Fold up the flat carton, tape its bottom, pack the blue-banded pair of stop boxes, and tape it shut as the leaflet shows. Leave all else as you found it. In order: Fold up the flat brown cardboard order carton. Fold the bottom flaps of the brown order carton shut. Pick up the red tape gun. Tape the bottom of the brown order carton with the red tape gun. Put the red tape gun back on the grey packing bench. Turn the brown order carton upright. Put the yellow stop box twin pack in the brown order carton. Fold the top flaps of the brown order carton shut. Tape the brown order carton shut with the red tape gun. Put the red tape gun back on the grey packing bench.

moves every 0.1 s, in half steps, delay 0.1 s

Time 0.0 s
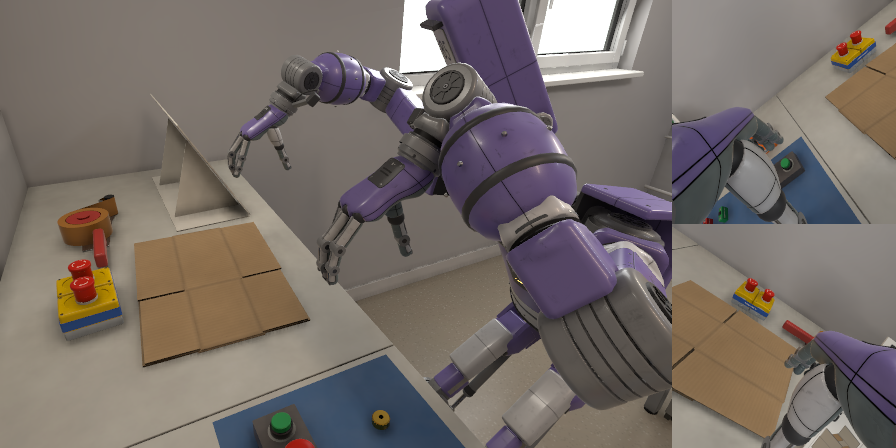C527 R459584481500600500407500462096t515488623i521606624m504606625r487607622e536552540 L511575371500600500592500538096t515512623i521394624m504394625r487393622e559563319

hold
Re492518504
Re478542506
Re472552506
Re474550504
Re478538500
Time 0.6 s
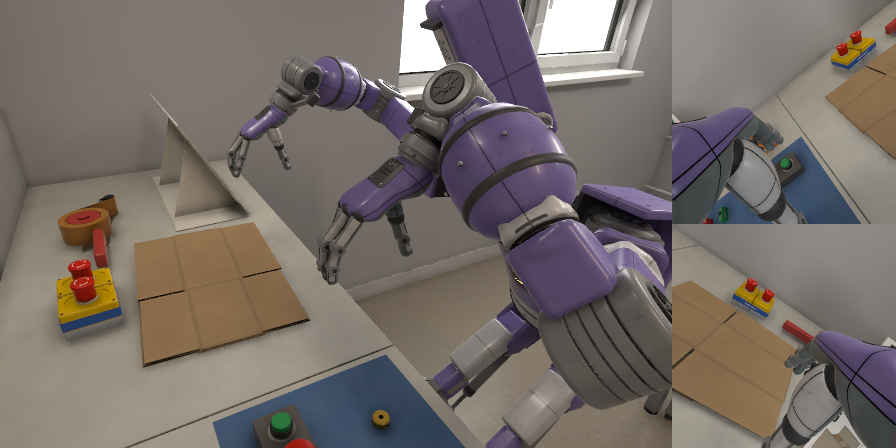C527 R459584481500600500407500462096t515488623i521606624m504606625r487607622e531562541 L511575371500600500592500538096t515512623i521394624m504394625r487393622e559563319

Re484526498
Re486524498
hold
Re490516498
hold
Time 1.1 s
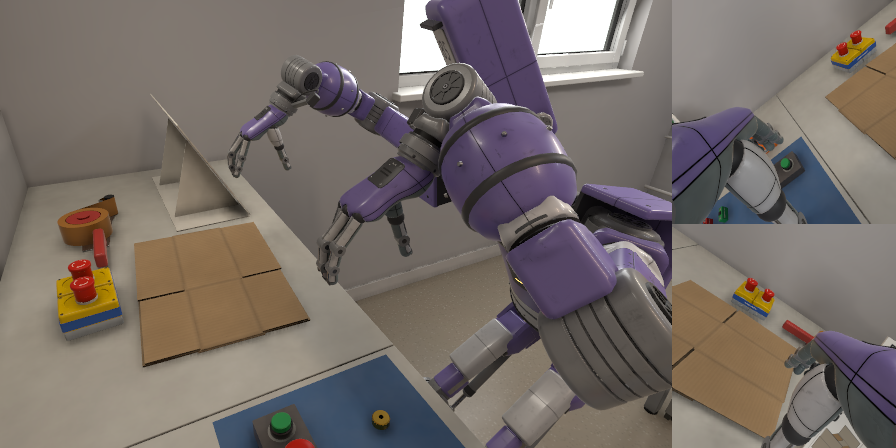C527 R459584481500600500407500462096t515488623i521606624m504606625r487607622e527568540 L511575371500600500592500538096t515512623i521394624m504394625r487393622e559563319

Re490516498
hold
Re494512500
hold
Re492510500
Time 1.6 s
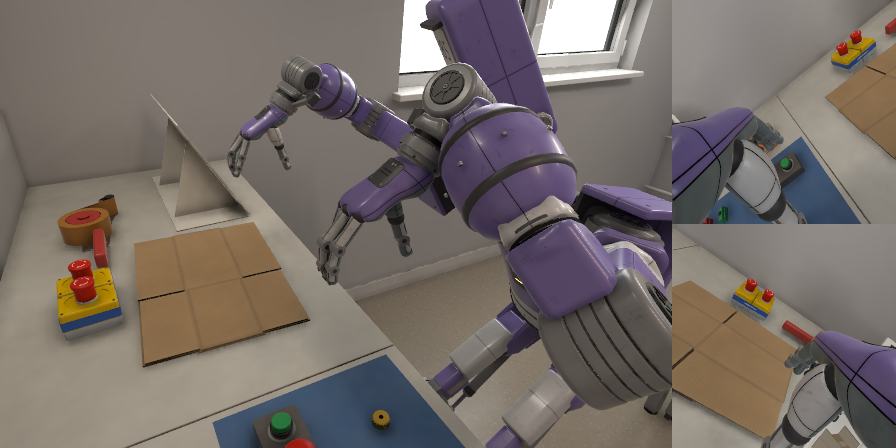C527 R459584481500600500407500462096t515488623i521606624m504606625r487607622e526571540 L511575371500600500592500538096t515512623i521394624m504394625r487393622e559563319

hold
hold
Re494506500
hold
Re494512498 Le498500500
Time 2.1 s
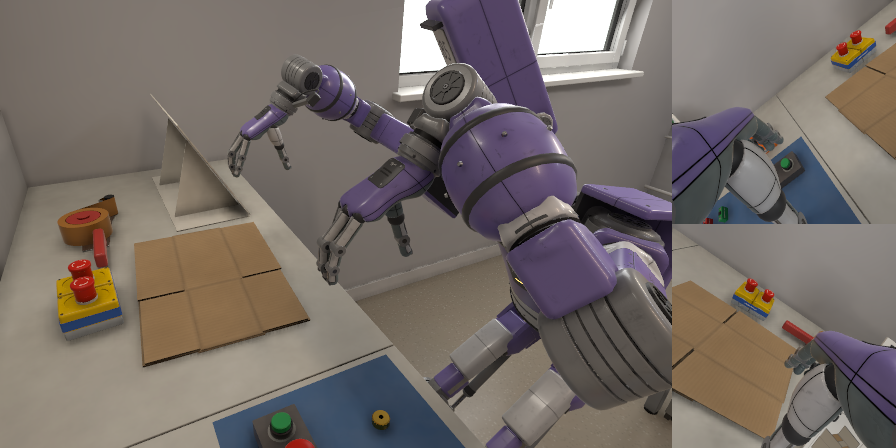C527 R459584481500600500407500462096t515488623i521606624m504606625r487607622e525573539 L511575371500600500592500538096t515512623i521394624m504394625r487393622e559563319

hold
Re494504500
Re494504500
hold
hold
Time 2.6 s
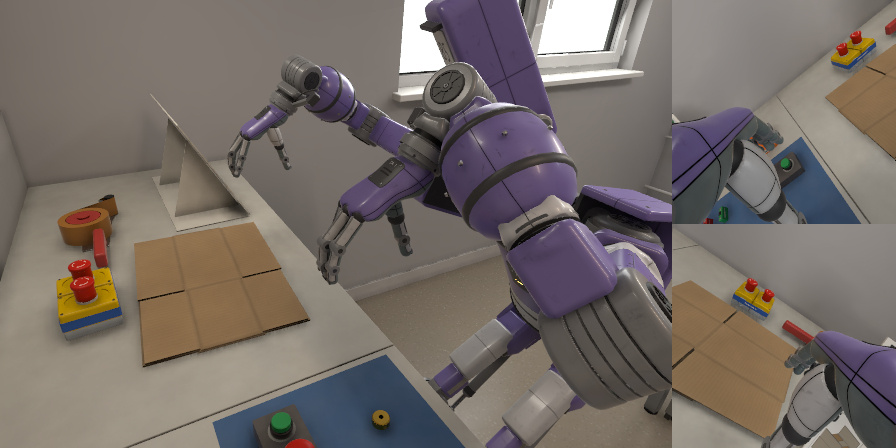C527 R459584481500600500407500462096t515488623i521606624m504606625r487607622e524574539 L511575371500600500592500538096t515512623i521394624m504394625r487393622e559563319

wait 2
Rt502500500i500501500
Rt524515503i501509496m500505499r500501500
Rt552545494i502520490m500517497r499510496
Rt556573475i505535476m500530490r498521491
Rt527587457i505531475m500536481r496525487
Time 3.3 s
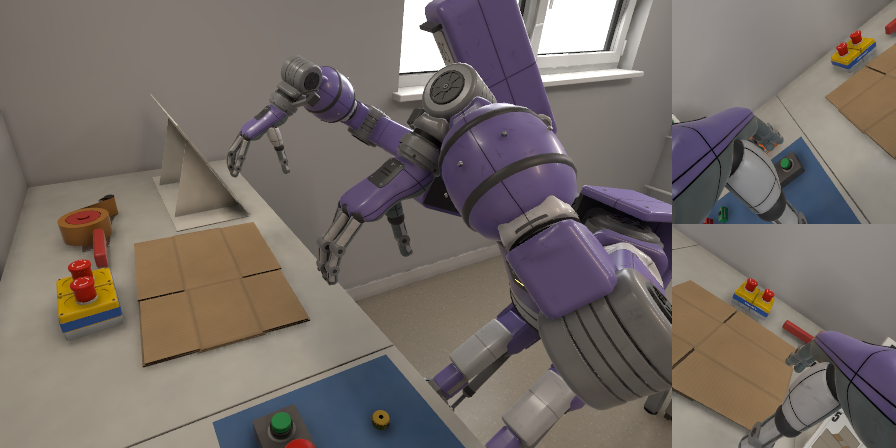C527 R459584481500600500407500462088t557516622i523619618m504619623r487613619e524574539 L511575371500600500592500538096t515512623i521394624m504394625r487393622e559563319

Rt492571459i503516485m501527482r496524483
Rt479541476i501505494
Ri500502497m500506494r499510490
Rt490506498i500501499
R492506492t494503498
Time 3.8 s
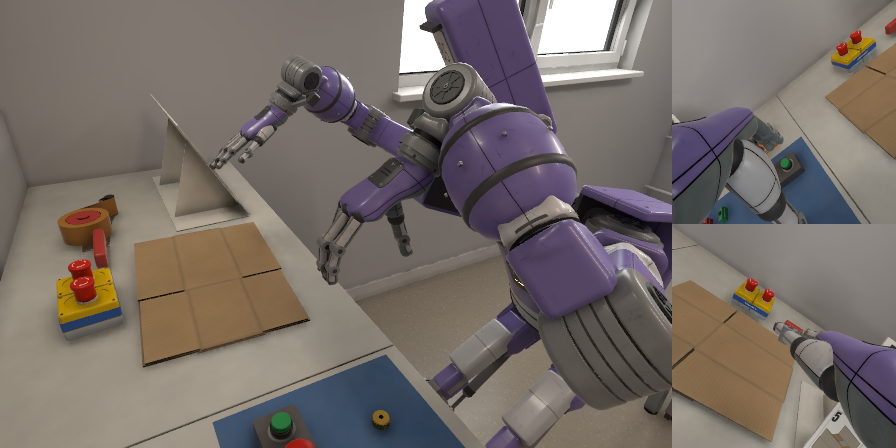C527 R459584481500600500407500462032t559602576i527644596m504653602r483644598e524574539 L511575371500600500592500538096t515512623i521394624m504394625r487393622e559563319

R472520466500502498500t496502499
R453534439502504494500t499501499
R443538425
R441540423502502496500
R441538427502504496500
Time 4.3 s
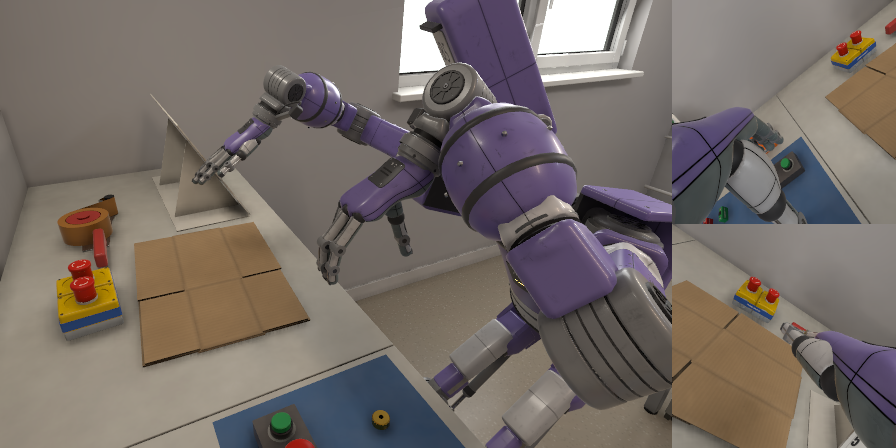C527 R447592466504600501407504464030t556604574i526644597m504654602r483645598e511571529 L511575371500600500592500538096t515512623i521394624m504394625r487393622e559563319

R439540427502504496500e439500435
R439546429502504496500
R443550429502502496500
R447552429500502498500
R451554431500504498500
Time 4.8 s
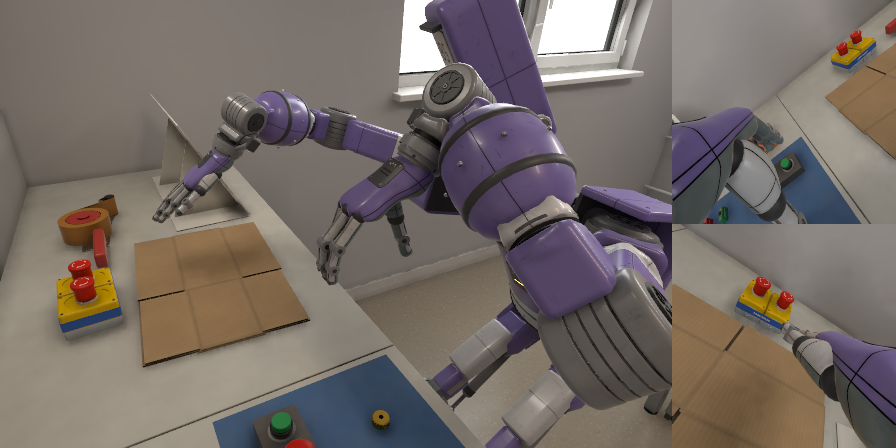C527 R432605446509600503406510467030t556604574i526644597m504654602r483645598e497571510 L511575371500600500592500538096t515512623i521394624m504394625r487393622e559563319

R451556431502504496500
R457550437
R474530464
hold
R500500502
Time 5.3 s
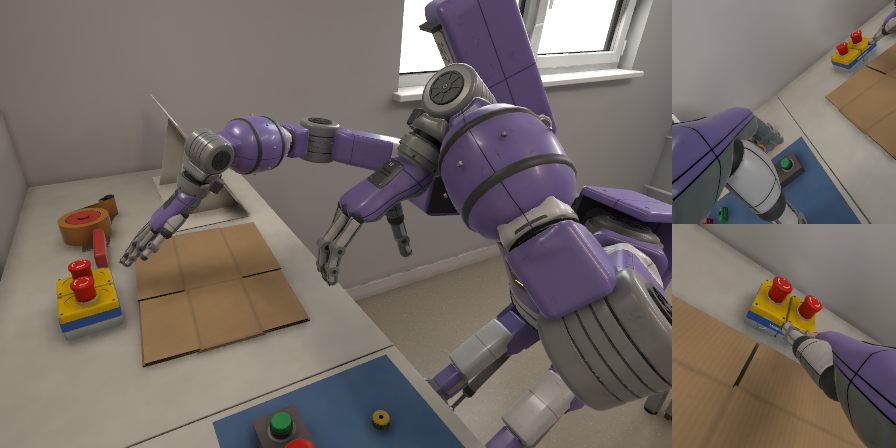C527 R424615434512599504406512469030t556604574i526644597m504654602r483645598e490572497 L511575371500600500592500538096t515512623i521394624m504394625r487393622e559563319

hold
R498508500
R494528498e496518496
R492546498e496526496
R492552498
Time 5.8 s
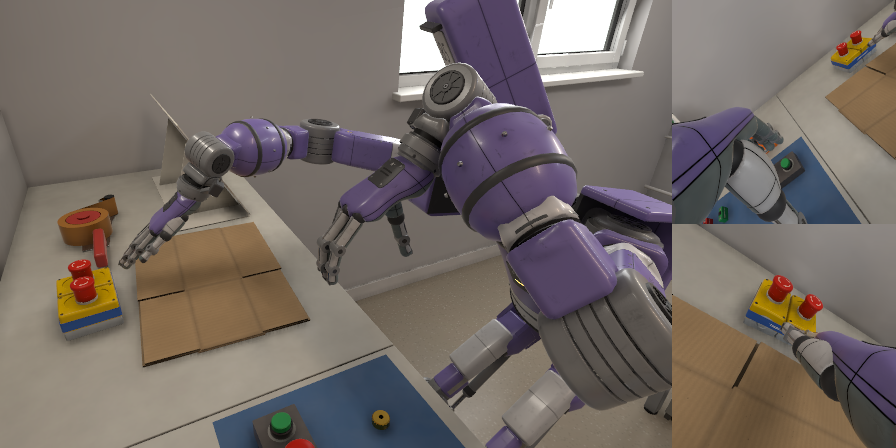C527 R423620434511599504406512469030t556604574i526644597m504654602r483645598e490576497 L511575371500600500592500538096t515512623i521394624m504394625r487393622e559563319

R494548500500502500500
R496538502e502504502
R502526504e500498502
R514510504e504494512
R528506502e508498522
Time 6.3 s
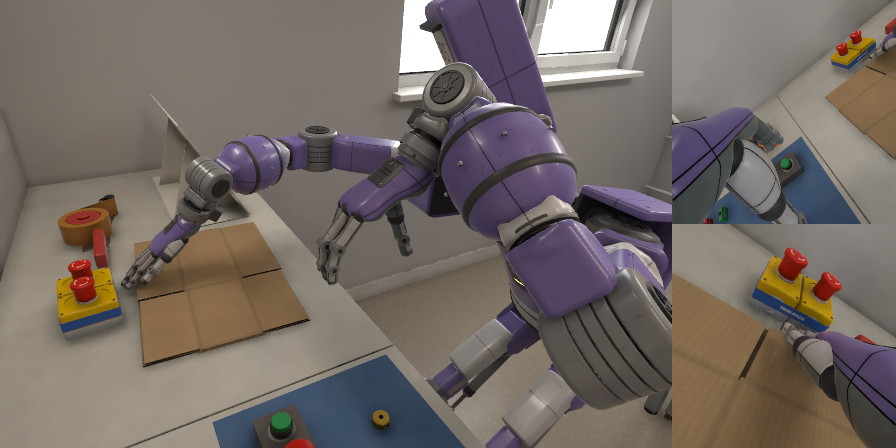C527 R422629435511599504406512470030t556604574i526644597m504654602r483645597e490577497 L511575371500600500592500538096t515512623i521394624m504394625r487393622e559563319

R536502502
R542502503
R550502503m500499501
R558502505
R562500507i500497503
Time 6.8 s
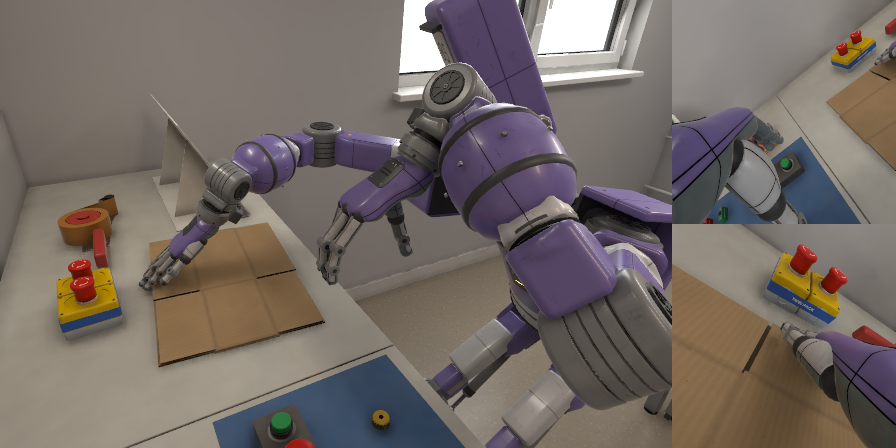C527 R434629435511599504405511470030t556604574i526644597m504654601r482646597e493576506 L511575371500600500592500538096t515512623i521394624m504394625r487393622e559563319

R562500505i500497502
R562498503i500499501r500499501e516506530
R564498503i501502497
R566498503
R566498503
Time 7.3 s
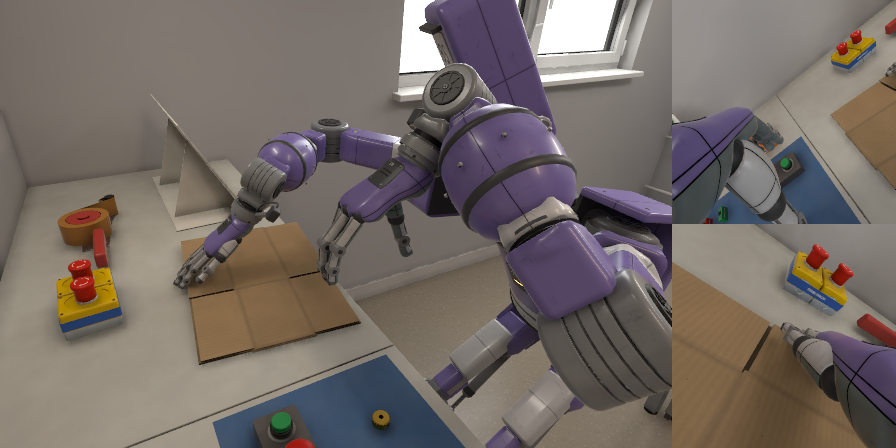C527 R453629437511599504405511470029t556604574i527643597m504653602r482645597e498576514 L511575371500600500592500538096t515512623i521394624m504394625r487393622e559563319

R562500503
R562502503i500500501
R560502503
R558502505
R560502505i499500500e510506514
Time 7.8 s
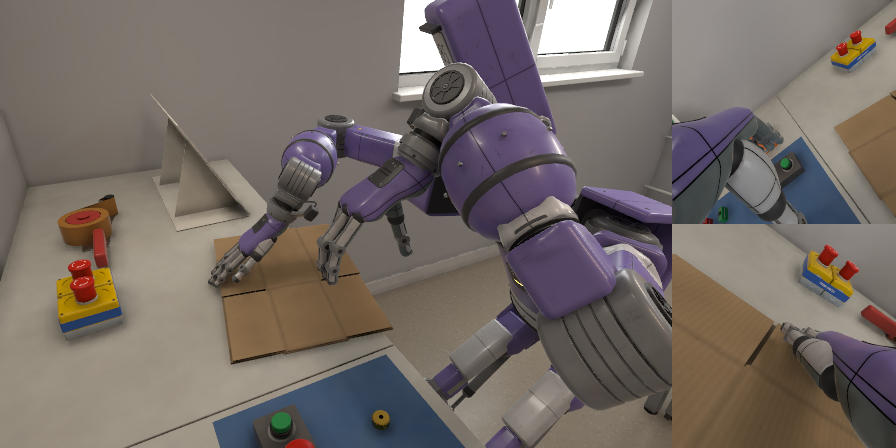C527 R467629437510599504405511470030t556604574i527645596m504653602r482645597e501576518 L511575371500600500592500538096t515512623i521394624m504394625r487393622e559563319

R556502505
R532502502
Ri500499501
Ri501499501
Ri501498502
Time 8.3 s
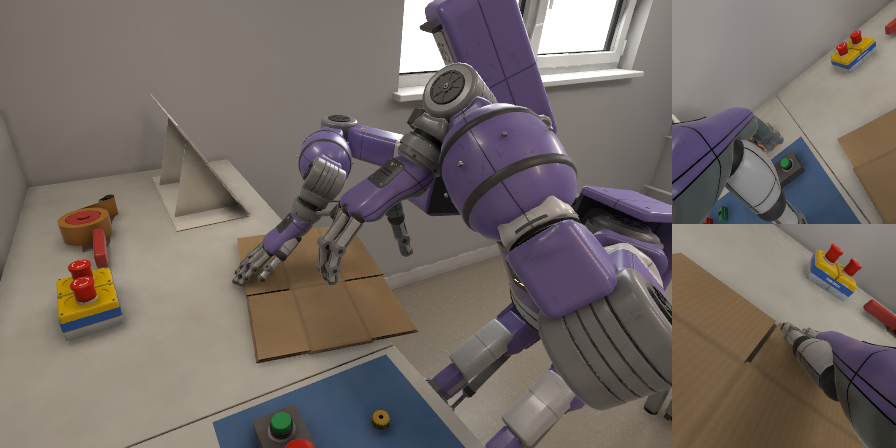C527 R476629438511599504405512470030t556604574i526645595m504653602r482645597e502576520 L511575371500600500592500538096t515512623i521394624m504394625r487393622e559563319

R498496500i501497502
R496480498i500497503
R496464496
R494456496i500501500
R494460496
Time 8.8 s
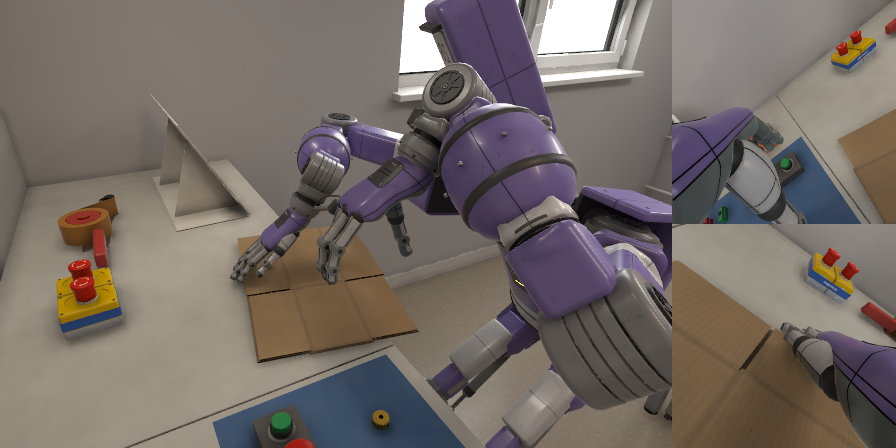C527 R475623438511599504405512470029t556604574i527642598m504653602r482645598e502573519 L511575371500600500592500538096t515512623i521394624m504394625r487393622e559563319

R496478498i500501499
R500494500
hold
R500500500
R500498500 L500498500
R500490498e502478500 L500492500e502492500
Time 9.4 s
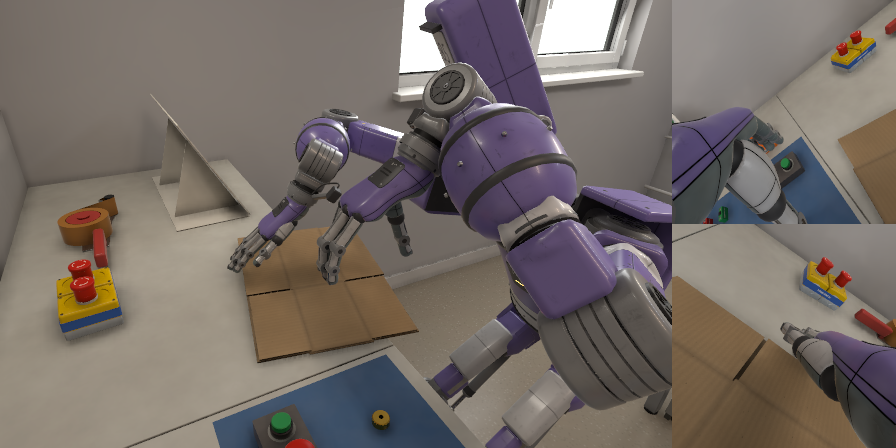C527 R475619437511599504406512469030t556604574i527643597m504653602r482645598e502572519 L511575371500600500592500538096t515512623i521394624m504394625r487393622e559563319

R500478498e508450500 L502480500e502480502
R500466500e512430500 L502468500e504470502
R500458500e514424500 L502458500e504462504
R498450500e514426498 L500450500500500502500e502460506
R500456500e512438498 L500458500e500464504
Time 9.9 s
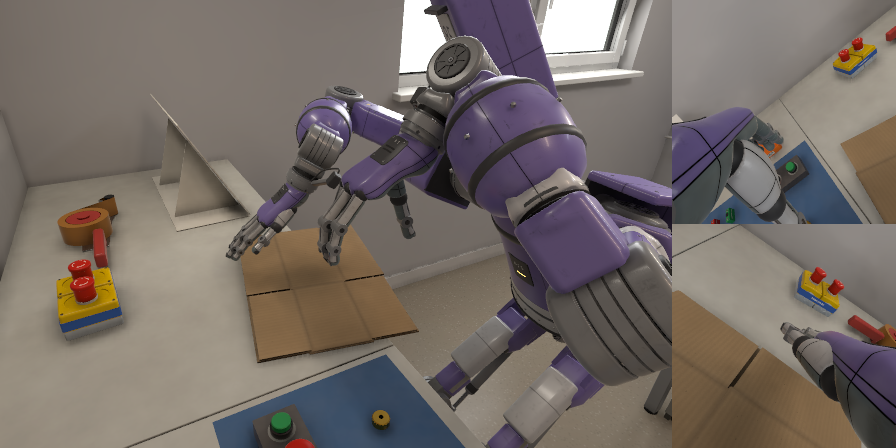C527 R475610437511599504406512469030t556604574i527643597m504653602r482645598e505555518 L511565371499600500592501538096t515512623i521394624m504394625r487393622e560554321

R500462500e510444498 L500464500e502466504
R500466500e508448498 L500466500e504466504
R500466500500500502500e508450498 L500466500e504466504
R500466500e508450498 L500466500e502466504
R500460500e510446498 L500462500e502464504
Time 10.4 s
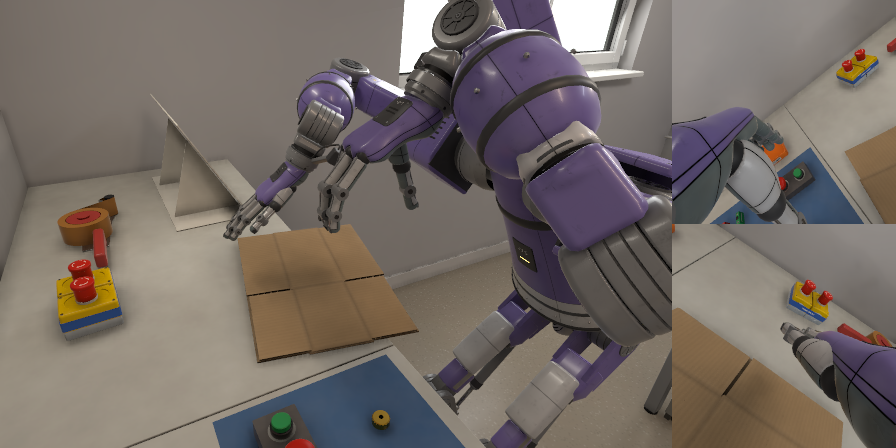C527 R475599437511599504405511469030t556604574i527643597m504653602r482645598e507540518 L511554371499600500592501538096t515512623i521394624m504394625r487393622e561545321

R500462500e510446498 L500462500e502464504
R500462500e508446496 L500462500e502466504
R500462500e508444496 L500460500e504464504
R500458500e510440496 L500458500e504460504
R500458500e512438494 L500460500e504462504
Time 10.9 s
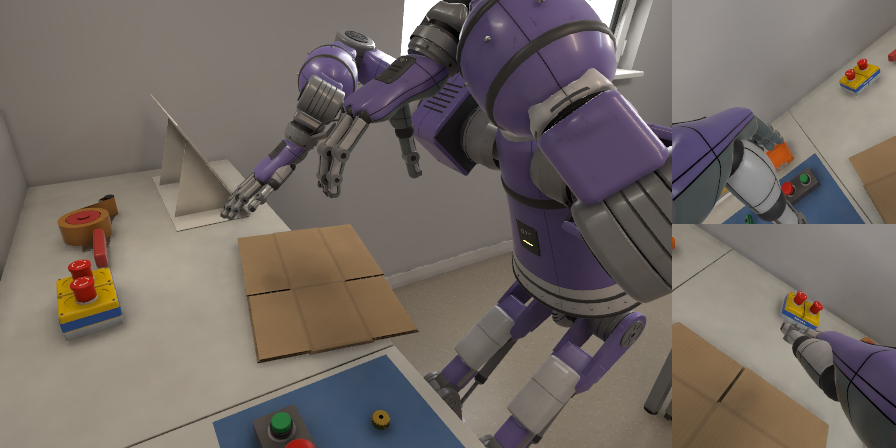C527 R475588437511599504405511469030t556604574i527643597m504653602r482645598e509525517 L511543371499600500592501538096t515512623i521394624m504394625r487393622e562535322

R500460500e512440494 L500462500e504464504
R500464500e510446494 L500464500e502468504
R500464500e510444494 L500464500e502468504
R500462500e512438492 L500462500e504466504
R500468500e510438488 L500468500e506468504
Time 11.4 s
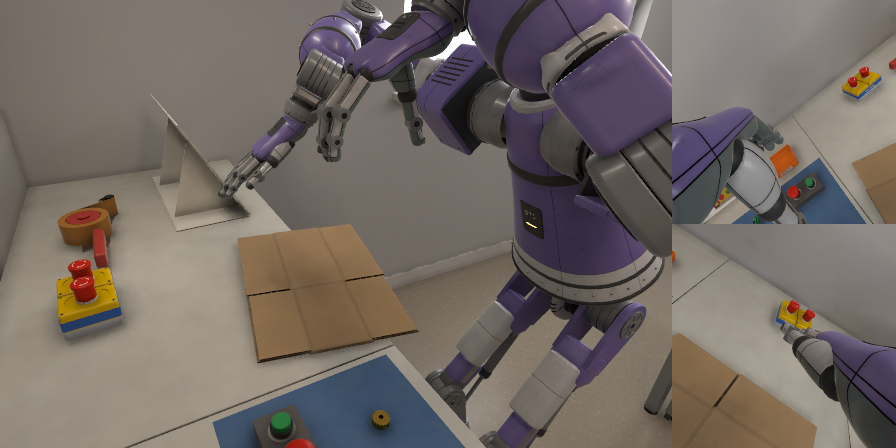C527 R475577437511599504405511469030t556604574i527643597m504653602r482645598e513509514 L511533371499600500593501538096t515512623i521394624m504394625r487393622e563526324

R500478500e508440486 L498478500e508472502
R500494500500500498500e504460484 L496494498500500498500
R498502500e502484492
R500504500e502496498
R500496500e502498500
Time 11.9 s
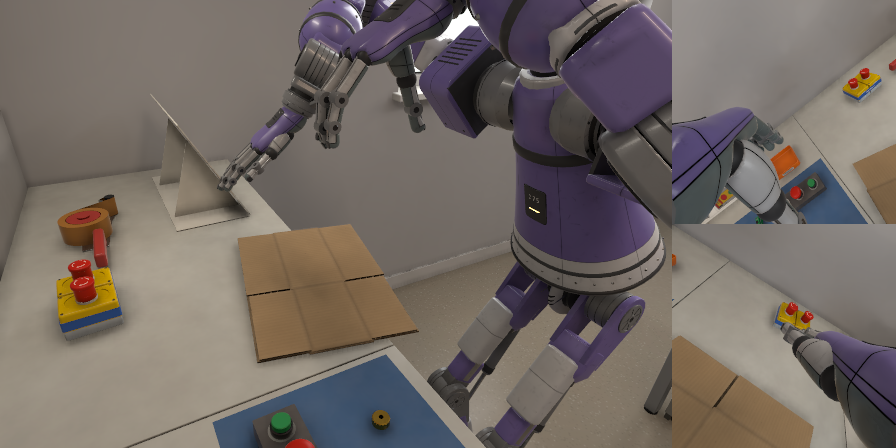C527 R475577437512599504406512469030t556604574i527643597m504653602r482645598e514500512 L511532371500600500593500538096t515512623i521394624m504394625r487393622e564523324

L502498502
hold
B499498501
B497494503
B494489506
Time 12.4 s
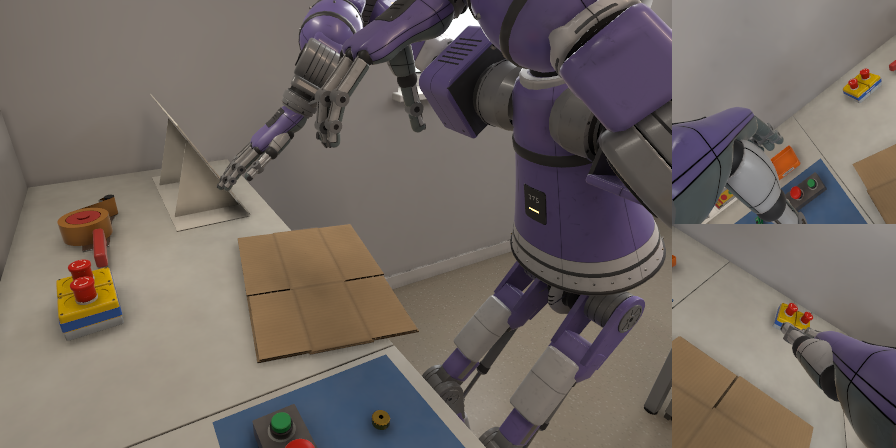C527 R475576438511599504406512469030t556604574i527643597m504653602r482645598e514500513 L511532371500600500592500538096t515512623i521394624m504394625r487393622e564523325

B491483509
B488477511
B486473513
B485469515
B484467517
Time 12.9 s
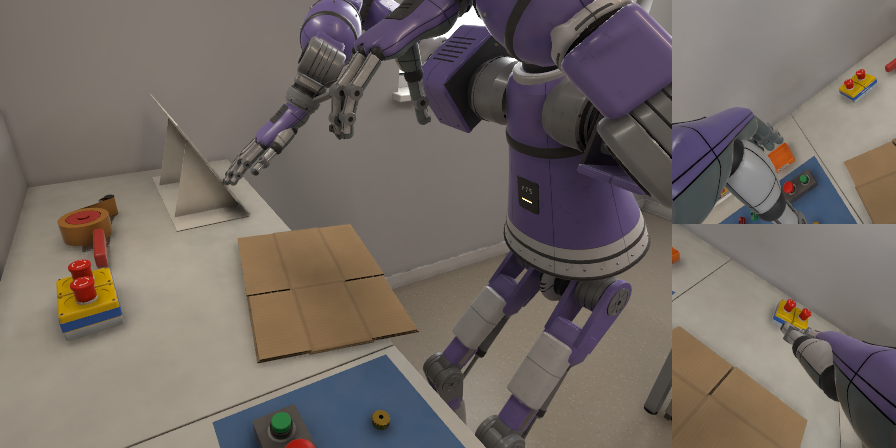C527 R476576448511599505407512464030t556604574i527643597m504653602r482645598e511500523 L516532384500600500590500543096t515512623i521394624m504394625r487393622e570523337

B482465518
B481463518
B481463518
L500498502 B483465518
B484467517
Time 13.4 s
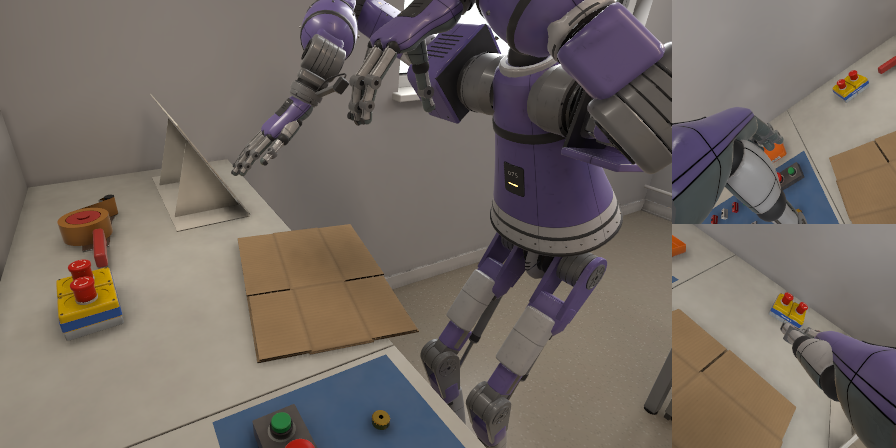C527 R477576461511599505410512458030t556604574i527643597m504653602r482645598e507500538 L521531400500600500587500549096t515512623i521394624m504394625r487393622e578523357

B485470515
B487474513
B489478511
B491483508
B494489505
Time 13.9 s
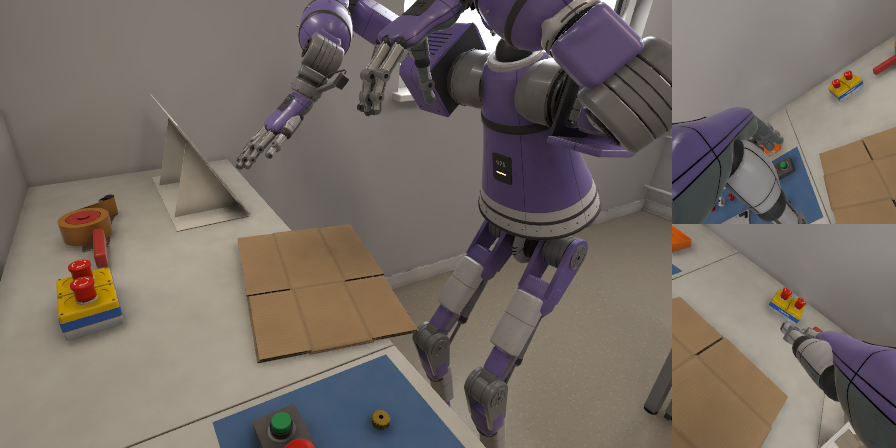C527 R477576470511599506412512454030t556604574i527643597m504653602r482645598e503500548 L523531410500600500585500553096t515512623i521394624m504394625r487393622e583523371

hold
hold
hold
hold
hold
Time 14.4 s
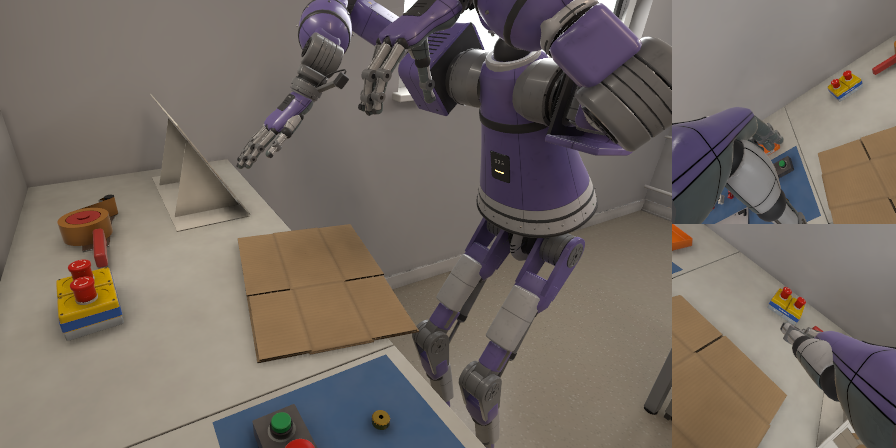C527 R477576469511599506412512454030t556604574i527643597m504653602r482645598e503500549 L523532410500600500585500553096t515512623i521394624m504394625r487393622e583523372

hold
hold
hold
hold
R497500508500502500500
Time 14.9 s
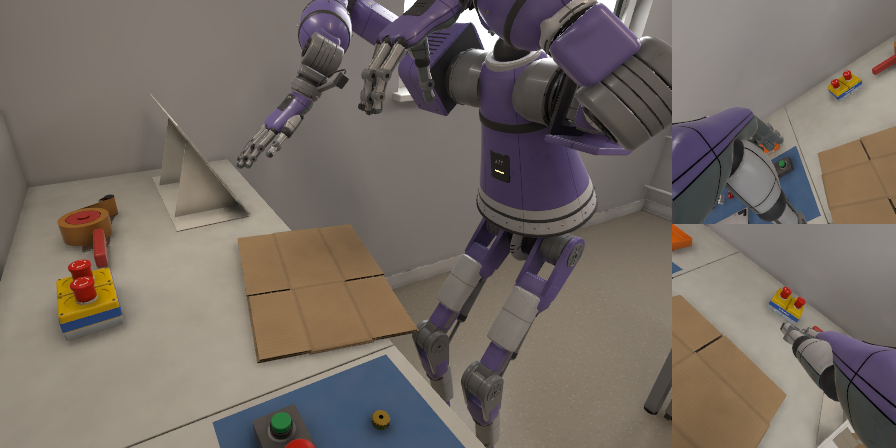C527 R477576469511599506412512454030t556604574i527643597m504653602r482645598e503500549 L523531410500600500585500553096t515512623i521394624m504394625r487393622e583523372

R488498522502504502500
R477496538503508505500
R470494555503512507500
R466496575503516509500
R465500589505518507500e527520564
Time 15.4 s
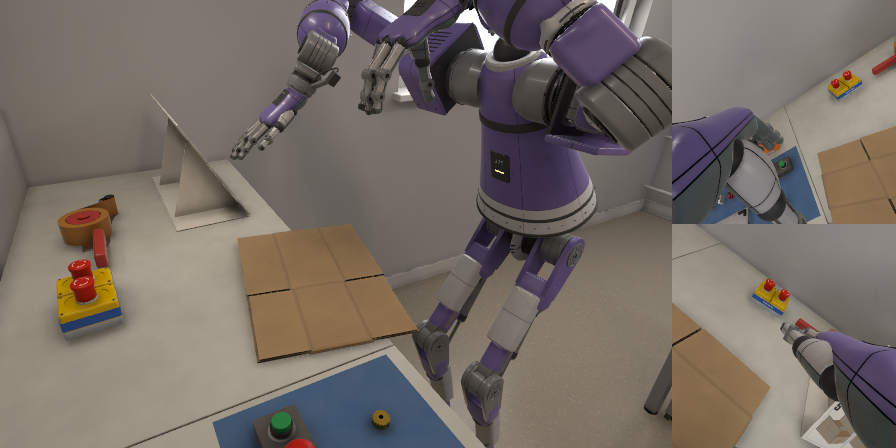C527 R471575481506600507408508463030t556604574i527643597m504653602r482645598e506503559 L523531410500600500585500553096t515512623i521394624m504394625r487393622e583523372

R466506598505520505500e530528569
R473512603505520505500e532544571
R484524601504520503500e533560573
R495538593502520500500e534578571
R508550577501516496500e530590558
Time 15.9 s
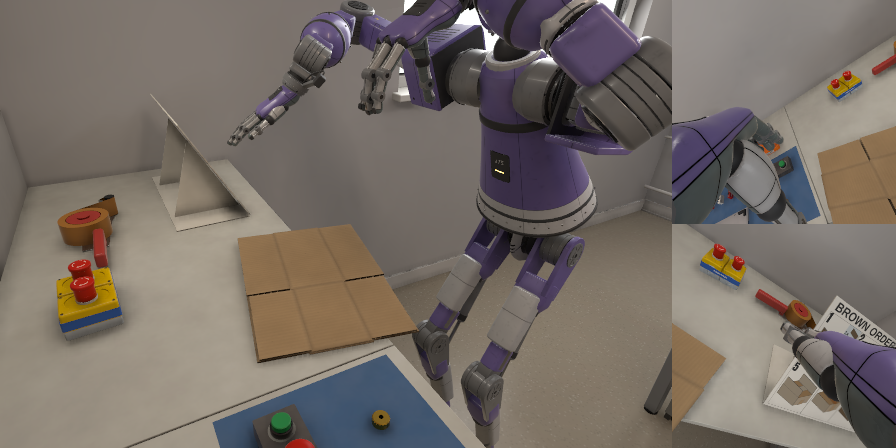C527 R465580508505600508402506481030t556604574i527643597m504653602r482645598e515518579 L523531410500600500585500553096t515512623i521394624m504394625r487393622e583523372

R519560554501510494500e526598545
R528568527499506492500e519610530
R535572496496500489500e510618510
R540566469496492491500e501616492
R543558441495486493500e491618472
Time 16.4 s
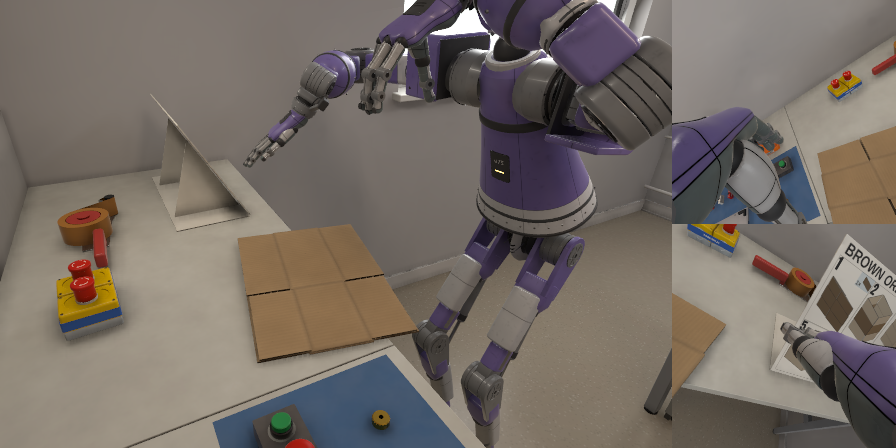C527 R473597512513599504402513483029t555604574i527643597m504653602r482645598e519548585 L523531410500600500585500553096t515512623i521394624m504394625r487393622e583522372

R548550417493480495500e484618452
R549532399492476497500e477604435
R551520389494472501500e472592422
R551504387495470505500e469574415
R552492394495470507500e469558413
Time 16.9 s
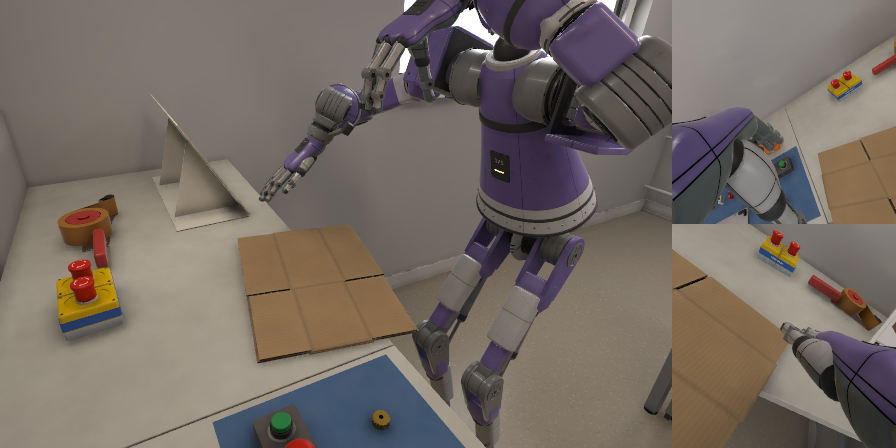C527 R488605482512599502410512457029t556604574i527643597m504653602r482645598e513575567 L523531410500600500585500553096t515512623i521394624m504394625r487393622e583522372

R550482401495472507500e471542413
R547478411496474509500e472530418
R543476422496476511500e477520427
R538478438496478509500e482512440
R531480453497482508500e487506451
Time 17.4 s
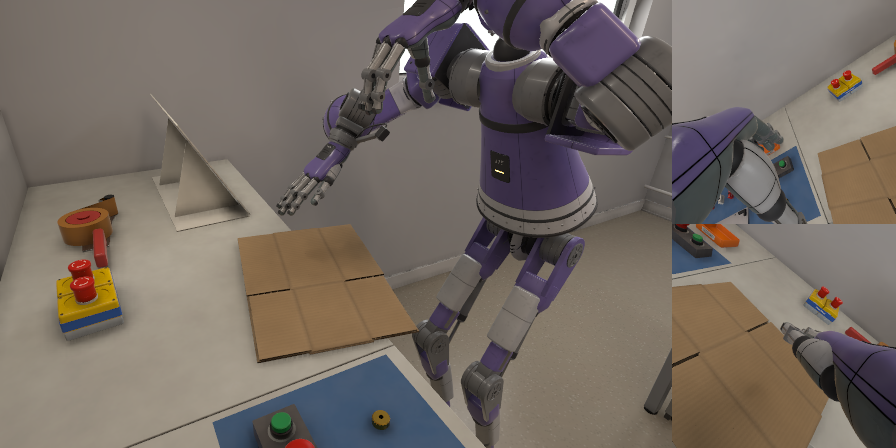C527 R498600462503600501421503439029t556604574i527643597m504653602r482645598e506582545 L523531410500600500585500553096t515512623i521394624m504394625r487393622e583522372

R522484467499488506500e490504464
R513490482499494504500e494502479
R506496491
hold
hold
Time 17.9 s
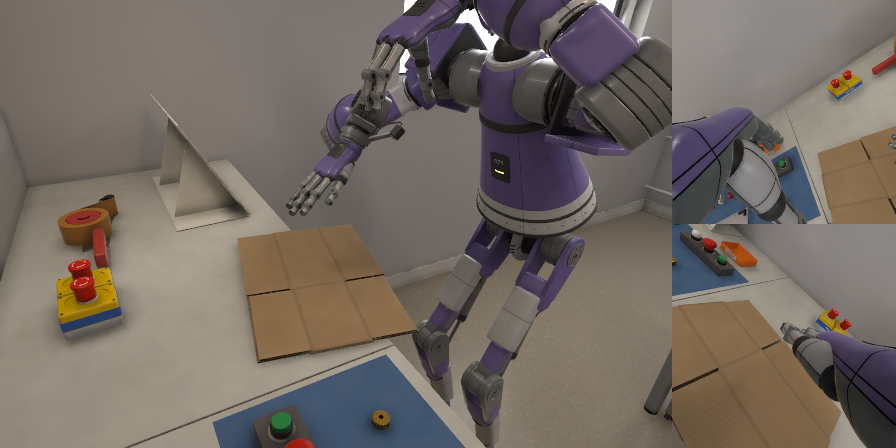C527 R501597457500600500424500435029t556604574i527643597m504653602r482645598e504583539 L523531410500600500585500553096t515512623i521394624m504394625r487393622e583523372

hold
Lt502499500i500499499
Lt527482502i501494497m500494499r500498500
Lt554452492i503477488m500480496r499489496
Lt555425473i504470481m500467488r497476488
Lt523413456i504474480m500467484r496474484
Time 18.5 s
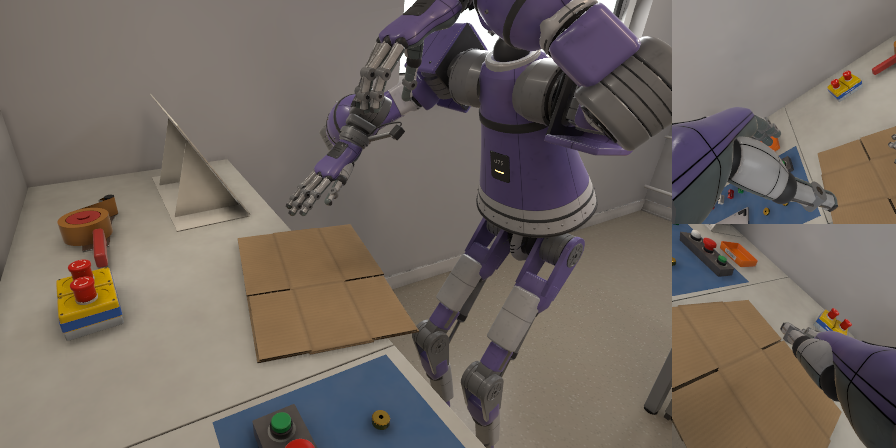C527 R501597457500600500424500435029t556604574i527643597m504653602r482645598e504583539 L523531410500600500585500553079t570467615i524373613m504372621r486380617e583523372

Lt487430460m501480486r496475481
Lm501490491
Li501496495m500493492r499493493
Lt492496498m500495495
R494506497500498498500 L492514497502504498500t496498499m500497497e509502496
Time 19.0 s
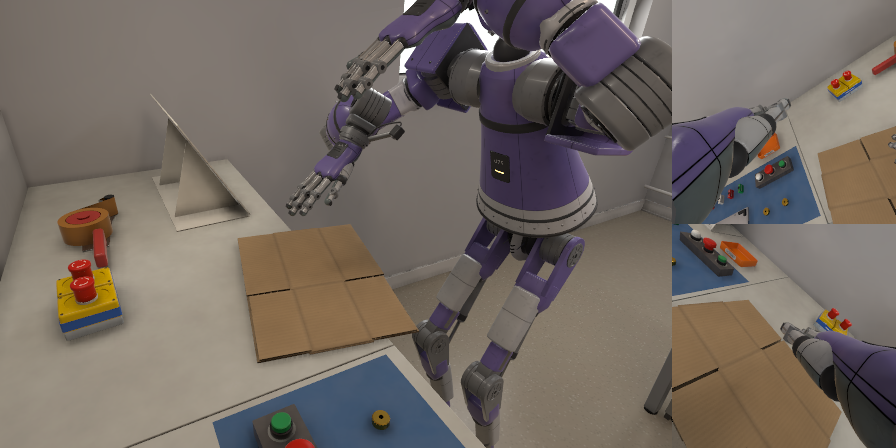C527 R501598457500600500424500434029t556604574i527643597m504653602r482645598e504583539 L523532410500600500585500552030t556397575i527357597m504347602r482355598e583523372

R478524486501498492500 L472546487505512497500e525510486
R468538476502498488500 L455574478507518495500e532520481
R471540479502500488500 L452584473507520495500e521538484
R479536484499500492500 L456588472507522497500e512550488
R489530492499498496500 L458586476507520497500
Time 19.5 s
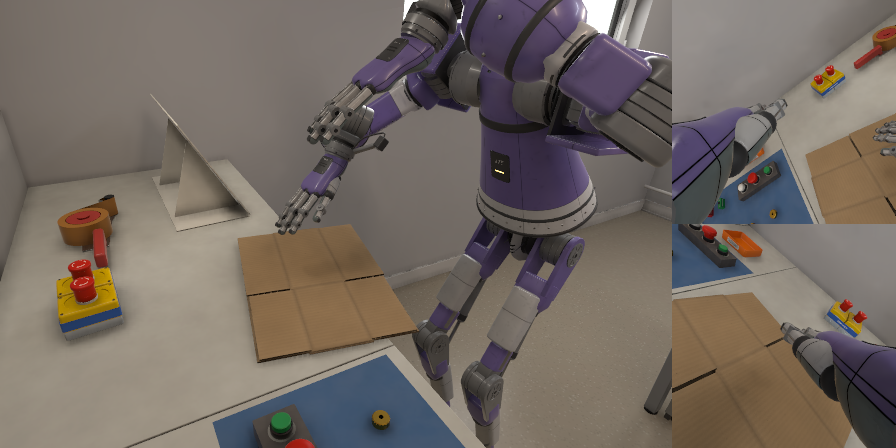C527 R495607453509600502426508434029t556604574i527643597m504653602r482645598e505584539 L512552404505600505593493537030t555396574i527356597m505347602r482355598e588530369

R498524500500500498500 L462582477505518497500
R503522505502502500500 L466588476503518496500
R507518505 L468588476501518496500
R507518507502500502500 L467588478501518496500
R503518507504502503500 L465586479500516498500
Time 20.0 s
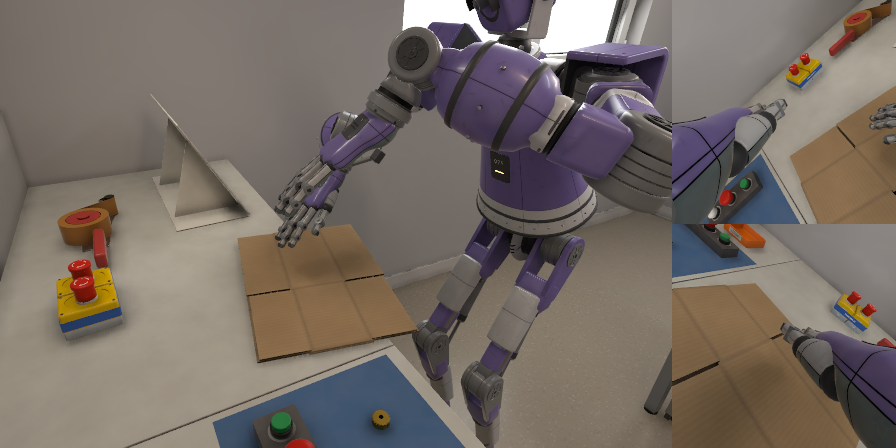C527 R496612454509600503425509434029t556604574i527643597m504653602r482645598e507586540 L504572399510599506597489522030t555396574i527356597m505347602r482355598e588543369

R499520504 L465592479500514498500
R498522502 L465594479498514498500
R501524504 L471592481498514498500
R504522509500500502500 L475584481498514500500
R512518512497500506500 L475586481498514502500
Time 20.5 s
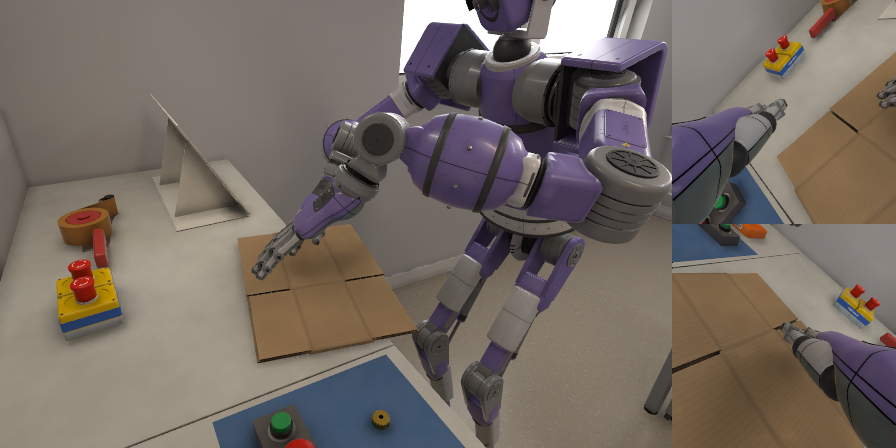C527 R496618455508600504425509435029t556604574i527643597m504653602r482645598e509588542 L496597393514599504599486508030t555396574i527356597m505347602r482355598e584554372

R521510518495500507500 L475590481495514503500
R528498525494500511500 L477590484495514503500
R526492525496500511500 L482572489497510504500
R516496513 L493538495498504502500
L498512500
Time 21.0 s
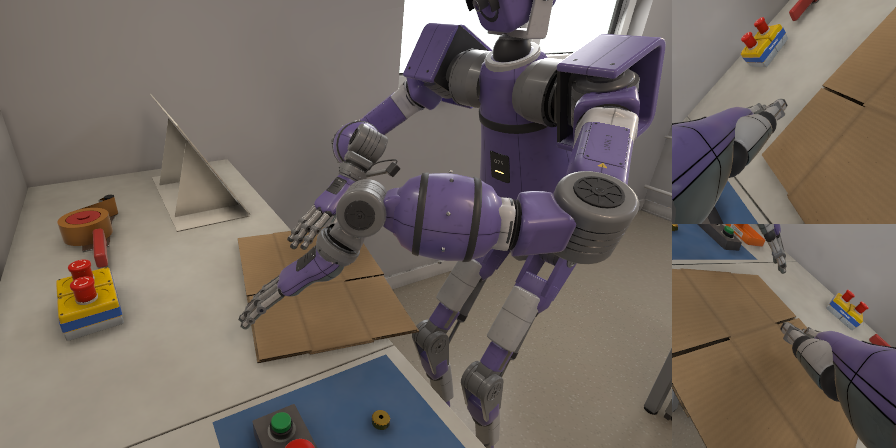C527 R502618460500600500424500435029t556604574i527643597m504653602r482645598e513589550 L490617389513599500599487498030t555396574i527356597m505347602r482355598e582563376

hold
L500500500
L500508500
L498530500e497506504
L496546499
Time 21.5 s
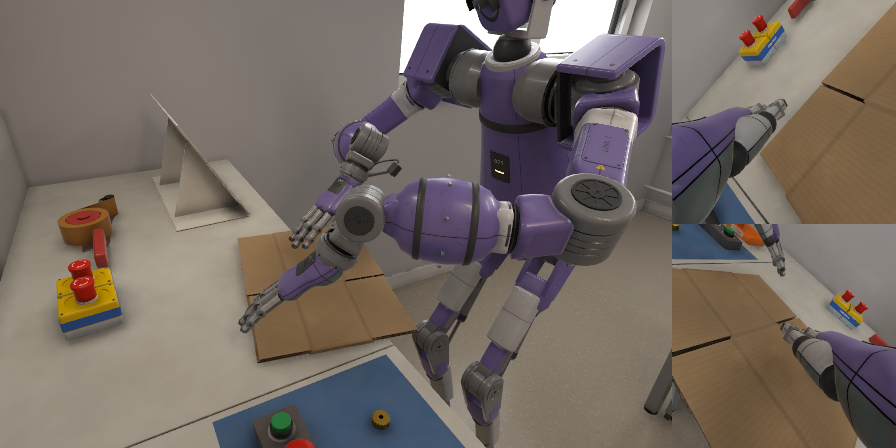C527 R502618460500600500424500435029t556604574i527643597m504653602r482645598e513589549 L490620389513599500599487499030t555396574i527356597m505347602r482355598e581563376

L496544499
L498540500
L498532500
L502524500
L512510502
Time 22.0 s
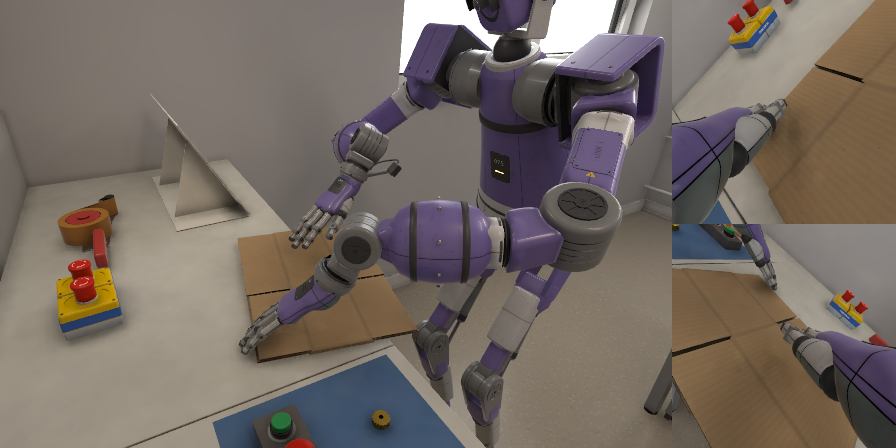C527 R502618460500600501424500435029t556604574i527643597m504653602r482645598e513589549 L490629389512599500599488499030t555396574i527356596m504346601r482355598e581567378

L522504504
L526504505i500501501
L526502505m500502502
L526502505
L525502507m500502503
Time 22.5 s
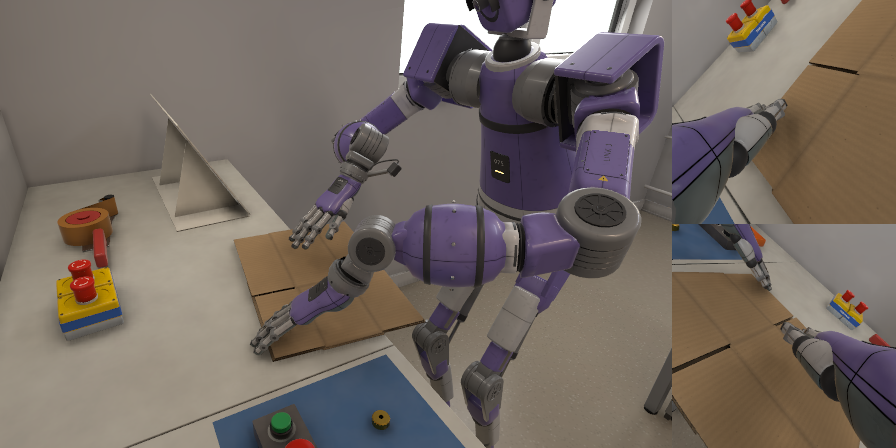C527 R502618460500600500424500435029t556604574i527643597m504653602r482645598e513589549 L496630391512599500599488499030t555396574i526356596m504346600r482355598e587568376

L525502507i501501502m500502503
L521502506
hold
Li500503503
Li500503503m500503503
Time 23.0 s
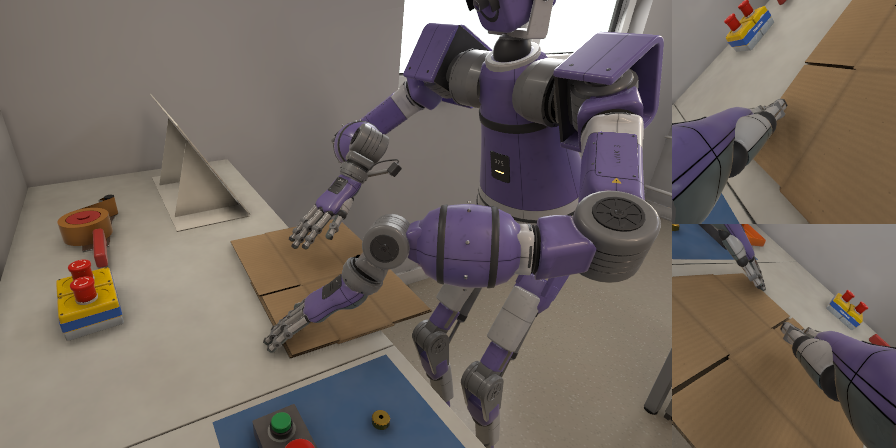C527 R502618460500600500424500435029t556604574i527643597m504653602r482645598e513589549 L500630392511599500599489499030t555396574i527356597m504345601r482355598e590568374

hold
Li501500499m500503504
Lm500503504
L500500500
R501512496500496500500 L498478498i500501501m501502502
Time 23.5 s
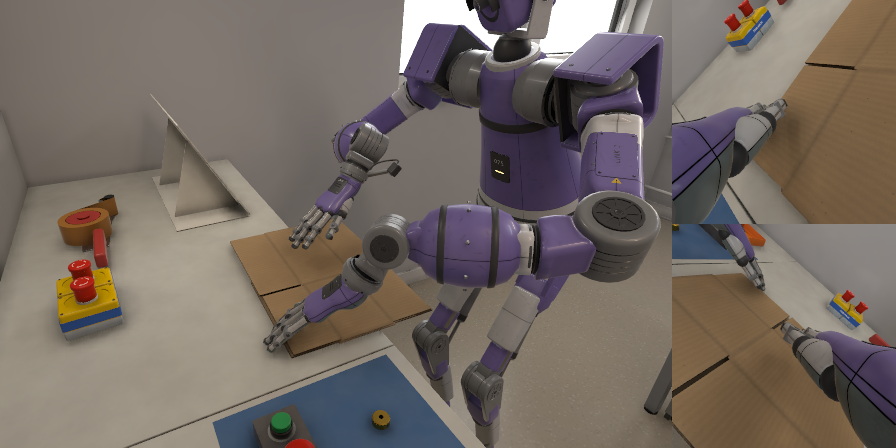C527 R502618460500600501424500435029t556604574i527643597m504653602r482645598e513589549 L500629392512599500599488499030t555396574i527357597m504346601r482355598e590568374

R504524491500494500500 L498454498i500499500
R505530493500494500500 L518454511503508505500m500501501e524476482
R505526497 L550474527504518511500m500499499
R502524500 L574492542505524515500
R500524500 L586500552507528518500
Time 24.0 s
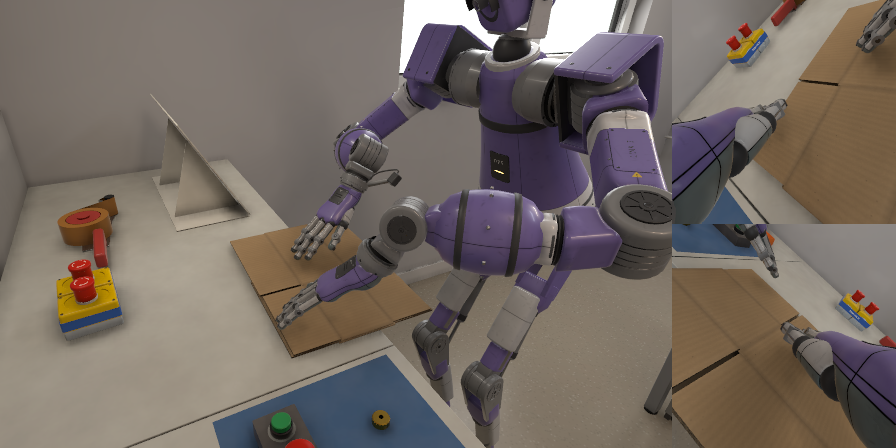C527 R502625459500600501427500432029t556604574i527643597m504653602r482645598e515590550 L509621397505600501599495487029t555396574i527356597m505347603r482355598e601565369

R500522502 L589502557507528519500
R499520504 L591504559509528520500m500500499
R500516502 L589508557509528518500
R500514500 L589516557509530518500
R500512500 L585520556507530518500e571480503
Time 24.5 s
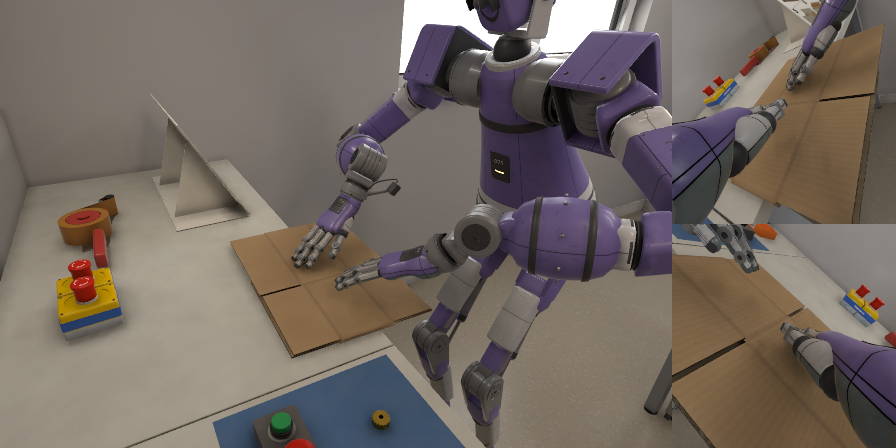C527 R502630459499600500427500432030t556604574i527643597m504655600r482645598e517591551 L535624414486599509590516459029t555396574i527356597m505347602r482355598e626563368

R500514500 L585524556507530518500e562476503
R498516500 L584522554509528518500
R498518500m501497503 L582522551509528518500
R498520500 L551522532504518511500
R500524500m501497504 L516524511
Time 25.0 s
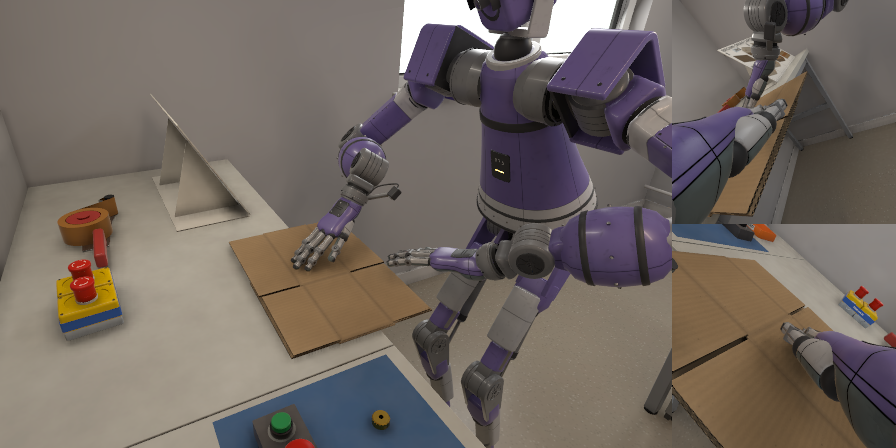C527 R502632459497600498427496432032t556604574i527644596m504657597r482646596e518592552 L553629426475595518576531443029t555396574i527356597m505347602r482355598e639558369

R500522502m501497504 L499518504
Rm501496506 L496508501502500500500
R500516502i500497503m501495507r500497504
Ri499497504m501493509
Rm501491511
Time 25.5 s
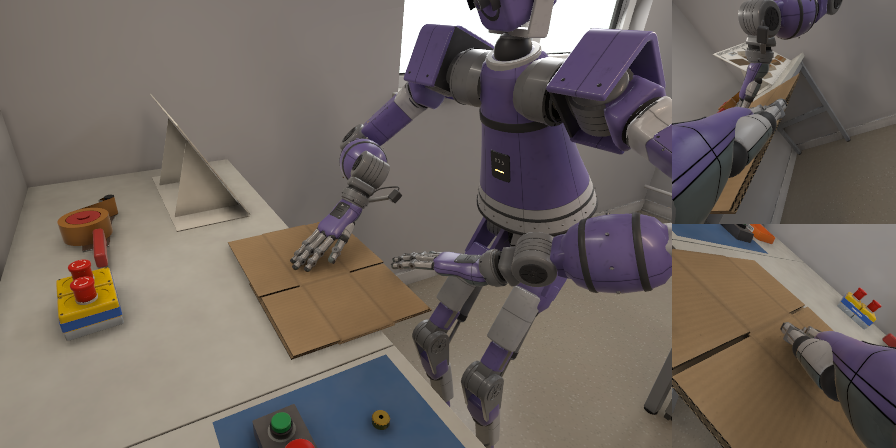C527 R502632459496600497427495432033t556604574i527645595m504658597r482647596e519592553 L553631427475595519576531443029t555396574i527356597m505347602r482355598e639559369

Ri499496504m501490512r500497503
Rm501489512 L496500497
Ri500496504m501489513r500497503 L495500495
Rr500496504
Ri500498503m501489513
Ri499497504m501490511
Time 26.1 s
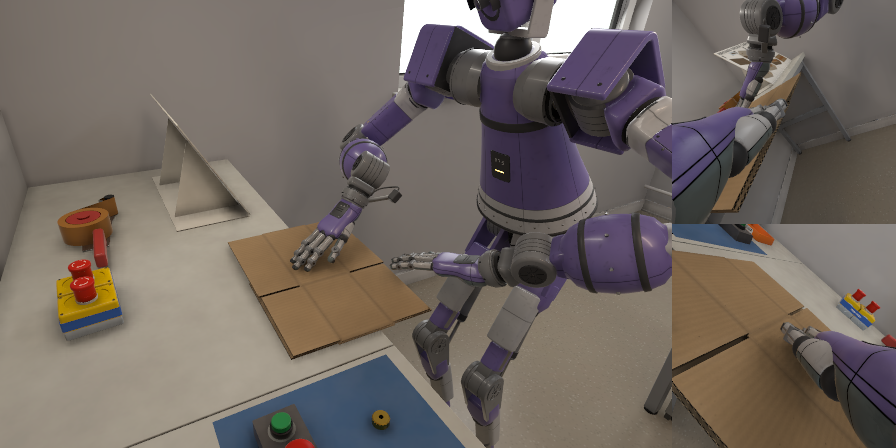C527 R502632458495600496427494432031t556604574i527644596m504656599r482645597e519592553 L552631426475595519576531443029t555396574i527356597m505347602r482355598e638559369

Rm501489511r500496505
Rm501489511 L492504511
Rm501488512 L479510535
Rm501487513r500497503 L474520540
Rr500497503 L484530521500498500500
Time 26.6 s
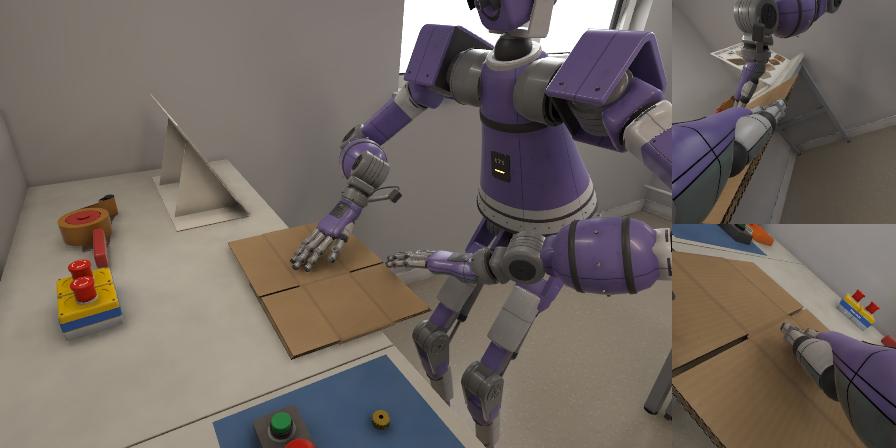C527 R501632458495600496427494432030t556604574i527643597m504655599r482644598e519592553 L549633432475595519576531443029t555396574i527356597m505347602r482355598e635566371

Rm501487513 L493538503
Rm501487514 L496542497
L496542499
Ri500498502m501486515 L498542500m499500501
Rm501485515r500498502 L495538505m499500501
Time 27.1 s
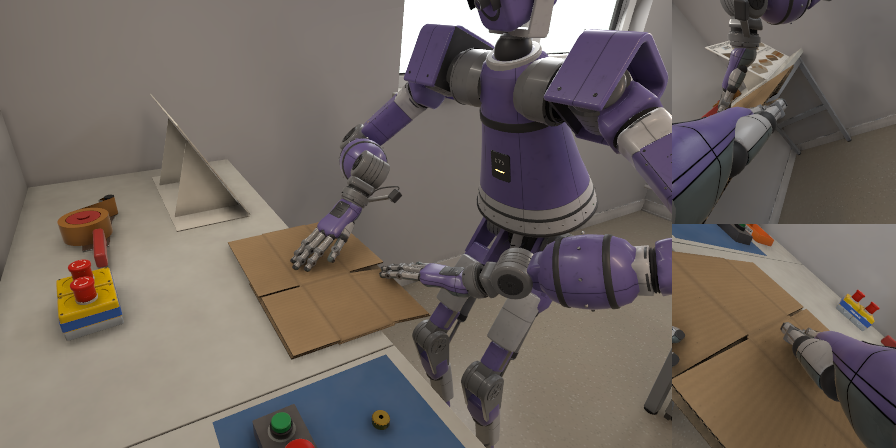C527 R501632458495600496427494432030t556604574i527643598m504655600r482644598e519592553 L548643432473594520576533444031t555396574i527356597m505344598r482352593e633572373

L487526516m499502503
L479516527r500506508
Ri500499502 L478512531m500505506r500507509
Rm502484515 L478510533m500505507r500508510
Ri500499501 L478506533m500506508
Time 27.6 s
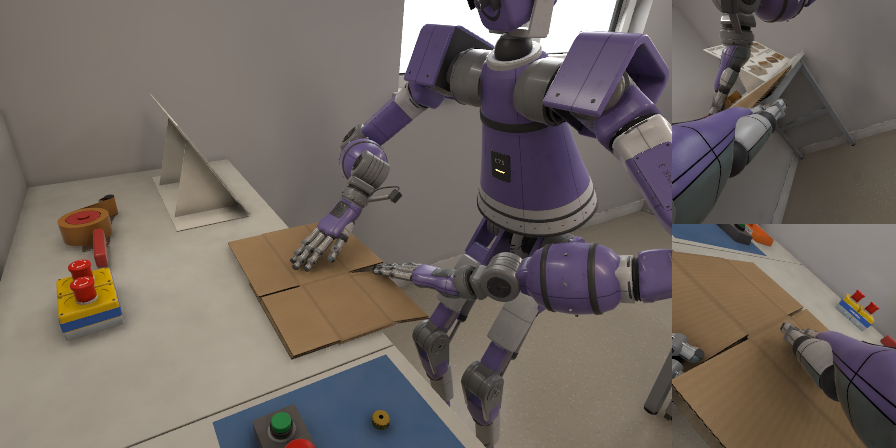C527 R501632458495600496427494432030t556604574i527643598m504655600r482644598e519592553 L543645439471593520575535444031t555396574i527356597m504345600r482349589e631580377

Rm502483516 L480502531m500505506r501510513
Ri500499500 L483494525r500511513
Rm501482516 L489486518m500504504r500509510
Ri500499501m501482517r500499502 L492476513m500503503r500507507
L493476505m500503503
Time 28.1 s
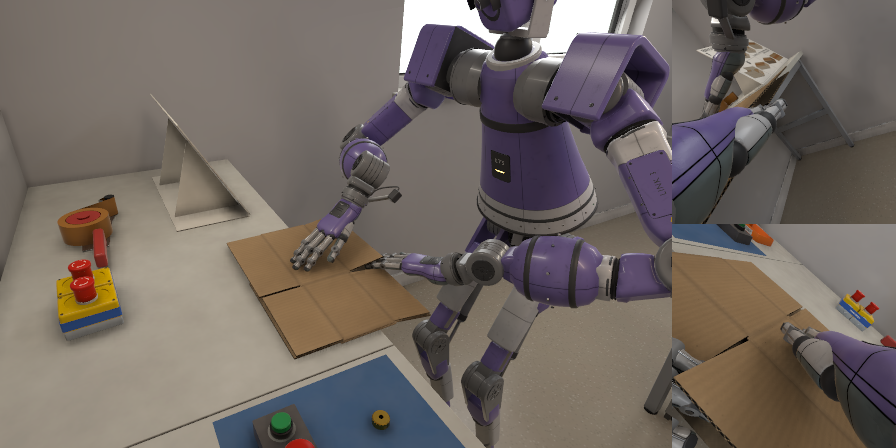C527 R501632458495600496427494432030t556604574i527643597m504655600r482644598e519592553 L540641445473594519576533444028t555396574i527356597m504350606r483358601e629585380

Ri500499502m501481517 L494486501
Ri500499501 L496494499m500499498
Ri500500501m501481518r501498502 Lm499497496
Rm501481518r501498502
Lm499498497r499501501
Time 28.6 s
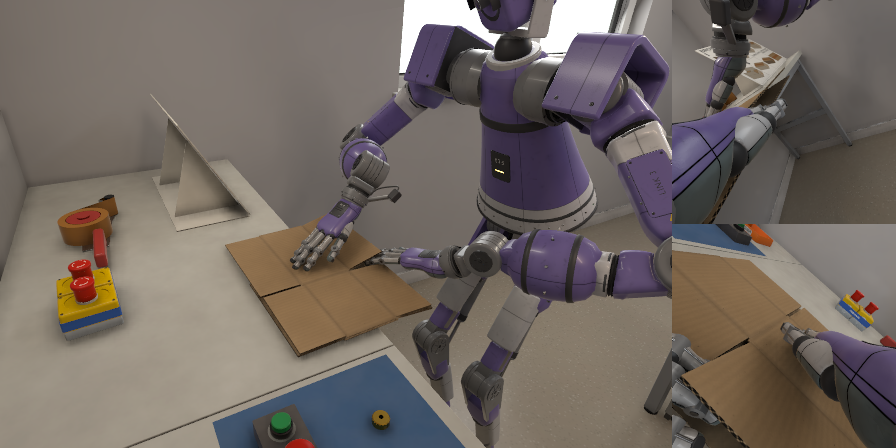C527 R501631458495600496427493432030t556604574i527643597m504654601r482644599e519592553 L540640445474595519576532443027t555396574i527356597m505351607r483360602e628584379

Ri500498502m501480518r501500500 Lm499497496r499500500e493496495
Ri500497503e489496492 Lm499495495r499500499e486488487
Ri500498502 Lm499495494r499499499e480482484
Ri500500499m501479518r500500499 Lm499496495r498498498e479478482
L498498502500496498500e486488489
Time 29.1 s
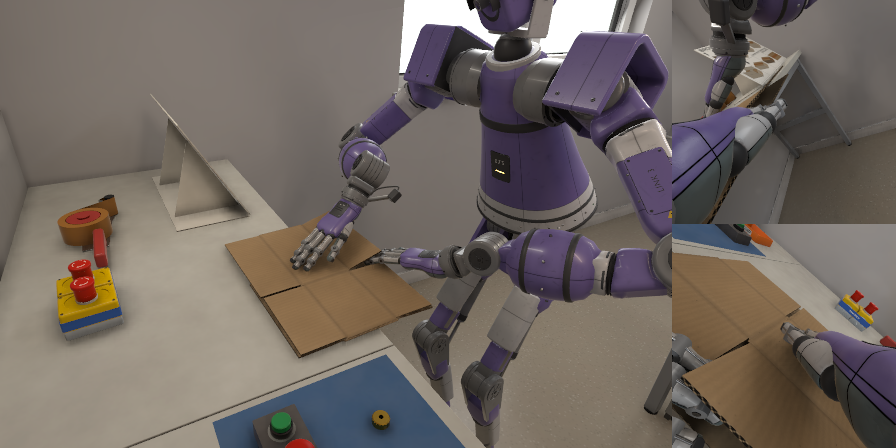C527 R501631458494600496427493432030t556604574i527643597m504654601r483644598e518592553 L540640445475595518576531443029t555396574i527356597m505348603r482356599e625581376

L500498512500484498500m498497496r499499499e513520517
Rr500501500 L502496521500470500500m498497497e537550543
Ri500501500m502479518r500501500 L504496525500464500500e544562559
L502498525500462498500m498498498
Rm502478519 L499498526500462498500
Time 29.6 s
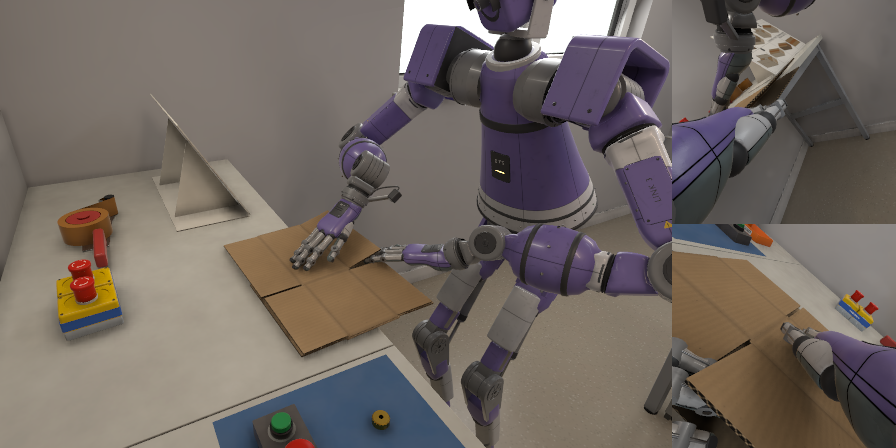C527 R501631458495600496427493432031t556604574i527644596m504654601r483645598e518592553 L541639450472595512588531463030t555396574i527356597m504346601r482355597e633592387

Ri500500499 L499498526498462500500
Ri500501498m502478519 L499498526498462500500m499499499
Ri500499500 L499496526498462498500
Ri500499501 L495496528498464498500r499502502
Rm502477520 L491496527498464498500e502540590
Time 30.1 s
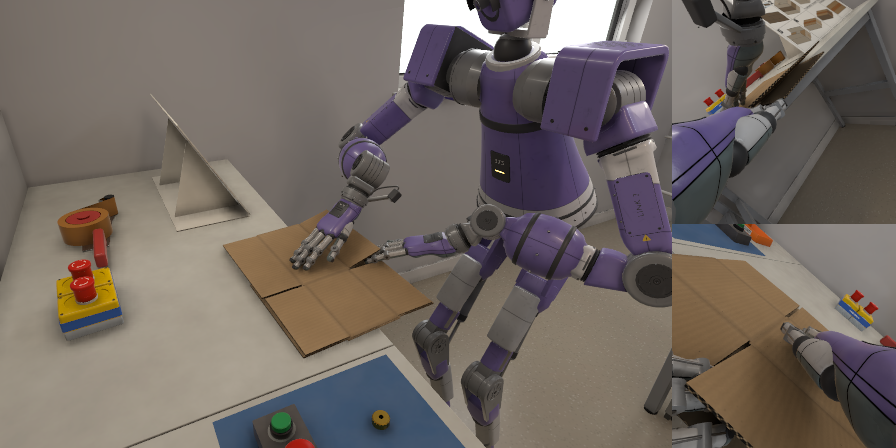C527 R501631458495600496427493432030t556604574i527643596m504654601r483645598e518592553 L541639457471596502595529495030t555396574i527356597m503346602r483355597e639606409

L487498526500464498500m501499498r499502502e496534591
L486500524500464498500e493530592
L486498524498464498500m501498497e488524591
L483498525498464498500m500499498r498502502e474520579
R506520503 L483498525500466498500m500499498r498502503e463516560
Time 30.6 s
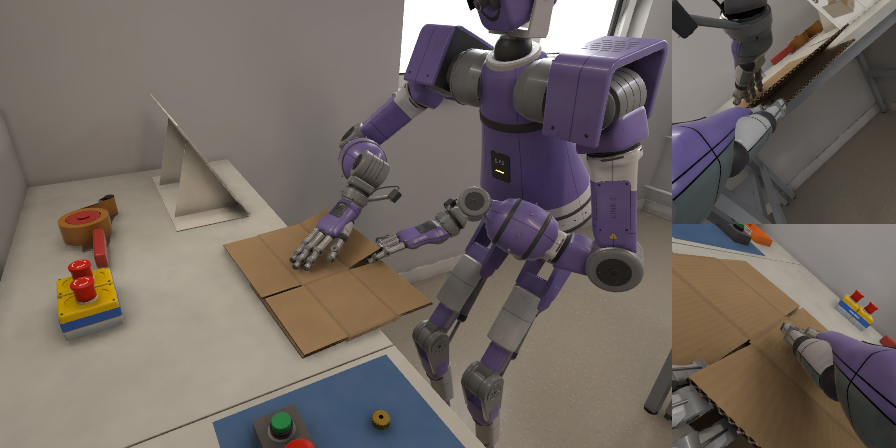C527 R501631458495600496427493432030t556604574i527643597m505654601r483645598e518591553 L538639463473596492592528527030t555396574i527356597m504347602r483355597e636613433

R506516503m501476520 L484496521500470498500e459514547
R506506503 L490496512498482498500m501499499e473506526
R506496503m502476520 L493498503m501500500r498501501e486502510
R506488503
R507484505m502480516 Lm501499499
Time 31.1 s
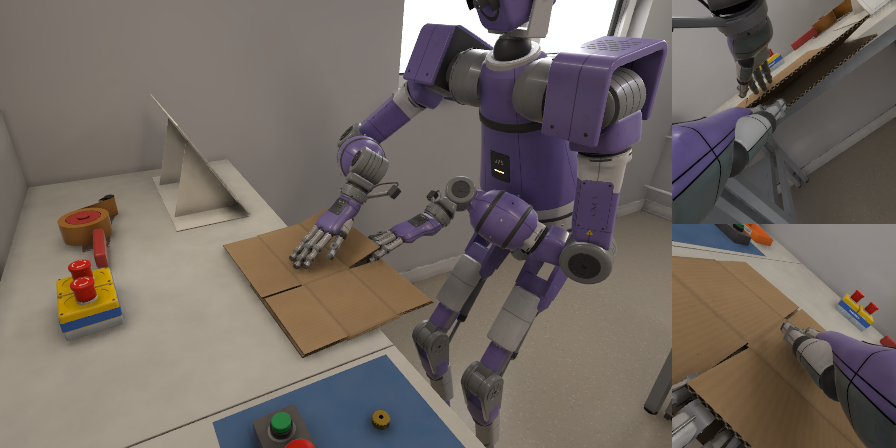C527 R501628458497600498427496432025t556604574i527643597m505645611r483645598e516591551 L536638466475596488587528541029t555396574i527356597m504347602r483356598e631615439

R506480503m501481514 Lr498500500
R504480503m500486510 Lm502499499
R502488502m500492505 Lr498500500
Rm499499501 Lm502499499
R500502500m499501499
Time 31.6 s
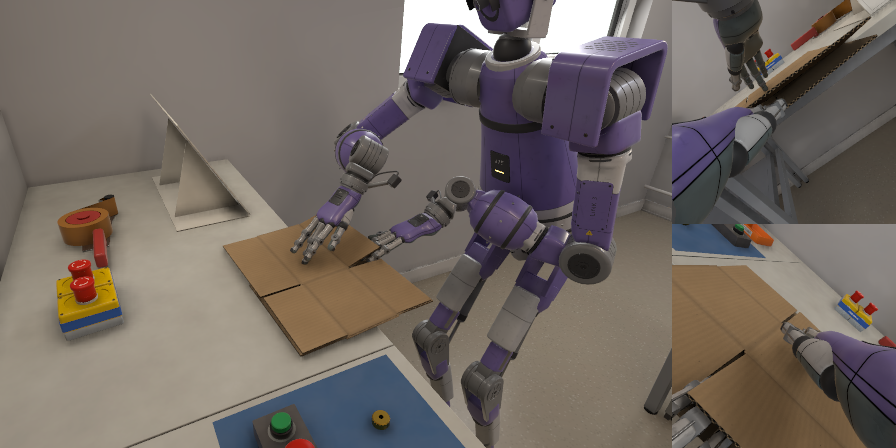C527 R502624459499600500427500432020t556604574i527643597m505634619r483645598e514590550 L536638466475596488587528541030t555396574i527356597m504346601r482354597e630615439

Rm499505497
Rm499505496 Lm502500500
Rm499507494
Rm499507494 L504502503
Rm500508494 Lr499502501
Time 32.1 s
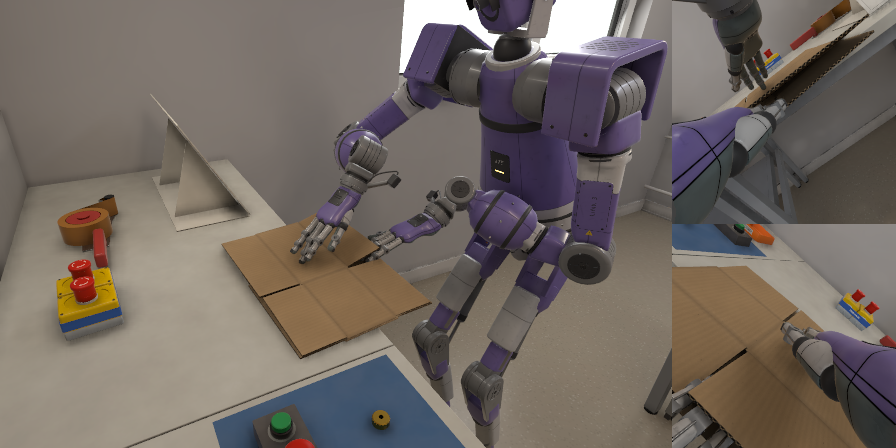C527 R502624459500600500427500432025t555604574i527643597m504644612r483645598e514590550 L536638466475596488587528540030t555396574i527356597m505346602r482354597e631615439

Rm500509491
Rm500507492
Rm500505494 Lr499502502
Rm500503497
R500496500 L496500497
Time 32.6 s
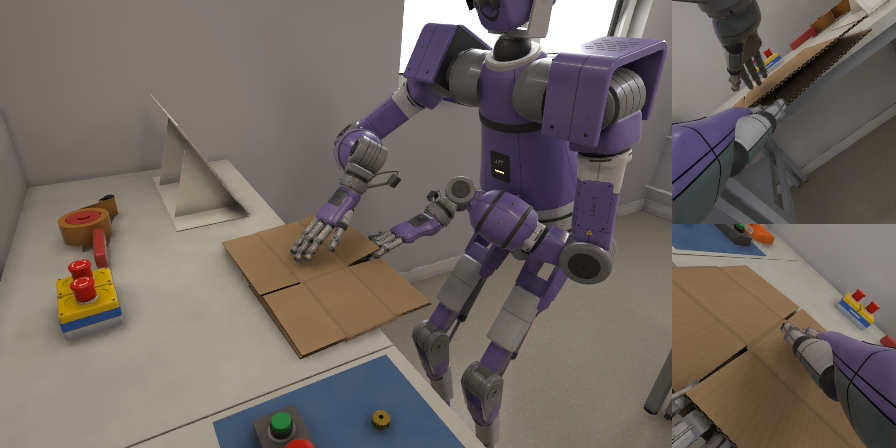C527 R502624459500600500427500432029t555604574i527643597m504653602r483645598e514590550 L536638466475596488587528540030t555396574i527356597m505346601r482356597e631615439

R498490500 L488498490r499502502
R491486503 L480498484m501500500
R482484509 L475498481
R472484517 L469498478
R464484520 L467500478
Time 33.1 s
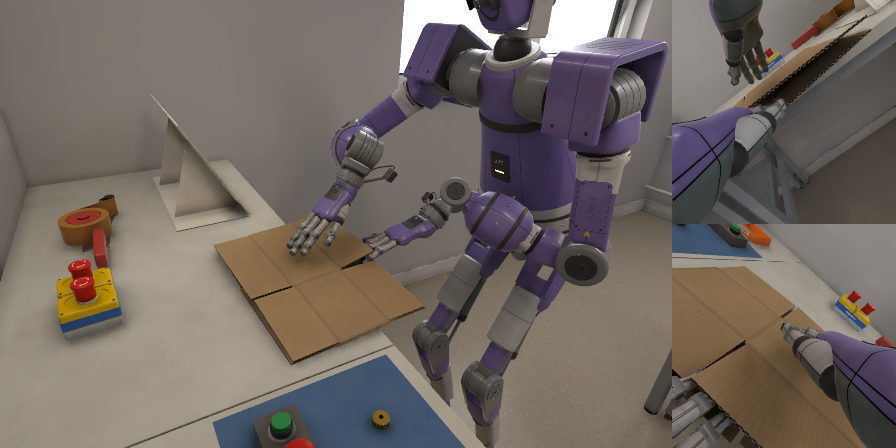C527 R497620461500600500427500432029t555604574i527643597m504653602r483645598e513587552 L530638461475596488587528540030t555396574i527356597m505347602r482357598e627615438

R458486521 L465500477r499501502
R458486521 L464500475e470502484
R458488519 L464500475m500501500e469500482
R456486516498498500500 L464500475r499499499
R456486518 L462498477r499498498
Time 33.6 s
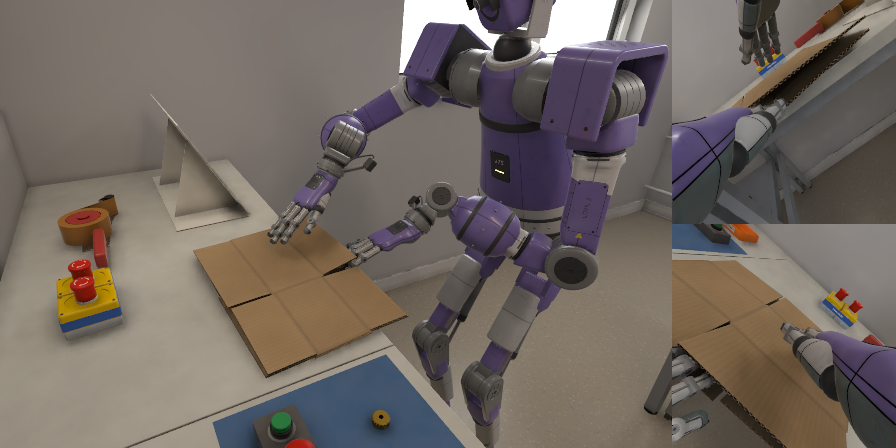C527 R487617466500600500427500431029t555604574i527643597m504653602r483645598e510580558 L521638455475596488587527540029t555396574i527356597m504348602r482357599e619616434

R457488523500500500500 L464500477m500499499
R468492519 L473502483
R484496507 L487502492
Lm501501502
hold
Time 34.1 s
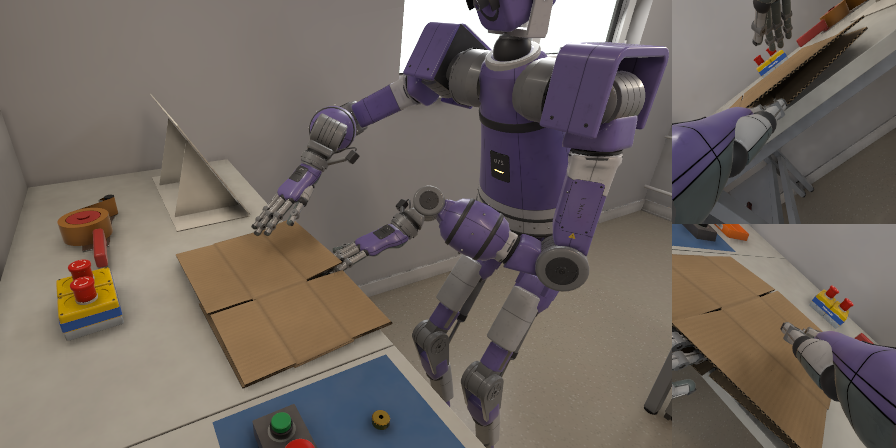C527 R480615469500600500427500431029t555604574i527643597m504653602r483645598e510577560 L515638452475596488587527540029t555396574i527356597m504347602r482355597e614616433

Lm501500501
hold
Lm500499499r500500499
hold
R487506518495490503500 L502502500r501499499
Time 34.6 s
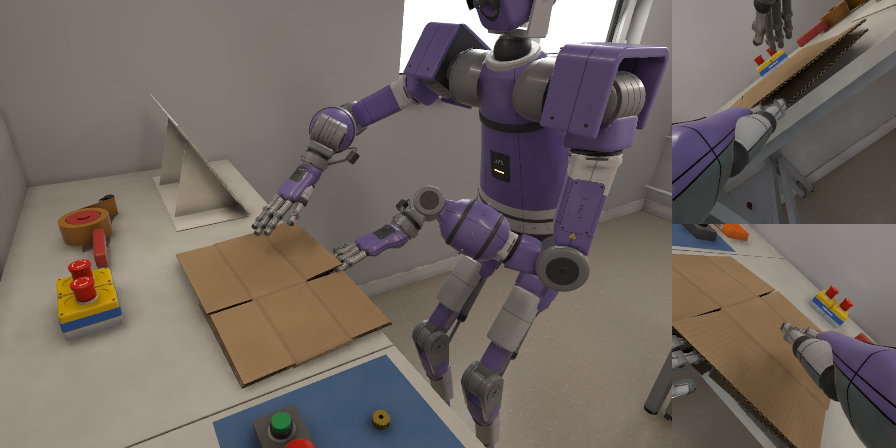C527 R480615469500600500427500431029t555604574i527643597m504653602r483645598e510577560 L515638452475596488587527540030t555396574i527356597m505346601r482356598e615616433

R470514539491478506500 L502504500502500498500r501500500
R462516552488474508500 L502504502503500496500m500501500r501500500
R464514554486472508500 L502504502501500496500m500501500
R466514555487472506500 L500506502501500496500m500502501
R461514556487474506500 L500508502503500494500m500502502
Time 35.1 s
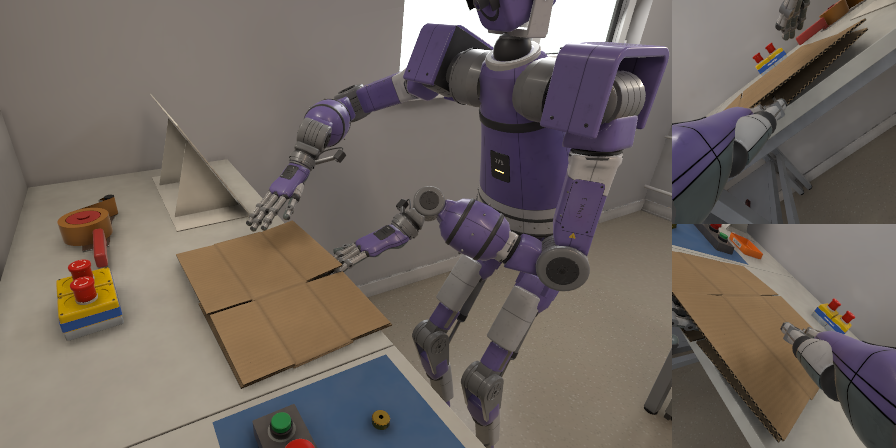C527 R470619483495599488449487415029t555604574i527643597m504653602r483645598e514564576 L516639452477597489587526541031t555396574i527356597m504345601r482355597e614616434

R461516556486474508500 L502510502i500499499m500501500
R464514552488476508500 L502512502501502494500m500503502
R460512550489476506500 L502512502503502492500m500501499
R461512548489476506500 L500512502504500491500i500501501m501502500
R464514544489478506500 L500512502504500489500m501502500r501501502
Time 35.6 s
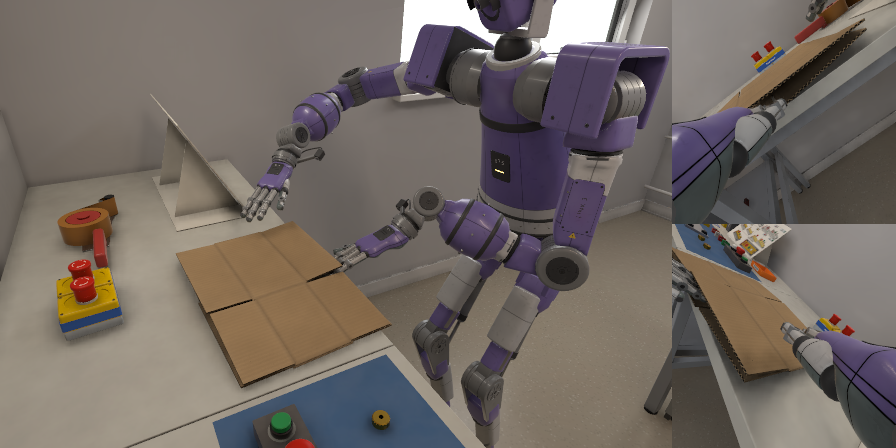C527 R460622496492597476470475408029t555604574i527643597m504653602r483645598e517557581 L516639453478597490588524541033t555396574i527354594m504343597r482353594e614616434

R471522535491486504500 L500504500507500485500i500501501m501501499r501501502
R475530526493492503500 L502496502510502479500i500502502m501502500r501503504
R478536520496494501500 L504492503511502475500i500503503m501503502r501504505
R480538519 L504494501510502477500i499505505m501504504r501505506
R490540512500498500500 L502500500m501504505r501506507
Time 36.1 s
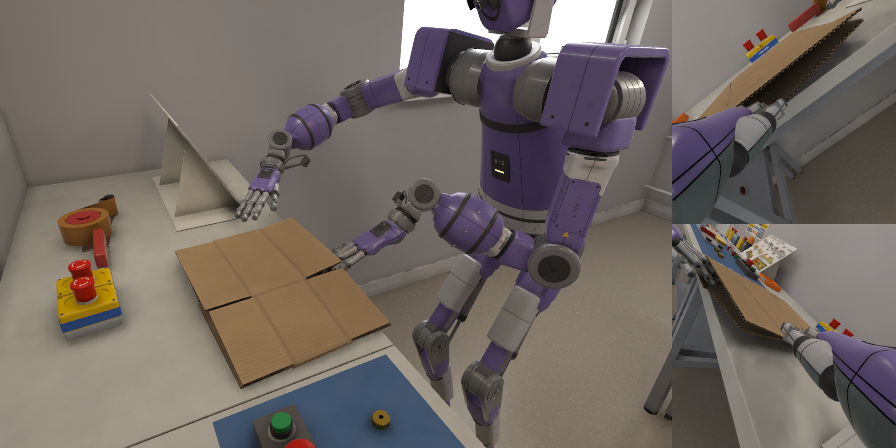C527 R454630503493595470476469408029t555604574i527643597m504653602r483645598e518566578 L517637453489599495590512542033t555396574i527354593m504343594r482352594e610615435

R497542504500498500500 Li500504504m501504506r501506507
R498542502500498500500 Lm501505507
R498534502 Lm501505507r501506507
R498518500 Lm501505507r501506507
R500506500500498500500 Li500503504m501505508r501506508
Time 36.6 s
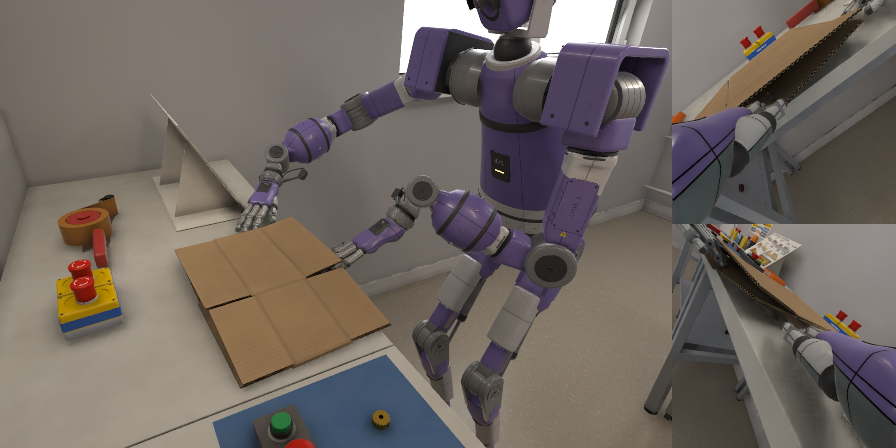C527 R454639503493595470477469408029t555604574i527643597m504653602r483645598e519573574 L517636453490599496590511542032t555396574i527356595m504344597r482353596e609615436

L502510502504500491500m501506508
Li500503504m501505507r501505506
Li500504505m501506508r501506507
Li500504505m501507508
Li499506506m501508509r501506506
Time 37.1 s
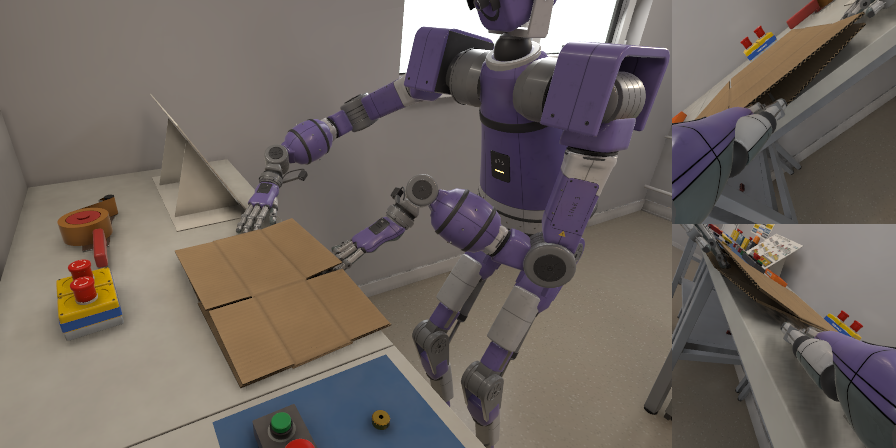C527 R454639503493595470478469407029t555604574i527643597m504653602r483645598e519573574 L517635453490599495590511542031t555396574i527357597m504344599r482355597e609615436

R496500499 Li500505505m501508509
Li500504505m501509510
R498502500 Li500505505m501509510r501505505
Li500504504
L504516501i500503504m501509510r501505504
Li500503504
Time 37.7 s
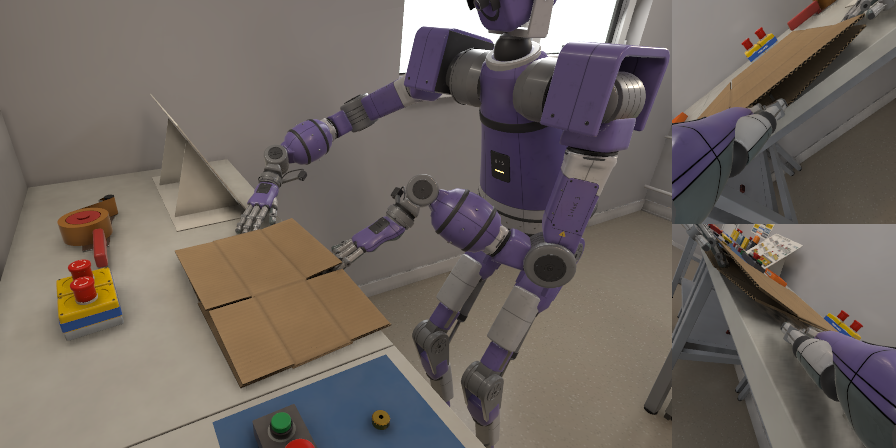C527 R454639503493595470478469407029t555604574i527643597m504653602r483645598e518574573 L517635453489599495590512542030t555396574i527357598m504345600r483357598e609615436

R502500490500498500500 Li500503503
R506502477500494500500 Li500501501m501510510r500503504
R508502467500490500500 Li500503503
R508502465500488500500 Li500502502m501511510
R508500467500490500500 Lm501511511
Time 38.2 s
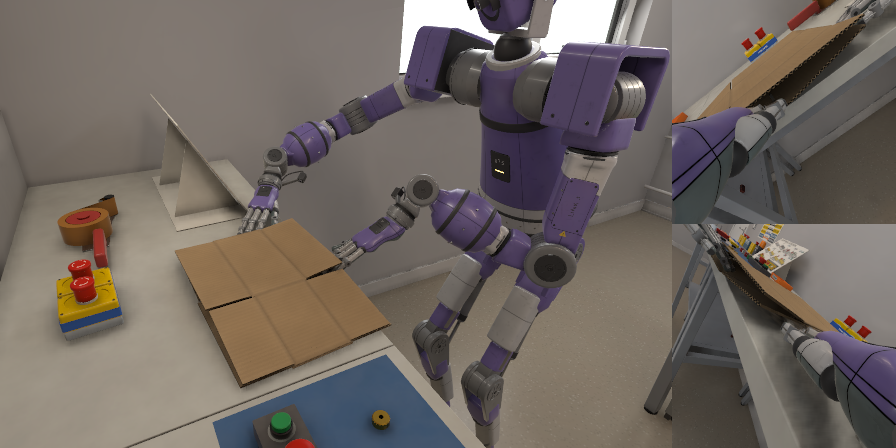C527 R455639497495595469485469406029t555604574i527643597m504653602r483645598e517576571 L517635453489599495590512542030t555396574i527357598m504345600r483356599e609615436

R508500467500490500500 Lm501511511r500503503
R507488473500490500500
R506470481500490500500 Li500502502m501512512
R507456485500490500500i501501499 L504520501503502494500e499500492
R507450483500492500500 L502526500500502498500i500501501
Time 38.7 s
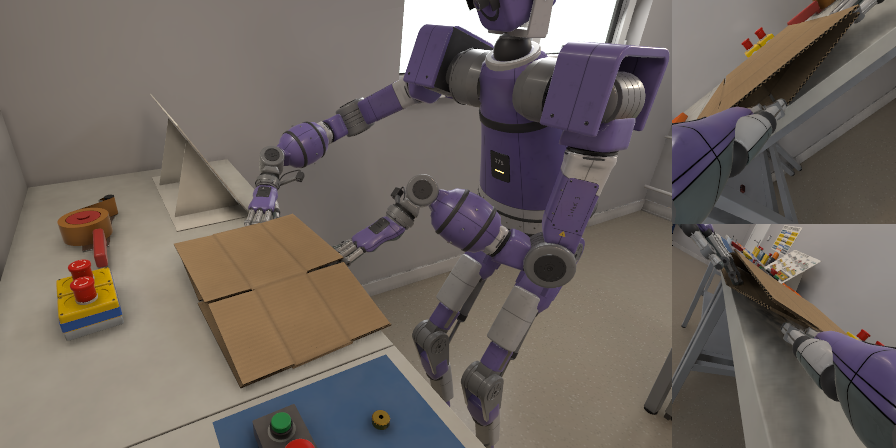C527 R457634491498595469493469405029t555604574i526642598m504653602r483645598e515575569 L516636453488599495590513542030t555396574i526358598m504346600r482356599e609615435

R507450483500494500500i502502498 L502534498497502504500m501512512
R505448483500494500500 L500540500497502508500m501512513r500502502
R508448479 L500536500499500504500
R513448472i501502497 L502528500m501513513
R516448466498498500500 L502524500
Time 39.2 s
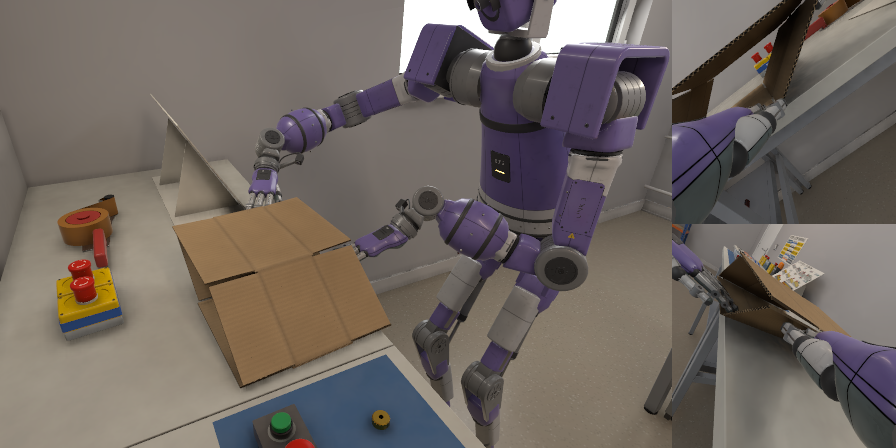C527 R461619485499595470497470405028t555604574i527641599m504653602r483645598e513569571 L515639453476596489587526541030t555396574i526357597m504345601r482355597e614616434

R519452463i501504495e489480502 Lm502514513
R524456458 Li501502502
R528460456
R531464453 Lm502514514r501503504
R530472448i501504495
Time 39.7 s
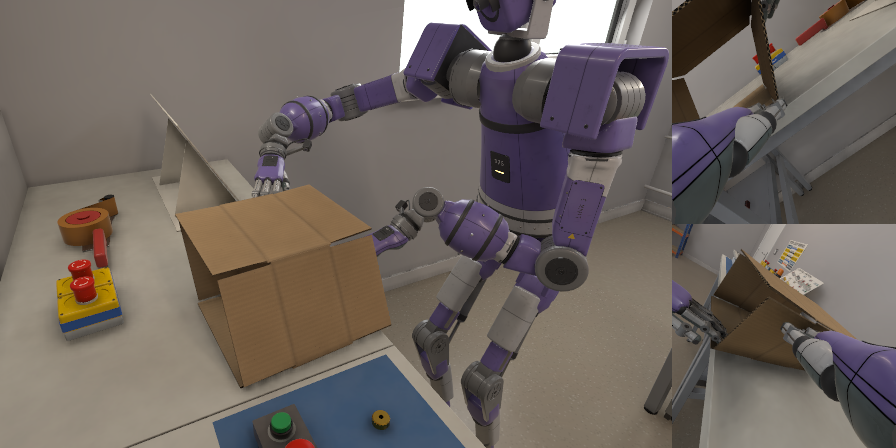C527 R468608473499595470497470405029t555604574i527642598m504653602r483645598e510565570 L515639453476596489587527541030t555396574i527357596m504345600r482355597e614616434

R530478447i501504495 Lm502515514
R533480443 Li501502503m502515515
R535486443 Lm502516515
R535494441
R530504445i502502498 Li501502502
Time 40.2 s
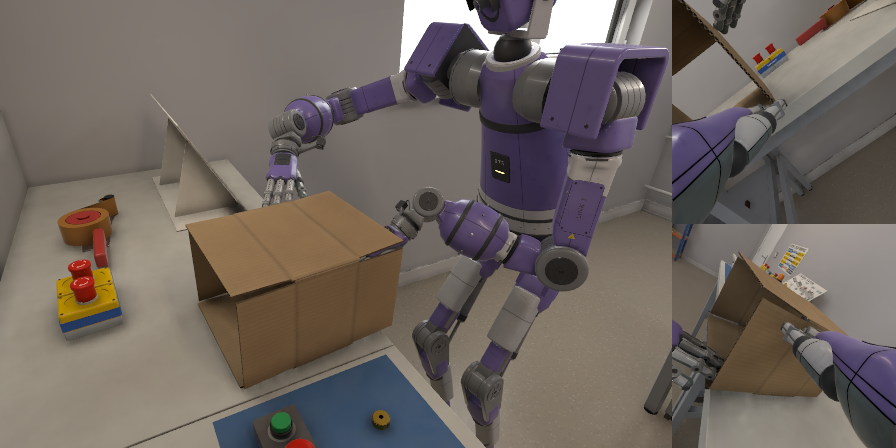C527 R476604460499595469497469405030t555604574i526645595m504653602r483645598e507568564 L515639452476596489587527541030t555396574i527356597m504346601r483355598e614616434

R530514447 Li501501501
R528520446e490520466 Lm502516515
R528526444i501500500 Li500502502
R528530446 Lr500503503
R527532450i501499501 Lm501517516
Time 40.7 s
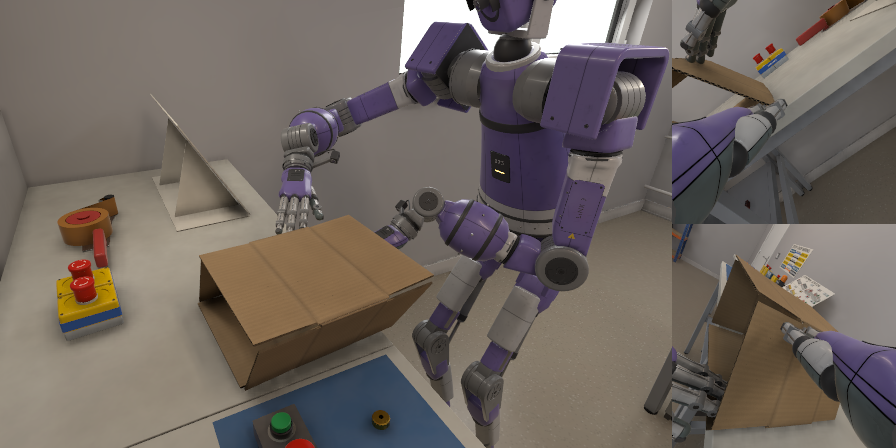C527 R485611444499595469497469405031t555604574i527646594m504653602r483645598e505575554 L515639452476596489587527541030t555396574i527357597m504346601r483355598e614616434

R518522467i501499501
R506510487i501499502
R500502498i500499502
Rm501500500
Ri500498503 Lm502518516
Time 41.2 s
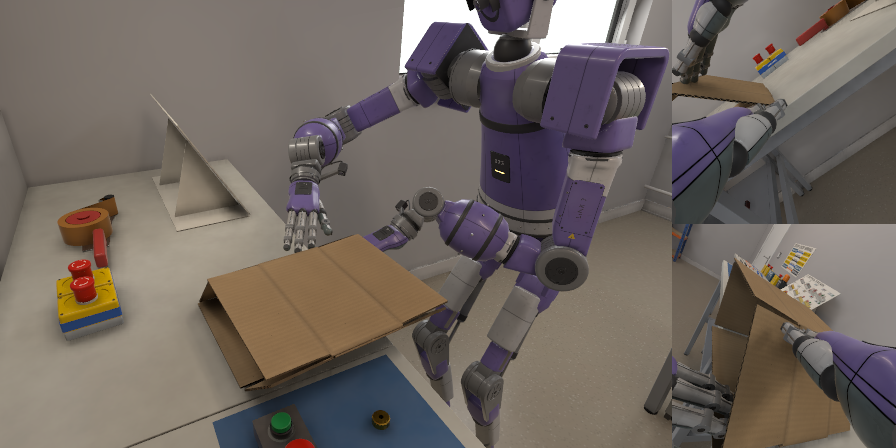C527 R487612441499595469497469405030t555604574i527644597m504653602r483645598e505578550 L515639452476596489587527541030t555396574i527357597m504346601r482355598e614616434

Ri500497504
Lm502518517
Ri500497503
Ri500497503
Ri501502497
Ri501504494
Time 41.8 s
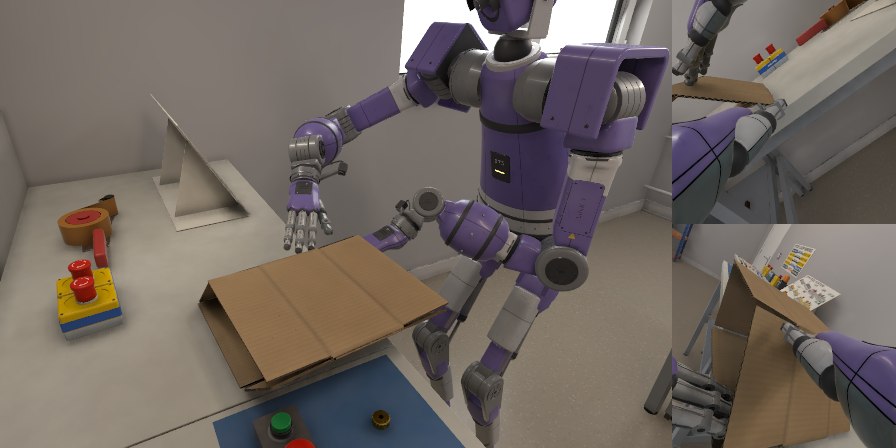C527 R487612441499595469497469405028t555604574i526640602m505653602r483645598e505578550 L515639452476596489587527541030t555396574i527357597m504346601r482355598e614616434

Ri501504493 Li501501502r500502503
Ri501504494
Ri501502495
Li500501501r500503503
Ri500500501 Lr500504504
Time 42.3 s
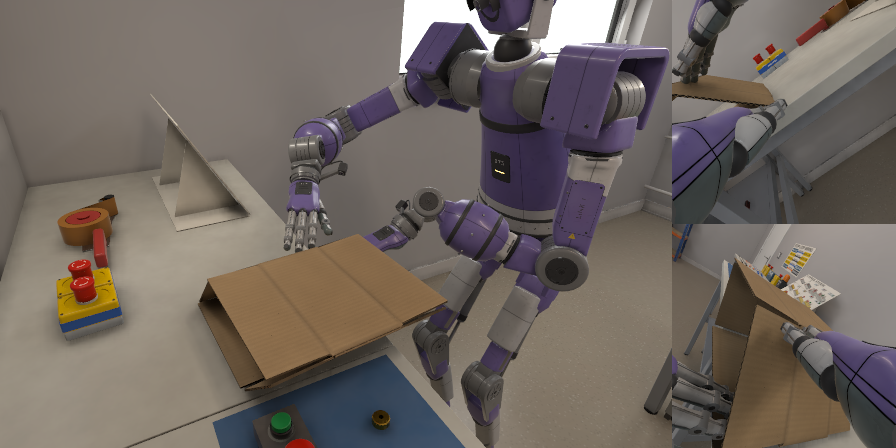C527 R487613441499595469497469405030t555604574i528644594m505653602r483645598e505578550 L515639453475596489587527541030t555396574i527357597m504346601r482355598e614616434

Lr500503503
Li500501501m502518516r500502502
Rm499500500 Li500501500
Ri499499502 Lm502518516
Li500500499m502519516
hold
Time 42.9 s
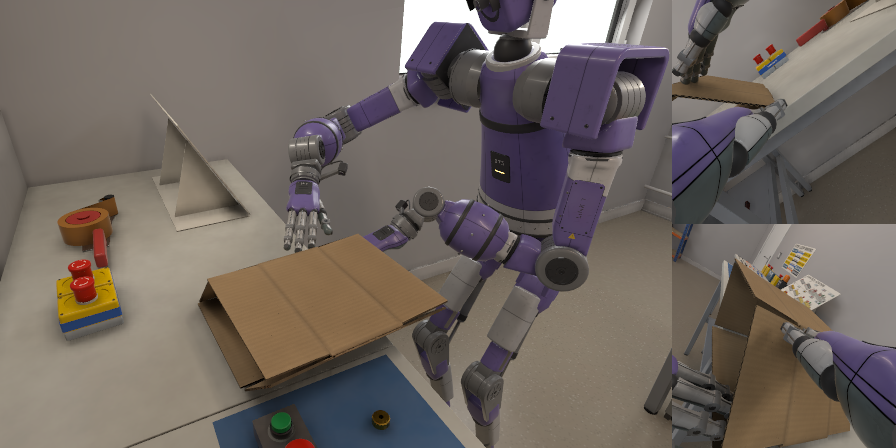C527 R487612441499595469497469405030t555604574i527644596m504653602r483645598e505578550 L515639452475596489587527541029t555396574i527357598m504347602r482356598e614616434

Rm501500500 Li500500498r500501501
Li500500498
Ri500499500 Li500500498
Li500499496
Ri500500499 Li501498495
Ri500499500 Li501497494
Ri500498502 Li501497494
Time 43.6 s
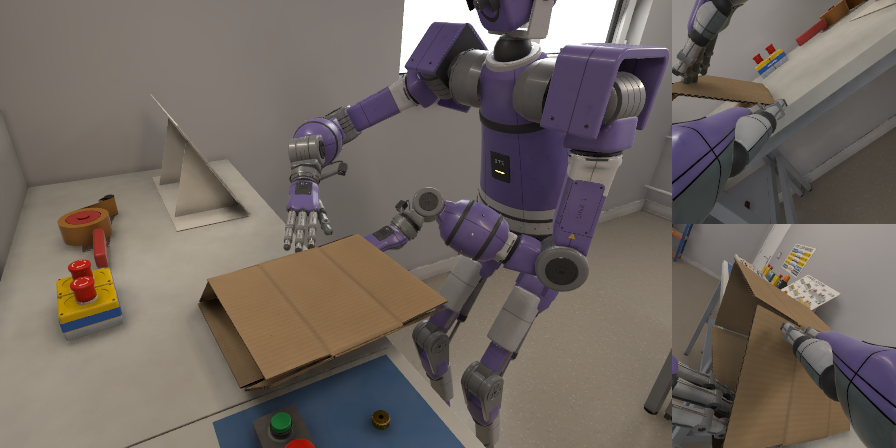C527 R487613441499595469497469405030t555604574i527644596m505653602r483645598e505578550 L515639452476596489587527541030t555396574i527356595m504346601r482355597e614616434

Ri500500501 Li500499498
Ri500501500
Ri500499501 Li500500501m502520518
Li500500501
Li501500502
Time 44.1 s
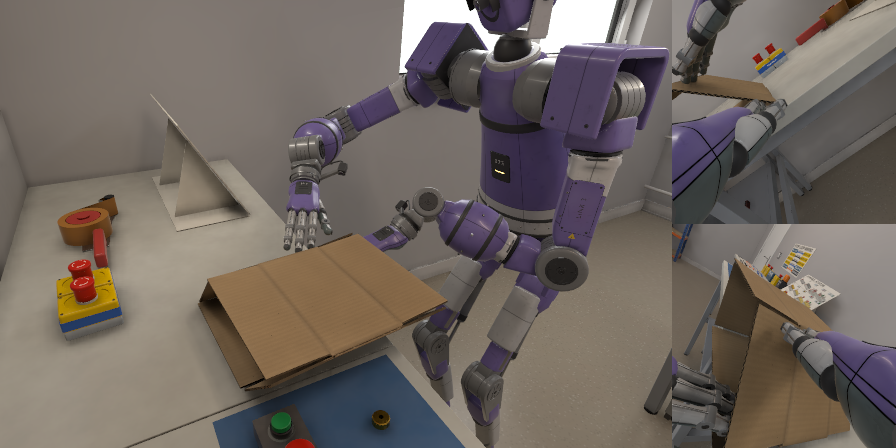C527 R487612441499595469497469405029t555604574i526643597m505653602r483645598e505578550 L515639452476596489587527541031t555396574i527355593m504346601r482355597e614616434

Li501501502m501521519
Ri501500501
Li501500500r500502503
hold
Ri501500500 Lm502522519
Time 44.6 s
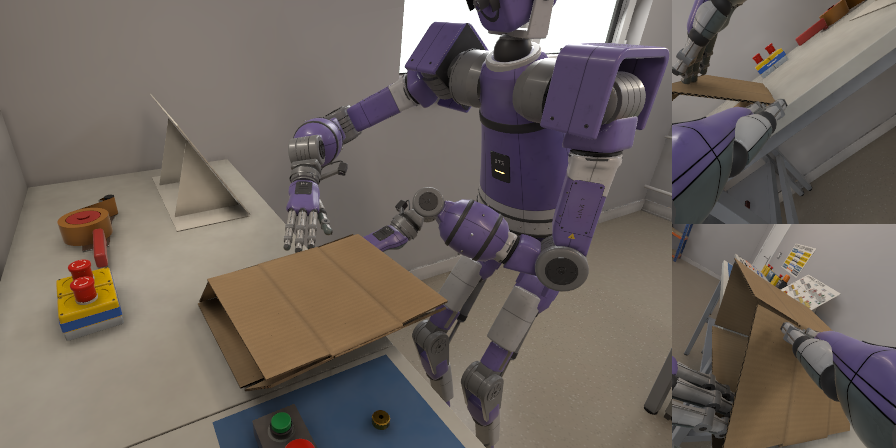C527 R487613441499595469497469405029t555604574i527643598m505653602r483645598e505578550 L515639452476596489587527541030t555396574i527356595m504346601r482355597e614616434

Ri501500499 Lr500503503
hold
Ri501500500 Li500500501
Lm501522520
Li500501502r499502502
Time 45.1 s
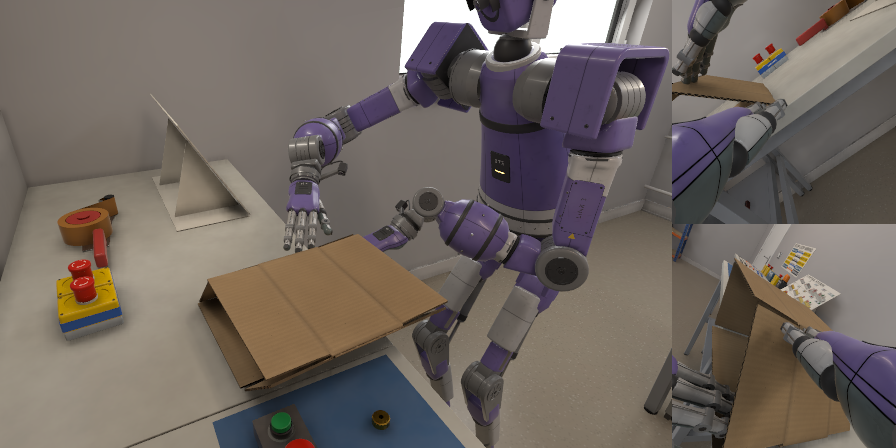C527 R487613441499595469497469405030t555604574i527643597m505653602r483645598e505578550 L515639452476596489587527541030t555396574i527355596m504346601r482355597e614616434

Li500501501m501523520
Li500500499r500502502
Lm502523519
Li500501500m502522519
Li500501501m502522518
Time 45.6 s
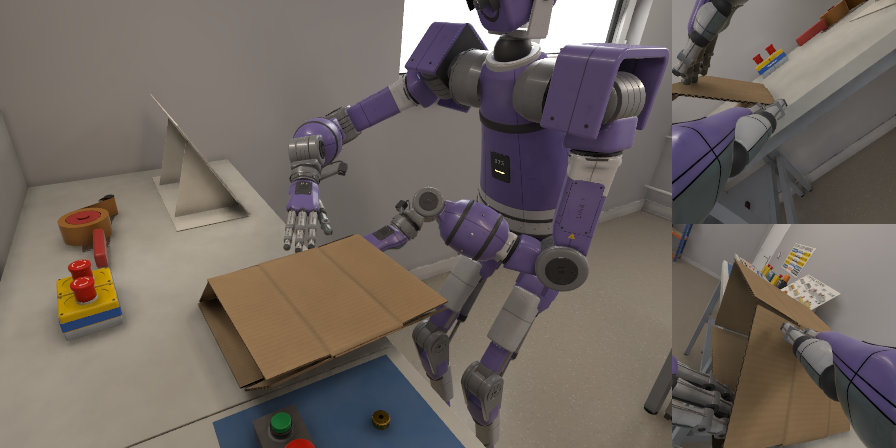C527 R487613441499595469497469405030t555604574i527643597m505653602r483645598e505578550 L515639452475596489587527541029t555396574i527357597m504346602r482356598e614616434

Li500501502m502521518
Li500501502m502522518
Li500501501
Ri500500499 Li500500501
hold
Lr500501501
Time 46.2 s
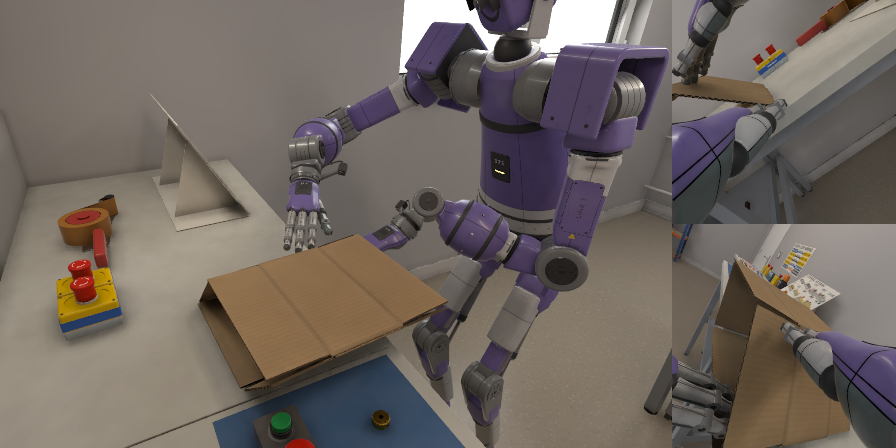C527 R487613441499595469497469405029t555604574i527643597m505653602r483645598e505578550 L515639452475596489587527541030t555396574i527356597m504347602r482356598e614616434

Li501500500
Li501500499
Ri500500501
Ri500499501 Li500499499r501501502
Li500501500
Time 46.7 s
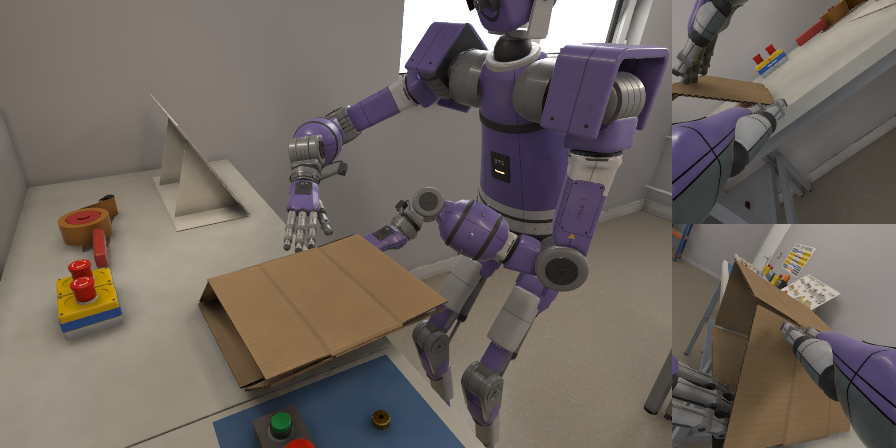C527 R487613441499595469497469405030t555604574i527643597m505653602r483645598e505578550 L515639452475596489587527541030t555396574i527356596m504346601r482355597e614616434

Ri500500501 Li500501501
Ri500499502 Lr500501500
Ri500500501 Lm502522519r500501500
Lr500501501
Ri500499500 Lr500502502
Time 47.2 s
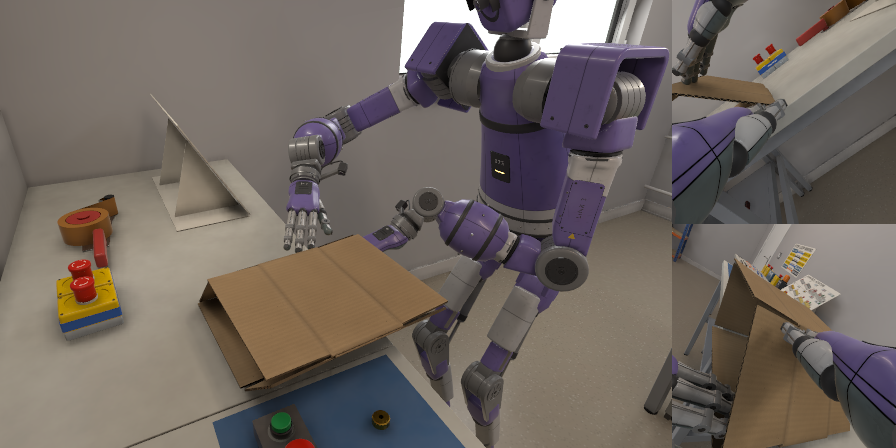C527 R487613441499595469497469405030t555604574i526643597m505653602r483645598e505578550 L515639452476596489587527541030t555396574i527356596m504346601r483355597e614616434

Ri500497503
Ri500499500 Lr500501502
Ri501501498 Lm502523519r500502503
Lr500502502
Lr500501501
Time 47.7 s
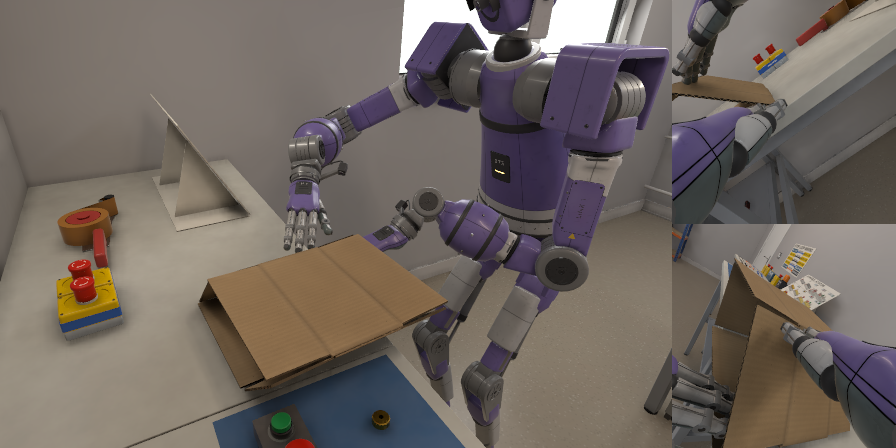C527 R487613441499595469497469405029t555604574i527643596m505653602r483645598e505578550 L515639452475596489587527541030t555396574i527356597m504346602r483355598e614616434

Ri501501499 Lm502523519r500501501
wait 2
Ri500500501
hold
Ri499499501
Ri499500500
Ri500499501
Ri500499501
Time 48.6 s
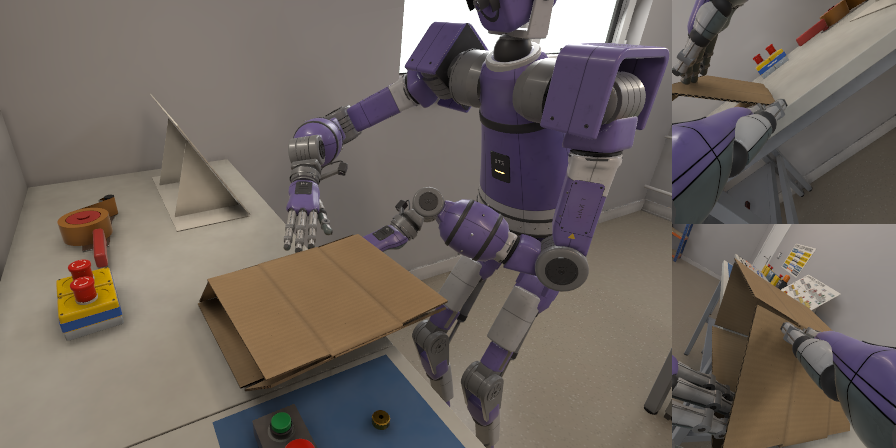C527 R487613441499595469497469405029t555604574i527643597m505653602r483645598e505578550 L515639452475596489587527541030t555396574i527357597m504347602r482355598e614616434

Lm502523520
hold
hold
hold
Lm501523519r499502502
hold
hold
hold
Lm502523519r500501501
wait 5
Ri501499501
hold
hold
hold
hold
Lm502523518
Ri500500501 Lr501500501
hold
Lm502523519
Lm502524519
Ri500497504 Lm502524520r500501501
hold
Ri500500499
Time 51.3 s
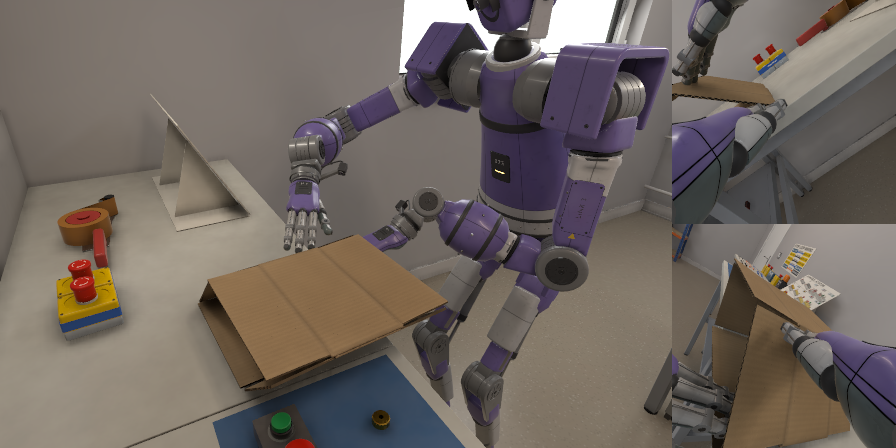C527 R487612441499595469497469405029t555604574i527642599m505653602r483645598e505578550 L515639452475596489587527541029t555396574i527357597m505347602r483355598e614616434

Lr499500500
Ri500502497 Lr499500499
hold
Ri501501499 Lm501523520
Lr500500498
hold
Lr499500498
Lm502523519r499499497
Lr499498496
Lr499498495
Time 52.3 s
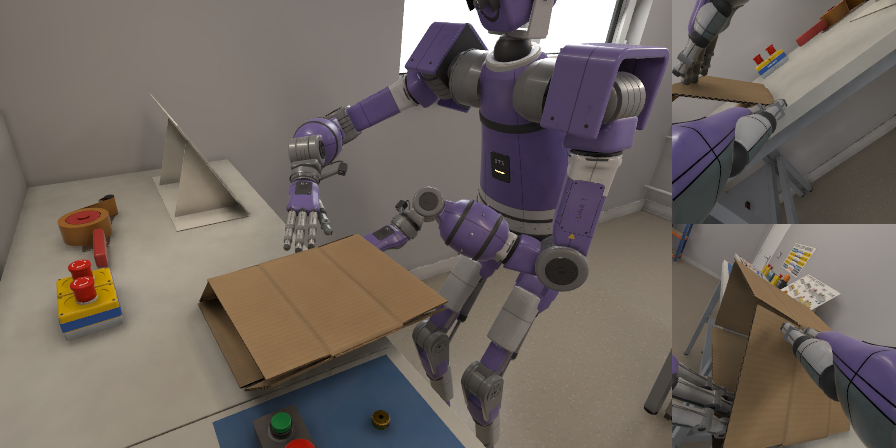C527 R487613441499595469497469405030t555604574i527644596m505653602r483645598e505578550 L515639452475596489587527541029t555396574i527357597m504347602r482355598e614616434

Lr499497494
Ri500499501 Lr500498496
Li501500500m502523519r501501502
hold
hold
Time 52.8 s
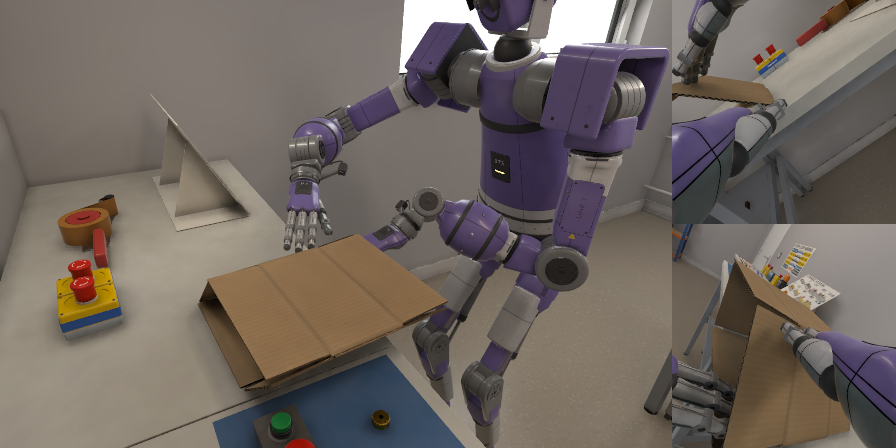C527 R487612441499595469497469405030t555604574i527643597m505653602r483645598e505578550 L515639452475596489587527541030t555396574i527357597m505346602r482354596e614616434

hold
Lm501523519
hold
hold
Lm501523518
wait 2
Lm501524519
Lm501523519r500501501
hold
Li500500501
Lm501523520r500501501
Ri500500501
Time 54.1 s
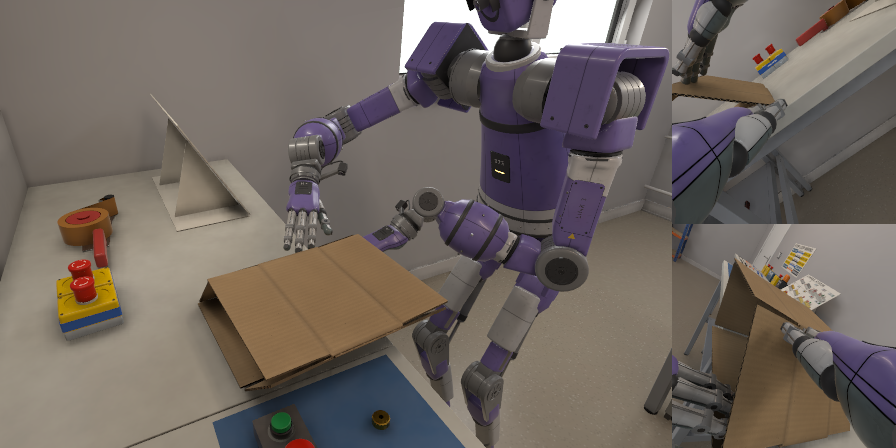C527 R487613441499595469497469405030t555604574i527643597m505653602r483645598e505578550 L515639452476596489587527541030t555396574i527356597m504346601r482355597e614616434

Li499500500m501524520r500501502
R498500502
R487490516i500497503 Li500500499m502524520
R476480532i500497504 Li501500500r500500501
R472476540i500501499 Li500501501
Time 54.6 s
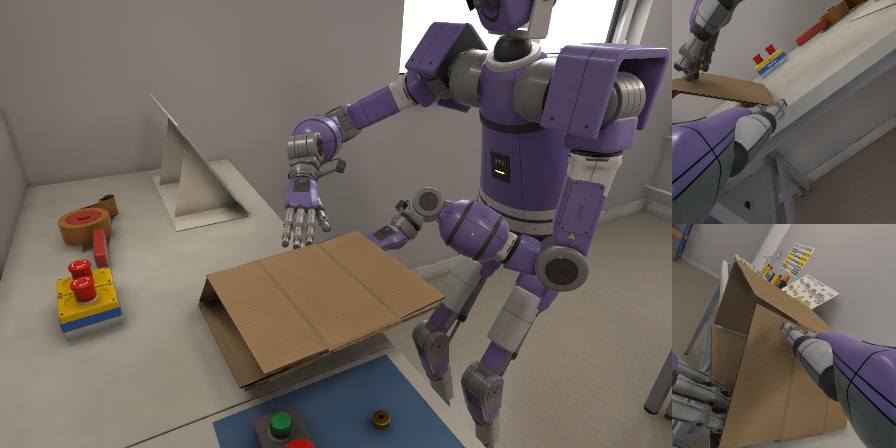C527 R484610446499595469497469405029t555604574i527641600m505653602r483645598e505575553 L515639452475596489587527541030t555396574i527356596m504346602r482355597e614616434

R474476542 Li500501501
R471478546i500502497 Lr500501501
R471484548i500502497 Lr500501500
R468488551 Lr500501501
R466492553i500501498 Lr500500499
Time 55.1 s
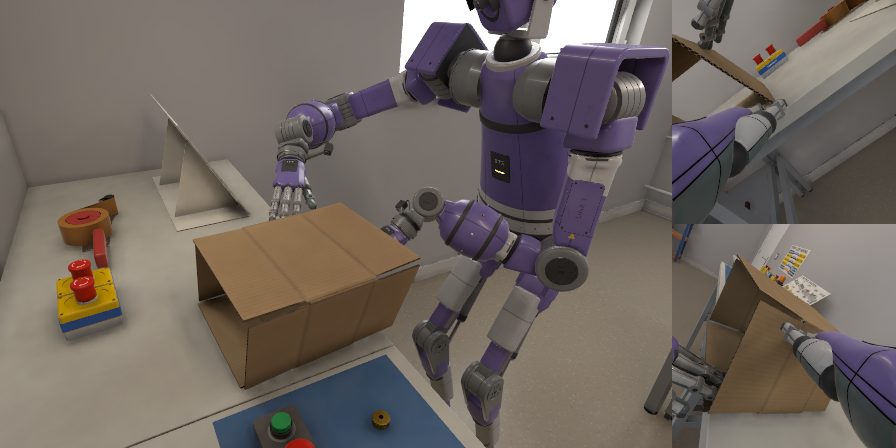C527 R477604459499595469497469405029t555604574i526642599m505653602r483645598e506569562 L515639452475596489587527541029t555396574i527357597m504347602r482356599e614616434

R466500551i500502497
R465508548
R467512547i501502497 Lr500499498
R472512544 Lr500499498
R483510527 Lr500499498
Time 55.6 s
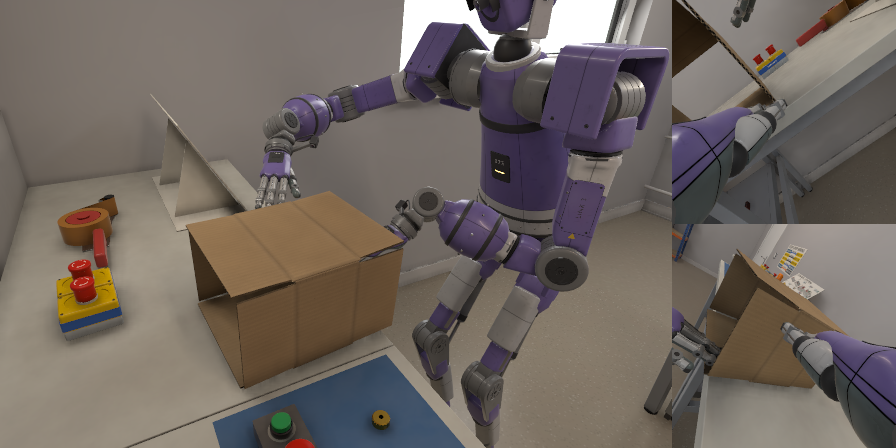C527 R469606470499595469497469405028t555604574i527641600m505653602r483645598e509566569 L515639452475596489587527541029t555396574i527357597m504347602r482356599e614616434

Ri500503497 Lm502523519r500499497
Lr499498496
Ri500503496 Lr499498495
Ri500502497 Lr499497494
Ri500500499 Lr500498495
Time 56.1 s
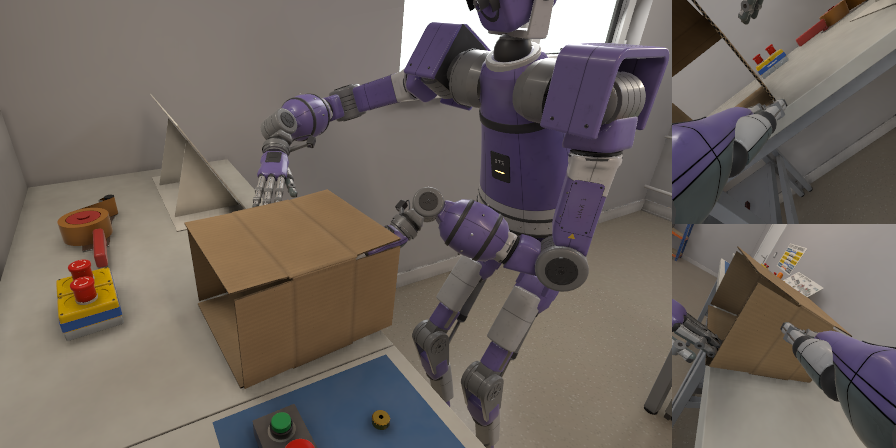C527 R468607472499595469497469405030t555604574i527644596m505653602r483645598e509566569 L515639452475596489587527541030t555396574i527357597m504347602r482354595e614616434

Ri500499501 Lr500501501e487496483
Ri500499501 Lr501502504e477492461
Le467488447
Le463486445
L504518501e466486453
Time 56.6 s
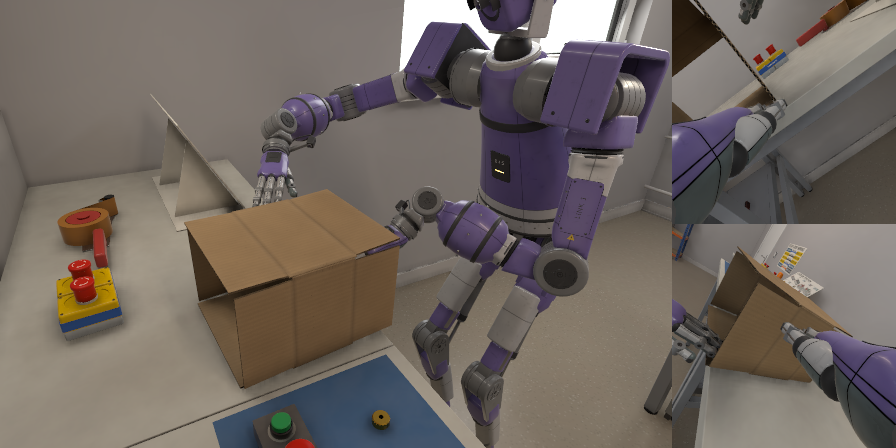C527 R468607472499595469497469405029t555604574i527643597m505653602r483645598e509565569 L515639452475596489587527541030t555396574i527356597m505347602r483355597e609614424

L504504499e476492473
L505492497
L507482497m501521517
L509476497504502491500m500519515
L509474497m499514510
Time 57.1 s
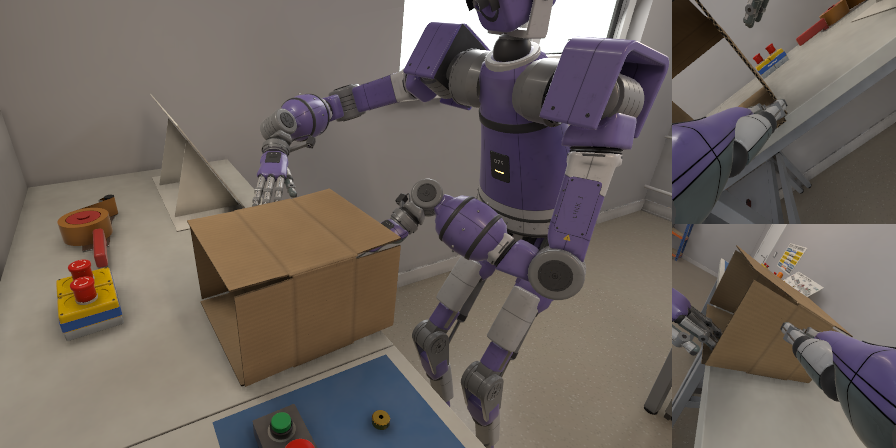C527 R468607472499595469497469405029t555604574i527643597m505653602r483645598e509566569 L516634452479597490588523540023t555396574i527357597m506360615r483355597e605612420

L507474495m498506504
L503472496m498503501
R501498504 L511472504m499487491
R507490516 L539480521m500482486e513502504
R514482525 L563490534m500485487e531506510
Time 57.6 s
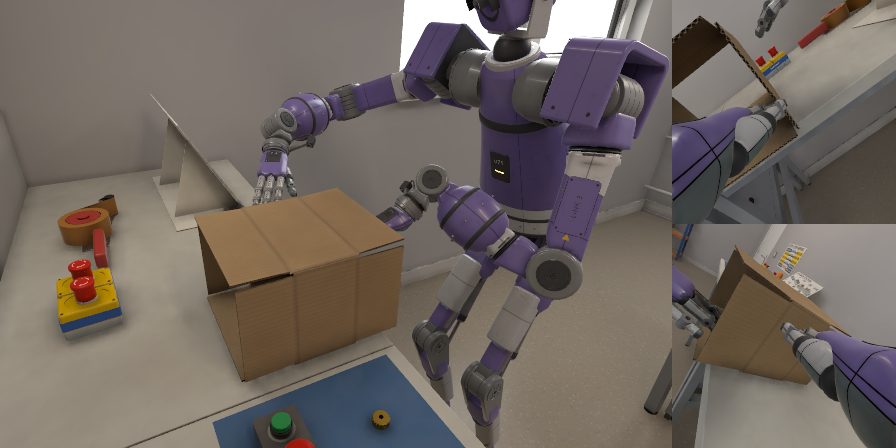C527 R469606473499595469497469405029t555604574i527643597m505653602r483645598e510564571 L521627453481598492589521540026t555396574i527357597m504355611r483355597e605612421

R517480530 L570498537m500493492e540510513
R517484530 L569500537m500496495e540510517
R517482528 L564498538e537506521
R517480528 L564496540m500499499e535506523
R514480525 L564500538e538504523
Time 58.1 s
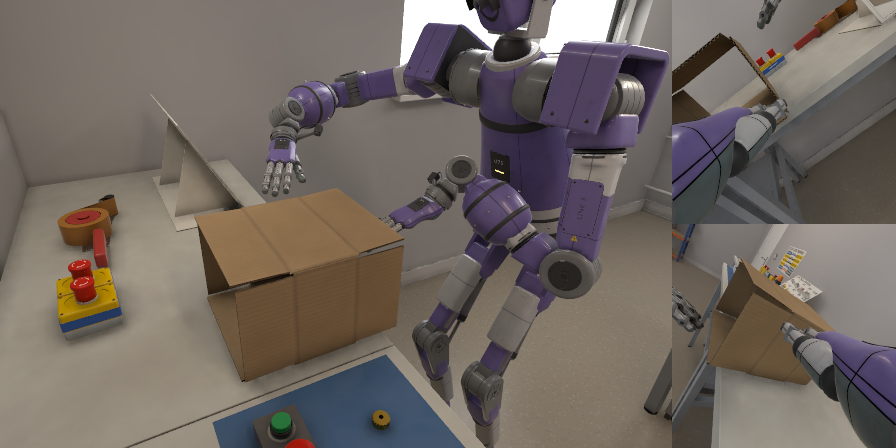C527 R474600481499595469497469405029t555604574i527643597m505653602r483645598e514555579 L541626464481598491589521541030t555396574i527357597m505346602r483355597e616614425

R510482522 L555502532e546504527
L530502516
R502500502
hold
hold
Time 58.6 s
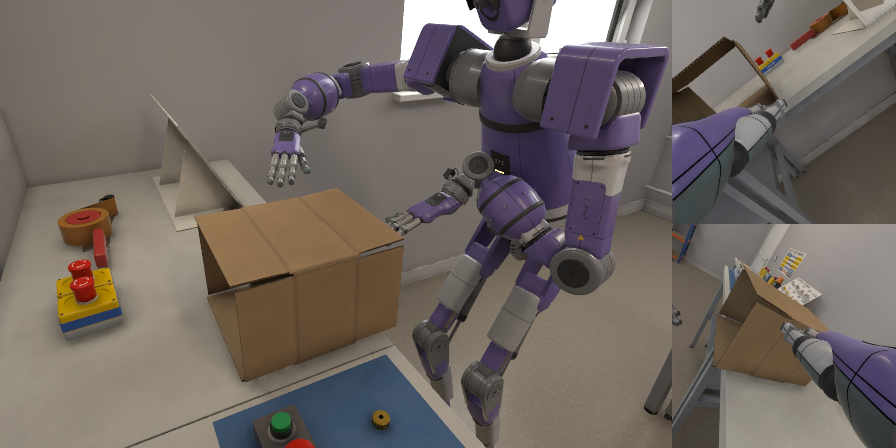C527 R475598483499595469497469405029t555604574i527643597m505653602r483645598e515551581 L546626467481598491589521541029t555396574i527357597m505347602r483355597e622615429

hold
hold
R502500500
hold
hold
hold
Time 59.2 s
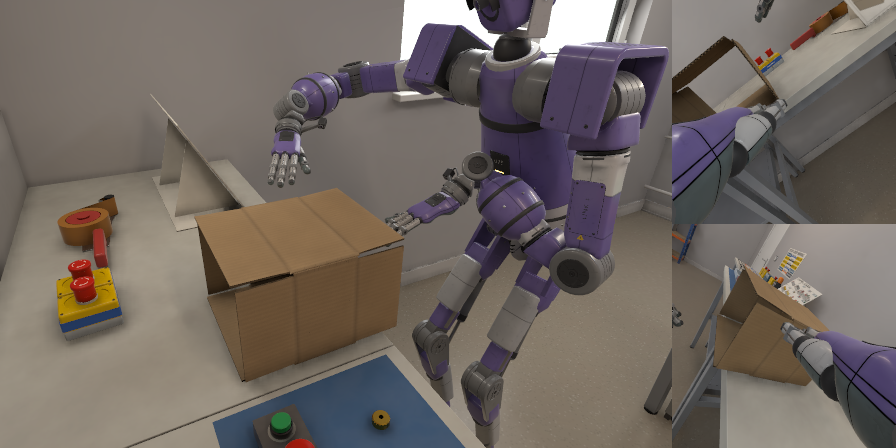C527 R475598484499595469497469405029t555604574i527643597m505653602r483645598e516551581 L546626467481598491589521541030t555396575i527357597m505347602r483355597e622615429

Lt508505502i499503503m500501501
Lt522527517i498512513m500509509r500504505
Lt518556535i496526522m500526518r502515514
Lt488581545i496528520m499534517r503522517
Lt442588532m499533512r504525516
Lt445561514i498513506m500521506r503522511
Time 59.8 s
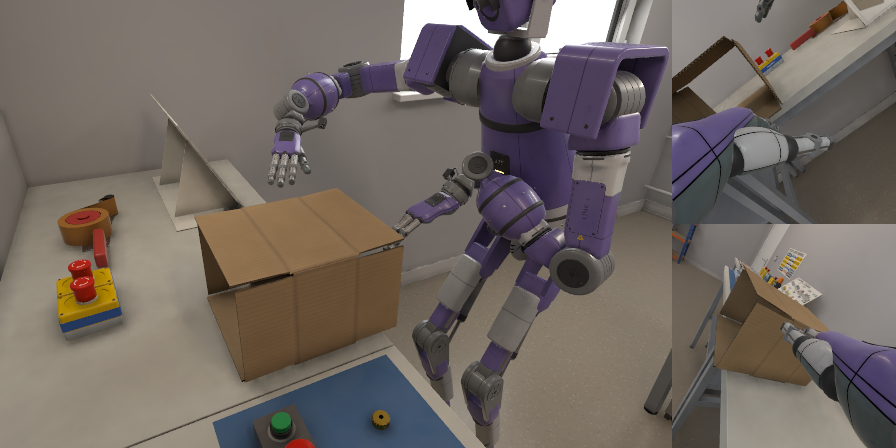C527 R475598484499595469497469405029t555604574i527643597m505653602r483645598e516551581 L546626467481598491589521541089t538493626i522391623m504387624r486381617e622615429

Lt468531500i499505502r502515506
Lt492512497m500504501
Lt494504498r500503501
Rt507495503i499497504m500499502
Rt522473517i498491510m499490509r500497503
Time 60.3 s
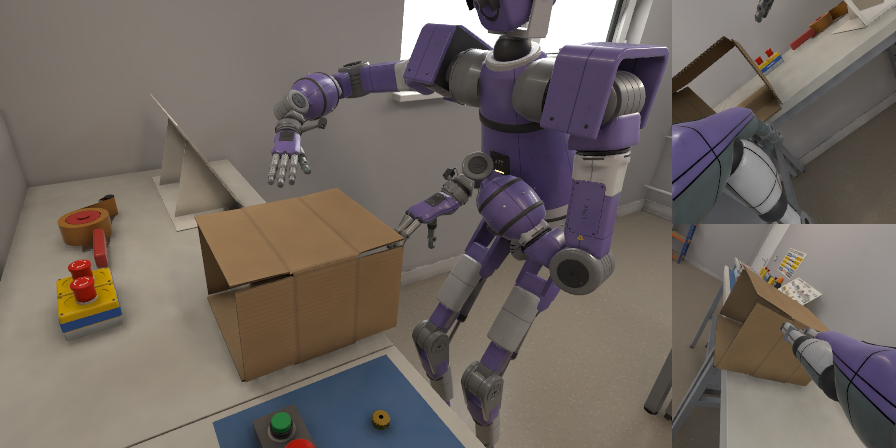C527 R475598484499595469497469405031t560601576i526642599m505653603r483645598e516551581 L546626467481598491589521541096t516512623i521394624m504394625r487393622e622615429

Rt518444535i496477520m499476517r502486512
Rt488419545i495469522m499464519r503478516
Rt442411533i497477515m500468512r504471518
Ri498485507m500478506r503481510
Rt468469500r502486506
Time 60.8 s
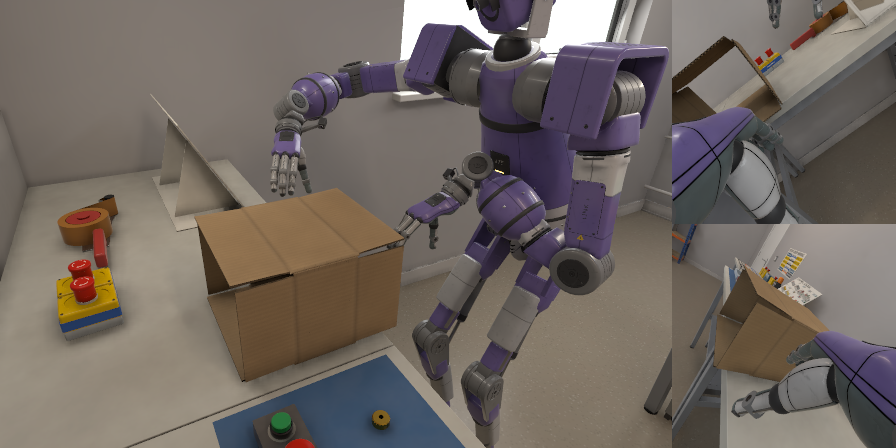C527 R475598484499595469497469405096t528499626i521609623m504610625r487614619e516551581 L546626467481598491589521541096t515512623i521394624m504394625r487393622e622615429

Rt488489497r501493502
Rt494496499m500499500
hold
hold
hold
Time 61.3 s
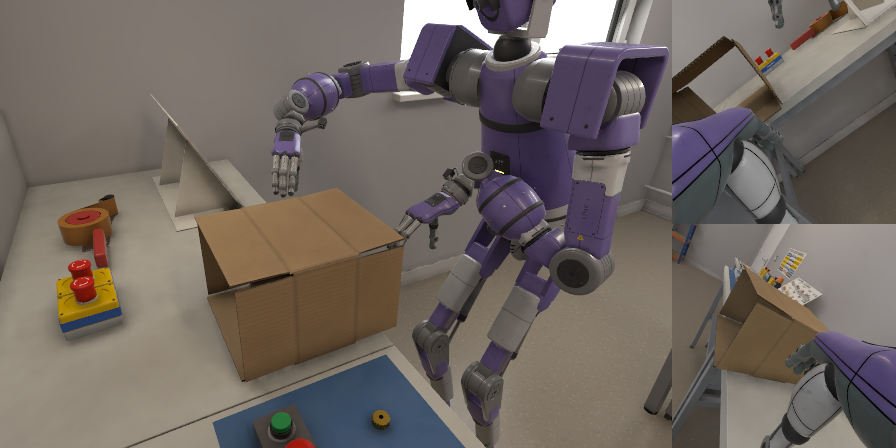C527 R475598484499595469497469405096t515488623i521606624m504606625r488607621e515551581 L546626467481598491589521541096t515512623i521394624m504394625r487393622e622615429

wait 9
Re504518499
Re509536497
Re511546496
Re512552492
Re514560488
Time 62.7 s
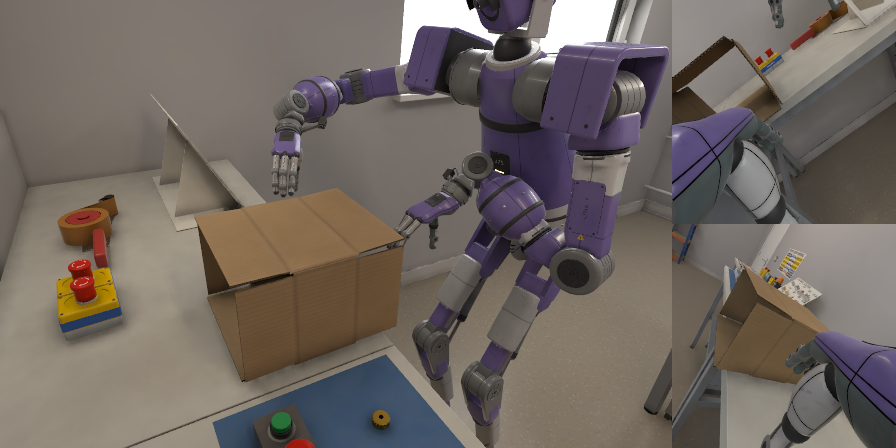C527 R475598484499595469497469405096t515488623i521606624m504606625r488607621e518560580 L546626467481598491589521541096t515512623i521394624m504394625r487393622e622615429

Re515564482
Re517570475
Re516572466
Re515570462
Re510550469
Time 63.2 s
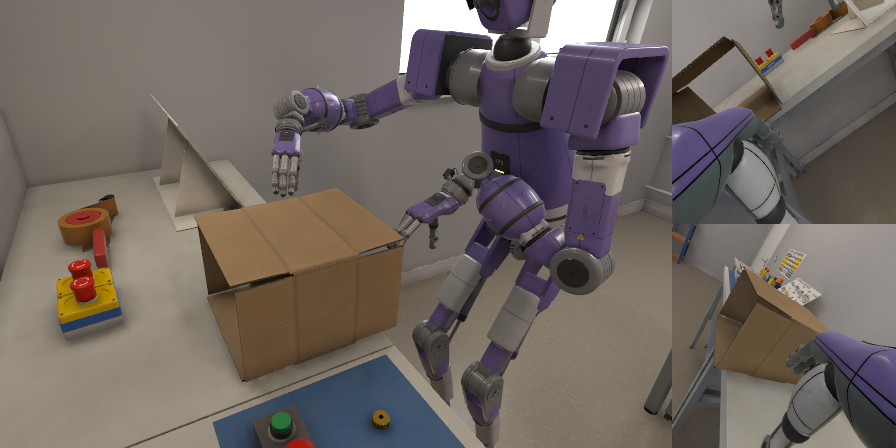C527 R475598484499595469497469405096t515488623i521606624m504606625r488607621e522579573 L546626467481598491589521541096t515512623i521394624m504394625r487393622e622615428

R500500500
hold
hold
hold
hold
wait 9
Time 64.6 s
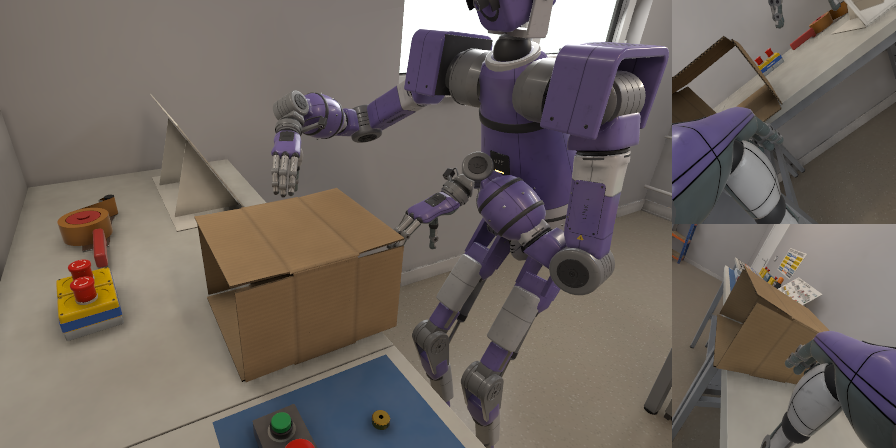C527 R475598484499595469497469405096t515488623i521606624m504606625r488607621e523581571 L546626467481598491589521541096t515512623i521394624m504394625r487393622e622615429

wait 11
R496492509513504498500 L463508501494500513500t500492502i500502501m500502500r500502500
R492484519523506494500 L429514501487502528500t500488502i500508501m500508500r500508500
R489482525525510494500 L417508499488506534500i500511501m500512500r500511500
R491482529525514494500 L421496496490510535500t500494500i500511500m500512500r500511500e465494471
R496482534523516496500 L434482494494512535500t500496500i500504500m500505500r500504500e468492464
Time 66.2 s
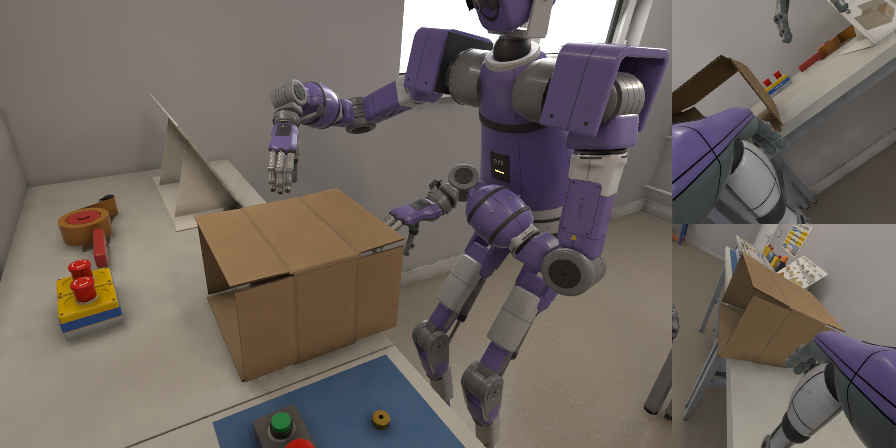C527 R473595489501599487489487401096t515488623i521606624m504606625r488607621e518573573 L529627467460590484583544535079t515500624i521406625m504406625r487405622e615614426

R498482536519516497500 L448470495496514536500t500499500m500500499r500504500
R500482543517518497500 L461456503496512536500t500492501i500504501m500502500
R501480549513522498500 L473442513494508535500t500499500i500502500r500501500
R506480554510524500500 L487428528494504535500t500496500m500502500r500501500e482500509
R508482556506526501500e537494531 L501418539494502533500t500490500i500504500m500503500e480504521
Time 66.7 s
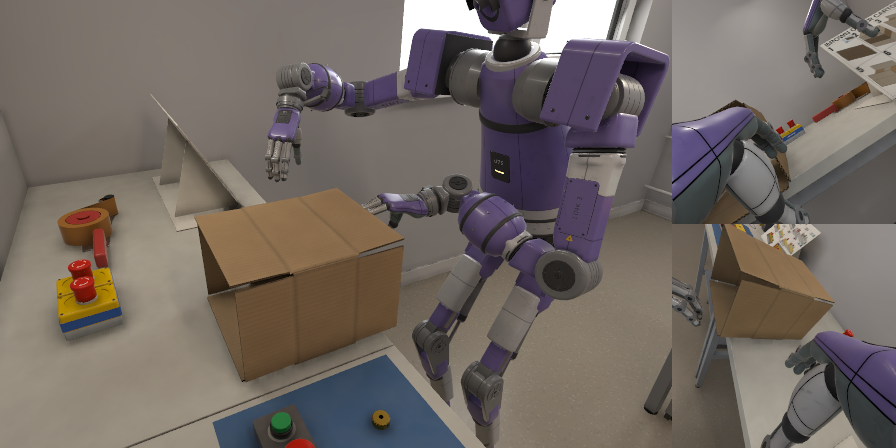C527 R474589504502600501468501405096t515488623i521606624m504606625r488607621e520563581 L519611470429569484565572524070t515494625i521410626m504409625r488408622e610613422

R510484557504524503500e543522520 L512408535499500530500t500502500i500500499m500501500e484504523
R510486555502524502500 L520406524501502527500e489502516
R511486551500522502500 L528404511504506525500i500497500m500499500e496500501
R510490545498520502500 L534412502504508521500e499498492
R507494528498514500500 L523444498504506513500
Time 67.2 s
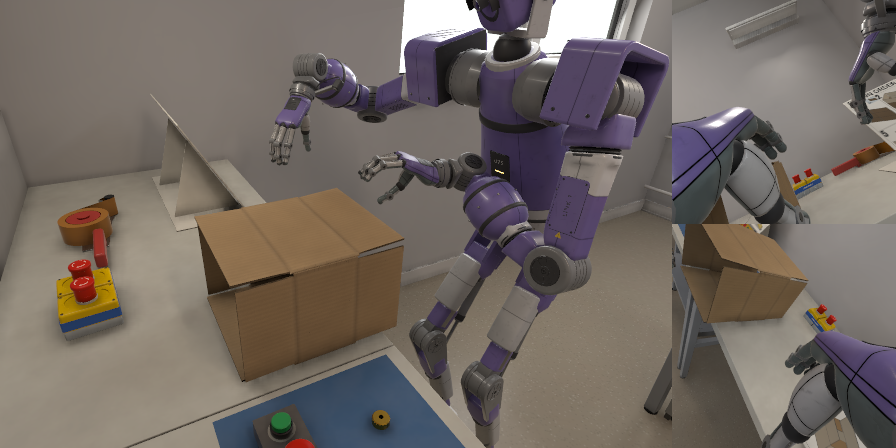C527 R477585517500600500449499414096t515488623i521606624m504606625r488607621e532572584 L525585475415552488548584524073t515497625i521409625m504409625r488409622e608614424

R502500511500504500500 L508480499
hold
hold
R500498498
B502504500
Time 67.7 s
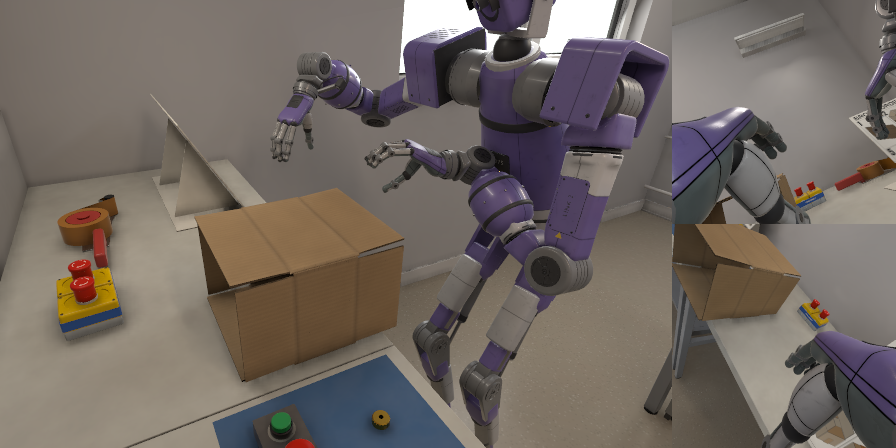C527 R477585517500600500449500414096t515488623i521606624m504606625r488607621e533573584 L525585475415551489548585524073t515497625i521409626m504409625r488409622e608614424

R500500500 B507510501
B512517501
B516523502
B519528502
B521530502
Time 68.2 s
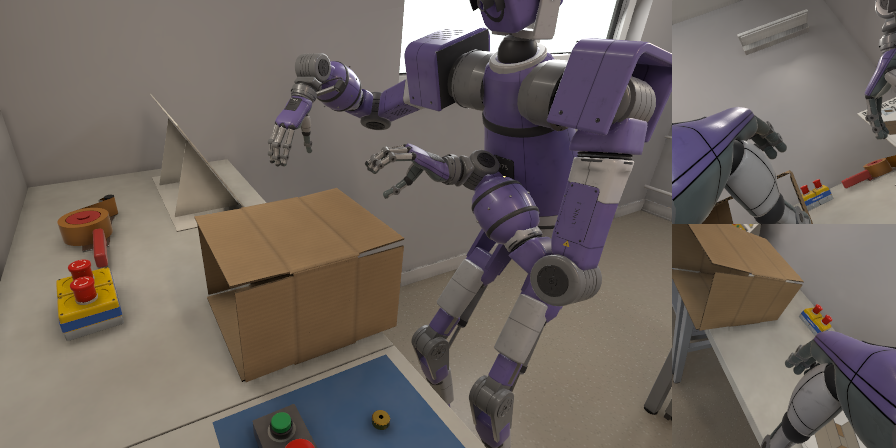C527 R476585505500600500449500414096t515488623i521606624m504606625r488607621e532573572 L525585463415551488547585524073t515497625i521409626m504409625r488409622e608614412

B522533502
B523534502
B523533502
B521531502
B519528502
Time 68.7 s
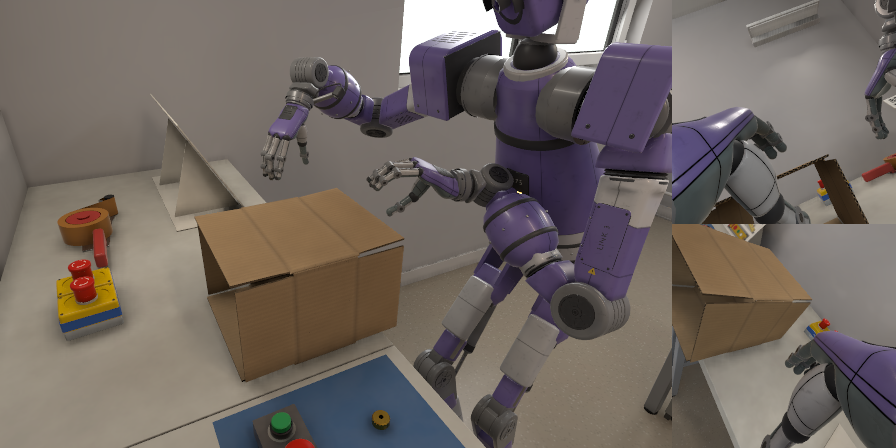C527 R475586480500600500450500413096t515488623i521606624m504606625r488607621e530573550 L524585438415551488547585524073t515497625i521409626m504409625r488409622e608614391

B515523502
B511517502
B507510501
hold
hold
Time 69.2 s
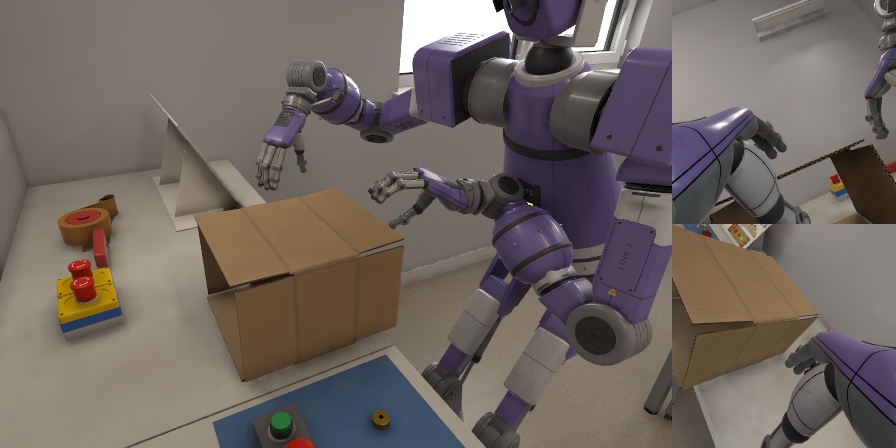C527 R474585472500600500450500413096t515488623i521606624m504606625r488607621e530573540 L524585430415551487547585525073t515497625i521409626m504409625r488409622e608614381

hold
hold
hold
hold
hold
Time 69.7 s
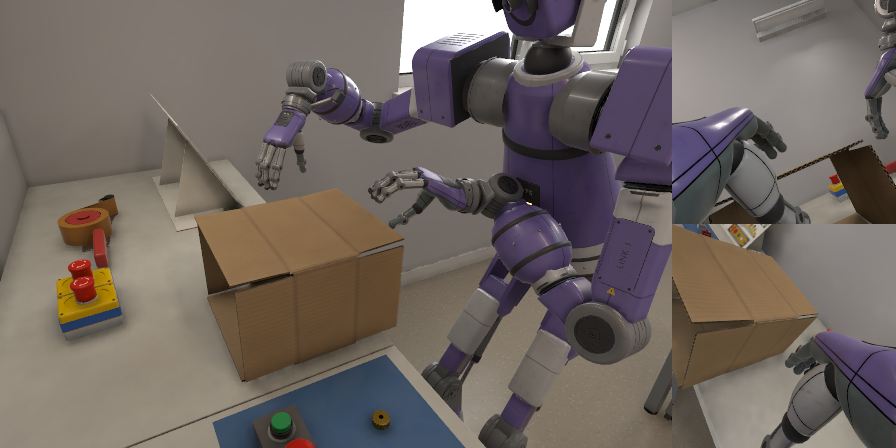C527 R475585472500600500450500413096t515488623i521606624m504606625r488607621e530573540 L524585431415551487547585524073t515497625i521409626m504409625r488409622e608614381

L498500500t500501500m500501500
L482498490t500499500i500501500r500501500
L465496479t500493500i500504500m500502500r500502500
L458496475t500501500i500499500m500501500
L456498477500498500500t500493500i500504500m500504500r500502500
L457498479t500501500i500501500m500501500e470490486
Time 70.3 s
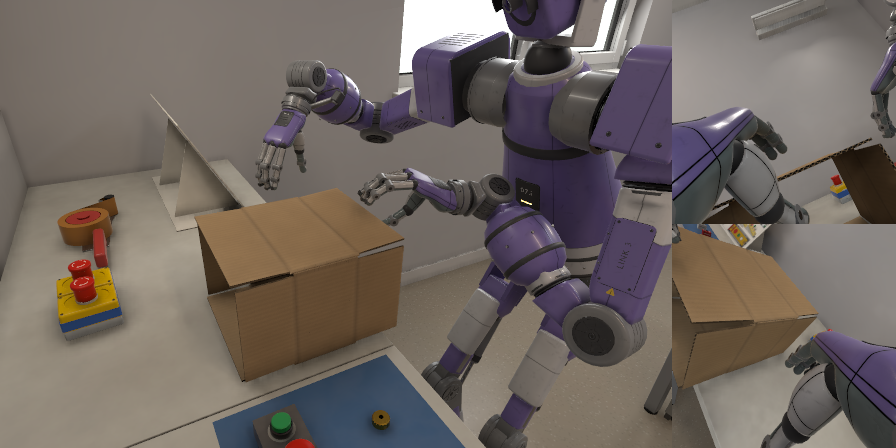C527 R475585472500600500450500413096t515488623i521606624m504606625r488607621e530573540 L517584427415551487547585525069t515495625i521410626m504411625r488410622e603612379

L461496482t500495500i500503500m500501500
L476496487t500502500i500499500m500499500
hold
Li500499500
Lt500500499i500502500m500503500r500502500
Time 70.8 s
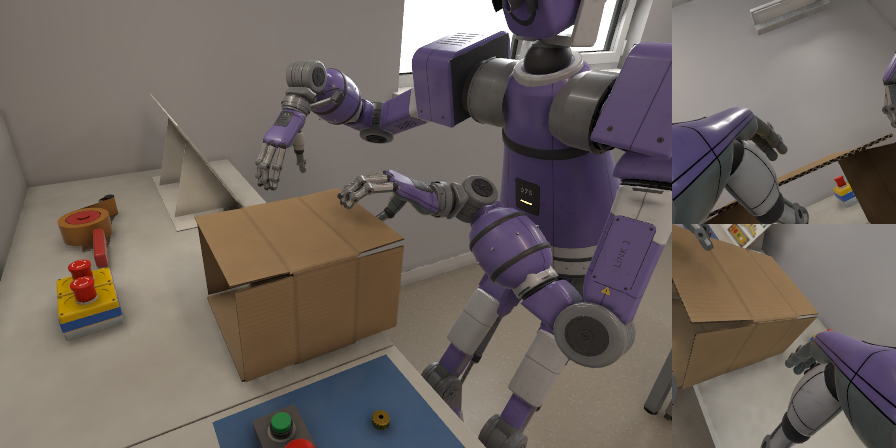C527 R475585472500600500450500413096t515488623i521606624m504606625r488607621e530573540 L510583423415551487547585525066t515493625i521412626m504412625r488411622e599611377

Lt500497500i500504500m500505500r500505500
Li500504500m500505500
Lt500495500i500504500m500505500r500505500
Lt500497500i500504500m500505500r500505500
Lt500497500i500505500m500505500r500505500
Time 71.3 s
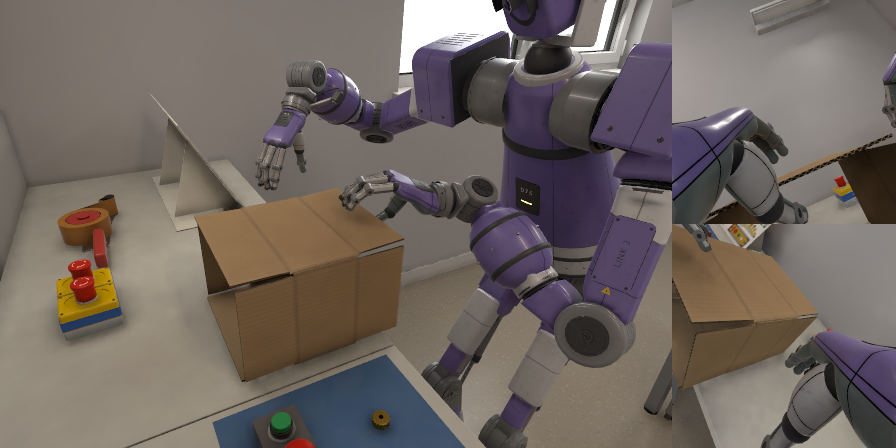C527 R475585472500600500450500413096t515488623i521606624m504606625r488607621e530573540 L510583423415551487547585525055t515489625i521418626m504420625r488418622e599611377

Lt500496500i500505500m500505500r500505500
Li500505500m500505500r500505500
Lt500496500i500505500m500505500r500505500
Lt500496500i500505500m500505500r500505500
Lt500496500i500506500m500505500r500506500
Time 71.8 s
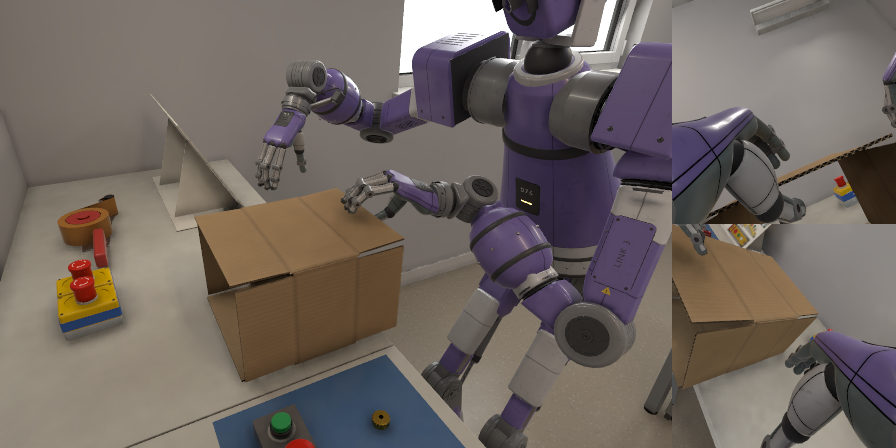C527 R475585472500600500450500413096t515488623i521606624m504606625r488607621e530573540 L510584423415551487547585525042t515484625i521426626m504428625r488426622e599611377

Lt500495500i500506500m500505500r500506500
Lt500495500i500506500m500505500r500506500
Lt500495500i500506500m500505500r500506500
Lt500495500i500506500m500505500r500506500
Lt500494500i500506500m500505500r500506500
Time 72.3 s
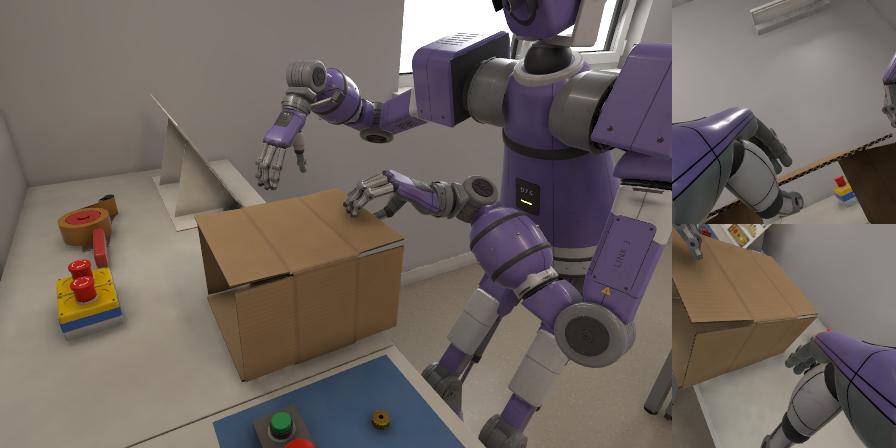C527 R475585472500600500450500413096t515488623i521606624m504606625r488607621e530573540 L510584423415551487547585525026t516476625i521435626m504436625r488436622e599611377

Lt499494500i500506500m500505500r500506500
Lt499494500i500506500m500505500r500506500
Lt500494500i500506500m500505500r500506500
Lt500494500i500507500m500505500r500506500
Li500507500m500505500r500503499
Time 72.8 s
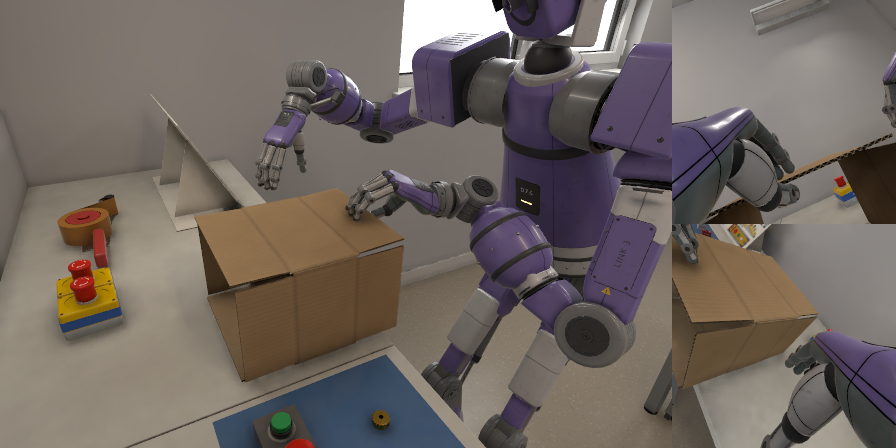C527 R475585472500600500450500413096t515488623i521606624m504606625r488607621e530573540 L510583423415551487547585525010t515469625i521444626m504443625r488444622e599611377

Lt500499499m500505499r500501499
L500502500t501491498i500504498m500502499r500503499
L500502500500500500500t502479493i499509496m500504497r500503499
Lt503470488i499515493m500507496r501504498
Lt504471487i499517492m501510495r501507497
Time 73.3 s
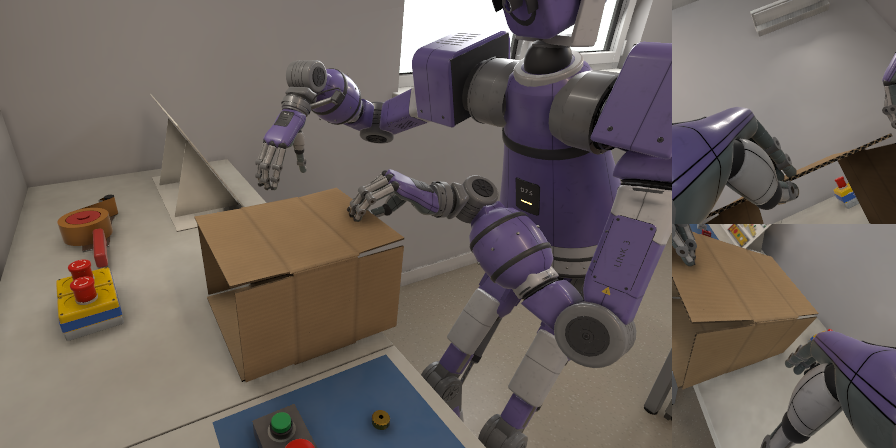C527 R475585472500600500450500413096t515488623i521606624m504606625r488607621e530573540 L510583423415550486546585524002t515463623i522448626m504444626r487444622e600611377

Lt503474489i497518491m501511494
Lt503475489
hold
hold
L489466496503502496500
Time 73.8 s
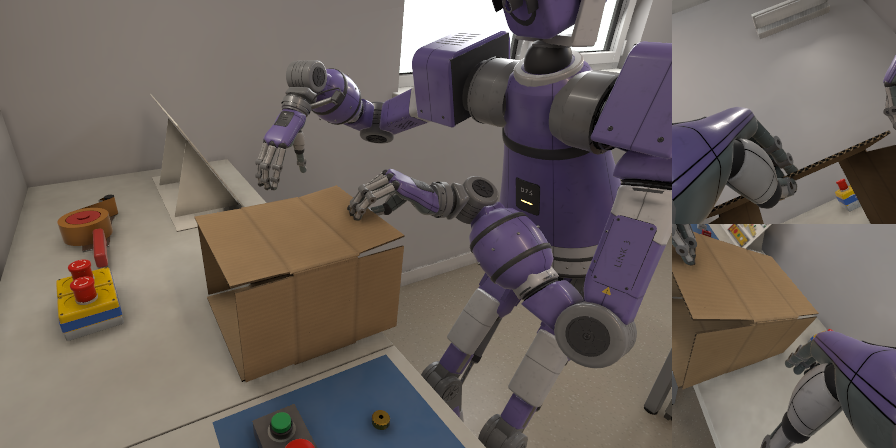C527 R475585472500600500450500413096t515488623i521606624m504606625r488607621e530573540 L510583423414549486545586524001t515463623i523449625m504445625r487444622e599611376

L478428487503504495500e448488504
L473406482503506496500e431478500
L471404480501508496500i496516492m500507497e427472498
L472408476501512496500e431466490
L471412472503514495500e433458478
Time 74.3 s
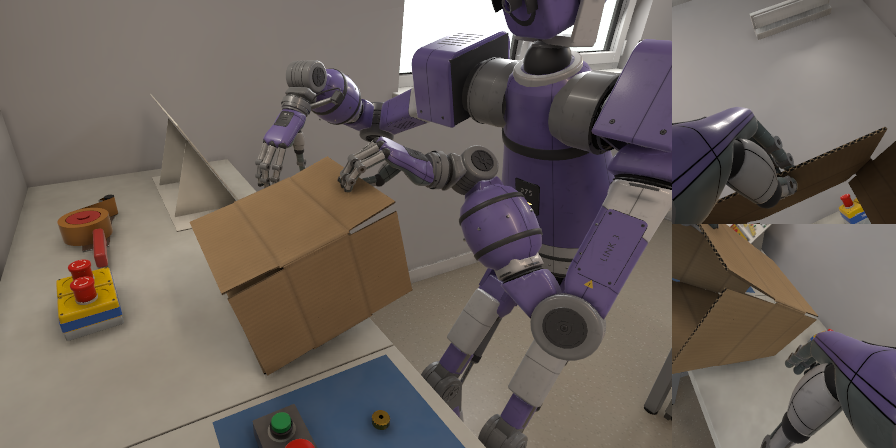C527 R475585472500600500450500413096t515488623i521606624m504606625r488607621e530573540 L503561419415553492550584522000t516461623i521449625m504448624r488448621e583605376

L460422465504520493500i498518491e438448463
L450432464504526491500e446438444
L440442464505530487500t502478490i498520490e453420419
L437452467503530484500e464402405
L435464469504530482500e477400410
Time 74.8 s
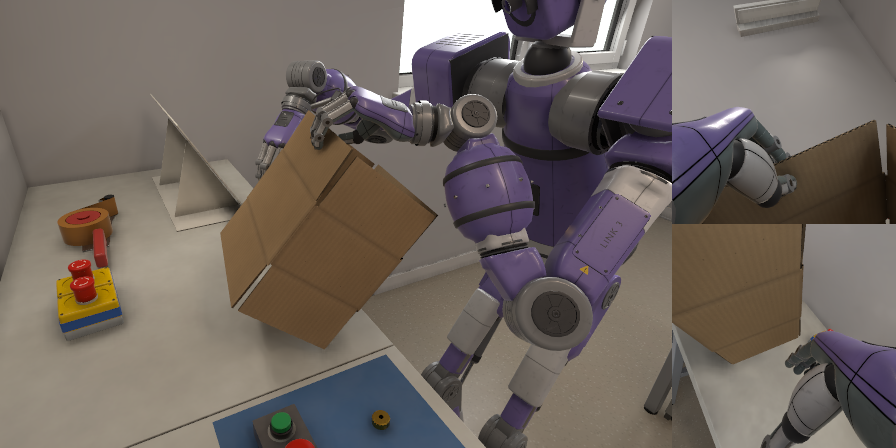C527 R475585472500600500450500413096t515488623i521606624m504606625r488607621e530573540 L491545411421560511561578512000t516460622i522448626m504448624r488449621e569585359

L436476473504530478500e486418436
L437484477503528476500t501479491e483430462
L440490486501526476500e478436479
L443498491501522474500e471440490
L444500495500522471500e467438500
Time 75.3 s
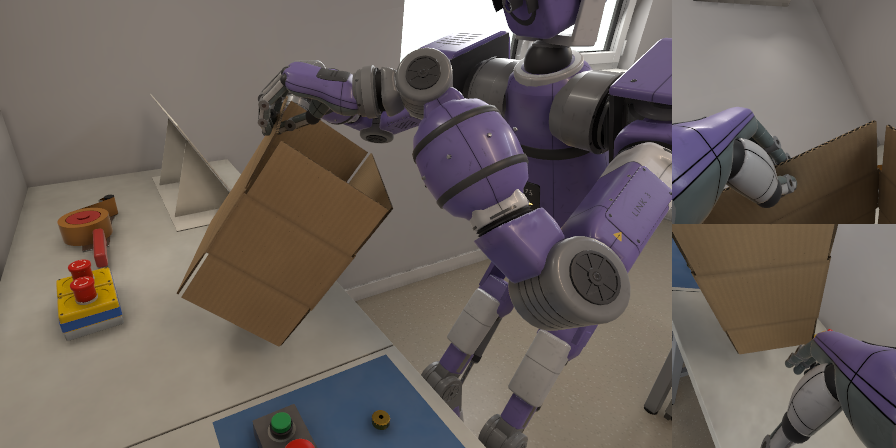C527 R475586472500600500450500413096t515488623i521606624m504606625r488607621e530573540 L474540407444577531579561494000t516461623i522448625m504448624r488449621e563566349

L447506500498520471500e465440511
L450512504496518471500
L450522506494518468500
L450528506494516468500
L453536509492514470500
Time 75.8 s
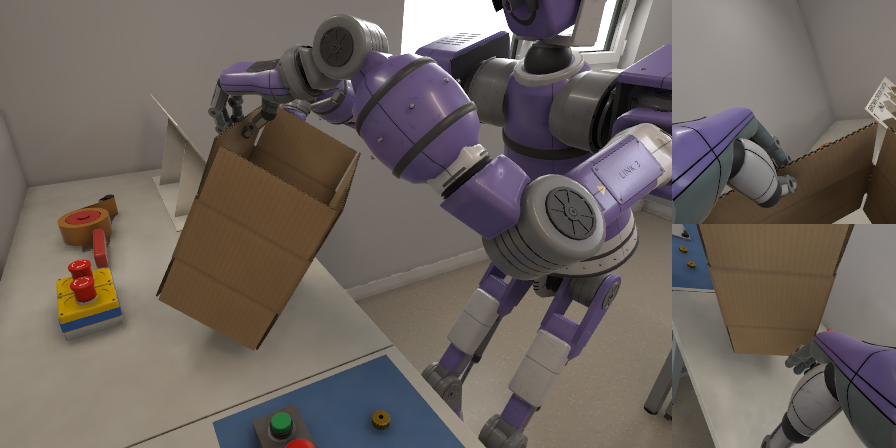C527 R475585472500600500450500413096t515488623i521606624m504606625r488607621e530573540 L463544408471589536590538478000t516461623i522448625m504448624r488449621e552550356

L456542514490514469500e463446554
L460546515490510469500t500477490i498520490m501506496r500502500e464440558
L467544512491504474500e468444559
L474540509492502478500e478454557
L481536502495500487500e483470546
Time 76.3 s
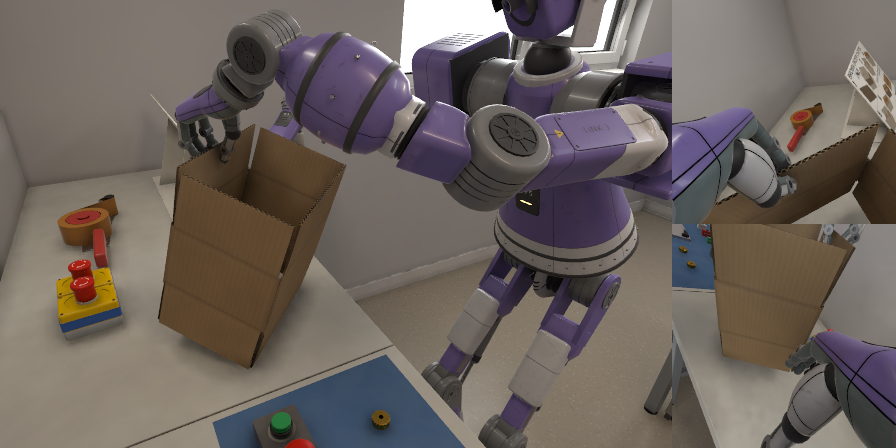C527 R474585472500600500450500413096t515488623i521606624m504606625r488607621e530573540 L453555412500595530594511466000t515462623i520449625m505449623r487449621e543536372

L488530500495500493500m500505497r501503499e493490527
L494524499e497502505
L498516500e501506496
hold
hold
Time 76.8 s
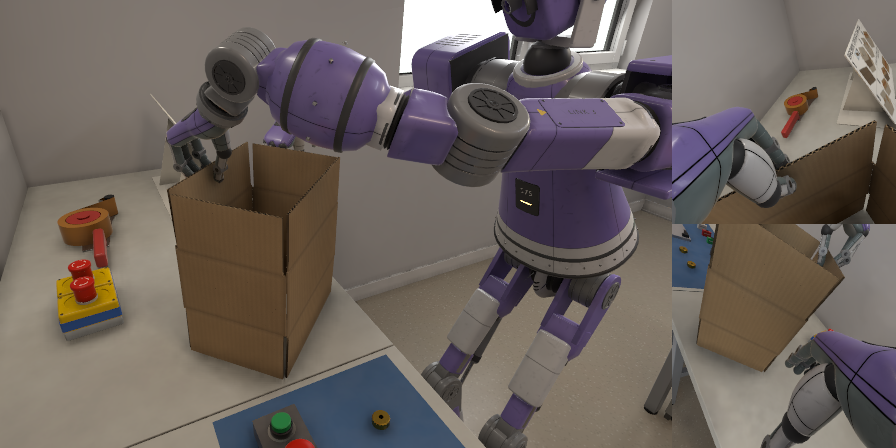C527 R475585472500600500450500413096t515488623i521606624m504606625r488607621e530573540 L451561412505596528594505466000t515461623i520449625m505449623r488449621e542535375

hold
Lt501483493i500515493m500504498r500502499
Lt500494498i500505498m500501499r500501500
Lt500501500i500499500m500499500r500499500
Lt500501500i499499500m500499500r500498500
Lt500502500i499499500m500498500r500498500
Lt500502500i500498500m500498500r500497500
Lt500506500i500491500m500494500r500493500
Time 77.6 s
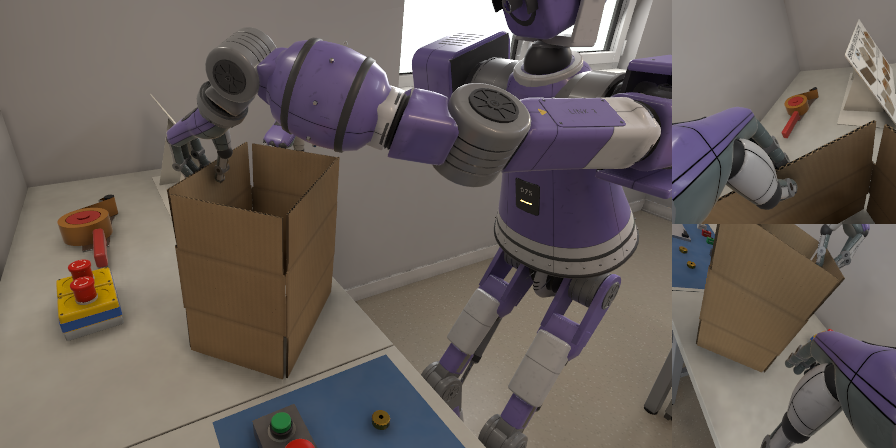C527 R475585472500600500450500413096t515488623i521606624m504606625r488607621e530573540 L451562412505596528594505466004t515464623i519445626m505446624r488447622e542535375

Lt500511501i501487499m500488501r500487500
Lt500516501i501486500m500487501r500484500
Lt500518501i501482500m500483501r500482500
Lm500485500r500488500
Lt500506500m500490500r500491500
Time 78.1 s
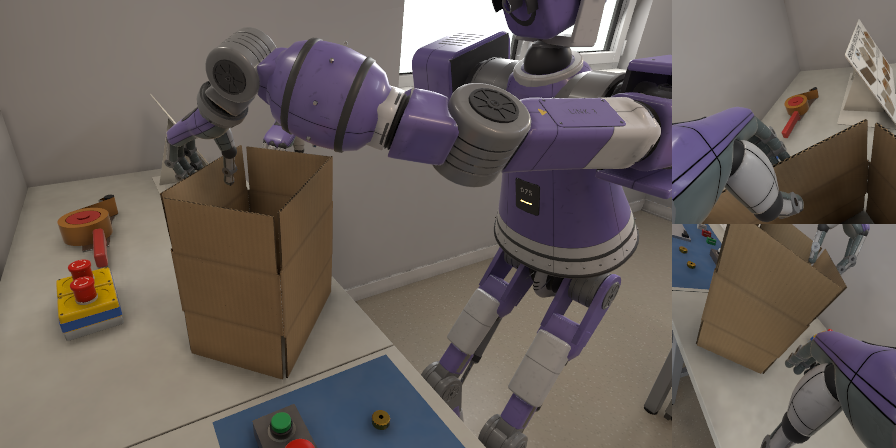C527 R475585472500600500450500413096t515488623i521606624m504606625r488607621e530573540 L452562412505596528594505466047t515485625i521422625m504424625r488424622e542535375

Li500497500r500495500
hold
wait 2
L500494500
L504470503e502476498
L509444506e502454498
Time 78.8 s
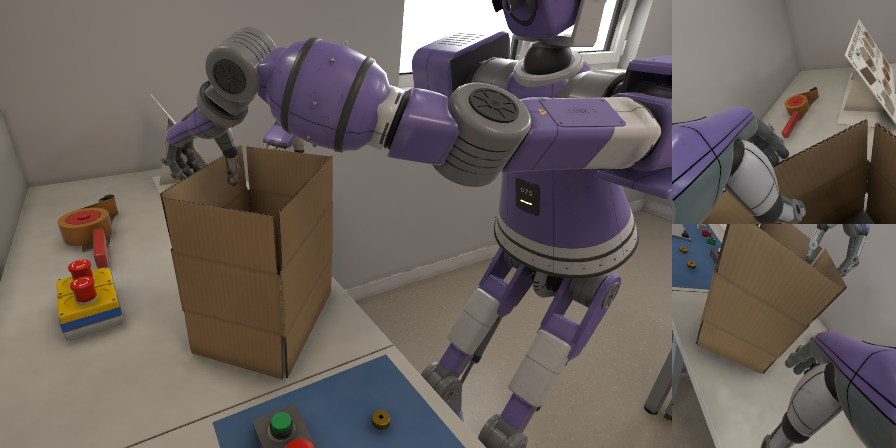C527 R475586472500600500450500413096t515488623i521606624m504606625r488607621e530573540 L452560412505596528594505466052t515487624i521420625m504420625r488419622e542533375

L511430506e506444501
L511430504e507442504
L508458502
hold
L500500500
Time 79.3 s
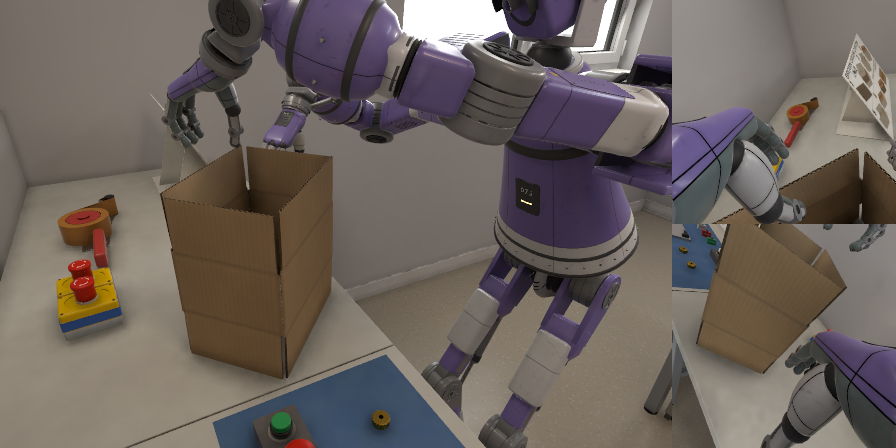C527 R475585472500600500450500413096t515488623i521606624m504606625r488607621e530573540 L454546413505596527594505466052t515487624i521420625m504420625r488419622e543523375

hold
hold
Lt516494501i501490500m499495501r500499500
Lt542471493i502471495m499477502r499489500
Lt552449477i504452483m500454496r498467497
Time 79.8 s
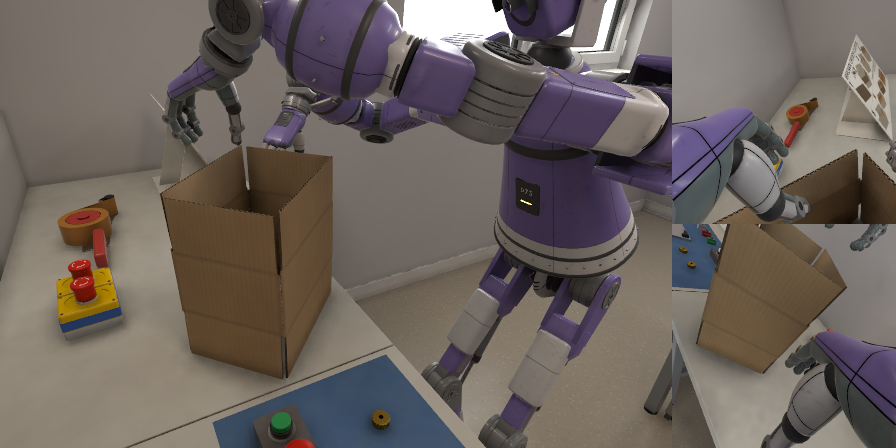C527 R475585472500600500450500413096t515488623i521606624m504606625r488607621e530573540 L454546413505596528594505466054t535478625i522407625m504411627r487416622e543523375

Lt535434461i505452475m501441481r496449485
Lt502437456i503472482m501454476r496456480
Lt485459471i502490491r498477485
Lt483482489i501497496m500491491r499490491
Lt490495499i501496495m500497497r499494494
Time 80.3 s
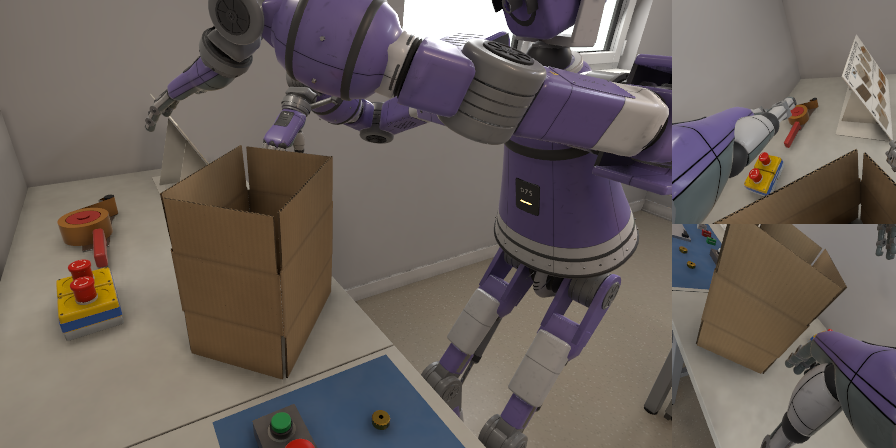C527 R475585472500600500450500413096t515488623i521606624m504606625r488607621e530573540 L454546413505596528594505466029t560398575i527360601m504348603r483361603e543523375

R495500497498500500500 L501500496502500498500t496498500
R473496480487496493500 L509496485509496496500r500497497
R448490463474492489500 L516492473516492491500i500499499e511498465
R434482454468492487500 L522490464521490486500
R432476452468492487500 L524486460524490484500
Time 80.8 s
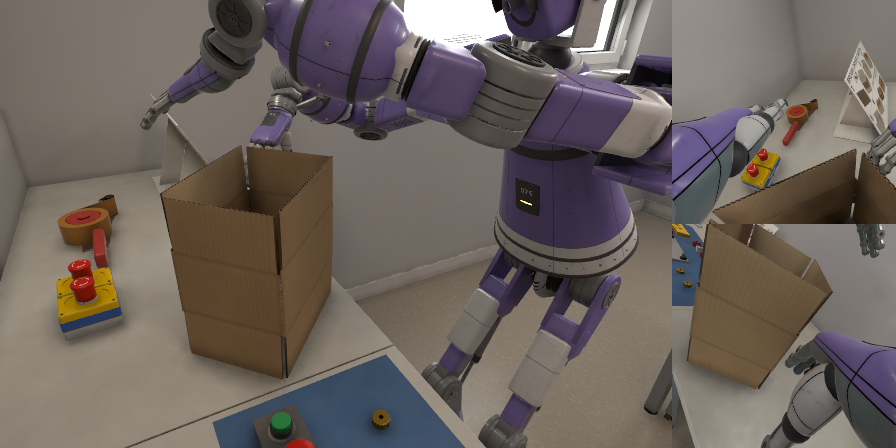C527 R465583465508599484454490412096t515488623i521606624m504606625r488607621e522569538 L457544408509592538596503471030t556396575i527357597m504347602r483356598e545523369

R438466455471494492500 L529486457526488483500
R443456458476496497500e453490462 L531490455527486479500
R456444463485498503500 L531492457527488479500
R474432468494502509500 L528492461527488479500
R494422476504506513500 L529494457527488477500
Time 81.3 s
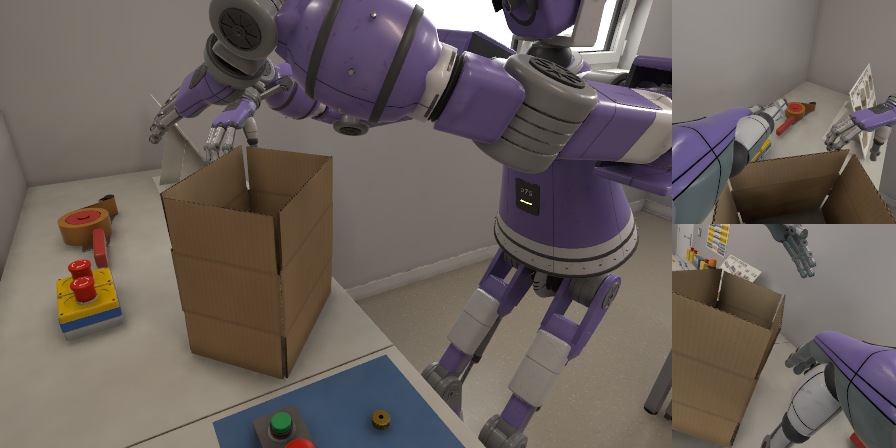C527 R452570454510594468457475413096t515488623i521606624m504606625r488607621e510564529 L465541398518577560598491482030t556396575i527357597m504347602r483356598e550526358

R512416480511508516500 L529488455525488478500
R527414479518508520500 L530486451527486479500
R538418475522508521500 L532484451527486479500
R551432469523508519500 L532482451527488479500
R560450465522506513500 L534482452527488479500
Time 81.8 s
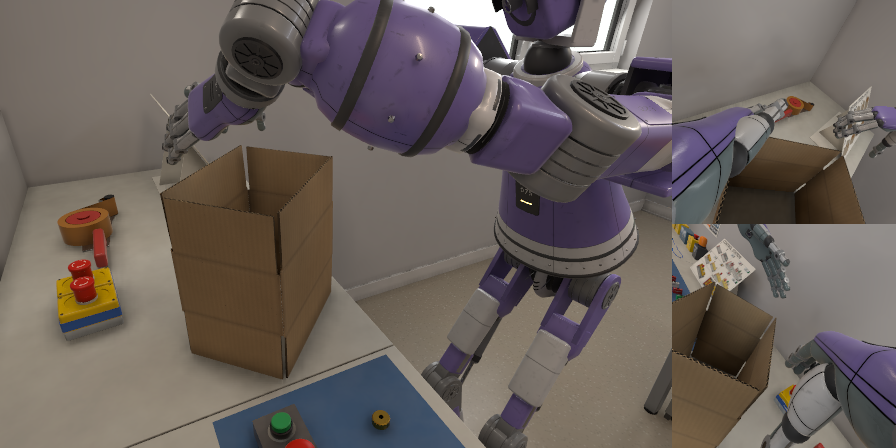C527 R460549448491598485454483413096t515488623i521606624m504606625r488607621e503552526 L474536386523556580596475490030t556396575i527357597m504347602r483356598e556530349

R565468460519502506500 L531488455529490479500
R570478455516502499500 L531492459529490479500
R572492457511500494500 L527500465527492477500
R571502461506500489500 L527506469525494474500
R570508465505500485500e484486470 L525510474524496474500
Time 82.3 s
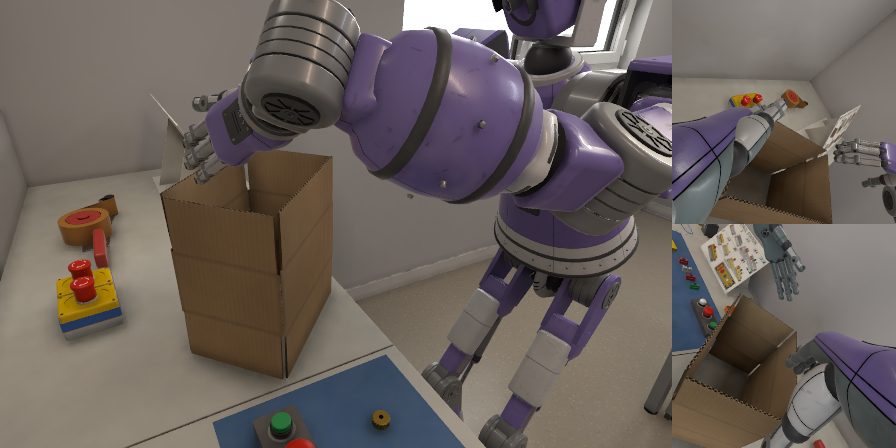C527 R479544438492600498452495412096t515488623i521606624m504606625r488607621e494549513 L482534376524528593590457489030t556396575i527357597m504347602r483356598e562535343

R565510468503502484500e488482479 L525512476523496476500
R540506482502502490500 L517508487515498485500
R513504495
L500500502
hold
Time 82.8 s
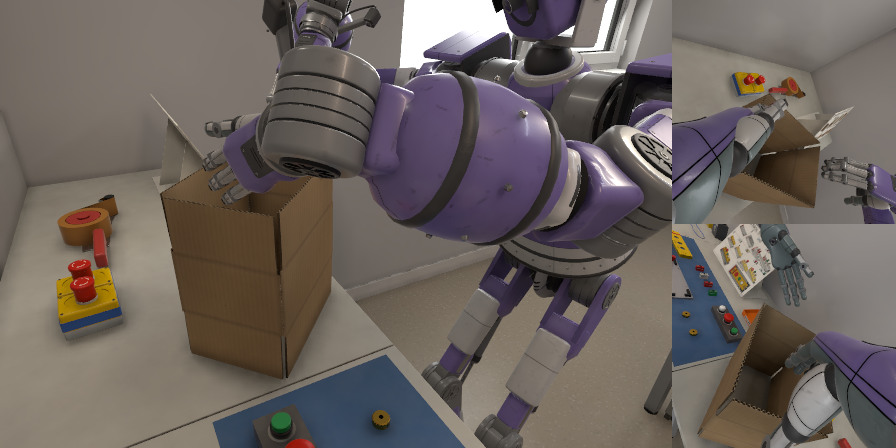C527 R488546433499600501451500413096t515488623i521606624m504606625r488607621e493546510 L486535373525515596584448486030t556396575i527357597m504347602r483356598e564538341

hold
hold
B500498502
B501493507
B502487513
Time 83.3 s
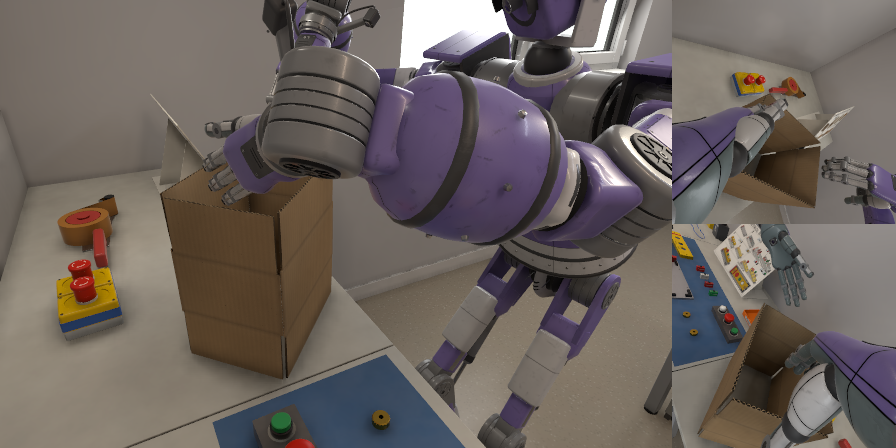C527 R488546433499600501452500412096t515488623i521606624m504606625r488607621e491547510 L486535372524515596585449486030t556396575i527357597m504347602r483356598e564538341

B503480520
B504474526
B505470530
B505468533
B506466535
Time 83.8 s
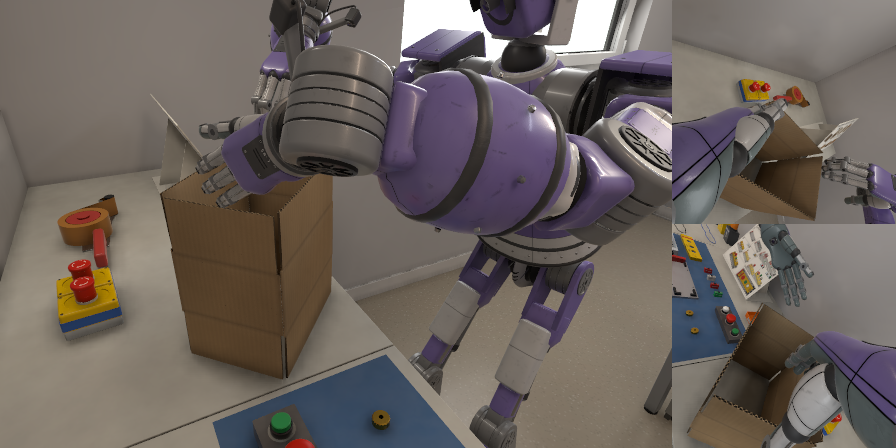C527 R480546432499600500461500408096t515488623i521606624m504606625r488607621e476547509 L484535372515515598586449495030t556396575i527357597m504347602r483356598e565538348

R500500500 B506466535
B505469532
B504472529
B503477524
B503483518
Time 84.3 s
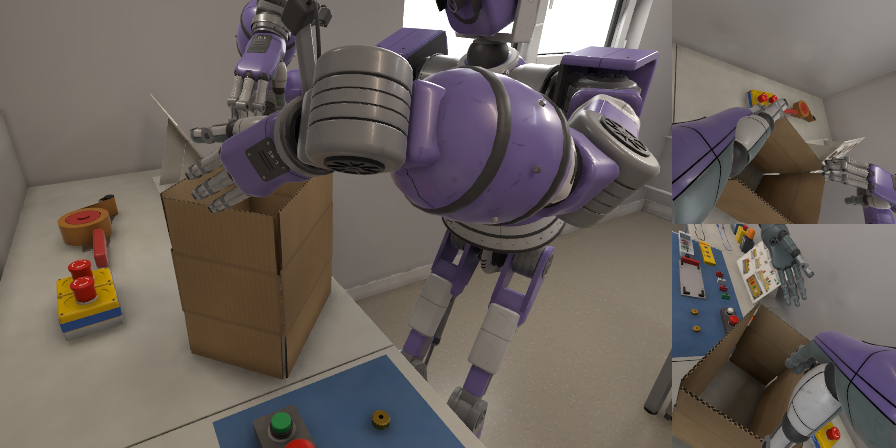C527 R470546430500600500473500404096t515488623i521606624m504606625r488607621e458547506 L482535371503515599586448506030t556396575i527357597m504347602r483356598e565538356

B502490511
hold
hold
hold
hold
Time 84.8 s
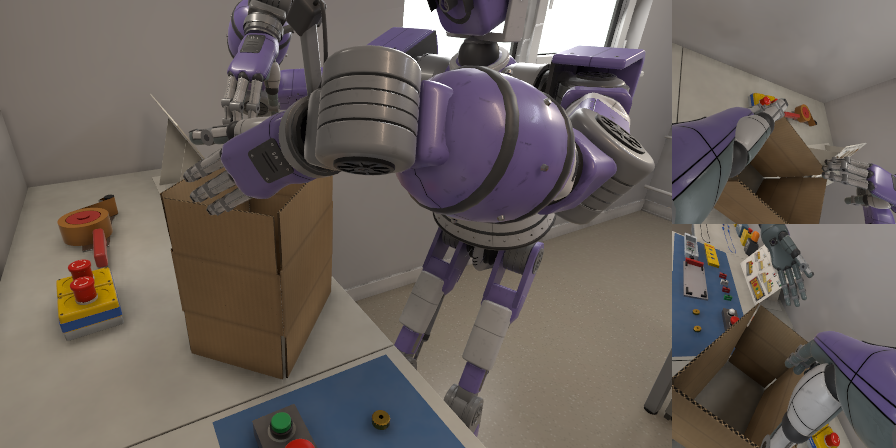C527 R470546429499600500474500404096t515488623i521606624m504606625r488607621e456547505 L482535370502515599586449506030t556396575i527357597m504347602r483356598e565538358

hold
E500503
E498520
E496546
E495567
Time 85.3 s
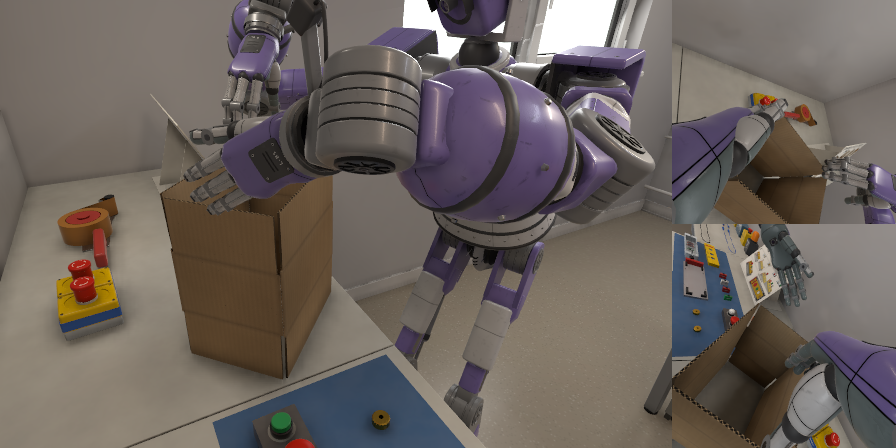C527 R470546430499600500474500404096t515488623i521606624m504606625r488607621e456547505 L482535370502515599585449506030t556396575i527357597m504347602r483356598e565538358

E495568
E496548
hold
hold
hold
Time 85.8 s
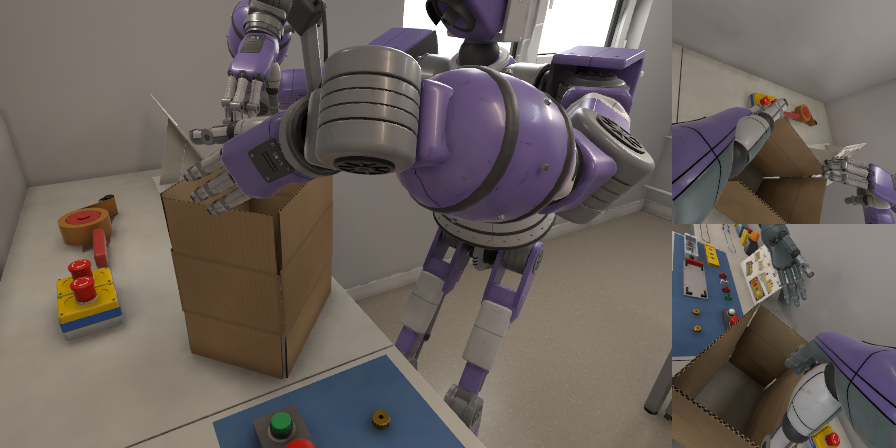C527 R470546430499600500474500404096t515488623i521606624m504606625r488607621e456547505 L482535370502515599585448506030t556396575i527357597m504347602r483356598e565538358

hold
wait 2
R501526503 L500526509
R500552504 L502552516
R500562504 L502562521500502500500
R501560503 L502558521
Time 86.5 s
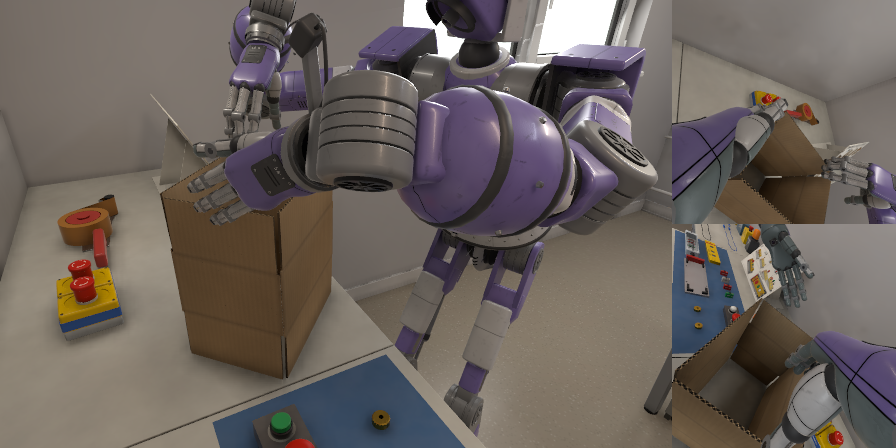C527 R470555430499600500474500404096t515488623i521606624m504606625r488607621e457550511 L482544373502515599586449506030t556396575i527357597m504347602r483356598e568545356

R502556501 L502556521
R501548498 L503550519
R497524488500502500500 L503526523
R493500477 L505502528498502499500
R492494474 L507496525491510500500
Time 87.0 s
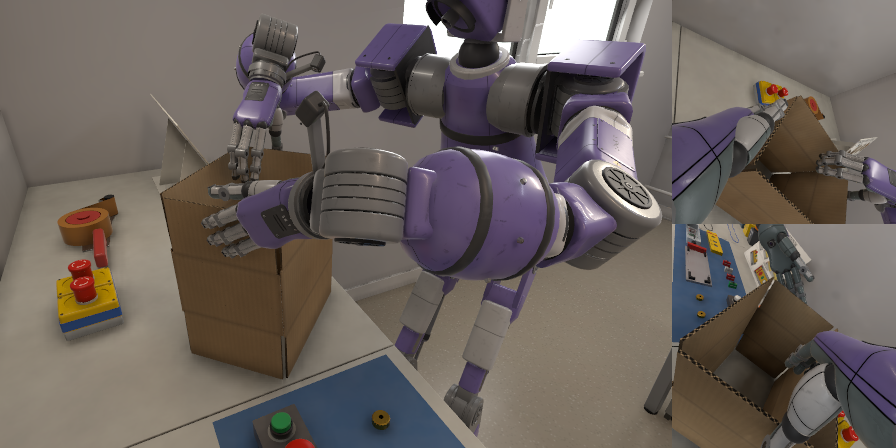C527 R469563428500600500473500404096t515488623i521606624m504606625r488607621e458554513 L483553379503516599586449506030t556396575i527357597m504347602r483356598e572552356

R494498478 L507500518481518503500
R495500481 L508502517477522503500e479472504
R496500479 L508502517477524503500e478468506
R495500481 L507504514476524505500
R495500482 L507506514477524503500m500502502
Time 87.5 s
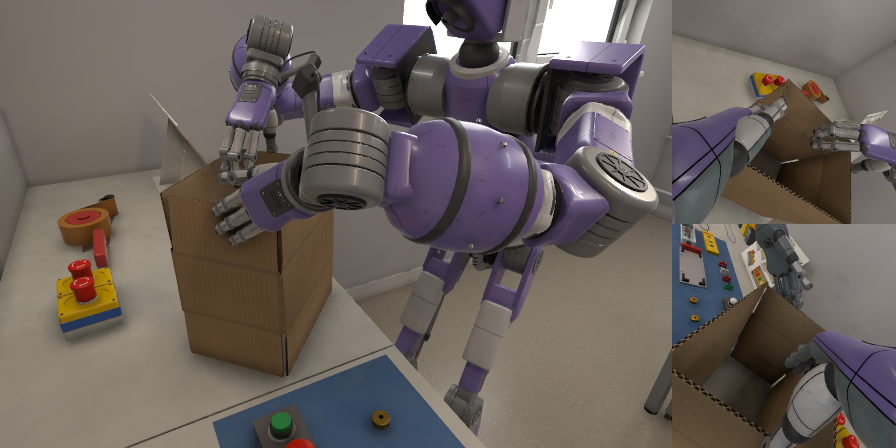C527 R468563423500600500473500404096t515486622i521606624m504606625r488607621e457555506 L485554383518533593587451500031t556396575i527356596m504345600r483355597e567546357

R496502489 L506504511487516501500m501502503
R498502495t500504502 Li500502502
Rt500505502 L501500503500504500500m501503504
Rt500506502 Li500503503
Lm501503504
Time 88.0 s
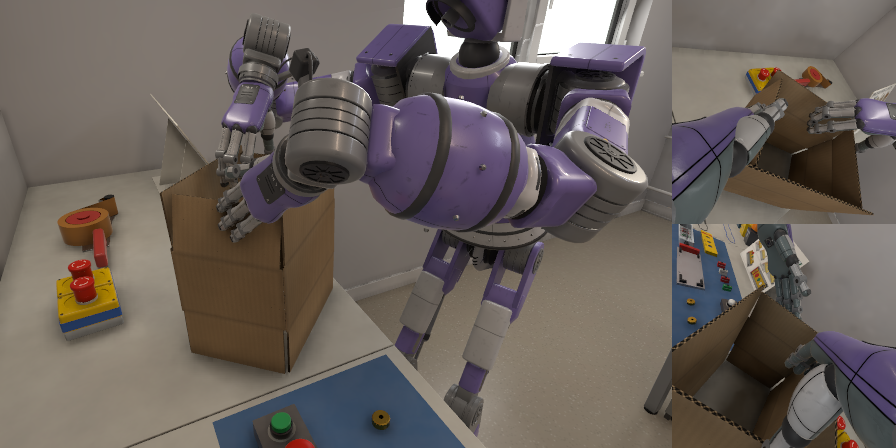C527 R467563421499600500473500404096t515485622i521606624m504606625r488607621e457556505 L486555384526542587588452497031t556396575i527356595m504345601r483355597e565544358

Rt500506502 L500502504500504500500i500502503m501503503
R496502494t500507502 L502506505493512501500i500503503m501503503
R494502489 L505510504485522504500i500502503m501507506
R496504485 L507512505481528505500i500502502m501501501
R497504486t501507502 L506512507480530506500m500500499
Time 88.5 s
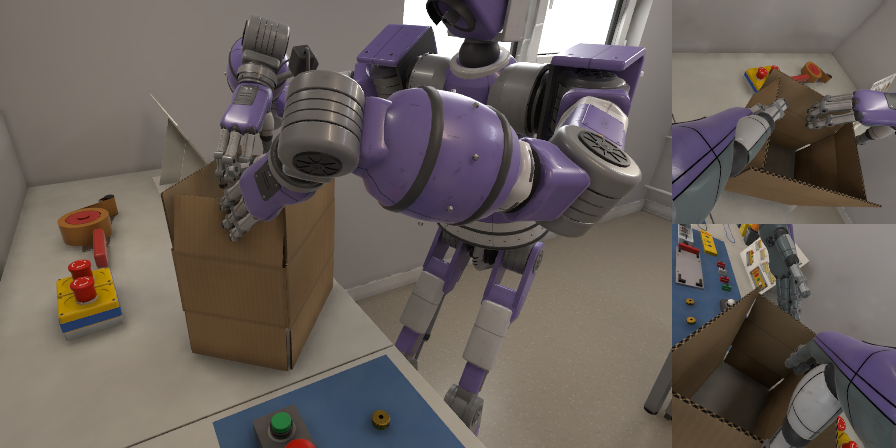C527 R467564419499600501473500404096t515485622i521606624m504606625r488607621e457556503 L487556383534552579589455492028t556396575i527358598m505349605r483355597e562542359

R496504485t501508503 L508516508480530506500i501500500m500500498
R495504487t501509503 L508518508481530505500i500499500m500500498
R495504487498500499500t501510503 L505516504481530505500m500500498
R497504488t500511503 L504516502481532505500i500500499m500500497
R497504488 L502516496482532505500i500500499
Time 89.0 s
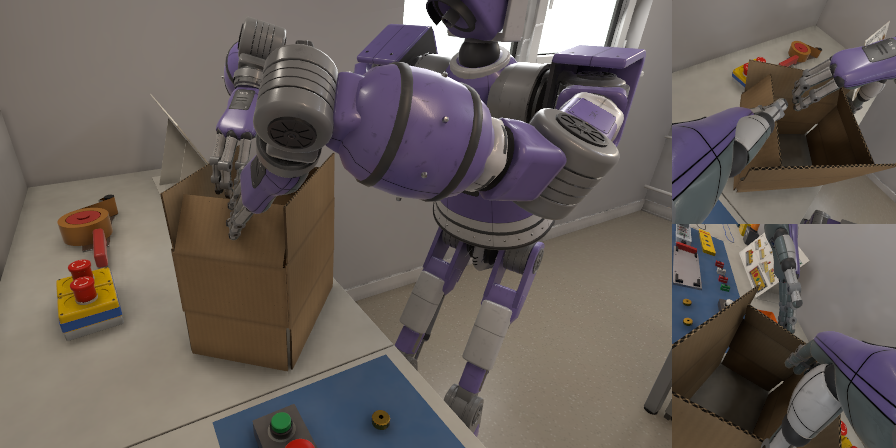C527 R466565416500600500473500404096t515487623i521606624m504606625r488607621e457557501 L489560383546568556588459477030t556396575i527357598m505346602r483355597e558538362

R498504490t500510503 L500516491483530508500i500501500m500502499
R498504490 L498516490485532509500i500499500m500498496
R497504492 L498518490485532509500i500501501m500500499
R497504492 L497518492483532508500m500500501
R497504492 L499516493483532508500i499501501m500501503
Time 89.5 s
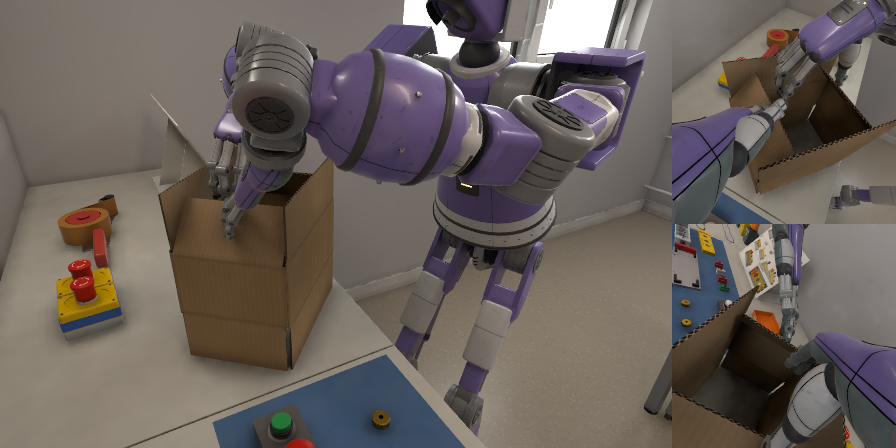C527 R465566414500600500473500404096t515488623i521606624m504606625r488607621e457558499 L489564379550580532584463460030t556396575i527356596m504346598r483355597e553536366

R497504492t501508502 L500516491483530508500i499501502
R497504492 L500518489483530508500i500501501m501502504
R497504492t501507502 L499518488483532508500i500501501m502503504e495492507
R495506491 L498518490483532508500m502504506e493494506
R497506492 L494516489485530509500m502505506e490494507
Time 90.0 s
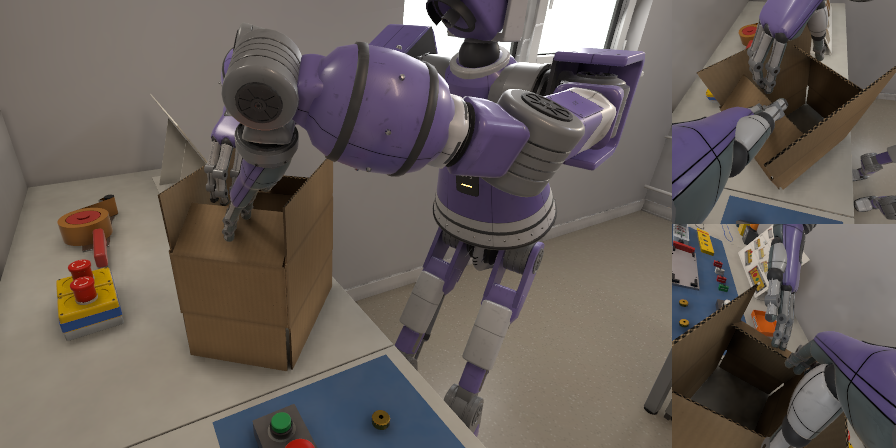C527 R464567413500600500473500404096t516487623i521606624m504606625r488607621e457558498 L488568375547588506575464444031t556396575i526357597m503343597r483355597e552534367

R497508492 L490512487486532507500m502506507
R498510490 L489512486486532507500m502505506
R497510492t500508502 L488512488486532507500m502504505
R497510492t499508502 L488512488485532509500m503504505
R497510492 L488510488485532509500m503505506
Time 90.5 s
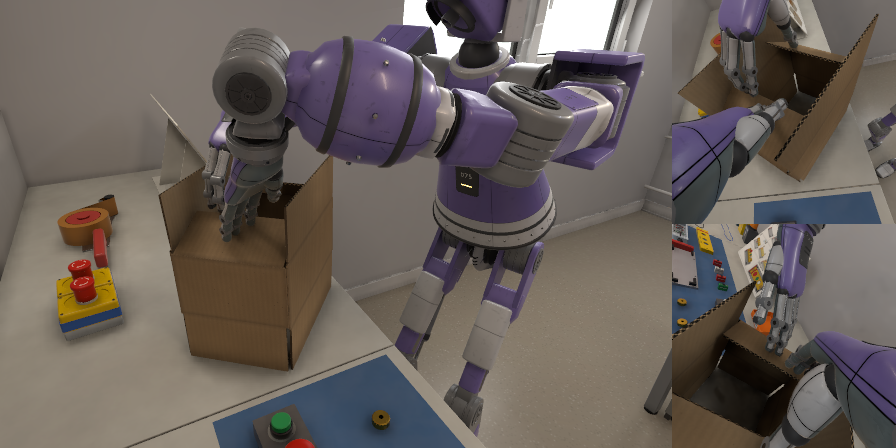C527 R464569411500600500473500404096t516488623i521606624m504606625r488607621e457559497 L484570371536592484561464429030t556396575i526357597m503345600r483355597e549533369

R498508490 L488510488485532509500m503506506
R498508490 L488510488486530507500m503506506
L492510492490520502500m503505505
Rt500506502 Lm503505506
hold
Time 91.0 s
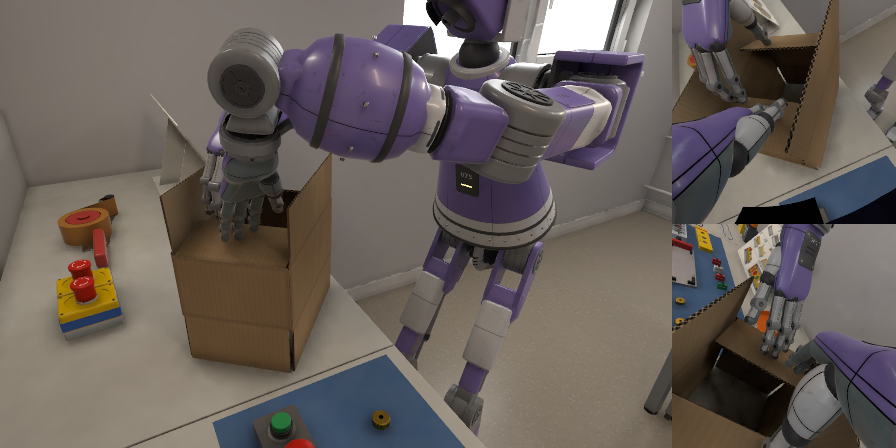C527 R464570410500600500473500404096t515489623i521606624m504606625r488607621e457560496 L481571368525592470549461422029t556396575i526357597m504348603r483355597e548532370

Lm503504505
R499504497 L502506496496502498500m503503503
R497514492t500505501 L498506495494510499500m503502502
R497526488 L493508490492516503500m503502502
R497532488t500505501 L493510490492516503500
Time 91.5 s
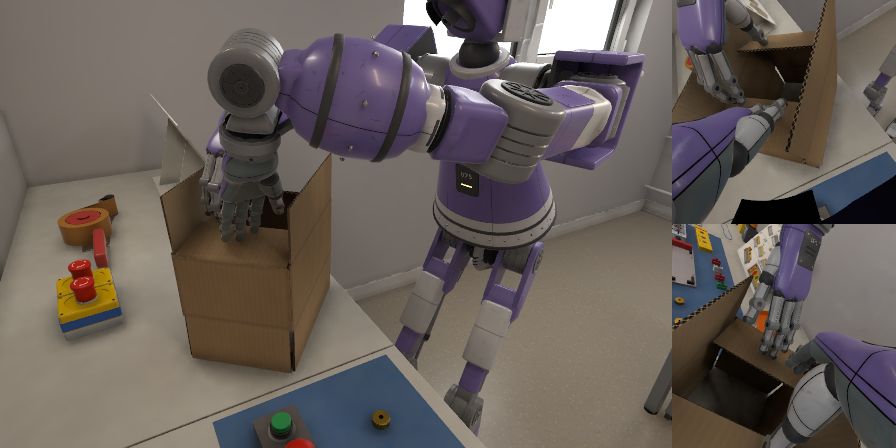C527 R463572408500600500473500404096t515489623i521606624m504606625r488607621e458561496 L480571368521592466545460420029t556396575i526357597m505348603r483355597e548532370

R496532489 L495508491493512501500m503502502
R498532490
R499530493 L499506497
R500522496 L501504498499502497500m501501501
Lm498498498
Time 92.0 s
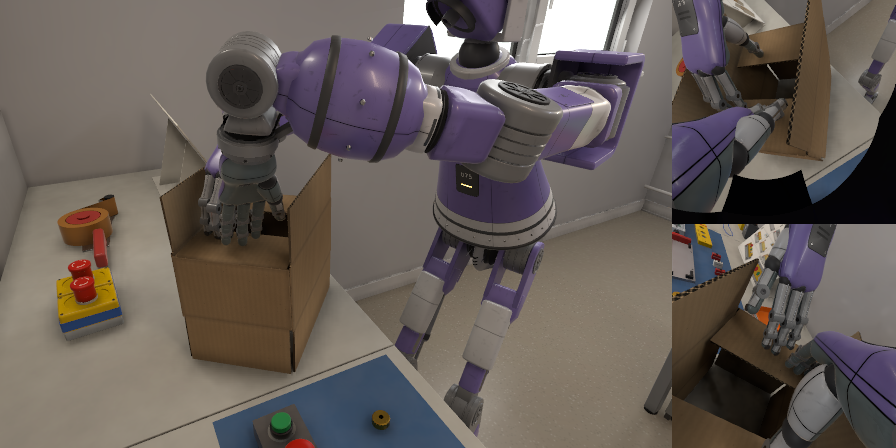C527 R463578406500600500473500404096t515489623i521606624m504606625r488607621e459564496 L480572366518591463541458419028t556396575i526357597m507349605r483355597e548533371

Rt501506501 L498500499m497497497
hold
hold
hold
Rt501503500m501502500
Rt501501500
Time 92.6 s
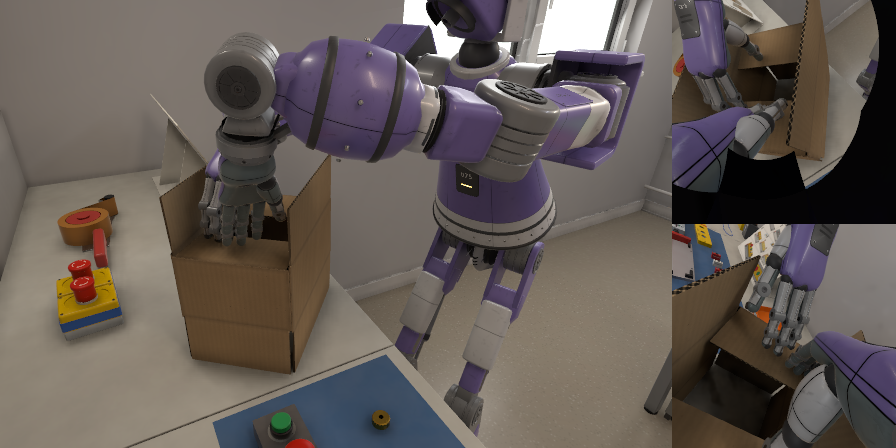C527 R463579406500600499473499404096t515491623i521606624m504605625r488607621e459564496 L479572366519591462540458419029t556396575i526357597m505347602r483355597e547532371

hold
Rt501501501
hold
Rm500503500
hold
Rt501500500
hold
hold
hold
hold
hold
hold
hold
Rt502500500
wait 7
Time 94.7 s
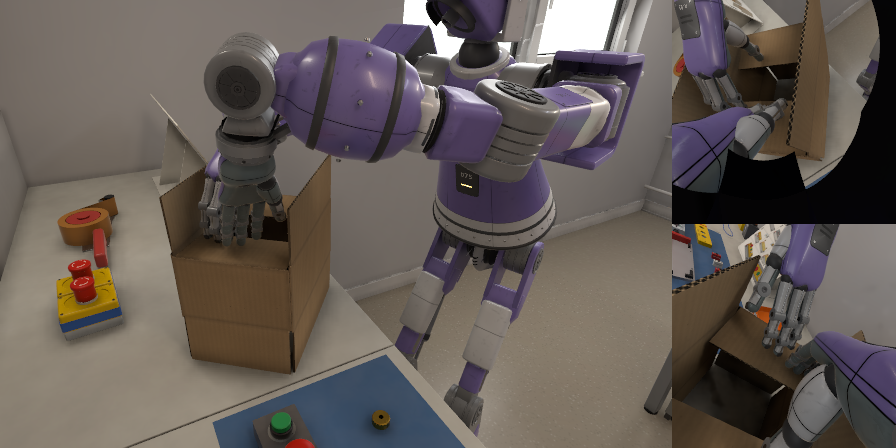C527 R463579406500600499473499404096t516491623i521606624m504608625r488607621e459564496 L479572366519591462540458419029t556396575i526357597m505347602r483355597e547532371

hold
Rm499503499
hold
hold
Rm500501500
hold
hold
Rt501501500
Rm500500501
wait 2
Rm500499500
L501492498501500503500
L505468493509496508500
L509448489519494512500
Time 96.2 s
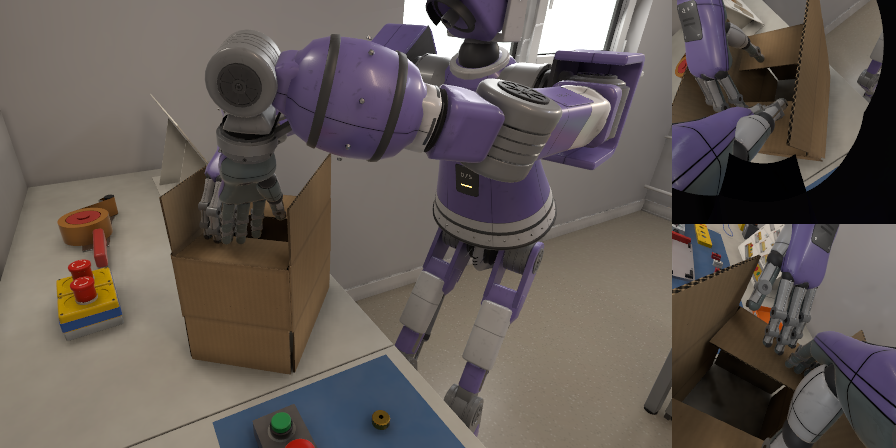C527 R463579406500600499473499404096t516491623i521606624m504608625r488607621e459564496 L480567366516593467543463418029t556396575i526357597m505347602r483355597e549532370

Rm500498501 L515448487523492517500
L519454487526490520500e543494462
L521462487528490521500
L526468492528490521500
L538488503528490521500
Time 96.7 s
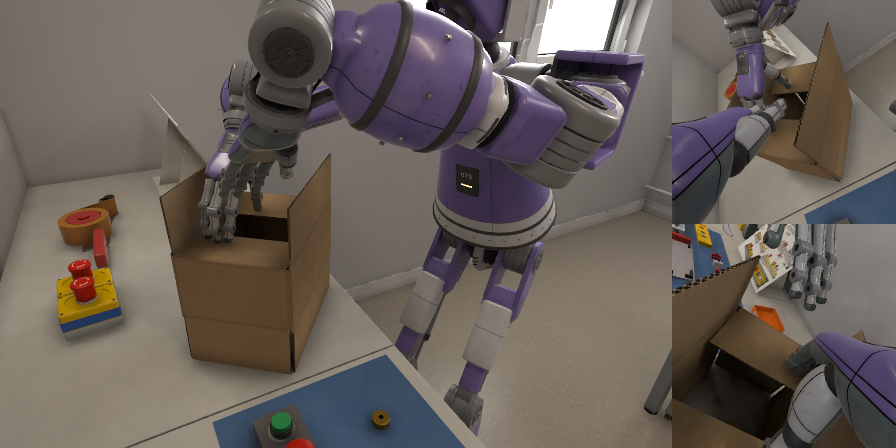C527 R463579406500600499473499404096t516491623i521606624m504607625r488607621e459564496 L484557364501599489554490416029t556396575i526357597m505347602r483355597e561532361

Rm501498501 L549504513528490521500
L555510515529490519500
Rm501497501 L556510522529490519500
Rm500497500 L550510541528490521500
L544508559528490521500
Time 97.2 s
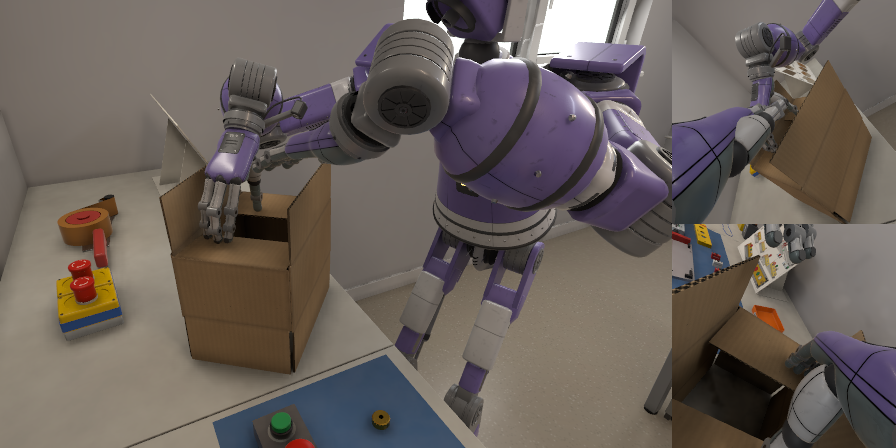C527 R463579406500600499473499404096t516491623i521606624m504607626r488607621e459564496 L497559371481597513561522424029t556396575i526357597m505347602r483355597e584548351

L542510569531490520500e583554495
L539512571529490519500
L540514574530490522500
L537512575530492522500
L535512574529492519500
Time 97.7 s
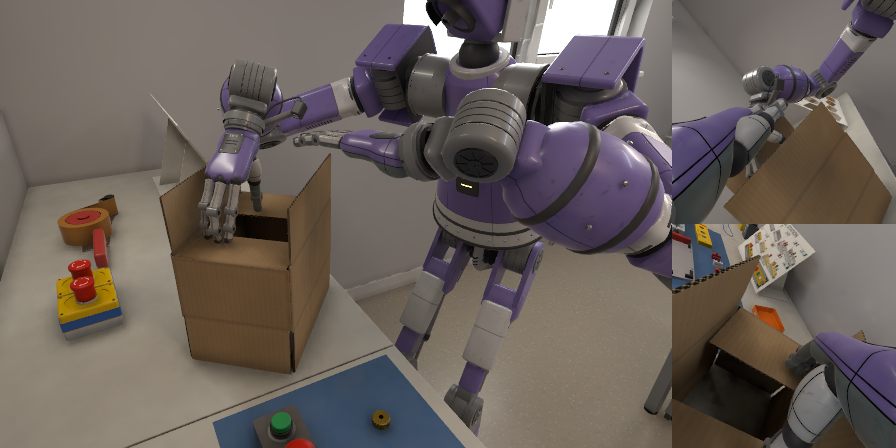C527 R463579406500600499473499404096t516491623i521606624m504607625r488607621e459564496 L508561392460585534560553439029t556396575i526357597m505346602r483355597e606563352

L529518569525492518500
L514534558519494512500
L497550547510498507500e514532517
Rm501497501 L487560540
L483560534
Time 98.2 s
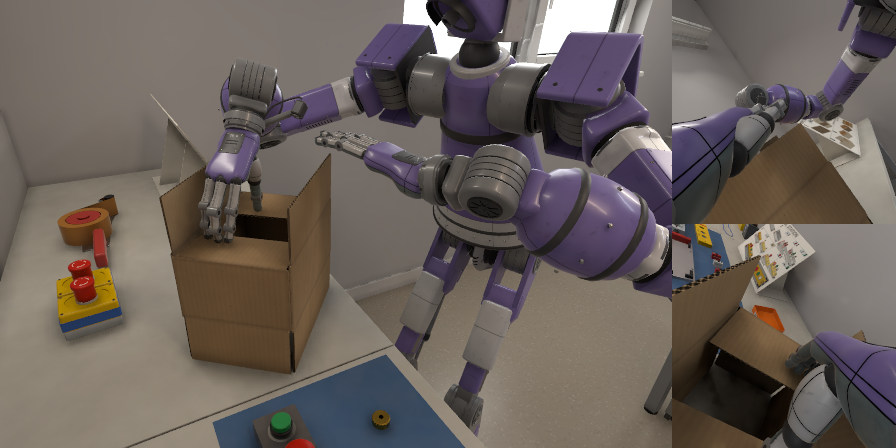C527 R463579406500600499473499404096t516491623i521606624m504606625r488607621e459564496 L509572408451575544556566450029t556396575i526357597m505346602r483355597e614573357

L474548524
L464532513
L457520508
L456512507
Rm500498500 L455514509i500501501
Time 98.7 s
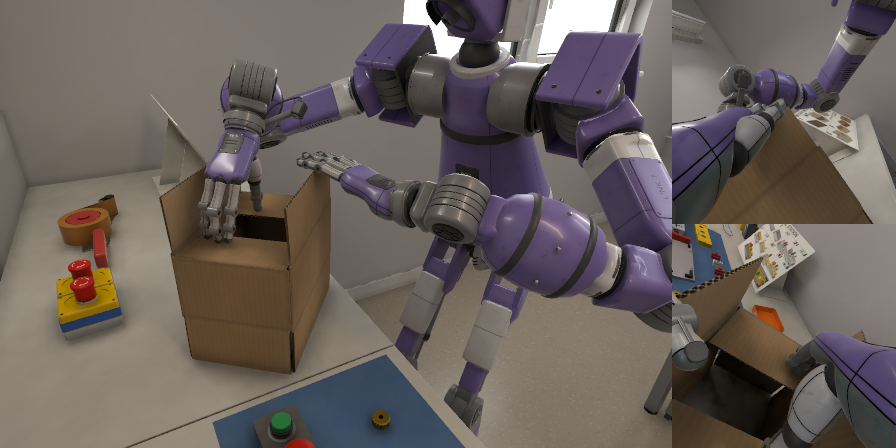C527 R463579406499600499473499404096t515492623i521606624m504606626r488607621e459564496 L499578412450575544556566450030t556396575i527355595m505346601r483355597e605578360

L455520509i500501502
L457528509r499501502
L463530510r499501502
L478524506i499503503m499502502
Lm500502502r500504505
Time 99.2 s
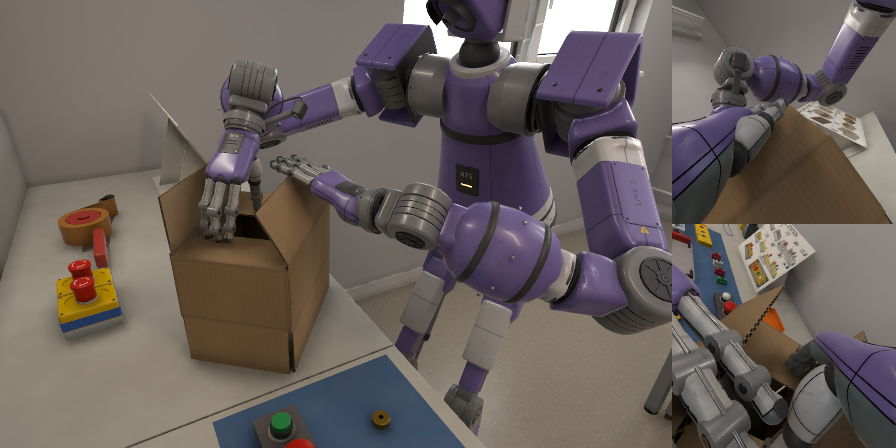C527 R463579406500600499473499404096t516492623i521606624m504605625r488607621e459564496 L491582414450574544555567450031t556396575i527354594m504346601r482352594e595582362

Rt501500499 Li500503504m500502502r500505506
Rm500500501 Li500505505
Rt500501500 Lm500499500
Rt501501501 Li500503503r501504504
Rt500502501m499500500 Li500504504r501504505
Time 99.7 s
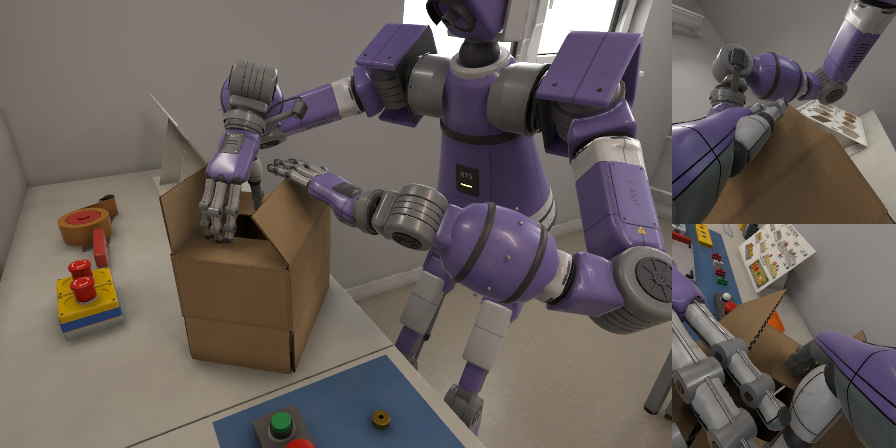C527 R463579406500600499473499404096t516491623i521606624m505605626r488607621e459564496 L490582414450575544556567450031t556396575i526356596m504345600r481355597e595582362

Lm501503503
Rm499501500 Lr501503504
Li501503503m500505505r501503504
Rt499501500 Lm500502501r502503503
Rm498501500 Lm500505505r502504504
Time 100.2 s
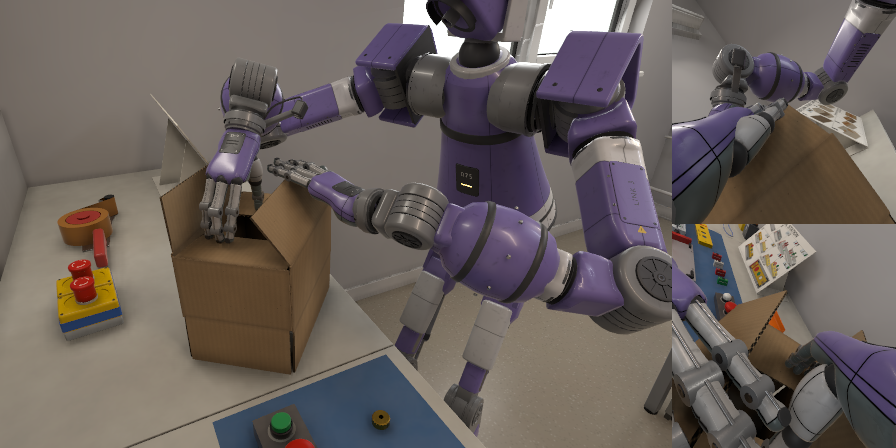C527 R463579406500600499473499404096t517492623i521606624m505606626r488607621e459564496 L490582414450575544556567450029t556396575i527358598m504346602r482356599e595582362

Lm501501500r502504504
Lm501505504r501501501
Rt498501500 Li501501502m501501499
Lm500505503r500500499
Rm499501499 Lm500501498r500499499
Lm500502499
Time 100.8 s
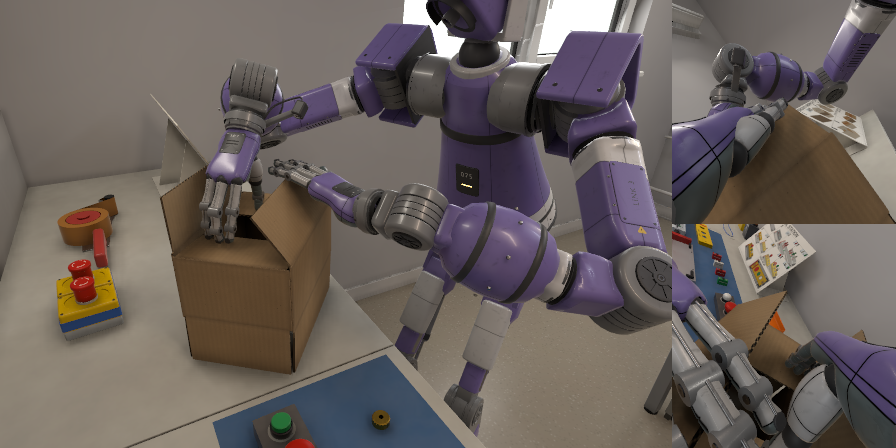C527 R463579406500600499473499404096t516492623i521606624m503606625r488607621e459564496 L491582414450575544556567450029t556396575i527356596m504349604r483356598e595582362

Lm500498497r500501501
Rm500501500 Lm500500501r500502502
Lm500500502
hold
Rm500501501 Lm500499500r500502502
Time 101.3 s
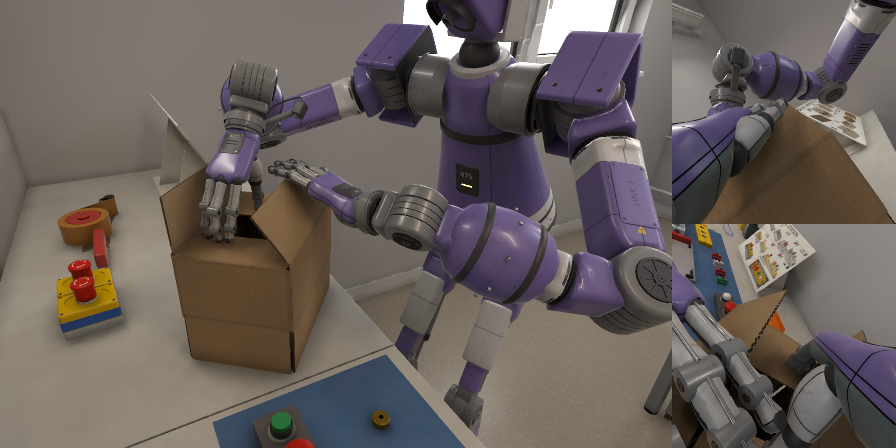C527 R463579406500600499473499404096t516491623i521606624m503606625r488607621e459564496 L491582414450575544556567450030t556396575i527356596m504348603r483355597e595582362

Rt498502500 Li500505505
Lr500502503
Lr500501502
Rm500501500 Li500505506
hold
Rm501501500
hold
hold
Li501505505
Lr500503503
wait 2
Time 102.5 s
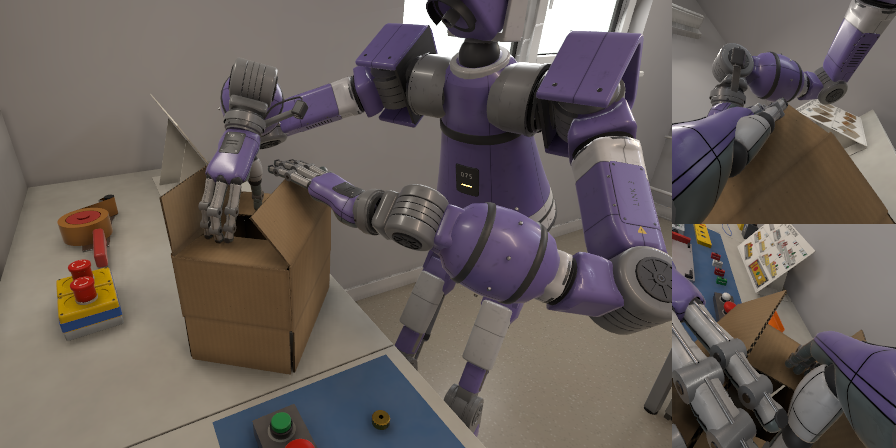C527 R463579406500600499473499404096t516492623i521606624m504606625r488607621e459564496 L491582414450575544556567451030t556396575i527356596m504347602r482356598e595582362

Li501505506
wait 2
Rm500501500
hold
Li500505506
hold
Li500505505r499501502
Li500505505
Lr500501502
R500496500 Li501505505
R498474499 Li501505505
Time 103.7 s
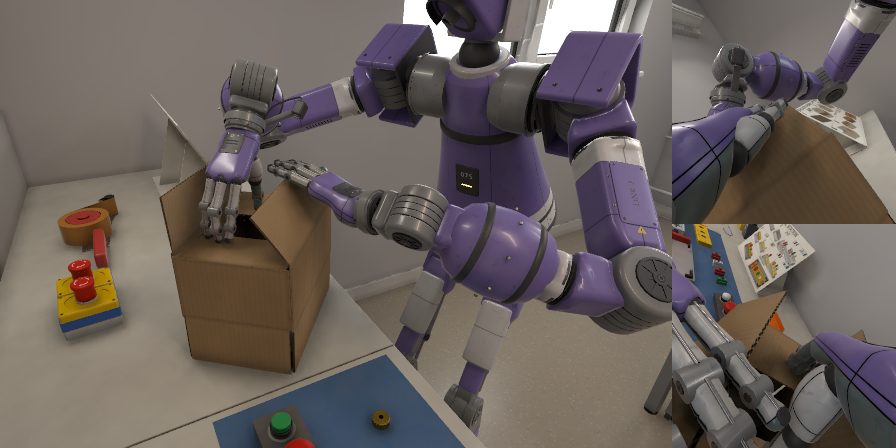C527 R463579406500600500473499404096t516492623i521606624m504606625r488607621e459564496 L490582414450575544556567450029t556396575i526357597m504347602r482353595e595582362

R498456499 Lr501505505
R499448502t499498501 Lr501505506
R501442507t500496501m500499500 Lr500504503
R504438517 Lr500502502
R506432527t501498500 Lr500501501
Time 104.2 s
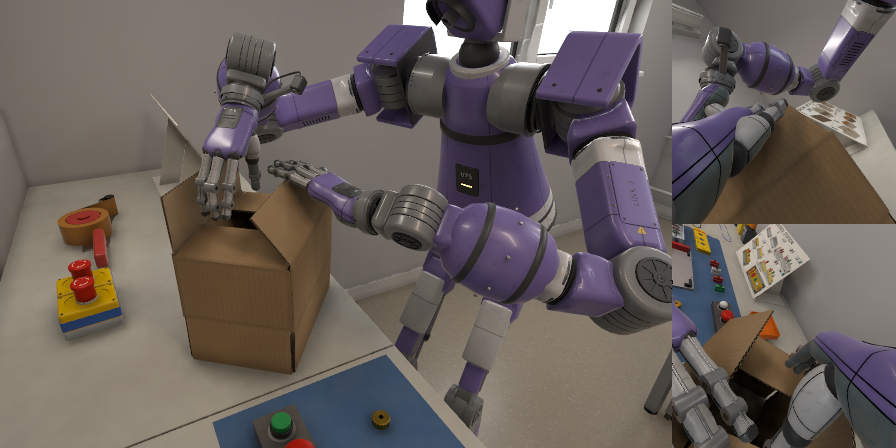C527 R463566407500600500473500404096t514489623i521606624m504607625r488607621e457558492 L490582414450575544556567450029t556396575i527357597m504347602r482356599e595582362

R506428531 Lr500501501
R504442526 Lr500501501
R501470513t500499500
hold
hold
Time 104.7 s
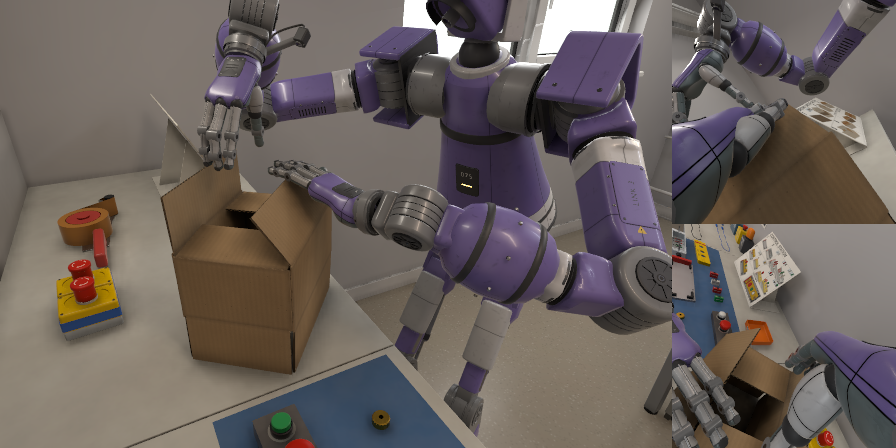C527 R464552413500600500473500404096t515488623i521606624m504606625r488607621e455552492 L491582414450575544556567450029t556396575i527357597m504347602r483356598e595582362

R501500498
Rt504502501
Rt531521502i502511495m500507499r499502500
Rt555551491i504524487m500518496r498511496 Li500505506
Rt553577471i505530480m500535486r497519492
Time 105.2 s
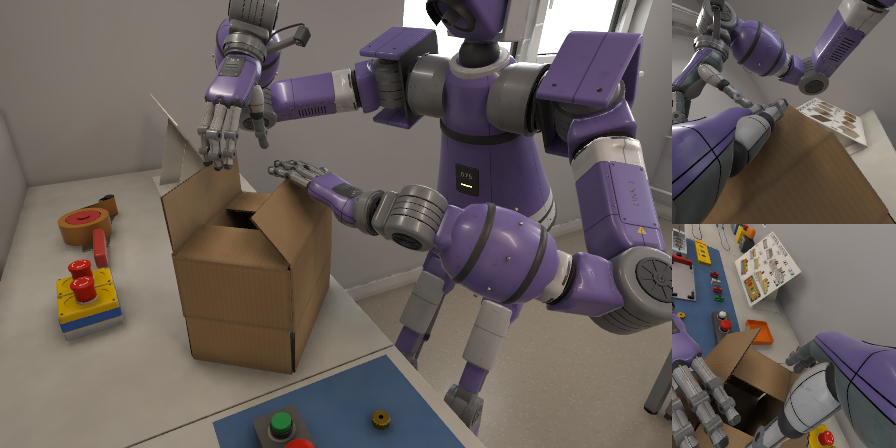C527 R464552413500600500473500404086t562522620i524624615m504620623r486615619e455552492 L490582414450575544556567450030t556396575i527356597m504347602r483356598e595582362

Rt518586455i504524480m500533483r496531480 Li500504506
Rt484567461m500520488
Ri501506493m500510491r498513488 Li500504505
Rt489512493i501504495m500507493r499506494 Lr499500501
Rt494504499 Li500506506
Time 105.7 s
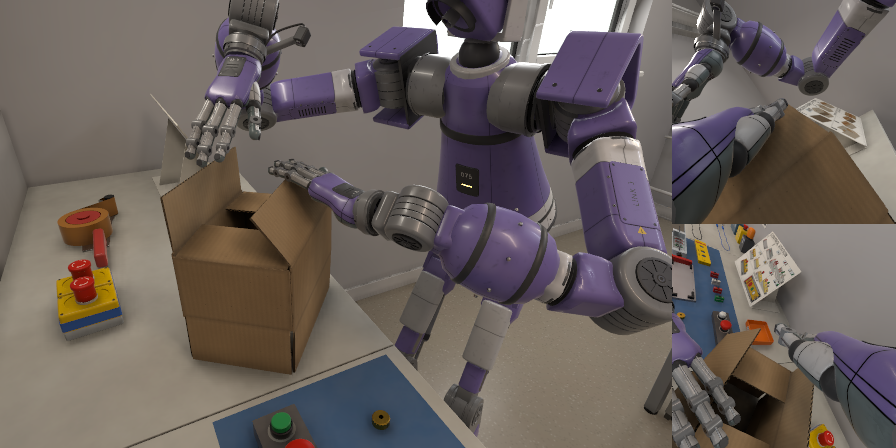C527 R464552413500600500473500404030t559602576i527641601m504652603r483644598e455552492 L491582414450574544556567451030t556396575i527356596m504347602r482354596e595582362

R493504497499494497500 Li500505506r500501501
R477508492496482489500t497502499i500503496 Li500504504r500503504
R465510489491472485500t501500499 Li500504504r500503503
R461512485488468484500t501500499
R463514484487470485500t499501499 Lr501505505
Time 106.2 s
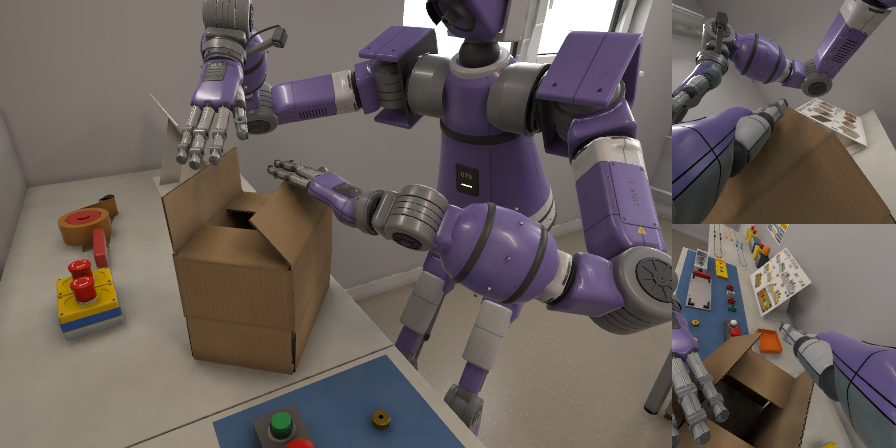C527 R459554411510599495491496401029t557603575i526641600m504653602r482645598e456555493 L490582414450575544556567450028t556396575i526359600m504347602r481356599e595582362

R463516486484470486500 Lr501500499
R463516490481472488500 Lr501498497
R464518493480474487500 Li501501500
R464518493478474486500t501500500 Li501501499r501498496
R464520493475476487500 Li501500499r501498495
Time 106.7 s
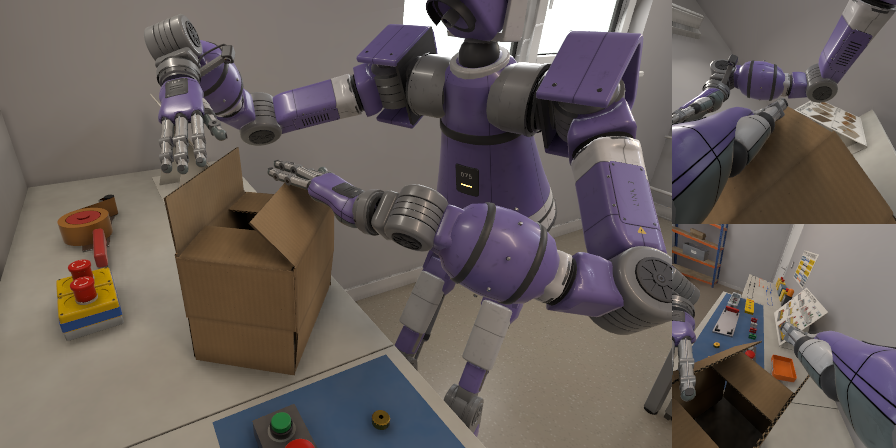C527 R449558407525595482516478404028t556604574i526641600m504653602r482645598e458561492 L490582414450575544556567450028t556396575i527360601m504347602r482357600e595582362

R467522494474478489500t499500500 Li501499497
R469524495474480491500t497501500 Li501499497
R470526498472482490500 Li501498496r499500500
R473526497469482491500t499500500 Li501498496r499499501
R473526497469484491500t501499500 Li501498495
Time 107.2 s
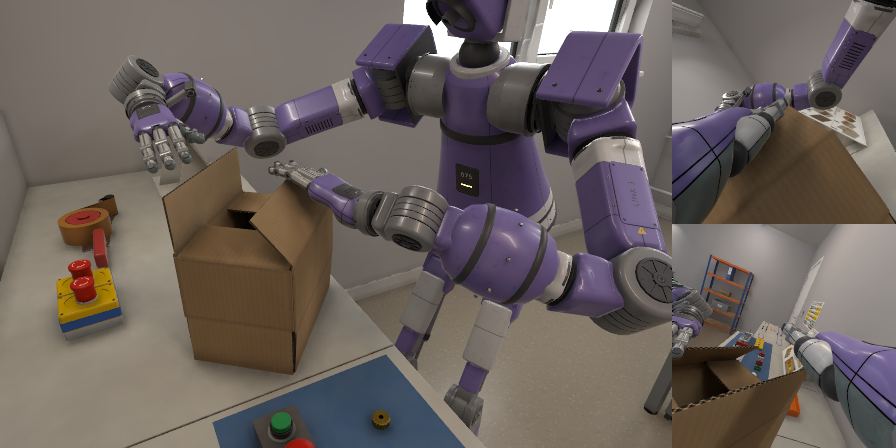C527 R442564406540584464529451418028t554605574i526641600m504653602r482645598e460567487 L491583414450575544556566451030t556396575i527355596m504347602r482355597e595582362

R475524498467486490500 Li501498495r500500501
R486528496473490492500t501500500 Li501498495
R510542493486496498500 Li501498495
R526548492 Li500498495
R527544494e512530518 Li500498494
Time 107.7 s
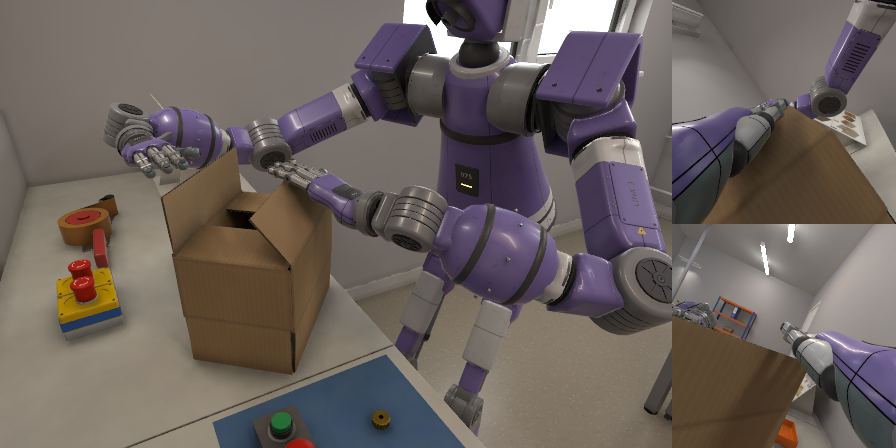C527 R442574404547574452532435431028t556604574i526641600m504653602r482645598e463574484 L491583414450575544556566450031t556396575i527353593m504347602r482354596e595582362

R529534493 Li500497494
R537520490 Li500501501r500502502
R547516488i500502497
R549520487t501498503i500502497 Li500503505r500503503
R548526490i500502496 L498506499499500497500i499504506m500500499
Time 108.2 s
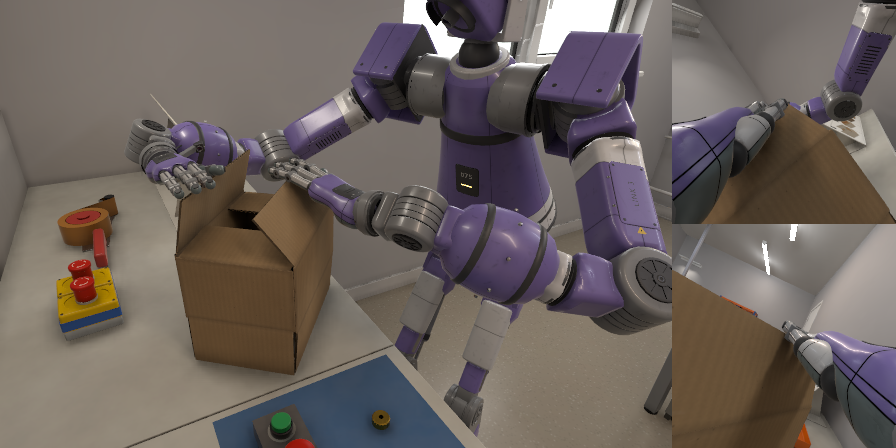C527 R452577402547574452532435431027t555605572i526642599m504653602r482645598e467581489 L491583414450575544556566450031t556396575i527353593m504347602r482355597e595582362

R544534493503498503500 L494508499497500497500
R536540498505498509500i500502496 L488516501496498494500i500502503r500502503e487488494
R525546502507498514500t501497504i501502495 L481530505492496488500i500502502r500502503
R514548508508498521500 L476540505488496484500m500500501r501502503
R500548515509498528500i500501497 L479548502483498479500i500503503
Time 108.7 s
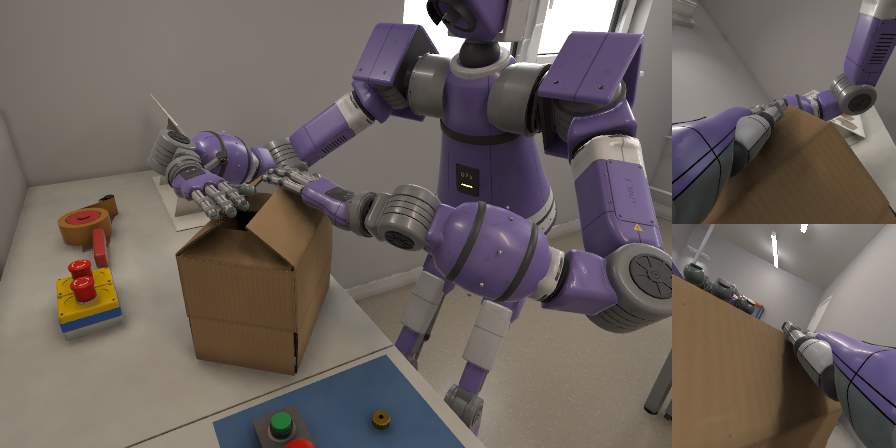C527 R460587401541580456538441429029t554605574i527643596m504653602r482645598e470585493 L487587414454580539561560449031t556396575i526354594m504347601r482355597e591580361

R493544516511498531500t502497503i500500501 L486548498481500479500i501504504r501502502
R493542516512498527500i499498503 L493544495481500479500
R494532513511498520500t501498502i500499502 L500536496485500480500i502504503
R497516507 L501524498490500487500i502502501r499500500
Rt502499501i500499501r500501499 L501520498i501501500
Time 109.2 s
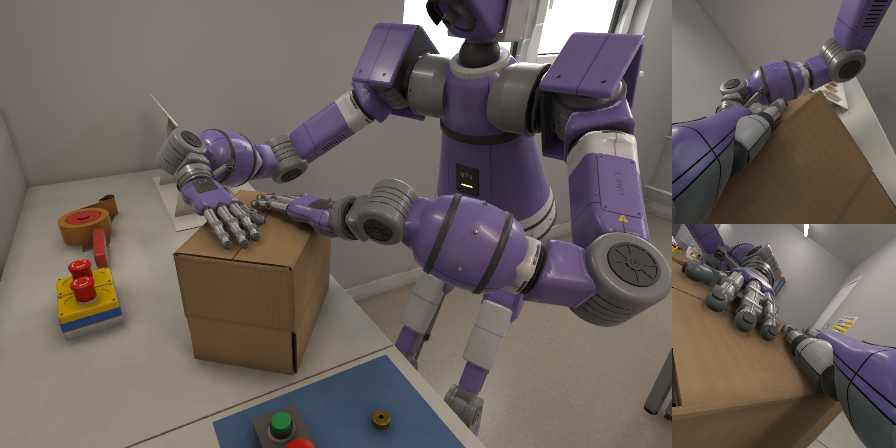C527 R458594405525590463549456425031t553604576i526644596m503654601r482646597e469584497 L486595413465589529568545443030t556396574i527356597m505346601r483355597e586576360

R499510502t503499501i501499501 Li501502500
Rm501498502r500500499 Li501502501
R500504500t503499501i501499502m502498502 L501518498493502495500i501500498
R498494499t505498501m502498503r500499501 L503514499492502492500i501502500m500502502r499502502
R498484499 L503512499491500490500t500501501
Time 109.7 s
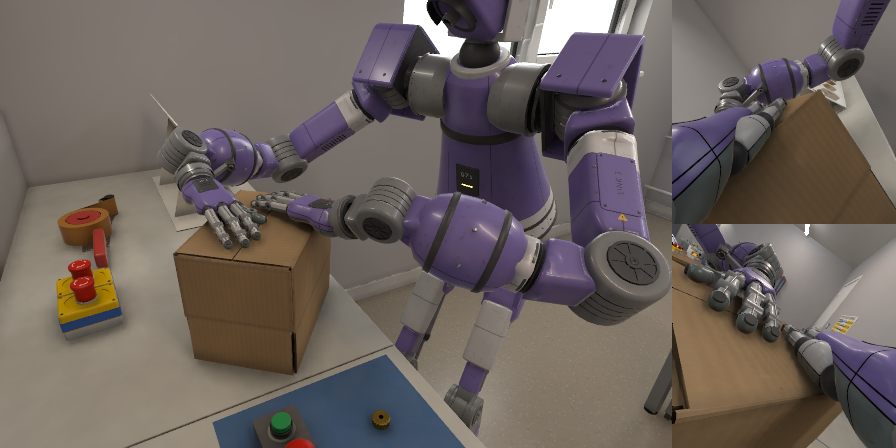C527 R458593405525590463549456425031t557603576i527644597m505654602r482644598e469584497 L486594413467590528569543442030t555395573i527356594m504345599r482354595e585575360

R500474500t505498500m501498502r501499500 L503510499491500490500i501502502m500503504r500503503
R500470500t500501499r500502498 L505510498490502489500t500501502i500502503r500504504
R499470497t497502499i500500499m499501499r500503496 L503510497490502489500t499501503i500502504m500505505
R484472502500506504500 L503510499491500490500t500502503i500503504m501505506
R451472511502518510500m499501499 Li500503504m501505506
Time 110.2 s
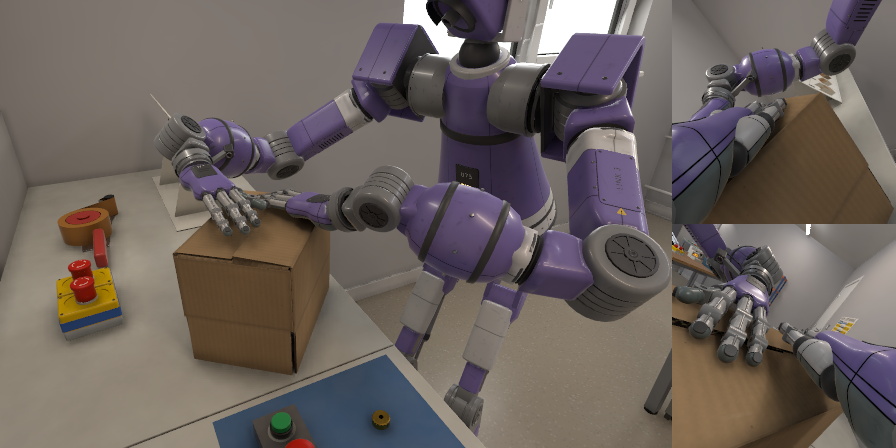C527 R455586406521591463548458423030t556604575i527643597m504654602r483643600e467581497 L486593413471593524571538440031t555396574i527356594m504344599r482354595e583573359

R428472521505528513500t501500499 Li500503504m501505506r500504505
R422476525509532515500e484466532 Li500503505m501506507
R425482526511532516500t499500500 Lt499501502r500504505
R432490525511532516500 Lm501507507r500504505
R438500523511530514500 Li500504505m501507507r500504505
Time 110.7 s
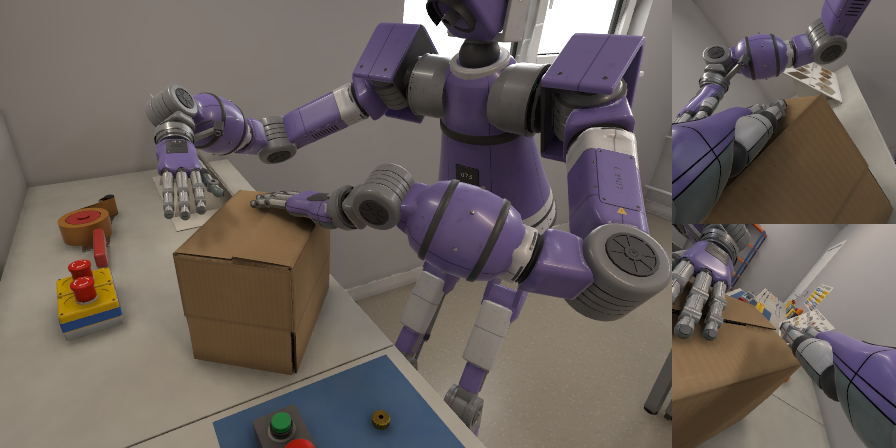C527 R437581412500595468530469410030t555604574i527643596m504654602r483643600e463573504 L486593413470592524570538440031t555396575i527355595m504345600r482355597e583573359

R439506524513530515500 Lt500500501m501507507
R444510523515530515500 Lr501504505
R444512523517530516500 Li500505504m501507508
R447516522517528516500 Lt501500500r501503504
R448516525517528516500 Lt502501500m502507508
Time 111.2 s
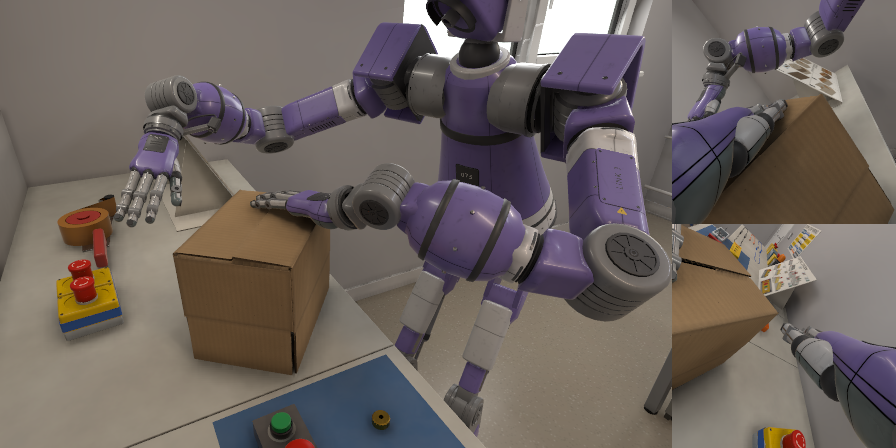C527 R419584420478597487504487401030t555604575i527643596m504654602r483643600e462569507 L486593413470592524570538440030t555396575i527356596m504346601r482355597e583573359

R449518526517528516500 Lt502501500i500503504r501504504
R449518526517528516500 Li500502503
R449518526516526518500 Li500503504m501508508r500503503
R450516524516526518500 Lt501500500i500505506r500504503
R449518526516528518500 Lm501508509r500504504
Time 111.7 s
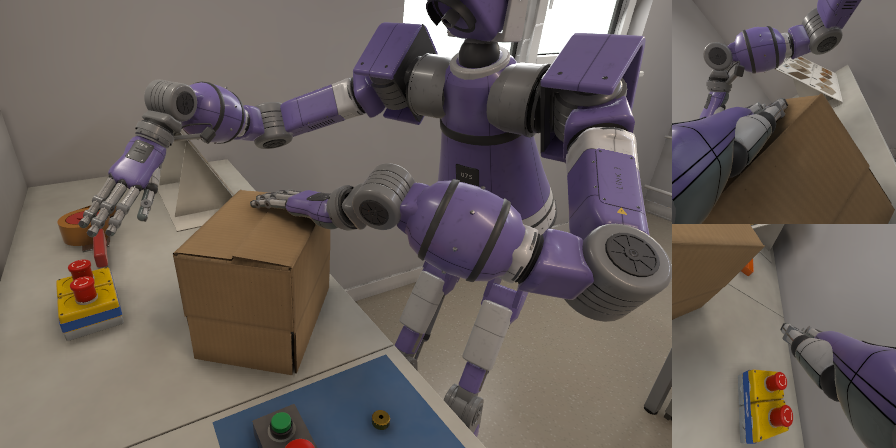C527 R405589428463592509480501402030t555604575i527643596m504654602r483643600e461567507 L486593413470592524570539440030t556396574i527356596m504346601r482355597e583573359

R451518527515528520500 Lr500504504
R452514525513528519500 Lt501501500m501508509r500505505
R450512524513528519500 Lm501508508
R450510524513528519500 Lt500500501m501507508
R449512528512528518500 Lm501508508r500504504
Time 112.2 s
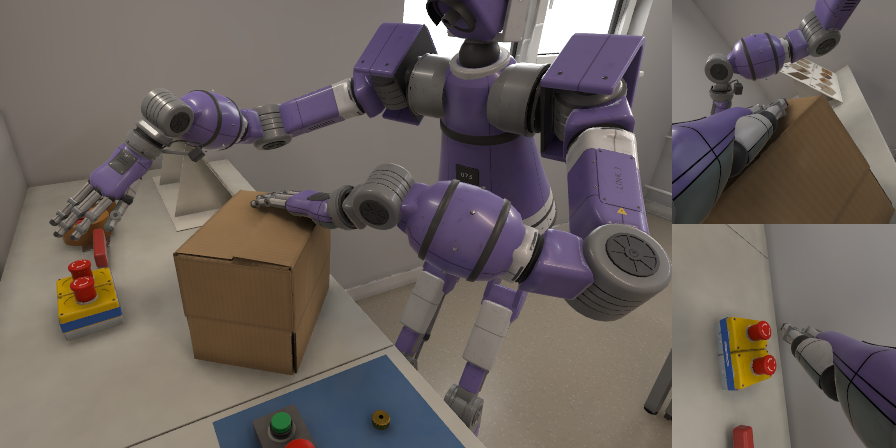C527 R393591435454584529456507410030t555604575i527643596m504654602r483643600e461567504 L486593413470592524570539440031t557397574i527356597m504346602r482356598e583573359

R449512532512530518500 Lt499500500
R451512533512530518500 Lt499499500m501507507
R453512536512530518500 Lm501508508r500504505
R458514541512528516500 Lt499499500
R459512543512530516500 Li499505505
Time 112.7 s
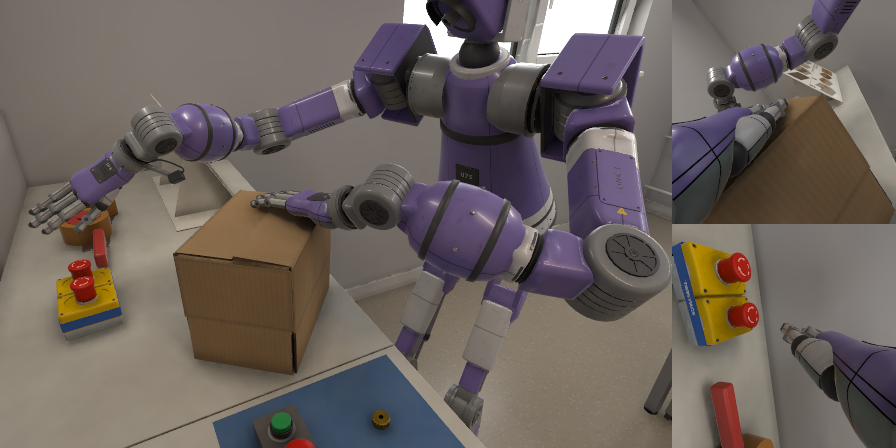C527 R379594447453571553430507429030t555604575i527643596m504654602r483643600e461569499 L486593413470592524570539440030t556396574i527356597m504346602r482356598e583573359

R459510543514530517500 Lr501504505
R462510542515528520500 Lt501501500
R464510541518526519500 Lm502508508r501504504
R467508540518524519500 Lt500501500i500505506r501503503
R471506537522520520500 Lt499500500
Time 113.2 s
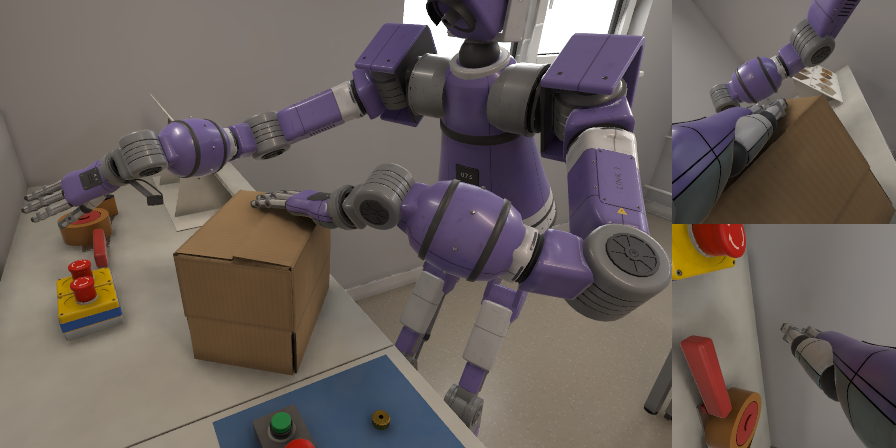C527 R370595458458555572414502448030t555604575i527643596m504654602r483643600e461569491 L486593413470592524570539440030t556397574i527357597m504347602r482356598e584573359

R479506528519514517500 Lt500499500
Lt499499500
R497502501504502502500 Lt500499500i499505505
R500502500
Lr500503503
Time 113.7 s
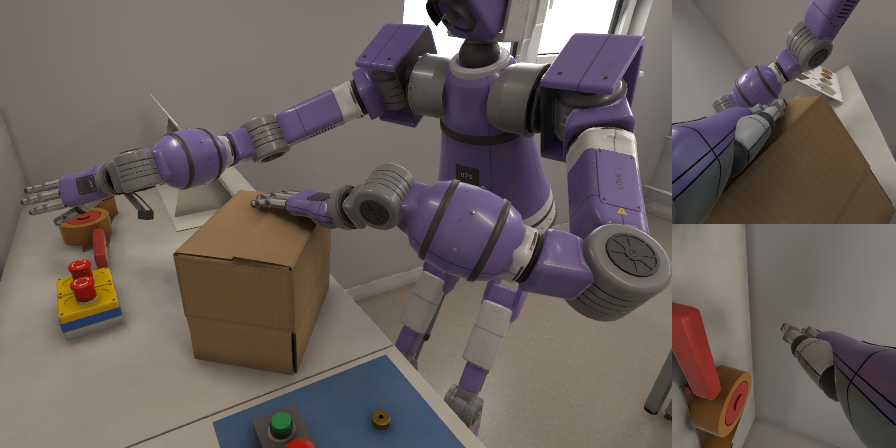C527 R368595462459545579411500454030t555604575i527643596m504654602r483643600e461569488 L486593413470592524570539440029t556396574i527357597m505347602r483355598e584573359

Rt503499500i499499502r500502498 Lt497499500
Rt518484509i498492509m500494505r500501499 Lm501508509
Rt522456528i496480519m500484513r501490509 Lt501501500
Rt502428543i495472522m500470519r503480516
Rt460412541i496473517m500464516r504471518 Lm501508508
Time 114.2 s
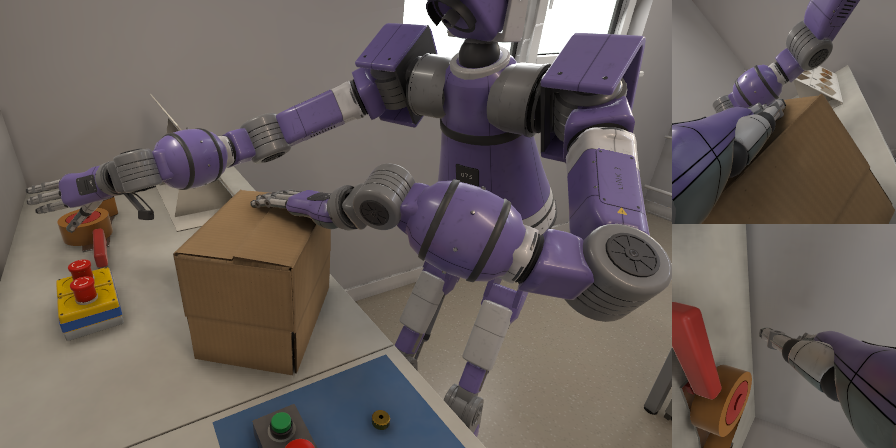C527 R368596462459545579411500454062t572547611i522619618m504629620r485629612e461569488 L486593413470592524570539440030t555396574i527357597m504346602r482355598e584573359

Rt442427521i498482509m500475509r503475512
Rt458459505m500485503r502483507
Rt482480497m500493501 Lm501508508
Rt492492498
Rt494500500i500498501r500499500 Lm501509509
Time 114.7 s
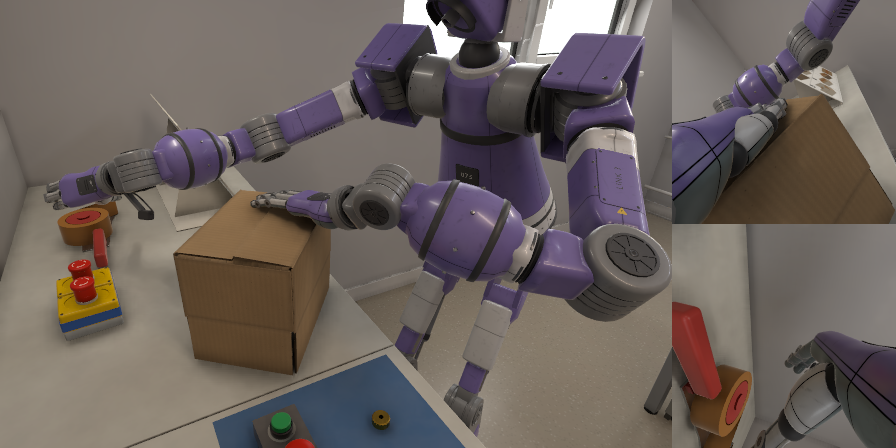C527 R368596462459545579411500454096t520489623i521606624m504607625r487607622e461569488 L486593413470592524570539440030t556396574i527357597m504346602r482355598e584573359

R498518499t495505501i500493502m500495500r500495500 Lr500502503
R501542498t498504501m500494500
R501560498t499506500i500493500m500490500r500491500
R502562496t500505500i500495500m500494500r500490500 Lr500503503
R501562498t500509500i500492500m500492500r500489500 Lr500504504
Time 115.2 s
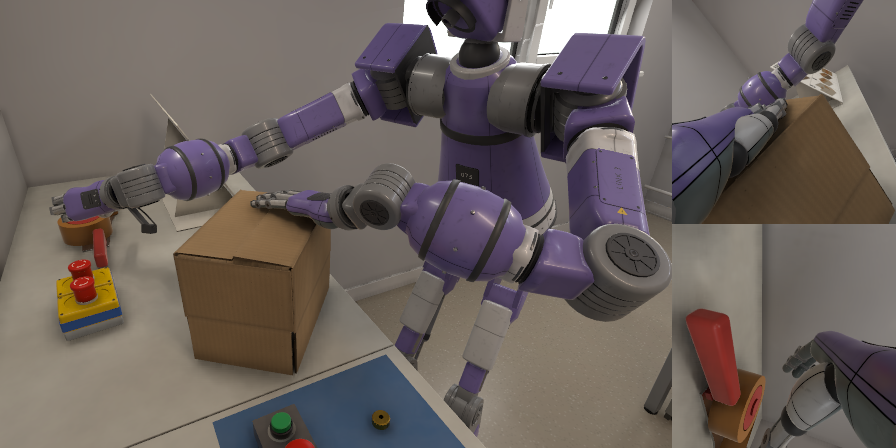C527 R368606462460545580411500455087t515495624i521596625m504597625r487596622e463573485 L486593413470592524570539440030t556396574i527357597m504347602r482355598e584573359

R499560502t500508500i500489500m500489500r500490500 Lr500503503
R498552504i500496500m500495500r500496500 Lr500502502
R499544502t500505499i500497500m500495500r500497500
R497538501t500502500i500497500
R498536499t501512501i500490500m500494500 Li500505506
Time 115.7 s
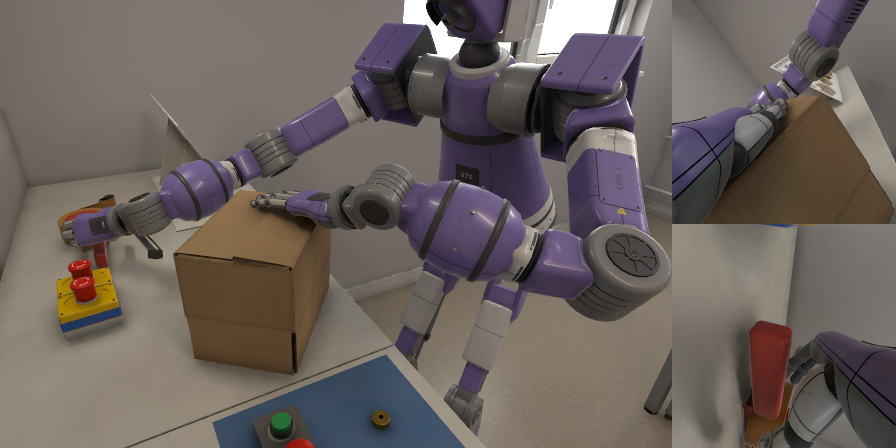C527 R368620463460545580411500454065t515506625i521586626m504586625r488587622e465576480 L486593413470592524570539440030t556396574i527357597m504347602r482355598e584573359

R499526497t500501500i500501500m499500500 Lm502509509r501502502
Rt500511500i500497500m500497500 Li500505506
R498502499t500497499i500503499m500501500
Rt500498500i500501500m500499500 Li500504505
Rt500501500i500496500m500495500r500496500 Li500505506
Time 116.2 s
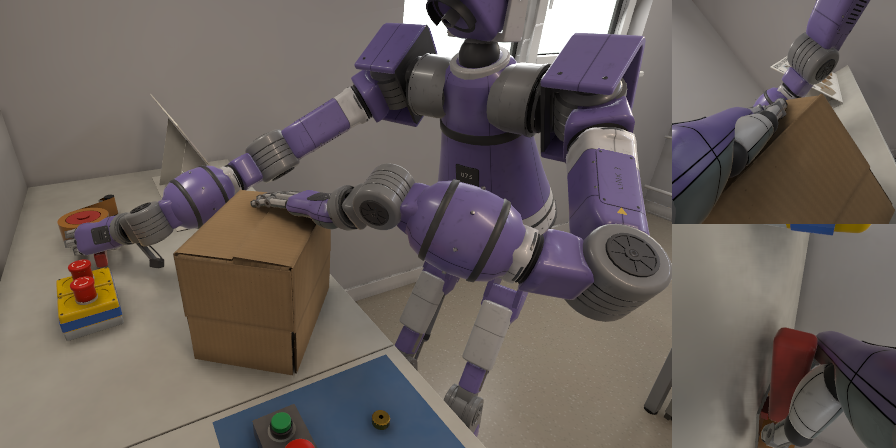C527 R368623462459545579411500454060t515510625i521585625m504584625r488586622e466576478 L486593413470592524570539440030t556396574i527356597m505346602r483355597e584573359

Rt500504500i500495500m500495500 Li500506506
Rm500495500r500495500 Li499508508
Rt500504500i500495500m500495500r500495500 Li499507507r500502503
Rt500504500i500495500m500495500r500495500 Li500504504
Rt500504500i500495500m500495500r500495500 L503518499493502490500m501509509
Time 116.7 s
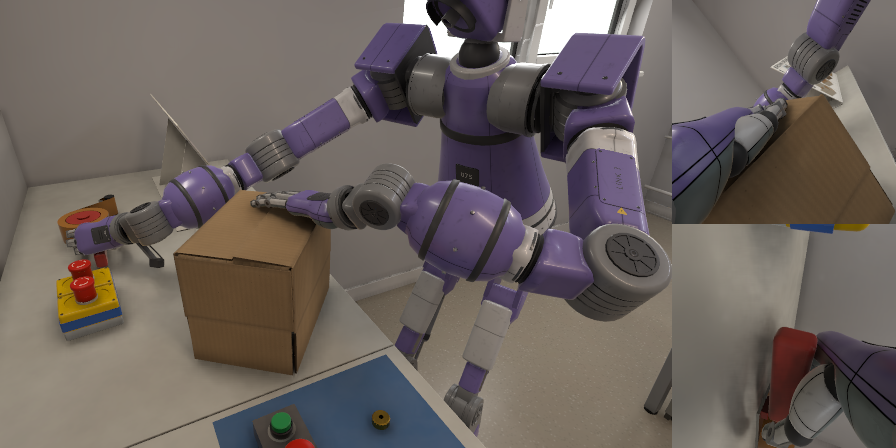C527 R368623462459545579411500454044t515517625i521576625m504575625r488578622e466576478 L486593413470592524570539440030t556396574i527356597m505347602r483355598e584573359

Rt500504500i500495500m500495500r500495500 Li500504505r500501501
Rt500504500i500495500m500495500r500494500 Lm501509510
Rt500505500i500495500m500495500r500494500 Lr500501501
Rt500505500i500495500m500495500r500494500 Li500504505r500502502
Rt499505500i500495500m500495500r500494500 Li500505505m501509509
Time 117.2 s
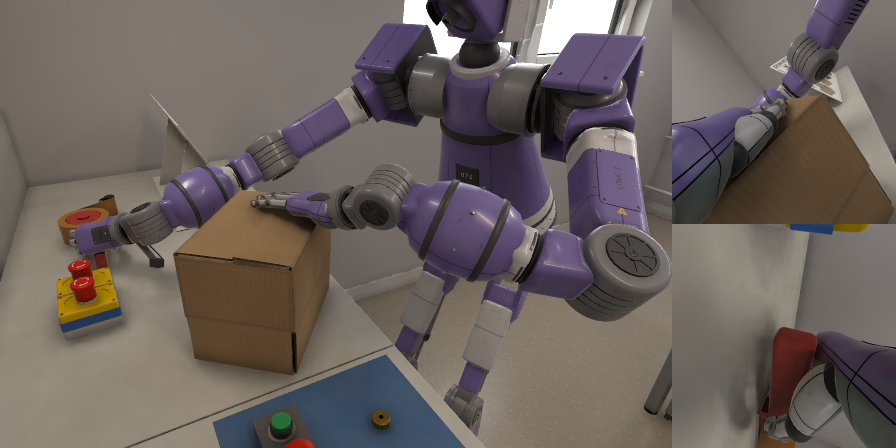C527 R368623462459545579411500454029t516523625i521568625m504567625r488569622e466576478 L486593413470592524570539440031t556396574i527356596m504346601r482355597e583573359

Rt499505500i500495500m500495500r500494500 Lm501508509
Rt500506500i500495500m500495500r500494500 Lm501509509
Rt500506500i500494500m499500500r500494500 Li500505505m501510510
Rt500506500i500494500m500502500r500494500 Lt502501500r500503503
Rt500507498i500496499m500497499r500495499 Lt500500501
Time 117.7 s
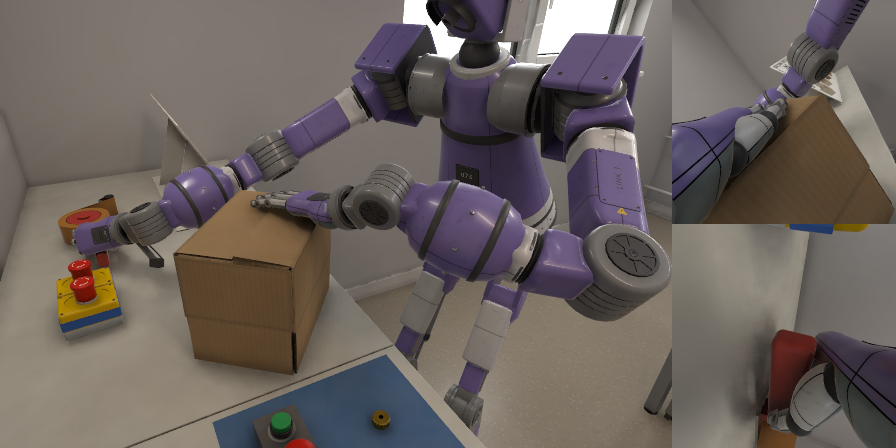C527 R368623462459545579411500454020t515529625i521563626m504565626r488561622e466576478 L486593413470592524570539440030t556397574i527356596m504346602r482355597e583573359

Rt502518494i500490496m500493498 Lt502501500
Rt503527490i499486494m500491497r500495498 Lt501500500i500505506
Rt502521493i499488496m500494498r500496499 Lt499499500
hold
Rt502523491i500487495m501493497r501497499
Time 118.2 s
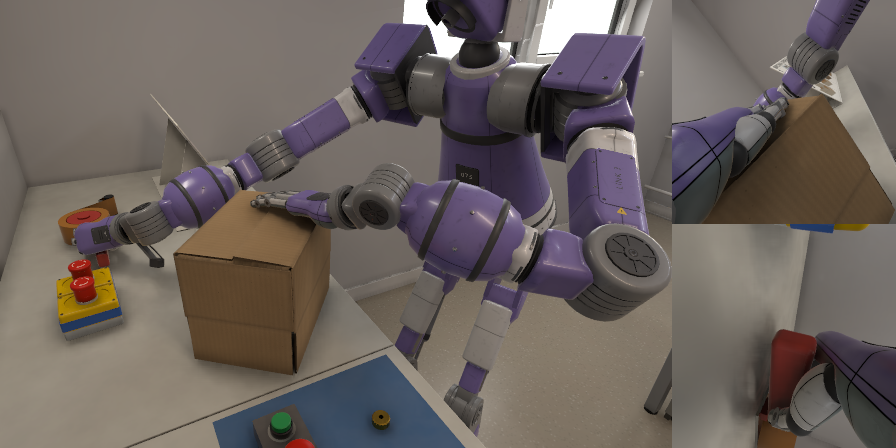C527 R368623462459545579411500454017t515530625i521562625m504562625r487559622e466576478 L486593413470592524570539440030t556396574i527356597m504346602r482355597e583573359

Rt503526489i500485494r501496499 Lt500501500i500505505
Rt503529488i499484494m501492497 Lt500501500
Rm500492497 Lt500500501
R500500500 Li500505505
R500490500r501495498 Lt502500500m501510510
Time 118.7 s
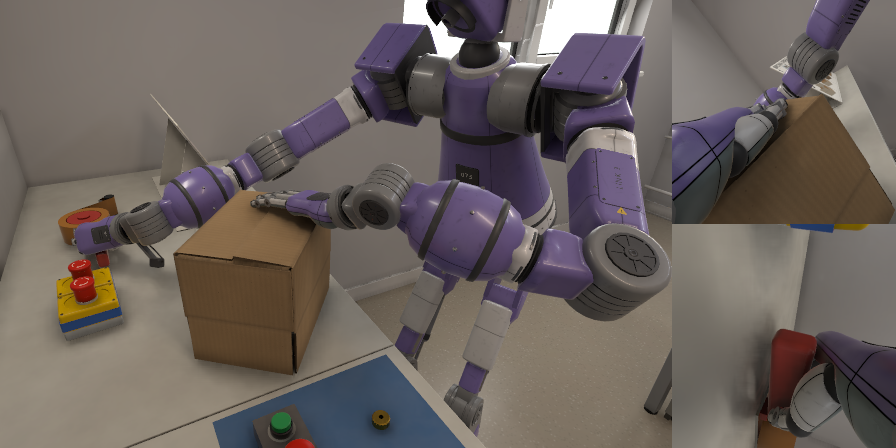C527 R368623462459545579411500454017t515531624i521562625m504562625r487559622e466576478 L486593413470592524570539440030t556396574i527357597m504346602r482355597e583573359

R499476502 Lt499500500
R497456501 Li500506506
R497440501e485480530 Lt498499500
R496430500 Lt498499500m502510509r501502503
R495428498 Lt495498500i500506506
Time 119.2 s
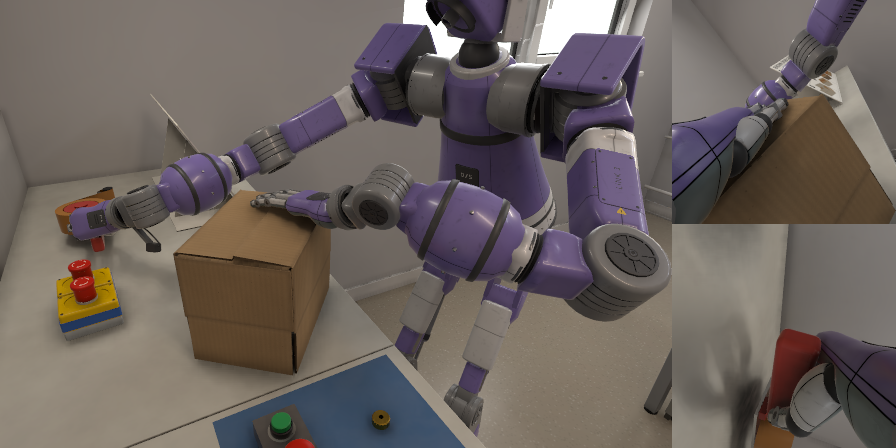C527 R367610463459546579411500454017t516531624i521562625m504562625r487559622e463573485 L486593413470592524570539440029t555396574i527357597m504347602r482355598e583573359

R498428495 Lt501500500
R502428496 Lt501501500i500506507m501511510
R503430499 Lr500501502
R502436501 Lt497499500m501511511
R500462500 Lt494498500i500505506m501511511r500502502
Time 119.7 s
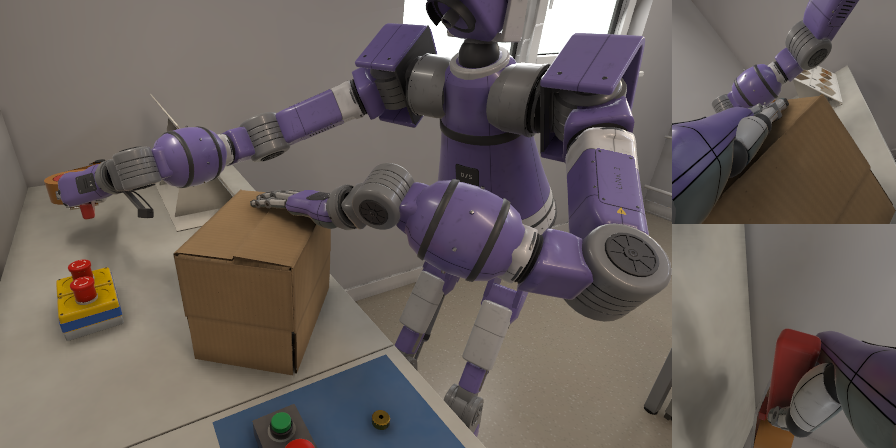C527 R368591462459546579411500454017t516531624i521562625m504562625r487559622e460568489 L486593413470592524570539440029t554396574i527357597m504347602r483355598e583573359

Rt501528489 Lt500500501r500504504
Lt503501500i500505505r500503503
Lt503501500i500506506m501511511r500501501
R502496495499498502500 Li500505505
R515480476487492499500
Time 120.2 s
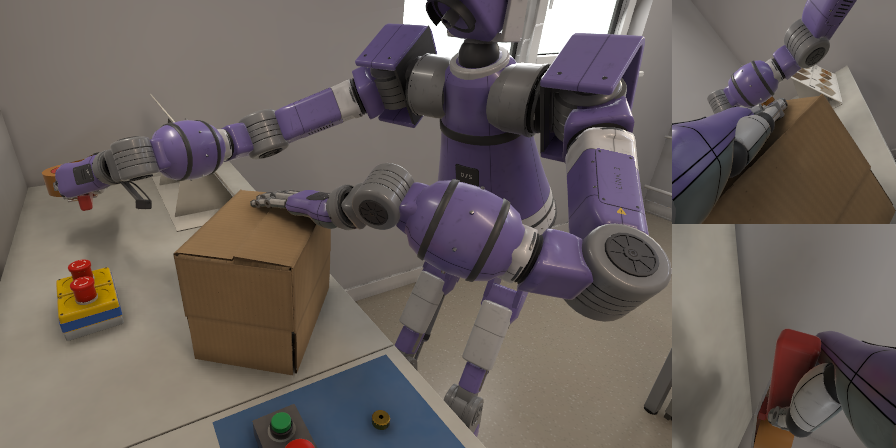C527 R368590461459548577412500453017t516531624i521562625m504562625r487559622e460567489 L486593413470592524570539440029t555396574i527357597m504347602r483355598e583573359

R526466457476488494500 Lm501510510
R531458448473484492500 Li500505505
R537456446472482490500
R540454448474482491500
R545450448474480491500
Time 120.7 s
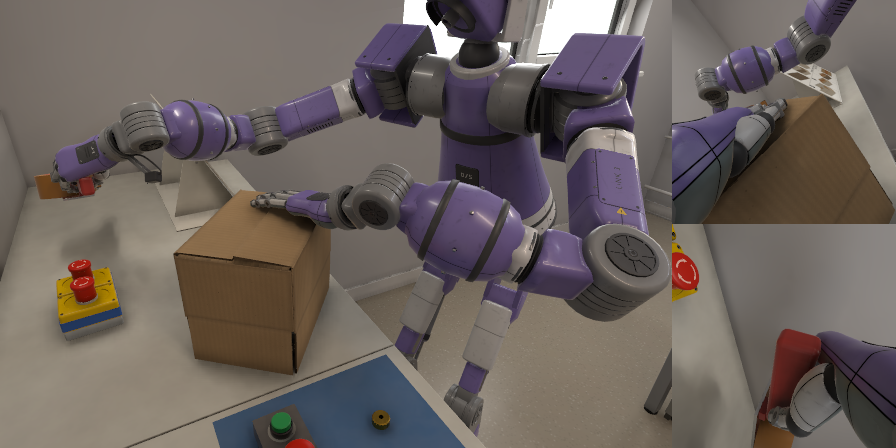C527 R377580448454568557419494442017t516531624i521562625m504562625r487559622e459566494 L486593413470592524570539440029t555396574i527357597m504347602r482355597e583573359

R550450450474478491500e497490521
R552450455473478492500
R558448458474478491500
R562448457474478491500
R560448457474478491500
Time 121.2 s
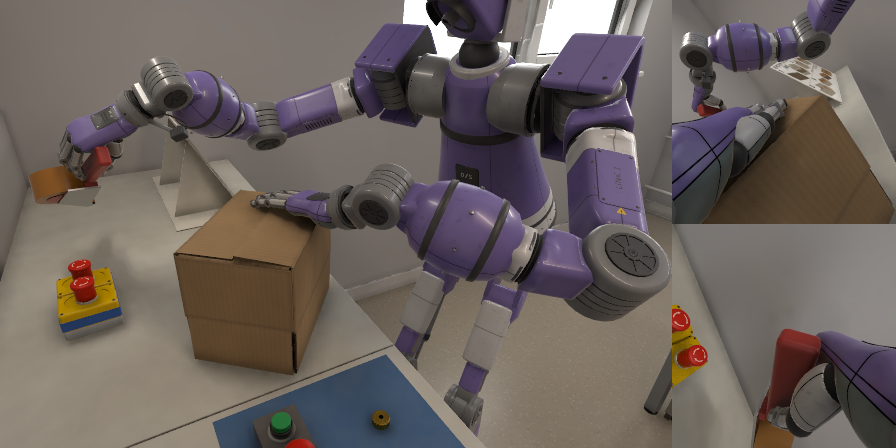C527 R392568434452583527431484429017t516531624i521562625m504562625r487558622e459565498 L486593413470592524570539440029t555396574i527357597m504347602r482355597e583573359

R559450456472478490500
R559450456472478490500
R558452458472478490500
R557452460474480491500
R556450457474478491500 Lm501510511r499502501
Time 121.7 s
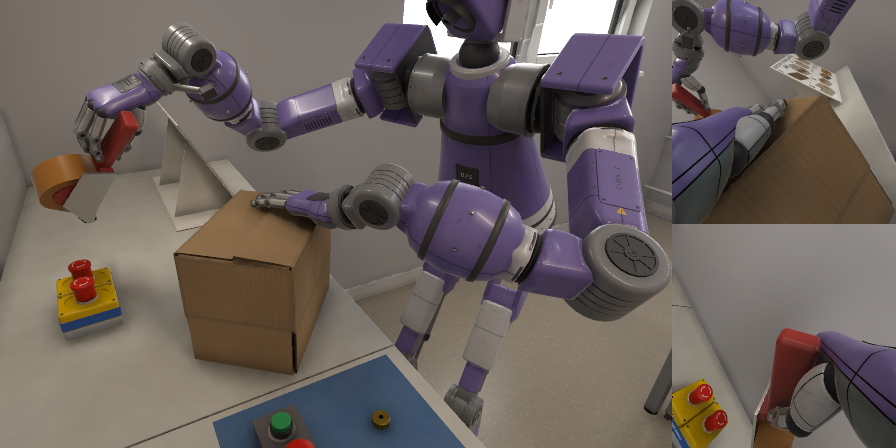C527 R408555422459591495444471422017t516531624i521562625m504562625r487558622e459565497 L486593413470592524570539440029t555396574i527357597m504347602r482355597e583573359

R556448461472478490500
R556448466471478492500 Li501504505
R557448464473478492500t500528489 Lm501509509r500503503
R557448464474478491500
R561446466472478490500
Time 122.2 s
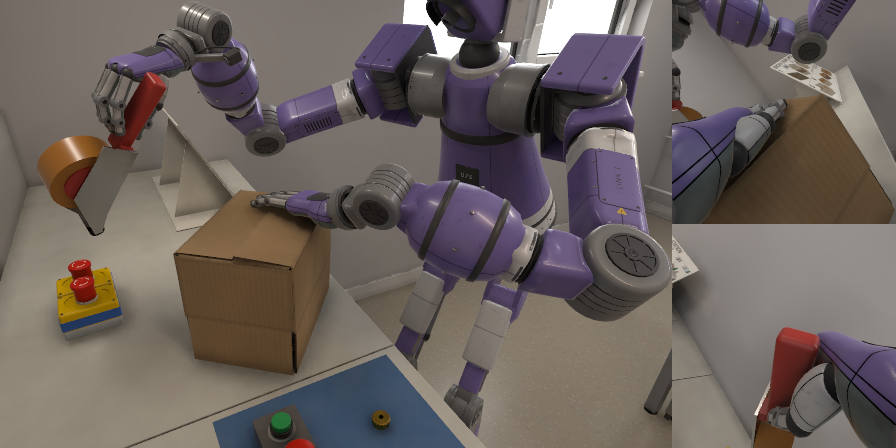C527 R424541410472589465457456421017t516531624i520562625m504562625r488558622e459566492 L486593413470592524570539440030t555396574i527356597m504346602r482356597e583573359

R561450470472478490500 Lm501510510
R563452471474478489500
R563454471475476487500
R565456472476476485500 Li500504505
R567460471476476485500
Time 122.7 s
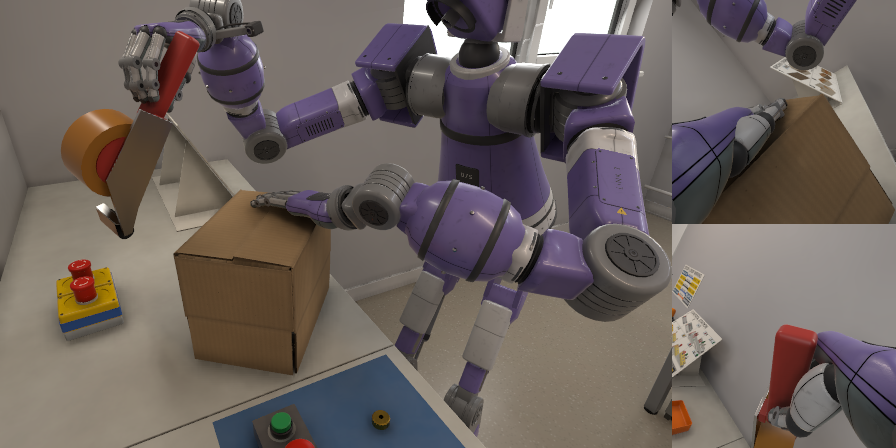C527 R445527401496579439468441426016t516531624i520562626m504562625r488557621e460568485 L486593413470592524570539440030t555396574i527356596m504346602r482356597e583573359

R573464473478476481500 Li500503504r501502503
R574472476480476480500t499527489i500482493m501492496 Li500505505m501511510
R574476480484476478500
R563482480488478477500 Li500504504r500502502
R544492465500482480500 Li500504504m501511511r500501502
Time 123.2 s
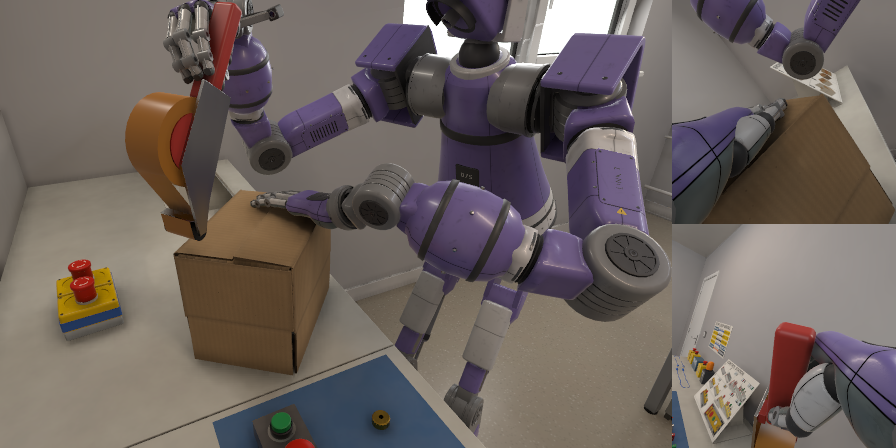C527 R465520394525568431471437428016t516531624i521562626m505562625r488557621e464571475 L486593413470592524570539440029t555396574i527356597m504347602r482355597e583573359

R519502443514488484500 Li500505505
R497508427525492489500
R486512422530494491500 Lr501502502
R482514422532496492500 Lr501503503
R483520425532498492500 Lr501502502
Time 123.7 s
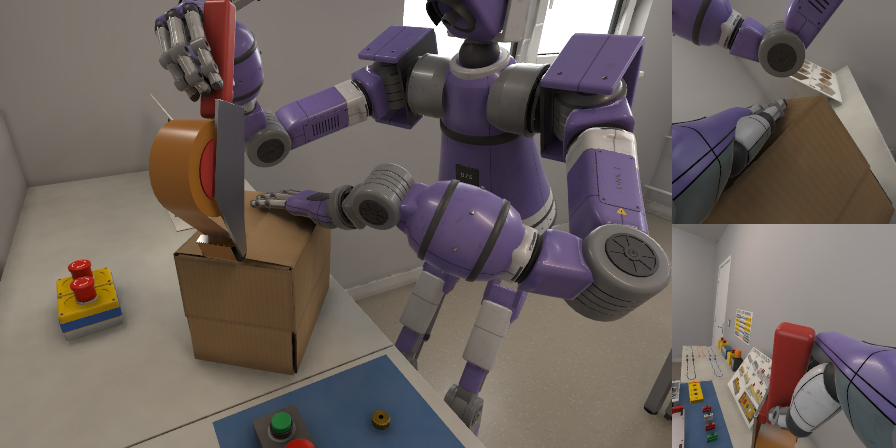C527 R464524375537580453471462412016t516531624i522562626m505562625r488557621e464558461 L486593413470592524570539440029t555396574i527357597m504347602r482355598e583573359

R483532438533498495500
R487544451533498495500
R488548458530498496500
R491552461528500495500
R492550468524500495500 Lr500502502
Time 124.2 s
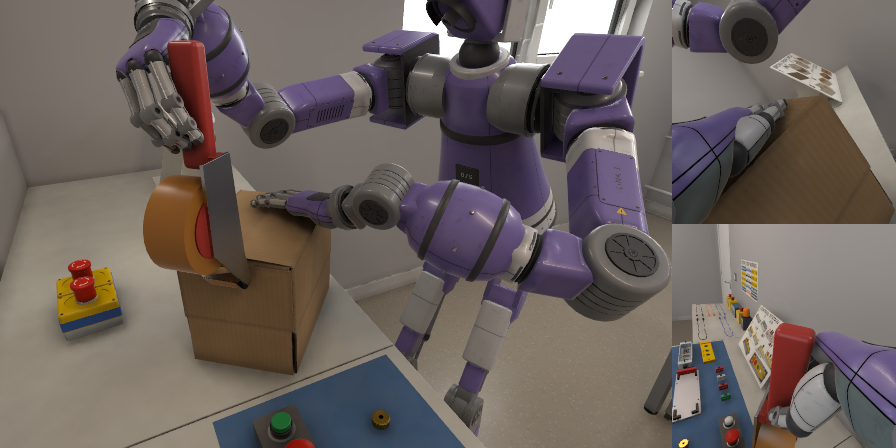C527 R462537363543588479472491404016t515531624i522562626m505562625r488558622e468546449 L486593413470592524570539440029t555396574i527357597m505347602r483355597e583573359

R493542475517500496500
R495524487509502500500
hold
hold
hold
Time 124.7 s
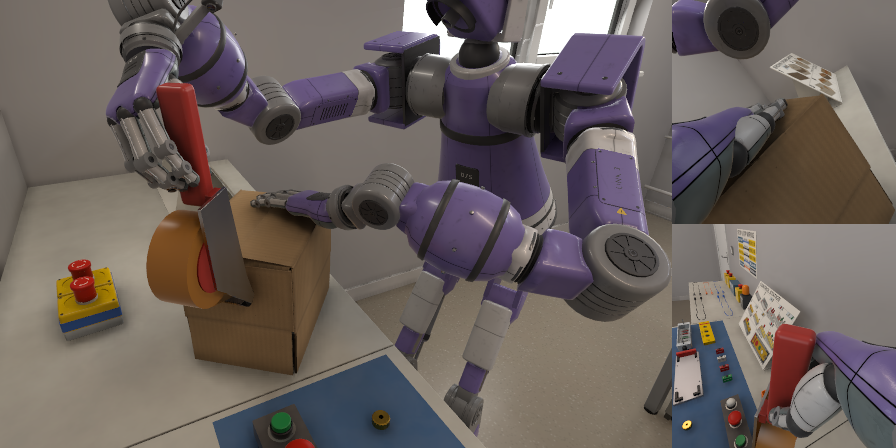C527 R461542361544589484471497404016t515531624i522562626m505563625r488558622e470544446 L486593413470592524570539440029t555396574i527357597m505347602r482355597e583573359

hold
Lm500511512
R496498498498500499500
R497498497 Lr500501502
Lm500510510
Lm501511511r500501501
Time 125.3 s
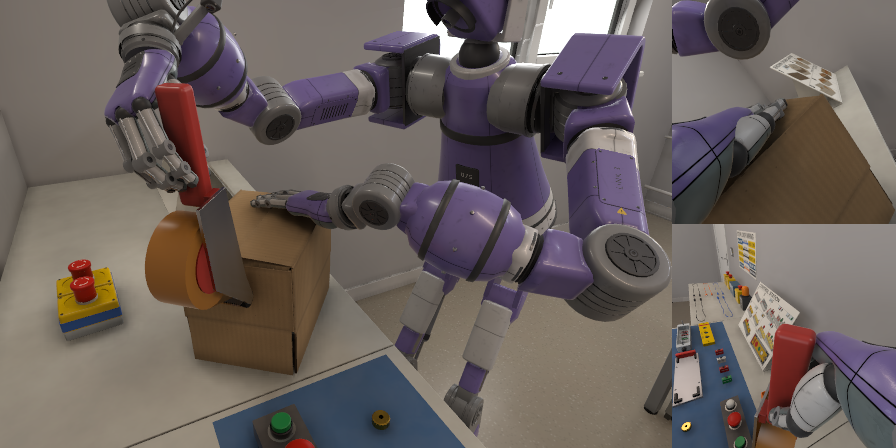C527 R461542360544588484471497404016t515531624i522562626m505563625r488558622e470544446 L486593413470592524570539440029t555396574i527357597m504346602r482355598e583573359

Lt500501501
Lm500510510r500502502
R498500505500496500500 Li500504506r500501500
R496504514504492502500t500526490m500490495 L504520500
R497506521511494500500 Lt501500500r500500499
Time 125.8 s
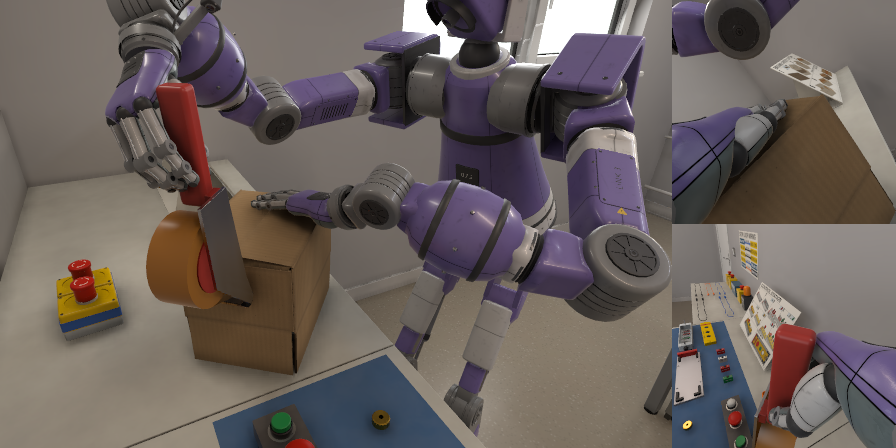C527 R461542362544589487474499403016t515531624i522562626m505562625r488558622e469544446 L486593413470592524570539440030t555397575i526356597m504347602r482356599e584573359

R501502522517496496500 L503522499i501504505
R503492519517498496500 Lt500499499i501504504m501509509r500500499
R502480516511500496500t502528489i499485494m500492497r501495498 L503522499m501510510r500500499
R499470517505500498500 Lm501509509r500500498
R500462520502500501500 Lt501500500r500500497
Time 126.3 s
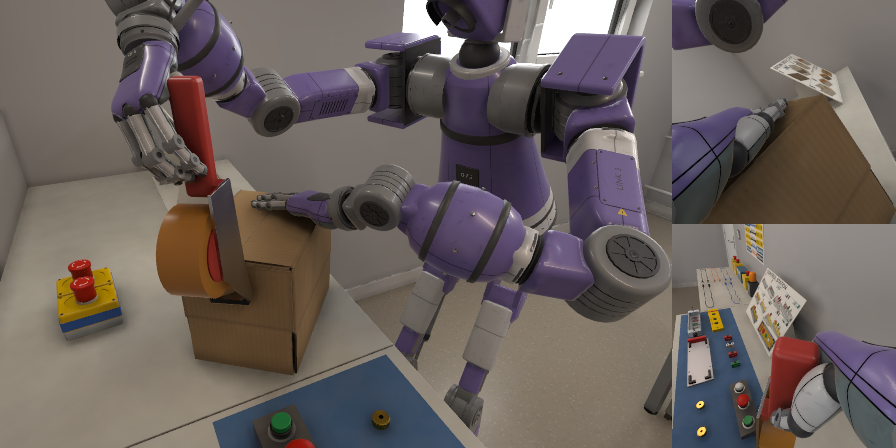C527 R462539366546589494475507403017t511531624i522560625m504564625r488562623e469540446 L486593413469592525570539440029t556396574i527357598m505347602r482356598e584573359

R501458518500500500500t506527490i498485494m500489496 Lr500499496
R504460517500500500500 Lt499500500r500498495
R504464521495500502500 Li500504503r500499498
R505466528486502503500 Li499504503r500499501
R504474537479504502500t507527490r501492497 Li499504503
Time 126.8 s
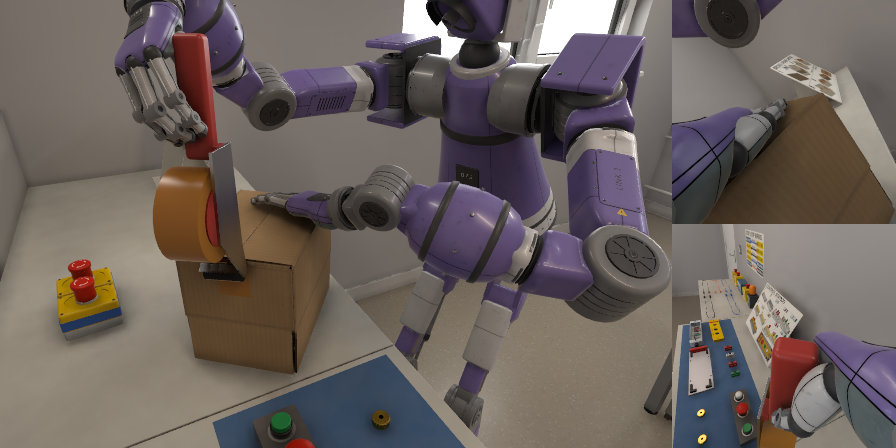C527 R463529371543589485474496403017t512530624i521561625m504563625r487562622e467540450 L486593413470592525570539440030t555396574i527356597m505346601r482353594e583573359

R502478540474506504500 Li499505504m500510509r500502504
R505486544472506505500 L503520499i500503502r500502503
R509496545470504504500 Li500503502m500511510
R510504548470502504500t504529489m500492497r500498499 Li501503501
R507510553470502504500 Li501501499m501512511r500501501
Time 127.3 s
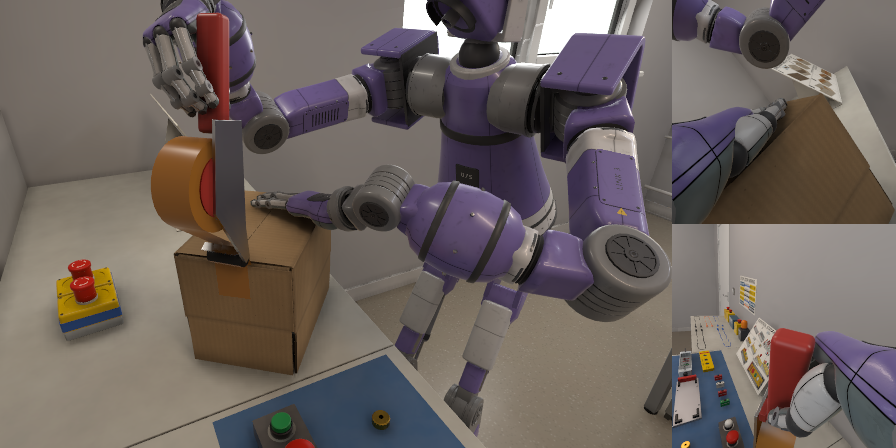C527 R465526381537583459471468410016t516530624i521561625m504561625r488557621e463557462 L486593413470592525570539440030t555396574i526355596m504346601r482354596e584573359

R507512553472502503500 Lt499500500i501500498m501512511
R510514552472502503500 Lt499500501i501500498m501512511
R510514552472502505500 Li501499497
R510514552472500505500 Li500503503m501514514r500502502
R510514552472500503500 Li500500501
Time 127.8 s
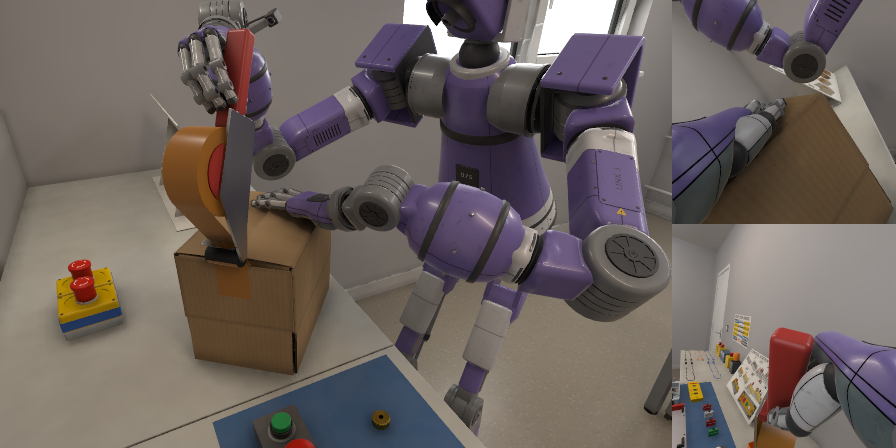C527 R467530396532569435471442424016t516530624i521561625m504561625r488557620e466576477 L486594413470592524570539440030t555395573i527356593m504346600r482354596e583573359

R509514554472502503500 Lt500501502i500499500
R506516546481502503500t502528488i500483493r500499500 Li499501503m501512513r500503503
R503520532494498499500 Lt500501503i499502504
R503522523
R501522522503498497500 Lt500501502i500501502m501513514
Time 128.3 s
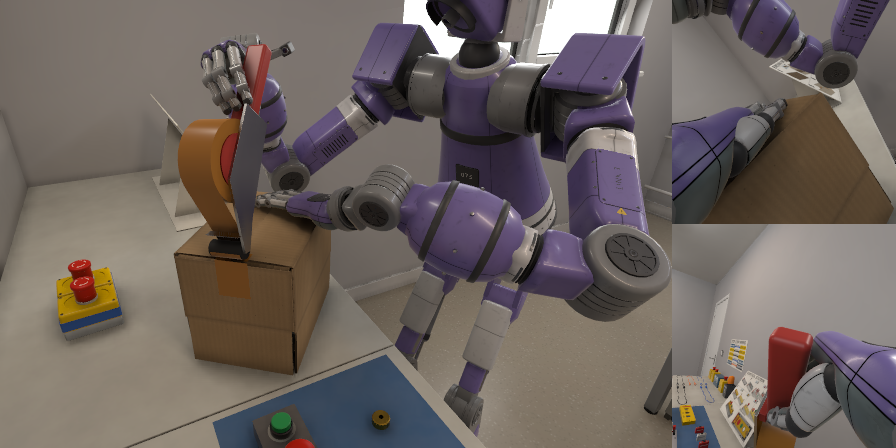C527 R469534406531561427471433431016t515529624i522560625m504561625r487558621e473588487 L486593413470592524570539440031t555396575i527355595m504345601r482354596e584573359

R502522525 Lt498500501i500502502m501513514r500503504
R505520533 Lt501501501i500502503
R508518541497498501500 Lm501512512r500504504
R511518549497500501500 Lt501501501i500503503m501513513
R512518553497500501500 Li500501502
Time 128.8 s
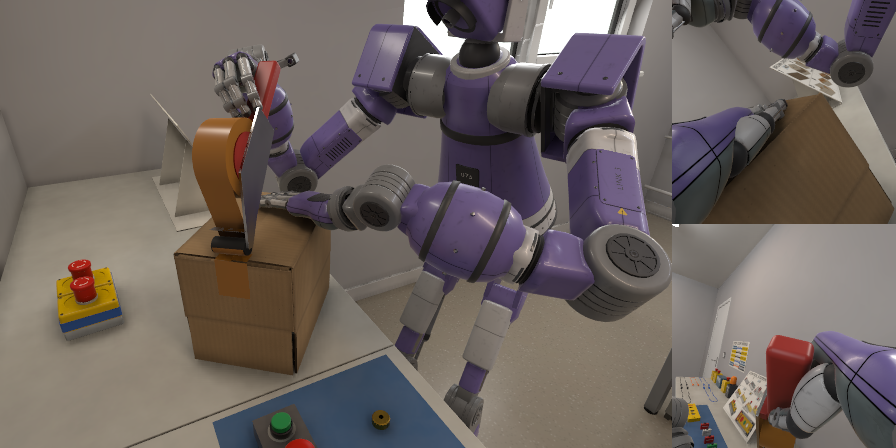C527 R472538417530558424471430435017t514530624i522560625m504562625r487560622e478594495 L486593413470592524570539440031t555396575i527356596m504346601r482355597e584573359

R512516551497498501500 Li500502502m501512512r500504505
R509514539500498500500 Li500503503r500503504
R503508514503500499500t504528490i498485494m501491496r501495498 Lt501500500r500504505
R499504502 Lr500504504
Li500503504m502512512
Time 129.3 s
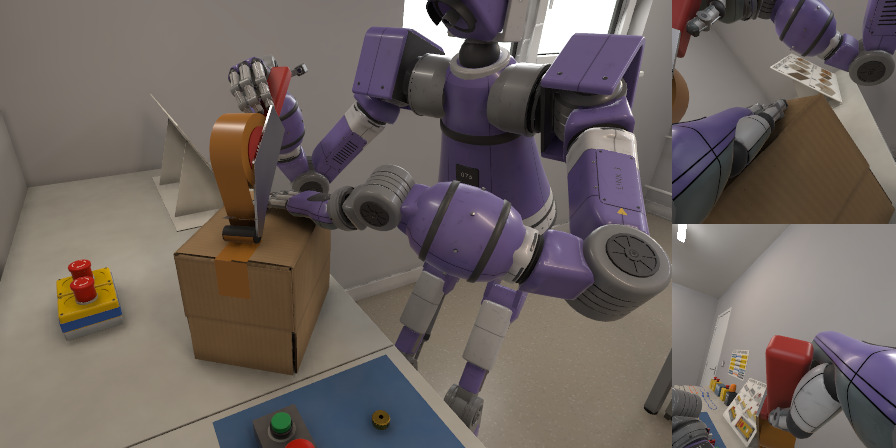C527 R473540424530555422472427438017t514530624i522561625m505562625r487560622e484599500 L486593413469592524570539440030t555396575i527356596m504346601r482355597e584573359

hold
L503508499t502501500i499503504m502512511
L503492499t501501500
L502478501t500500499m502513511r500504504
L502470501t499499500i500501500r500501501
L513472486496500494500i500499498m501510507r500497498
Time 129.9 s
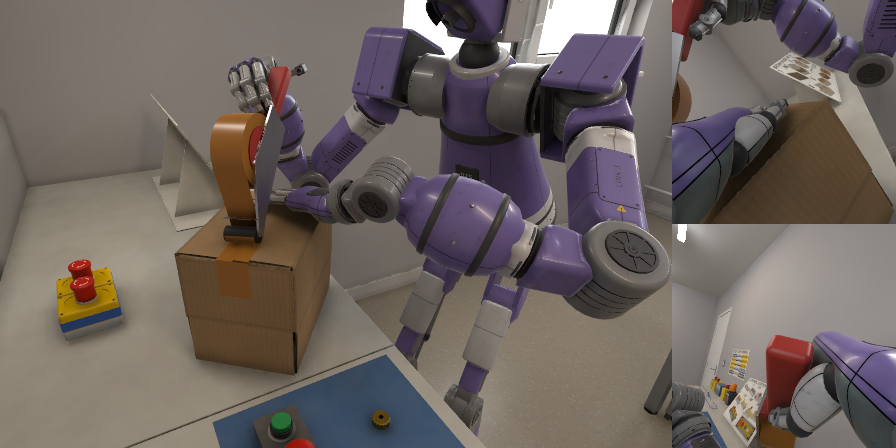C527 R473540424531555422472427437017t514530624i522561625m505562625r487560622e484599500 L487590413472593523571536439025t556397574i526359600m505354609r482359601e582570358

L527484464494502493500i501498497m500505504r500496497
L538492449494504493500m499492494r500498498
L542494444494502493500i500499499m499489491e541476481
L543494447495502491500m499491492e542474484
Rt505528489 L543494447495502491500m499494495r500501500
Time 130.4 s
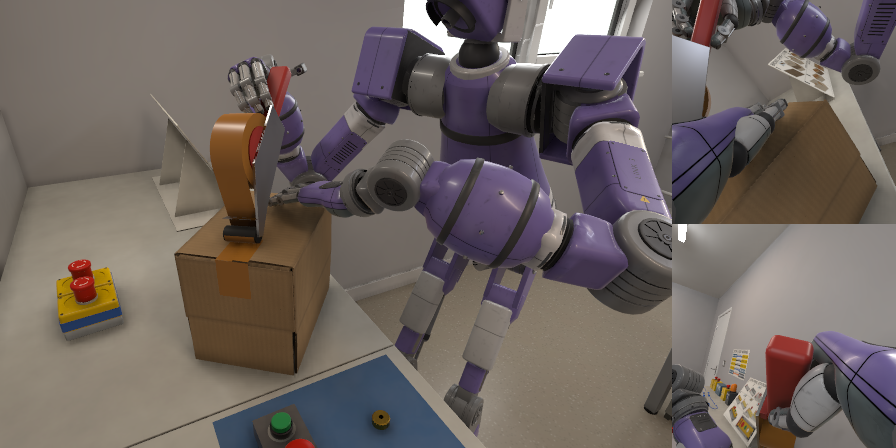C527 R473540424531555422472427437017t514530624i522561625m505562625r487560622e484599500 L495586402478596519572529437027t555396575i527357597m505351606r482357600e591564354

L537496451494502493500m499496497
R500504500506498501500 L529502458494502493500r500501500
R501504498505496502500 L518510469r500495494
R501502498507494505500 L506524485
R502502496508492508500 L499536497
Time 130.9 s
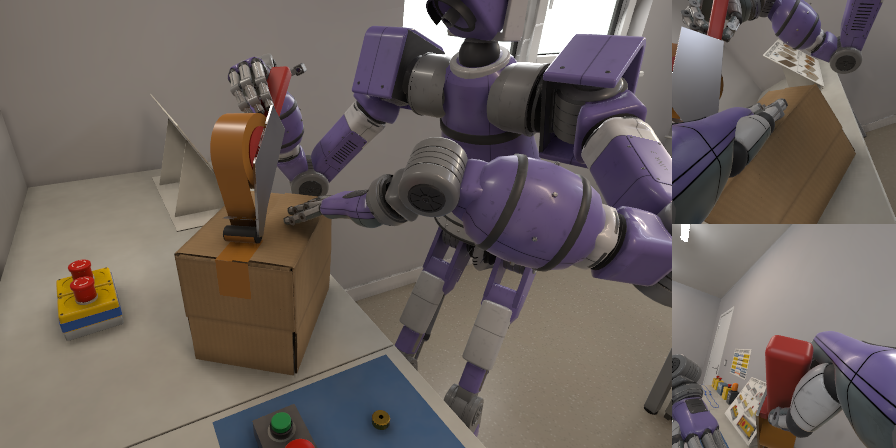C527 R474540424531556424476427436017t515530624i522561625m505562624r487560622e483598500 L504588391483597515572523434030t556396575i527357597m504346602r483358602e598563353

R503502497506490507500 L498538499
R504504515504494506500 L501534498m500503503
R508508543498498504500e514512517 L500526500m501504504r499501500
R510510561495498502500e529522524 L500520500i500502502m501505505r499504504
R511512564496498500500m500493498r501497499e533522525 Li500502503
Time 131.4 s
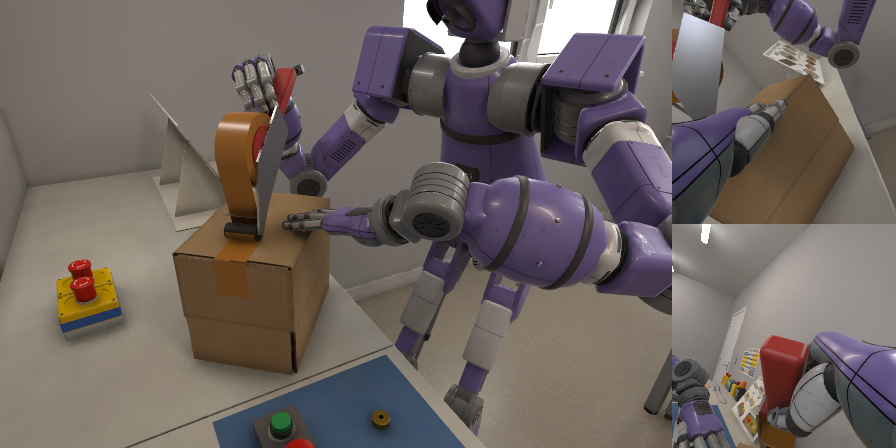C527 R475541430532557424482425436017t516529625i522561624m505561624r488559621e486600503 L503591391479596517571527435033t556396575i527354593m504342596r483353595e599566353

R510510561496500500500e533518523 Lm501506507r499505504
R513510560496500500500e532516521 Lm501507508r499505504
R513508560496500500500 Li500505506m500507509r499505504
R512508562496498500500 L502518501m500508509r499506504
R512510562495498502500 Lm500508509r499505503
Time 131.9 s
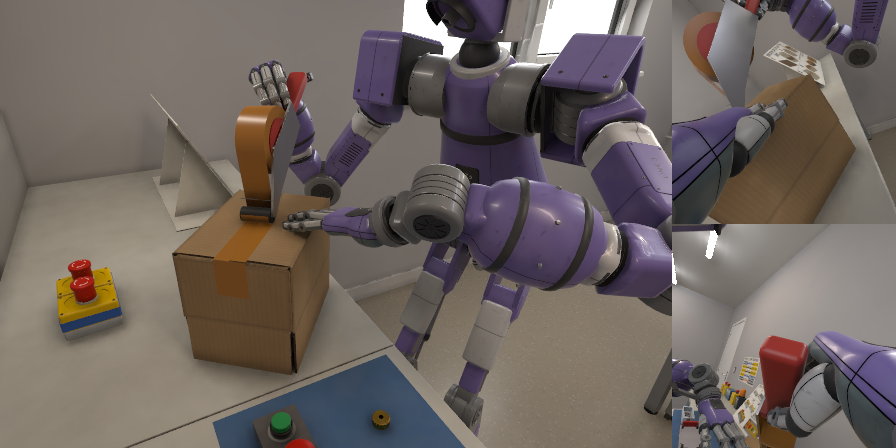C527 R479543447531552420483421441017t516529625i522561624m505561624r488559621e496605508 L503591391479596517571528435032t556396575i527354594m504343597r483353595e599566354

R512512562495500502500 Li500505506m501506508r499503500
R513510560496500500500 Li501506507m501506507r499502500
R513510560496498500500 Lm501508509
R511510559496498500500 Lm501509511r500502502
R512512562496500500500e523506508 Li500507508m501509510r500502503
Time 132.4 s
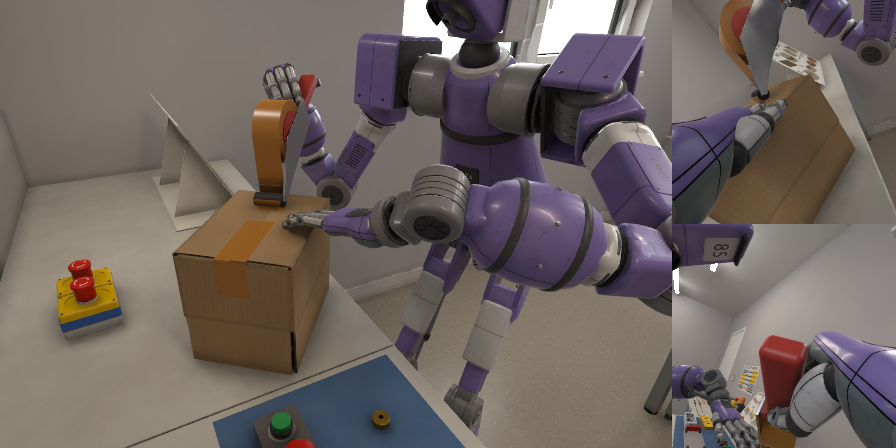C527 R483546465530547417484417447017t516529625i522561624m505561624r488559621e504609512 L503591391479596518571528435033t556396575i527354594m504343597r482354593e599566354

R513512560493500501500 Li500508509m500510512r500502504
R512510553490498502500 Lm500511513r500502504
R509508543482498505500 Li500508509m500512513r500503504
R504510535473496508500 Li500508509m500513514r500503504
R502510529467492510500 Li500508509m500513514r500503504
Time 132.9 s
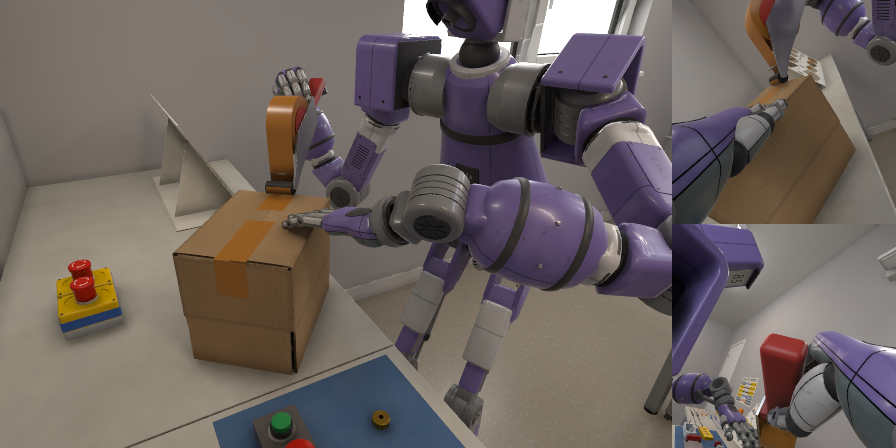C527 R486548477529538412488410458017t517530625i521561625m505561624r488558621e511612508 L503591391478596518571528435031t556396575i527355596m504344599r482355595e600566354

R500510526469484511500t501529488r500499500 Lm500512513r500503504
R498512523471482511500t498527489i499481492e510506487 Lr500504505
R497516521473482512500t495527489i499480492m500497498r499499500e512504492 Li500508508m500512512r500504506
R499522517475486513500e512504488 Lr500503505
R499528513477490514500t493527490m500497499e517506492 Lm500512512r500503504
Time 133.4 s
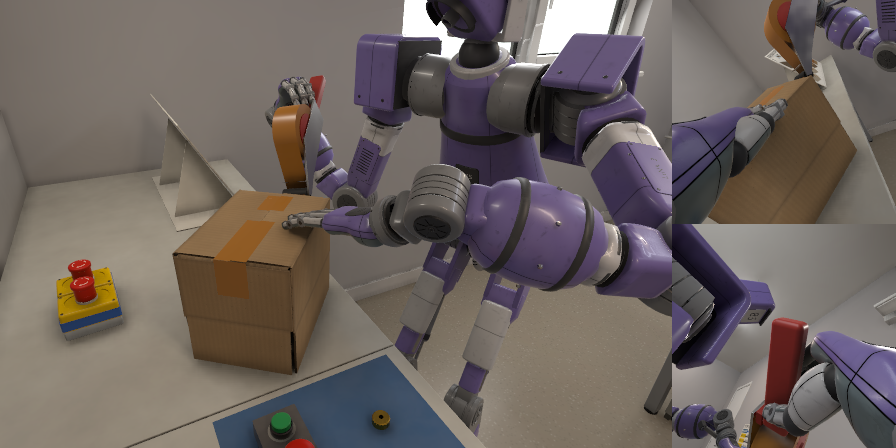C527 R486552484538517409502402482015t523531624i519563625m504558623r488556620e514613503 L503591391478596518571529435030t556396575i527357597m504345601r482355598e600566354

R499522506484494511500e515504500 Lm500514513r500502502
R501510503t492527489r500499500
hold
Rt491527489 Lm500514513r500503503
R498498499497500501500 Lm500514514
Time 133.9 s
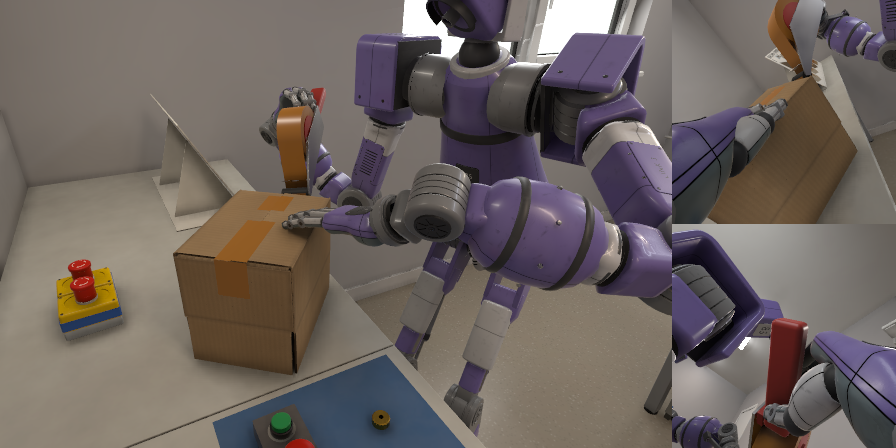C527 R487555486541512409508401490015t521531624i519563625m504559624r487554620e516614503 L503591391478596518571529435030t556396575i527357597m505346601r482355597e600566354

R497504497495498507500e499500502 Li499507507m500515514
R498514495492498518500t491526489e499500508
R498518495492498523500e498498510
R497516492491498520500e496498505 Lr501502503
R497514488494498513500e498500504 Li499506506m500515514
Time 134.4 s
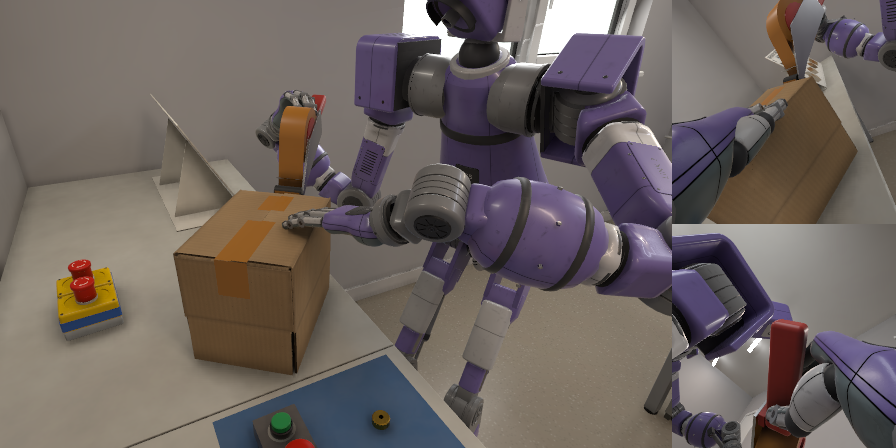C527 R487558485541513410520402495016t517531624i519563625m504560625r487555621e516613505 L503590391478596518571529435029t556396575i527357598m505346601r482356598e600566354

R496510485t492526490r501497499e505500504
R497506488e505500502 Lm499515515
R498502490497500501500 Lr501503503
Rt490527489r500501500
Li499505506
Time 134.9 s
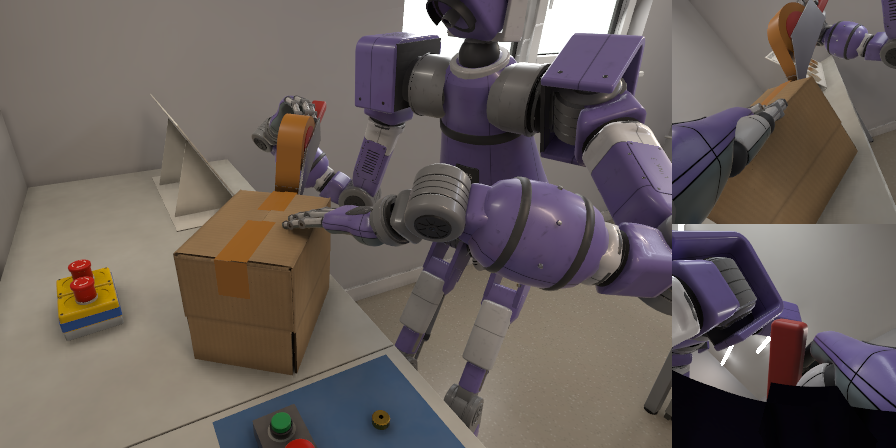C527 R486561483541515410524403495016t519530624i519563625m504559624r488554620e517613507 L503591391478596518571529435030t556396575i527357597m504346601r482355598e600566354

Lr500502502
R499500493495500498500t488527489r500498500 Li499505505m500515514
R496504489496500494500e514502502
R495508487496500494500e518502510 Lr501502502
R497510488495500496500r500502501e518502508 Lm500516515
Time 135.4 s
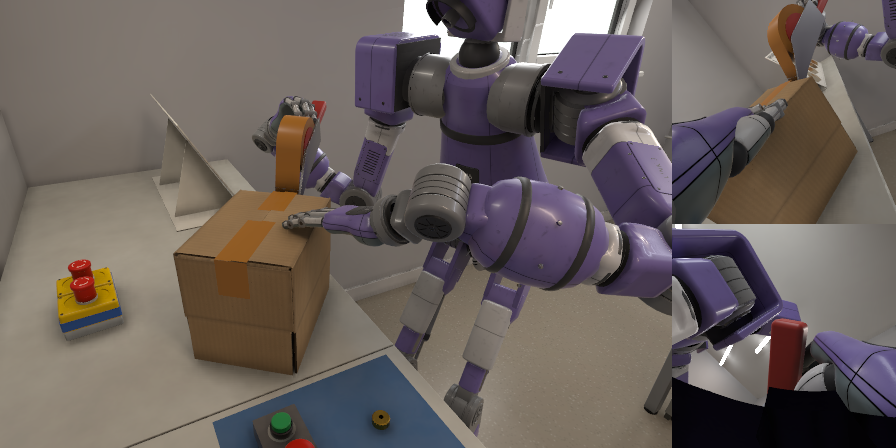C527 R486562482541514410521402494016t519530624i518563625m504559624r488553620e519613509 L503591391478596518571529435030t556396575i526357597m504346601r482355598e600566354

R498512490i502481493m500497499r500503501e517502505
R498516490e515502505
R497518492e515502505
R498518495r500499499e514500504 Li500504505m500517515
R498512495e512502499
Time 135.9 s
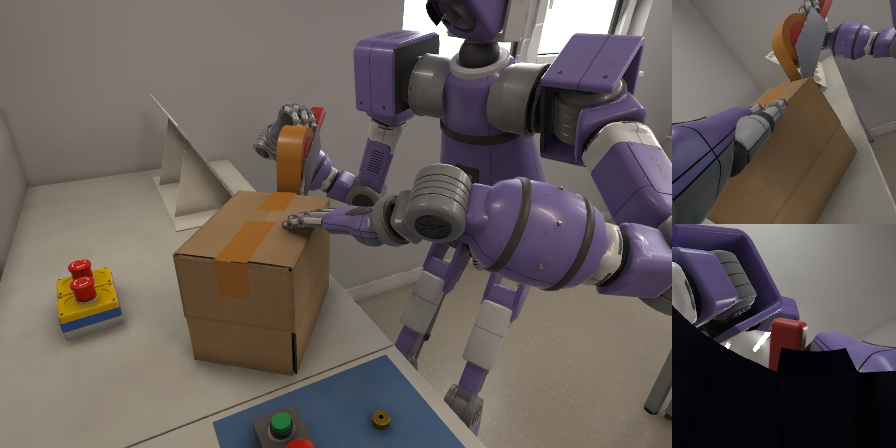C527 R486566482541514410519402493016t519530624i520563625m504559624r488556621e523613513 L503591391478596518571529436030t556396575i526357597m504346601r482355598e600566354

hold
R499500493494500499500i500482493r500498500 Li500504504m501517515r501501502
hold
Lm501517516
R498490499500500500500r500502500e500496511 Lr501503503
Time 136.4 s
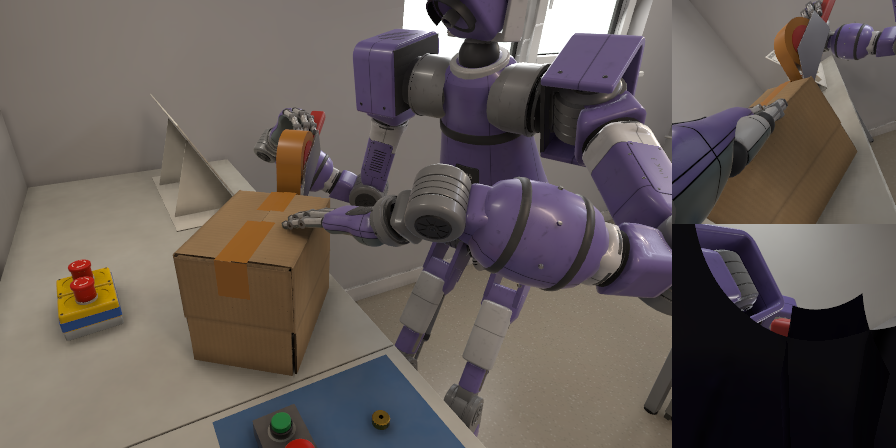C527 R486567482541514410519402493016t519530624i520563625m504559624r488554621e523613514 L503591391478596518571529436030t556396575i526357597m504346601r482355598e600566354

R497478507507500499500e494488534 Li501504504
R492470514512500497500i500480493r500501500 Lr501503502
R488470517514502493500i500481493r500496499 Lm500518516r501502501
R482474516515506487500
R478478515515510480500t496526490i499484494m501492497r501492497 Lm500518517r500503503
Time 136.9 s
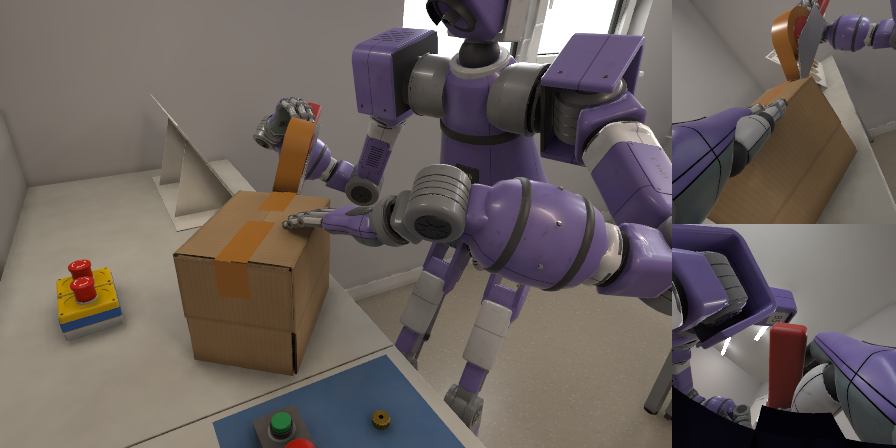C527 R484561485541524412514403481017t510530624i521561625m504563626r487559622e520608525 L503591391478596518571529435030t556396575i527357597m505346601r483355597e600566354

R477480512516514479500 Li500503504m500518517
R477480512516514479500t501527490i499486494r502493497
R477480512517514477500 Lm500519517
R475482511517514477500 Li500503503r500502503
R469484515514510482500t502527490r501492496
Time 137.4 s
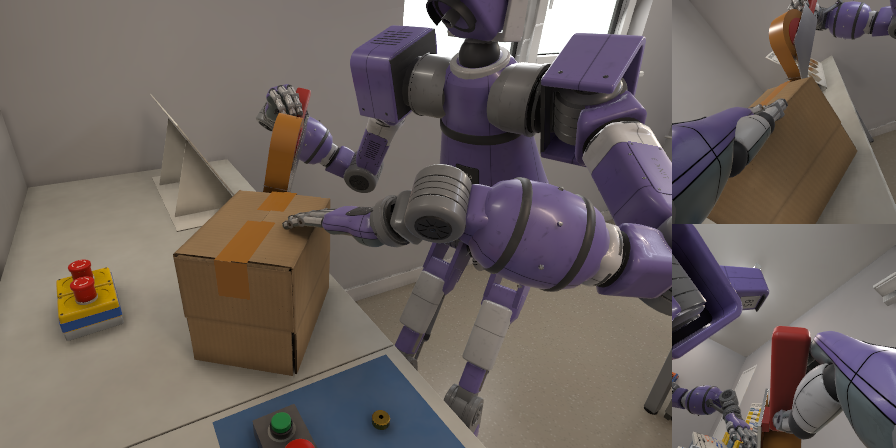C527 R478556488536532412491408463017t509530624i521561625m505562626r487559622e521602535 L503591391478596518571529435030t556396575i527357597m504346601r483356597e600566354

R462482518509506489500
R452484520504504495500 Lr500501502
R448486523503502499500 Li499503503m500519517
R462488518t501528490i500485494r501494498
R482494507500500500500 Lr499500500
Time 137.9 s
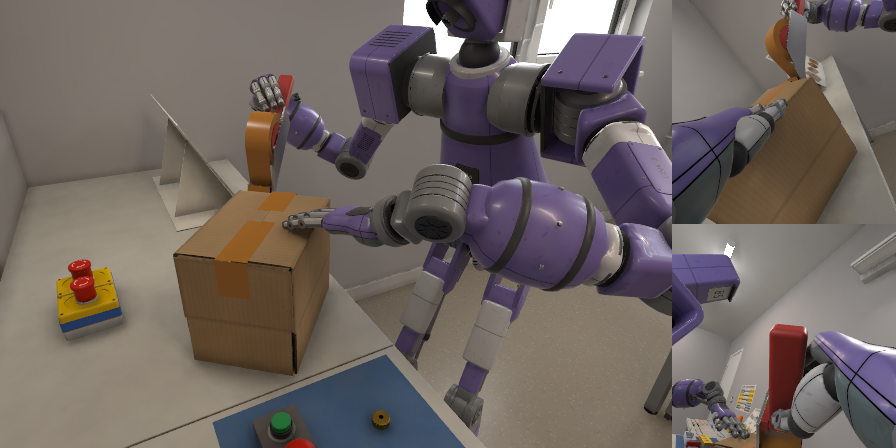C527 R467552494535536414483412456017t511530624i521561625m505562626r487557621e512596541 L503591391477596518571529435030t556396575i527357597m504346601r483355598e600566354

Lm500520517r499501501
Rt502528489
Li500503503r500501500
R506480496 L503516499m501520517
R516450489501502498500e497484516 L503504497r500502502
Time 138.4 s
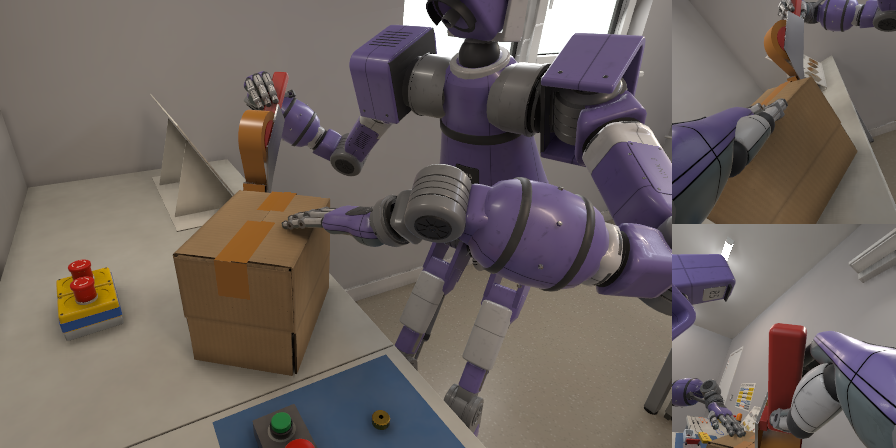C527 R466551494535537414482412455017t514530624i522562625m505561626r487555621e511595541 L503590391478596518571529435029t556396575i526357597m504347602r482355597e600566354

R519432487 L503494497i500503504r500501502
R520426485501500498500 L504488500m500519516r500499500
R520434474501500498500 L506490496i500498498m499516513r500499499
R524446456 L509496489m499513510
R528456442 L514502482496500494500i500497497m498511509r500500499
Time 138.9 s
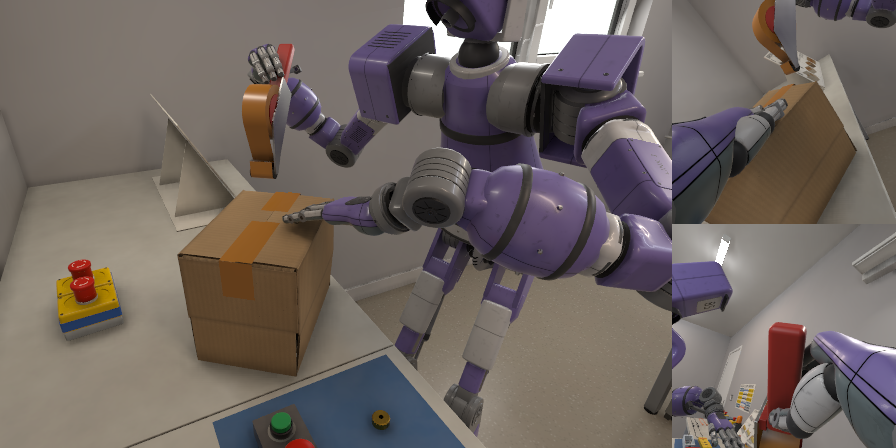C527 R472534488535539415481414452017t514530624i522562625m505561626r487555621e507590546 L504587390481597516571525434024t556396575i527358598m505356611r482355598e599563353

R531458435e489490506 L516506479m499509508
R529466428 L512510481m499508507
R522478420t501528490 L510516487m498508507
R511490415 L506522492m498508506e506496501
R505500413 L502528495m498508506
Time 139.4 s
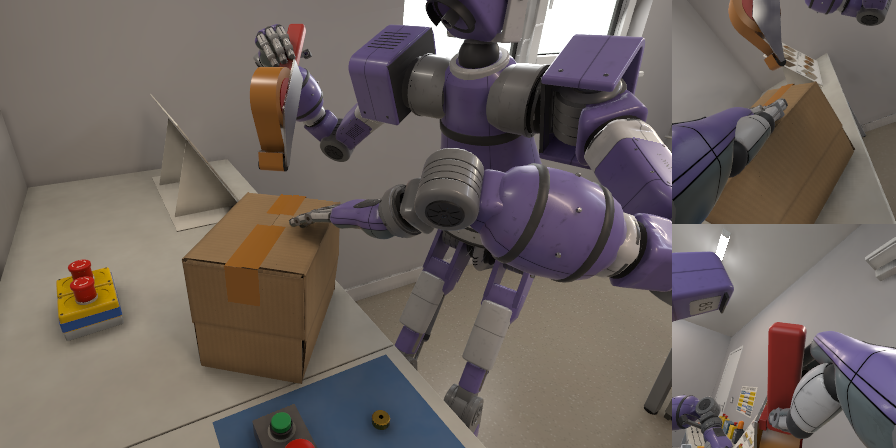C527 R478527470536539415481414452017t515530624i522562625m505561626r487555621e502586546 L507587387481597516571525434027t556396575i527356597m505352608r482355597e602563352

R500506415 L501532498m499508507
R498506416 L501534498m499506506
R493506421 L501528498
R488508432e464472497 Lr500501502
R485510439e464472497 Li500502502r500501502
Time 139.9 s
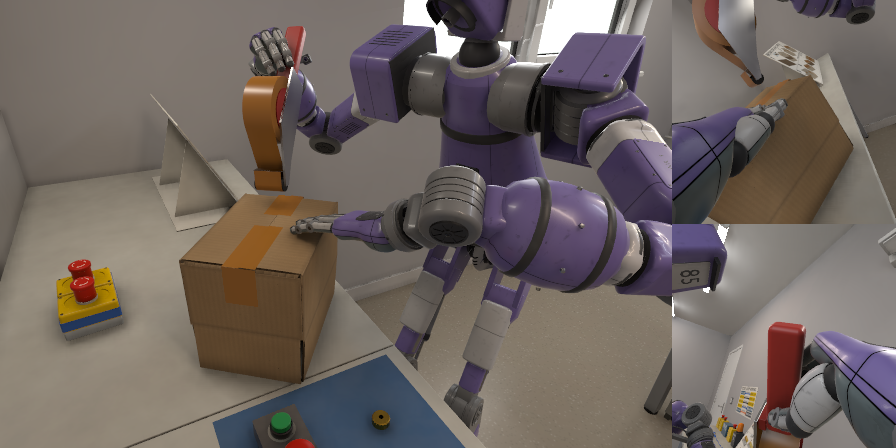C527 R478528446536539415481414452017t515529624i522562625m505561625r488554620e492579545 L507591386479596517571527435032t556396575i527354595m504344599r482353595e603565353

R484512441e463476490 Lr500502503
R484512436e461476485 Lm500513513
R486510437e461472481 Li500503503m500513514r500502502
R490506454e470480485 Li500503503m500514514
R494502480e488494493 L503518499i500503504m500515515r500503503
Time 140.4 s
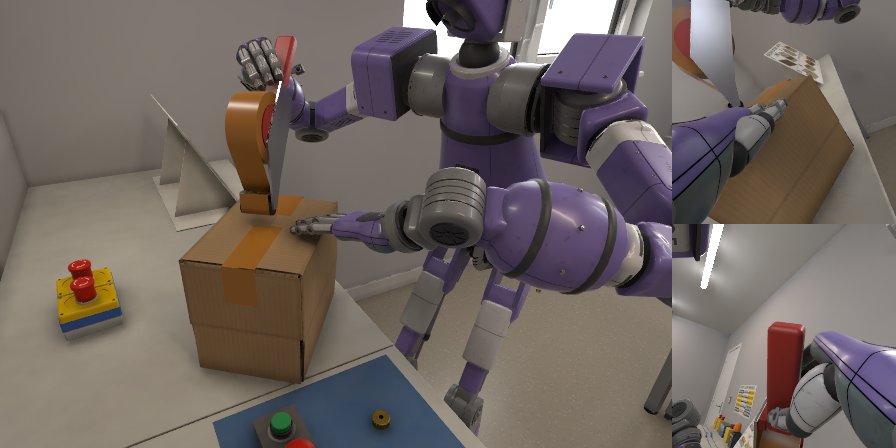C527 R475531430536539415481414452017t515529624i522562625m505561625r488554620e482572542 L507591386479596517571527435032t556396575i527355594m504344599r482353595e603565353

Re499502497 Li500503503r500504504
Li500504504m500516516r500504505
R498500499 Li500504504m500516516
R502506490497498503500 Lm500517516r500504505
R506514476494490508500 Li500504504m500517516
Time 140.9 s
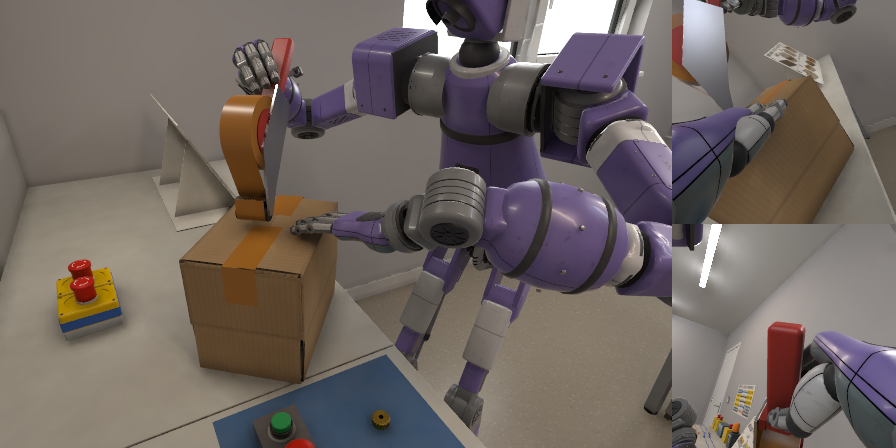C527 R475531430535539415481414453017t515529624i522562625m505561625r488554620e481572541 L507591386479596518571528435031t556396575i527356595m504345600r482354597e604565353

R506518472496488509500 Li500504504m500517516
R505518474501490507500 Li500504505m500517516
R503516484512494503500 Lr500504504
R501512492522496499500 Lm500518516
R500510496529500498500 Li499503504
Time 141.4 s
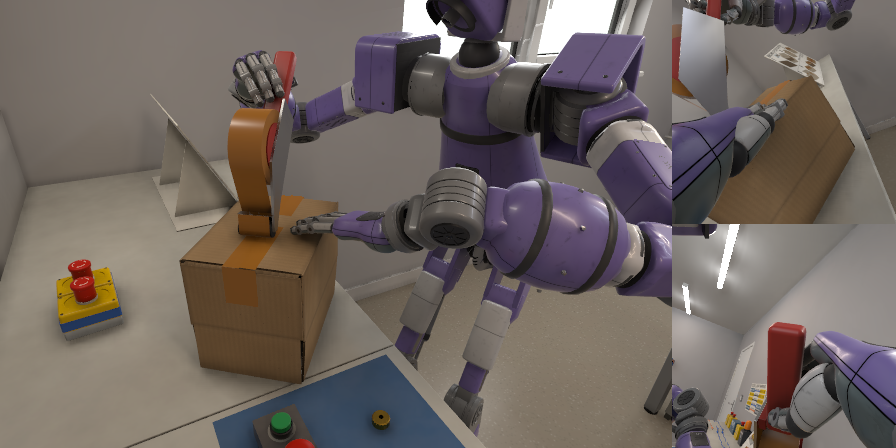C527 R477536424541547421489417445017t514529624i522561625m505560625r487556621e476568538 L507590386478596518570528435030t555396575i527357597m504346601r483355598e604565353

R500506496532502497500t502529489m499494496r501495498
R501500498529502498500t504530489i498488496m499495497r501494497 Lm500517516
R499500502525500498500 Lm500518516
R500500509518500499500t506532488i499491497m500496499 Li500502502m500517516
R502502516 Lm500518516r500502503
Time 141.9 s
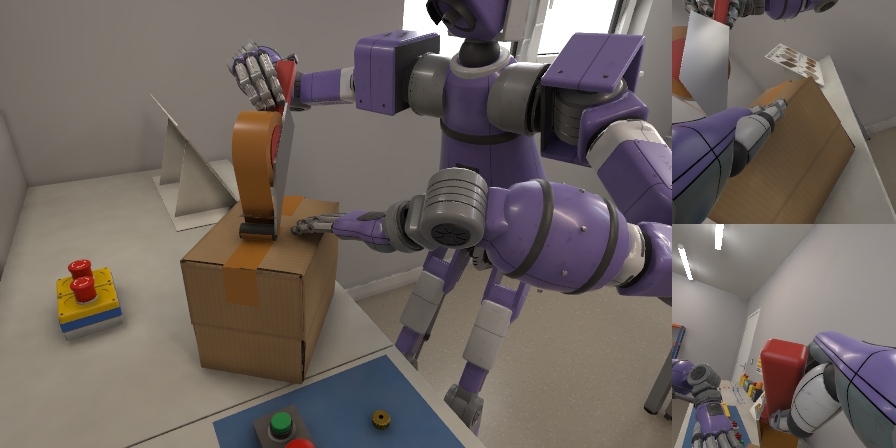C527 R477537425541562433487431429017t512528625i521559624m504560624r487558621e473551542 L507590386478596518570528435030t555396575i527357597m504346601r483356598e604565353

R501502513504500500500
Rt505531488i499489496r501494497 Li499502503
Lm500518517r500502502
R498502499 Li499502502
Li499505505
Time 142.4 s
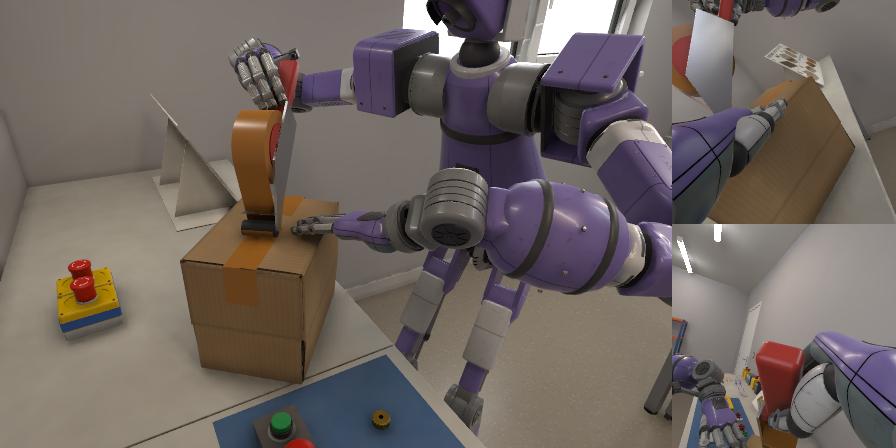C527 R478537427541563434487432428017t513528625i521559624m504560624r488558620e474554542 L507590386478596518570528435030t555396575i527356597m504346601r483355598e604565353

Li499502502
R500502504 Lr500502502
R504504515t506531488r501495498 Li500501500
R506504522500500500500 Li500501500
R505506524 Li500501499m500517515
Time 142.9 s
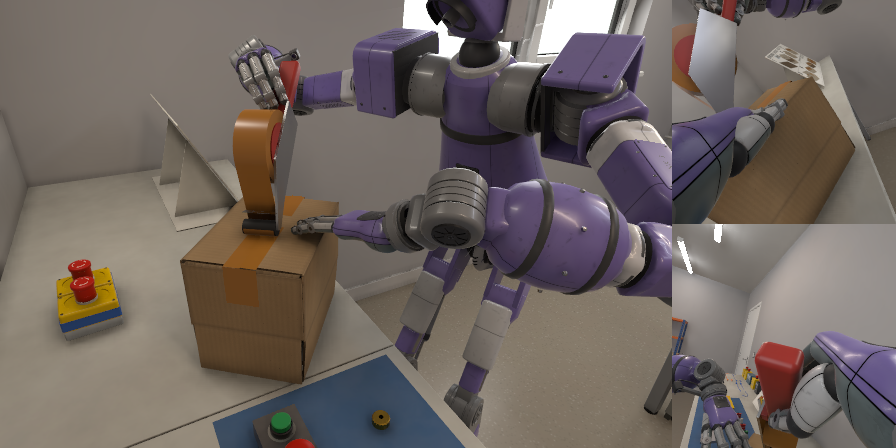C527 R479538431540562433487431428017t514528625i521559624m504560624r488558620e476559543 L507590386478596518570528435029t555396575i527357598m504347602r483356598e604565353

R504506526500500500500 Li500501499r499502501
R504506526500500500500 Li500501498
R504506526 Li500500497m500518515
R504506526t507532488i499490497m500496499 Li499502499r500503503
R504504526500498500500 Li500498496r500502503
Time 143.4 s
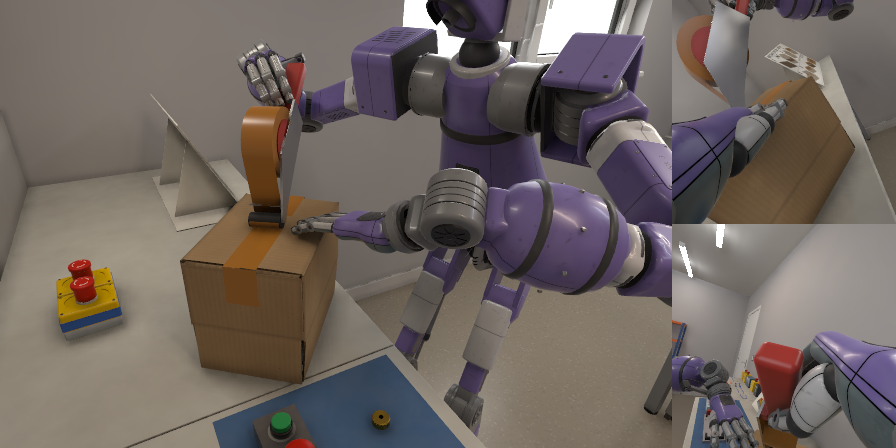C527 R480539438540561432487430430017t514528625i521559624m504560624r488558620e483569544 L507591386478596518570528435030t555396575i527357595m504346601r482356597e604565353

R505504524 Li500499499m499519517
R505506524500500500500 Li500498500
R504506526500500500500 Li500499501m499520518
R504506526 Li500501503r500502502
R504506526500498500500
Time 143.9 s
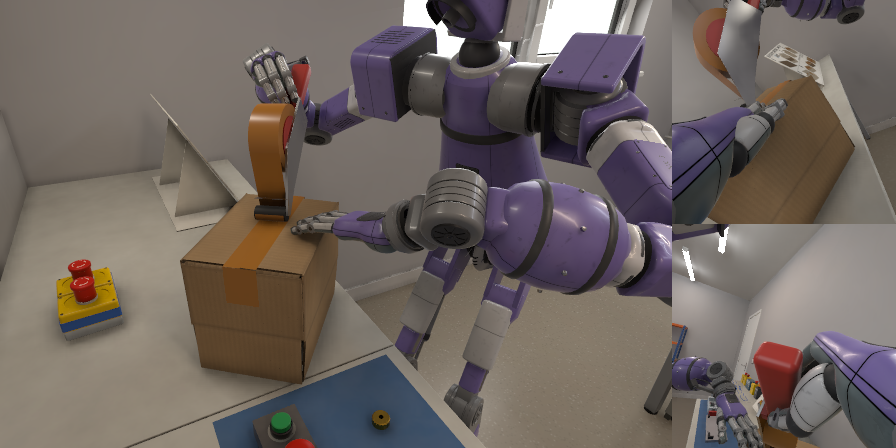C527 R482540445539560430488428432017t514528625i521559625m504561625r488558620e489578545 L507591386478596518570528435031t555396575i527355595m504346600r482355597e604565353

R505506524
R505506524500500500500 Lm500520519r500502503
R505506524500500500500 Li500501501m500521519r500503504
R504506526500500500500 Lr500502503
R502506525500498500500 Li500502502
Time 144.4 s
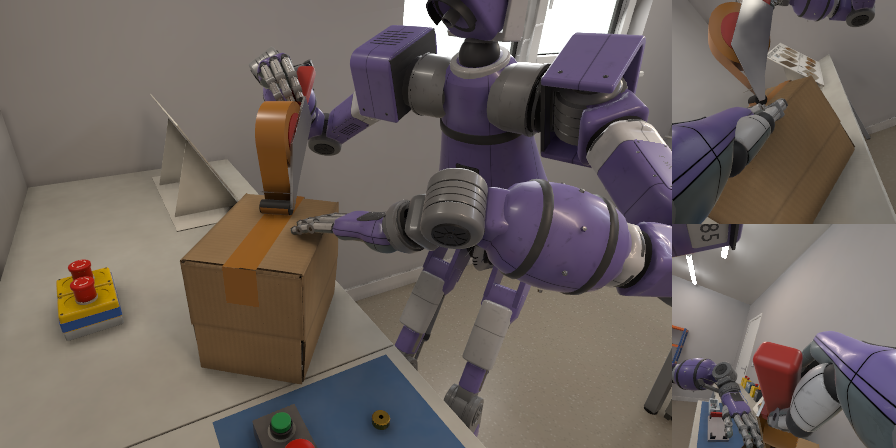C527 R483541452539558428488426434017t514528625i521560625m504561625r488558620e496584544 L507590386478596518570528435030t555396575i527356596m504346601r482355598e604565353

R502504525498498499500
R501502518 Lr500501501
hold
Lm499522519
R498502499
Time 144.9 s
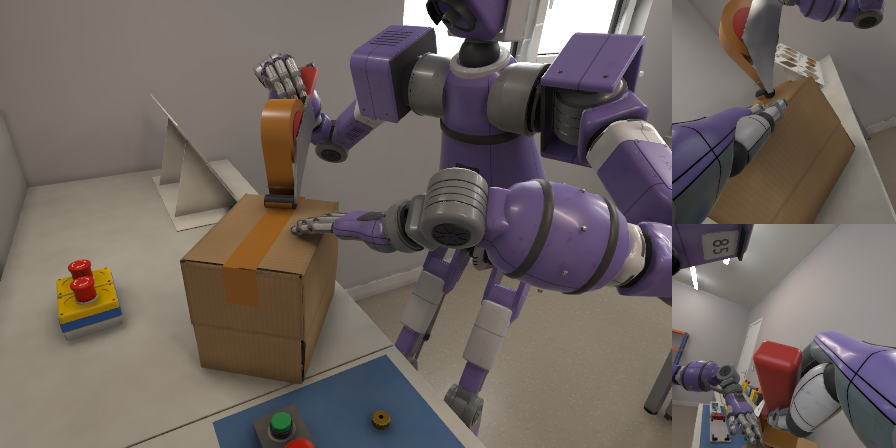C527 R484542456539556427489424435017t515528625i521560625m504561625r488558620e499587544 L507590386478596518570528435030t555396575i527356596m504346601r482355598e604565353

Lr500502502
R496498505495500502500
R494492513482498505500
R489484521477498503500
R482478525480500500500t506530488i499487495 Li500502502
R475472526487504499500t504528488i499484494m501494497 Lm500523519
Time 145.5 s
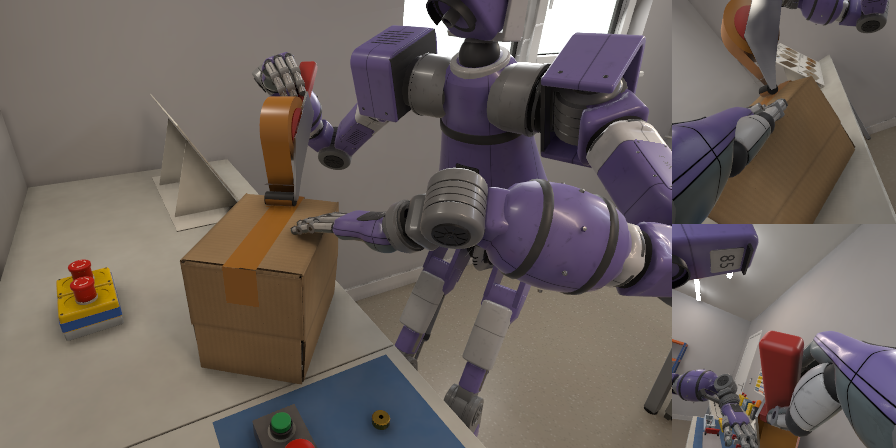C527 R482538460538546420491416447016t518531624i521563626m503561625r488556620e502593539 L507590386478596518570528435030t555396575i527356596m504346601r482355598e604565353

R469468526491504496500e488490503
R465466526493504495500t500525490i500481493r500497499 Li500502502
R462466527493504495500t497525490i500479492r499502501 Li500502503r500501501
R457472527495504496500
R452484525501502498500t494525490r500502501 Li500501502m499522518
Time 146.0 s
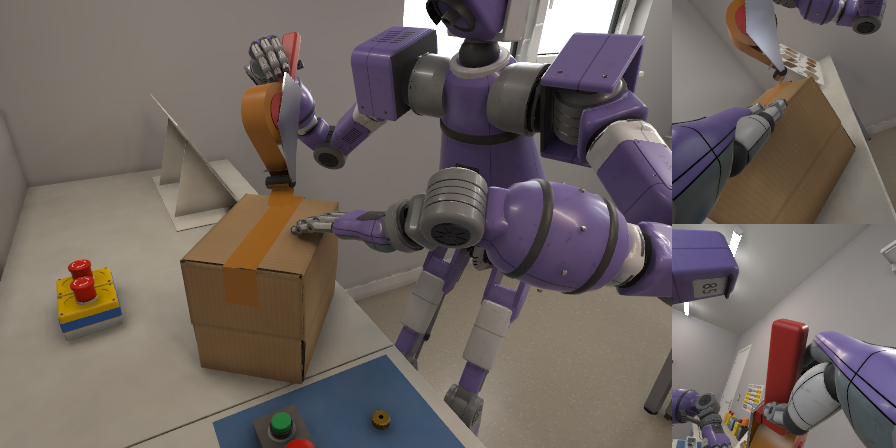C527 R472530468537540416486413452015t523532624i521564626m504560624r488555620e497589540 L507590386478596518570528435029t555396575i527357597m505347602r482356598e604565353

R447490527503500499500
R446492529503500499500
R461496520t493525490 Li500503503
R483498508 Li500501501
Li500502502
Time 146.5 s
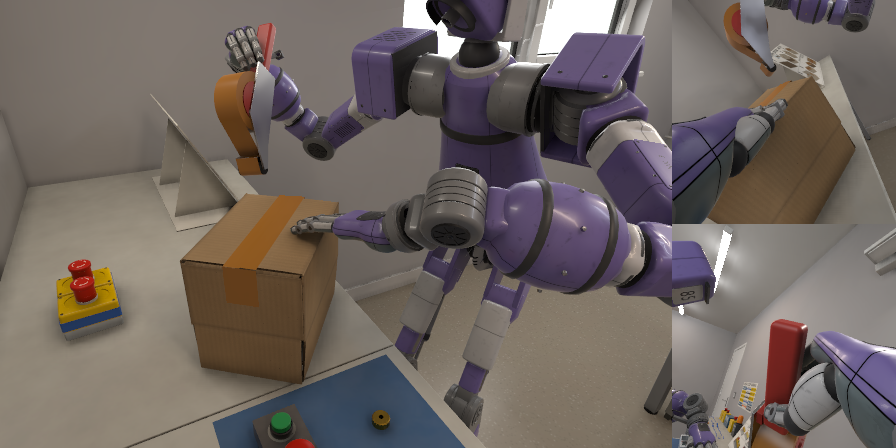C527 R462529474537542417485415450015t520532624i521564626m504560624r488555620e492584541 L506590386478596518570528435029t555396575i527357598m504347602r482356598e604565353

Li500501500r501500500
Rt494525490 Li501500500
Li500501501
L503518499i500501501
L503504499r500500501
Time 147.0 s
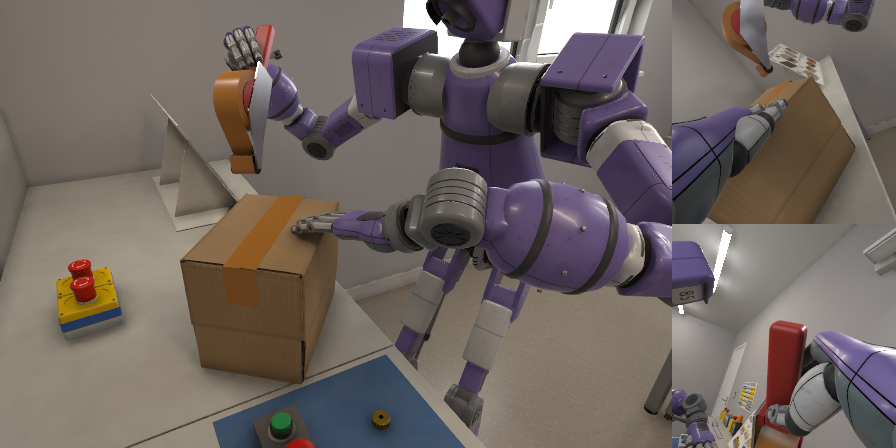C527 R462529474537542417485415450016t517532624i521564626m504562625r488556620e492584541 L507590386478596518570528435029t555396575i527357597m504347602r483355597e604565353

L503488499
R498498499t495524490m500493497r500499500 L501478498m499521517r499500500
R498498499497500501500 L502472496i500499499m499516513r499499498
L501470498m499510508
R496500498499502502500 L498468499498498495500m499504503r500498497
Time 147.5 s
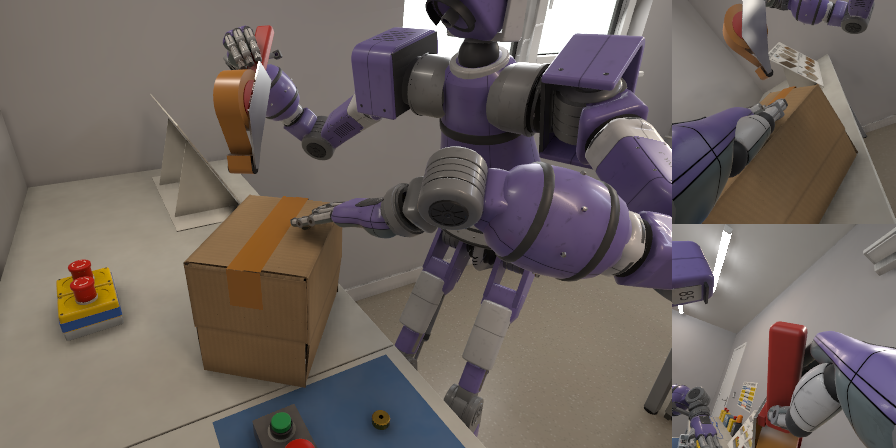C527 R461529474537542417485415450016t516532624i521564626m504562625r488556620e491584541 L507583386482597516571524434020t555396575i527357597m504365618r482357600e601561352

R481510498505512509500t496525490i499481492r500497499 L496478494504496495500m500495496
R461520498512520516500e500484515 L499490488510494493500m501485488
R454524500515524520500 L499496487510492491500m501485487
R454526500516524522500 L499494488510492491500r500497497
R453526497516526522500 L497494488510492491500m500495494
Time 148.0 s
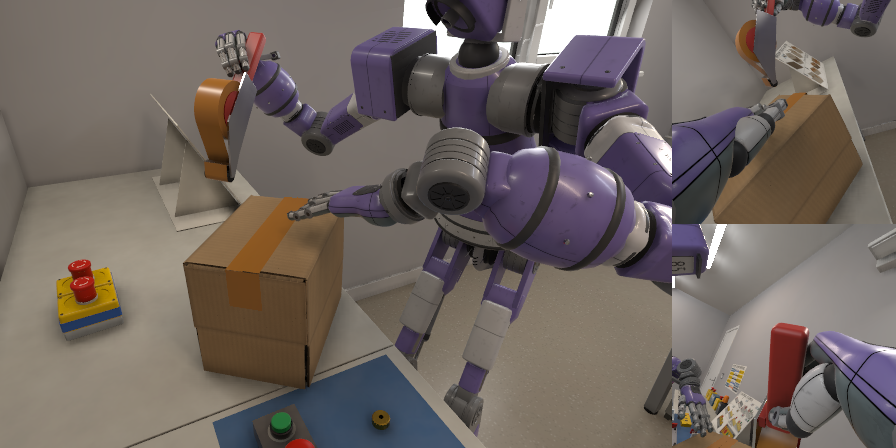C527 R451534473516556419488419442016t515531624i520563626m504562625r487556621e491581544 L507580384487597522576524440028t555396575i527357597m504350605r483357600e600559351

R453526497517526521500 L497494486512492492500r500497496
R451526496517526521500 L500494485512490492500m500498498
R452526494517524521500t496525491r501496498 L500496485512490492500r500500499
R451526496517524521500 L500494485512492492500r500501501
R451528498517526521500 L500492485514492493500
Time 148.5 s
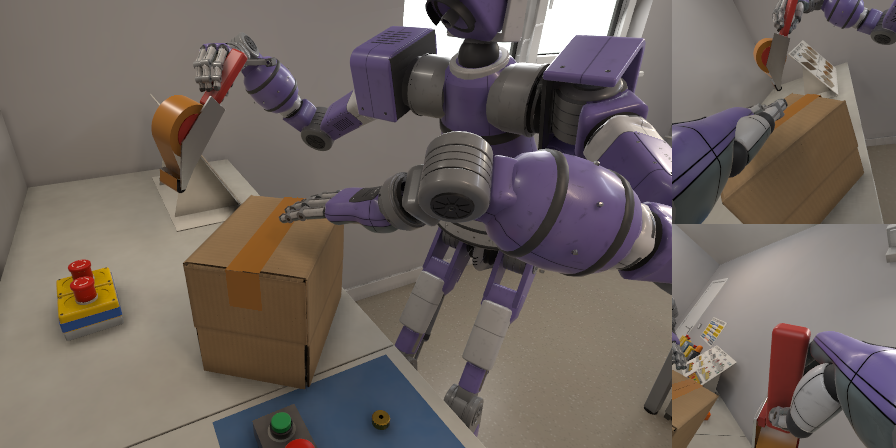C527 R437543472487570429487428432017t514531624i520562625m504562625r488557621e491578546 L506578380492594532583524449030t555396575i527357597m504346602r483355597e599559351

R451528496518526519500 L498492484514490493500e501492498
R450528494518524519500 L498494479515490491500
R449530493518524519500i500483494 L501494478516490489500
R449532493521526518500 L501496478516488488500
R449534493521526518500 L500496476518488488500
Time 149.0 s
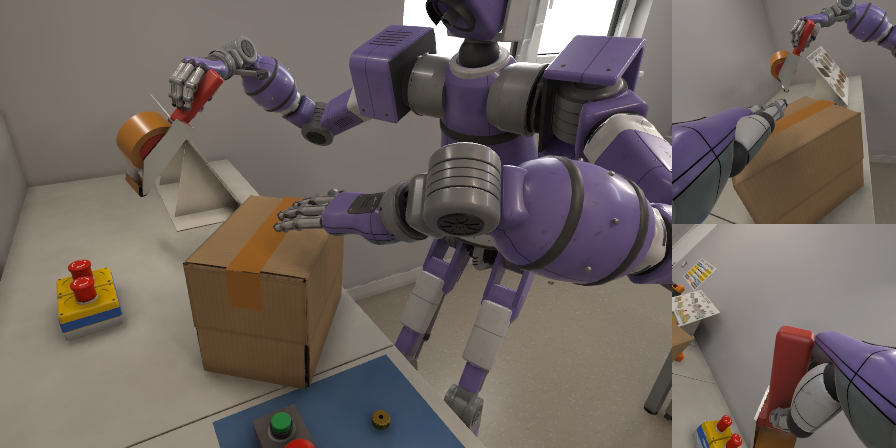C527 R423551471463576447481438424017t513530624i521562625m504562625r488557621e490574547 L506576376496590543588523460030t555396575i527357597m504346602r483355598e599558351

R447540492521526518500 L500496476521488487500
R444544489521526516500 L500496474523486486500
R444550484522524514500t500526490i499485494 L502496470524484484500
R449550482521520511500 L499498471525486483500
R449550482520520509500t504525491i498485494m500489496r500499500e473464497 L499502473528486482500
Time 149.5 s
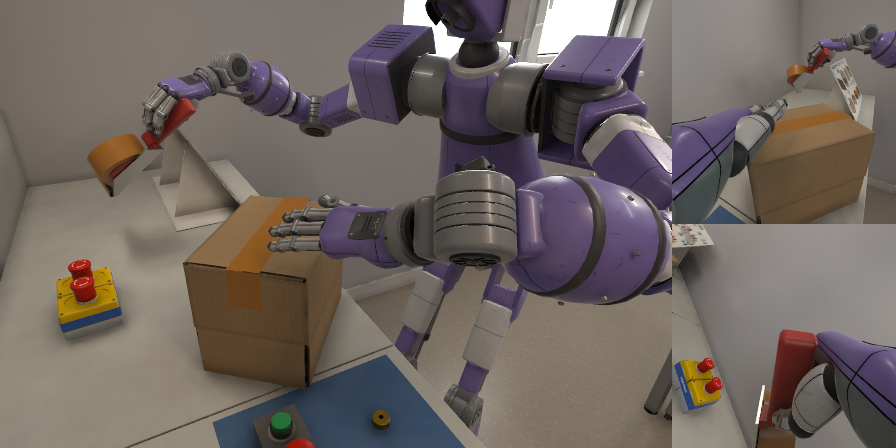C527 R406565469444579477469454417017t510531624i522561625m504564626r488554620e486569548 L507574369501577563596517478030t555396575i527357597m504346602r483355598e597558351

R452546479520518509500e468462493 L500506476528486482500
R455548478520518509500 L502510477528486482500
R458544475518518508500t505525491r500499500 L503512477529488480500
R462540477516518507500 L504512480526490481500
R465538480518518508500e461454474 L503512484525490483500
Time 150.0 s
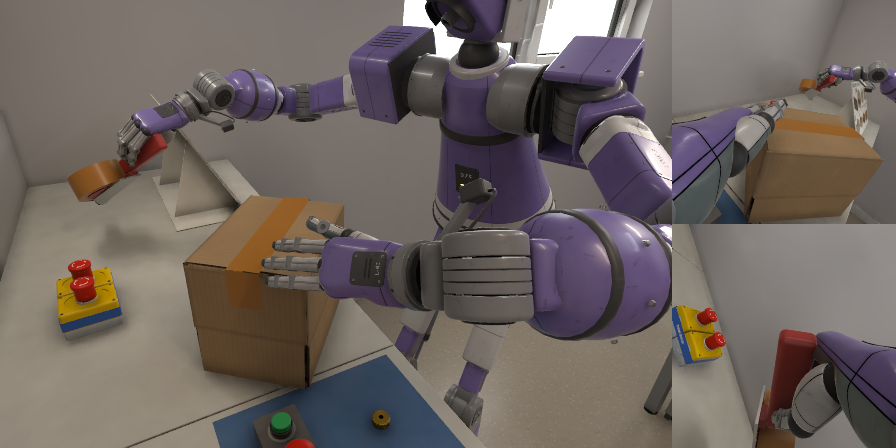C527 R393578464438578501457467416017t511531624i521561625m504564626r488553620e476557544 L507576363505558581600503492030t555396575i527357597m504346602r483355598e594560352

R468536488518518508500t506526491m501489495r500501501e468482468 L504512486522492484500
R464538493518520508500e473532453 L504512486522492484500
R456542490520522509500 L504514486523492482500
R454542486522524510500 L504516486523492482500e490502502
R457540488524526510500 L504514486522492484500
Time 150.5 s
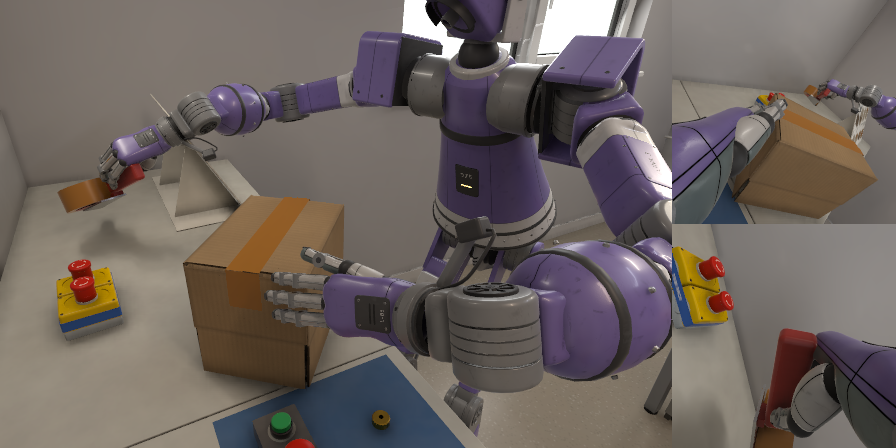C527 R384588463437573525444479420017t513531624i521561625m505563626r488554620e469565530 L508578360506539592599489498030t555396575i527357597m504346602r483355598e592562353

R462540492526526511500 L506512487522494485500
R465540496527524512500 L506510487522496485500
R464538497527524512500 L506508487520496485500
R467538496528522510500t506526491r500501500 L505510489520496485500
R467538494530522511500 L506510492520496485500
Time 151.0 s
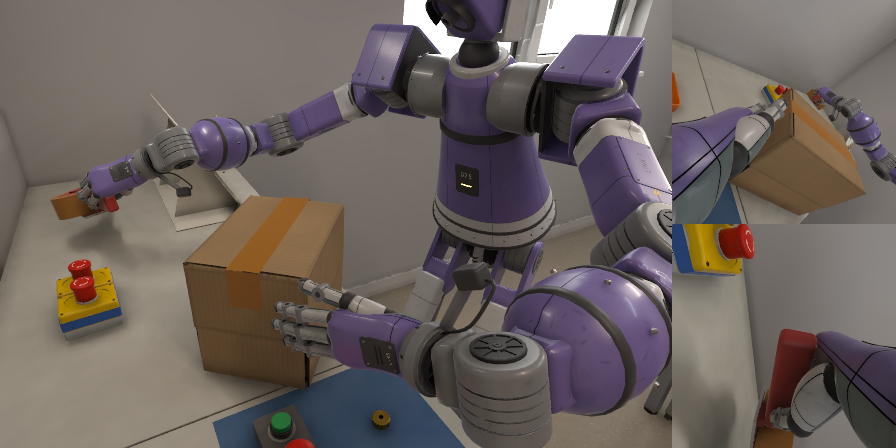C527 R372600463442557557427493433017t513531624i521562625m505564626r488554621e466576508 L509581357505517598596474500030t555396575i527357597m504346602r483355598e588563354

R466534492532520512500 L508510492519496487500
R475524491526514509500 L505508493516496489500
R489508495515506506500 L503504497509498495500
Rt505525490i499483493r500499500 L502500501
R502498501
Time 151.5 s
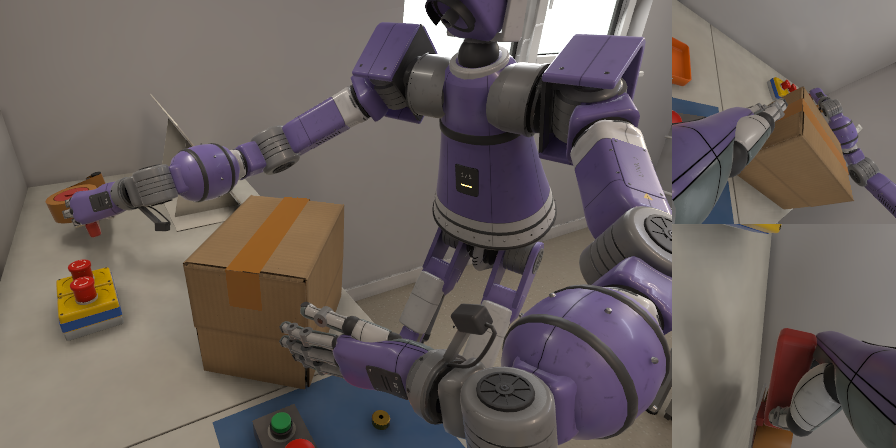C527 R367605462446544572420499440017t515531624i521562625m505563626r488555621e465578495 L510582355503506600594466499030t555396575i527357597m504346602r483355598e587565355

R501498498504498502500
hold
Rm500489494r500501500
R500512500503502503500
R500536500503506503500
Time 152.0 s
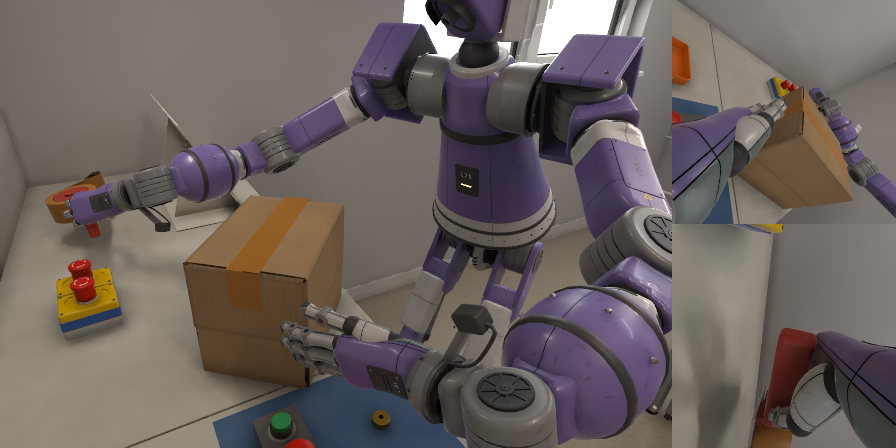C527 R367605462445543572420500439017t515531624i522562625m505563626r488554620e465578494 L510582355503506600594467499030t555396575i527357597m504346602r483355598e587565355

R499552497502506501500
R499550497502506501500r500499500
R500542500
R503532499
R503524499
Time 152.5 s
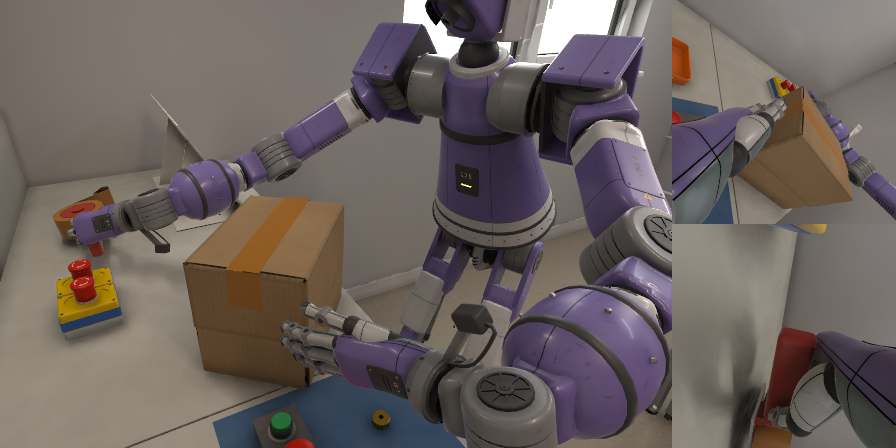C527 R367619462449543574418500443017t515531624i522562625m505563625r488554620e467581487 L510582355503506600594467499030t555396575i527357597m504346602r483355598e587565355

R502522501r500501500
R500518500t502513496i499491497m500494498
R500510500500500500500t499500500i500499500m500501500r500499500
Rt499499500i500501500r500501500
Rt499499500i500501500m500503500r500502500
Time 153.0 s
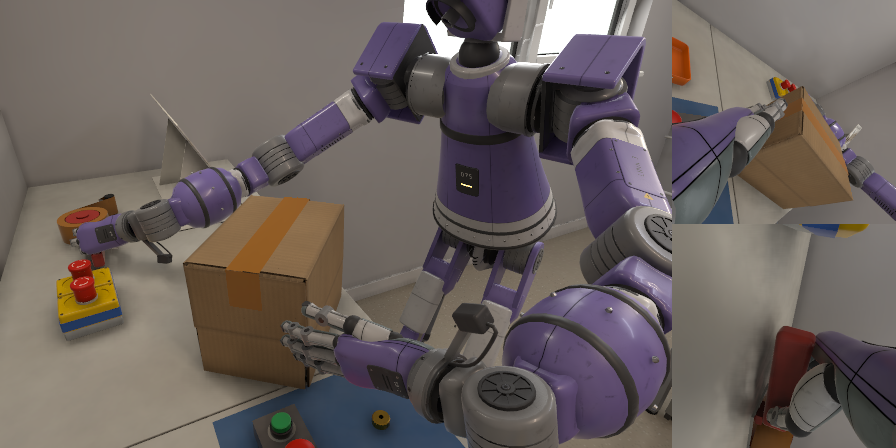C527 R367622462448543574418500443020t516529624i522564626m505564625r488554621e468581485 L510582355503506600594467499030t555396575i527357597m504346602r483355598e587565355

Rt499499499i500501499m500503500r500503500
Rt499498499i500502499m500503500r500503500
Rt499492500i500509500m500508500r500509500
Rt500487500i499513500m500512500r500520501
Rt500484500i499516500m500515500
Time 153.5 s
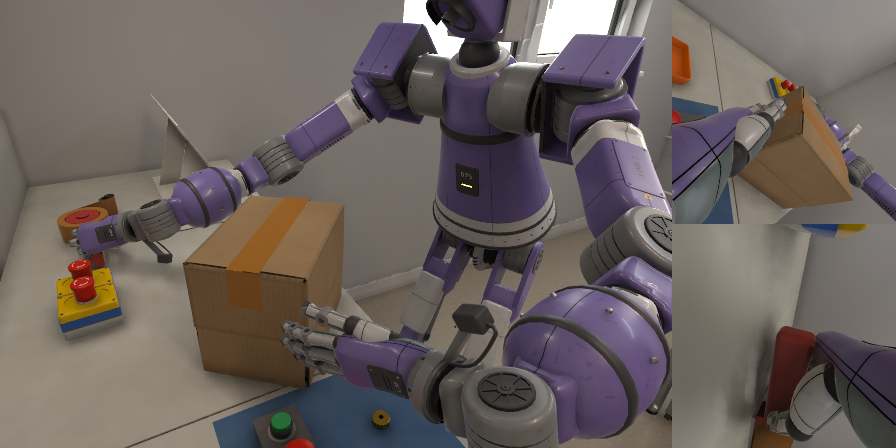C527 R367622462448543574418500443037t515521624i522573625m505573625r488566621e468581485 L510582355503506600594467499030t555396575i527357597m504346602r483355598e587565355

Rt500487500i499512500m500512500r500519501
Rr500512500
Ri500503500
hold
hold
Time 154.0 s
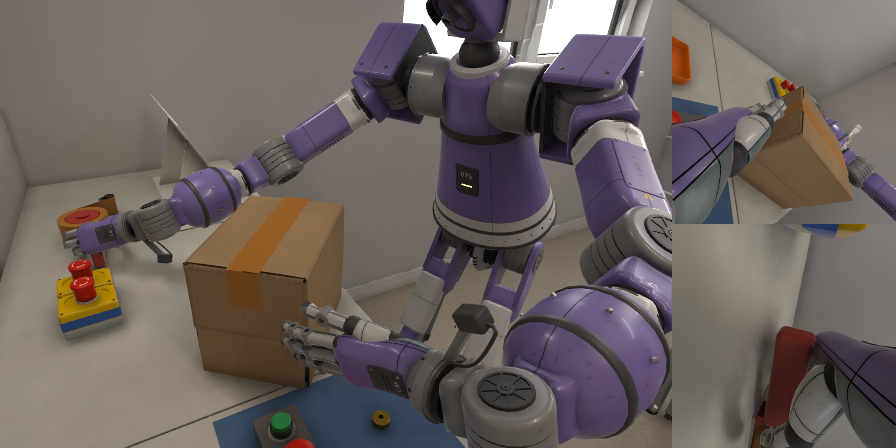C527 R367622462448543574418500443062t515508624i521585625m504585625r488586621e468581485 L510582355503506600594467499030t555396575i527357597m504346602r483355598e587565355

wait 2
R500474500
R499446502
R499432502
R499430502 L500500500
R502432501
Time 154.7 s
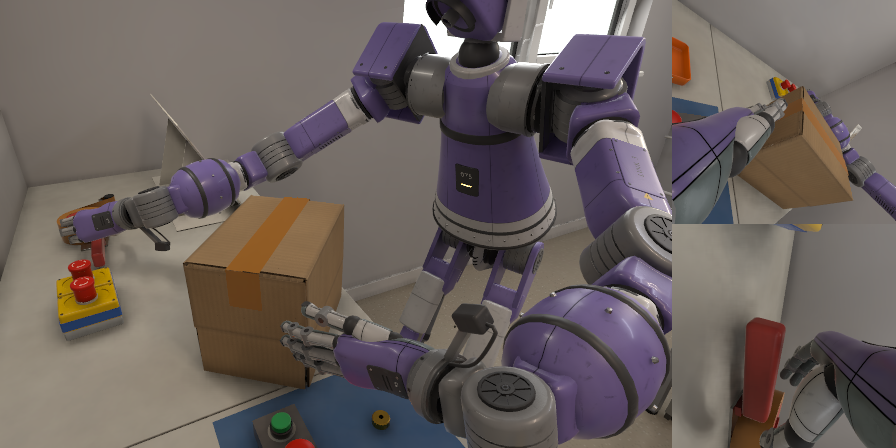C527 R367611462448543574418500443062t515508624i521585625m504585625r488586621e466579490 L510582355503506600594467499030t555396575i527357597m504346602r483355598e587565355

R502440501
R502464501
hold
hold
hold
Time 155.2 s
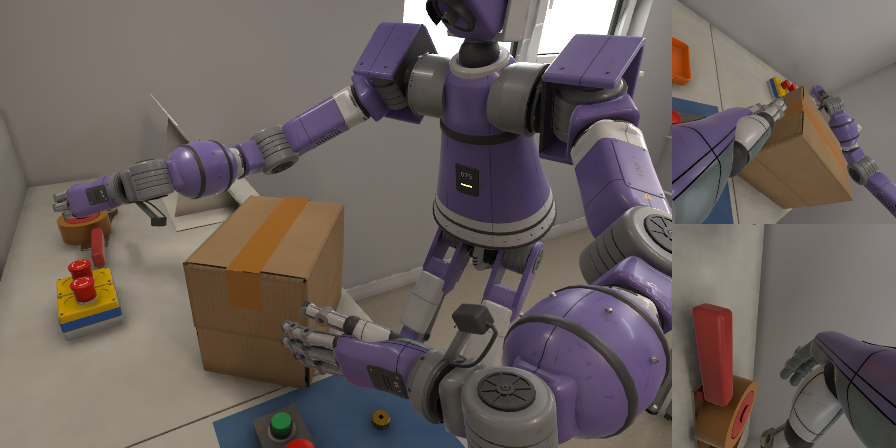C527 R367601462448542575418500443062t515508624i521585625m504585625r488586621e465577493 L510582355503506600594467499030t555396575i527357597m504346602r483355598e587565355

R518470508491494492500t500496500i500504500m500505500r500505500e495488541
R538444517480488480500t500498500i500502500m500502500r500502500
R547452516477486477500t500494500i500506500m500506500r500506500
R549478508477486477500t500498500i500502500m500501500r500501500
R550486505477484477500t500494500i500506500m500506500r500506500
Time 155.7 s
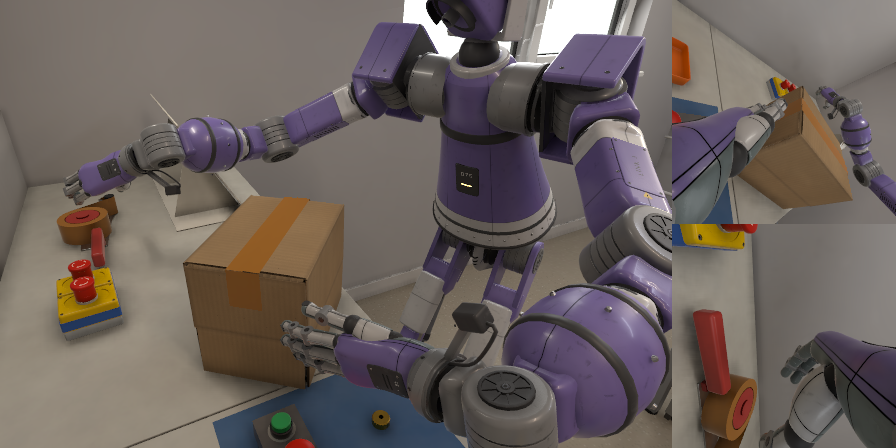C527 R376593464449560561424502435073t515503624i521591625m504590625r488591622e465574507 L510582356503506600594467499030t555396575i527357597m504346602r483355598e587565355

R552486505476484476500t500498500i500501500m500502500r500502500
R555486509476486476500t500495500i500505500m500506500r500505500
R554486511476486476500t500498500i500502500m500502500r500502500
R554486511476484476500t500495500i500505500m500505500r500505500
R554486511476484476500t500498500i500502500m500502500r500502500
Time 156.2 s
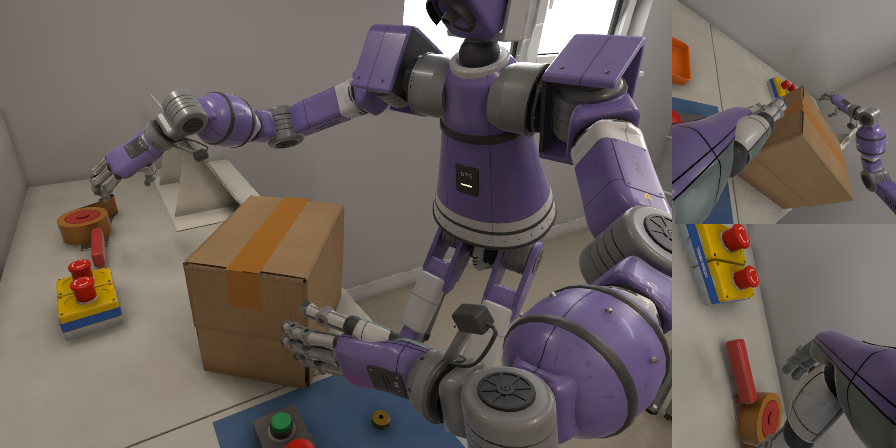C527 R393590466457583536436501423086t515497624i521597625m504597625r488598622e468570524 L510582355503506600594467499030t555396575i527357597m504346602r483355598e587565355

R553488508476486476500t500496500i500504500m500504500r500504500
R553490508476486476500t500498500i500502500m500502500r500502500
R553490508476484476500t500496500i500503500m500504500r500504500
R555490509476484474500t500498500m500502500r500502500
R555490509476484474500t500497500i500503500m500504500r500504500
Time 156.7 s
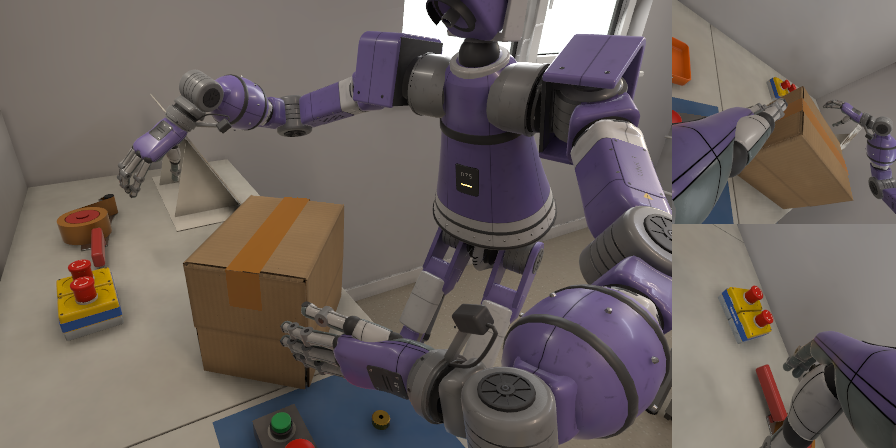C527 R406587467471595514447496415094t515492624i521601625m504601625r488602622e474568535 L510582355503506600594467499030t555396575i527357597m504346602r483355598e587565355

R552492510476486476500m500502500r500502500
R552492510476486476500t500497499i500503499m500504500r500504500
R552494510477484477500m500502500r500502500
R550496506480482487500t500498499m500503500r500502500
R546500500483482499500
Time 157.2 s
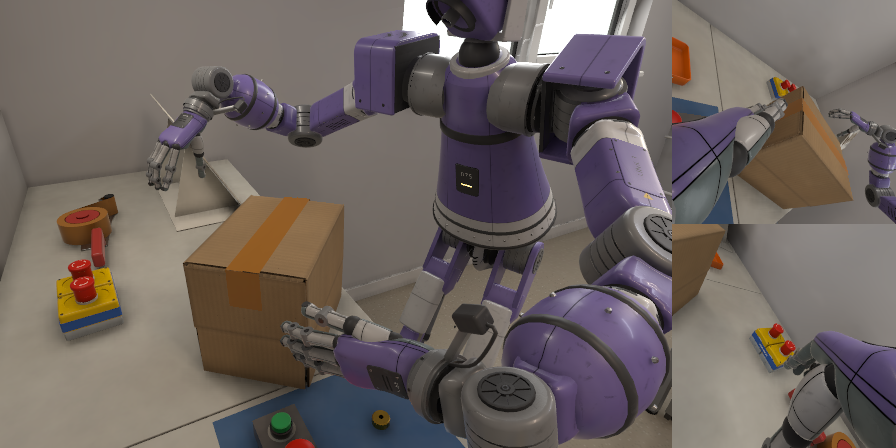C527 R422586468489599488460484410096t515489623i521604625m504606625r488606622e482577538 L510582355503506600594467499030t555396575i527357597m504346602r483355598e587565355

R543506492488482512500
R541508487490480522500
R539510486492480527500
R539512486492480529500
R536510487492480527500
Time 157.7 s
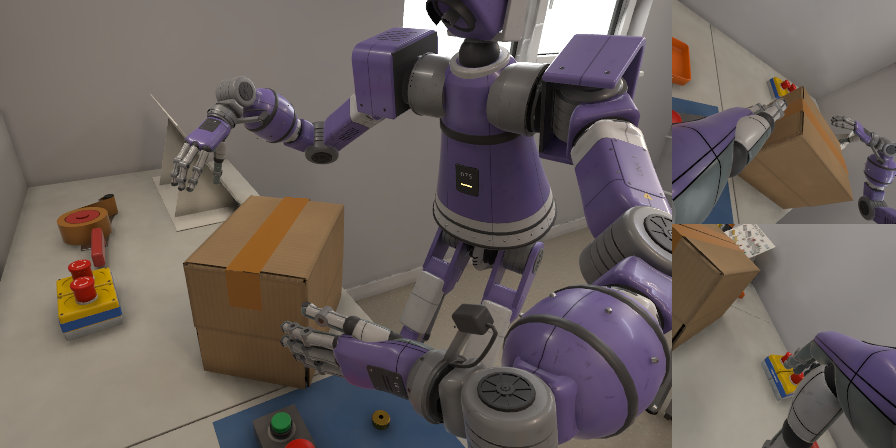C527 R431587464472593477480471406096t515488623i521604625m504607625r488607622e494589538 L510582355503506600594467499030t555396575i527357597m504346602r483355598e587565355

R536510487492480527500
R538510488491480526500
R538510488491482526500
R536512487492482529500
R535514485492480529500
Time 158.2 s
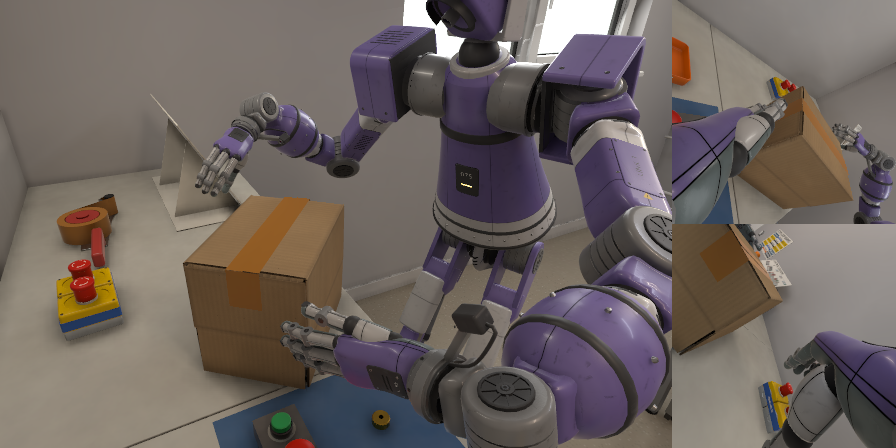C527 R442590460452579462509461408096t515488623i521604625m504607625r488607622e509598537 L510582355503506600594467499030t555396575i527357597m504346602r483355598e587565355

R535514485492480529500
R535514485491480526500
R536512483491480526500
R536510483492480529500
R535512485492480529500
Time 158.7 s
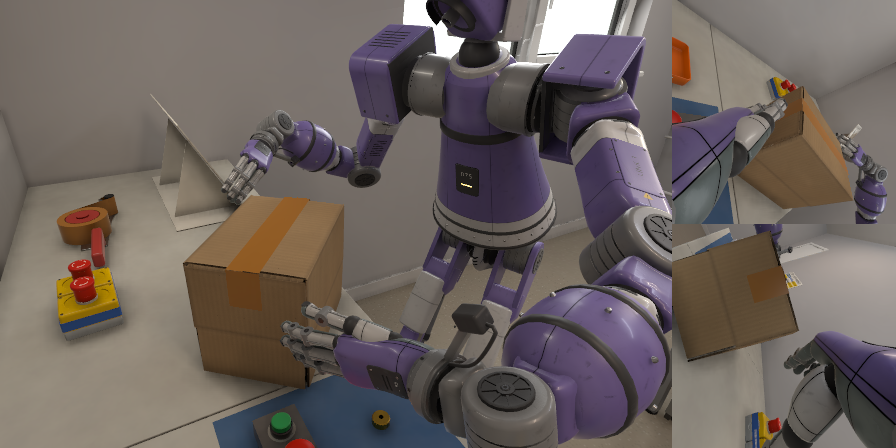C527 R450592456443563448534460415096t515488623i521604625m504607625r488607622e522603535 L510582355503506600594467499030t555396575i527357597m504346602r483355598e587565355

R534512487492480529500
R534512487492480529500
R532514486492480529500
R531514485491480526500
R532514486492480529500
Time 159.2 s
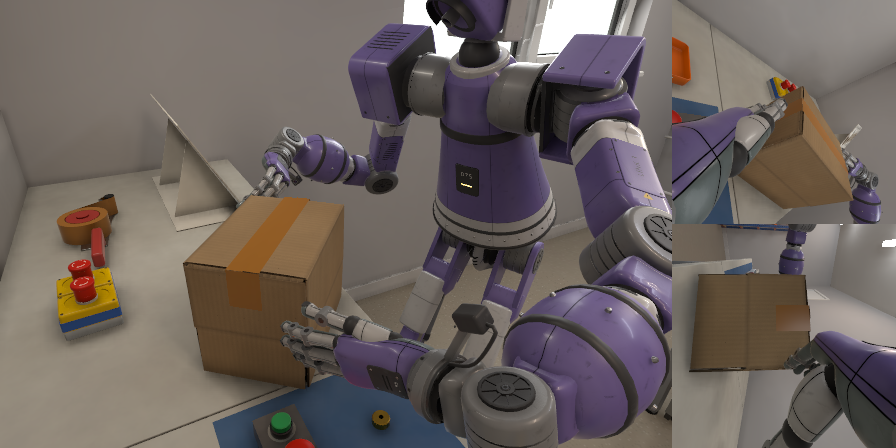C527 R460595451440540431561467428096t515488623i521604625m504607625r488607622e533606531 L510582355503506600594467499030t555396575i527357597m504346602r483355598e587565355

R532512486492480529500
R530512487493482525500
R517508492495488515500
hold
hold
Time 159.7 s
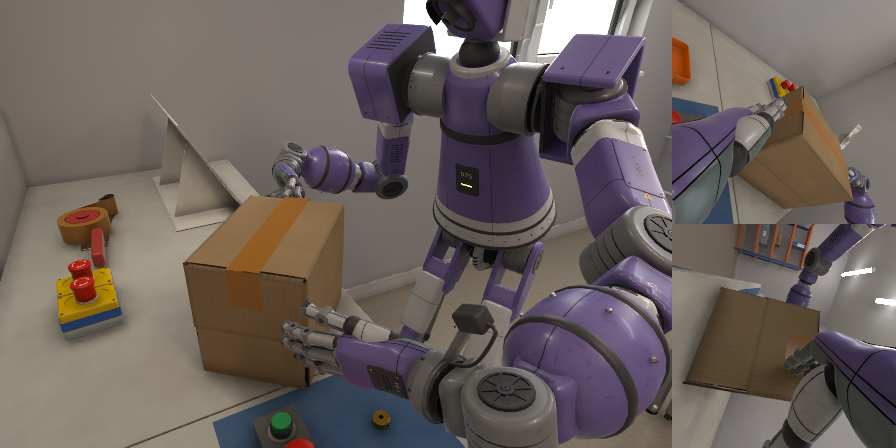C527 R465597448443527423573474437096t515488623i521604625m504607625r488607622e537607528 L510582355503506600594467499030t555396575i527357597m504346602r483355598e587565355

R500500500
hold
hold
R502500501
R502502501
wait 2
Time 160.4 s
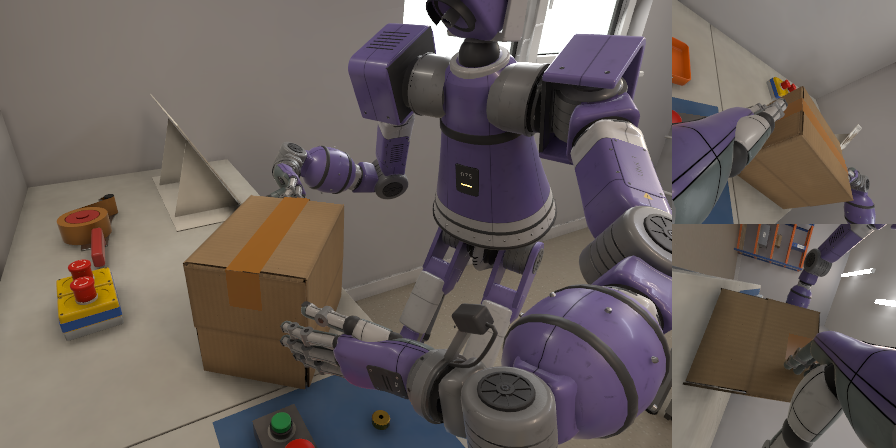C527 R465597448443527423573474437096t515488623i521604625m504607625r488607622e537607528 L510582355503506600594467499030t555396575i527357597m504346602r483355598e587565355

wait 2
Lt501502502i500504504m500506506r500501501
Lt499508509i501509510m500545525r501523517
Lt494515515i502522518m500595509r504576519
Lt485519516i502525518m501601460r507602480
Lt481516510i501518511m501560438r506574444
Lt484508503i501508505r503528449
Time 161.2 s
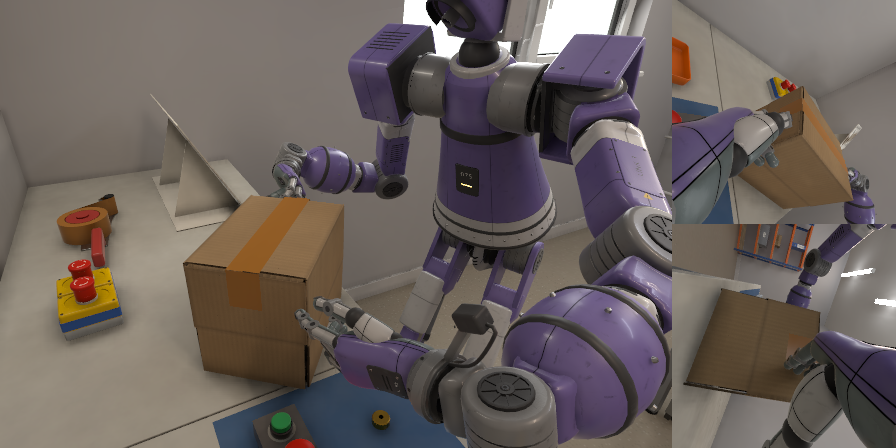C527 R465597448443527423573474437096t515488623i521604625m504607625r488607622e537607528 L510582355503506600594467499000t540416593i529383618m505460579r490461585e587565355

Lt492503498i500507503
Lt498503501m500500496r500500494
Lt500504502r500499495
hold
B500501499
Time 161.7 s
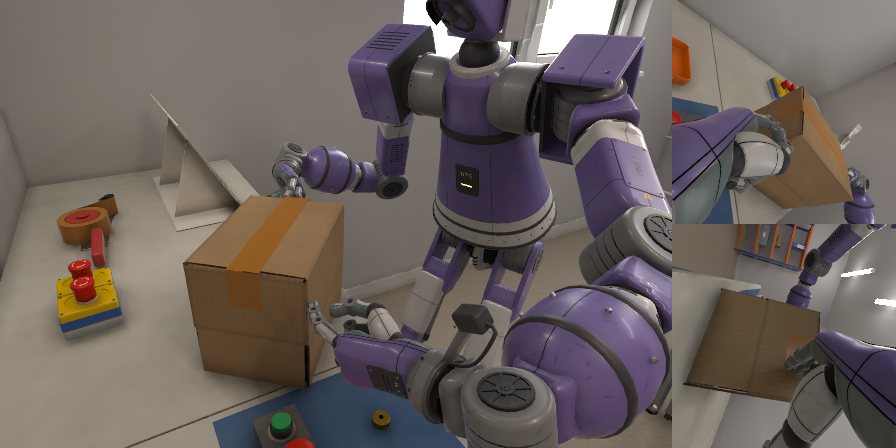C527 R465597448443527423573474437096t515488623i521604625m504607625r488607622e537607528 L510582355503506600594467499000t533421594i529390621m505460564r490462560e587565355

L502500501 B500503497
L504500500500498500500 B500505494
L509500500500496500500 B500506491
L511500500500494500500 B500508488
L511500500500494500500 B501510486
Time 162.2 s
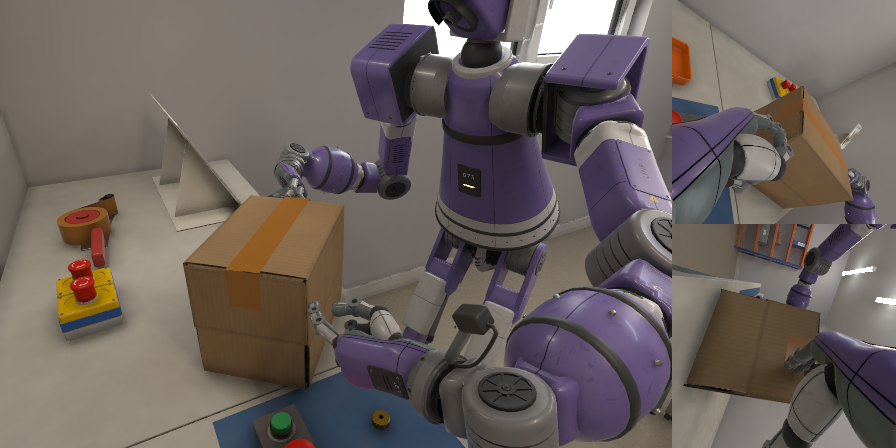C527 R466597449441527424572474435096t515488623i521604625m504607625r488607622e541607527 L510582355503506600594466499000t533422595i529390621m505460564r490462559e590566352

L511500500500494500500 B501512483
L513502499500492500500 B501513481
L515500501500492500500 B501514480
L514498503500490500500 B501515479
L515500501502490501500 B500516478
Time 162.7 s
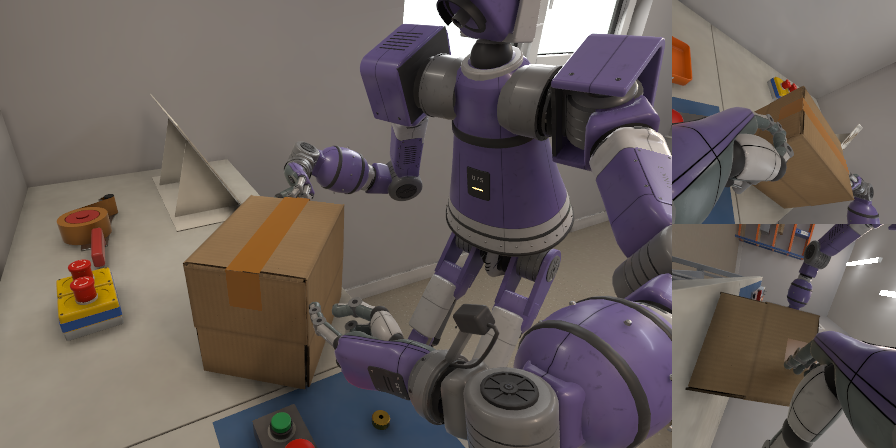C527 R470597452436527428567474431096t515488623i521604625m504607625r488607622e550607524 L510582355503507600594466499000t533422595i529390621m505460564r490462559e595567345

L515500499502490501500 B500516477
L516502501500492500500e535494494 B501515478
L514500502500492500500 B501515478
L512500501500492500500 B501515479
L515500500500492500500 B501514480
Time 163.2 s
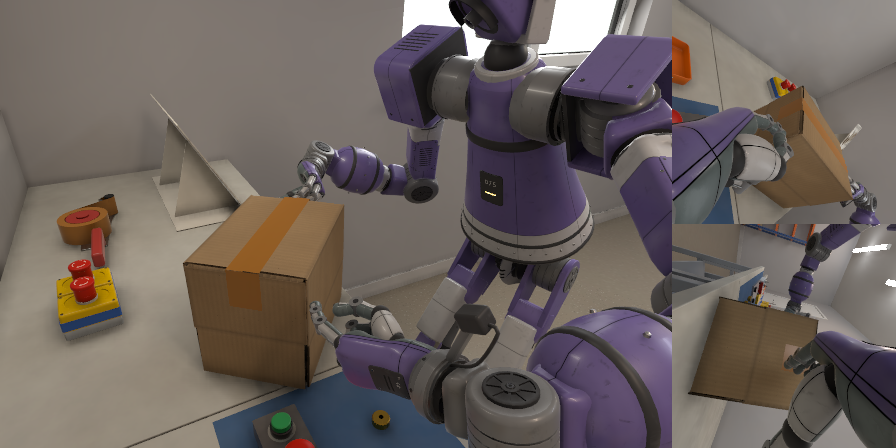C527 R474597455430527434561474425096t515488623i521604625m504607625r488607622e560607520 L510582355503506600594467499000t533422595i529390621m505460564r490462559e600566336

L514500501500492500500 B501513482
L510500502500494500500 B500511484
L508500502500494500500 B500509486
L506500501 B500508489
L504500501500498500500 B500506492
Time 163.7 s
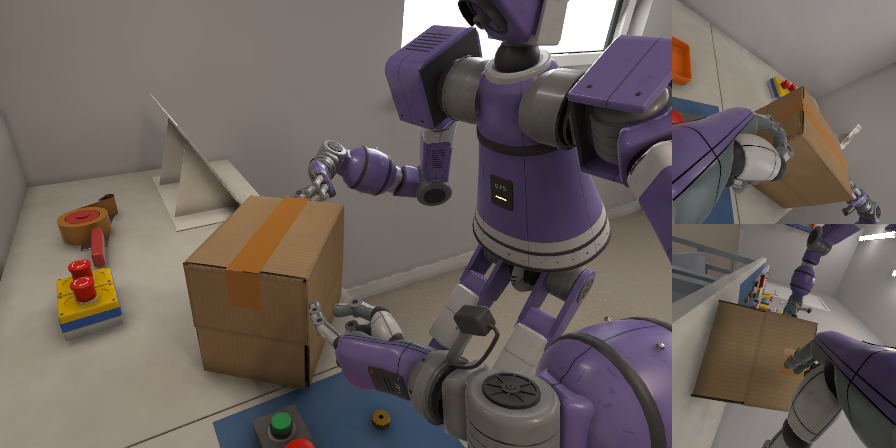C527 R478597457426527438556474421096t515488623i521604625m504607625r488607622e567607517 L510582355503506600594467499000t533422595i529390621m505460564r490462559e602566330

L504500501500498500500 B500503495
L502500500
R500500502
hold
hold
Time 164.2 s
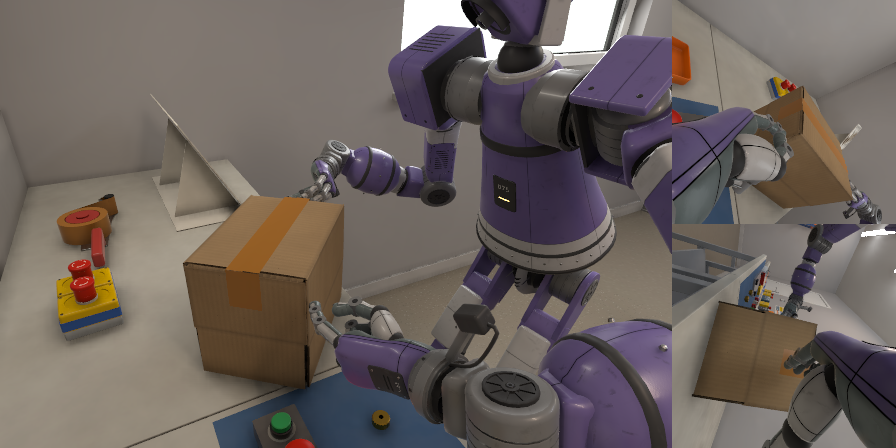C527 R479597457425527439555474421096t515488623i521604625m504607625r488607622e568607517 L510582355503506600594467499000t533422595i529390621m505460564r490462559e602566329

hold
hold
hold
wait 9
R499510494e502498502 L477514506
R500520488e503496505 L453528513500502500500
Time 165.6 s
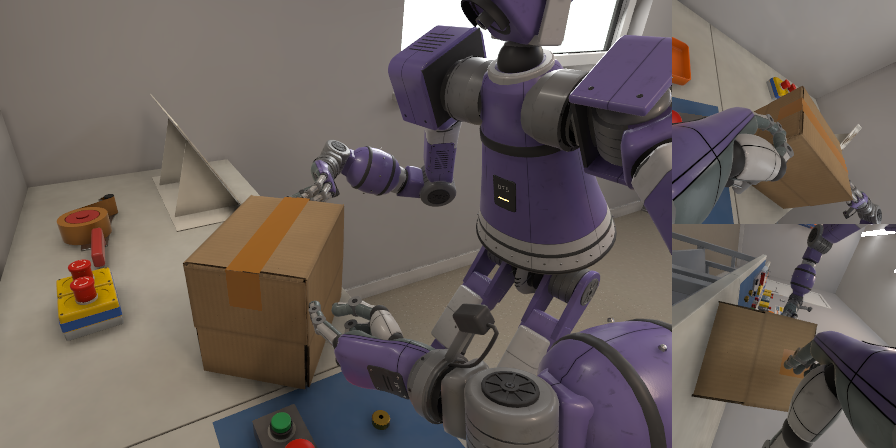C527 R479597457425527439555474421096t515488623i521604625m504607625r488607622e568607517 L508583356503506600594467499000t533422595i529390621m505460564r490462559e601567330

R498524488e503496507 L441536514
R498522489e501498506 L443534513
R498522488e502500500 L445532513500500500500
R500524486e503502494 L445534515
R498522486e503502496 L451534514
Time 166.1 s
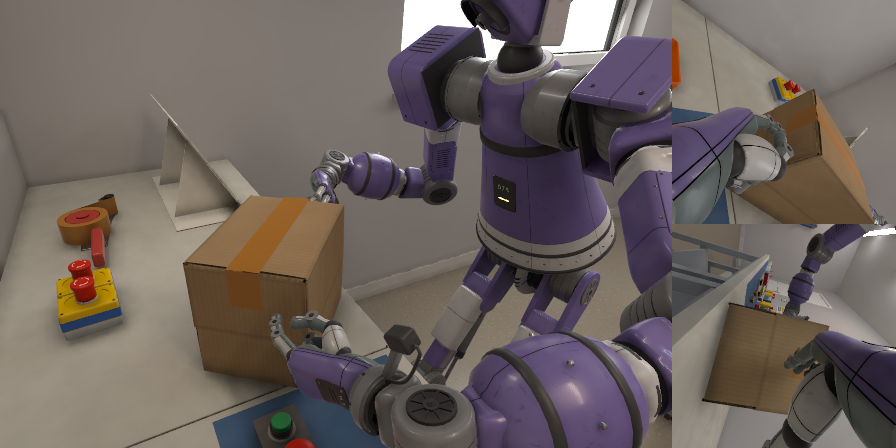C527 R478603453425527439555474421096t515488623i521604625m504607625r488607622e569607517 L495591359505506600594467497000t533422595i529390621m505460564r490462559e583572336

R498522488e502500502 L459536513
R500522490e499496506 L462536510500500500500
R500520490e499496508 L464534506
R499514494e497498506 L477522502
hold
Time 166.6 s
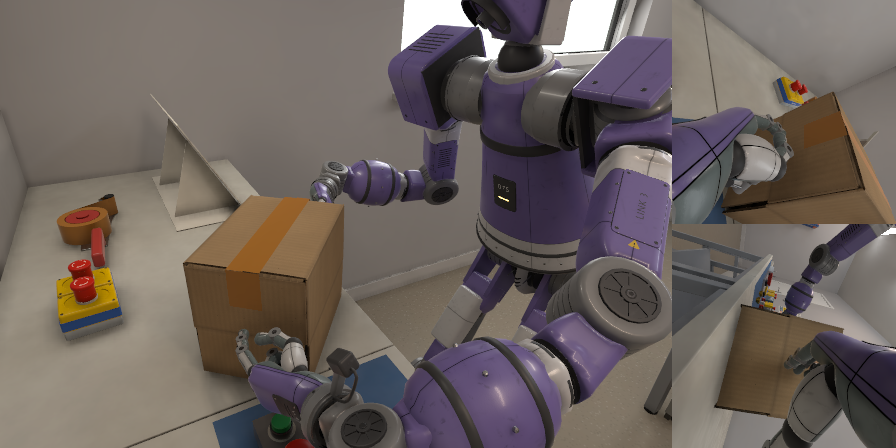C527 R478609450425527439555474421096t515488623i521604625m504607625r488607622e568607518 L484601362505505600594467497000t533422595i529390621m505460564r490462559e569573343

L500500500498500500500
R500498500
L500500500
hold
hold
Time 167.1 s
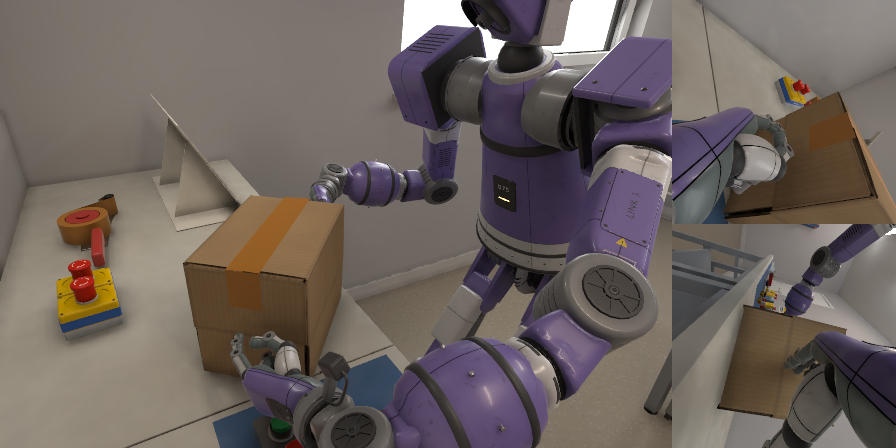C527 R478609450425527439555474421096t515488623i521604625m504607625r488607622e568607518 L484601362505506600594466497000t533422595i529390621m505460564r490462559e569573343

R498498502
hold
hold
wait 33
R495500479 L504500515
R492498462 L507500530
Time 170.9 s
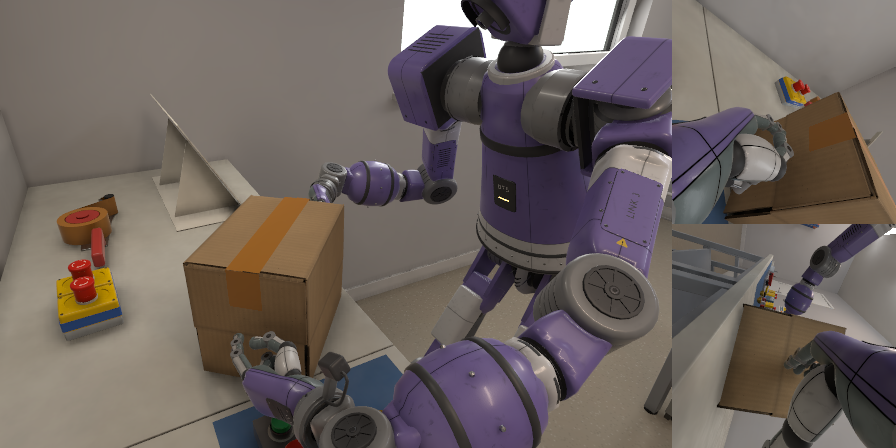C527 R478609450425527439555474421096t515488623i521604625m504607625r488607622e567607518 L484601362505506600594466497000t533422595i529390621m505460564r490462559e570574343

R493498466 L508500526
R497498479 L506500515
R498500488 L503500509
R498500488 L502500511
R498500488 L502500512
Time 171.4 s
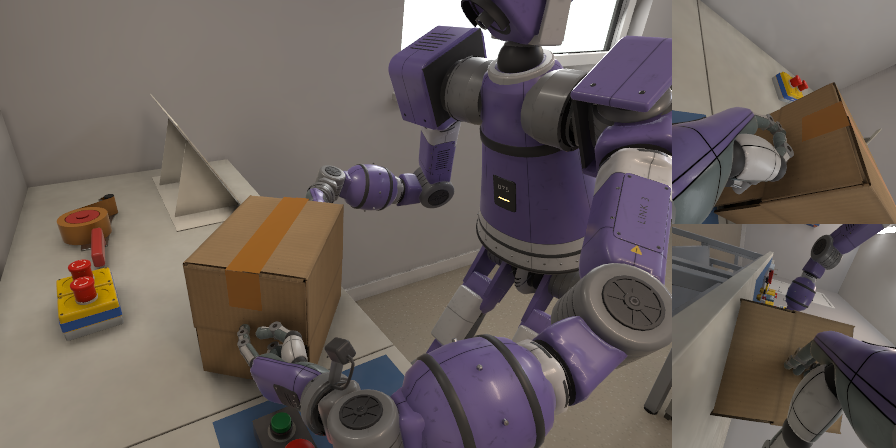C527 R476608443425527439555474421096t515488623i521604625m504604626r488606622e565608515 L485601367505506600594466498000t533422595i529389620m505460564r490462559e575575341

R498502489 L501500516i499502501
R497502491m500506499r500502499 Li499503502
Rm500507499r500503499
R497502495502502500500i500502499m500508499 Li499507504
Rm500509499r500504499 Li498508504
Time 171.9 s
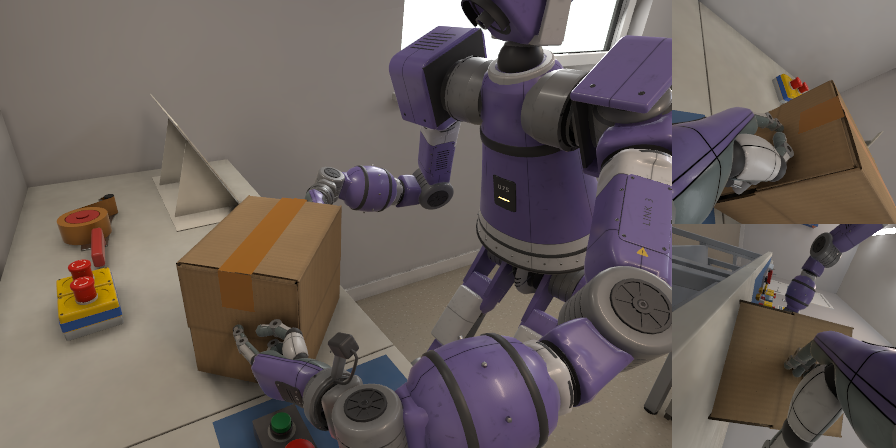C527 R476608442426526439555473421096t515488623i521604625m504602626r487605622e565609515 L485600367503507600594467500000t533422595i530381617m505460564r490462559e576576341

Rm500509499r500504499 Li498510505
Rm500510499r500504499 Li498511505
R499500494r500504499 Li497512505
Rm500511498r500504499 Li497514506
Rm500511498r500504499 Li497515506
Rm500512498r500504499 Li497515506
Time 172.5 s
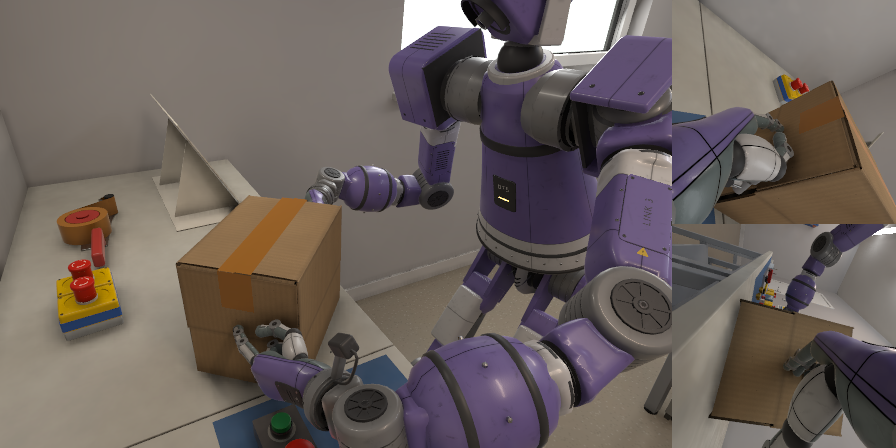C527 R476608442425526439555473421096t515488623i521602625m504604625r487607622e565609515 L485600367502507600594467500000t533422595i530383618m505460564r490462559e576576341

Li497516506
Rm500511498 Li497517506
Rm500511498 Li497519506
Rm500512498 Li497520506
Rr500502499 Li497520506
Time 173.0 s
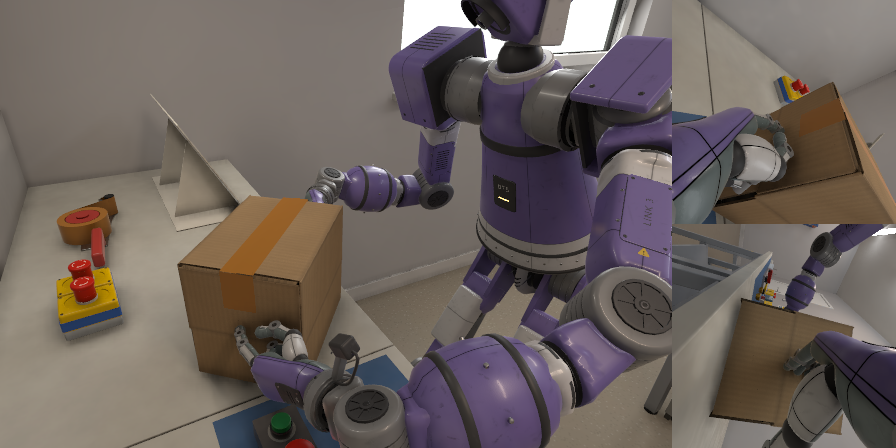C527 R476608442426526439556473421096t515488623i521602625m504605625r487608621e565609515 L484601367501507600594467501000t533422595i528388620m505460564r490462559e577576341

Li498519505
Li498518505
Rm500513498
R497502491r500502500 Li499516504
R500494490501502492500m500514498 L505490521
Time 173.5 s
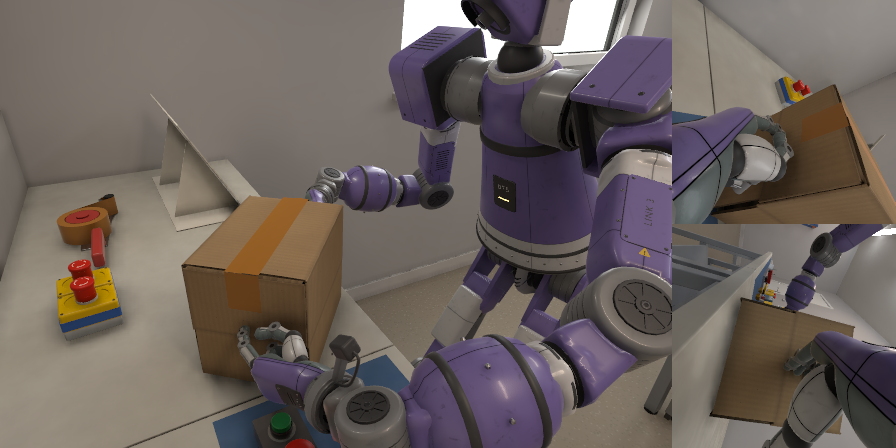C527 R476608442426526438556473421096t515488623i521602625m504605625r488607621e565609515 L484601366501507600594466502000t533422595i528392622m505460564r490462559e577576340

R502478488498502477500 L504472523i499515504
R504468488495502467500m500515498 L504458523
R504466488496502465500r500501499 L504456523i500514504
R504468490496502465500m501516498 L502460523
R504476490494502463500m501517497 L502468523
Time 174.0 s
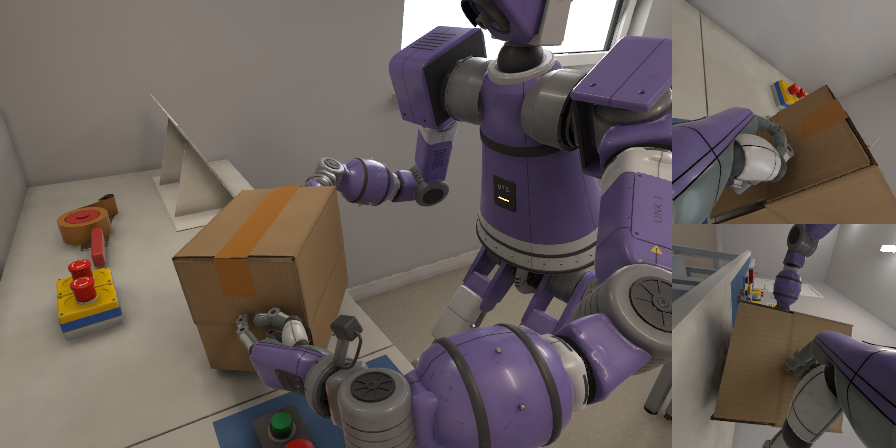C527 R478601442435541436546455424096t515488623i521602625m504603626r488607621e560607519 L484591366500507600594466502000t533422595i528391622m505460564r490462559e579573338

R506484491494502463500 L500476522i500515504
R505486493496502465500m500519496r499501500 L500480522
R505490493496502465500 L500482524i500514504
R505494493494500463500m500520495r499501501 L502488525
R505496493494500463500 L502494523
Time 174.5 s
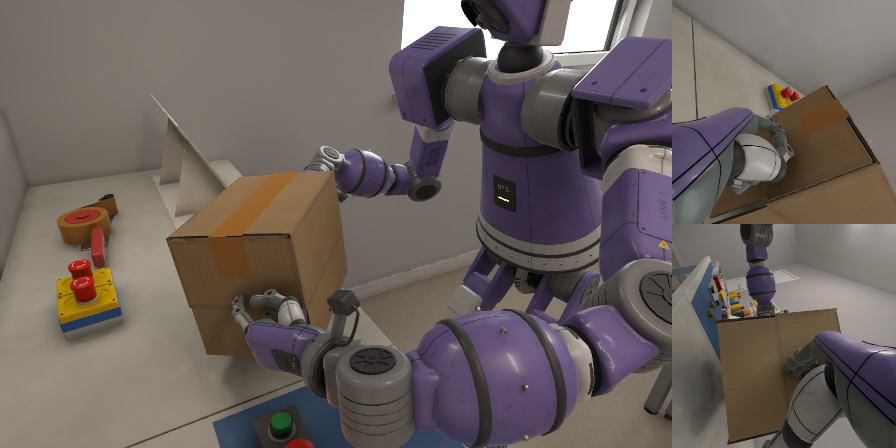C527 R480599442449554433530439427096t515488623i521602625m504604626r487608621e557606522 L484587367500507600594466502000t533422595i529391622m505460564r490462559e579571337

R504498490496500463500m500520495 L502496523
R506498491496500463500r500499500 L500496524502512500500
R506500491496500463500
R506502491496500465500m499519495 L502498525
R508502491496500465500 L500498524
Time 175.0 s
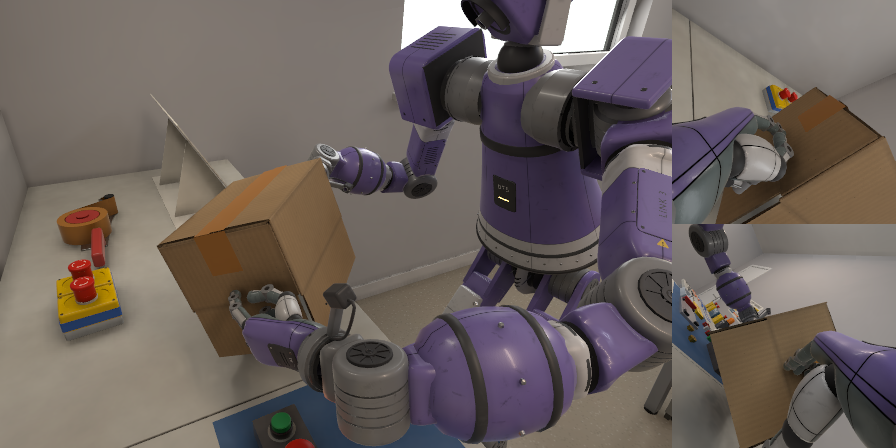C527 R482598442468563429508427432096t515488623i521602625m505606626r487607622e555605524 L483586367501507600594466502000t533422595i529390621m505460564r490462559e578571337

R507502493496500463500 L500498524
R505500493496500463500 L500500524i499514504
R503500492496500463500 L500500526502512500500
R505500493496500463500 L500500526e481494505
R508498491496498463500 L500500524
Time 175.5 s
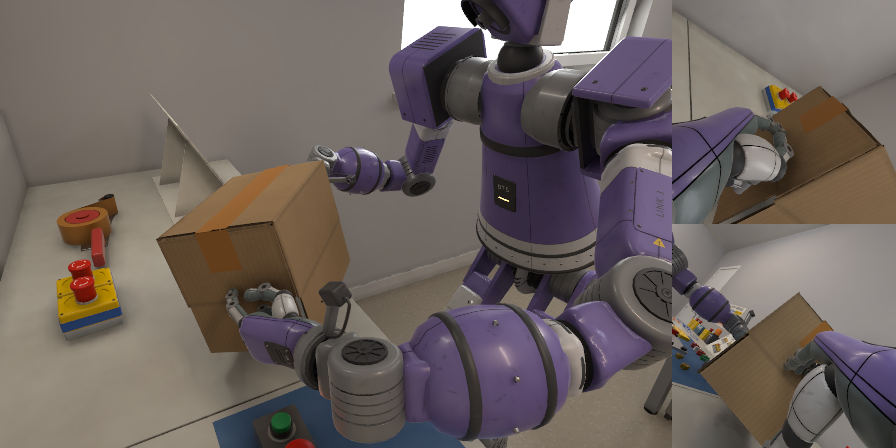C527 R485598442489564424483423438096t515488623i521602625m504607625r487607622e555604526 L482586368501507600594466501000t533422595i529390621m505460564r490462559e577570337

R508496491496498463500 L500500524502512500500
R505496493496498463500m500517496 L500500524
R503496492496498465500m500516496 L500498524
R504498490497498471500 L500498524
hold
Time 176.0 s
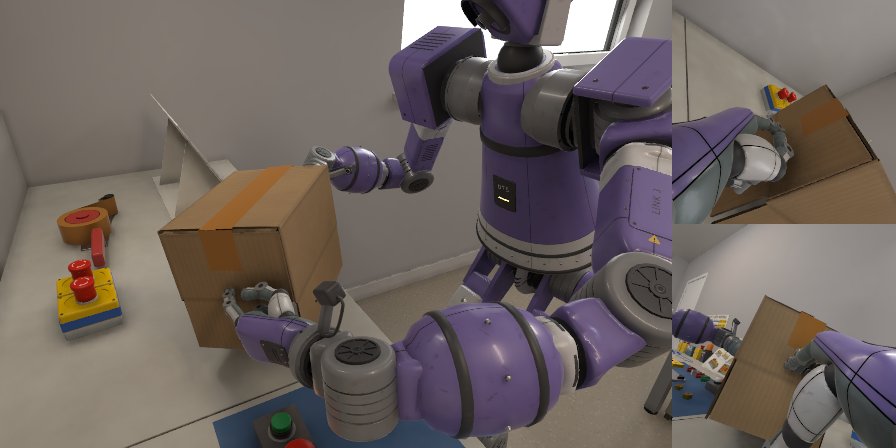C527 R487596441509558419457429444096t515488623i521602625m504607625r487607622e554603527 L480586369501507600594466501000t533422595i529390621m505460564r490462559e575570338

hold
R501502492502496498500 Li498515504
Rm501516496
Rm501515496
R502500490
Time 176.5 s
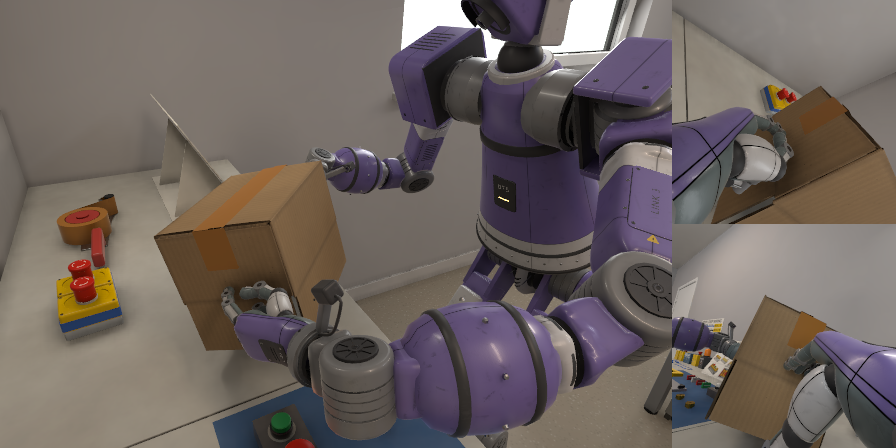C527 R487596442510557419456429445096t515488623i521602625m504607625r487607622e554603527 L480586369501507600594466501000t533422595i528390621m505460564r490462559e575570338

R504498490500496486500 L504500523
R503496492496496473500m501516497 L502500525
R503496492496496465500 L500500524502512500500
R505496493494496464500 L498502524
R505496493494496464500m500516497 L500502526i500514504
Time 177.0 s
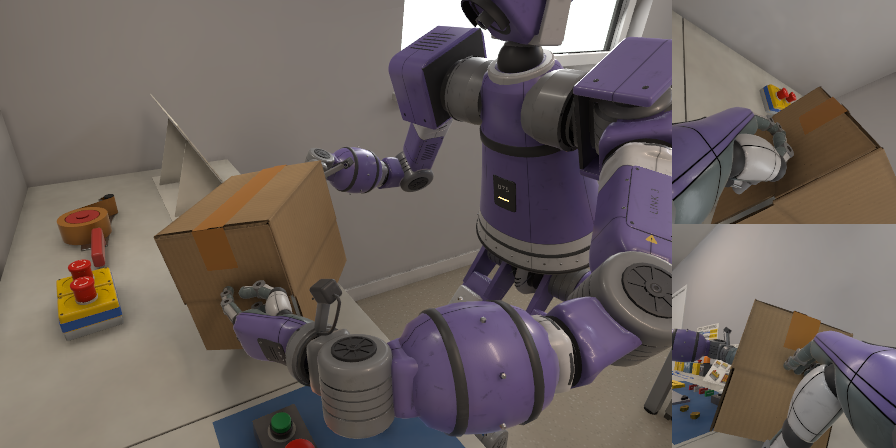C527 R488595442521551416443437447096t515488623i521603625m504606625r487607622e553602529 L480586369502506600594466501000t533422595i528390621m505460564r490462559e574570338

R503496494494496463500 L499502528
R503496492494496464500 L502504527
R503496492494496464500 L502504527
R504496490494496464500 L502504525
R504494490492496464500 L502504525
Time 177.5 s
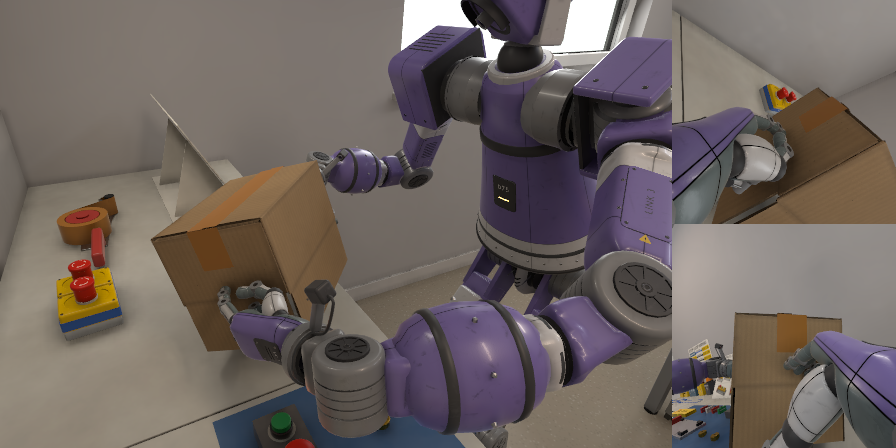C527 R489593442535535413425455452096t515488623i521603625m504606625r487607622e553600531 L479587370502506600594466501000t533422595i529390621m505460564r490462559e573570339

R501494492492496464500m500517496 L502504525
R499494494492494464500 L502504525i498515504
R499492494492494464500 L500502524
R497490493492496464500m500517496
R499490494491496466500 L502498523502514500500
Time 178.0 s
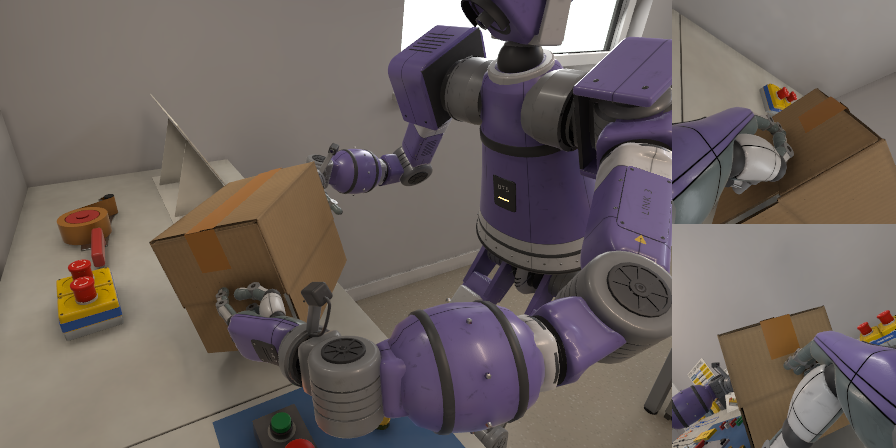C527 R489590442543513411413480455096t515488623i521603625m504606625r487607622e553599533 L478588371502506600594466501000t533422595i528390621m505460564r490462559e572570340

R499490494492494464500 L502498523
R499490492492494464500 L502498525
R499490492490496464500 L502500525
R499490492489496466500m501517497 Li500515505
R497490491489494466500 L504504523
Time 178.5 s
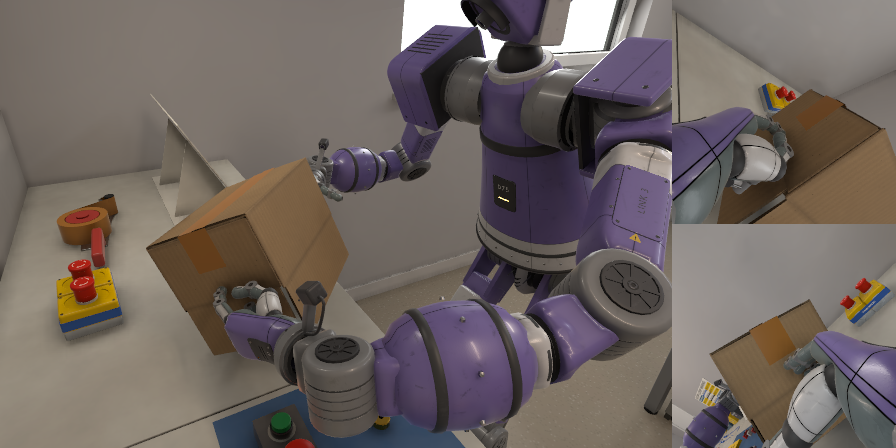C527 R488587443543491410410505456096t515488623i521603625m504607625r487607622e553596535 L477587371503506600594466499000t533422595i528389621m505460564r490462559e571570340

R497492491489494466500 L504506523
R497496491489496466500m500515497 L504506523
R497496491490496464500 L506506523
R497494491489494466500e487492508 L506506523
R499494492491494478500m499514497e487496504 Li498518505
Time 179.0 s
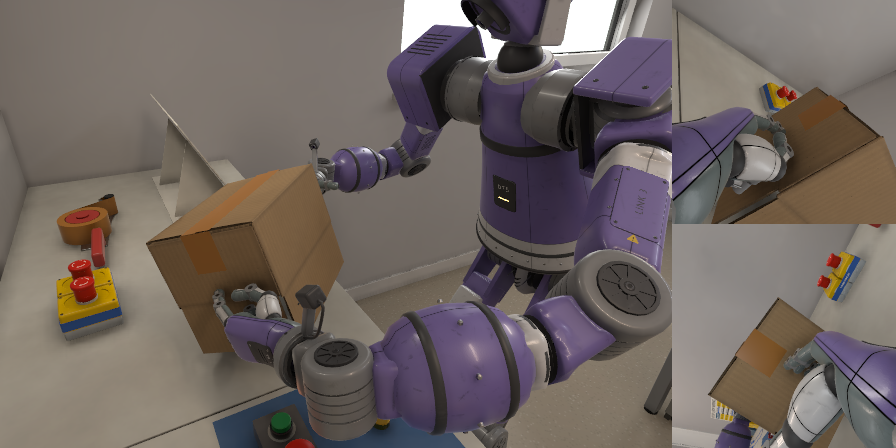C527 R486585443537471412416530455096t515488623i521603625m504608625r487607622e552594538 L477589371503506600594466500000t533422595i530387620m505460564r490462559e571571341

Re490502496 L504502523
R502498490496496499500 Li498519505
Li498519505
hold
Rm500514496
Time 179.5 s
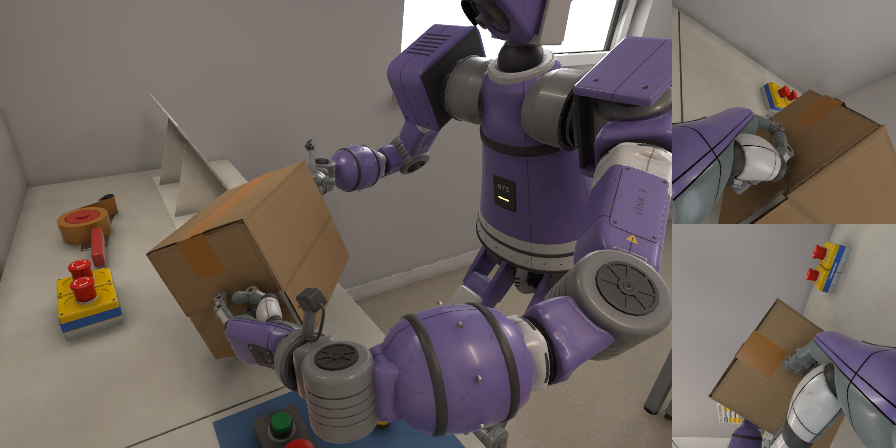C527 R486585443536469412417533455096t515488623i521603625m504607626r487607622e552593539 L477589371502506600594466500000t533422595i529390621m505460564r490462559e571571341

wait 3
Rm500516497
hold
hold
Rm500517497
Li499516505
hold
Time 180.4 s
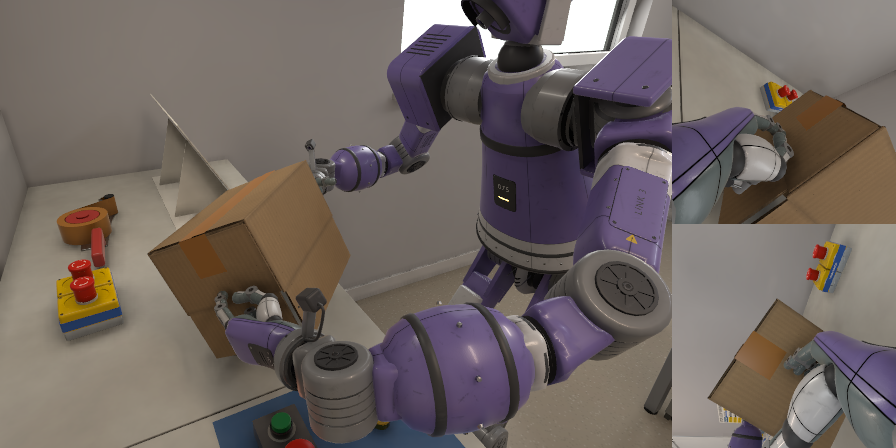C527 R486585443536469412417533455096t515488623i521604625m504606625r487607622e552593539 L477589371503506600594466500000t533422595i528390621m505460564r490462559e571571341

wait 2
Rm500517496 Li499516504
hold
Li500516504
Li500516504
hold
Li499516504
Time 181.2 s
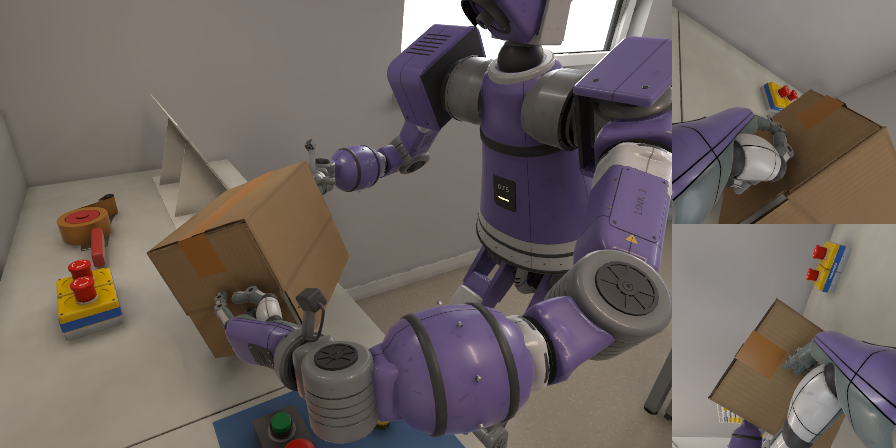C527 R486585443536469412417533455096t515488623i521604625m504606625r487607622e552593539 L477589371503506600594466500000t533422595i529391621m505460564r490462559e571571341

Rm500517497
hold
Li498515504
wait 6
Rm500515496
hold
Rm500515497 Li499516505
hold
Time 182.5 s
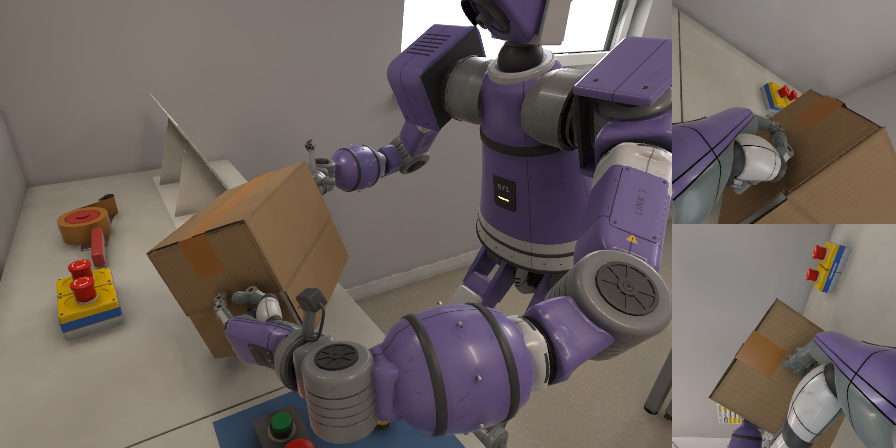C527 R486585443536469412417533455096t515488623i521604625m504607625r487607622e552593539 L477589371503506600594466500000t533422595i529390621m505460564r490462559e571571341

hold
hold
Rm500515497
hold
Li499518505
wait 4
Li498518504
hold
Rm500515497 Li498518504
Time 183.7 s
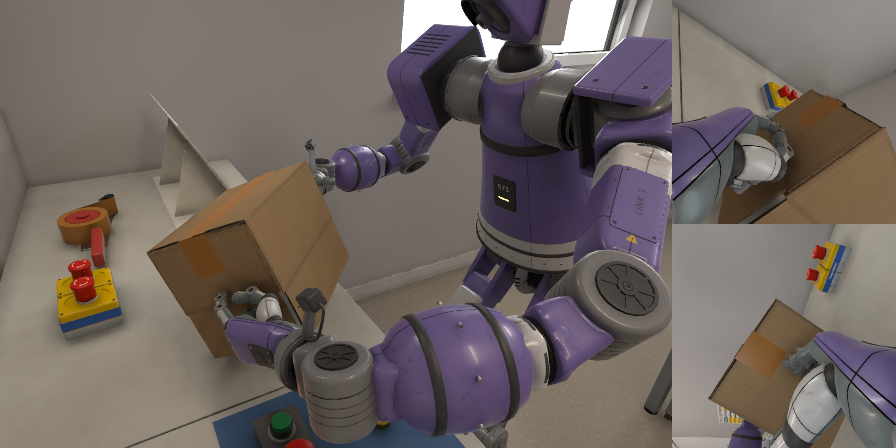C527 R486585443536469412417533455096t515488623i521604625m504606625r487607622e552593539 L477589371502506600594466500000t533422595i529391621m505460564r490462559e571571341

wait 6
Rm500516496
hold
hold
hold
Li499516505
Rm500517496
Li499515505
hold
hold
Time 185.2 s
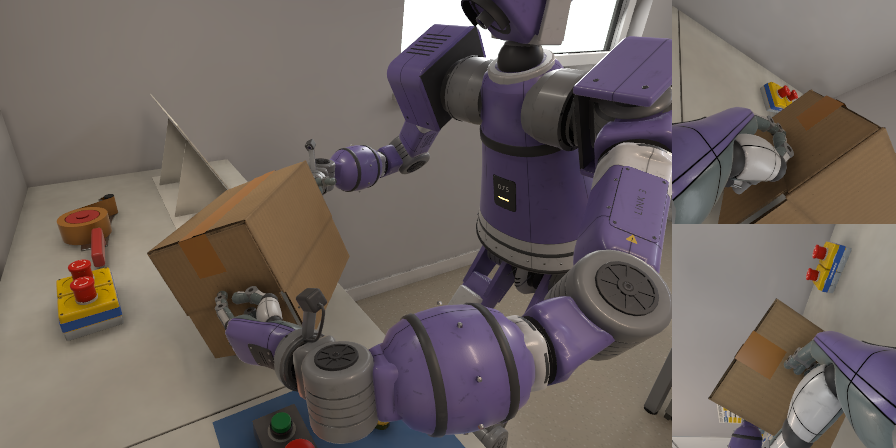C527 R486585443536469412417533455096t515488623i521604625m504607625r487607622e552593539 L477590371503506600594466500000t533422595i529390622m505460564r490462559e571571341

hold
Rm500516497 Li499517504
hold
hold
R493508493500496514500 L493504527
R487520494503494529500 L483512530
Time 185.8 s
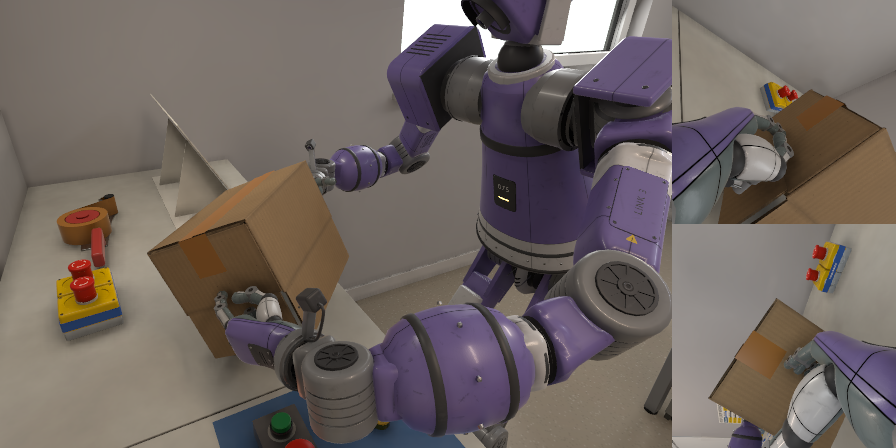C527 R486586443537471412416530455096t515488623i521604625m504607625r487607622e551594538 L476590371502506600594466500000t533422595i529391622m505460564r490462559e570571342

R487524494505494531500 L483518530i499515504
R493524491503496529500 L489520527
R504520488504496527500m500516497 L502516523i499515504
R514516488502494525500 L515512521
R520512487502494523500 L523510518
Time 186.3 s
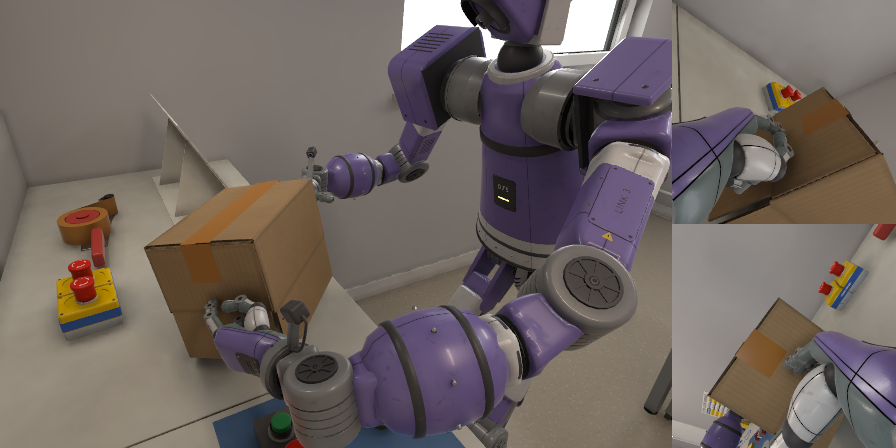C527 R485593444543488411411510456096t515488623i521604625m504607625r487607622e552598533 L474595372503506600594466500000t533422595i530391621m505460564r490462559e566572345

R525510486503496521500 L528510517
R527510484503496521500m500515497 L528510517
R525514484503494521500 L527510519i498514504
R525514484504494523500 L527510519
R525512484504494523500 L525510518
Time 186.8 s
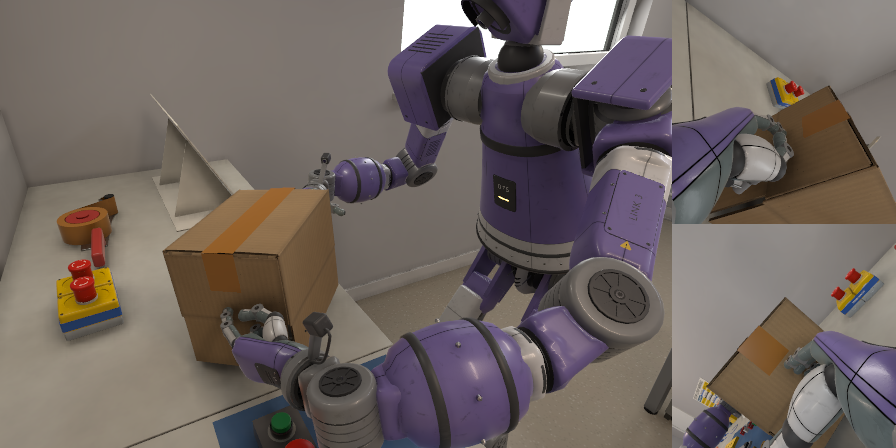C527 R491597442544499410410497456096t515488623i521604625m504607625r487607622e557600531 L480597370503506600594466500000t533422595i529390621m505460564r490462559e572575342

R523514484503494521500 L523510518i498515504
R521516483503494519500m500515497 L521510518
R519518485503494517500 L521512518
R520516487503494517500 L520512515
R517512497m499516497 L512508510i498515505
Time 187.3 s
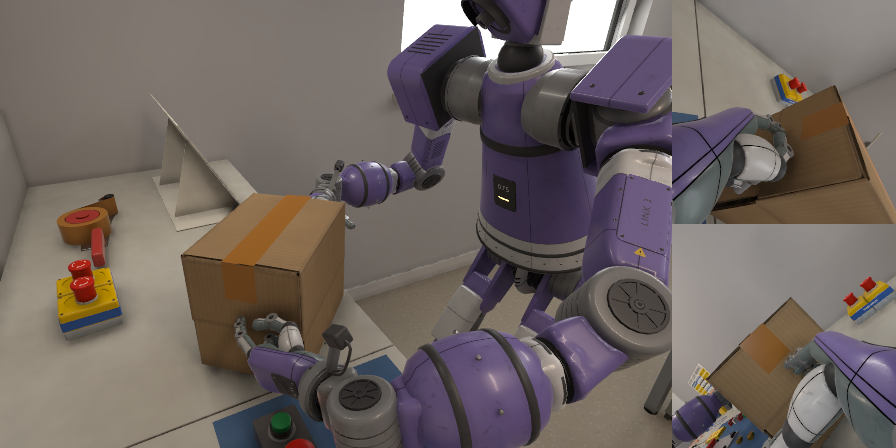C527 R496601441543510410412484456096t515488623i521604625m505607625r487607622e562601528 L484600369503506600594466500000t533422595i529390621m505460564r490462559e576576341

R512506504 L504504503
R505502509 L499500496500510500500
R504502513m497508498 L497500491i498512503
R506502523 L498500489i499505501
R509502534500498500500m499496501 L498498489i500498499
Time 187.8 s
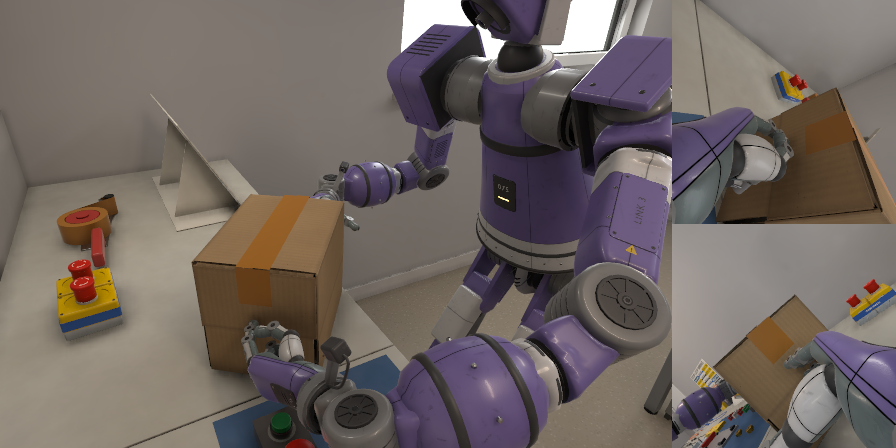C527 R498602445545511411413482454096t515488623i521604625m503620623r487607622e564600529 L484601366507506600594466496000t533422595i527405626m505460564r490462559e572575343

R506502525m501489502 L497498493i502488497
Rm501488502 Li502487496
Rm501492501
hold
hold
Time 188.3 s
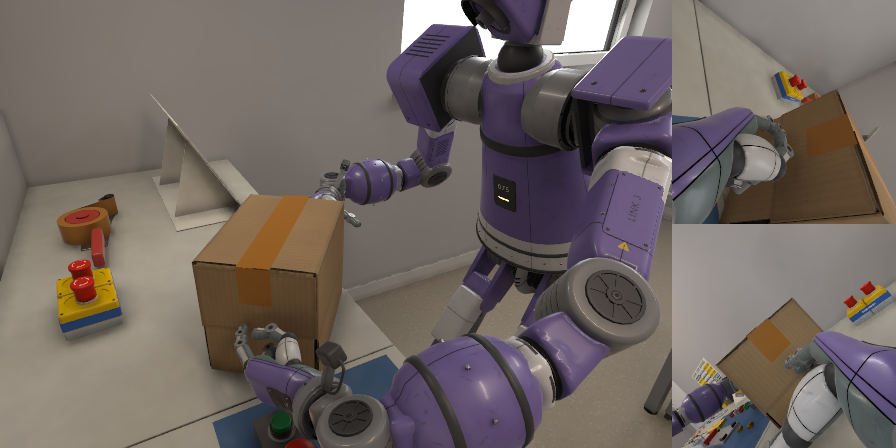C527 R499602448545511411413482454096t515488623i521604625m504607625r487607622e566599530 L484601366508506600594466495000t533422595i529391621m505460564r490462559e570575343

hold
Rm500499500
R502500498
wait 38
R495502503504498515500t500500501i500501500m500499500r500498500e491500505
R491502507507498530500t500501501i500499500m500498500
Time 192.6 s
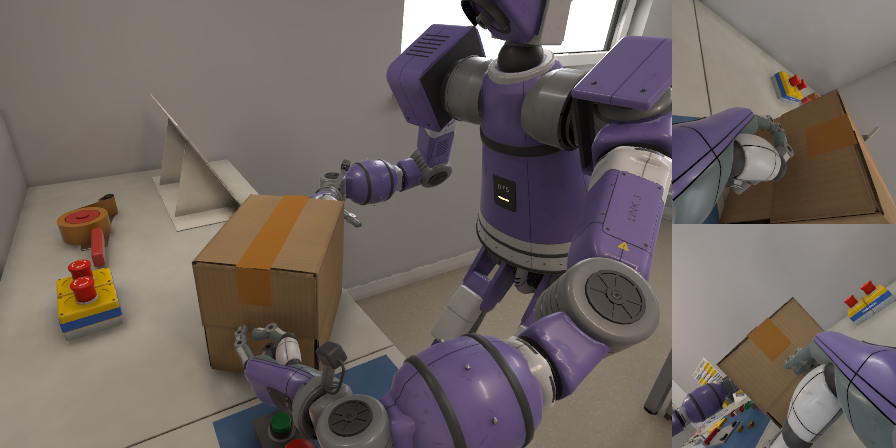C527 R499603448545512411414481454096t515488623i521604625m504606625r487607622e565599530 L484601366508506600594466495000t533422595i529391621m505460564r490462559e570575343

R491500507510498536500i500499500r500498500
R493500505510496536500t500503501i500499500m500498500r500498500 L500498498
R493502505510496536500
R493502505508498536500t500502501i500499501m500498500r500498500 L500500500
R493502507509498534500
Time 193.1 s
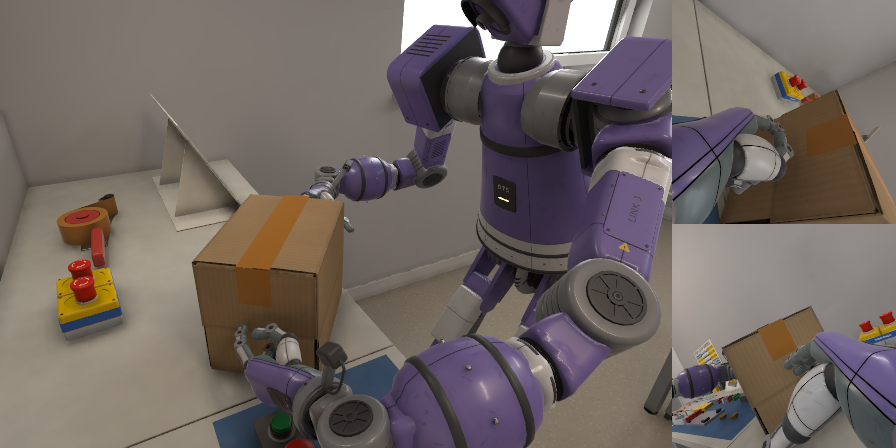C527 R496604450539536415427456448096t515491624i521603625m504603625r487603622e563600530 L484600365508506600594466495000t533422595i529391621m505460564r490462559e570575343

R493502507509496534500t500502500i500498500m500498500r500498500
R493500505509496534500t500501500i500498500
R495500505508498536500t500501500i500498500m500498500
R493500505508500536500r500499500
R493502503506500536500t500501500r500498500
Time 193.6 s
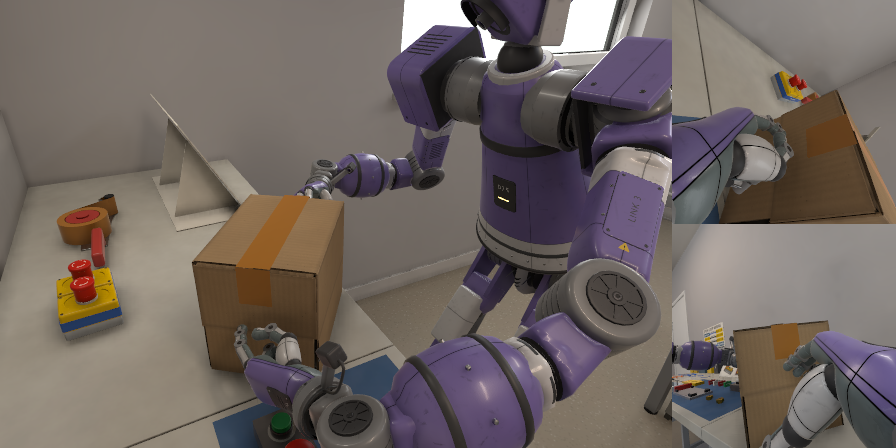C527 R494605451525553419445439443092t515493624i521600625m504601625r487601622e562601529 L484601365508506600594466495000t533422595i529391621m505460564r490462559e570575343

R493502503506500536500t500501500m500499500
R491502503506500536500
R491502503506500536500t500506501i500497500m500498500r500499500
R493502503506500536500t500502500i500498500m500498500r500499500
R493502503506500536500t500504501i500498501r500499500
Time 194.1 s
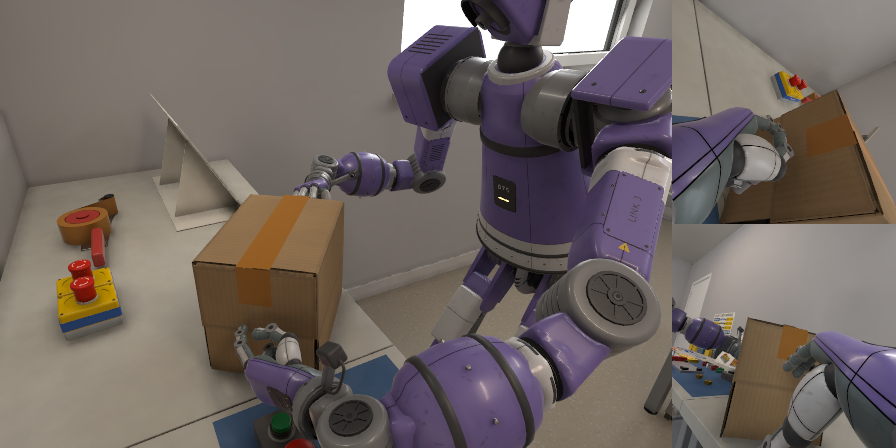C527 R491606452506563423468428439086t515497625i521597625m504599625r487599622e563603526 L484601365508506600594466495000t533422595i529391621m505460564r490462559e570575343

R491502503506500537500t500499500i500499500r500498500
R490502500506500536500m500499500
R492502501506500536500t500500499m500498500r500498500
R491502503506500536500t500502500
R491500503506500536500t500509501i500496501m500496500r500498500
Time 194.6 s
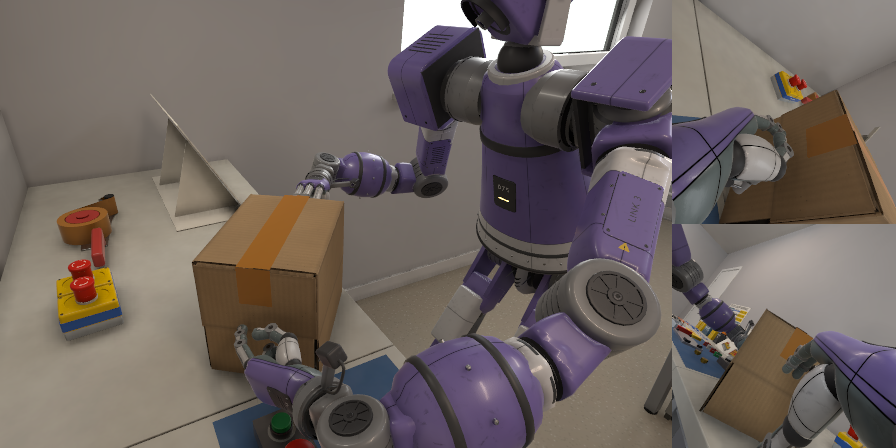C527 R488607453483566426494425435084t515498625i521596625m504597625r488597622e564605523 L484601365508506600594466495000t533422595i529391621m505460564r490462559e570575343

R491498503504498535500t500502500i500499500m500499500r500499500
R491498503502498535500t500506500i500496500m500498500r500498500
R489496502502498537500t500497499i500502499r500499500
R492494501502498535500t500504500i500498500m500496500r500498500
R492494501502498535500t500497500i500500499m500499501
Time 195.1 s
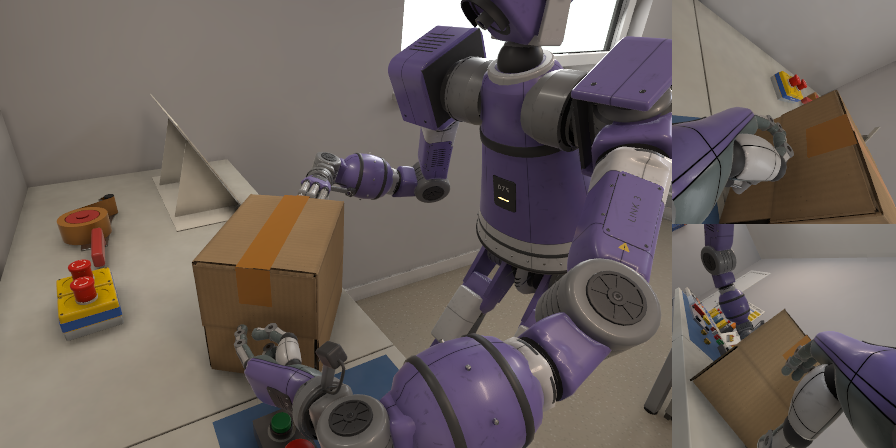C527 R485605454465559428518428433077t515503625i521594625m504594625r488595622e564607519 L484601365508506600594466495000t533422595i529391621m505460564r490462559e570575343

R490494500502498537500t500499500i500498500m500499500r500498500
R490496500502498537500
R489496502502498535500t500501500i500498501m500498500r500498500
R490496500502498535500t500503500i500496500m500499500
R488496498502496537500t500500499i500499500m500499500
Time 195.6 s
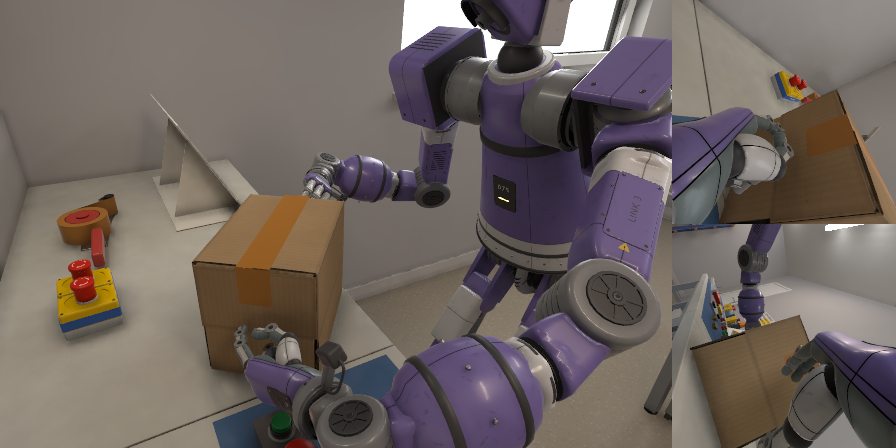C527 R481603454447544428544441432073t515503625i521590626m504591625r488592622e564609515 L484600365508506600594466495000t533422595i529391621m505460564r490462559e570575343

R490496496500492535500t500502500i500499500m500499500
R495496493499488532500t500499500i500501500
R498496489497486532500
R498496489497484530500i500501500
R498494489497482530500
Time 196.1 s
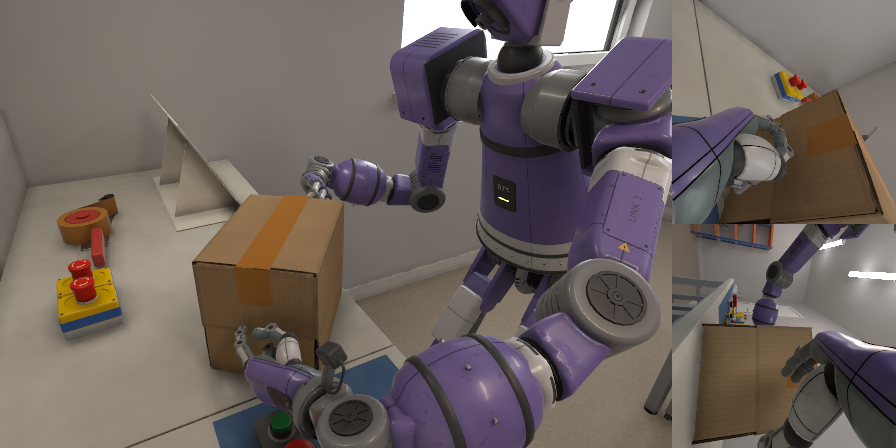C527 R480602452443527422565456438072t515503625i521590626m504590625r488592622e559611512 L484601365508506600594466495000t533422595i529391621m505460564r490462559e570575343

R498496489497482532500
R498496489497482532500
R500496490497482530500
R502500486498478526500 L502500498500498500500
R505504485498474524500 L506498499500496500500
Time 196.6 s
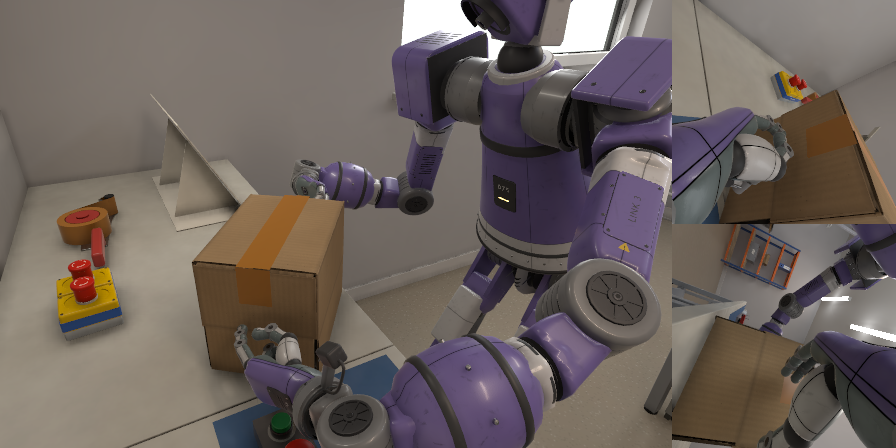C527 R480600448455508411586478454073t515503625i521591626m504590625r488592622e550611511 L484600365507506600594466495000t533422595i529391621m505460564r490462559e571575343

R507506481497472520500 L511498498500494500500e529500485
R510508479499470518500 L514498498500492500500e534500481
R510510475499468516500 L514498498500492500500
R510510477500470514500 L512498500500494500500
R506506487500480510500 L506498499502496500500
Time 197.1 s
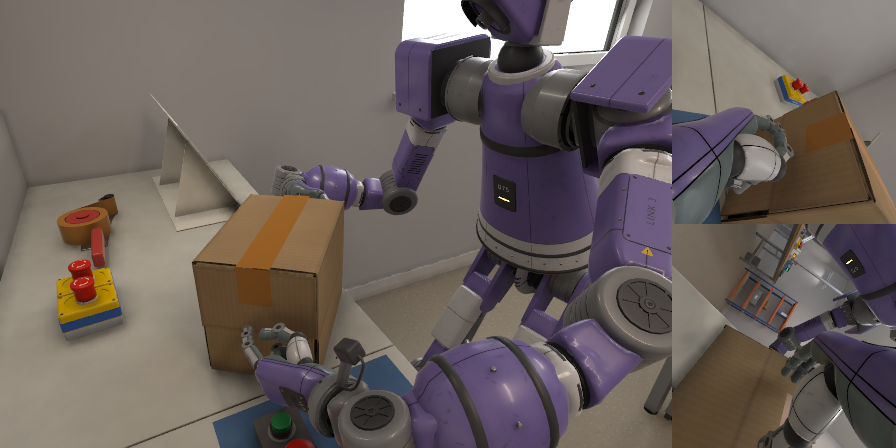C527 R484602442481500402598493481073t515503625i521591626m504590625r488592622e538610508 L487600365501506600594466501000t533422595i529391621m505460564r490462559e579576339

hold
R500500500500500500500
hold
R501500496 L500500502
R499502484 L501500504
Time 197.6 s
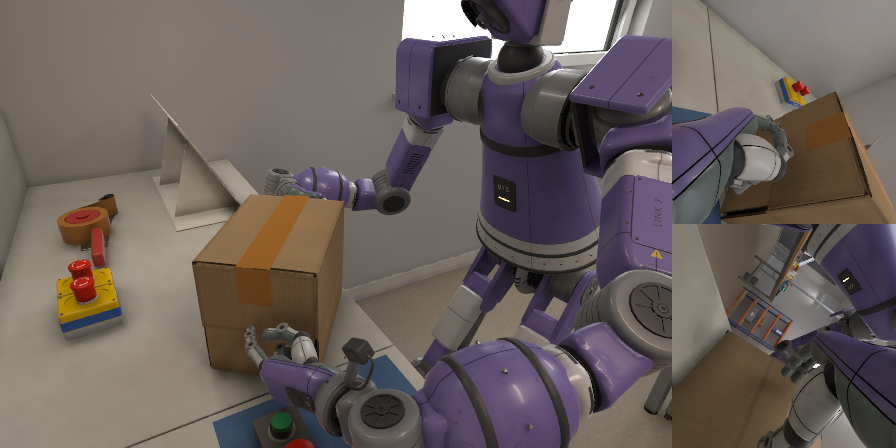C527 R484602441484500401599495484073t515503625i521591626m504590625r488592622e536610508 L487600365500506600594467502000t533422595i529391621m505460564r490462559e580576339

R495504471 L503500509
R495504469 L502502511
R496502477 L502502511
R496502485 L502500512
R497502491 L504498513
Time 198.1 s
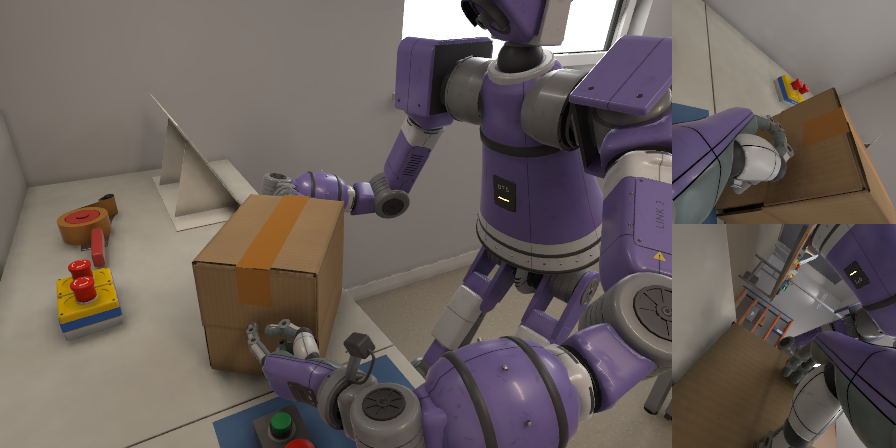C527 R483603435484500401599495484073t515503625i521591626m504590625r488592622e535610504 L488600368500506600594467502000t533422595i529390621m505460564r490462559e582577339

R497500493 L502498512
R497500493m500501500 L502500512
R497500491 L501500516
L501500518
Rt500501500
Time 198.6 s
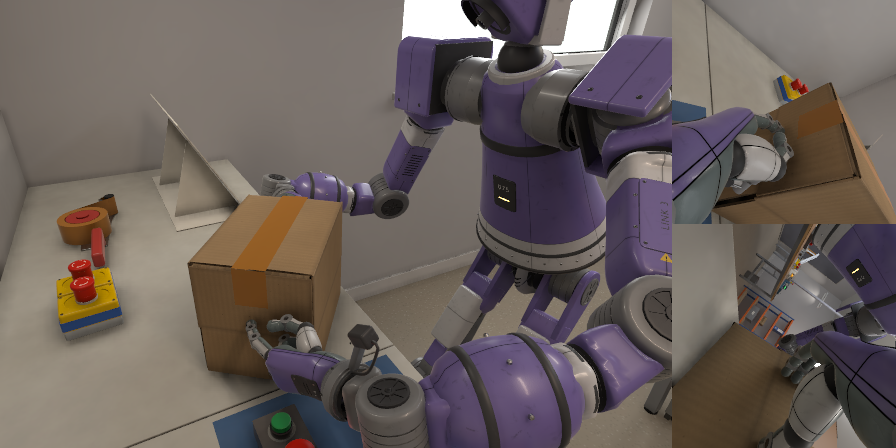C527 R482603434483500401598495483074t515501624i521591626m504590625r488592622e534610504 L488600370498506600594467504000t533422595i530385619m505460564r490462559e584577338

hold
Rt501502500 Li499509504
Rt501503500m500502501 Li499510504
R499496492m501503501 L502498512i499508504
R501480492500500498500 L502482512i498509504
R501462492499500496500 L502464512i498510504
R501456492499498496500t500503500 L502454512
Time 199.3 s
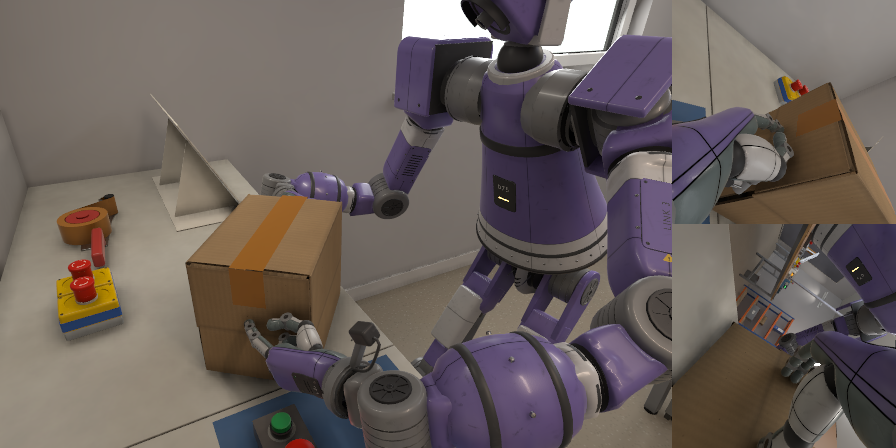C527 R483599434483500402598493483074t516502624i521591626m505591625r488592622e534610504 L488596370497506600594467505000t533422595i528384619m505460564r490462559e585576337

R501458492499498494500m499502500 L500456512i500512505
R501462492496498485500 L500462512i500513505
R501468492494498477500t499503501m499501500 L504468515i500514505
R501472492493498470500 L503472517i499515505e495484493
R501474492493498466500 L503476517
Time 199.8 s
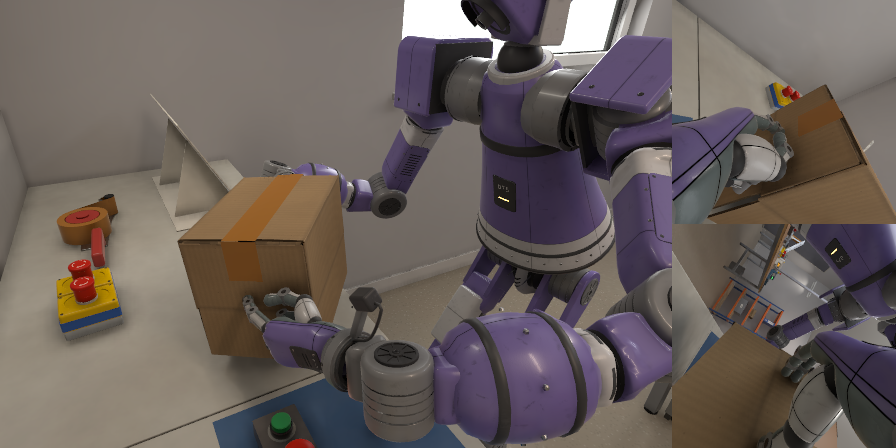C527 R483591434483500401597480483074t515503624i521591626m504591625r488592622e533610504 L488587369497506600594467505000t533422595i529387620m505460564r490462559e586571334

R501480492493500466500 L503482517i499514504
R499486494493500466500 L501488516i499514504
R497488493493500466500m499500501 L499490518i499514504
R497490491493500466500 L499490518500510500500
R497494493494500464500t500502500e515504496 L499494518
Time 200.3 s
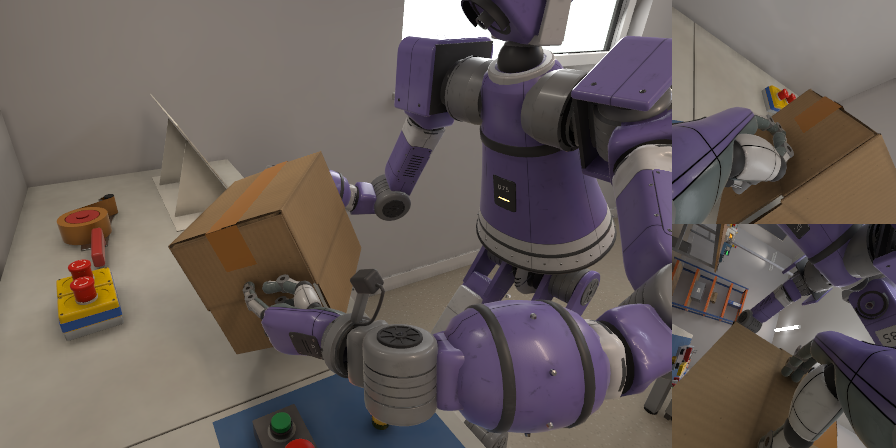C527 R483586434483500402586450485073t515504625i521591626m504592625r488592622e537612502 L487583369496506600594467506000t533422595i528390621m505460564r490462559e586569334

R497498493494500464500m500499501 L499498520
R499500494493500466500 L499500520502510500500i500513504
R499498494493502468500 L499502518
R499498492495502479500t500502500m500499501 L499502518
hold
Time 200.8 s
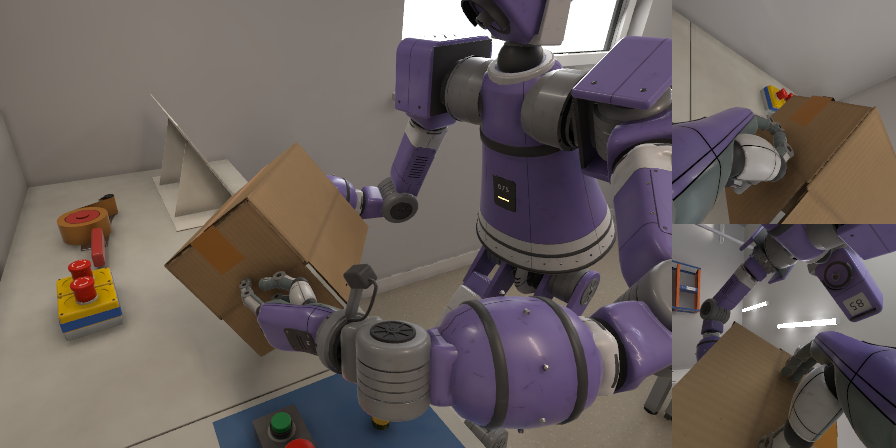C527 R483586435482500402566426488074t515503624i521591626m504591625r488592622e541613502 L486583370497507600594466505000t533422595i529391621m505460564r490462559e584570334

R499500492500500498500 Li499512504
hold
hold
R498500489500500498500
R498498489498500486500m500499502 L501498516i499512503
R497498491495500471500t501503501 L499498518
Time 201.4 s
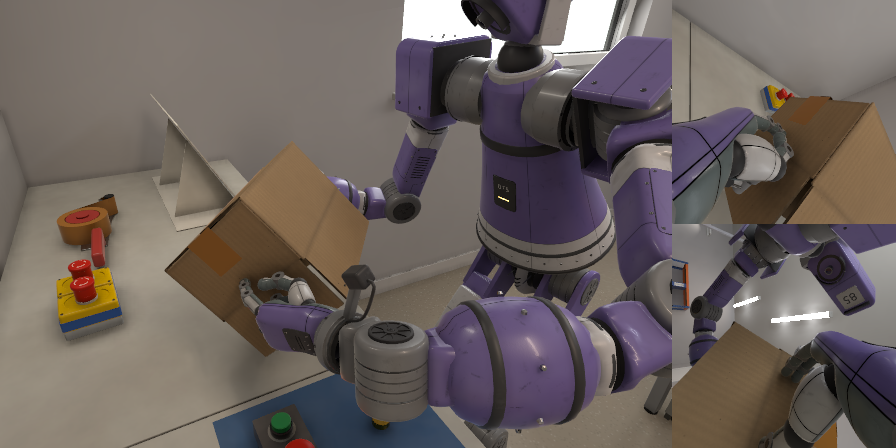C527 R483585435482500402563423489074t515503624i521591626m504591625r488592622e542613502 L486583370497507600594466505000t533422595i528390622m505460564r490462559e584569334

R497498491494502464500 L497500520502510500500i500512503
R497500491494502463500 L497500520
R497500491494500463500t500502500m499500500 L497500520
R497500493492500462500t500506500i500498500m500499499 L499500520500510500500
R497500493494502463500t500511500i500494500m500497499 L497500518500512500500
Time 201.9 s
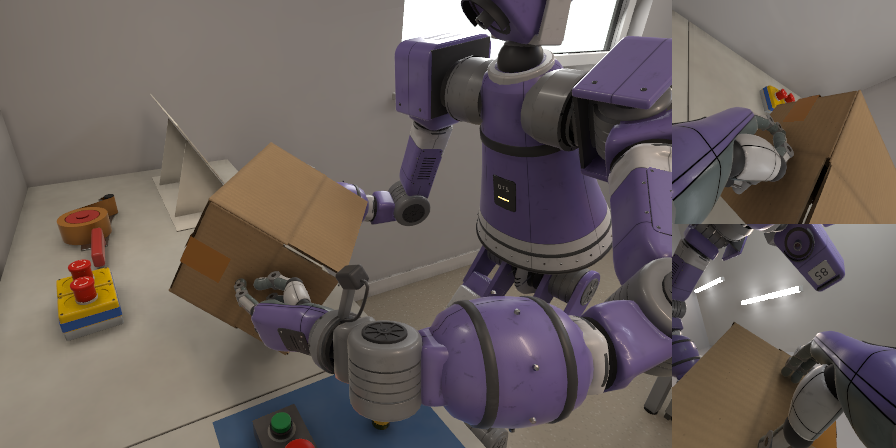C527 R482585435482500402537407493074t515503625i521591626m504591626r488592622e550614500 L484583370498506600594466504000t533422595i529390621m505460564r490462559e582569335

R495498493494502463500t500515500i500493500m500496500e528502501 L497500518
R495498491492502464500t500511500i500495500 L497500518502510500500
R495500491492502462500t500505500i500498500m500499500 L497500520
R497500491492502464500t501500500i500500501 L497500520
R495500491492502464500t500498500i500501500m500501500 L497500520502510500500
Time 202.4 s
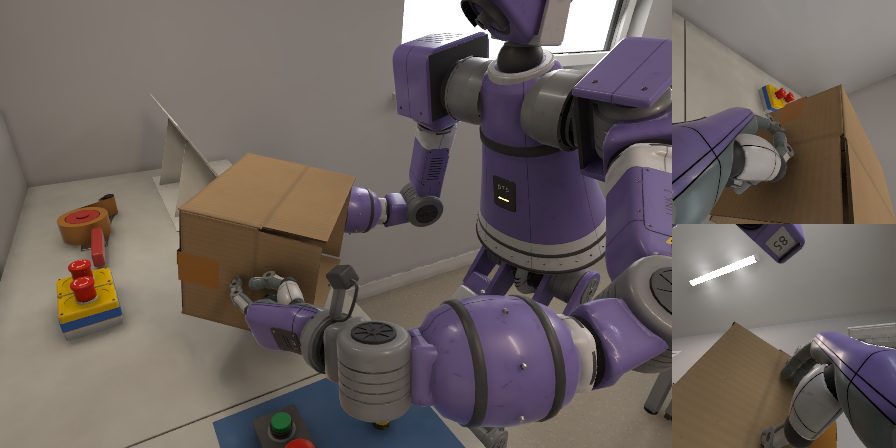C527 R481585435480500402503400499064t515510625i521587625m504589625r488592622e558614500 L483583370499506600594466503000t533422595i529390621m505460564r490462559e580570336

R495500491492502462500t500497500i500501500 L497500520
R495502491492500462500t499496500i500502500 L497502520i499513504
R495502493494500464500e523496506 L497502520500512500500
R495502493494502464500t499496500i500503500m500501501 L497504520
R495504493492502464500 L497504520i499513505
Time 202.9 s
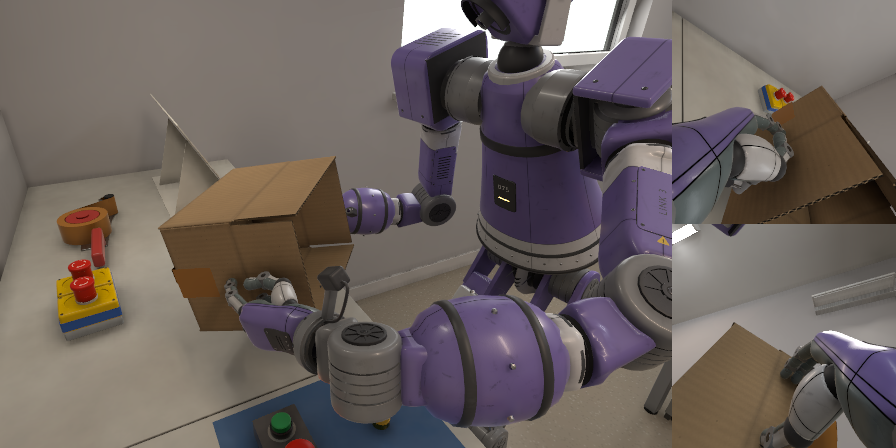C527 R480585436479500402470405506065t515509625i521587626m504589625r488592622e565613502 L481584371501507600594466501000t533422595i529389621m505460564r490462559e577569337

R497504491492502464500t500496500 L499506518
R497504491492502464500t500496500 L499506518502510502500i499514505
R495506491492500464500e517492519 L499506520i500514504
R495508493492500462500 L499506520502510500500
R495506491492500464500 L497506520
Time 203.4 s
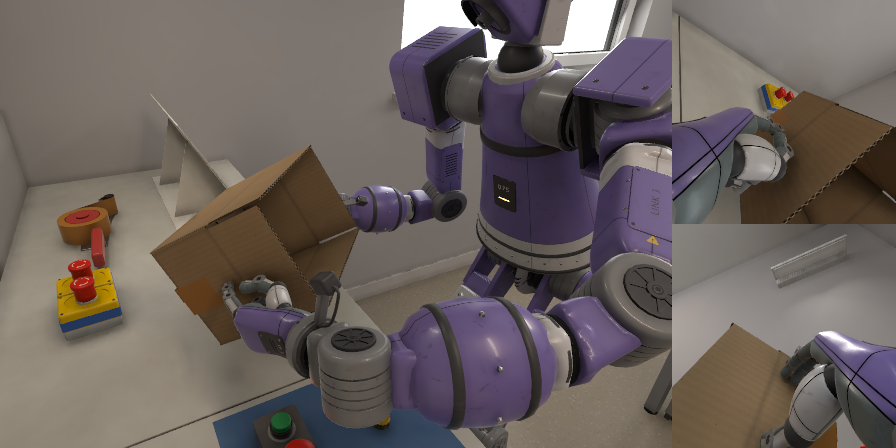C527 R479587436478500403440421514067t515507625i521589626m504588625r488592622e571611506 L480585371501506600594466501000t533422595i528390622m505460564r490462559e575570338

R495506491492500464500 L497506520i500512503
R495510491492500462500 L497510520502512500500
R497510491492500464500 L499512520i500512503
R497510491492500464500 L499512520
R497512491492500464500 L501514520
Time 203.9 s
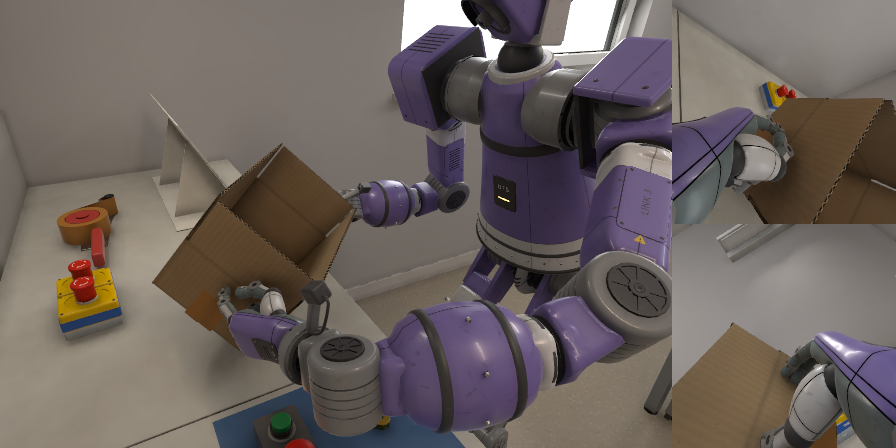C527 R478589437477500403416450520067t514506625i521589626m504588625r488592622e573608513 L478588371503506600594466499000t533422595i529390621m505460564r490462559e572571340

R497514491492500464500 L501514520
R497514491492500464500 L501516520
R499516492492500464500 L501518520
R500516490490500464500 L503518521
R498516489490498464500e463482542 L505516519
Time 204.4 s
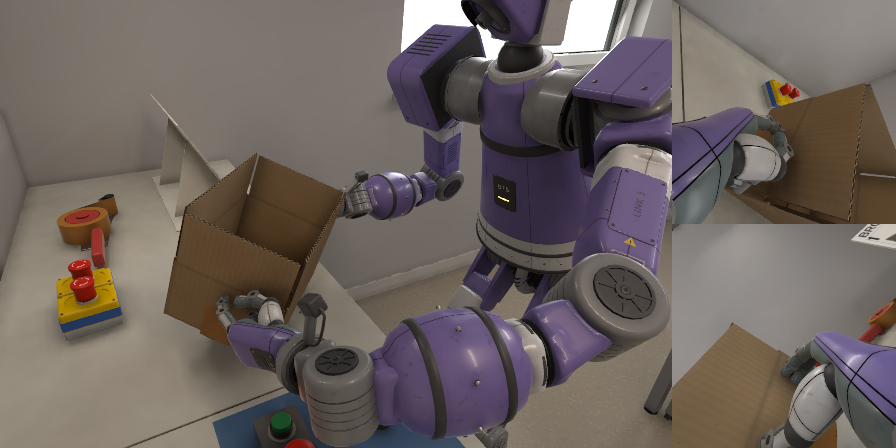C527 R477594437476500403405482524067t514506625i521589626m504588625r488592622e570604523 L477593372503506600594466500000t533422595i529390621m505460564r490462559e570573342

R497516491492498464500e451478551 L505516517
R497514493491500466500e450476546 L503514519
R499508492493500479500 L503510519
Li500513504
R502500490500498498500
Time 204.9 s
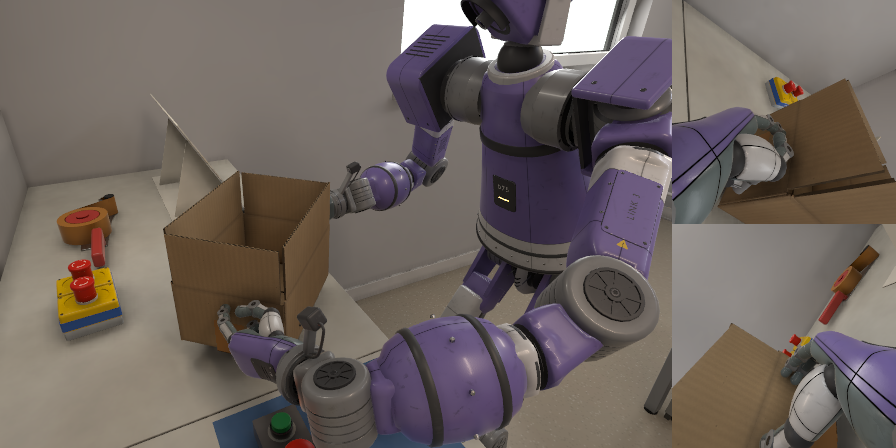C527 R476597437476500403403505524068t514505625i521589626m504587625r488592622e562599532 L477596372503506600594466499000t533422595i529390621m505460564r490462559e570574343

L503498517500510502500
hold
L503498519502510500500i499512504
hold
hold
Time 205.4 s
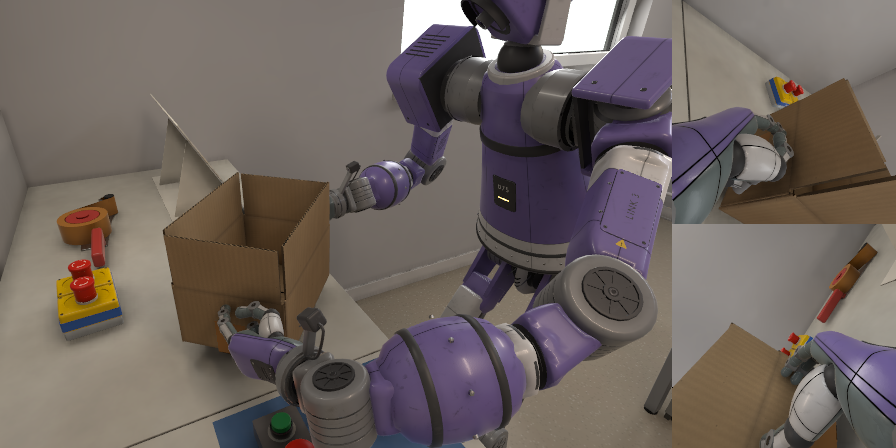C527 R477597437476501403403505524068t514506625i521590625m504587625r488592622e562598532 L477596372504506600594466499000t533422595i529390621m505460564r490462559e569574343

R499514492 L503514519
R501530492 L503528521
R502532490 L503532521i499512504
R502530488 L503530519
R500524490 L503526521
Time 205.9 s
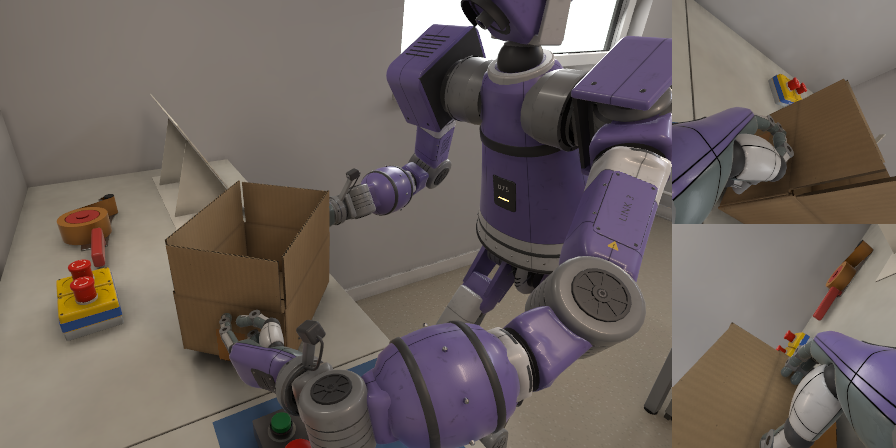C527 R477603437476501403403505524068t514506625i521590625m504588625r488592622e567601528 L477602372504506600594466499000t533422595i529390622m505460564r490462559e567576346

R499518492 L503520519
R501508496 L502510511i499512503
R502500498 L498502498
R502500502 L496500487
R503498509m500502500 L501498482i499507502
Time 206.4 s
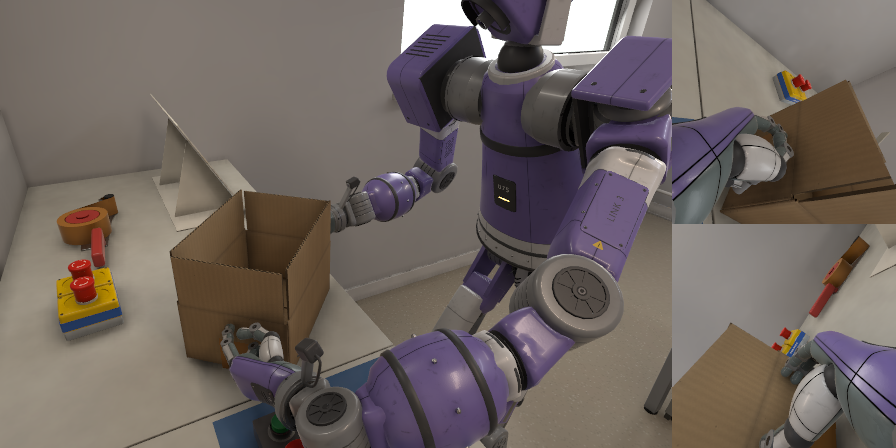C527 R477606438476500403403505524070t514504625i521590625m504589625r488592622e568602526 L477605371506506600594466497000t533422595i528398624m505460564r490462559e562575350

R506494525t501499500i500501500 L520490477i500498500
R510490538 L536486476i501491498
R508492528 L529490483i501490497
Li501493497
R498500502
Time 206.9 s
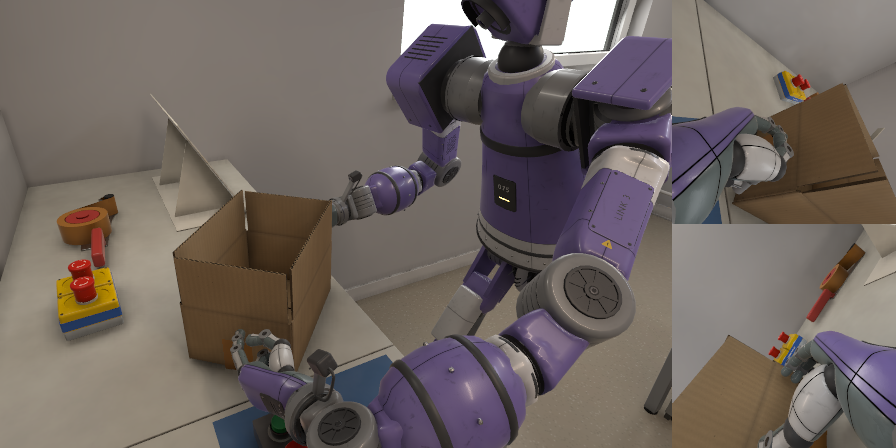C527 R479605444477501403403505523072t515503625i521591625m504590625r488592622e571598530 L482603365507506600594466495000t533422595i529392622m505460564r490462559e567575346

hold
hold
hold
R499492504504494513500t500499500i500501500m500501500r500501500 L500486498e508488487
R499484508510488526500t500498500i500502500m500502500 L503470494498500498500e514482478
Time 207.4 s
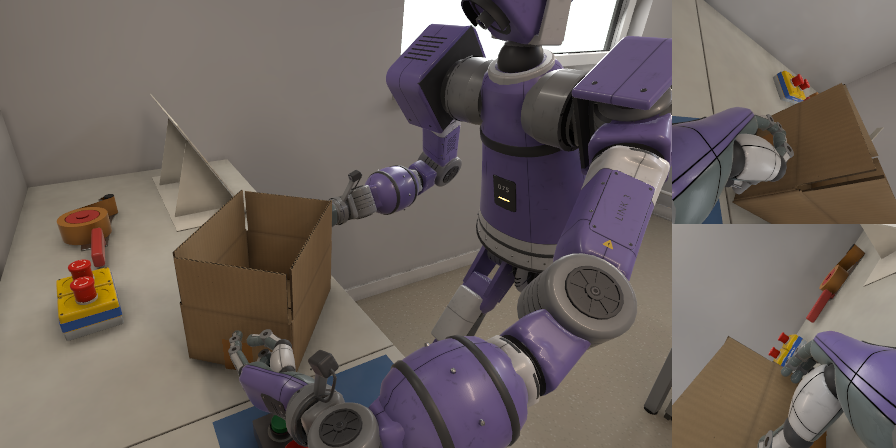C527 R478604444478501402402502522073t515503625i521591626m504591625r488592622e572599530 L482602366508506600594466495000t533422595i529390621m505460564r490462559e567574345

R498482510513486531500 L506462491
R498482510512486528500t500498500i500502500m500502500r500502500 L507464493498502498500
R498480512511484530500 L509464493
R498480510511484530500t500498500m500502500r500502500 L510464491
R498480510511486530500i500501500 L510464491498500498500
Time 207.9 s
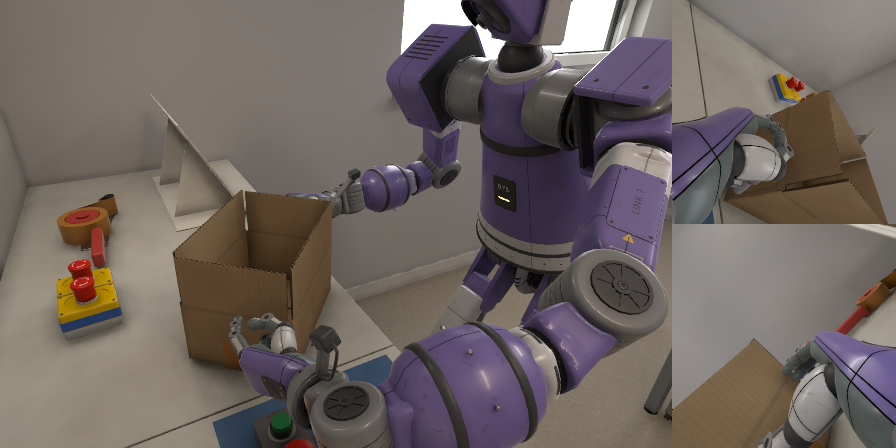C527 R478599447491508401404472507078t515500625i521593626m504593625r488594622e570600528 L484592363509507599593465494000t533422595i529390621m505460564r490462559e571570340

R498482510512486528500t500498500i500502500m500502500r500501500 L509464493
R498480510512486528500r500501500 L507464495498502498500
R496478510511484530500t500498500m500502500r500502500 L505462493
R496480510511484530500t500499500i500501500m500501500 L507462495500502498500
R496480510513486529500t500498500i500502500m500502500r500502500 L507464493
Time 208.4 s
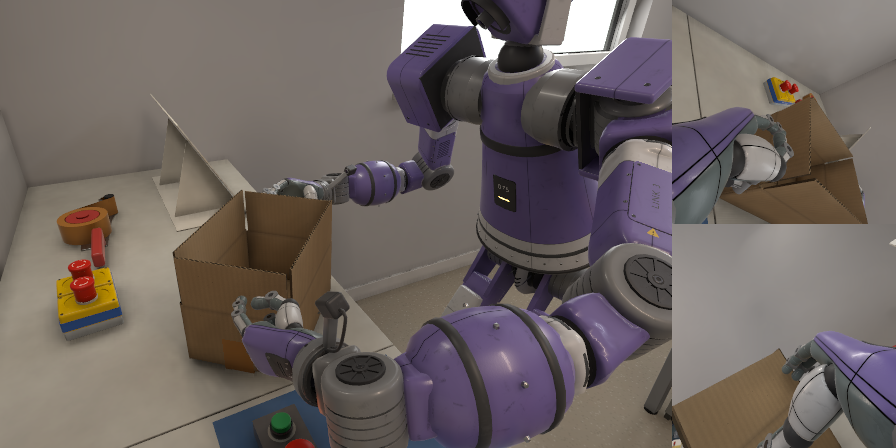C527 R478594449501516401414449491083t515498625i521595626m504596625r488596622e564601529 L486583362510508599593463494000t533422595i529390621m505460564r490462559e575566336

R483480505518490523500t500499500 L503470496498502498500
R467480503525492518500t500498500i500502500m500502500r500502500 L496476497
R457480503530494515500 L492478499498500498500
R457482503532496515500t500498500i500502500m500502500r500502500 L492480499498500498500
R457480503532496515500r500502500 L494482499498502498500e488480498
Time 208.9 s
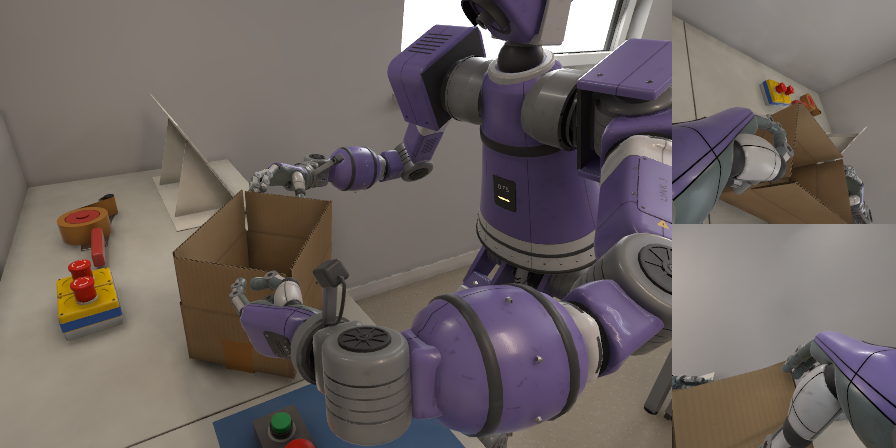C527 R470590451504541409428438469089t515495624i521599626m504598625r487599622e548593538 L485575361511509599592460494000t533422595i529390621m505460564r490462559e574562335

R455478505532496515500t500498500i500502500m500503500r500503500 L492482497498502498500
R455480503530498515500m500502500r500502500 L492484499498502498500
R456482499530498517500t500498500i500502500m500502500r500502500 L494486501
R454480496532496517500 L494484501498500498500
R454482498532496515500t500498500i500501500m500502500r500502500 L494482501498500498500
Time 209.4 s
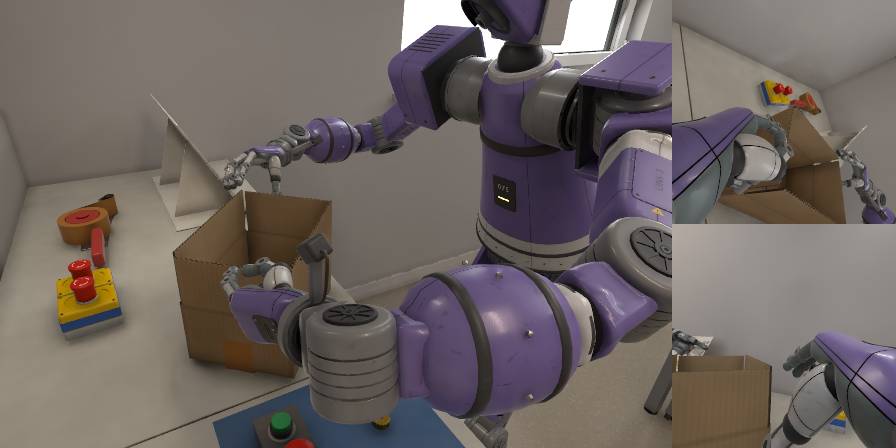C527 R457585452499566425439440448095t515492624i521602625m504601625r487602622e529577546 L484571361512510599591458493000t533422595i529390621m505460564r490462559e571558336

R455484501530496515500 L493482503498502498500
R457486501530496515500t500498500i500502500m500503500r500502500e442418509 L495482503498502498500
R458486499532496515500m500502500e441412502 L496480501498502498500
R458484499532496515500t500498499i500502499m500502500r500502500e446414495 L494480499498500498500
R458482497532496517500r500502500e447398489 L494482499498500498500
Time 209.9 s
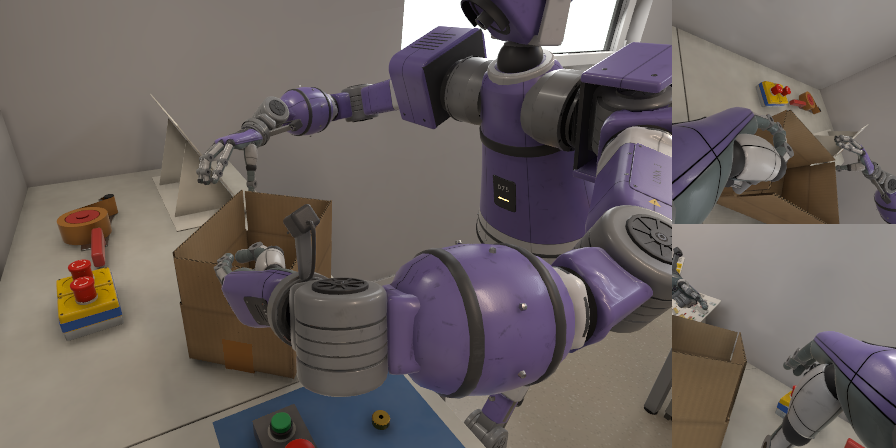C527 R447582452492583444449449431096t515490624i521603625m504604625r487604622e513555547 L482566361514512598590456493000t533422595i529390621m505460564r490462559e568555336

R458486497530498515500r500501500 L496482497498502498500
R454488496528502513500t501499500i500505499m500502500r500501500e449348465 L496482497498502498500
R453494492525508506500e454360448 L494484499498500498500
R449506479521518497500m500501500 L493486503498500498500
R446514471514526490500 L495490505499502496500
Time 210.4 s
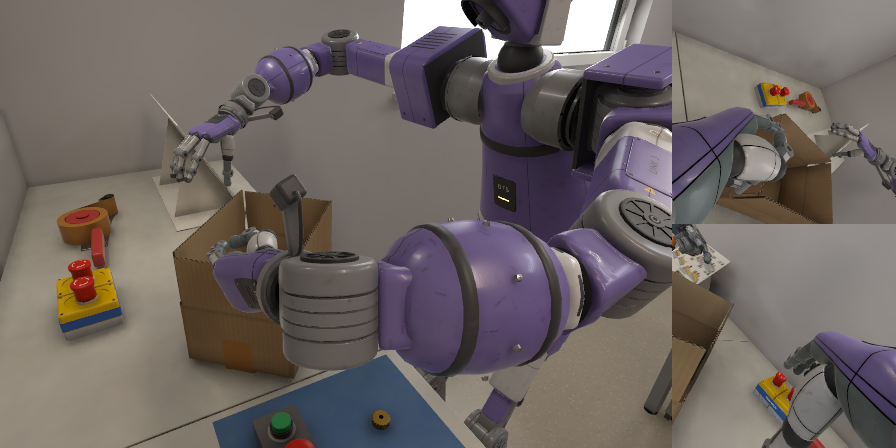C527 R432581451483594470449465421096t515488623i521605624m504606626r487607622e500520536 L481561361515513598589454493000t533422595i529390621m505460564r490462559e566552336

R443516464512530488500 L493488507
R443516462510532488500 L491486505498502498500
R443516462510532489500 L493486505498502498500
R443514464512532490500 L495486507498502498500
R441514464512532488500 L493484507498502498500
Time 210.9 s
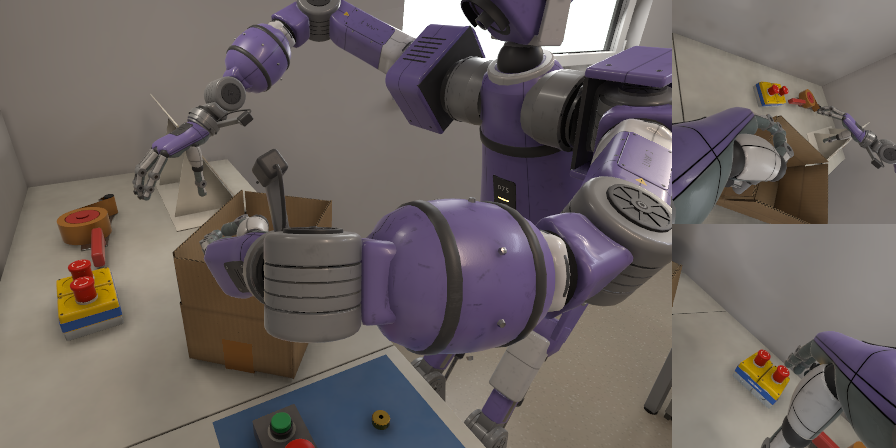C527 R417585442487598484426480436096t515488623i521606624m504606626r487607622e488502505 L479558363517514598587452492000t533422595i529390621m505460564r490462559e563549338

R441514462510532488500e476500391 L493484503498500498500
R445514465510530488500e478526427 L493488505498500498500
R446512469512530490500e474546447 L495488507498502498500
R446514473512530490500e472564459 L495490507499502496500
R444512470510530491500e470582463 L495486505
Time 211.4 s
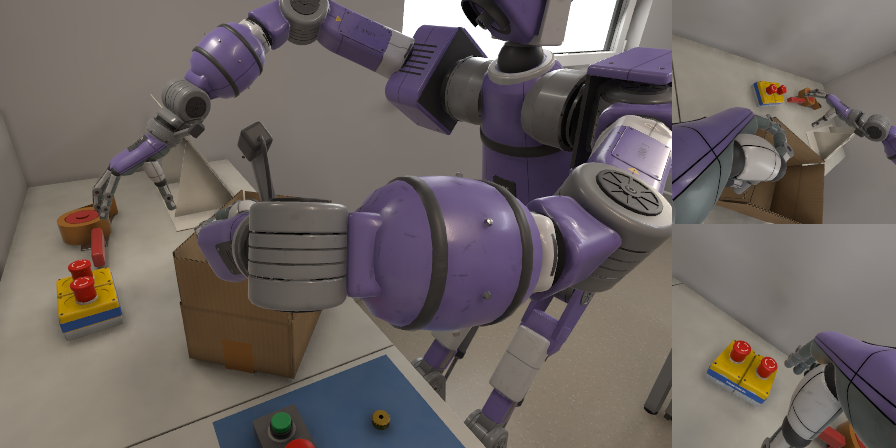C527 R405589433496600496411494455096t515488623i521606624m504606626r487607622e481511485 L478555364518515597586450491000t533422595i529390621m505460564r490462559e560546340

R456510483507524493500e479572470 L495490503498500498500e495494503
Re490536486 Le496494501
hold
R499498504
L500502500
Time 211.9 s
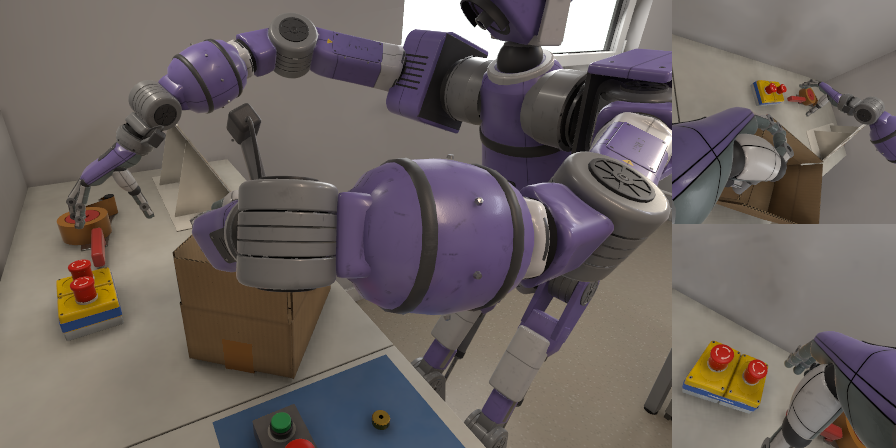C527 R398590430500600500406500467096t515488623i521606624m504606626r487607622e478520481 L477553365519515597585448492000t533422595i529390621m505460564r490462559e559544340

R498500500
hold
L498500500
hold
hold
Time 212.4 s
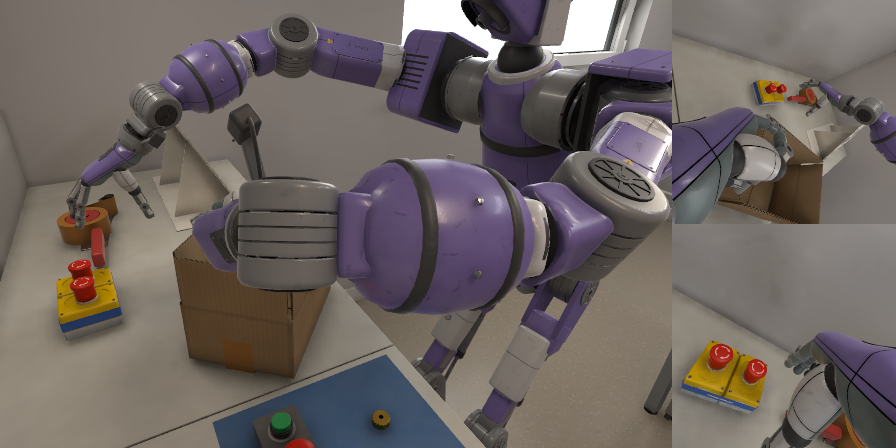C527 R398590430500600500406500467096t515488623i521606624m504606626r487607622e478520481 L477553364518515597585448492000t533422595i529390621m505460564r490462559e559544340

hold
hold
Lt503498500i500495498m500501505
Lt514491497i499485493m500499529r500503516
Lt520484491i498475484m499462559r498483551
Lt518480484i498474480m499402543r494429557
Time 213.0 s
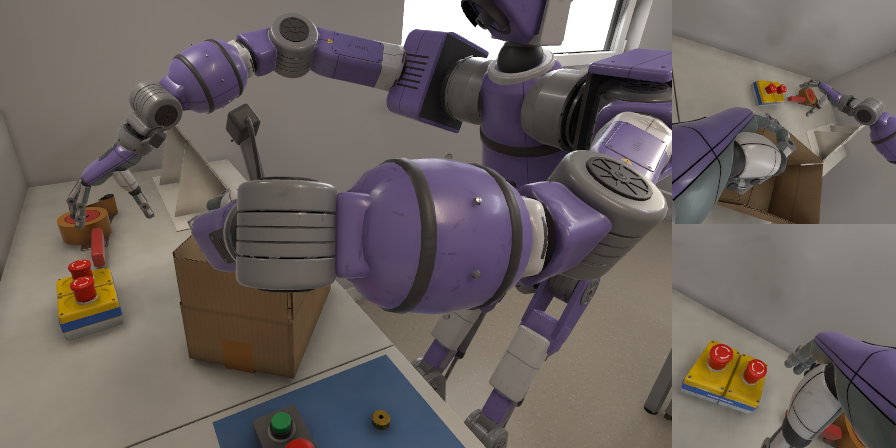C527 R398590430500600500406500467096t515488623i521606624m504606626r487607622e478520481 L477553364518515597585448492000t551411591i528369610m505442615r489458598e559544340

Lt511482480m499397509r493395520
Lt502489487i499492491m500434482r495419490
Lt498494493
Lt498499500m500490491r500490491
Lm500493493r500493493
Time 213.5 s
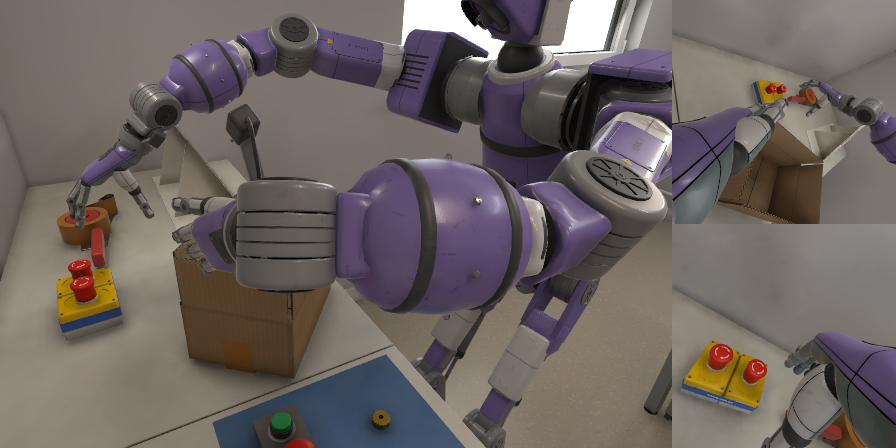C527 R398590430500600500406500467096t515488623i521606624m504606626r487607622e478520481 L477553364518515597585448492028t556396574i526357597m504350606r483359601e559544340

B500499501
Lt500500499 B500494507
L500498500t500500499 B501487515
B502479523
B502473529
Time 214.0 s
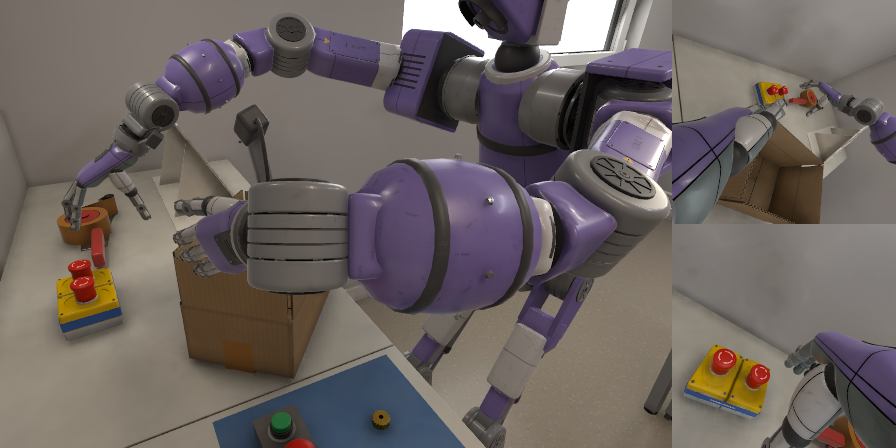C527 R396590426500600500407500463096t515488623i521606624m504606626r487607622e474520481 L478553363515515598586448495029t555396574i526357597m504347602r483355598e560544343

B502469534
B502469535
B502469535
B502471533
B502475528
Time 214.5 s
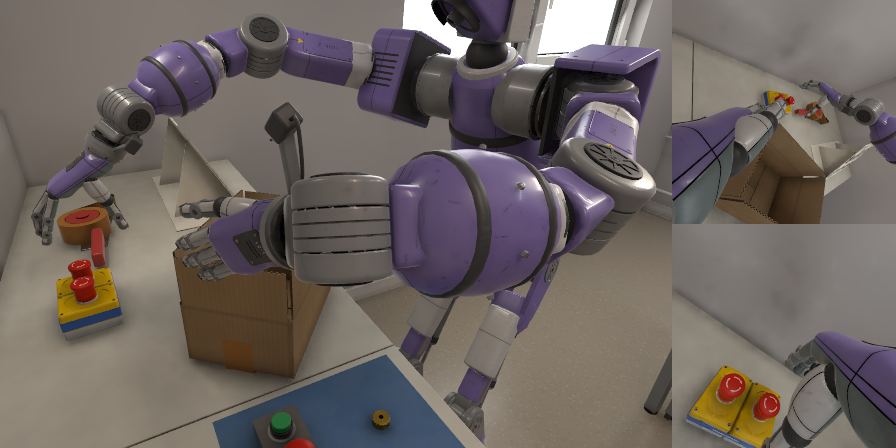C527 R390590414500600500413500452096t515488623i521606624m504606626r487607622e461520478 L479553363502515599585448506029t556396574i526357597m504347602r483355598e564544353

B502482521
B501489513
hold
hold
hold
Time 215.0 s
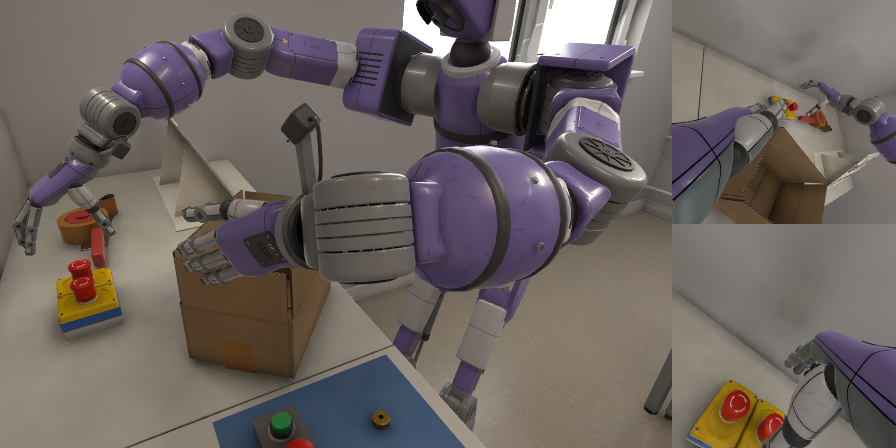C527 R389590410500600500415500448096t515488623i521606624m504606626r487607622e456520477 L480553362497515599585448510029t556396574i526357597m504347602r483355598e565544356

hold
hold
hold
hold
hold
hold
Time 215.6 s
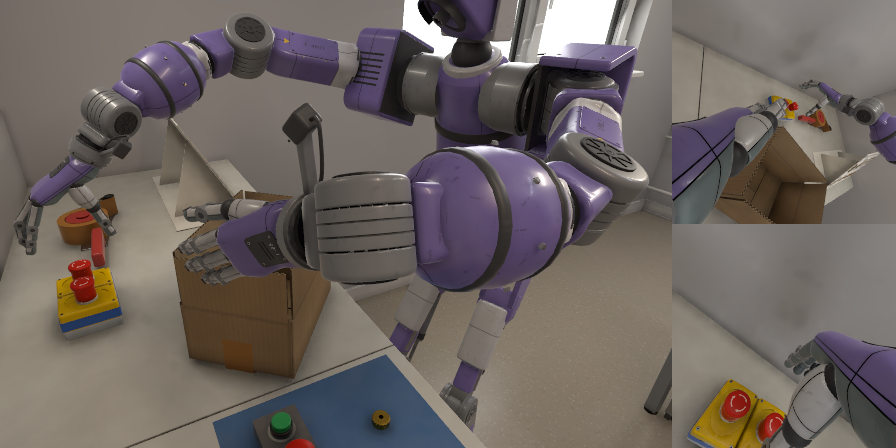C527 R389590410500600500415500448096t515488623i521606624m504606626r487607622e457520477 L480553362497515599585448510029t556396574i526357597m504347602r483355598e565544356

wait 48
R498526499
R496552499
R496562499e492546493
R496558499500502500500e494548498
R497560501e496546494
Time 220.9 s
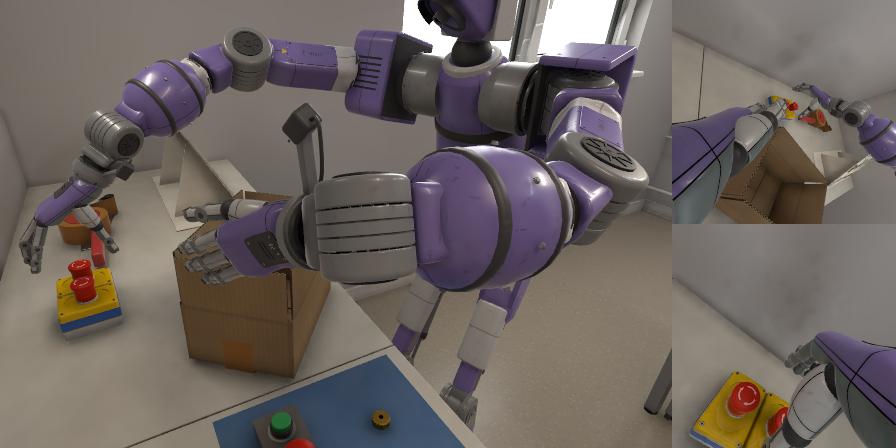C527 R388602410500600500414500448096t515488623i521606624m504606626r487607622e455529475 L480553362497515599585448510029t556396574i526357597m504347602r483355598e565544356

R500560500e497546492
R499536497e499530497
R498512499
hold
hold
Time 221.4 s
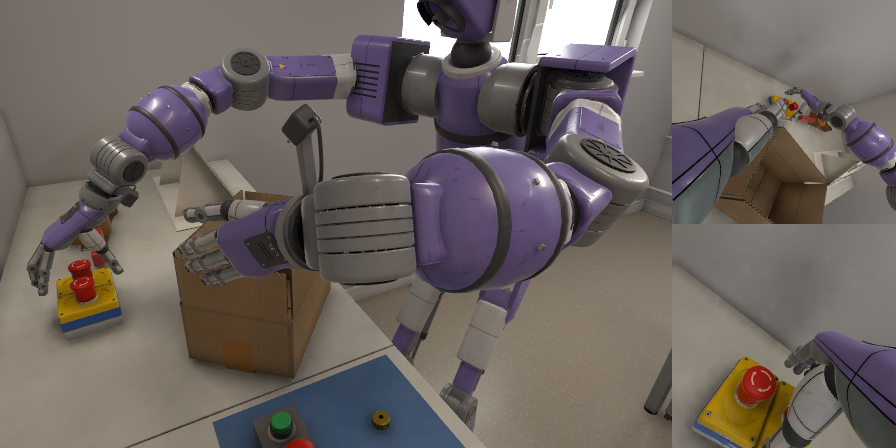C527 R388610409500600500414500449096t515488623i521606624m504606626r487607622e455535474 L480553362497515599585448510029t556396574i526357597m504347602r483355598e565544356

hold
hold
hold
R501500498
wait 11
R502514501
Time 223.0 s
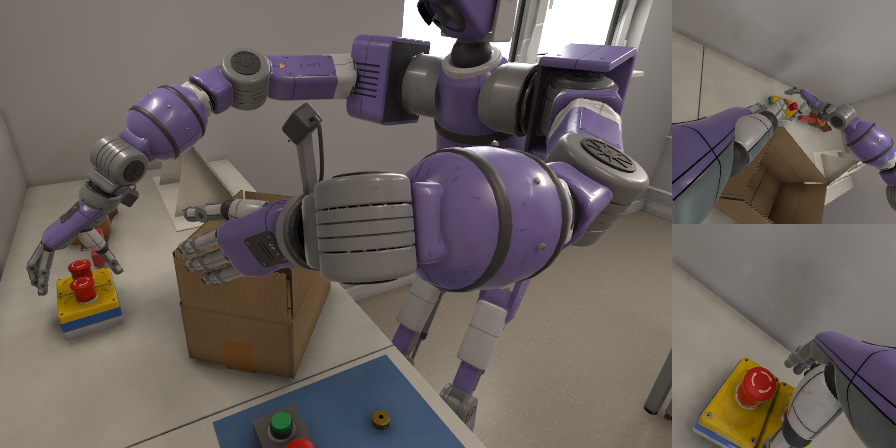C527 R388610409500600500414500449096t515488623i521606624m504606626r487607622e455535474 L480553362498515599585448510029t556396574i526357597m504347602r483355598e565544356

R503526503
R505532504
R504528501e499522502
R503520499
hold
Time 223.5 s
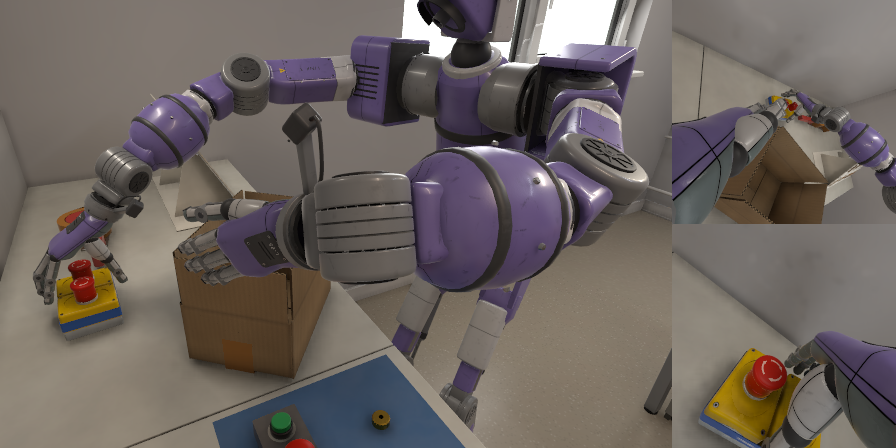C527 R389617410500600500414500449096t515488623i521606624m504606626r487607622e455540474 L480553362497515599585448510029t556396574i526357597m504347602r483355598e565544356

hold
R500498500t500507502i500492502m500497500r500497500
Rt500509502i500490502m500495500r500495500
Rt500508501i500492501
Rt499501500i500501500m500495500r500496500
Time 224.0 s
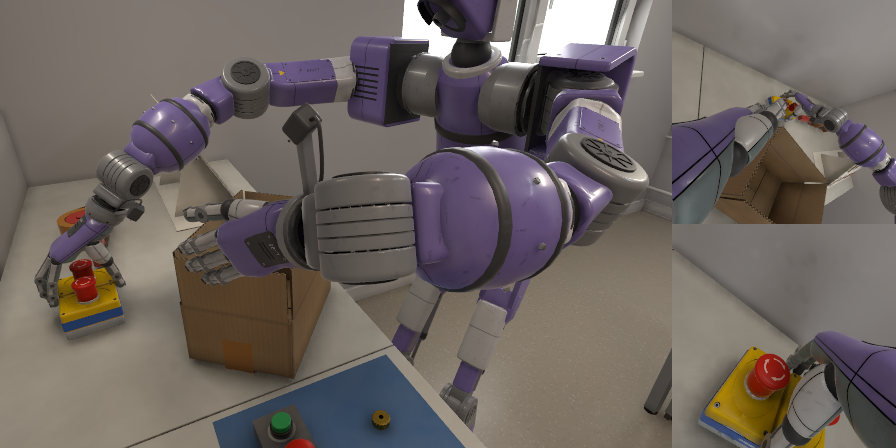C527 R389617410500600500414500449091t515494624i521599625m504602625r487602622e455540474 L480553362497515599585448510029t556396574i526357597m504347602r483355598e565544356

Rt499499500m500496500r500496500
Rm500495500r500496500
Rt500506501i499496501m500499500r500495500
Rt501519502i499490502m500497500r500499500
Rt501531501i499484502m500494500r500497500
R500498500t501533501i500482502m500491500r500495501
R498490499t500532500i500481502m500490500
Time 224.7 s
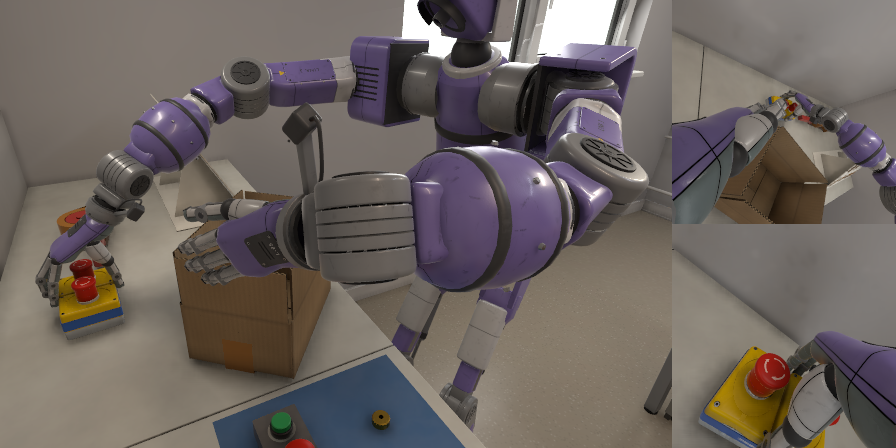C527 R389617410500600500414500449087t516497625i521599626m504599625r487599621e455539474 L480553362498515599585448510029t556396574i526357597m504347602r483355598e565544356

R498480499t500531500r501494501
R500470500
R501460503
R504450501
R506442500
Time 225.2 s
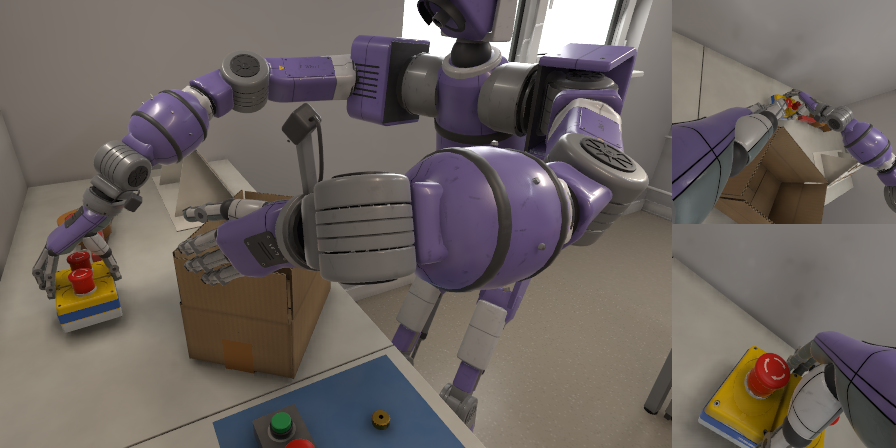C527 R388610410500600500414500449087t516497625i521598626m504599625r488599622e455534477 L480553362498515599585448510029t556396574i526357597m504347602r483355598e565544356

R508438501
R507440503
R503464503
Rt499531500
R500498500
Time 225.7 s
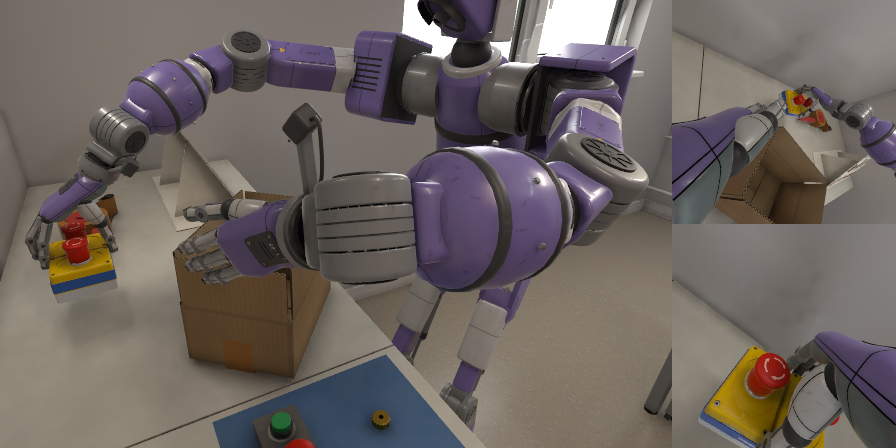C527 R390597410500600500414500449087t516497625i521598626m504599625r488599622e455527480 L480553362497515599585448510029t556396574i526357597m504347602r483355598e565544356

hold
R504492500500498500500
R517466496500494500500
R532436491500490500500
R542420493498490499500
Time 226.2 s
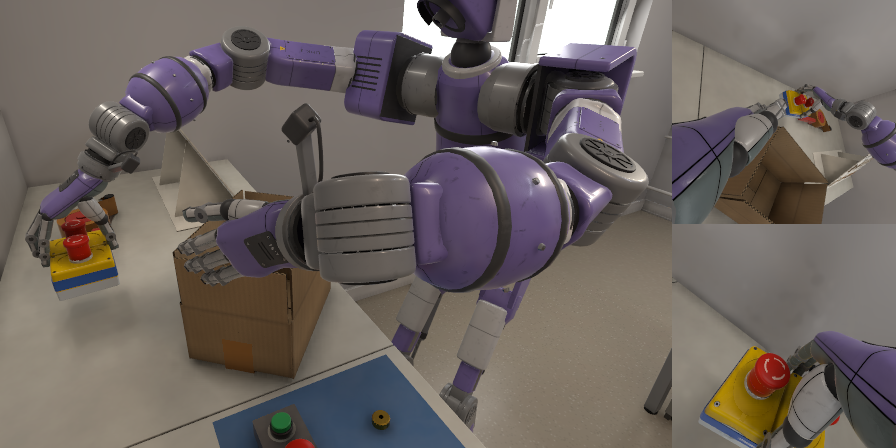C527 R393591409500600500416500445087t515497625i521598626m504599625r488599622e455522483 L480553362498515599585448510029t556396574i526357597m504347602r483355598e565544356

R544424498501488498500
R541426499501488498500
R542424497500488500500
R549428496500486500500
R558436495501484498500
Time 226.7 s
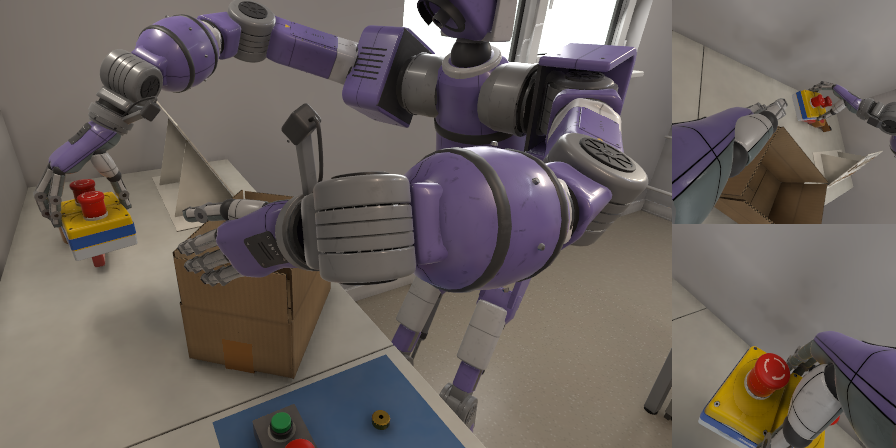C527 R404573409499600500422500437087t515497625i521598626m504599625r488599622e457511491 L480553362498515599585448510029t556396574i526357597m504347602r483355598e565544356

R572448492501480498500
R584462490500476500500t498531500i500482502m501490500r500495501
R587470492500474500500
R589470492501474498500
R585476493501474498500
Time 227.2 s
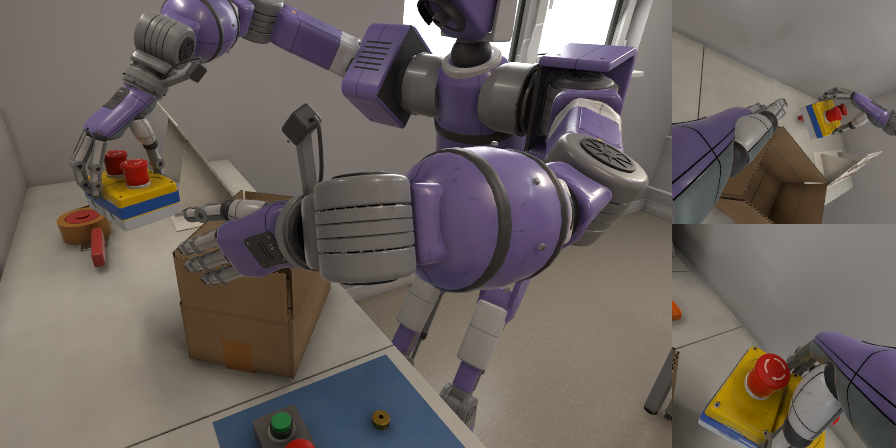C527 R427560406499600500439500421087t514497625i521598626m504599625r488599622e460504499 L480553362498515599585448510029t556396574i526357597m504347602r483355598e565544356

R585482491501474498500
R580492493501478498500
R576498493501480498500t501531500
R576502493498478499500
R577502496498478499500
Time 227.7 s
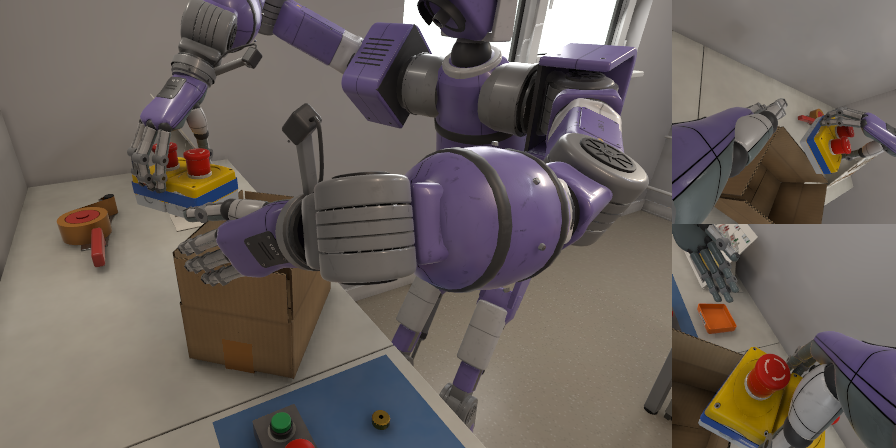C527 R449559404499600500457500410087t514497625i521598626m504599625r488599622e462502501 L480553362498515599585448510029t556396574i526357597m504347602r483355598e565544356

R576502498501478498500e499500502
R572500496501478498500
R573502495500478500500
R569504493500480500500
R545500494500488500500
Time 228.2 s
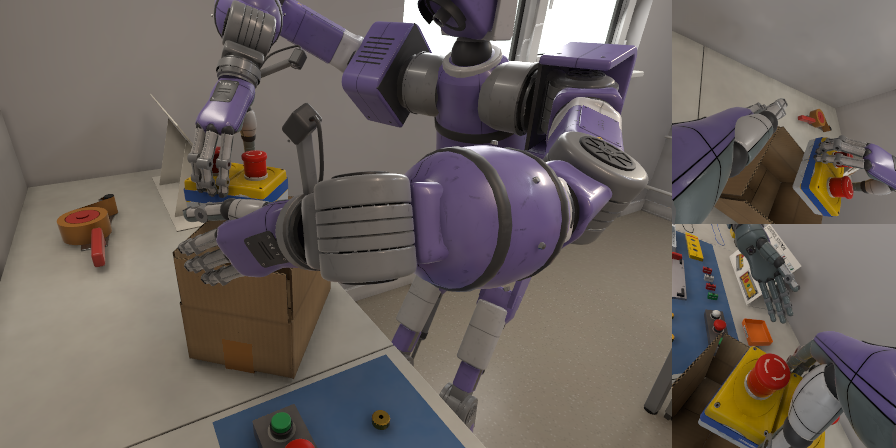C527 R467560404499600500475500403087t514497625i521598626m504599625r488599622e462500501 L480553362498515599585448510029t556396574i526357597m504347602r483355598e565544356

Rt502531500m500490500
R500498500
hold
hold
hold
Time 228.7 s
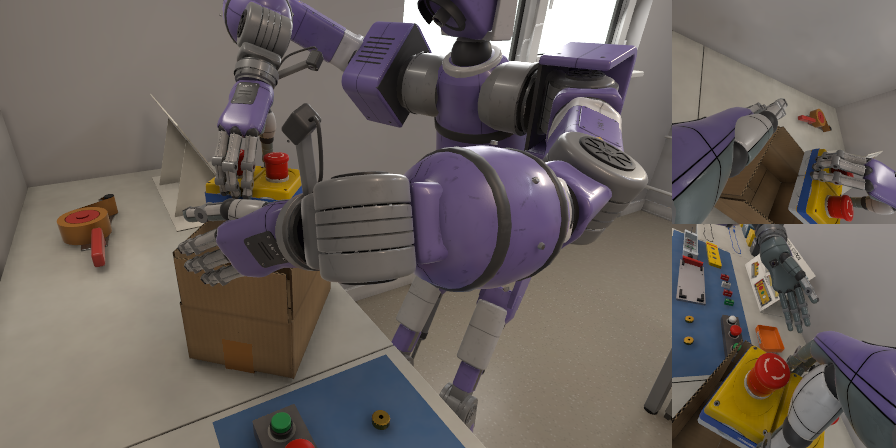C527 R470560403499600500478500402087t516497625i521598626m504598625r488599622e462500500 L480553362498515599585448510029t556396574i526357597m504347602r483355598e565544356

R500520500
R497544501
R497556501
R498558499
R500566500e486530486
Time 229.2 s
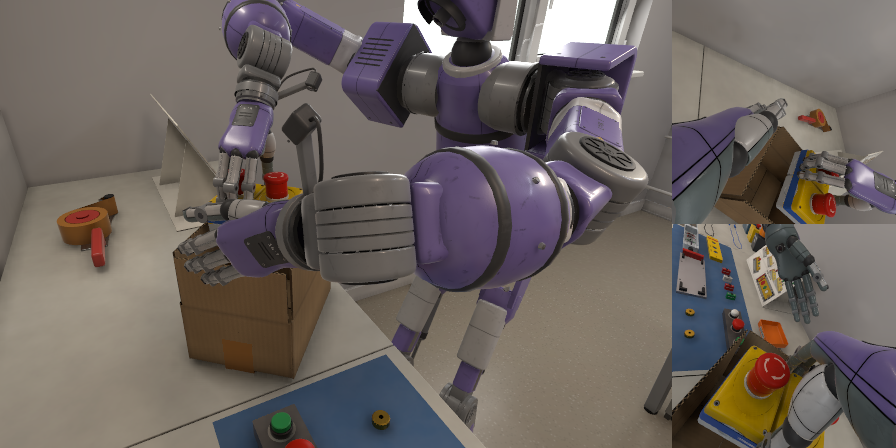C527 R470571403499600500478500403087t516497625i521598626m504598625r488599622e460503498 L480553362497515599585448510029t556396574i526357597m504347602r483355598e565544356

R502568501
R502568501
R502566501
R499572502
R499576502
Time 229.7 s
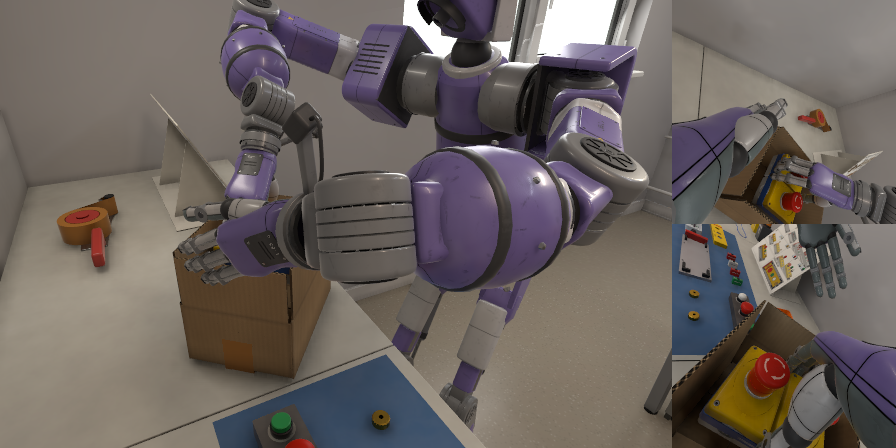C527 R470593403499600500478500403087t516497625i521598626m504598625r488599622e457512494 L480553362497515599585448510029t556396574i526357597m504347602r483355598e565544356

R499576502t499531501
R501574503
R500566504
R499554502
R500536500
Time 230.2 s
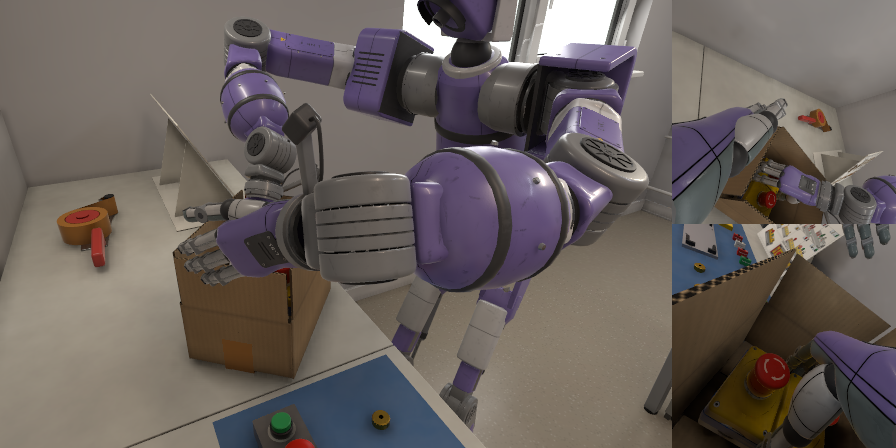C527 R470611404500600500478500403087t515497625i521598626m504598625r488599622e454524490 L480553362497515599585448510029t556396574i526357597m504347602r483355598e565544356

R500526500
R500518500
R502518501t500523501i500487501m500493500r500497500
Rt500508501i500496501m500498500r500499500
Rt500499500i500501500m500501500r500501500
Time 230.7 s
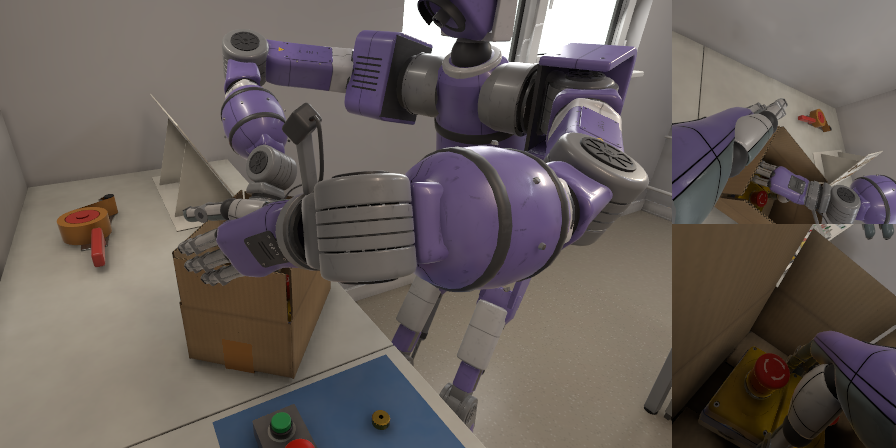C527 R470615404499600500478500403090t515495625i522600625m504599625r488599622e453528488 L480553362497515599585448510029t556396574i526357597m504347602r483355598e565544356

Rt500499500i500501500m500501500r500501500
Rt500499500m500502500r500502500
Rt500499500i500500501m500502500r500503500
Rt500496499i500502500m500506500r500505500
Rt500495499i500504499r500505500
Ri499505498
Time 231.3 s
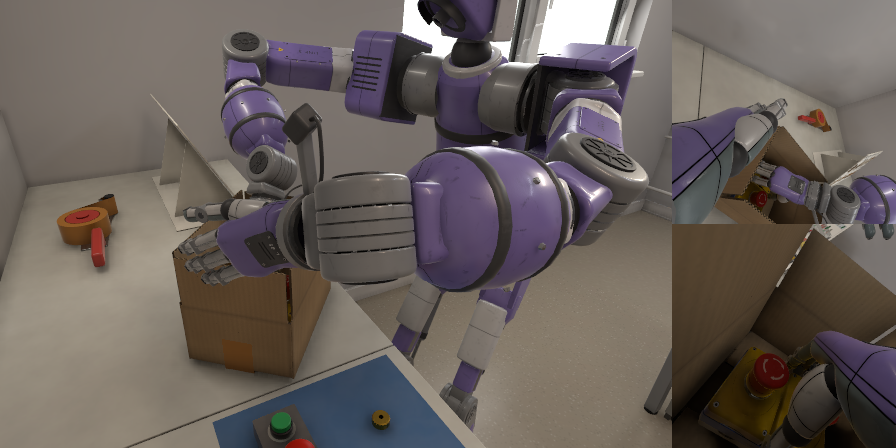C527 R470615404499600500478500403096t515490624i522603625m504605625r487605622e453528488 L480553362498515599585448510029t556396574i526357597m504347602r483355598e565544356

hold
Rt500499500i500501500
hold
hold
hold
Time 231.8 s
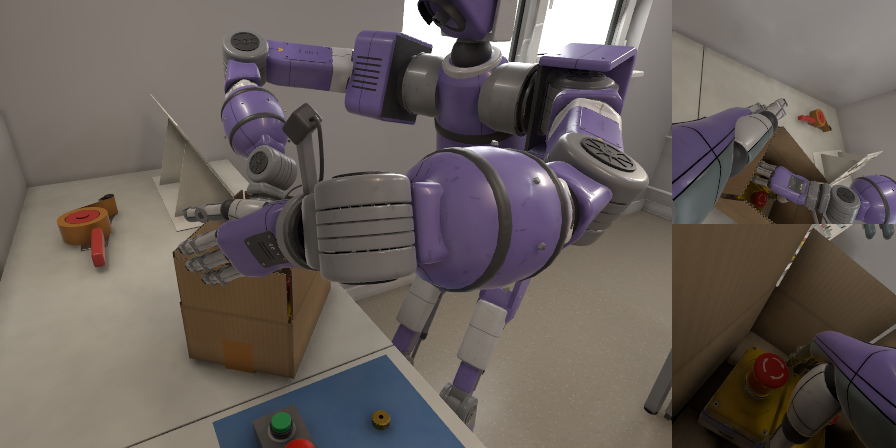C527 R470615404499600500478500403096t515488623i521606624m504606625r487606622e453528488 L480553362498515599585448510029t556396574i526357597m504347602r483355598e565544356

R502478501e501488509
R504452501e504472512
R503438499
R503438499
R499426497
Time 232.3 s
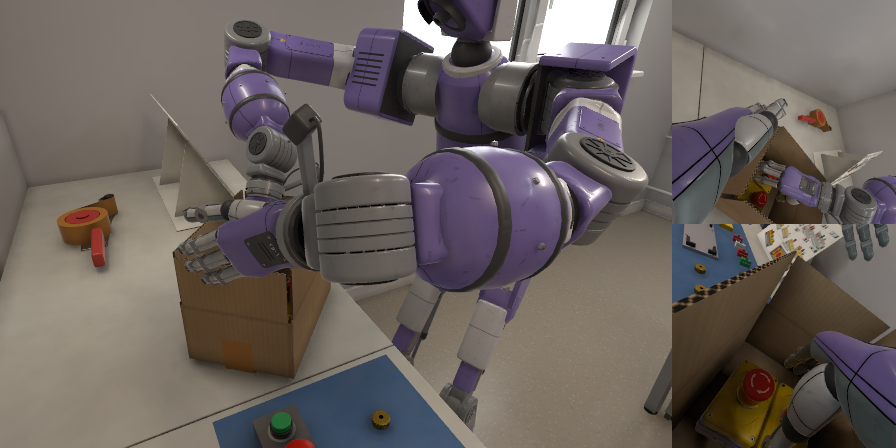C527 R471603404499600500478500403096t515488623i521606624m504606625r487606622e454520491 L480553362498515599585448510029t556396574i526357597m504347602r483355598e565544356

R498412495
R498406495
R501406498e516454524
R502408501
R500404500
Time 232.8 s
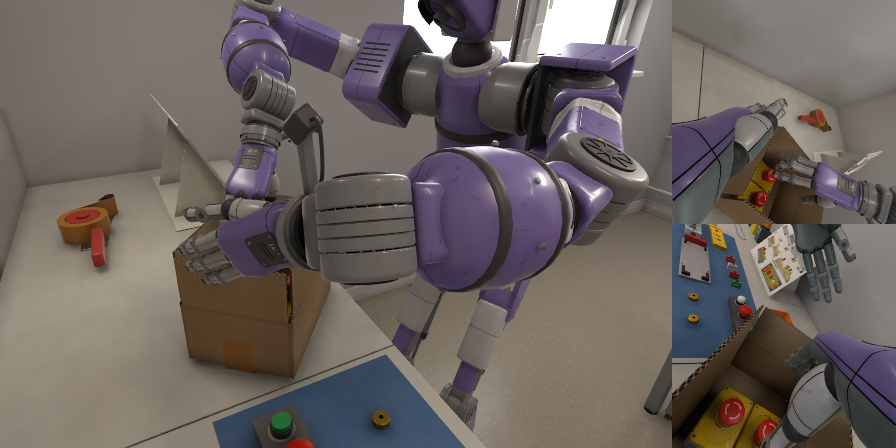C527 R470579403499600500478500403096t515488623i521606624m504606625r487606622e459506497 L480553362498515599585448510029t556396574i526357597m504347602r483355598e565544356

R498404499
R500416500
R500450500
R500482500
hold
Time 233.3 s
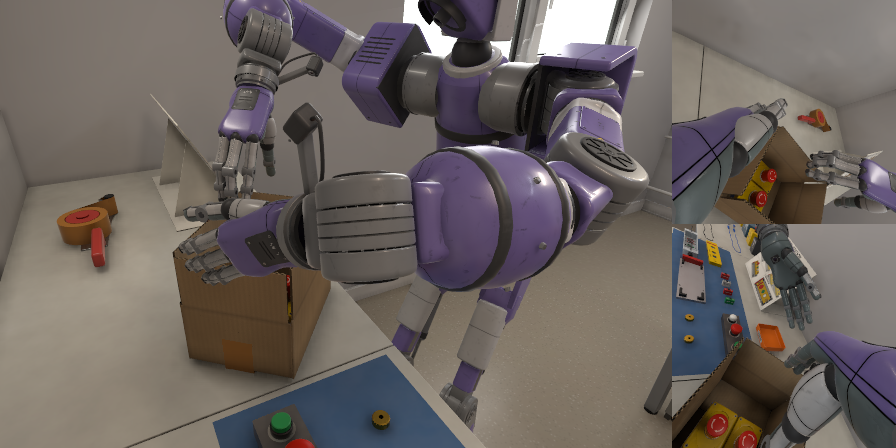C527 R470562403499600500478500403096t515488623i521606624m504606625r487606622e462500500 L480553362498515599585448510029t556396574i526357597m504347602r483355598e565544356

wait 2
R497500501
R488496508500502500500
R476492518501506503500
R465486529502510507500
R457484539501514509500e510492539
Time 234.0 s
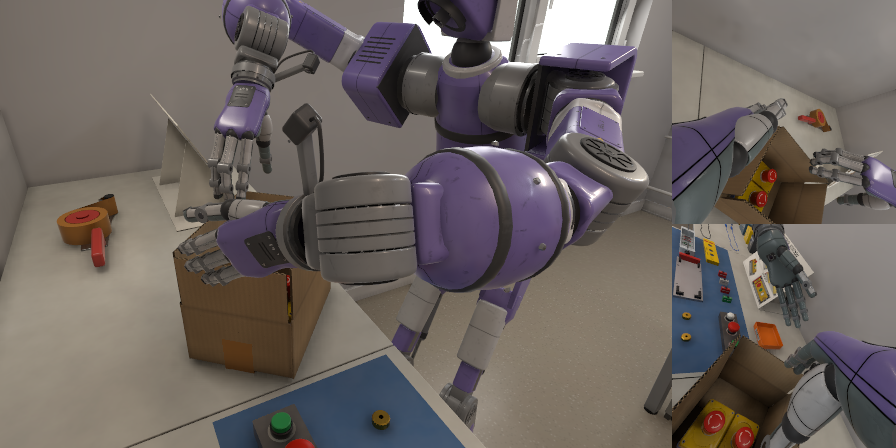C527 R467560406498600500475500403096t515488623i521606624m504606625r487606622e463500504 L480553362497515599585448510029t556396574i526357597m504347602r483355598e565544356

R449480548502516507500e513492548
R441476561502520507500e514496557
R438474570501522509500e515502564
R439476577500522506500e519508570
R444480581500522504500e519516570
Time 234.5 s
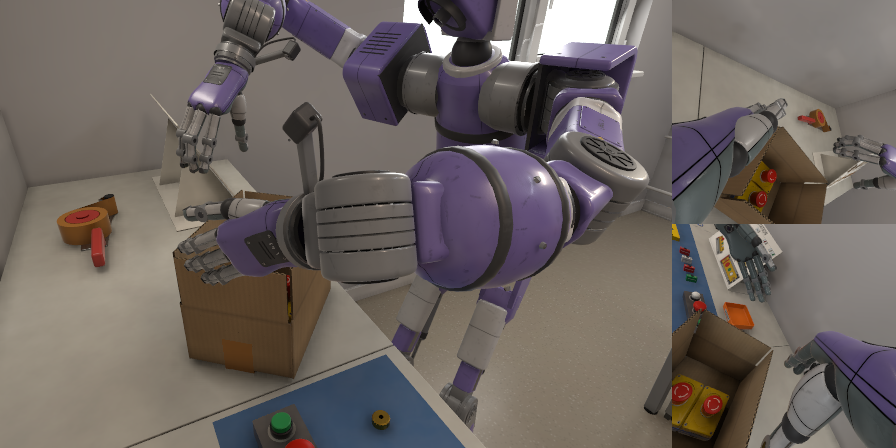C527 R450554424491600501457497410096t515488623i521606624m504606625r487606622e467500520 L480553362498515599585448510029t556396574i526357597m504347602r483355598e565544356

R447484589499524502500e521524571
R454490589497524501500e521536573
R464498585499522497500e518544568
R474504576498518495500e517552560
R484514567497516492500e514560553
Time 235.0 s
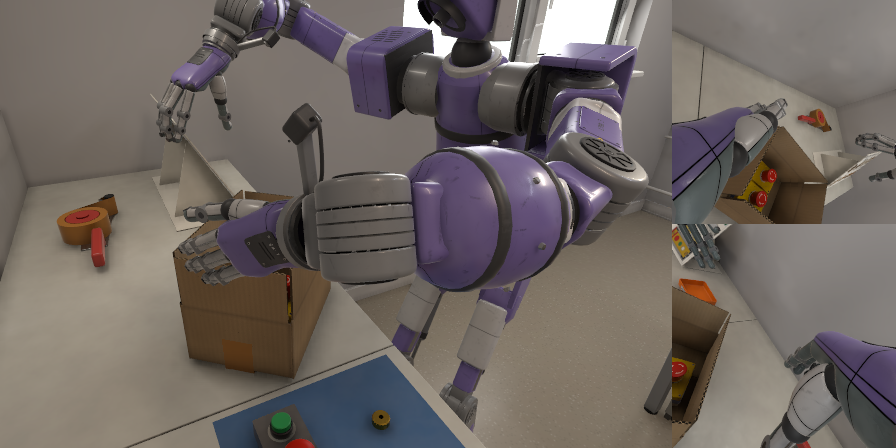C527 R439552445492600501440496420096t515488623i521606624m504606625r487606622e472511540 L480553362497515599585448510029t556396574i526357597m504347602r483355598e565544356

R496522552496512490500e507570542
R505526536494506489500e502576529
R514530519494500487500e496576516
R523530503496494488500e489574500
R530528488496490490500e485574488
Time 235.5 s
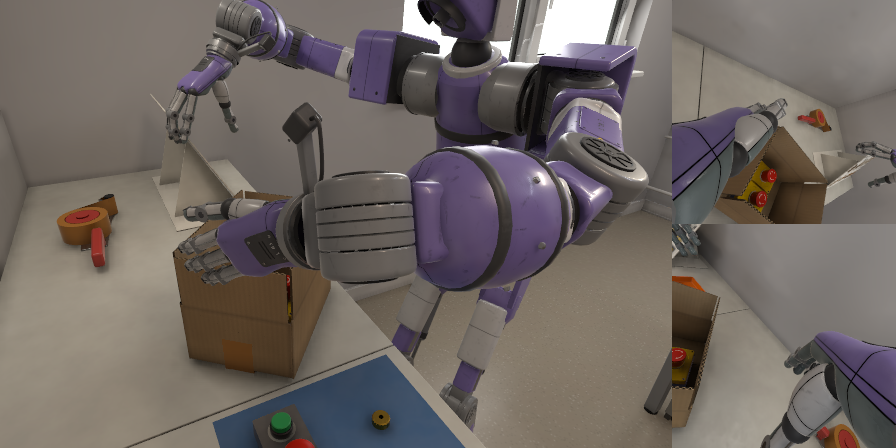C527 R441559454503600494436498423096t515488623i521606624m504606625r487606622e471533546 L480553362498515599585448510029t556396574i526357597m504347602r483355598e565544356

R536522475497486490500e479568477
R540518464498482493500e474558462
R541512456500480496500e471552454
R545506451499478497500e471546450
R547500452499476502500e471534443
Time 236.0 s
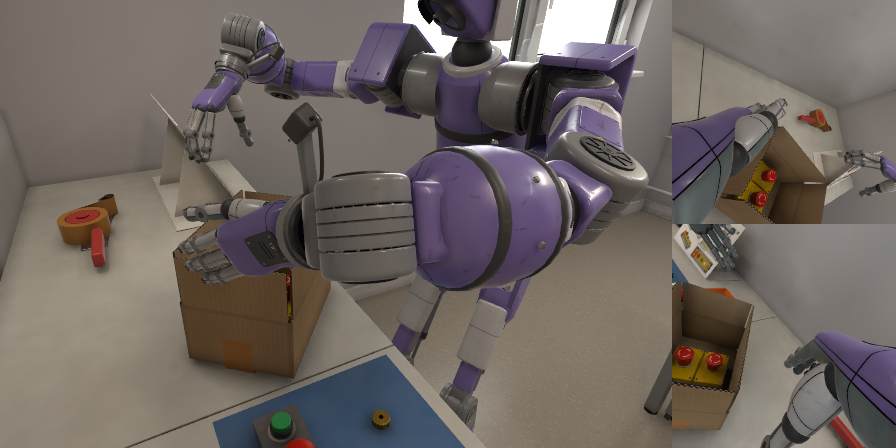C527 R451563446510599494448500415096t515488623i521606624m504606625r487606622e465548536 L480553362498515599585448510029t556396574i526357597m504347602r483355598e565544356

R546496454502476505500e472524441
R543492457502478505500e474514440
R539490462502478505500e478506446
R534492468503480508500e482500452
R531490471503484508500e484496459
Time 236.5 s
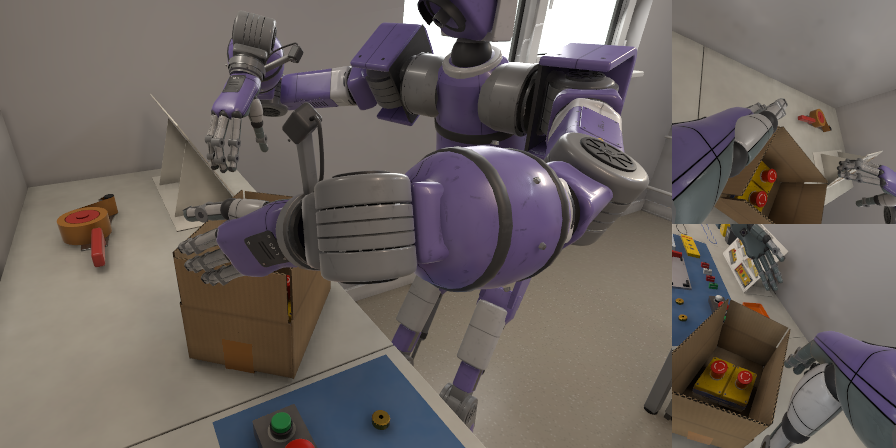C527 R463561434506600497468499405096t515488623i521606624m504606625r487606622e458552521 L480553362498515599585448510029t556396574i526357597m504347602r483355598e565544356

R527490476503486508500e486496464
R522492483502488505500e490496470
R515494489500492504500e495498481
R509498495e497498490
hold
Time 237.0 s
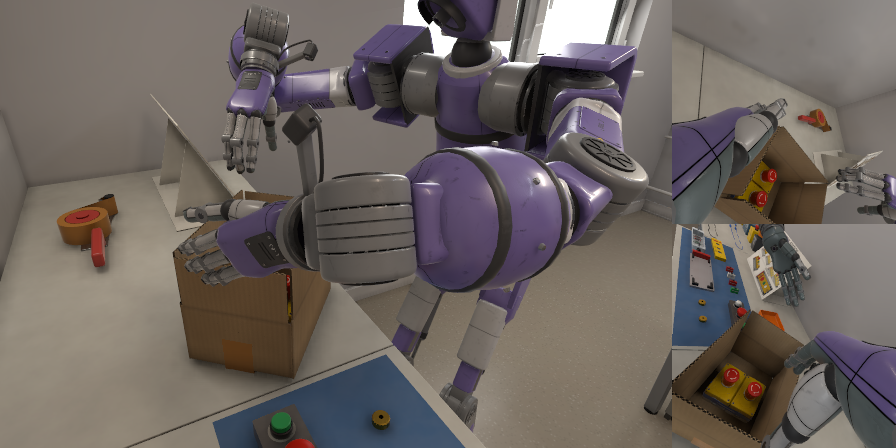C527 R468559429500600500478500403096t515488623i521606624m504606625r487606622e456551514 L480553362498515599585448510029t556396574i526357597m504347602r483355598e565544356

R500500500500500500500
hold
hold
R499534497 L505532521
R500566496 L509560542
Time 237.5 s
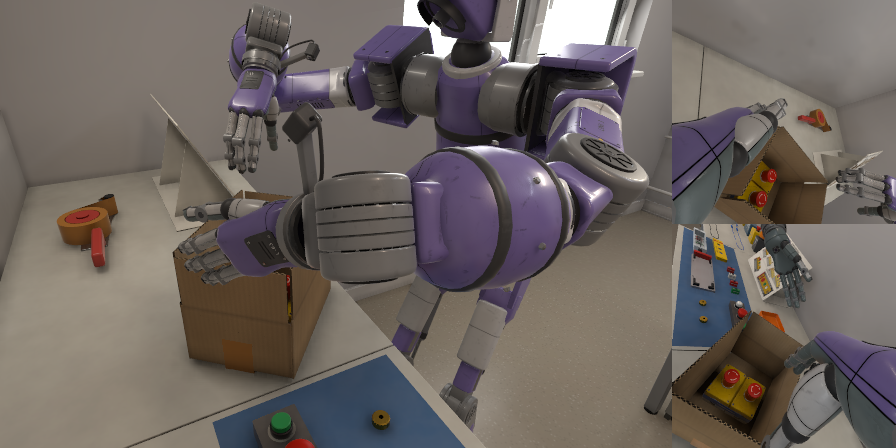C527 R468562429500600500478500403096t515488623i521606624m504606625r487606622e456552515 L480555364497515599585448510029t556396574i526357597m504347602r483355598e567546355

R498578495 L511572548
R496570494 L509562542
R496570490 L506560533
R494566487 L505552526e517524500
R495544481 L505532526
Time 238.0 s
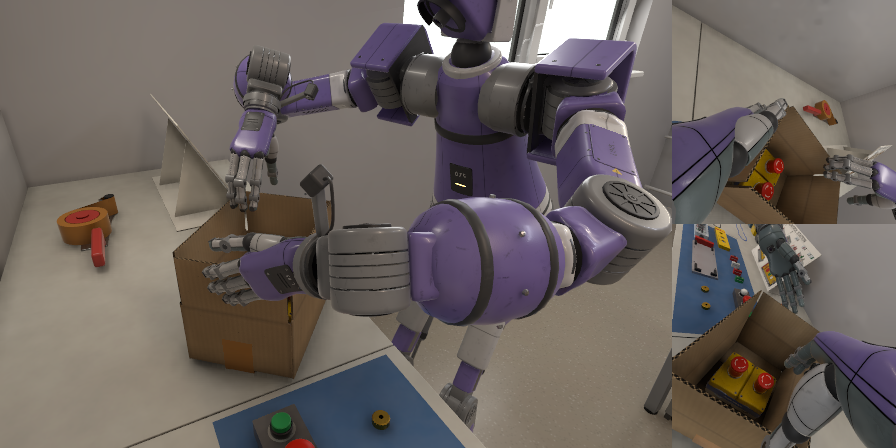C527 R467580427500600500478500402096t515488623i521606624m504606625r487606622e459559520 L482571374497515599585448510029t556396574i526357597m504347602r483355598e575557354

R497522475 L507512526497502501500
R497506475 L509500525493506502500
R494500476 L509498525487512501500
R495500479 L507500520480518501500
R495502481 L507502516476524501500
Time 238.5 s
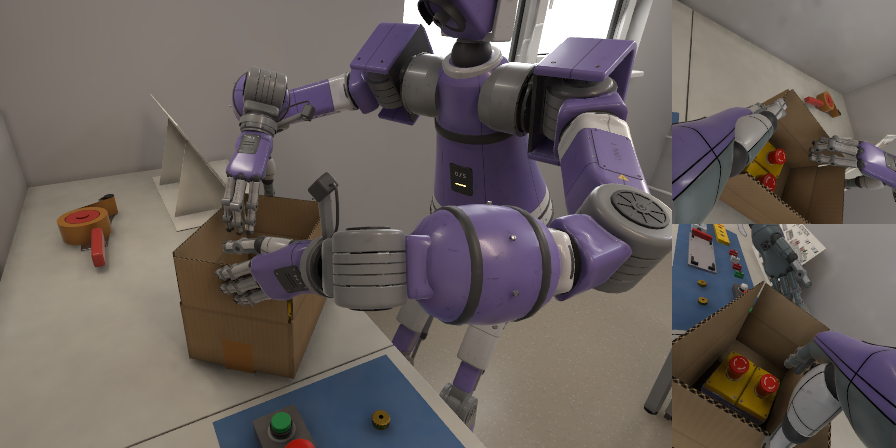C527 R466584421500600500478500403096t515486622i521606624m504606625r487606622e459562513 L485574381505524597586450508030t556396574i526357597m504346601r483355598e576556354

R495502481t500503501 L509504516475528503500i500501501
R495500481 L509502516476526501500
R497498486t500505502 L506502513485516500500i501501502
Li501500501m501503504
Rt500506502 L502500505500504500500i502502502m502504504
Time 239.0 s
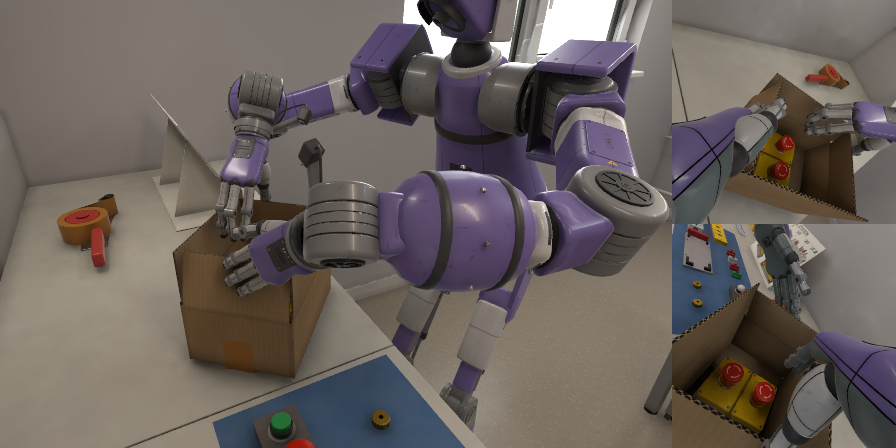C527 R465584417500600500478500403096t515485622i521606624m504606625r487606622e458563510 L487575383519540589588452503032t556396574i526355595m503344599r483355598e572552354

Lm502504505
Rt500506502 L500500504500506500500i502502503m502505505
R500502496t500506502 L502504505493514502500i502502503m502505506
R497504490t501507502 L506510507485524505500
R498506488 L507512509481530505500i501503503m502505506
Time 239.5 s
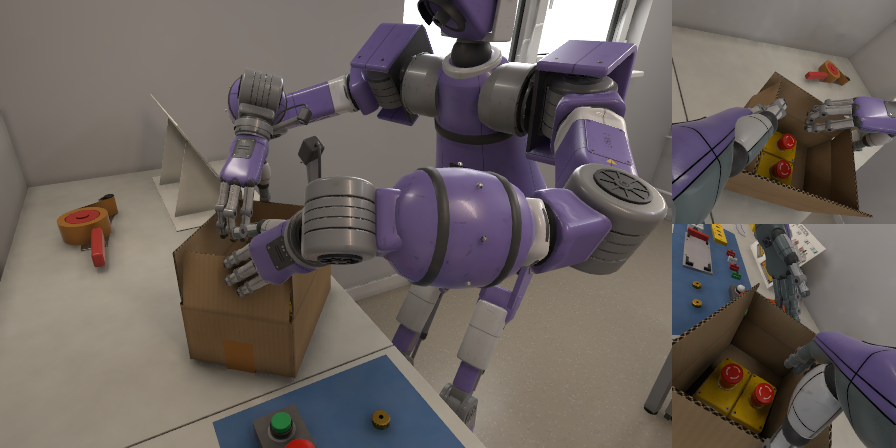C527 R465584417500600500478500402096t514486622i521606624m504606625r487606622e458564509 L487576383523545586588453501031t556396574i527356597m504345600r483355598e570551355

R498506488t501507502 L507514509479532505500i501502502
R496506488500500500500 L507514509479530505500m503505506
R496506488t501508503 L508514507478532506500e477482508
R499504487t501509503 L507516505481532505500e477482508
R499504487 L503516503483532506500m503505505
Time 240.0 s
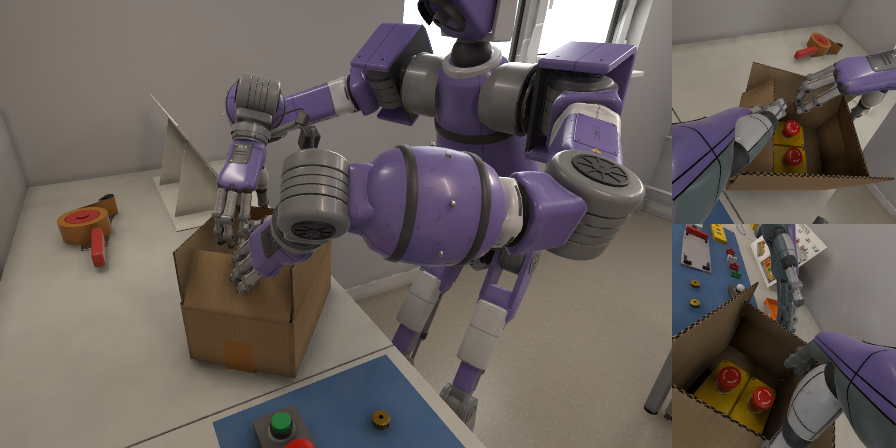C527 R464586414500600500478500402096t515485622i521606624m504606625r487606622e458565506 L489580383540563566590457487030t556396574i528358598m504345601r483355598e564547357

R499506491t501510503 L502514501483532506500i499499499
R498504493 L500510496484532509500m503505505
R498504493t501509503 L498512493484534509500
R498504493 L500514494484534509500
R498504493 L501514492484534509500
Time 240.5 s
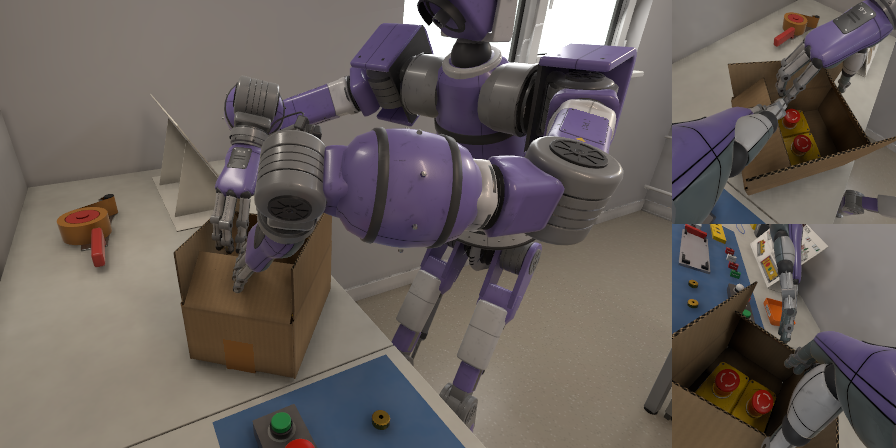C527 R464587412500600500478500402096t515487623i521606624m504606625r487606622e458566504 L489584380548578540587462469029t556396574i527357597m503348603r483355598e559545359

R498504493t501509503 L501516492484534509500
R497504492 L501516492484534509500
R497504492 L501516492484532509500m504503503
R498504493 L500516489484532509500
R498506493 L498516488484534507500
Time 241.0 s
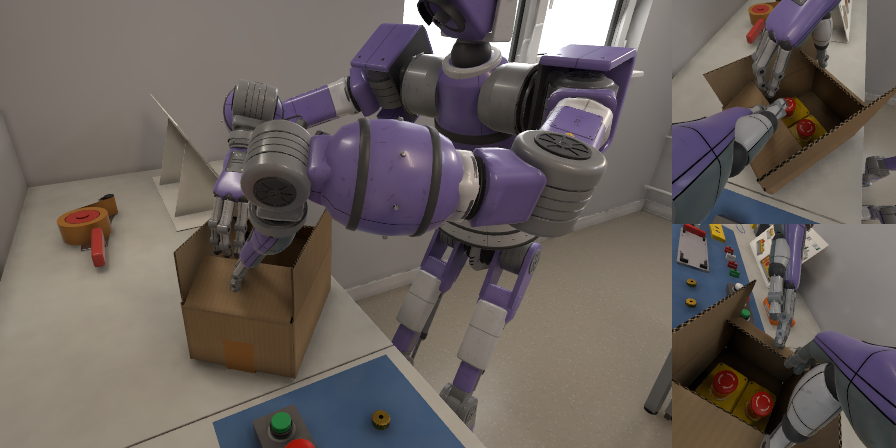C527 R464588410500600500478500402096t516488623i521606624m504606625r487606622e458566503 L489587375547587514580464452030t556396574i527357597m504347602r483355598e557544360

R498506493 L494514489484534507500
R498506493t500508502 L489512489486534507500
R499508491 L488510487486534507500e482488512
R499510491 L489512485486534507500m504503504
R498508493 L489512485484534509500
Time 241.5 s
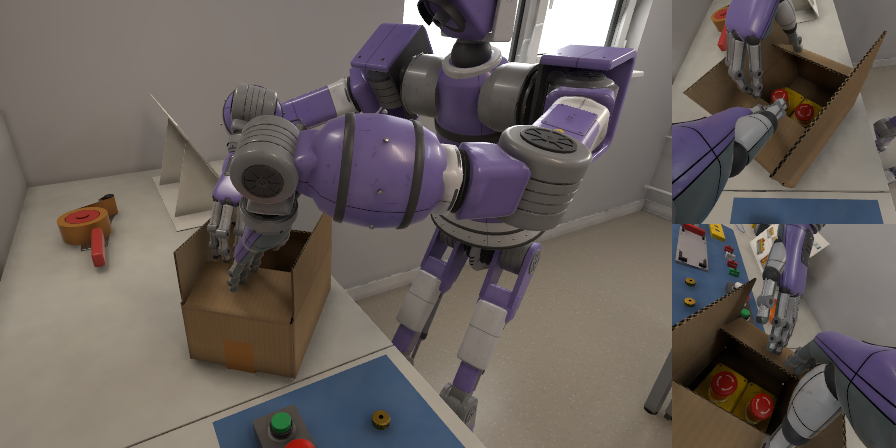C527 R463589409500600500478500402096t515488623i521606624m504606625r487606622e458567502 L486589371540591491568464437029t556396574i527357597m505348603r483355598e554542362

R498508493t500507502 L488514487484534509500m503502503
R499510491 L488512487486532507500
R498516488 L489514485486532507500m501504504
R499526487 L488512487486530507500m501505505
R500534485 L487512489487528506500m500504504
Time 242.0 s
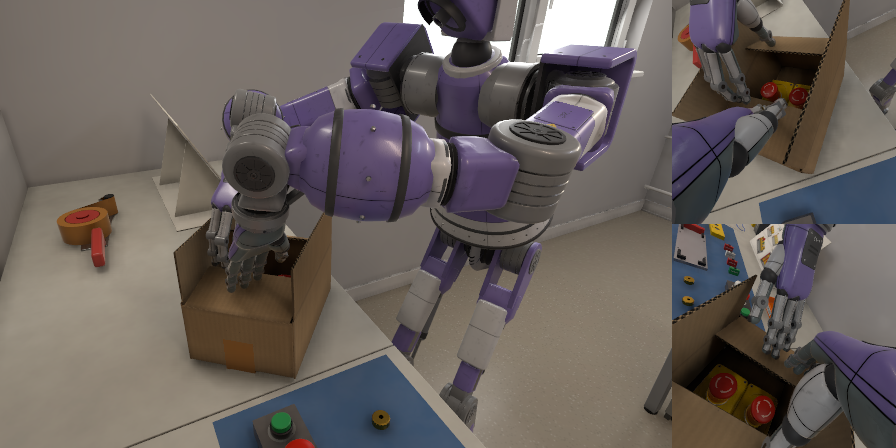C527 R463593406500600501478501402096t515488623i521606624m504606625r487606622e459569500 L482592367524592469550461423030t556396574i527357597m506347603r483355598e552542364

R497538486t501507502 L492508493491518501500m500502502
R497536490 L498506495
R498526495 Lm500502502
Rt502505501 Lm499500500
Lm499498498
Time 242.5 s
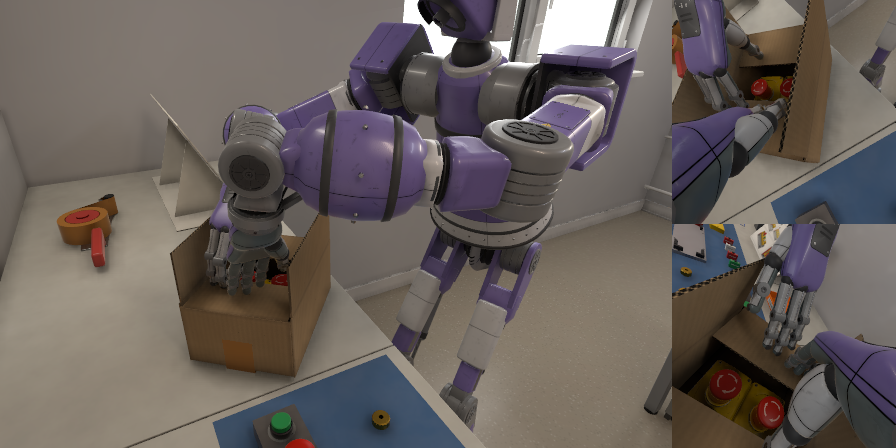C527 R462599404500600500478500403096t514490624i521606624m504605625r487606622e460572500 L481593365521591463544458421029t556396574i527357597m506349604r483355598e551542364

Rt502503501m500502500 Lm499498498
hold
Rt502502501
Rt503502501
Rt503501500m501503500 L501484496505498504500
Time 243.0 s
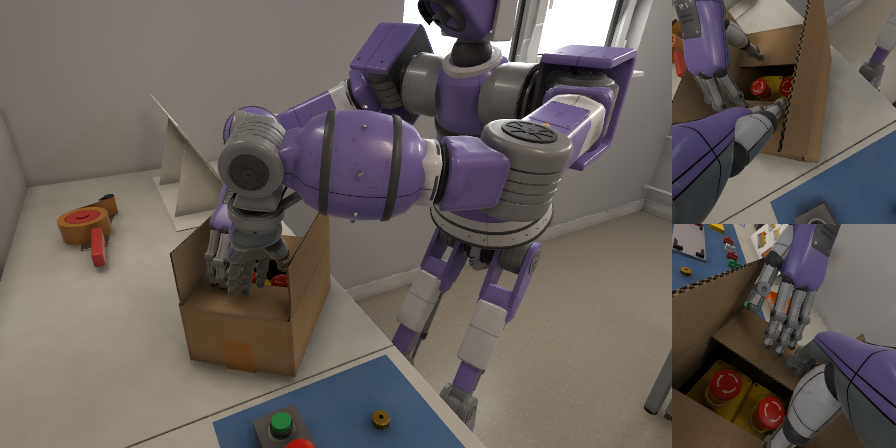C527 R462599404500600500478500402096t515490624i521606624m504605625r487606622e460572500 L481592365520591464544458421030t556396574i527357597m505347602r483355598e551542365

L506456491511496511500
Rt502500500 L511444487519494516500
Rt502500500 L519450486525492519500e547492469
Rt502500500 L524460484527490519500
Rt503500500 L524462484528490522500
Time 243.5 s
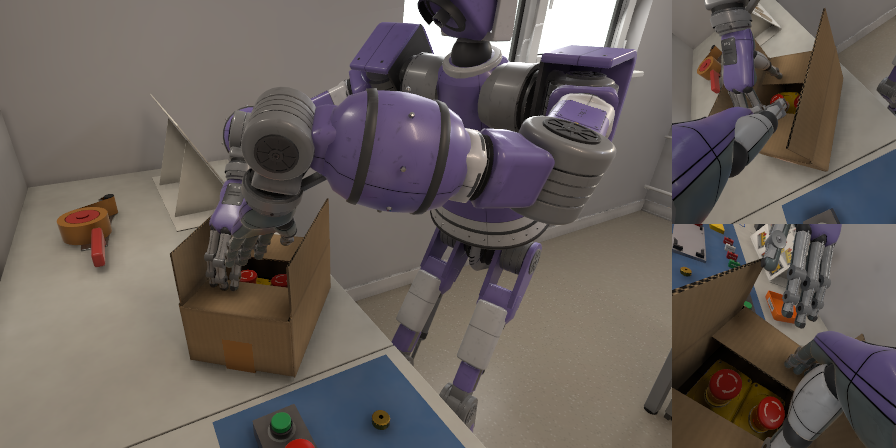C527 R462599404500600500478499402096t515489623i521606624m504606625r487606622e460572500 L484581363509598481554479418030t556396574i527357597m505347602r483355598e561540358

Rt503499500 L531476493528490522500
L542494508528492522500
Rt503500500 L551508518528492522500
L554512521528490522500
L551512533528490522500
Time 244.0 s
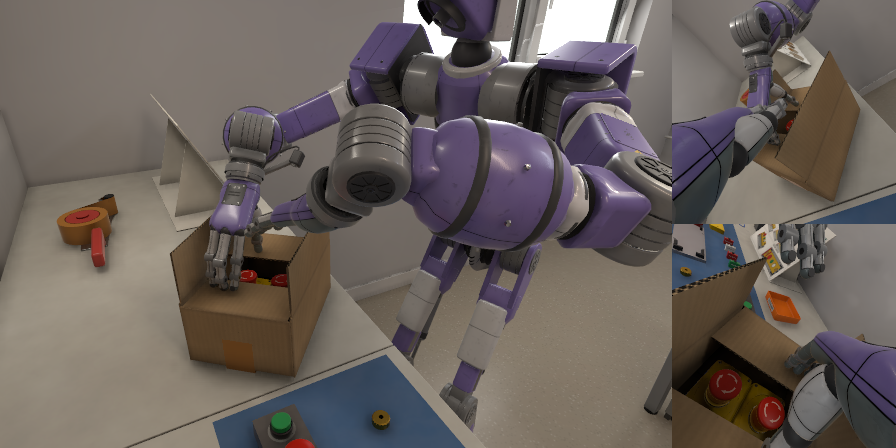C527 R462599404500600500478499402096t516489623i521606624m504607625r487606622e460572500 L496579368486599509562516423030t556396574i527357597m505347602r483355597e583550351

Rt502501500m499502501 L545510550528492522500e588538496
L540508561529492520500
L542508568529492520500
Rt502502500 L541508570528492522500
Rm500501499 L540508572528492522500
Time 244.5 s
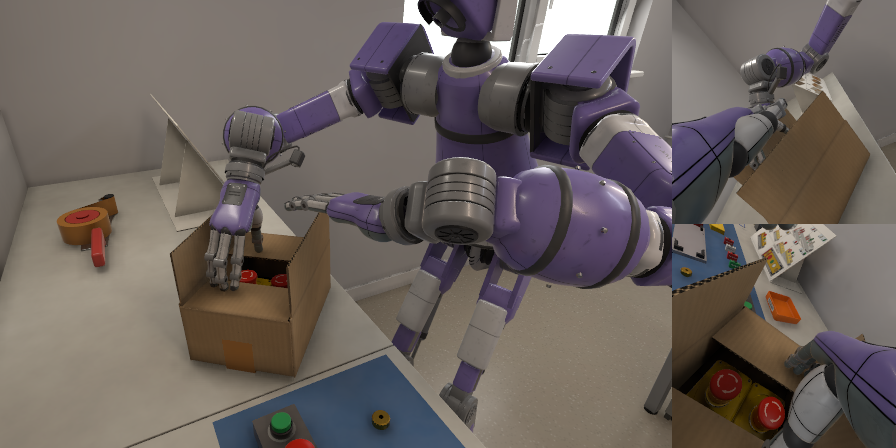C527 R463599404500600500478499402096t516489623i521606624m504607626r487606622e460572500 L507580386465588530562547436030t556396574i527357597m505347602r483355597e606561352

Rt502503500 L538508571528492522500
Rt503503501 L535510568528492522500e568524525
Rt502503501 L522524563521492517500
Rt501503501 L505544553513496510500
L489558543
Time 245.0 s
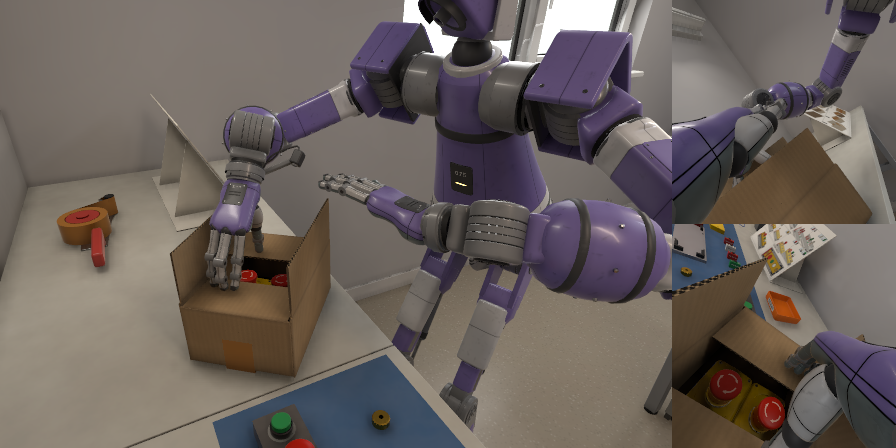C527 R463599404500600500478500402096t517490623i521606624m504607625r487606622e460572500 L512585402451576543557565450030t556396574i527357597m505347602r483355597e620569358

L483564536
Rt500503501 L477558525
L469544513
Rm500500501 L460528508
L454516508e454514497
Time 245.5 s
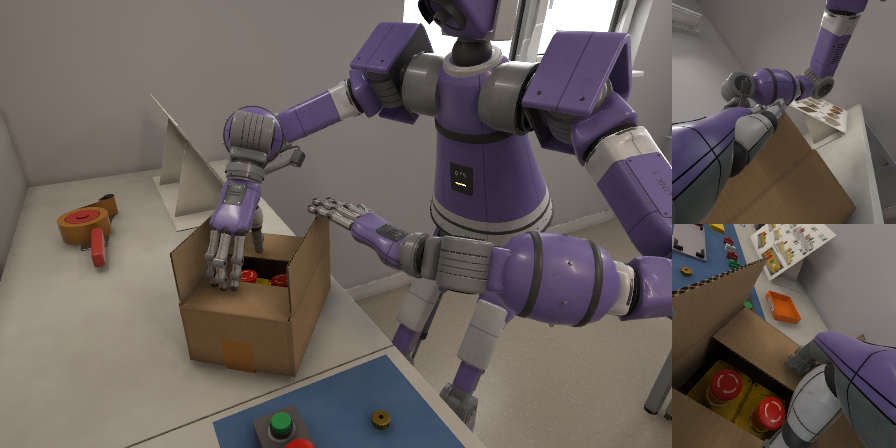C527 R463599404500600500478500402096t516490623i521606624m504607625r487606622e460572500 L504598409450575543556566450030t556396574i527356596m505346602r483355597e613578361

L451514509m500500499e449510497
Rt500502500m501500500 L450516508
Rt500502500 L452518507i499501501m499500500r499501501
Rm501499500 L454524508i498501501r498502502
Rm501498500 L465520506i497502502
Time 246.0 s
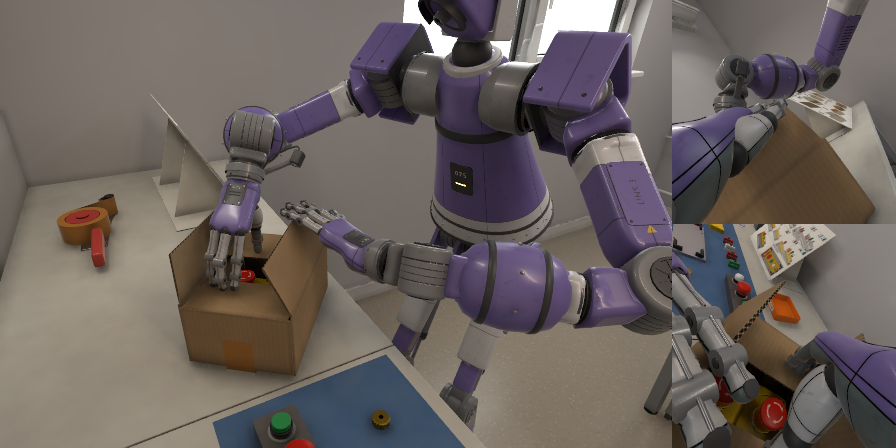C527 R462599404499600500478500403096t515491623i521606624m503608625r487606622e460572500 L491602412450575544556567450031t556396574i528354594m504346601r482355596e600582362

Li497503503m500501501r499502503
Lr499502503
Li498503503
Li498503503
Rm502497501 Li498502503
Li498503505
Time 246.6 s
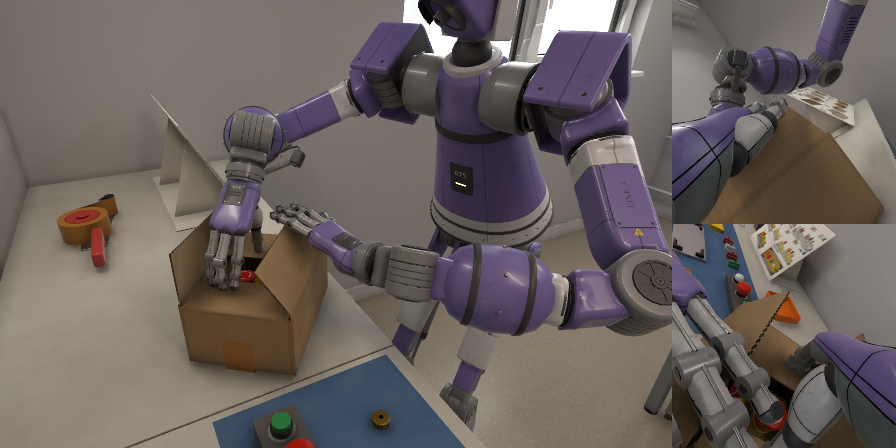C527 R463599404500600500478499403096t515491623i521606624m504607625r487606622e460572500 L490603412450575543556566450030t556396574i527355595m504347602r482354596e598583363

Li498502503r500503504
Li498504505
Rt501502501 Li499504505
hold
Rm500497501 Li499504504
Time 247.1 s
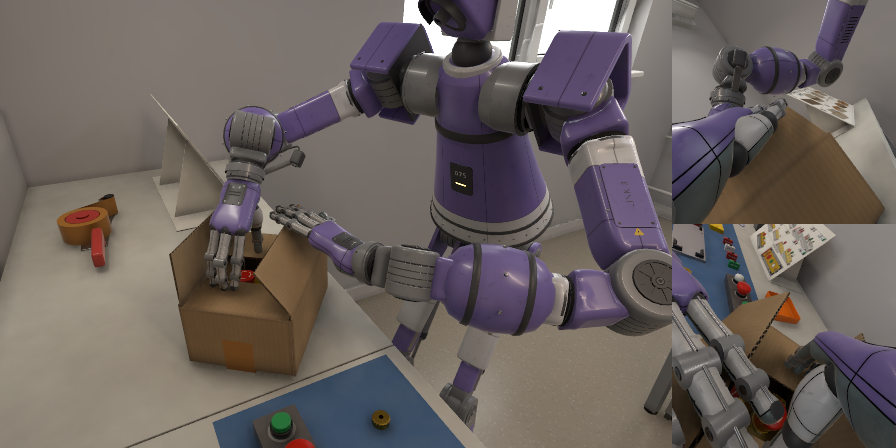C527 R463599404500600499478499403096t515491623i521606624m505607625r487606622e460572500 L490603412450575543556566450030t556396574i526356596m504347602r482354597e598583363

Rm500497500 Li499506506r500504504
Li499505504
Li500503503
Rt501501500m499497501 Lr500501501
Li500504504r501500500
Li499503504
hold
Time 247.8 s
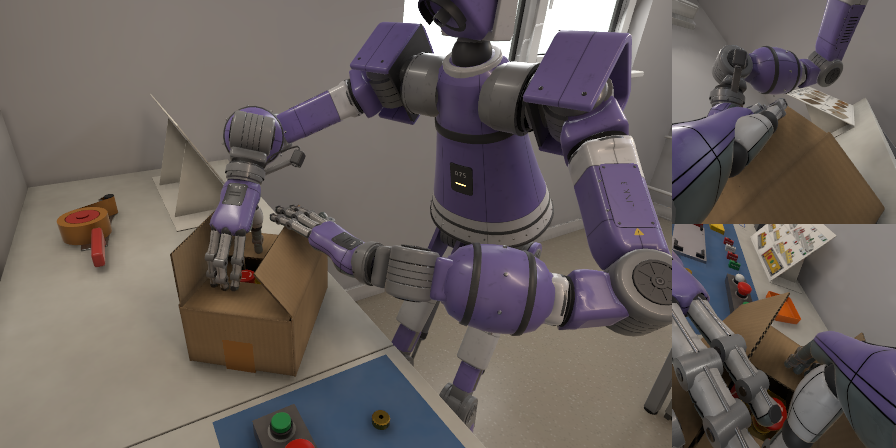C527 R463599404500600499478499402096t516491623i521606624m504606625r487606622e460572500 L490603412450575543556566450030t556396574i527356596m504347602r483356598e598583363

Li499504504
Lr499501501
hold
Li499504505r499500500
Li499505506
hold
Rt501502500 Li500505506
Rm499498501
Lr500501501
Li500505505
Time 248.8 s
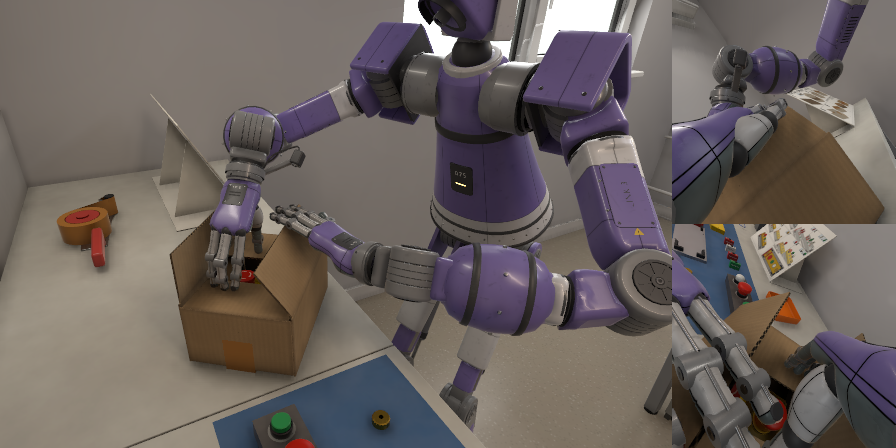C527 R463599404500600499478499402096t516492623i521606624m504606626r487606622e460572500 L490603412450575544556566451030t556396574i527356596m504347602r482355597e598583363

Li499505506
R499506502 Li499505505
hold
Li500504505
Li500506506
Li500506506
Rm500498500
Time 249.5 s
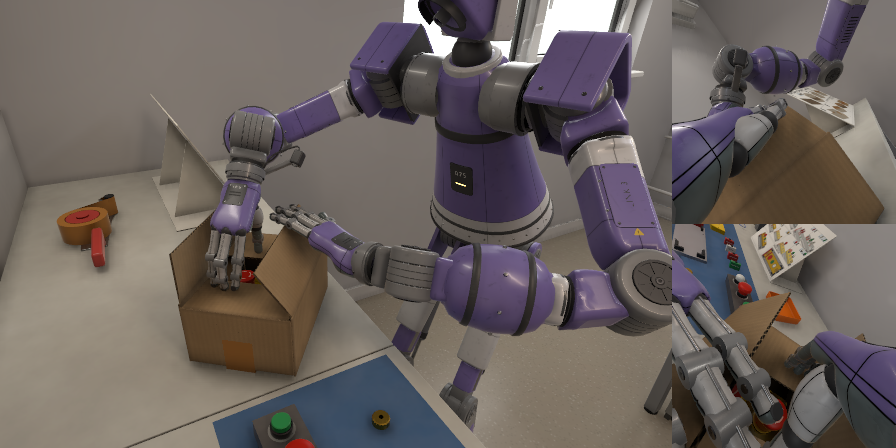C527 R463599404500600499478499402096t516492623i521606624m504606626r487606622e460572500 L490603412450575544556566451030t556396574i527356596m504347602r482355597e598583363

L500506500
hold
Li499506506
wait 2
R497484503 Li499506507r500500501
R496460505
R499450504
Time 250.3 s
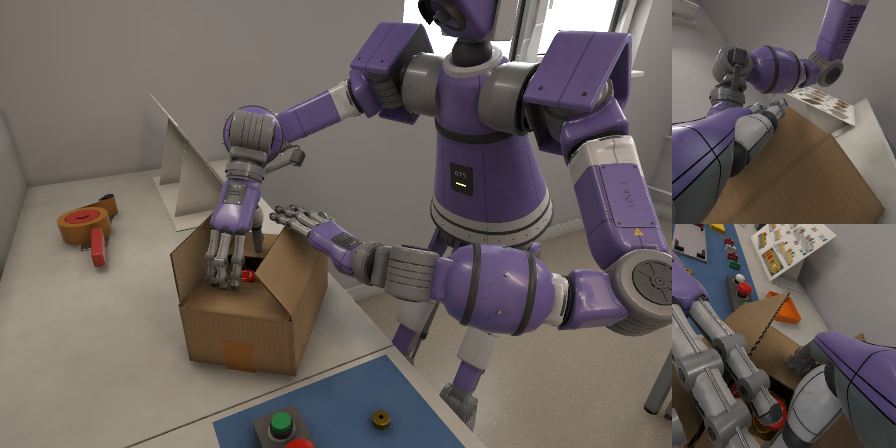C527 R462596405500600500478500402096t516492623i521606624m504606625r487606622e460570499 L490603412450575544556566451030t556396574i527357597m504347602r482354596e598583363

R501446503t499497501m500501500 Lr500503504
R503438510 Lr500504505
R502430522t499497500 Li500504504
R503428529t499498500 Lr500501500
R506434528e488462508 Li499503503r500504504
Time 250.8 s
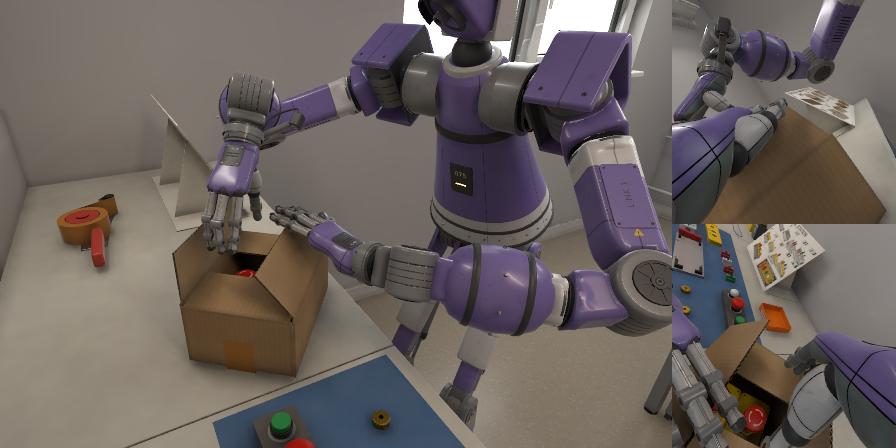C527 R463580408500600500478500402096t515489623i521606624m504606625r487606622e457563499 L490603412450575544556567451029t556396574i527359599m504347602r482356599e598583363

R504458517 Li499502502r500500499
R500484506 Li499501501r500499498
R498500499
Li500500501r500499498
Li500499500r500500498
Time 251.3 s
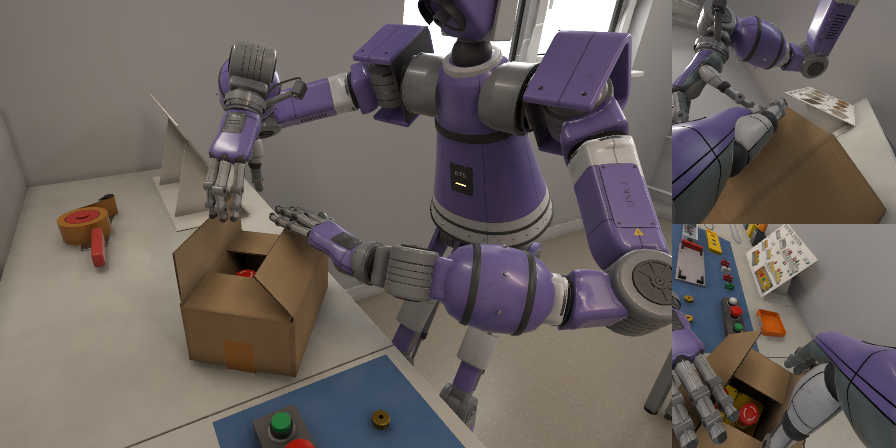C527 R464572411500600500478500402096t515488623i521606624m504606625r487606622e456559500 L490603412450575543556566450029t556396574i526359599m504347602r482356598e598583363

Li500501500r500503502
Rt505503501i500503499m500501500 Li500500499r500500497
Rt534524502i501513494m500509499r500503499
Rt557553489i503522488m500522494r499512496
Rt551579468i505533475m501535485r497521490 Lr500500501
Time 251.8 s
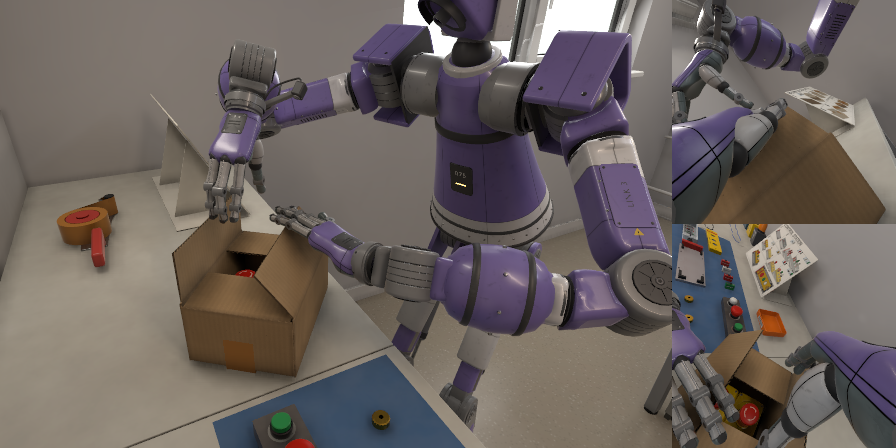C527 R464572411500600500478500402091t551512624i522618619m504617624r487611620e456560500 L490603412450575544556566451030t556396574i526357598m504347602r482356596e598583363

Rt513586454i504524480m501531484r496530481 Li500500499
Rt486562463i502512488m501520487r497521485 Lr500502503
Rt479532482i501505495m500511490r498510492 Lr500499500
Rt487511495i501504495r499507493 Li501501499
Rt492504499 Li501500498r500499499
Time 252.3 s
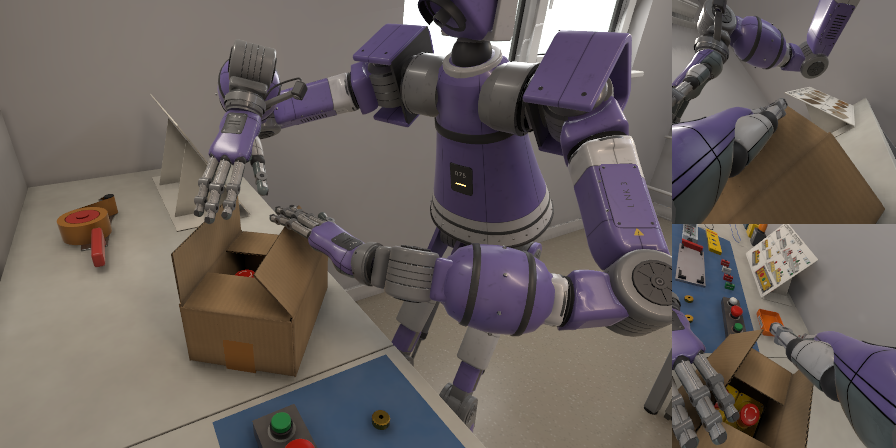C527 R464572411500600500478500402030t562600576i526640602m505651604r483640603e456559500 L490603412450575544556566451030t556396574i527356597m504347602r482355597e598583363

R491504496500492496500t495503499i500503496 Li501499497r500502501
R477510489497480490500m500501499 Li500499496
R465512484493472484500 Li500499497
R458512481490470483500 Li501498495r500501501
R457514485485472483500t501500500 Li500502500
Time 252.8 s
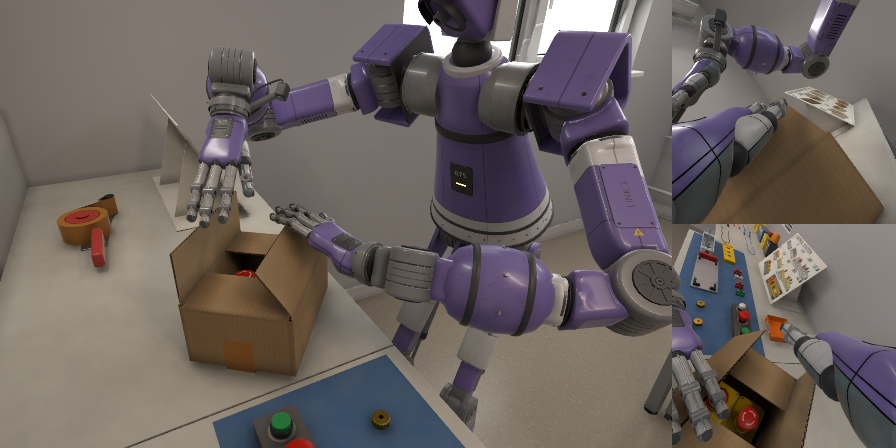C527 R458574408510599497496497400028t556604575i526640601m504654602r483645598e456561499 L490603412450575543556566450031t556396574i527354592m504346601r482355596e598583363

R460516486483472484500 Li500501502
R464516488481472484500t499500500 Li499502505
R468518489480474486500t497501500 Li500502505r500501502
R470520490477476487500 Li500503505
R471520493477478489500t499501500 Li500503504m500501501
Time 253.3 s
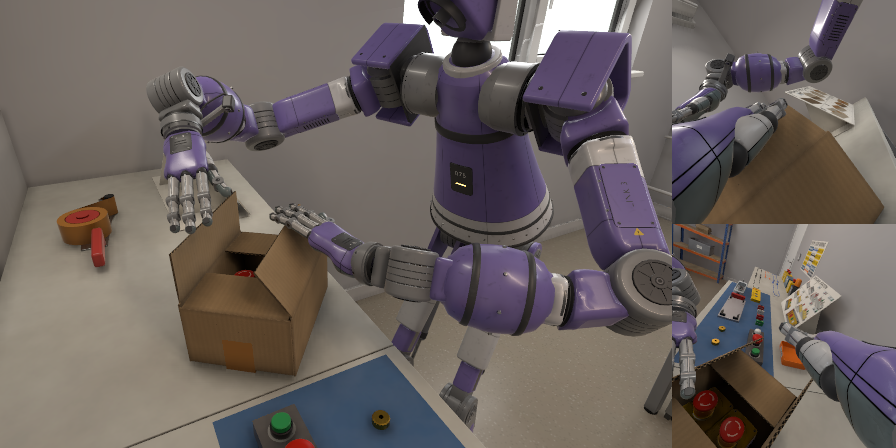C527 R450578405525596485517480404028t555604575i526640601m504654602r483645598e458567496 L490603412450575543556566450031t556396574i527354594m504346601r482354596e598583363

R470522495475480488500t501500500 Li499504504
R469522496472482489500 Li499505505
R471520497471482491500t501500500 Li499503503r500501502
R475522499470484490500t502499500 Li499506506m500499500
R479524498470488490500t499500500 Lr500500499
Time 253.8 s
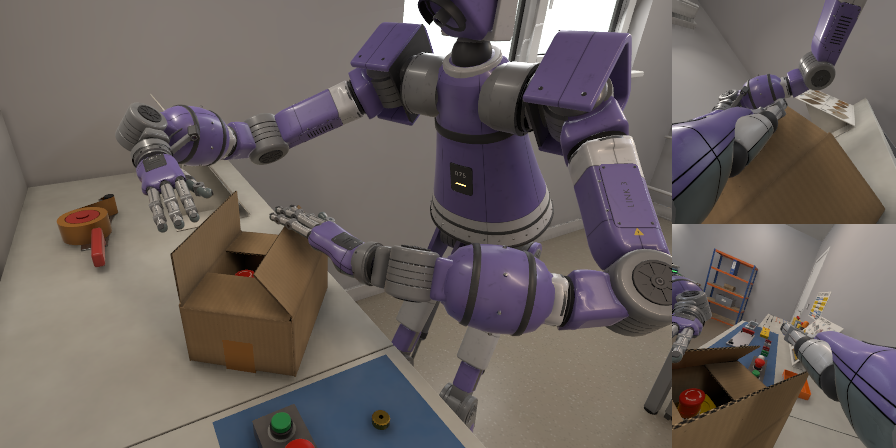C527 R442583403540586467531454417029t556604574i526640601m504654602r483645598e461572489 L490603412450575544556566451029t556396574i526357598m504347602r482355597e598583363

R479524498467490491500 Li500501499
R490530498474492494500t499500500 Li500500498m500499499r500501500
R512542496488496497500 Li500499497m500499498r500499499
R526550493496498500500t501500500 Li500499497r500499498
R526550493 Li500499496
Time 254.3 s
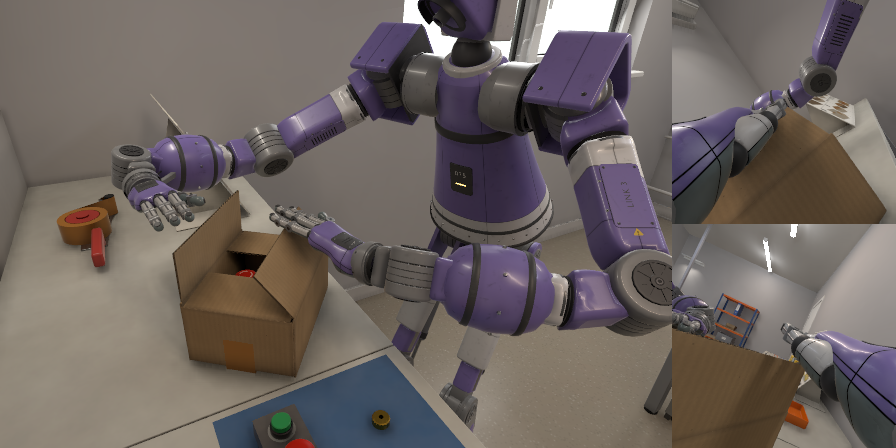C527 R442592402548574453533435431029t555604574i526640601m504654602r483645598e464578485 L490603412450575544556566451029t556396574i527358599m504346602r483355598e598583363

R531538493 Li500499495m500499499r500499498
R539520494 Li500499496
R546518492t501499501e514526529 Li500499499m500499498r499499498
R547522491502500501500t501498502 Li500498500m500497496r499500498
R547528491i501503496 L498506499i500500501m500499499r499501499
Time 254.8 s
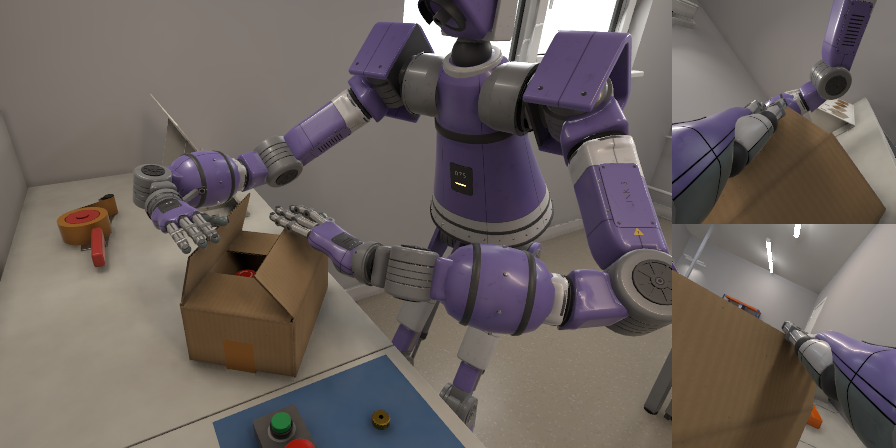C527 R451598400548574453533435432027t555605573i526641600m504654602r483645598e468584490 L490603412450575543556566450030t556396574i527356595m504347603r482355597e598583363

R542532491502500505500t502498503 L494512500498498495500i500501502r499499497
R534538496504498510500t501498503i501503495 L487520501495496491500m500498497r499499497
R522542504507498516500t501498502 L480530503492496488500r499498495
R509544510508498523500t503498502i500503496 L477536504490498483500m500500499r499498495
R500544515508498529500t503498502i500503496 L482542502485498479500m500501500r499498495e459466484
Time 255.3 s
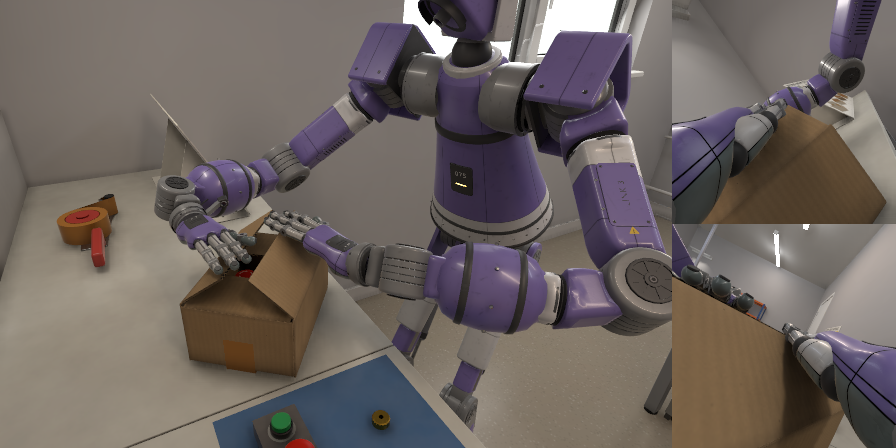C527 R459607399542579456538440430028t553605574i527642599m504654602r483645598e471588494 L487607412453579539561561449031t556396574i527356596m504346601r482353595e593581361

R496542516510498530500i501501498 L489542500483500478500r499497494e462462483
R494544515513498527500t503498502i502501498 L496542499481500477500r500497493
R495536513512498520500i502501498 L498536499486500481500m501500499r500499498
Rt504498501 L499520497491500490500i500501502m501500498r501502503
Rt502499501i503500498 Lt502501501r501504505
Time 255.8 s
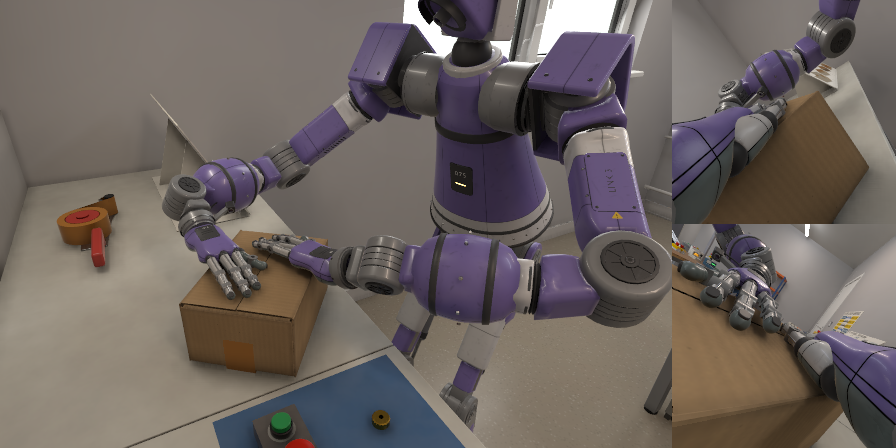C527 R457615402526589463549455426031t555604575i525644597m504654601r482645597e470587497 L485615412465589529569545443030t556396573i527356596m504346601r481351592e586574359

Rt504498500i503500498m500499501 Li500502503m500501500r501504505
Rt503498501i503500498r500499501 Li500501501m500501499
R501504503i503496502 L500512500497500492500t499500502i500501502m500501499
R499492504t503499500i503500497m500499502 L501510498493500491500i500502502m500500497
R497480503 L501508498491500490500t497500502r500502502
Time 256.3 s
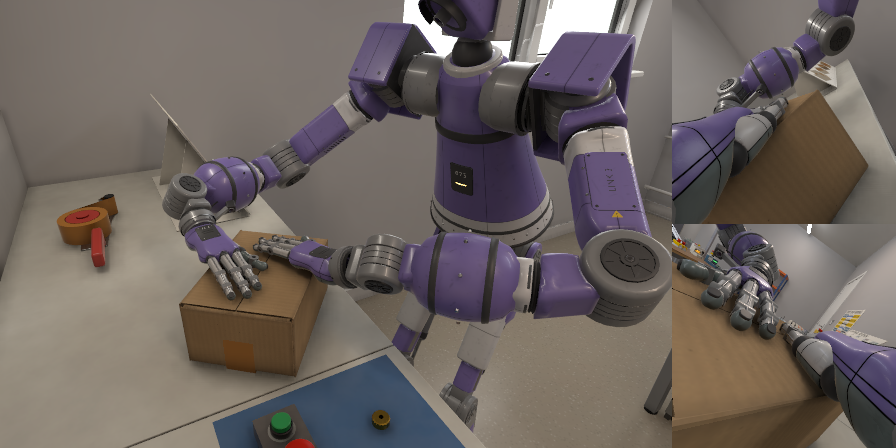C527 R458614403526590464550455426031t558602576i528642597m504654602r482645597e470587497 L486615411466590527570543443032t558396573i527355595m504344600r482354596e586574358

R495472502t499501499m500499501 L501508498492500488500t499501502i501501501m500498495r500502503
R497470501t497502499i499499502m500501499 L501508498492500488500t497500503i500503503m500503501r500503504
R500470500i498500502m500501499 L501506496491500490500i500504504m500500501
R481468505502506505500i498499503 Li500505505m500499501
R445464515508518512500t501500500m500501499 L501510498494500493500m500501503r500504505
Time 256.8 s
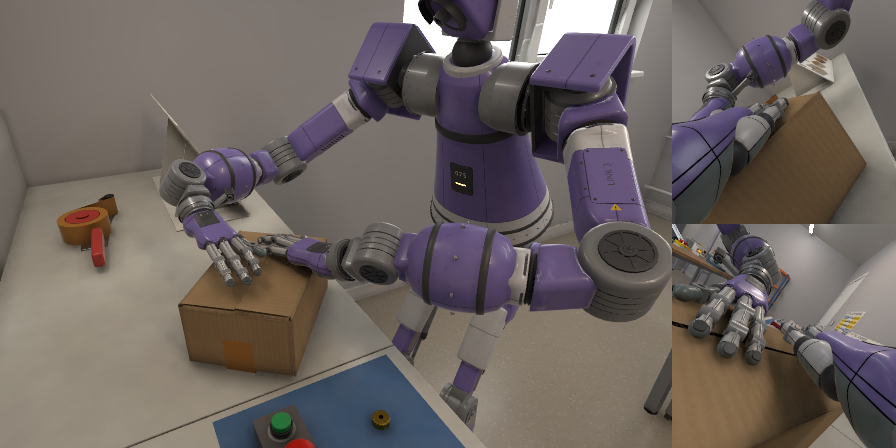C527 R457607403524590464550457425030t556604574i527643596m504654601r482645598e468584498 L486614411471593524571538441032t557396574i527355594m504344597r482353596e584571357

R422466523511528515500i500500501m500501498 Lm500503505r500503504
R419470524513530516500t499500500 Lt497500502m500501502
R426480524513530516500 Lt496500502i500503504m500502502r500503503
R432488525513530516500m500501498e484468524 Lm500503504r500504504
R435494528515528517500m500501498 Li500504505m500504505
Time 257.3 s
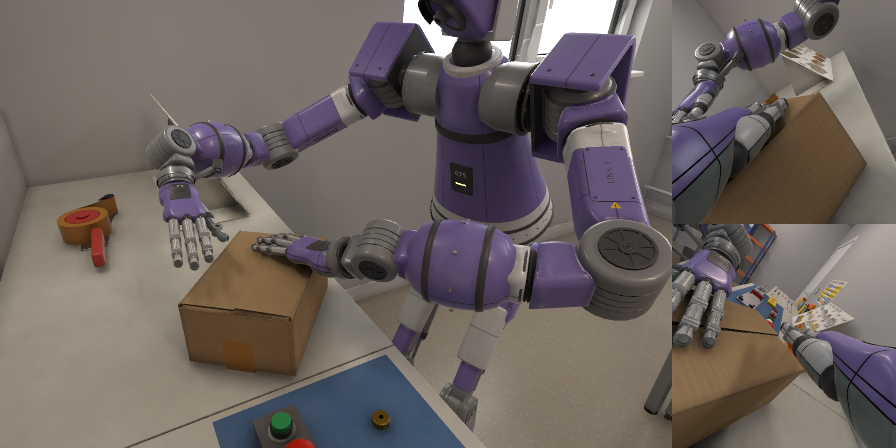C527 R435600410500596472532474409029t555604574i527643597m504652604r482645598e463576504 L486614411471593523571537441032t556396574i527355594m504344599r482354596e584570357

R440498528517528516500i500500499m500502497 Li500505506r501505505
R442504527517530516500 Li500505506m500504505
R443504525517528517500m500503496 L501512496497500492500t497499501i500506507m500504505
R445506525517528517500
R447508524517528517500 Lr501505505
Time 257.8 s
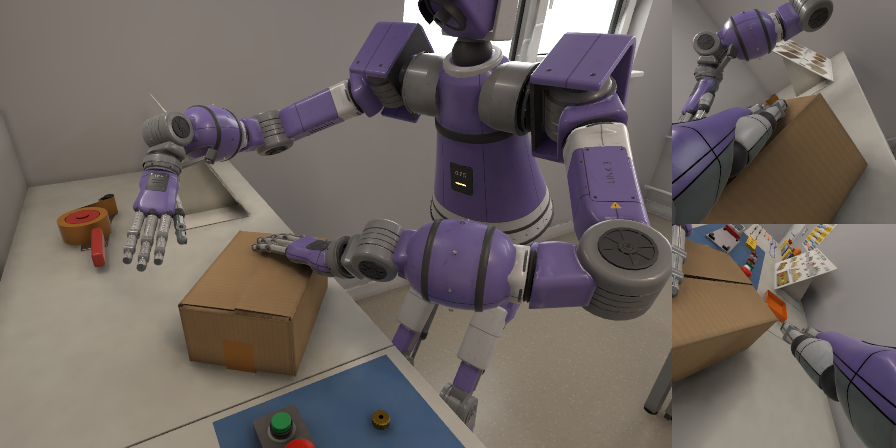C527 R419600418481598490509492401029t556604574i527643596m504651605r482645598e461570507 L486614411471593524571537441031t554396575i527356596m504345601r483355597e584570357

R447508524517528517500 Lt499500500m500503504
R447508524517528517500 Lt499500500r500505505
R448506522516528519500 Lm500503503r500505506
R453508522514526519500 Lt501500500m500504504
R453506522514526519500 Li500506506m500505505
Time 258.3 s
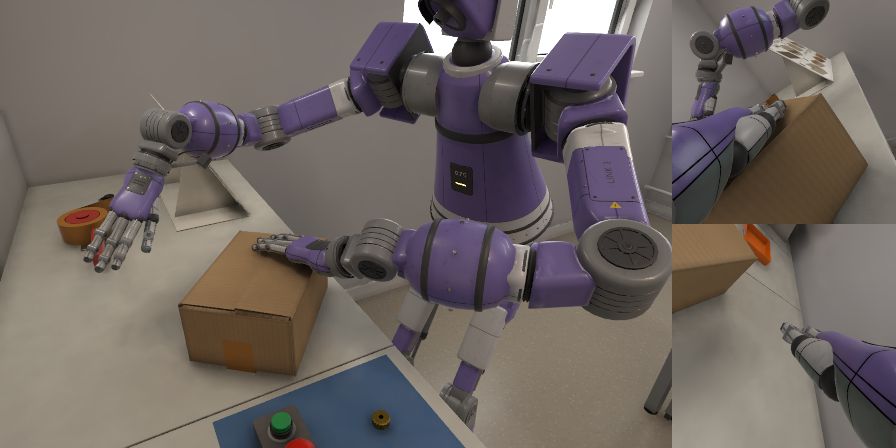C527 R406602425466594510485505401029t556604574i527643596m504651605r482645598e460568506 L486614411471593524571538441030t553396575i527356596m505346601r483355598e584570357

R452504524516528519500 Lt502500499m500504503r500504504
R454500525514528519500 L503516497m500505504
R454498525513528520500 Lt501500499i499505505m499503502
R451494526512528520500 Lt501500500m499503502r500503503
R452494528512528518500 Li499505506m499503501
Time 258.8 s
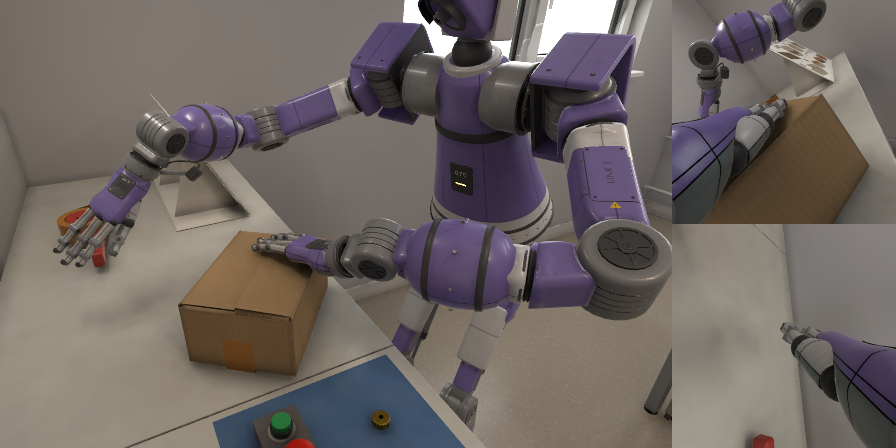C527 R391601434456583534456512411029t556604574i527643596m504651605r482645598e459568502 L485613411470592524571538441029t556396574i527357597m505347603r483356598e584570357

R455494532512530518500 Lm499502500
R459494533512530520500 Lt501500500i499505506m500501499
R459496538512530520500 Lt499500500m500503501r500503504
R459496538512528520500 Lt500501500m500504503
R460496540512528518500 Lt497499500i499505506m500503502
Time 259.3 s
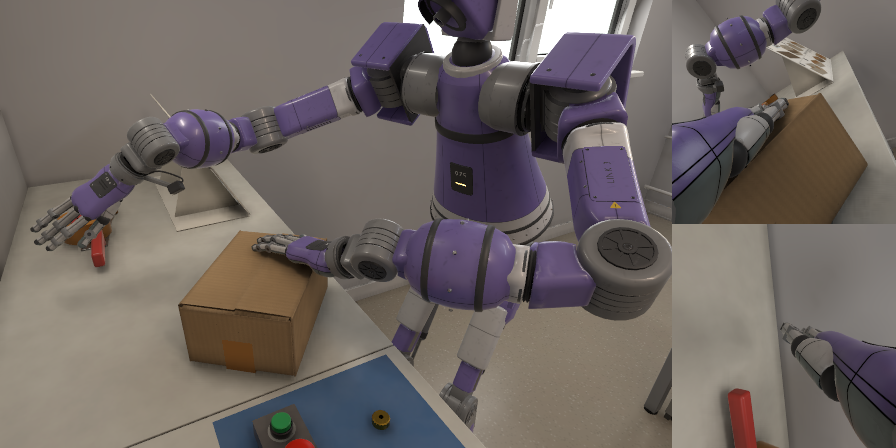C527 R380599443455572553433512427029t556604574i527643596m504651605r482645598e458567497 L486614411471593523571537441031t557397574i527356596m504346599r482355597e584570357

R463496544514528519500 Lt499500500m500503503
R463496545515526521500 Lm500503504
R461496545515524521500 Lt502501500i499505505r499504504
R463496545516524524500 Lt501500500i499505506m500503505
R466496542518520524500 Li500505505
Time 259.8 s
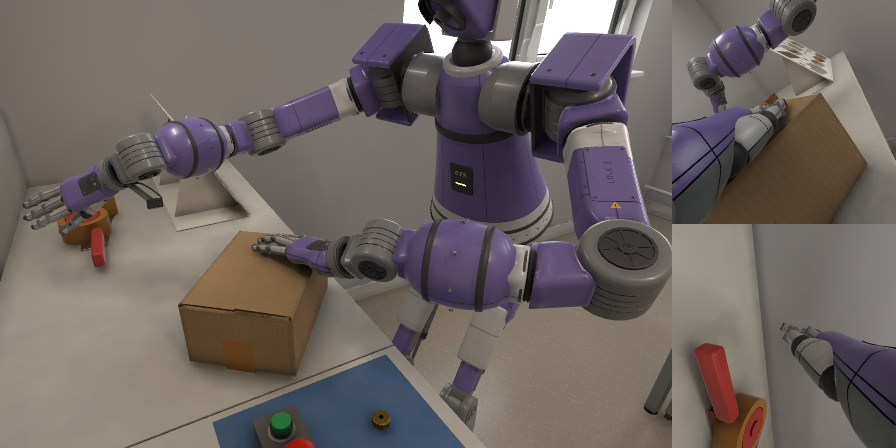C527 R369597458459554574414504450029t556604574i527643596m504651605r482645598e458567491 L486614411471593523571537441031t557397574i527355596m504346600r482355597e584570357

R476496533514514519500 Lt499499500m500504505r500504505
R488498515507506509500 Lm500504505
R497500503 Li499507507m500506507
Lt501501500m500506507
Lm500504506r500505505
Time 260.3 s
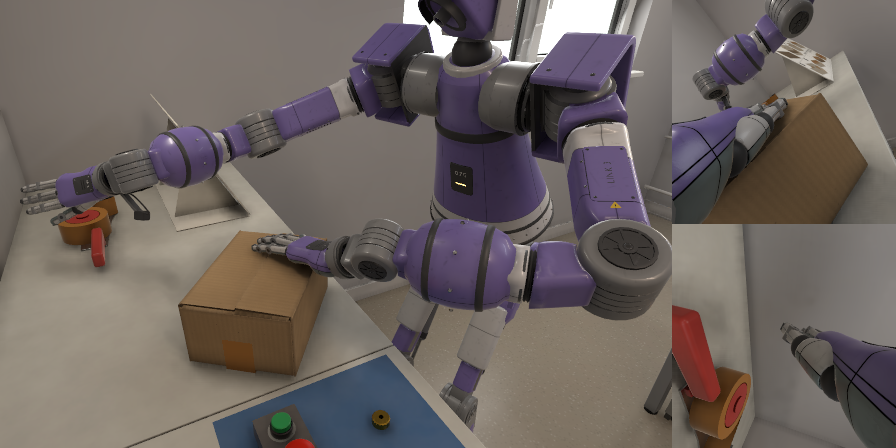C527 R366595462460545580411499455029t556604574i527643596m504651605r482645598e458567488 L486614411470593523571538441029t556396574i527356596m504347601r482355598e584570357

Lt499500500m500505506
Lt499500500i499507507m500504505r500504504
R497504501 Lr499503503
hold
hold
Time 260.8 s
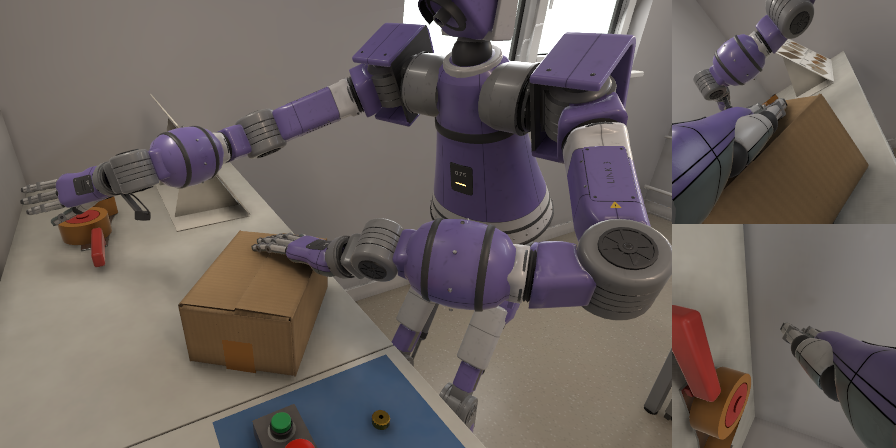C527 R366596462460545580411500455029t556604574i527643596m504651605r482645598e458567489 L486614411470593524571538441030t555396574i527357597m504346602r482356598e584570357

hold
Rt503498501i499499502 Li500507507m500504504r500503503
Rt518482512i498492510m500498502r500498502
Rt521453530i496477521m500484512r502489510 Li500507508m500504505
Rt499425543i495468523m500470517r504476518
Rt456412539i497477515m500462514r504470519 Lm501505505
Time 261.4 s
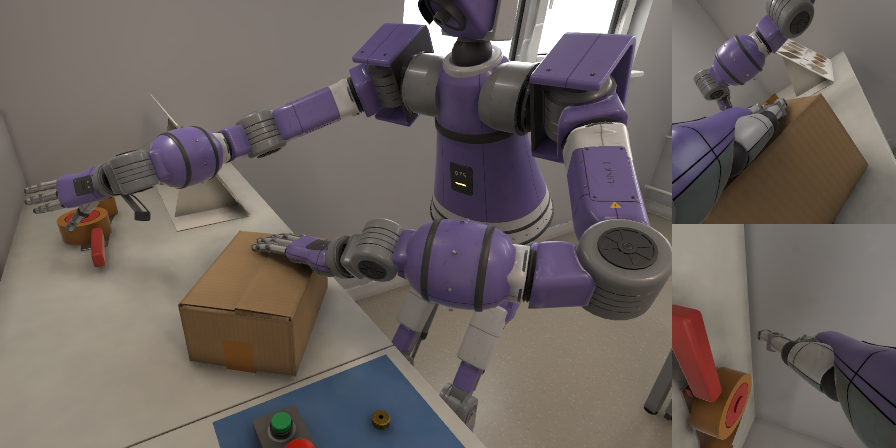C527 R366596462460545580411500455054t575559605i523622617m504633619r484632609e458567489 L486614411471593524571538441030t555396574i527356597m504346601r482355597e584570357

Rt447432520i498484508r503480511 Li499507507m501503504
Rt457460503m500487502r502486506
Rt480482497 Lm500504504
Rt490493498
Lm500504504
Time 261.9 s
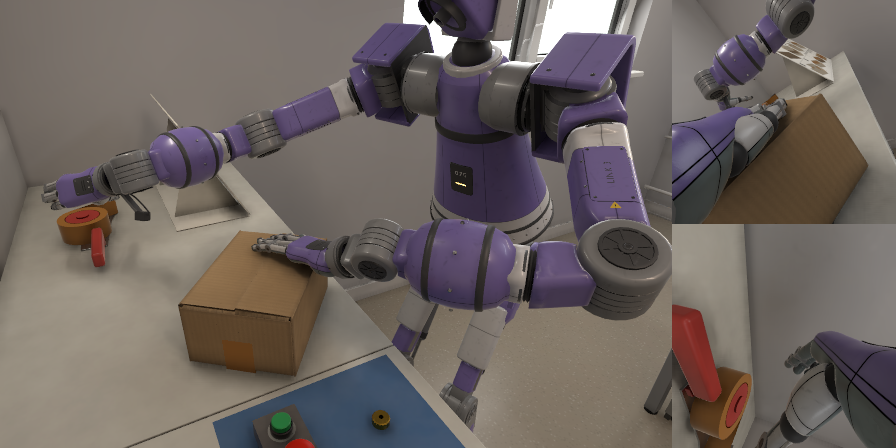C527 R366596462460545580411500455096t517489623i521606624m504607626r488607622e458567489 L486613411470593524571538441030t555396574i527357597m504346602r482356598e584570357

R498506499t498502500i500494501m500497499r500497500 Lm500505505
R498528499t500506501m500495500r500495500
R499554502t500509501i500493500m500493500r500493500 Lm500504503
R497564501t500506501i500495500m500489500r500489500 Lm500503502
R496560499t500506501i500493500m500493500r500489500 Lm500504502r500502502
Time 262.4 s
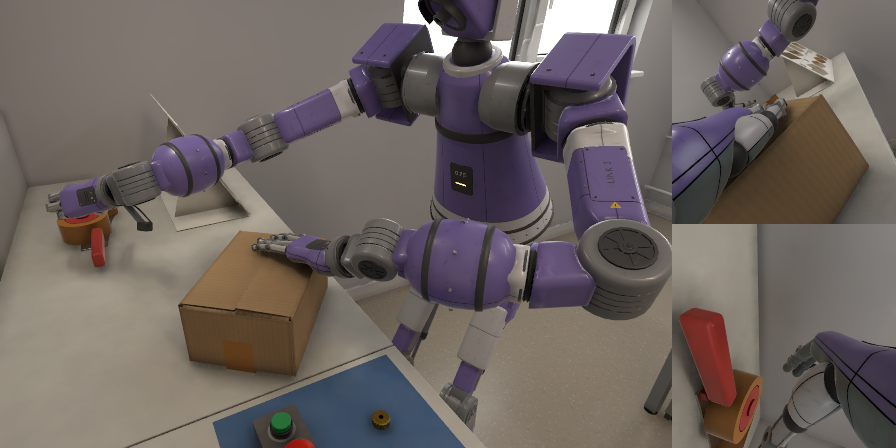C527 R366605463460545580411500455087t515495624i521596625m504598625r488598622e460570486 L485613411470592524571538441029t555396574i527357597m504347603r482356598e584570357

R499560497t500508500i500494500m500491500r500488500 Li500505506m500503501
R503558499i500494500m500495500r500495500 Lm500502500
R503548499t500505499i500494500m500495500r500496500
R502538501i500495500m500495500 Lm500500499
R500534500500500500500i500498500m500499500
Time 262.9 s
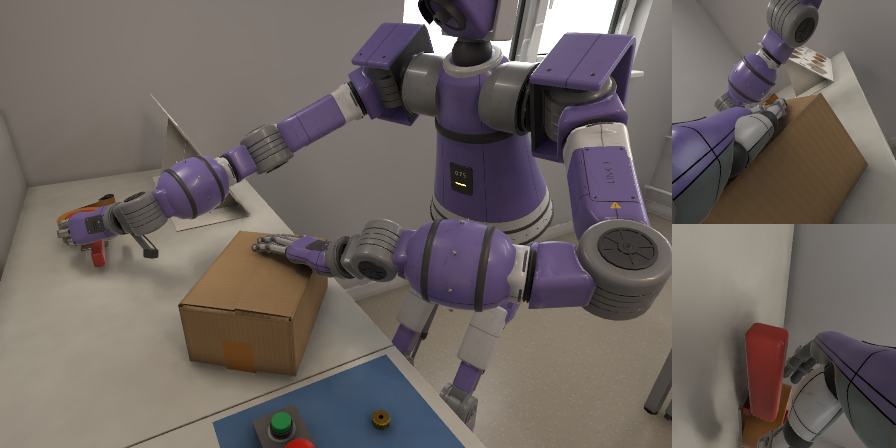C527 R366619463460545580411500455067t515505625i521587625m504588625r488587622e463574480 L486614411471593524572537441031t555396574i527356596m504346599r482355597e584570357

R500534500t500512500i500494500m500497500 Lm500504505r499503504
R499522497t500503500i500499500m500499500
Rt500507500i500495500m500496500 Li499507507m500504506
Rt500496499i500502500m499500500
Rt500500499i500497500m500498500r500497500 Lm500502503r500504504
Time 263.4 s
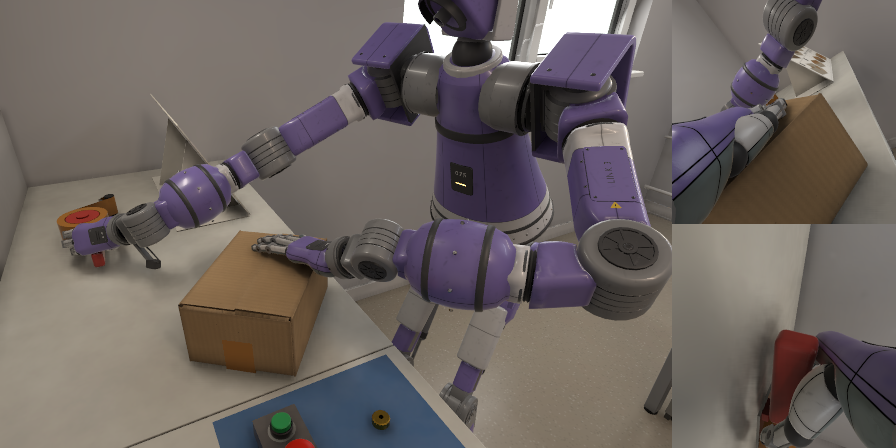C527 R366623463460545580410500455056t515512625i521582625m504584625r488587622e464574476 L486614411471593524571538441030t555396574i527356596m504346601r482355597e584570357

Rt500503500i500495500m500495500r500495500 Lm500504504
Ri500495500 Li500507507m500505506
Rt500505500i500495500m500495500r499495500
Rt499504500i500495500m500495500r499495500 Lm500505506
Rt499504500i500495500m500495500r500495500
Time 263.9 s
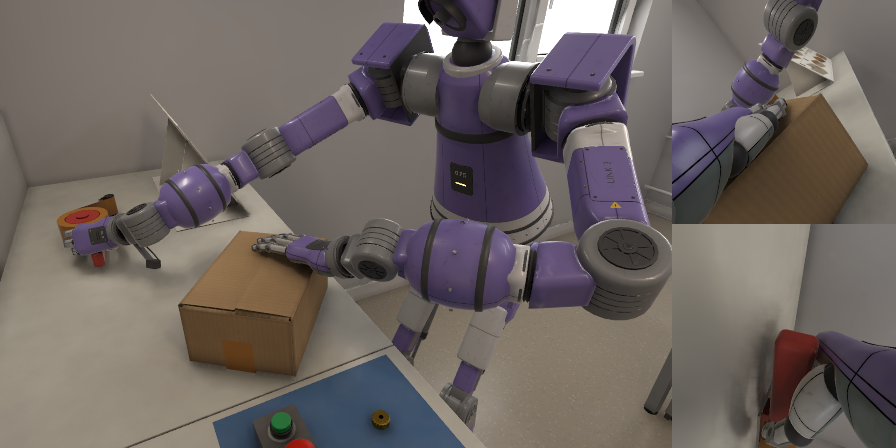C527 R366623463460545580411500455044t515517624i521575625m504577625r487578622e464574476 L486614411470593524571538441030t555396574i527357597m504346601r482355598e584570357

Rt500504500i500495500m500495500r500495500
Rt500504500i500495500m500495500r500495500
Rt500504500i500495500m500495500r500495500
Rt500504500i500495500m500495500r500495500
Rt500504500i500495500m500495500r500495500 Lm500505506r499503504
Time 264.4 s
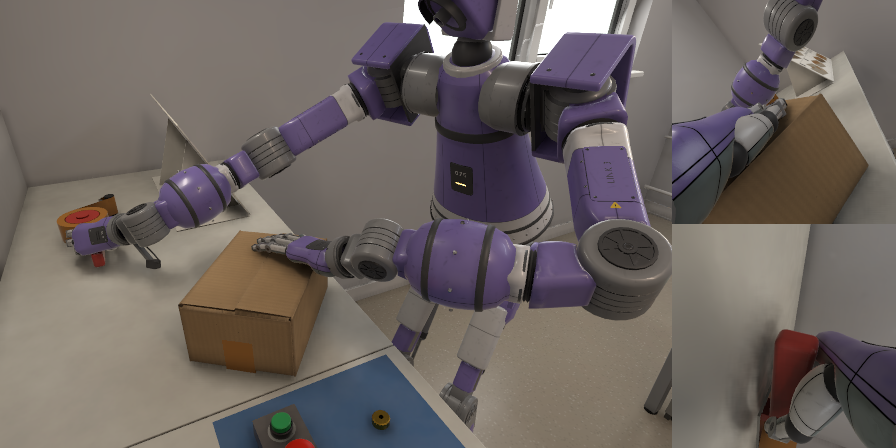C527 R366623463460545580410500455032t515522624i521567625m504570625r487571622e464574476 L486614411470593524571538441030t555396574i527357597m504346601r482355598e584570357

Rt500505500i500495500m500495500r500495500
Rt500505500i500495500m500495500r500495500
Rt500505500i500499500m500495500r500495500
Rt500505500m500495500r500495500
Rt500501500i500501500m500497500r500495500
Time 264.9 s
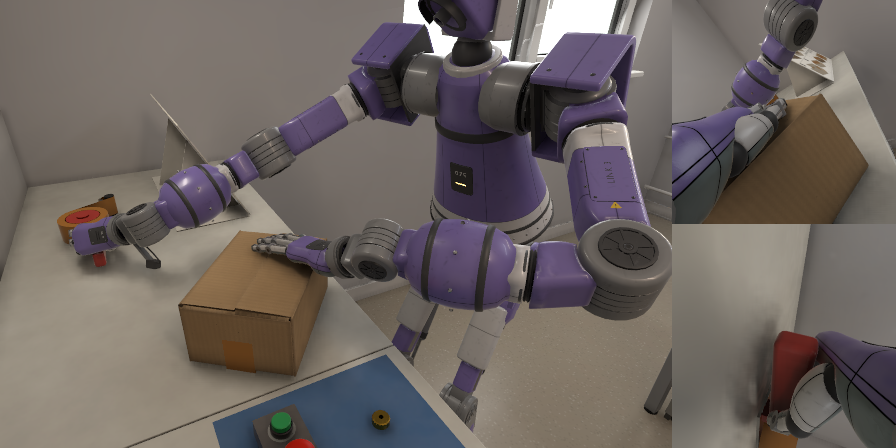C527 R366623463460545580411500455020t515528625i521564626m504563626r487563622e464574476 L486614411470593524571538441030t555396574i527357597m504346602r482355598e584570357

Rt501510497i500493498m500497498r500494500 Lr500503503
Rt502522493i500487496m500494497r500497499 Li499506507
Rt503530488i499483494m500491496r501495498
Rr501494498 Lr500502502
Ri499484494m500491496r501495498 Lm500506506
hold
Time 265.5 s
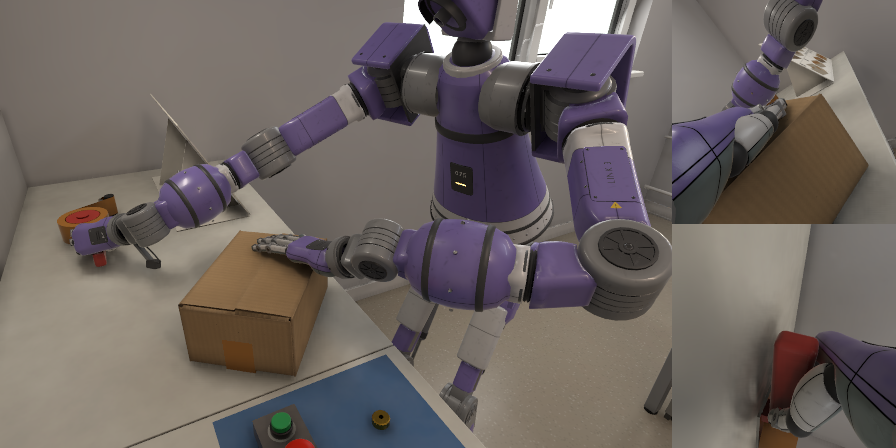C527 R366623463460545580411500455017t515530624i520561625m503562625r487561622e464574476 L486614411470593524571538441030t555396574i527357597m504347602r482355598e584570357

Rm501491496 Li500506506
R500498500
R500488500
R503474499
R501456498e485488533
R498444499 Lm499506506r499502502
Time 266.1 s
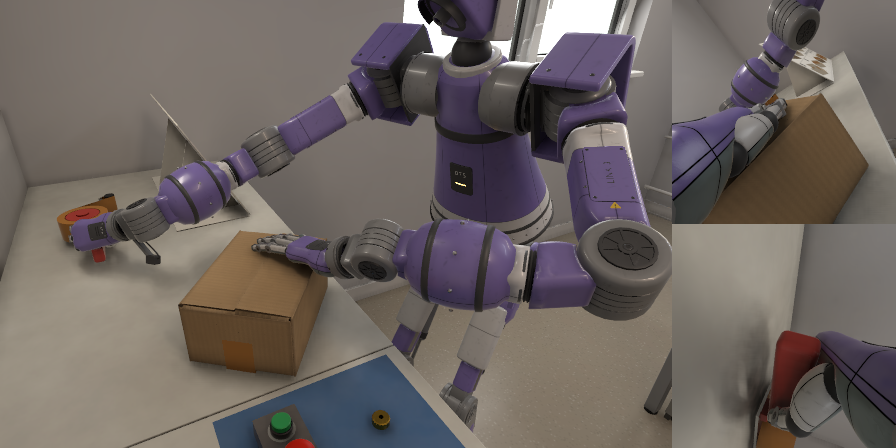C527 R367617462460546579411500455016t516530624i521561625m505562625r488560621e462573482 L486614411470592524571538441030t555396574i527357597m505347602r483355598e584570357

R498432499
R499428497
R496426499 Lm499506507
R496430500
R497428501
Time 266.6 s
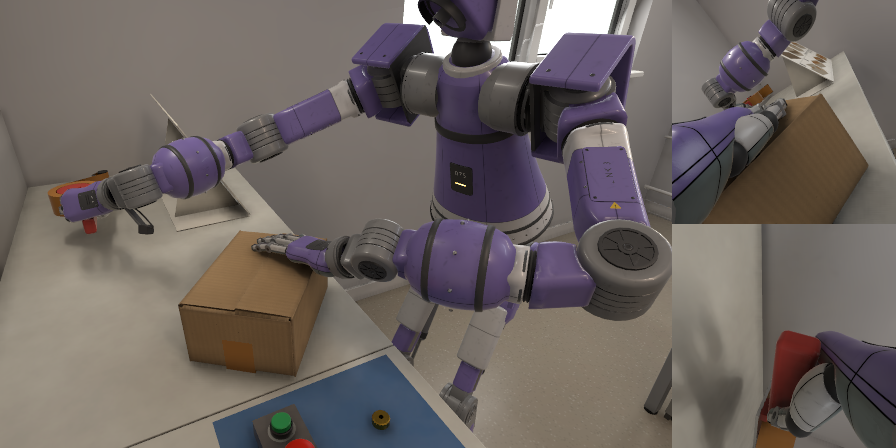C527 R366600462460546579411500455016t516530624i521561625m505562625r488560621e459568488 L486614411470593524571538441030t555396574i527357597m504346602r482355597e584570357

R500436500
R499460502
hold
Rt501528488r500497499
Lr500501502
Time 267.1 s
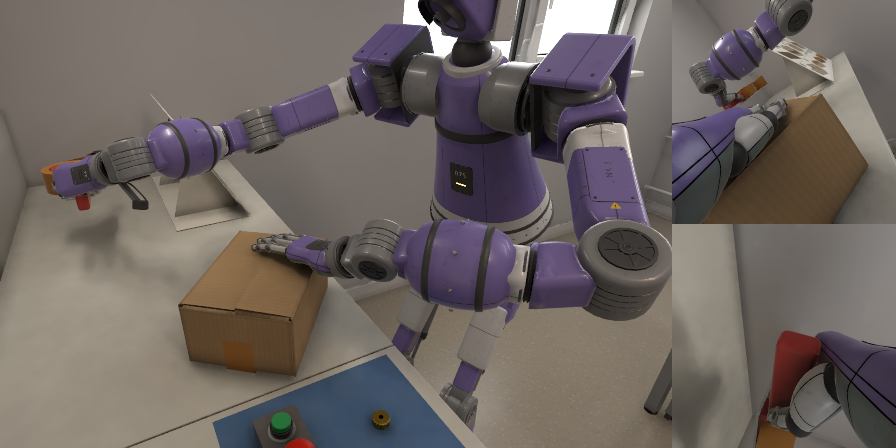C527 R366591463460546579411500455016t516530624i521561625m505562625r487560621e457565490 L486614411470593524571538441030t555396574i527357597m504346602r482355597e584570357

R502498494 Lm500507507
R513488477491494496500
R525478458478486491500 Lr500501501
R534472451474482490500e496492533
R540468449474480490500
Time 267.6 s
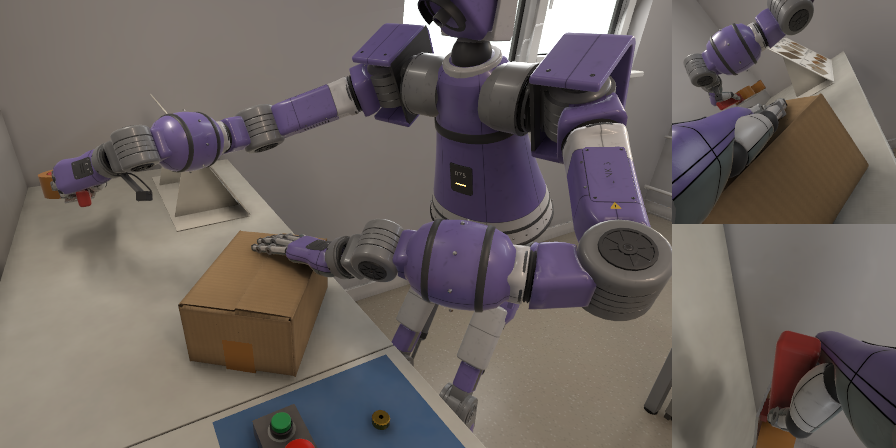C527 R371588455457559568415498448017t516530624i521561625m505562625r487560621e457564494 L485614411470592524571538441030t555396574i527357597m505347602r482355597e584571357

R541466450474480490500 Lr500501500
R545464447472478489500
R550464451474478490500 Li499505506r500502501
R553462452474476490500t500528489 Lr500502502
R555464453474476490500 Lr500501502
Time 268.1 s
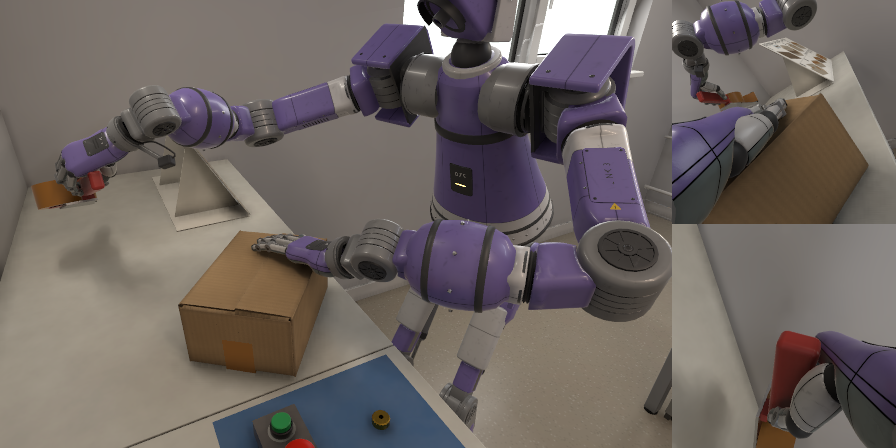C527 R385578439453580538428490431017t515530624i521561625m505562625r487560621e457564501 L486614411470593524571538441030t555396574i527356597m504346601r482355597e584571357

R558468452474478490500 Lr500501501
R559468455475478488500 Lr500502503
R557466458475476488500 Lr500502502
R557466458474478490500e502498516 Lm499507508
R560466457474478490500
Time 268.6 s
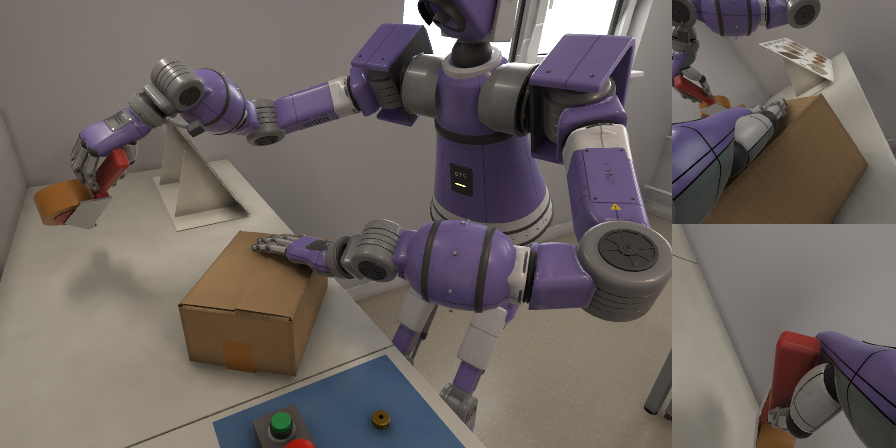C527 R400571428457590511441481422017t515530624i520561625m504562625r487560621e457564505 L486614411470593524571538441030t555396574i527356597m504346602r482355597e584571357

R560464457472478489500 Lr500502502
R559466459472476489500 Lr500502503
R557466460472476489500 Li500506505m499507507
R557462458472478489500
R559462461474478490500 Li500505505r501502502
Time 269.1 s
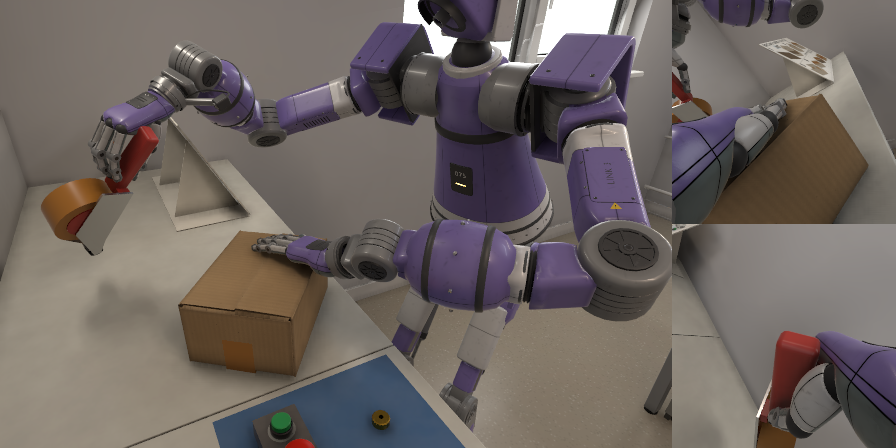C527 R418561414470592476456464417017t515530624i520561625m504562625r487560621e458566506 L485614411470593524571538441030t555396574i527357597m504347602r482355598e584571357

R560460463472478489500 Li500506506
R561458466472478489500
R565458466472476489500
R566460464474476490500 Li500505505
R569462463473476487500
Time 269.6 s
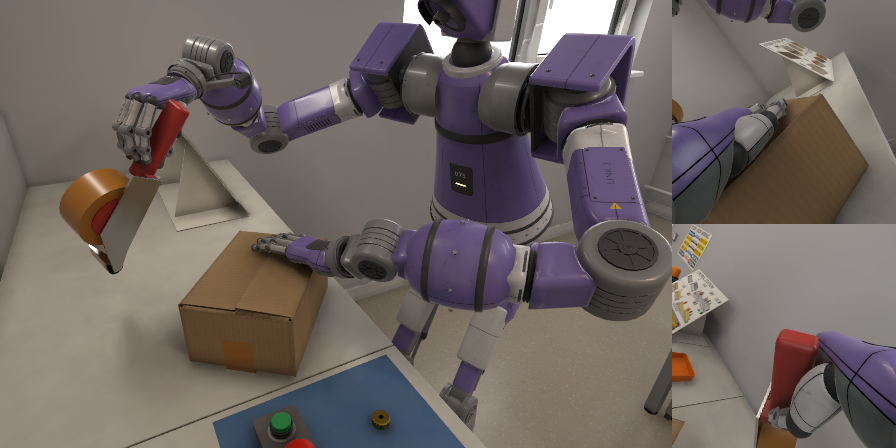C527 R435551405486586452468450419017t515530624i520561625m504562625r487560621e460570503 L485614411470593524571538441030t555396574i527357597m504347602r482355598e584571357

R567466466474478485500 Li500505506m500507507r500501502
R571470468476478484500
R573474469477478482500 Lr500501501
R572480470478476480500 Lm499507508
R568484475478476480500 Lr500502502
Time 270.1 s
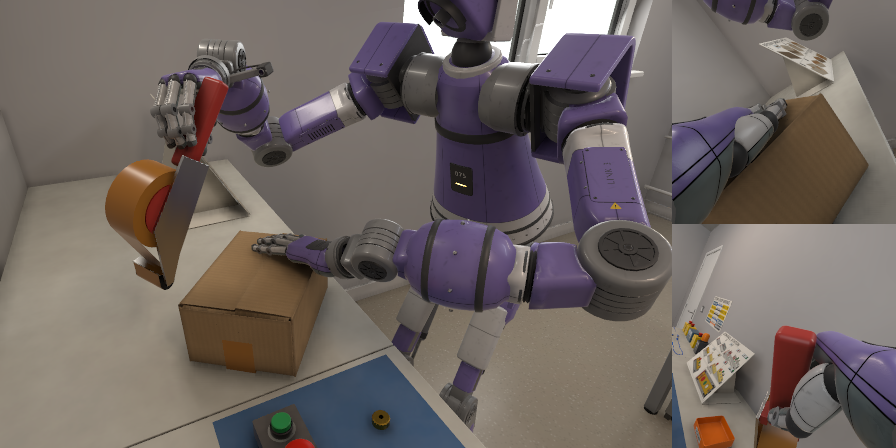C527 R457543394515573433476437426016t516531624i520562625m504562625r487559621e462576497 L486614411470593524571538441030t555396574i527357597m505347602r483356598e584570357

R563486476480478479500 Lr500501500
R541492461495484481500
R518502443510490485500t499528489i500482493m500491496
R496510428523494490500 Lr500500499
R484514421530496490500 Lr500500499
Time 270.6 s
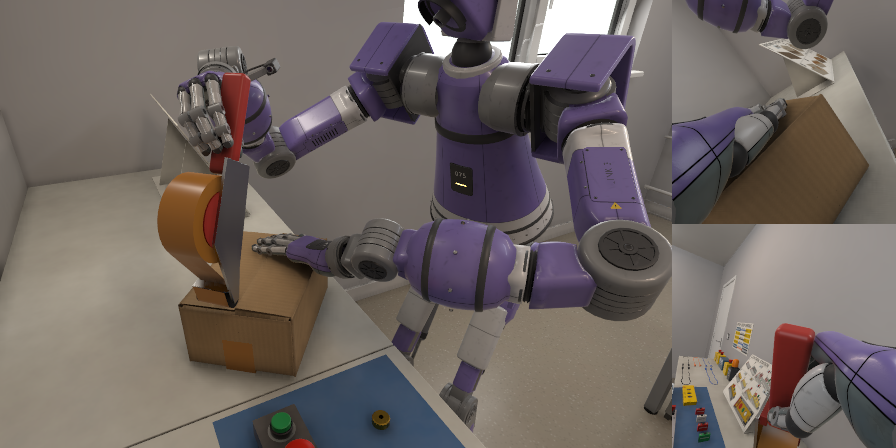C527 R465543380534573441475446419016t516531624i521562625m504561625r487559621e463575483 L485613411470592524571538441030t555396574i527357597m504347602r483356599e584570357

R479512423532498491500 Lm499506506r500500499
R478516425533498492500 Lr500500498
R483528435532498495500 Lr500499497
R487542445531498497500 Lr500498496
R491548458529498498500 Li499505505r499498495
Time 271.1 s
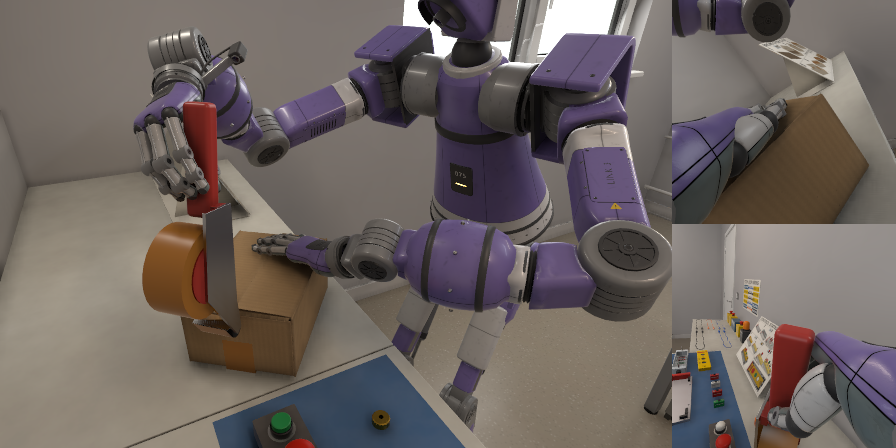C527 R461552364541585467475475406016t516531624i521562625m504562625r487559621e463560463 L486614411470593524571538441030t555396574i527357597m504346602r483355598e584571357

R492550467527498498500 Lr499497494
R492552471522498498500 Lm499507507
R492548477518500498500 Li500505506r500501501
R494532487511502500500t498527489 Lr501502504
hold
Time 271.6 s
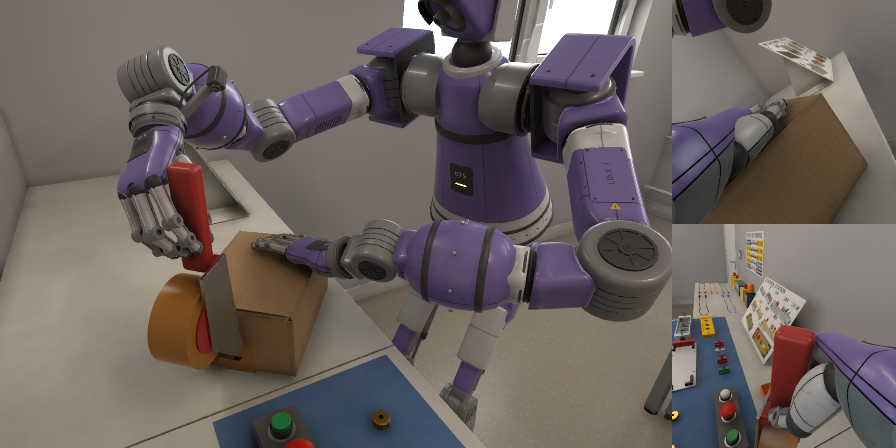C527 R460563358543589482476492403016t515531624i521562625m504562625r487560621e467555454 L486614411471593524571538441031t555396574i527356596m504346601r482354595e584571357

R500498500500500500500 Lm499508509
hold
R498498499498500499500 Lr500501502
hold
R499498504500500500500 Lm500509509
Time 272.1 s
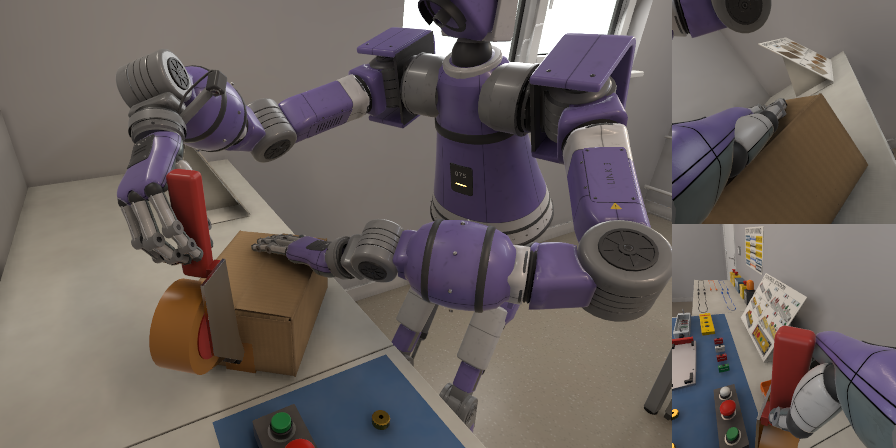C527 R460563358543588482476492403016t514531624i521562625m504562625r487560621e467556453 L486614411471593524571538441030t555396574i527356596m504346601r482354597e584571357

R503500510508498497500 L503516499r500501501
R504502517518496492500
R505498521523496492500 L503518499r500501501
R502494522522498494500 L503518499r500500499
R500482522t502528490 L503518499r500501500
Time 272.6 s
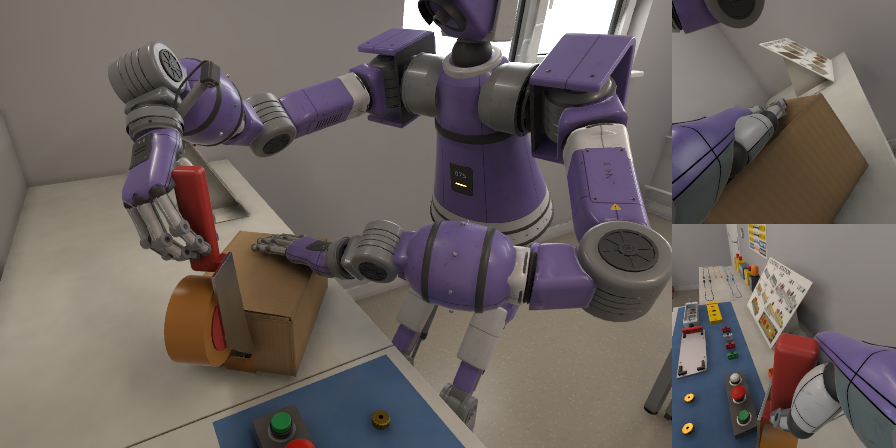C527 R461563363548588496478508403017t511530624i521560625m504563625r487563622e467551452 L486614411470592524571538441030t555396574i527356596m504346601r482354596e584571357

R499466519t504528489i499485494m501489495 L502518501m499509509r500502501
R499458519499500502500 Lr500502502
R502454518497500501500t507527490 Lr500501501
R502454518496500500500 Lm499509510r500500501
R501456520493500502500t508528490
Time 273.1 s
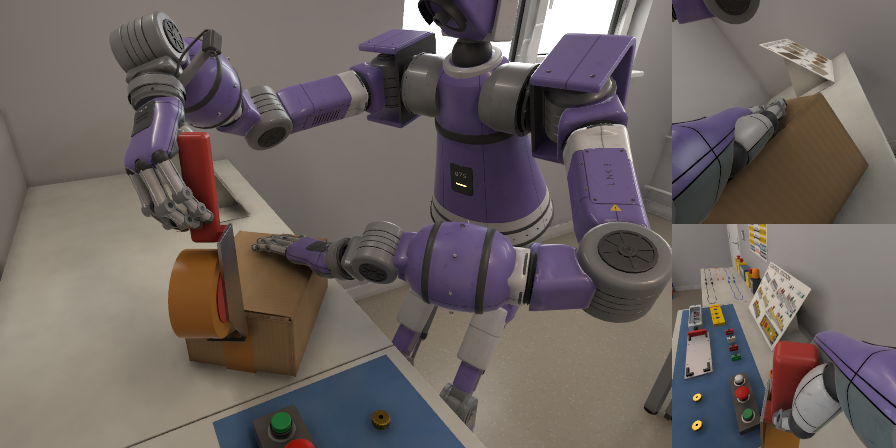C527 R462553367547588491477502403017t510530624i520560625m505564625r487564622e465549455 L485614411470592524571539441030t555396574i527356596m504346601r482355596e584571357

R504464527484504502500 Li500506505r500501502
R508472540474506505500t508528489 Lr500502503
R506484543469506507500e481552570 Li500506506m500509509
R506490543467506506500 Lt498499500i501505506r500502502
R510500551468506505500 L503518499t500500501r500501501
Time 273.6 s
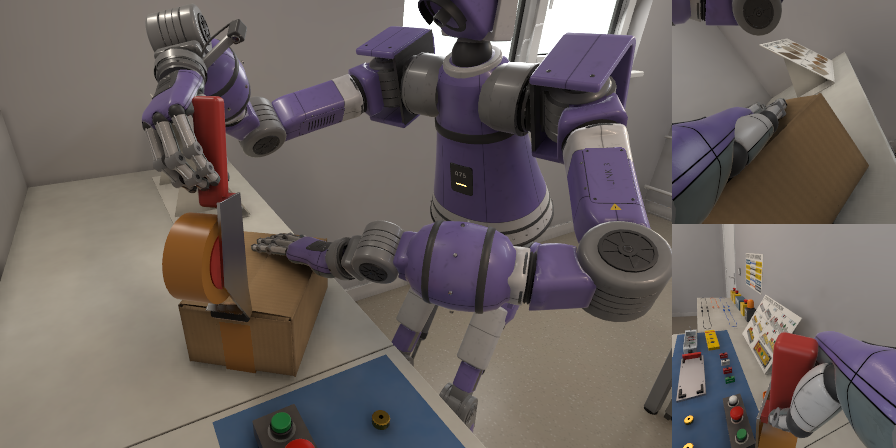C527 R464547376540585465473474407016t515530624i520561625m505562625r487559621e460560469 L485614411470592524571539442030t555396574i527356596m504346602r482355597e584571357

R511510558469504503500 Li500507507m499510509
R510516562469502503500 Lt499500500i500506507r500502502
R511516560470502505500 Lt501500500i500506507m499510510r500502502
R509516558470502505500 Lt500499500r500502502
R509514558471502503500 Lt501500500r500502502
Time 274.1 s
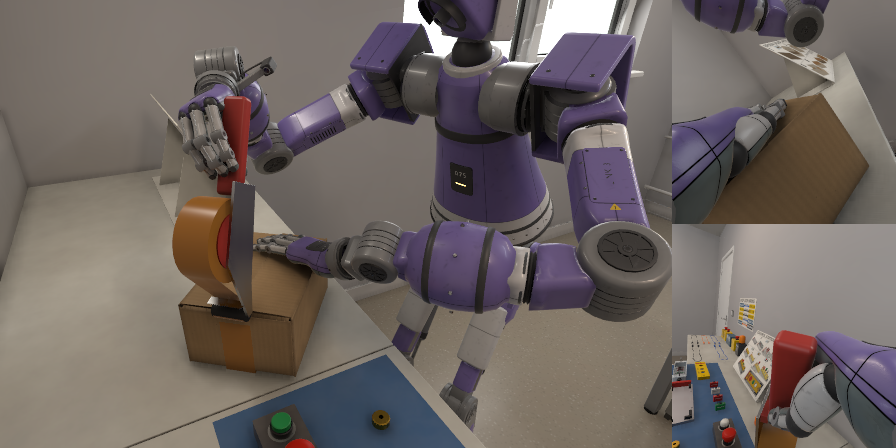C527 R467550390535574442472449419016t515530624i520561625m505562625r487559621e464578492 L485614411470592524571539442029t556396574i527356597m504347602r482355597e584571357

R509516559471502503500 Lm500510510
R509516558473502504500 Lt501501500
R509518547482502502500 Lt499500500r500502502
R510522534491500501500 Lm500510511
R505524526498498499500
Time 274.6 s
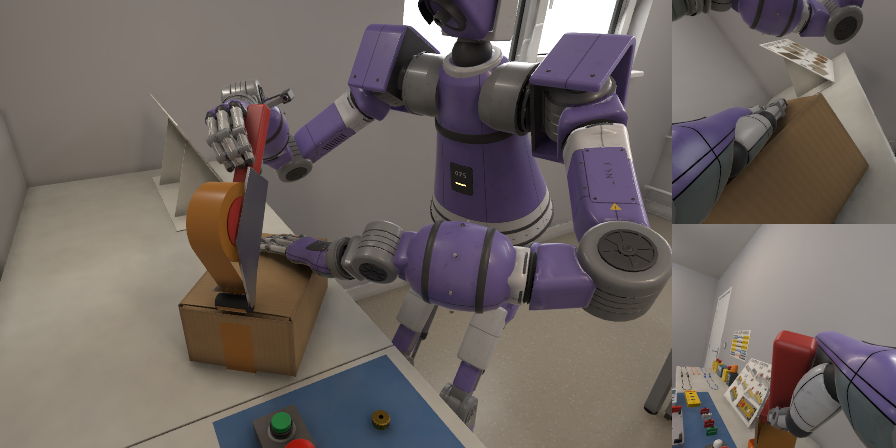C527 R469554403531561427472433431016t516530624i520561625m505561625r487559621e474589510 L485614411470592524571539442030t555396574i527357597m504347602r482355597e584571357

R502522522503498499500
R500520526 Li500506506m500509510r500502503
R504520534503498499500 Lm500510510
R506520543500498500500 Lm500512511
R508518550498500499500 Lm500513512r500502502
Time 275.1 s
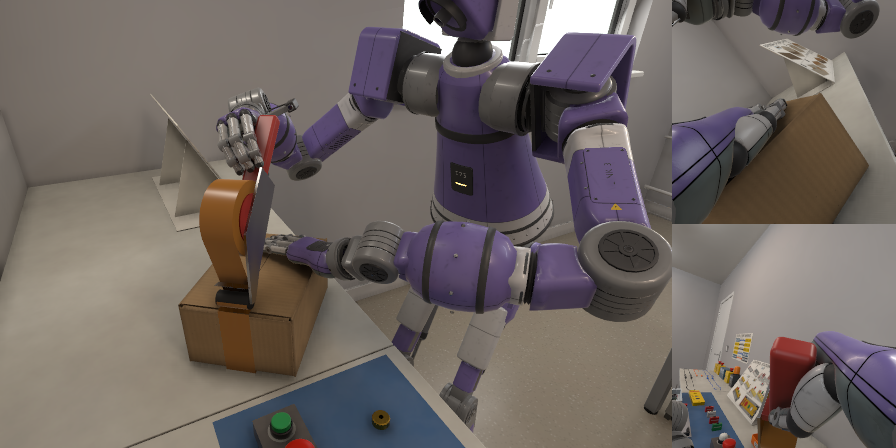C527 R471558412532559426473431433017t514530624i521561625m505563625r487562621e480591520 L485614411469592524571539442029t555396574i527357597m504347602r482355598e584571357

R509518553496500500500 Lm500509509
R506518550496500500500 Li500506505m500510509
R503514531
Lm500510509
Li501505505m500510510r501502502
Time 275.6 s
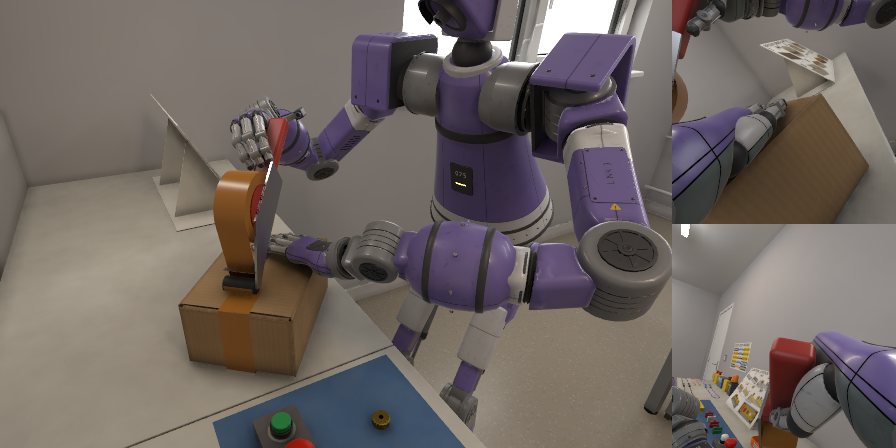C527 R472560422530555422473427438017t514530624i521561625m505563625r487562621e489595529 L485614411469592524571539442029t555396574i527357597m504347602r482355597e584571357

Li501504505m500511511
Rt506528489m499489496 L503516497
L503502499
L501486498i500506507
L501474498i500505505
L504468495i500503503r500499499
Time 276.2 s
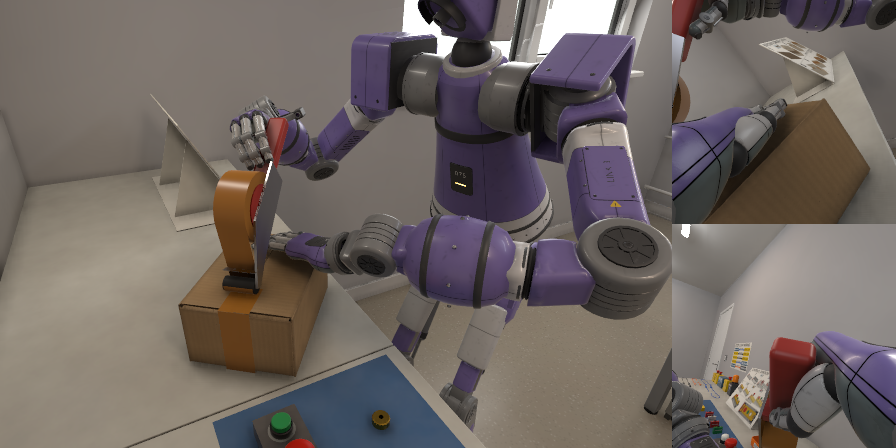C527 R472560422531555422473427438017t514530624i521561625m504563625r487562621e489595529 L486610411473593523572535441022t555396574i527362603m504355610r483357599e583569356

L518476477496502494500i500497496m500504504
L533486459494502493500i500494494m500495495r499498498e528472483
L543492450494504493500m500491492
L547492448494504493500m500491491
Rt507528489 L547492446495502491500t501500500
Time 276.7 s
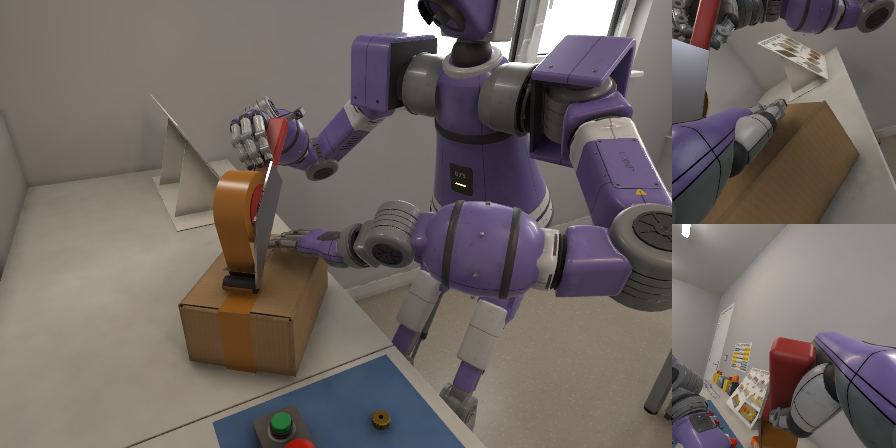C527 R472560422531555422473427438017t514530624i521561625m504563625r487562621e489595529 L495607401478596519572529438028t555396574i527357597m504349604r482355597e591563353

L546490445495502491500
R501506498507498498500 L541496450494502493500
L533504461496502494500
R501506498506496500500 L517520479
R499506497507492503500 L503530493
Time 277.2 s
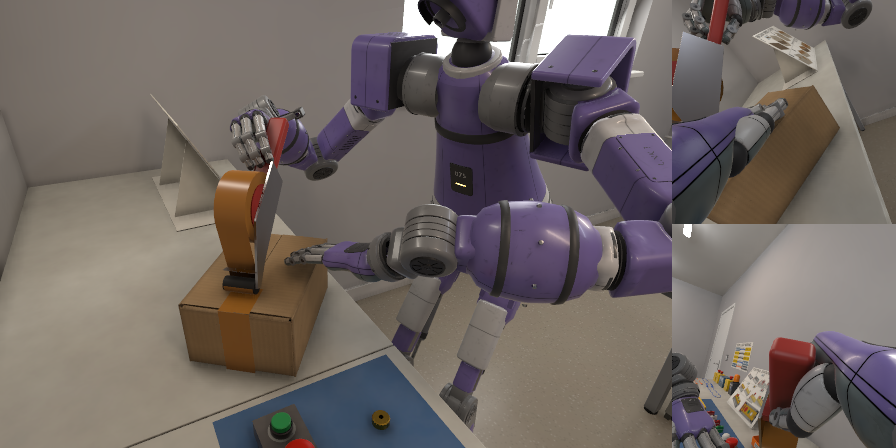C527 R473560422531556423476426437017t514530624i521561625m504563625r487562621e488595528 L505608390483597515573523435029t556396574i527357597m504347602r482355597e601560352

R499506497507492505500 L497536497e495510502
R499508502507494503500 L494534498e495508502
R501508513506496500500 L498526499
R502510527 Lm499503504
R504510534504498500500 Lr500503504
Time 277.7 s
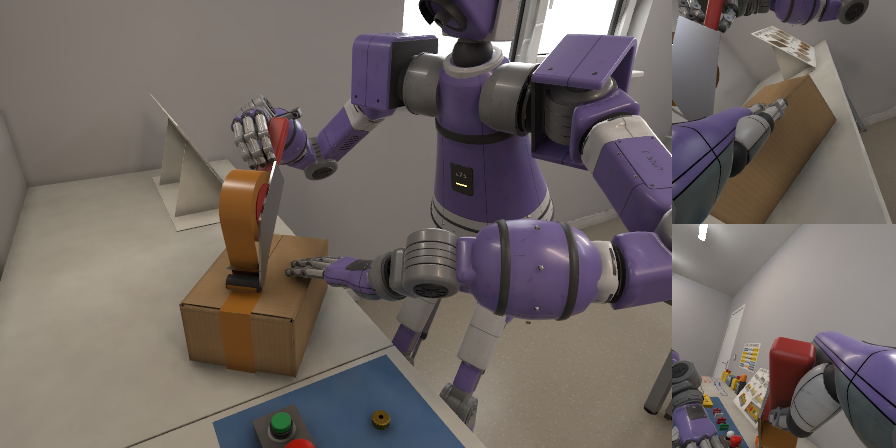C527 R473561425532556424480426436017t514530624i521561625m504563625r487562621e489595529 L504612389480597517572526436033t556396574i527354594m505343597r482353594e601563352

R506508535 Li499503504m498504505r500504505
R506506535 Li499504504m498505506
R504506534505500498500 Li499504505m498506507
R504508534 Li499504505m498506507
R506510533 L500512500495500491500i499505505m498506507r500504505
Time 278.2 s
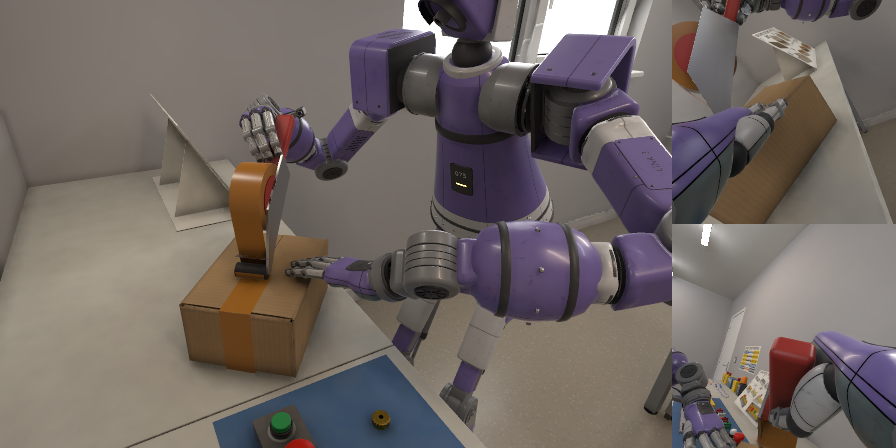C527 R475561435532555423480424438017t514530624i521561625m504563625r487561621e498597534 L504612389479596517572527436032t556396574i527355595m505344598r482353595e601563352

R506510533504498500500 Lm498506508r500505505
R505510530 L500514500i499505505m498507508
R503508519 Lm498508509r500505505
Li499503504m498508509
Rt508528489i500483494 Li499503505m498509509r500505505
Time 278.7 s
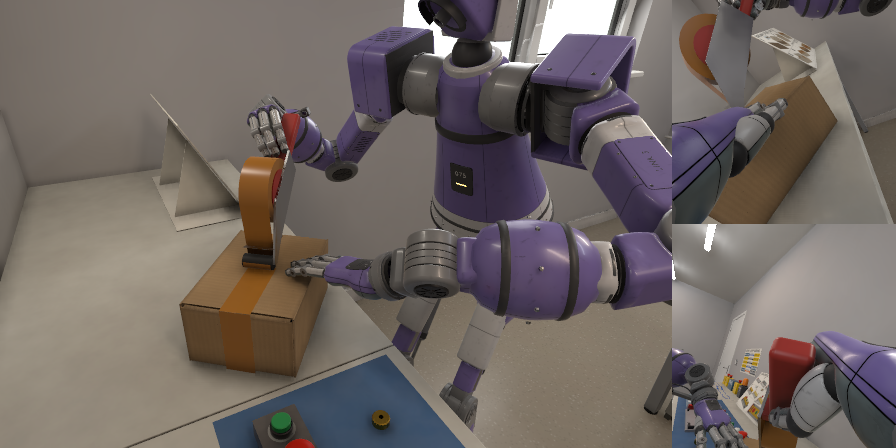C527 R477562441532554422481423439017t514530624i521561625m504563625r487562621e503599536 L504612389479596517572527436031t556396574i527356596m504344599r482355596e601563352

Li499505506m498509510r501505506
R497506501 Li499505505r501505506
R499508514505500498500 Li499503504m499509510r501505506
R502510529503500499500 Li499504505m499510510
R504510534 Li500504505
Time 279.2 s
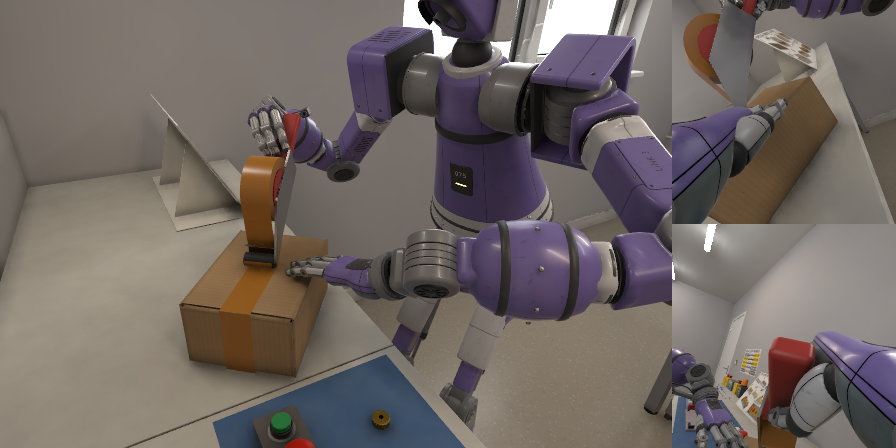C527 R477563444532553421481422440017t516530624i522561625m504563625r487561622e507600537 L504611389479596517571527436030t556396574i526356597m504345600r482355598e601563352

R506512533504498500500 Li500504504m499510511
R506512533503498499500 Lr501504504
R506512535503500499500 Li499504504m499510510
R506510535503500499500 Li500503503m498509509
R506510533 Li500503502
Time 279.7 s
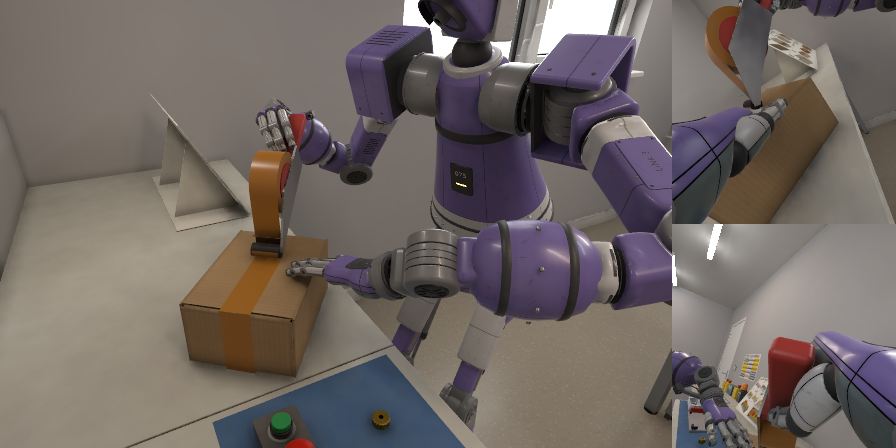C527 R479564453531550419482420443017t516530624i522561625m504563625r487561622e516602538 L503611390479596518571528436029t556396574i527358599m504346602r482356599e601563352

R506510533503498499500 Li500503502m498510510
R504512534501498498500 Li500502501r501502503
R505514536501500498500 Li500502500
R507514537500500500500 Li500501499r501502502
R505512536500500500500 Li500501499r501504504
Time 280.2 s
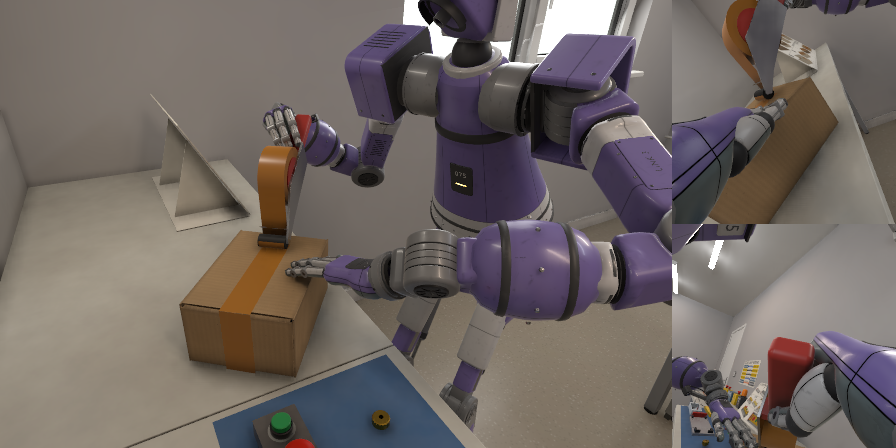C527 R481567464531546417482417448017t516530624i522561625m504563625r487561622e525603538 L504611390479596517572527436030t556396574i527357596m504346601r482355598e601563352

R504512538500498500500 Li500501499r501503503
R504512538500498500500 Li500499498
R505512536498500499500 Li500498497r500503503
R505512536493500502500 Li500501502m498512512
R503512536488498504500 Li500500502
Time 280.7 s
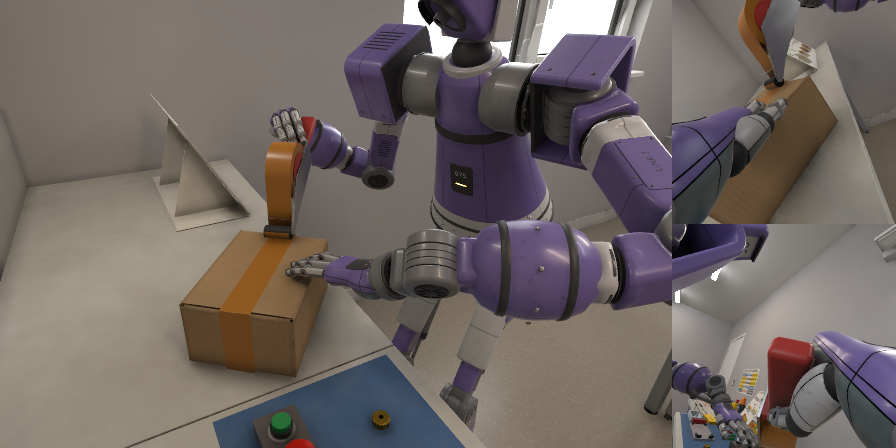C527 R483569475530539413484412455017t516530624i522561625m504563625r487560621e533605536 L504612389479596517572527436031t556396574i527356595m504345600r482355597e601563352

R502510529481494505500 Lm499513513
R503508525476490507500 Li500499500
R503510520474486511500t502529489i498482493m501492497 Li500501502m499514513
R500510517473484513500
R500512517471484512500t490528489i499479491m500501500r500499500 Lm498514514
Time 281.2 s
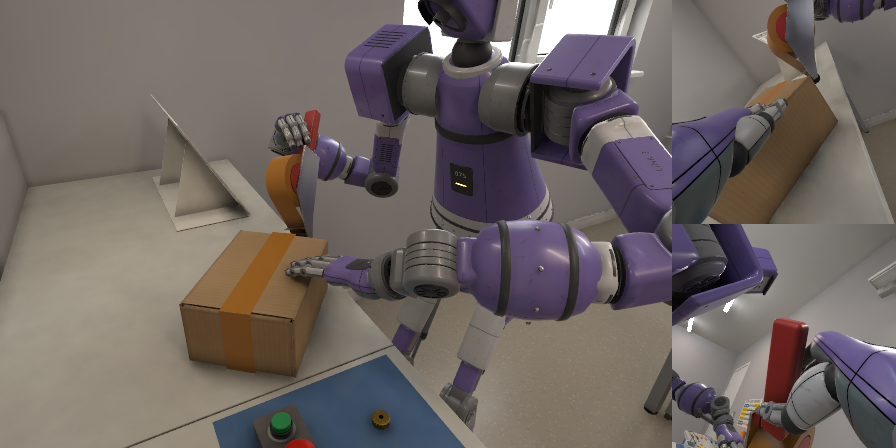C527 R484571481536524410495404473013t527531624i521563626m504555623r488557620e532608529 L503611390479596517572527436031t556396574i527355596m505346600r482355597e601563352

R502518516473486513500
R502524512477490515500t489527489r500499500e488508482 Li500501501m498514514
R499526508479492515500e490502494 Lm498515514
R499516504t491527489m501496499r500499500
Li500502502m498515515r501503504
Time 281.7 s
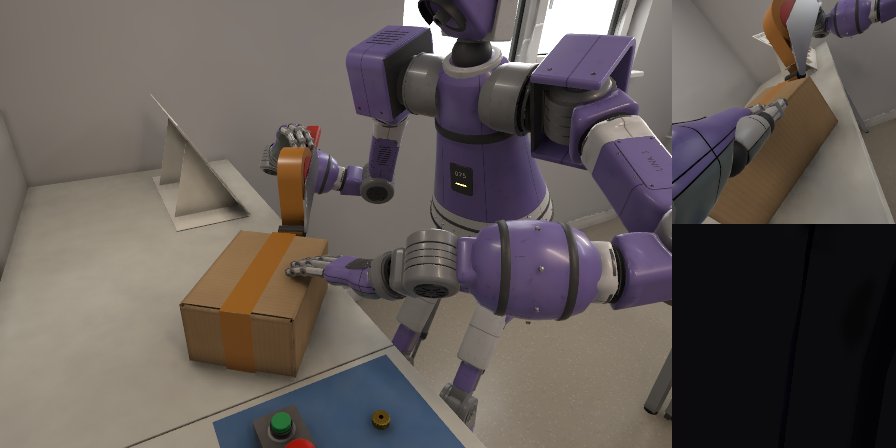C527 R484577484542512410508401491016t521530624i523562626m504559624r488556620e530610526 L503611390479596517572527436030t556396574i527356596m504346601r482355598e601563352

hold
R498500499497500501500t492527489r500499500
R498500499 Lr500503503
hold
R501508498498504499500e510498506 Lr500502502
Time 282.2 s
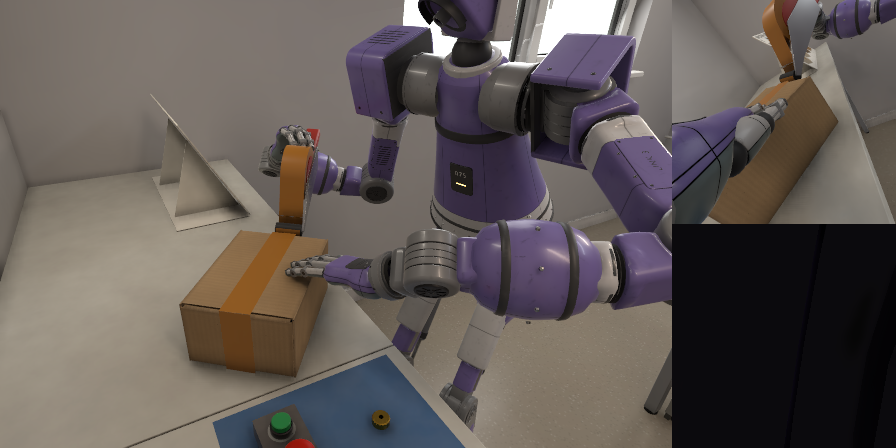C527 R484577484542512410508401491016t519530624i523562626m505560625r487556621e529610526 L503611390479596517571527436030t556396574i527356596m504346601r482355598e601563352

R503518497498508499500t493528489i497480492r501498499e520496510 Lr500503503
R502520494500508500500e520496510 Lr500503503
R501516492500506500500e513496510 Li500502502
R498512488e505496509
R495508485e500496506
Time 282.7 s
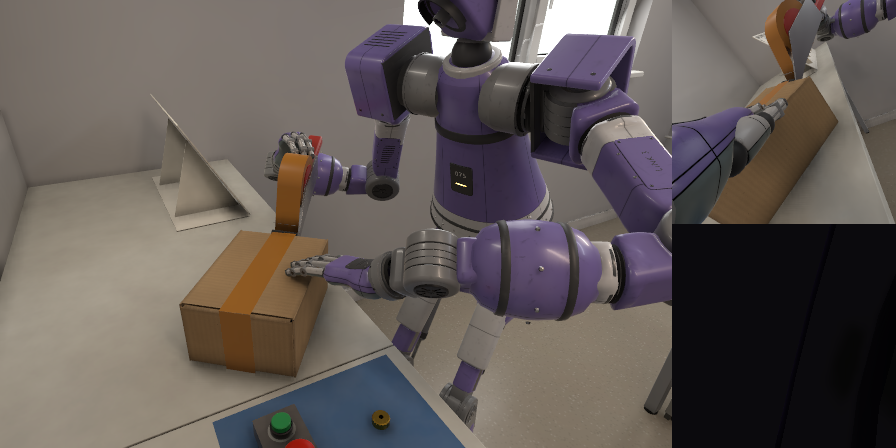C527 R485581482537513408507401489016t518530624i521562626m505560625r488555620e533608529 L503611390479596517571527436030t556396574i527357597m504346601r482356598e601563352

Re499498504 Li500502503m499515514r501502502
R498500495t492527489r500500501
Li500502502
Lm499516514
Rt491528489r500499500 Lr500502503
R498504493494500500500 Li500501502
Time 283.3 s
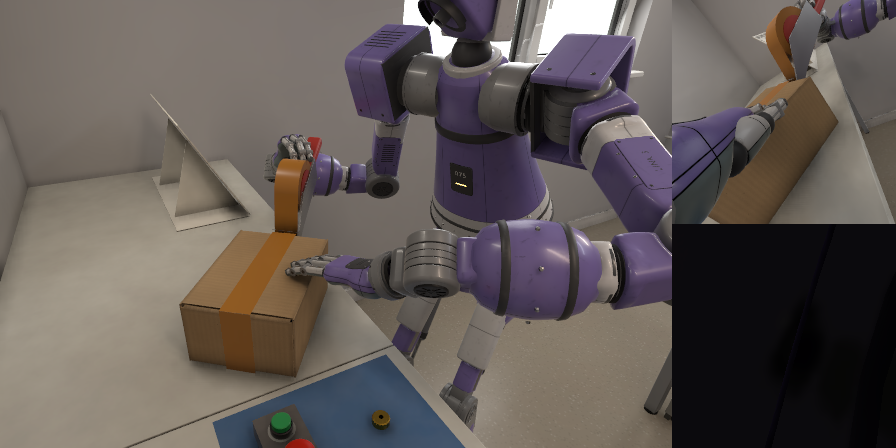C527 R484582481537513408507401489016t519530624i521562626m505560625r488554620e533608530 L503611390479596517572527436030t556396574i527357597m504346601r483356598e601563352

R498510488490498498500 Li500502502r500502502
R500514489t490528489 Li500502502m499517515
R498518493
R498520495t488528489m500497499r500499500 Lr500501502
R498518495e497498501
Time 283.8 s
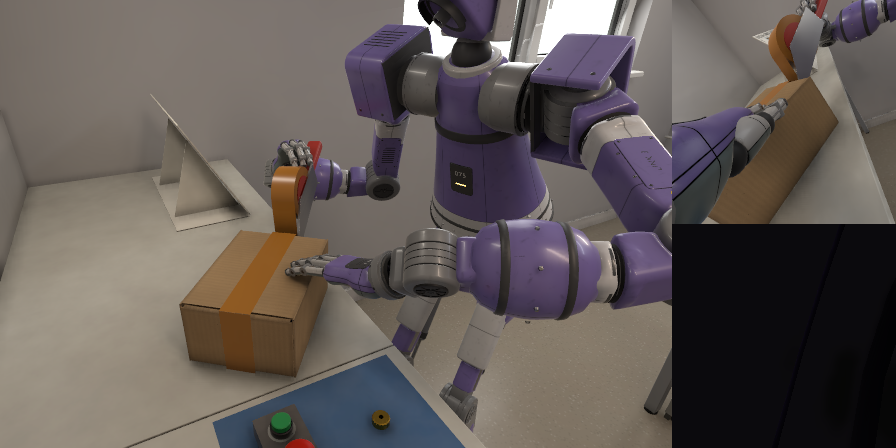C527 R484586480538511408505401491016t520530624i520562626m505558624r488554621e533609528 L503611390479596517572527436029t556396574i527357597m504347601r482355598e601563352

R500510496 Li500501502m499517516
Lr500501501
hold
Li499502502r500501500
R497498497 Li499503503
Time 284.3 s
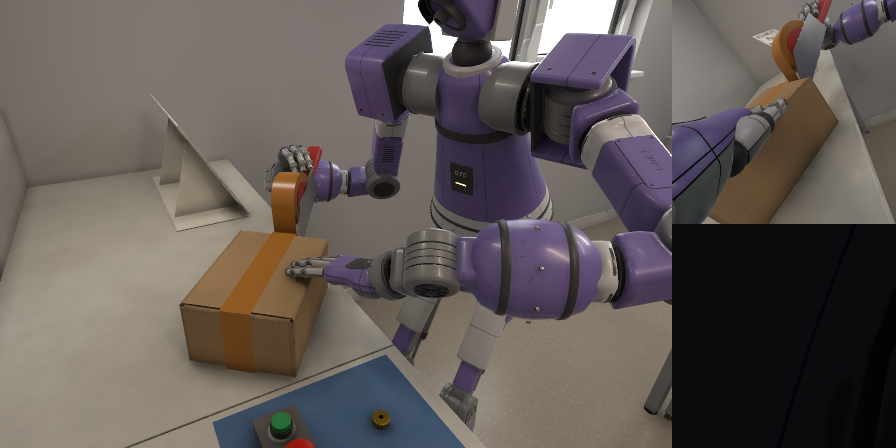C527 R484587480538511408505401491016t519529624i520562626m504558625r488553621e533608529 L503611390479596517572527436030t556396574i527357597m504346601r482355598e601563353

R496486505502500501500 Li499502502r500501501
R494472515512500498500 Li500501501r500501501
R492468520515500495500
R487470521516502493500t490528488r501495498 Lm498518516
R477472519520504488500r501493497 Lr500502502
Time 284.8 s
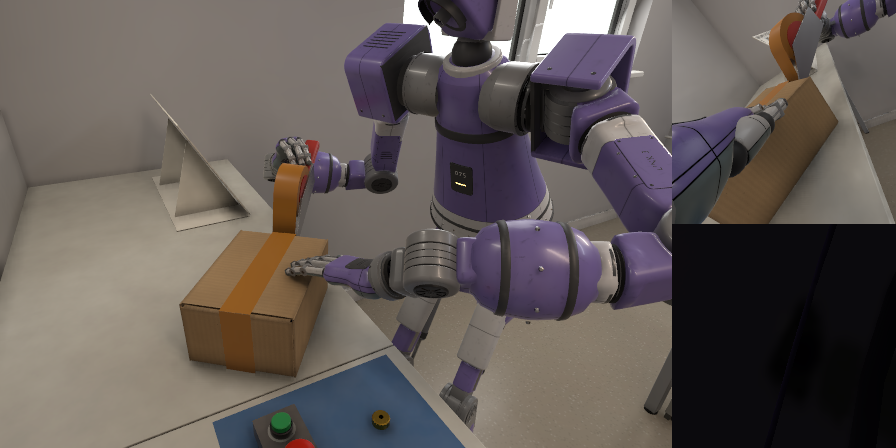C527 R483583484539520410503402480017t515529624i521561626m504560625r487557622e532604536 L503611390479596517571527436030t556396574i527356597m504346601r482355597e601563353

R469474518520508482500
R466474516521510480500
R464474516520510482500t495529489i499483493r502491496 Lr500501502
R461476517516506487500
R456476519510504491500
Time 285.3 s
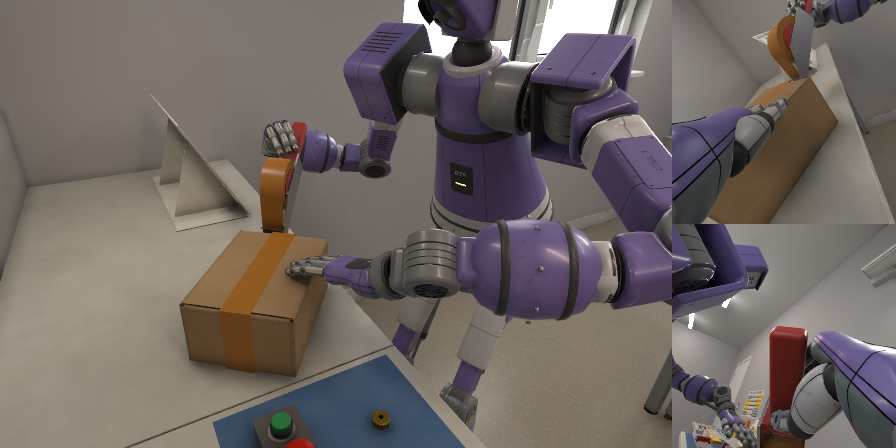C527 R474576489536533413486409460017t512528624i520560625m504560625r487558622e527597546 L503611390479596517571528436030t556396574i527357597m504346602r482355598e601563353

R449478521506502496500e454476523 Lm499518516
R450482519503502499500 Lr500501501
R467488513 Li500501501r500501500
Rt497529489m500496498r501492496
hold
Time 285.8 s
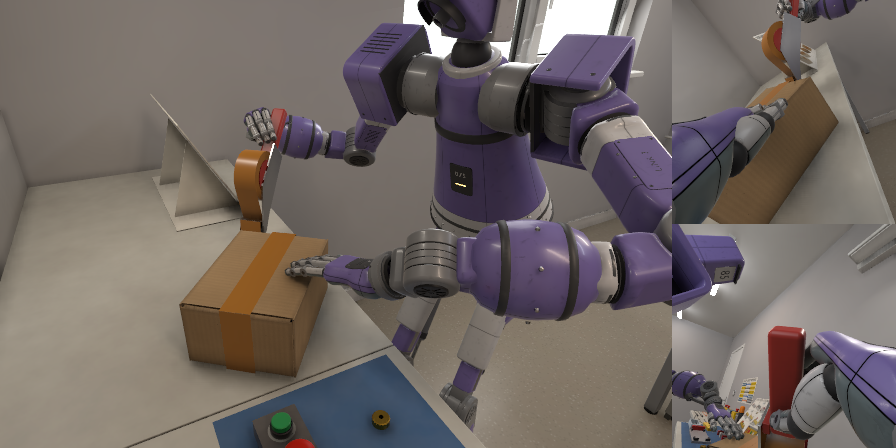C527 R464572493536536414482412456017t512528624i519560625m504560625r487557622e518592550 L503611390478596517571528436030t556396574i527357597m504346602r482356597e601563352

hold
hold
hold
L503502497
L503488497m499519517
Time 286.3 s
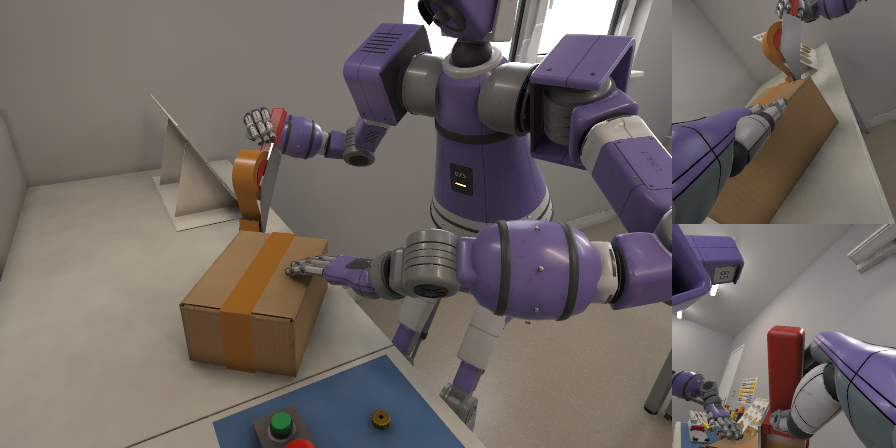C527 R464572493536536414482412456017t513528624i519560625m504560625r487557621e518592550 L504611390479596517572527436029t556396574i527357597m504347603r482356598e601563352

L503476497r500500501
L505470498i500499499r500499500
Rt498529489m500497499r501493497 L503466497m500510507
R498498499501500503500 L501466498m500502501
R481504488509508510500 L498472495499502497500m500491493
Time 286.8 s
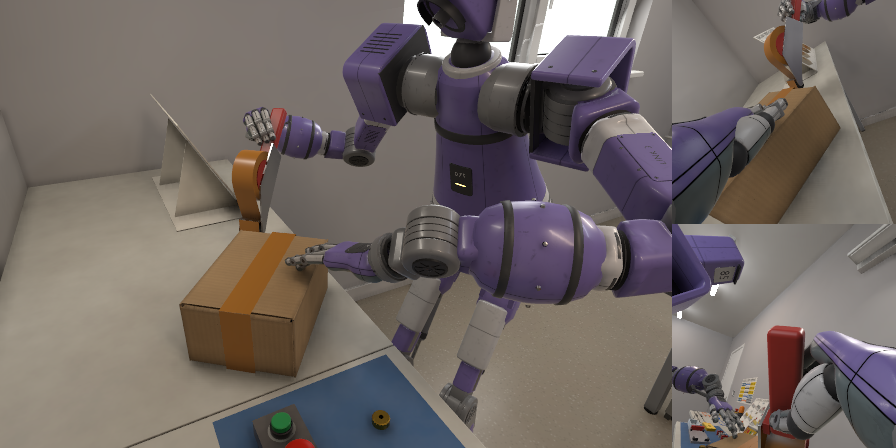C527 R464572493536537414483412455017t513528624i519560625m504560625r487557621e518592550 L504602389483597515573523435021t556396574i527356597m503364617r482355598e600558351

R464510477517516517500 L496484488499504497500m501487489
R452508474522520520500 L497492481498504499500m501488489
R448504475522520520500 L499494480500504500500m501491492
R449500477520522519500 L498492482500504500500m500495495
R450498480520522521500e480480512 L496492483498504499500
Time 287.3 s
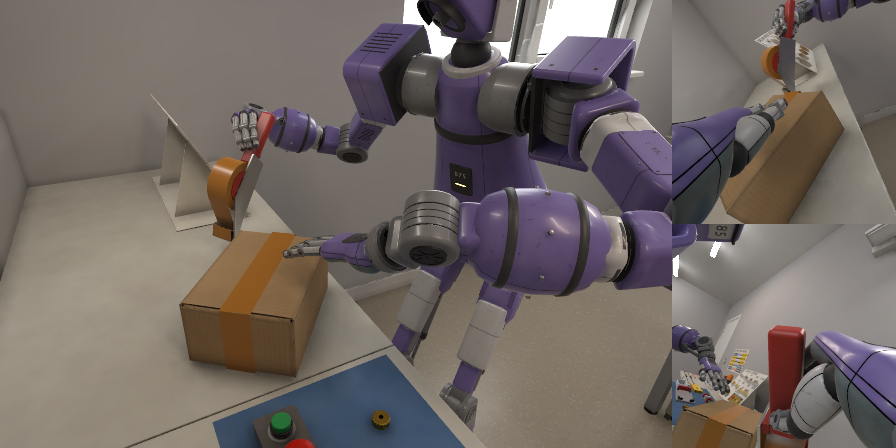C527 R452575487517556419487420442017t513528624i519560625m504560625r487557621e512589551 L504599385484598515571522433030t556396574i527356597m504347603r482355598e599557351

R448500479522524521500e480478512 L497492481498504499500
R446502479522524521500t499529490 L498494482501504498500m500501500
R450502480520524519500 L500496483499506497500m500501500
R451502478522524520500 L499496480498506499500m500496495
R451500478522522520500 L499496480500506500500
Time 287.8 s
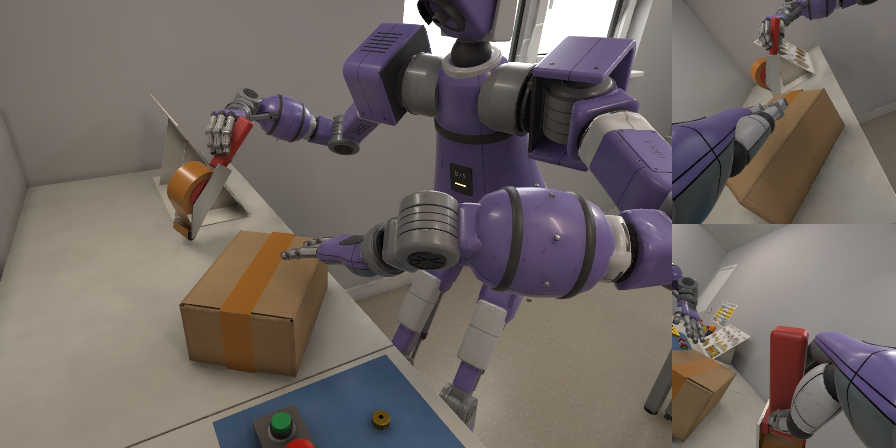C527 R437576482490573432486431428017t514528624i519560625m504560625r487557621e506584554 L503598380486598515568520429027t556396574i527356597m504352609r482355598e597556350

R449500476522522521500 L500496478501506498500
R450502474522522520500 L500496478499504497500
R448502473525524519500 L499494480498504499500m500501500
R450508469525524519500 L498496478498506499500e490490498
R451512467525524519500t499530489i501483493r501492496 L497498475501506498500m500497495
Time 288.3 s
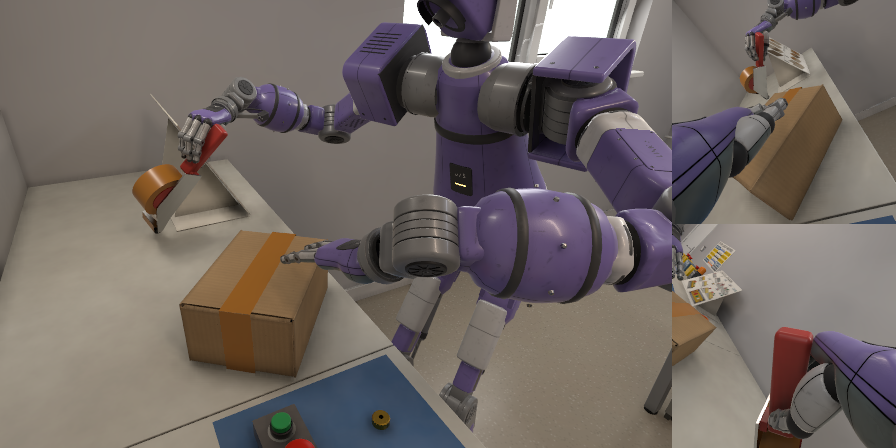C527 R422578476466582455481447417017t514528625i519560625m504560625r487557621e498574556 L503596375487598515564520426027t556396574i527356597m504351608r482355598e595555350

R452516470523524518500 L498498478501506498500
R450516474523524518500 L499498480500506500500
R446518474523524518500 L500498478500506500500
R443520475521526517500 L500498478501506498500
R441522476522528515500 L500494478500506500500m500501500
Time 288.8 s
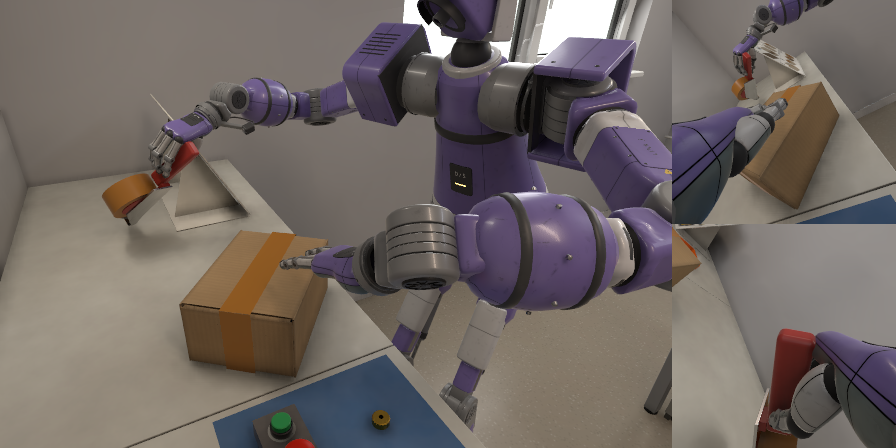C527 R407584469448584484468463413017t513528625i522560625m504561626r487557621e485563553 L503596369489598516560519422028t556396574i527356597m504350606r482355598e591555350

R443520480520526514500t501530489i498485494r501494497e439446465 L502494479500504500500m500497496
R454518486518522514500e447436470 L502496484500504500500
R466516493513516510500e463456474 L502498490500504500500
R470514499512516509500e474494473 L501498492
R467516497513518510500e482544465 L503498488500502500500
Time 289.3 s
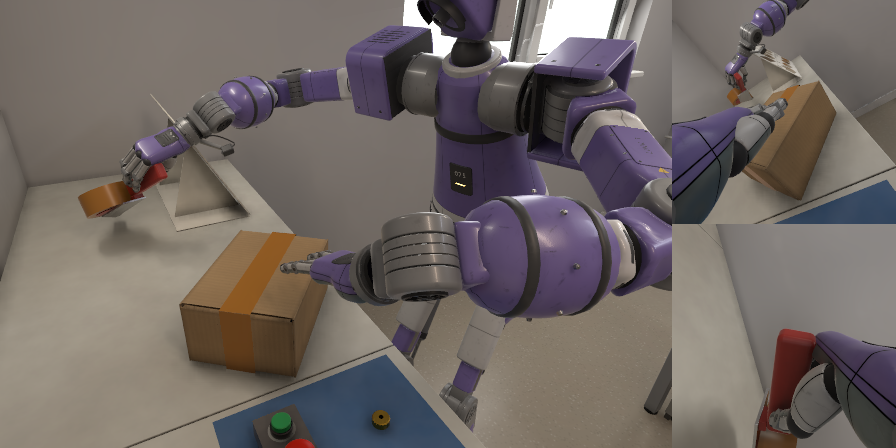C527 R394590466440580509453474416017t513529624i521560625m504561626r487557621e473551546 L503595364490598517557520420028t556396574i527356597m504350607r482355598e590554351

R459522488517522511500 L500494483500504500500
R455530484522526511500t502529489i499484493m500495498 L500494478500506500500
R454528486524526510500 L501494477501506503500
R453528488526526510500 L501494477501506503500
R455528489527526513500 L501494477502506501500
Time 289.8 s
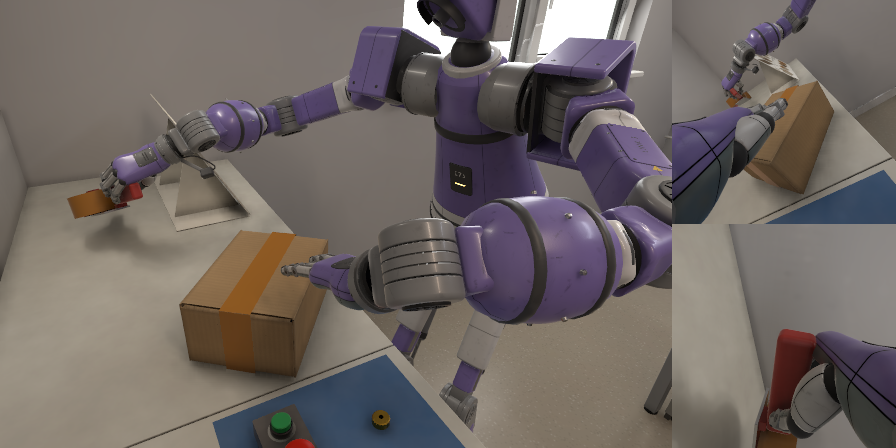C527 R381597464440570539435486425017t513529624i521560625m504561626r487557621e467572526 L503593359489598518552521417028t556396574i527356597m504350606r482355598e587554351

R457528489527524513500 L502494479500506500500
R454528490530522512500 L504496478499506502500
R456524491532520513500t503529489 L504496478501506503500
R461522489533518513500 L505496476502506501500
R470516490529514514500 L506496481500504500500
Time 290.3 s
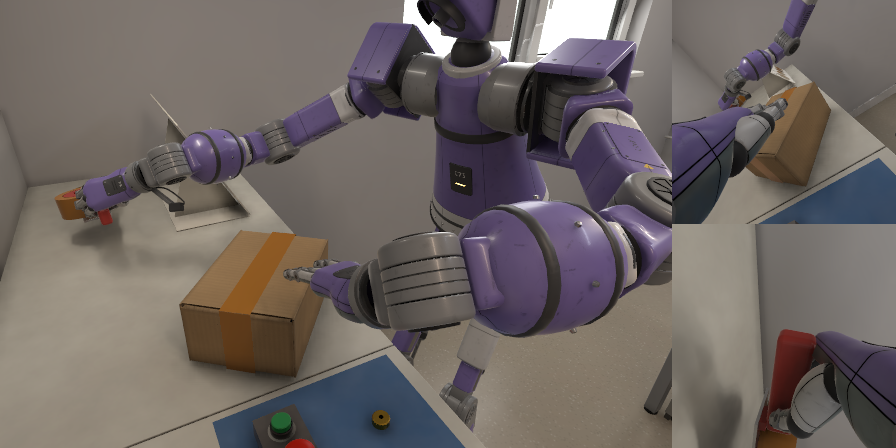C527 R370603463444553564423496436017t513529624i521560625m504561626r487557621e464578502 L503592353489597520548522415028t556396574i527356597m504350606r482355598e582553351

R485508494518506509500 L502496490500502500500
hold
L502498501
R501500503504500501500
hold
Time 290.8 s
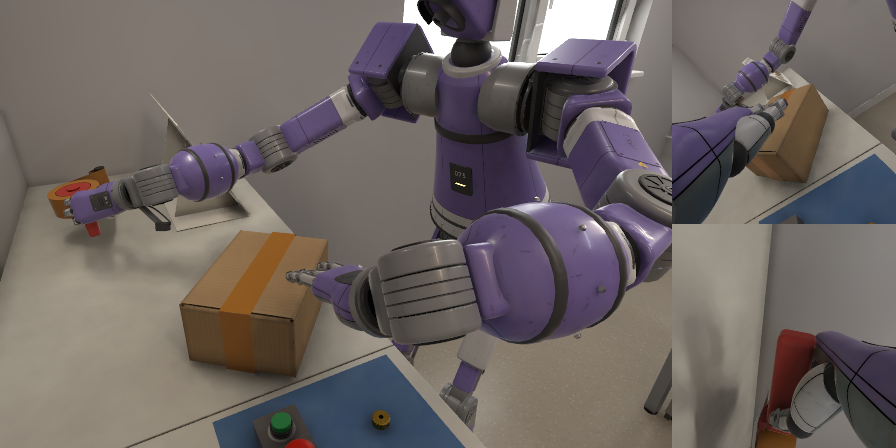C527 R367605462445544571420499439017t514529624i521560625m504561626r487557621e464578497 L504591351489597520546523414028t556396574i527356597m504350606r482355598e582552352

Rt504529489
R502498501503500503500
hold
L502500501
hold
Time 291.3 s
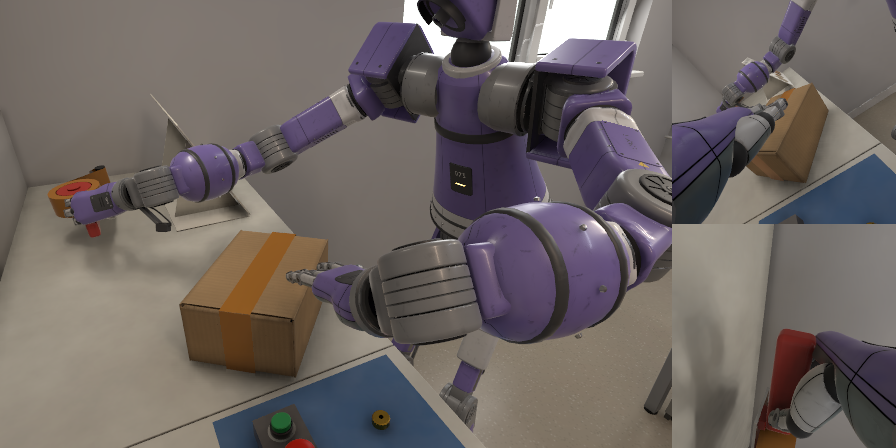C527 R367605462445542572420499439017t514529624i521560625m504561626r487557621e464578497 L504591351490597520546522414028t556396574i527356597m504350606r482355598e582552351

L502500501
R500498500504500501500 L502500501
hold
hold
R503516499
R504542501
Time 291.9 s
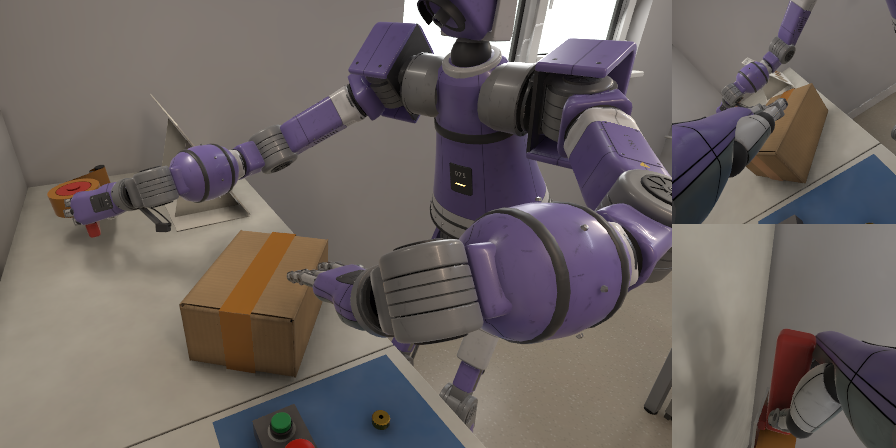C527 R367606462445542572420500439017t514529624i521560625m504561626r487557621e464579496 L504591351490597520546523414028t556396574i527356597m504350606r482355598e582552351

R503554503502498501500
R501550503
R501540498
R501530498
R498524499
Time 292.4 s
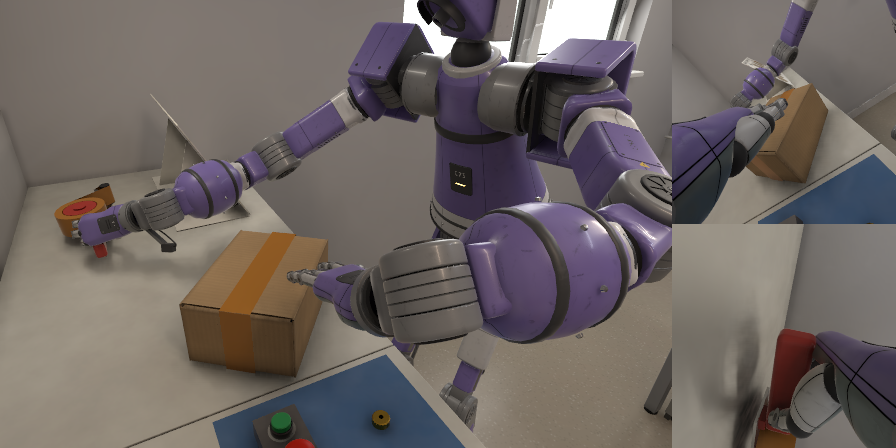C527 R367619462445542572421500439017t515529624i521560625m504561626r487557621e466582493 L504591351490597520546522414028t556396574i527356597m504350606r482355598e582552351

R500522500500500500500t503526491i499485494r501494497
R502516501t501512497i500493498m500498499r501497499
Rt500499500i500501500m500501500r500501500
hold
Rt499499500i500501500m500502500r499503500
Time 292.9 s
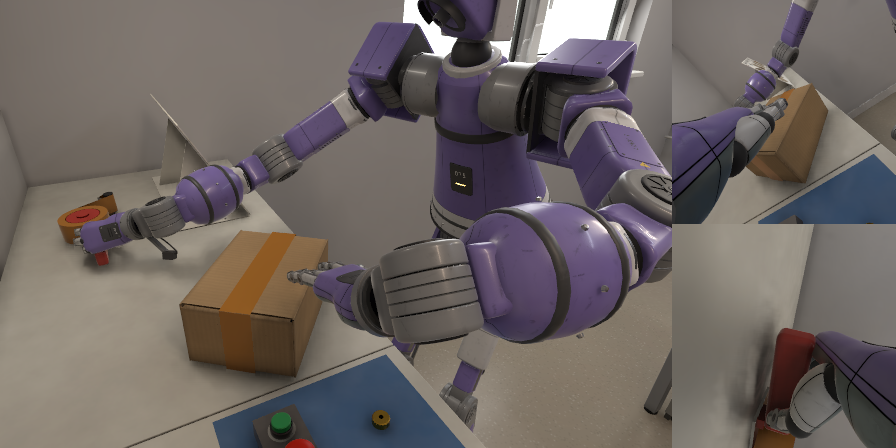C527 R367622462445543571421500439021t516527625i521563626m504562626r487557620e467583492 L504591351489597520546523414028t556396574i527356597m504350606r482355598e582552351

Rt499498500i500501500m500503500r500503500
Rt499497500i500503500m500504500r500504500
Rt499492499i500510499m500509499r500510501
Rt500489500i500514500m500513500r500516501
Rt500486500i500517500m500514500r500519501
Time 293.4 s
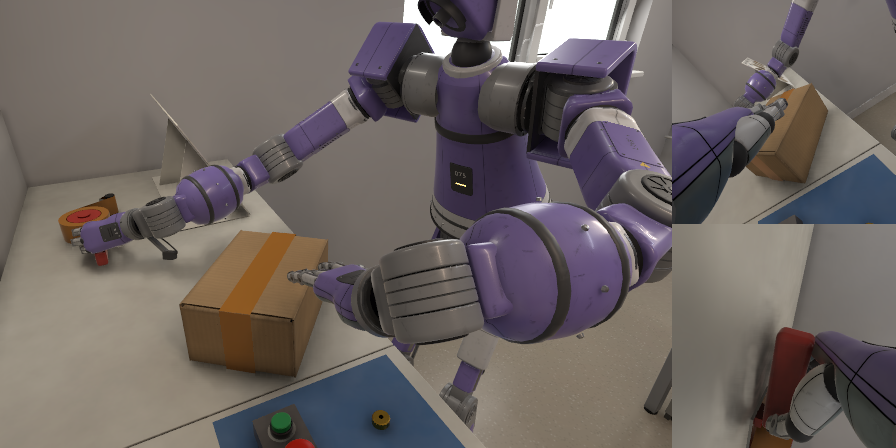C527 R367622462445543572421500439039t514519624i521572625m504572625r487569621e467583492 L504591351490597520546523414028t556396574i527356597m504350606r482355598e582552351

Rt500489500i500513500m500513500
Rt500493500r500510500
hold
hold
hold
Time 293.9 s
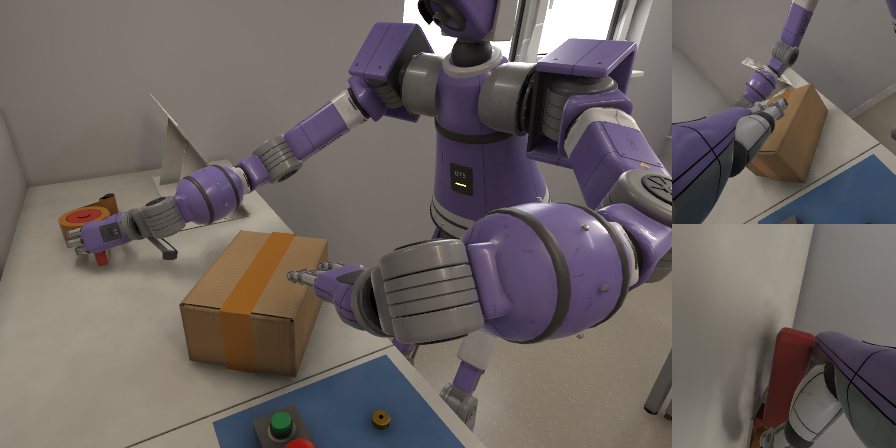C527 R367622462445543572421500439063t515508625i521585625m504585625r487585622e467583492 L504591351490597520546523414028t556396574i527356597m504350606r482355598e582552351

hold
R498474499
R498446499
R498428499
R501428498
R501428498e486476520
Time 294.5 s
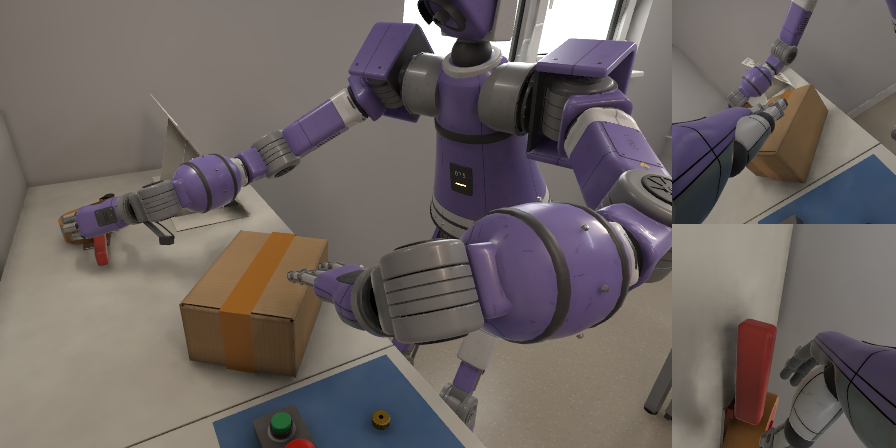C527 R367609462445542572421500439063t515508625i521585625m504585625r487585622e465580496 L504591351489597520546523414028t556396574i527356597m504350606r482355598e582552351

R503440499
R502464501
hold
hold
hold
hold
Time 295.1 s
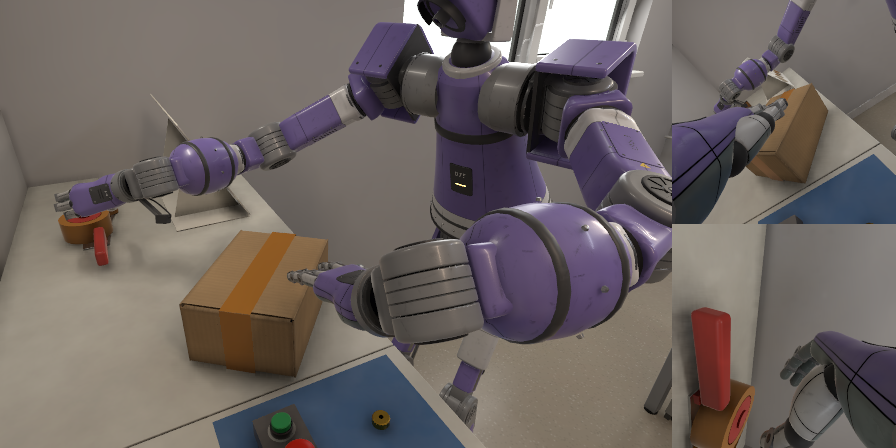C527 R368600462445542572421500439063t515508625i521585625m504585625r487585622e463577498 L504591351489597520546523414028t556396574i527356597m504350606r482355598e582553351

hold
R500498500
hold
R500498500
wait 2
R513482499t500495500i500505500m500505500r500506500
R527464498t500498500i500503500m500503500r500503500
R533452498t500493500i500507500m500507500r500507500
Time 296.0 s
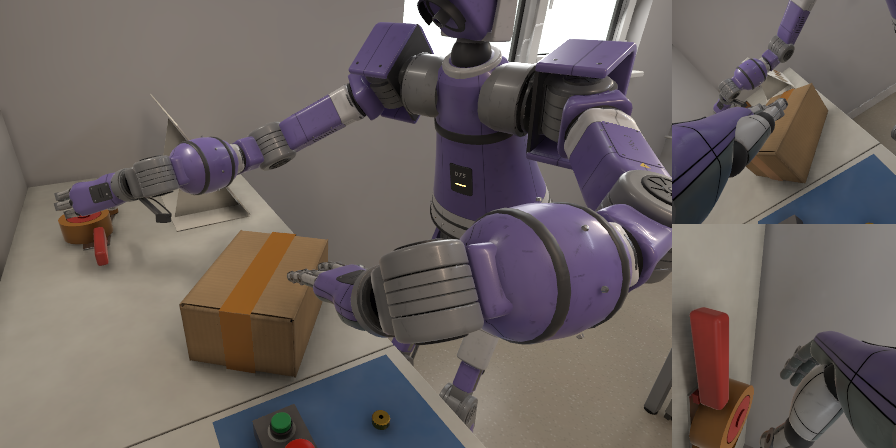C527 R370596462444542572421500439069t515505625i521588625m504589625r487589622e463577500 L504591351490597520546523414028t556396574i527356597m504350606r482355598e582553351

R533452498500500500500t500497500i500503500m500503500r500503500
R533452498t500493500i500507500m500507500r500507500
R535452499t500497500i500503500m500503500r500503500
R535450499t500493500i500507500m500508500r500507500
R530454499t501490498i500510499m500511500r501508500
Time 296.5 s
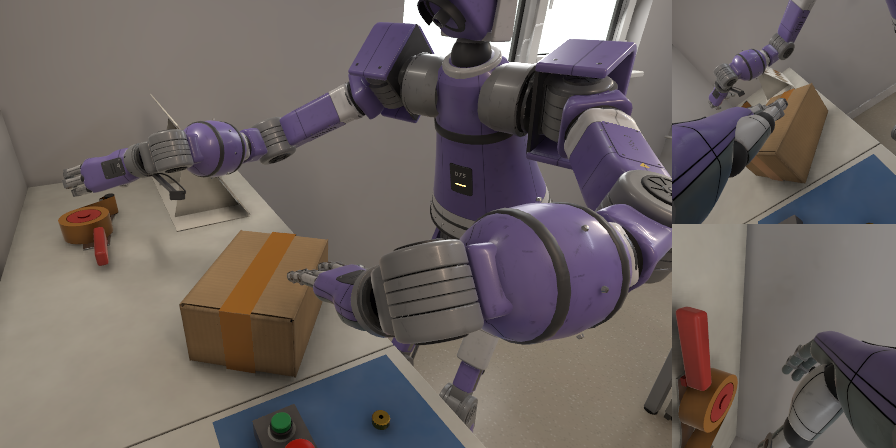C527 R379584461444542571421500438082t515498625i521595625m504595625r487596622e462575505 L504591351490597520546523414028t556396574i527356597m504350606r482355598e582553351

R517472500t501491498r501508500
R506490500i500505499r500506500
hold
hold
hold
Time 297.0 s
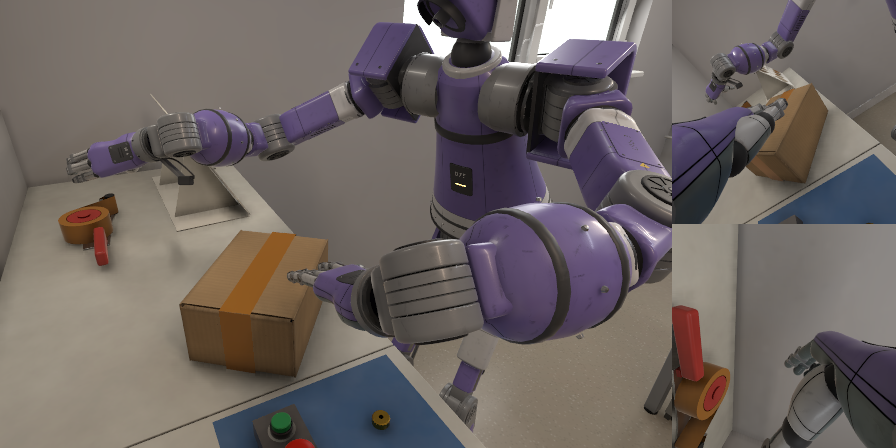C527 R382579461444542572421500439096t515488623i521606624m504606626r487607622e462574506 L504591351490597520546523414028t556396574i527356597m504350606r482355598e582553351

hold
hold
hold
hold
hold
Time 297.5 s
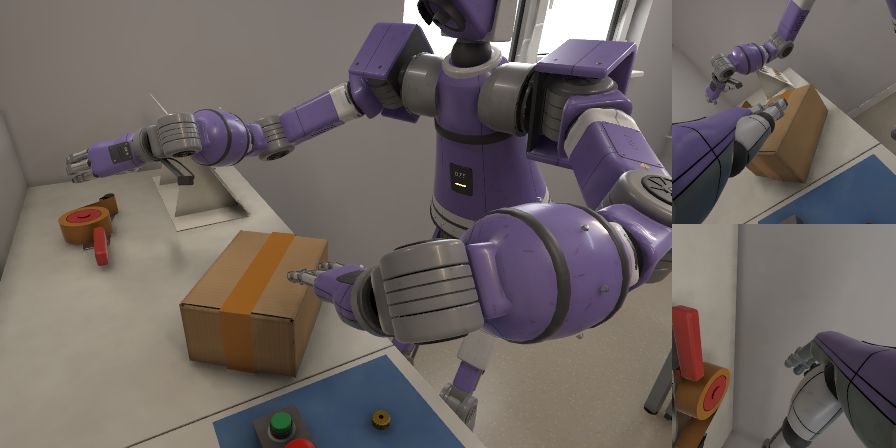C527 R382579461444542572421500439096t515488623i521606624m504606626r487607622e462574505 L504591351489597520546523414028t556396574i527356597m504350606r482355598e582553351

hold
hold
hold
hold
hold
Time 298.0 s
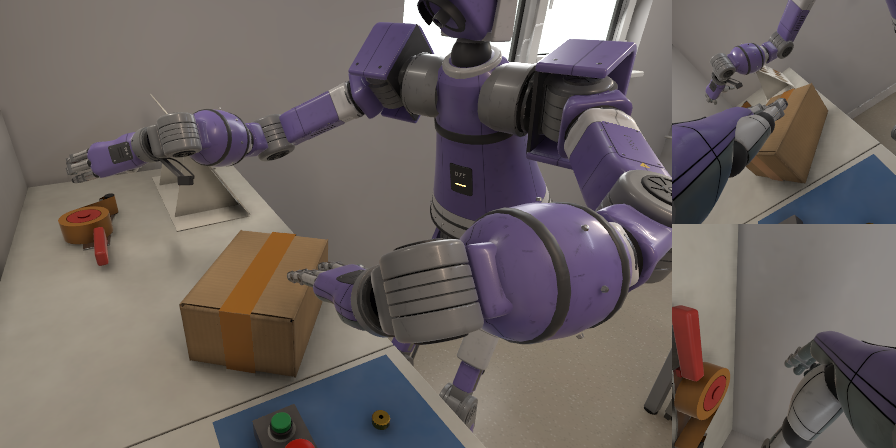C527 R382579461444542572421500439096t515488623i521606624m504606626r487607622e462574505 L504591351489597520546523414028t556396574i527356597m504350606r482355598e582553351

done
